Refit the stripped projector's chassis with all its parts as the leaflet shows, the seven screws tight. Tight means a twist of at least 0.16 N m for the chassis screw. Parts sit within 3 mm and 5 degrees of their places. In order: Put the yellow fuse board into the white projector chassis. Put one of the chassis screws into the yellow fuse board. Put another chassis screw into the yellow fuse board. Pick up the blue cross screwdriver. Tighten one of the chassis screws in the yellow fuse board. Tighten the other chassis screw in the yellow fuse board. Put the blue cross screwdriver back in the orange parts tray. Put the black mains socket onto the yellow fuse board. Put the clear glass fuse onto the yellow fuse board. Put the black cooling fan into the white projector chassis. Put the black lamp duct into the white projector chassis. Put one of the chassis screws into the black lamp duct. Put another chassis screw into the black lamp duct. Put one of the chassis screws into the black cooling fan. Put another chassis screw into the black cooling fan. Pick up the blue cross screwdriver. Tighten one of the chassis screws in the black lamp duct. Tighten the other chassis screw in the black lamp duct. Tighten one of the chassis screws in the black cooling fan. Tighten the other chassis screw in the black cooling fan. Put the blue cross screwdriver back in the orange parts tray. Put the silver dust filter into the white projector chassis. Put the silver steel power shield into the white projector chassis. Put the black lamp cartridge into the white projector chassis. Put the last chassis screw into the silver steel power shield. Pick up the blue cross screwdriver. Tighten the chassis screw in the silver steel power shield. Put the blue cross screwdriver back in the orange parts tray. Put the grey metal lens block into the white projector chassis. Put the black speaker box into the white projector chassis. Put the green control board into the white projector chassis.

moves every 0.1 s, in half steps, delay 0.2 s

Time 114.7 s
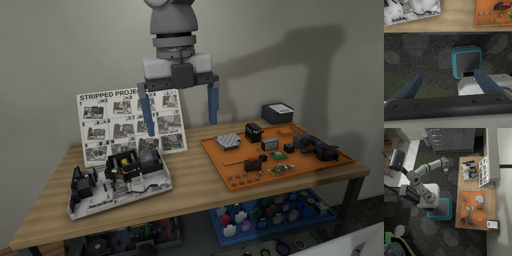C525 R495540342500600500596500527110e570449298

hold
B500500504
B500500513
B500500529
B500500546
R498500498 B501500562
B501500576
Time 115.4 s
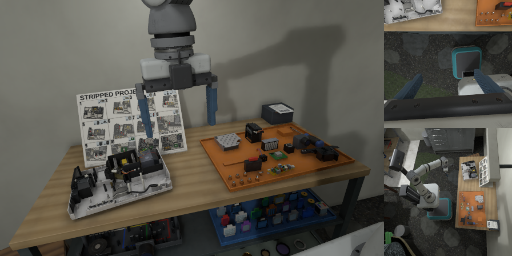C525 R494540340500600500596500529110e570449297

R500500498 B501501590
B502501601
R500498498 B503503607
R494502500 B502502608
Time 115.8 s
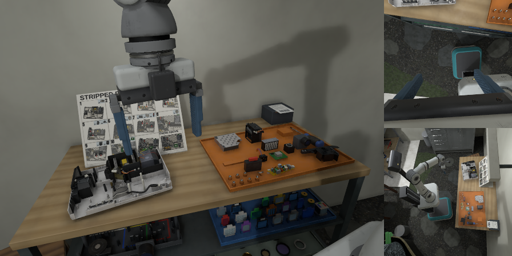C525 R486540326500600500591500542110e568449295

B499500604
B500502599
B502505589
B500501575
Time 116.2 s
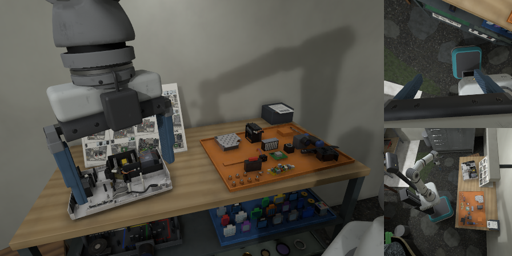C525 R478540304500600500579499562110e565449292

R506498504 B498500562
B499503546
B499503529
R496502502 B502502509
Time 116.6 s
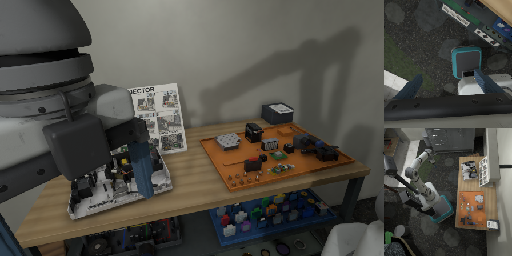C525 R476540286500600501567500574110e562449289

R508496506 B511502488
B521501464
B529500438
R498500506 B533499417
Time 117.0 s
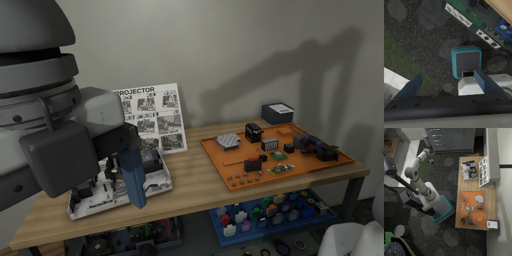C525 R474540283500600501564500577110e560449290

B534498404
R500500500 B531496403
B526495411
B517495430
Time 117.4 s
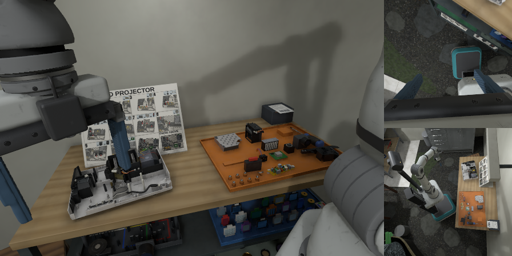C525 R463540305500600500573500569110e551449301

hold
hold
R504498496
R500500496
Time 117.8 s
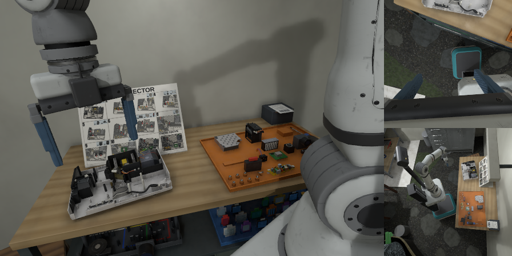C525 R460540327500600500582500557110e546449309

hold
hold
hold
hold
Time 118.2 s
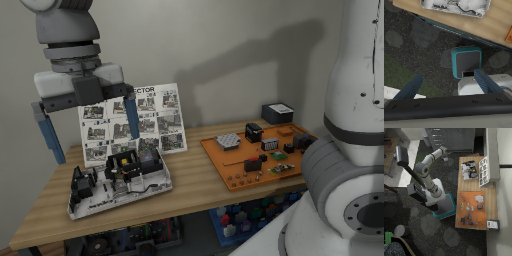C525 R460540328500600500583500556110e546449310

hold
hold
R512496506 B500500500
R526492513502502500500
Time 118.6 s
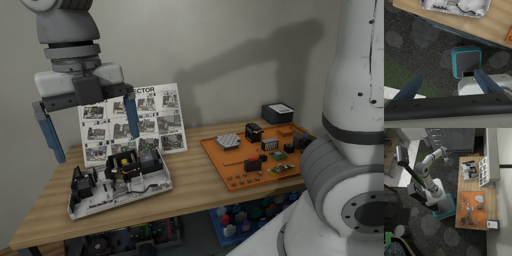C525 R460540329500600500583500556110e546449310

R549488529502504502500
R573482534502504502500
R589476542504504502500
R591476548504506502500
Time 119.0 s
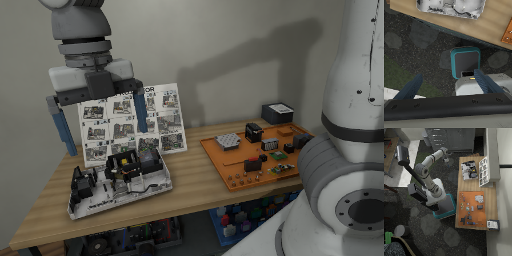C525 R465539332500600501584500555110e551449309

R593474548504506502500
R595474548506506502500
R597474550506506500500
R595474552504506500500
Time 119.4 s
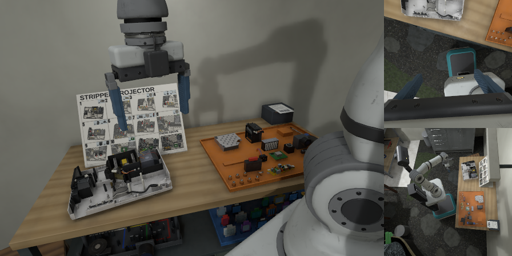C525 R485533342497600503586501551110e569450302

R595474550504506500500
R595474550506506500500
R595474550506506500500
R595476552506506500500
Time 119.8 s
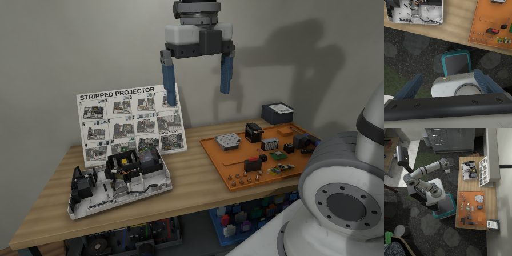C525 R507528353496600506588501547110e578454287

R595474552506506500500
R595474552504506500500
R595474552504506500500
R575480540504506500500
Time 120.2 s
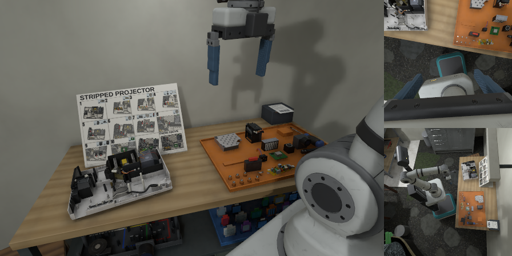C525 R528522363494599510590501543110e571457273

R536490519
hold
hold
R496498514502500498500
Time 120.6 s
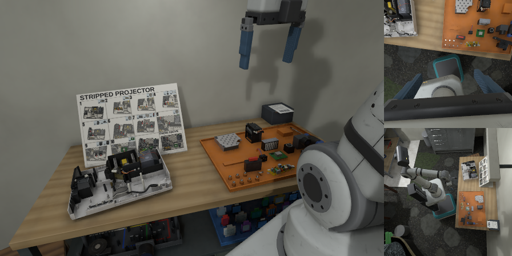C525 R543518371493599512592501540110e560456271

R495496530
R499494554502502500500
R510490574502504502500
R542484573504506502500
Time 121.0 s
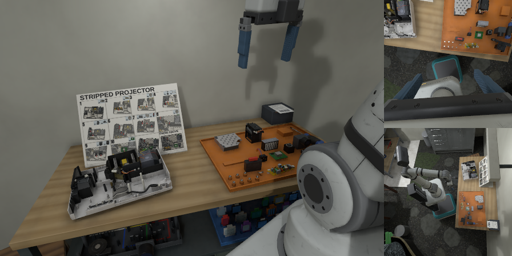C525 R542518374495599513592500540110e560455274

R575482558504506500500
R595480540504504500500
R601480532506504500500
R601482530506506500500
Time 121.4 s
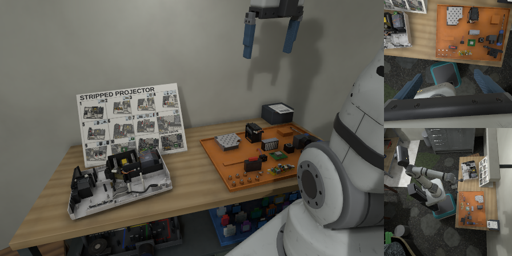C525 R551515388494599515593500537110e555451286

R595482526504506500500
R582486522
R564488517502504498500
R544492511
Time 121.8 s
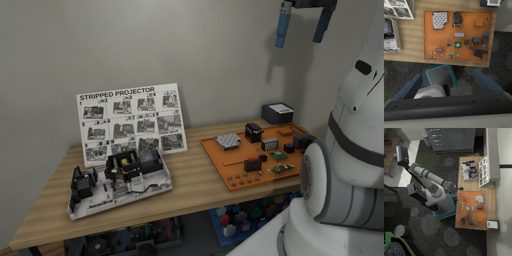C525 R572511395493598519594500534110e551450294

R526494505502502498500
R512498502
hold
R500500500
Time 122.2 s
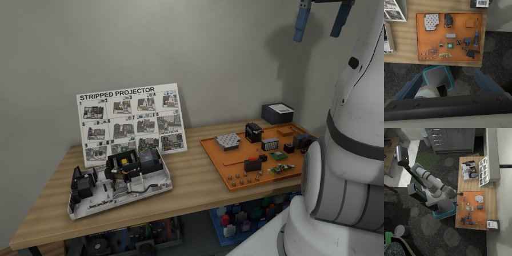C525 R583509398494598520595499532110e551449300

hold
R500502500500498500460
R498510500500494500460
R496524502500488500460
R494550504498478500460
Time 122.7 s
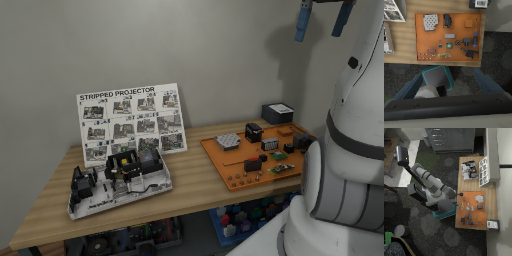C525 R583509398495598520595499532110e551449300

R494576506496466498460
R492600508494454496461
R488614508494446496500
R488622508494444496500
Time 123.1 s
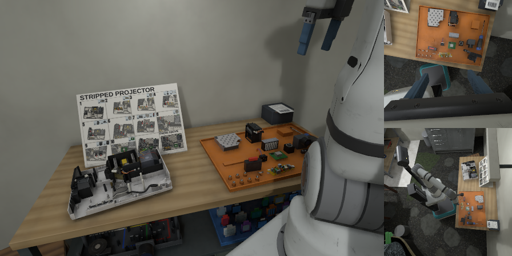C525 R582520399492598517588499548078e552449303

R490624508496444494500
R490626508496442494500
R490624508496442492500
R490624510498442492500
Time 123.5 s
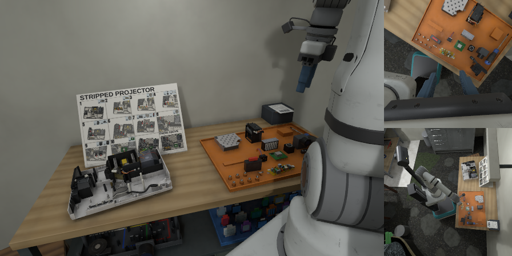C525 R580546401490599509560499580048e557449316

R490624510498442492500
R492622510500442492500
R492620510500444492500
R494610508500450494500
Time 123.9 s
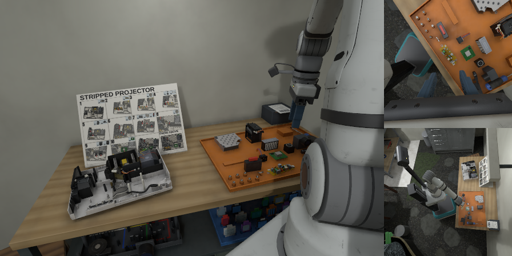C525 R577574403493600501520500598048e562453336

R494596508502454494500
R496578506502464494500
R496560504502472496500
R498540502502480498500
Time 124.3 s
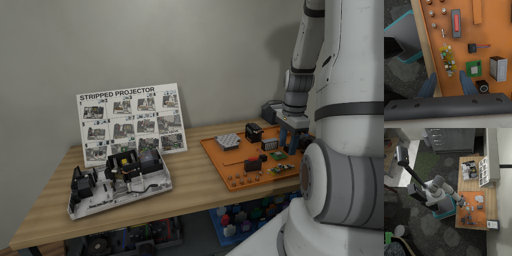C525 R576599405498600499480500598048e566462356

R500522500502488498500
R500510500
hold
hold
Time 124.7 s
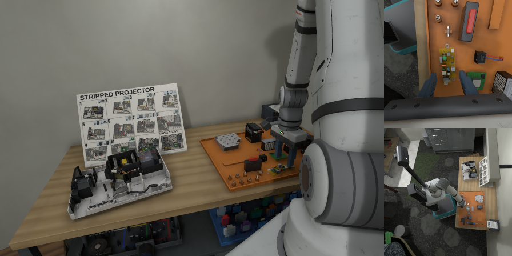C525 R575609406500600500465500593048e566467364

hold
R500504500
R500512502
R500522502
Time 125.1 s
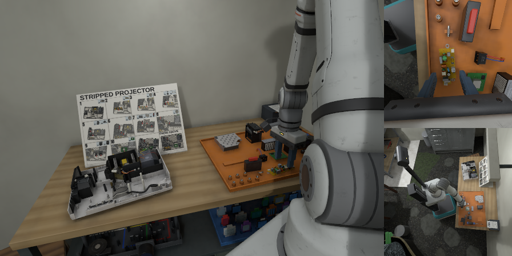C525 R575609406500600500464500593048e566467365

R500526502
R500520502
R500512500
hold
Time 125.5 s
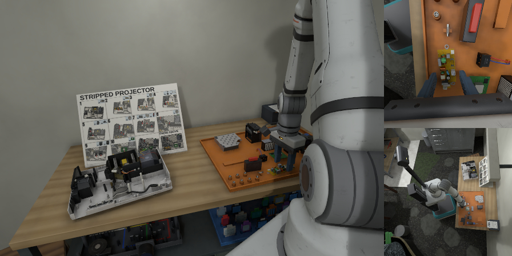C525 R575614406500600500465500593048e567470368

hold
R500500500500500500474
hold
hold
hold
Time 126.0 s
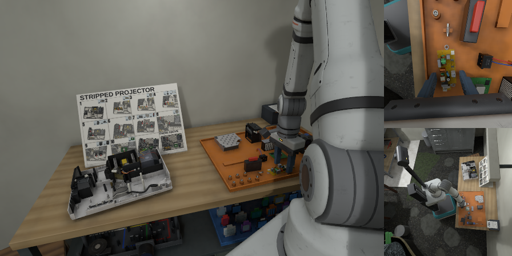C525 R575615406500600500465500593048e567471370

hold
hold
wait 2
R500496500
R500488500
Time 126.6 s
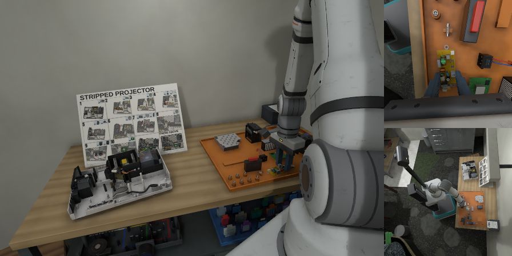C525 R575615406500600500465500593031e567471370

R500478500
R500468500
R500452500
R496436498
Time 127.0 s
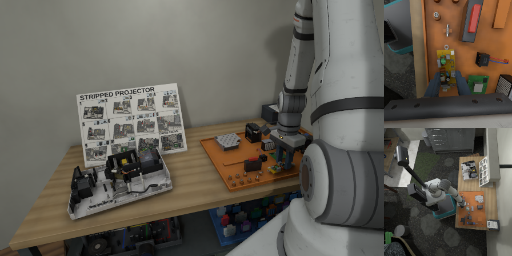C525 R575612406500600500465500593031e567469368

R480412496
R460394491
R426406484
R395434476
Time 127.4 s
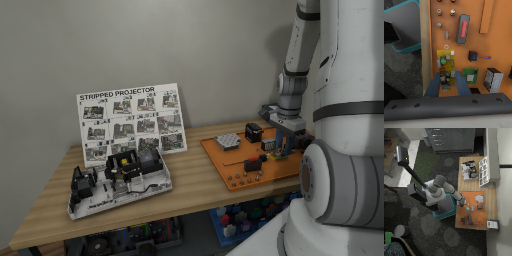C525 R572596406500600500465500594031e564461356

R375462475498500502500
R369480473
R367492471
R365496473
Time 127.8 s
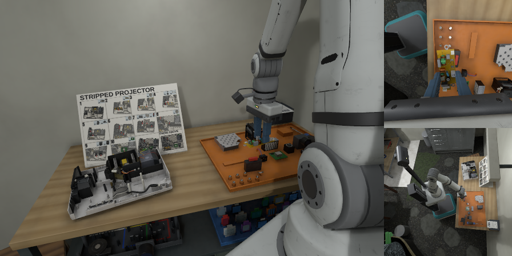C525 R549582401501600500465500594031e554454340

R365500473
R365502471
R365502471
R365500471
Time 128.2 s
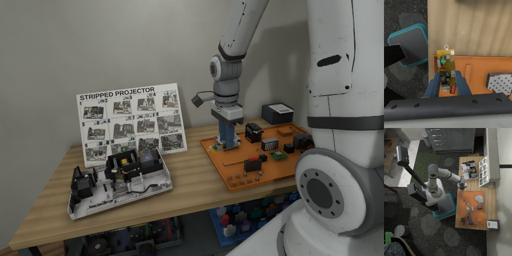C525 R520581395501600500465500594031e544453336

R365500473
R363502473
R363502473
R363502473
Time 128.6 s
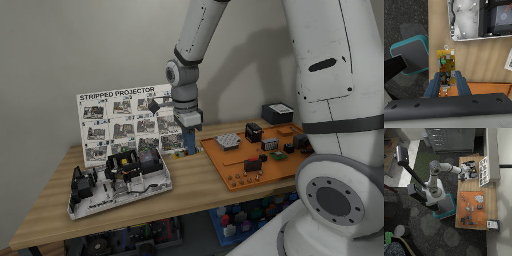C525 R491581388501600500465500594031e533455337

R365502471
R363502471
R363504473
R365508473
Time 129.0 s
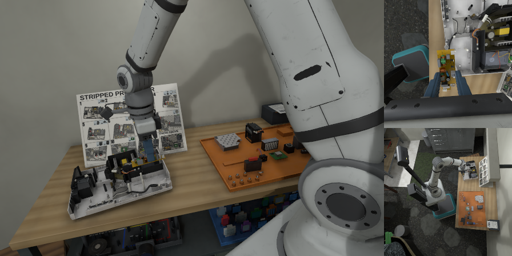C525 R461581382501600500465500594031e518460338

R375512475
R387518476
R410524482
R434530487
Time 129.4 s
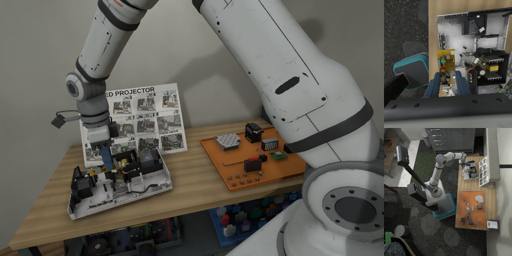C525 R434583376501600500465500594031e502469339

R464528493
R484522496
R496512498
hold
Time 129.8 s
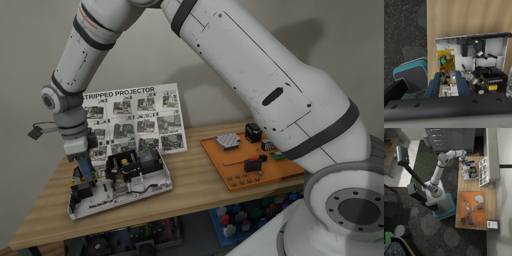C525 R422589374500600500465500594031e492477339

hold
hold
R500512502
R498528504
R498544504
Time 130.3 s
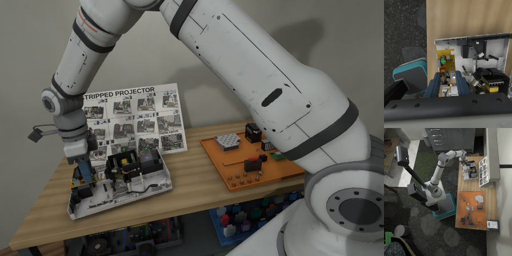C525 R421590374500600500465500594031e491478339

R498552504
R500542502
R502526500
R502512500
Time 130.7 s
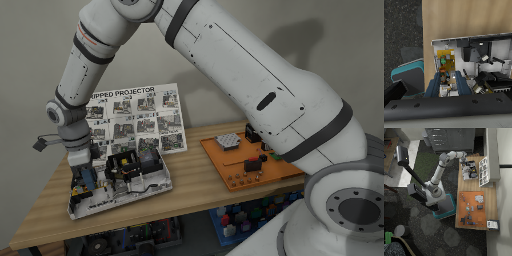C525 R421598375500600500465500594031e487483341

R500504500
hold
hold
hold
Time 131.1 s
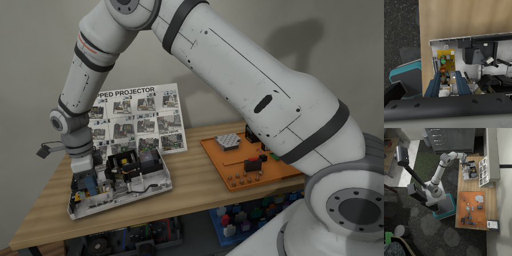C525 R421602375500600500465500594031e486484342

hold
R500502500500500498500
R500506500
R500512500
R502518500
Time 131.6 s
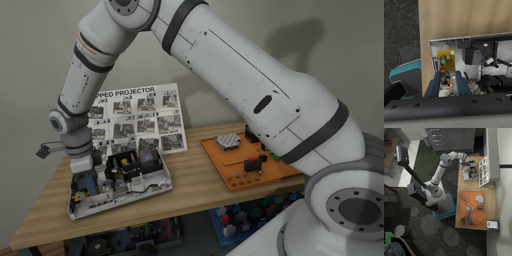C525 R421603375501600500465500594031e486485342

R502522500
R500522500
R500518500
R500512500
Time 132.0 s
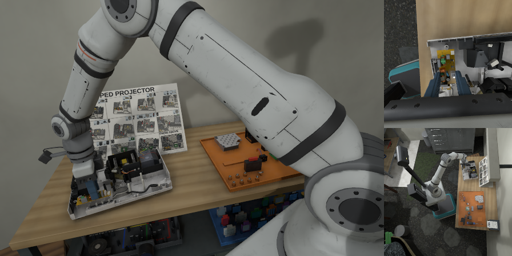C525 R421607375501600500465500594031e484487343

R500508500
R500506500
hold
hold
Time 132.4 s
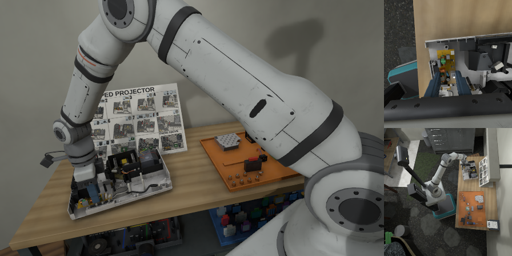C525 R421610375501600500465500594031e483488344

hold
R500502500500500500514
R500502500500500500505
hold
hold
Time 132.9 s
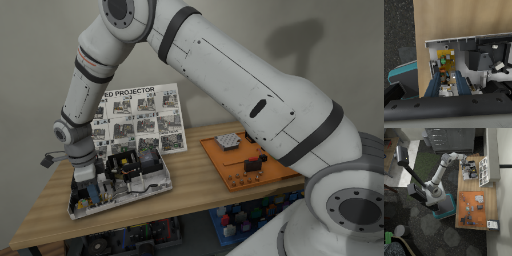C525 R421610375501600500465500594035e483489344

hold
hold
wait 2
R500492500
R500484500
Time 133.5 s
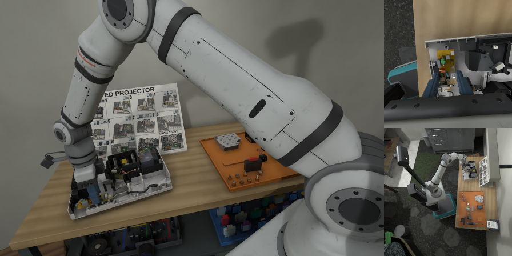C525 R421610375501600500465500594036e483489344

R502470500
R502458500
R500442500
R506430500500504498477
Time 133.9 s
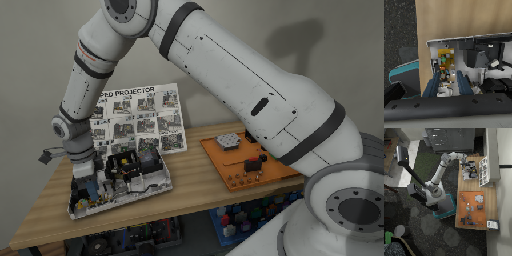C525 R421605375501600500465500594036e484487343

R542424507500522500500
R582428516500542500500
R612448522500550500500
R627474525500552500500
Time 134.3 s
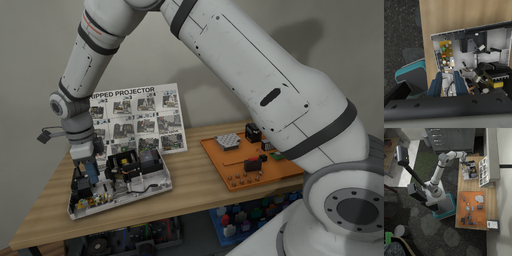C525 R427590376501600500476500597020e491478341

R633492527500552498500
R635496527500552498500
R635498527500552500500
R635500527500554500500
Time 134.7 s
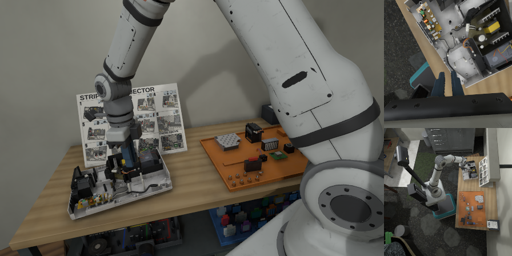C525 R455585382500600500515500599013e509466340

R635500527500554498500
R635500527500552498500
R635504527500552498500
R633510527500552498500
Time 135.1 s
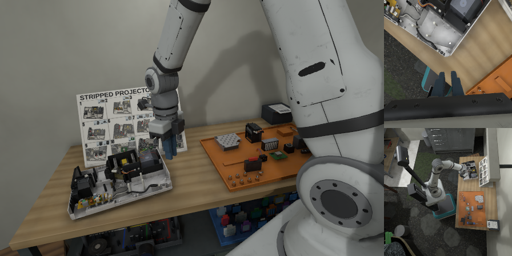C525 R484585388500600500553500585013e525459340

R629526527500552498500
R621544525502552498500
R600566520502548498500
R574580514500544498500
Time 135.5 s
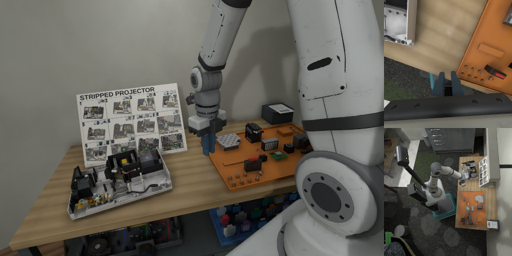C525 R513589393499600500581501558013e537456341

R544578511500536498500
R522566506500528498500
R508546502502518498500
R502528500502510498500
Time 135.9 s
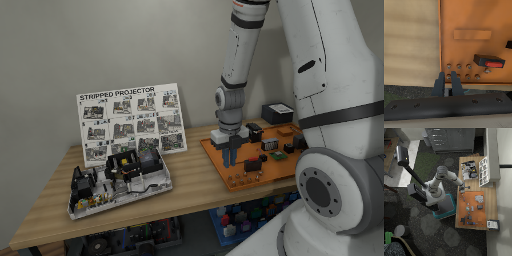C525 R526605396500600500595500531013e539462355

R500514500
R502504500500502500500
hold
hold
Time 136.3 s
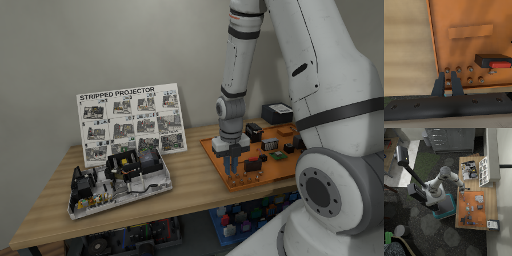C525 R527610396501600500597499524013e538466361

R498504500
R498508500
R498514500
R500516500
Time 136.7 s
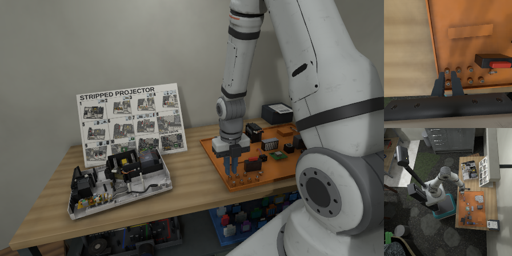C525 R527611396501600500597499524013e538466361

R500514500
R500508500
hold
R500500500
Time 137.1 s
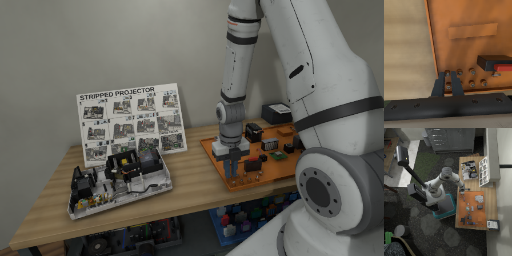C525 R527614396501600500597499524013e537468364

R500500500502500502487
hold
R500500500500500500500
hold
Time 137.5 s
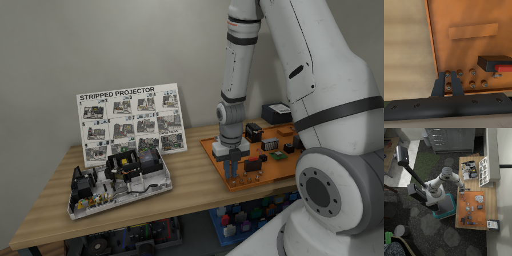C525 R527614396500600501597500524010e537468364

hold
hold
R500494500
R500484500
R502472498
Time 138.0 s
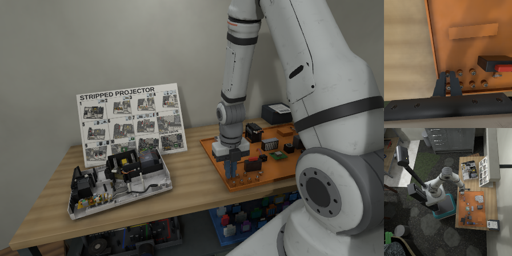C525 R527614396500600501597500524008e537468364

R500458498500498500500
R492434498500486500500
R480412494500472500500
R452404487498460500500
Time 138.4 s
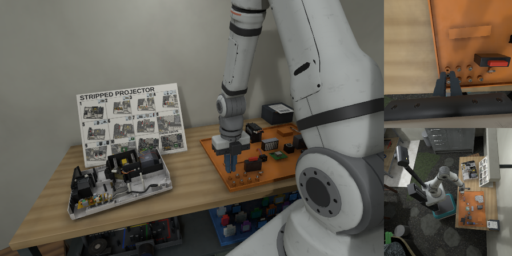C525 R527606396500600501597500526008e538464359

R424412484498456500500
R398434480500454500500
R381458475500454500500
R373478471498454500500
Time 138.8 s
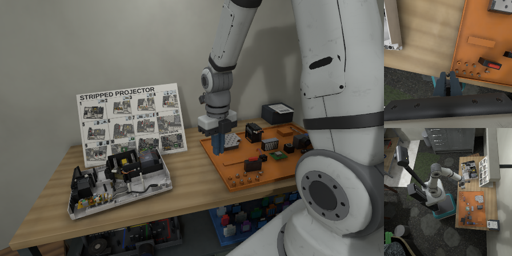C525 R514587393500600501585499553008e540456342

R369492473498454500500
R369500473498454502500
R369502471498454502500
R367502471500454502500
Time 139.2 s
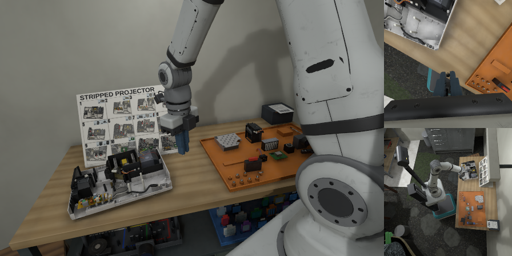C525 R486582387501600501562499579008e530456337

R367502471500452502500
R367504471500452500500
R369504473500454500500
R367504473498454502500
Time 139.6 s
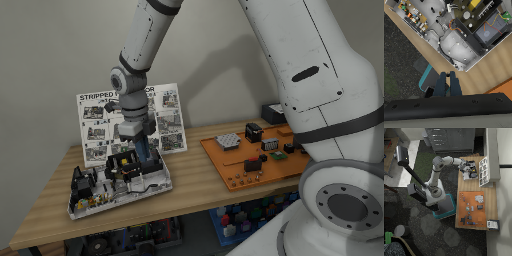C525 R458582381501600501530499595008e516461338

R367506473498454502500
R369512471500454502500
R373522471500454502500
R389544476500456502500
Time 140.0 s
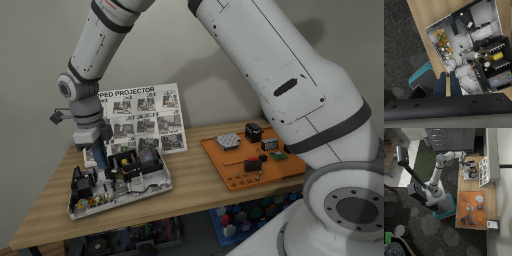C525 R430582375501600500496500600008e500471338

R412564482500460502500
R450572491500476502500
R484568496
R500556500
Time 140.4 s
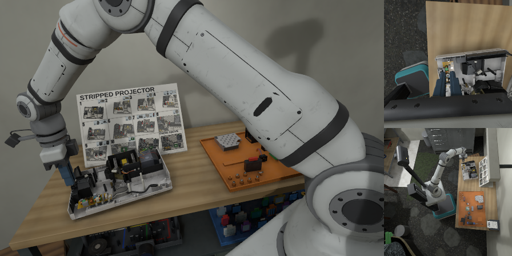C525 R408592370501600500465500594008e483485338

R500544500500500500500
R500530502
R502518502
R500508500
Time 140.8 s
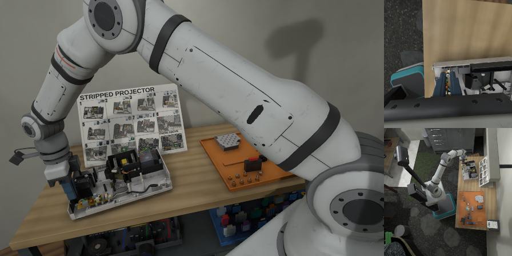C525 R407604370500600500464500593008e478492340

hold
R500500500
hold
hold
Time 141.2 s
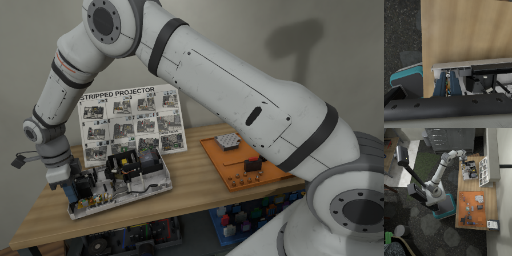C525 R407605370500600500464500593008e477493340

hold
R500504500
R500510500
R500512500
R500512500
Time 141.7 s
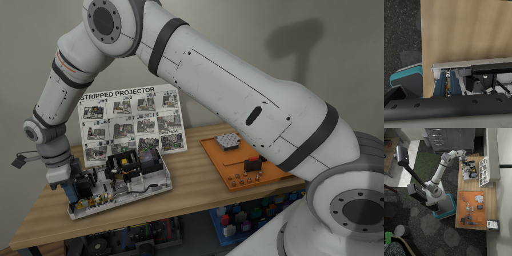C525 R407606370500600500464500593008e477493340

R502510500
R502506500
R500502500
R500502500
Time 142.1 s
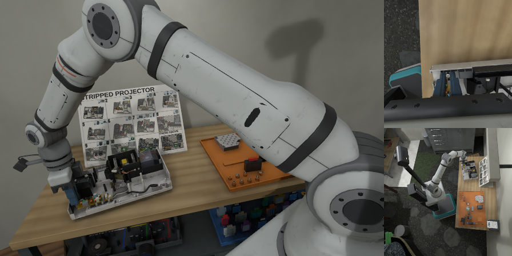C525 R407608370500600500464500593008e477495341

hold
hold
R500506500
R500508500
hold
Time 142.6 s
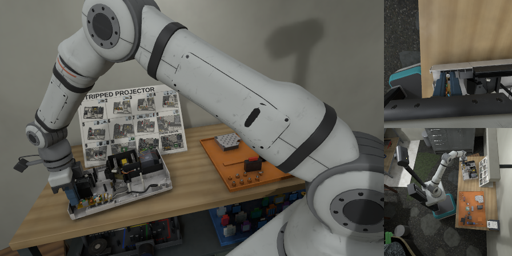C525 R407608370500600500464500593008e477495341

hold
R500500500
hold
hold
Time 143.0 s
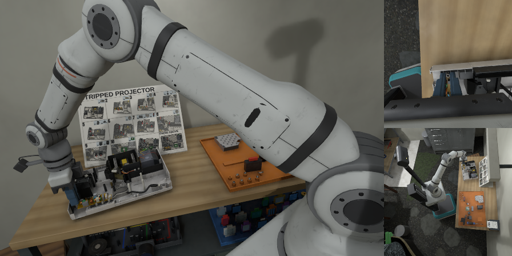C525 R407609370500600500464500593008e476495341

hold
R500500500500500500515
R500500500500500500504
hold
hold
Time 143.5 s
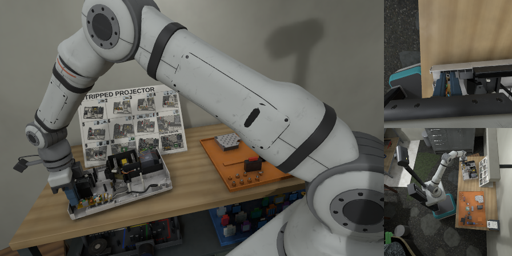C525 R407609370500600500464500593009e477495341

hold
hold
R500500500500500500504
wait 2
R500504500
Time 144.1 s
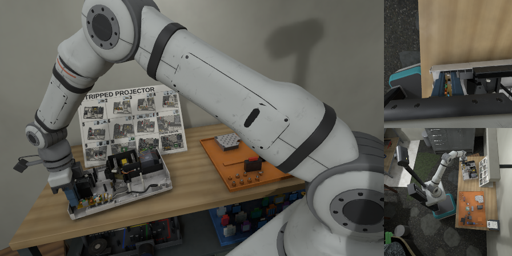C525 R407609370500600500464500593014e476495341

R500508502
hold
R500502500
hold
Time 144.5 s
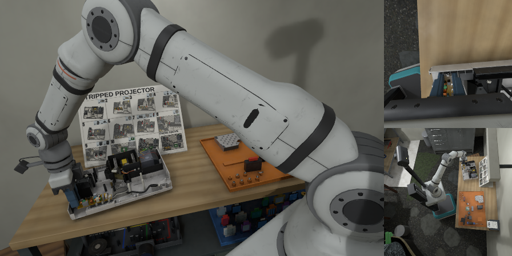C525 R407610370500600500464500593016e476496341

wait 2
R502500500500502502484
hold
R500498500500500500500
R500500500
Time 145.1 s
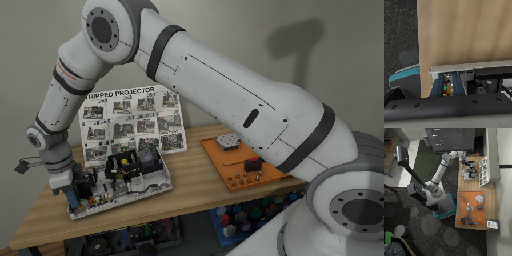C525 R407610370500600500465500594015e476495341

hold
hold
R500496500
R500490500
R502480502
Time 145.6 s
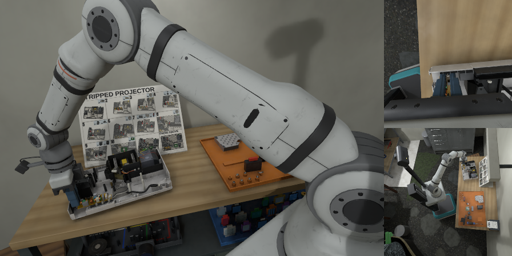C525 R407610370500600500465500594008e476495341

R504476502
R506480502
R504486500
R502492500
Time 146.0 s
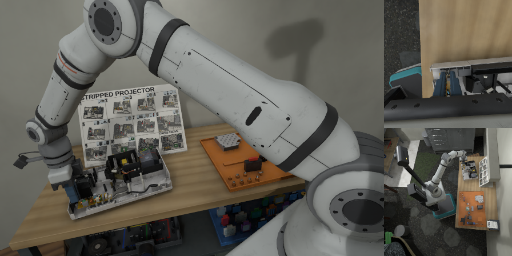C525 R408606371500600500465499594008e478493341

hold
hold
R500488500
R500472498
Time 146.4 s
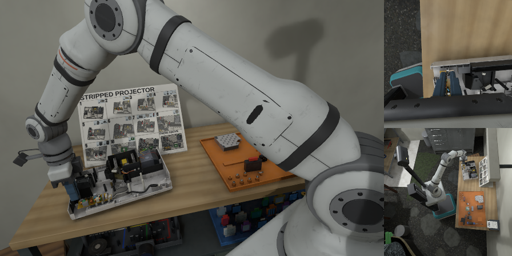C525 R408605371500600500465500594008e478492340

R500448498
R506428502
R536422519502504496500
R573430534502508492500
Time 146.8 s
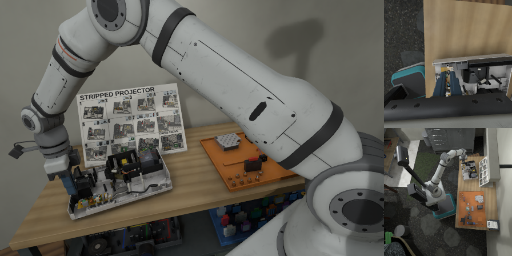C525 R408596371500600500465499594008e480489339

R597452548502508490500
R611474556504508488500
R617488558504508488500
R619494557502508488500
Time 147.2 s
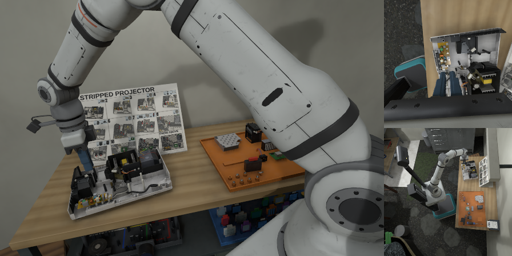C525 R425583379505600502470500595008e491478340

R619498559502510488500
R617502560504510488500
R617502558504508490500
R619500557502508490500
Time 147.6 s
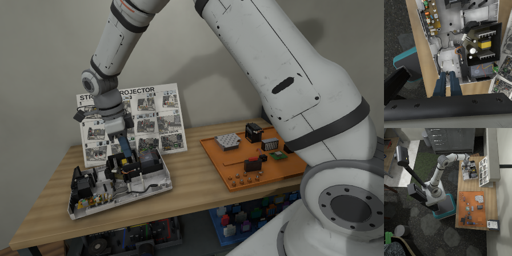C525 R451582392513599503476500597008e503471344

R619500559502508488500
R617500560502508488500
R617500558502510488500
R617500558502510488500
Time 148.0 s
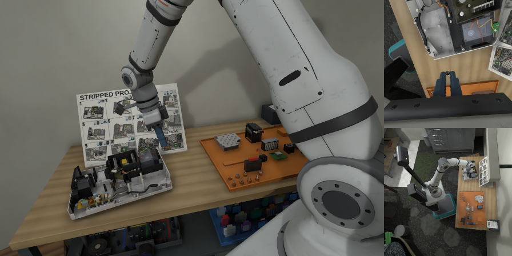C525 R476582404521598503483501598008e514467349

R617504558502508488500
R617512558502508488500
R613526558502508488500
R605544554502508490500
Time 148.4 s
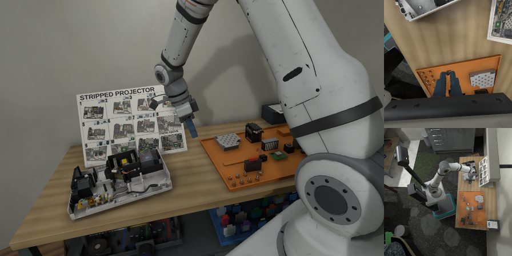C525 R502583417529596502490501599008e523466355

R589570544502508490500
R569588533502508488500
R540592521502506490500
R518586510502506492500
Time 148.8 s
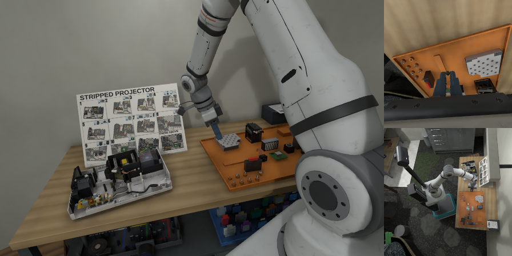C525 R524595427536593500496501600008e528471366

R506566502
R500546500
R500528500
R500520500
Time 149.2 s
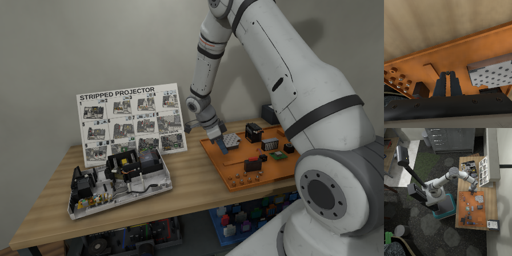C525 R528611429541591499500501600008e526482377

R500514500
R500510500
hold
hold
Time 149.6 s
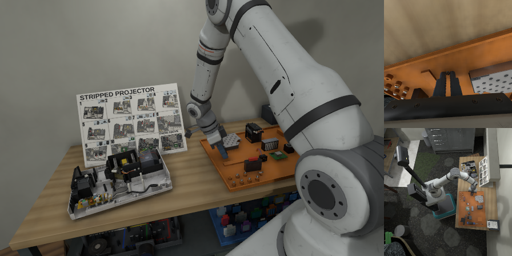C525 R528615429541591500500501600008e525485379

R500502500500500500514
R500502500500500500505
hold
hold
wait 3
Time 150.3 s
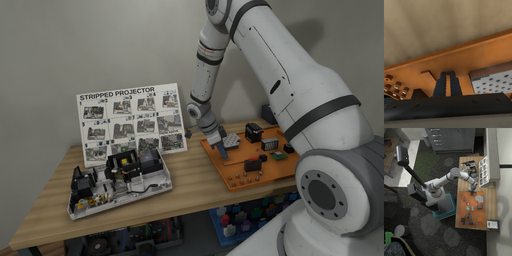C525 R528615429541591500500500600009e524485380

hold
hold
R500494500
R500488500
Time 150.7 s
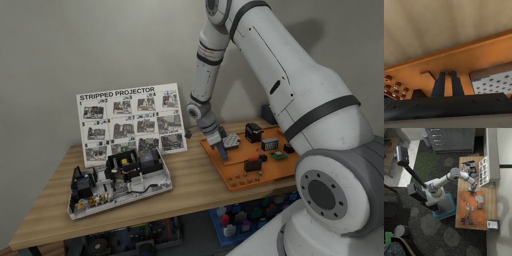C525 R528616429541591500500500600013e524486380

R500480500
R500472500500500498500
R502470498500498482500
R504472500499498464500
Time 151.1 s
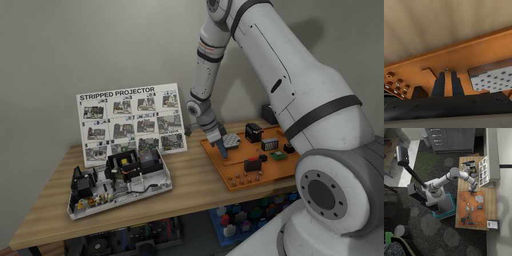C525 R528613429541591500500500600013e525484379

R498482502501498456500
R494494500501498458500
R496502500501498464500
R500506500501498472500
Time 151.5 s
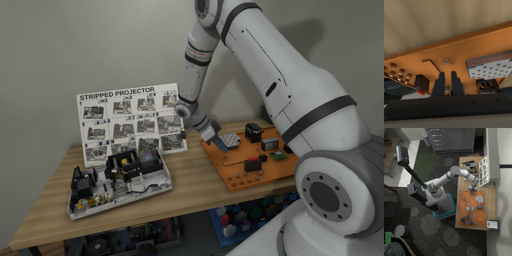C525 R528608429562578501498500600013e519486378

R502506500500500482500
R502504500500500490500
hold
R500500500500500498500
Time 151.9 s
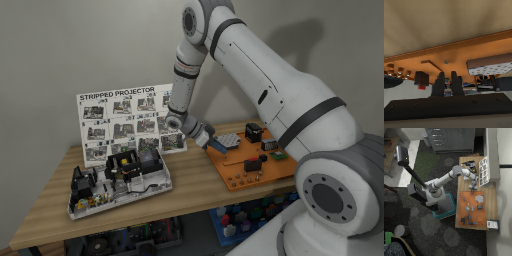C525 R527609429575566501498500600013e511494380

hold
hold
R502508498500498500500
R502514498500494500500
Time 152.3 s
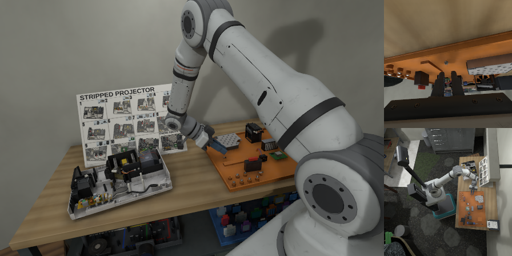C525 R527609429577564501498500600013e511496381

R502520498500494500500
R502524500500496500500
R502522500
R500514500
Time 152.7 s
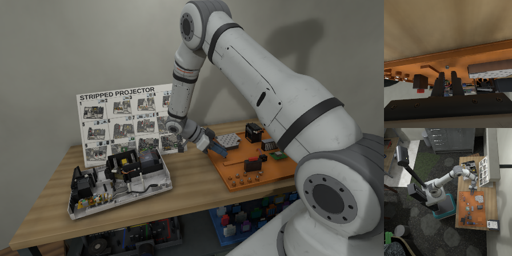C525 R528612429576564504495500600013e510497381

hold
hold
R500500500500500500487
hold
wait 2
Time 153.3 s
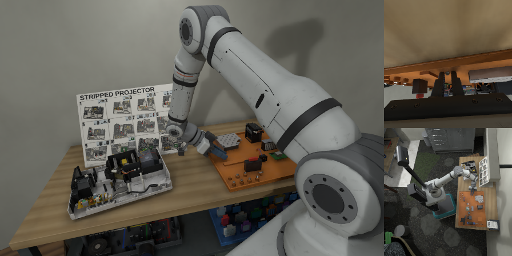C525 R528615429577564504494500600013e509499383

hold
hold
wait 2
R502498500500500504500
R502498500500500510500
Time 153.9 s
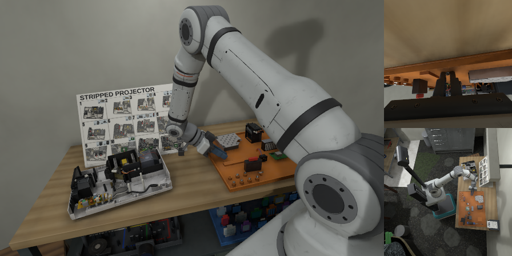C525 R528615429577564504494500600008e509499383

R502496500500500520500
R500496500499500528500
R500498498497500534500
R500498498497500538500
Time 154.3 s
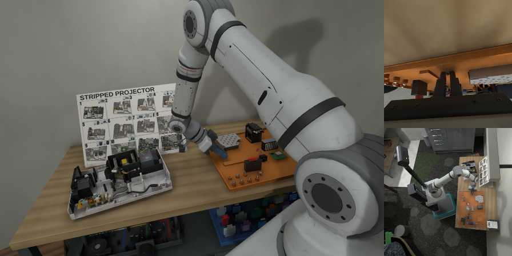C525 R528615429569572504494500600008e512496382

R498496500499500538500
R498496500499500538500
R498496500499500538500
R500496500497500538500
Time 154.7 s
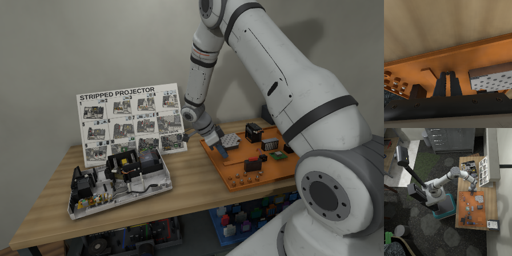C525 R528614429547588503494500600008e521487379

R500496500497500538500
R500498500497500538500
R500500500499500538500
R502502500499500538500
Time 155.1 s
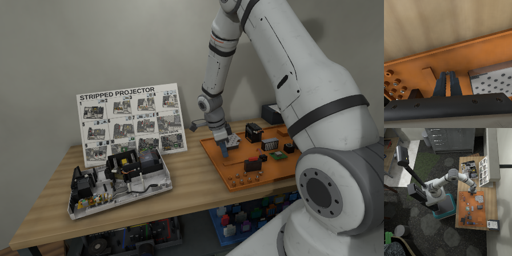C525 R528614429520598501494500600008e531480377

R502502500497500538500
R500502500497500536500
R500502502499500532500
R498502502499500526500
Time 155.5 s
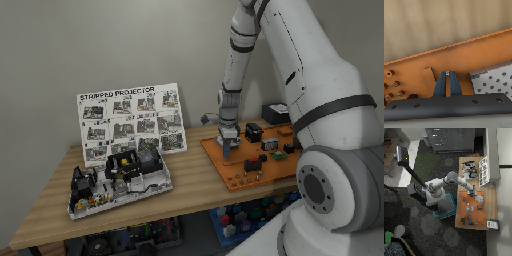C525 R528614429491600499494500600008e541478378

R498502500498500518500
R498504500500500512500
R500506500
R502506498500500502500
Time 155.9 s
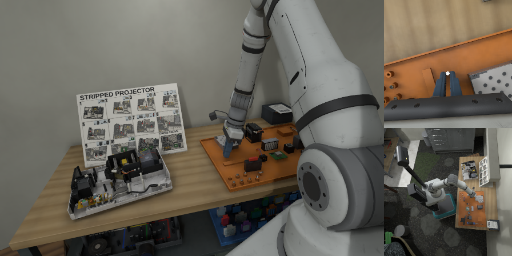C525 R528615429474597498494500600008e547479380

R500504498
R500502500500500500515
R500500500500500500505
hold
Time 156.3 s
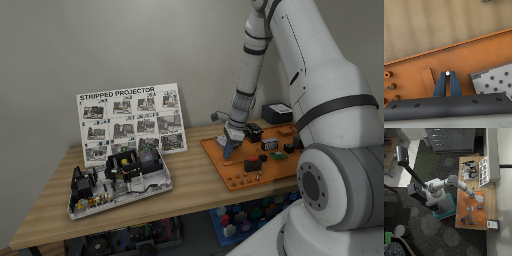C525 R528616429472596499494500600008e548480381

hold
hold
hold
hold
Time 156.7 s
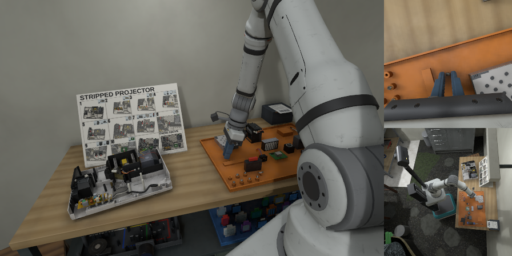C525 R528616429472596499494500600013e548480381

hold
hold
hold
R500494500
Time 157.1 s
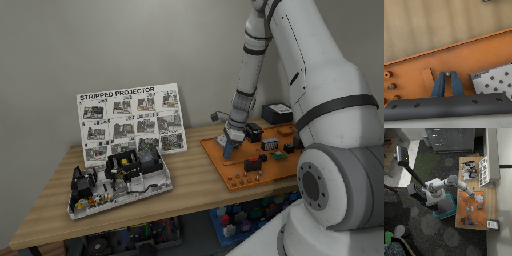C525 R528616429472596499494500600013e548480381

R500488500
R500478500
R500472500500504498500
R500474500500524492500
R502480500500546486500
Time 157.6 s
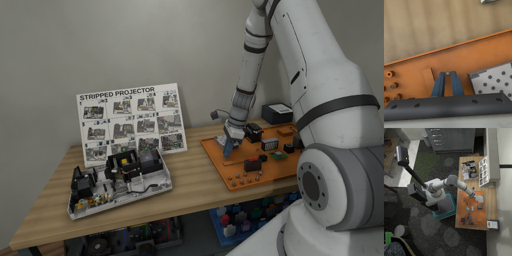C525 R528613429472596499494500600013e548478379

R498486500498558482500
R494490500496562480500
R492498498494562482500
R494508498492558484500
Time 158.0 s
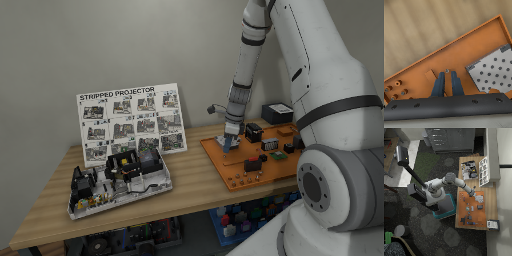C525 R528609429482598505523500597013e545474374

R498512498492550486500
R500512498494540488500
R500508498496528492500
R502504498496516496500
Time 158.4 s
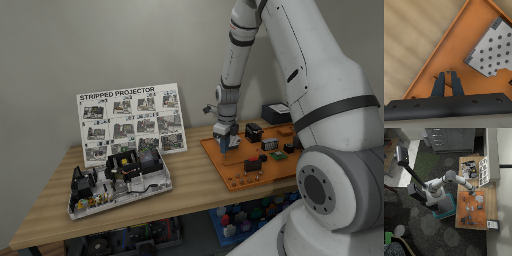C525 R527610429497600504561499579013e540475374

R502502500498508498500
hold
hold
R500502500498500502500
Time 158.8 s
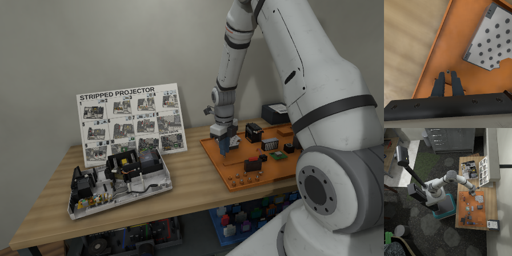C525 R527611429501600501572498569013e538476375

R502508500
R502514500
R502516500
R502514500
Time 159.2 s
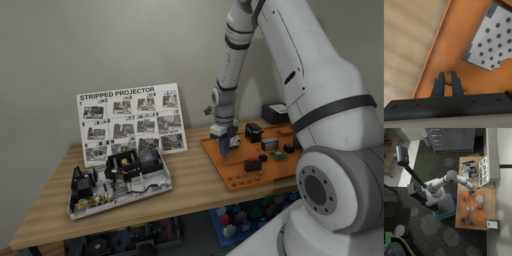C525 R527612429501600500572499569013e538477376

R502508500
R500502500500502502500
hold
R500500500500500500500
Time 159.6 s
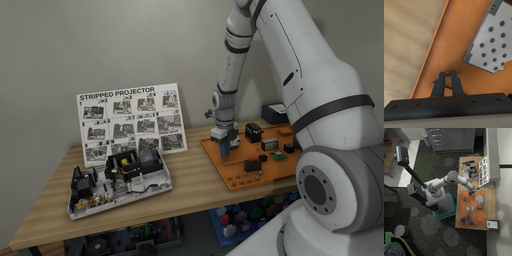C525 R527615429501600500572499569013e538479378

hold
R500500500500500500487
hold
hold
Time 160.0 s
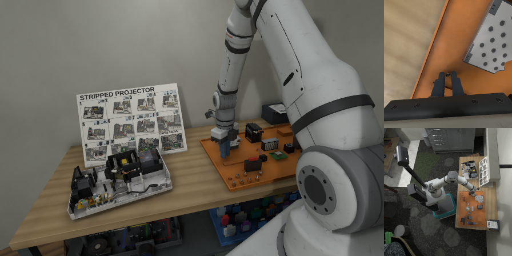C525 R527615429500600500573500569013e538479378

hold
hold
hold
hold
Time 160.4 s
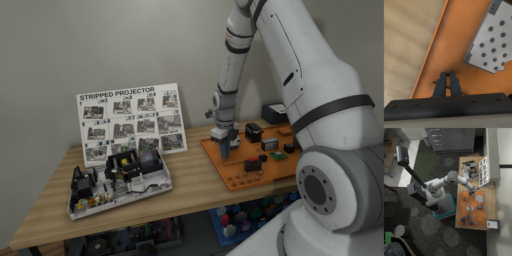C525 R527615429500600500573500569008e538479378

hold
R500494498
R500486498
R500474500
R498462500500498500500
R494440498500490500500
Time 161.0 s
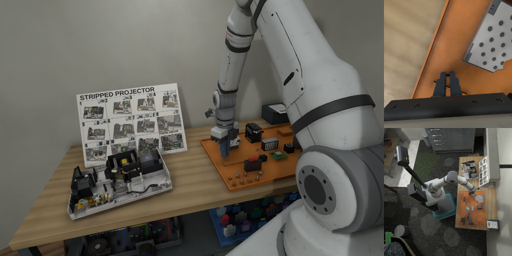C525 R527613429500600500573500569008e539478377

R486418492500482500500
R464406481500476500500
R439406469500474500500
R413424458498472500500
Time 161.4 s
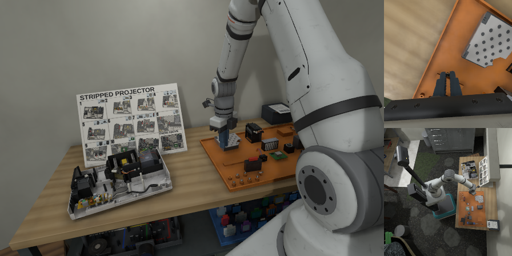C525 R526601428500600501568500574008e540471369

R397448448498470500500
R389472446500470500500
R385488442500472500500
R383496442498472502500
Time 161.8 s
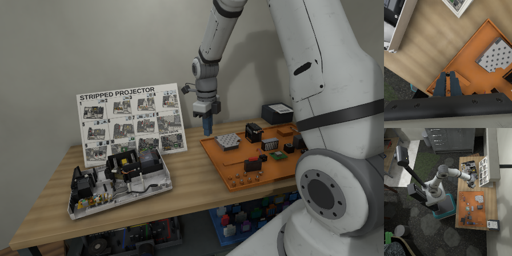C525 R508584419500600501550499586008e535463355

R383500442498470502500
R383502442500470502500
R381502443500472502500
R381502443498472502500
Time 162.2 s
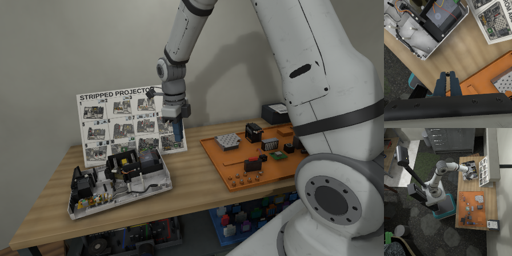C525 R483582407500600500530499595008e524463349

R383502442498472500500
R381502443500470500500
R381502443500470502500
R383502442500472502500
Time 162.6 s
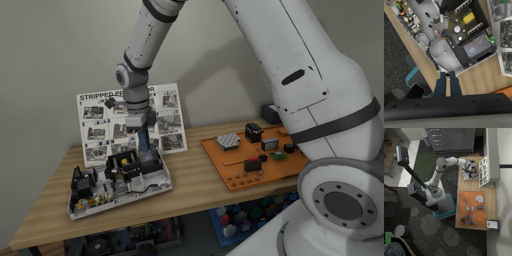C525 R457582394501600500509500600008e512466345

R383504444498472502500
R381510445498470502500
R385520444500472502500
R401542452500472502500
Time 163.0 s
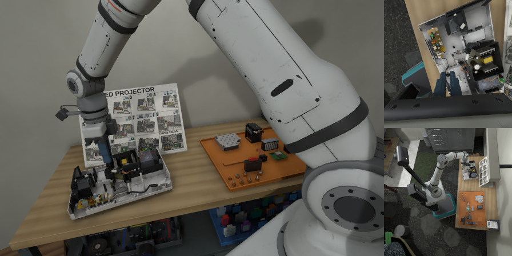C525 R431582381500600500487500599008e498473341

R423562462500476502500
R458570481500486502500
R486566494
R500554500
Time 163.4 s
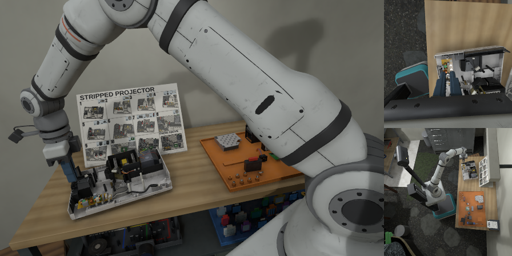C525 R409591371500600500467500594008e483485339

R502542502500500500500
R502528502
R502516500
R502506500
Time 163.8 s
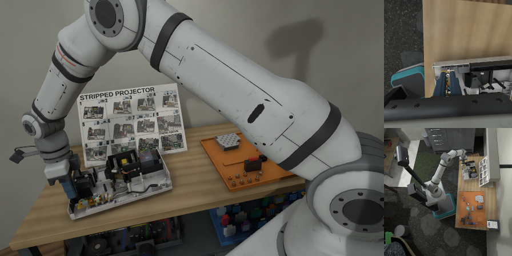C525 R407603370500600500465500593008e479492340

R500502500
hold
hold
R500504500
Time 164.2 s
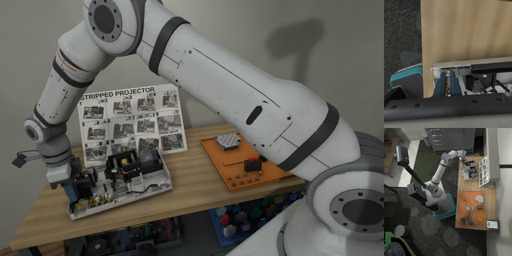C525 R407605370500600500465500593008e478493340

R500508500
R500512500
R502512500
R502512500
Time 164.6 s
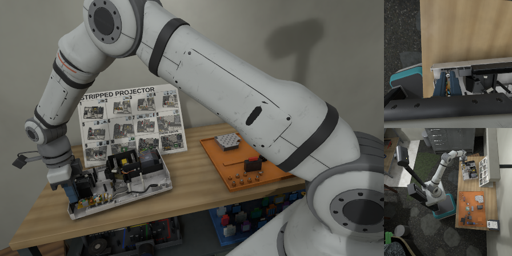C525 R407606370500600500465500594008e478493340

R500508500
R500506500
R500504500
hold
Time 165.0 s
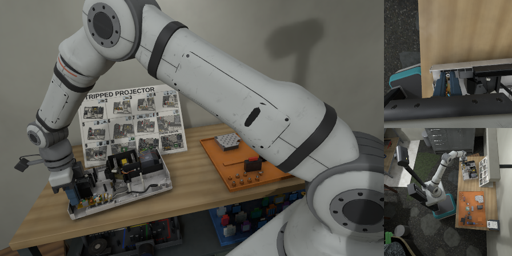C525 R407609370500600500465500594008e477494341

R500500500
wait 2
R500504500
R500506500
R500504500
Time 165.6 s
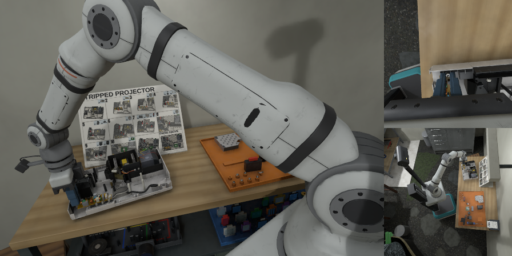C525 R407609370500600500465500594008e477495341

hold
hold
R500500500500500500514
R500500500500500500504
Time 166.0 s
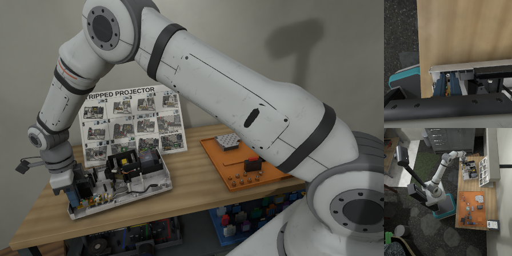C525 R407610370500600500465500593008e476495341

hold
hold
hold
hold
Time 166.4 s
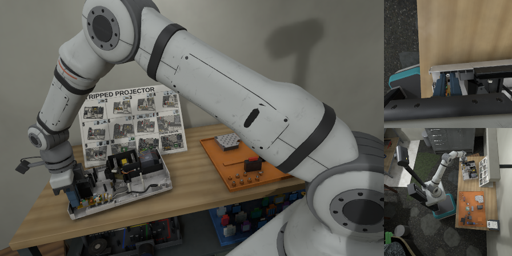C525 R407610370500600500465500593008e476495341

hold
hold
R500494500
R500484500
R500470500
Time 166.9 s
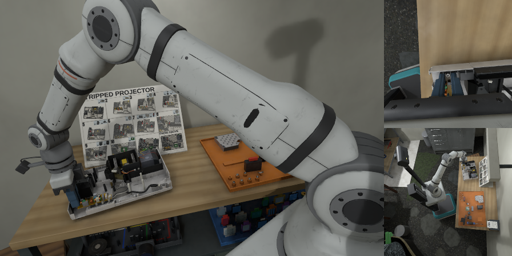C525 R407610370500600500465500593012e476495341

R500458500
R500442500
R508428500500504500504
R544424505500520500500
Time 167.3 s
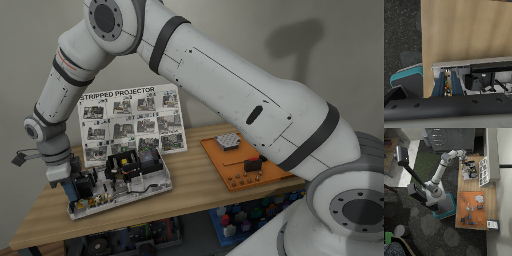C525 R407603370500600500465500594012e478492340

R582430514500538500500
R612450520500546500497
R626474519500546498500
R632490519500546498500
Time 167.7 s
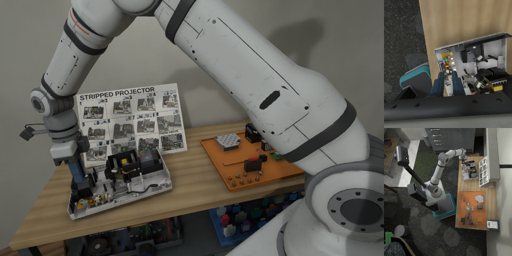C525 R419587372499600501483499599016e488480338

R634496521500548498500
R636500521498548498500
R634502521500548500500
R634500521500546500500
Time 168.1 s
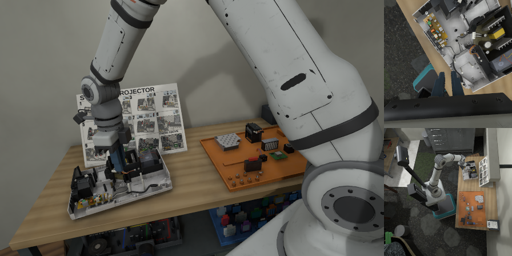C525 R448585377500600501519499598013e506467338

R634500521500546498500
R634500521500548498500
R634502521500548498500
R634504521500546498500
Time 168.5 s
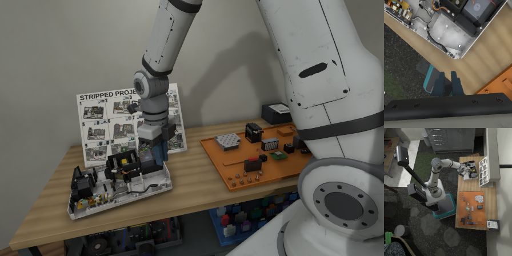C525 R478585382499600500552500585013e522459337

R633510523500546498500
R629526523500548498500
R620544521500548498500
R598566516500544498500
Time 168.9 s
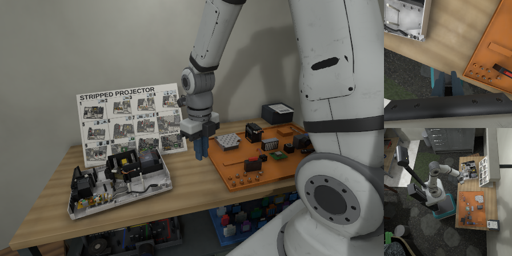C525 R507587386499600500579500562013e536455337

R572578512500538498500
R544576509502532498500
R522566504502524498500
R508548500500516498500
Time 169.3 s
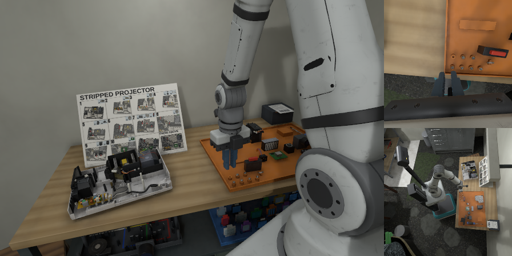C525 R526601390499600500594501534013e540458348

R502528502500510498500
R500512502
hold
hold
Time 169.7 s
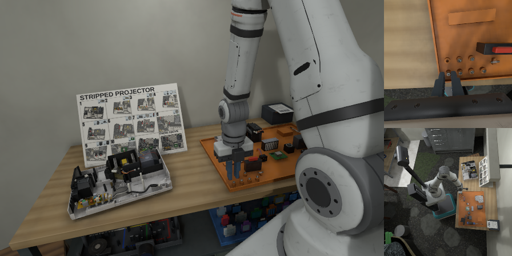C525 R528610390501600500597499523013e538464358

hold
R502504500
R502508498500500502500
R502512498
R502514500
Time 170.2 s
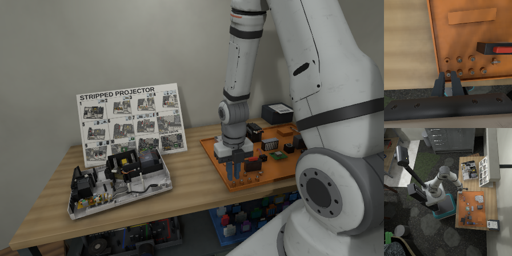C525 R528611390501600500597499524013e537464359

R500512500
R500508500
R500504500
hold
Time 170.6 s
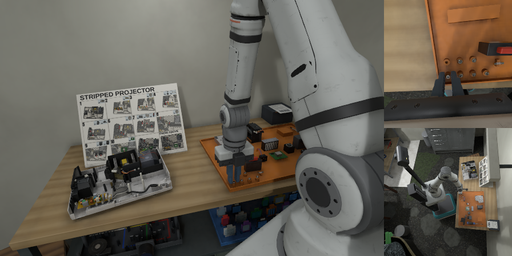C525 R528614390500600500597500523013e537466362

hold
R500500500500500500487
hold
hold
hold
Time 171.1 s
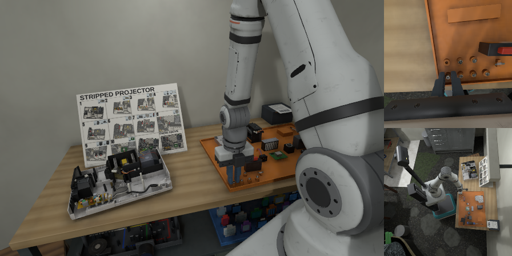C525 R528614390500600500597500524012e537467362

hold
hold
R500492500
R500484500
R500472500
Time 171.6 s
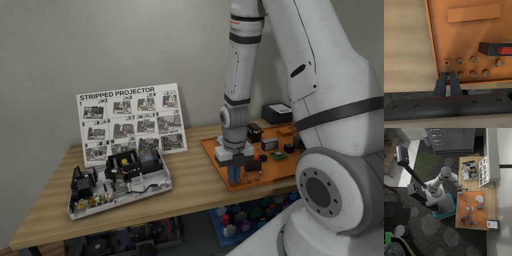C525 R528614390500600500597500524008e537467362

R500460500
R494438498500498500500
R482418498500496500500
R456408495
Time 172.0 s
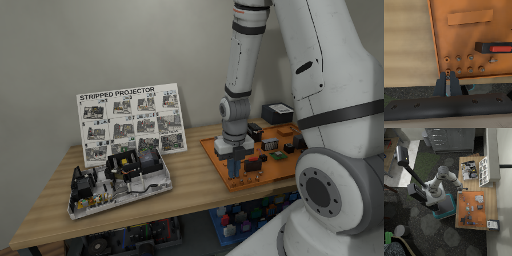C525 R528607390500600500597500524008e539463357

R430412493498498500500
R404432492498496500500
R388454490
R378476491500496502500
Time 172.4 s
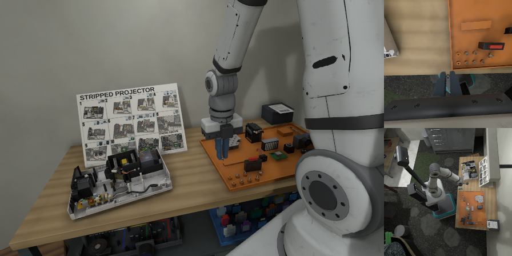C525 R517587389500600501597500526008e541455339

R374490489500496502500
R374498489498496502500
R372500491498496502500
R372502491500496502500
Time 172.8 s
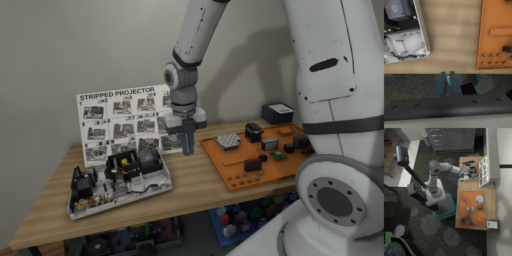C525 R490582386501600501596499529008e532455336

R372502489500496502500
R374504489500496502500
R374506489500496500500
R374512489
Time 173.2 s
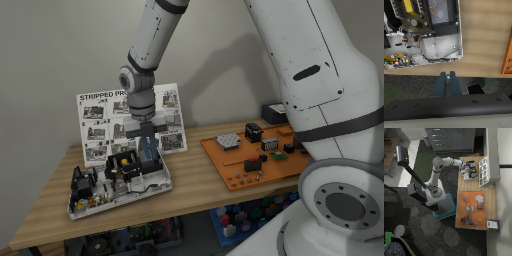C525 R462582384500600501595500532008e518461339

R376522489498496502500
R392544492
R414564494500496502500
R450574497
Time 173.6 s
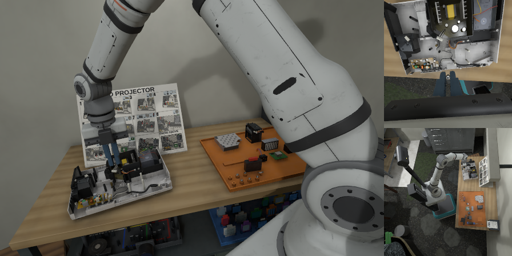C525 R436585381500600500594500534008e502470341

R484574498
R500564500
R500550500
R500534500
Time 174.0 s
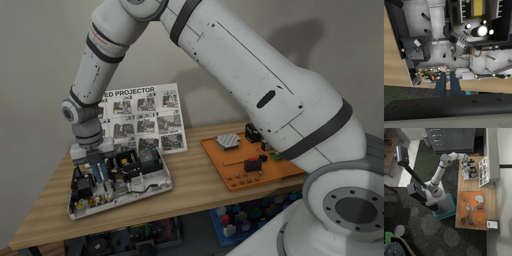C525 R427600381500600500593500536008e490481345

R502520500
hold
R500502500
hold
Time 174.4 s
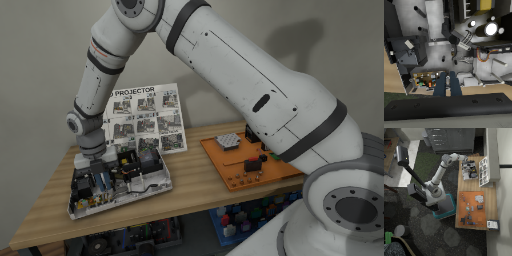C525 R427607381500600500593500536008e487485346

hold
R500504500
R500508500
R500508500
R500506500
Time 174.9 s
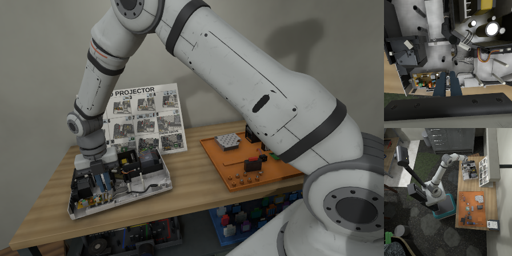C525 R427608381500600500593500536008e487486346

R500506500
R500506500
hold
hold
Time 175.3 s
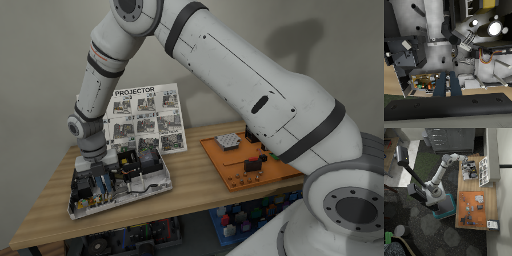C525 R427609381500600500593500536008e486487347

hold
R500504500
R500506500
hold
hold
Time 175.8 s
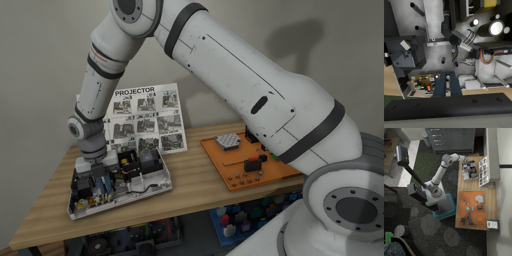C525 R427610381500600500593500536008e486487347

R500502502500500500514
R500502502500500500504
hold
hold
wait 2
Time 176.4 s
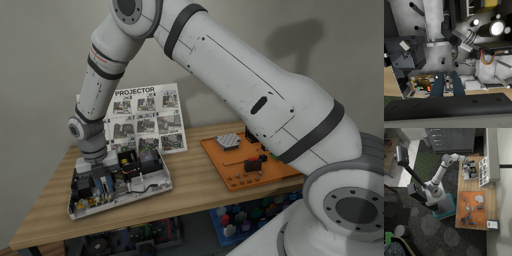C525 R427610381500600500593500536017e486487347

hold
hold
R500492498
R500484498
R500470500
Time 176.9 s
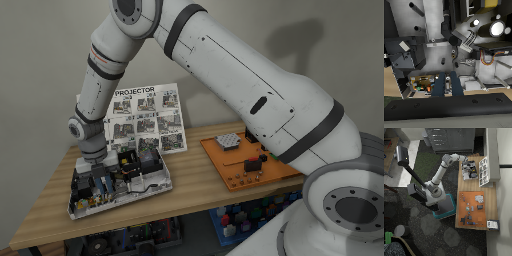C525 R427610381500600500593500536012e486487347

R500458500
R500440500
R506428502500504498527
R538424509496524498500
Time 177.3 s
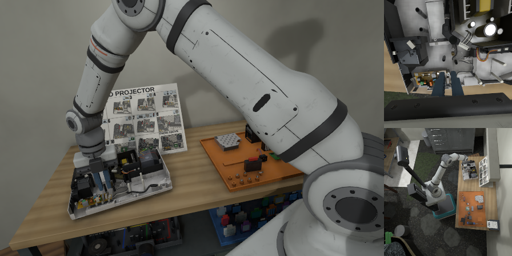C525 R427604381500600500593500536012e488484346

R576430518490546498500
R605452528486554498500
R617476532486556498500
R621490533488556498500
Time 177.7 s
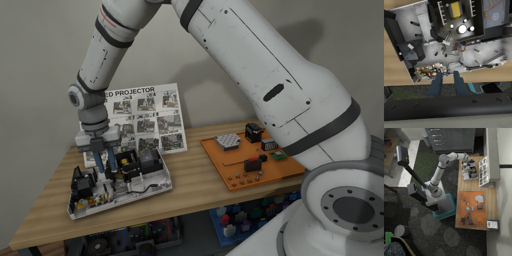C525 R435589383500600497598500518028e498474344

R623494533488556500500
R621498533488556502500
R619500533488556504500
R619500533488556504500
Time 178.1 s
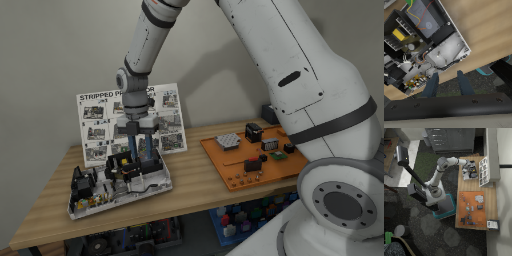C525 R461585390497599487597500476039e514466348

R621498535488556506500
R619500537490556506500
R617500538492556508500
R617500538492556508500
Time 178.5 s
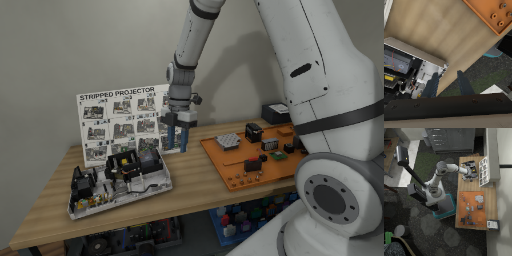C525 R487585398485597482578500437039e529462351

R619498537494556508500
R619500539496556510500
R619500539496556510500
R619500541496554510500
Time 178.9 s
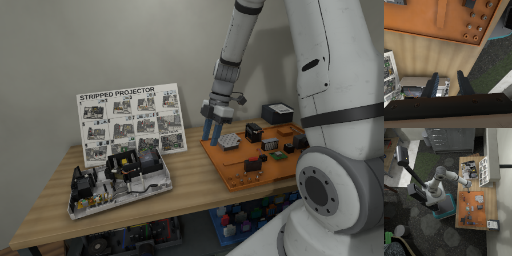C525 R514585406471595486544500410039e544460353

R619498543498554512500
R619498543500556512500
R621500543502556510500
R621500543502556510500
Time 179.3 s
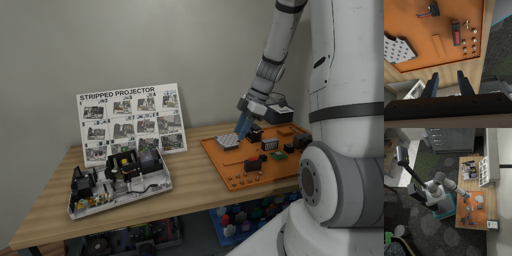C525 R540584415458591498503500400039e559461355

R621500545504556510500
R623500547506556510500
R625498547506556510500
R625500545508556508500
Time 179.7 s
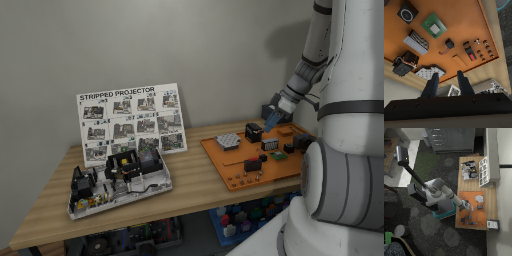C525 R567584424454587519461499408039e572463356

R625504545508556508500
R625512545510556508500
R623524545510556506500
R611540540510554504500
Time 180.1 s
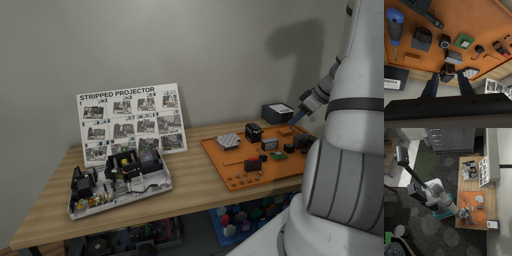C525 R594584434461582542426499432039e585467357

R589554532510548502500
R556562521508540502500
R528562511506530500500
R510546506504518498500
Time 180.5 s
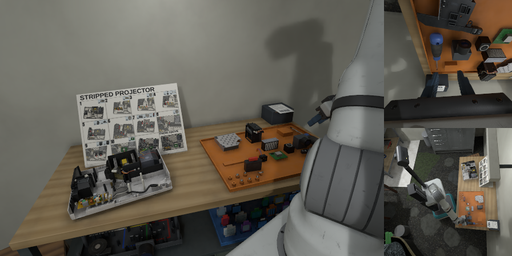C525 R618592442477576561406499466039e596474361

R500530502
R498516500
R498508502
R498502502
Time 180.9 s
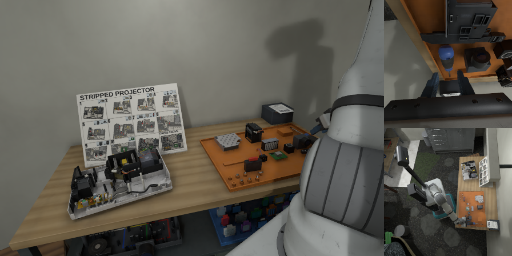C525 R623603444487574566402500481039e599480366

hold
R500500500
R500500500
hold
R500506500
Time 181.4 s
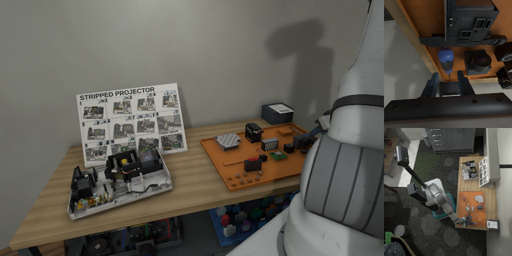C525 R622604444487574566402500480039e599481366

R500514502
R500528502
R500538502
R500536500
R500532500
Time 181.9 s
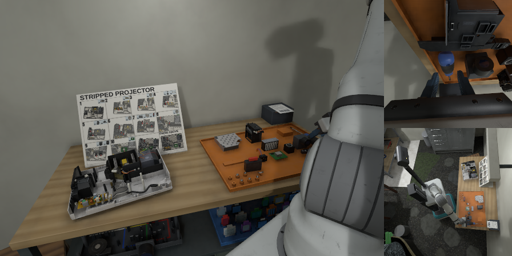C525 R622607444487574566402500480039e601483368

R500522500
R500514500
hold
hold
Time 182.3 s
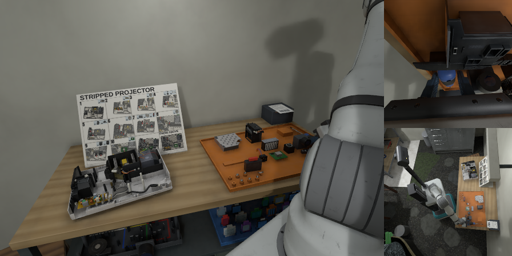C525 R622614444487574566402500480039e603488371

R500500500500500500494
hold
hold
R500500500500500500494
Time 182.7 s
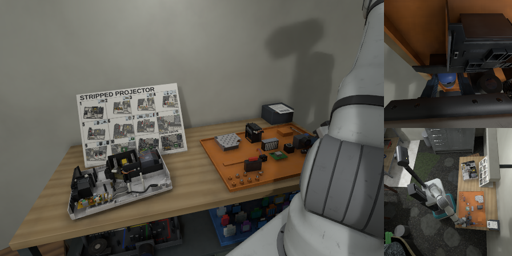C525 R622615444487574566402500480036e603489371

hold
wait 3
R500482498488500498500
R500462496478498496500
R504450496474496495500
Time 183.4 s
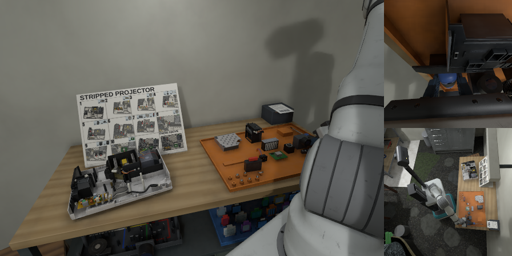C525 R622615444487574566402500480033e603489371

R510452494472494495500
R514452496472492493500
R514452496472490493500
R514448494466488491500
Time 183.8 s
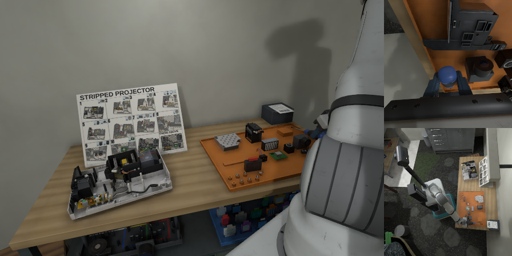C525 R623606443488586550403499477033e597481368

R518444492460486489500
R518436492450482483500
R518424488435476475500
R514424486427474468500
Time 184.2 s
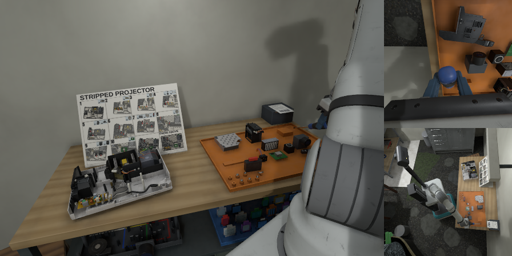C525 R627594442491596525405500469033e593478367

R504434486427476464500
R494454484435478465500
R488472484447480469500
R486484484459482475500
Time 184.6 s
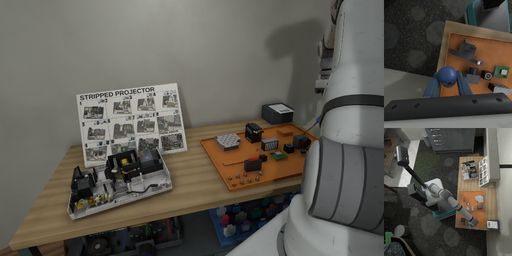C525 R630579439514596476412500453033e586483376

R486492484470486481500
R490498488480492488500
hold
hold
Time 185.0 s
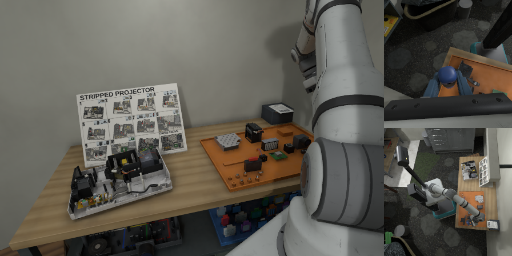C525 R627574436536579451419501442033e579489384

R500498500500500500500
hold
R500502500500500500506
R500506498
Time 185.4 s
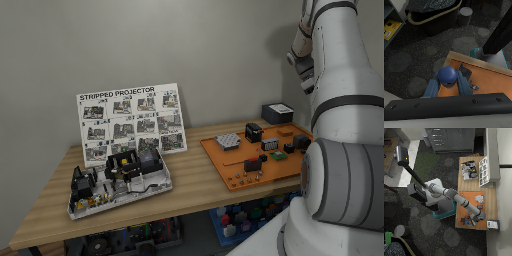C525 R626574435538576448420500441033e578490385

R500508498
R500508500
R500508500
R500500500
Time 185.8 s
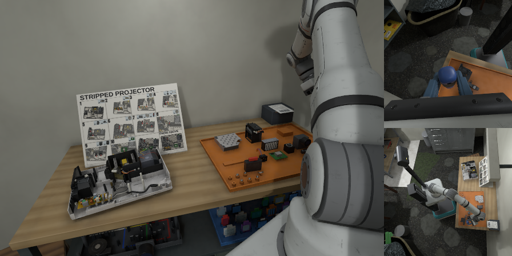C525 R626575435538576448420500441033e579490385

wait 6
R500502500
R498504502
R494504508
R488506516502500502500
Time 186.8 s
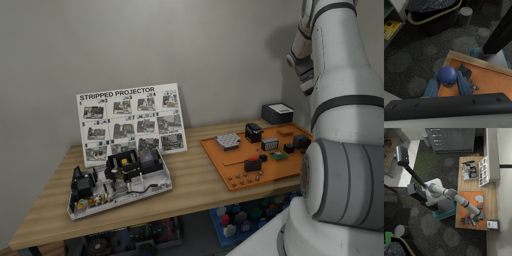C525 R626576435538576448420500441033e579490386

R484508520508500506500
R484510518514500512506
R488512514524500519500
R494514508535500527500
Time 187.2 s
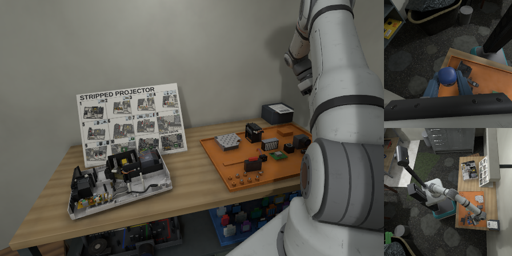C525 R624576438538578450420500441033e578491387

R500516500545500533500
R502514496549500537506
R502514498543502533500
R502510500535502525500
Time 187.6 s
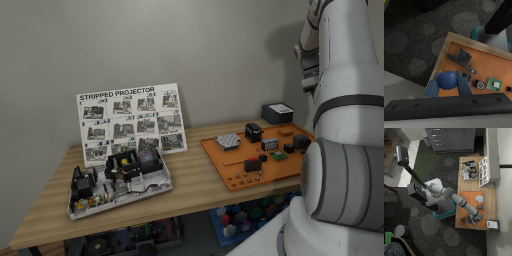C525 R623577440523593470420500440032e580482378

R498508502526500519500
R498508502518500514500
R498508504510500508500
hold
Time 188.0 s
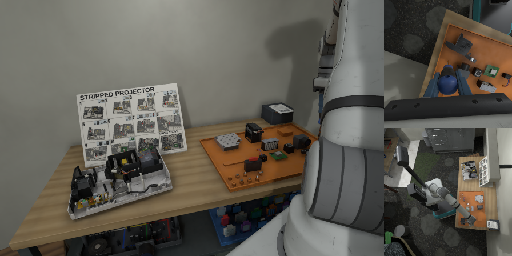C525 R623578439503600495420500440032e585475369

hold
hold
R498510502
hold
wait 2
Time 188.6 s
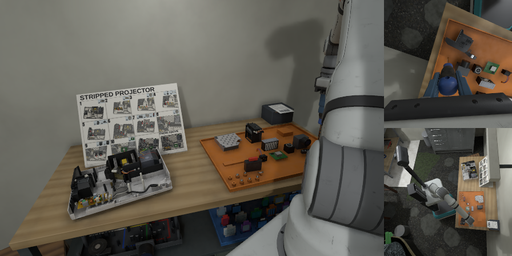C525 R623578440500600500420500440032e585474368

R498510502500500500490
R498508502
R498498500
R500480500
R500448500
R496420498500494500500
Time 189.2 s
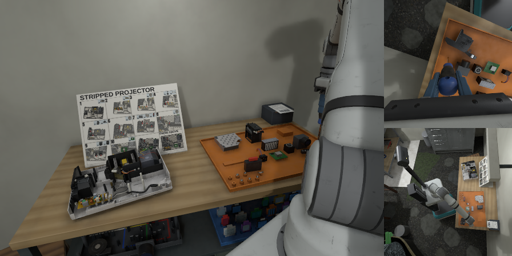C525 R623578440500600499420500441031e585474368

R478406494500468500500
R456402487500442500500
R425420476500428500500
R403446468500426500500
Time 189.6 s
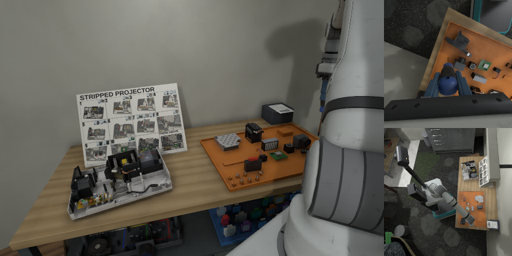C525 R621563439500600500426500432031e582469362

R389468464498426500500
R385482462498426502500
R383492460500426502500
R383498460500426502500
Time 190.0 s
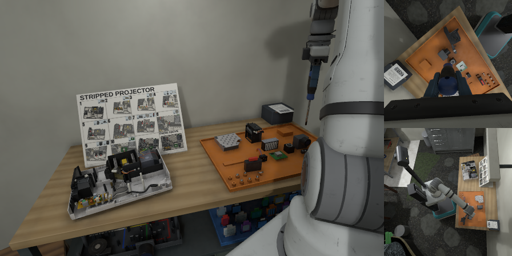C525 R601550433501600500473500404031e570460351

R383500460498424502500
R383500460498424500500
R383500460500426500500
R381500461500426502500
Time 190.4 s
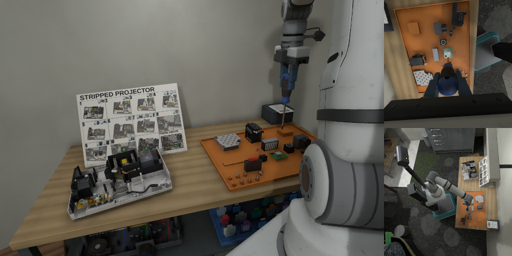C525 R576549425500600500529500404031e560454340

R383500462500426502500
R383502462500426502500
R383502460498426502500
R383500460498426502500
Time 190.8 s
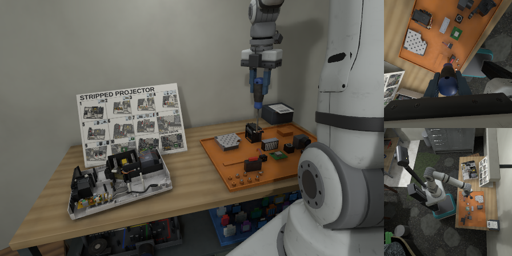C525 R550549416501600500576500435031e553452331

R383500462500426502500
R383500462500426502500
R383500460498426500500
R383500462498424500500
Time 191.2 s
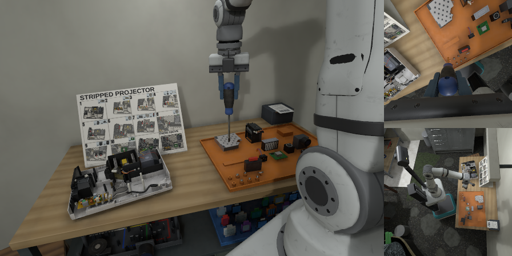C525 R525549408500600500599500486031e549451327

R381500463500424502500
R381500463500426502500
R383500462500426502500
R383502464498426502500
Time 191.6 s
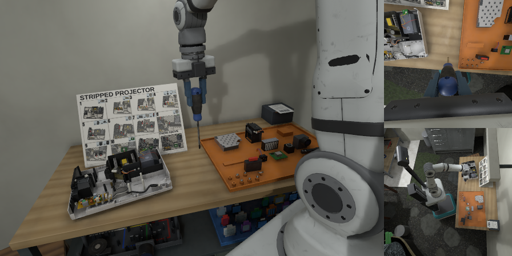C525 R499549399501600500590499543031e543451327

R381500465498426502500
R381500463500426502500
R381500463500426502500
R381500463500426502500
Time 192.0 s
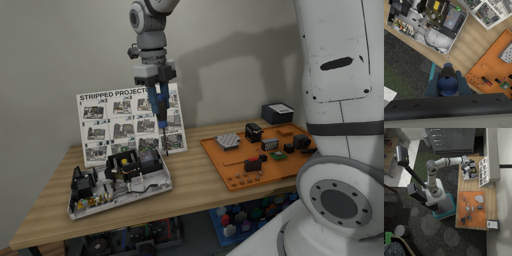C525 R474549391501600500554500584031e533454330

R381502465500426502500
R381502465500424502500
R381502463500424500500
R381504463500426500500
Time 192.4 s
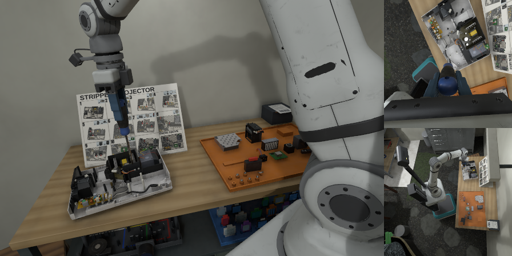C525 R448549383500600500500500600031e520458332

R383510464498428502500
R389518466498430502500
R409530472500436502500
R432544477500446502500
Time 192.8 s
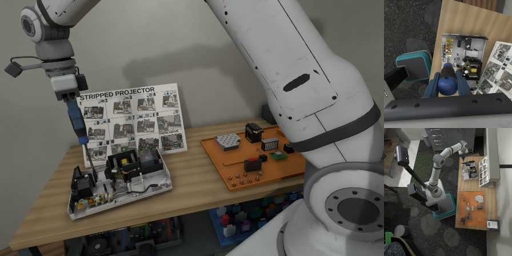C525 R422550375501600500446501584031e502467334

R464548489500470502500
R490546498500490502500
R500534502
R502522500
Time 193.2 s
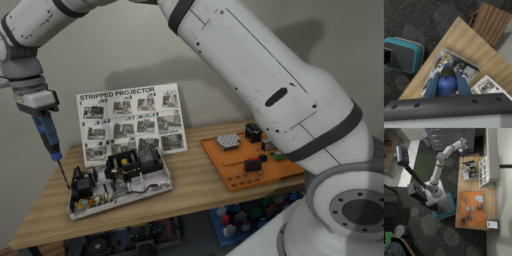C525 R407558370501600500418501557031e490477335

hold
hold
hold
hold
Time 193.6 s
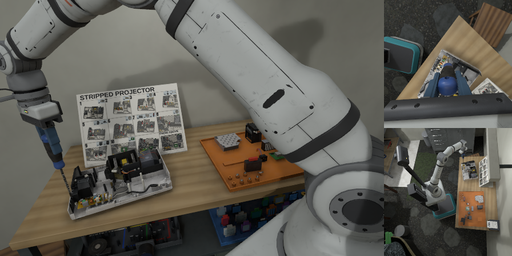C525 R407564370500600499418500557031e489478335

R502516504500502500500
R504530506500504500500
R504532504
R502524500
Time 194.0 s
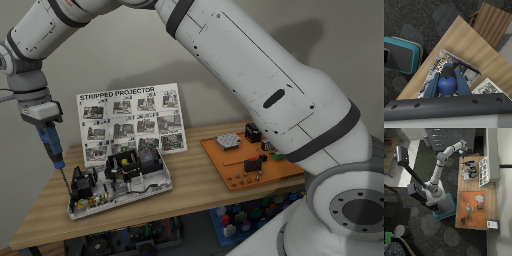C525 R407565370500600500418500557031e489478336

R500518498
R500514500500504500500
R500508500500526500500
R500502500500552500500
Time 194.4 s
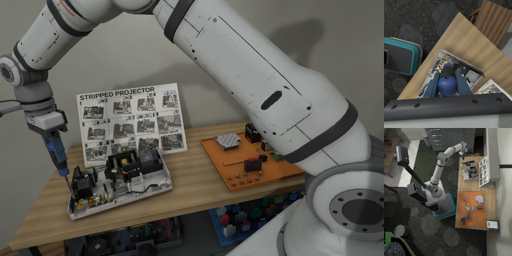C525 R408571371500600499419500558031e488479336

R500502498500576498500
R500502498500592498500
R500502498500600500500
R500502500500602500500
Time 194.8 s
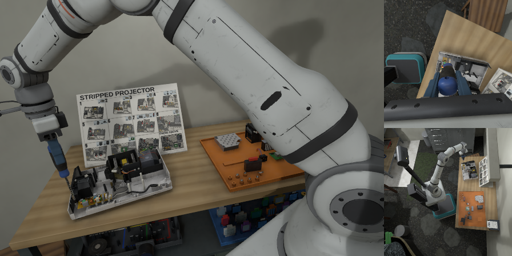C525 R407571371500600499445501583031e488480336

R500502500500602500500
R500502500500600500500
R500502500500600500500
R498502500500600498500
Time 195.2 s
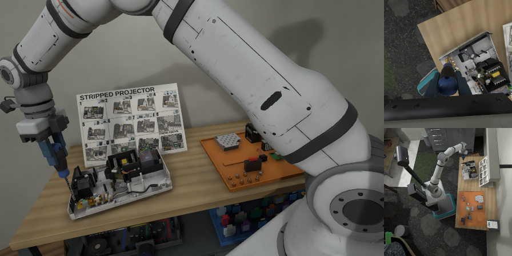C525 R407571370500600500518500598031e488480336

R498502500500600498500
R500502500500602500500
R500502500500602500500
R500502500500600500500
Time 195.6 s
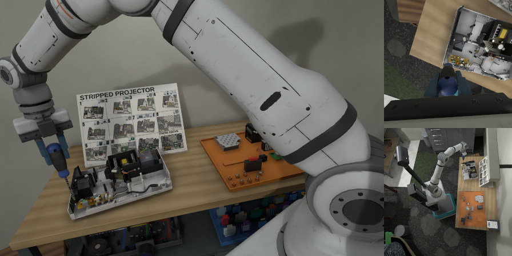C525 R407571370500600499581500559031e487480336

R498502502500600498500
R498502502500600498500
R500502502500602500500
R500502500500602500500
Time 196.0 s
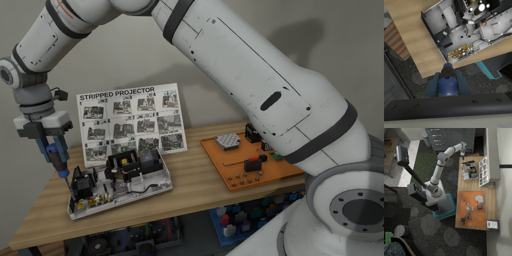C525 R407571370500600499599500486031e487480336

R500502502500600500500
R500502502500600498500
R500502502500600498500
R500502500500598498500
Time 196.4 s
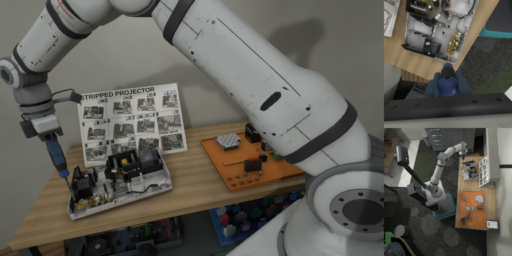C525 R407571370500600499562500421031e487480336

R500502500502584500500
R502500500502564500500
R500494502500536500500
R500488502
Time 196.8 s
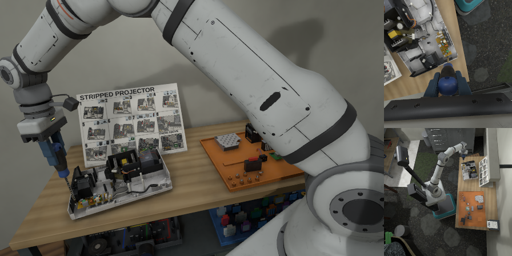C525 R407571371500600500496500400031e487480336

hold
hold
hold
R500498500
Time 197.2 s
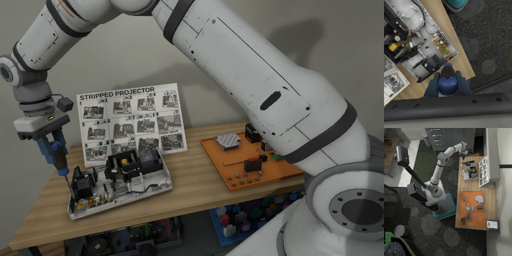C525 R407570371500600500480500402031e488480336

hold
hold
hold
R500498500
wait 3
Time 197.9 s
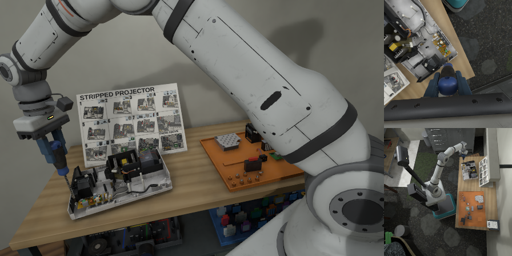C525 R407570371500600500480500402031e488480336

R500498498500476500500
R500498498500446500500
R500500498500422500500
R500500500500406500500
R500498500500400500500
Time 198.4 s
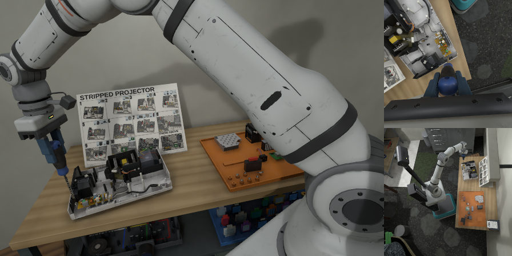C525 R407570371500600500500500400031e488480336

R502498498500398502500
R502500498500398502500
R502498498500398500500
R500500500500398500500
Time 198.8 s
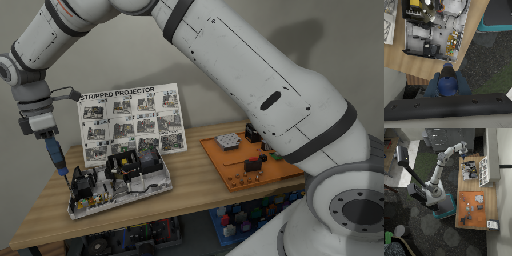C525 R407570370500600500567500426031e488480336

R500500500500396500500
R502498500500396500500
R502498498500398500500
R502500498500398502500
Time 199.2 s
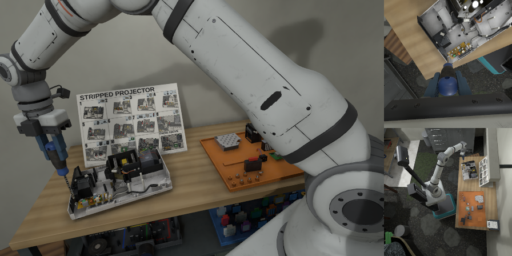C525 R407570370500600500600500495031e488480336

R502500500500398502500
R502498500500398500500
R502498500500398500500
R502500500500396500500
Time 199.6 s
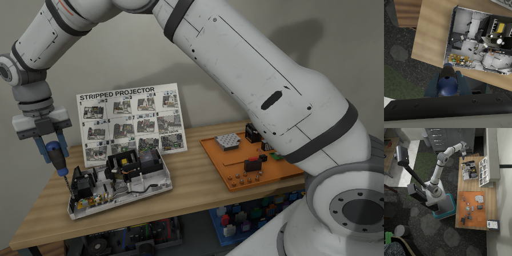C525 R407570370500600499575501566031e488479336

R502500502500396500500
R500498502500398502500
R500498500500398502500
R502498500502398502500
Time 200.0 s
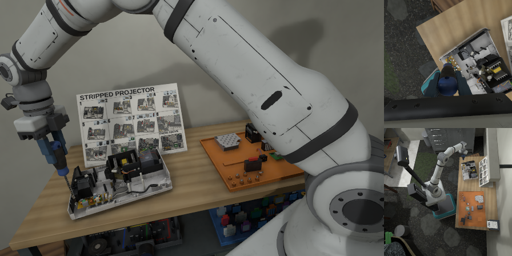C525 R408570370501600499506501600031e488479336

R500500500502398500500
R500500502500398500500
R500500502500400500500
R500498500500414502500
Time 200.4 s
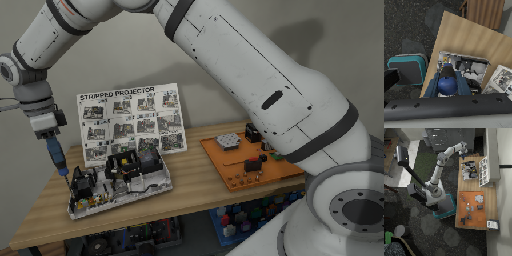C525 R408570370500600500434500575031e488479336

R500498498500434502500
R500498500500464500500
R500500502500488500500
R500500500
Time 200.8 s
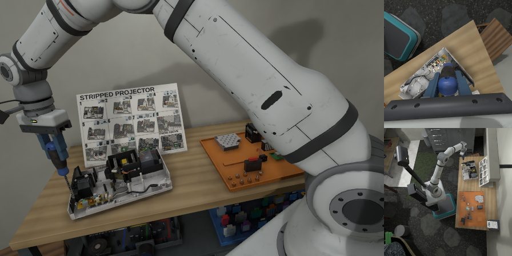C525 R407570370500600500402500521031e488479336

hold
R500498500500500500500
R500506500
R502512500500504500500
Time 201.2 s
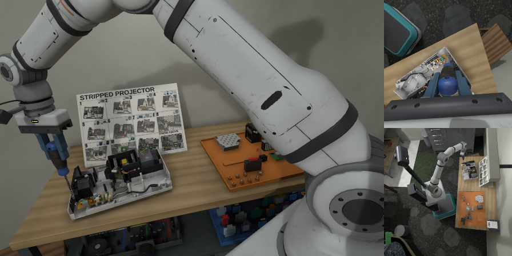C525 R407570371500600500401500516031e488479336

R502508500500526500500
R502502498500552500500
R500500498500576498500
R500500498500594498500
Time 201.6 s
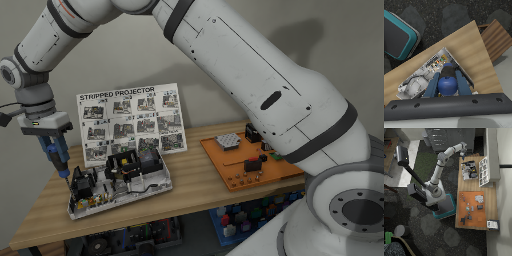C525 R408571371500600500404500529031e488480336

R502500498498602498500
R502500500500602500500
R500500498500602498500
R500500498500602498500
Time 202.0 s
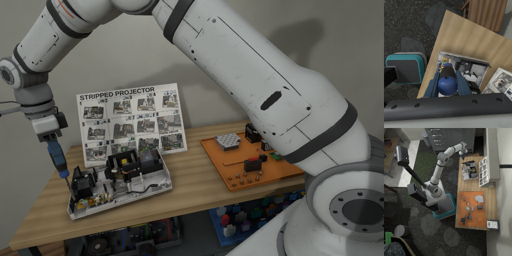C525 R408571370500600500446500584031e488480336

R500500498500602500500
R500500500498602500500
R500500500498604498500
R500500500500604498500
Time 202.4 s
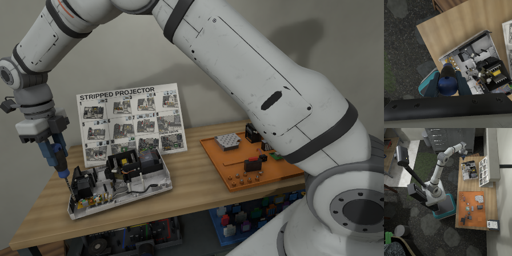C525 R408571370500600500521500598031e488479336

R500500498500602500500
R500500500500602500500
R498500500500602498500
R498500500500602498500
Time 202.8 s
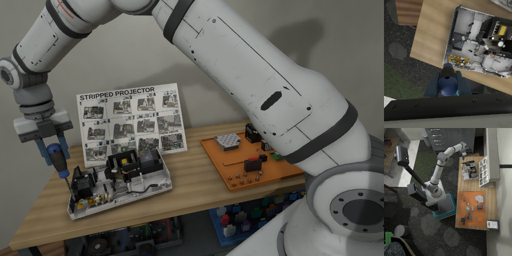C525 R407572370500600500584500555031e488480336

R500500500500602500500
R500500502500604500500
R500500502500604498500
R500498502500602498500
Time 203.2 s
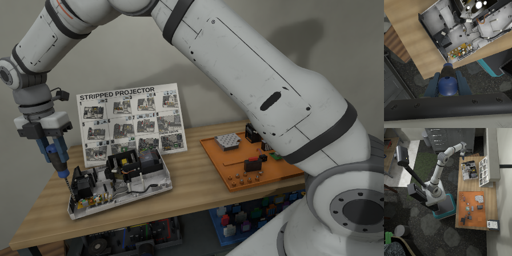C525 R407572370500600500598500480031e487480336

R502498500500602500500
R502498500500602500500
R500498502500602498500
R500498502500600498500
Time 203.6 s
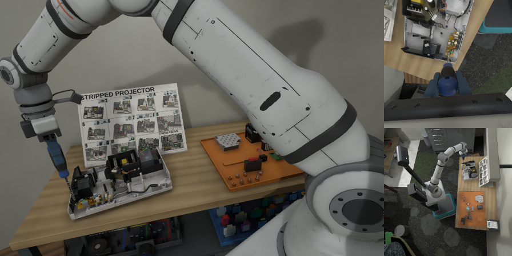C525 R407572370500600499556500417031e487480336

R502500500500586498500
R502498500502566498500
R500492500500536498500
R500486500500508498500
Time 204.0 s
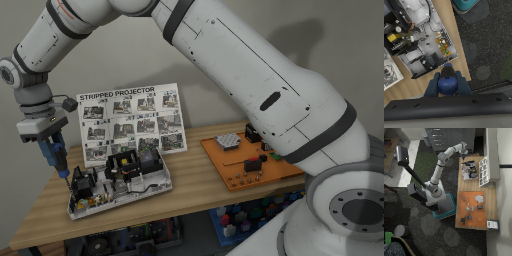C525 R407572371500600499490499400031e487480337

R502490500500476500500
R500496498500448502500
R500498498500422502500
R500498500500406500500
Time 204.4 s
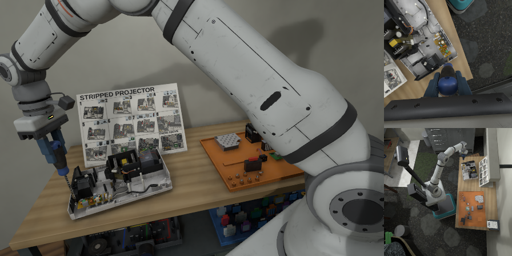C525 R407570371500600500493500400031e488480336

R500498498500400500500
R500500498500398502500
R502500498500398502500
R502498500500398500500
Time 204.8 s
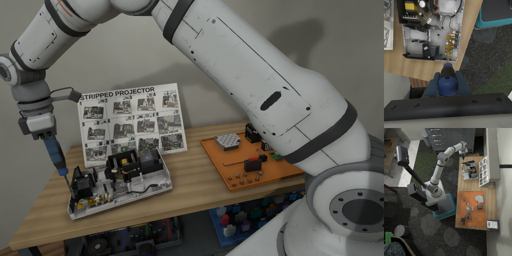C525 R407570370500600500560500420031e488480336

R500498500500398500500
R500500498500398500500
R502500498500398500500
R502498498500396500500
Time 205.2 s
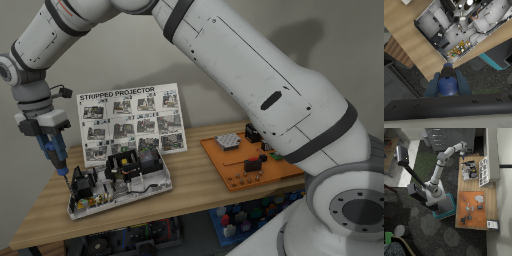C525 R407570370500600500599500485031e488479336

R502498500500396500500
R502500500500398502500
R502500500500398502500
R502498500500398500500
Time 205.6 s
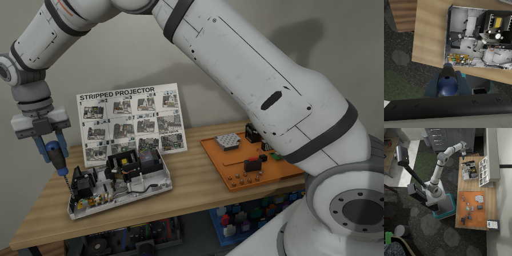C525 R407570370500600500581500559031e488479336

R502498502500398500500
R502500502500398500500
R502500502500398500500
R500500500500396502500
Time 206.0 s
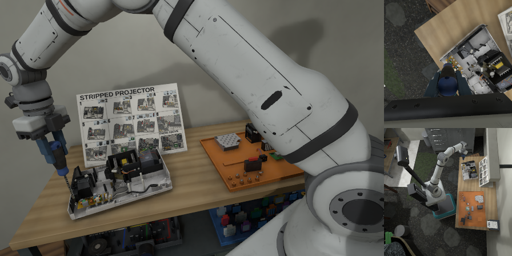C525 R408570370500600499516501599031e488479336

R500498500500396502500
R502498502502398502500
R500498502502398502500
R500500500500400500500
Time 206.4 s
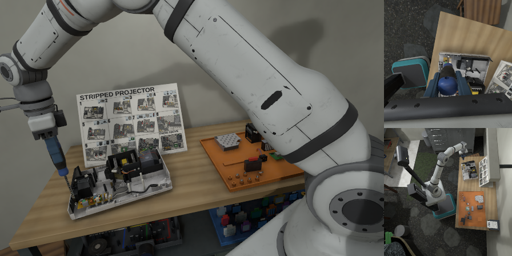C525 R408570370500600499442501581031e488479336

R500500500500414500500
R500498500500434500500
R500498500500464500500
R500500500500488500500
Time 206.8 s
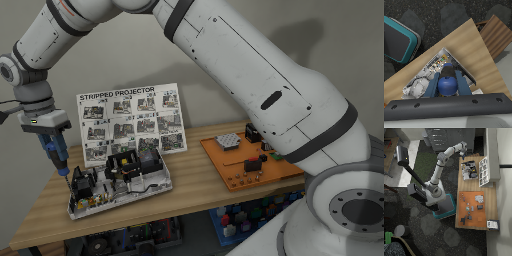C525 R408570371500600500403500526031e488479336

hold
hold
R500506500
R500512500500504500500
R500508500500526500500
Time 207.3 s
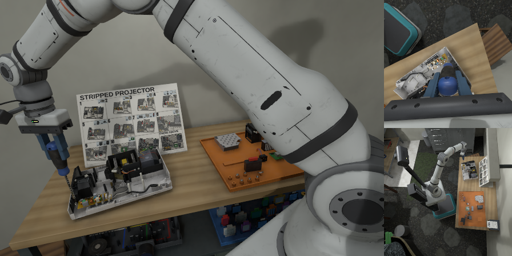C525 R408570371500600500401500515031e488479336

R502502500500552500500
R502500498500576498500
R502500498500594498500
R500500498500602498500
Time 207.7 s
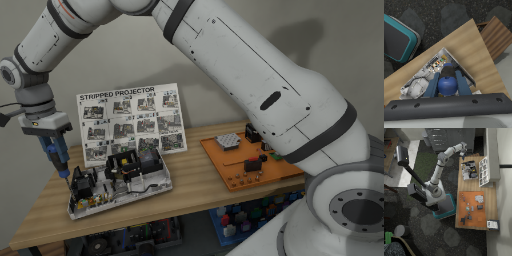C525 R407572371500600499406500535031e488480337

R502500498500602498500
R500500498500602498500
R500500498500602498500
R500500498500602498500
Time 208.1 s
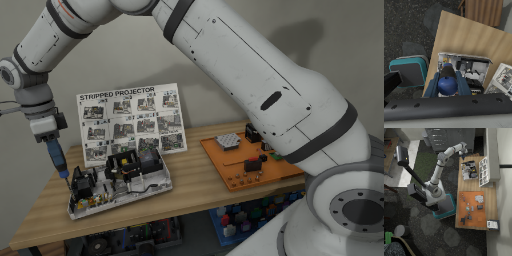C525 R407572370500600500454500589031e488480336

R500500500500604500500
R500500500500604500500
R500498500500602500500
R500498500500602498500
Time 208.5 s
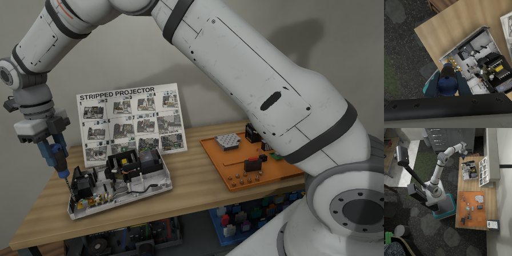C525 R407572370500600500530500595031e488480336

R500498500500602500500
R500498500500602500500
R500498500500602500500
R498500500500604498500
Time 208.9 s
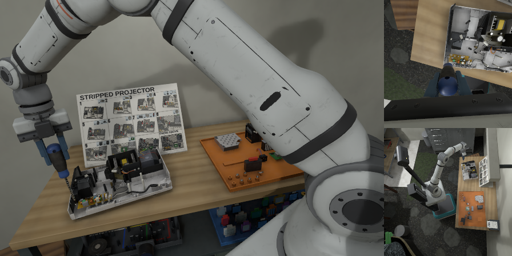C525 R407572370500600500589500546031e488480336

R498500500500604498500
R500500500500602500500
R500498502500602500500
R500498502500602500500
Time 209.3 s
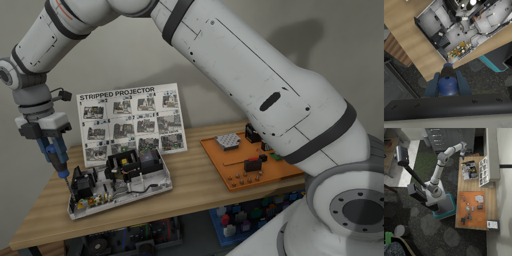C525 R407572370500600500595499470031e487480336

R500498502500602500500
R500498500500602500500
R500498502500600500500
R500498500500586500500
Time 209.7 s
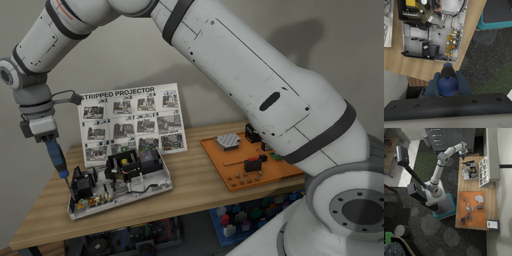C525 R407572370500600499547499412031e487480336

R500498500500566500500
R500492500500536500500
R500486500500508500500
R500488500500476500500
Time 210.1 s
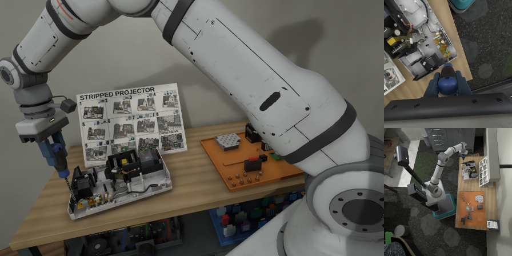C525 R407572371500600500485500401031e487480336

R500496500500448500500
R500500498500424500500
R502500498500406500500
R502498498500398500500
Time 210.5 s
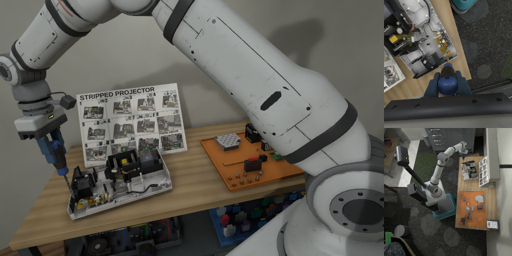C525 R407570371500600500500500400031e488480336

R500498498500398502500
R500500498500398502500
R502500498500398500500
R502498500500398500500
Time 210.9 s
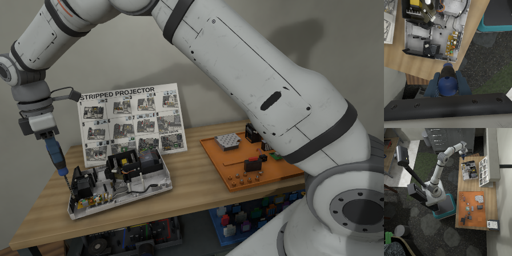C525 R407570370500600500567500426031e488480336

R500498500500398500500
R502498500500398500500
R502500498500398500500
R502500498500398502500
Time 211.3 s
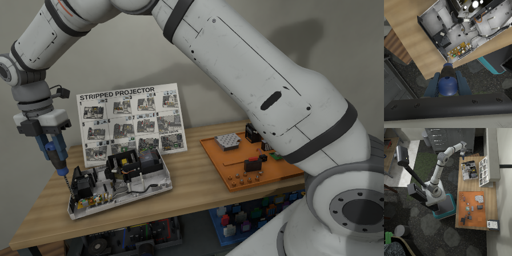C525 R407570370500600500600500495031e488480336

R502500500500396502500
R502498502500396500500
R502498500500398500500
R502500500500398500500
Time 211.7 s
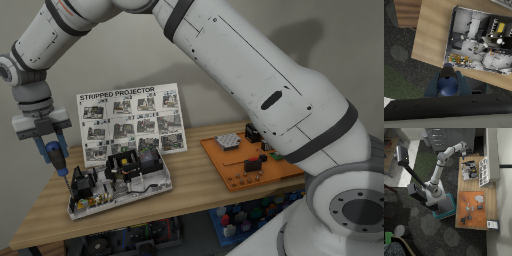C525 R407570370500600500575501567031e488479336

R502500500500398500500
R502498502500398502500
R500498502500398502500
R500498502502396502500
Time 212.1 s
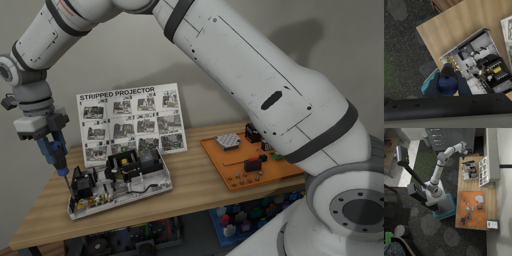C525 R408570370501600499506501600031e488479336

R500500500502396500500
R500500500500398500500
R500500500500400500500
R500498502500414502500
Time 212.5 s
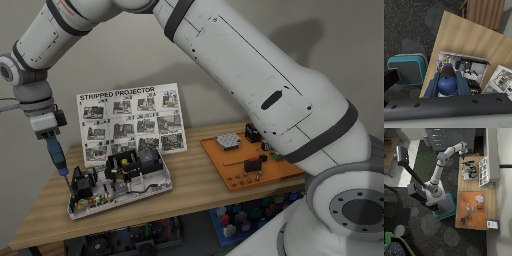C525 R408570370500600500434500575031e488479336

R500498500500434502500
R500498500500464500500
hold
R500500500500498500500
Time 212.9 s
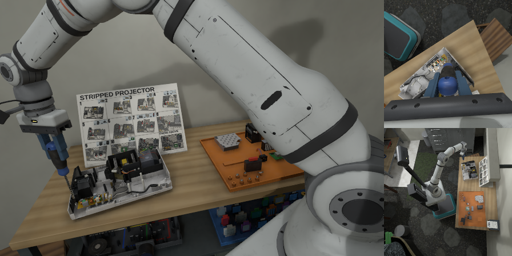C525 R407570371500600500402500521031e488479336

hold
hold
R500506500
R500512500500504500500
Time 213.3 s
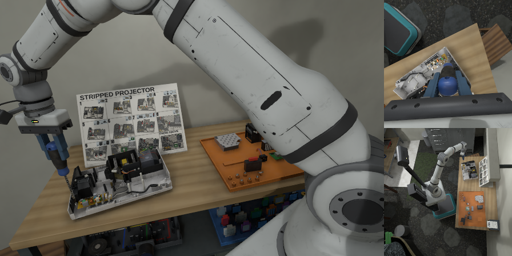C525 R407570371500600500401500515031e488479336

R500510500500528500500
R502502500500554500500
R502500498500580500500
R502500498500598498500
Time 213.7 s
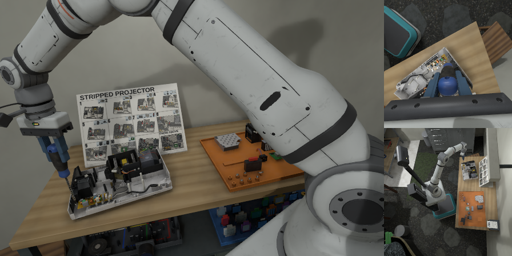C525 R407572371500600500403500524031e488480337

R500500498500606498500
R500500498500608498500
R500500498500608500500
R500500500500606500500
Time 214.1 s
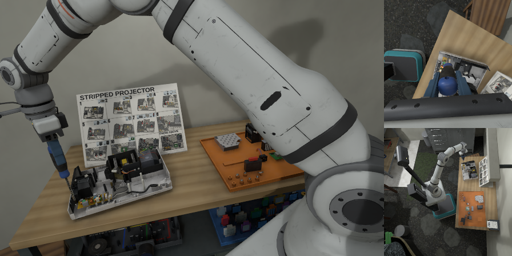C525 R407572370500600500441500581031e488480336

R500500500500606500500
R500500500500608500500
R500500500500608500500
R498500500500608498500
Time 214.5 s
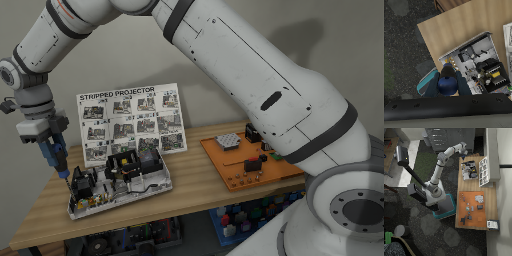C525 R407572370500600500518500598031e488480336

R498500500500608498500
R500500500500606500500
R500500500500606500500
R498500500500608500500
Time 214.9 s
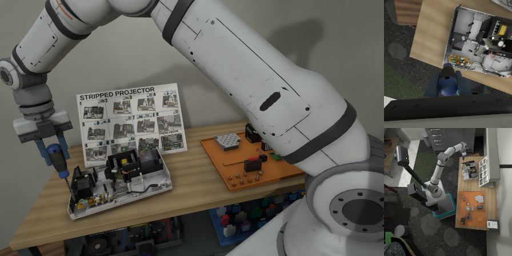C525 R407572370501600499584500554031e487480336

R498500500500608498500
R500500500500608500500
R500500502500608500500
R500500502500608500500
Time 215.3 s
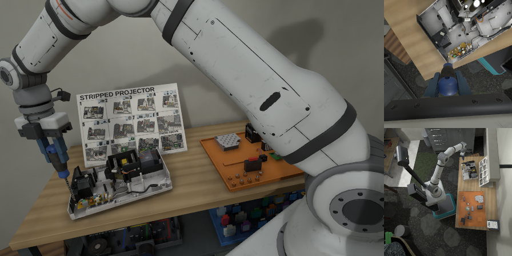C525 R407572370500600500597500476031e487480336

R500500502500606498500
R500500502500604498500
R500500500500590500500
R502500500502568500500
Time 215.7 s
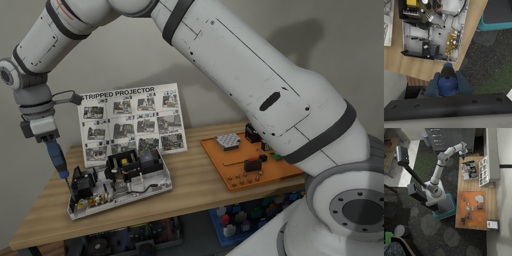C525 R407572370500600499549499413031e487480337

R500494500500538500500
R500488500500508500500
R500488500500476500500
R500494498500448500500
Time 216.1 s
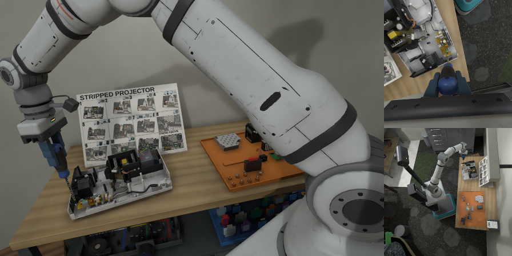C525 R407572371500600500499500400031e487480336

R500500500500424500500
R500500500500408500500
R500498498500400500500
R500498498500398502500
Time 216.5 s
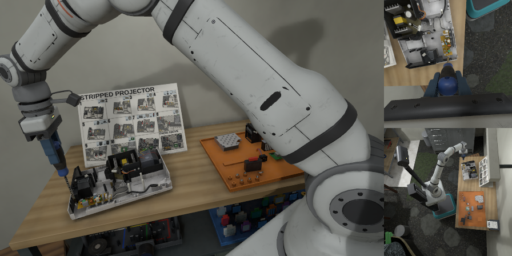C525 R407570371500600500534500406031e488480336

R502498498500400502500
R502498498500402500500
R502500498500416500500
R500500500500436500500
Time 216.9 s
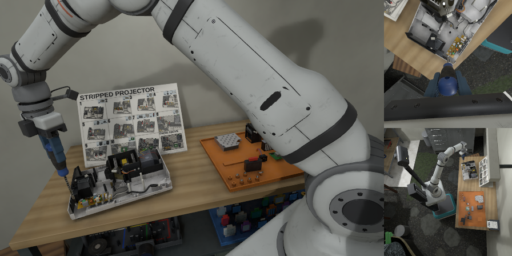C525 R407570370500600500590500455031e488480336

R500498500500464500500
R502498500500488500500
R500500500500498500500
hold
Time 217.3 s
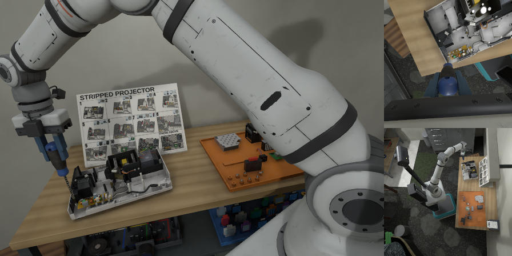C525 R407570370500600500600500503031e488480336

R500500500
R502506500
R502512500500502500500
R500510500500516500500
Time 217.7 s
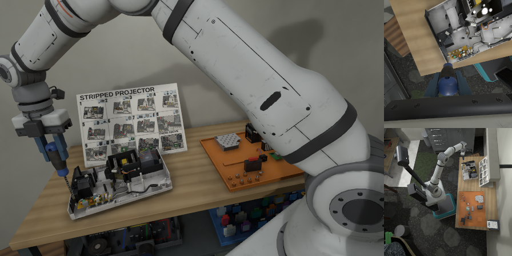C525 R407570370500600500600500504031e488480336

R500504500500532500500
R500502500500538500500
R500502500500538500500
R500502500500538500500
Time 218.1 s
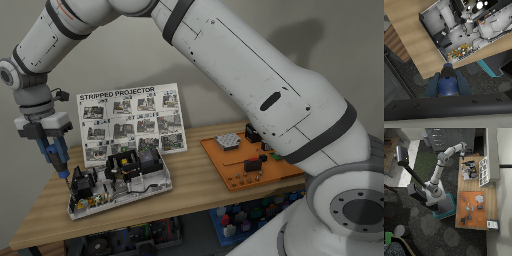C525 R407572370500600499599500488031e487480336

R500502500500536500500
R500502500500532500500
R500502500500526500500
R500502500500520500500
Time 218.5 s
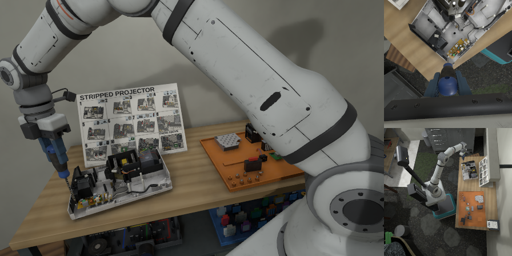C525 R407572370500600499592500462031e487480336

R500502500500516500500
R500502500500510500500
hold
hold
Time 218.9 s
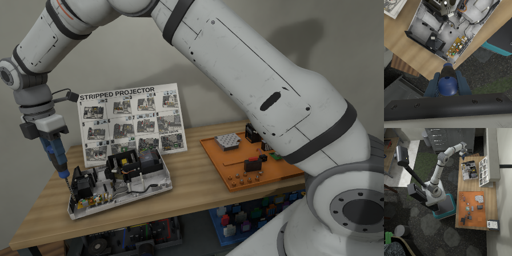C525 R407572370500600499586500450031e487480336

R500502500500506500500
R500502500500508500500
R500504500500508500500
R500504500500508500500
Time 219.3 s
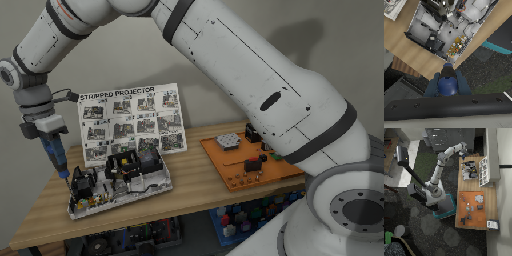C525 R407572370500600499585500447031e487480336

hold
hold
R500502500500498500500
R500498500500492500500
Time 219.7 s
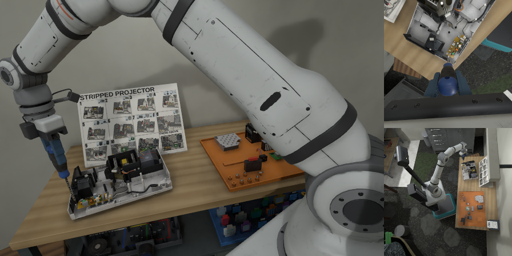C525 R407572370500600499583500445031e487480336

R500490500500486500500
R500480500500478500500
R500476500500446500500
R502476500500414500500
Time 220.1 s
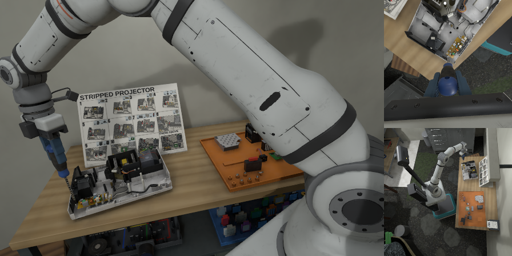C525 R407571370500600499587500451031e487480336

R504476502500402502500
R510478506500400502500
R516482508500398500500
R518486508500398500500
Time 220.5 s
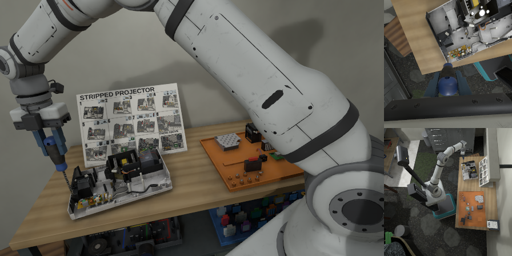C525 R407566371500600499599500512031e489478336

R518492510500398500500
R520496510502398500500
R522500510502398500500
R522500510500398500500
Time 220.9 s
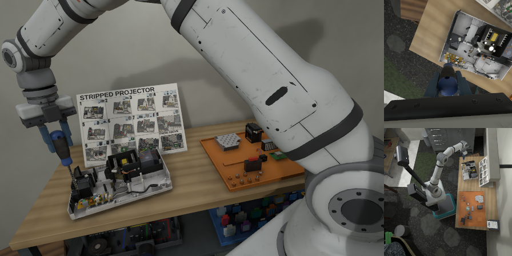C525 R411563373500600499562500578031e492476336

R522500512500398500500
R522498512500398502500
R522498510500398500500
R522498510500398500500
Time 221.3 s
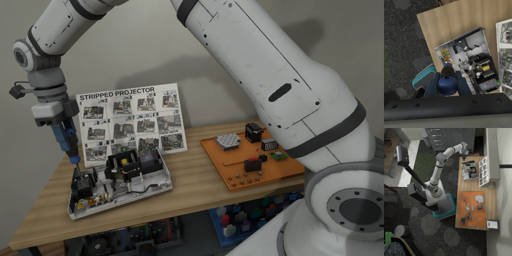C525 R416564375500600500489500599031e495474337

R522500512500398500500
R522498512500398502500
R522498510500398502500
R522500510500400500500
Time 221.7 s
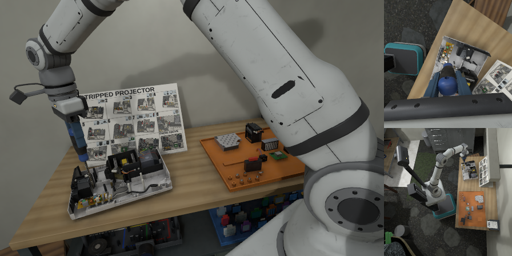C525 R421563377500600500423500564031e498472337

R520500510500404500500
R518498510500410500500
R514498508502432502500
R510498504500458502500
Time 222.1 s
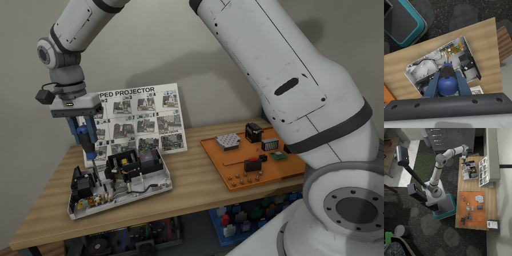C525 R426564380500600499400500495031e501470338

R504500500500480500500
hold
R500500500
hold
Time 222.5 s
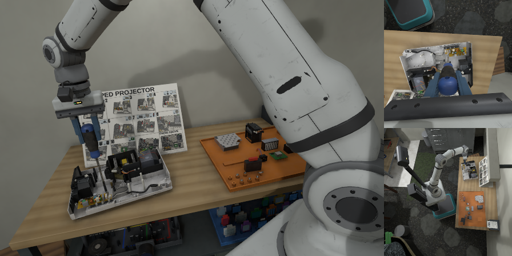C525 R427563380500600500406500467031e502469338

hold
hold
R500516500
R502532500
R502532500
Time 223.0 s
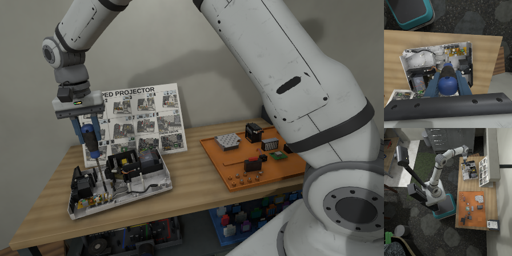C525 R427563380500600500406500467031e502469338

R500524500
R500518498
R500514500500504500500
R500506500500526500500
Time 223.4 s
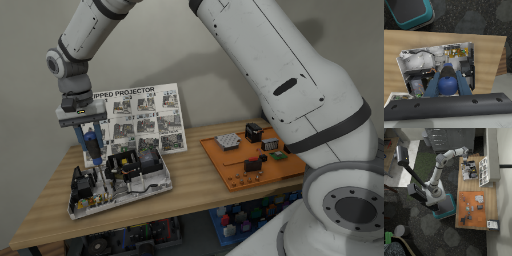C525 R427570380500600500405500467031e500470339

R502504500500554500500
R502504500500582498500
R502504500500602498500
R502504500500608498500
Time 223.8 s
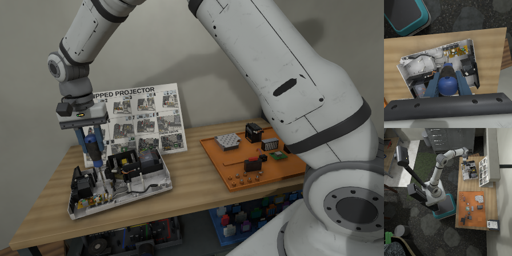C525 R427571380500600500401500487031e500471339

R502504498500610498500
R500504498500610498500
R500504498500610498500
R502504500498610500500
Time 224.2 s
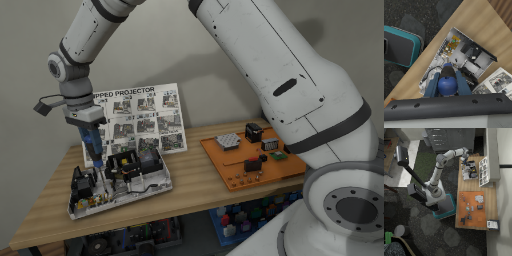C525 R428571380500600500421500561031e500471339

R502504500498610500500
R500504498500610498500
R498504498500610498500
R500504498500610500500
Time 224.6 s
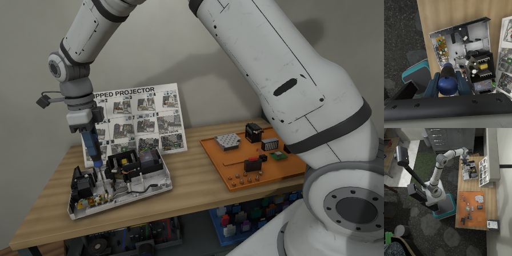C525 R428571380500600499492500600031e500471339

R500504500500610500500
R500504500500610500500
R498504500500610498500
R498504500500610500500
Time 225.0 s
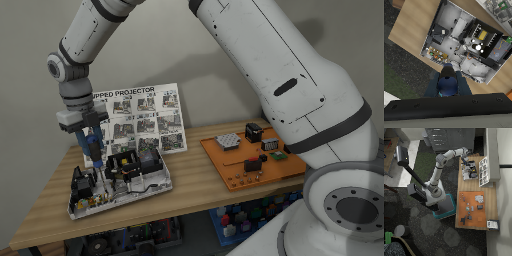C525 R427571380500600500568500574031e500471339

R500504500500610500500
R500504500500610500500
R500504502500610500500
R500504502500610498500
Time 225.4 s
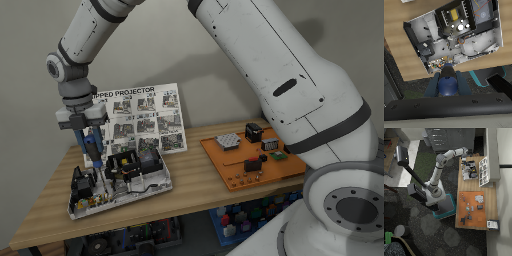C525 R427571380500600500600500500031e500471339

R500504502500610498500
R500504502500610498500
R500504502500608500500
R502504500500592500500
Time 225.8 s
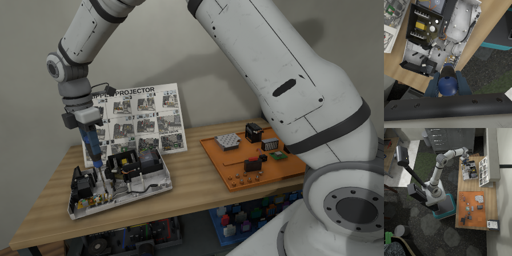C525 R427571380500600500568500426031e500471339

R502504500500570500500
R500498500500540498500
R500492500500510498500
R500490500500476500500
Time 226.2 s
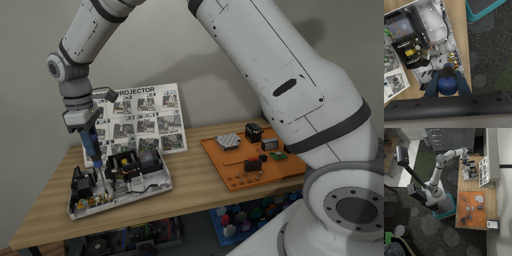C525 R427571380499600500506500400031e500471339

R500494498500448502500
R500498498500424500500
R500500500500406500500
R500500500500400500500
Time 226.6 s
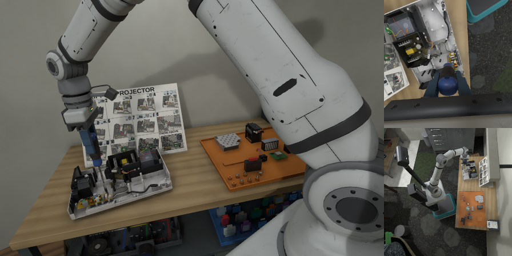C525 R427570380500600500520500402031e500471339

R502498498500398500500
R502498498500398502500
R500500500500398502500
R500500500500398500500
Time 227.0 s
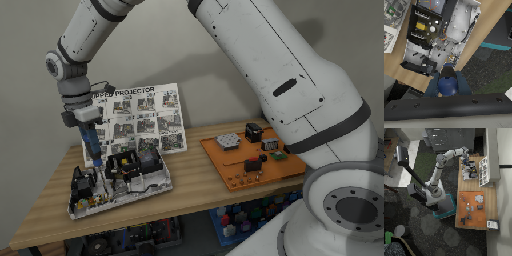C525 R427570380500600500581499441031e500471339

R502498500500398500500
R502498500500398500500
R502498500500396500500
R500500500500396500500
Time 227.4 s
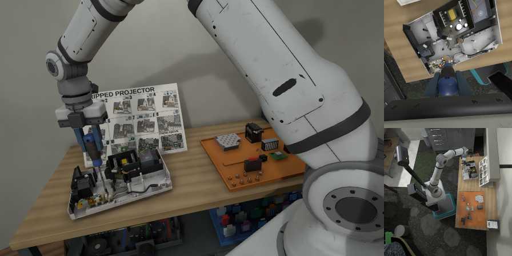C525 R427570380500600499599500515031e500471339

R500500500500398502500
R502500500500398502500
R502498500500398500500
R500498500502398500500
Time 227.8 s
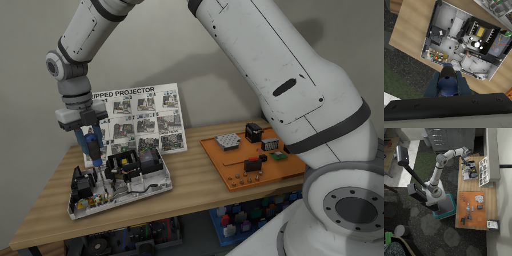C525 R427570380500600499560500580031e500471339

R500500500502396502500
R502498500500396502500
R502498502500398500500
R500500502500398500500
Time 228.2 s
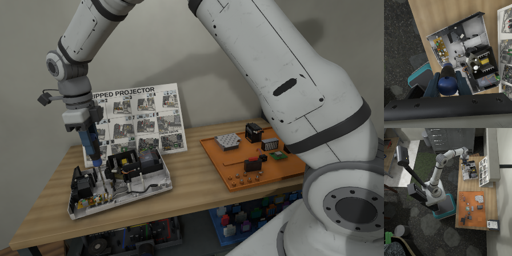C525 R427570380500600500486500599031e500470339

R500500500500398500500
R500498500500398500500
R500498500500400502500
R498500500500414502500
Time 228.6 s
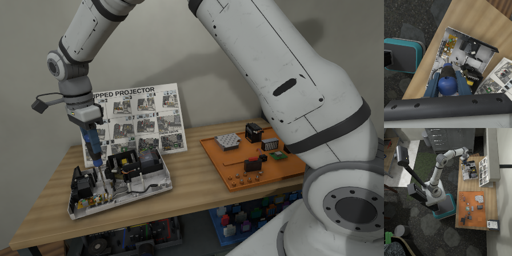C525 R428570380500600499420501560031e500471339

R500500500500434500500
R500498500500464500500
R500498500500488500500
hold
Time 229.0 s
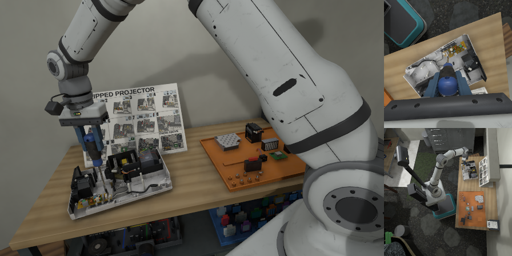C525 R427570380500600499400500500031e500471339

hold
R500508500
R500512500500504500500
R500510500500528500500
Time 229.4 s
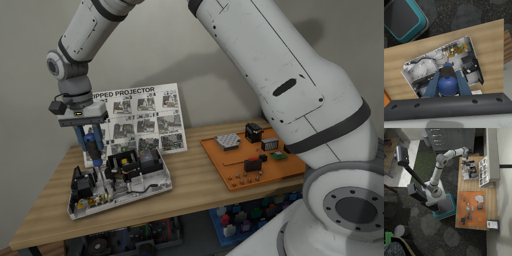C525 R427570380500600499400500495031e500471339

R502506500500556500500
R502506500500582500500
R500506500500600500500
R500506500500608498500
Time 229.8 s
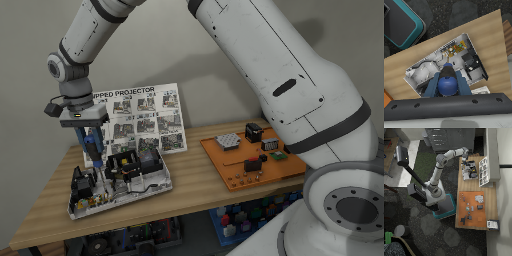C525 R427571380500600500401500516031e500471339

R500506500500610498500
R500506500500610500500
R502506500500610500500
R500506500500610500500
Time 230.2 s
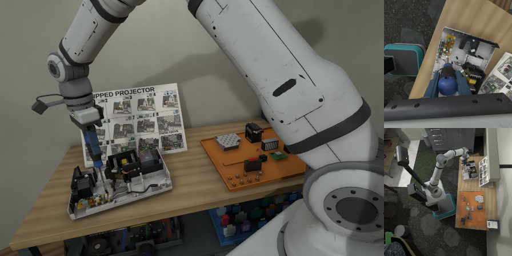C525 R427571380500600500441500581031e500471339

R500506500500610498500
R500506500500610498500
R500506500500610498500
R500506500500612500500
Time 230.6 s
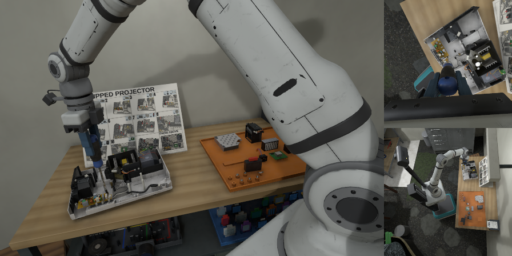C525 R427572380500600499520501598031e500471339

R500506500500612498500
R500506500500610498500
R500506500500610498500
R500506500500610498500
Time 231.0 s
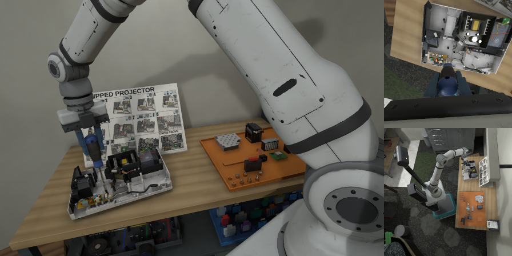C525 R427572380500600499586500551031e500471339

R500506500500610498500
R500506500500610498500
R500506500500610500500
R500506500500610500500
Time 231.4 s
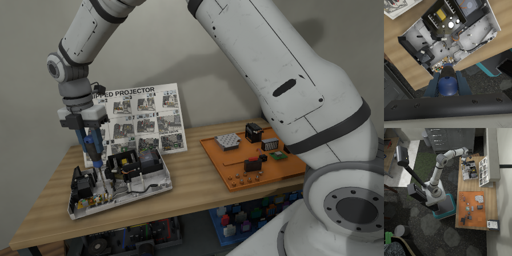C525 R427572380500600499596500472031e500471339

R500506502500610498500
R500506502500610498500
R500506502500608500500
R502506500500592500500
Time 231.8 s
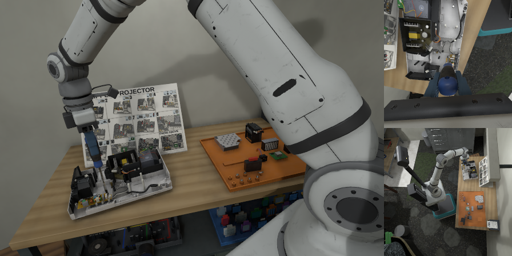C525 R427572380500600500544500410031e499471339

R500504500500572500500
R500500500500540498500
R500494500500510500500
R500492500500478500500
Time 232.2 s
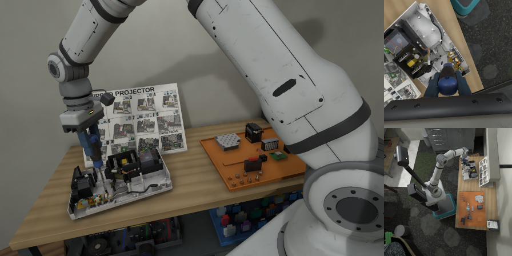C525 R427572380500600500478500403031e500471339

R500494500500448500500
R500498500500422500500
R500500498500406500500
R500498498500400502500
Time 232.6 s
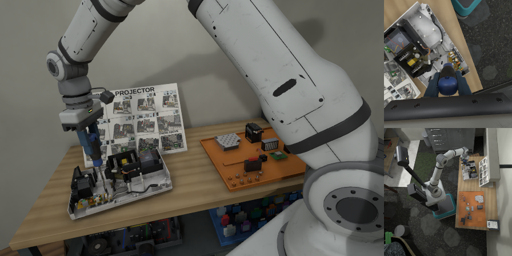C525 R427571380500600500491500400031e500471339

R500498498500398502500
R502500500500398500500
R502500500500398500500
R500500498500398500500
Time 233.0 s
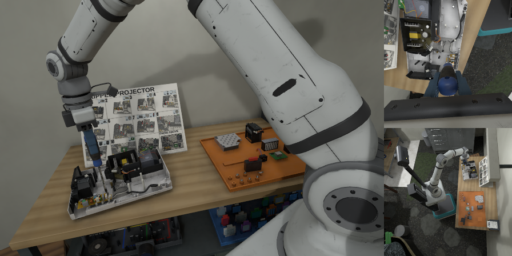C525 R427571380500600500561500421031e500471339

R500498498500398500500
R500498500500396502500
R502498500500396502500
R502500500500398500500
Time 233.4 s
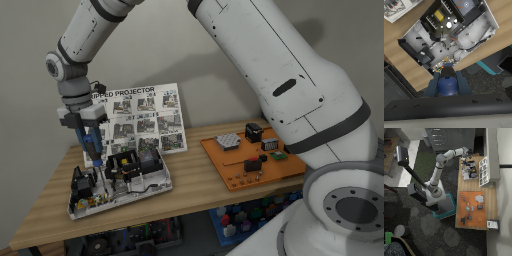C525 R427571380500600500599499486031e500471339

R502500500500398500500
R500500500500398500500
R502498500500398500500
R502498500500398500500
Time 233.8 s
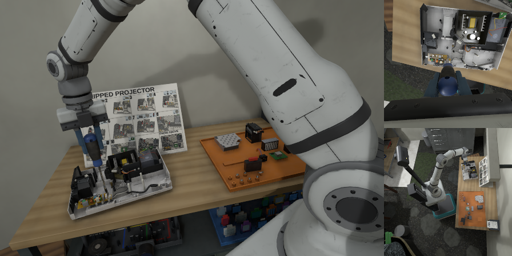C525 R427571380500600499580500560031e500471339

R500498500500396502500
R500500500500396502500
R502500502502398502500
R500500502502398500500
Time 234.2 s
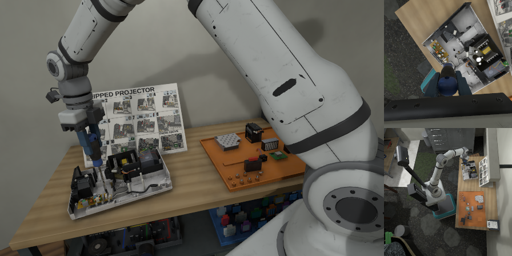C525 R427571380500600499514501599031e500471339

R500498500500398500500
R500498500500398500500
R500498500500400502500
R500498500500414502500
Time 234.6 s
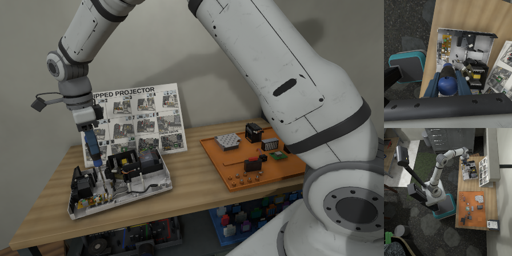C525 R427571380500600500440500580031e500471339

R500500500500434500500
R500500500500464500500
R500500500500488500500
hold
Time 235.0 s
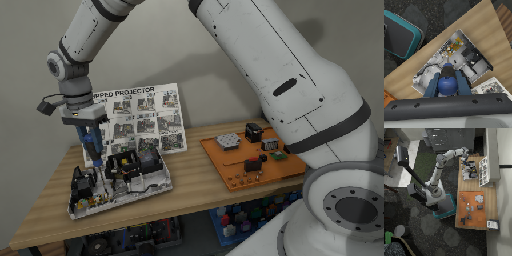C525 R427571380500600500404500529031e500471339

hold
R500504500
R502510500500504500500
R502508500500526500500
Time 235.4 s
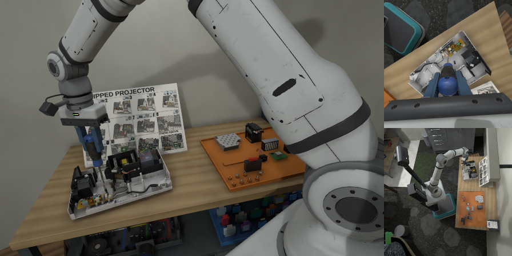C525 R427571380500600500403500523031e500471339

R502504500500552500500
R500504500500578498500
R500504500500596498500
R500506500500604500500
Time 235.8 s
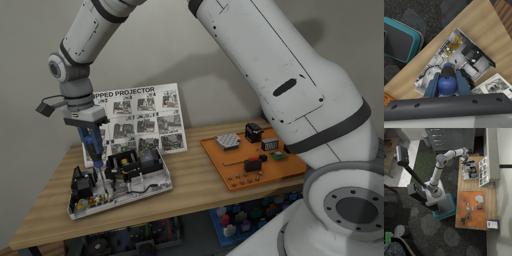C525 R428572380500600500413500549031e500471339

R502506500500604500500
R500506500500604498500
R500506500500604498500
R500506500500606498500
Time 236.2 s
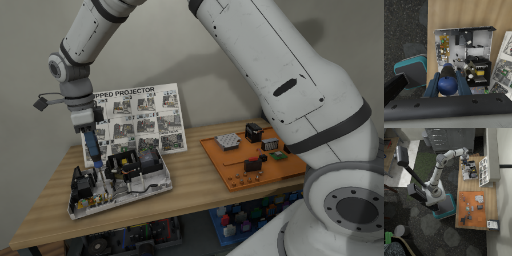C525 R428572380500600499471500596031e500471339

R500506500500606500500
R500506500500604500500
R500506500500604498500
R500506500500604498500
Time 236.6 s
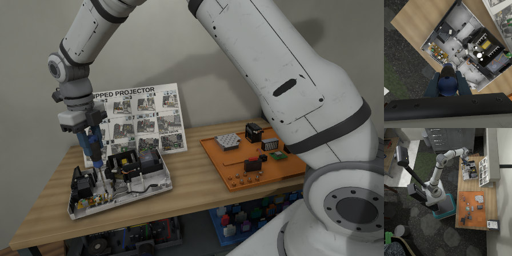C525 R427572380500600499548501588031e500471339

R500506500500606498500
R500506500500606498500
R500506500500604498500
R500506500500604498500
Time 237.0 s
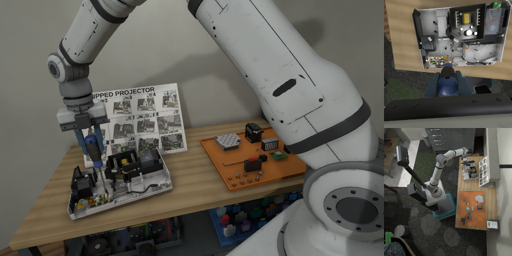C525 R427572380500600499596500528031e500471339

R500506500500604498500
R500506500500604498500
R500506500500606498500
R502506500500606500500
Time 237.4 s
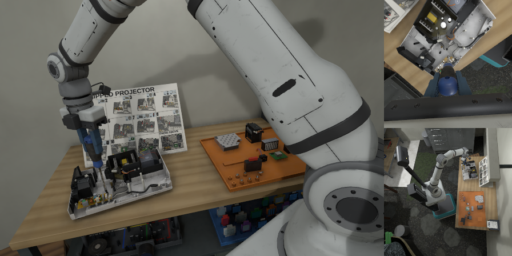C525 R427572380500600499588500453031e499471339

R502506500500604500500
R500506502500604498500
R500506502500602498500
R500506500500588498500
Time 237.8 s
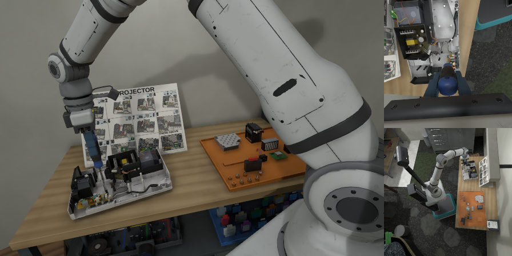C525 R427572380499600500528500404031e500471339

R502504500500568500500
R502498500500538500500
R500494500500510500500
R500492500500476500500
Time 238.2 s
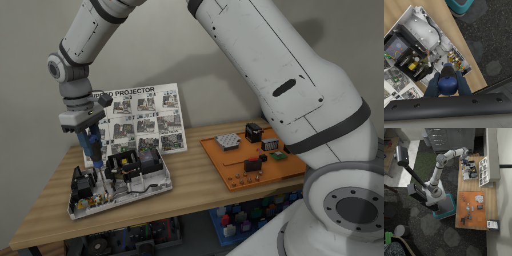C525 R427572380500600500471500404031e500471339

R500494500500448500500
R500498500500424500500
R500500500500406500500
R500500498500400500500
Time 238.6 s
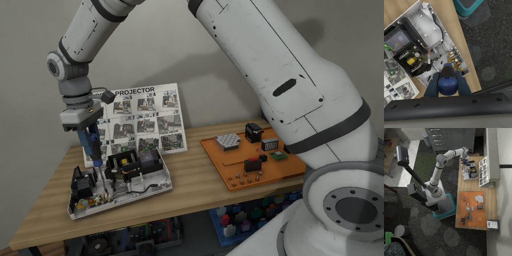C525 R427571380500600499496499400031e500471339

R500498498500398502500
R500498498500398502500
R502498500500398500500
R502500500500396500500
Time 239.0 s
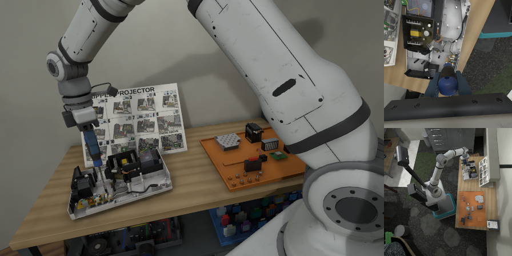C525 R427571380500600499566500425031e500471339

R500500500500396500500
R500500500500398500500
R500498498500398502500
R502498498500398502500
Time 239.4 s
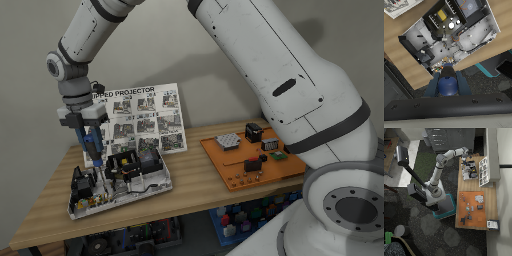C525 R427571380500600499600500493031e500471339

R502498500500398500500
R502500500500398500500
R500500500500398500500
R500498500500396502500
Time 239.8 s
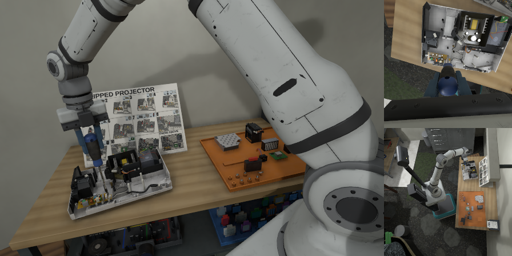C525 R427571380500600499576500565031e500471339

R500498500500396502500
R502500502502398500500
R502500502502398500500
R500500500500398502500
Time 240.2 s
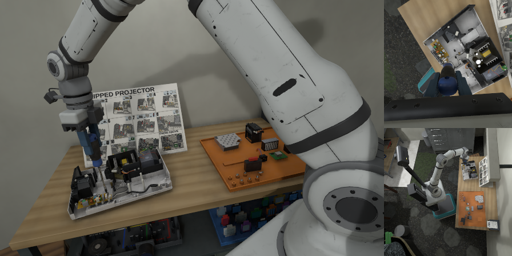C525 R427571380500600499508501600031e500471339

R500498500500398502500
R500498500500398500500
R500498500500400500500
R500500500500414500500
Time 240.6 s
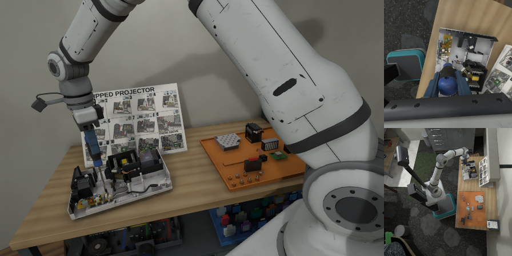C525 R427571380500600500436500577031e500471339

R500500500500434500500
R500500500500462502500
hold
R502498500
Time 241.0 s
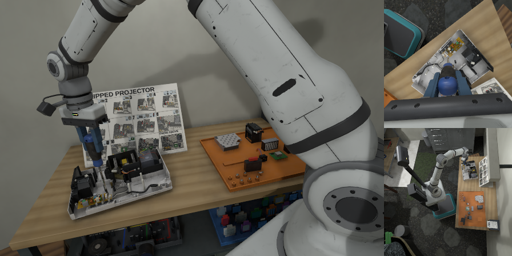C525 R427571380500600499404501529031e500471339

hold
hold
R500506500
R502510500500504500500
R502508500500526498500
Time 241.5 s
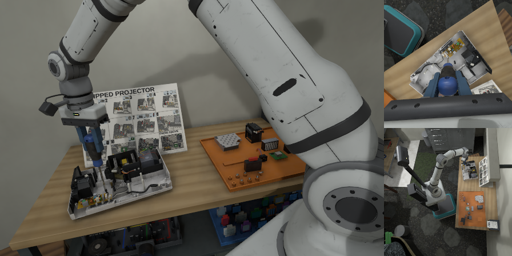C525 R427571380500600499404500527031e500471339

R502504500500554498500
R502504500500580498500
R502504500500600498500
R502504500500608498500
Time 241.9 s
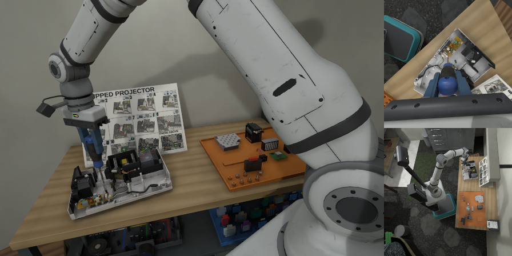C525 R427572380500600499411500546031e500471339

R500504500500608498500
R500504500500608498500
R500504498500608498500
R502504498500608498500
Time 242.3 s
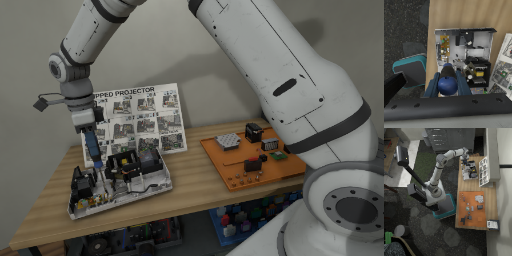C525 R428572380500600499468500595031e500471339

R502504500500608498500
R500504500500608498500
R500504500500608498500
R500504500500608498500
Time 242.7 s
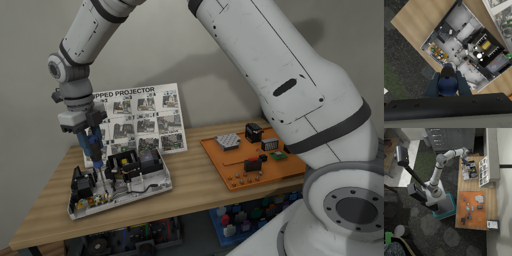C525 R428572380500600500547500588031e500471339

R500506500500608500500
R500506500500608500500
R500506500500608498500
R500506502500608498500
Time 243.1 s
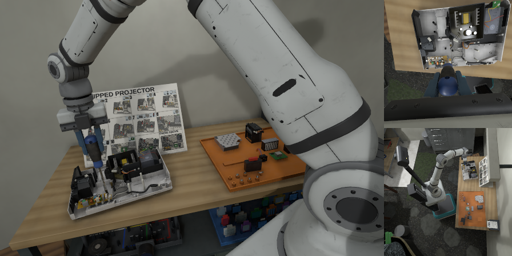C525 R427572380500600500596500527031e500471339

R500506502500606498500
R500506500500590500500
R500506500500572500500
R500506500500556498500
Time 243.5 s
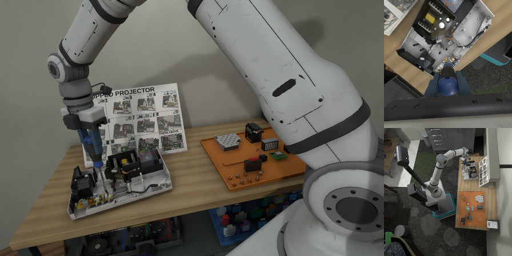C525 R427572380500600499586500449031e499471339

R500506502500542498500
R502506500500532500500
R502506500500528500500
R500506500500522498500
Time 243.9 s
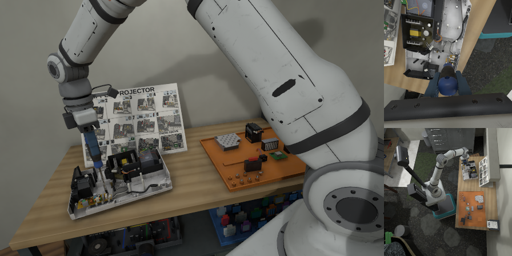C525 R427572380500600499556499417031e499471339

R500506500500516498500
hold
hold
hold
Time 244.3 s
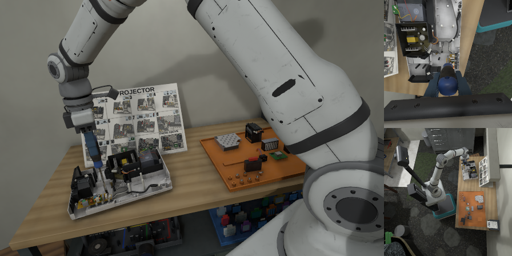C525 R427572380500600499543499410031e499471339

R500504500500506498500
R502504500500510500500
R502504500500512500500
R500504500500510498500
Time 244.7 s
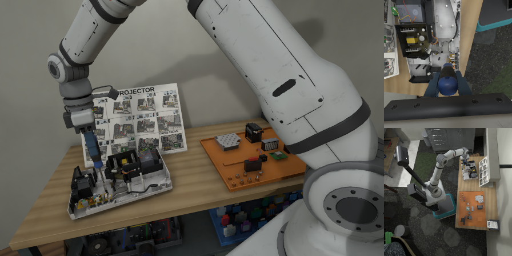C525 R427572380500600499541500409031e499471339

R500504500500506498500
hold
hold
R502504500500498500506
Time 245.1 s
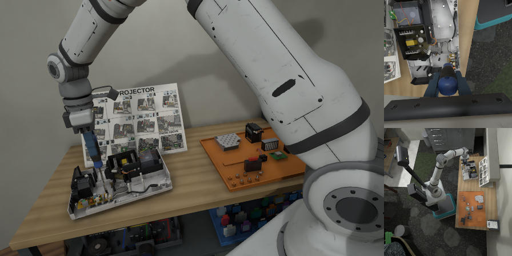C525 R427572380500600499536499407031e499471339

R500500500500494498500
R500494500500494498500
R502486500
R502470500
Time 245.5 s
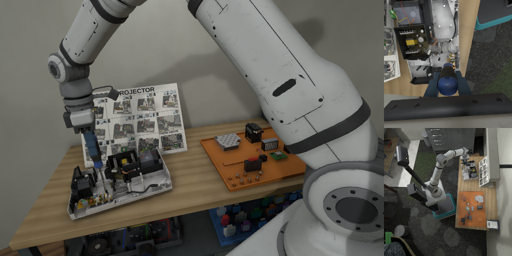C525 R427572380500600499538500408031e500471339

R500454500
R500438500
R506426504500502500500
R541430523500512500500
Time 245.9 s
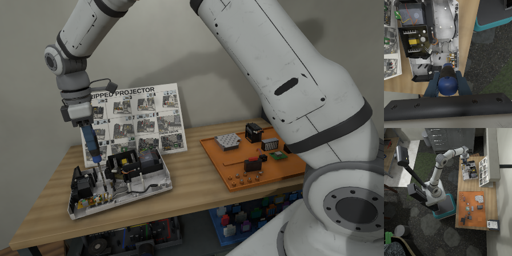C525 R427566380500600499539499408032e501470338

R579442546500524500500
R605462560500530502500
R615480564500530500500
R617492566500530500500
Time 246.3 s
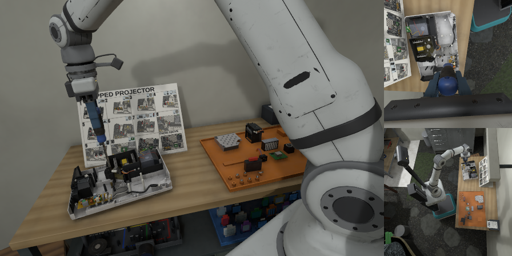C525 R436552385500600499531499405032e510464337

R619498567500530500500
R621500567500530500500
R621500565502530500500
R621500565502530500500
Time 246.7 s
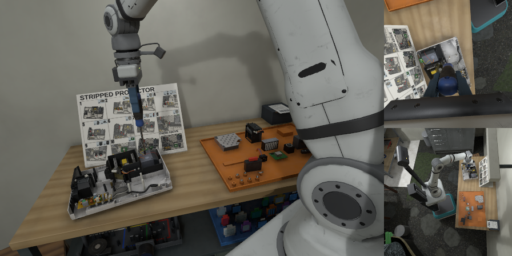C525 R462549400499600499508499400032e524458338

R621500565500530502500
R621502565500530504500
R623502563502530504500
R625500563502530504500
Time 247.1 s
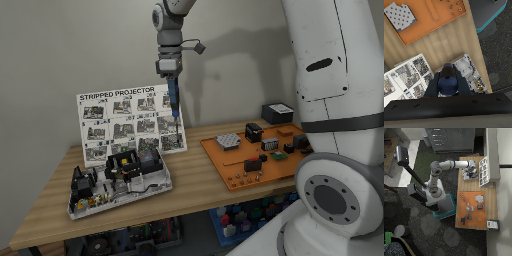C525 R488549414497600500485499401032e535456340

R625498561502530504500
R625500561504530506500
R627502561506530506500
R627502559506530506500
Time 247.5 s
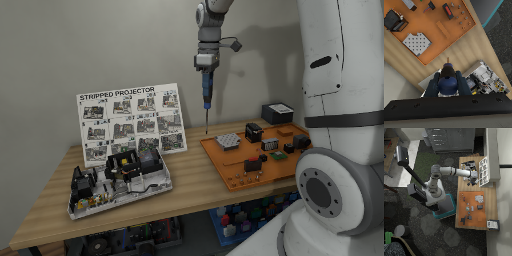C525 R516549428493600501463499407032e544456343

R627502555506530508500
R627502553508530510500
R629502551508530510500
R627504549510530510500
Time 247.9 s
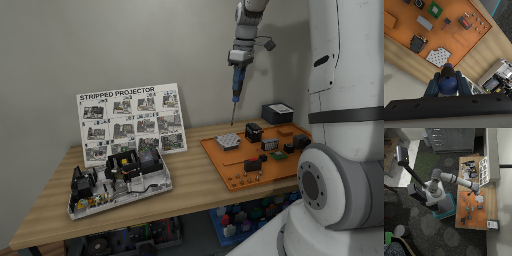C525 R543549440488599508443499418032e553457349

R627506547512530510500
R625506543514530510500
R625508541516530510500
R623512539518530510500
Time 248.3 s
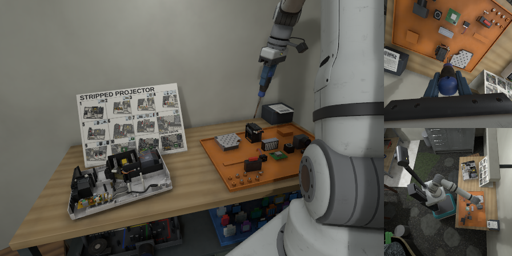C525 R572550451483597518426499433032e564461354

R619518535520530512500
R615534532522530512500
R607552528524532509500
R588578518524530507500
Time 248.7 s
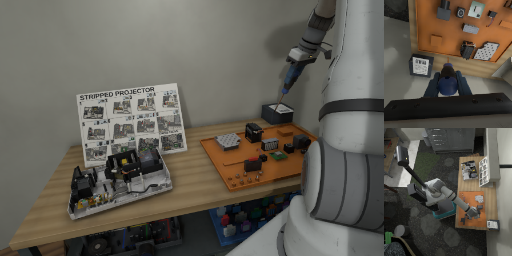C525 R598553459480592535413500451032e576465359

R564600507526528507500
R534606493524524505500
R512598484518520504500
R500572484512512502500
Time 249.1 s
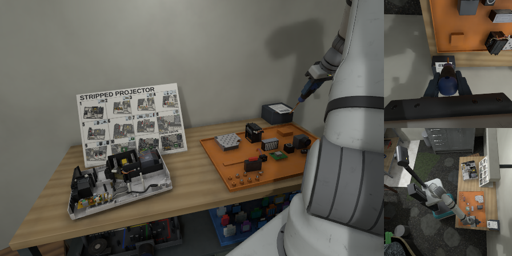C525 R618569463483582555404500471032e587471363

R500546490506504502500
R500526494504500500500
R500516496
R500512492
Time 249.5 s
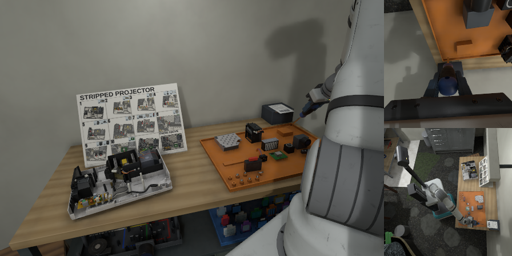C525 R619585461487575565402500481032e591476366

R502516484
R503524476500500502500
R505536468
R507552462
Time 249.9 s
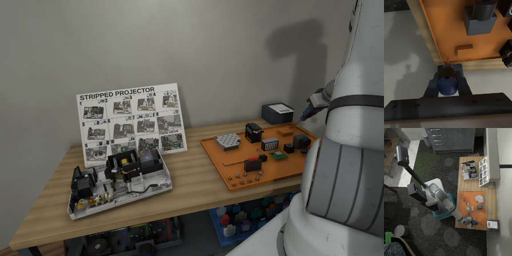C525 R620588459487574566402501480032e592477366

R505564460
R503568464
R503568470
R504560478
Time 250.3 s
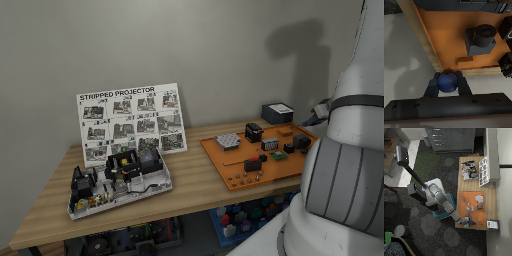C525 R621598451487573567402500481032e597480367

R504550484
R502538490
R502528494498500500514
R500516496498500498507
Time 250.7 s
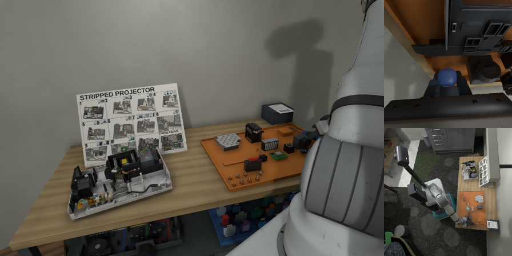C525 R622611446487574566402500480032e602486371

hold
R498500500498500500500
hold
hold
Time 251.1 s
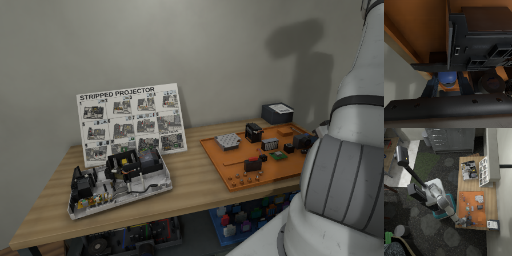C525 R622615446487574566402500481039e603489372

hold
R500498500
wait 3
R500494500
R500486500
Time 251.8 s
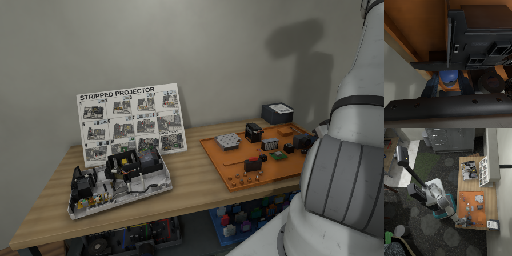C525 R622615446487575565402500480039e603489372

R500472500
R500458500
R500444500
R498436500500496500503
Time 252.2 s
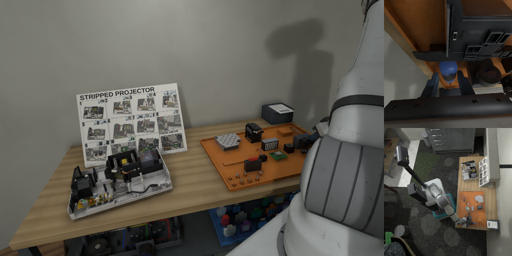C525 R622610446487575565402500480039e602486371

R488440498496474498500
R478450494490450496500
R468462487486436494500
R454468479486430492500
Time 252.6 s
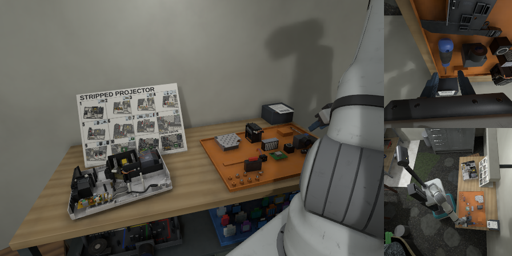C525 R620597445479576561405501467042e598479365

R441476473486428490500
R439484473488426488500
R439490473490424488500
R439494471492426486500
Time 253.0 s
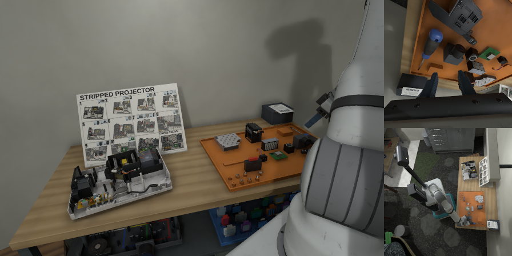C525 R610591440459584536434501425042e595477364

R439496471494426484500
R441496473496426484500
R445498475498426484500
R445500475500426484500
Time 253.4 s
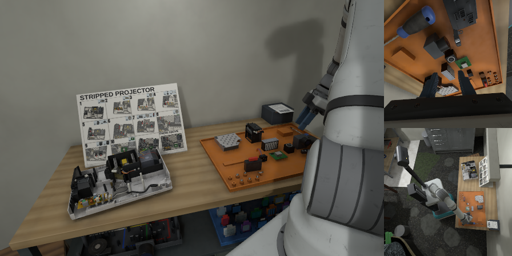C525 R597590434458590507485500401042e589476368

R445502473504426486500
R447504475506428486500
R450506477508428486500
R450508479510428486500
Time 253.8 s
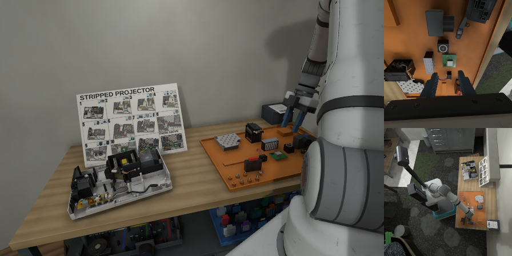C525 R585590429471595488540500408042e579474370

R448510481512428488500
R450512483512428490500
R452518485514428492500
R452526485516428494500
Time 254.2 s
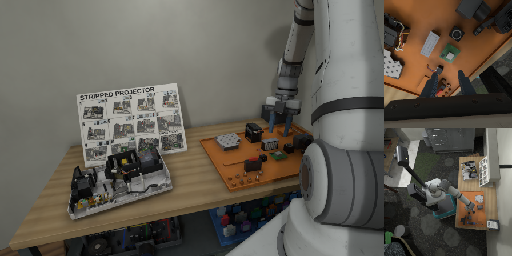C525 R574592424489598484583500444042e568470368

R460530487516432498500
R470534493514438500500
R480534496512448500500
R488532498510460500500
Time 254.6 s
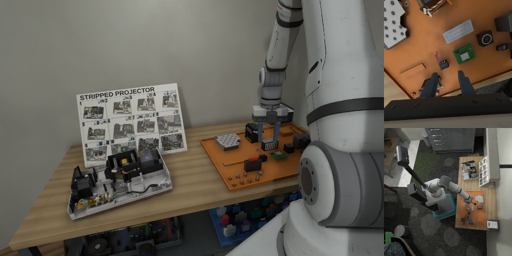C525 R565598421499600493600500494042e560468366

R494522500506472502500
R498514500504482502500
R500508500502492500500
R500504500502498500500
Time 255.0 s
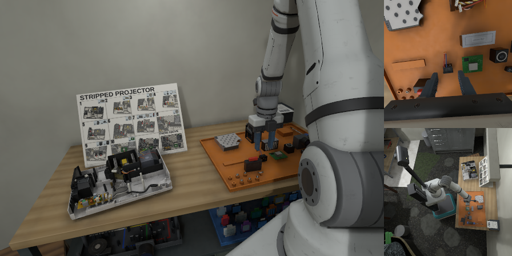C525 R562604421500600499598500522042e558469368

hold
hold
hold
R500504498
R502508498
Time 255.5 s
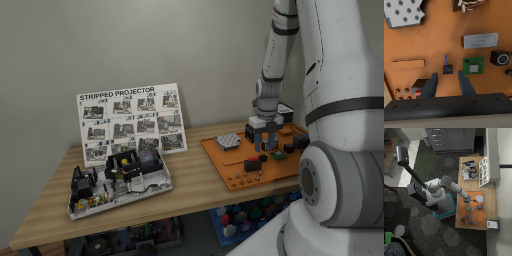C525 R562605421500600500597500524042e558469369

R502518498
R500524498
R500526498
R500522498
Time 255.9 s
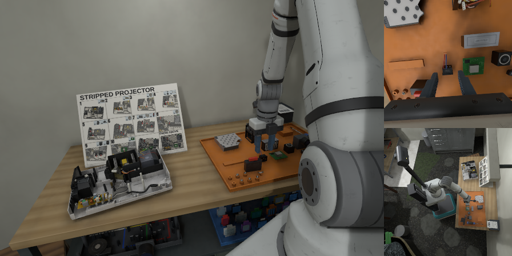C525 R562607421500600500597500524042e559470370

R500514498
R500508500
R500504500
hold
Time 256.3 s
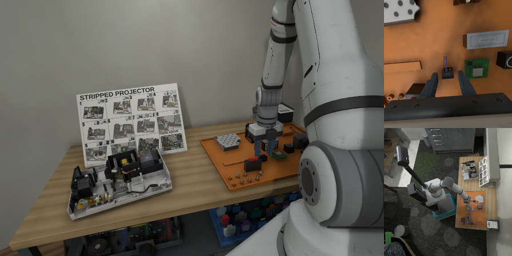C525 R562612421500600500597500524042e559473373

R500500500502500500474
hold
hold
hold
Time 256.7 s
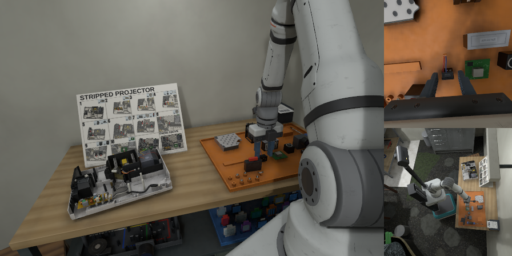C525 R562612421500600501597500524042e559473373

hold
hold
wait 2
R500494500
R500488500
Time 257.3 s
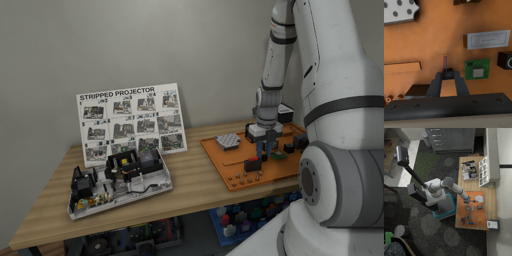C525 R562612421500600501597500524026e559473373

R500476498
R500462498
R500442500
R496426500
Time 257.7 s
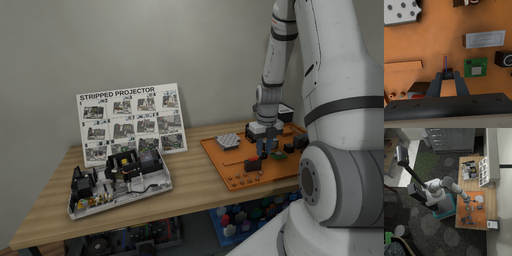C525 R562609421500600501597500524026e559471371

R478408492
R452400481498498500500
R419420468
R395448460498498502500
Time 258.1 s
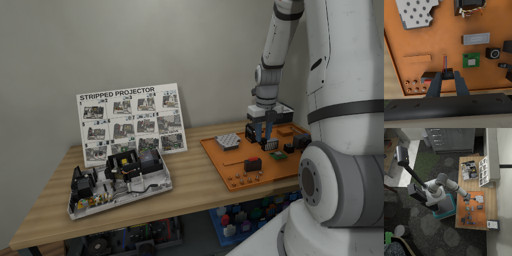C525 R559591420500600501597500524026e557463360

R383472456500496502500
R379488453
R377496451498498502500
R375500453498498502500
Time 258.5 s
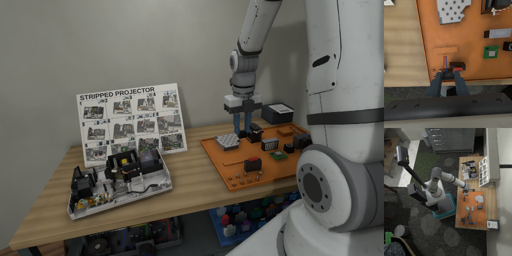C525 R536580411500600501597499526026e549456346

R375500455500496502500
R377500453
R377502453498498502500
R375502455498498500500
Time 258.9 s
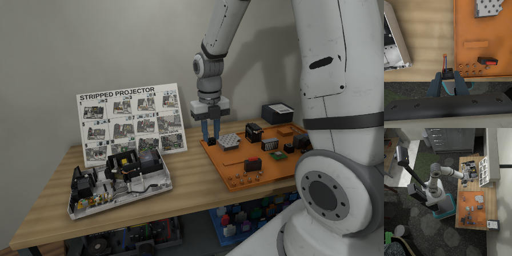C525 R509580400500600501596499528026e539455341

R375502455498496500500
R375502453
R375502453500498502500
R375502453500498502500
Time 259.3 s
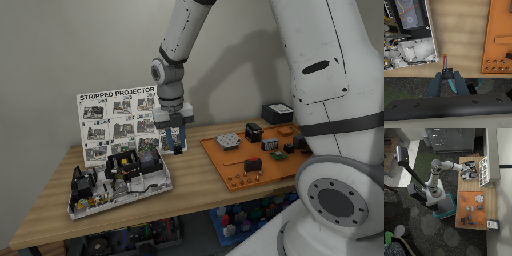C525 R482580390501600500595499530026e528457339

R375502453498496502500
R375502453
R373502455500498502500
R373504455500496502500
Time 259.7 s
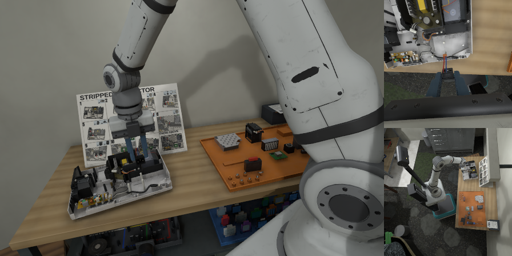C525 R455580380501600500595499532026e515462337

R375512453
R379522455
R395542460500498502500
R417562470500496502500
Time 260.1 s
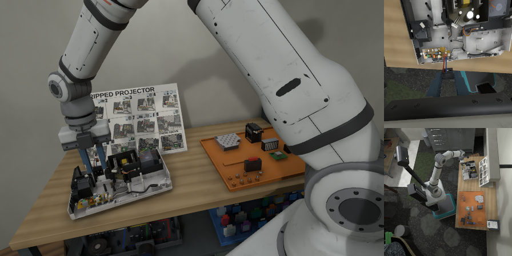C525 R428581369501600500594499534026e500470335

R454570483
R484566494
R498554500
R500542502
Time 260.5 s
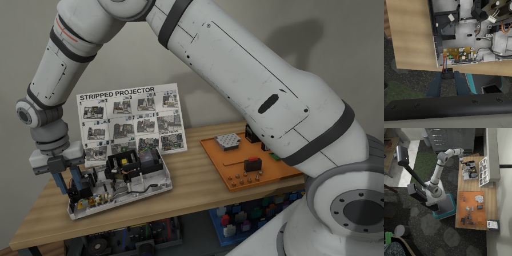C525 R413594364501600500594499535026e486481335

R500530502
R500518500
hold
hold
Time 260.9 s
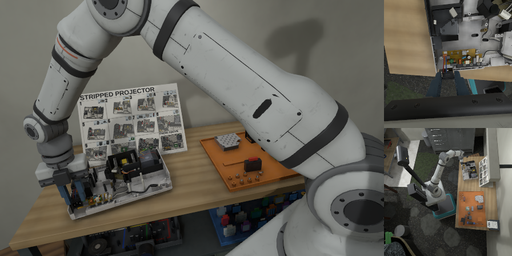C525 R413602364500600500594500535026e482486336

hold
R500504500
R500508498500502500500
R500512496
R500518498
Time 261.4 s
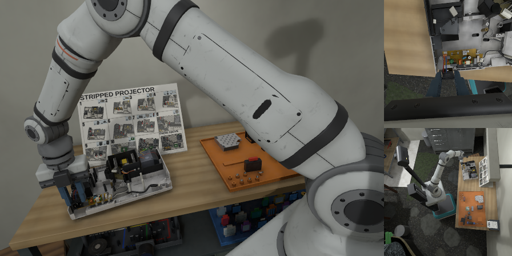C525 R413603364500600500594500535026e481486337

R502522500
R500522500
R500518500
R500514500
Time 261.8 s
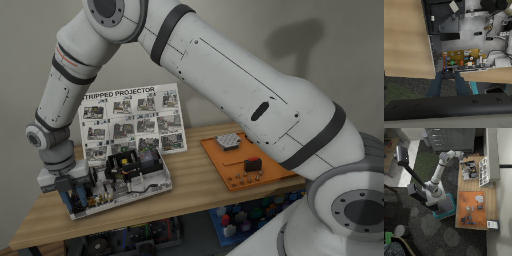C525 R413607363500600500594500535026e480488337

R500510500
R502506500
hold
hold
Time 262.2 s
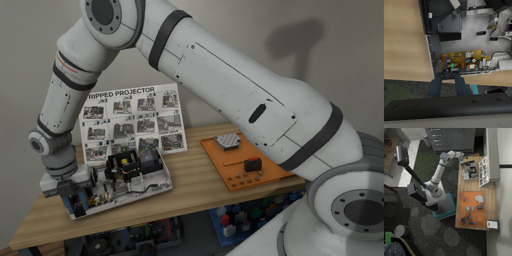C525 R413610363500600500594500535026e479490337

R500500500
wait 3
R500500500500500500515
R500500500500500500504
hold
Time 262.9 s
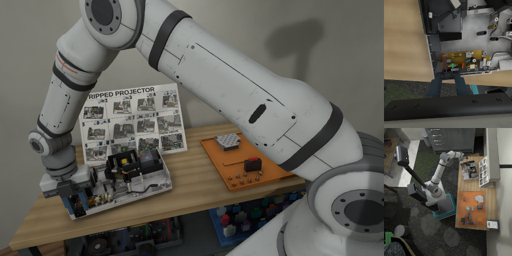C525 R413610363500600501594500535026e479490337

hold
hold
hold
R502494500
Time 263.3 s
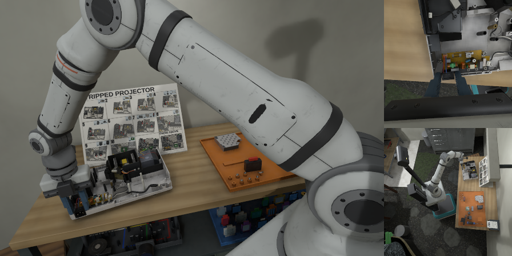C525 R413610363500600501594500535030e479490337

R502486500
R502472500
R500458500
R500440500
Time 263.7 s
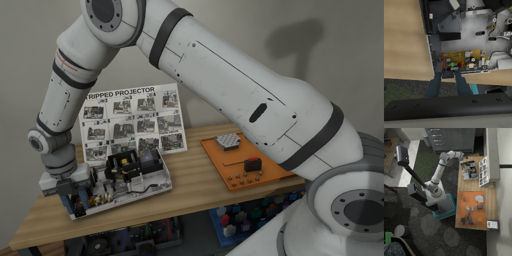C525 R413608363500600501594500535030e479489337

R506428502500504498480
R538424509500518498500
R574430518500530500500
R603450526498538500500
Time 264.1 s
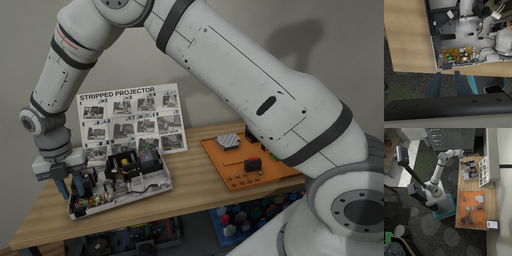C525 R414595364500600501595499532023e484483336

R617474532498540500500
R621490533500540500500
R625496531500538498500
R625498531500538498500
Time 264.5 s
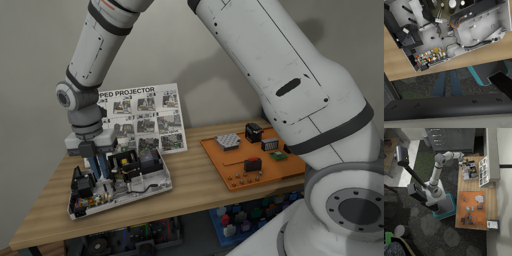C525 R437585370500600500600500504010e500470336

R625500531500540498500
R625500531500540498500
R625500531502538500500
R623500533502538500500
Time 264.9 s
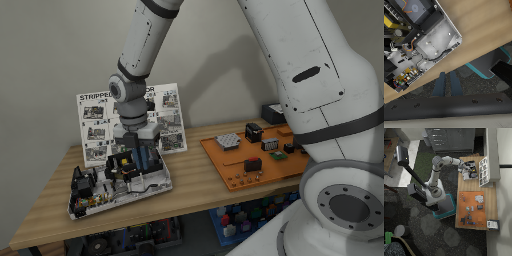C525 R465585377500600500597500474010e515461337

R623500533500540498500
R623500533500540498500
R623500533500538498500
R625500533500538498500
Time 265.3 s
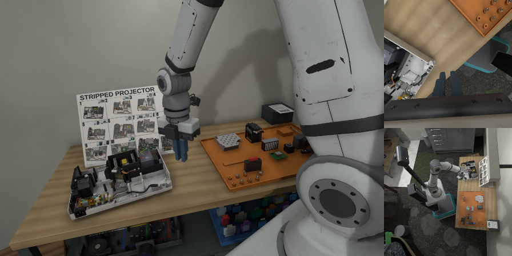C525 R492585384499600500585500447010e529456337

R625500533502540498500
R623502533502540498500
R623506533500538498500
R621516533500538498500
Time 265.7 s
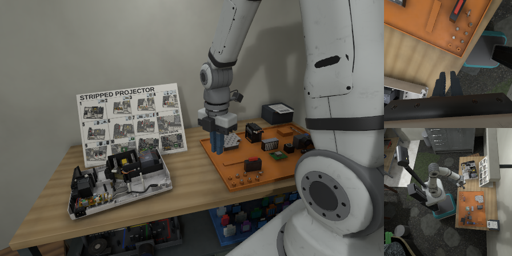C525 R519585391499600500565501424010e541454337

R617526534502538498500
R601542528502536498500
R578554522500530498500
R548558515500524498500
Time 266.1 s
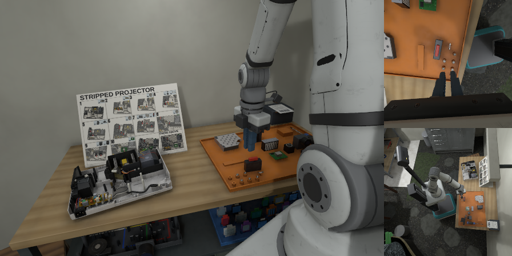C525 R545589397499600501541501409010e550455341

R524556507500520498500
R508542502
R502526502
hold
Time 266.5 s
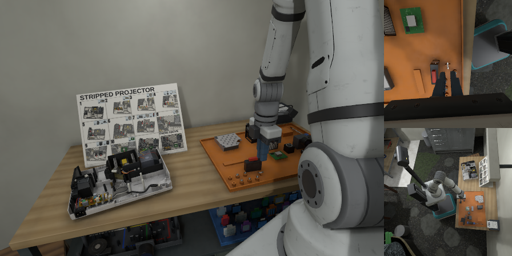C525 R554601400500600500524500403010e554460354

R500502500
hold
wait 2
R500508500
R500516500
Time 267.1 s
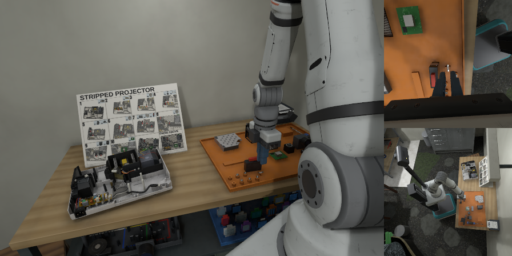C525 R554604400500600500524500403010e554462357

R500528500
R500538498500498498500
R500540498
R500534500
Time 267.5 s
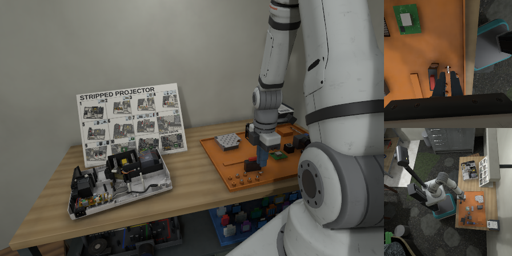C525 R554607400500600500524500403010e554464361

R502522500
R502512500
R500506500
hold
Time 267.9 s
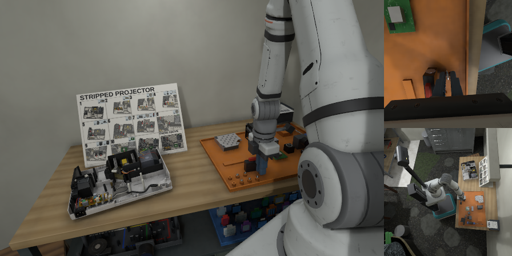C525 R554615400501600500525500403010e554468367

R500504500500500500490
hold
hold
hold
hold
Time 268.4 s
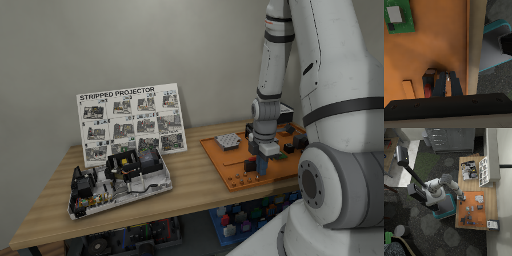C525 R554615400501600500525500403009e554468368

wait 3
R500500500
R500494500
R500480500
R500464500
R500450500
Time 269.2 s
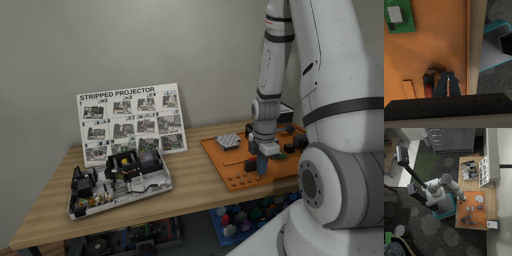C525 R554614400501600500525500403004e554468367

R496434498
R476414495
R452404491500498500500
R420420486
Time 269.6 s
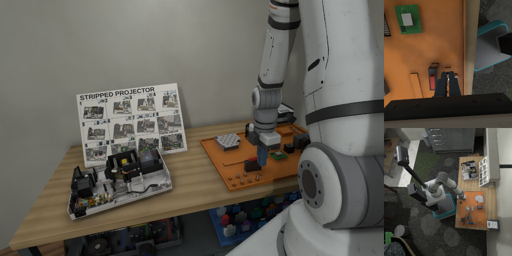C525 R554604400501600501525500403004e554462357

R394448482498496502500
R378472481
R374486479
R371494477500498502500
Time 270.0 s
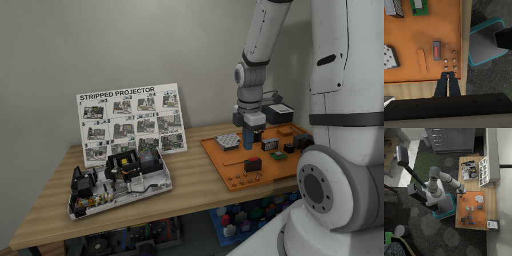C525 R537587397501600501527500404004e548454340

R371500477500496502500
R372502479
R370502479498498502500
R369502477498496502500
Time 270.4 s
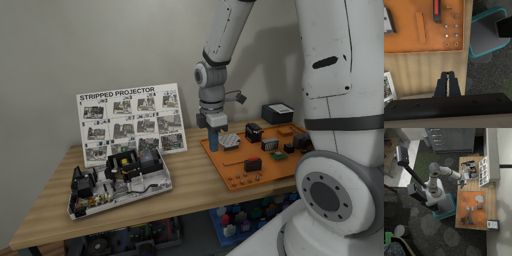C525 R510584392501600501529501404004e538455338

R369502477
R370502479500498502500
R372504479500498502500
R369504477500496502500
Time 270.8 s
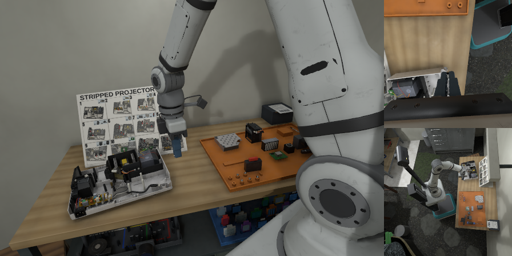C525 R482584387501600501531500405004e525458339

R369502477
R369504477498498500500
R370508479498498500500
R370514479500496502500
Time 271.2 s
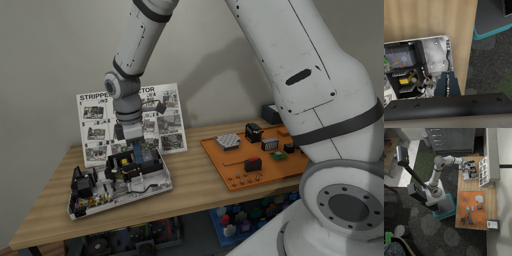C525 R454584382501600501533501405004e510465340

R376522479
R394542480500498502500
R418562486
R454568493500498502500
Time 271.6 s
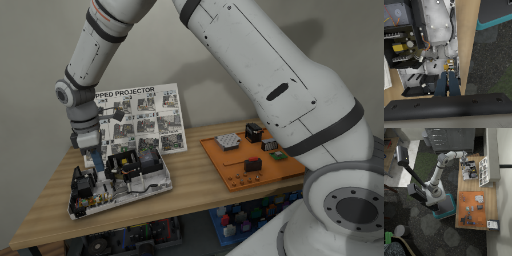C525 R426587377501600501534500406004e494476340

R484562498
R498550500
R500540500
R502528500
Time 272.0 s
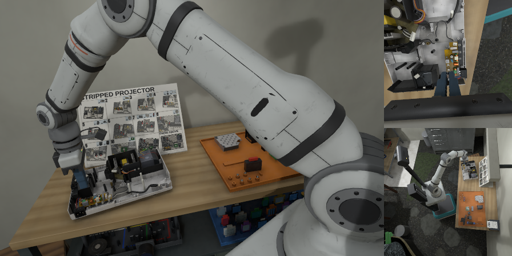C525 R414600376501600500535500407004e483487342

R502516500
R500506500
R500502500
hold
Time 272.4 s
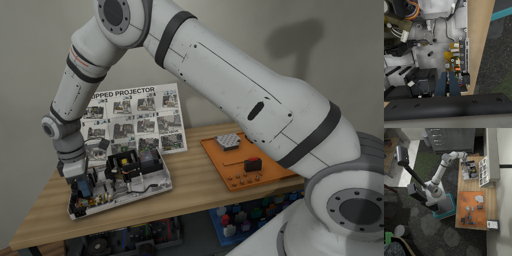C525 R415606376500600500536500407004e481490343

hold
R500502498
R500506498
R502508498
R502508500
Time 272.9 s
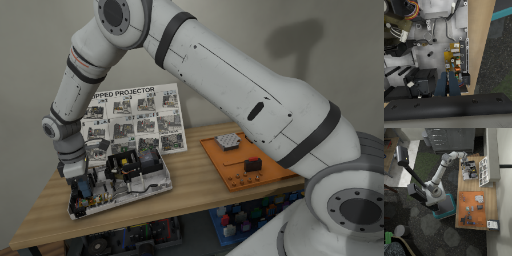C525 R414607375500600500536500407004e481491343

R500508500
R500508500
hold
hold
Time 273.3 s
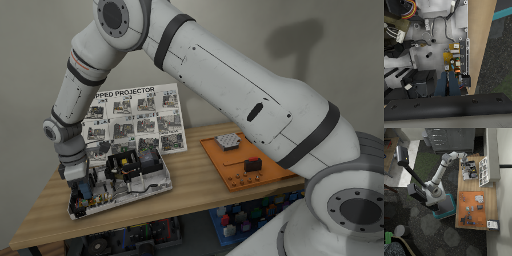C525 R415609375500600500536500407004e480492343

hold
R500500500500500500514
R500500500500500500504
hold
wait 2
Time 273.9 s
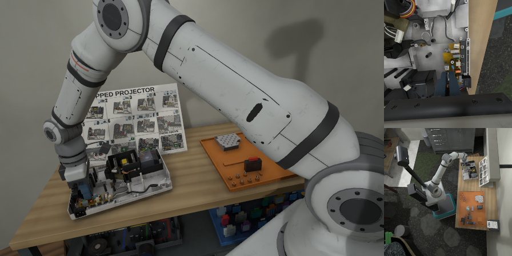C525 R415609375500600501536500407007e480492344

R500498500
hold
hold
hold
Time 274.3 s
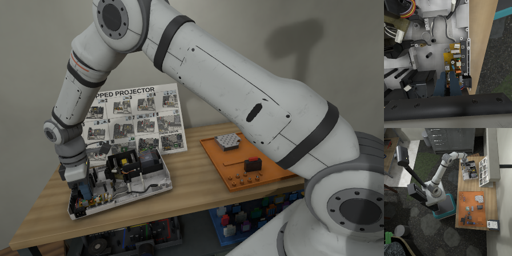C525 R415609375500600501536500407007e480492344

hold
hold
hold
R500494498
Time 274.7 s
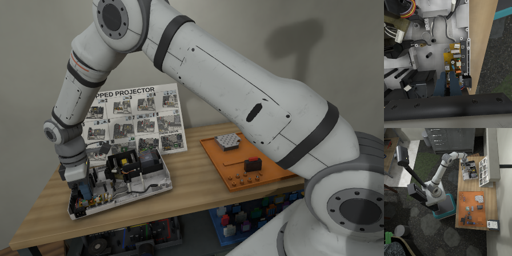C525 R415609375500600501536500407007e480492344

R498490498500500500493
hold
hold
hold
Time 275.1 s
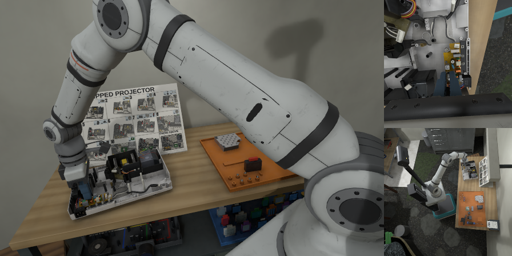C525 R414608375500600501536500407007e480492343

hold
R500502500
R500506500
R500508500
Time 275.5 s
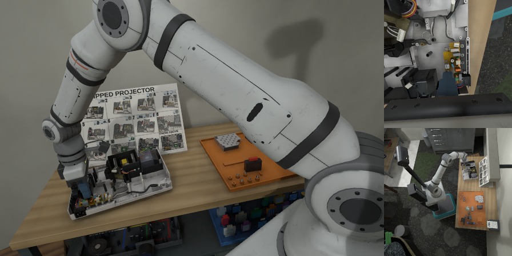C525 R414608375500600501536500407000e480491343

R502510500
R502512498
R502514498
hold
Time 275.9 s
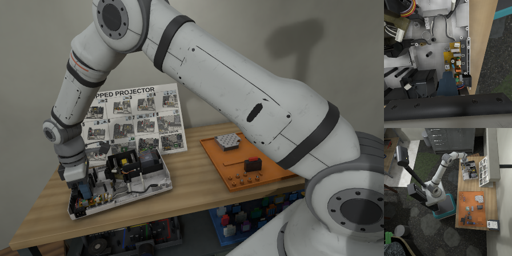C525 R414609375500600501536501407000e480492343

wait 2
R502504498
R502496498
R502478498
R500456500
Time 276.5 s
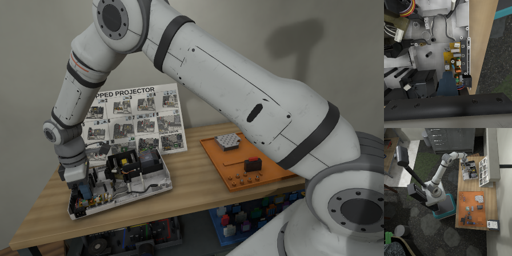C525 R414609375500600501536501407000e480492343

R500436500
R506426504500498500540
R536422521500488500540
R571428541500476500540
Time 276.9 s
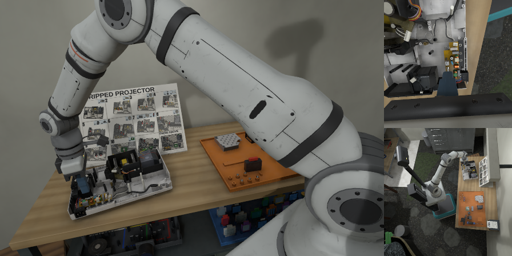C525 R414601375500600501536500407000e483488342

R597450558500470500540
R609474564500470498540
R613490566500470498532
R615496568500470500500
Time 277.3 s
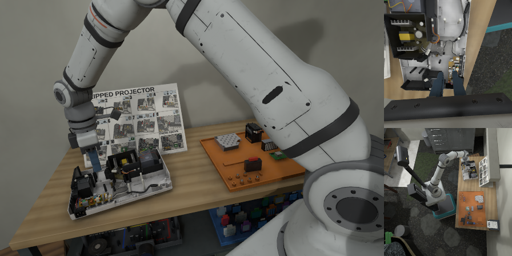C525 R428586383500600501549501413022e495476343

R617498568500470498500
R615500568500470498500
R613500568500470498500
R615500568500470500500
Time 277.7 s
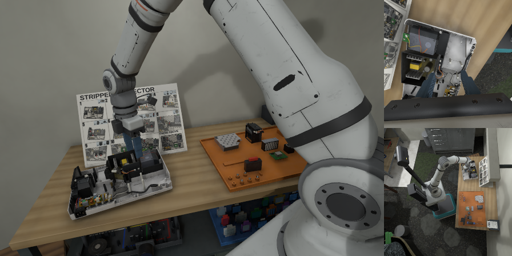C525 R453585398500600500568500427054e509469348

R615500568500470500500
R615500568500470498500
R615500568502468498500
R615500568502468498500
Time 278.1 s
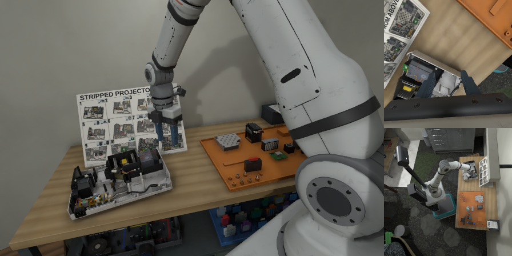C525 R479585413499600500583500444054e521467354

R616500570500470498500
R614500570500470498500
R616500570502470498500
R615500568502470500500
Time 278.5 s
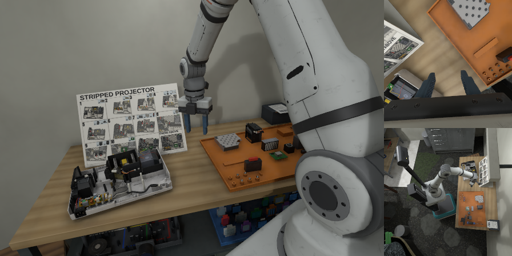C525 R504585427500600500594500465054e532467361

R615500568500470500500
R616500570500470498500
R614504570502470498500
R611510568502470498500
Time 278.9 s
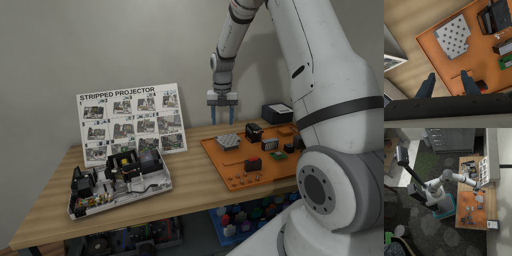C525 R530585442499600500599500487054e543470369

R603518562500472498500
R591526554500474498500
R567534541502480500500
R545538527502486500500
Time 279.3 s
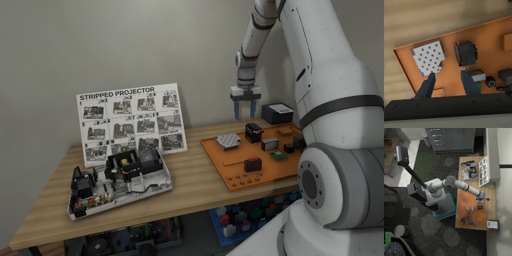C525 R554587457500600500600500510054e554477378

R522532514502490498500
R508524506500494498500
hold
R500504500
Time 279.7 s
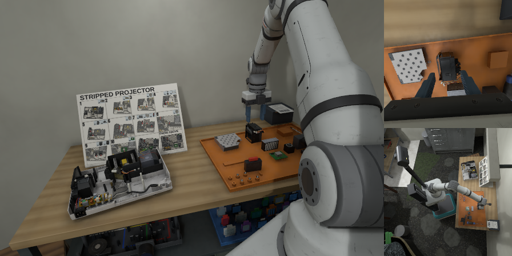C525 R565594463500600500598500522054e559485385

hold
hold
R498506500500498500500
R500514500
R500524500
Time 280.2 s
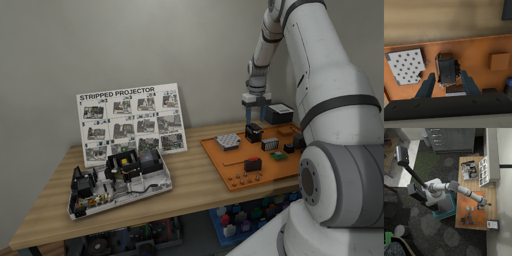C525 R565596463501600500597499523054e559486386

R500528500
R500522500
R500514498
hold
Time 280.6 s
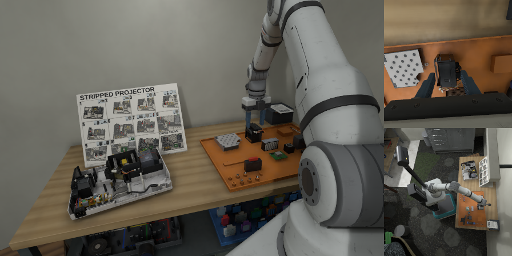C525 R565601463501600500597499524054e560488388

R500502500
R500500500500500500474
hold
hold
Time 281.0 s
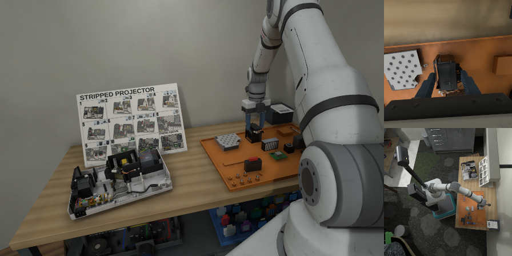C525 R565603463501600500597499524054e560489388

hold
hold
hold
hold
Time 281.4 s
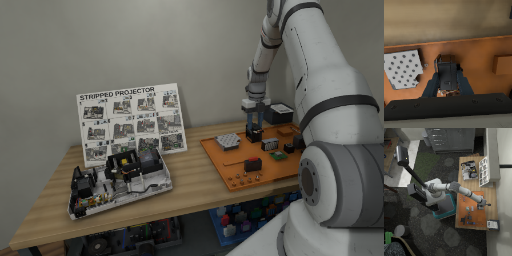C525 R565602463500600500597500524037e560488388

hold
R500496500
R500488500
R500468500
R498448500
R490420496
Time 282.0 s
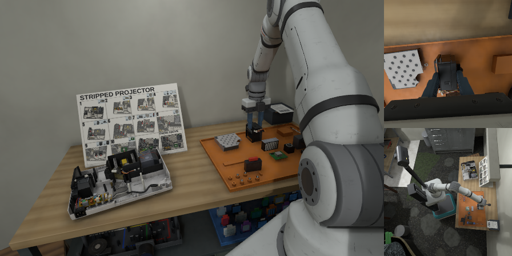C525 R565601463501600500597499524036e560488388

R476400491500498500500
R448400479
R421414470500498500500
R397440462
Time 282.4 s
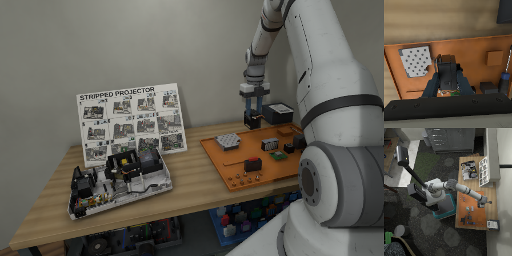C525 R561583462501600500597499525036e558480381

R385462456500498502500
R379482455500496502500
R379492455
R377498455498498500500
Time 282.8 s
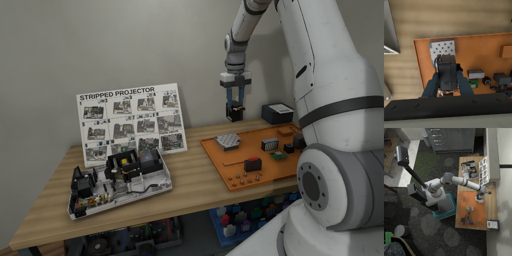C525 R538571453501600501597499526036e549471371

R377498455
R377500455500498502500
R377500455500496502500
R377500455
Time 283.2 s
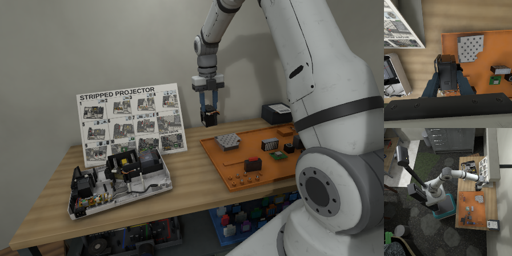C525 R511570443501600500596499528036e537468365

R377500455500498500500
R377498455500496502500
R379498455
R379500455500498500500
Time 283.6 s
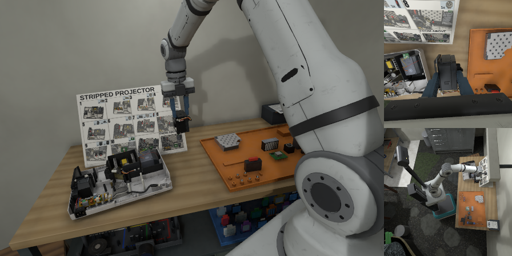C525 R484571433501600501595499530036e526469361

R377500455500498500500
R375500455
R377500455500498502500
R377500455500496502500
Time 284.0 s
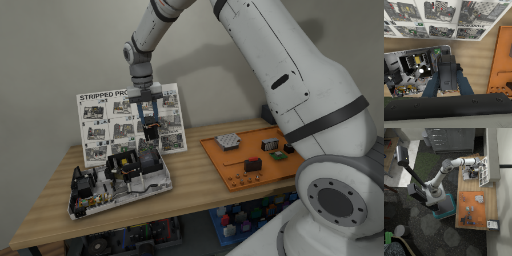C525 R456570423501600501595499532036e513473358

R379500455
R379504455500498500500
R379510455500496500500
R387518458
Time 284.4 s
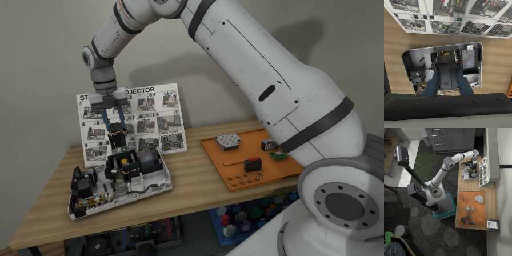C525 R429571413501600501594499533036e499481356

R401526464500498502500
R429538473
R456546485500498502500
R480538492
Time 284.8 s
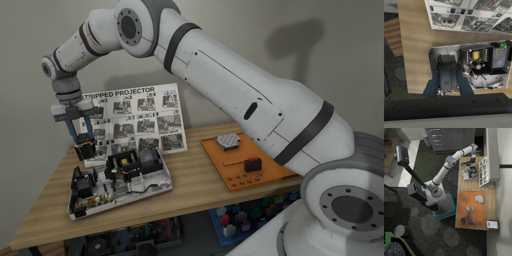C525 R406576404501600501594499535036e484495354

R496524498
R502512500
R502508502
hold
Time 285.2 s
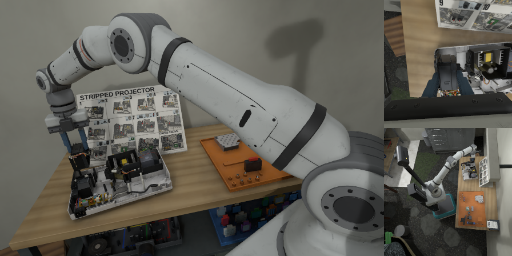C525 R402583403500600501593499536036e479502354

hold
hold
R500502500498500502500
R500508500498498504500
R502514500498498504500
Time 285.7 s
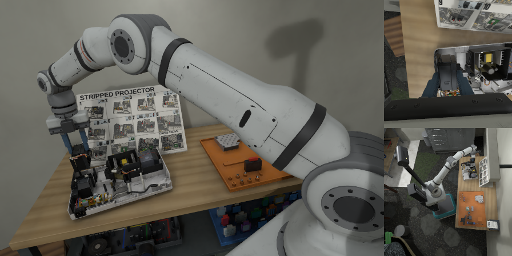C525 R402584403500600501593499536036e479502355

R502520500498498504500
R502528500
R500532500
R500534498
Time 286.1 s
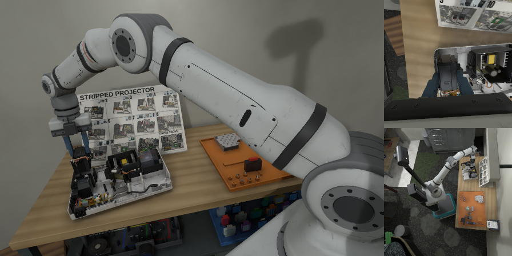C525 R402587403497600499593503537036e479502355

R500532498
R500530500
R500528500
R500522500
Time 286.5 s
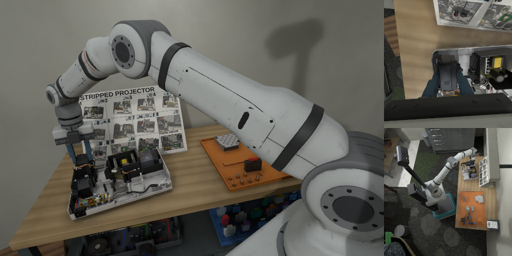C525 R402594403497600499593503537036e478505356

R500514500
R500510500
R500508500
hold
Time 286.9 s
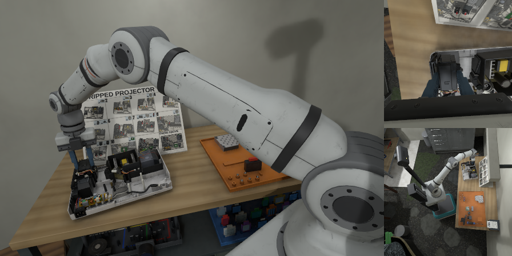C525 R402600403497600499593503537036e477507357

hold
R502502500500500500514
R502502500500500500506
hold
hold
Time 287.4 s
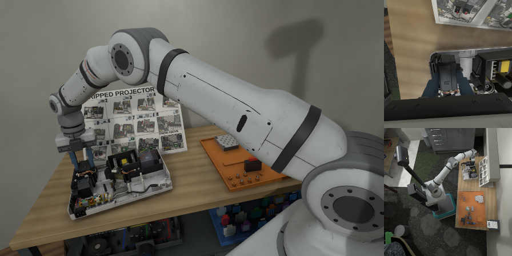C525 R402600403497600499593503537036e477508357

hold
hold
R498496498
R498488498
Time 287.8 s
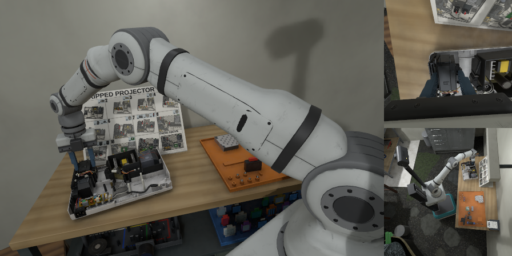C525 R402601403497600499593503537042e477508357

R498476500
R506462502500502500533
R534448503500512500500
R568440505500522500500
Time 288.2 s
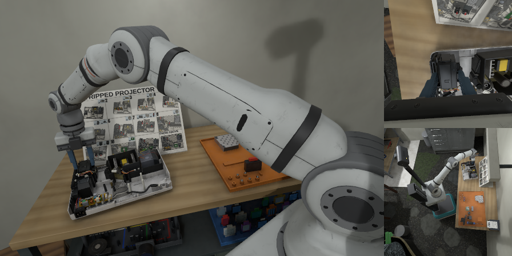C525 R402598403497600499593503537042e477507357

R602450506500528500500
R624470509500530498500
R632486509500532498500
R636494509500532498500
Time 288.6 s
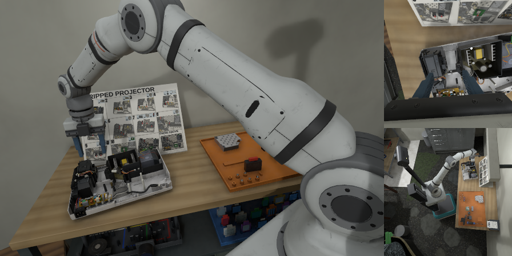C525 R416587404497600500597503523065e487491355

R636496509500532498500
R636498509498532498500
R634500511498532498500
R634500511500532498500
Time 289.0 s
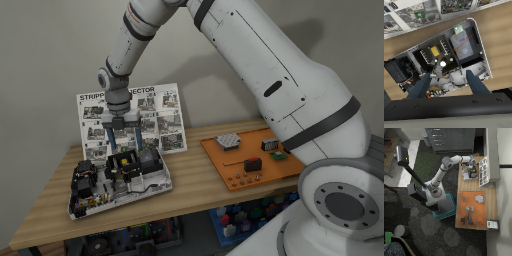C525 R445585406497600501600503499075e504475353

R636500509500530498500
R636500509500530498500
R634500511500532498500
R634500511500532498500
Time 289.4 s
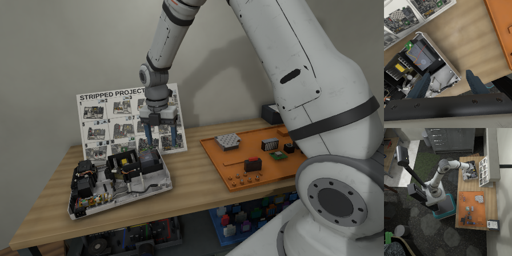C525 R475585408498600501597502476075e520466352

R634500511500532498500
R634500509500532498500
R634500511500532498500
R634498511500532498500
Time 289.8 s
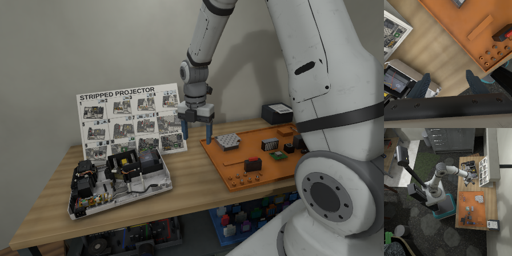C525 R504585411498600501588502453075e534461350

R634498513500532498500
R634500513500532498500
R634500513500532498500
R636500511498530498500
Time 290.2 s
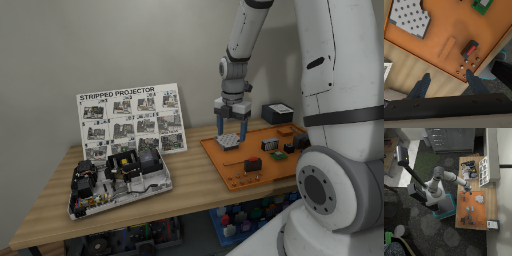C525 R534585413498600501574502433075e547458349

R636500511498530496500
R636500513500532496500
R636500515500532498500
R636502513500532498500
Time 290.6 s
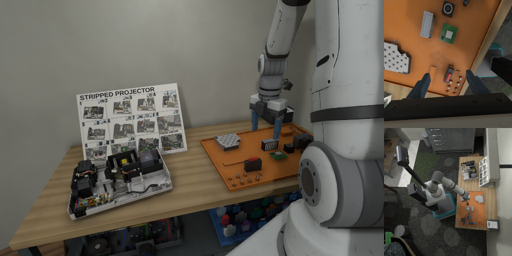C525 R563585414499600500556501417075e558458351

R636506513500532498500
R634512513500532498500
R628528513498530498500
R614544512498528498500
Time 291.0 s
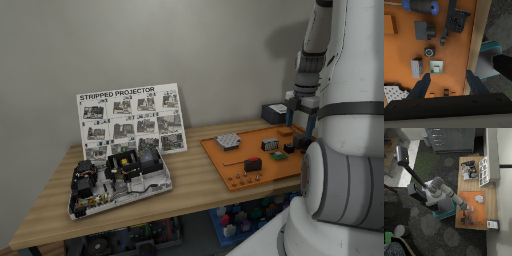C525 R593586417499600501534501406075e571461354

R582558508500524498500
R548566505500520498500
R520556504500512498500
R506540504
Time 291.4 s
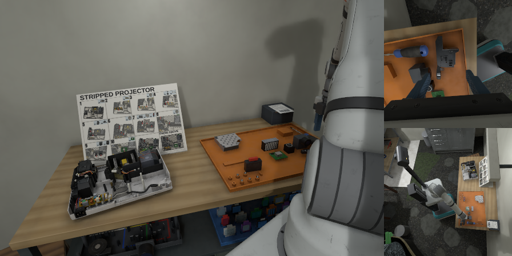C525 R616594418499600500513500401075e584469361

R502522502
R500512500
R500506500
hold
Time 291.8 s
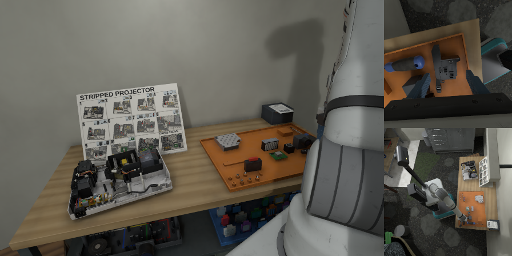C525 R619604419500600500508500400075e588474366

hold
R500508502
R502516504
R502524504
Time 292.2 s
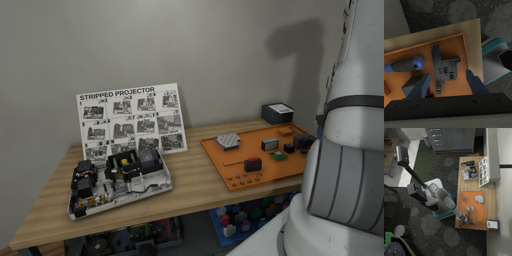C525 R619605419500600500508500400075e588475366

R500528502
R500524500
R500516500
hold
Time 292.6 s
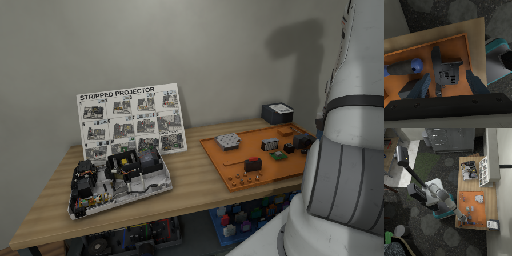C525 R619609419500600500508500400075e590478369

hold
R500500500500500500474
hold
hold
hold
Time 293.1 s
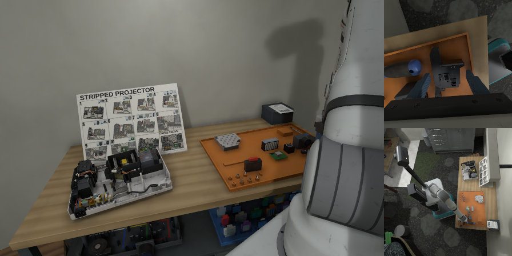C525 R619612420500600500508500400075e590479370

hold
hold
hold
hold
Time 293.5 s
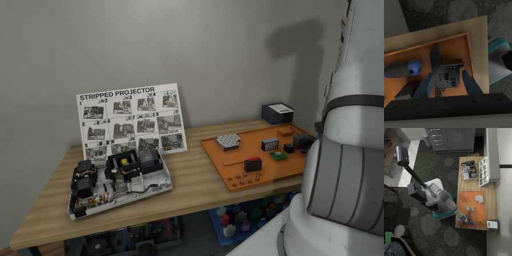C525 R619612420500600500508500400059e590479370

R500494500
R500486500
R500470500
R500454498
R500434500
R494418498500496500500
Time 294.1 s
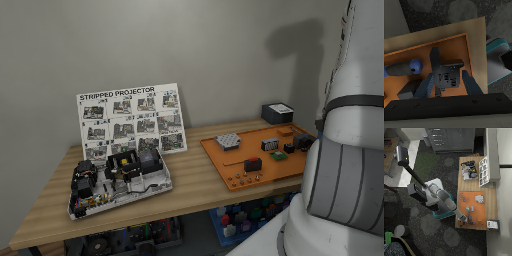C525 R619608420500600500508500400059e589477369

R468406495500474500500
R438406489500450500500
R406428484500440500500
R382458481498438500500
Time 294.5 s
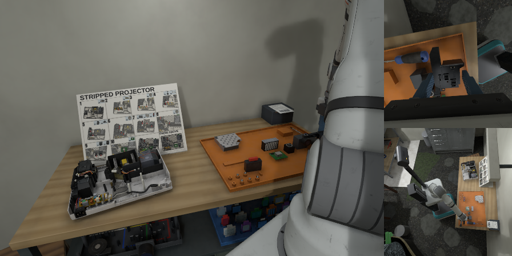C525 R616591419501600500516500401059e583468360

R372480481498438502500
R368492479500438502500
R367498477500438502500
R367500477500438502500
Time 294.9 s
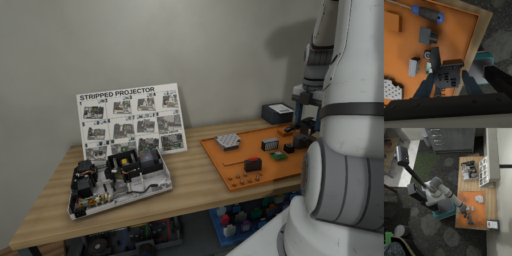C525 R592580415501600500559499419059e569459350

R368500479500438502500
R368502479498438500500
R368502479498440500500
R368502479500438502500
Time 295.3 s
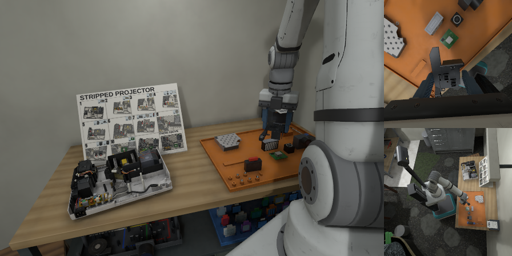C525 R564580410501600500589500455059e557455344

R368500479500438502500
R368500479500438502500
R366500481498438502500
R366500481498438502500
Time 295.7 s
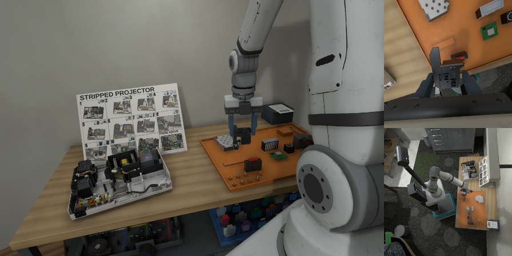C525 R535580406501600500600499500059e547455341

R368502479500438502500
R368502479500438502500
R366502481500438502500
R366502481498438502500
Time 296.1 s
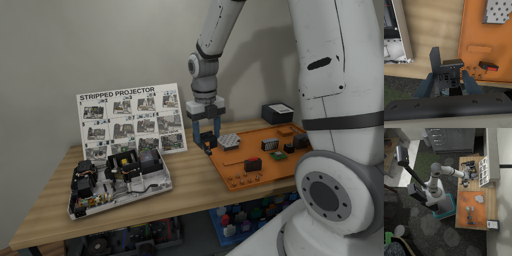C525 R506580401501600500589499545059e537456341

R366502479498438502500
R366500479500438502500
R366500481500438502500
R366502481500440500500
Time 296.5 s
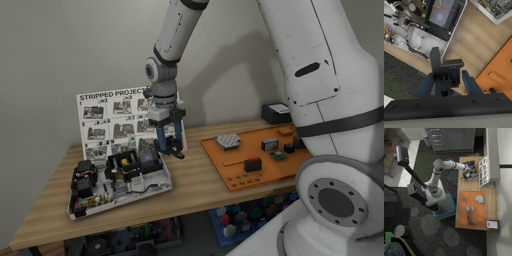C525 R477580396501600500559500581059e523461343

R364506479500440500500
R366510479500438502500
R374518481500440502500
R386528482500444502500
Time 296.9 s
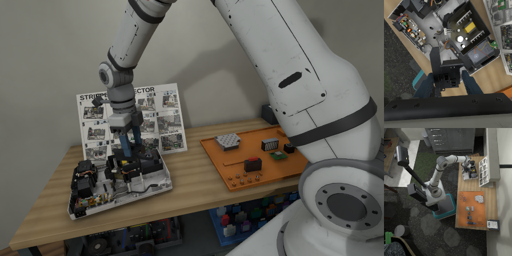C525 R447580392502600500517499599059e507468344

R412542488500454502500
R442550491500464502500
R472544497500478502500
R492534500
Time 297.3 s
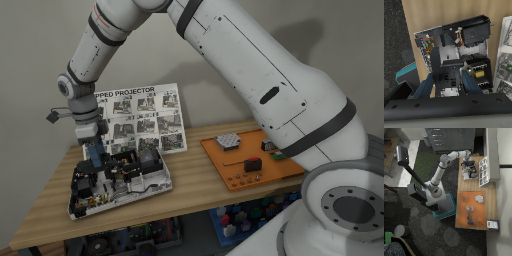C525 R423586388501600500476500597059e492480346

R500522500
R502512500
R500504500
hold
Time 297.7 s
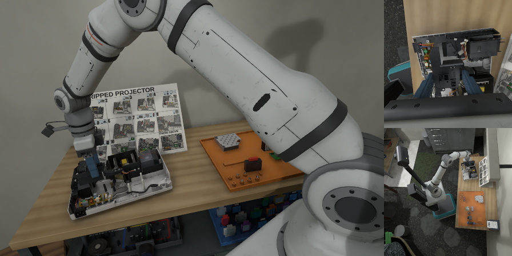C525 R420594388500600500466500594059e488485347

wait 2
R500502500
R500506500
R500514500
R500520500
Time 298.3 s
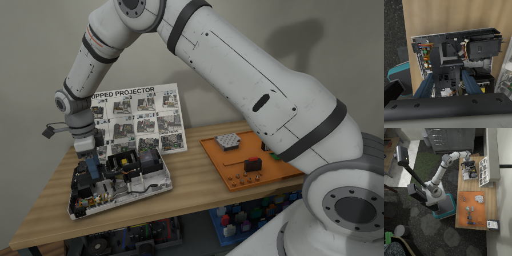C525 R420594388500600501466500594059e487485347

R500526500
R500530500
R500532500
R500530500
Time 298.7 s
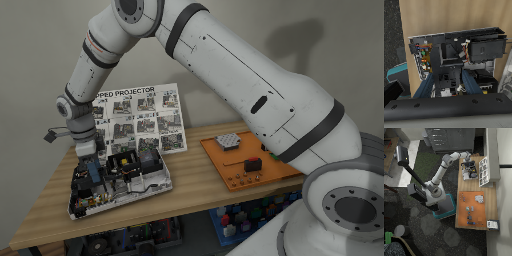C525 R420599388500600500466500594059e486488348

R502528500
R502526500
R500520500
R500514500
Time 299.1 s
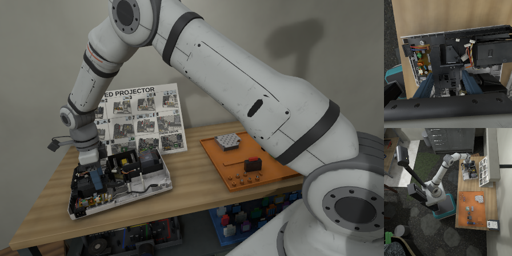C525 R420606388500600500466500594059e484491349

R500508500
R500506500
hold
hold
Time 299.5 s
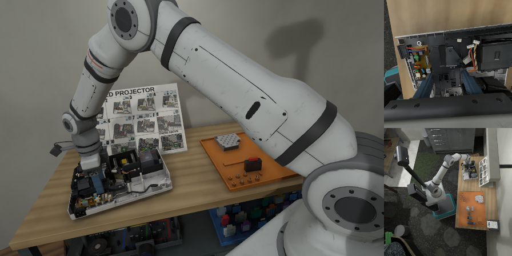C525 R420609388500600500466500594059e483493350

R500500500
hold
hold
hold
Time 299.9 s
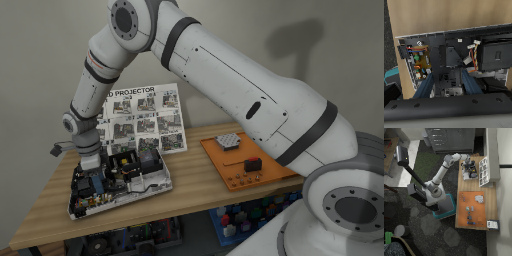C525 R420609387500600500466500594059e483493350

R500500502500500500514
R500500502500500500505
hold
hold
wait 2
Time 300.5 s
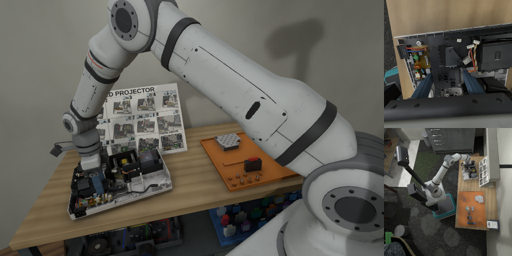C525 R420609388500600500466500594064e483493350

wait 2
R500494500
R500486500
R500472500
R502460500
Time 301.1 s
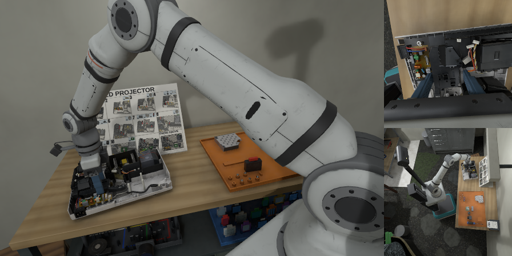C525 R420609388500600500466500594064e483493350

R502444498
R506432500500504500460
R540428503500520500460
R578430506500536500460
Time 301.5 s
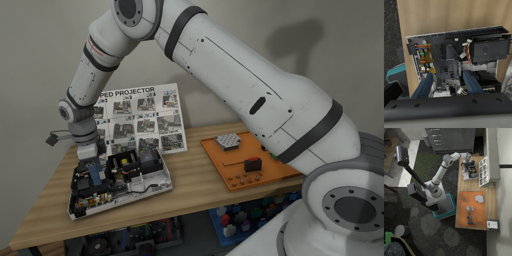C525 R420598388500600500467500594064e486488349

R608450508500546500461
R624474509500548498500
R628490509500546498500
R630496509500546498500
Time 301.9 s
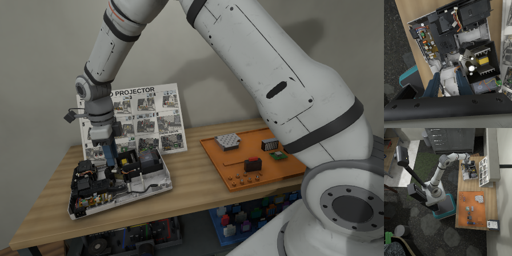C525 R438586389500600501494499600029e499475346

R630498509500548498500
R630500511500548500500
R630500511500546500500
R630500509500546498500
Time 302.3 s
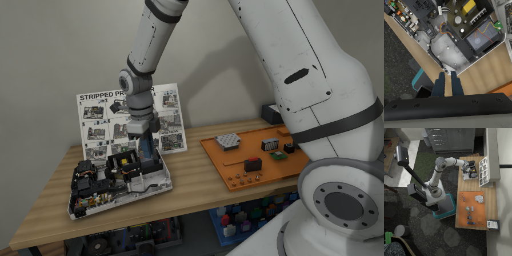C525 R466585391500600501529499596012e515464344

R628500509500548498500
R628500509500548498500
R630506511500546498500
R628514511500546498500
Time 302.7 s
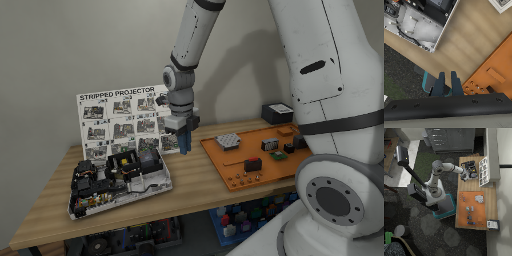C525 R495585393500600500561500579012e529458342

R622532509500548498500
R612550510500546498500
R588566508500542498500
R562576507500538498500
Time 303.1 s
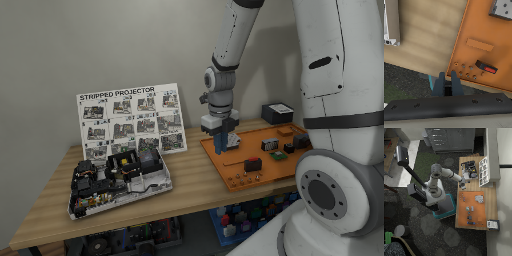C525 R522590395500600500585500553012e540456342

R536574503500530498500
R518562502500522498500
R508542500500514500500
R502526500502508500500
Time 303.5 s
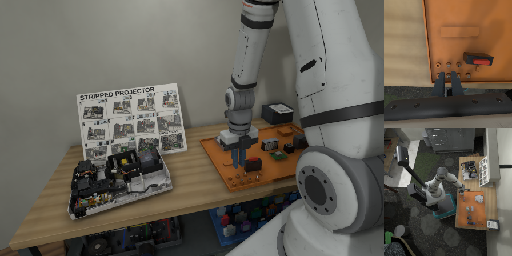C525 R534606396500600499596500529012e543462356

hold
R500502500500502500500
hold
hold
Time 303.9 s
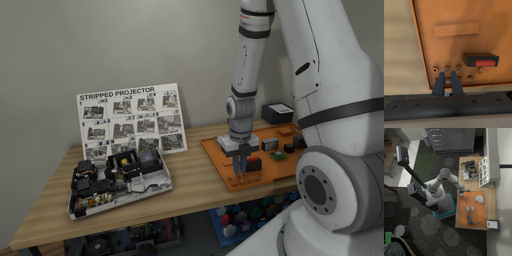C525 R534610396501600500597499524012e542465362

R498504500
R498508500
R498512502
R498516502502500500500
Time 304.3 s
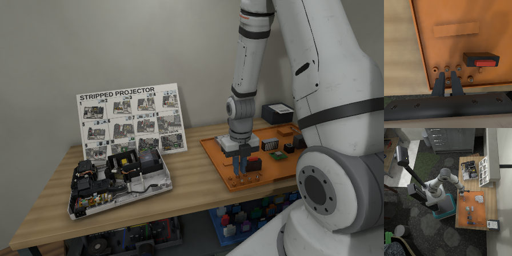C525 R534611396500600500597500523012e542466362

R500512500
R500508498
hold
hold
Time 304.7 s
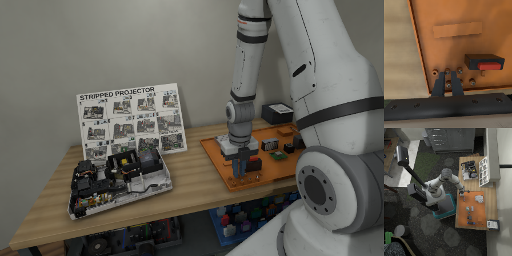C525 R534614397500600501597499523012e541467365

R500500502500500500488
hold
hold
hold
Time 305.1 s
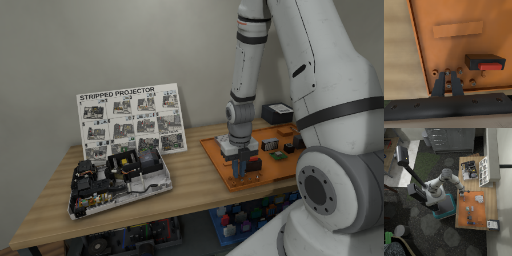C525 R534614397500600500597499523012e541468365

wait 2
R500492498
R500484498
R500472500
R500460500500496500500
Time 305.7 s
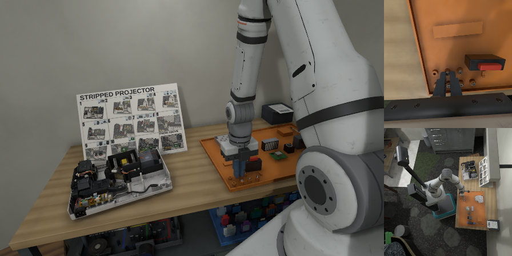C525 R534614397500600500597499523008e541467365

R494436500500484500500
R482416498500468500500
R456408495500456500500
R426412494498452500500
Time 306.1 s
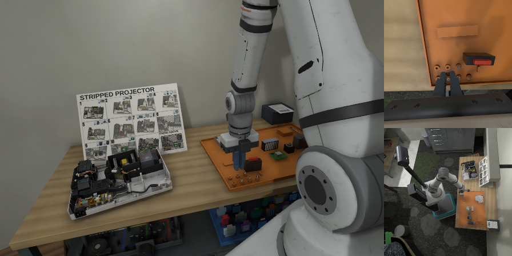C525 R533604397500600501596499529008e543462356

R402432492498450500500
R386456490498448500500
R376478489498448500500
R372490489500448502500
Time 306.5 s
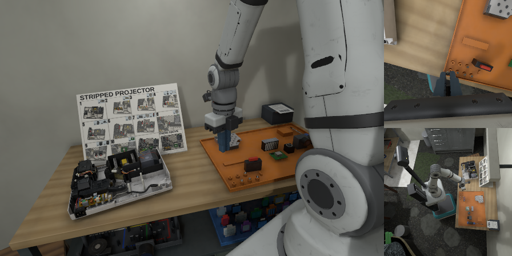C525 R519586395501600501580499560008e541455340

R372498489500448502500
R372500489498450502500
R370504491498450502500
R370504491500448502500
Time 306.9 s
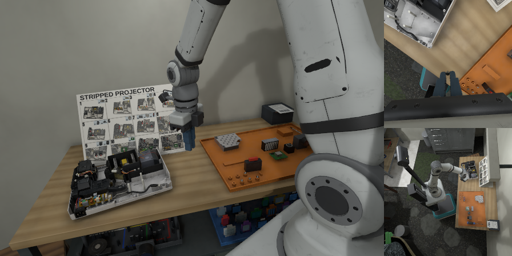C525 R492582393501600501551499586008e530457340

R370504489500448502500
R370506489500448500500
R372514489500448500500
R376522489498450502500
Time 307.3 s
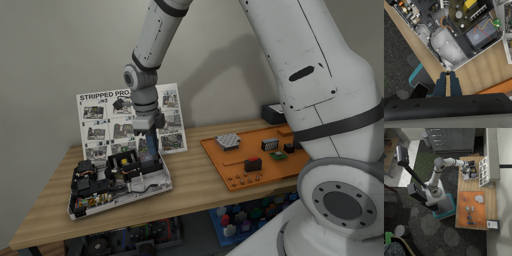C525 R463582391501600501514499599008e516463342

R392542490498452502500
R414562494500456502500
R450572497500472502500
R484570498
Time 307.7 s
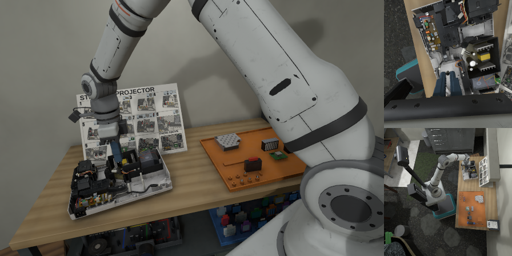C525 R437587388501600500476500597008e499474345

R500560500
R502546500
R500530500
R500518500
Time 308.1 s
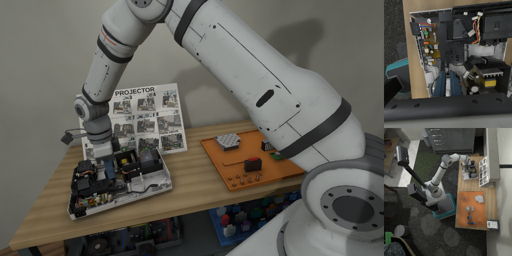C525 R431601388500600500464500593008e491483349

R502508500
hold
hold
hold
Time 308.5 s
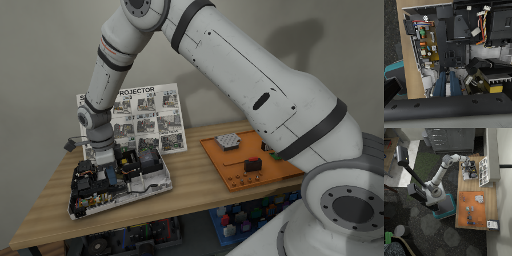C525 R431606388500600500464500593008e489485350

R500502500
R500506500
R500508498
R500506498
R500504500
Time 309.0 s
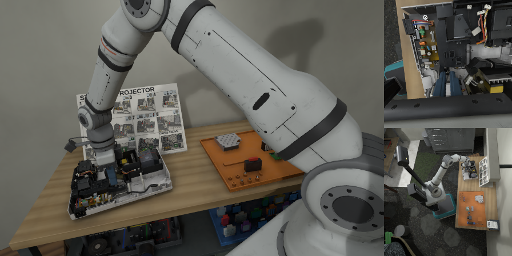C525 R431607388500600500464500593008e489485350

R500504500
hold
hold
hold
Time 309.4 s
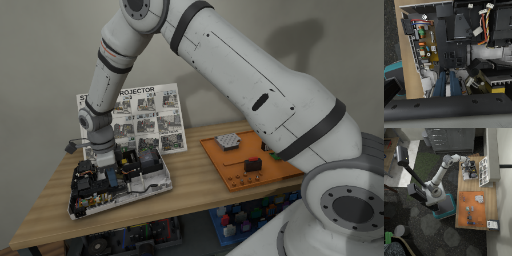C525 R431608388500600500464500593008e489486350

R500502500
R500504500
hold
hold
R500500500502500500515
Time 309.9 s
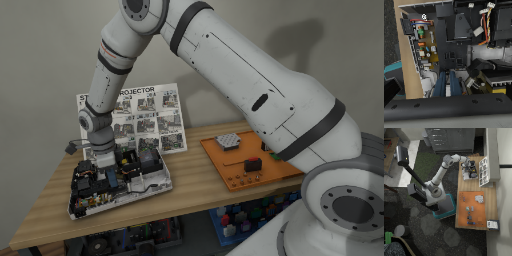C525 R431608388500600500464500593008e488486350

R500500500502500500504
R500500500500500500500
hold
hold
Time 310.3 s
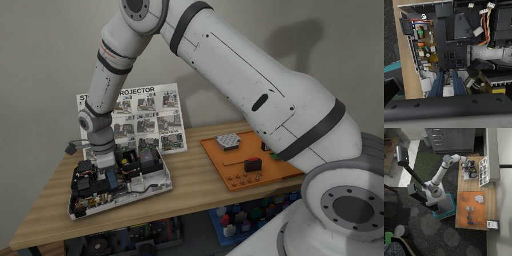C525 R431608388500600501464499593015e488486350

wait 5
R500502500
hold
hold
R500490500
R500472500
R500442500
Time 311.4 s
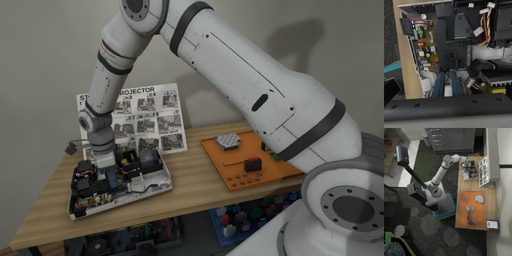C525 R431608388500600500464500593012e488486350

R508420500500504500500
R542416499500522500500
R580426500500542500500
R612450502500552500500
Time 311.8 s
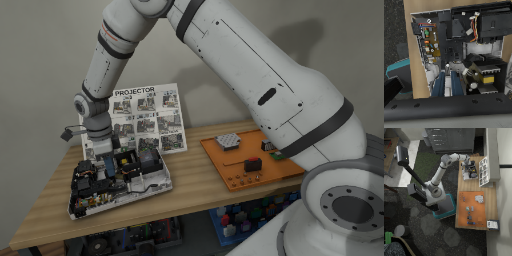C525 R433595388500600501467499595012e493480348

R626474501500552500500
R632490503498552500500
R634496503498554498500
R634500501500554498500
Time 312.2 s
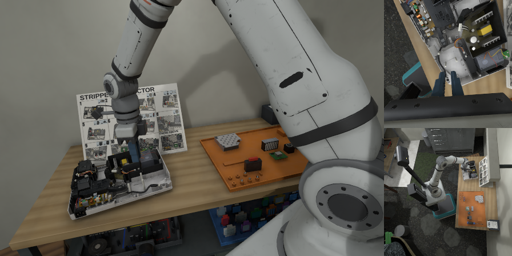C525 R457586388499600501505499600012e509467343

R634500501500552498500
R634500501500552498500
R634502503500554500500
R634506501500554500500
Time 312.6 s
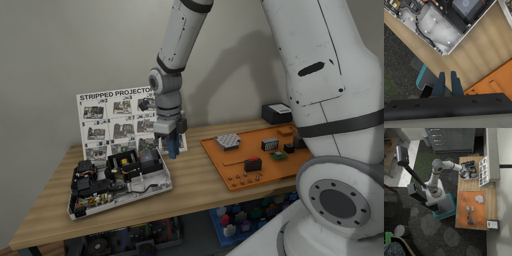C525 R486585389500600500544500590012e525459340

R632512501500552498500
R628528503500552498500
R620546503500552498500
R596564502500548498500
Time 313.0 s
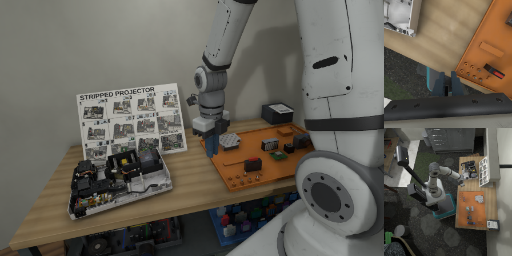C525 R515587389499600500575500566012e539455338

R570576503500544498500
R542576501500536498500
R522564502500528498500
R508544500500518498500
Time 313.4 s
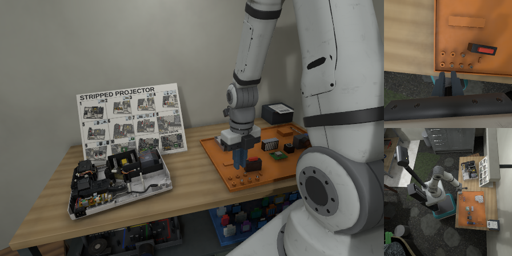C525 R534602389499600500594501535012e544458348

R502526498502510498500
R502512500
R502504500500502500500
hold
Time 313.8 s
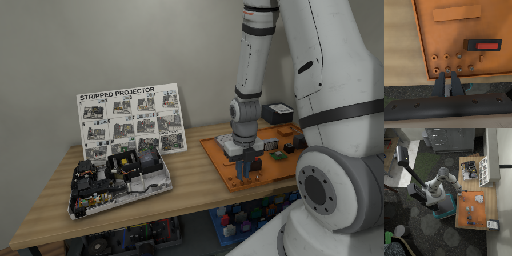C525 R536610389500600501597499524012e542463359

hold
R500504500
R500508500
R500512500
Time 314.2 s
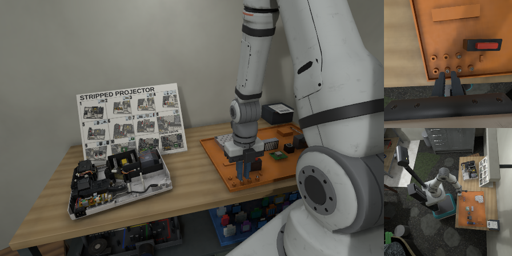C525 R536611389500600500597500523012e542464359

R498514500
R498512500
R500508500
hold
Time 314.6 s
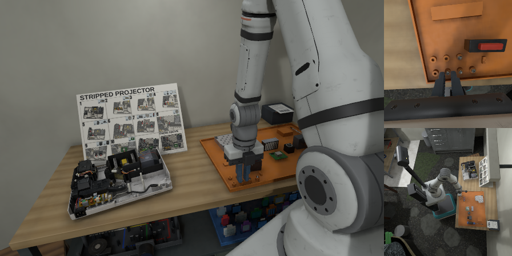C525 R536613389500600500597500523012e542465362

hold
R500500500500500500488
hold
hold
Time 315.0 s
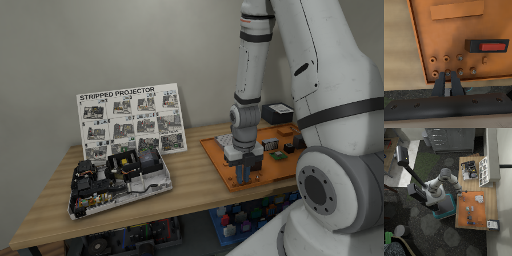C525 R536614389500600500597500523012e541466363

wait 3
R500494500
R500486500
R500472498
R500460498500498500500
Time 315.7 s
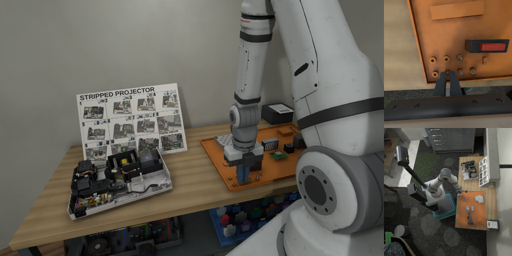C525 R536614389500600500597500523008e542466363

R494438500500484500500
R484418500498470500500
R458408499498462500500
R430412497500456500500
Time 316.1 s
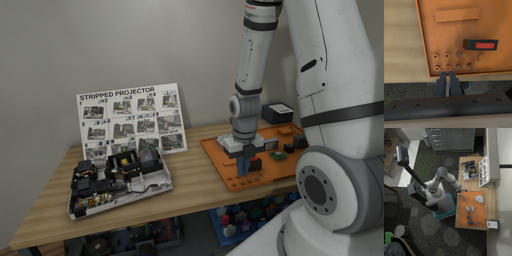C525 R535605389500600501596500528008e543460353

R404432500500454500500
R388454500498454500500
R380476501498454502500
R376490499500454502500
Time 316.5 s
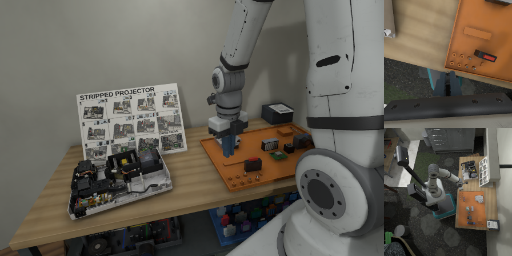C525 R521586389501600501582499557008e543454336

R374496499500452502500
R374500499498452502500
R374502501498454502500
R372504499500454502500
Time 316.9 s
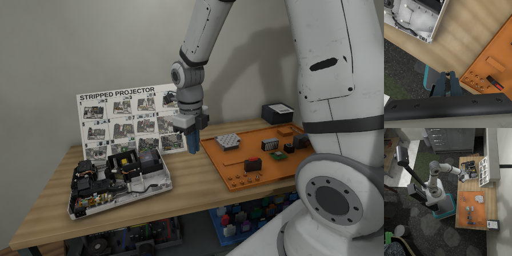C525 R495582389501600501557499582008e533456337

R372504499500454502500
R374502499500454502500
R374504499500454502500
R372508499500452502500
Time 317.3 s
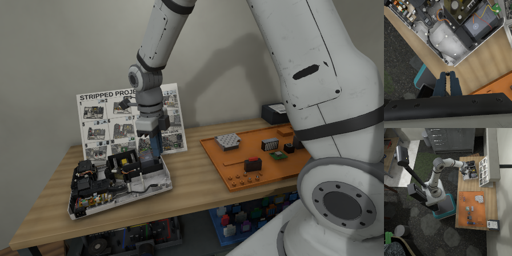C525 R467582388501600500526500597008e518462341

R374514499500452500500
R378524501500454500500
R398542500500458502500
R424560500500464502500
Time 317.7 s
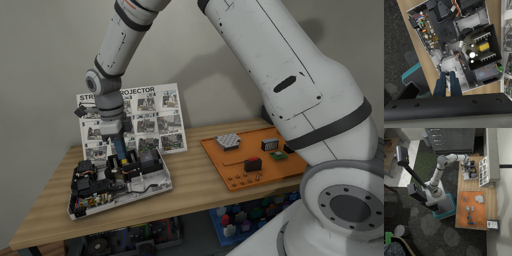C525 R440583388501600500490500599008e502471344

R458564499500478502500
R486558500500492502500
R500548500
R502536500
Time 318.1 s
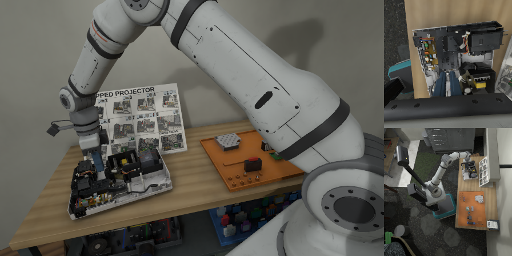C525 R423594388501600500465500594008e489484348

R500524500
R500514500
R502506500
R502502500
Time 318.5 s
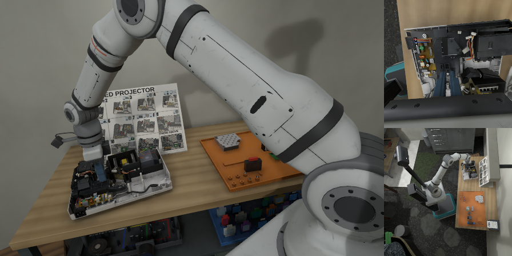C525 R423603388500600500464500593008e486488349

hold
R500500500
hold
R500502500
R502504500
R502506500
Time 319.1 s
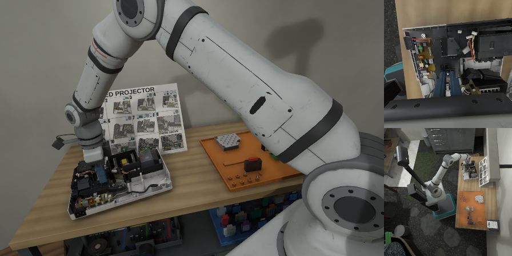C525 R423604388500600500464500593008e486488349

R500506500
R500506500
R500504500
hold
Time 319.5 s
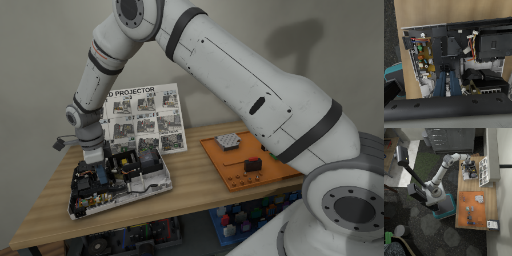C525 R423605388500600500464500593008e486489350

hold
hold
R500502500
R500504500
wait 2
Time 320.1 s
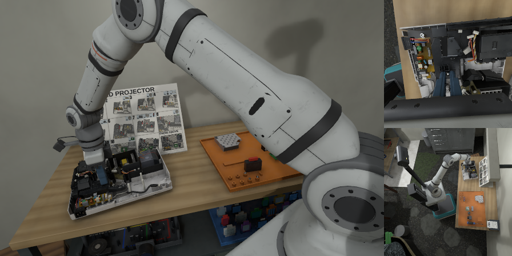C525 R423606388500600500464500593008e486489350

R500500500500500500514
R500500500500500500504
hold
hold
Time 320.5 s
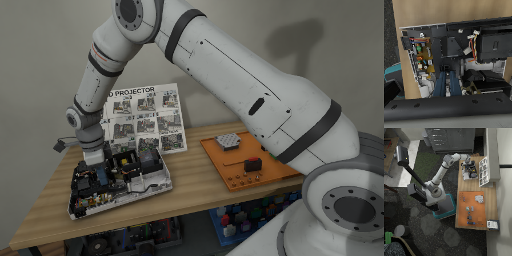C525 R423606388500600500464500593008e485489350

hold
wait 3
R500490498
R500476498
R500452500
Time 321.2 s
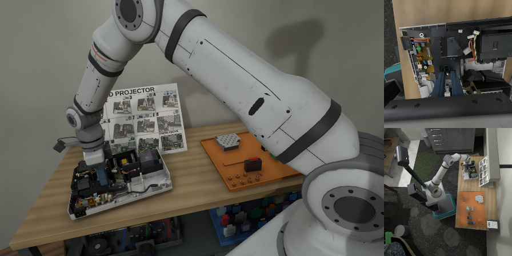C525 R423606388500600500464500593012e485489350

R506434500500502500500
R536428503500516500500
R572432506500530500500
R602450510500538500500
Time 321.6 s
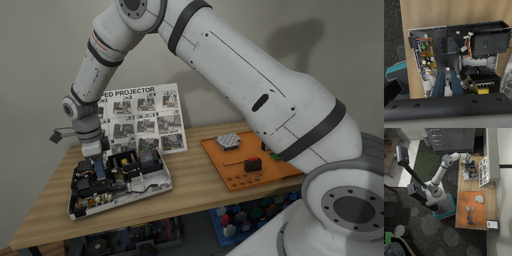C525 R423597388500600500465500594012e489485348

R618472509500540500500
R624488509500540500500
R624494509500538498500
R624498509500538498500
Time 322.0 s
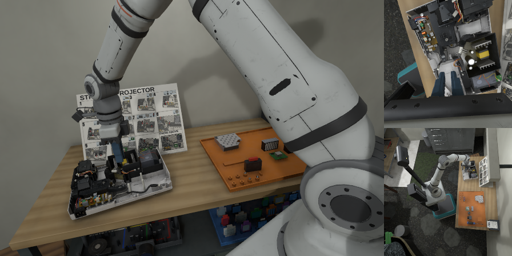C525 R444586390500600500490500600012e504471345

R624500509500540498500
R626500509500540498500
R624500511500538500500
R624500511500538500500
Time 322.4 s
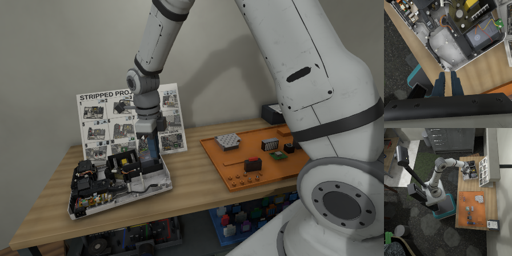C525 R471585392500600500520500598012e519462344

R624500511500540498500
R624500511500540498500
R624504511500538498500
R624510511500538498500
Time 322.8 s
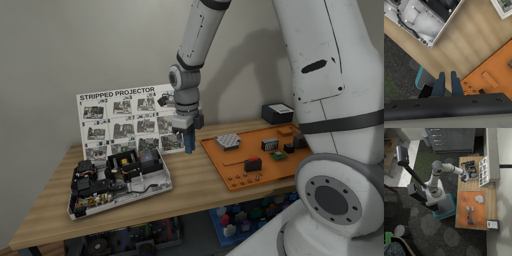C525 R498585394499600500548500588012e533457342

R622520511500540498500
R612538510500540498500
R598556510500536498500
R568570507500532498500
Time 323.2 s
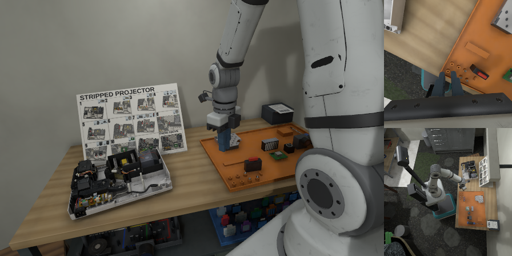C525 R525587397499600500572500570012e543455342

R538576505500528498500
R516568502500516498500
R506552502
R502532500
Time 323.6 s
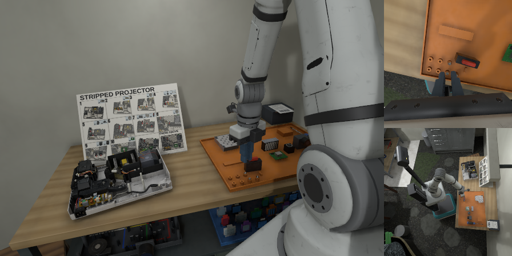C525 R541602398500600500587500550012e547461355

R500518500
R500508500
R500504500
hold
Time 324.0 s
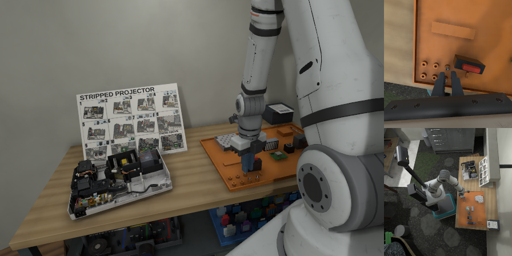C525 R541610398500600500588500548012e546465362

hold
R500502500
R498508500
R498512500502500500500
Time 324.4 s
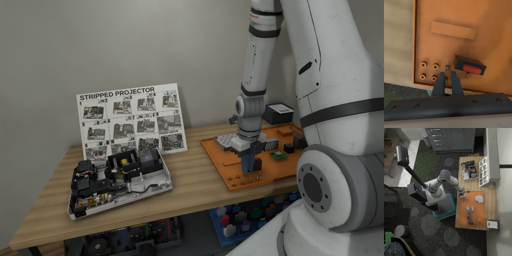C525 R541611398500600500588500548012e546465363

R500514502
R500512500
R500508500
R500504500
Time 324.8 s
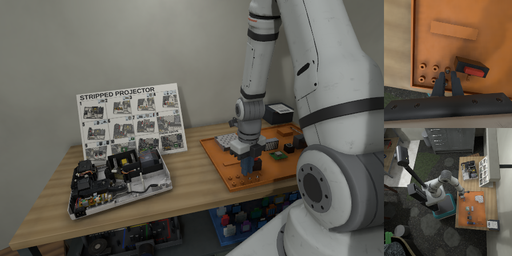C525 R541613398500600501588499548012e546467365

hold
hold
R500500500500500500488
hold
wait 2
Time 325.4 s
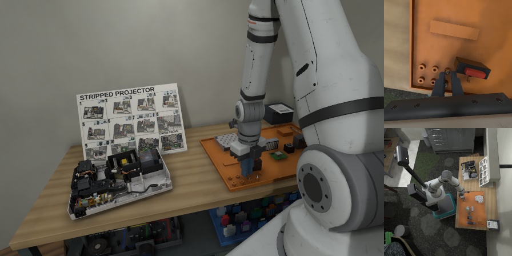C525 R541614398500600501588499548012e546468366

hold
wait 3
R500494500
R500486500
R500478500
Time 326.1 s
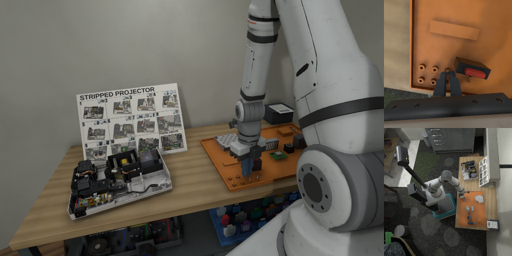C525 R541614398500600501588499548008e546468366

R500472498
R500452500
R496432500500496500500
R478410500500480500500
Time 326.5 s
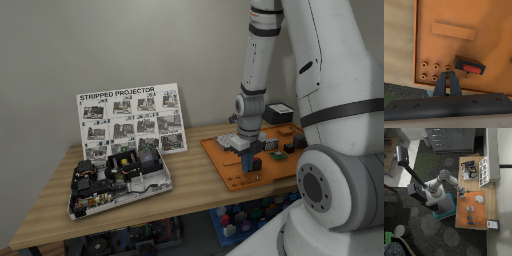C525 R541609398500600501588499548008e546465362

R450398501502464502500
R414416502502456502500
R386444502502454502500
R370470505500452504500
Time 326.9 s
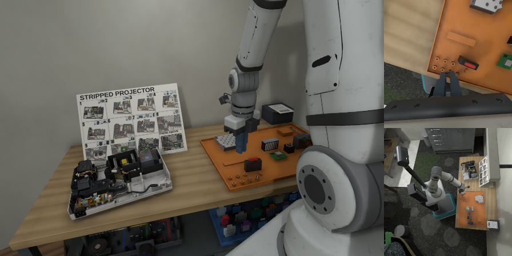C525 R534588398500600503577499563008e547456345

R364486505500452504500
R362496503502454506500
R360500503502454506500
R360502503500452506500
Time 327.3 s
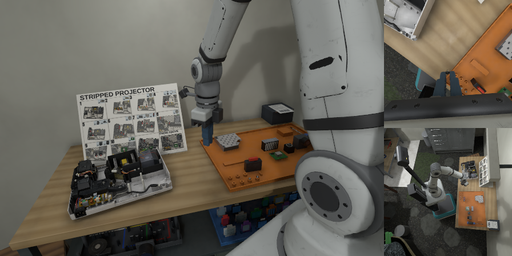C525 R505582399498600503550499586008e538455340

R360502503500452506500
R360502503500454506500
R360502503500454504500
R362504503500452504500
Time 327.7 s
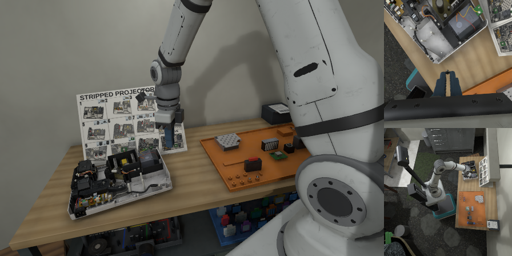C525 R475582400493600502517499599008e525460344

R360504503500452506500
R360506503498454506500
R362508503498454506500
R366518503498454504500
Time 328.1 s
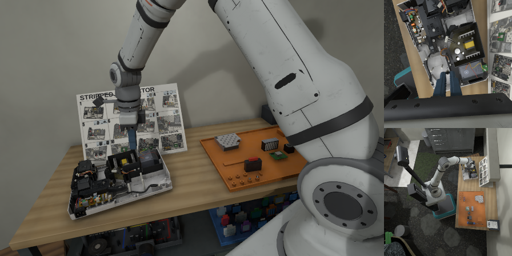C525 R445582400491600499482500598008e510469349

R376528501498456504500
R404544500498462504500
R436556501500470504500
R468552501500484504500
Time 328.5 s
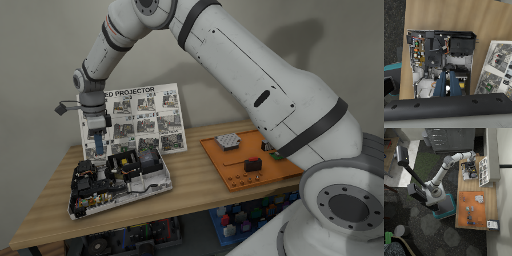C525 R417586400490599494450501587008e493485354

R490542502
R500526502
R502516500
R500508500
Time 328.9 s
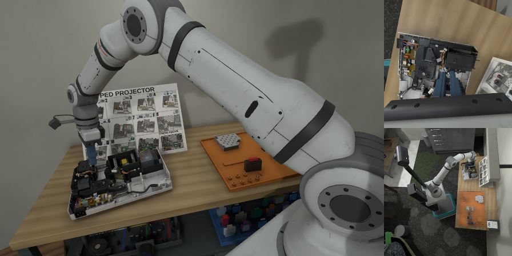C525 R411596401489599492441500581008e486495357

hold
hold
hold
R502504500
R502508500
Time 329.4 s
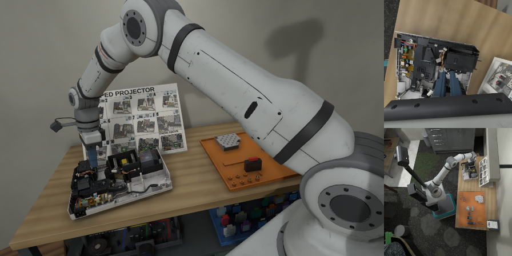C525 R411597401489599492442500581008e485496357

R502514498
R502516498
R500512500
R500508500
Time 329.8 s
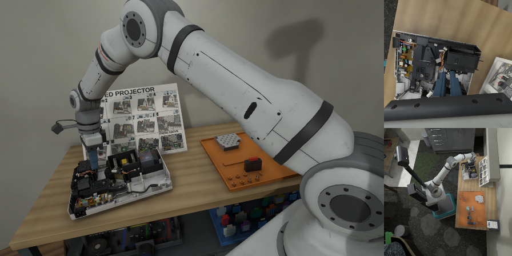C525 R412600401489599492442500581008e485496357

R500506500
R500506500
hold
hold
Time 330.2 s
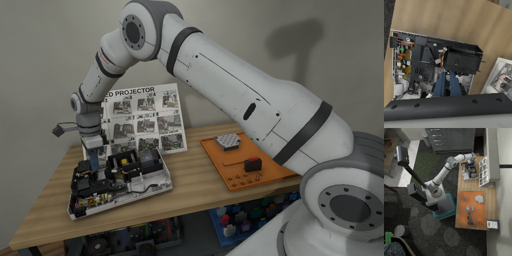C525 R412601401489599492442500581008e484497358

R502502500500498500515
R500502500500498500504
hold
hold
hold
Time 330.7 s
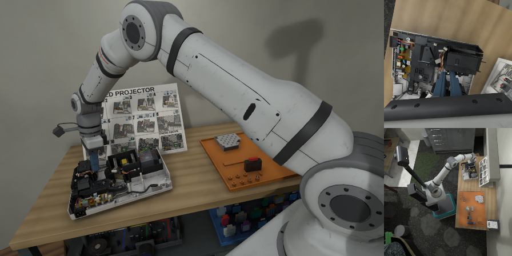C525 R412602401489599492441500581008e484498358

hold
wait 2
R500492498
R500484498
R500470498
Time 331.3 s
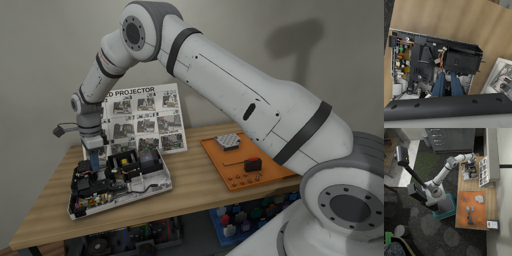C525 R412602401489599492441500581011e484498358

R506456500500504500504
R534442497500520498500
R570438495502536498500
R602452492502544498497
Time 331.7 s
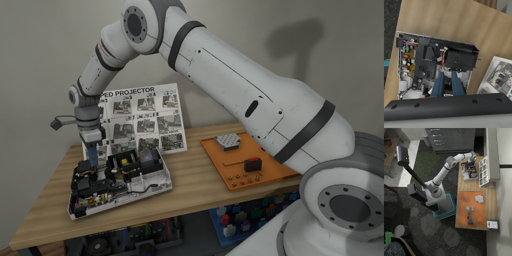C525 R413594401489599493444500583016e486494357

R622472491500548496500
R630486491500550496500
R634494491500550496507
R634498489500550494500
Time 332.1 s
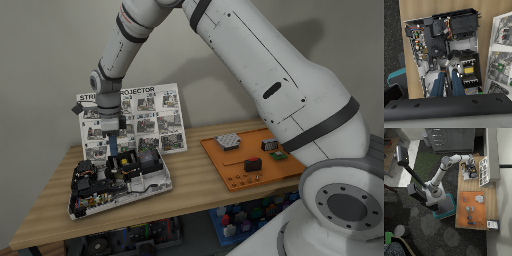C525 R436585399489599497475500597013e500477352

R634500489500550494500
R632500491500550496500
R634500491500550496500
R634500489498550494500
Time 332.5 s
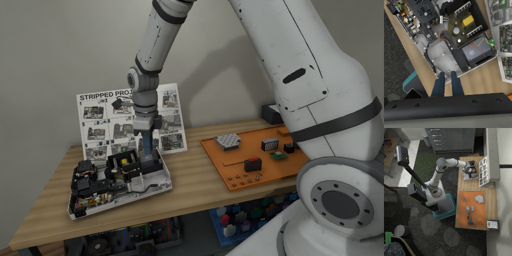C525 R465585397491600502513500599013e516465347

R632500489498550494500
R632500489498550496500
R634502489498550496500
R634506489498550494500
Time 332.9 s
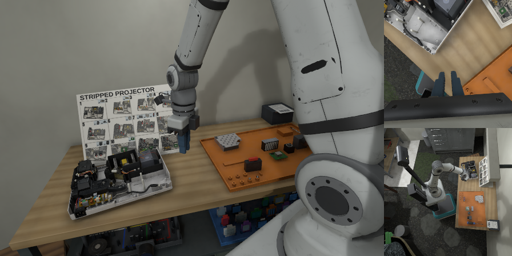C525 R494585395494600503549500587013e530458341

R632512491498548494500
R626528491498548496500
R618546491498550496500
R594566494496546496500
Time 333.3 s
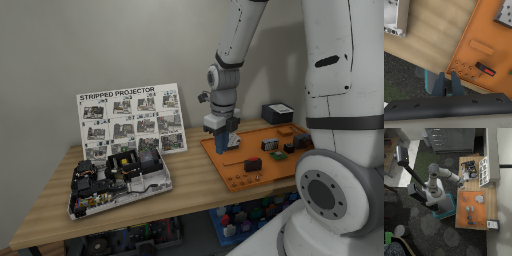C525 R523587392498600503577500564013e542454337

R568578497496540498500
R540574499498532498500
R520562498500526498500
R508544498500518498500
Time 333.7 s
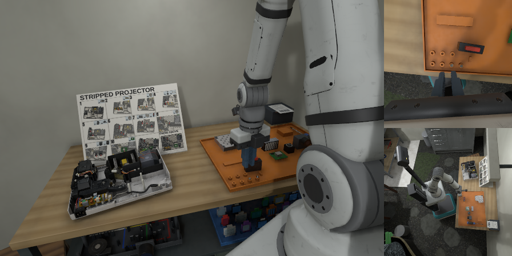C525 R541602391499600501594500535013e548458348

R502528500500510498500
R500512502
hold
hold
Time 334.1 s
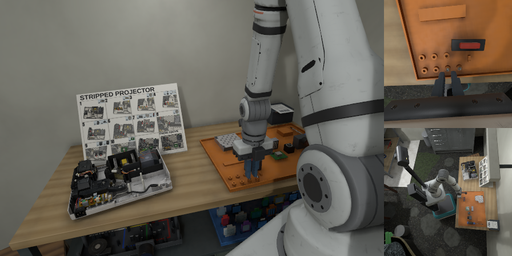C525 R543610390500600501597499524013e547463359

R502504500
R502508500498502500500
R500514500
R500516500
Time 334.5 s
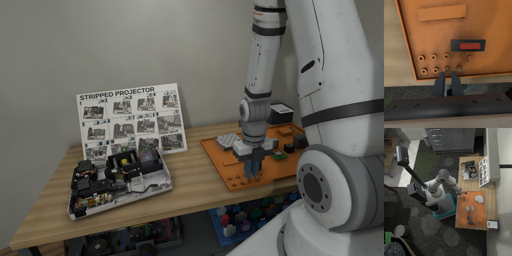C525 R543611390501600501597499524013e547464360

R500512500
R500506500
R500504500
hold
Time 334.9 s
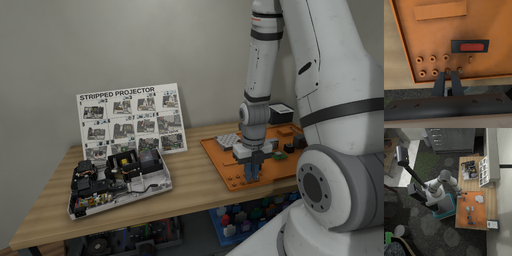C525 R543614391501600500597499523013e546466363

hold
R500498500500500500487
hold
hold
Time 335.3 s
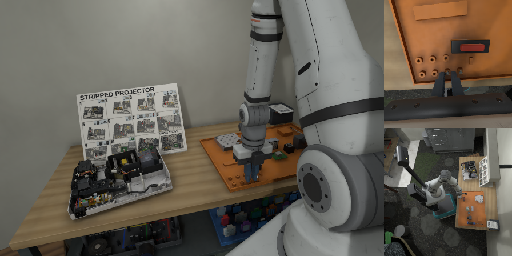C525 R543614391501600500597499523013e546466364

hold
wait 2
R500494500
R500486500
R500472498
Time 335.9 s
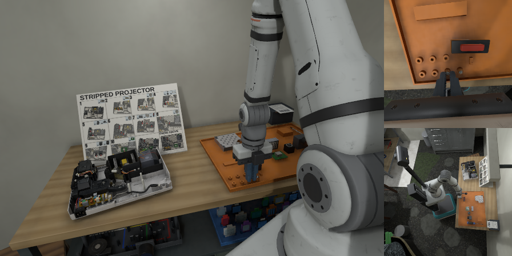C525 R543614391501600500597499523008e546466364

R500460500500496502500
R492434500500484502500
R480412502500474500500
R450404505500464500500
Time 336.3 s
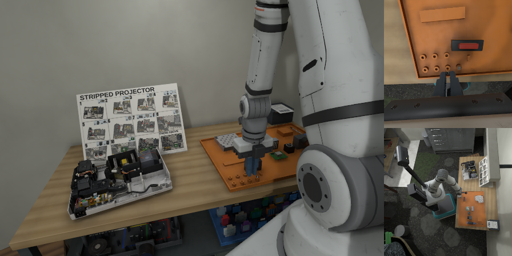C525 R543607391500600500597500526008e547462358

R418410510500458500500
R390432516500456500500
R374458517500456502500
R368480517500458502500
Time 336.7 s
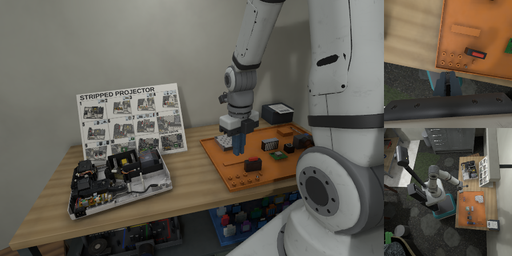C525 R529586392500600501586499552008e546454339

R366492517500458502500
R362500517500456504500
R362502517500456504500
R362502517500456502500
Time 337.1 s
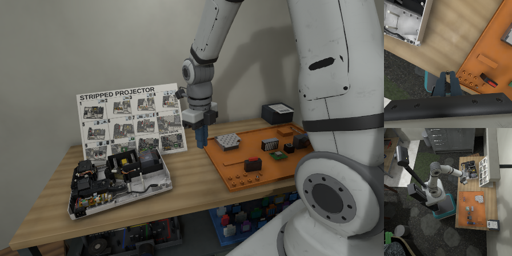C525 R501582396500600501565499576008e536455339

R362502517500456502500
R362502517500458504500
R362502517500458504500
R362504517500456502500
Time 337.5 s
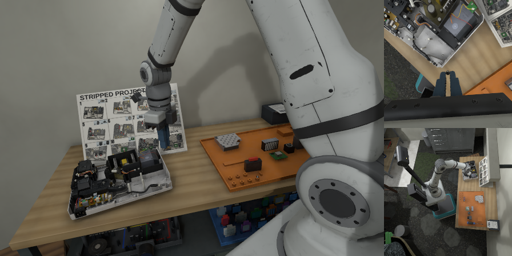C525 R471582399499600501536500593008e522462345

R362504517500456502500
R362506517500456502500
R364510517500456504500
R368518515500458504500
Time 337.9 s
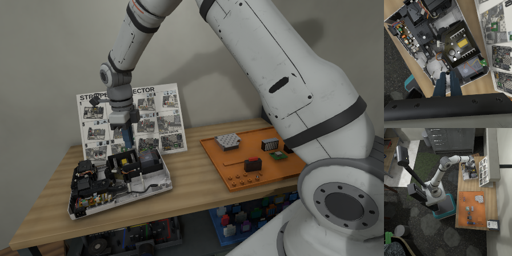C525 R441582403498600500504500600008e506473351

R378528515500462502500
R406544510502466502500
R436556507502472504500
R470550505500484502500
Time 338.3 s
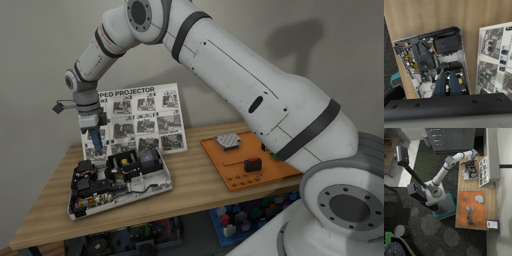C525 R415586406497600499474501597008e489490356

R490538502
R498526500
R500514500
R502508500
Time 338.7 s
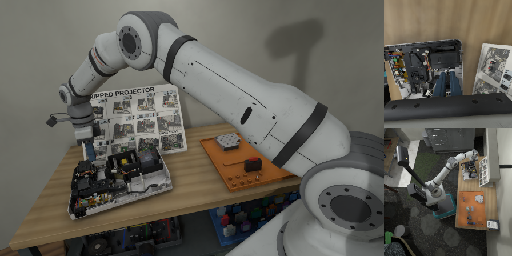C525 R409596407497600498464500593008e482501358

hold
hold
hold
R500504498500500502500
R500508496
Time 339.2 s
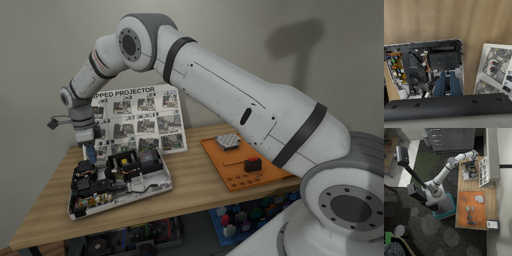C525 R409597407497600498464500593008e481502359

R500512498
R500516500
R500514500
R500510500
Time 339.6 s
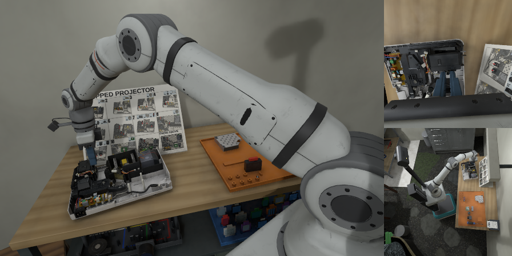C525 R409599406496600498464500593008e481502359

R500506500502500500500
R500504500
hold
hold
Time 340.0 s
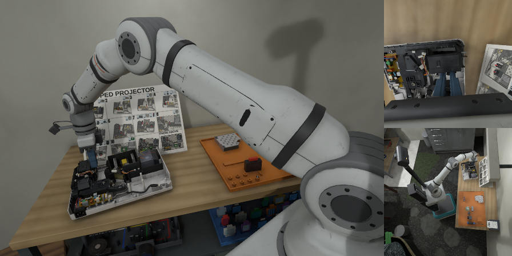C525 R409601407496600499464499593008e481504359

R502500498500500500514
R502500498500500500504
R500498500
hold
R500500500
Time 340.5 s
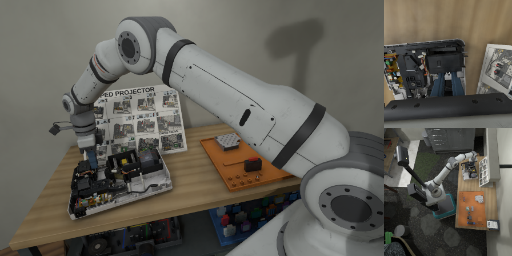C525 R409602406496600499464499593018e481503359

hold
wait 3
R500492500
R500484500
R500472500
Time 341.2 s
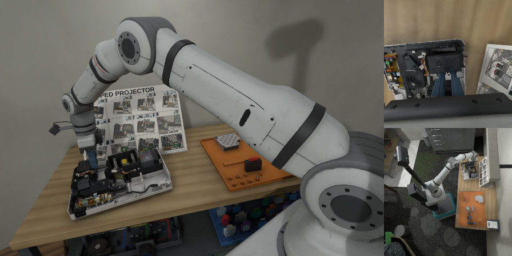C525 R409602406496600499464499593012e481503359

R506460500500504500527
R532446503500526496500
R562440509502552490500
R592452514502566488500
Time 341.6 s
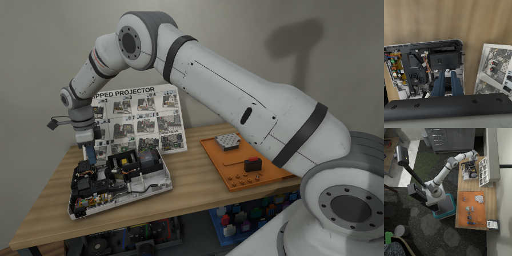C525 R409596406496600499466499594015e482500358

R612472518500572486500
R622486517496574486500
R622492515494574486500
R622496513494574486500
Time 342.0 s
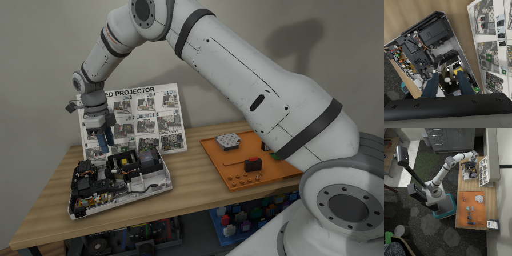C525 R428586409504600500511499599039e492488357

R622500513492574486500
R622500515490574488500
R620500515490574490500
R618498513488574492500
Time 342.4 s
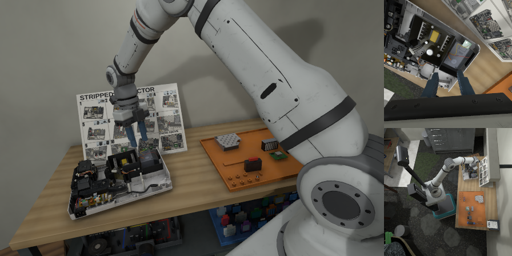C525 R454585412511599491562500578039e504480360

R616498512488574492500
R616498514486574494500
R614500514486572496500
R612500516486572498500
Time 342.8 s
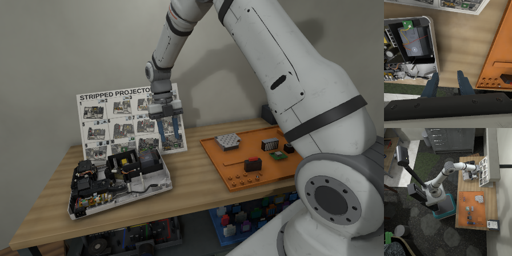C525 R480585416507597477595500532039e518475364

R612498516486574500500
R612498518488574504500
R612498518488572504500
R610498518488572506500
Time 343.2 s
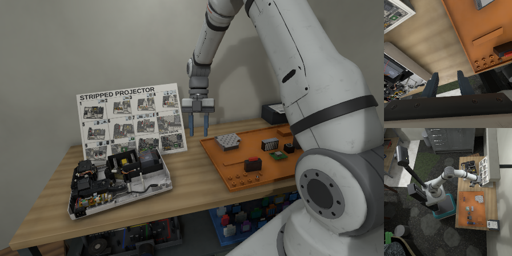C525 R505585419492594466597500476039e534472369

R608498522490572508500
R611498524490574508500
R613498524492574510500
R613500524494572512500
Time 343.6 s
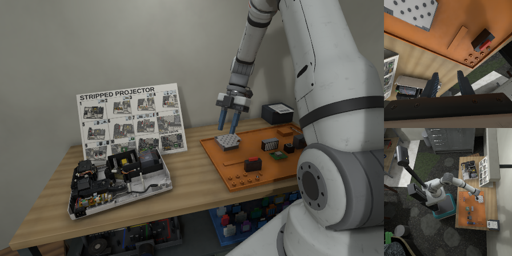C525 R530584423468590470569501428039e552470370

R613498526496572512500
R613498528498574512500
R615500530498574512500
R617500530500572512500
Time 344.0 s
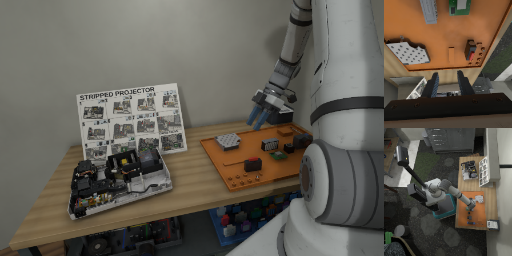C525 R555584428448585490520500402039e569470369

R619498529504572512500
R621500529506574512500
R623504529506574510500
R623512529508574510500
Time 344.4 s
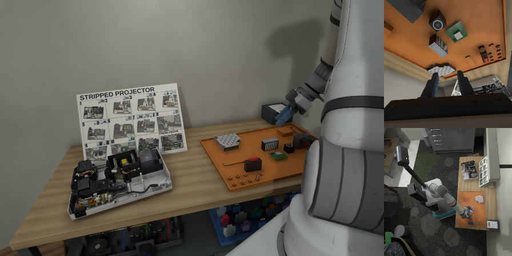C525 R581584435442579522465500406039e584471364

R619522529510574508500
R607540526510570506500
R588554520510564504500
R560562513508554502500
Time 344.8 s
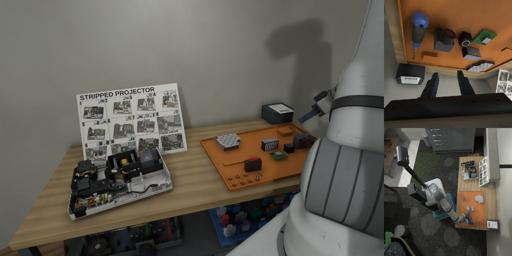C525 R608586441458572555420499440039e595474360

R532560507506542500500
R510548502504524498500
R500532502
R498518500500500500500
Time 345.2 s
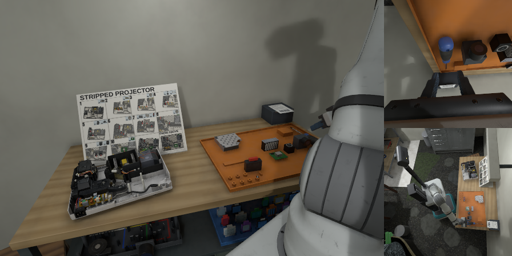C525 R622599444483567572403499477039e601480364

R498510500
hold
hold
hold
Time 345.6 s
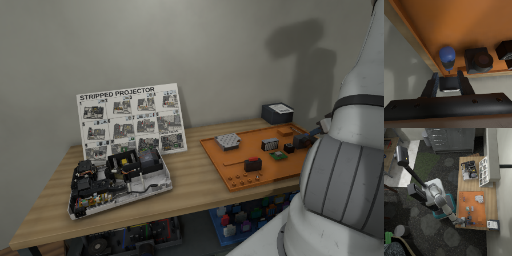C525 R622604444485567573402499481039e602483367

hold
R498506500
R498514500
R496526502
R496536502500502500500
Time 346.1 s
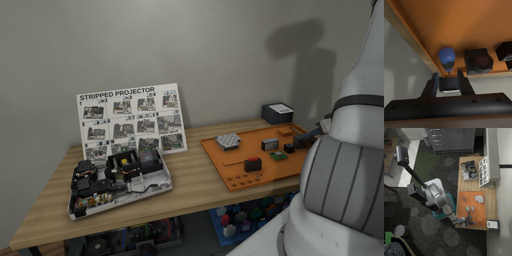C525 R622605445485567573402500480039e602483367

R498536500
R500530500500502498500
R502522500
R500514500
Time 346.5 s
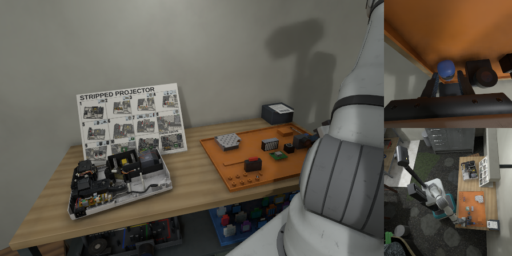C525 R622612445486567573402500481039e604488370

R500506500
hold
hold
R500498500500500500494
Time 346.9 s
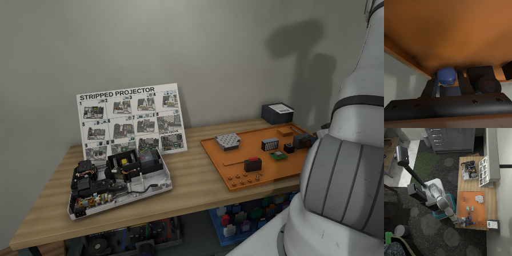C525 R622615445487567573402500482039e605490372

hold
R500500500500500500494
R500500500500500500494
hold
hold
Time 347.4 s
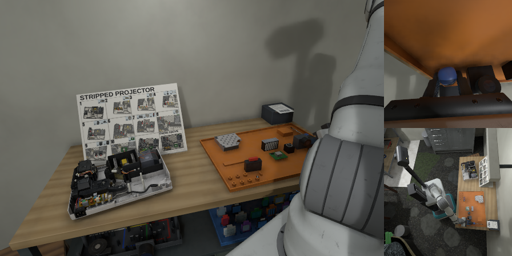C525 R622614445487567573402500482033e605490372

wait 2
R500484498490500498500
R500466496478500496500
R502454494472496497500
R508450494472494495500
R514454494472494493500
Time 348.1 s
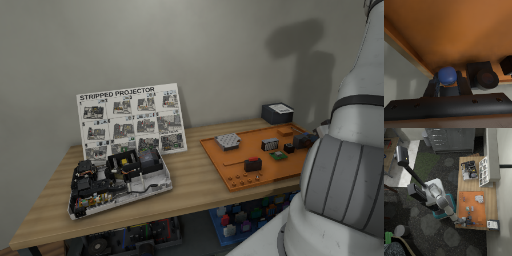C525 R622611444487573568402500482033e602486370

R514456496474492495500
R514456496472490495500
R514454494470488493500
R514448494464486489500
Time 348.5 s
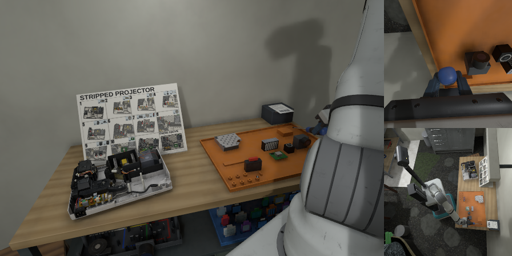C525 R624601443488586550403500476033e596478366

R514442492456484485500
R514436490444480479500
R510434488433476473500
R504442486433476469500
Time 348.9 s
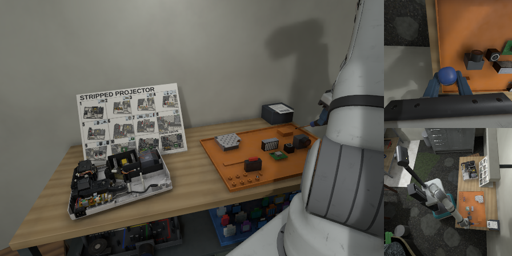C525 R627590441492597523406500466033e592476366

R496456486439478467500
R490470484447480471500
R486482484457484475500
R486494484468488481500
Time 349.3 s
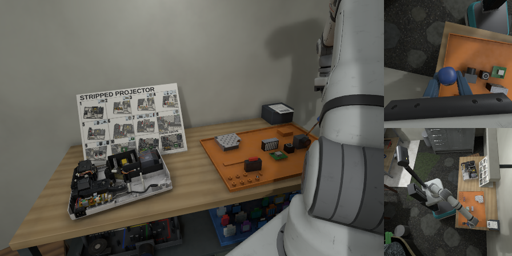C525 R628577439514596476413501451033e585481375

R488498486476490487500
R494498492486494492500
hold
hold
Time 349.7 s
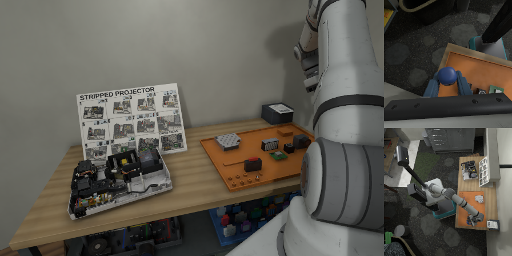C525 R626574436531584455418500443033e580486382

R498502500500500500506
R498504500
R498508500
R500508498
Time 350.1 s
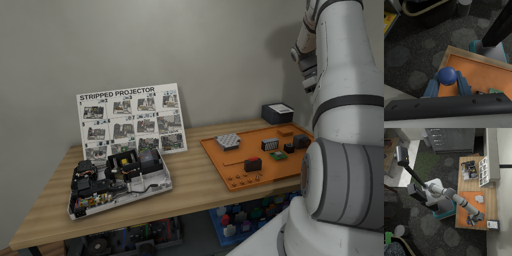C525 R625574435533582454418500442033e579486382

R500508498
R500508500
R500510500
R500500500
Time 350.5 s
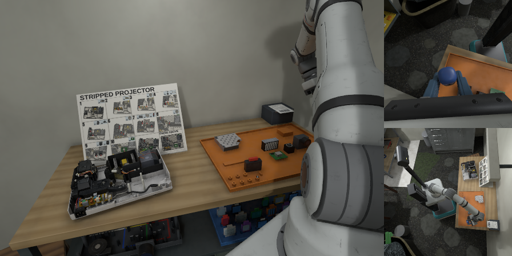C525 R625576435533582454419500442033e579487383

hold
hold
hold
hold
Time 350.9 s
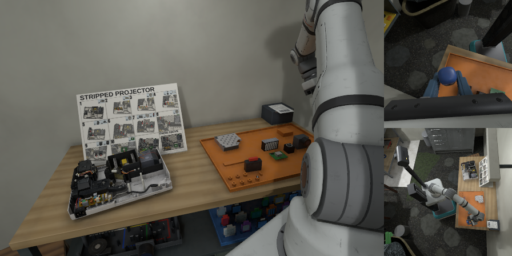C525 R625576435533582454419500442033e579487383

hold
R500502500
R500504502
R496504506
R492504512502500502500
R488506518508500506500
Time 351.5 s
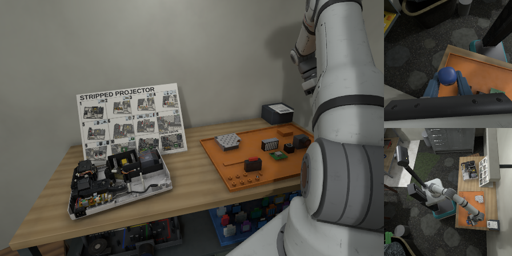C525 R625576435533582454418500442033e579487383

R486508518514500510500
R490510514522500518506
R494512508531500523500
R498512502539500529500
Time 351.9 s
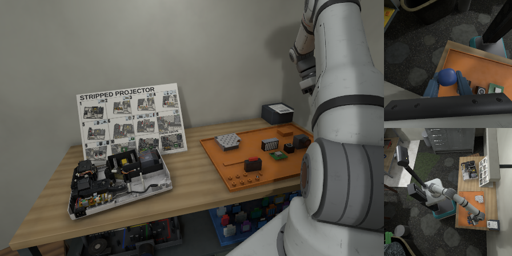C525 R623576438531585458419500442033e579487383

R500512498541500531500
R502512498537502527500
R500510500530502521500
R498508502522500516500
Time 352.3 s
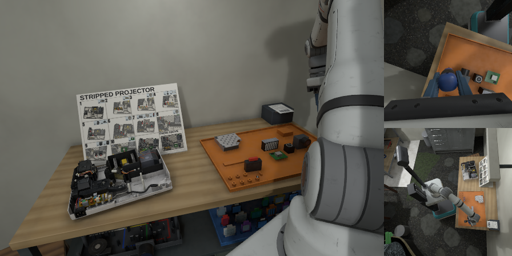C525 R623577439513597482419500441032e582478374

R500506502514500512506
R502506502508500506500
R500506502
hold
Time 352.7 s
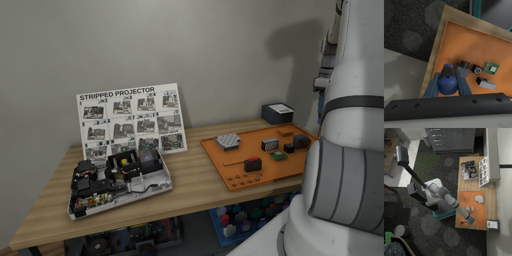C525 R623578439501600499419500442032e585474368

hold
hold
hold
R500506502500500500490
R500504502
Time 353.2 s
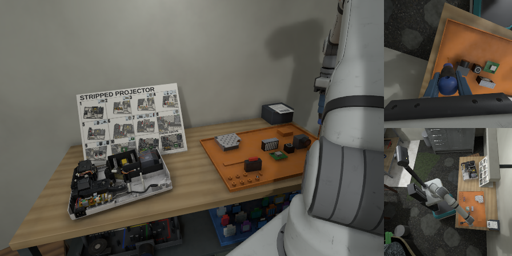C525 R623578439500600500419500442032e585474367

R500494502
R500476502
R500442500
R498416498500494502500
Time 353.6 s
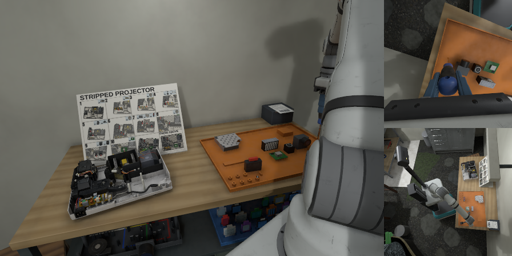C525 R623577440500600499419500442031e585474367

R486412496500468502500
R472418493500440500500
R450432487500426500500
R432448481500422500500
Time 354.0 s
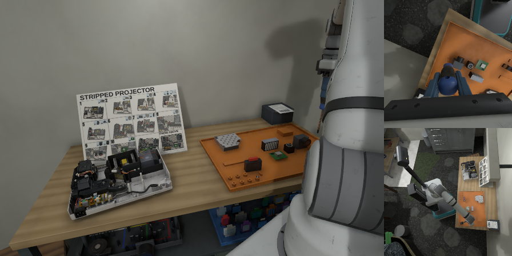C525 R621560439500600500429500429031e582469362

R420466478500422500500
R413478476500424500500
R411486476500424500500
R411492476500424502500
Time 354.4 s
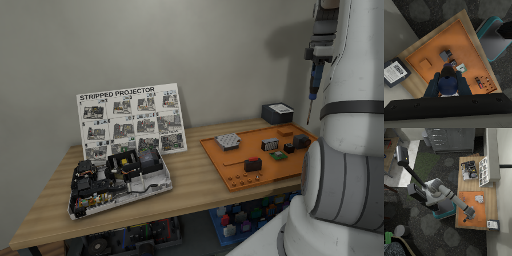C525 R605550435500600500481500402031e573462354

R411496476500424502500
R411498476500424500500
R411498474500424500500
R411500474500424502500
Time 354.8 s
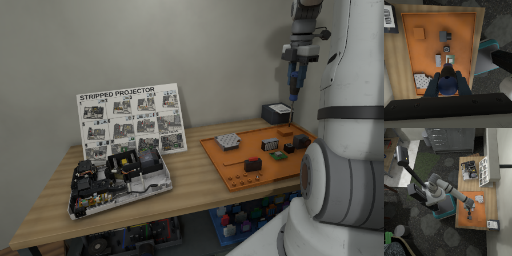C525 R585549430500600500538500408031e565457346

R411500476500424502500
R411498476500424500500
R409498474500424500500
R411500474500424500500
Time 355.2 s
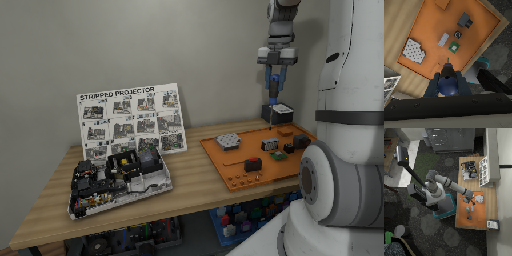C525 R566549424500600500583500444031e558454339

R411500476498424500500
R411498476498424502500
R411500476500424502500
R411498476500424502500
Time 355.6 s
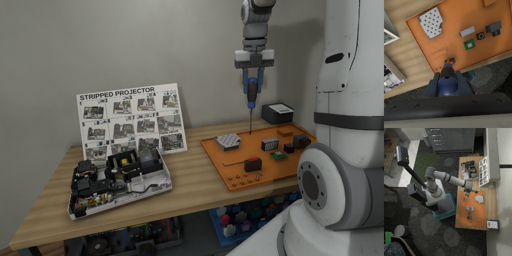C525 R546549419501600500600499499031e553452334

R411498474500422500500
R411500474500422500500
R411500476500424502500
R411500476500424502500
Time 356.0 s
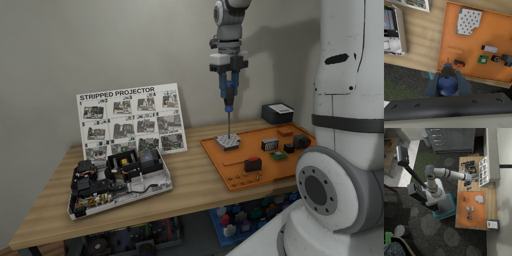C525 R526549413501600500583499555031e549452331

R411500476500424502500
R411498476500424502500
R411498476500424500500
R411498476500424500500
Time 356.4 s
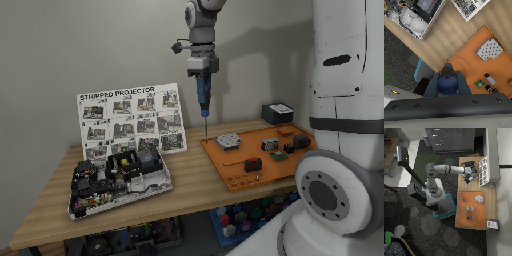C525 R506549408500600500539500592031e544452331

R411500474500424502500
R411498476500424502500
R413498476500424502500
R411500476500424500500
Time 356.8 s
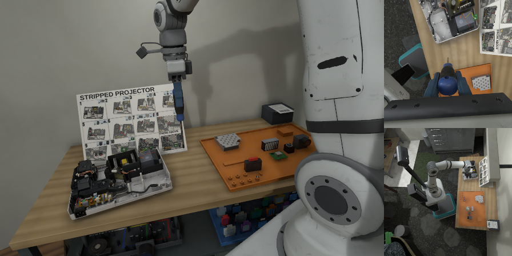C525 R487549402500600500481500598031e538453332

R411500476500424500500
R411500476500424502500
R411500476500424502500
R411500476500424502500
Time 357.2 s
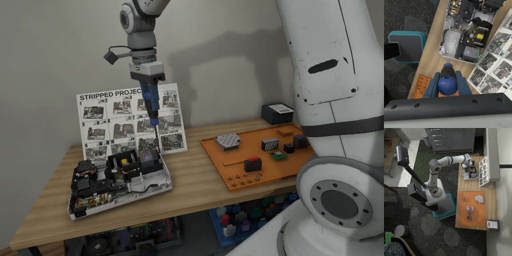C525 R467549397501600500430500571031e529456335

R411502476500424502500
R413506476500424500500
R415512476500426500500
R420518478500428502500
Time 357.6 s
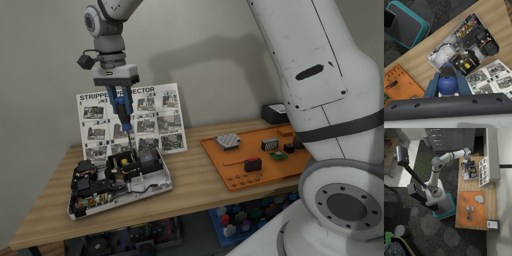C525 R448549392500600500402500521031e519460337

R438526481500436502500
R458534487500448502500
R478538494500472502500
R494538498500492500500
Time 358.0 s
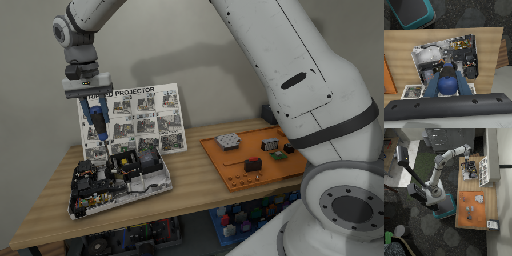C525 R432554387500600500405500470031e507466339

R502528500
R502514500
R500506500
hold
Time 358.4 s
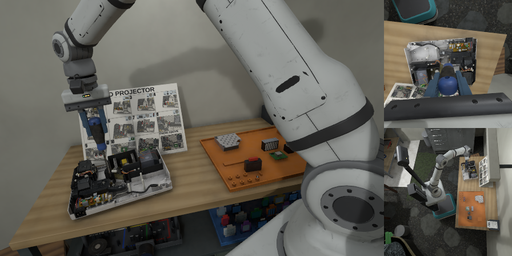C525 R430561387500600500407500463031e504469340

hold
R502498500
R502500500
R500516502
R500532502500502500500
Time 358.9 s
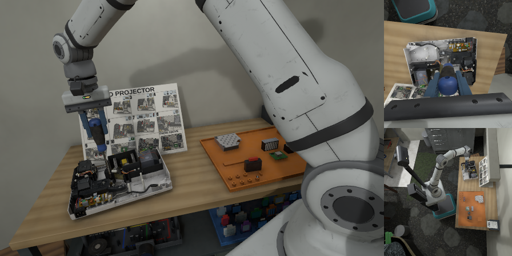C525 R430562387500600500407500463031e503469340

R500534502500504500500
R500524500
R500516500
R500512500500504500500
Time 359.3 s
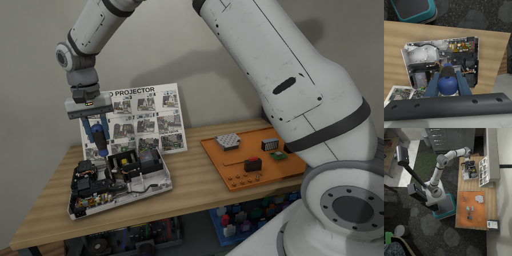C525 R430567387500600500407500464031e502470341

R500508500500526500500
R500502500500554500500
R500502498500582500500
R500502500500600500500
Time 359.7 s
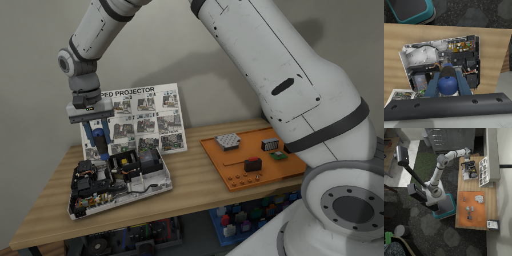C525 R430570387500600500404500472031e501471342

R500502500498608500500
R500502500498610500500
R498502500500608500500
R498502498500608500500
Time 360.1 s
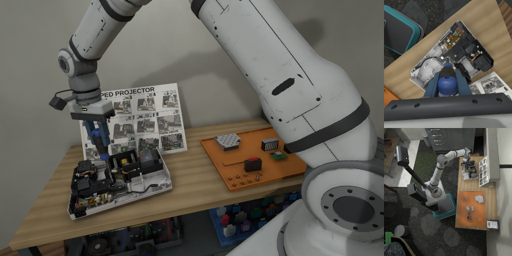C525 R430570387500600500409500541031e501471342

R500502500500610500500
R500502500498610500500
R500502500498608500500
R498502500498608500500
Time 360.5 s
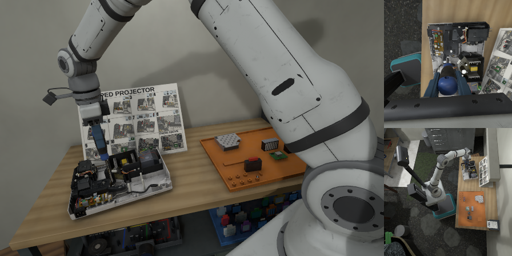C525 R430570387500600500469500595031e501471342

R500502500500608500500
R500504500500610500500
R500504502498610500500
R500504502498608500500
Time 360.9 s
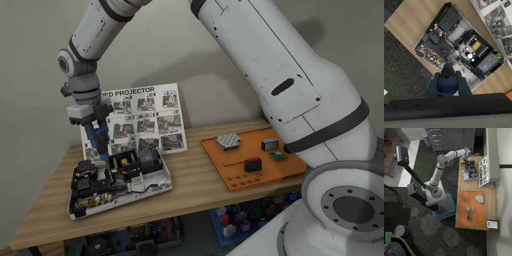C525 R430570387500600500549500587031e501471342

R500504500500608500500
R500504500500608500500
R500504500500608500500
R500504500500610500500
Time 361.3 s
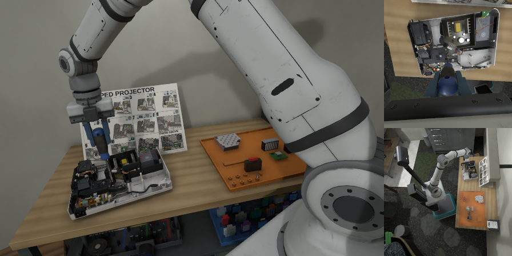C525 R430570388500600500597500523031e501471342

R500504500500610500500
R500504500500608500500
R500504500498608500500
R500504500498606500500
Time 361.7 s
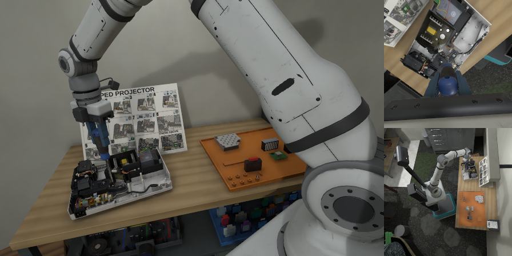C525 R430570387500600500583500444031e501471342

R500504500500590500500
R500502500500570500500
R500496500500540500500
R500490500500508500500
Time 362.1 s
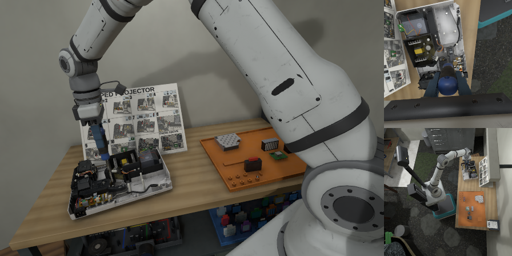C525 R430570388500600500520500402031e501471342

R500490500500476500500
R500494498500448500500
R500498500500422500500
R500500500500406500500
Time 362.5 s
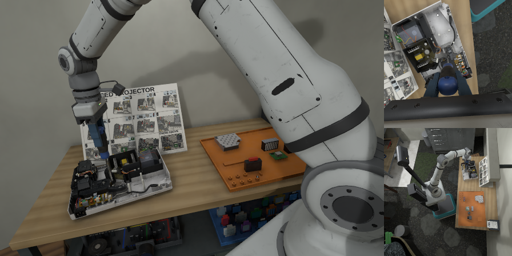C525 R430569388500600500511500401031e501471342

R500500500500400500500
R500498500500398502500
R500498500500398502500
R500498500500398500500
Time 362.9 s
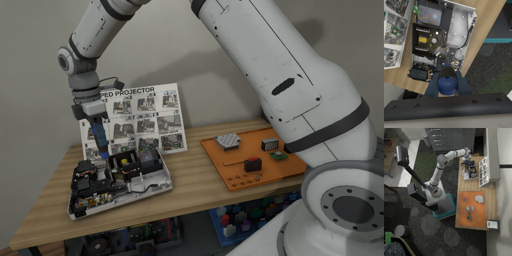C525 R430569388500600500570500429031e501471342

R500500500502396500500
R500500498502396500500
R500498498500398500500
R500498500500398500500
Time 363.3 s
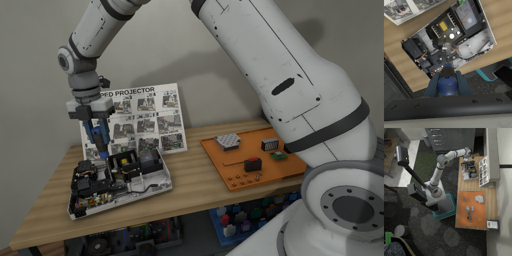C525 R430569388500600500600500499031e501471342

R500500500500398500500
R500500498500398500500
R500500498500398500500
R500500500500398500500
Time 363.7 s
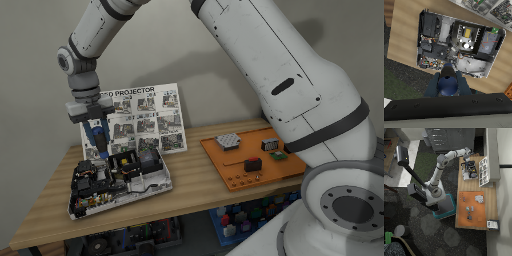C525 R430569388500600500572500569031e501471342

R502498500500396502500
R502498500500396502500
R502498500502398500500
R500500500502398500500
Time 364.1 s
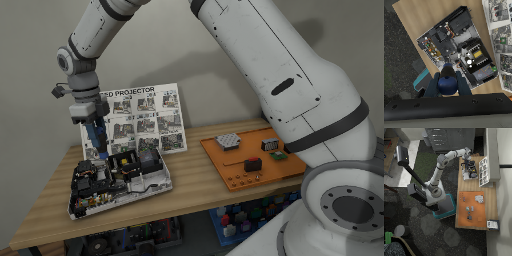C525 R430569387500600499502501600031e501471342

R500500498500398500500
R502498498500398500500
R502498500500398502500
R500498500500400502500
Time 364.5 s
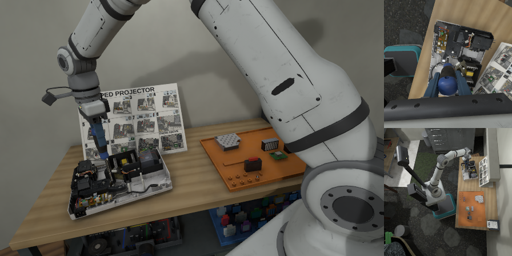C525 R430569387500600500431500573031e501471342

R500500500500414500500
R500500500502434500500
R500500500502464500500
R502498500500488500500
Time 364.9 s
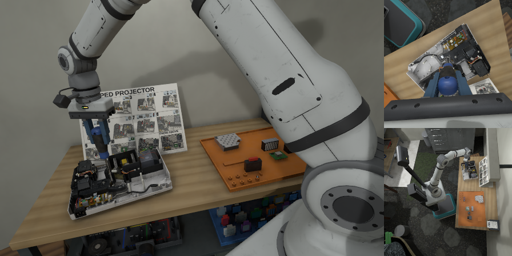C525 R430569387500600500400500509031e501471342

hold
hold
R500506500
R498512500500504500500
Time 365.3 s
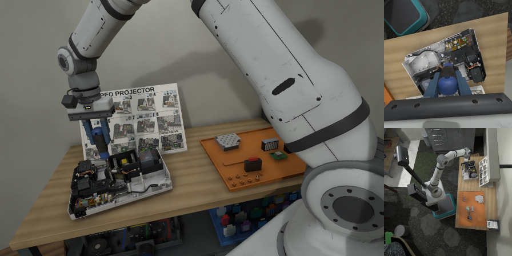C525 R430569387500600500400500492031e501471342

R498508500500526500500
R500504498500554500500
R500504498500582500500
R500504500498602500500
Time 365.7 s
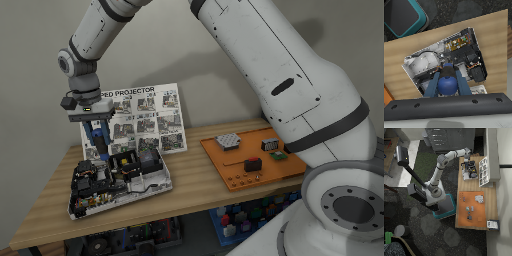C525 R430570387500600500400500500031e501471342

R498504500498610500500
R498504500500610500500
R498504498500610500500
R500504500498610500500
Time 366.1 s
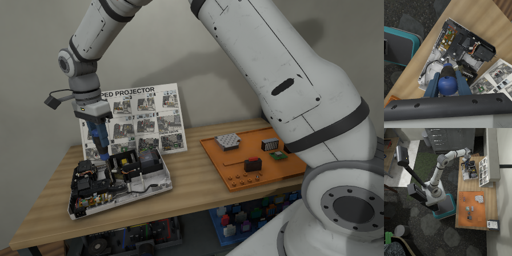C525 R430570387500600500424500565031e501471342

R500504500498610500500
R498504500500610500500
R498504500500610500500
R500504502500610500500
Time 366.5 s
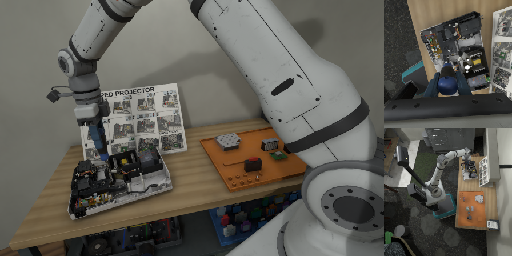C525 R430570387500600500496500600031e501471342

R500504502498612502500
R500504500500612502500
R500504500500610500500
R500504500500610500500
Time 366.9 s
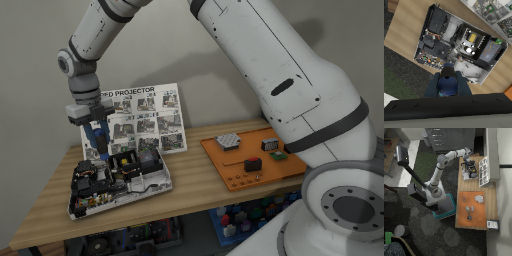C525 R430570388500600500571500570031e501472342

R500504502500610500500
R500504500500610500500
R500504500500610500500
R500504500500610500500
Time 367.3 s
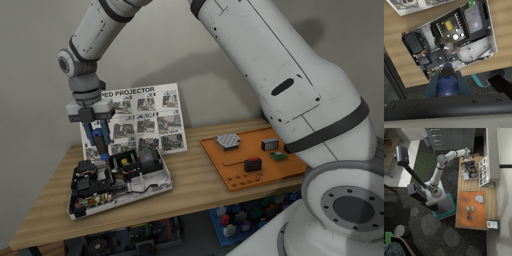C525 R430570387500600500600500495031e501471342

R500504500500610500500
R500504500500610500500
R502504500500612500500
R502504500500608500500
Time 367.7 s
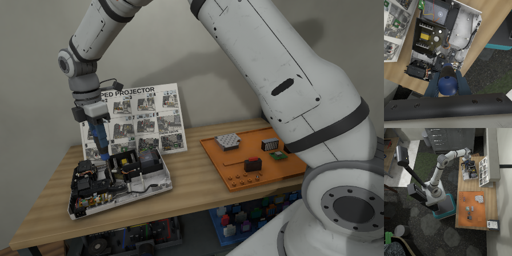C525 R430570387500600500564500423031e501471342

R500504500500592500500
R500504500500572500500
R500498500500540500500
R500492500500510500500
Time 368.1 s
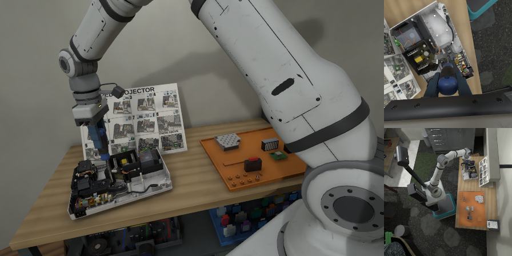C525 R430570387500600500492500400031e501471342

R500490500500476500500
R500494500500448500500
R500498500500424500500
R500500500500406500500
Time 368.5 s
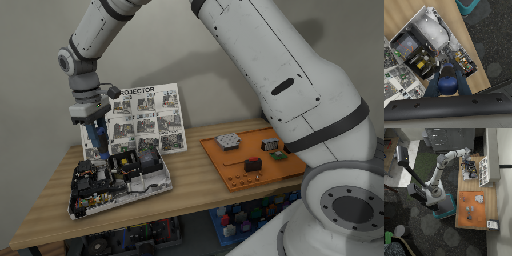C525 R430569388500600500483500401031e501471342

R500500500500400500500
R500498500500398500500
R500498500500398502500
R500498500500398502500
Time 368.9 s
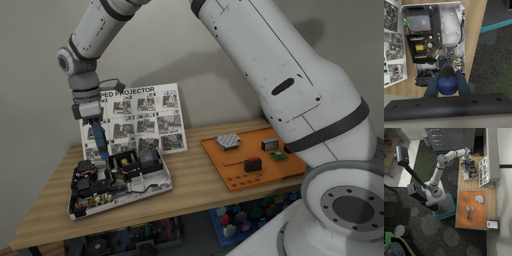C525 R430569388500600500547500412031e501471342

R500500500500398500500
R500500500500398500500
R500500498500396500500
R500498498502396500500
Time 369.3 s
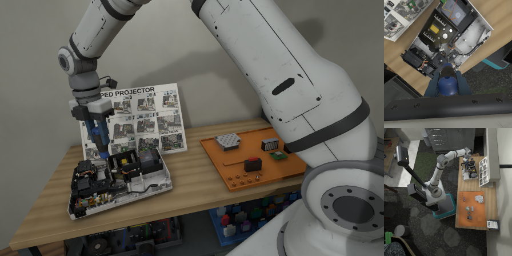C525 R430569388500600500595500470031e501471342

R500498500502398500500
R500500500500398500500
R500500500500398500500
R500498498500398500500
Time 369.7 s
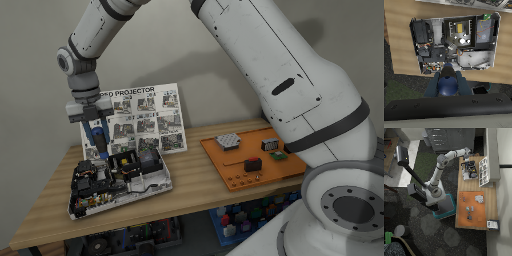C525 R430569387500600500589500546031e501471342

R500498498500398500500
R500498500500396500500
R502500500500396500500
R502500498500398502500
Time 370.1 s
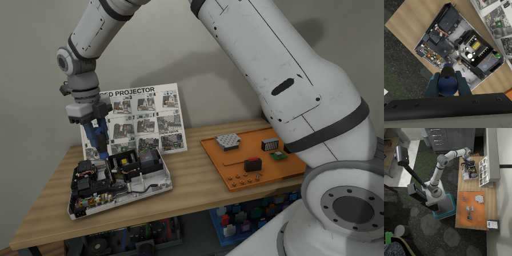C525 R430569387500600500531500595031e501471342

R502498498500398502500
R500498500502398500500
R500500500502398500500
R500500500500400500500
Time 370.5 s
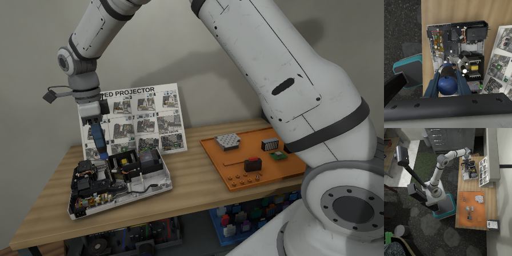C525 R430569387500600500454500589031e501471342

R502498500500414500500
R502498500500434502500
R500500500500464502500
R500500500500488500500
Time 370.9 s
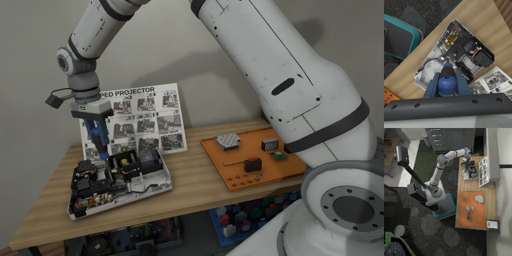C525 R430569387500600500407500536031e501471342

hold
hold
R502504500
R502510500500504500500
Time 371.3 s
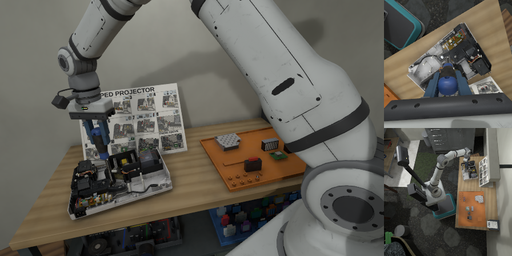C525 R430569387500600500402500520031e501471342

R500508500500526500500
R500504500500554500500
R500504500500580500500
R500504500498598500500
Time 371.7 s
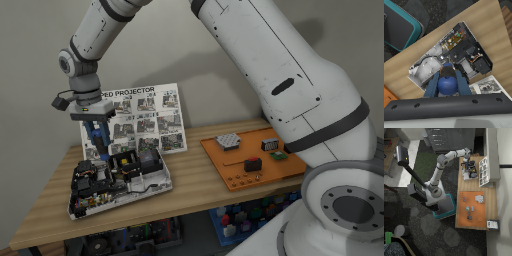C525 R430570387500600500404500528031e501471342

R498504500498604500500
R498504500500606498500
R498504500500606500500
R500504500500606500500
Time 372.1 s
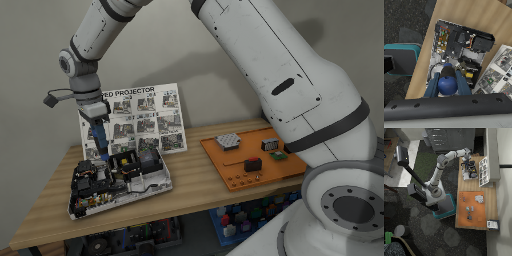C525 R430570387500600500443500582031e501471342

R500504500500608500500
R500504500500608500500
R500504500498606500500
R500504502498606500500
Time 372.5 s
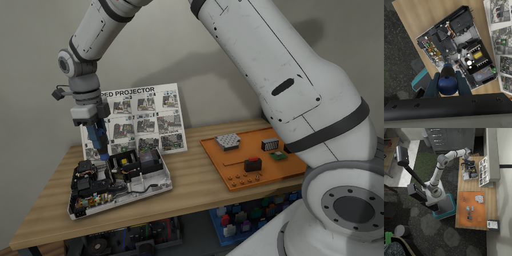C525 R430570387500600500520500598031e501471342

R500504500500608500500
R500504500500608500500
R500504500500606500500
R500504502498606500500
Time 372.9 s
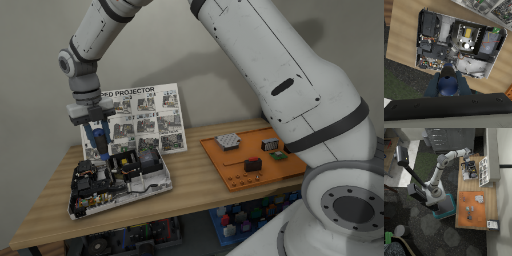C525 R430570387500600500584500554031e501471342

R500504500500606500500
R500504500500608500500
R500504500500608500500
R500504500500606500500
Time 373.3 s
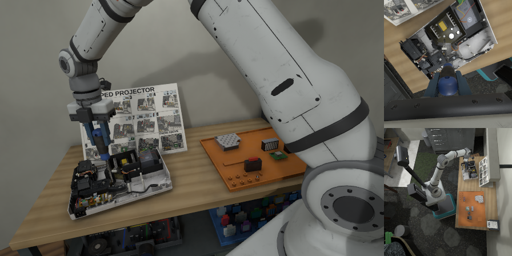C525 R430570388500600500597500478031e501471342

R500504500500606500500
R500504500500606500500
R500504500500606500500
R500504500500604500500
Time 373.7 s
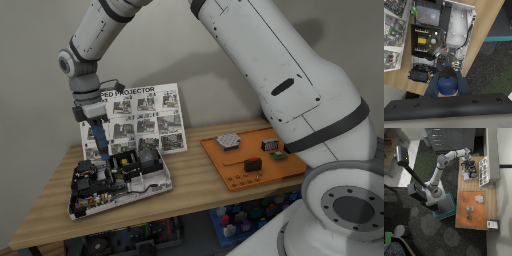C525 R430570387500600500552500414031e501471342

R500504500500590500500
R500504500500570500500
R500498500500540500500
R500492500500510500500
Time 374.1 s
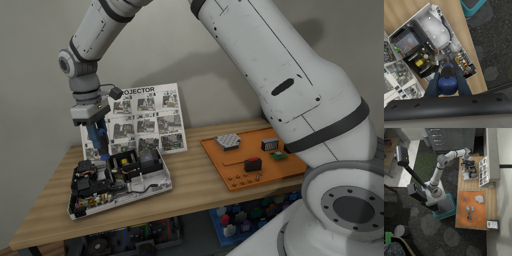C525 R430571387500600500480500402031e501471342

R500490500500476500500
R500494500500448500500
R500498500500424500500
R500500500500406500500
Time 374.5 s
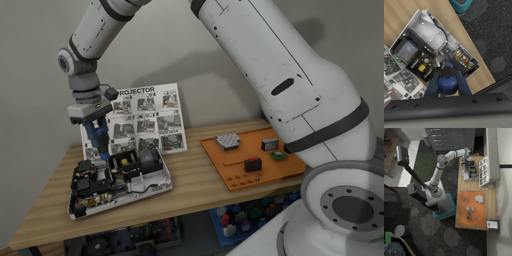C525 R430569388500600500471500404031e501471342

R500498500500398502500
R500498500500398502500
R500500500500398500500
R500500500500398500500
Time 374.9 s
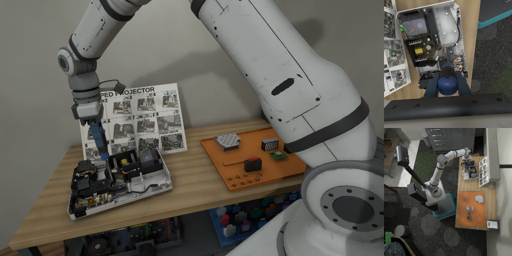C525 R430569388500600500537500407031e501471342

R500500500500398500500
R500498500500398500500
R500498498500398500500
R500500498500398500500
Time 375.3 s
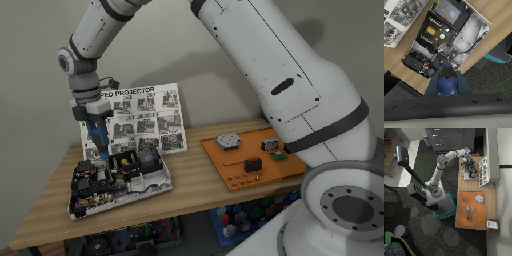C525 R430569388500600500591500459031e501471342

R502500498502396502500
R500498500500396502500
R500498500500398500500
R500500500502398500500
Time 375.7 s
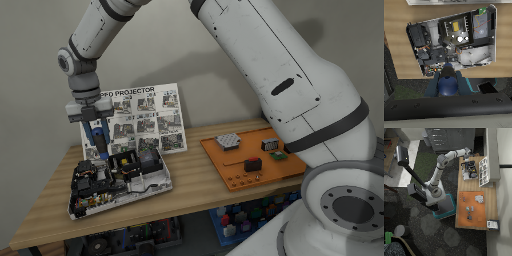C525 R430570387500600500593500536031e501471342

R500500498502398500500
R502498498500398500500
R502498500500396500500
R500500502500396500500
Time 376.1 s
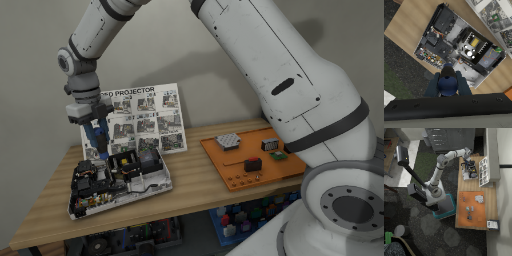C525 R430569387500600500542500591031e501471342

R500500500500398500500
R500498498500398500500
R502498500500398502500
R502498500502400502500
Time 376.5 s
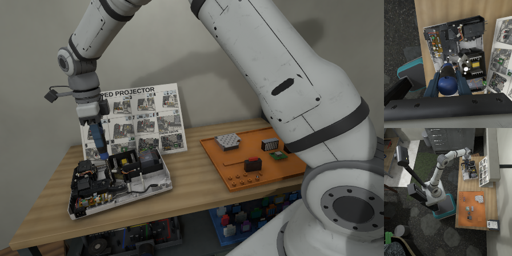C525 R430570387500600500465500594031e501471342

R502500500502414500500
R500500498500434500500
R500500500500464500500
R500498500500488500500
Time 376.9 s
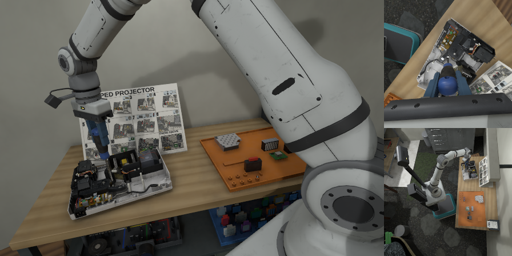C525 R430569387500600500412500547031e501471342

R500498500
hold
R500500500
R500506500
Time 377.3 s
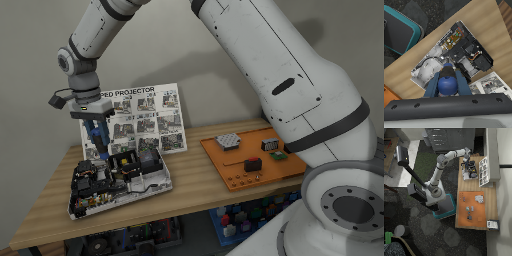C525 R430569387500600500405500532031e501471342

R500512500500504500500
R500508500500526500500
R500504500500554500500
R500504500500578500500
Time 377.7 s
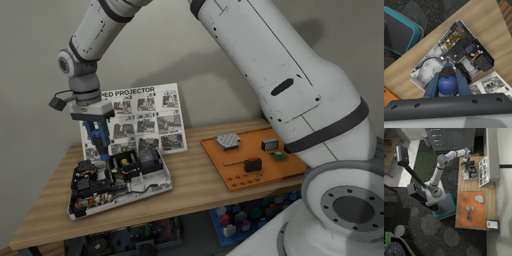C525 R430571387500600500406500535031e501471342

R500504500500596500500
R500504500500604500500
R500504500500606500500
R500504500500606500500
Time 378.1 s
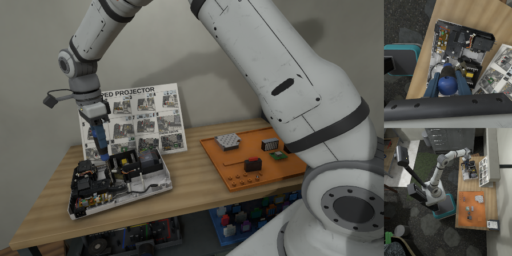C525 R430571387500600500444500583031e501471342

R500504500500606500500
R500504502500606500500
R500504502498606500500
R500504502498606500500
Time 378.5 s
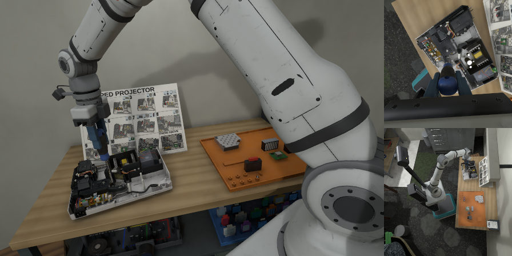C525 R430571387500600500520500598031e501471342

R500504500500606500500
R500504500500606498500
R500504500500606498500
R500504500500606500500
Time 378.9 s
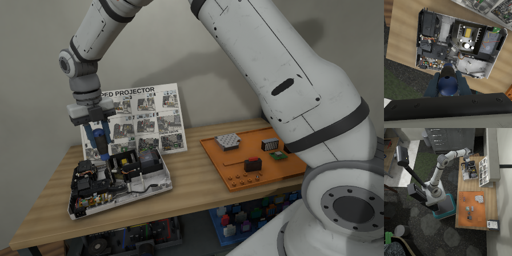C525 R430571387500600500584500554031e501471342

R500504500500606500500
R500504500500606500500
R500506500500602500500
R500504500500588500500
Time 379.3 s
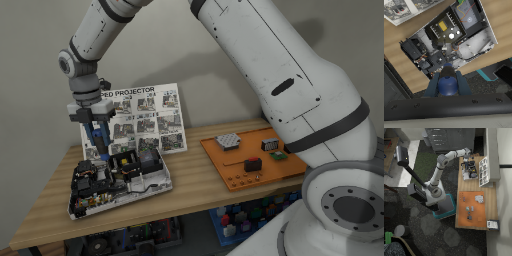C525 R430571388500600500598500478031e501472342

R500504500500572500500
R500504500500554500500
R502504500500542500500
R500504500500534500500
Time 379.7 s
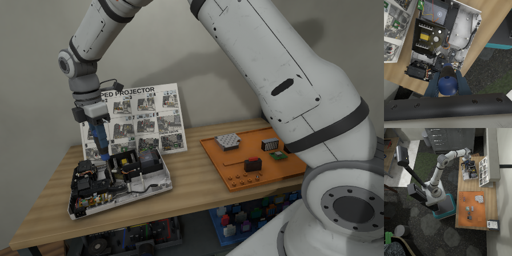C525 R430571387500600500567500426031e501472342

R500504502500528500500
R500504500500520500500
R500504500500516500500
hold
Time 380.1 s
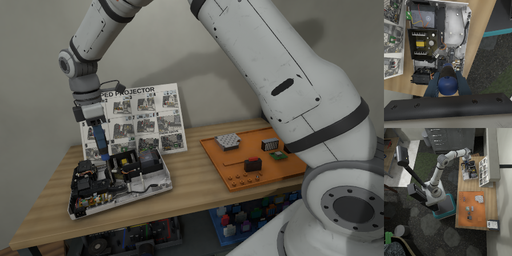C525 R430571388500600500549500413031e501472342

hold
R500504500500506500500
R500504500500508500500
R500504500500508500500
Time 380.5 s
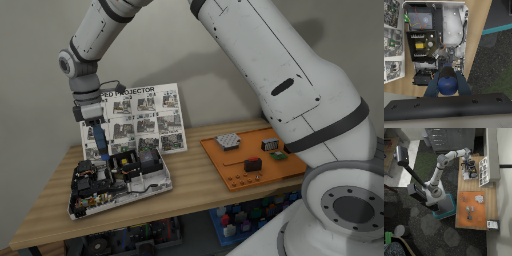C525 R430571388500600500544500410031e501471342

R500504500500508500500
hold
hold
R500504500500498500500
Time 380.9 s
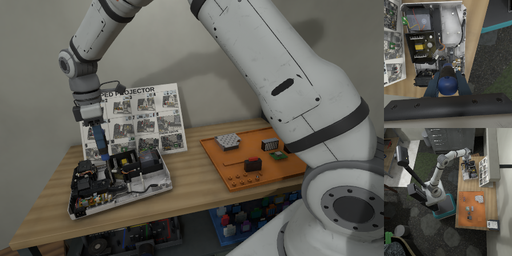C525 R430571388500600500540500408031e501472342

R500500500500492500500
R500494500500488500500
R500486500500480500500
R500482500500450500500
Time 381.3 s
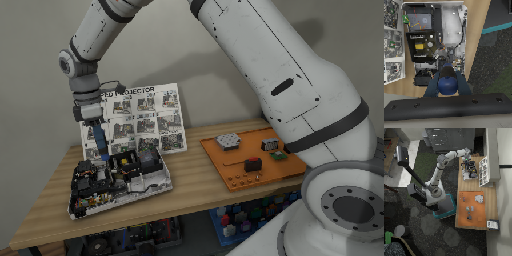C525 R430571388500600500544500410031e501471342

R502484500500420500500
R500488500500406500500
R500488500500402502500
R500488500500402502500
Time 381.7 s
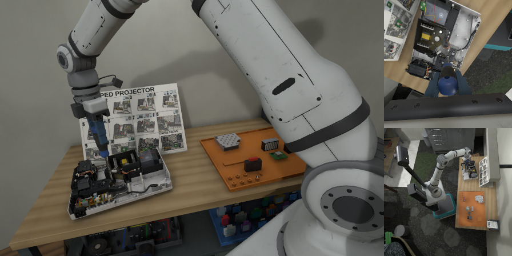C525 R430567388500600500578500438031e502471342

R502488500500402500500
R500488500500402500500
R500490500500402500500
R500488500502402500500
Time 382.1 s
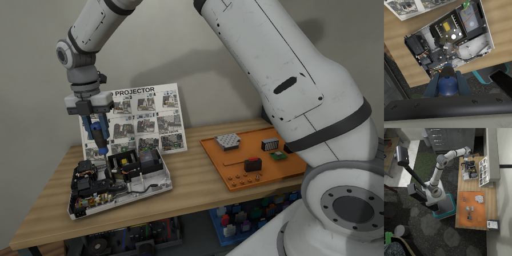C525 R430565388500600500600500508031e502470341

R498488500502402500500
R496488498500402500500
R496490500500400500500
R496490500500400500500
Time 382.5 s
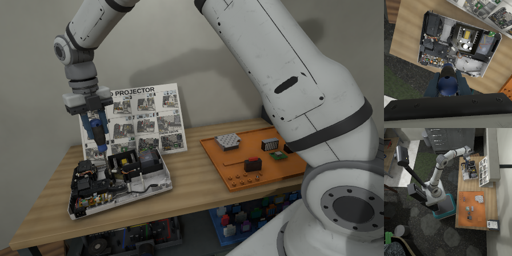C525 R430563388500600500568500573031e503470341

R494490500500402500500
R492492500500402502500
R490494500500402502500
R490496500502402500500
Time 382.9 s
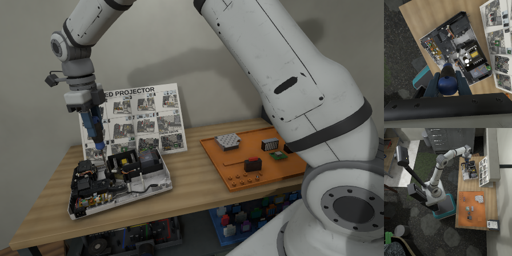C525 R428561388500600500499500600031e502470341

R490496500502402500500
R490498500500402500500
R490498500500402500500
R490498500500402502500
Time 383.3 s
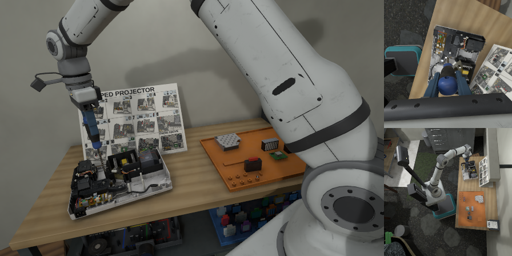C525 R426560388500600500431500573031e501471341

R490498500500402502500
R490498502500406500500
R490500500502414500500
R494500498500438502500
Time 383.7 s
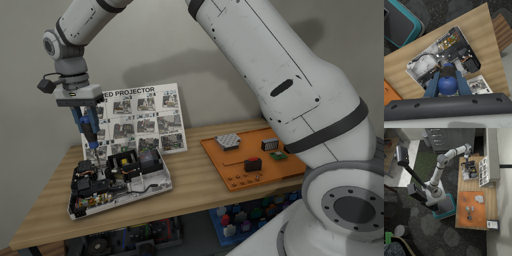C525 R424560388500600500400500507031e500472341

R498498498500462502500
R500498502500480500500
hold
R500500500
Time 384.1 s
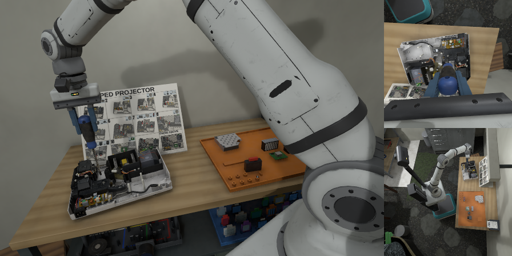C525 R423560388499600500406499466031e499473342

hold
R500502498
R500516498500502500500
R502530498500504500500
R500530500
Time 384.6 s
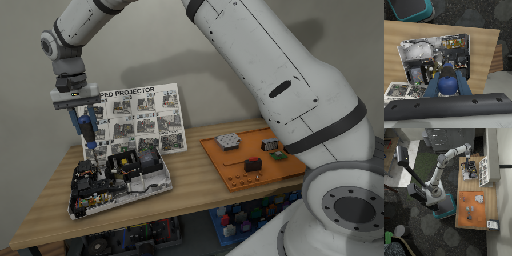C525 R423560388500600500406500465031e499473342

R500524500
R500516500
R502512500500504500500
R502506498500528500500
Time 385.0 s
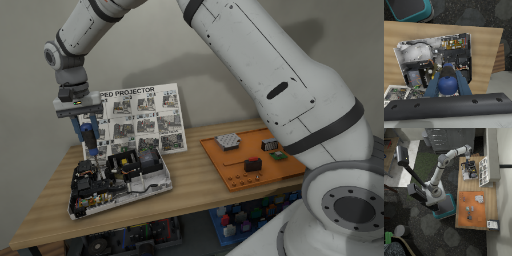C525 R423566388500600500406500467031e497474343

R500504498500556500500
R500504498498582498500
R500504500498600498500
R500504500498608500500
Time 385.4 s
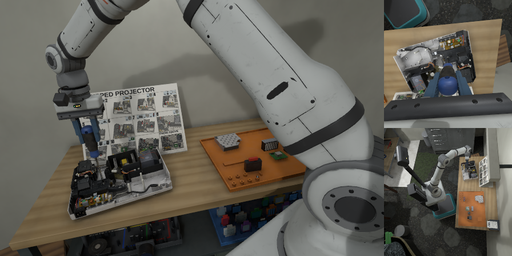C525 R423568388500600500401500488031e497474343

R500504498500610500500
R500504498500610498500
R498504500498610500500
R500504500498610500500
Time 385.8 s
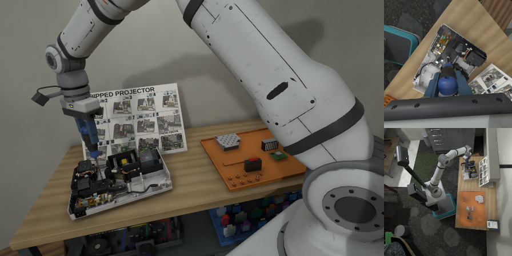C525 R423568388500600500421500561031e497474343

R500504500498610500500
R500504500498610500500
R500504500498610500500
R500504500498610500500
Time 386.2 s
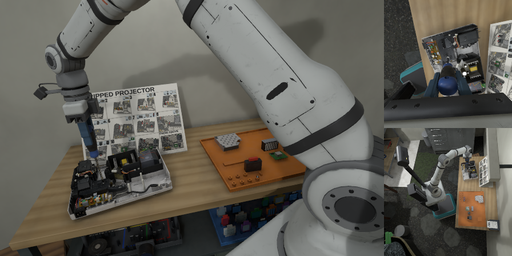C525 R423568388500600500492500600031e497475343

R500504500500610498500
R500504500500610498500
R500504500498610500500
R500504500498610500500
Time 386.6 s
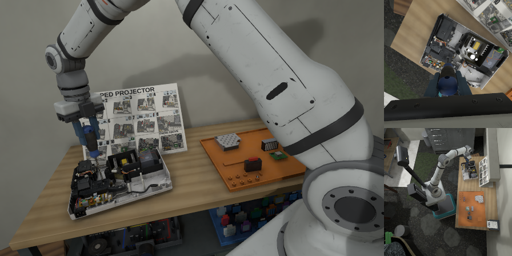C525 R423568388500600500568500573031e497475343

R500504500500610500500
R500504500500610500500
R500504500498610500500
R500504500498610500500
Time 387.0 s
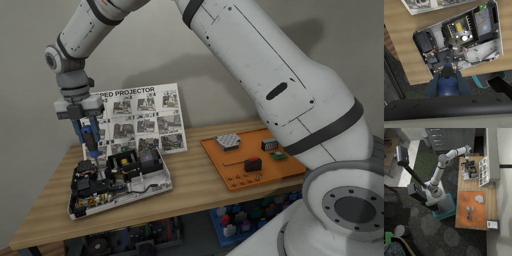C525 R422568388500600500600500500031e497475343

R500504500500610500500
R500504498500610500500
R500504500500606500500
R500504500498592500500
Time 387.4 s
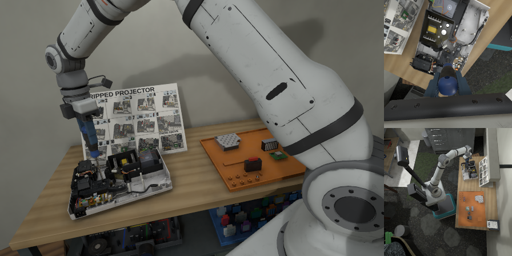C525 R423568388500600500567500426031e497475343

R500504500500570500500
R500498498500540500500
R500492500500510500500
R500490500500476500500
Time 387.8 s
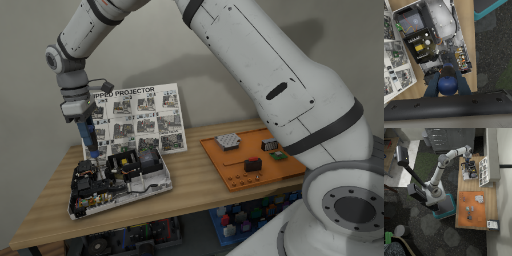C525 R423568388500600500506500400031e497475343

R502494500500448500500
R500498500500424500500
R500500500500406500500
R500498500500400500500
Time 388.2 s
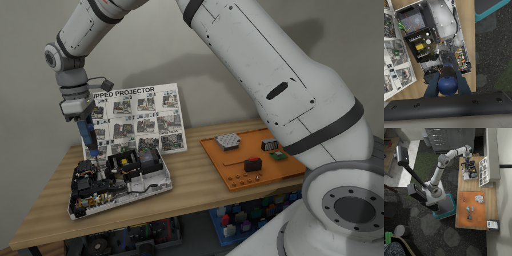C525 R423567388500600500520500402031e497474343

R500498500500398502500
R500498500500398502500
R500500500500398500500
R500500498500398500500
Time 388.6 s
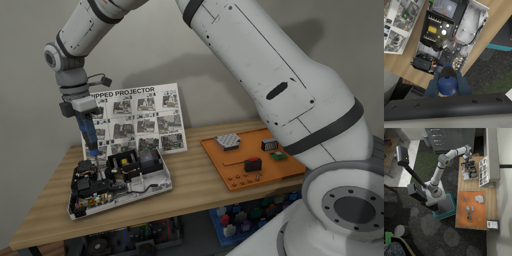C525 R423567388500600500581500441031e497474343

R500500498500396500500
R500498500502396500500
R500498500502398500500
R500498498500398500500
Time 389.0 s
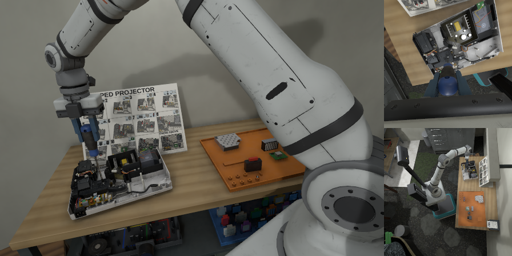C525 R422567388500600499599500515031e497474343

R500498498500398500500
R500500500500398500500
R500500500500398500500
R500500500500398500500
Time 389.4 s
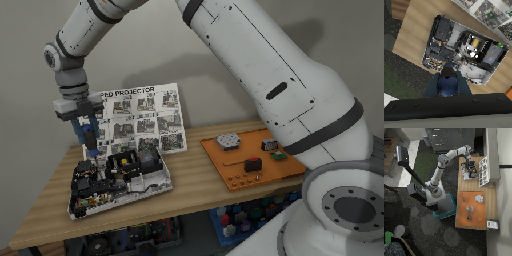C525 R422566388500600500560500580031e497474343

R502498500500396502500
R502498498500396502500
R502498498502398500500
R500500500502398500500
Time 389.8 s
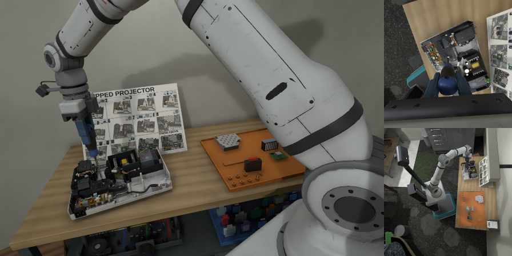C525 R422567388500600499486501599031e497475343

R500500500500398500500
R500498500500398500500
R500498500500400502500
R502498500500414502500
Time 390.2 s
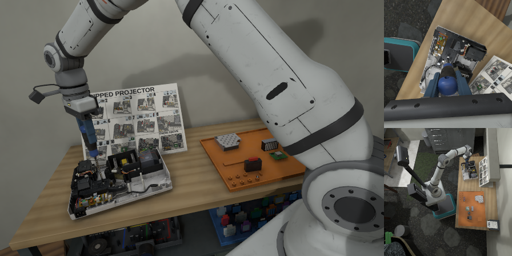C525 R423567388500600500420500560031e497474343

R502500500500434500500
R500500500500464500500
R500500500500488500500
hold
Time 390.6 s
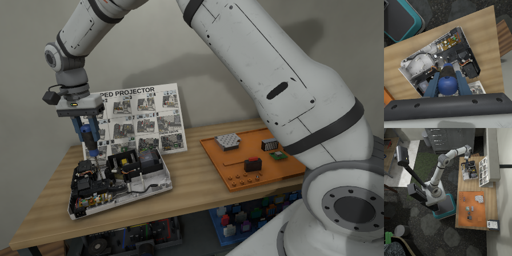C525 R423567388500600500400500500031e497474343

hold
R500504500
R500510500500504500500
R500508500500526500500
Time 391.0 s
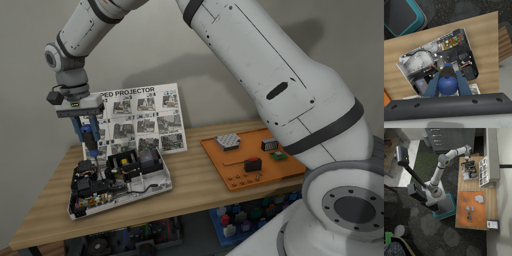C525 R423567388500600500400500495031e497474343

R500504500500556500500
R500504500500582500500
R500504500500600500500
R500504500500608500500
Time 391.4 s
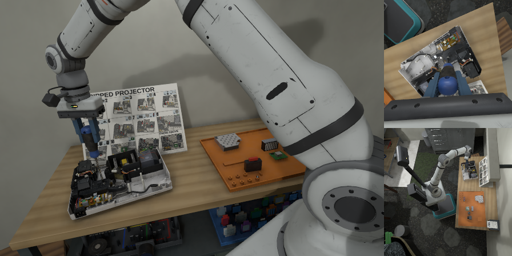C525 R423568388500600500401500516031e497475343

R500504500500610500500
R498504500498610498500
R498504500498610498500
R500504500500610500500
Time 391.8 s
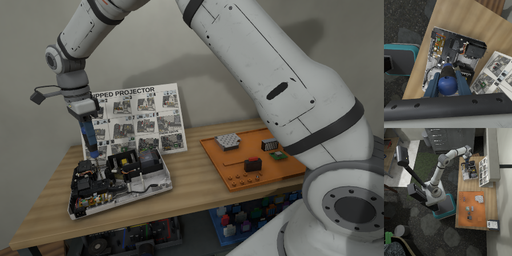C525 R423568388500600500442500581031e497474343

R500504500500610500500
R500504500500610500500
R500504500498610500500
R500504500500610500500
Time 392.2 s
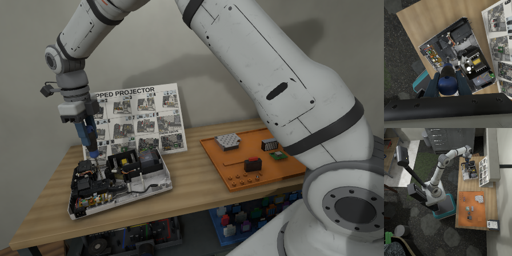C525 R423568388500600500520500598031e497475343

R500504500500610500500
R500504500498608500500
R500504500498608500500
R500504500500610500500
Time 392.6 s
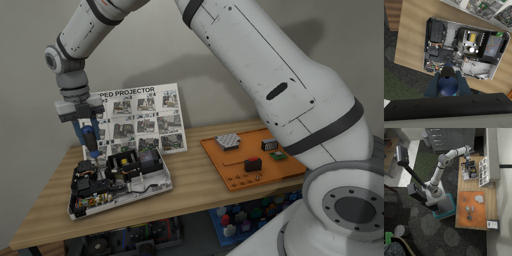C525 R422568388500600500586500551031e497475343

R500504500500610500500
R500504500498610500500
R500504500498610500500
R500504500500610500500
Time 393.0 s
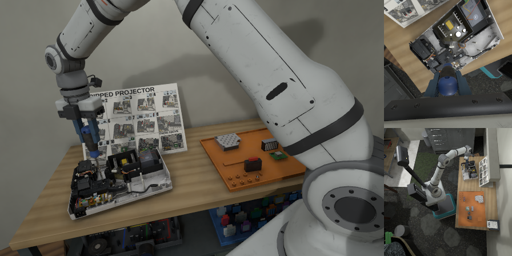C525 R423568388500600500596500472031e497475343

R500504500500610500500
R500504500500610500500
R500504500500606500500
R500504500500592500500
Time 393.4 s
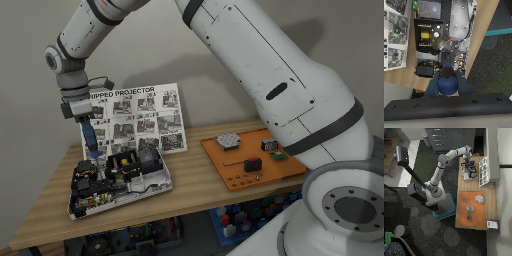C525 R423568388500600500544500410031e497475343

R500504500500570500500
R500498500500540500500
R500492500500510500500
R500490500500476500500
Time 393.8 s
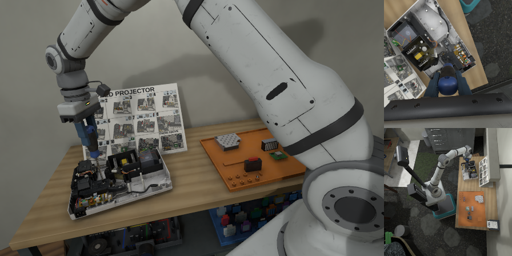C525 R423568388500600500478500402031e497475343

R502494500500448500500
R500498500500424500500
R500498500500406500500
R500498500500398500500
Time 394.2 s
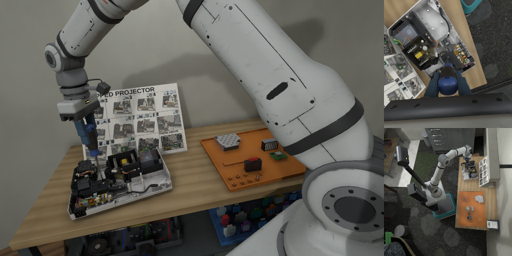C525 R423567388500600500492500400031e497474343

R500500500500398502500
R500500500500398502500
R500498500500398500500
R500498498500398500500
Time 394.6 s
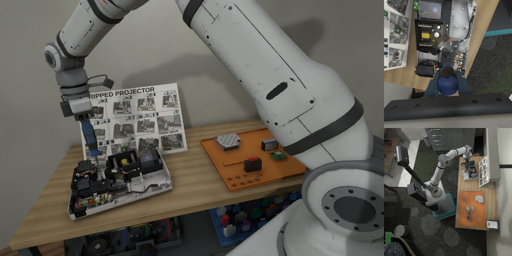C525 R423567388500600500561500421031e497474343

R500500498500398500500
R500500500500398500500
R500498500500398500500
R500498500500396502500
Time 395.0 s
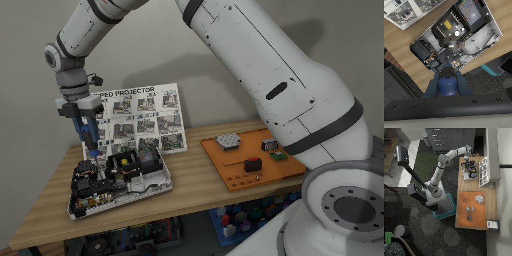C525 R423567388500600500599500487031e497475343

R500500500502396502500
R500500500502398500500
R500498498500398500500
R500498498500398500500
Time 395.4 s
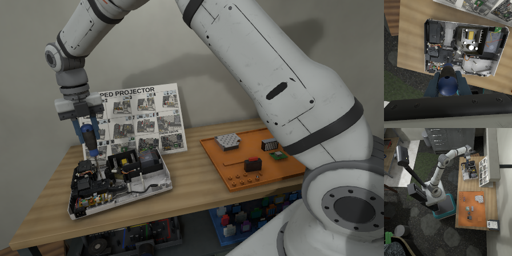C525 R422567388500600500580500561031e497474343

R502498500500398500500
R502500500500396500500
R500500500502396502500
R500500500502398502500
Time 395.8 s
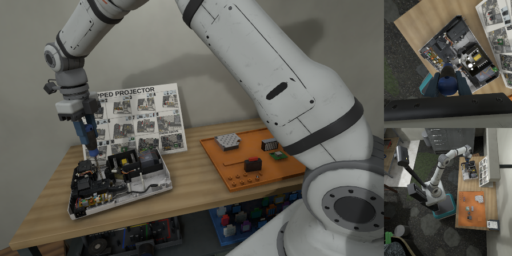C525 R423567388500600500514500599031e497475343

R502498498500398500500
R502498498500398500500
R500498500500400500500
R500498500500414500500
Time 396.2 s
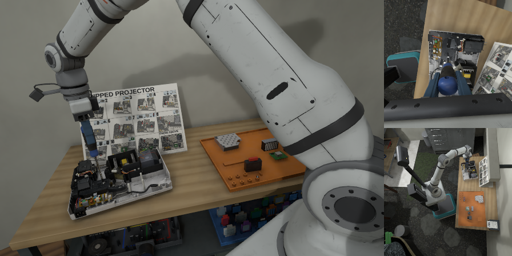C525 R423567388500600500440500580031e497474343

R500500500500434500500
R500500500500464502500
hold
R502498500500498500500
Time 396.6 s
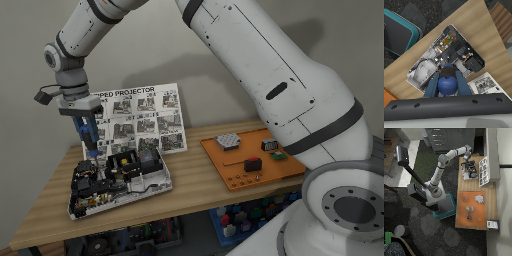C525 R423567388500600500404500528031e497475343

hold
hold
R500506500
R500512500500504500500
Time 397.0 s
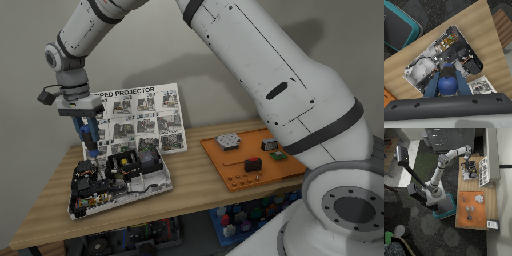C525 R423567388500600499403500523031e497474343

R500508500500526500500
R500504500500554500500
R500504500500578500500
R500504500500596500500
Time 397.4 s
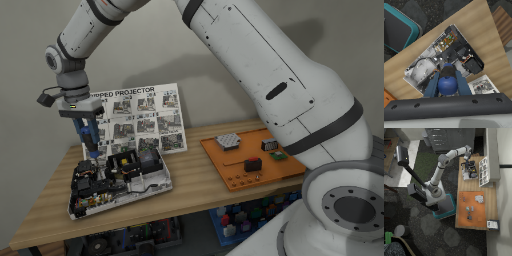C525 R423568388500600500405500531031e497475343

R500504500500604500500
R500504500500606500500
R500504500498606498500
R498504502498604498500
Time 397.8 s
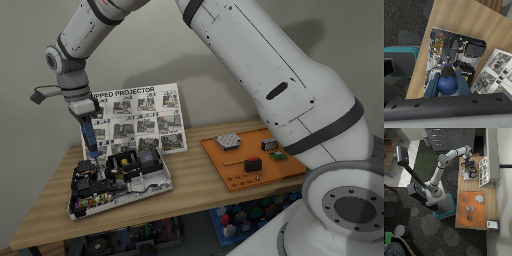C525 R423568388500600500445500584031e497475343

R500504500500604500500
R500504500500606500500
R500504500500606500500
R500504502498606500500
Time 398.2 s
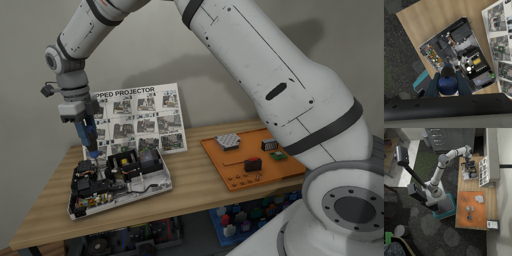C525 R423568388500600500521500598031e497475343

R500504502500606500500
R500504500500604500500
R500504500500604500500
R500504500500606500500
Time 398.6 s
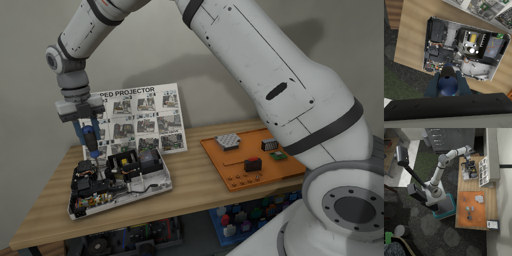C525 R423568388500600500584500554031e497475343

R500504502500606500500
R500504502500606500500
R500504502500606500500
R500504500500604500500
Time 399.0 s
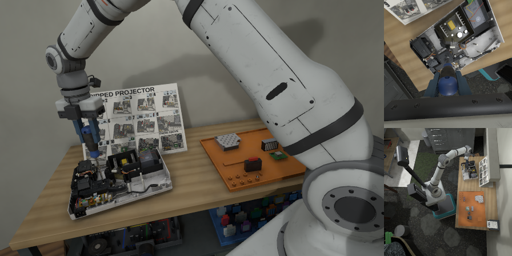C525 R423568388500600500598500478031e497475343

R500504500500604500500
R500504500500606500500
R500506500500606500500
R500506500500602500500
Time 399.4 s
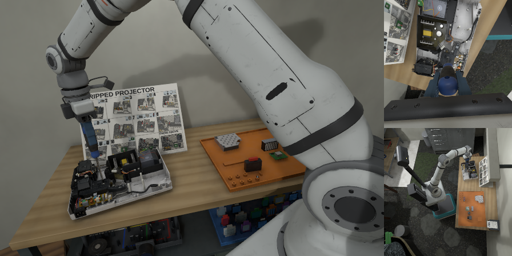C525 R423568388500600500553500415031e497475343

R500506500500588500500
R500504500500568500500
R500498500500538500500
R500492500500510500500
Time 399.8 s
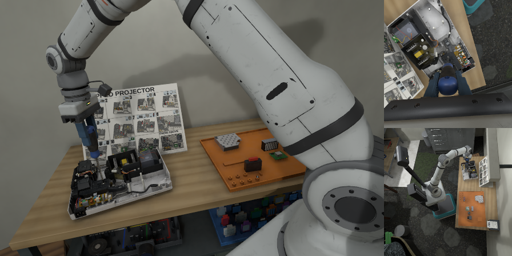C525 R423568388500600500482500402031e497475343

R500490500500478500500
R500494500500448500500
R500498500500422500500
R500500500500406500500
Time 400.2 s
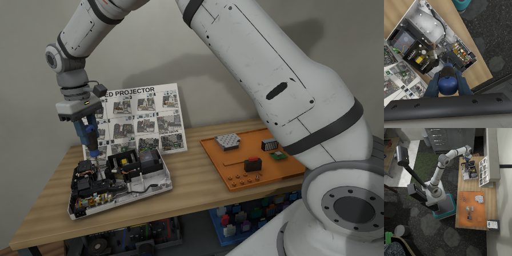C525 R423567388500600500473500404031e497474343

R500500500500400500500
R500500500500398502500
R500498500500398502500
R500498500502398500500
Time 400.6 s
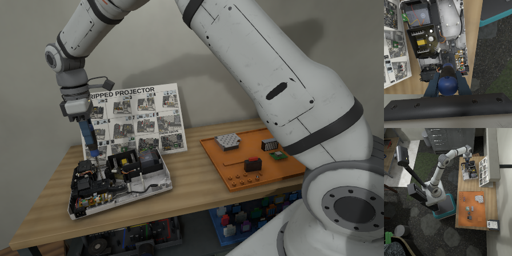C525 R423567388500600500539500408031e497475343

R500498500502398500500
R500500500500398500500
R500500500500398500500
R500498500500396500500
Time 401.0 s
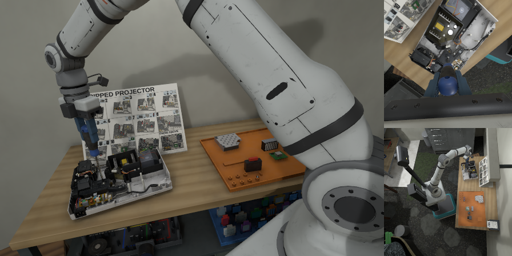C525 R422567388500600500592500461031e497475343

R500498498500396500500
R500500498500398500500
R500500498500398500500
R500498500500398500500
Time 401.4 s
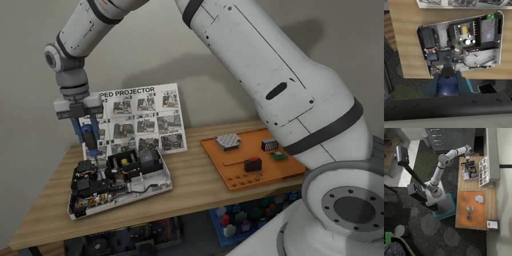C525 R422567388500600500593500538031e497475343

R502498500500398500500
R502500500500396502500
R500500500500396502500
R500498500502398500500
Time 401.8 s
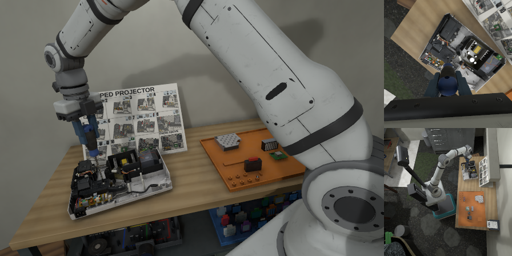C525 R423567388500600500539500592031e497475343

R502498500502398500500
R502498498500398500500
R502500498500398500500
R500500500500400502500
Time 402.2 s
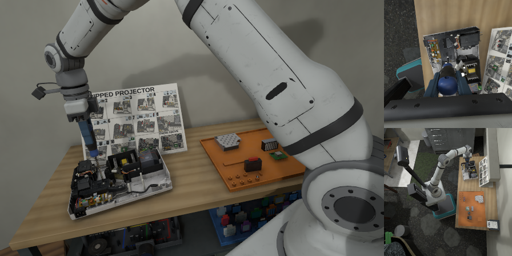C525 R423567388500600500463500593031e497475343

R500498500500414502500
R502498500500434500500
R500500500500464500500
R500500500500488500500
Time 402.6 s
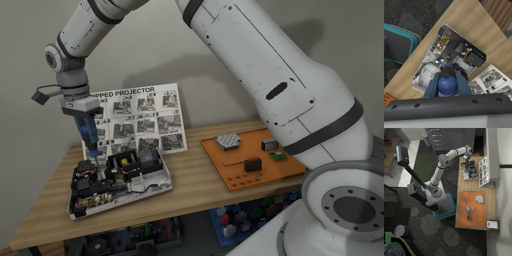C525 R423567388500600500411500545031e497474343

hold
hold
R500504500
R498510500500504500500
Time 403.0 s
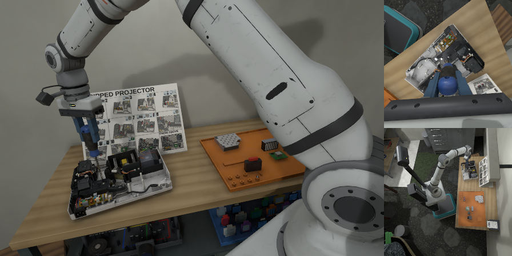C525 R423567388500600500404500529031e497475343

R500508500500526500500
R500504500500554500500
R500504500500580500500
R500504500500598498500
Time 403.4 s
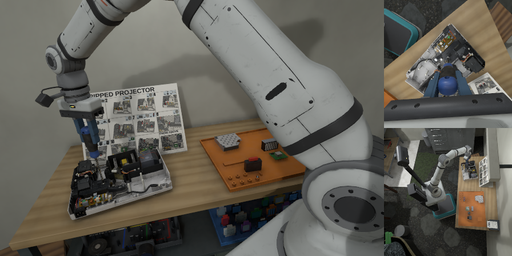C525 R423568388500600500407500537031e497475343

R500504500500606498500
R500504500500606500500
R500504500500606500500
R500504500500608500500
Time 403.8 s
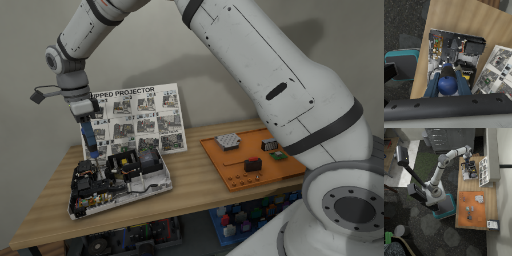C525 R423568388500600500452500588031e497475343

R500504500500608498500
R500504502500608500500
R500504502500608500500
R500504502500608500500
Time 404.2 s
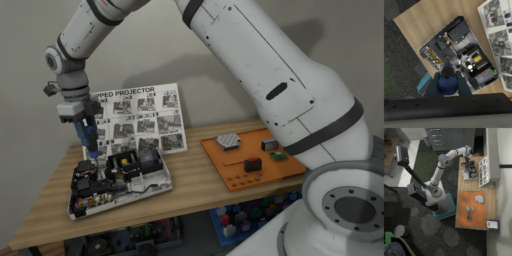C525 R422568388500600500530500596031e497475343

R500504500500606500500
R500504500500606500500
R500504502500608500500
R500504502500608500500
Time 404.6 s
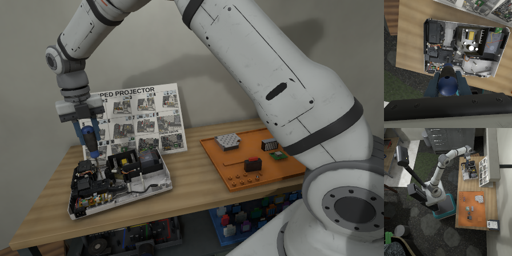C525 R423568388500600500589500545031e497475343

R500504502500608500500
R500504500500604500500
R500504500500590500500
R500504500500572500500
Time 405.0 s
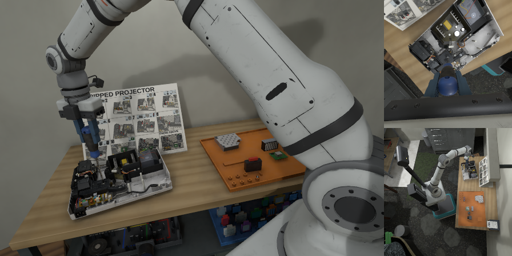C525 R423568388500600500594500466031e497475343

R500504500500554500500
R500504500500542500500
R500504500500534500500
R500504500500528500500
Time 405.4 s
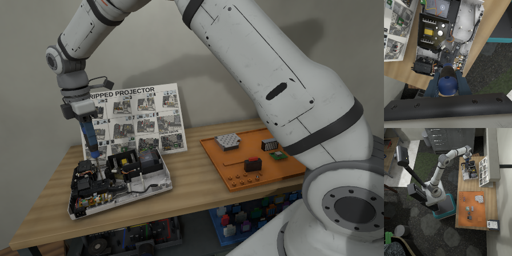C525 R423568388500600500562500422031e497475343

R500504500500522500500
R500504500500516500500
hold
R500504500500504500500
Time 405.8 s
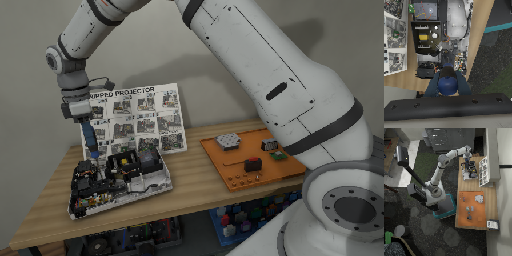C525 R423568388500600500545500411031e497475343

hold
hold
R500502500500498500500
R500500500500492500500
R500492500500488500500
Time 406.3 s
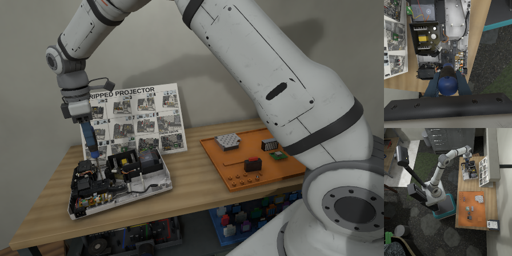C525 R423568388500600500542500409031e497475343

R500484500500480500500
R500478500500448500500
R500478500500418500500
R500480500500404500500
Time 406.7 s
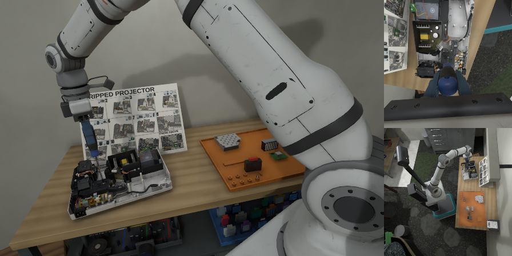C525 R423567388500600500551500414031e497474343

R500480500500402502500
R500480500500402502500
R500480502502400500500
R498482502502400500500
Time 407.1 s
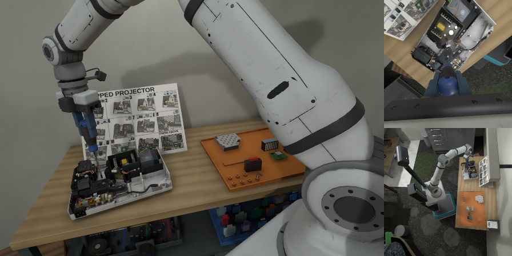C525 R422562388500600500594500465031e498473342

R496482502500402500500
R494484506500402500500
R492488508500400500500
R488490510500400500500
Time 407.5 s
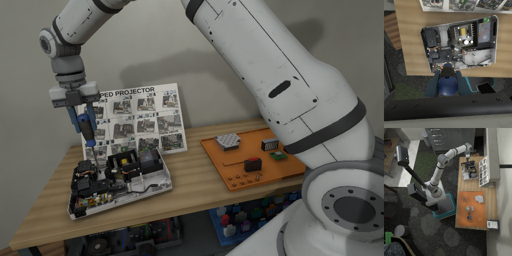C525 R422558389500600500592500539031e499473342

R486492512500400500500
R486496512502400500500
R486500512502402502500
R486498512500402502500
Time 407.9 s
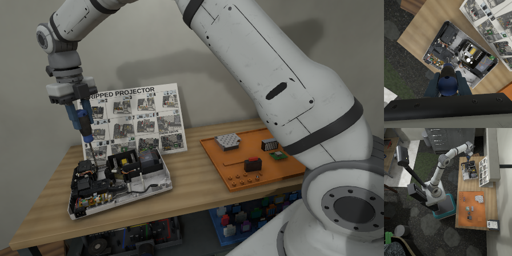C525 R420556391500600500540500592031e497475343

R486498512500400500500
R486500512500400500500
R486500512502400502500
R488498512502402502500
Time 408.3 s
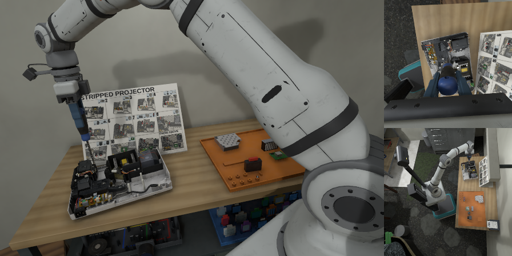C525 R417556394500600500466500594031e494478345

R488498512500402500500
R486500512500400500500
R484500512500400502500
R486498510502406502500
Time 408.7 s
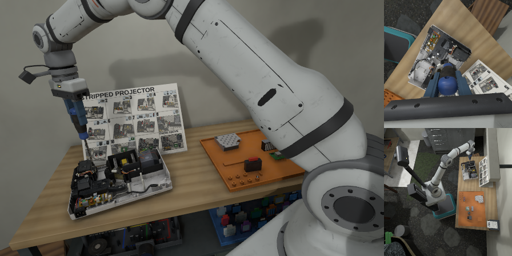C525 R414556396500600500411500546031e492482347

R490498510502414500500
R492500508500436500500
R494500506500460500500
R498498502500480500500
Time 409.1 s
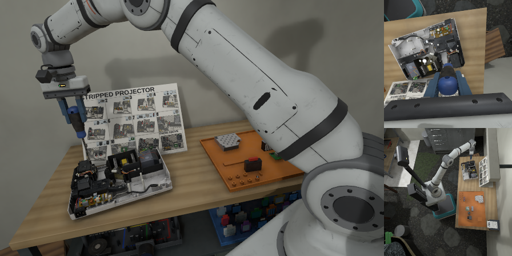C525 R411556399500600500403500477031e489485349

R500498498
hold
hold
R500516498500502500500
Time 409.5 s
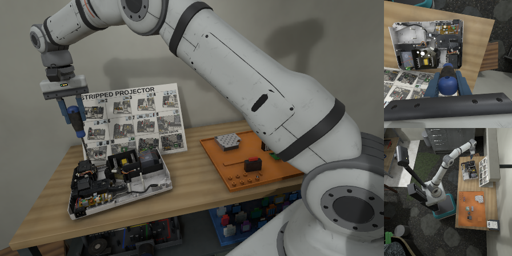C525 R410556400500600500409500459031e488486350

R500532498500504500500
R500534500
R502524500
R502516500
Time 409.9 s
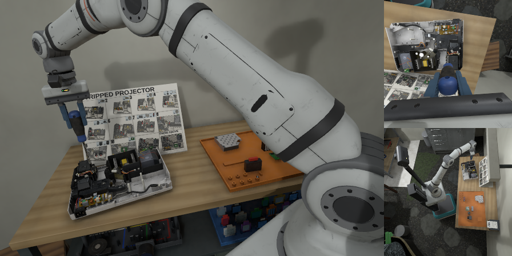C525 R410561399500600500408500460031e488487350

R500512498500506500500
R500508500500528500500
R500504500500554500500
R500504500500582500500
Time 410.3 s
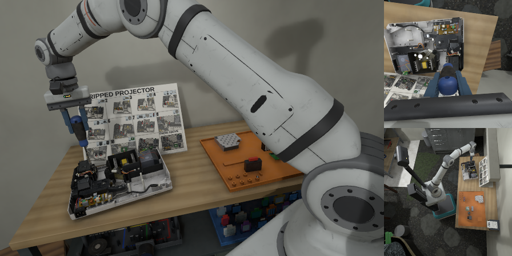C525 R410564399500600500407500464031e487488350

R500504500500600500500
R500504500500608500500
R500504500500610500500
R498504500498610498500
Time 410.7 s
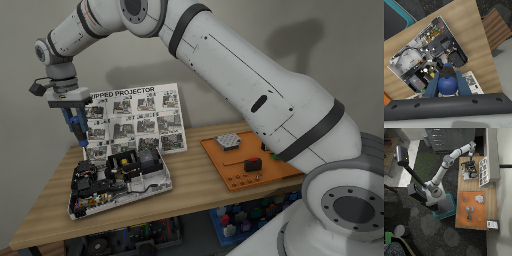C525 R410564399500600500404500527031e488487350

R498504500498610498500
R500504500500610500500
R500504500500610500500
R500504500500610500500
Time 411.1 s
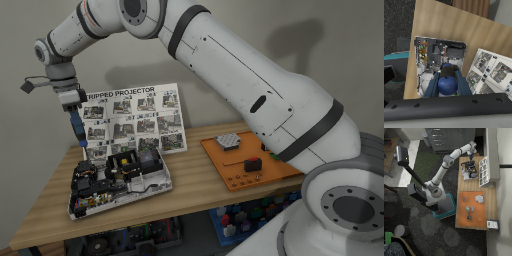C525 R410564399500600500455500589031e487488350

R500504502498610500500
R500504500500610500500
R500504500500610498500
R500506500498610498500
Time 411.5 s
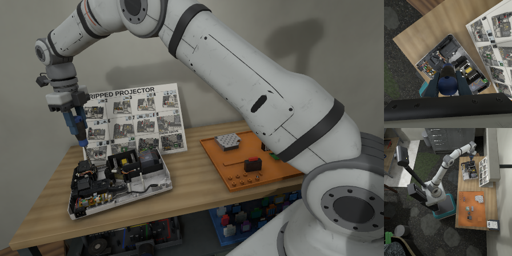C525 R410564399499600500535500594031e488487350

R500506502498610500500
R500506500500610500500
R500506500500610498500
R500506500498610500500
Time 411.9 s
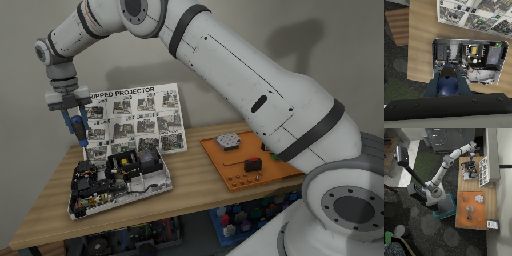C525 R410564400500600500593500537031e487488350

R502506500498612500500
R500506500500612500500
R500506500500610498500
R500506500498610498500
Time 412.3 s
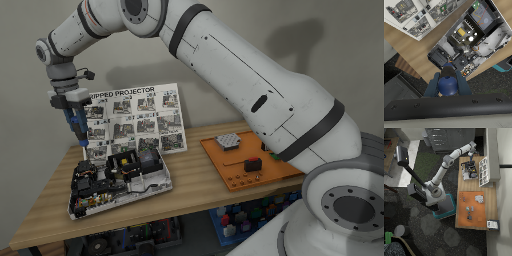C525 R410564400499600500590501456031e488487350

R500506500498606500500
R500506498500592500500
R500504498500570500500
R500498500500540500500
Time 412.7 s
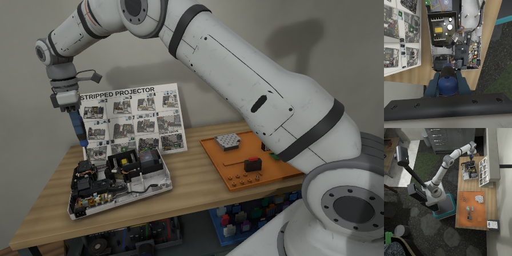C525 R410564400500600500532500405031e487488350

R500492500498510500500
R500492500500476500500
R500494500500448500500
R500498500500424500500
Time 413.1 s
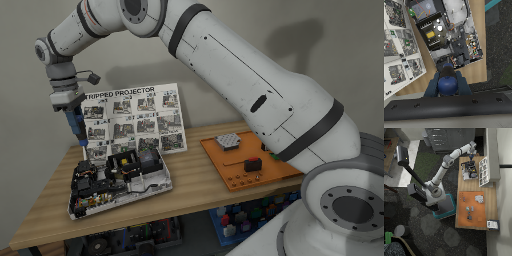C525 R410563399500600500511500401031e488487350

R500500500500406500500
R500498500500400500500
R500498498500398500500
R500500498500398500500
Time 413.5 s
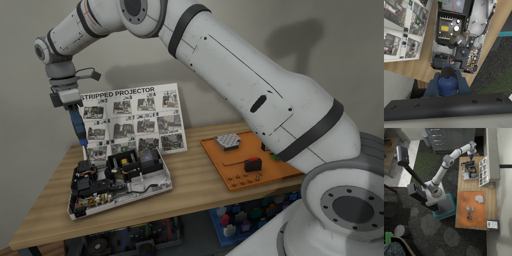C525 R410563400500600500566500425031e488487350

R500500500500398502500
R500498500500398502500
R502498500502398500500
R502498500502396500500
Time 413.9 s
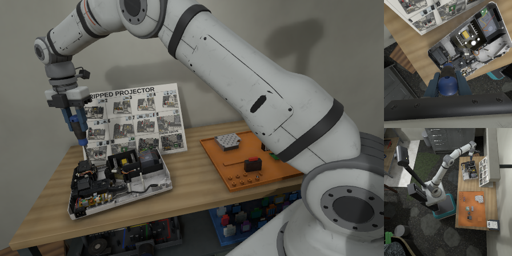C525 R410563399500600500600500493031e487487350

R500498498500396500500
R500500500500398500500
R500500500500398500500
R500500500500398500500
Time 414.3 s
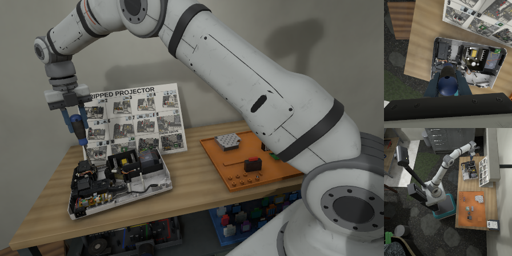C525 R410563399500600500576500565031e488487350

R500498500500398500500
R502498498502398502500
R502498498502396502500
R502498498500396500500
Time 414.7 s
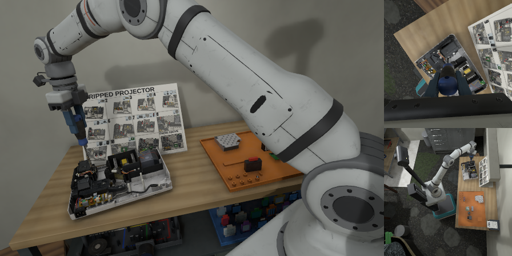C525 R410563399500600500508500600031e487488350

R500500500500398500500
R500500502500398500500
R500498500502398500500
R500498500502398502500
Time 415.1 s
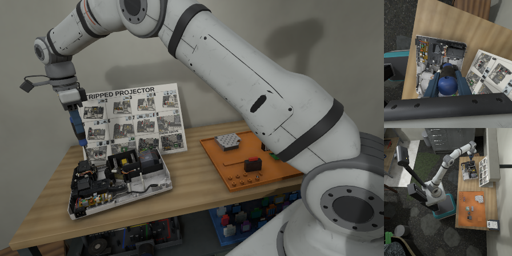C525 R410563399500600500435500576031e488487350

R500500498500400502500
R502498500500414500500
R502498500500434500500
R500500500500464500500
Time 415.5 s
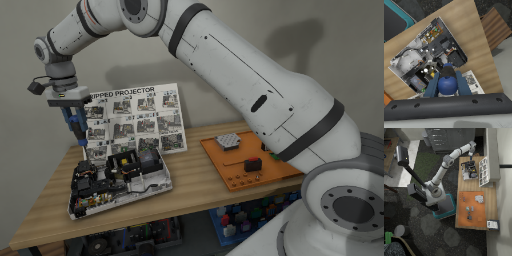C525 R410563399500600500401500511031e488487350

R500500500500488500500
hold
hold
R502504498
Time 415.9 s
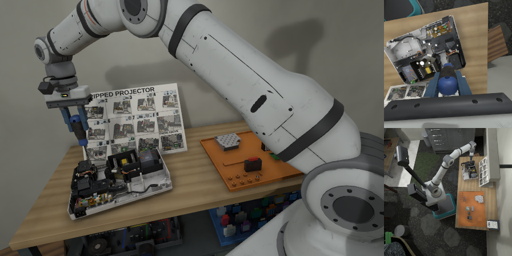C525 R410563399500600500401500488031e488487350

R502510498500504500500
R500508500500528500500
R500504500500556500500
R500504500498582500500
R500504500498600500500
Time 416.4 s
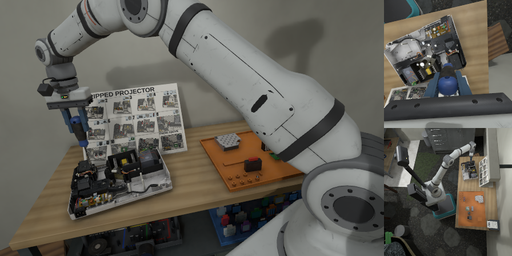C525 R410564399500600500400500497031e488487350

R500504500498608498500
R498504500498610498500
R500504500500610498500
R500504498500610500500
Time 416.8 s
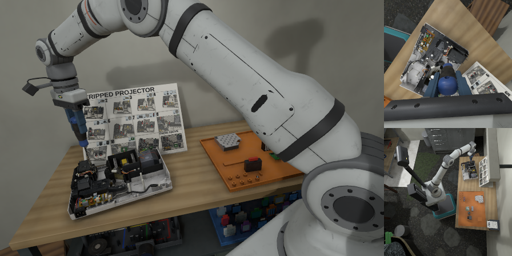C525 R410564399499600500421500562031e488487350

R500504500500610500500
R500504500498610498500
R500504502498610498500
R500504500498610500500
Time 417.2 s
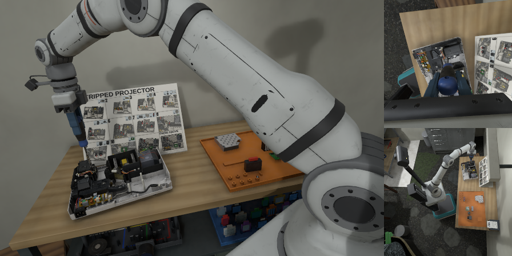C525 R410564399499600501492499600031e488487350

R500504500498612500500
R500504500498612500500
R500504500498610498500
R500504500498610500500
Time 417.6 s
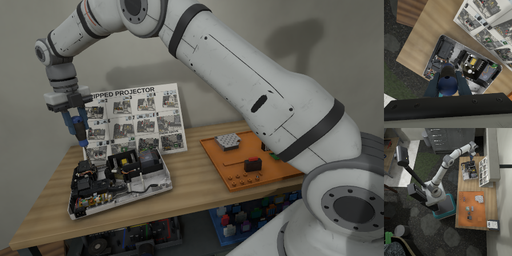C525 R410564399500600500568500573031e487487350

R500504500500610500500
R500504500500610500500
R500504500498610500500
R500504500498610500500
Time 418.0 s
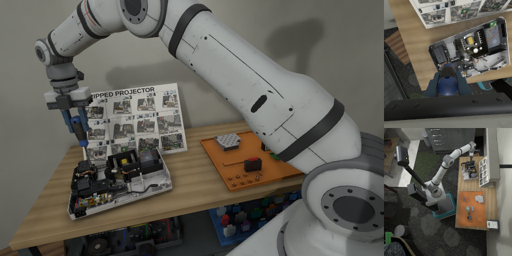C525 R410564399500600500600500499031e488487350

R500506500498610500500
R500506500498610498500
R500506500498610498500
R500506500500608500500
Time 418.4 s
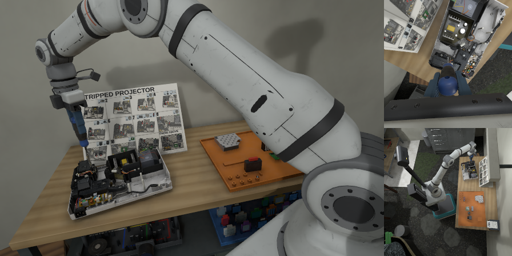C525 R410564399500600500567500426031e488487350

R502506498500592500500
R500504500500570500500
R500498500498540498500
R500492500500510500500
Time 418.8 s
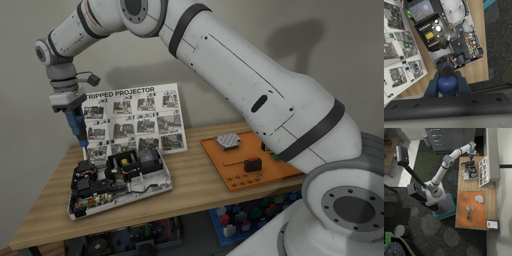C525 R410564399499600500497500400031e488487350

R500492500500478500500
R500494500500448500500
R500498500500424500500
R500498500500406500500
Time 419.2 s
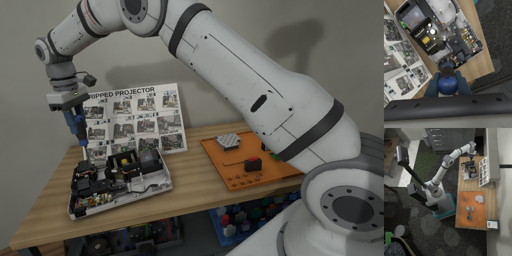C525 R410563399500600500487500401031e488487350

R502498500500400500500
R500500500500398500500
R500500500500398502500
R500498498500398502500
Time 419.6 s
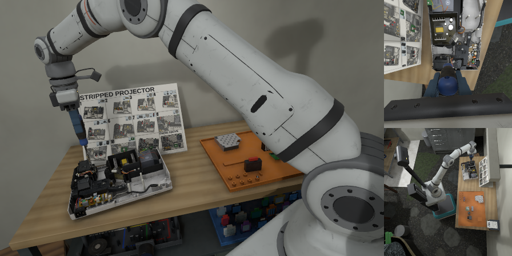C525 R410563400500600500551500414031e487487350

R502498498500398500500
R500500500500396500500
R500500500500396500500
R500498500502398500500
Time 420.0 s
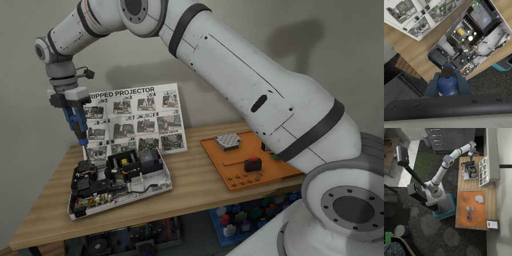C525 R410563399500600500597500474031e488487350

R500498498502398500500
R500498498500398500500
R500500500500398500500
R502500500500398502500
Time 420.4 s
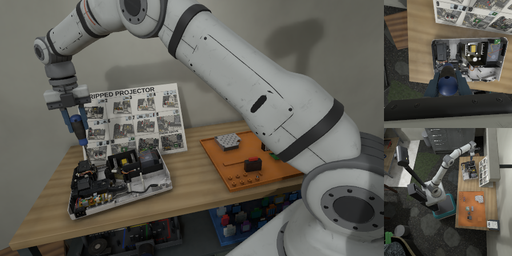C525 R410563399500600500587500550031e487487350

R502498500500396500500
R500498500500396500500
R500500500500398500500
R500500500502398502500
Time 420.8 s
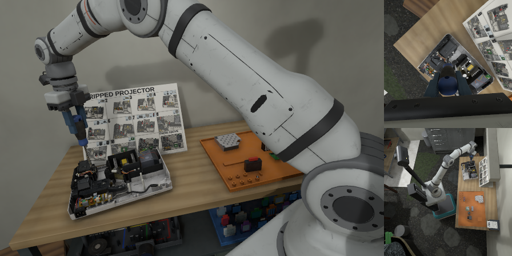C525 R410563399500600500526500597031e488487350

R502498498502398502500
R502498498500398500500
R500498500500398500500
R500500502500400500500
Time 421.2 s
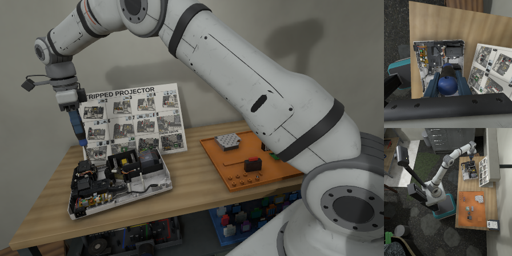C525 R410563399500600500451500587031e488487350

R500498500500414500500
R500498498500434502500
R500500498500464502500
R502498500502488500500
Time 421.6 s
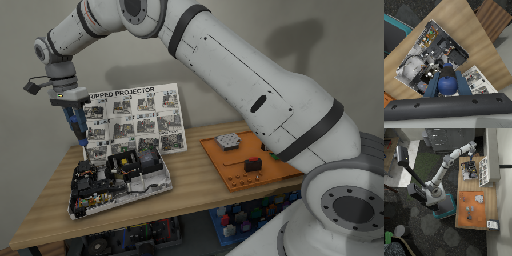C525 R410563399500600500405500532031e487488350

hold
R500498500500500500500
R500500500
R500506500
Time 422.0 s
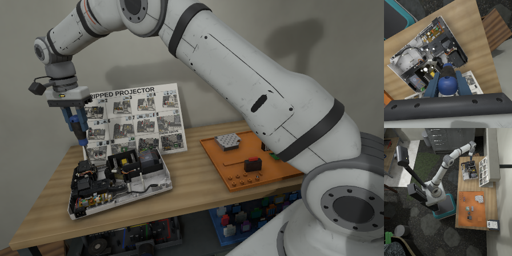C525 R410563399500600500401500516031e488487350

R500512498500504500500
R500510498500526500500
R500506500500554500500
R500506500498580500500
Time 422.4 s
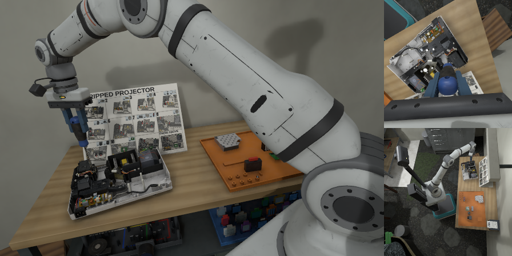C525 R410564399500600500402500518031e487487350

R500506500498598500500
R500506500498606500500
R500506500498608498500
R498506500498608498500
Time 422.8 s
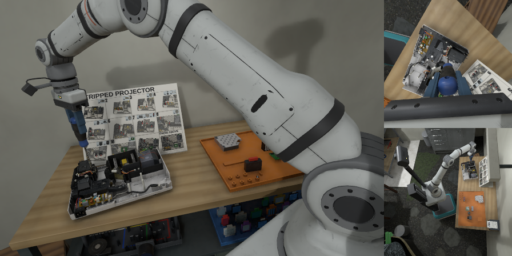C525 R410564399499600500425500567031e488487350

R500506500500606498500
R500506498500606500500
R500506500498608500500
R500506500498608500500
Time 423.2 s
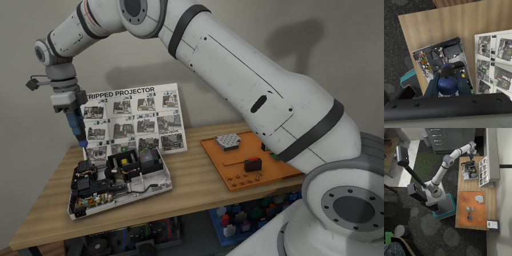C525 R410564399500600500496500600031e487488350

R500506500498608498500
R500506500498608498500
R500506500498608500500
R502506500498608500500
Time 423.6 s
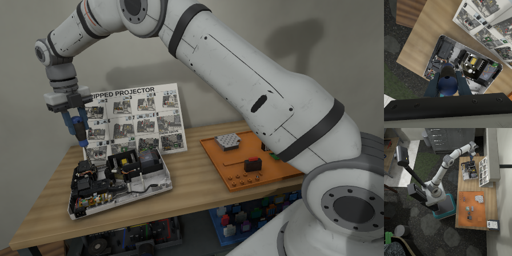C525 R410564399500600500570500572031e487487350

R500506500498608500500
R500506500498606498500
R500506500498606498500
R500506498500608500500
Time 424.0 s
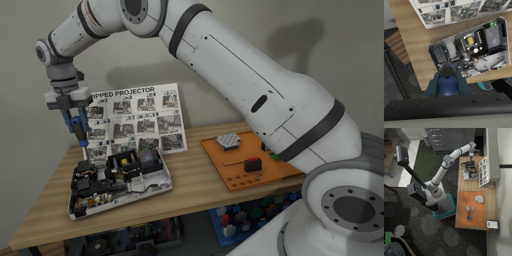C525 R410564399499600500600501499031e488487350

R502506498500608500500
R500506500498608500500
R500506500498608500500
R500506500498608500500
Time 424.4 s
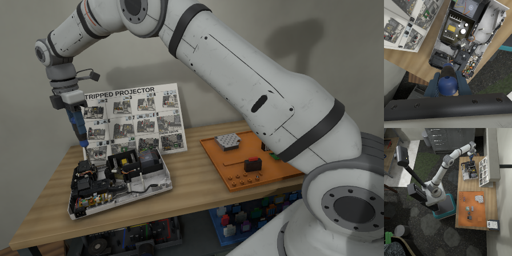C525 R410564399500600501569501427031e488487350

R500506498500604498500
R500506500498590498500
R500506500498570500500
R502500500500540500500
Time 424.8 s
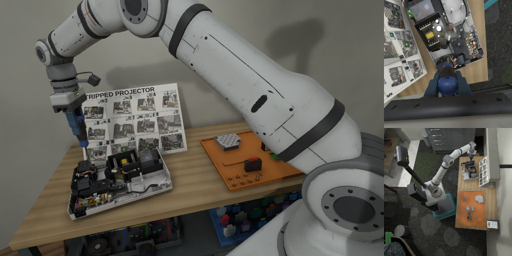C525 R410564399500600500496500400031e487487350

R500494498500508500500
R500492498500476500500
R500494500500448500500
R500498500500424500500
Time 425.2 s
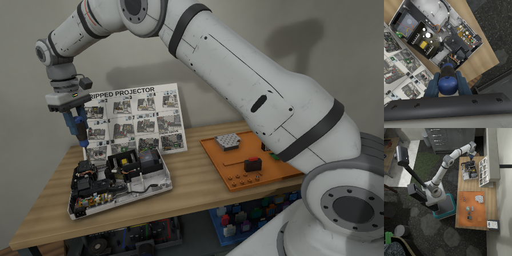C525 R410564399500600500465500406031e488487350

R500500500500406500500
R500498500500400500500
R500498500500398500500
R500500500500398500500
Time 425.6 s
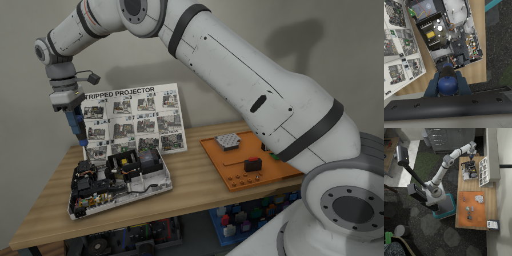C525 R410564399500600500519500402031e488487350

R500500500500398502500
R500498500500398502500
R502498500500398500500
R500498500502396500500
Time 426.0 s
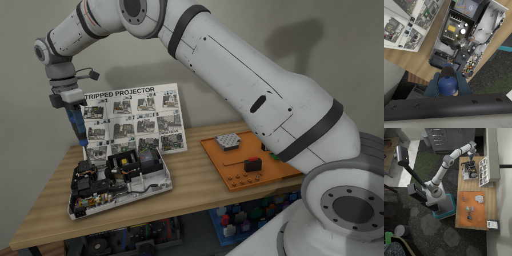C525 R410564399500600500582500443031e487487350

R500500500500396500500
R500498498500398500500
R500500500500398500500
R500498500500398500500
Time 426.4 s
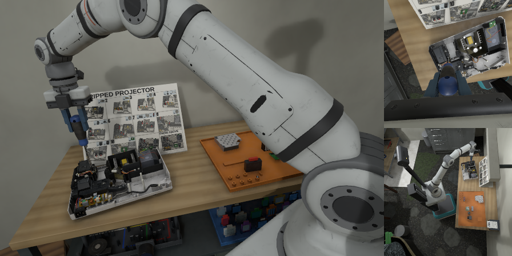C525 R410563400500600500598500518031e487488350

R500498498500398502500
R500498498500398502500
R502498500502396500500
R502500500502396500500
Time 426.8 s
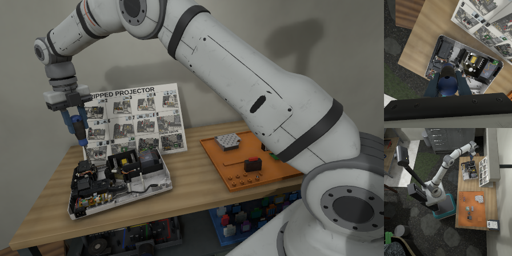C525 R410563399500600499558501582031e487488350

R500500498500398500500
R500498498500398500500
R500498500500398502500
R502500500500398502500
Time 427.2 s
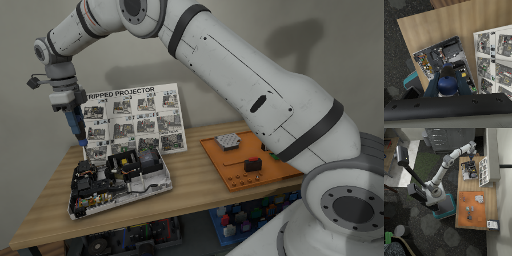C525 R410563399500600500483500599031e487488350

R502500500502400500500
R500498500502414500500
R500498500500434500500
R502498500500464500500
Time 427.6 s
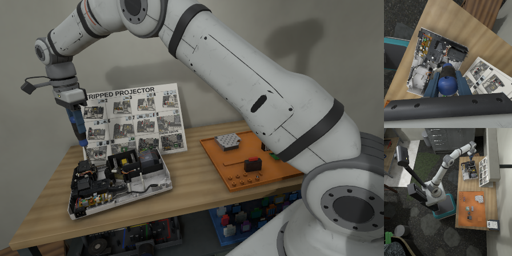C525 R410564399500600500419500559031e488487350

R500500500500488500500
hold
hold
R502504500
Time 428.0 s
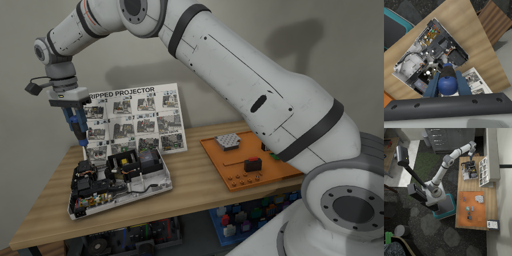C525 R410563399500600500405500531031e487487350

R502510498500504500500
R500508498500526500500
R500504500500552500500
R500504500498578500500
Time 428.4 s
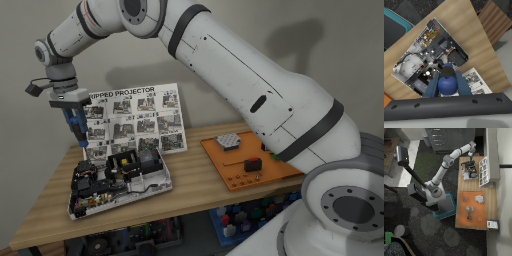C525 R410564399500600500405500532031e487487350

R500504500498596500500
R500504500498604500500
R498504500498604498500
R498506500498604498500
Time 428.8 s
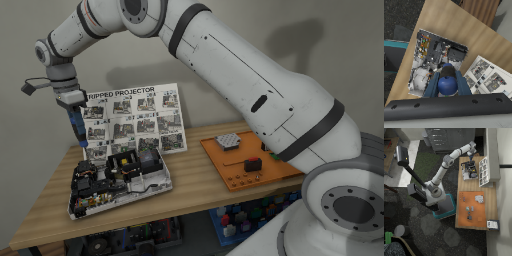C525 R410564399500600500435500576031e488487350

R500506500500606500500
R500506498500606500500
R500506500498604500500
R500506500498604500500
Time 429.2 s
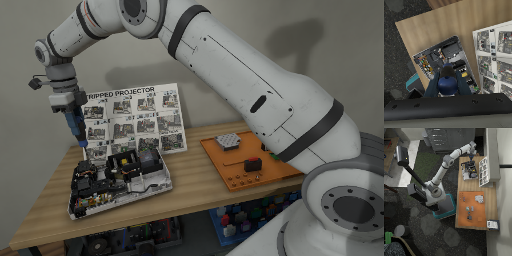C525 R410564399500600500509500600031e487487350

R500506500498606500500
R500506500498606498500
R500506500498604498500
R500506500498604500500
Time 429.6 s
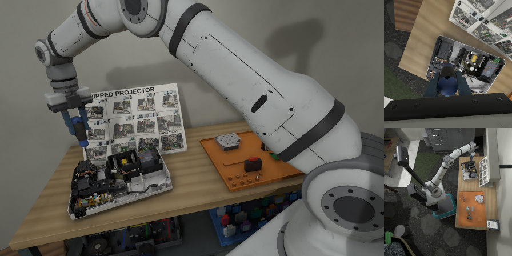C525 R410564399499600500577500564031e488487350

R500506500498606500500
R500506500498606498500
R500506500498602498500
R500506500500586500500
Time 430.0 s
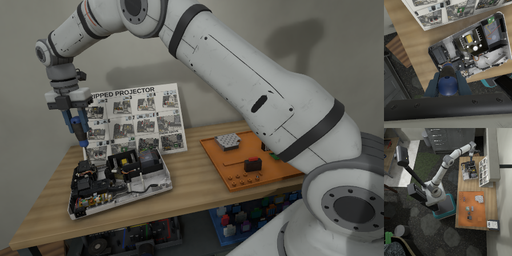C525 R410564399500600500600500491031e487488350

R500506498500570500500
R500506500500554500500
R500506500500542500500
R500506500500534500500
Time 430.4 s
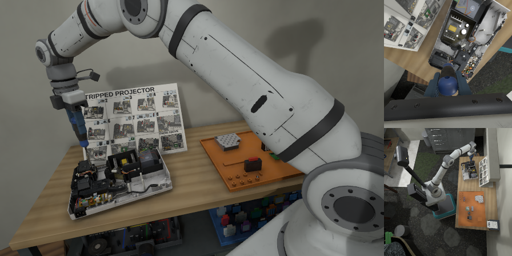C525 R410564399500600500574500432031e487488350

R500506500500526500500
R500506500500520500500
R500506500500516500500
hold
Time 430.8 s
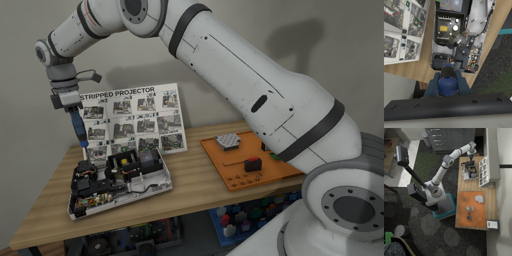C525 R410564399500600500554501416031e488487350

hold
R500506500498510498500
R500506500498516498500
R500504500500516500500
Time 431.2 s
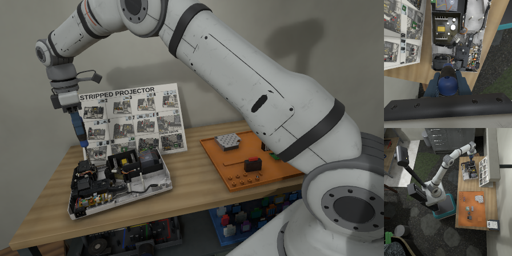C525 R410564399499600500549501413031e488487350

R500504500500512500500
hold
hold
R500504500500504500500
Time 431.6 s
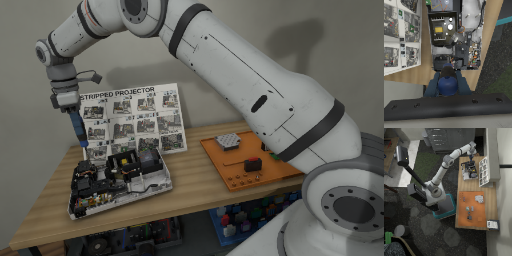C525 R410564399500600500540500408031e488487350

hold
hold
R500504500500496500500
R500500500500492500500
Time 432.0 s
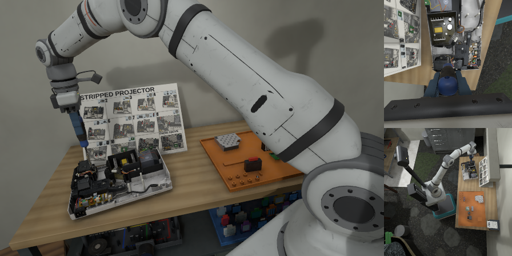C525 R410564399500600500539500408031e488487350

R500494500500488500500
R500486500500480500500
R500484500500450500500
R500486500500418500500
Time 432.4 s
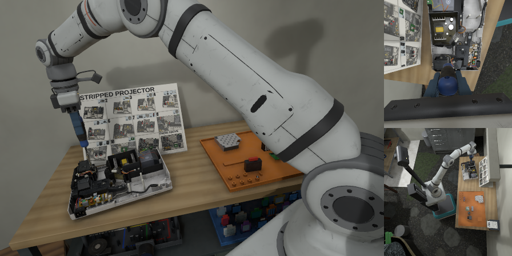C525 R410564399500600500544500410031e488487350

R500490500500404500500
R500492500500402500500
R500490500500402500500
R500490500500402500500
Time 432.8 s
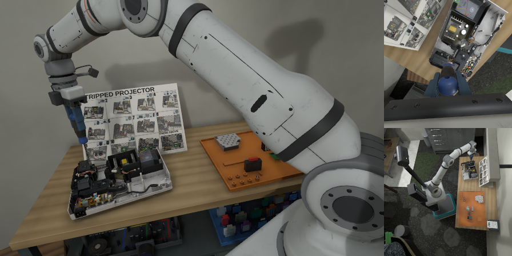C525 R410561400500600500584500445031e488487350

R500490500500402500500
R500490500500402500500
R500492502500402502500
R500492504500402502500
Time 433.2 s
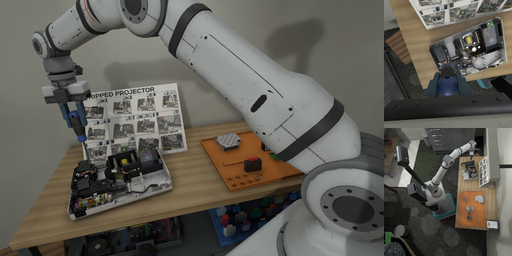C525 R410559400500600500599500517031e488487350

R500492504502402500500
R498492504502402500500
R496492504500400500500
R498494506500400500500
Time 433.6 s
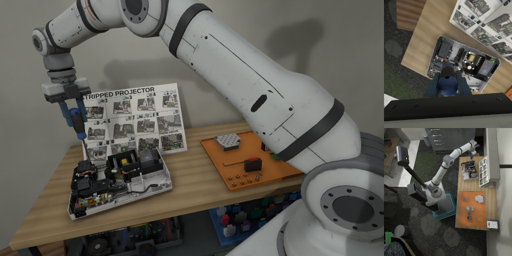C525 R410558400500600500561500579031e488487350

R498496508500402502500
R498496506500402502500
R498496506502402500500
R496498508502402500500
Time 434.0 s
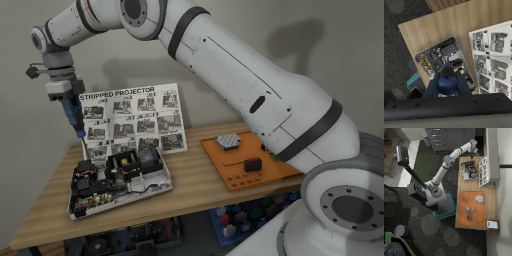C525 R409557402500600500490500600031e487488351

R496498508500402500500
R498498508500402500500
R498498508500400502500
R498498506500402502500
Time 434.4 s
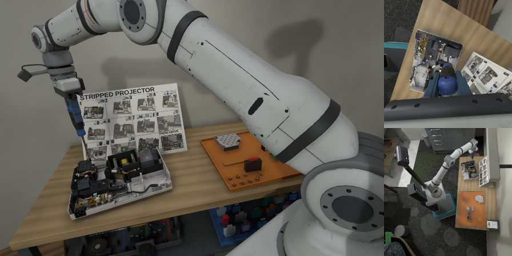C525 R409556403500600500425500566031e486490352

R496500508502406500500
R496500508502414500500
R498498504500438500500
R500498502500462502500
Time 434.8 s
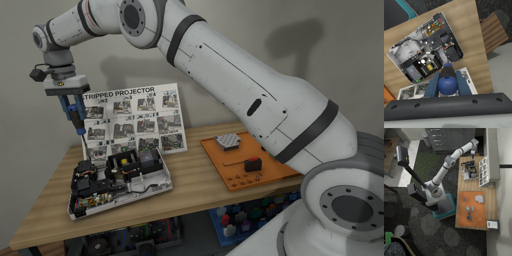C525 R408556405500600500400500499031e485492354

R500498502500480502500
hold
hold
hold
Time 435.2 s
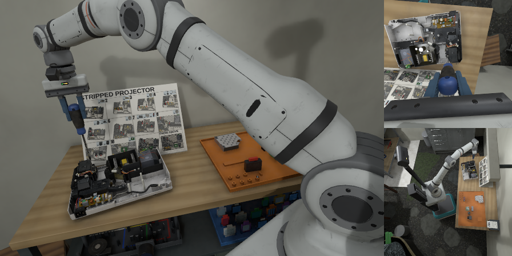C525 R408556406499600500406500465031e485493354

R502514498
R504530498
R502532500
R502524500
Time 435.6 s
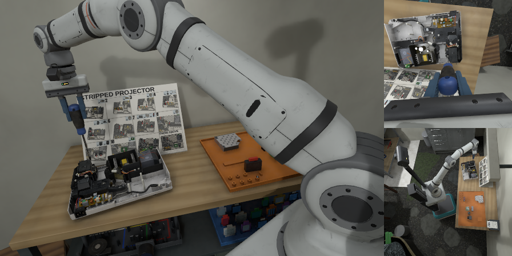C525 R408557406499600500406500465031e485493354

R500518500
R500512500500504500500
R500508500500528500500
R502504498500556498500
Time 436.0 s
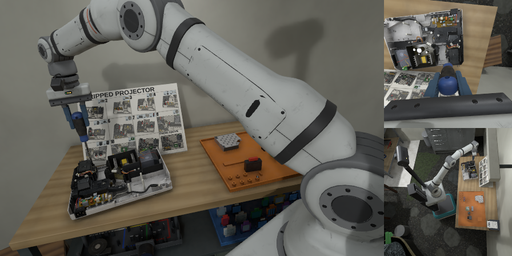C525 R408563406500600500406500465031e485493354

R500504498500582498500
R500504500498600498500
R500504500498608500500
R500504500498610500500
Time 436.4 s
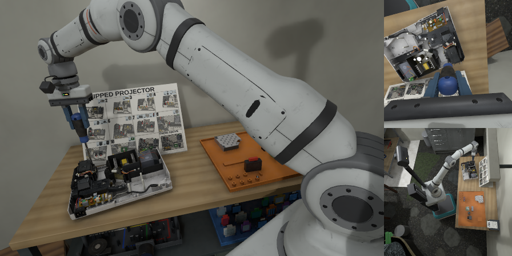C525 R408564406500600500400500503031e485493354

R500504498500610498500
R500504500498610498500
R500504500498610500500
R500504500498610500500
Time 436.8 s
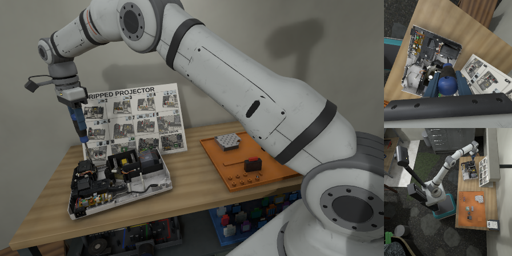C525 R408564406500600500434500575031e485493354

R500504500500610498500
R500504500498610498500
R502504500498610500500
R502504500500610500500
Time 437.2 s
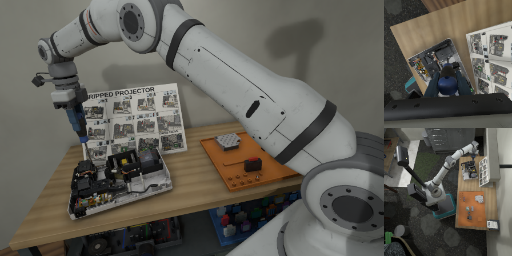C525 R408564406500600500510500599031e485494354

R500504500500610498500
R500504500498610498500
R500504500498610500500
R502504500500610500500
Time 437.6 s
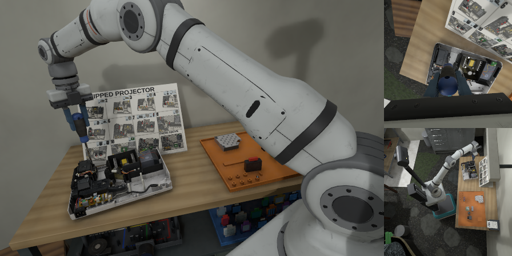C525 R408564406500600500580500560031e485494354

R500504500500610498500
R500504500498610498500
R502504500498610500500
R502504500500610500500
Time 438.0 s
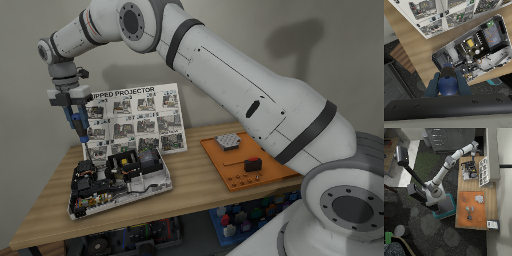C525 R408564406500600500598500481031e485494354

R502504500500610498500
R500504500498608498500
R502504500498592500500
R502504498500570500500
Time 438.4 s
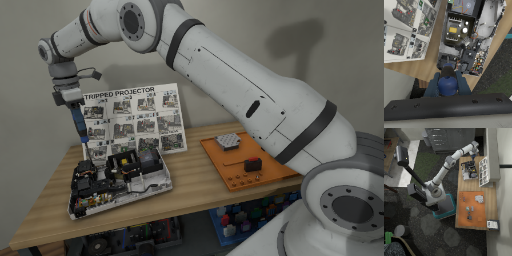C525 R408564406500600500553500415031e485494354

R500498498500540498500
R500492500500510498500
R502490500500476500500
R502492500500448500500
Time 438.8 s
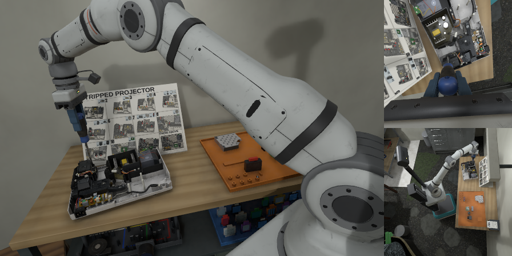C525 R408564406499600500503500400031e485493354

R500498500500422500500
R498502500500406500500
R500498500500400500500
R500498498500398500500
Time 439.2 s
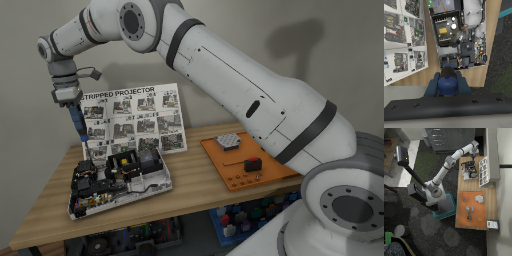C525 R408563406500600500538500407031e485493354

R500500500500398500500
R500500500500398500500
R500498500500398502500
R500498498500398502500
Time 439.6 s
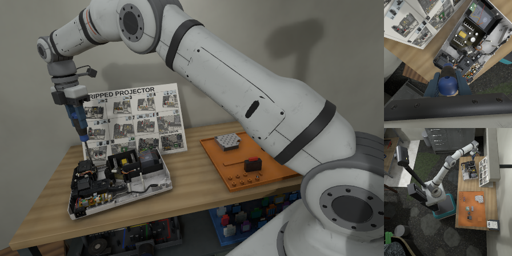C525 R408563406500600500592500460031e485494354

R502498500500396500500
R502498500502396500500
R500500500502398500500
R500498498500398500500
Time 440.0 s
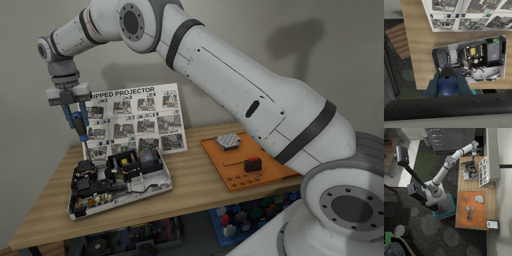C525 R408563406500600500593500536031e485494354

R500498498500398500500
R500500500500398500500
R500500500500398500500
R500500500500396502500
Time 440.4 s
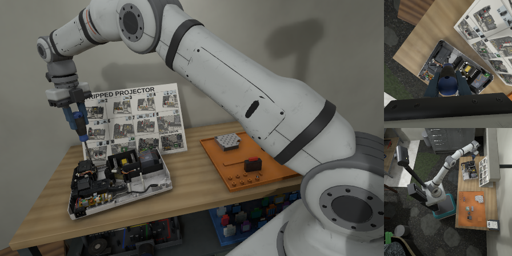C525 R408563406500600500541500591031e485494354

R502498500500396502500
R502498500502398500500
R500498500502398500500
R500500498500398500500
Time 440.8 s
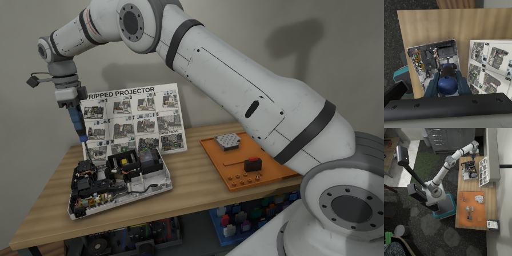C525 R408563406500600499465501594031e485494355

R502498500500398502500
R502498500500400502500
R500498500500414500500
R500500500502434500500
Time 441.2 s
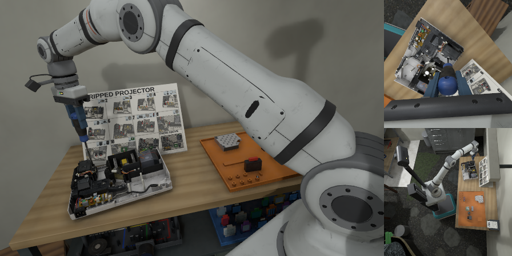C525 R408563406500600500409500542031e485493354

R500500500502464500500
R502498498500488500500
hold
hold
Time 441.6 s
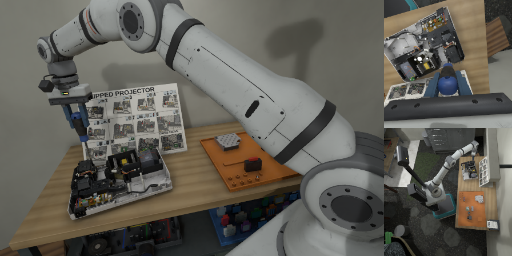C525 R408563406500600500400500494031e485493354

R500498500
R498500500
R498506500
R500510500500504500500
R502506500500526500500
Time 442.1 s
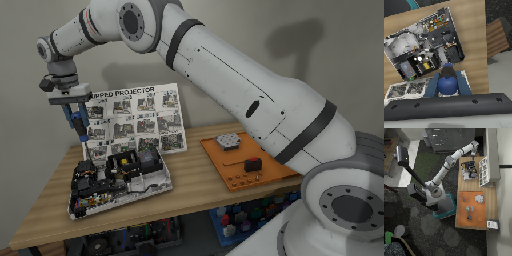C525 R408563406500600500400500493031e485494354

R502504500500554500500
R500504500500582500500
R500504500498600500500
R500504500498608498500
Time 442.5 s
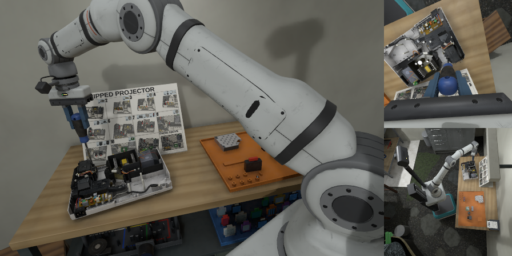C525 R408564406500600500401500514031e485494354

R498504500500610498500
R498504498500610498500
R500504500500610500500
R500504500498610500500
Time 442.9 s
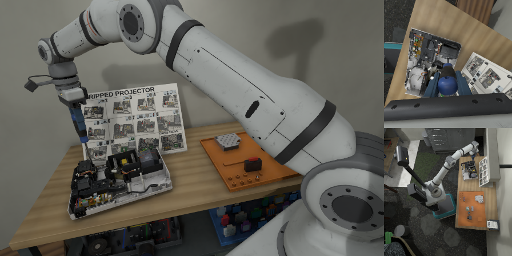C525 R408564406500600500440500580031e484494354

R500504502498610500500
R500504500500610500500
R500504500500610500500
R500504500500610500500
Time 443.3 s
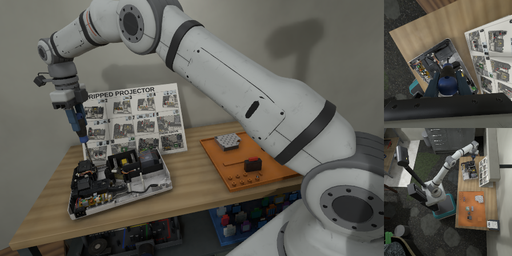C525 R408564406500600500518500598031e484494355

R500504502498610500500
R500504502498608500500
R500504500500608500500
R500504500500610498500
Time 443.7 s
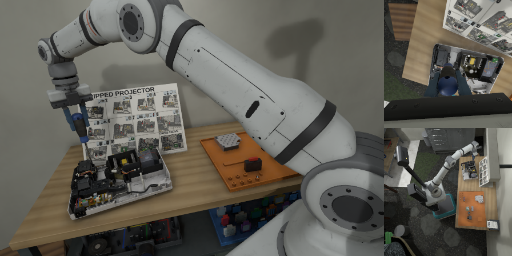C525 R408564406500600500585500553031e485494355

R500504500500610498500
R500504502500610500500
R500504500500610500500
R500504500500610500500
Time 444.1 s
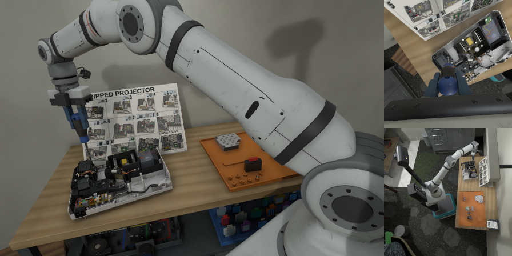C525 R408564406500600500596500473031e484494355

R500504500500610500500
R500504500500610500500
R500504500500606500500
R500504500500590500500
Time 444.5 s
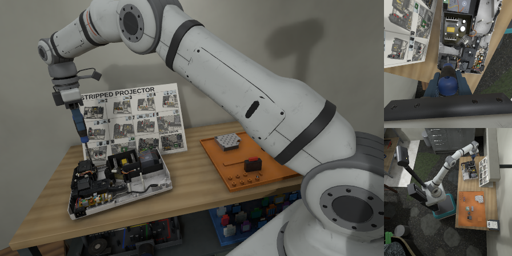C525 R408564406500600500545500411031e485494354

R500504500500570500500
R500498500500540500500
R500492500500510500500
R500490500500476500500
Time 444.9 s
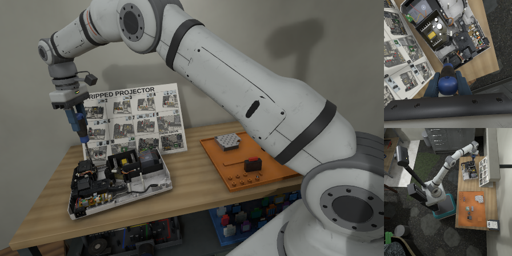C525 R408564406500600500480500402031e485494354

R500494500500448500500
R500498500500424500500
R500500500500406500500
R500498500500398500500
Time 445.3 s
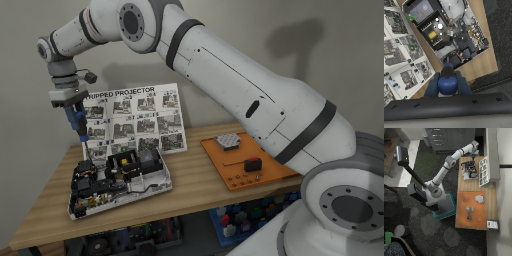C525 R408563406500600500493500400031e485494354

R500498500500398500500
R500500500500398502500
R500500500500398502500
R502498500500398500500
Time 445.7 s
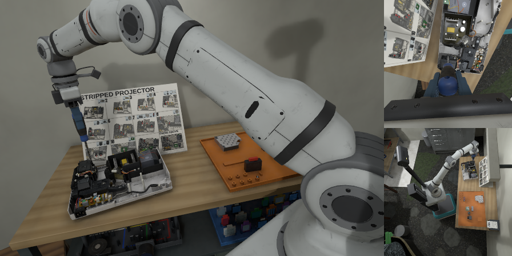C525 R408563406500600500563500422031e484494355

R500498500500398500500
R500500500500398500500
R502500500502396500500
R500498498502396502500
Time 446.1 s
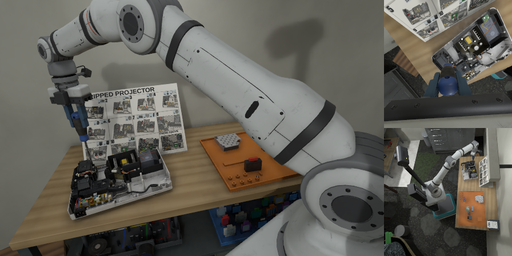C525 R407563406500600499599500488031e485494355

R500498498500398500500
R500498500500398500500
R500500500500398500500
R502498498500398500500
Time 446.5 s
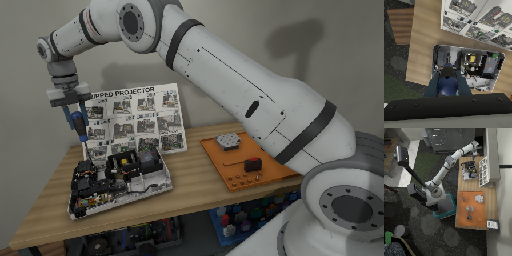C525 R408563406500600500579500562031e485494355

R502498498500398500500
R500500500502396502500
R500500500502396502500
R500498500500398500500
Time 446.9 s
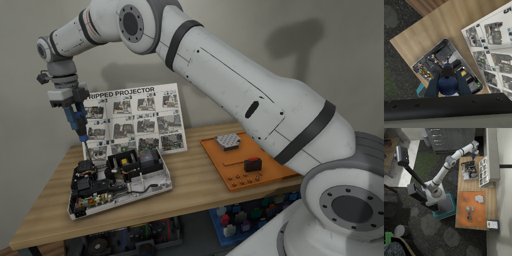C525 R408563406500600500513500599031e484494355

R500498500500398500500
R500500500500398500500
R502498500502400500500
R502498500502414502500
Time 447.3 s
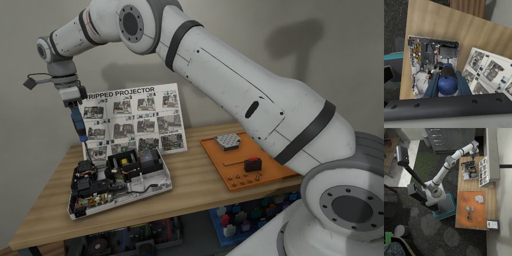C525 R407563406500600500439500579031e485494355

R500498498500434502500
R500498500500464500500
R500500500500488500500
hold
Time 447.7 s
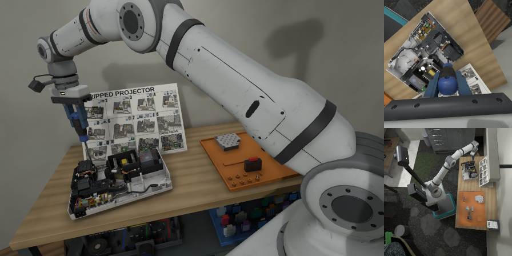C525 R408563406499600500404499527031e485493354

R502498500
hold
hold
R500506498
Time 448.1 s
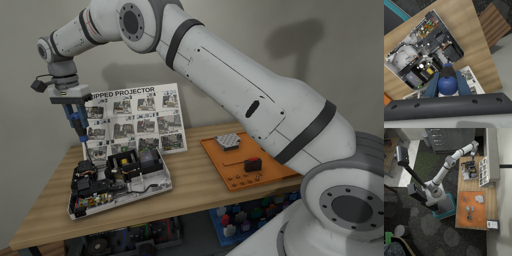C525 R408563406500600500402500521031e485494354

R502510498500504500500
R502508498500526500500
R500504500500554500500
R498504500498580498500
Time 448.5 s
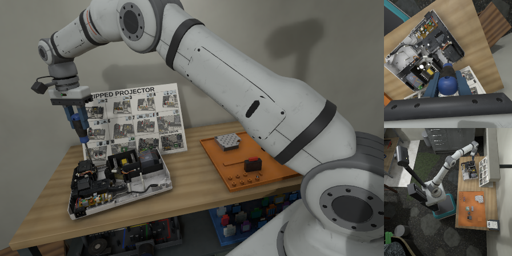C525 R408564406499600500403499525031e485493354

R498504500498596498500
R500504500500604500500
R500504500500606500500
R500504500498608500500
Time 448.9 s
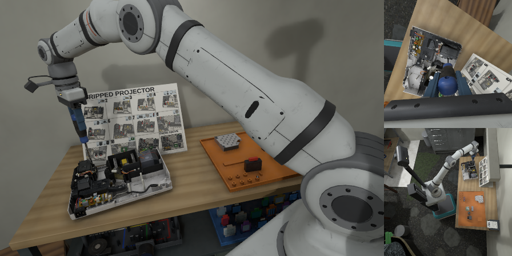C525 R408564406500600500436500577031e485494354

R500504500498608500500
R500504500500606500500
R500504500500606498500
R500504502498606498500
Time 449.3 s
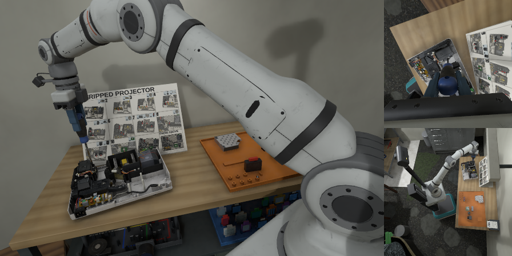C525 R408564406499600500511500599031e485494354

R500504502498606500500
R500504500500606500500
R500504500500606498500
R500504500500606500500
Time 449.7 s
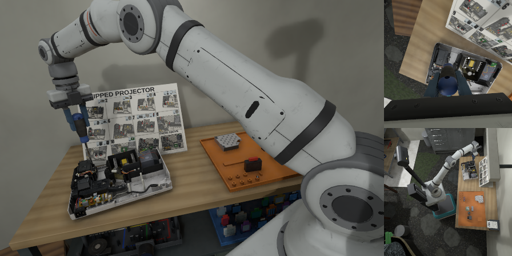C525 R408564406500600500579500561031e485494355

R502504502500606500500
R500504500500608500500
R500504500500608498500
R500504500500606500500
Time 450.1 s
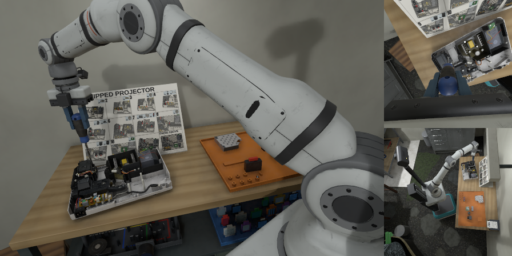C525 R408564406500600500599500486031e485494354

R502504502500606500500
R502504502498606500500
R500504500498606498500
R500504500500606498500
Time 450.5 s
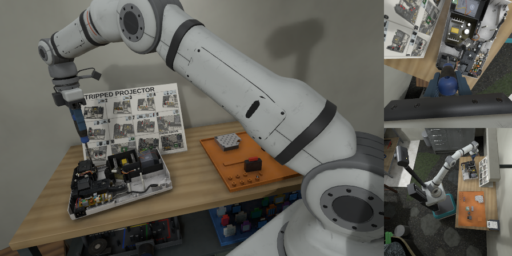C525 R408564406500600500558500419031e485494354

R500504498500604498500
R502504500500588500500
R502504500500568500500
R500498500500538500500
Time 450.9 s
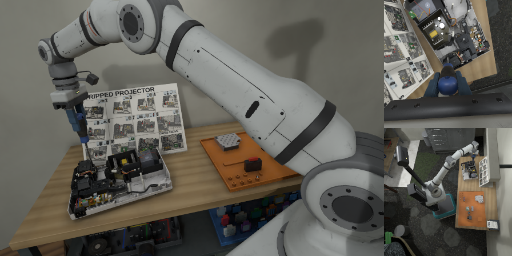C525 R408564406500600500485500401031e485494355

R500492500500510498500
R500490500500476500500
R500494500500448500500
R500498500500424500500
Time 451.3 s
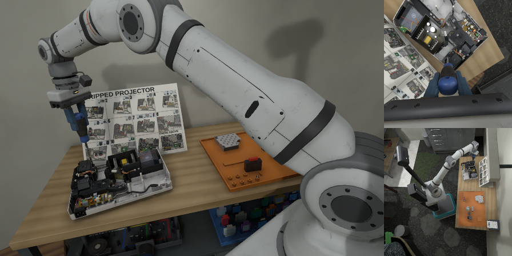C525 R408564406500600500465500406031e485494355

R500500500500406500500
R500500500500398502500
R502498500500398502500
R502498500502398500500
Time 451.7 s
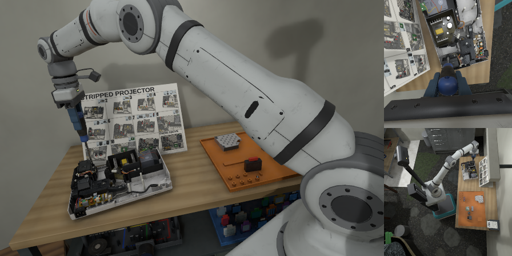C525 R408563406500600500526500403031e485494355

R500498500502398500500
R498498498500398500500
R500500498500398500500
R500500500500398500500
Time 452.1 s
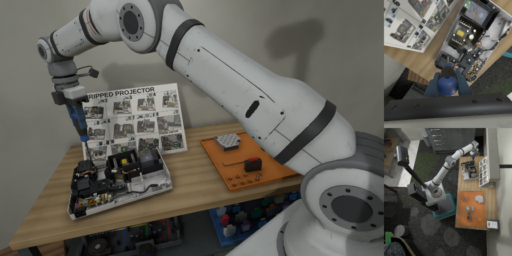C525 R408563406500600500586500449031e485494354

R500498500500396500500
R500498500500396500500
R502500500500398500500
R502500498500398500500
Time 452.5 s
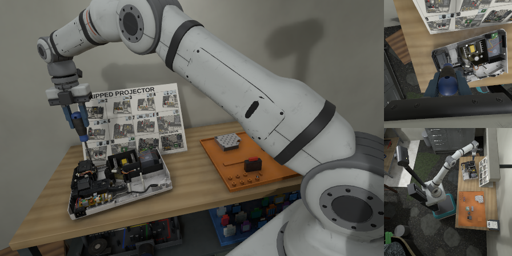C525 R408563406500600500597500525031e485494355

R500498498500398502500
R500498500500398502500
R502498500502398500500
R500500500502398500500
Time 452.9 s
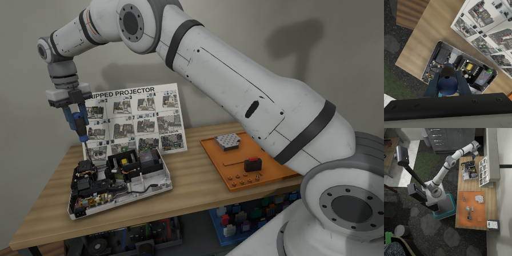C525 R408563406500600499552501586031e485494355

R500498498500396500500
R500498500500396500500
R500500500500398502500
R502500500500398502500
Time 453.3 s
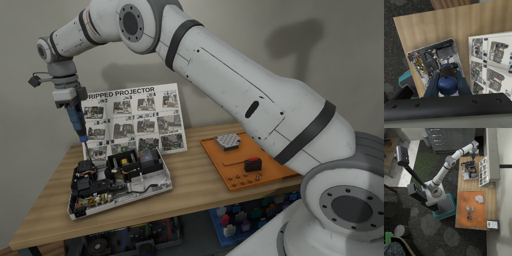C525 R408563406500600500476500597031e485494354

R502498500502400500500
R500498500502414500500
R500498498500434500500
R500498500500464500500
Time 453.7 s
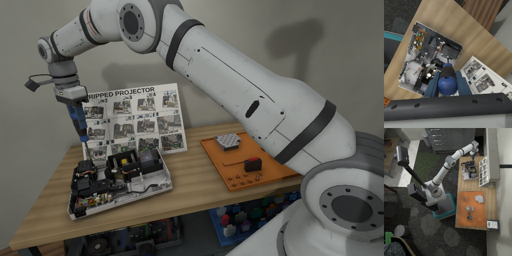C525 R408563406500600500416500554031e485494354

R502498500
R502500500500498500500
hold
hold
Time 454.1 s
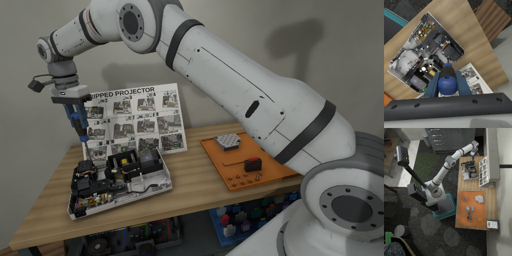C525 R408563406500600500406500534031e485494354

R498500498
hold
R500506498
R500510500500504500500
R500506500500526500500
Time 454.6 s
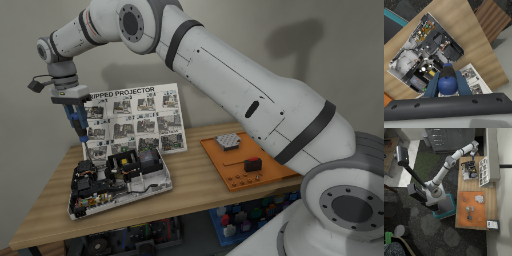C525 R408563406500600500406500533031e485494354

R500504500500552500500
R500504500500578500500
R500504500500598500500
R500504500500604500500
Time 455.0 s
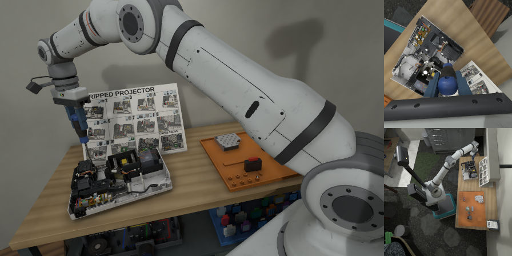C525 R408564406500600500414500551031e484494354

R500504500498604500500
R500504500498606500500
R498504500500606500500
R498504500500606500500
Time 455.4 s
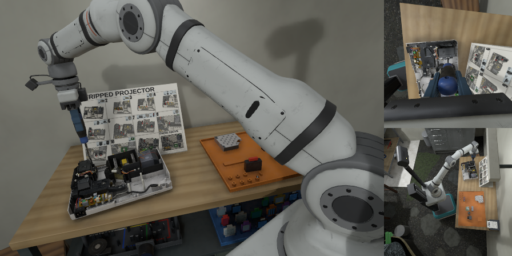C525 R408564406500600500472500596031e485494354

R500504500498606500500
R500504502498606500500
R500504500498606500500
R500504500500606500500
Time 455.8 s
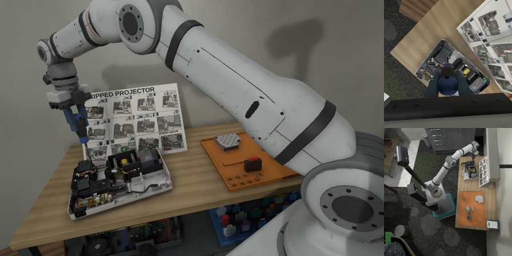C525 R408564406500600500549500587031e484494354

R500504500500606500500
R500504500498606500500
R500504500498604500500
R500504500500604500500
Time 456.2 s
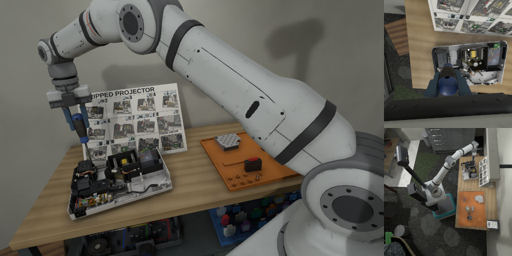C525 R408564406500600500597500526031e485494354

R500504500500604500500
R500504500500588500500
R500504500498570500500
R500504500500554500500
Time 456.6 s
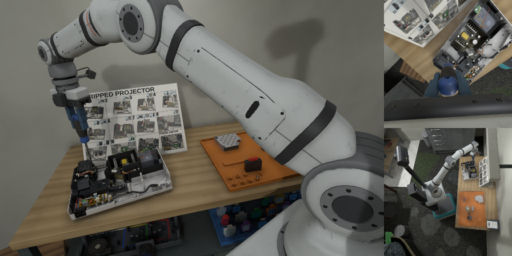C525 R408564406500600500587500450031e485494354

R500504500500542500500
R500504500500534500500
R500504500500528500500
R500504500500522500500
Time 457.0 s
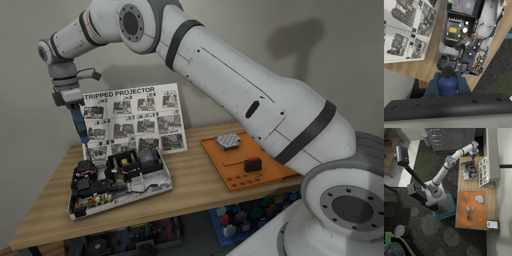C525 R408564406500600500558500419031e485494354

R500504500500516500500
hold
hold
R500504500500498500506
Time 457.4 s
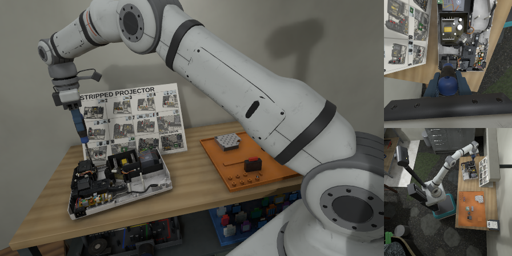C525 R408564406500600500545500411031e485494354

R500500500500494500500
R500494500
R500484500500498500500
R500464500
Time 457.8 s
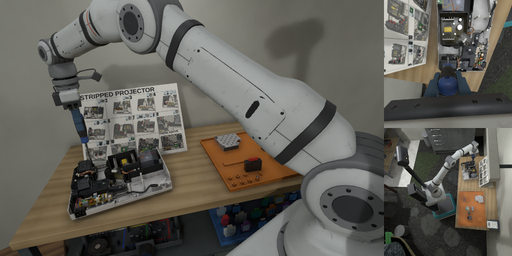C525 R408564406500600500546500411031e485494354

R506448502500502500500
R540442513500512500500
R579446526500522500500
R609460534500526500500
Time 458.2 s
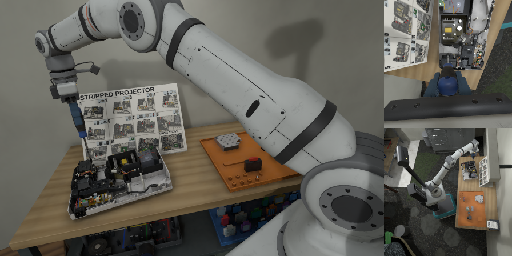C525 R408558406500600500546500411032e485493354

R621478537500528500500
R625492539498530500500
R627496541498530500500
R627498541500530500500
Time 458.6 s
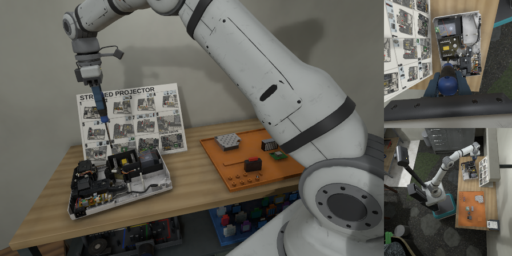C525 R429549413499600500529500404032e500478353

R627498541500530500500
R629498541500530502500
R629500541500530502500
R631500539500530502500
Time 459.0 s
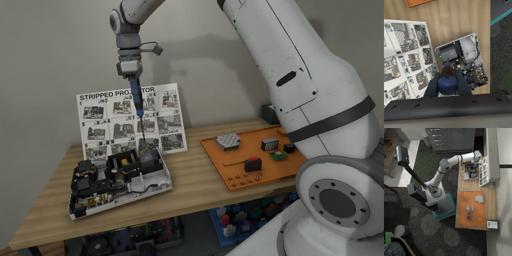C525 R457549422498600500506500400032e516468353

R631500537502528502500
R631498537502528504500
R631498537502530506500
R633500537502530506500
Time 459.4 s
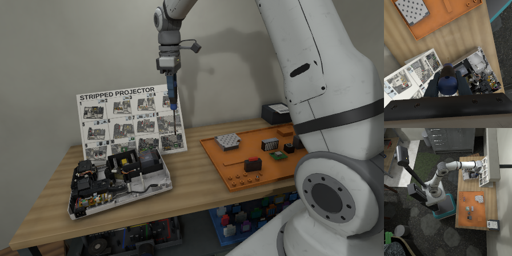C525 R486549431496600501484500401032e531462352

R635500535502530506500
R635500533504530506500
R635500531504528508500
R633502531506528508500
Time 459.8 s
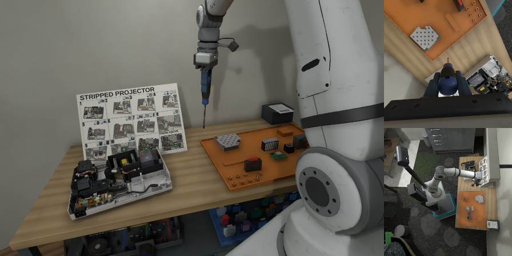C525 R515549439491599503462500408032e543460352

R633504531506530510500
R633504529508530510500
R633504529510530510500
R631504529512530512500
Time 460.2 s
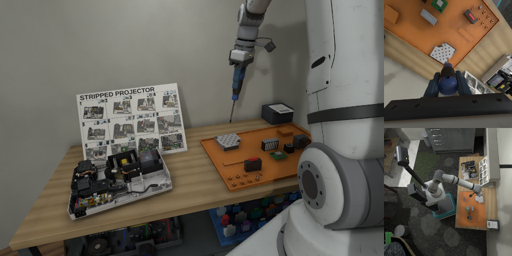C525 R545550446485598510442499418032e554459353

R629506529514530512500
R627508529514530512500
R625510527516530512500
R623514525520530512500
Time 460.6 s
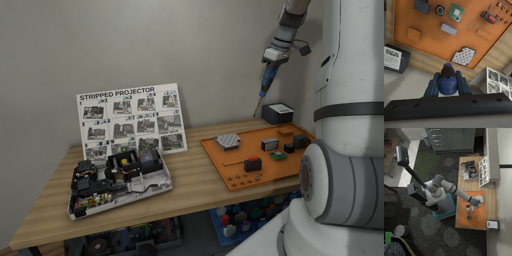C525 R574551452479595523425500434032e565461354

R619522523522530512500
R610538522524530511500
R602560518526530511500
R580586508528528511500
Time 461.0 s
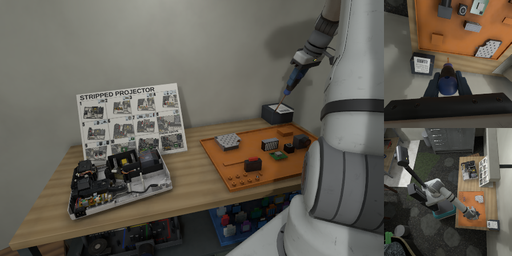C525 R601555458477589540412500452032e577465357

R556606499528526509500
R528608487524524505500
R508598482520520504500
R498572484514510502500
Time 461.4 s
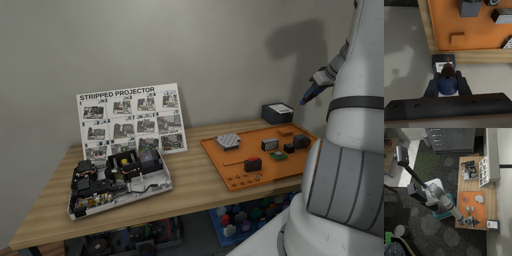C525 R619572460481576562404499471032e589471361

R498546490508504500500
R498526496
R498516496502500502500
R500512494
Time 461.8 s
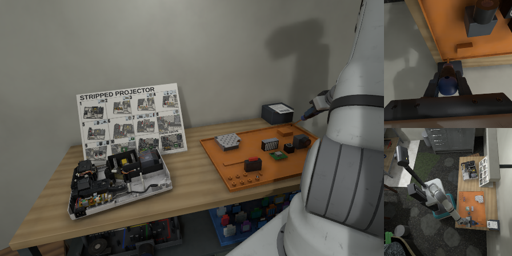C525 R620588457486568572402500481032e594477366

R502514488
R504524480
R503534474
R505548470
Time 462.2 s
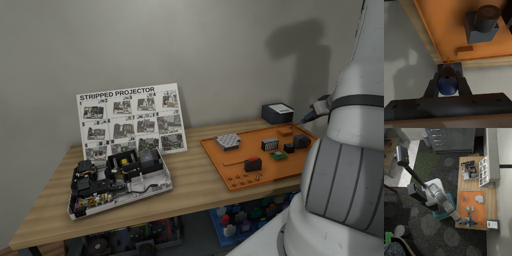C525 R620591456485566574402500480032e596479366

R503558470
R503560474
R503558476
R504552482
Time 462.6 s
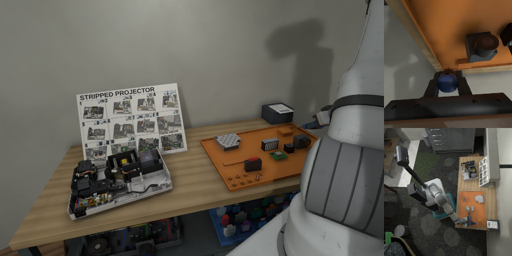C525 R622600450485566574402500481032e600482368

R502544488
R500532492
R500524496498500500514
R500512498498500500507
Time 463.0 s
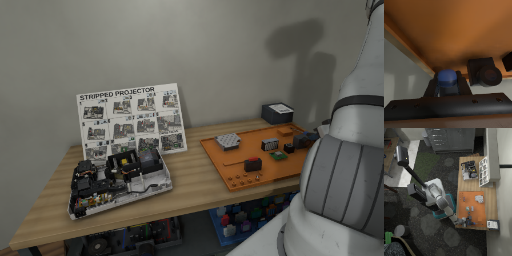C525 R622612446485566573402500481032e605489371

hold
hold
hold
hold
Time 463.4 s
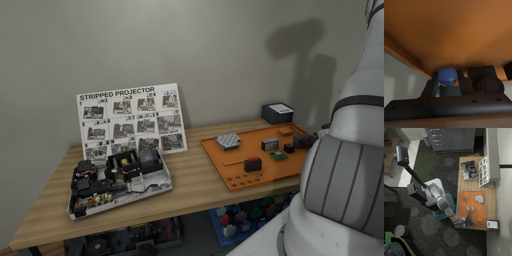C525 R622615445485567573402500481039e606491372

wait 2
R500494500
R500486500
R500472500
R500458500
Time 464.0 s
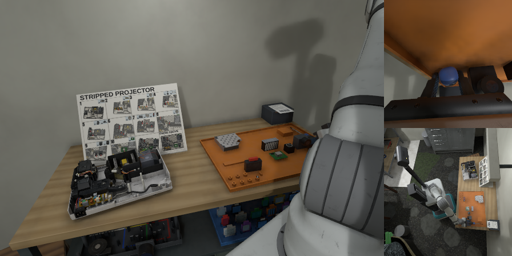C525 R622615446485567573402500481039e606491372

R500442500
R500434500500494498540
R492442500496474498540
R486456498490454496540
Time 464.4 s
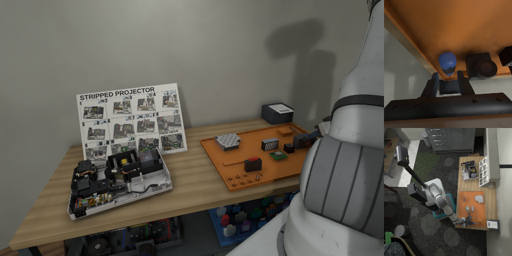C525 R622606446485567573402499481039e602484368

R478466494486440494539
R468470493484432492500
R458474489484426488500
R454480489486426486500
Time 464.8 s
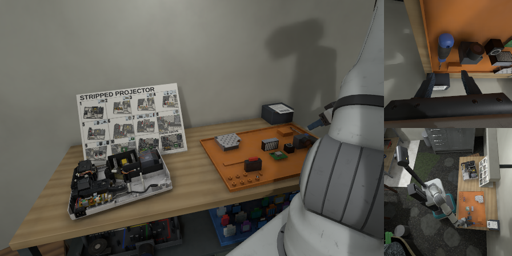C525 R619595445467572561412500452060e601480364

R452486487488426484500
R450492487492426484500
R452496489494426484500
R454498489496426482500
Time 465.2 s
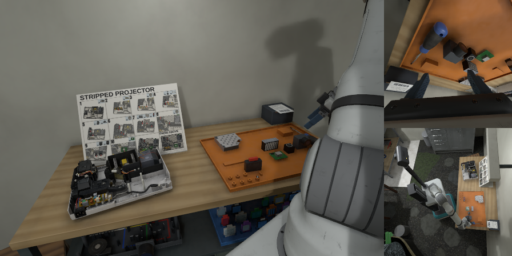C525 R610591442450582529451500413081e597481368

R454498491498426480500
R456498491500426482500
R458502493504428482500
R460504493508428482500
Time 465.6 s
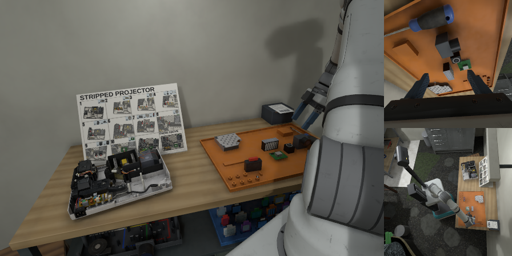C525 R599590440455589498505500400081e590483374

R458504495510428484500
R460506497510428484500
R460508499512428486500
R460510499516428488500
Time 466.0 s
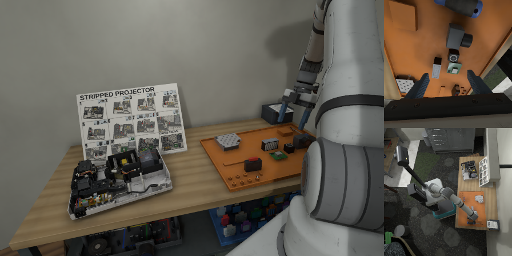C525 R590591438474595482557500418081e580481377

R462516501518428492500
R464522503518428494500
R468526503518430494500
R474528503516438498500
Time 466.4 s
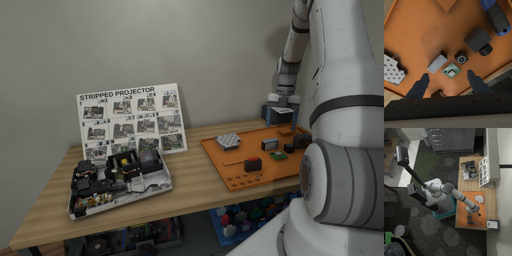C525 R582593438493598484592500460081e570477376

R484528502514448500500
R492526502512458500500
R496518502508470500500
R498510500506480502500
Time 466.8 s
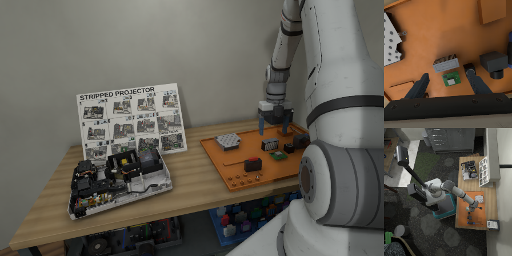C525 R576599439500600495600500507081e565476376

R500506500504490502500
hold
R500500500
hold
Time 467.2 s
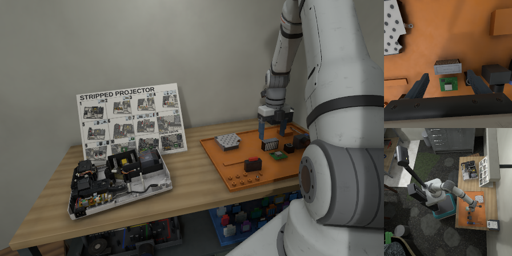C525 R576602439500600500597500524081e565476376

hold
R500506498
R500512498
R500518498
R500520500
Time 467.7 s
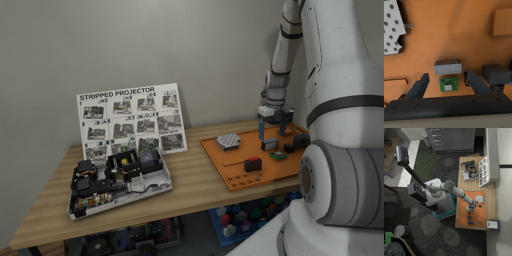C525 R576603439500600500597500524081e565476376

R500518500
R500510500
R500504500
hold
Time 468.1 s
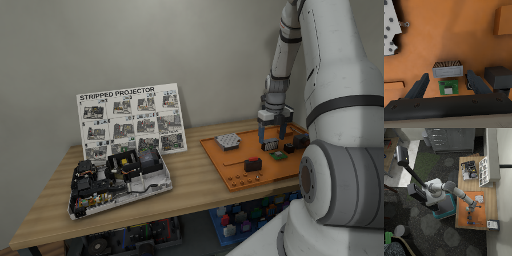C525 R576607439500600500597500524081e566478378

R500500500500500500473
hold
hold
hold
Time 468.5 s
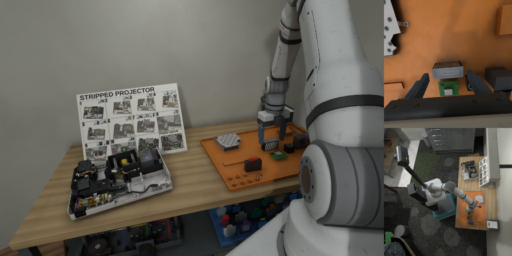C525 R576608439500600500597500524077e566479379

hold
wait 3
R502492500
R500480500
R500456500
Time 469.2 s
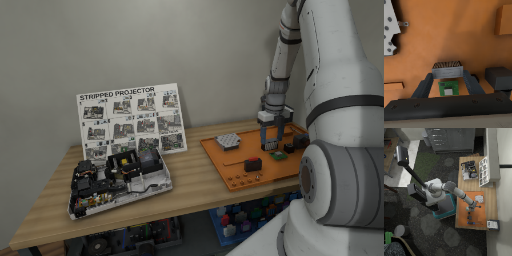C525 R575608439500600500597500524063e566479379

R498432498
R484410494500498500500
R466398491
R434408481500496500500
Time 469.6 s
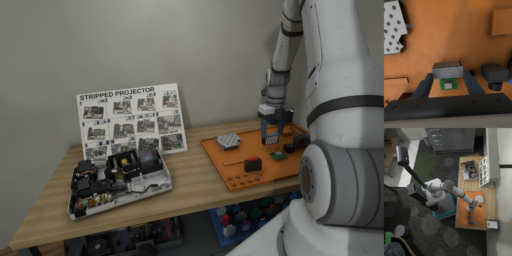C525 R576598439500600500597500524063e565474374

R405430472
R385456466498496500500
R377476465
R375490465500496500500
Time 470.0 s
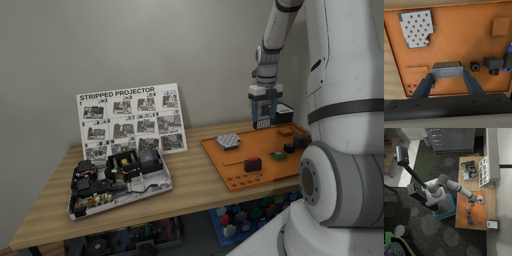C525 R562579435501600500597499526063e557464361

R375496463500496502500
R375500463
R375502465498498502500
R373502465498496500500
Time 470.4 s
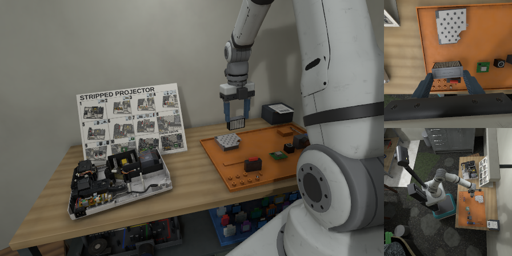C525 R535575427501600500596499529063e546460354

R373502463500496500500
R373502463500496502500
R373502465500496502500
R373504465
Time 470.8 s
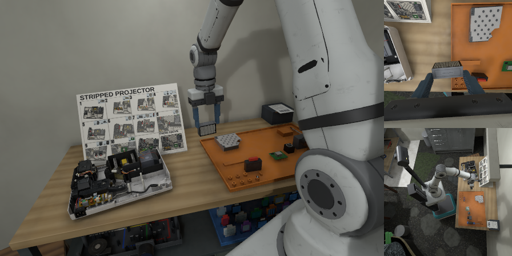C525 R507576420502600500595499531063e536460351

R373508465500496502500
R379516465
R389526468
R413542476500498502500
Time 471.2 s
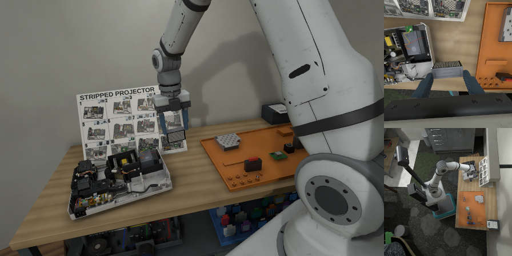C525 R480576412501600500594499534063e524463350

R442554485500496502500
R470550493
R490540498
R500526500
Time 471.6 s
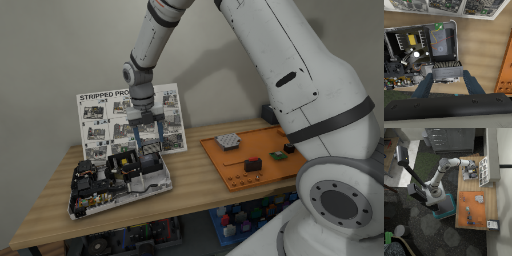C525 R461584406501600500593499536063e512470352

R502514500
R502506500
hold
hold
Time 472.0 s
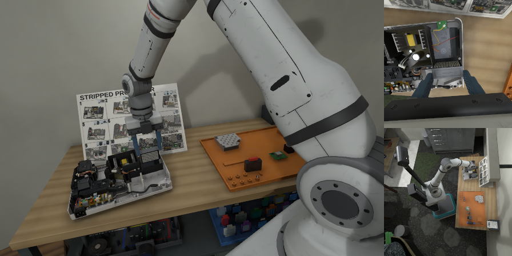C525 R459591406500600500593500536063e509472354

hold
R498502500
R498506502
R498514502
R500522502
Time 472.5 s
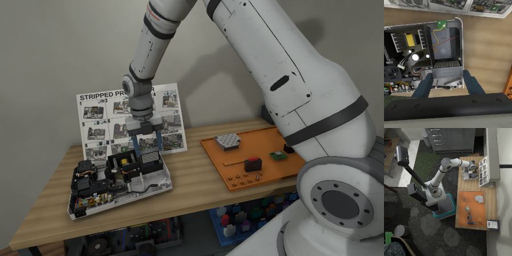C525 R459591406500600500593500536063e509473354

R500528500
R500532500
R500532500
R500528500
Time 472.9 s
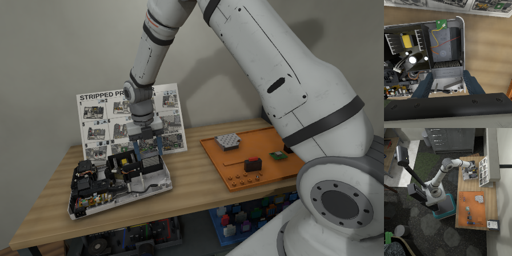C525 R459597406500600500593500536063e507475356

R500520500
R500516498
R500512500
R500508500
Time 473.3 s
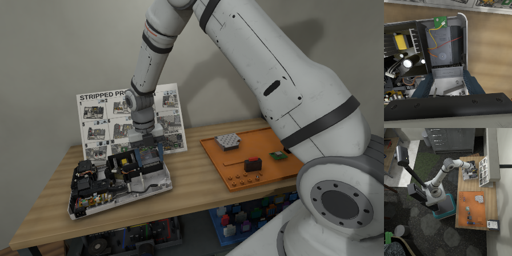C525 R459602406500600500593500536063e505478359

hold
hold
R500500500
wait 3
R500500500500500500514
R500500500500500500505
hold
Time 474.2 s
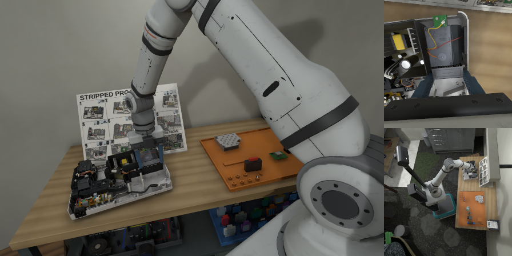C525 R459604406500600500593500536063e505479359

hold
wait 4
R500492500
R500482500
R500464500
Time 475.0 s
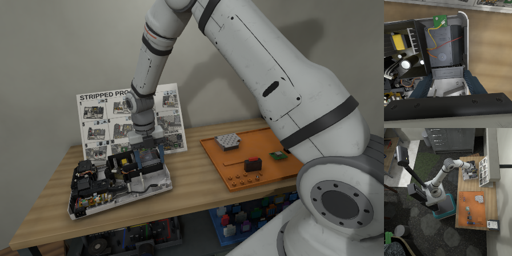C525 R459604406500600500593500536068e505479359

R506448504500500500540
R532436521500502500540
R561434545500502500540
R587452564500502500534
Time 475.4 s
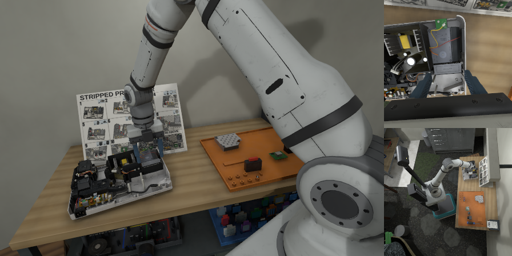C525 R459596407500600500593500536068e507475357

R602474576
R608490580500504498500
R610496580
R610498580500504500500
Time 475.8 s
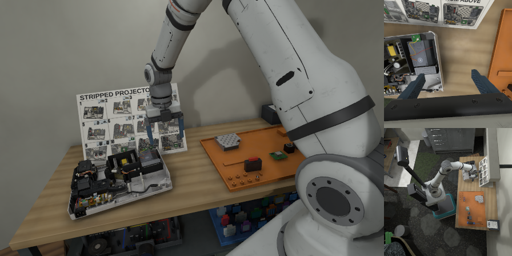C525 R477586420500600500594500534103e519470359

R608500582
R608504582502502498500
R608508580502504498500
R608520578
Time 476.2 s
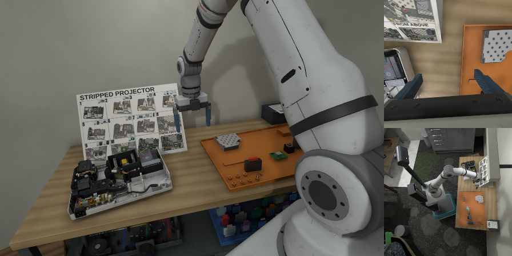C525 R501585437500600500595500532110e530472367

R602534576
R585554564500502500500
R565570549502504498500
R539572529502504498500
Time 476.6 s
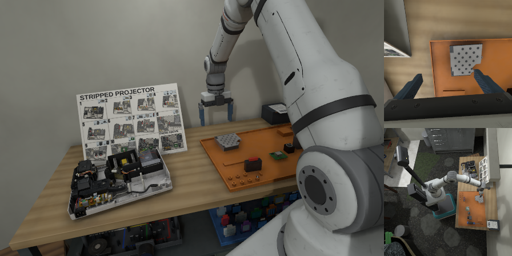C525 R524589454500600500595500530110e540479378

R518564514
R506546506
R502528502
R500512500
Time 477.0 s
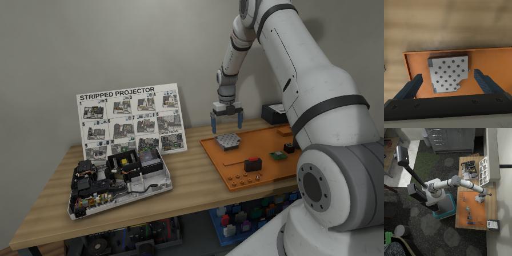C525 R534604462500600500596500528110e544489388

R500504498
hold
hold
R498504500
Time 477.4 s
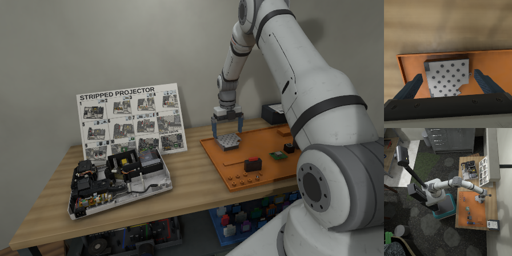C525 R535608462501600500596499528110e544491389

R498512498
R498520498
R500524498502500500500
R500518500
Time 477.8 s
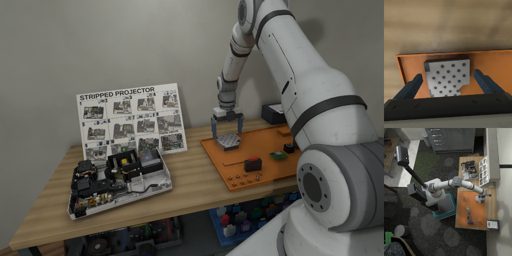C525 R534609462501600501596499528110e543492390

R500510498
R500504500
R500502500
hold
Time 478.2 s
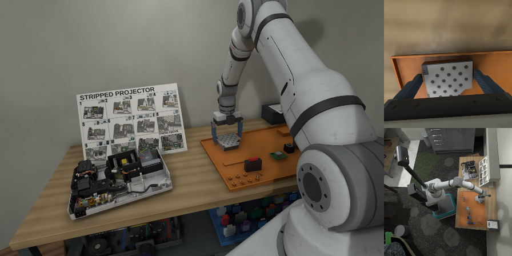C525 R534613461501600501596499528110e543493391

R500500500500500500481
hold
hold
hold
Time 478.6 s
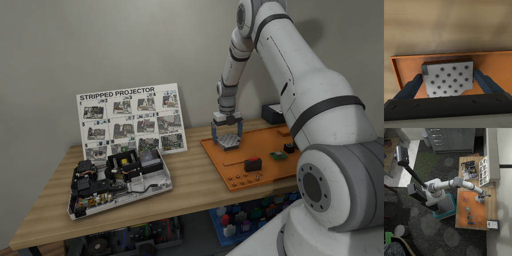C525 R534614462501600501596499528108e543494391

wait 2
R500494498
R500486498
R500474500
R500460500500502500500
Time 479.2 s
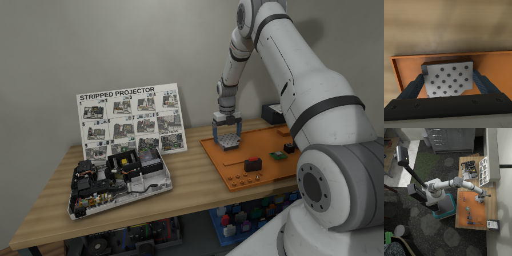C525 R534613461501600501596499528100e543493391

R496436496500514500500
R486414492498528502500
R462404481498536502500
R435408467498540500500
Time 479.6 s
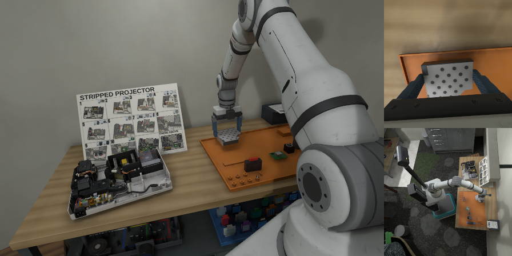C525 R534605461501600502597499523100e543488387

R411430456500540500500
R399452450500542500500
R393474446498542500500
R389486444498542500500
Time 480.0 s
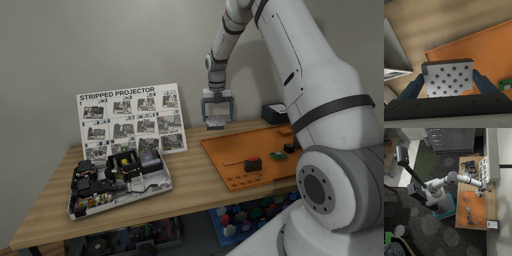C525 R521586455500600501600500494100e538478377

R387494442498542502500
R387498442500542502500
R387500444500542502500
R387500444500542502500
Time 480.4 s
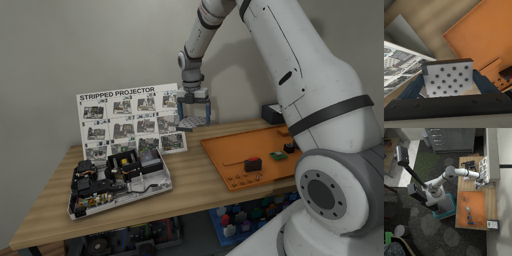C525 R496582443501600500593499463100e528474369

R387500444500540500500
R389500444498540500500
R389506444498542502500
R391510446500542502500
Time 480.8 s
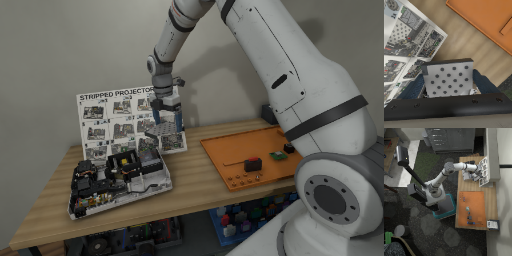C525 R471582431501600501577500436100e516475364

R401518450500538502500
R417526458500532502500
R441534471500526500500
R464538483500520500500
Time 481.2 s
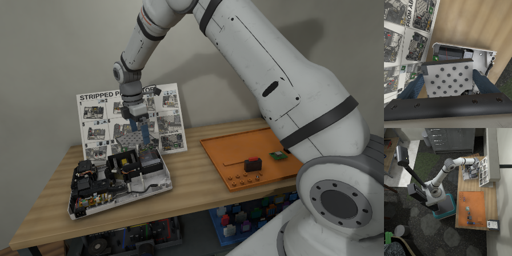C525 R448584419501600500553500415100e504480360

R484532490500512502500
R496520496
R500508500
hold
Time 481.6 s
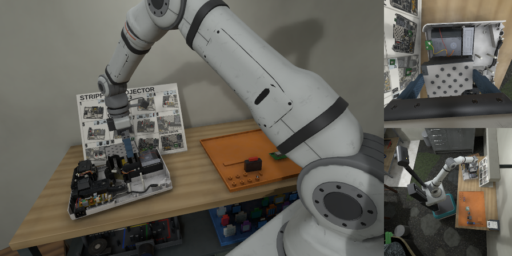C525 R438592414501600500540500408100e497485360

hold
hold
hold
hold
R500502498
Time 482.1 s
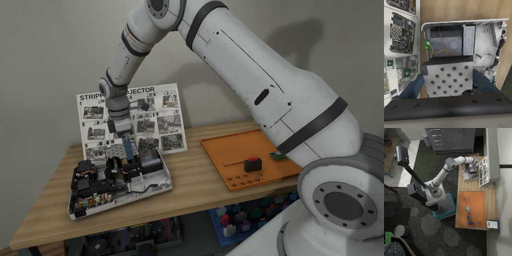C525 R438593414500600500540500408100e497486360

R500506498500502500500
R500512498
R500516498500500498500
R500520498
R500520500
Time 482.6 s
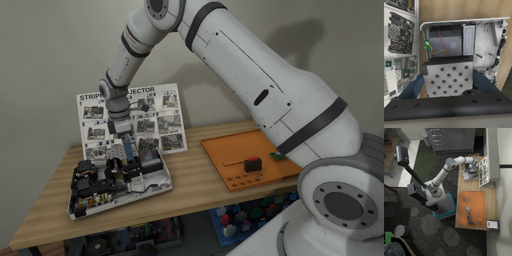C525 R438595414500600500539500408100e496486361

R502516500
R502510500
R500508500
R500508500
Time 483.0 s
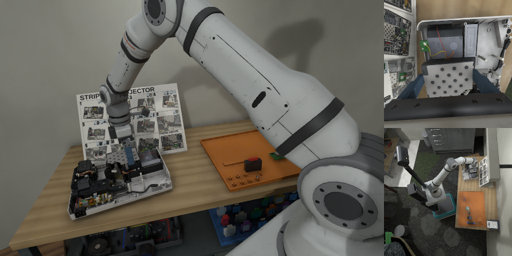C525 R438599414501600500539500408100e495488362

hold
hold
R502502500500500500514
R502502500500500500505
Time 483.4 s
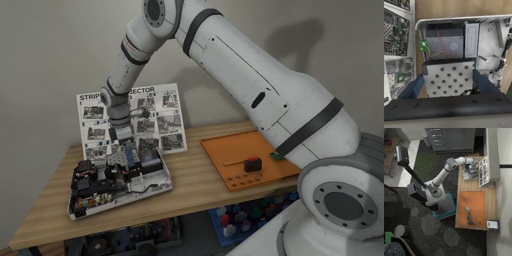C525 R438600414501600500539500408100e495489362

hold
hold
hold
hold
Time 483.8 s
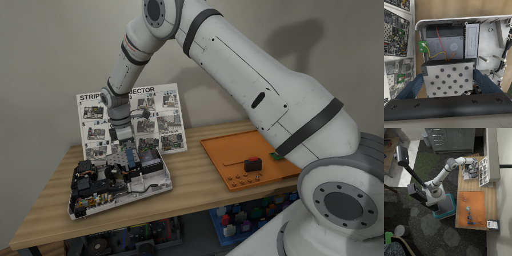C525 R438601414501600500539499408105e495489362

R500494500
R500486500
R500476500
R504464500500500500460
R530448497500502500460
R564440495500506500460
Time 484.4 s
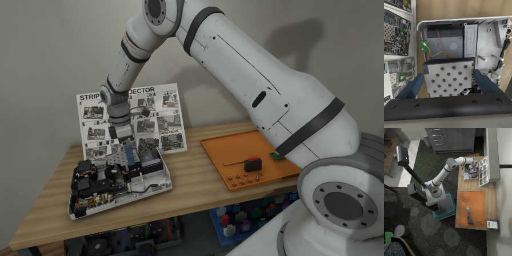C525 R438598414501600500539499408105e495488361

R600452494500508500460
R622472491500508500460
R632486491500508500460
R634492491500508500460
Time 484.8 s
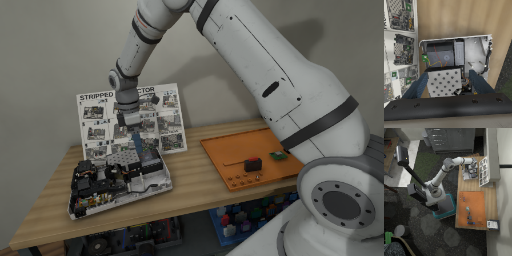C525 R451587413501600500536500407084e505477357

R634496491500508498460
R634500491500508498468
R632500491500508500500
R634500491500506500500
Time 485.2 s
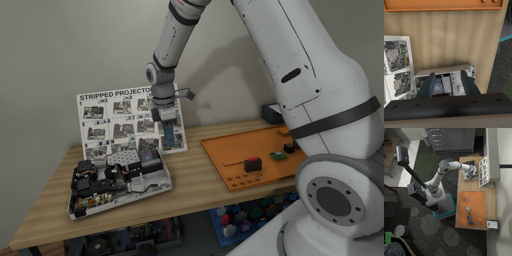C525 R480585411500600500530500405048e522466353

R634500491500506498500
R632502491500508498500
R632508493500508498500
R630516493500508498500
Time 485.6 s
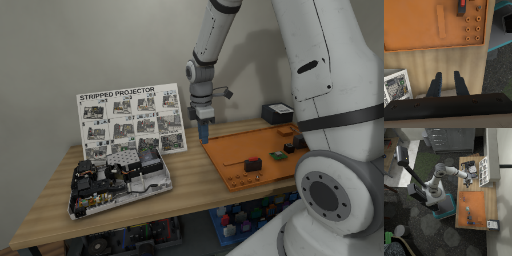C525 R510585409500600500525500403025e536460349

R616530494500508498500
R598542494500506498500
R568550497500504498500
R540552499500504498500
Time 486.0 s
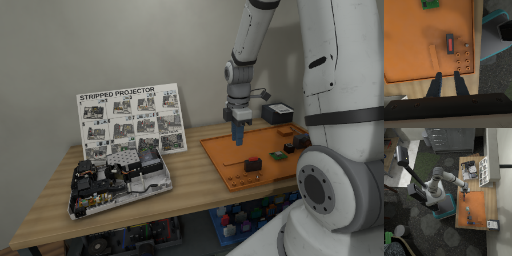C525 R537589407500600500519500402025e547458349

R520542500
R508526502
R502512500
hold
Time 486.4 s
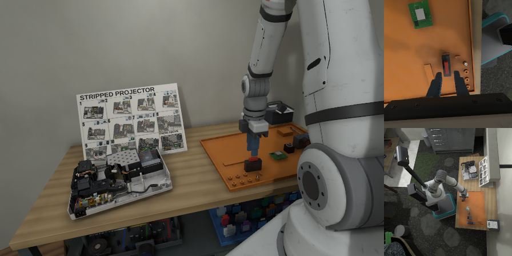C525 R548599407500600500516500401025e551461357

hold
hold
R500504502
R500510504
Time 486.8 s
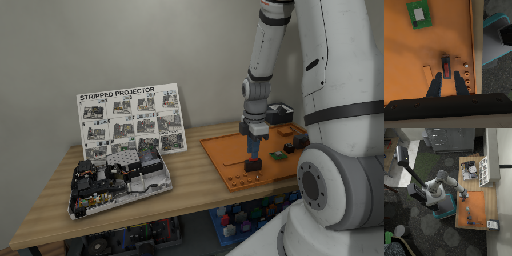C525 R548601407501600500516500401025e551462358

R500520504
R500524502
R500518500502500502500
R500510500
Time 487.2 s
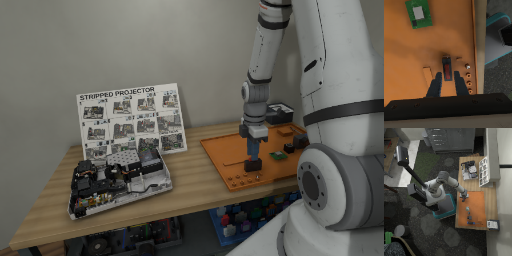C525 R548604407501600500516500401025e551464360

R502504500
hold
R500500500
R500500500500500500475
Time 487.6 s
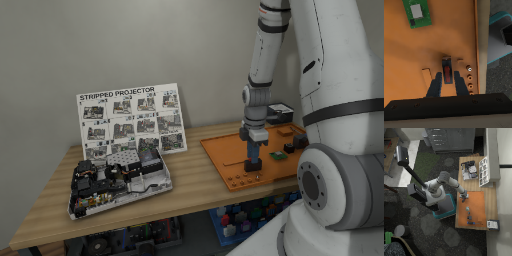C525 R548606407500600501516501401025e551465363

hold
hold
hold
hold
hold
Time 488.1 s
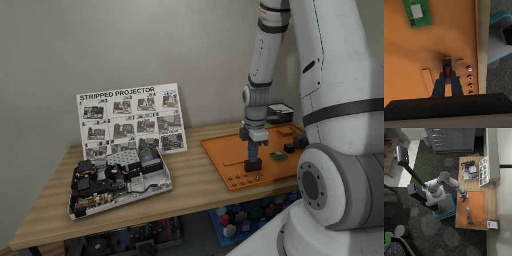C525 R548606407500600501516501401009e551465363

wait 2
R500494500
R500486500
R500470500
R498456500500496500500
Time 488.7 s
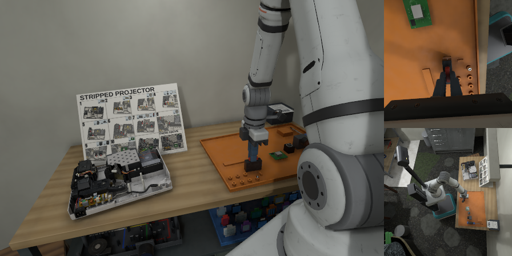C525 R548605407500600501516501401008e551465362

R496444498500474500500
R492436498500450500500
R482432500500434500500
R470430501500428498500
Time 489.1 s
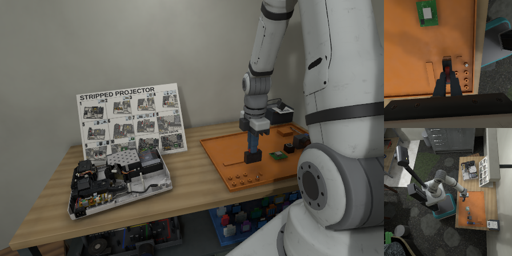C525 R547595407500600501529501404008e551460355

R454438501500426498500
R442448499498426500500
R432460499498426500500
R426470500500426502500
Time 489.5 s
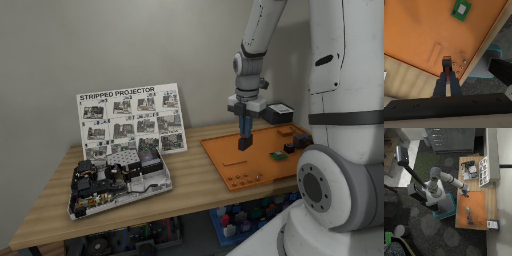C525 R539581407501600501575500434008e549455343

R422478500500426502500
R422486500500426500500
R422494500500426500500
R420496500500426502500
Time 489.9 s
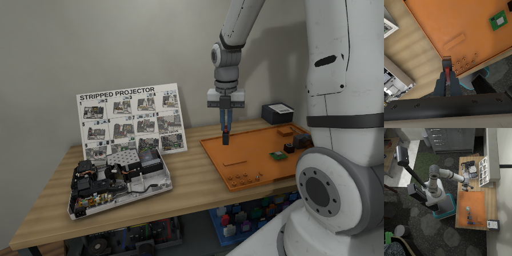C525 R523574407500600501599500485008e545454340

R420496500500426502500
R420500500500426500500
R420500500500424500500
R420500500500424500500
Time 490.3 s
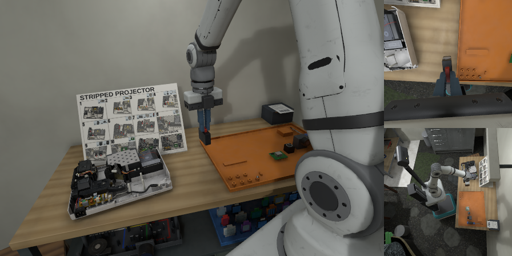C525 R505574407500600500592500540008e539456342

R420498500500426502500
R420500500500426502500
R420500500500426500500
R420500500500426500500
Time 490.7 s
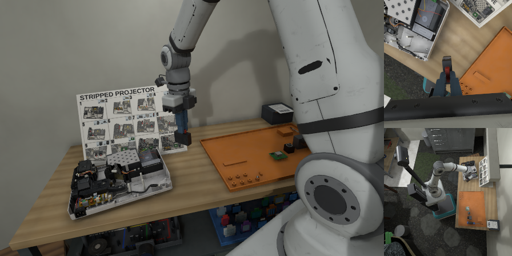C525 R487574407500600500555500584008e530459345

R420500500500426500500
R420498500500426502500
R420498500500426502500
R420500500500426500500
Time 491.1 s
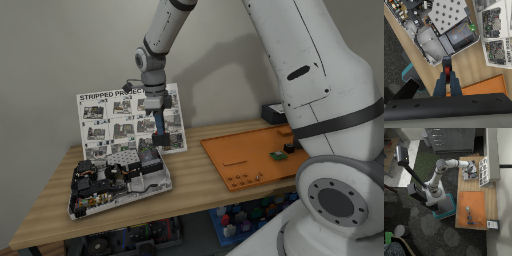C525 R470574407501600500501500600008e521463348

R420500500500426500500
R420500500500426502500
R420500500500426502500
R420500500500426500500
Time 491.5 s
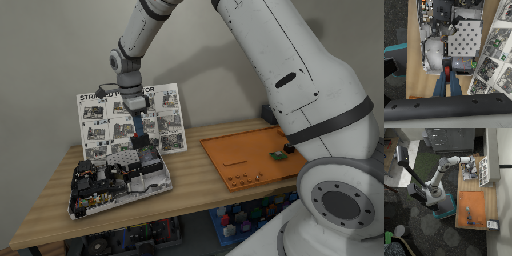C525 R452574407501600499447501585008e511469350

R420504500500426500500
R420506500500426502500
R420508500500426502500
R422514500500426502500
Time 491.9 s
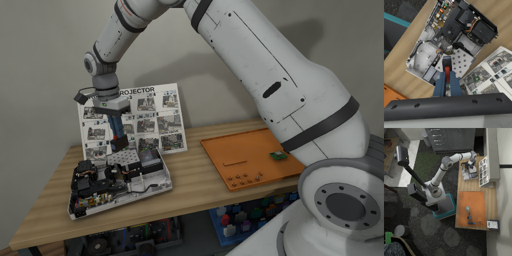C525 R434575407501600499410501543008e501477353

R428522500500430502500
R440526499502436502500
R458532499502446502500
R476534501500458500500
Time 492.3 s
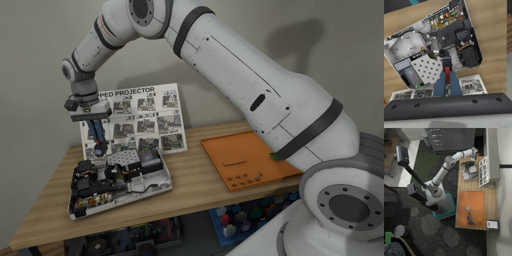C525 R418578407501600500401501490008e490488355

R490530500500478500500
R498524500
R502514498500498502500
R502508500
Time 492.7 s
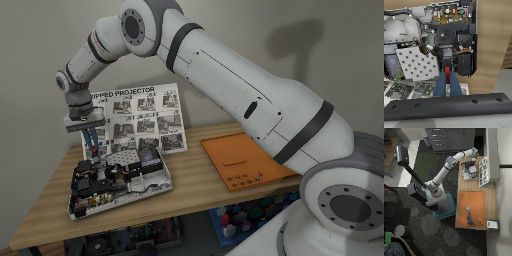C525 R413585407501600500406501465008e485495356

hold
R500500500
hold
hold
R500502498
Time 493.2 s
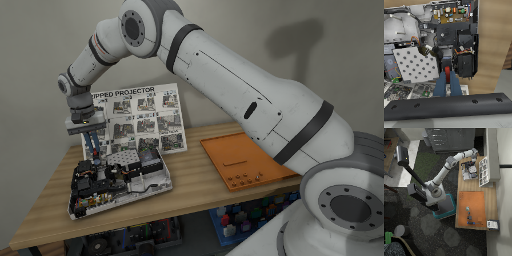C525 R413587407500600500407500464008e485496357

R502508496
R502516494500502500500
R502522496
R502530498
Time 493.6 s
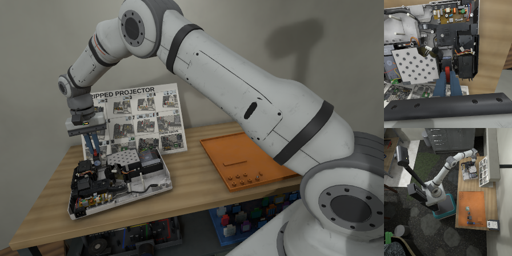C525 R413589406500600500406500465008e484496357

R500534500
R500534500
R500530500
R500524500
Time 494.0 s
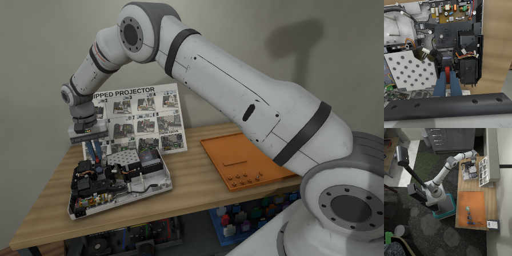C525 R413595406500600500406500465008e483498357

R500516500
R500510500
R500508498
hold
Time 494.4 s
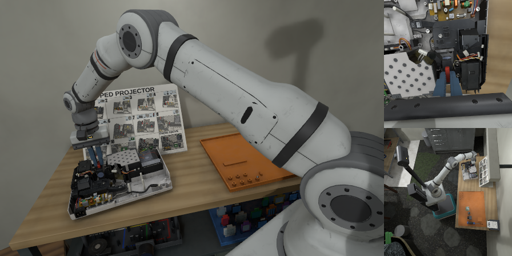C525 R413600406500600500406500465008e482501358

hold
R502500500
hold
R502500500500500500514
R502500500500500500505
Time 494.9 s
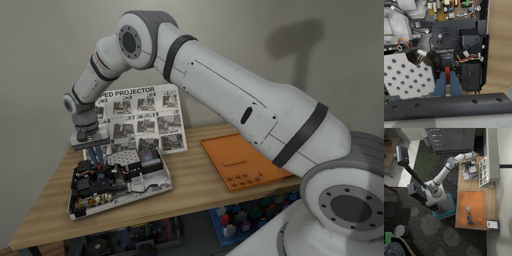C525 R413601406500600500406500465008e482501358

hold
hold
hold
hold
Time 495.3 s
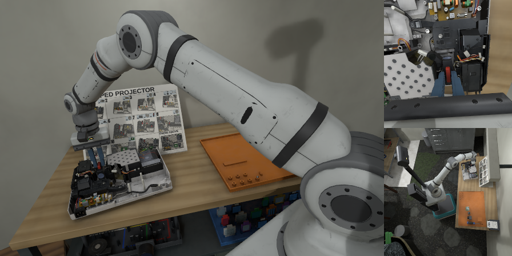C525 R413601406500600500406500465013e482501358

R500494500
R500486500
R500472500
R506460498500502500500
R534446495500514500500
R568438493500530500500
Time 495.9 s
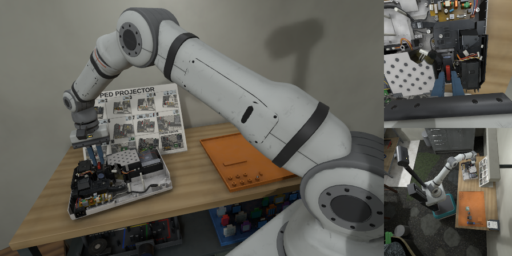C525 R413598406500600500406500465013e483500358

R604450490500538500500
R626472487500542500500
R634486487500544500500
R636494485498544498500
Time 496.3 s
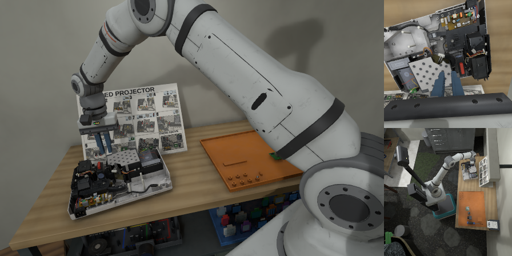C525 R427587405500600501401500483013e493485354

R636498485498542498500
R634500487500542498500
R636500487500544498500
R636500487500544500500
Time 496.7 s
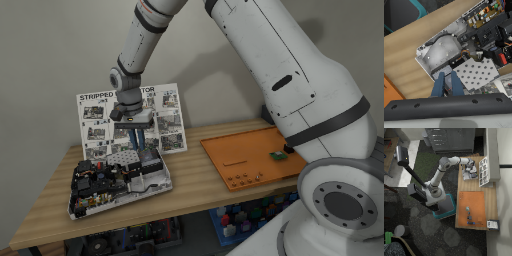C525 R456585402500600500401500516013e510470350

R636500487500542500500
R636500487500542498500
R636500487500544498500
R636500487500544498500
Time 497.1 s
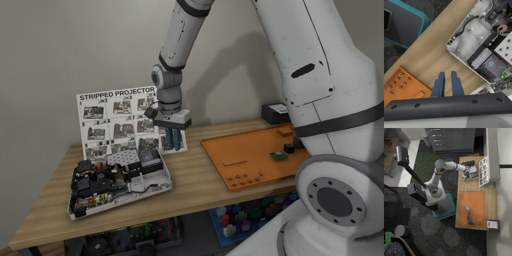C525 R486585399499600500412499547013e526460345

R636502487500542498500
R634510487500542498500
R630526487500544498500
R622544489500542498500
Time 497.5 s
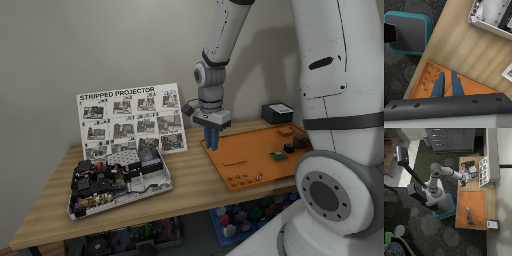C525 R516585396499600501432499573013e540455340

R600564492500540498500
R574578494500536498500
R546576499500528498500
R522566502500522498500
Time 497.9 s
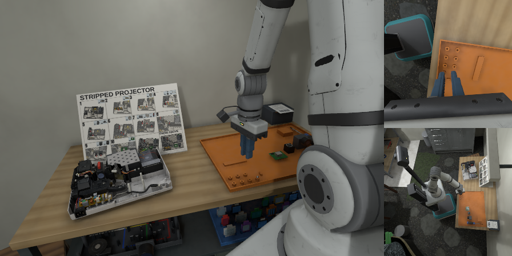C525 R541594393499600501458499591013e549456345

R508548500500516498500
R504528500500508498500
R502512500
hold
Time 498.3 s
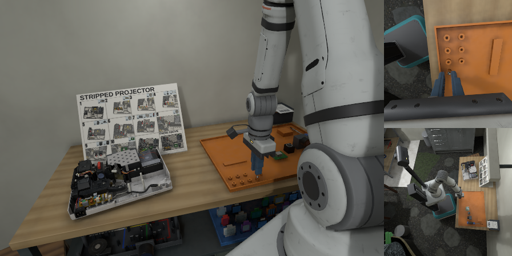C525 R548609393500600500475500597013e550463359

hold
hold
R500504502
R500508504
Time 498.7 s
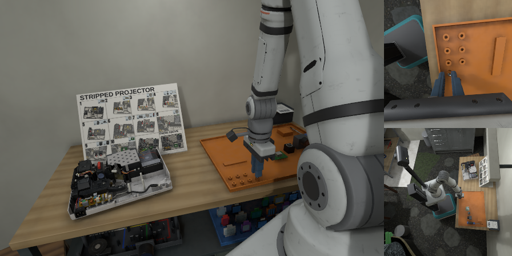C525 R548610392501600500476500597013e550464360

R500514504
R500516504
R500514502
R500508500
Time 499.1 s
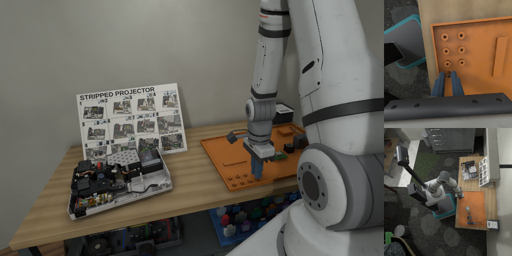C525 R548612393501600500476500597013e550465363

R500504500
hold
hold
R500498500500502500487
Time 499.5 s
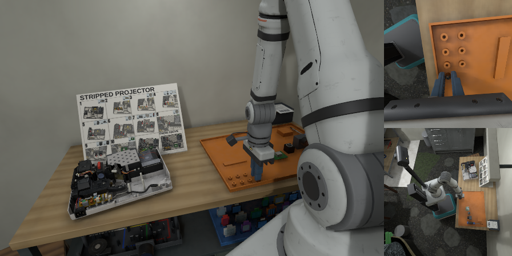C525 R548614393501600500476500597013e550467365

hold
R500500500
hold
hold
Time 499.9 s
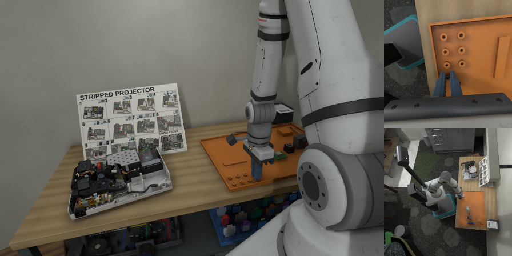C525 R548614393501600500477500597008e550466365

hold
R500494500
R500486500
R500474500
R500460500500496500500
R494436500500484500500
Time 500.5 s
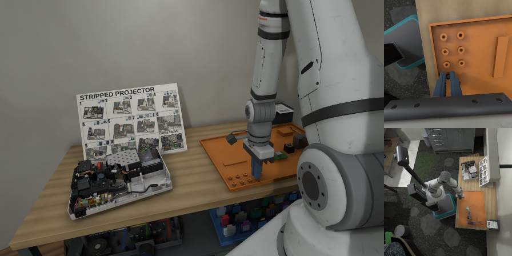C525 R548613393501600500477500597008e550466363

R484418498500470500500
R458410501500460500500
R430412503498454500500
R406432504498452500500
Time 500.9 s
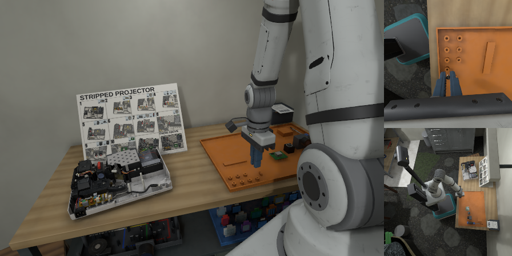C525 R546599393501600501465499594008e550458350

R390454504498452502500
R380474505498452502500
R376488505500452502500
R376496505500452502500
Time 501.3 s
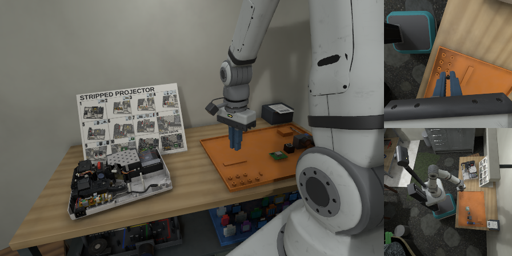C525 R527584394501600500435500576008e545454337

R376500505498452502500
R374502507498452502500
R374504507500452502500
R374504505500452502500
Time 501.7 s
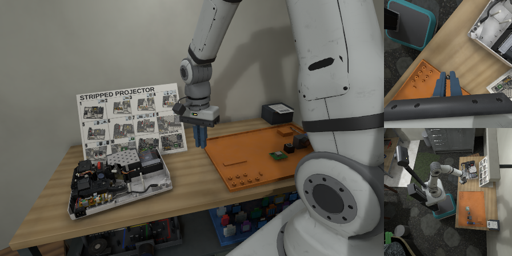C525 R500582395501600500412501547008e534456340

R374504505500452502500
R374506505500452502500
R376510505500452502500
R382520505500454500500
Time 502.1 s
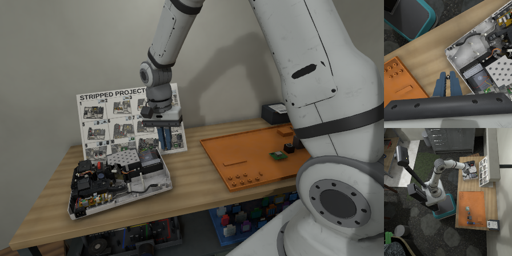C525 R473582396501600500401501513008e520462344

R392530506500458500500
R420542506500464502500
R450550503500472502500
R476546501500484502500
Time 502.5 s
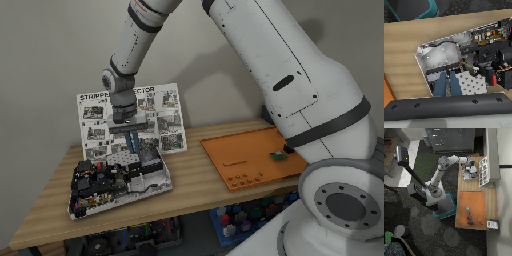C525 R447586397501600500402501478008e505472349

R490536500
R500524500
R502512500500500500500
R500506500
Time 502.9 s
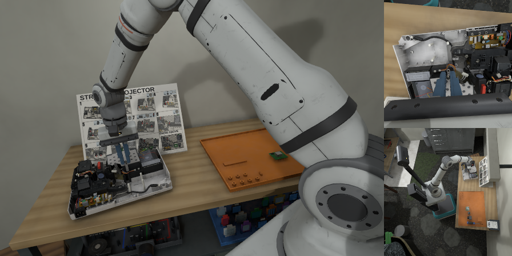C525 R440595398501600500406501465008e498479352

hold
hold
hold
R502506498
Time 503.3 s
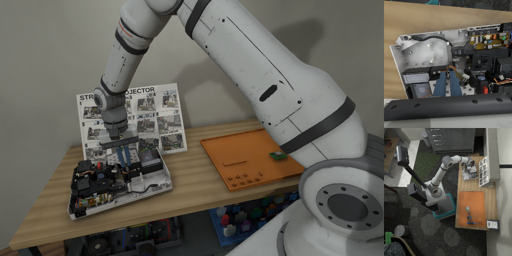C525 R440597398501600500406501465008e497479352

R502512498
R500514498
R500512500
R500508500
R500506500
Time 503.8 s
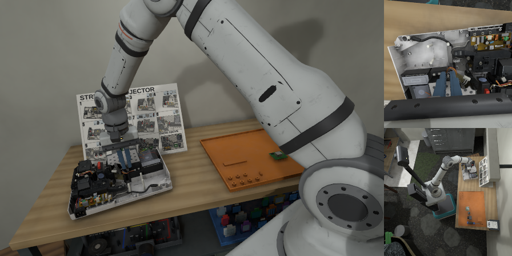C525 R441599397501600500406501465008e497480353

hold
hold
hold
R500504500
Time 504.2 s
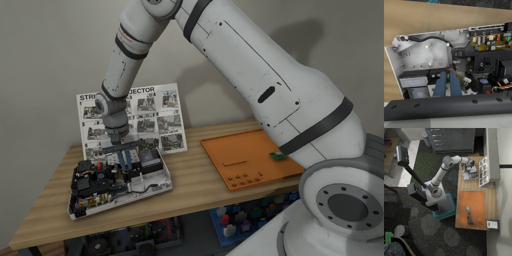C525 R441600397500600500406501465008e496481353

R500506500
R500504500
hold
hold
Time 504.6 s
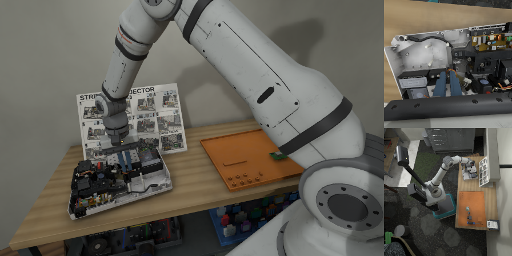C525 R440601397500600500406501465008e496481354

R502500500500498500515
R502500500500498500504
hold
R500500500
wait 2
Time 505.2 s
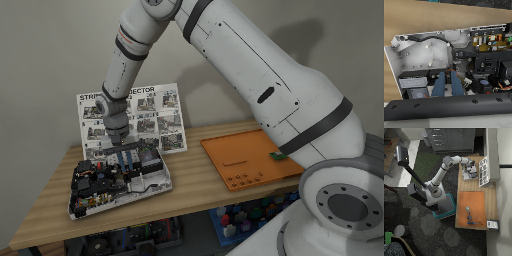C525 R441601397500600500407500464012e496481354

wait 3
R500494500
R500486500
R500472500
R502460500500506500527
R516452504502528502500
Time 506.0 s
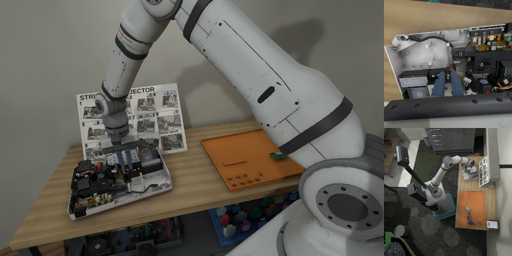C525 R441600397501600500407501464012e496481353

R534452509506552502500
R554458515508568500500
R570470517510574500500
R578482518510576498500
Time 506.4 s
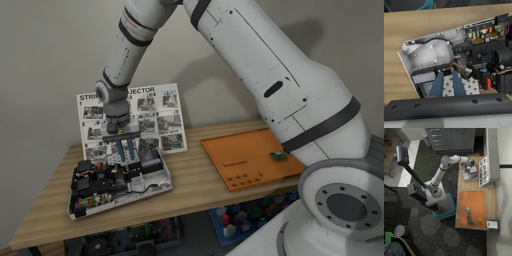C525 R444591398500600502401500484022e502475350

R580488520510576496500
R582492520508576494500
R582496518508576494500
R582498516508576492500
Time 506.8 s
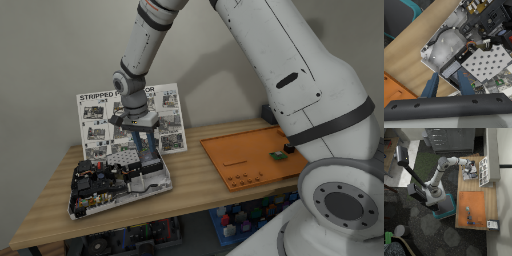C525 R461586402504599509408500540039e511468348

R582498516506574492500
R582498516504574492500
R584498516504576490500
R582500514502576488500
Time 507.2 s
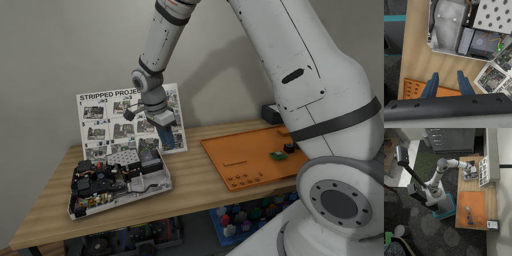C525 R479585406514599509445500584039e517465349

R582500512500576488500
R582500512500576490500
R580500512500576490500
R578498512496576488500
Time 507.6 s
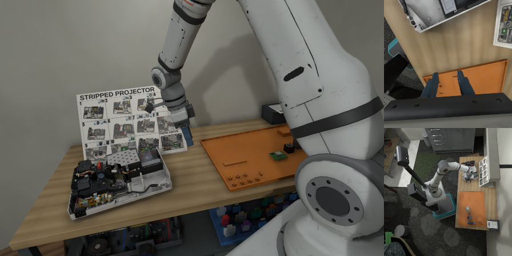C525 R497585410525597499500501600039e523465353

R578498512494574490500
R578500512494574492500
R576500510494576492500
R574498512492576492500
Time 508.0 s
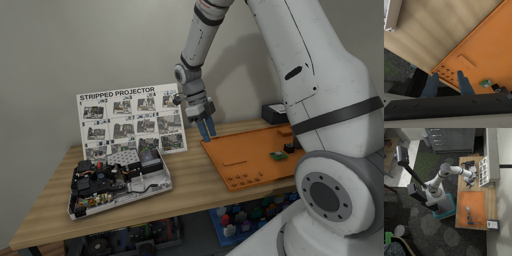C525 R515585412526595482555501584039e530467360

R572498514492574494500
R572498512490574496500
R572498512490574496500
R572498516490574498500
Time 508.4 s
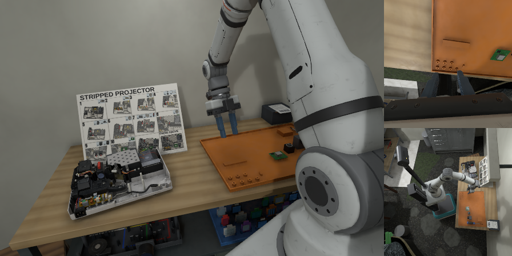C525 R531585415515592464592501540039e540469367

R570500517490576500500
R570500519490576502500
R568498519490574502500
R568498521492574504500
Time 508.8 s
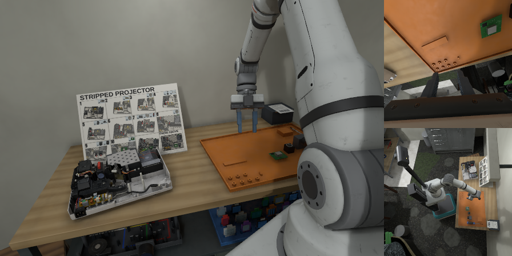C525 R547584418492589455598501483039e553473373

R570498523492576506500
R572498522492576506500
R571498525494574506500
R571498527496574508500
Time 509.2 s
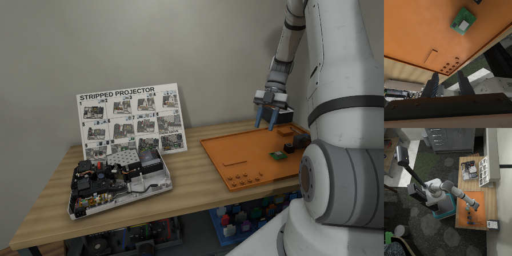C525 R563584423464585462573500432039e569475374

R575498528496576508500
R577500528498576510500
R575500528500574510500
R577500530502574510500
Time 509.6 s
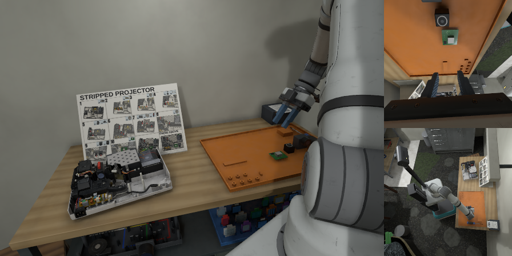C525 R579584428443581486524500403039e583477371

R581504530502576508500
R583510530502576508500
R583512530504576508500
R581522528506576506500
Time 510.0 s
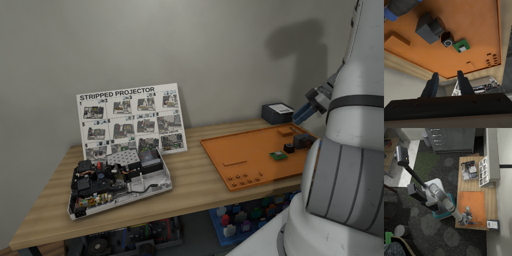C525 R596584435439576521467500406039e593476365

R579530524508574506500
R566542521508572504500
R552550517508566502500
R534550511506556502500
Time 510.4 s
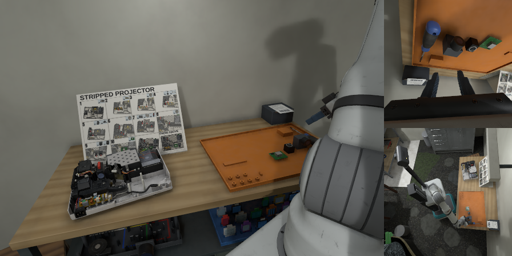C525 R614589441456571555421499439039e599477362

R518546504504544500500
R506538500502524498500
R500526500
R500516502
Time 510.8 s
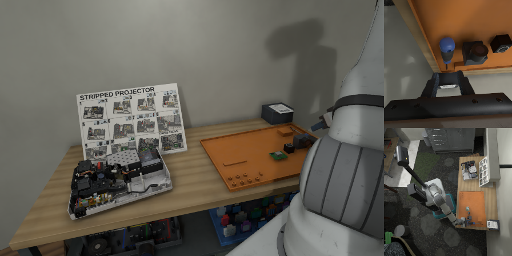C525 R623599444483567572403499477039e601480364

R498510500500500500500
R498504500
hold
hold
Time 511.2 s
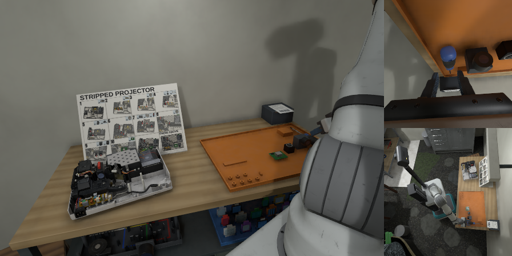C525 R623603444486567573402500481039e602482366

hold
R498506500
R496514502
R496526502
R496536502
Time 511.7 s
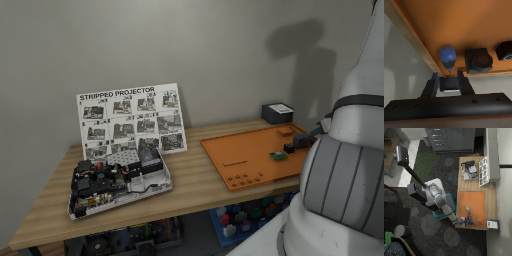C525 R623604444486567573402500481039e602483366

R498538502500502500500
R498532500
R498522500
R500514500
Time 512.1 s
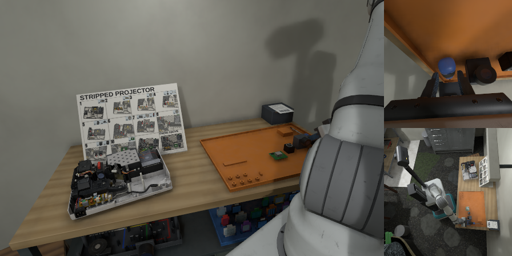C525 R622611445486567573402500481039e604488370

hold
hold
R500498500500500500494
R500500500
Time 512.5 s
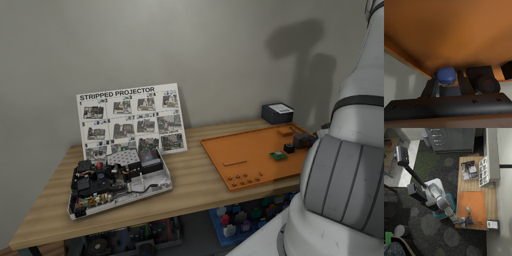C525 R622614445486567573402500481039e605490371

hold
R500500500500500500494
hold
hold
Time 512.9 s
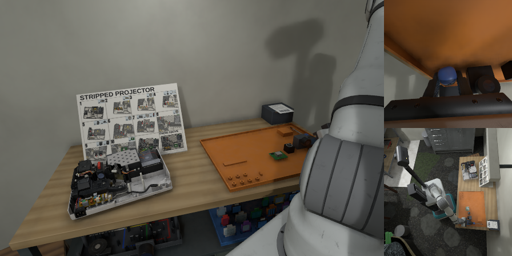C525 R622614445486567573402500481033e605490371

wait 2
R500484498490500498500
R500466496480500496500
R504454494474496495500
R508450494472494495500
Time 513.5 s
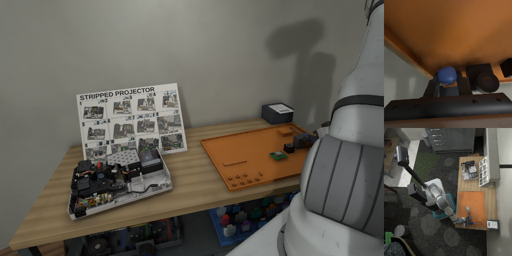C525 R622612444487571569402500481033e604489371

R514452494472494495500
R514456496474492493500
R514456496472490493500
R514454496468488493500
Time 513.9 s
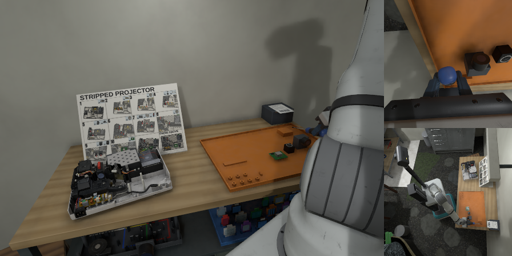C525 R624602443487584552403500477033e597480366

R514448494462486489500
R514444492456484485500
R512436490446480479500
R512432488435476473500
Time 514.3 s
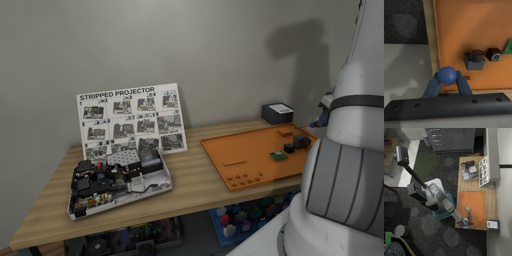C525 R627591441490596527405500468033e593476365

R504442486433476469500
R496456484437478467500
R490472484447480471500
R486484484457484475500
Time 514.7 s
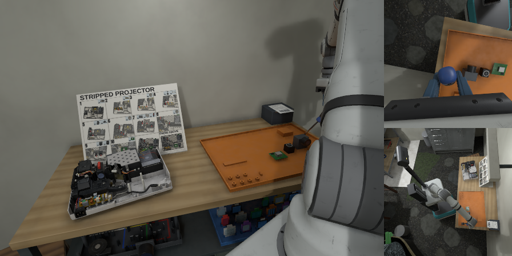C525 R629578439510598481412500452033e587479372

R486492484468488481500
R488496488478490484500
R494498492488494492500
R498500496
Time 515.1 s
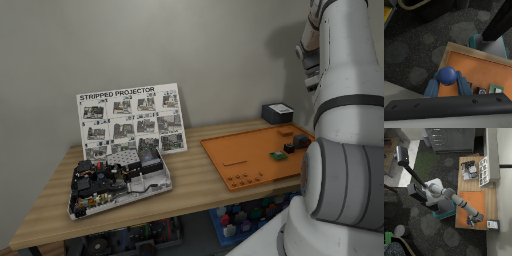C525 R626574436530585457418500443033e580485381

R500500498498500500500
hold
hold
R500500500500500500506
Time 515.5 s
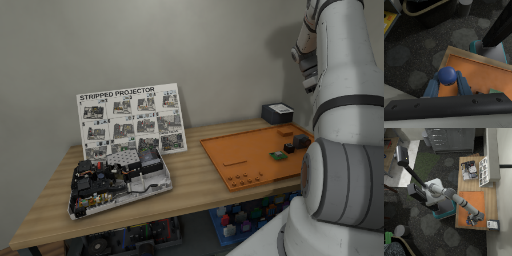C525 R626574435533582454419500442033e579486382

R500504500
R500508500
R498508500
R500508500
R500508500
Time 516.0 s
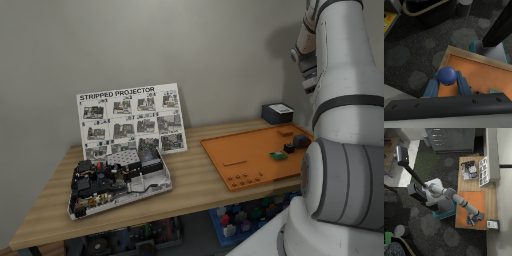C525 R626575435533582454419500442033e579486382

R500508500
R500500500
hold
hold
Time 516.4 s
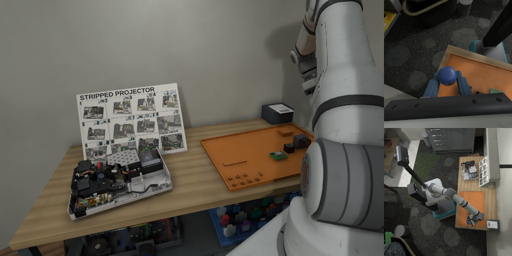C525 R625576435533582454419500442033e579487383

hold
hold
hold
R500502498
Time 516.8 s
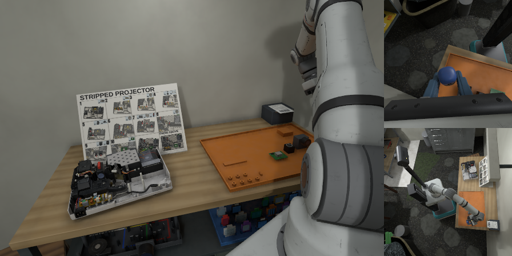C525 R625576435533582454419500442033e579487383

R500504500
R496504506500500502500
R490506512502500504500
R486506518508500506500
R484508518514500510506
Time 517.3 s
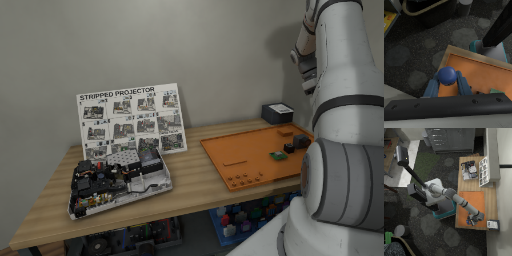C525 R625576435533582454419500442033e579487383

R490512514522500518500
R494512508531500523500
R498512502539500529500
R500512498541500531500
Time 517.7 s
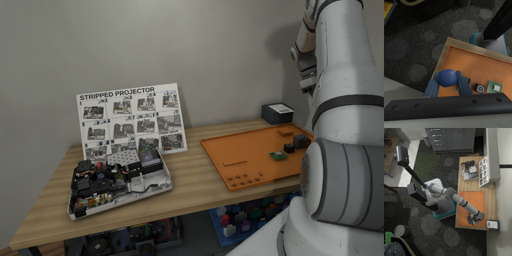C525 R623577439528588462419500441033e579485381

R502512498537502527500
R500512500529502523500
R500510502522500518506
R500506502516500510500
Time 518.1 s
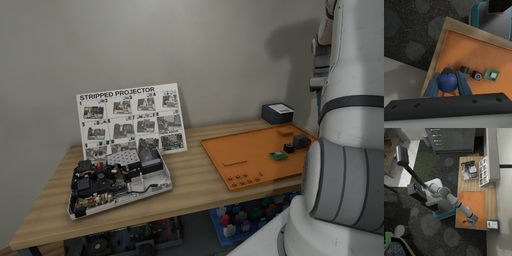C525 R623578439509599488419500441032e583476371

R500506502508500506500
hold
hold
hold
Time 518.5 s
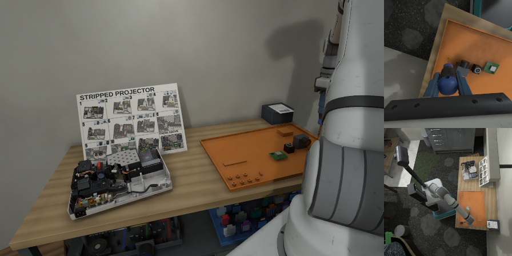C525 R623578439500600500419500441032e585474367

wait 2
R500506502500502500490
R500504502
R498494500
R498476500
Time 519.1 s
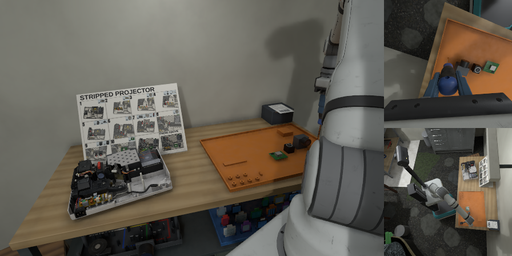C525 R623578439500600500419500442032e585474367

R500442500
R498418500500494500500
R488412498500466500500
R474420495500438500500
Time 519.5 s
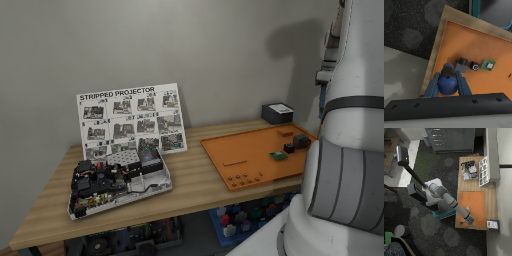C525 R622570439500600500419500441031e584472365

R454436489500426500500
R436450485500424500500
R424466484500424500500
R418476482500424500500
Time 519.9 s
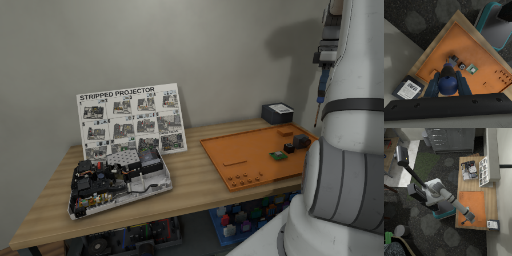C525 R615554437500600500453500412031e578466358

R416484480500422502500
R416490480500422502500
R416496480500424500500
R414498482500424500500
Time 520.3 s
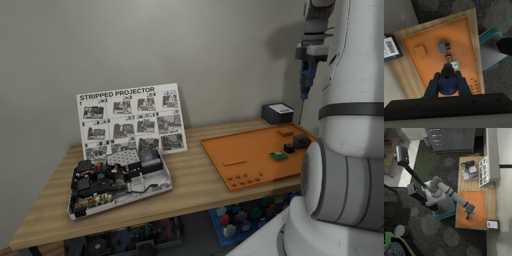C525 R597549433500600501511501401031e569460351

R414498480500424500500
R416498480500424500500
R416500480500424500500
R416500482500424500500
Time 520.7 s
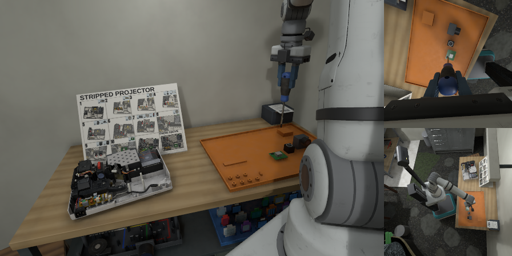C525 R578549429500600500564500423031e562456344

R416498482500424500500
R416498480500424502500
R416500480500424502500
R416500480500424500500
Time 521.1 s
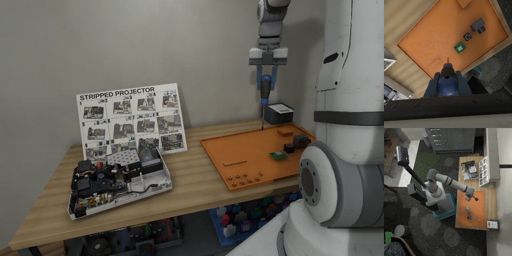C525 R559549425500600501596500471031e556454339

R416498480500424500500
R416498480500424500500
R416498480500424500500
R416498482500424502500
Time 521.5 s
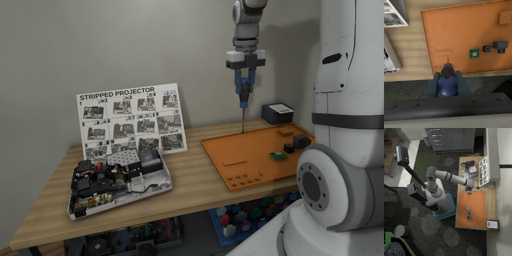C525 R540549421500600500596500529031e551453336

R416500482500424502500
R416500480500424500500
R416498480500424500500
R416498480500424502500
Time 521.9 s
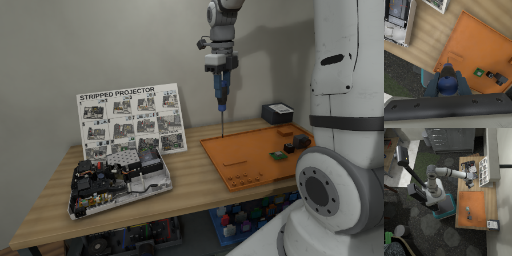C525 R521549417500600500564500577031e547453335

R416500480500424502500
R416500480500422500500
R416498482500422500500
R416498482500424500500
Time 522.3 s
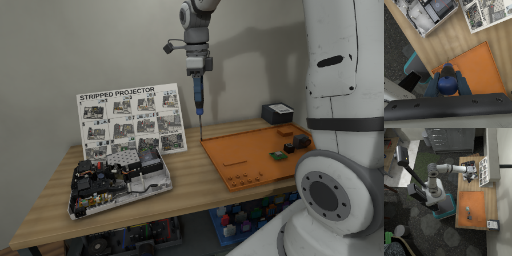C525 R502549412500600500511500599031e542453335

R416500480500424502500
R416500480500424502500
R416498482500424502500
R418500482500424500500
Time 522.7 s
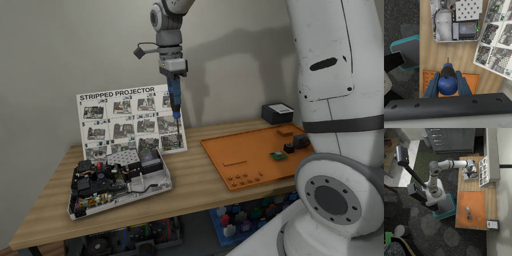C525 R484549408500600500453500588031e535455337

R418500482502424500500
R416500480502424502500
R416502480500424502500
R418506482500426500500
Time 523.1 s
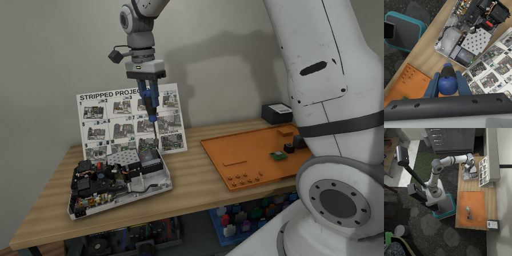C525 R465549404500600501412500548031e526458339

R424510484500430500500
R432512485500438502500
R448514487500450502500
R462516491500460500500
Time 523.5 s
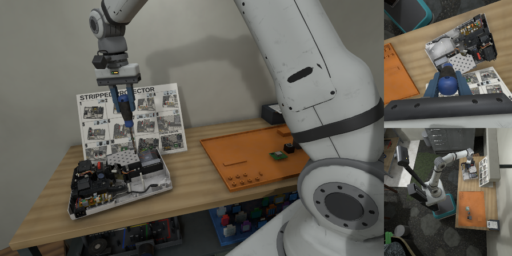C525 R447550400500600500400500495031e516463341

R478514494500472500500
R492512498500484502500
R500506500
hold
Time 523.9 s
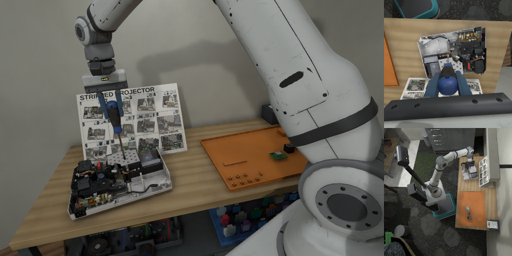C525 R440554398500600500405500468031e510466343

hold
R502518500500498500500
R504534502500496500500
R502534502
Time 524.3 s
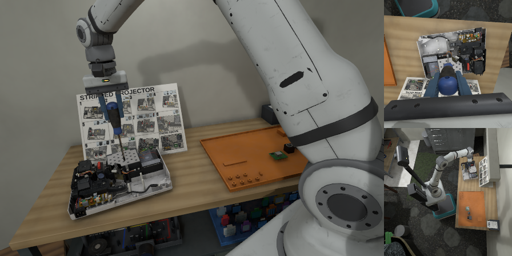C525 R440555398499600500406499467031e510466343

R500526500
R500518498
R500512500500504500500
R500506500500526500500
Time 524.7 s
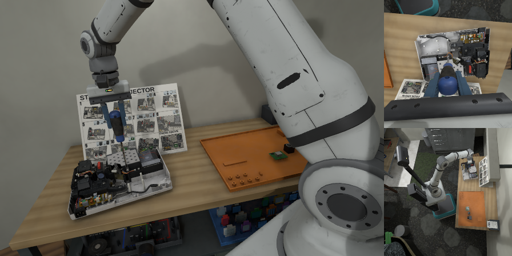C525 R440562399499600500406499466031e508468345

R500504500500556500500
R500504500500582500500
R500504500500600500500
R500504500500608500500
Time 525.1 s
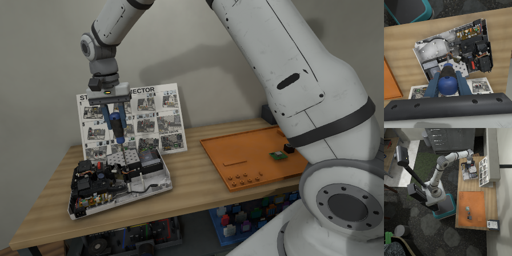C525 R440563399500600500400500494031e508468345

R500504500500610500500
R500504500500610500500
R500504500500610500500
R500504500500610500500
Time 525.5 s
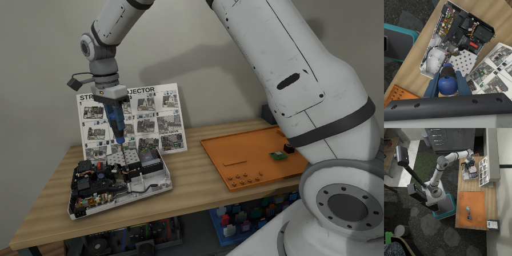C525 R440563398500600500426500568031e508468345

R500504500500610500500
R500504502498612500500
R500504502498612500500
R500504500500610500500
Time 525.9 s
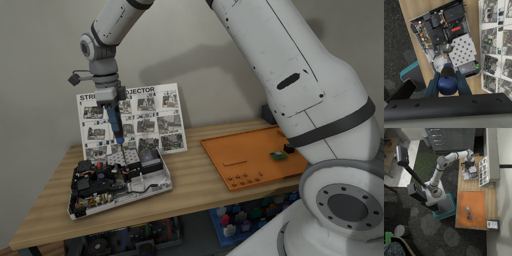C525 R440563398500600500500500600031e508468345

R500504500500610500500
R500504500500610500500
R500504502500610500500
R500504502500610500500
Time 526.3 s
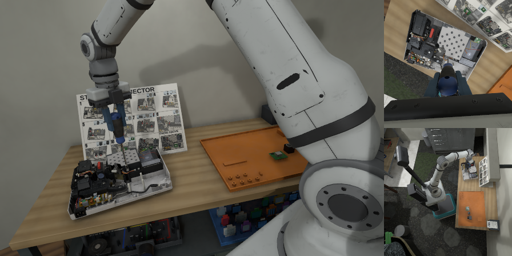C525 R440563398500600500574500567031e508468345

R500504502500610500500
R500504500500610500500
R500504500500610500500
R500504500500610500500
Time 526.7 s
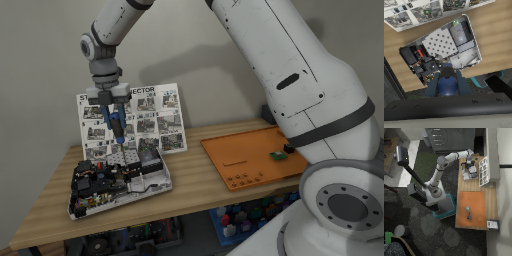C525 R440563399500600500600500491031e508468345

R502504502500610500500
R502504500500610500500
R502504500500608500500
R500504500500592500500
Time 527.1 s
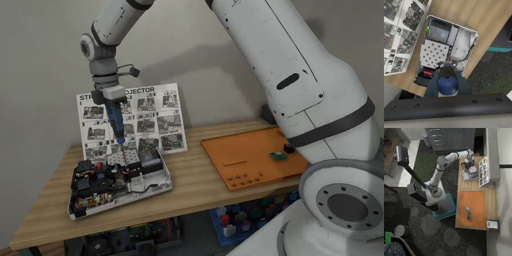C525 R440563399500600500561500421031e508468345

R500504500500572500500
R500498500500540500500
R500492500500510500500
R500490500500478500500
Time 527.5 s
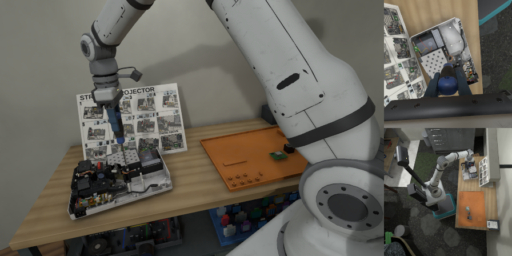C525 R440563399500600500504500400031e508468345

R500494500500448500500
R500498500500422500500
R500500500500406500500
R500498500500400500500
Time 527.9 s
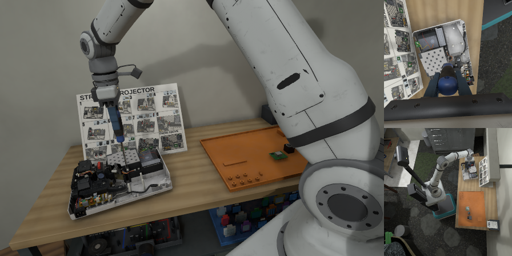C525 R440562399500600500529500404031e508468345

R500498500500398500500
R500498500502398500500
R500500500502398500500
R500500498500398500500
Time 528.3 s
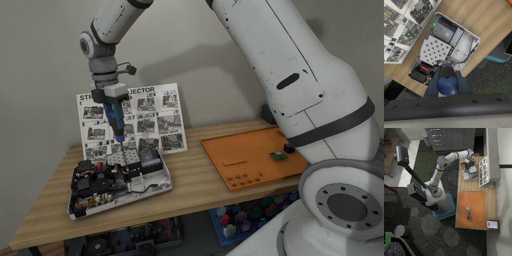C525 R440562399500600500587500451031e508468345

R500500500500398500500
R500498500500398500500
R500498500500398500500
R500498498500396500500
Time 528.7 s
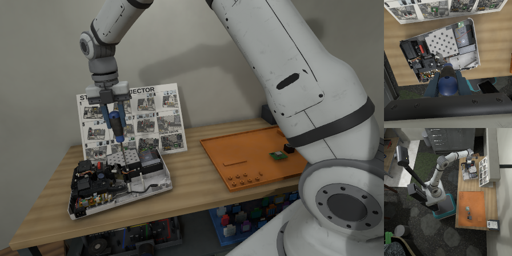C525 R440562399500600500597500526031e508468345

R500500500502396500500
R502500500502398500500
R502498498500398500500
R500498498500398500500
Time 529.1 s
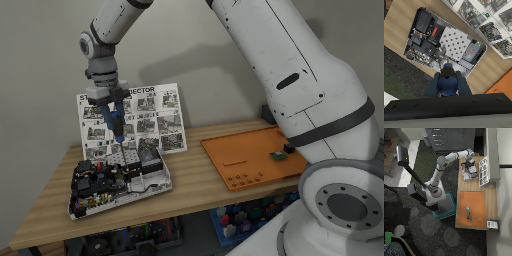C525 R440562399500600500550500587031e508468345

R500498500502398500500
R500500500502398500500
R502500500500396500500
R502500500500396500500
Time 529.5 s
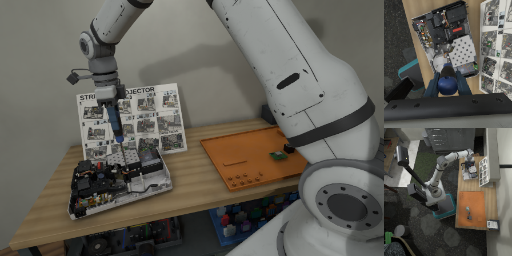C525 R440562399500600501475499597031e508468345

R500498500500398500500
R500498500502398500500
R500498500502400500500
R502498500500414500500
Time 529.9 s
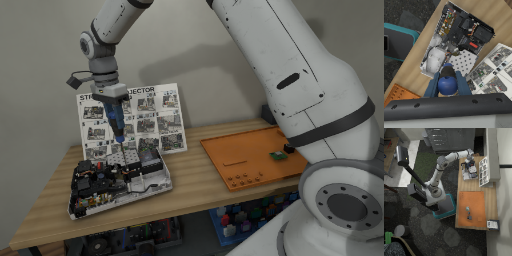C525 R440562399500600500414500551031e508468345

R500500500500434500500
R500500500500464502500
hold
R502498498500498500500
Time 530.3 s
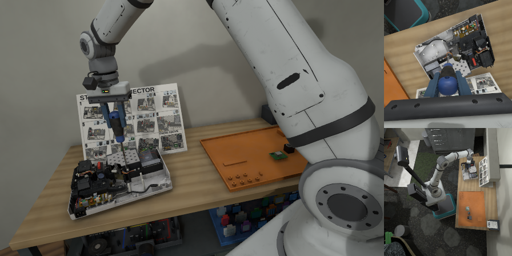C525 R440562399500600500400500495031e508468345

hold
R500500500
R500506500
R502510500500506500500
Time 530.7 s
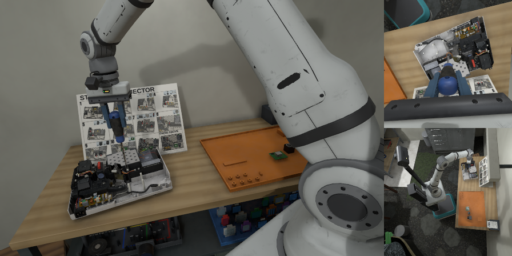C525 R440562398500600500400500493031e508468344

R502508500500528500500
R500504500500554500500
R500504500498582500500
R500504500498602500500
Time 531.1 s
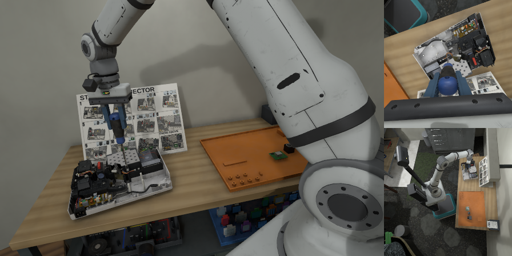C525 R441563398499600500400499507031e508468345

R500504498500608500500
R500504498500610500500
R498504500498610500500
R498504502498610500500
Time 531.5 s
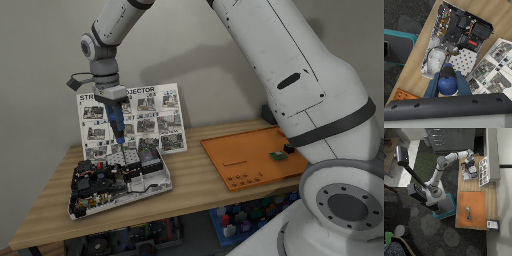C525 R440563398499600501432499573031e508468345

R500504500498610500500
R500504500500610500500
R500504500500610500500
R500504502498610500500
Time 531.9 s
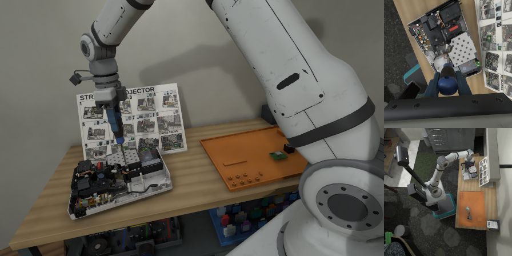C525 R440563398499600500508500600031e508468345

R500504502498612500500
R500504500500612500500
R500504500500610500500
R500504500500610500500
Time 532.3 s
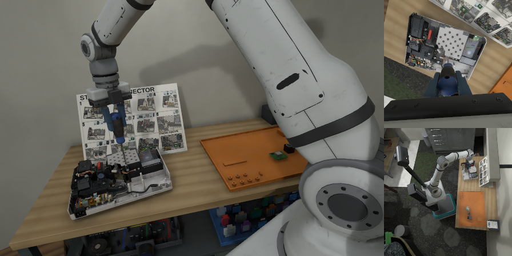C525 R440563399500600500579500561031e508468345

R500504502498610500500
R500504502498610500500
R500504500500610500500
R502504500500610500500
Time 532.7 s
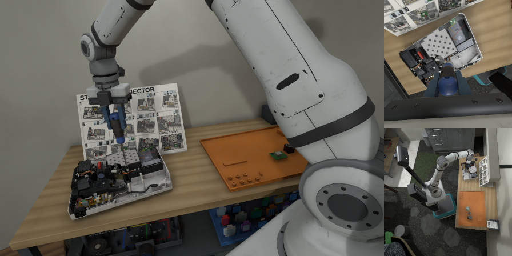C525 R440563399500600500599500484031e508468345

R502504500500610500500
R502504500500610500500
R500504500500610500500
R500504500500608500500
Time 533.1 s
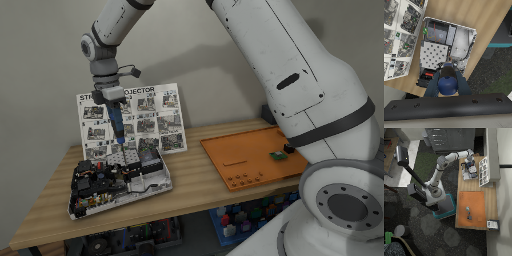C525 R440563399499600500555501416031e508468345

R500504500498592500500
R502504500500572500500
R500498500500542500500
R500492500500510500500
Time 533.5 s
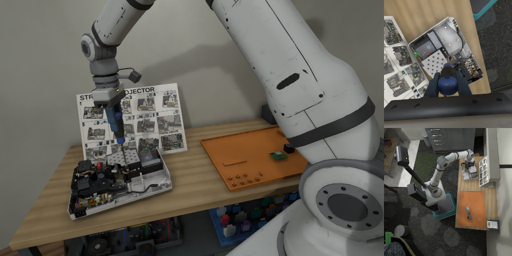C525 R440563399499600500485500401031e508468345

R500492500500476500500
R502494500500448500500
R500498500500424500500
R500498500500406500500
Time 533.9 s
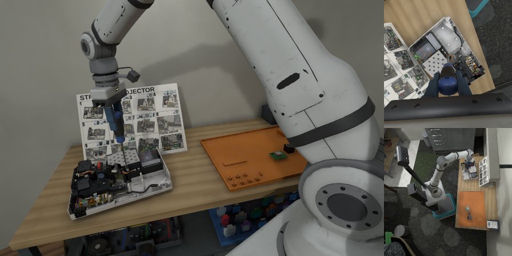C525 R440562399499600500487500401031e508468345

R500498500502400500500
R500498500502398500500
R500500500500398500500
R500500500500398500500
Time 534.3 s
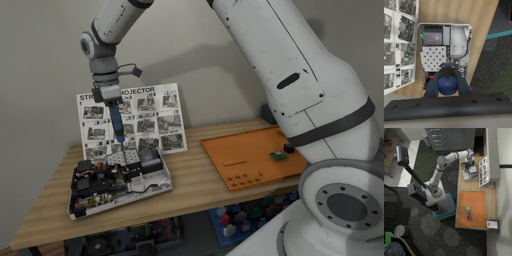C525 R440562399499600501554501416031e508468345

R500500500500398500500
R500498498500396500500
R500498500502396500500
R500498500502398500500
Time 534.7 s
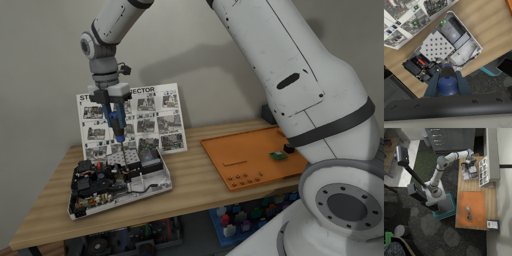C525 R440562399500600500598500479031e508468345

R500500498500398500500
R500500498500398500500
R500500500502398500500
R500498500502398500500
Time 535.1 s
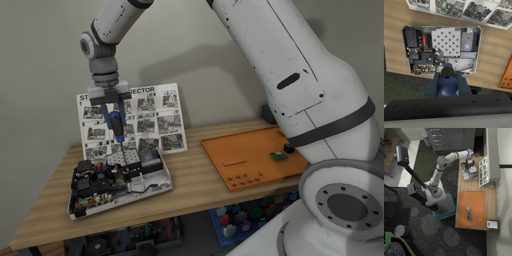C525 R440562398500600500584500554031e508468345

R500498500500396500500
R500500500500396500500
R502500500502398500500
R502498498502398500500
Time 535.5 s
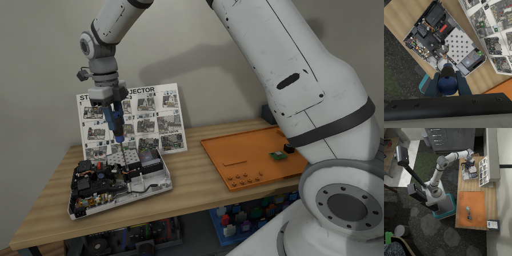C525 R440562399500600500522500598031e508468345

R500498498500398500500
R500500500500398500500
R500500500502398500500
R502498500502400500500
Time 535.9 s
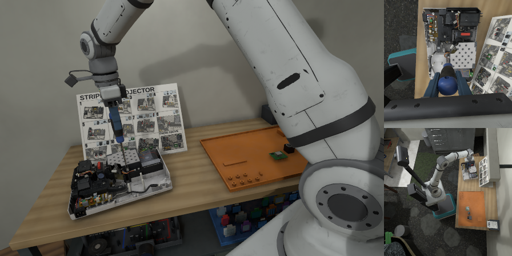C525 R440562398500600500447500585031e508468345

R502498500500414500500
R500498500500434500500
R500500500500464500500
R500498500500488500500
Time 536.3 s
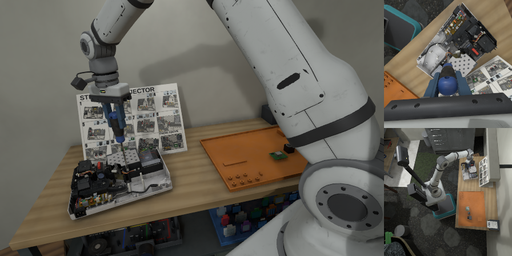C525 R441562399500600500405500532031e508468345

hold
hold
R500506500
R500512500500504500500
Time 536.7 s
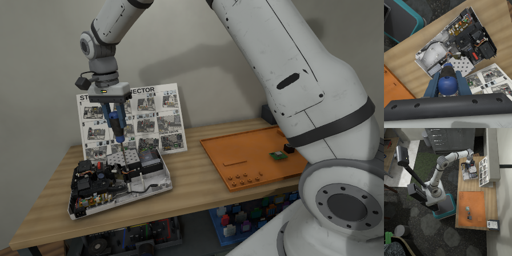C525 R440562399500600500402500522031e508468345

R500508500500526500500
R500504498500554500500
R500504498500582500500
R500504500500600500500
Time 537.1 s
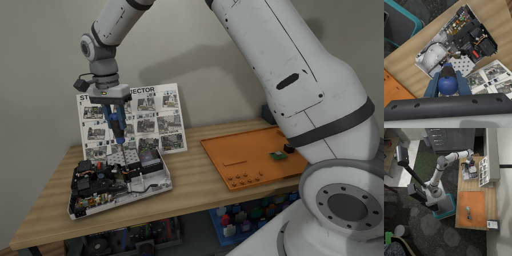C525 R440563399500600500406500535031e508468345

R500504500500606500500
R500504500500608500500
R500504500500608500500
R500504500500608500500
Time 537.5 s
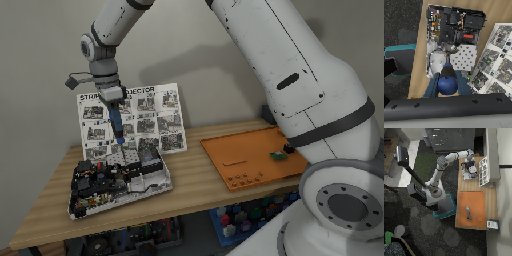C525 R440563398500600500454500589031e508468345

R500504500500608500500
R500504500500610500500
R500504502500610500500
R500504502500608500500
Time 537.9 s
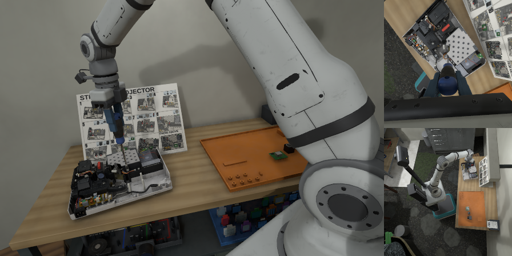C525 R440563398500600500533500594031e508468345

R500504502500608500500
R500504500500608500500
R500504500500608500500
R500504502500610500500
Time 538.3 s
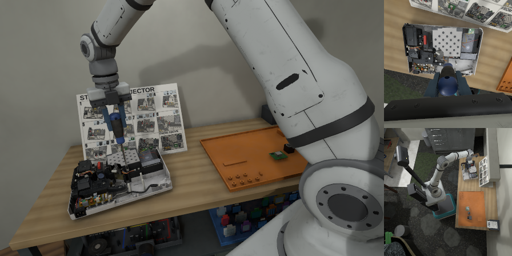C525 R440563399500600500591500540031e508468345

R500504502500610500500
R500504502500608500500
R502504500500608500500
R502504500500608500500
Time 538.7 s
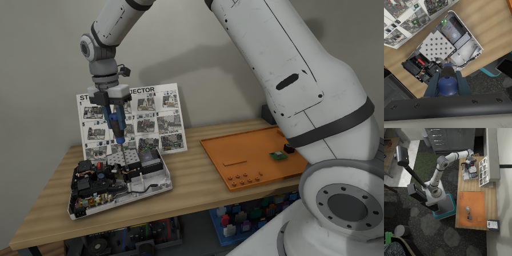C525 R440563399500600500592500461031e508469345

R500504500500608500500
R500506500500610500500
R500506500500610500500
R502506500500606500500
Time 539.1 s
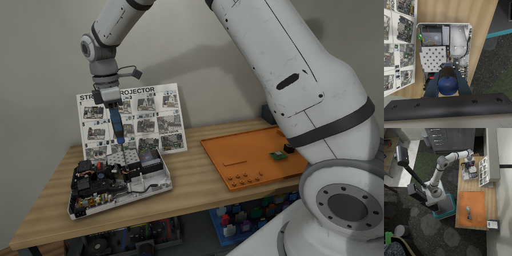C525 R440563399500600500535500406031e508468345

R500506500500590500500
R500504500500570500500
R500498500500540500500
R500492500500510500500
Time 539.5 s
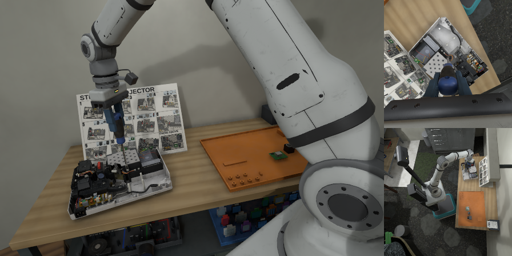C525 R440563399500600500464500407031e508468345

R500490500500476500500
R500494500500448500500
R500498500500424500500
R500500500500406500500
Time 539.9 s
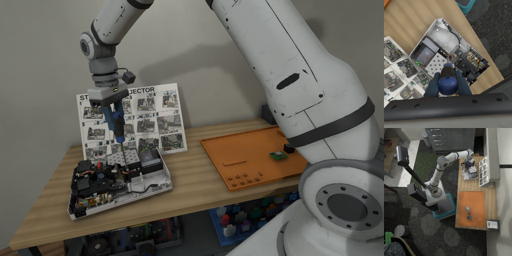C525 R440562399500600500467500406031e508468345

R500500500500398500500
R500500500500398500500
R500498500500398502500
R500498500500398502500
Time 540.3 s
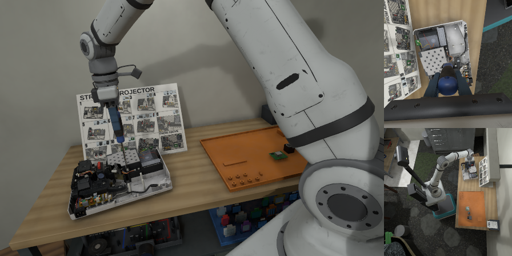C525 R440562399500600500536500407031e508468345

R500498500502398500500
R500500500502398500500
R500500498500398500500
R502498498500398500500
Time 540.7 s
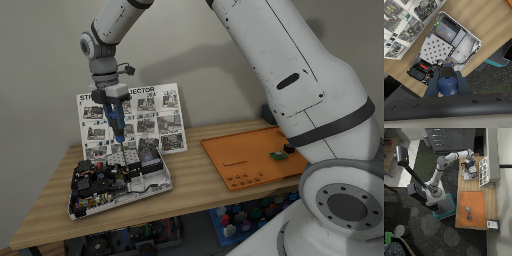C525 R440562399500600500591501459031e508468345

R500498500502396500500
R500500500502396500500
R500500498500398500500
R502500498500398500500
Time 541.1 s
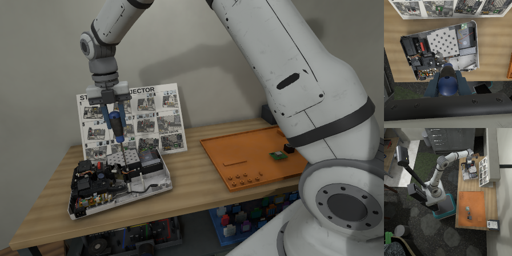C525 R440562399499600500594500535031e508468345

R502498500502398500500
R500498500502398500500
R500498500500398500500
R500500500500396500500
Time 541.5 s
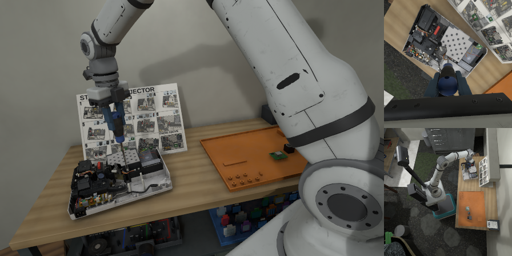C525 R440562399499600500542500591031e508468345

R502500500502396500500
R502498498502398500500
R500498498502398500500
R500500500500400500500
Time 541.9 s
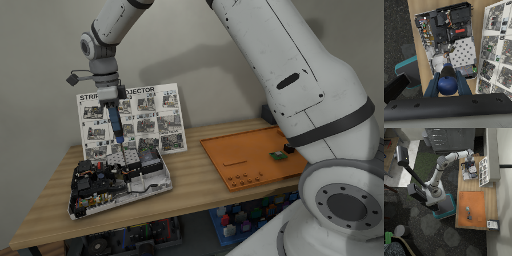C525 R440562399500600500466500594031e508468345

R500500500500414500500
R500498500500434500500
R502498500502464500500
hold
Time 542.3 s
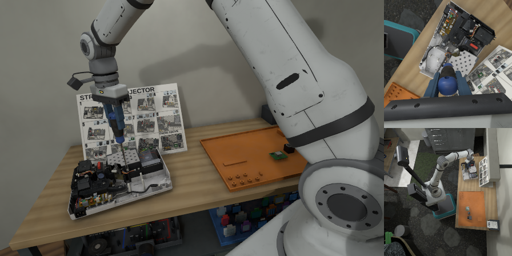C525 R440562399500600500414500551031e508468345

R500498500500498500500
hold
R500500500
hold
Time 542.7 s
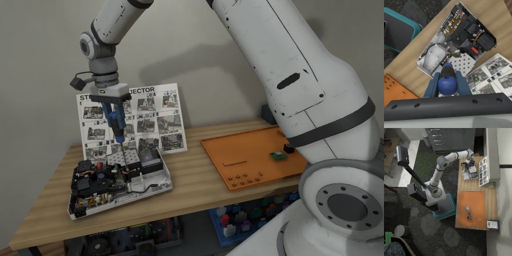C525 R440562399500600500409500541031e508468345

R500506500
R500510500500504500500
R500508500500526500500
R500504500500552500500
R500504500500576500500
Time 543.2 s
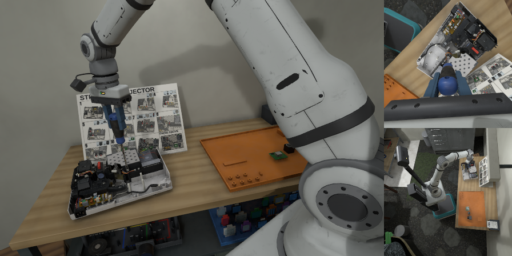C525 R440563399500600500409500542031e508468345

R500504500500594500500
R500504500500602500500
R500504500500604500500
R500504500500604500500
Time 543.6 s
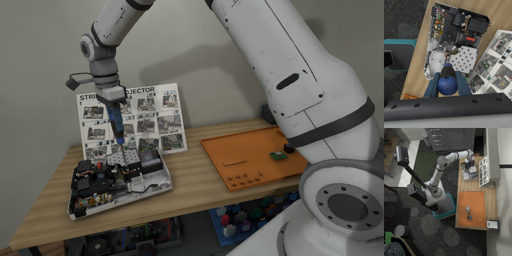C525 R440563399500600500443500582031e508468345

R500504500500602500500
R500504500500602500500
R500504500500604500500
R500504500500604500500
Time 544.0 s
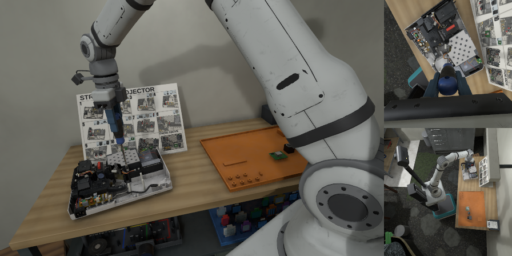C525 R440563398500600500517500599031e508468345

R500504500500602500500
R500504500500602500500
R500504500500604500500
R500504502498604500500
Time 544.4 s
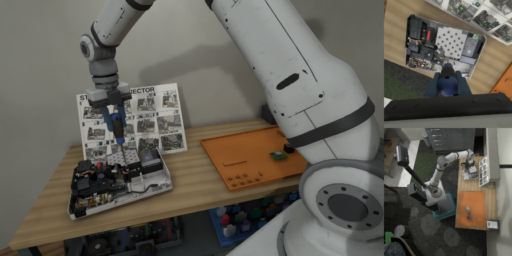C525 R440563398500600500581500558031e508468345

R500504502498604500500
R500504500500604500500
R500504500500600500500
R500504500500586500500
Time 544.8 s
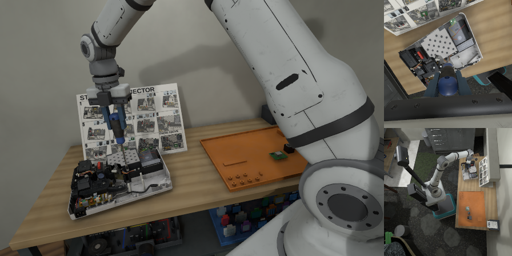C525 R440563399500600500599500485031e508469345

R500504500500568500500
R500504500500552500500
R500504500500542500500
R500504500500534500500
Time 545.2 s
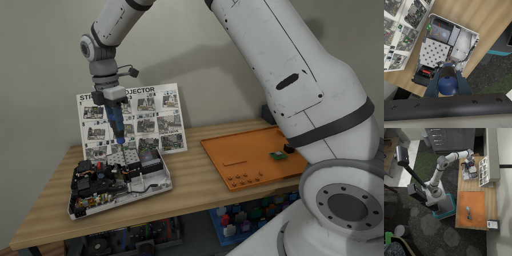C525 R440563399500600500570500429031e508468345

R500504500500528500500
R500504500500520500500
R500504500500516500500
hold
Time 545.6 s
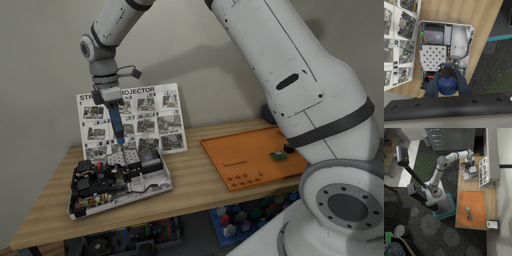C525 R440563399500600500549500413031e508468345

hold
R500504500500506500500
R500506500500510500500
R500506500500510500500
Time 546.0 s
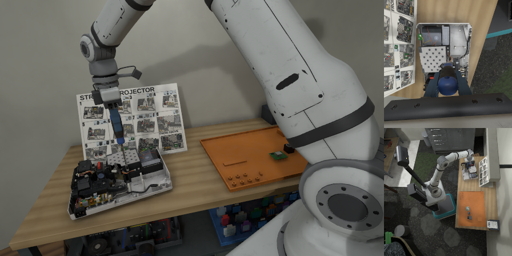C525 R440563399500600500544500410031e508468345

R500506500500510500500
hold
hold
R500504500500498500506
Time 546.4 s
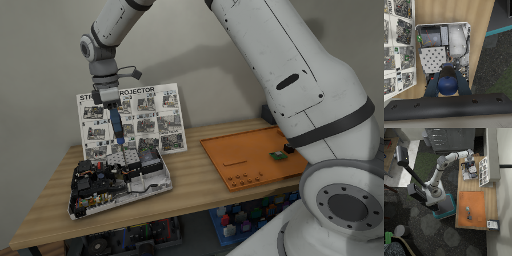C525 R440563399500600500539500408031e508468345

R500502500500494500500
R500496500500494500500
R500486500
R500468500
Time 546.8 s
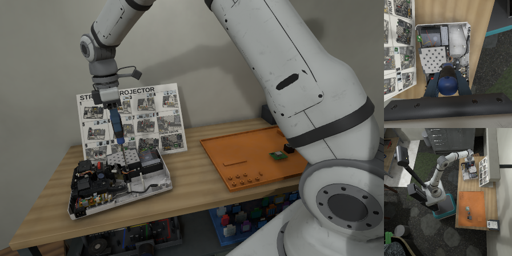C525 R440563399500600500540500408031e508468345

R508454502500502500500
R536448517500514500500
R571450535500528500500
R601464550500536502500
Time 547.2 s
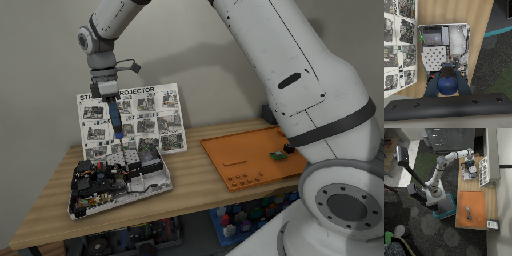C525 R441557399500600500541500409032e509467344

R615480556500538502500
R619492557500538500500
R621496559500538500500
R623498559500538500500
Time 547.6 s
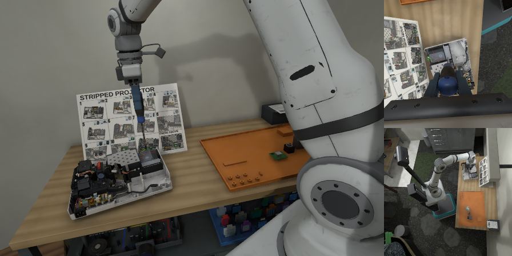C525 R460550409498600500517501401032e522461343

R625500557500538502500
R623500557500540502500
R625500555502540504500
R627500555502538506500
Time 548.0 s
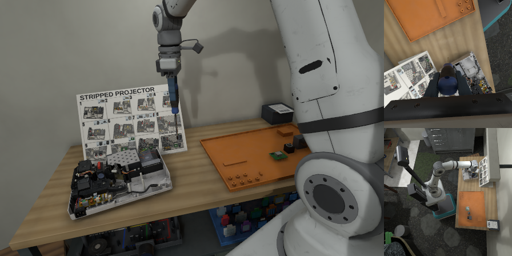C525 R487549421497600500488500401032e533458345

R629500553502538506500
R627502551504538506500
R627502549506538508500
R629502545508538508500
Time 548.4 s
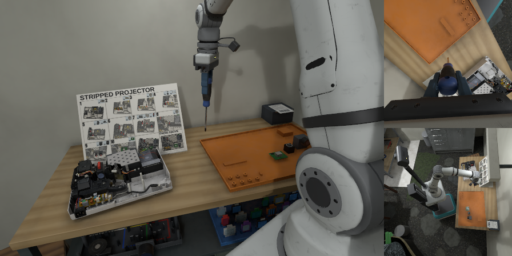C525 R515549433493600503459499409032e543458348

R631502543508540510500
R629504539510540510500
R627504535512538510500
R627504531516538512500
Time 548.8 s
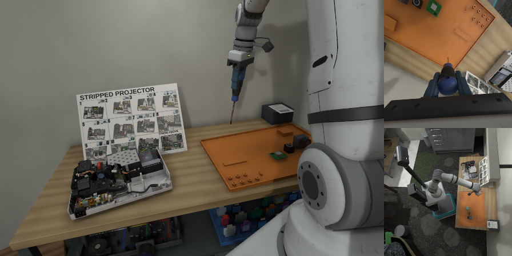C525 R544550443487599510434499425032e553458350

R625506529518538512500
R621510525520538512500
R616514522524540511500
R612520518528540509500
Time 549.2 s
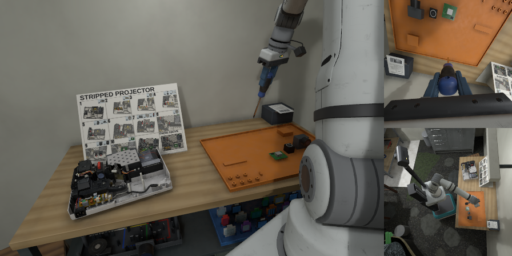C525 R572551450483595525415499447032e563459351

R610528516530536509500
R610542518528528507500
R608560522526516505500
R594586518526508503500
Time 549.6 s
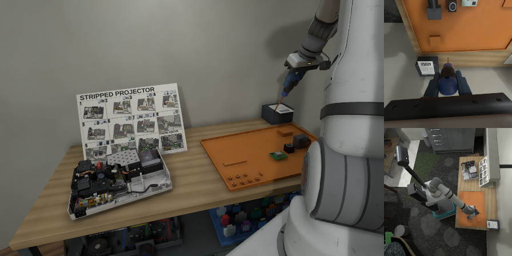C525 R597556455486586548404499473032e573460351

R574602510524502503500
R546604501520500504500
R522594494518500502500
R506570492512500502500
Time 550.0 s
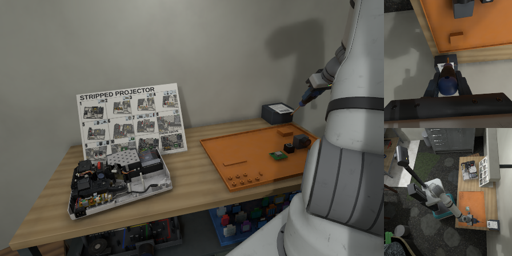C525 R617573458486575565402499480032e587469359

R500544494508500502500
R498526496
R498516496502500500500
R500512492502500500500
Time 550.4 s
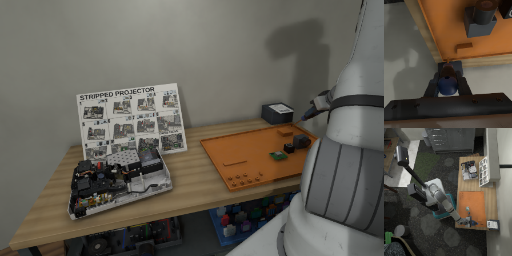C525 R620588457485568572402499481032e594477365

R502516488
R504524480
R505534476
R503546472
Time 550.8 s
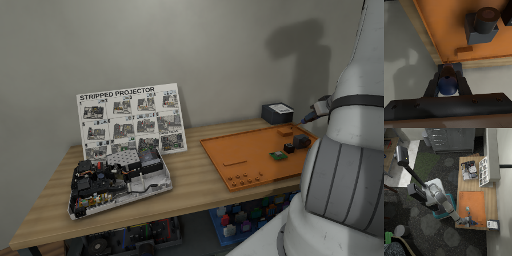C525 R620592455485566574402500480032e596479366

R503554470
R503558472
R503558476
R502552484
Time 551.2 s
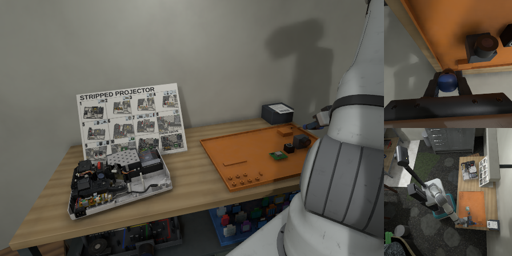C525 R622601450485566574402500481032e600482368

R502544488
R502532492
R502524496498500500514
R500512498498500500507
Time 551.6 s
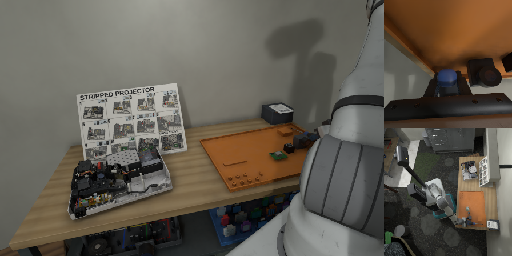C525 R622612446485566574402500481031e605489371

hold
hold
hold
hold
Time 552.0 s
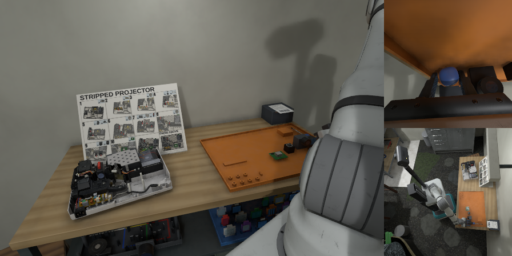C525 R622615445485566573402500481040e606491372

R500496500
R500488500
R500472500
R500458500
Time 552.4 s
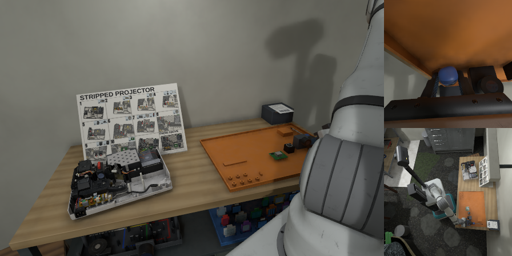C525 R623614445485567573402500481039e606491372

R500442500
R500434502500496500524
R494450500494474498500
R490472498488450496500
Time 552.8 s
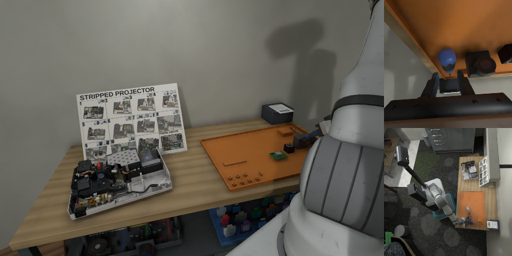C525 R622604445485567573402500480039e603485368

R490484494486436492500
R488486492486430490500
R486486488486428488500
R488486488486426486500
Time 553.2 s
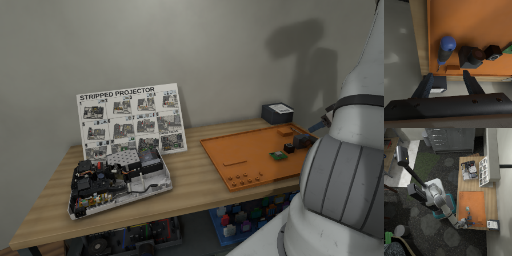C525 R620598444463573557416501445063e603482365

R486488488488426484500
R484488488490426482500
R482492486494426482500
R482494488496426482500
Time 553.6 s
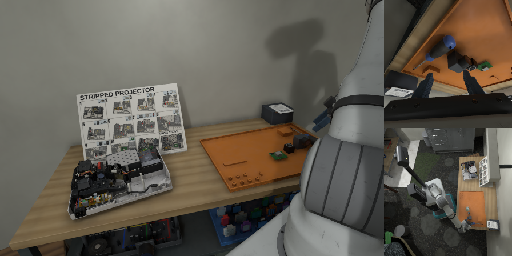C525 R618595441449583524458500409063e603487370

R484496490500428482500
R484498490502428480500
R486500490504426480500
R486500494506426482500
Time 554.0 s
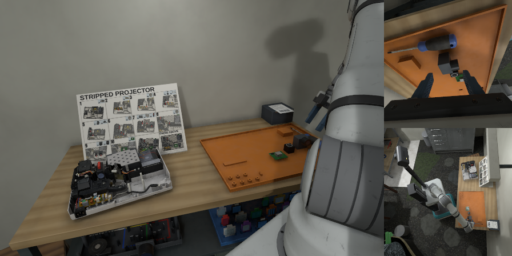C525 R614594439457590495512501401063e598489376

R486502496510428484500
R486504496512428484500
R486504496514428486500
R486506498516428488500
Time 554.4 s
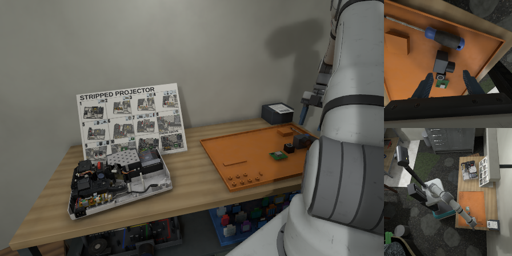C525 R611594438477596482564501423063e591487379

R488510502518428490500
R490512502518428492500
R492512502518432496500
R494514502516438498500
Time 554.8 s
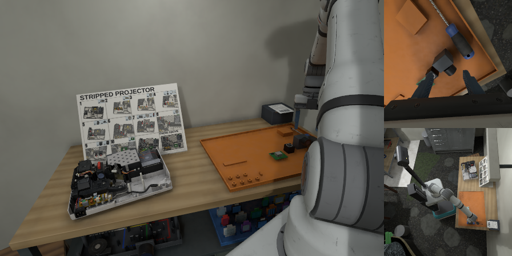C525 R608596438495599486595500468063e583482377

R496512502514448498500
R496510502512460500500
R498508502508472502500
R500506502504482500500
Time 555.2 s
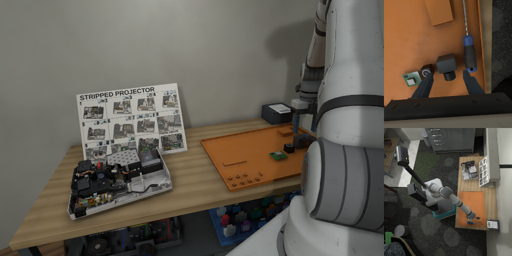C525 R607599438501600497599500512063e581479375

R500502500502490500500
R500500500
hold
hold
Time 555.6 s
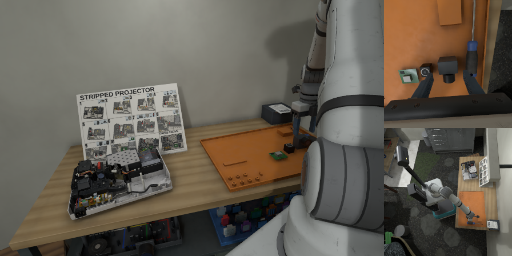C525 R607600439500600500597500524063e581479374

hold
R500504500
R500510500
R500520500
R500526500
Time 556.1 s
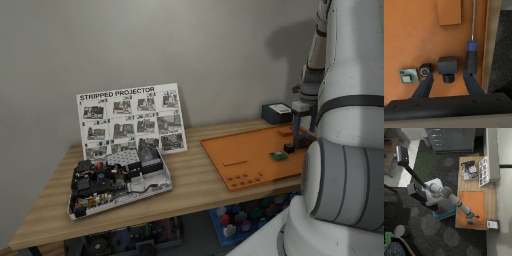C525 R607600439500600500597500524063e581479375

R500526500
R500522500
R500516500
R500510500
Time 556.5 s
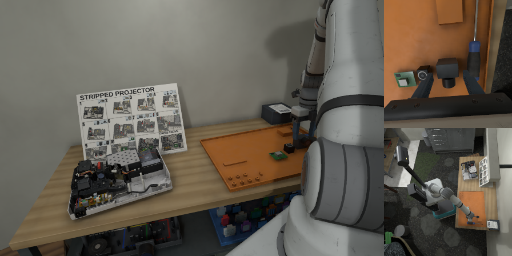C525 R607605439500600500597500524063e582481377

hold
hold
R500500500500502500474
hold
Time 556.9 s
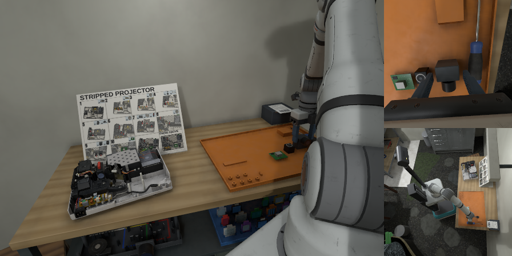C525 R607608439500600500597500524063e582483378

hold
hold
hold
hold
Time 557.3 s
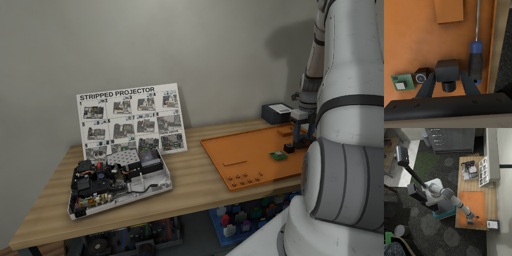C525 R607608439500600500597500523048e582483378

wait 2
R500492500
R500480500
R500460498
R498438498
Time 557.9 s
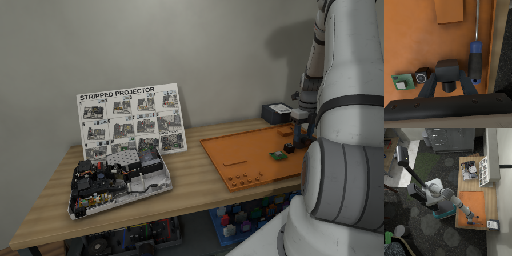C525 R607607439500600500597500523046e582482378

R488412496500498500500
R470398491
R438404479500496500500
R407424472
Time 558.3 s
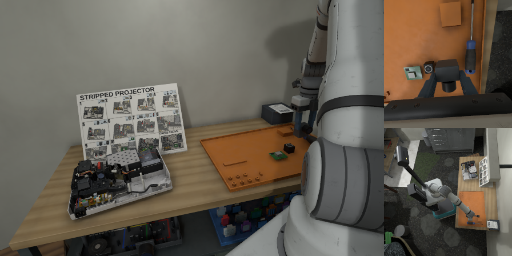C525 R605591438500600500597500524046e579476372

R387450466500498500500
R379472463500498502500
R375488461500496502500
R373496463
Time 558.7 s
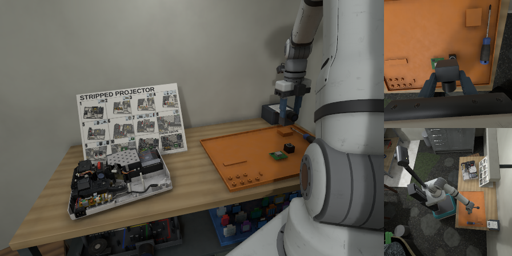C525 R584577432501600500597499526046e568464359

R371498461498498500500
R373500461498498502500
R373500461500496502500
R373500461
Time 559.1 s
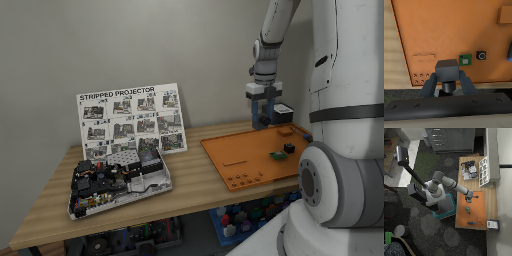C525 R556576424501600500596499528046e556459351

R371500461500498502500
R373500463500496502500
R373502463
R373502463498498502500
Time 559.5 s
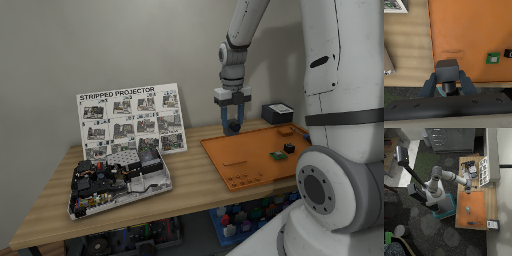C525 R528575415501600501595499530046e546457346

R371500463498496502500
R371500463
R371502463500498502500
R373506461500498500500
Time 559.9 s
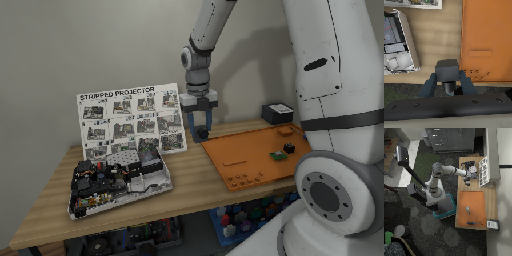C525 R501575407501600500595499532046e536457344

R375514463500496500500
R379524465
R401540472500498502500
R430556479
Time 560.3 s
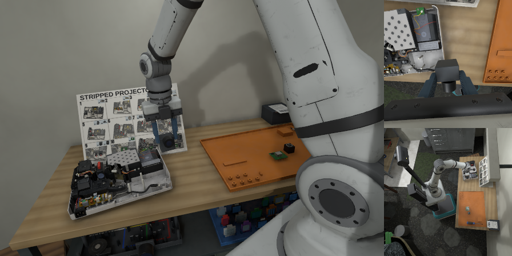C525 R473577399501600501594499534046e524460344

R462560491500498502500
R488554498
R500536500
R502520500
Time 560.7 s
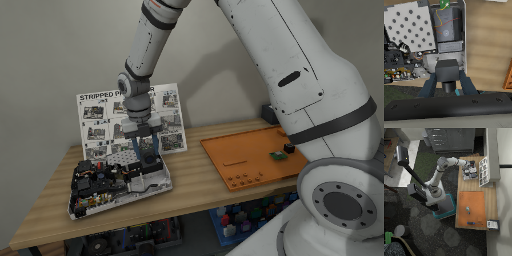C525 R460589395501600501594499535046e512467347

R500510500
hold
hold
hold
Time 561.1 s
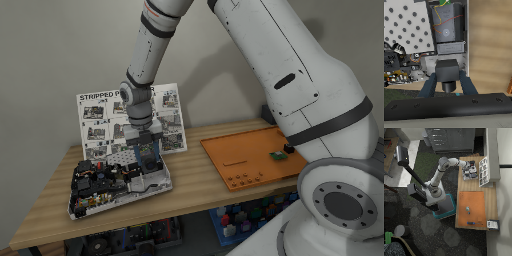C525 R460593395500600501594500535046e509469349

R502502498
R502506498500502500500
R500514498
R500520498
R500526498
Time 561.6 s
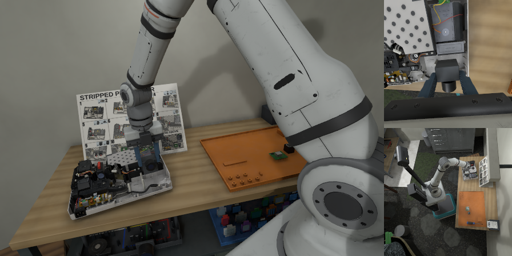C525 R461595395500600501594500535046e509470349

R500530498
R500530500
R500528500
R502522500
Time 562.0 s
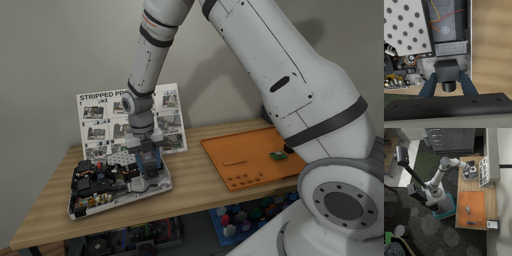C525 R460601394500600501594500535046e507472352

R500514500
R500508500
R500506500
hold
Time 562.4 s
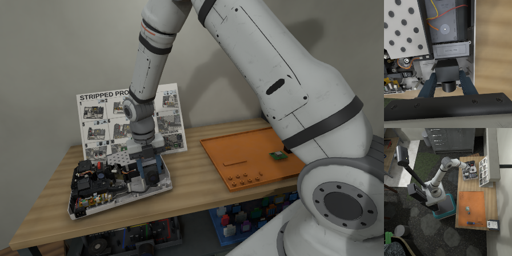C525 R460605394500600500594500535046e505475354

hold
R500502502
hold
R500500500500500500500
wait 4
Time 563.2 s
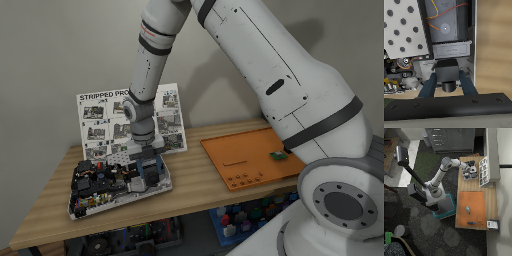C525 R460606394500600500594500535046e504475354

hold
R500498500
hold
R500498500500500500514
R500500500500500500505
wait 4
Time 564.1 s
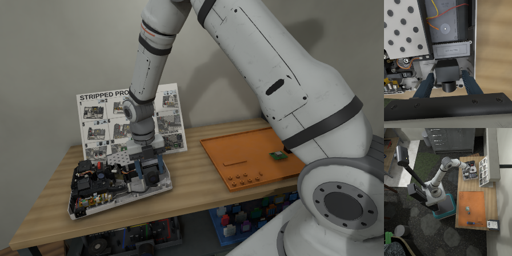C525 R460606394500600500594500535054e504475354

hold
R500490500
R500478502
R502456502
R506436502502504500496
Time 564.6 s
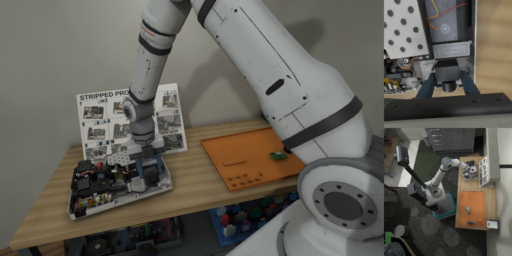C525 R460605394500600500594500535051e505475353

R538426509502518500500
R576430520500532500500
R607452532498540500500
R621474535498542500500
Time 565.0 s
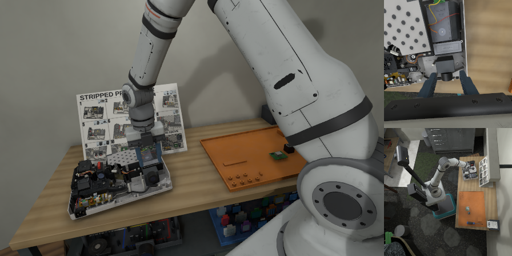C525 R464593395500600501596499529047e512468349

R625490537500542500500
R627496537500542500500
R627498537500544498500
R627500537500544498500
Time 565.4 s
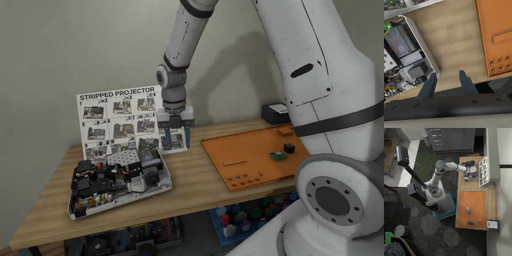C525 R489585403500600500600500498047e527461348

R627502537500542498500
R629502539500542498500
R629500539500542498500
R629500537500542498500
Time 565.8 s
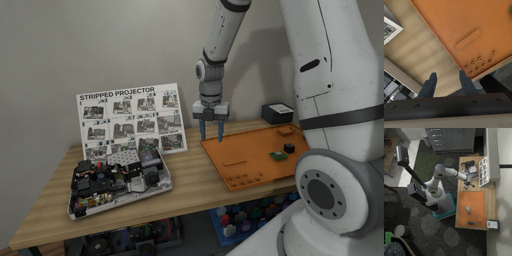C525 R517585411500600500594500466047e539459350

R629502537500542498500
R629502539500542498500
R627502541502542498500
R627508539502542498500
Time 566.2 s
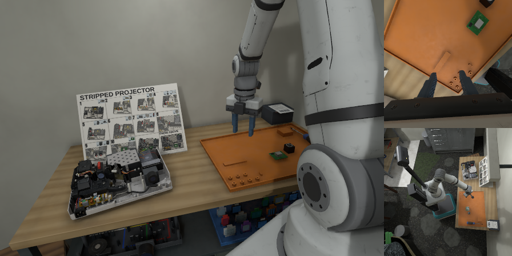C525 R545585419500600500579500438047e551460354

R627518539500542498500
R623530537500542498500
R605548532500540498500
R581564524500534500500
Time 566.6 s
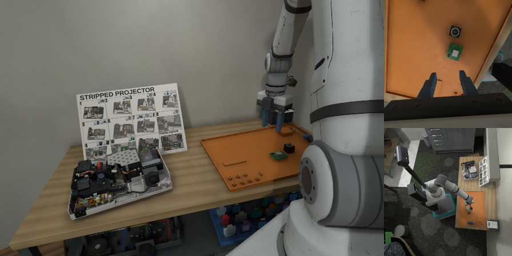C525 R573587427500600500555500416047e562464361

R550568517500528500500
R526562509500522498500
R510544506502514498500
R504526502502508498500
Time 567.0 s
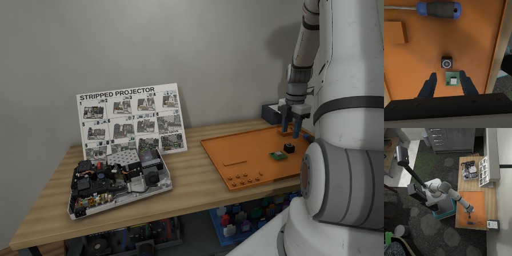C525 R591599433499600499531500405047e573473371

R502512500
R500504500500502500500
hold
hold
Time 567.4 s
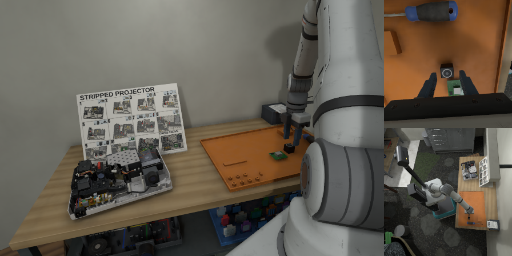C525 R593606433500600500524500403047e574477375

R498506500
R496514500
R498524502
R498528502
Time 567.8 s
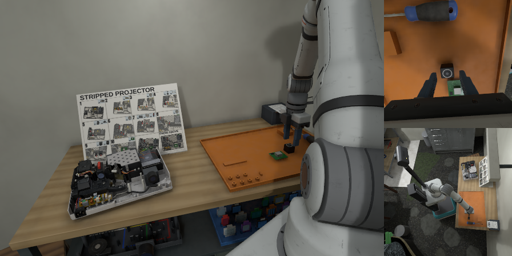C525 R592606433500600500523500403047e574477375

R498522500
R500514500
hold
hold
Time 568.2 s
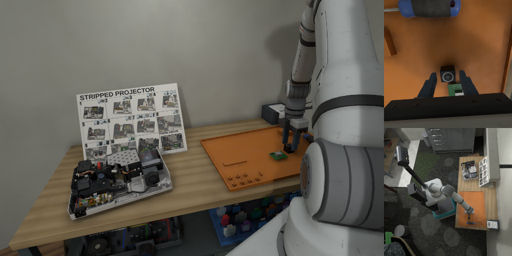C525 R592612434500600500523500403047e575480378

R500500500500500500474
hold
hold
hold
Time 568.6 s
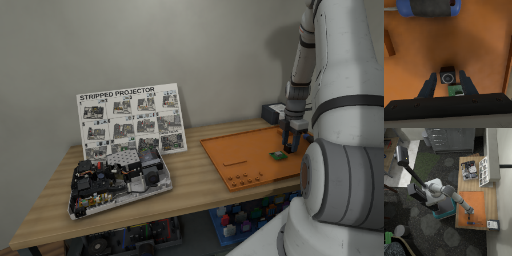C525 R592613434500600500523500403047e575481378

hold
hold
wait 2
R500494498
R500488498
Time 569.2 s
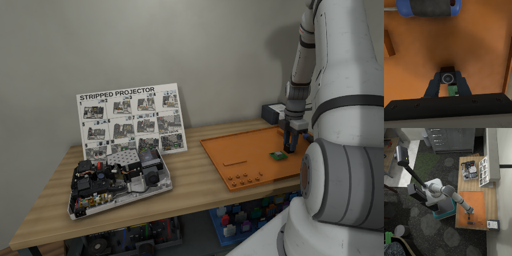C525 R592613434500600500523500403031e575481378

R500476500
R498462500
R492436498
R482412494500498500500
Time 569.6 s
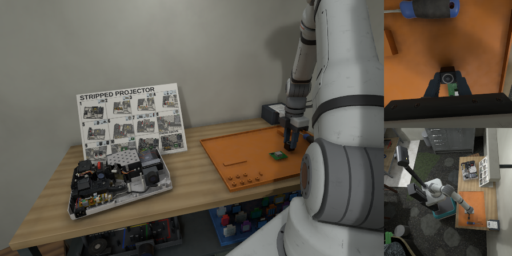C525 R592609434500600500523500403031e575479377

R456402485
R428408478498498500500
R403430470498496500500
R387454464
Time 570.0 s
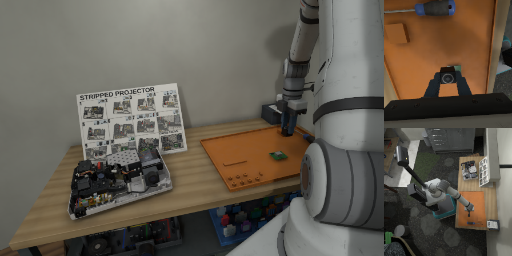C525 R585590431500600500524500403031e570469367

R377476461500498502500
R375488461500496502500
R375496461
R373500461500498502500
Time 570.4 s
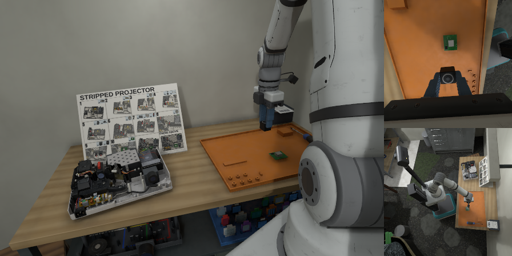C525 R560581424501600500527500404031e558461355

R373502459500498502500
R373502459498496502500
R373502461
R373502461500498502500
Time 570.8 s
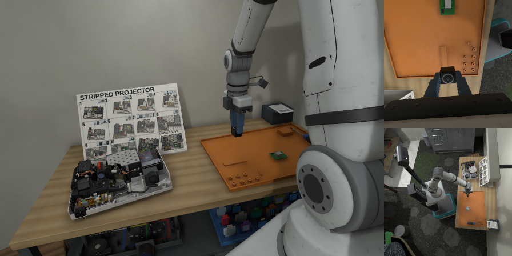C525 R532581415501600500529500404031e547458349

R373500461500496502500
R373500461
R371502461500498500500
R371502461500498500500
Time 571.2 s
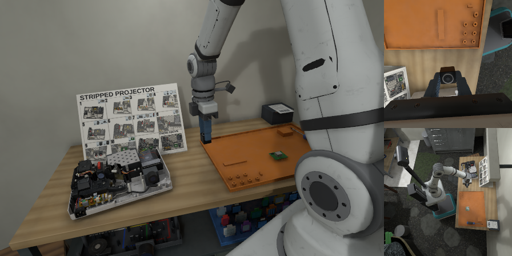C525 R505580406501600500531500405031e537458346

R373502461498496502500
R373504461
R373512463500498502500
R375522463500498502500
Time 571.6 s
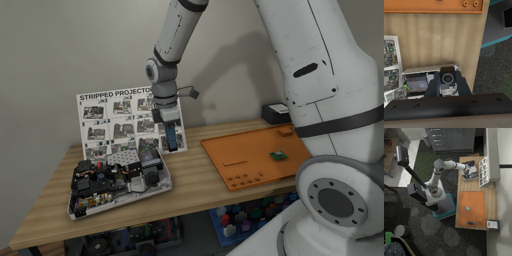C525 R477581397501600500533500406031e524460344

R393542468500496502500
R419560476
R456564487
R484556496
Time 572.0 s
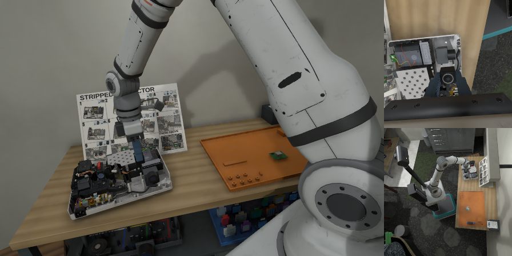C525 R452587390501600500535500406031e510467345

R500546500
R502536500500500500500
R500524500
R500514502
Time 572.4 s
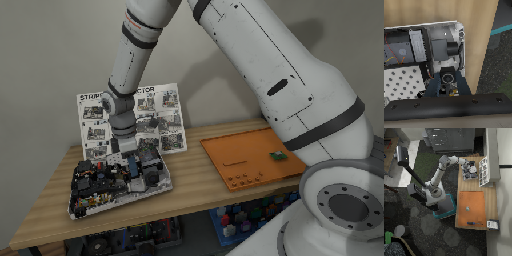C525 R449599389500600500535500406031e502474348

hold
hold
hold
R500504498
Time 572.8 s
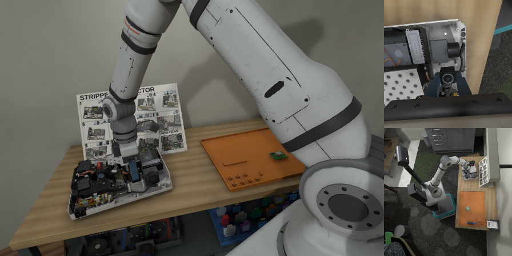C525 R449601389500600500536500407031e500476349

R500508498
R500514498
R500520498
R500526500
R500528500
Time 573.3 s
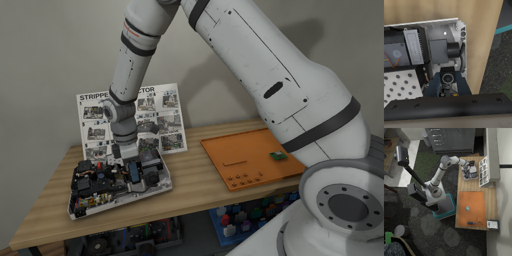C525 R449603389500600500536500407031e499476350

R500522500
R500514500
R500510500
R500508500
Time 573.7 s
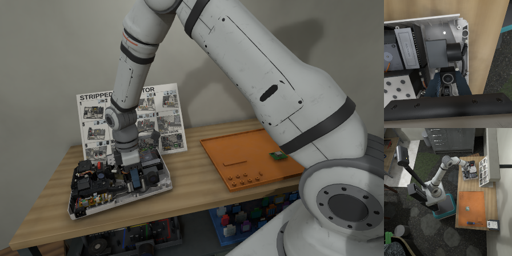C525 R449609389500600500536500407031e497479352

hold
hold
R500502500500500500515
R500502500500500500505
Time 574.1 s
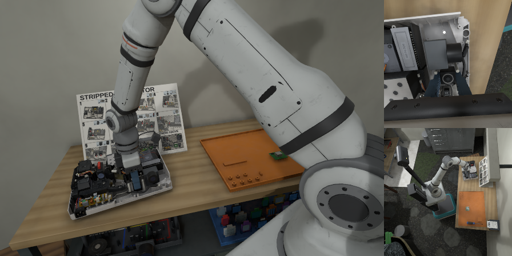C525 R449610389500600500536500407031e496480352

hold
hold
hold
R500498500
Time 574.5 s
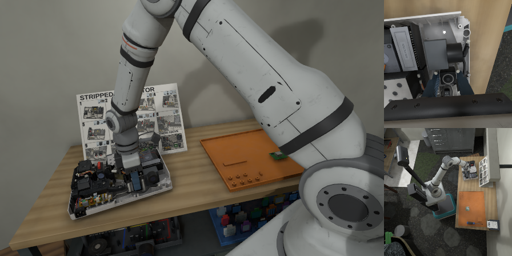C525 R449611389500600500536500407036e496480352

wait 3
R500494500
R500484500
R500470500
R500458500
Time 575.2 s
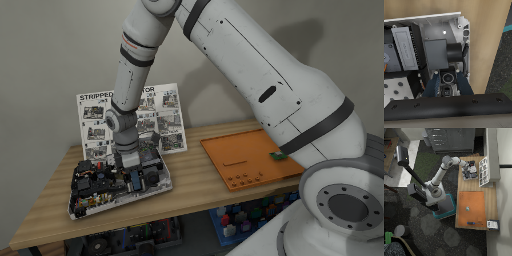C525 R449610389500600500536500407036e496480352

R500440500
R508428502500500500503
R540424509
R578430520500502500500
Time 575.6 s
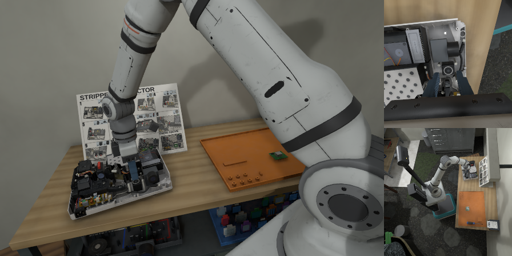C525 R449599389500600500536500407036e500475349

R607452530500504500500
R621474533500504500496
R625490535
R627496535500502498500
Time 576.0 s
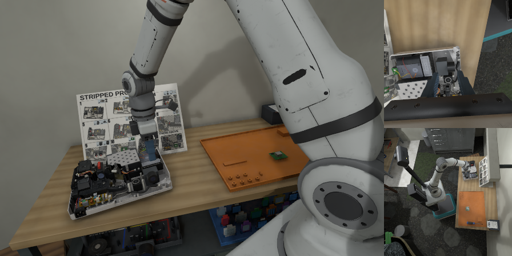C525 R467586394500600500534500406039e514465345

R627500535500504498500
R627500535500504498500
R629500535500504498500
R629500537
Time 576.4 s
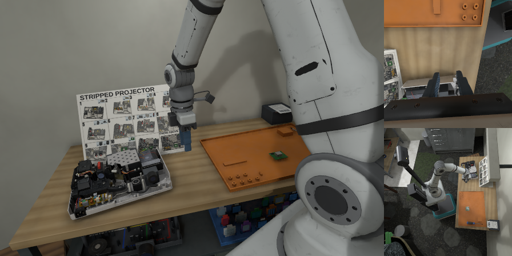C525 R495585401500600500531500405035e528460346

R627502537500502498500
R627502537500504498500
R629500537
R629500535502502498500
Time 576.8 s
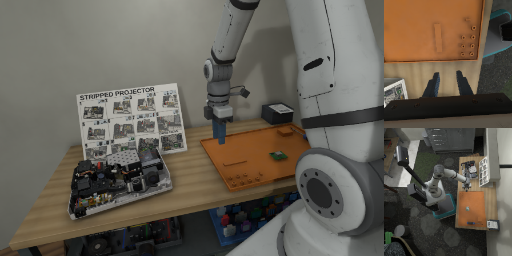C525 R523585409500600499529499404035e540458348

R627504537500504498500
R627512537
R625526537500502498500
R617540534502502498500
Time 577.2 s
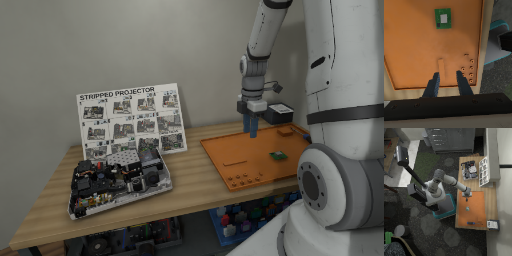C525 R550586417500600499526499404035e551459352

R597560528502504498500
R572574522
R544574513500502498500
R520564508
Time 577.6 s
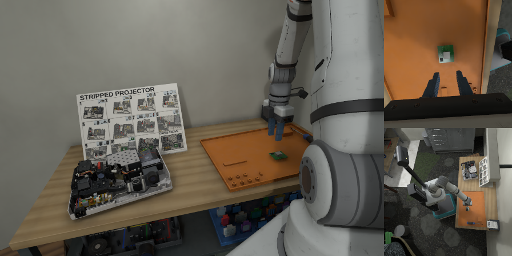C525 R574596423500600500524500403035e563465362

R506544504
R502528502
R502512500
hold
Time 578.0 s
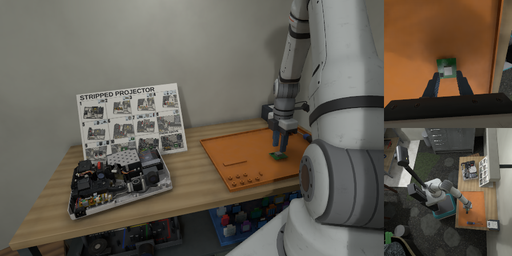C525 R578608425500600499524499403035e567473372

hold
R500506500
R500512500
R500520500
R500522498
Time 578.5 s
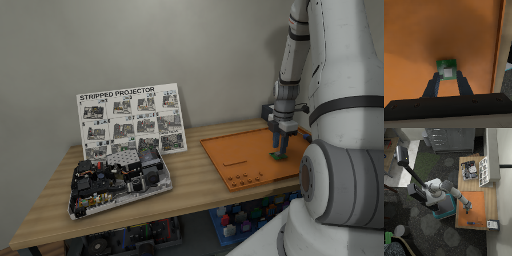C525 R578609425500600500524500403035e567474373

R500518500
R500512500
hold
hold
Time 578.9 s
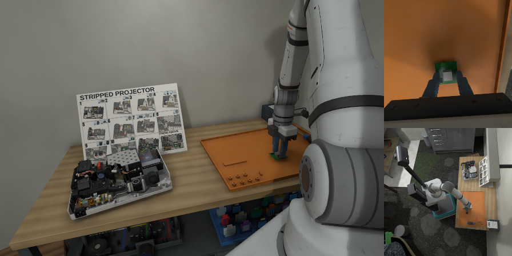C525 R578614425500600500524500403035e568476376

R500500500500500500474
hold
hold
hold
hold
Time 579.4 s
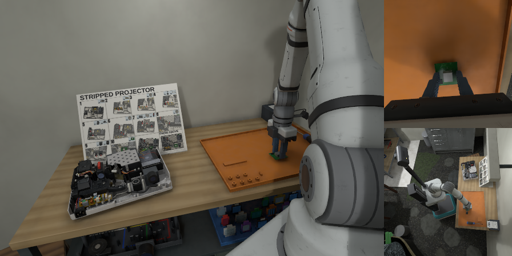C525 R578614425500600500524500403031e568477376

hold
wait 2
R500496500
R500492500
R500486498
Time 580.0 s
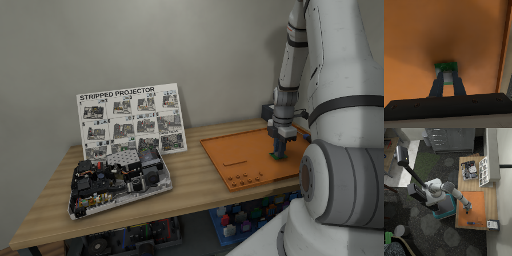C525 R578614425500600500524500403018e568477376

R500478498
R496454498500498500500
R490430498
R468412491500498500500
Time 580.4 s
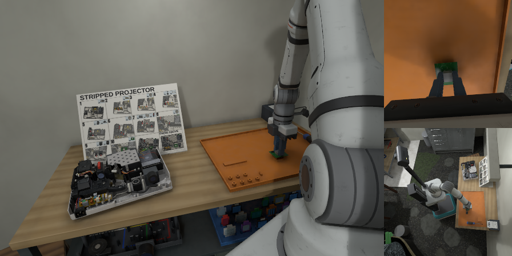C525 R578611424500600500524500403018e568475374

R444406483
R417420476500498500500
R397442470500496502500
R385466468498496502500
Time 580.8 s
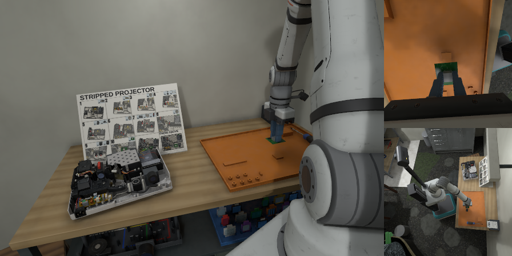C525 R571593423501600500525500403018e562465362

R381482467
R379494465500498500500
R377498465500496502500
R377500465
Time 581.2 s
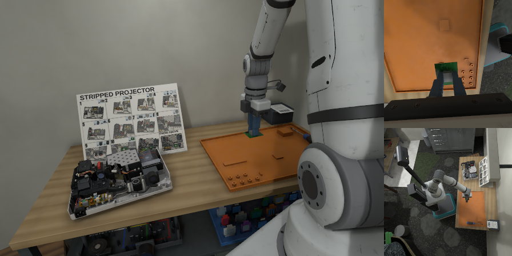C525 R547584416501600500527500404018e551459351

R377502467498496502500
R375502467
R375502465500498502500
R377500465500498502500
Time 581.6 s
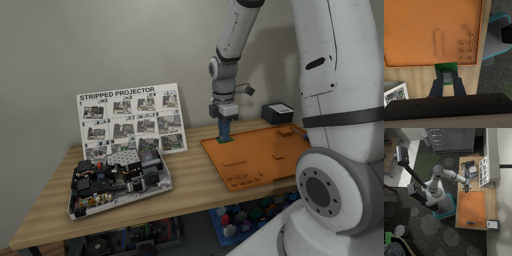C525 R520584408501600500530500405018e541458347

R377500467500496502500
R375502467
R375504467500498500500
R377504467500496500500
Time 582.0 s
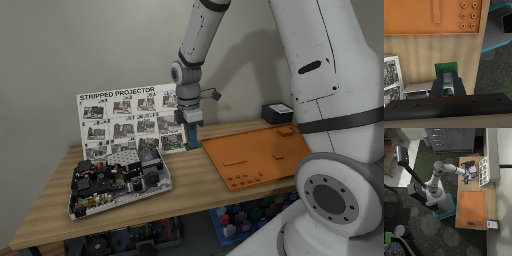C525 R493584401501600500532500405018e529459345

R377508467
R383518468498498502500
R393528472498498502500
R422542478500498502500
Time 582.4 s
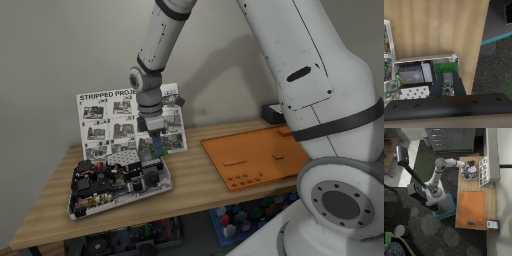C525 R466585393501600501534500406018e516464344

R450550485500498502500
R476544495
R492534500
R498520500
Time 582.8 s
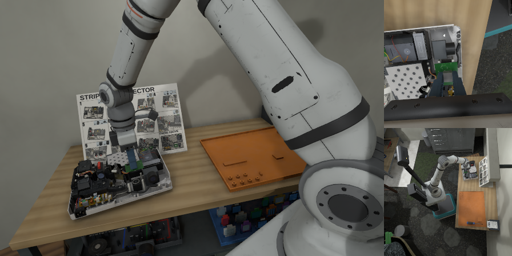C525 R449593388501600500536500407018e504471346

R500512500
hold
hold
hold
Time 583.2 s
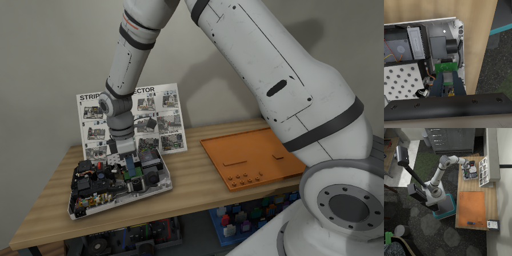C525 R447598388500600500536500407018e501474348

R502502500
R504506500
R504512500
R502516500500498500500
R500516500
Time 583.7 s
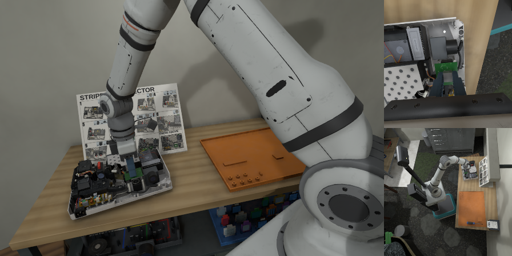C525 R448599388500600500536500407018e501474348

R500512500
R500508500
R500506500
R500504500
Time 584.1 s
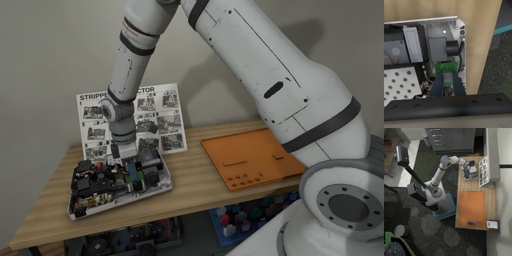C525 R448602388500600500536500407018e499476349

hold
hold
R500502500500500500514
R500502500500500500505
hold
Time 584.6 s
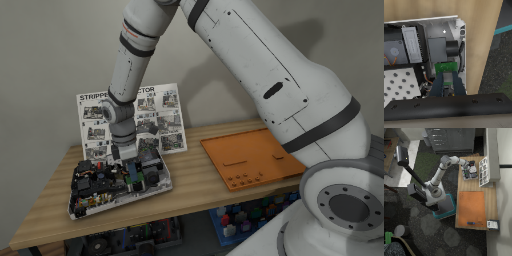C525 R448603388500600500536500407018e499476349

hold
hold
hold
R500488500
R502474500
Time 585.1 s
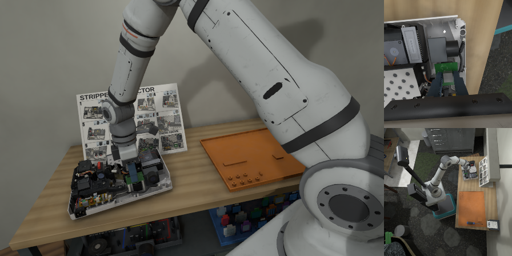C525 R448603388500600500536500407023e499477350

R502450498
R500430498500500500540
R502414494500500500540
R506406488500500500540
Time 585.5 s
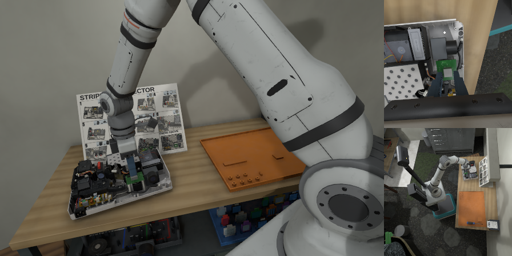C525 R448595388500600500536500407023e502474348

R508402482500500500540
R508402478500500500540
R507408476500500500540
R509416476500500500540
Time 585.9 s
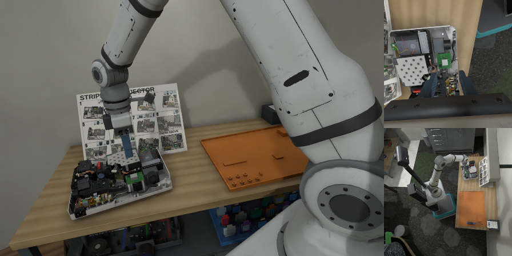C525 R449575385500600500536500407050e511465340

R508430478500500500540
R506444482498500498537
R504464490
R502480494500500500500
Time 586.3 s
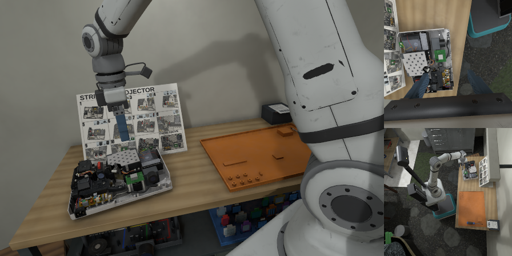C525 R451557380500600501536501407086e520458332

R502490496
hold
hold
hold
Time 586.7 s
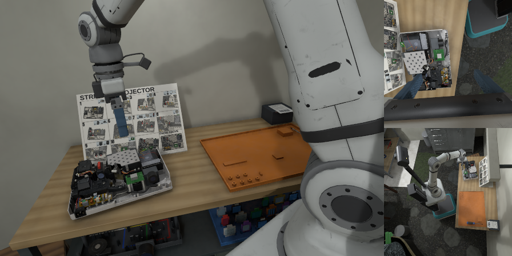C525 R452553378500600500536500407110e522457330

hold
hold
hold
hold
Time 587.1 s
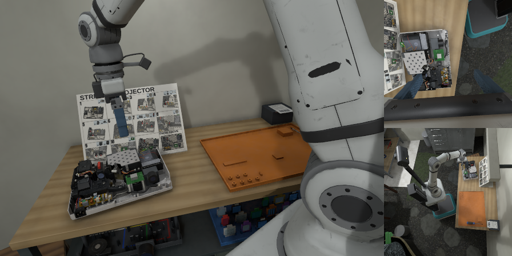C525 R452553378500600500536500407110e522457330

hold
hold
hold
hold
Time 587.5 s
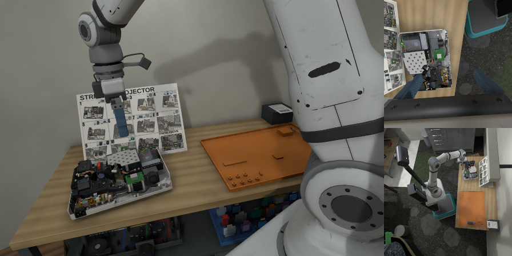C525 R452553379500600500536500407110e522457330

done
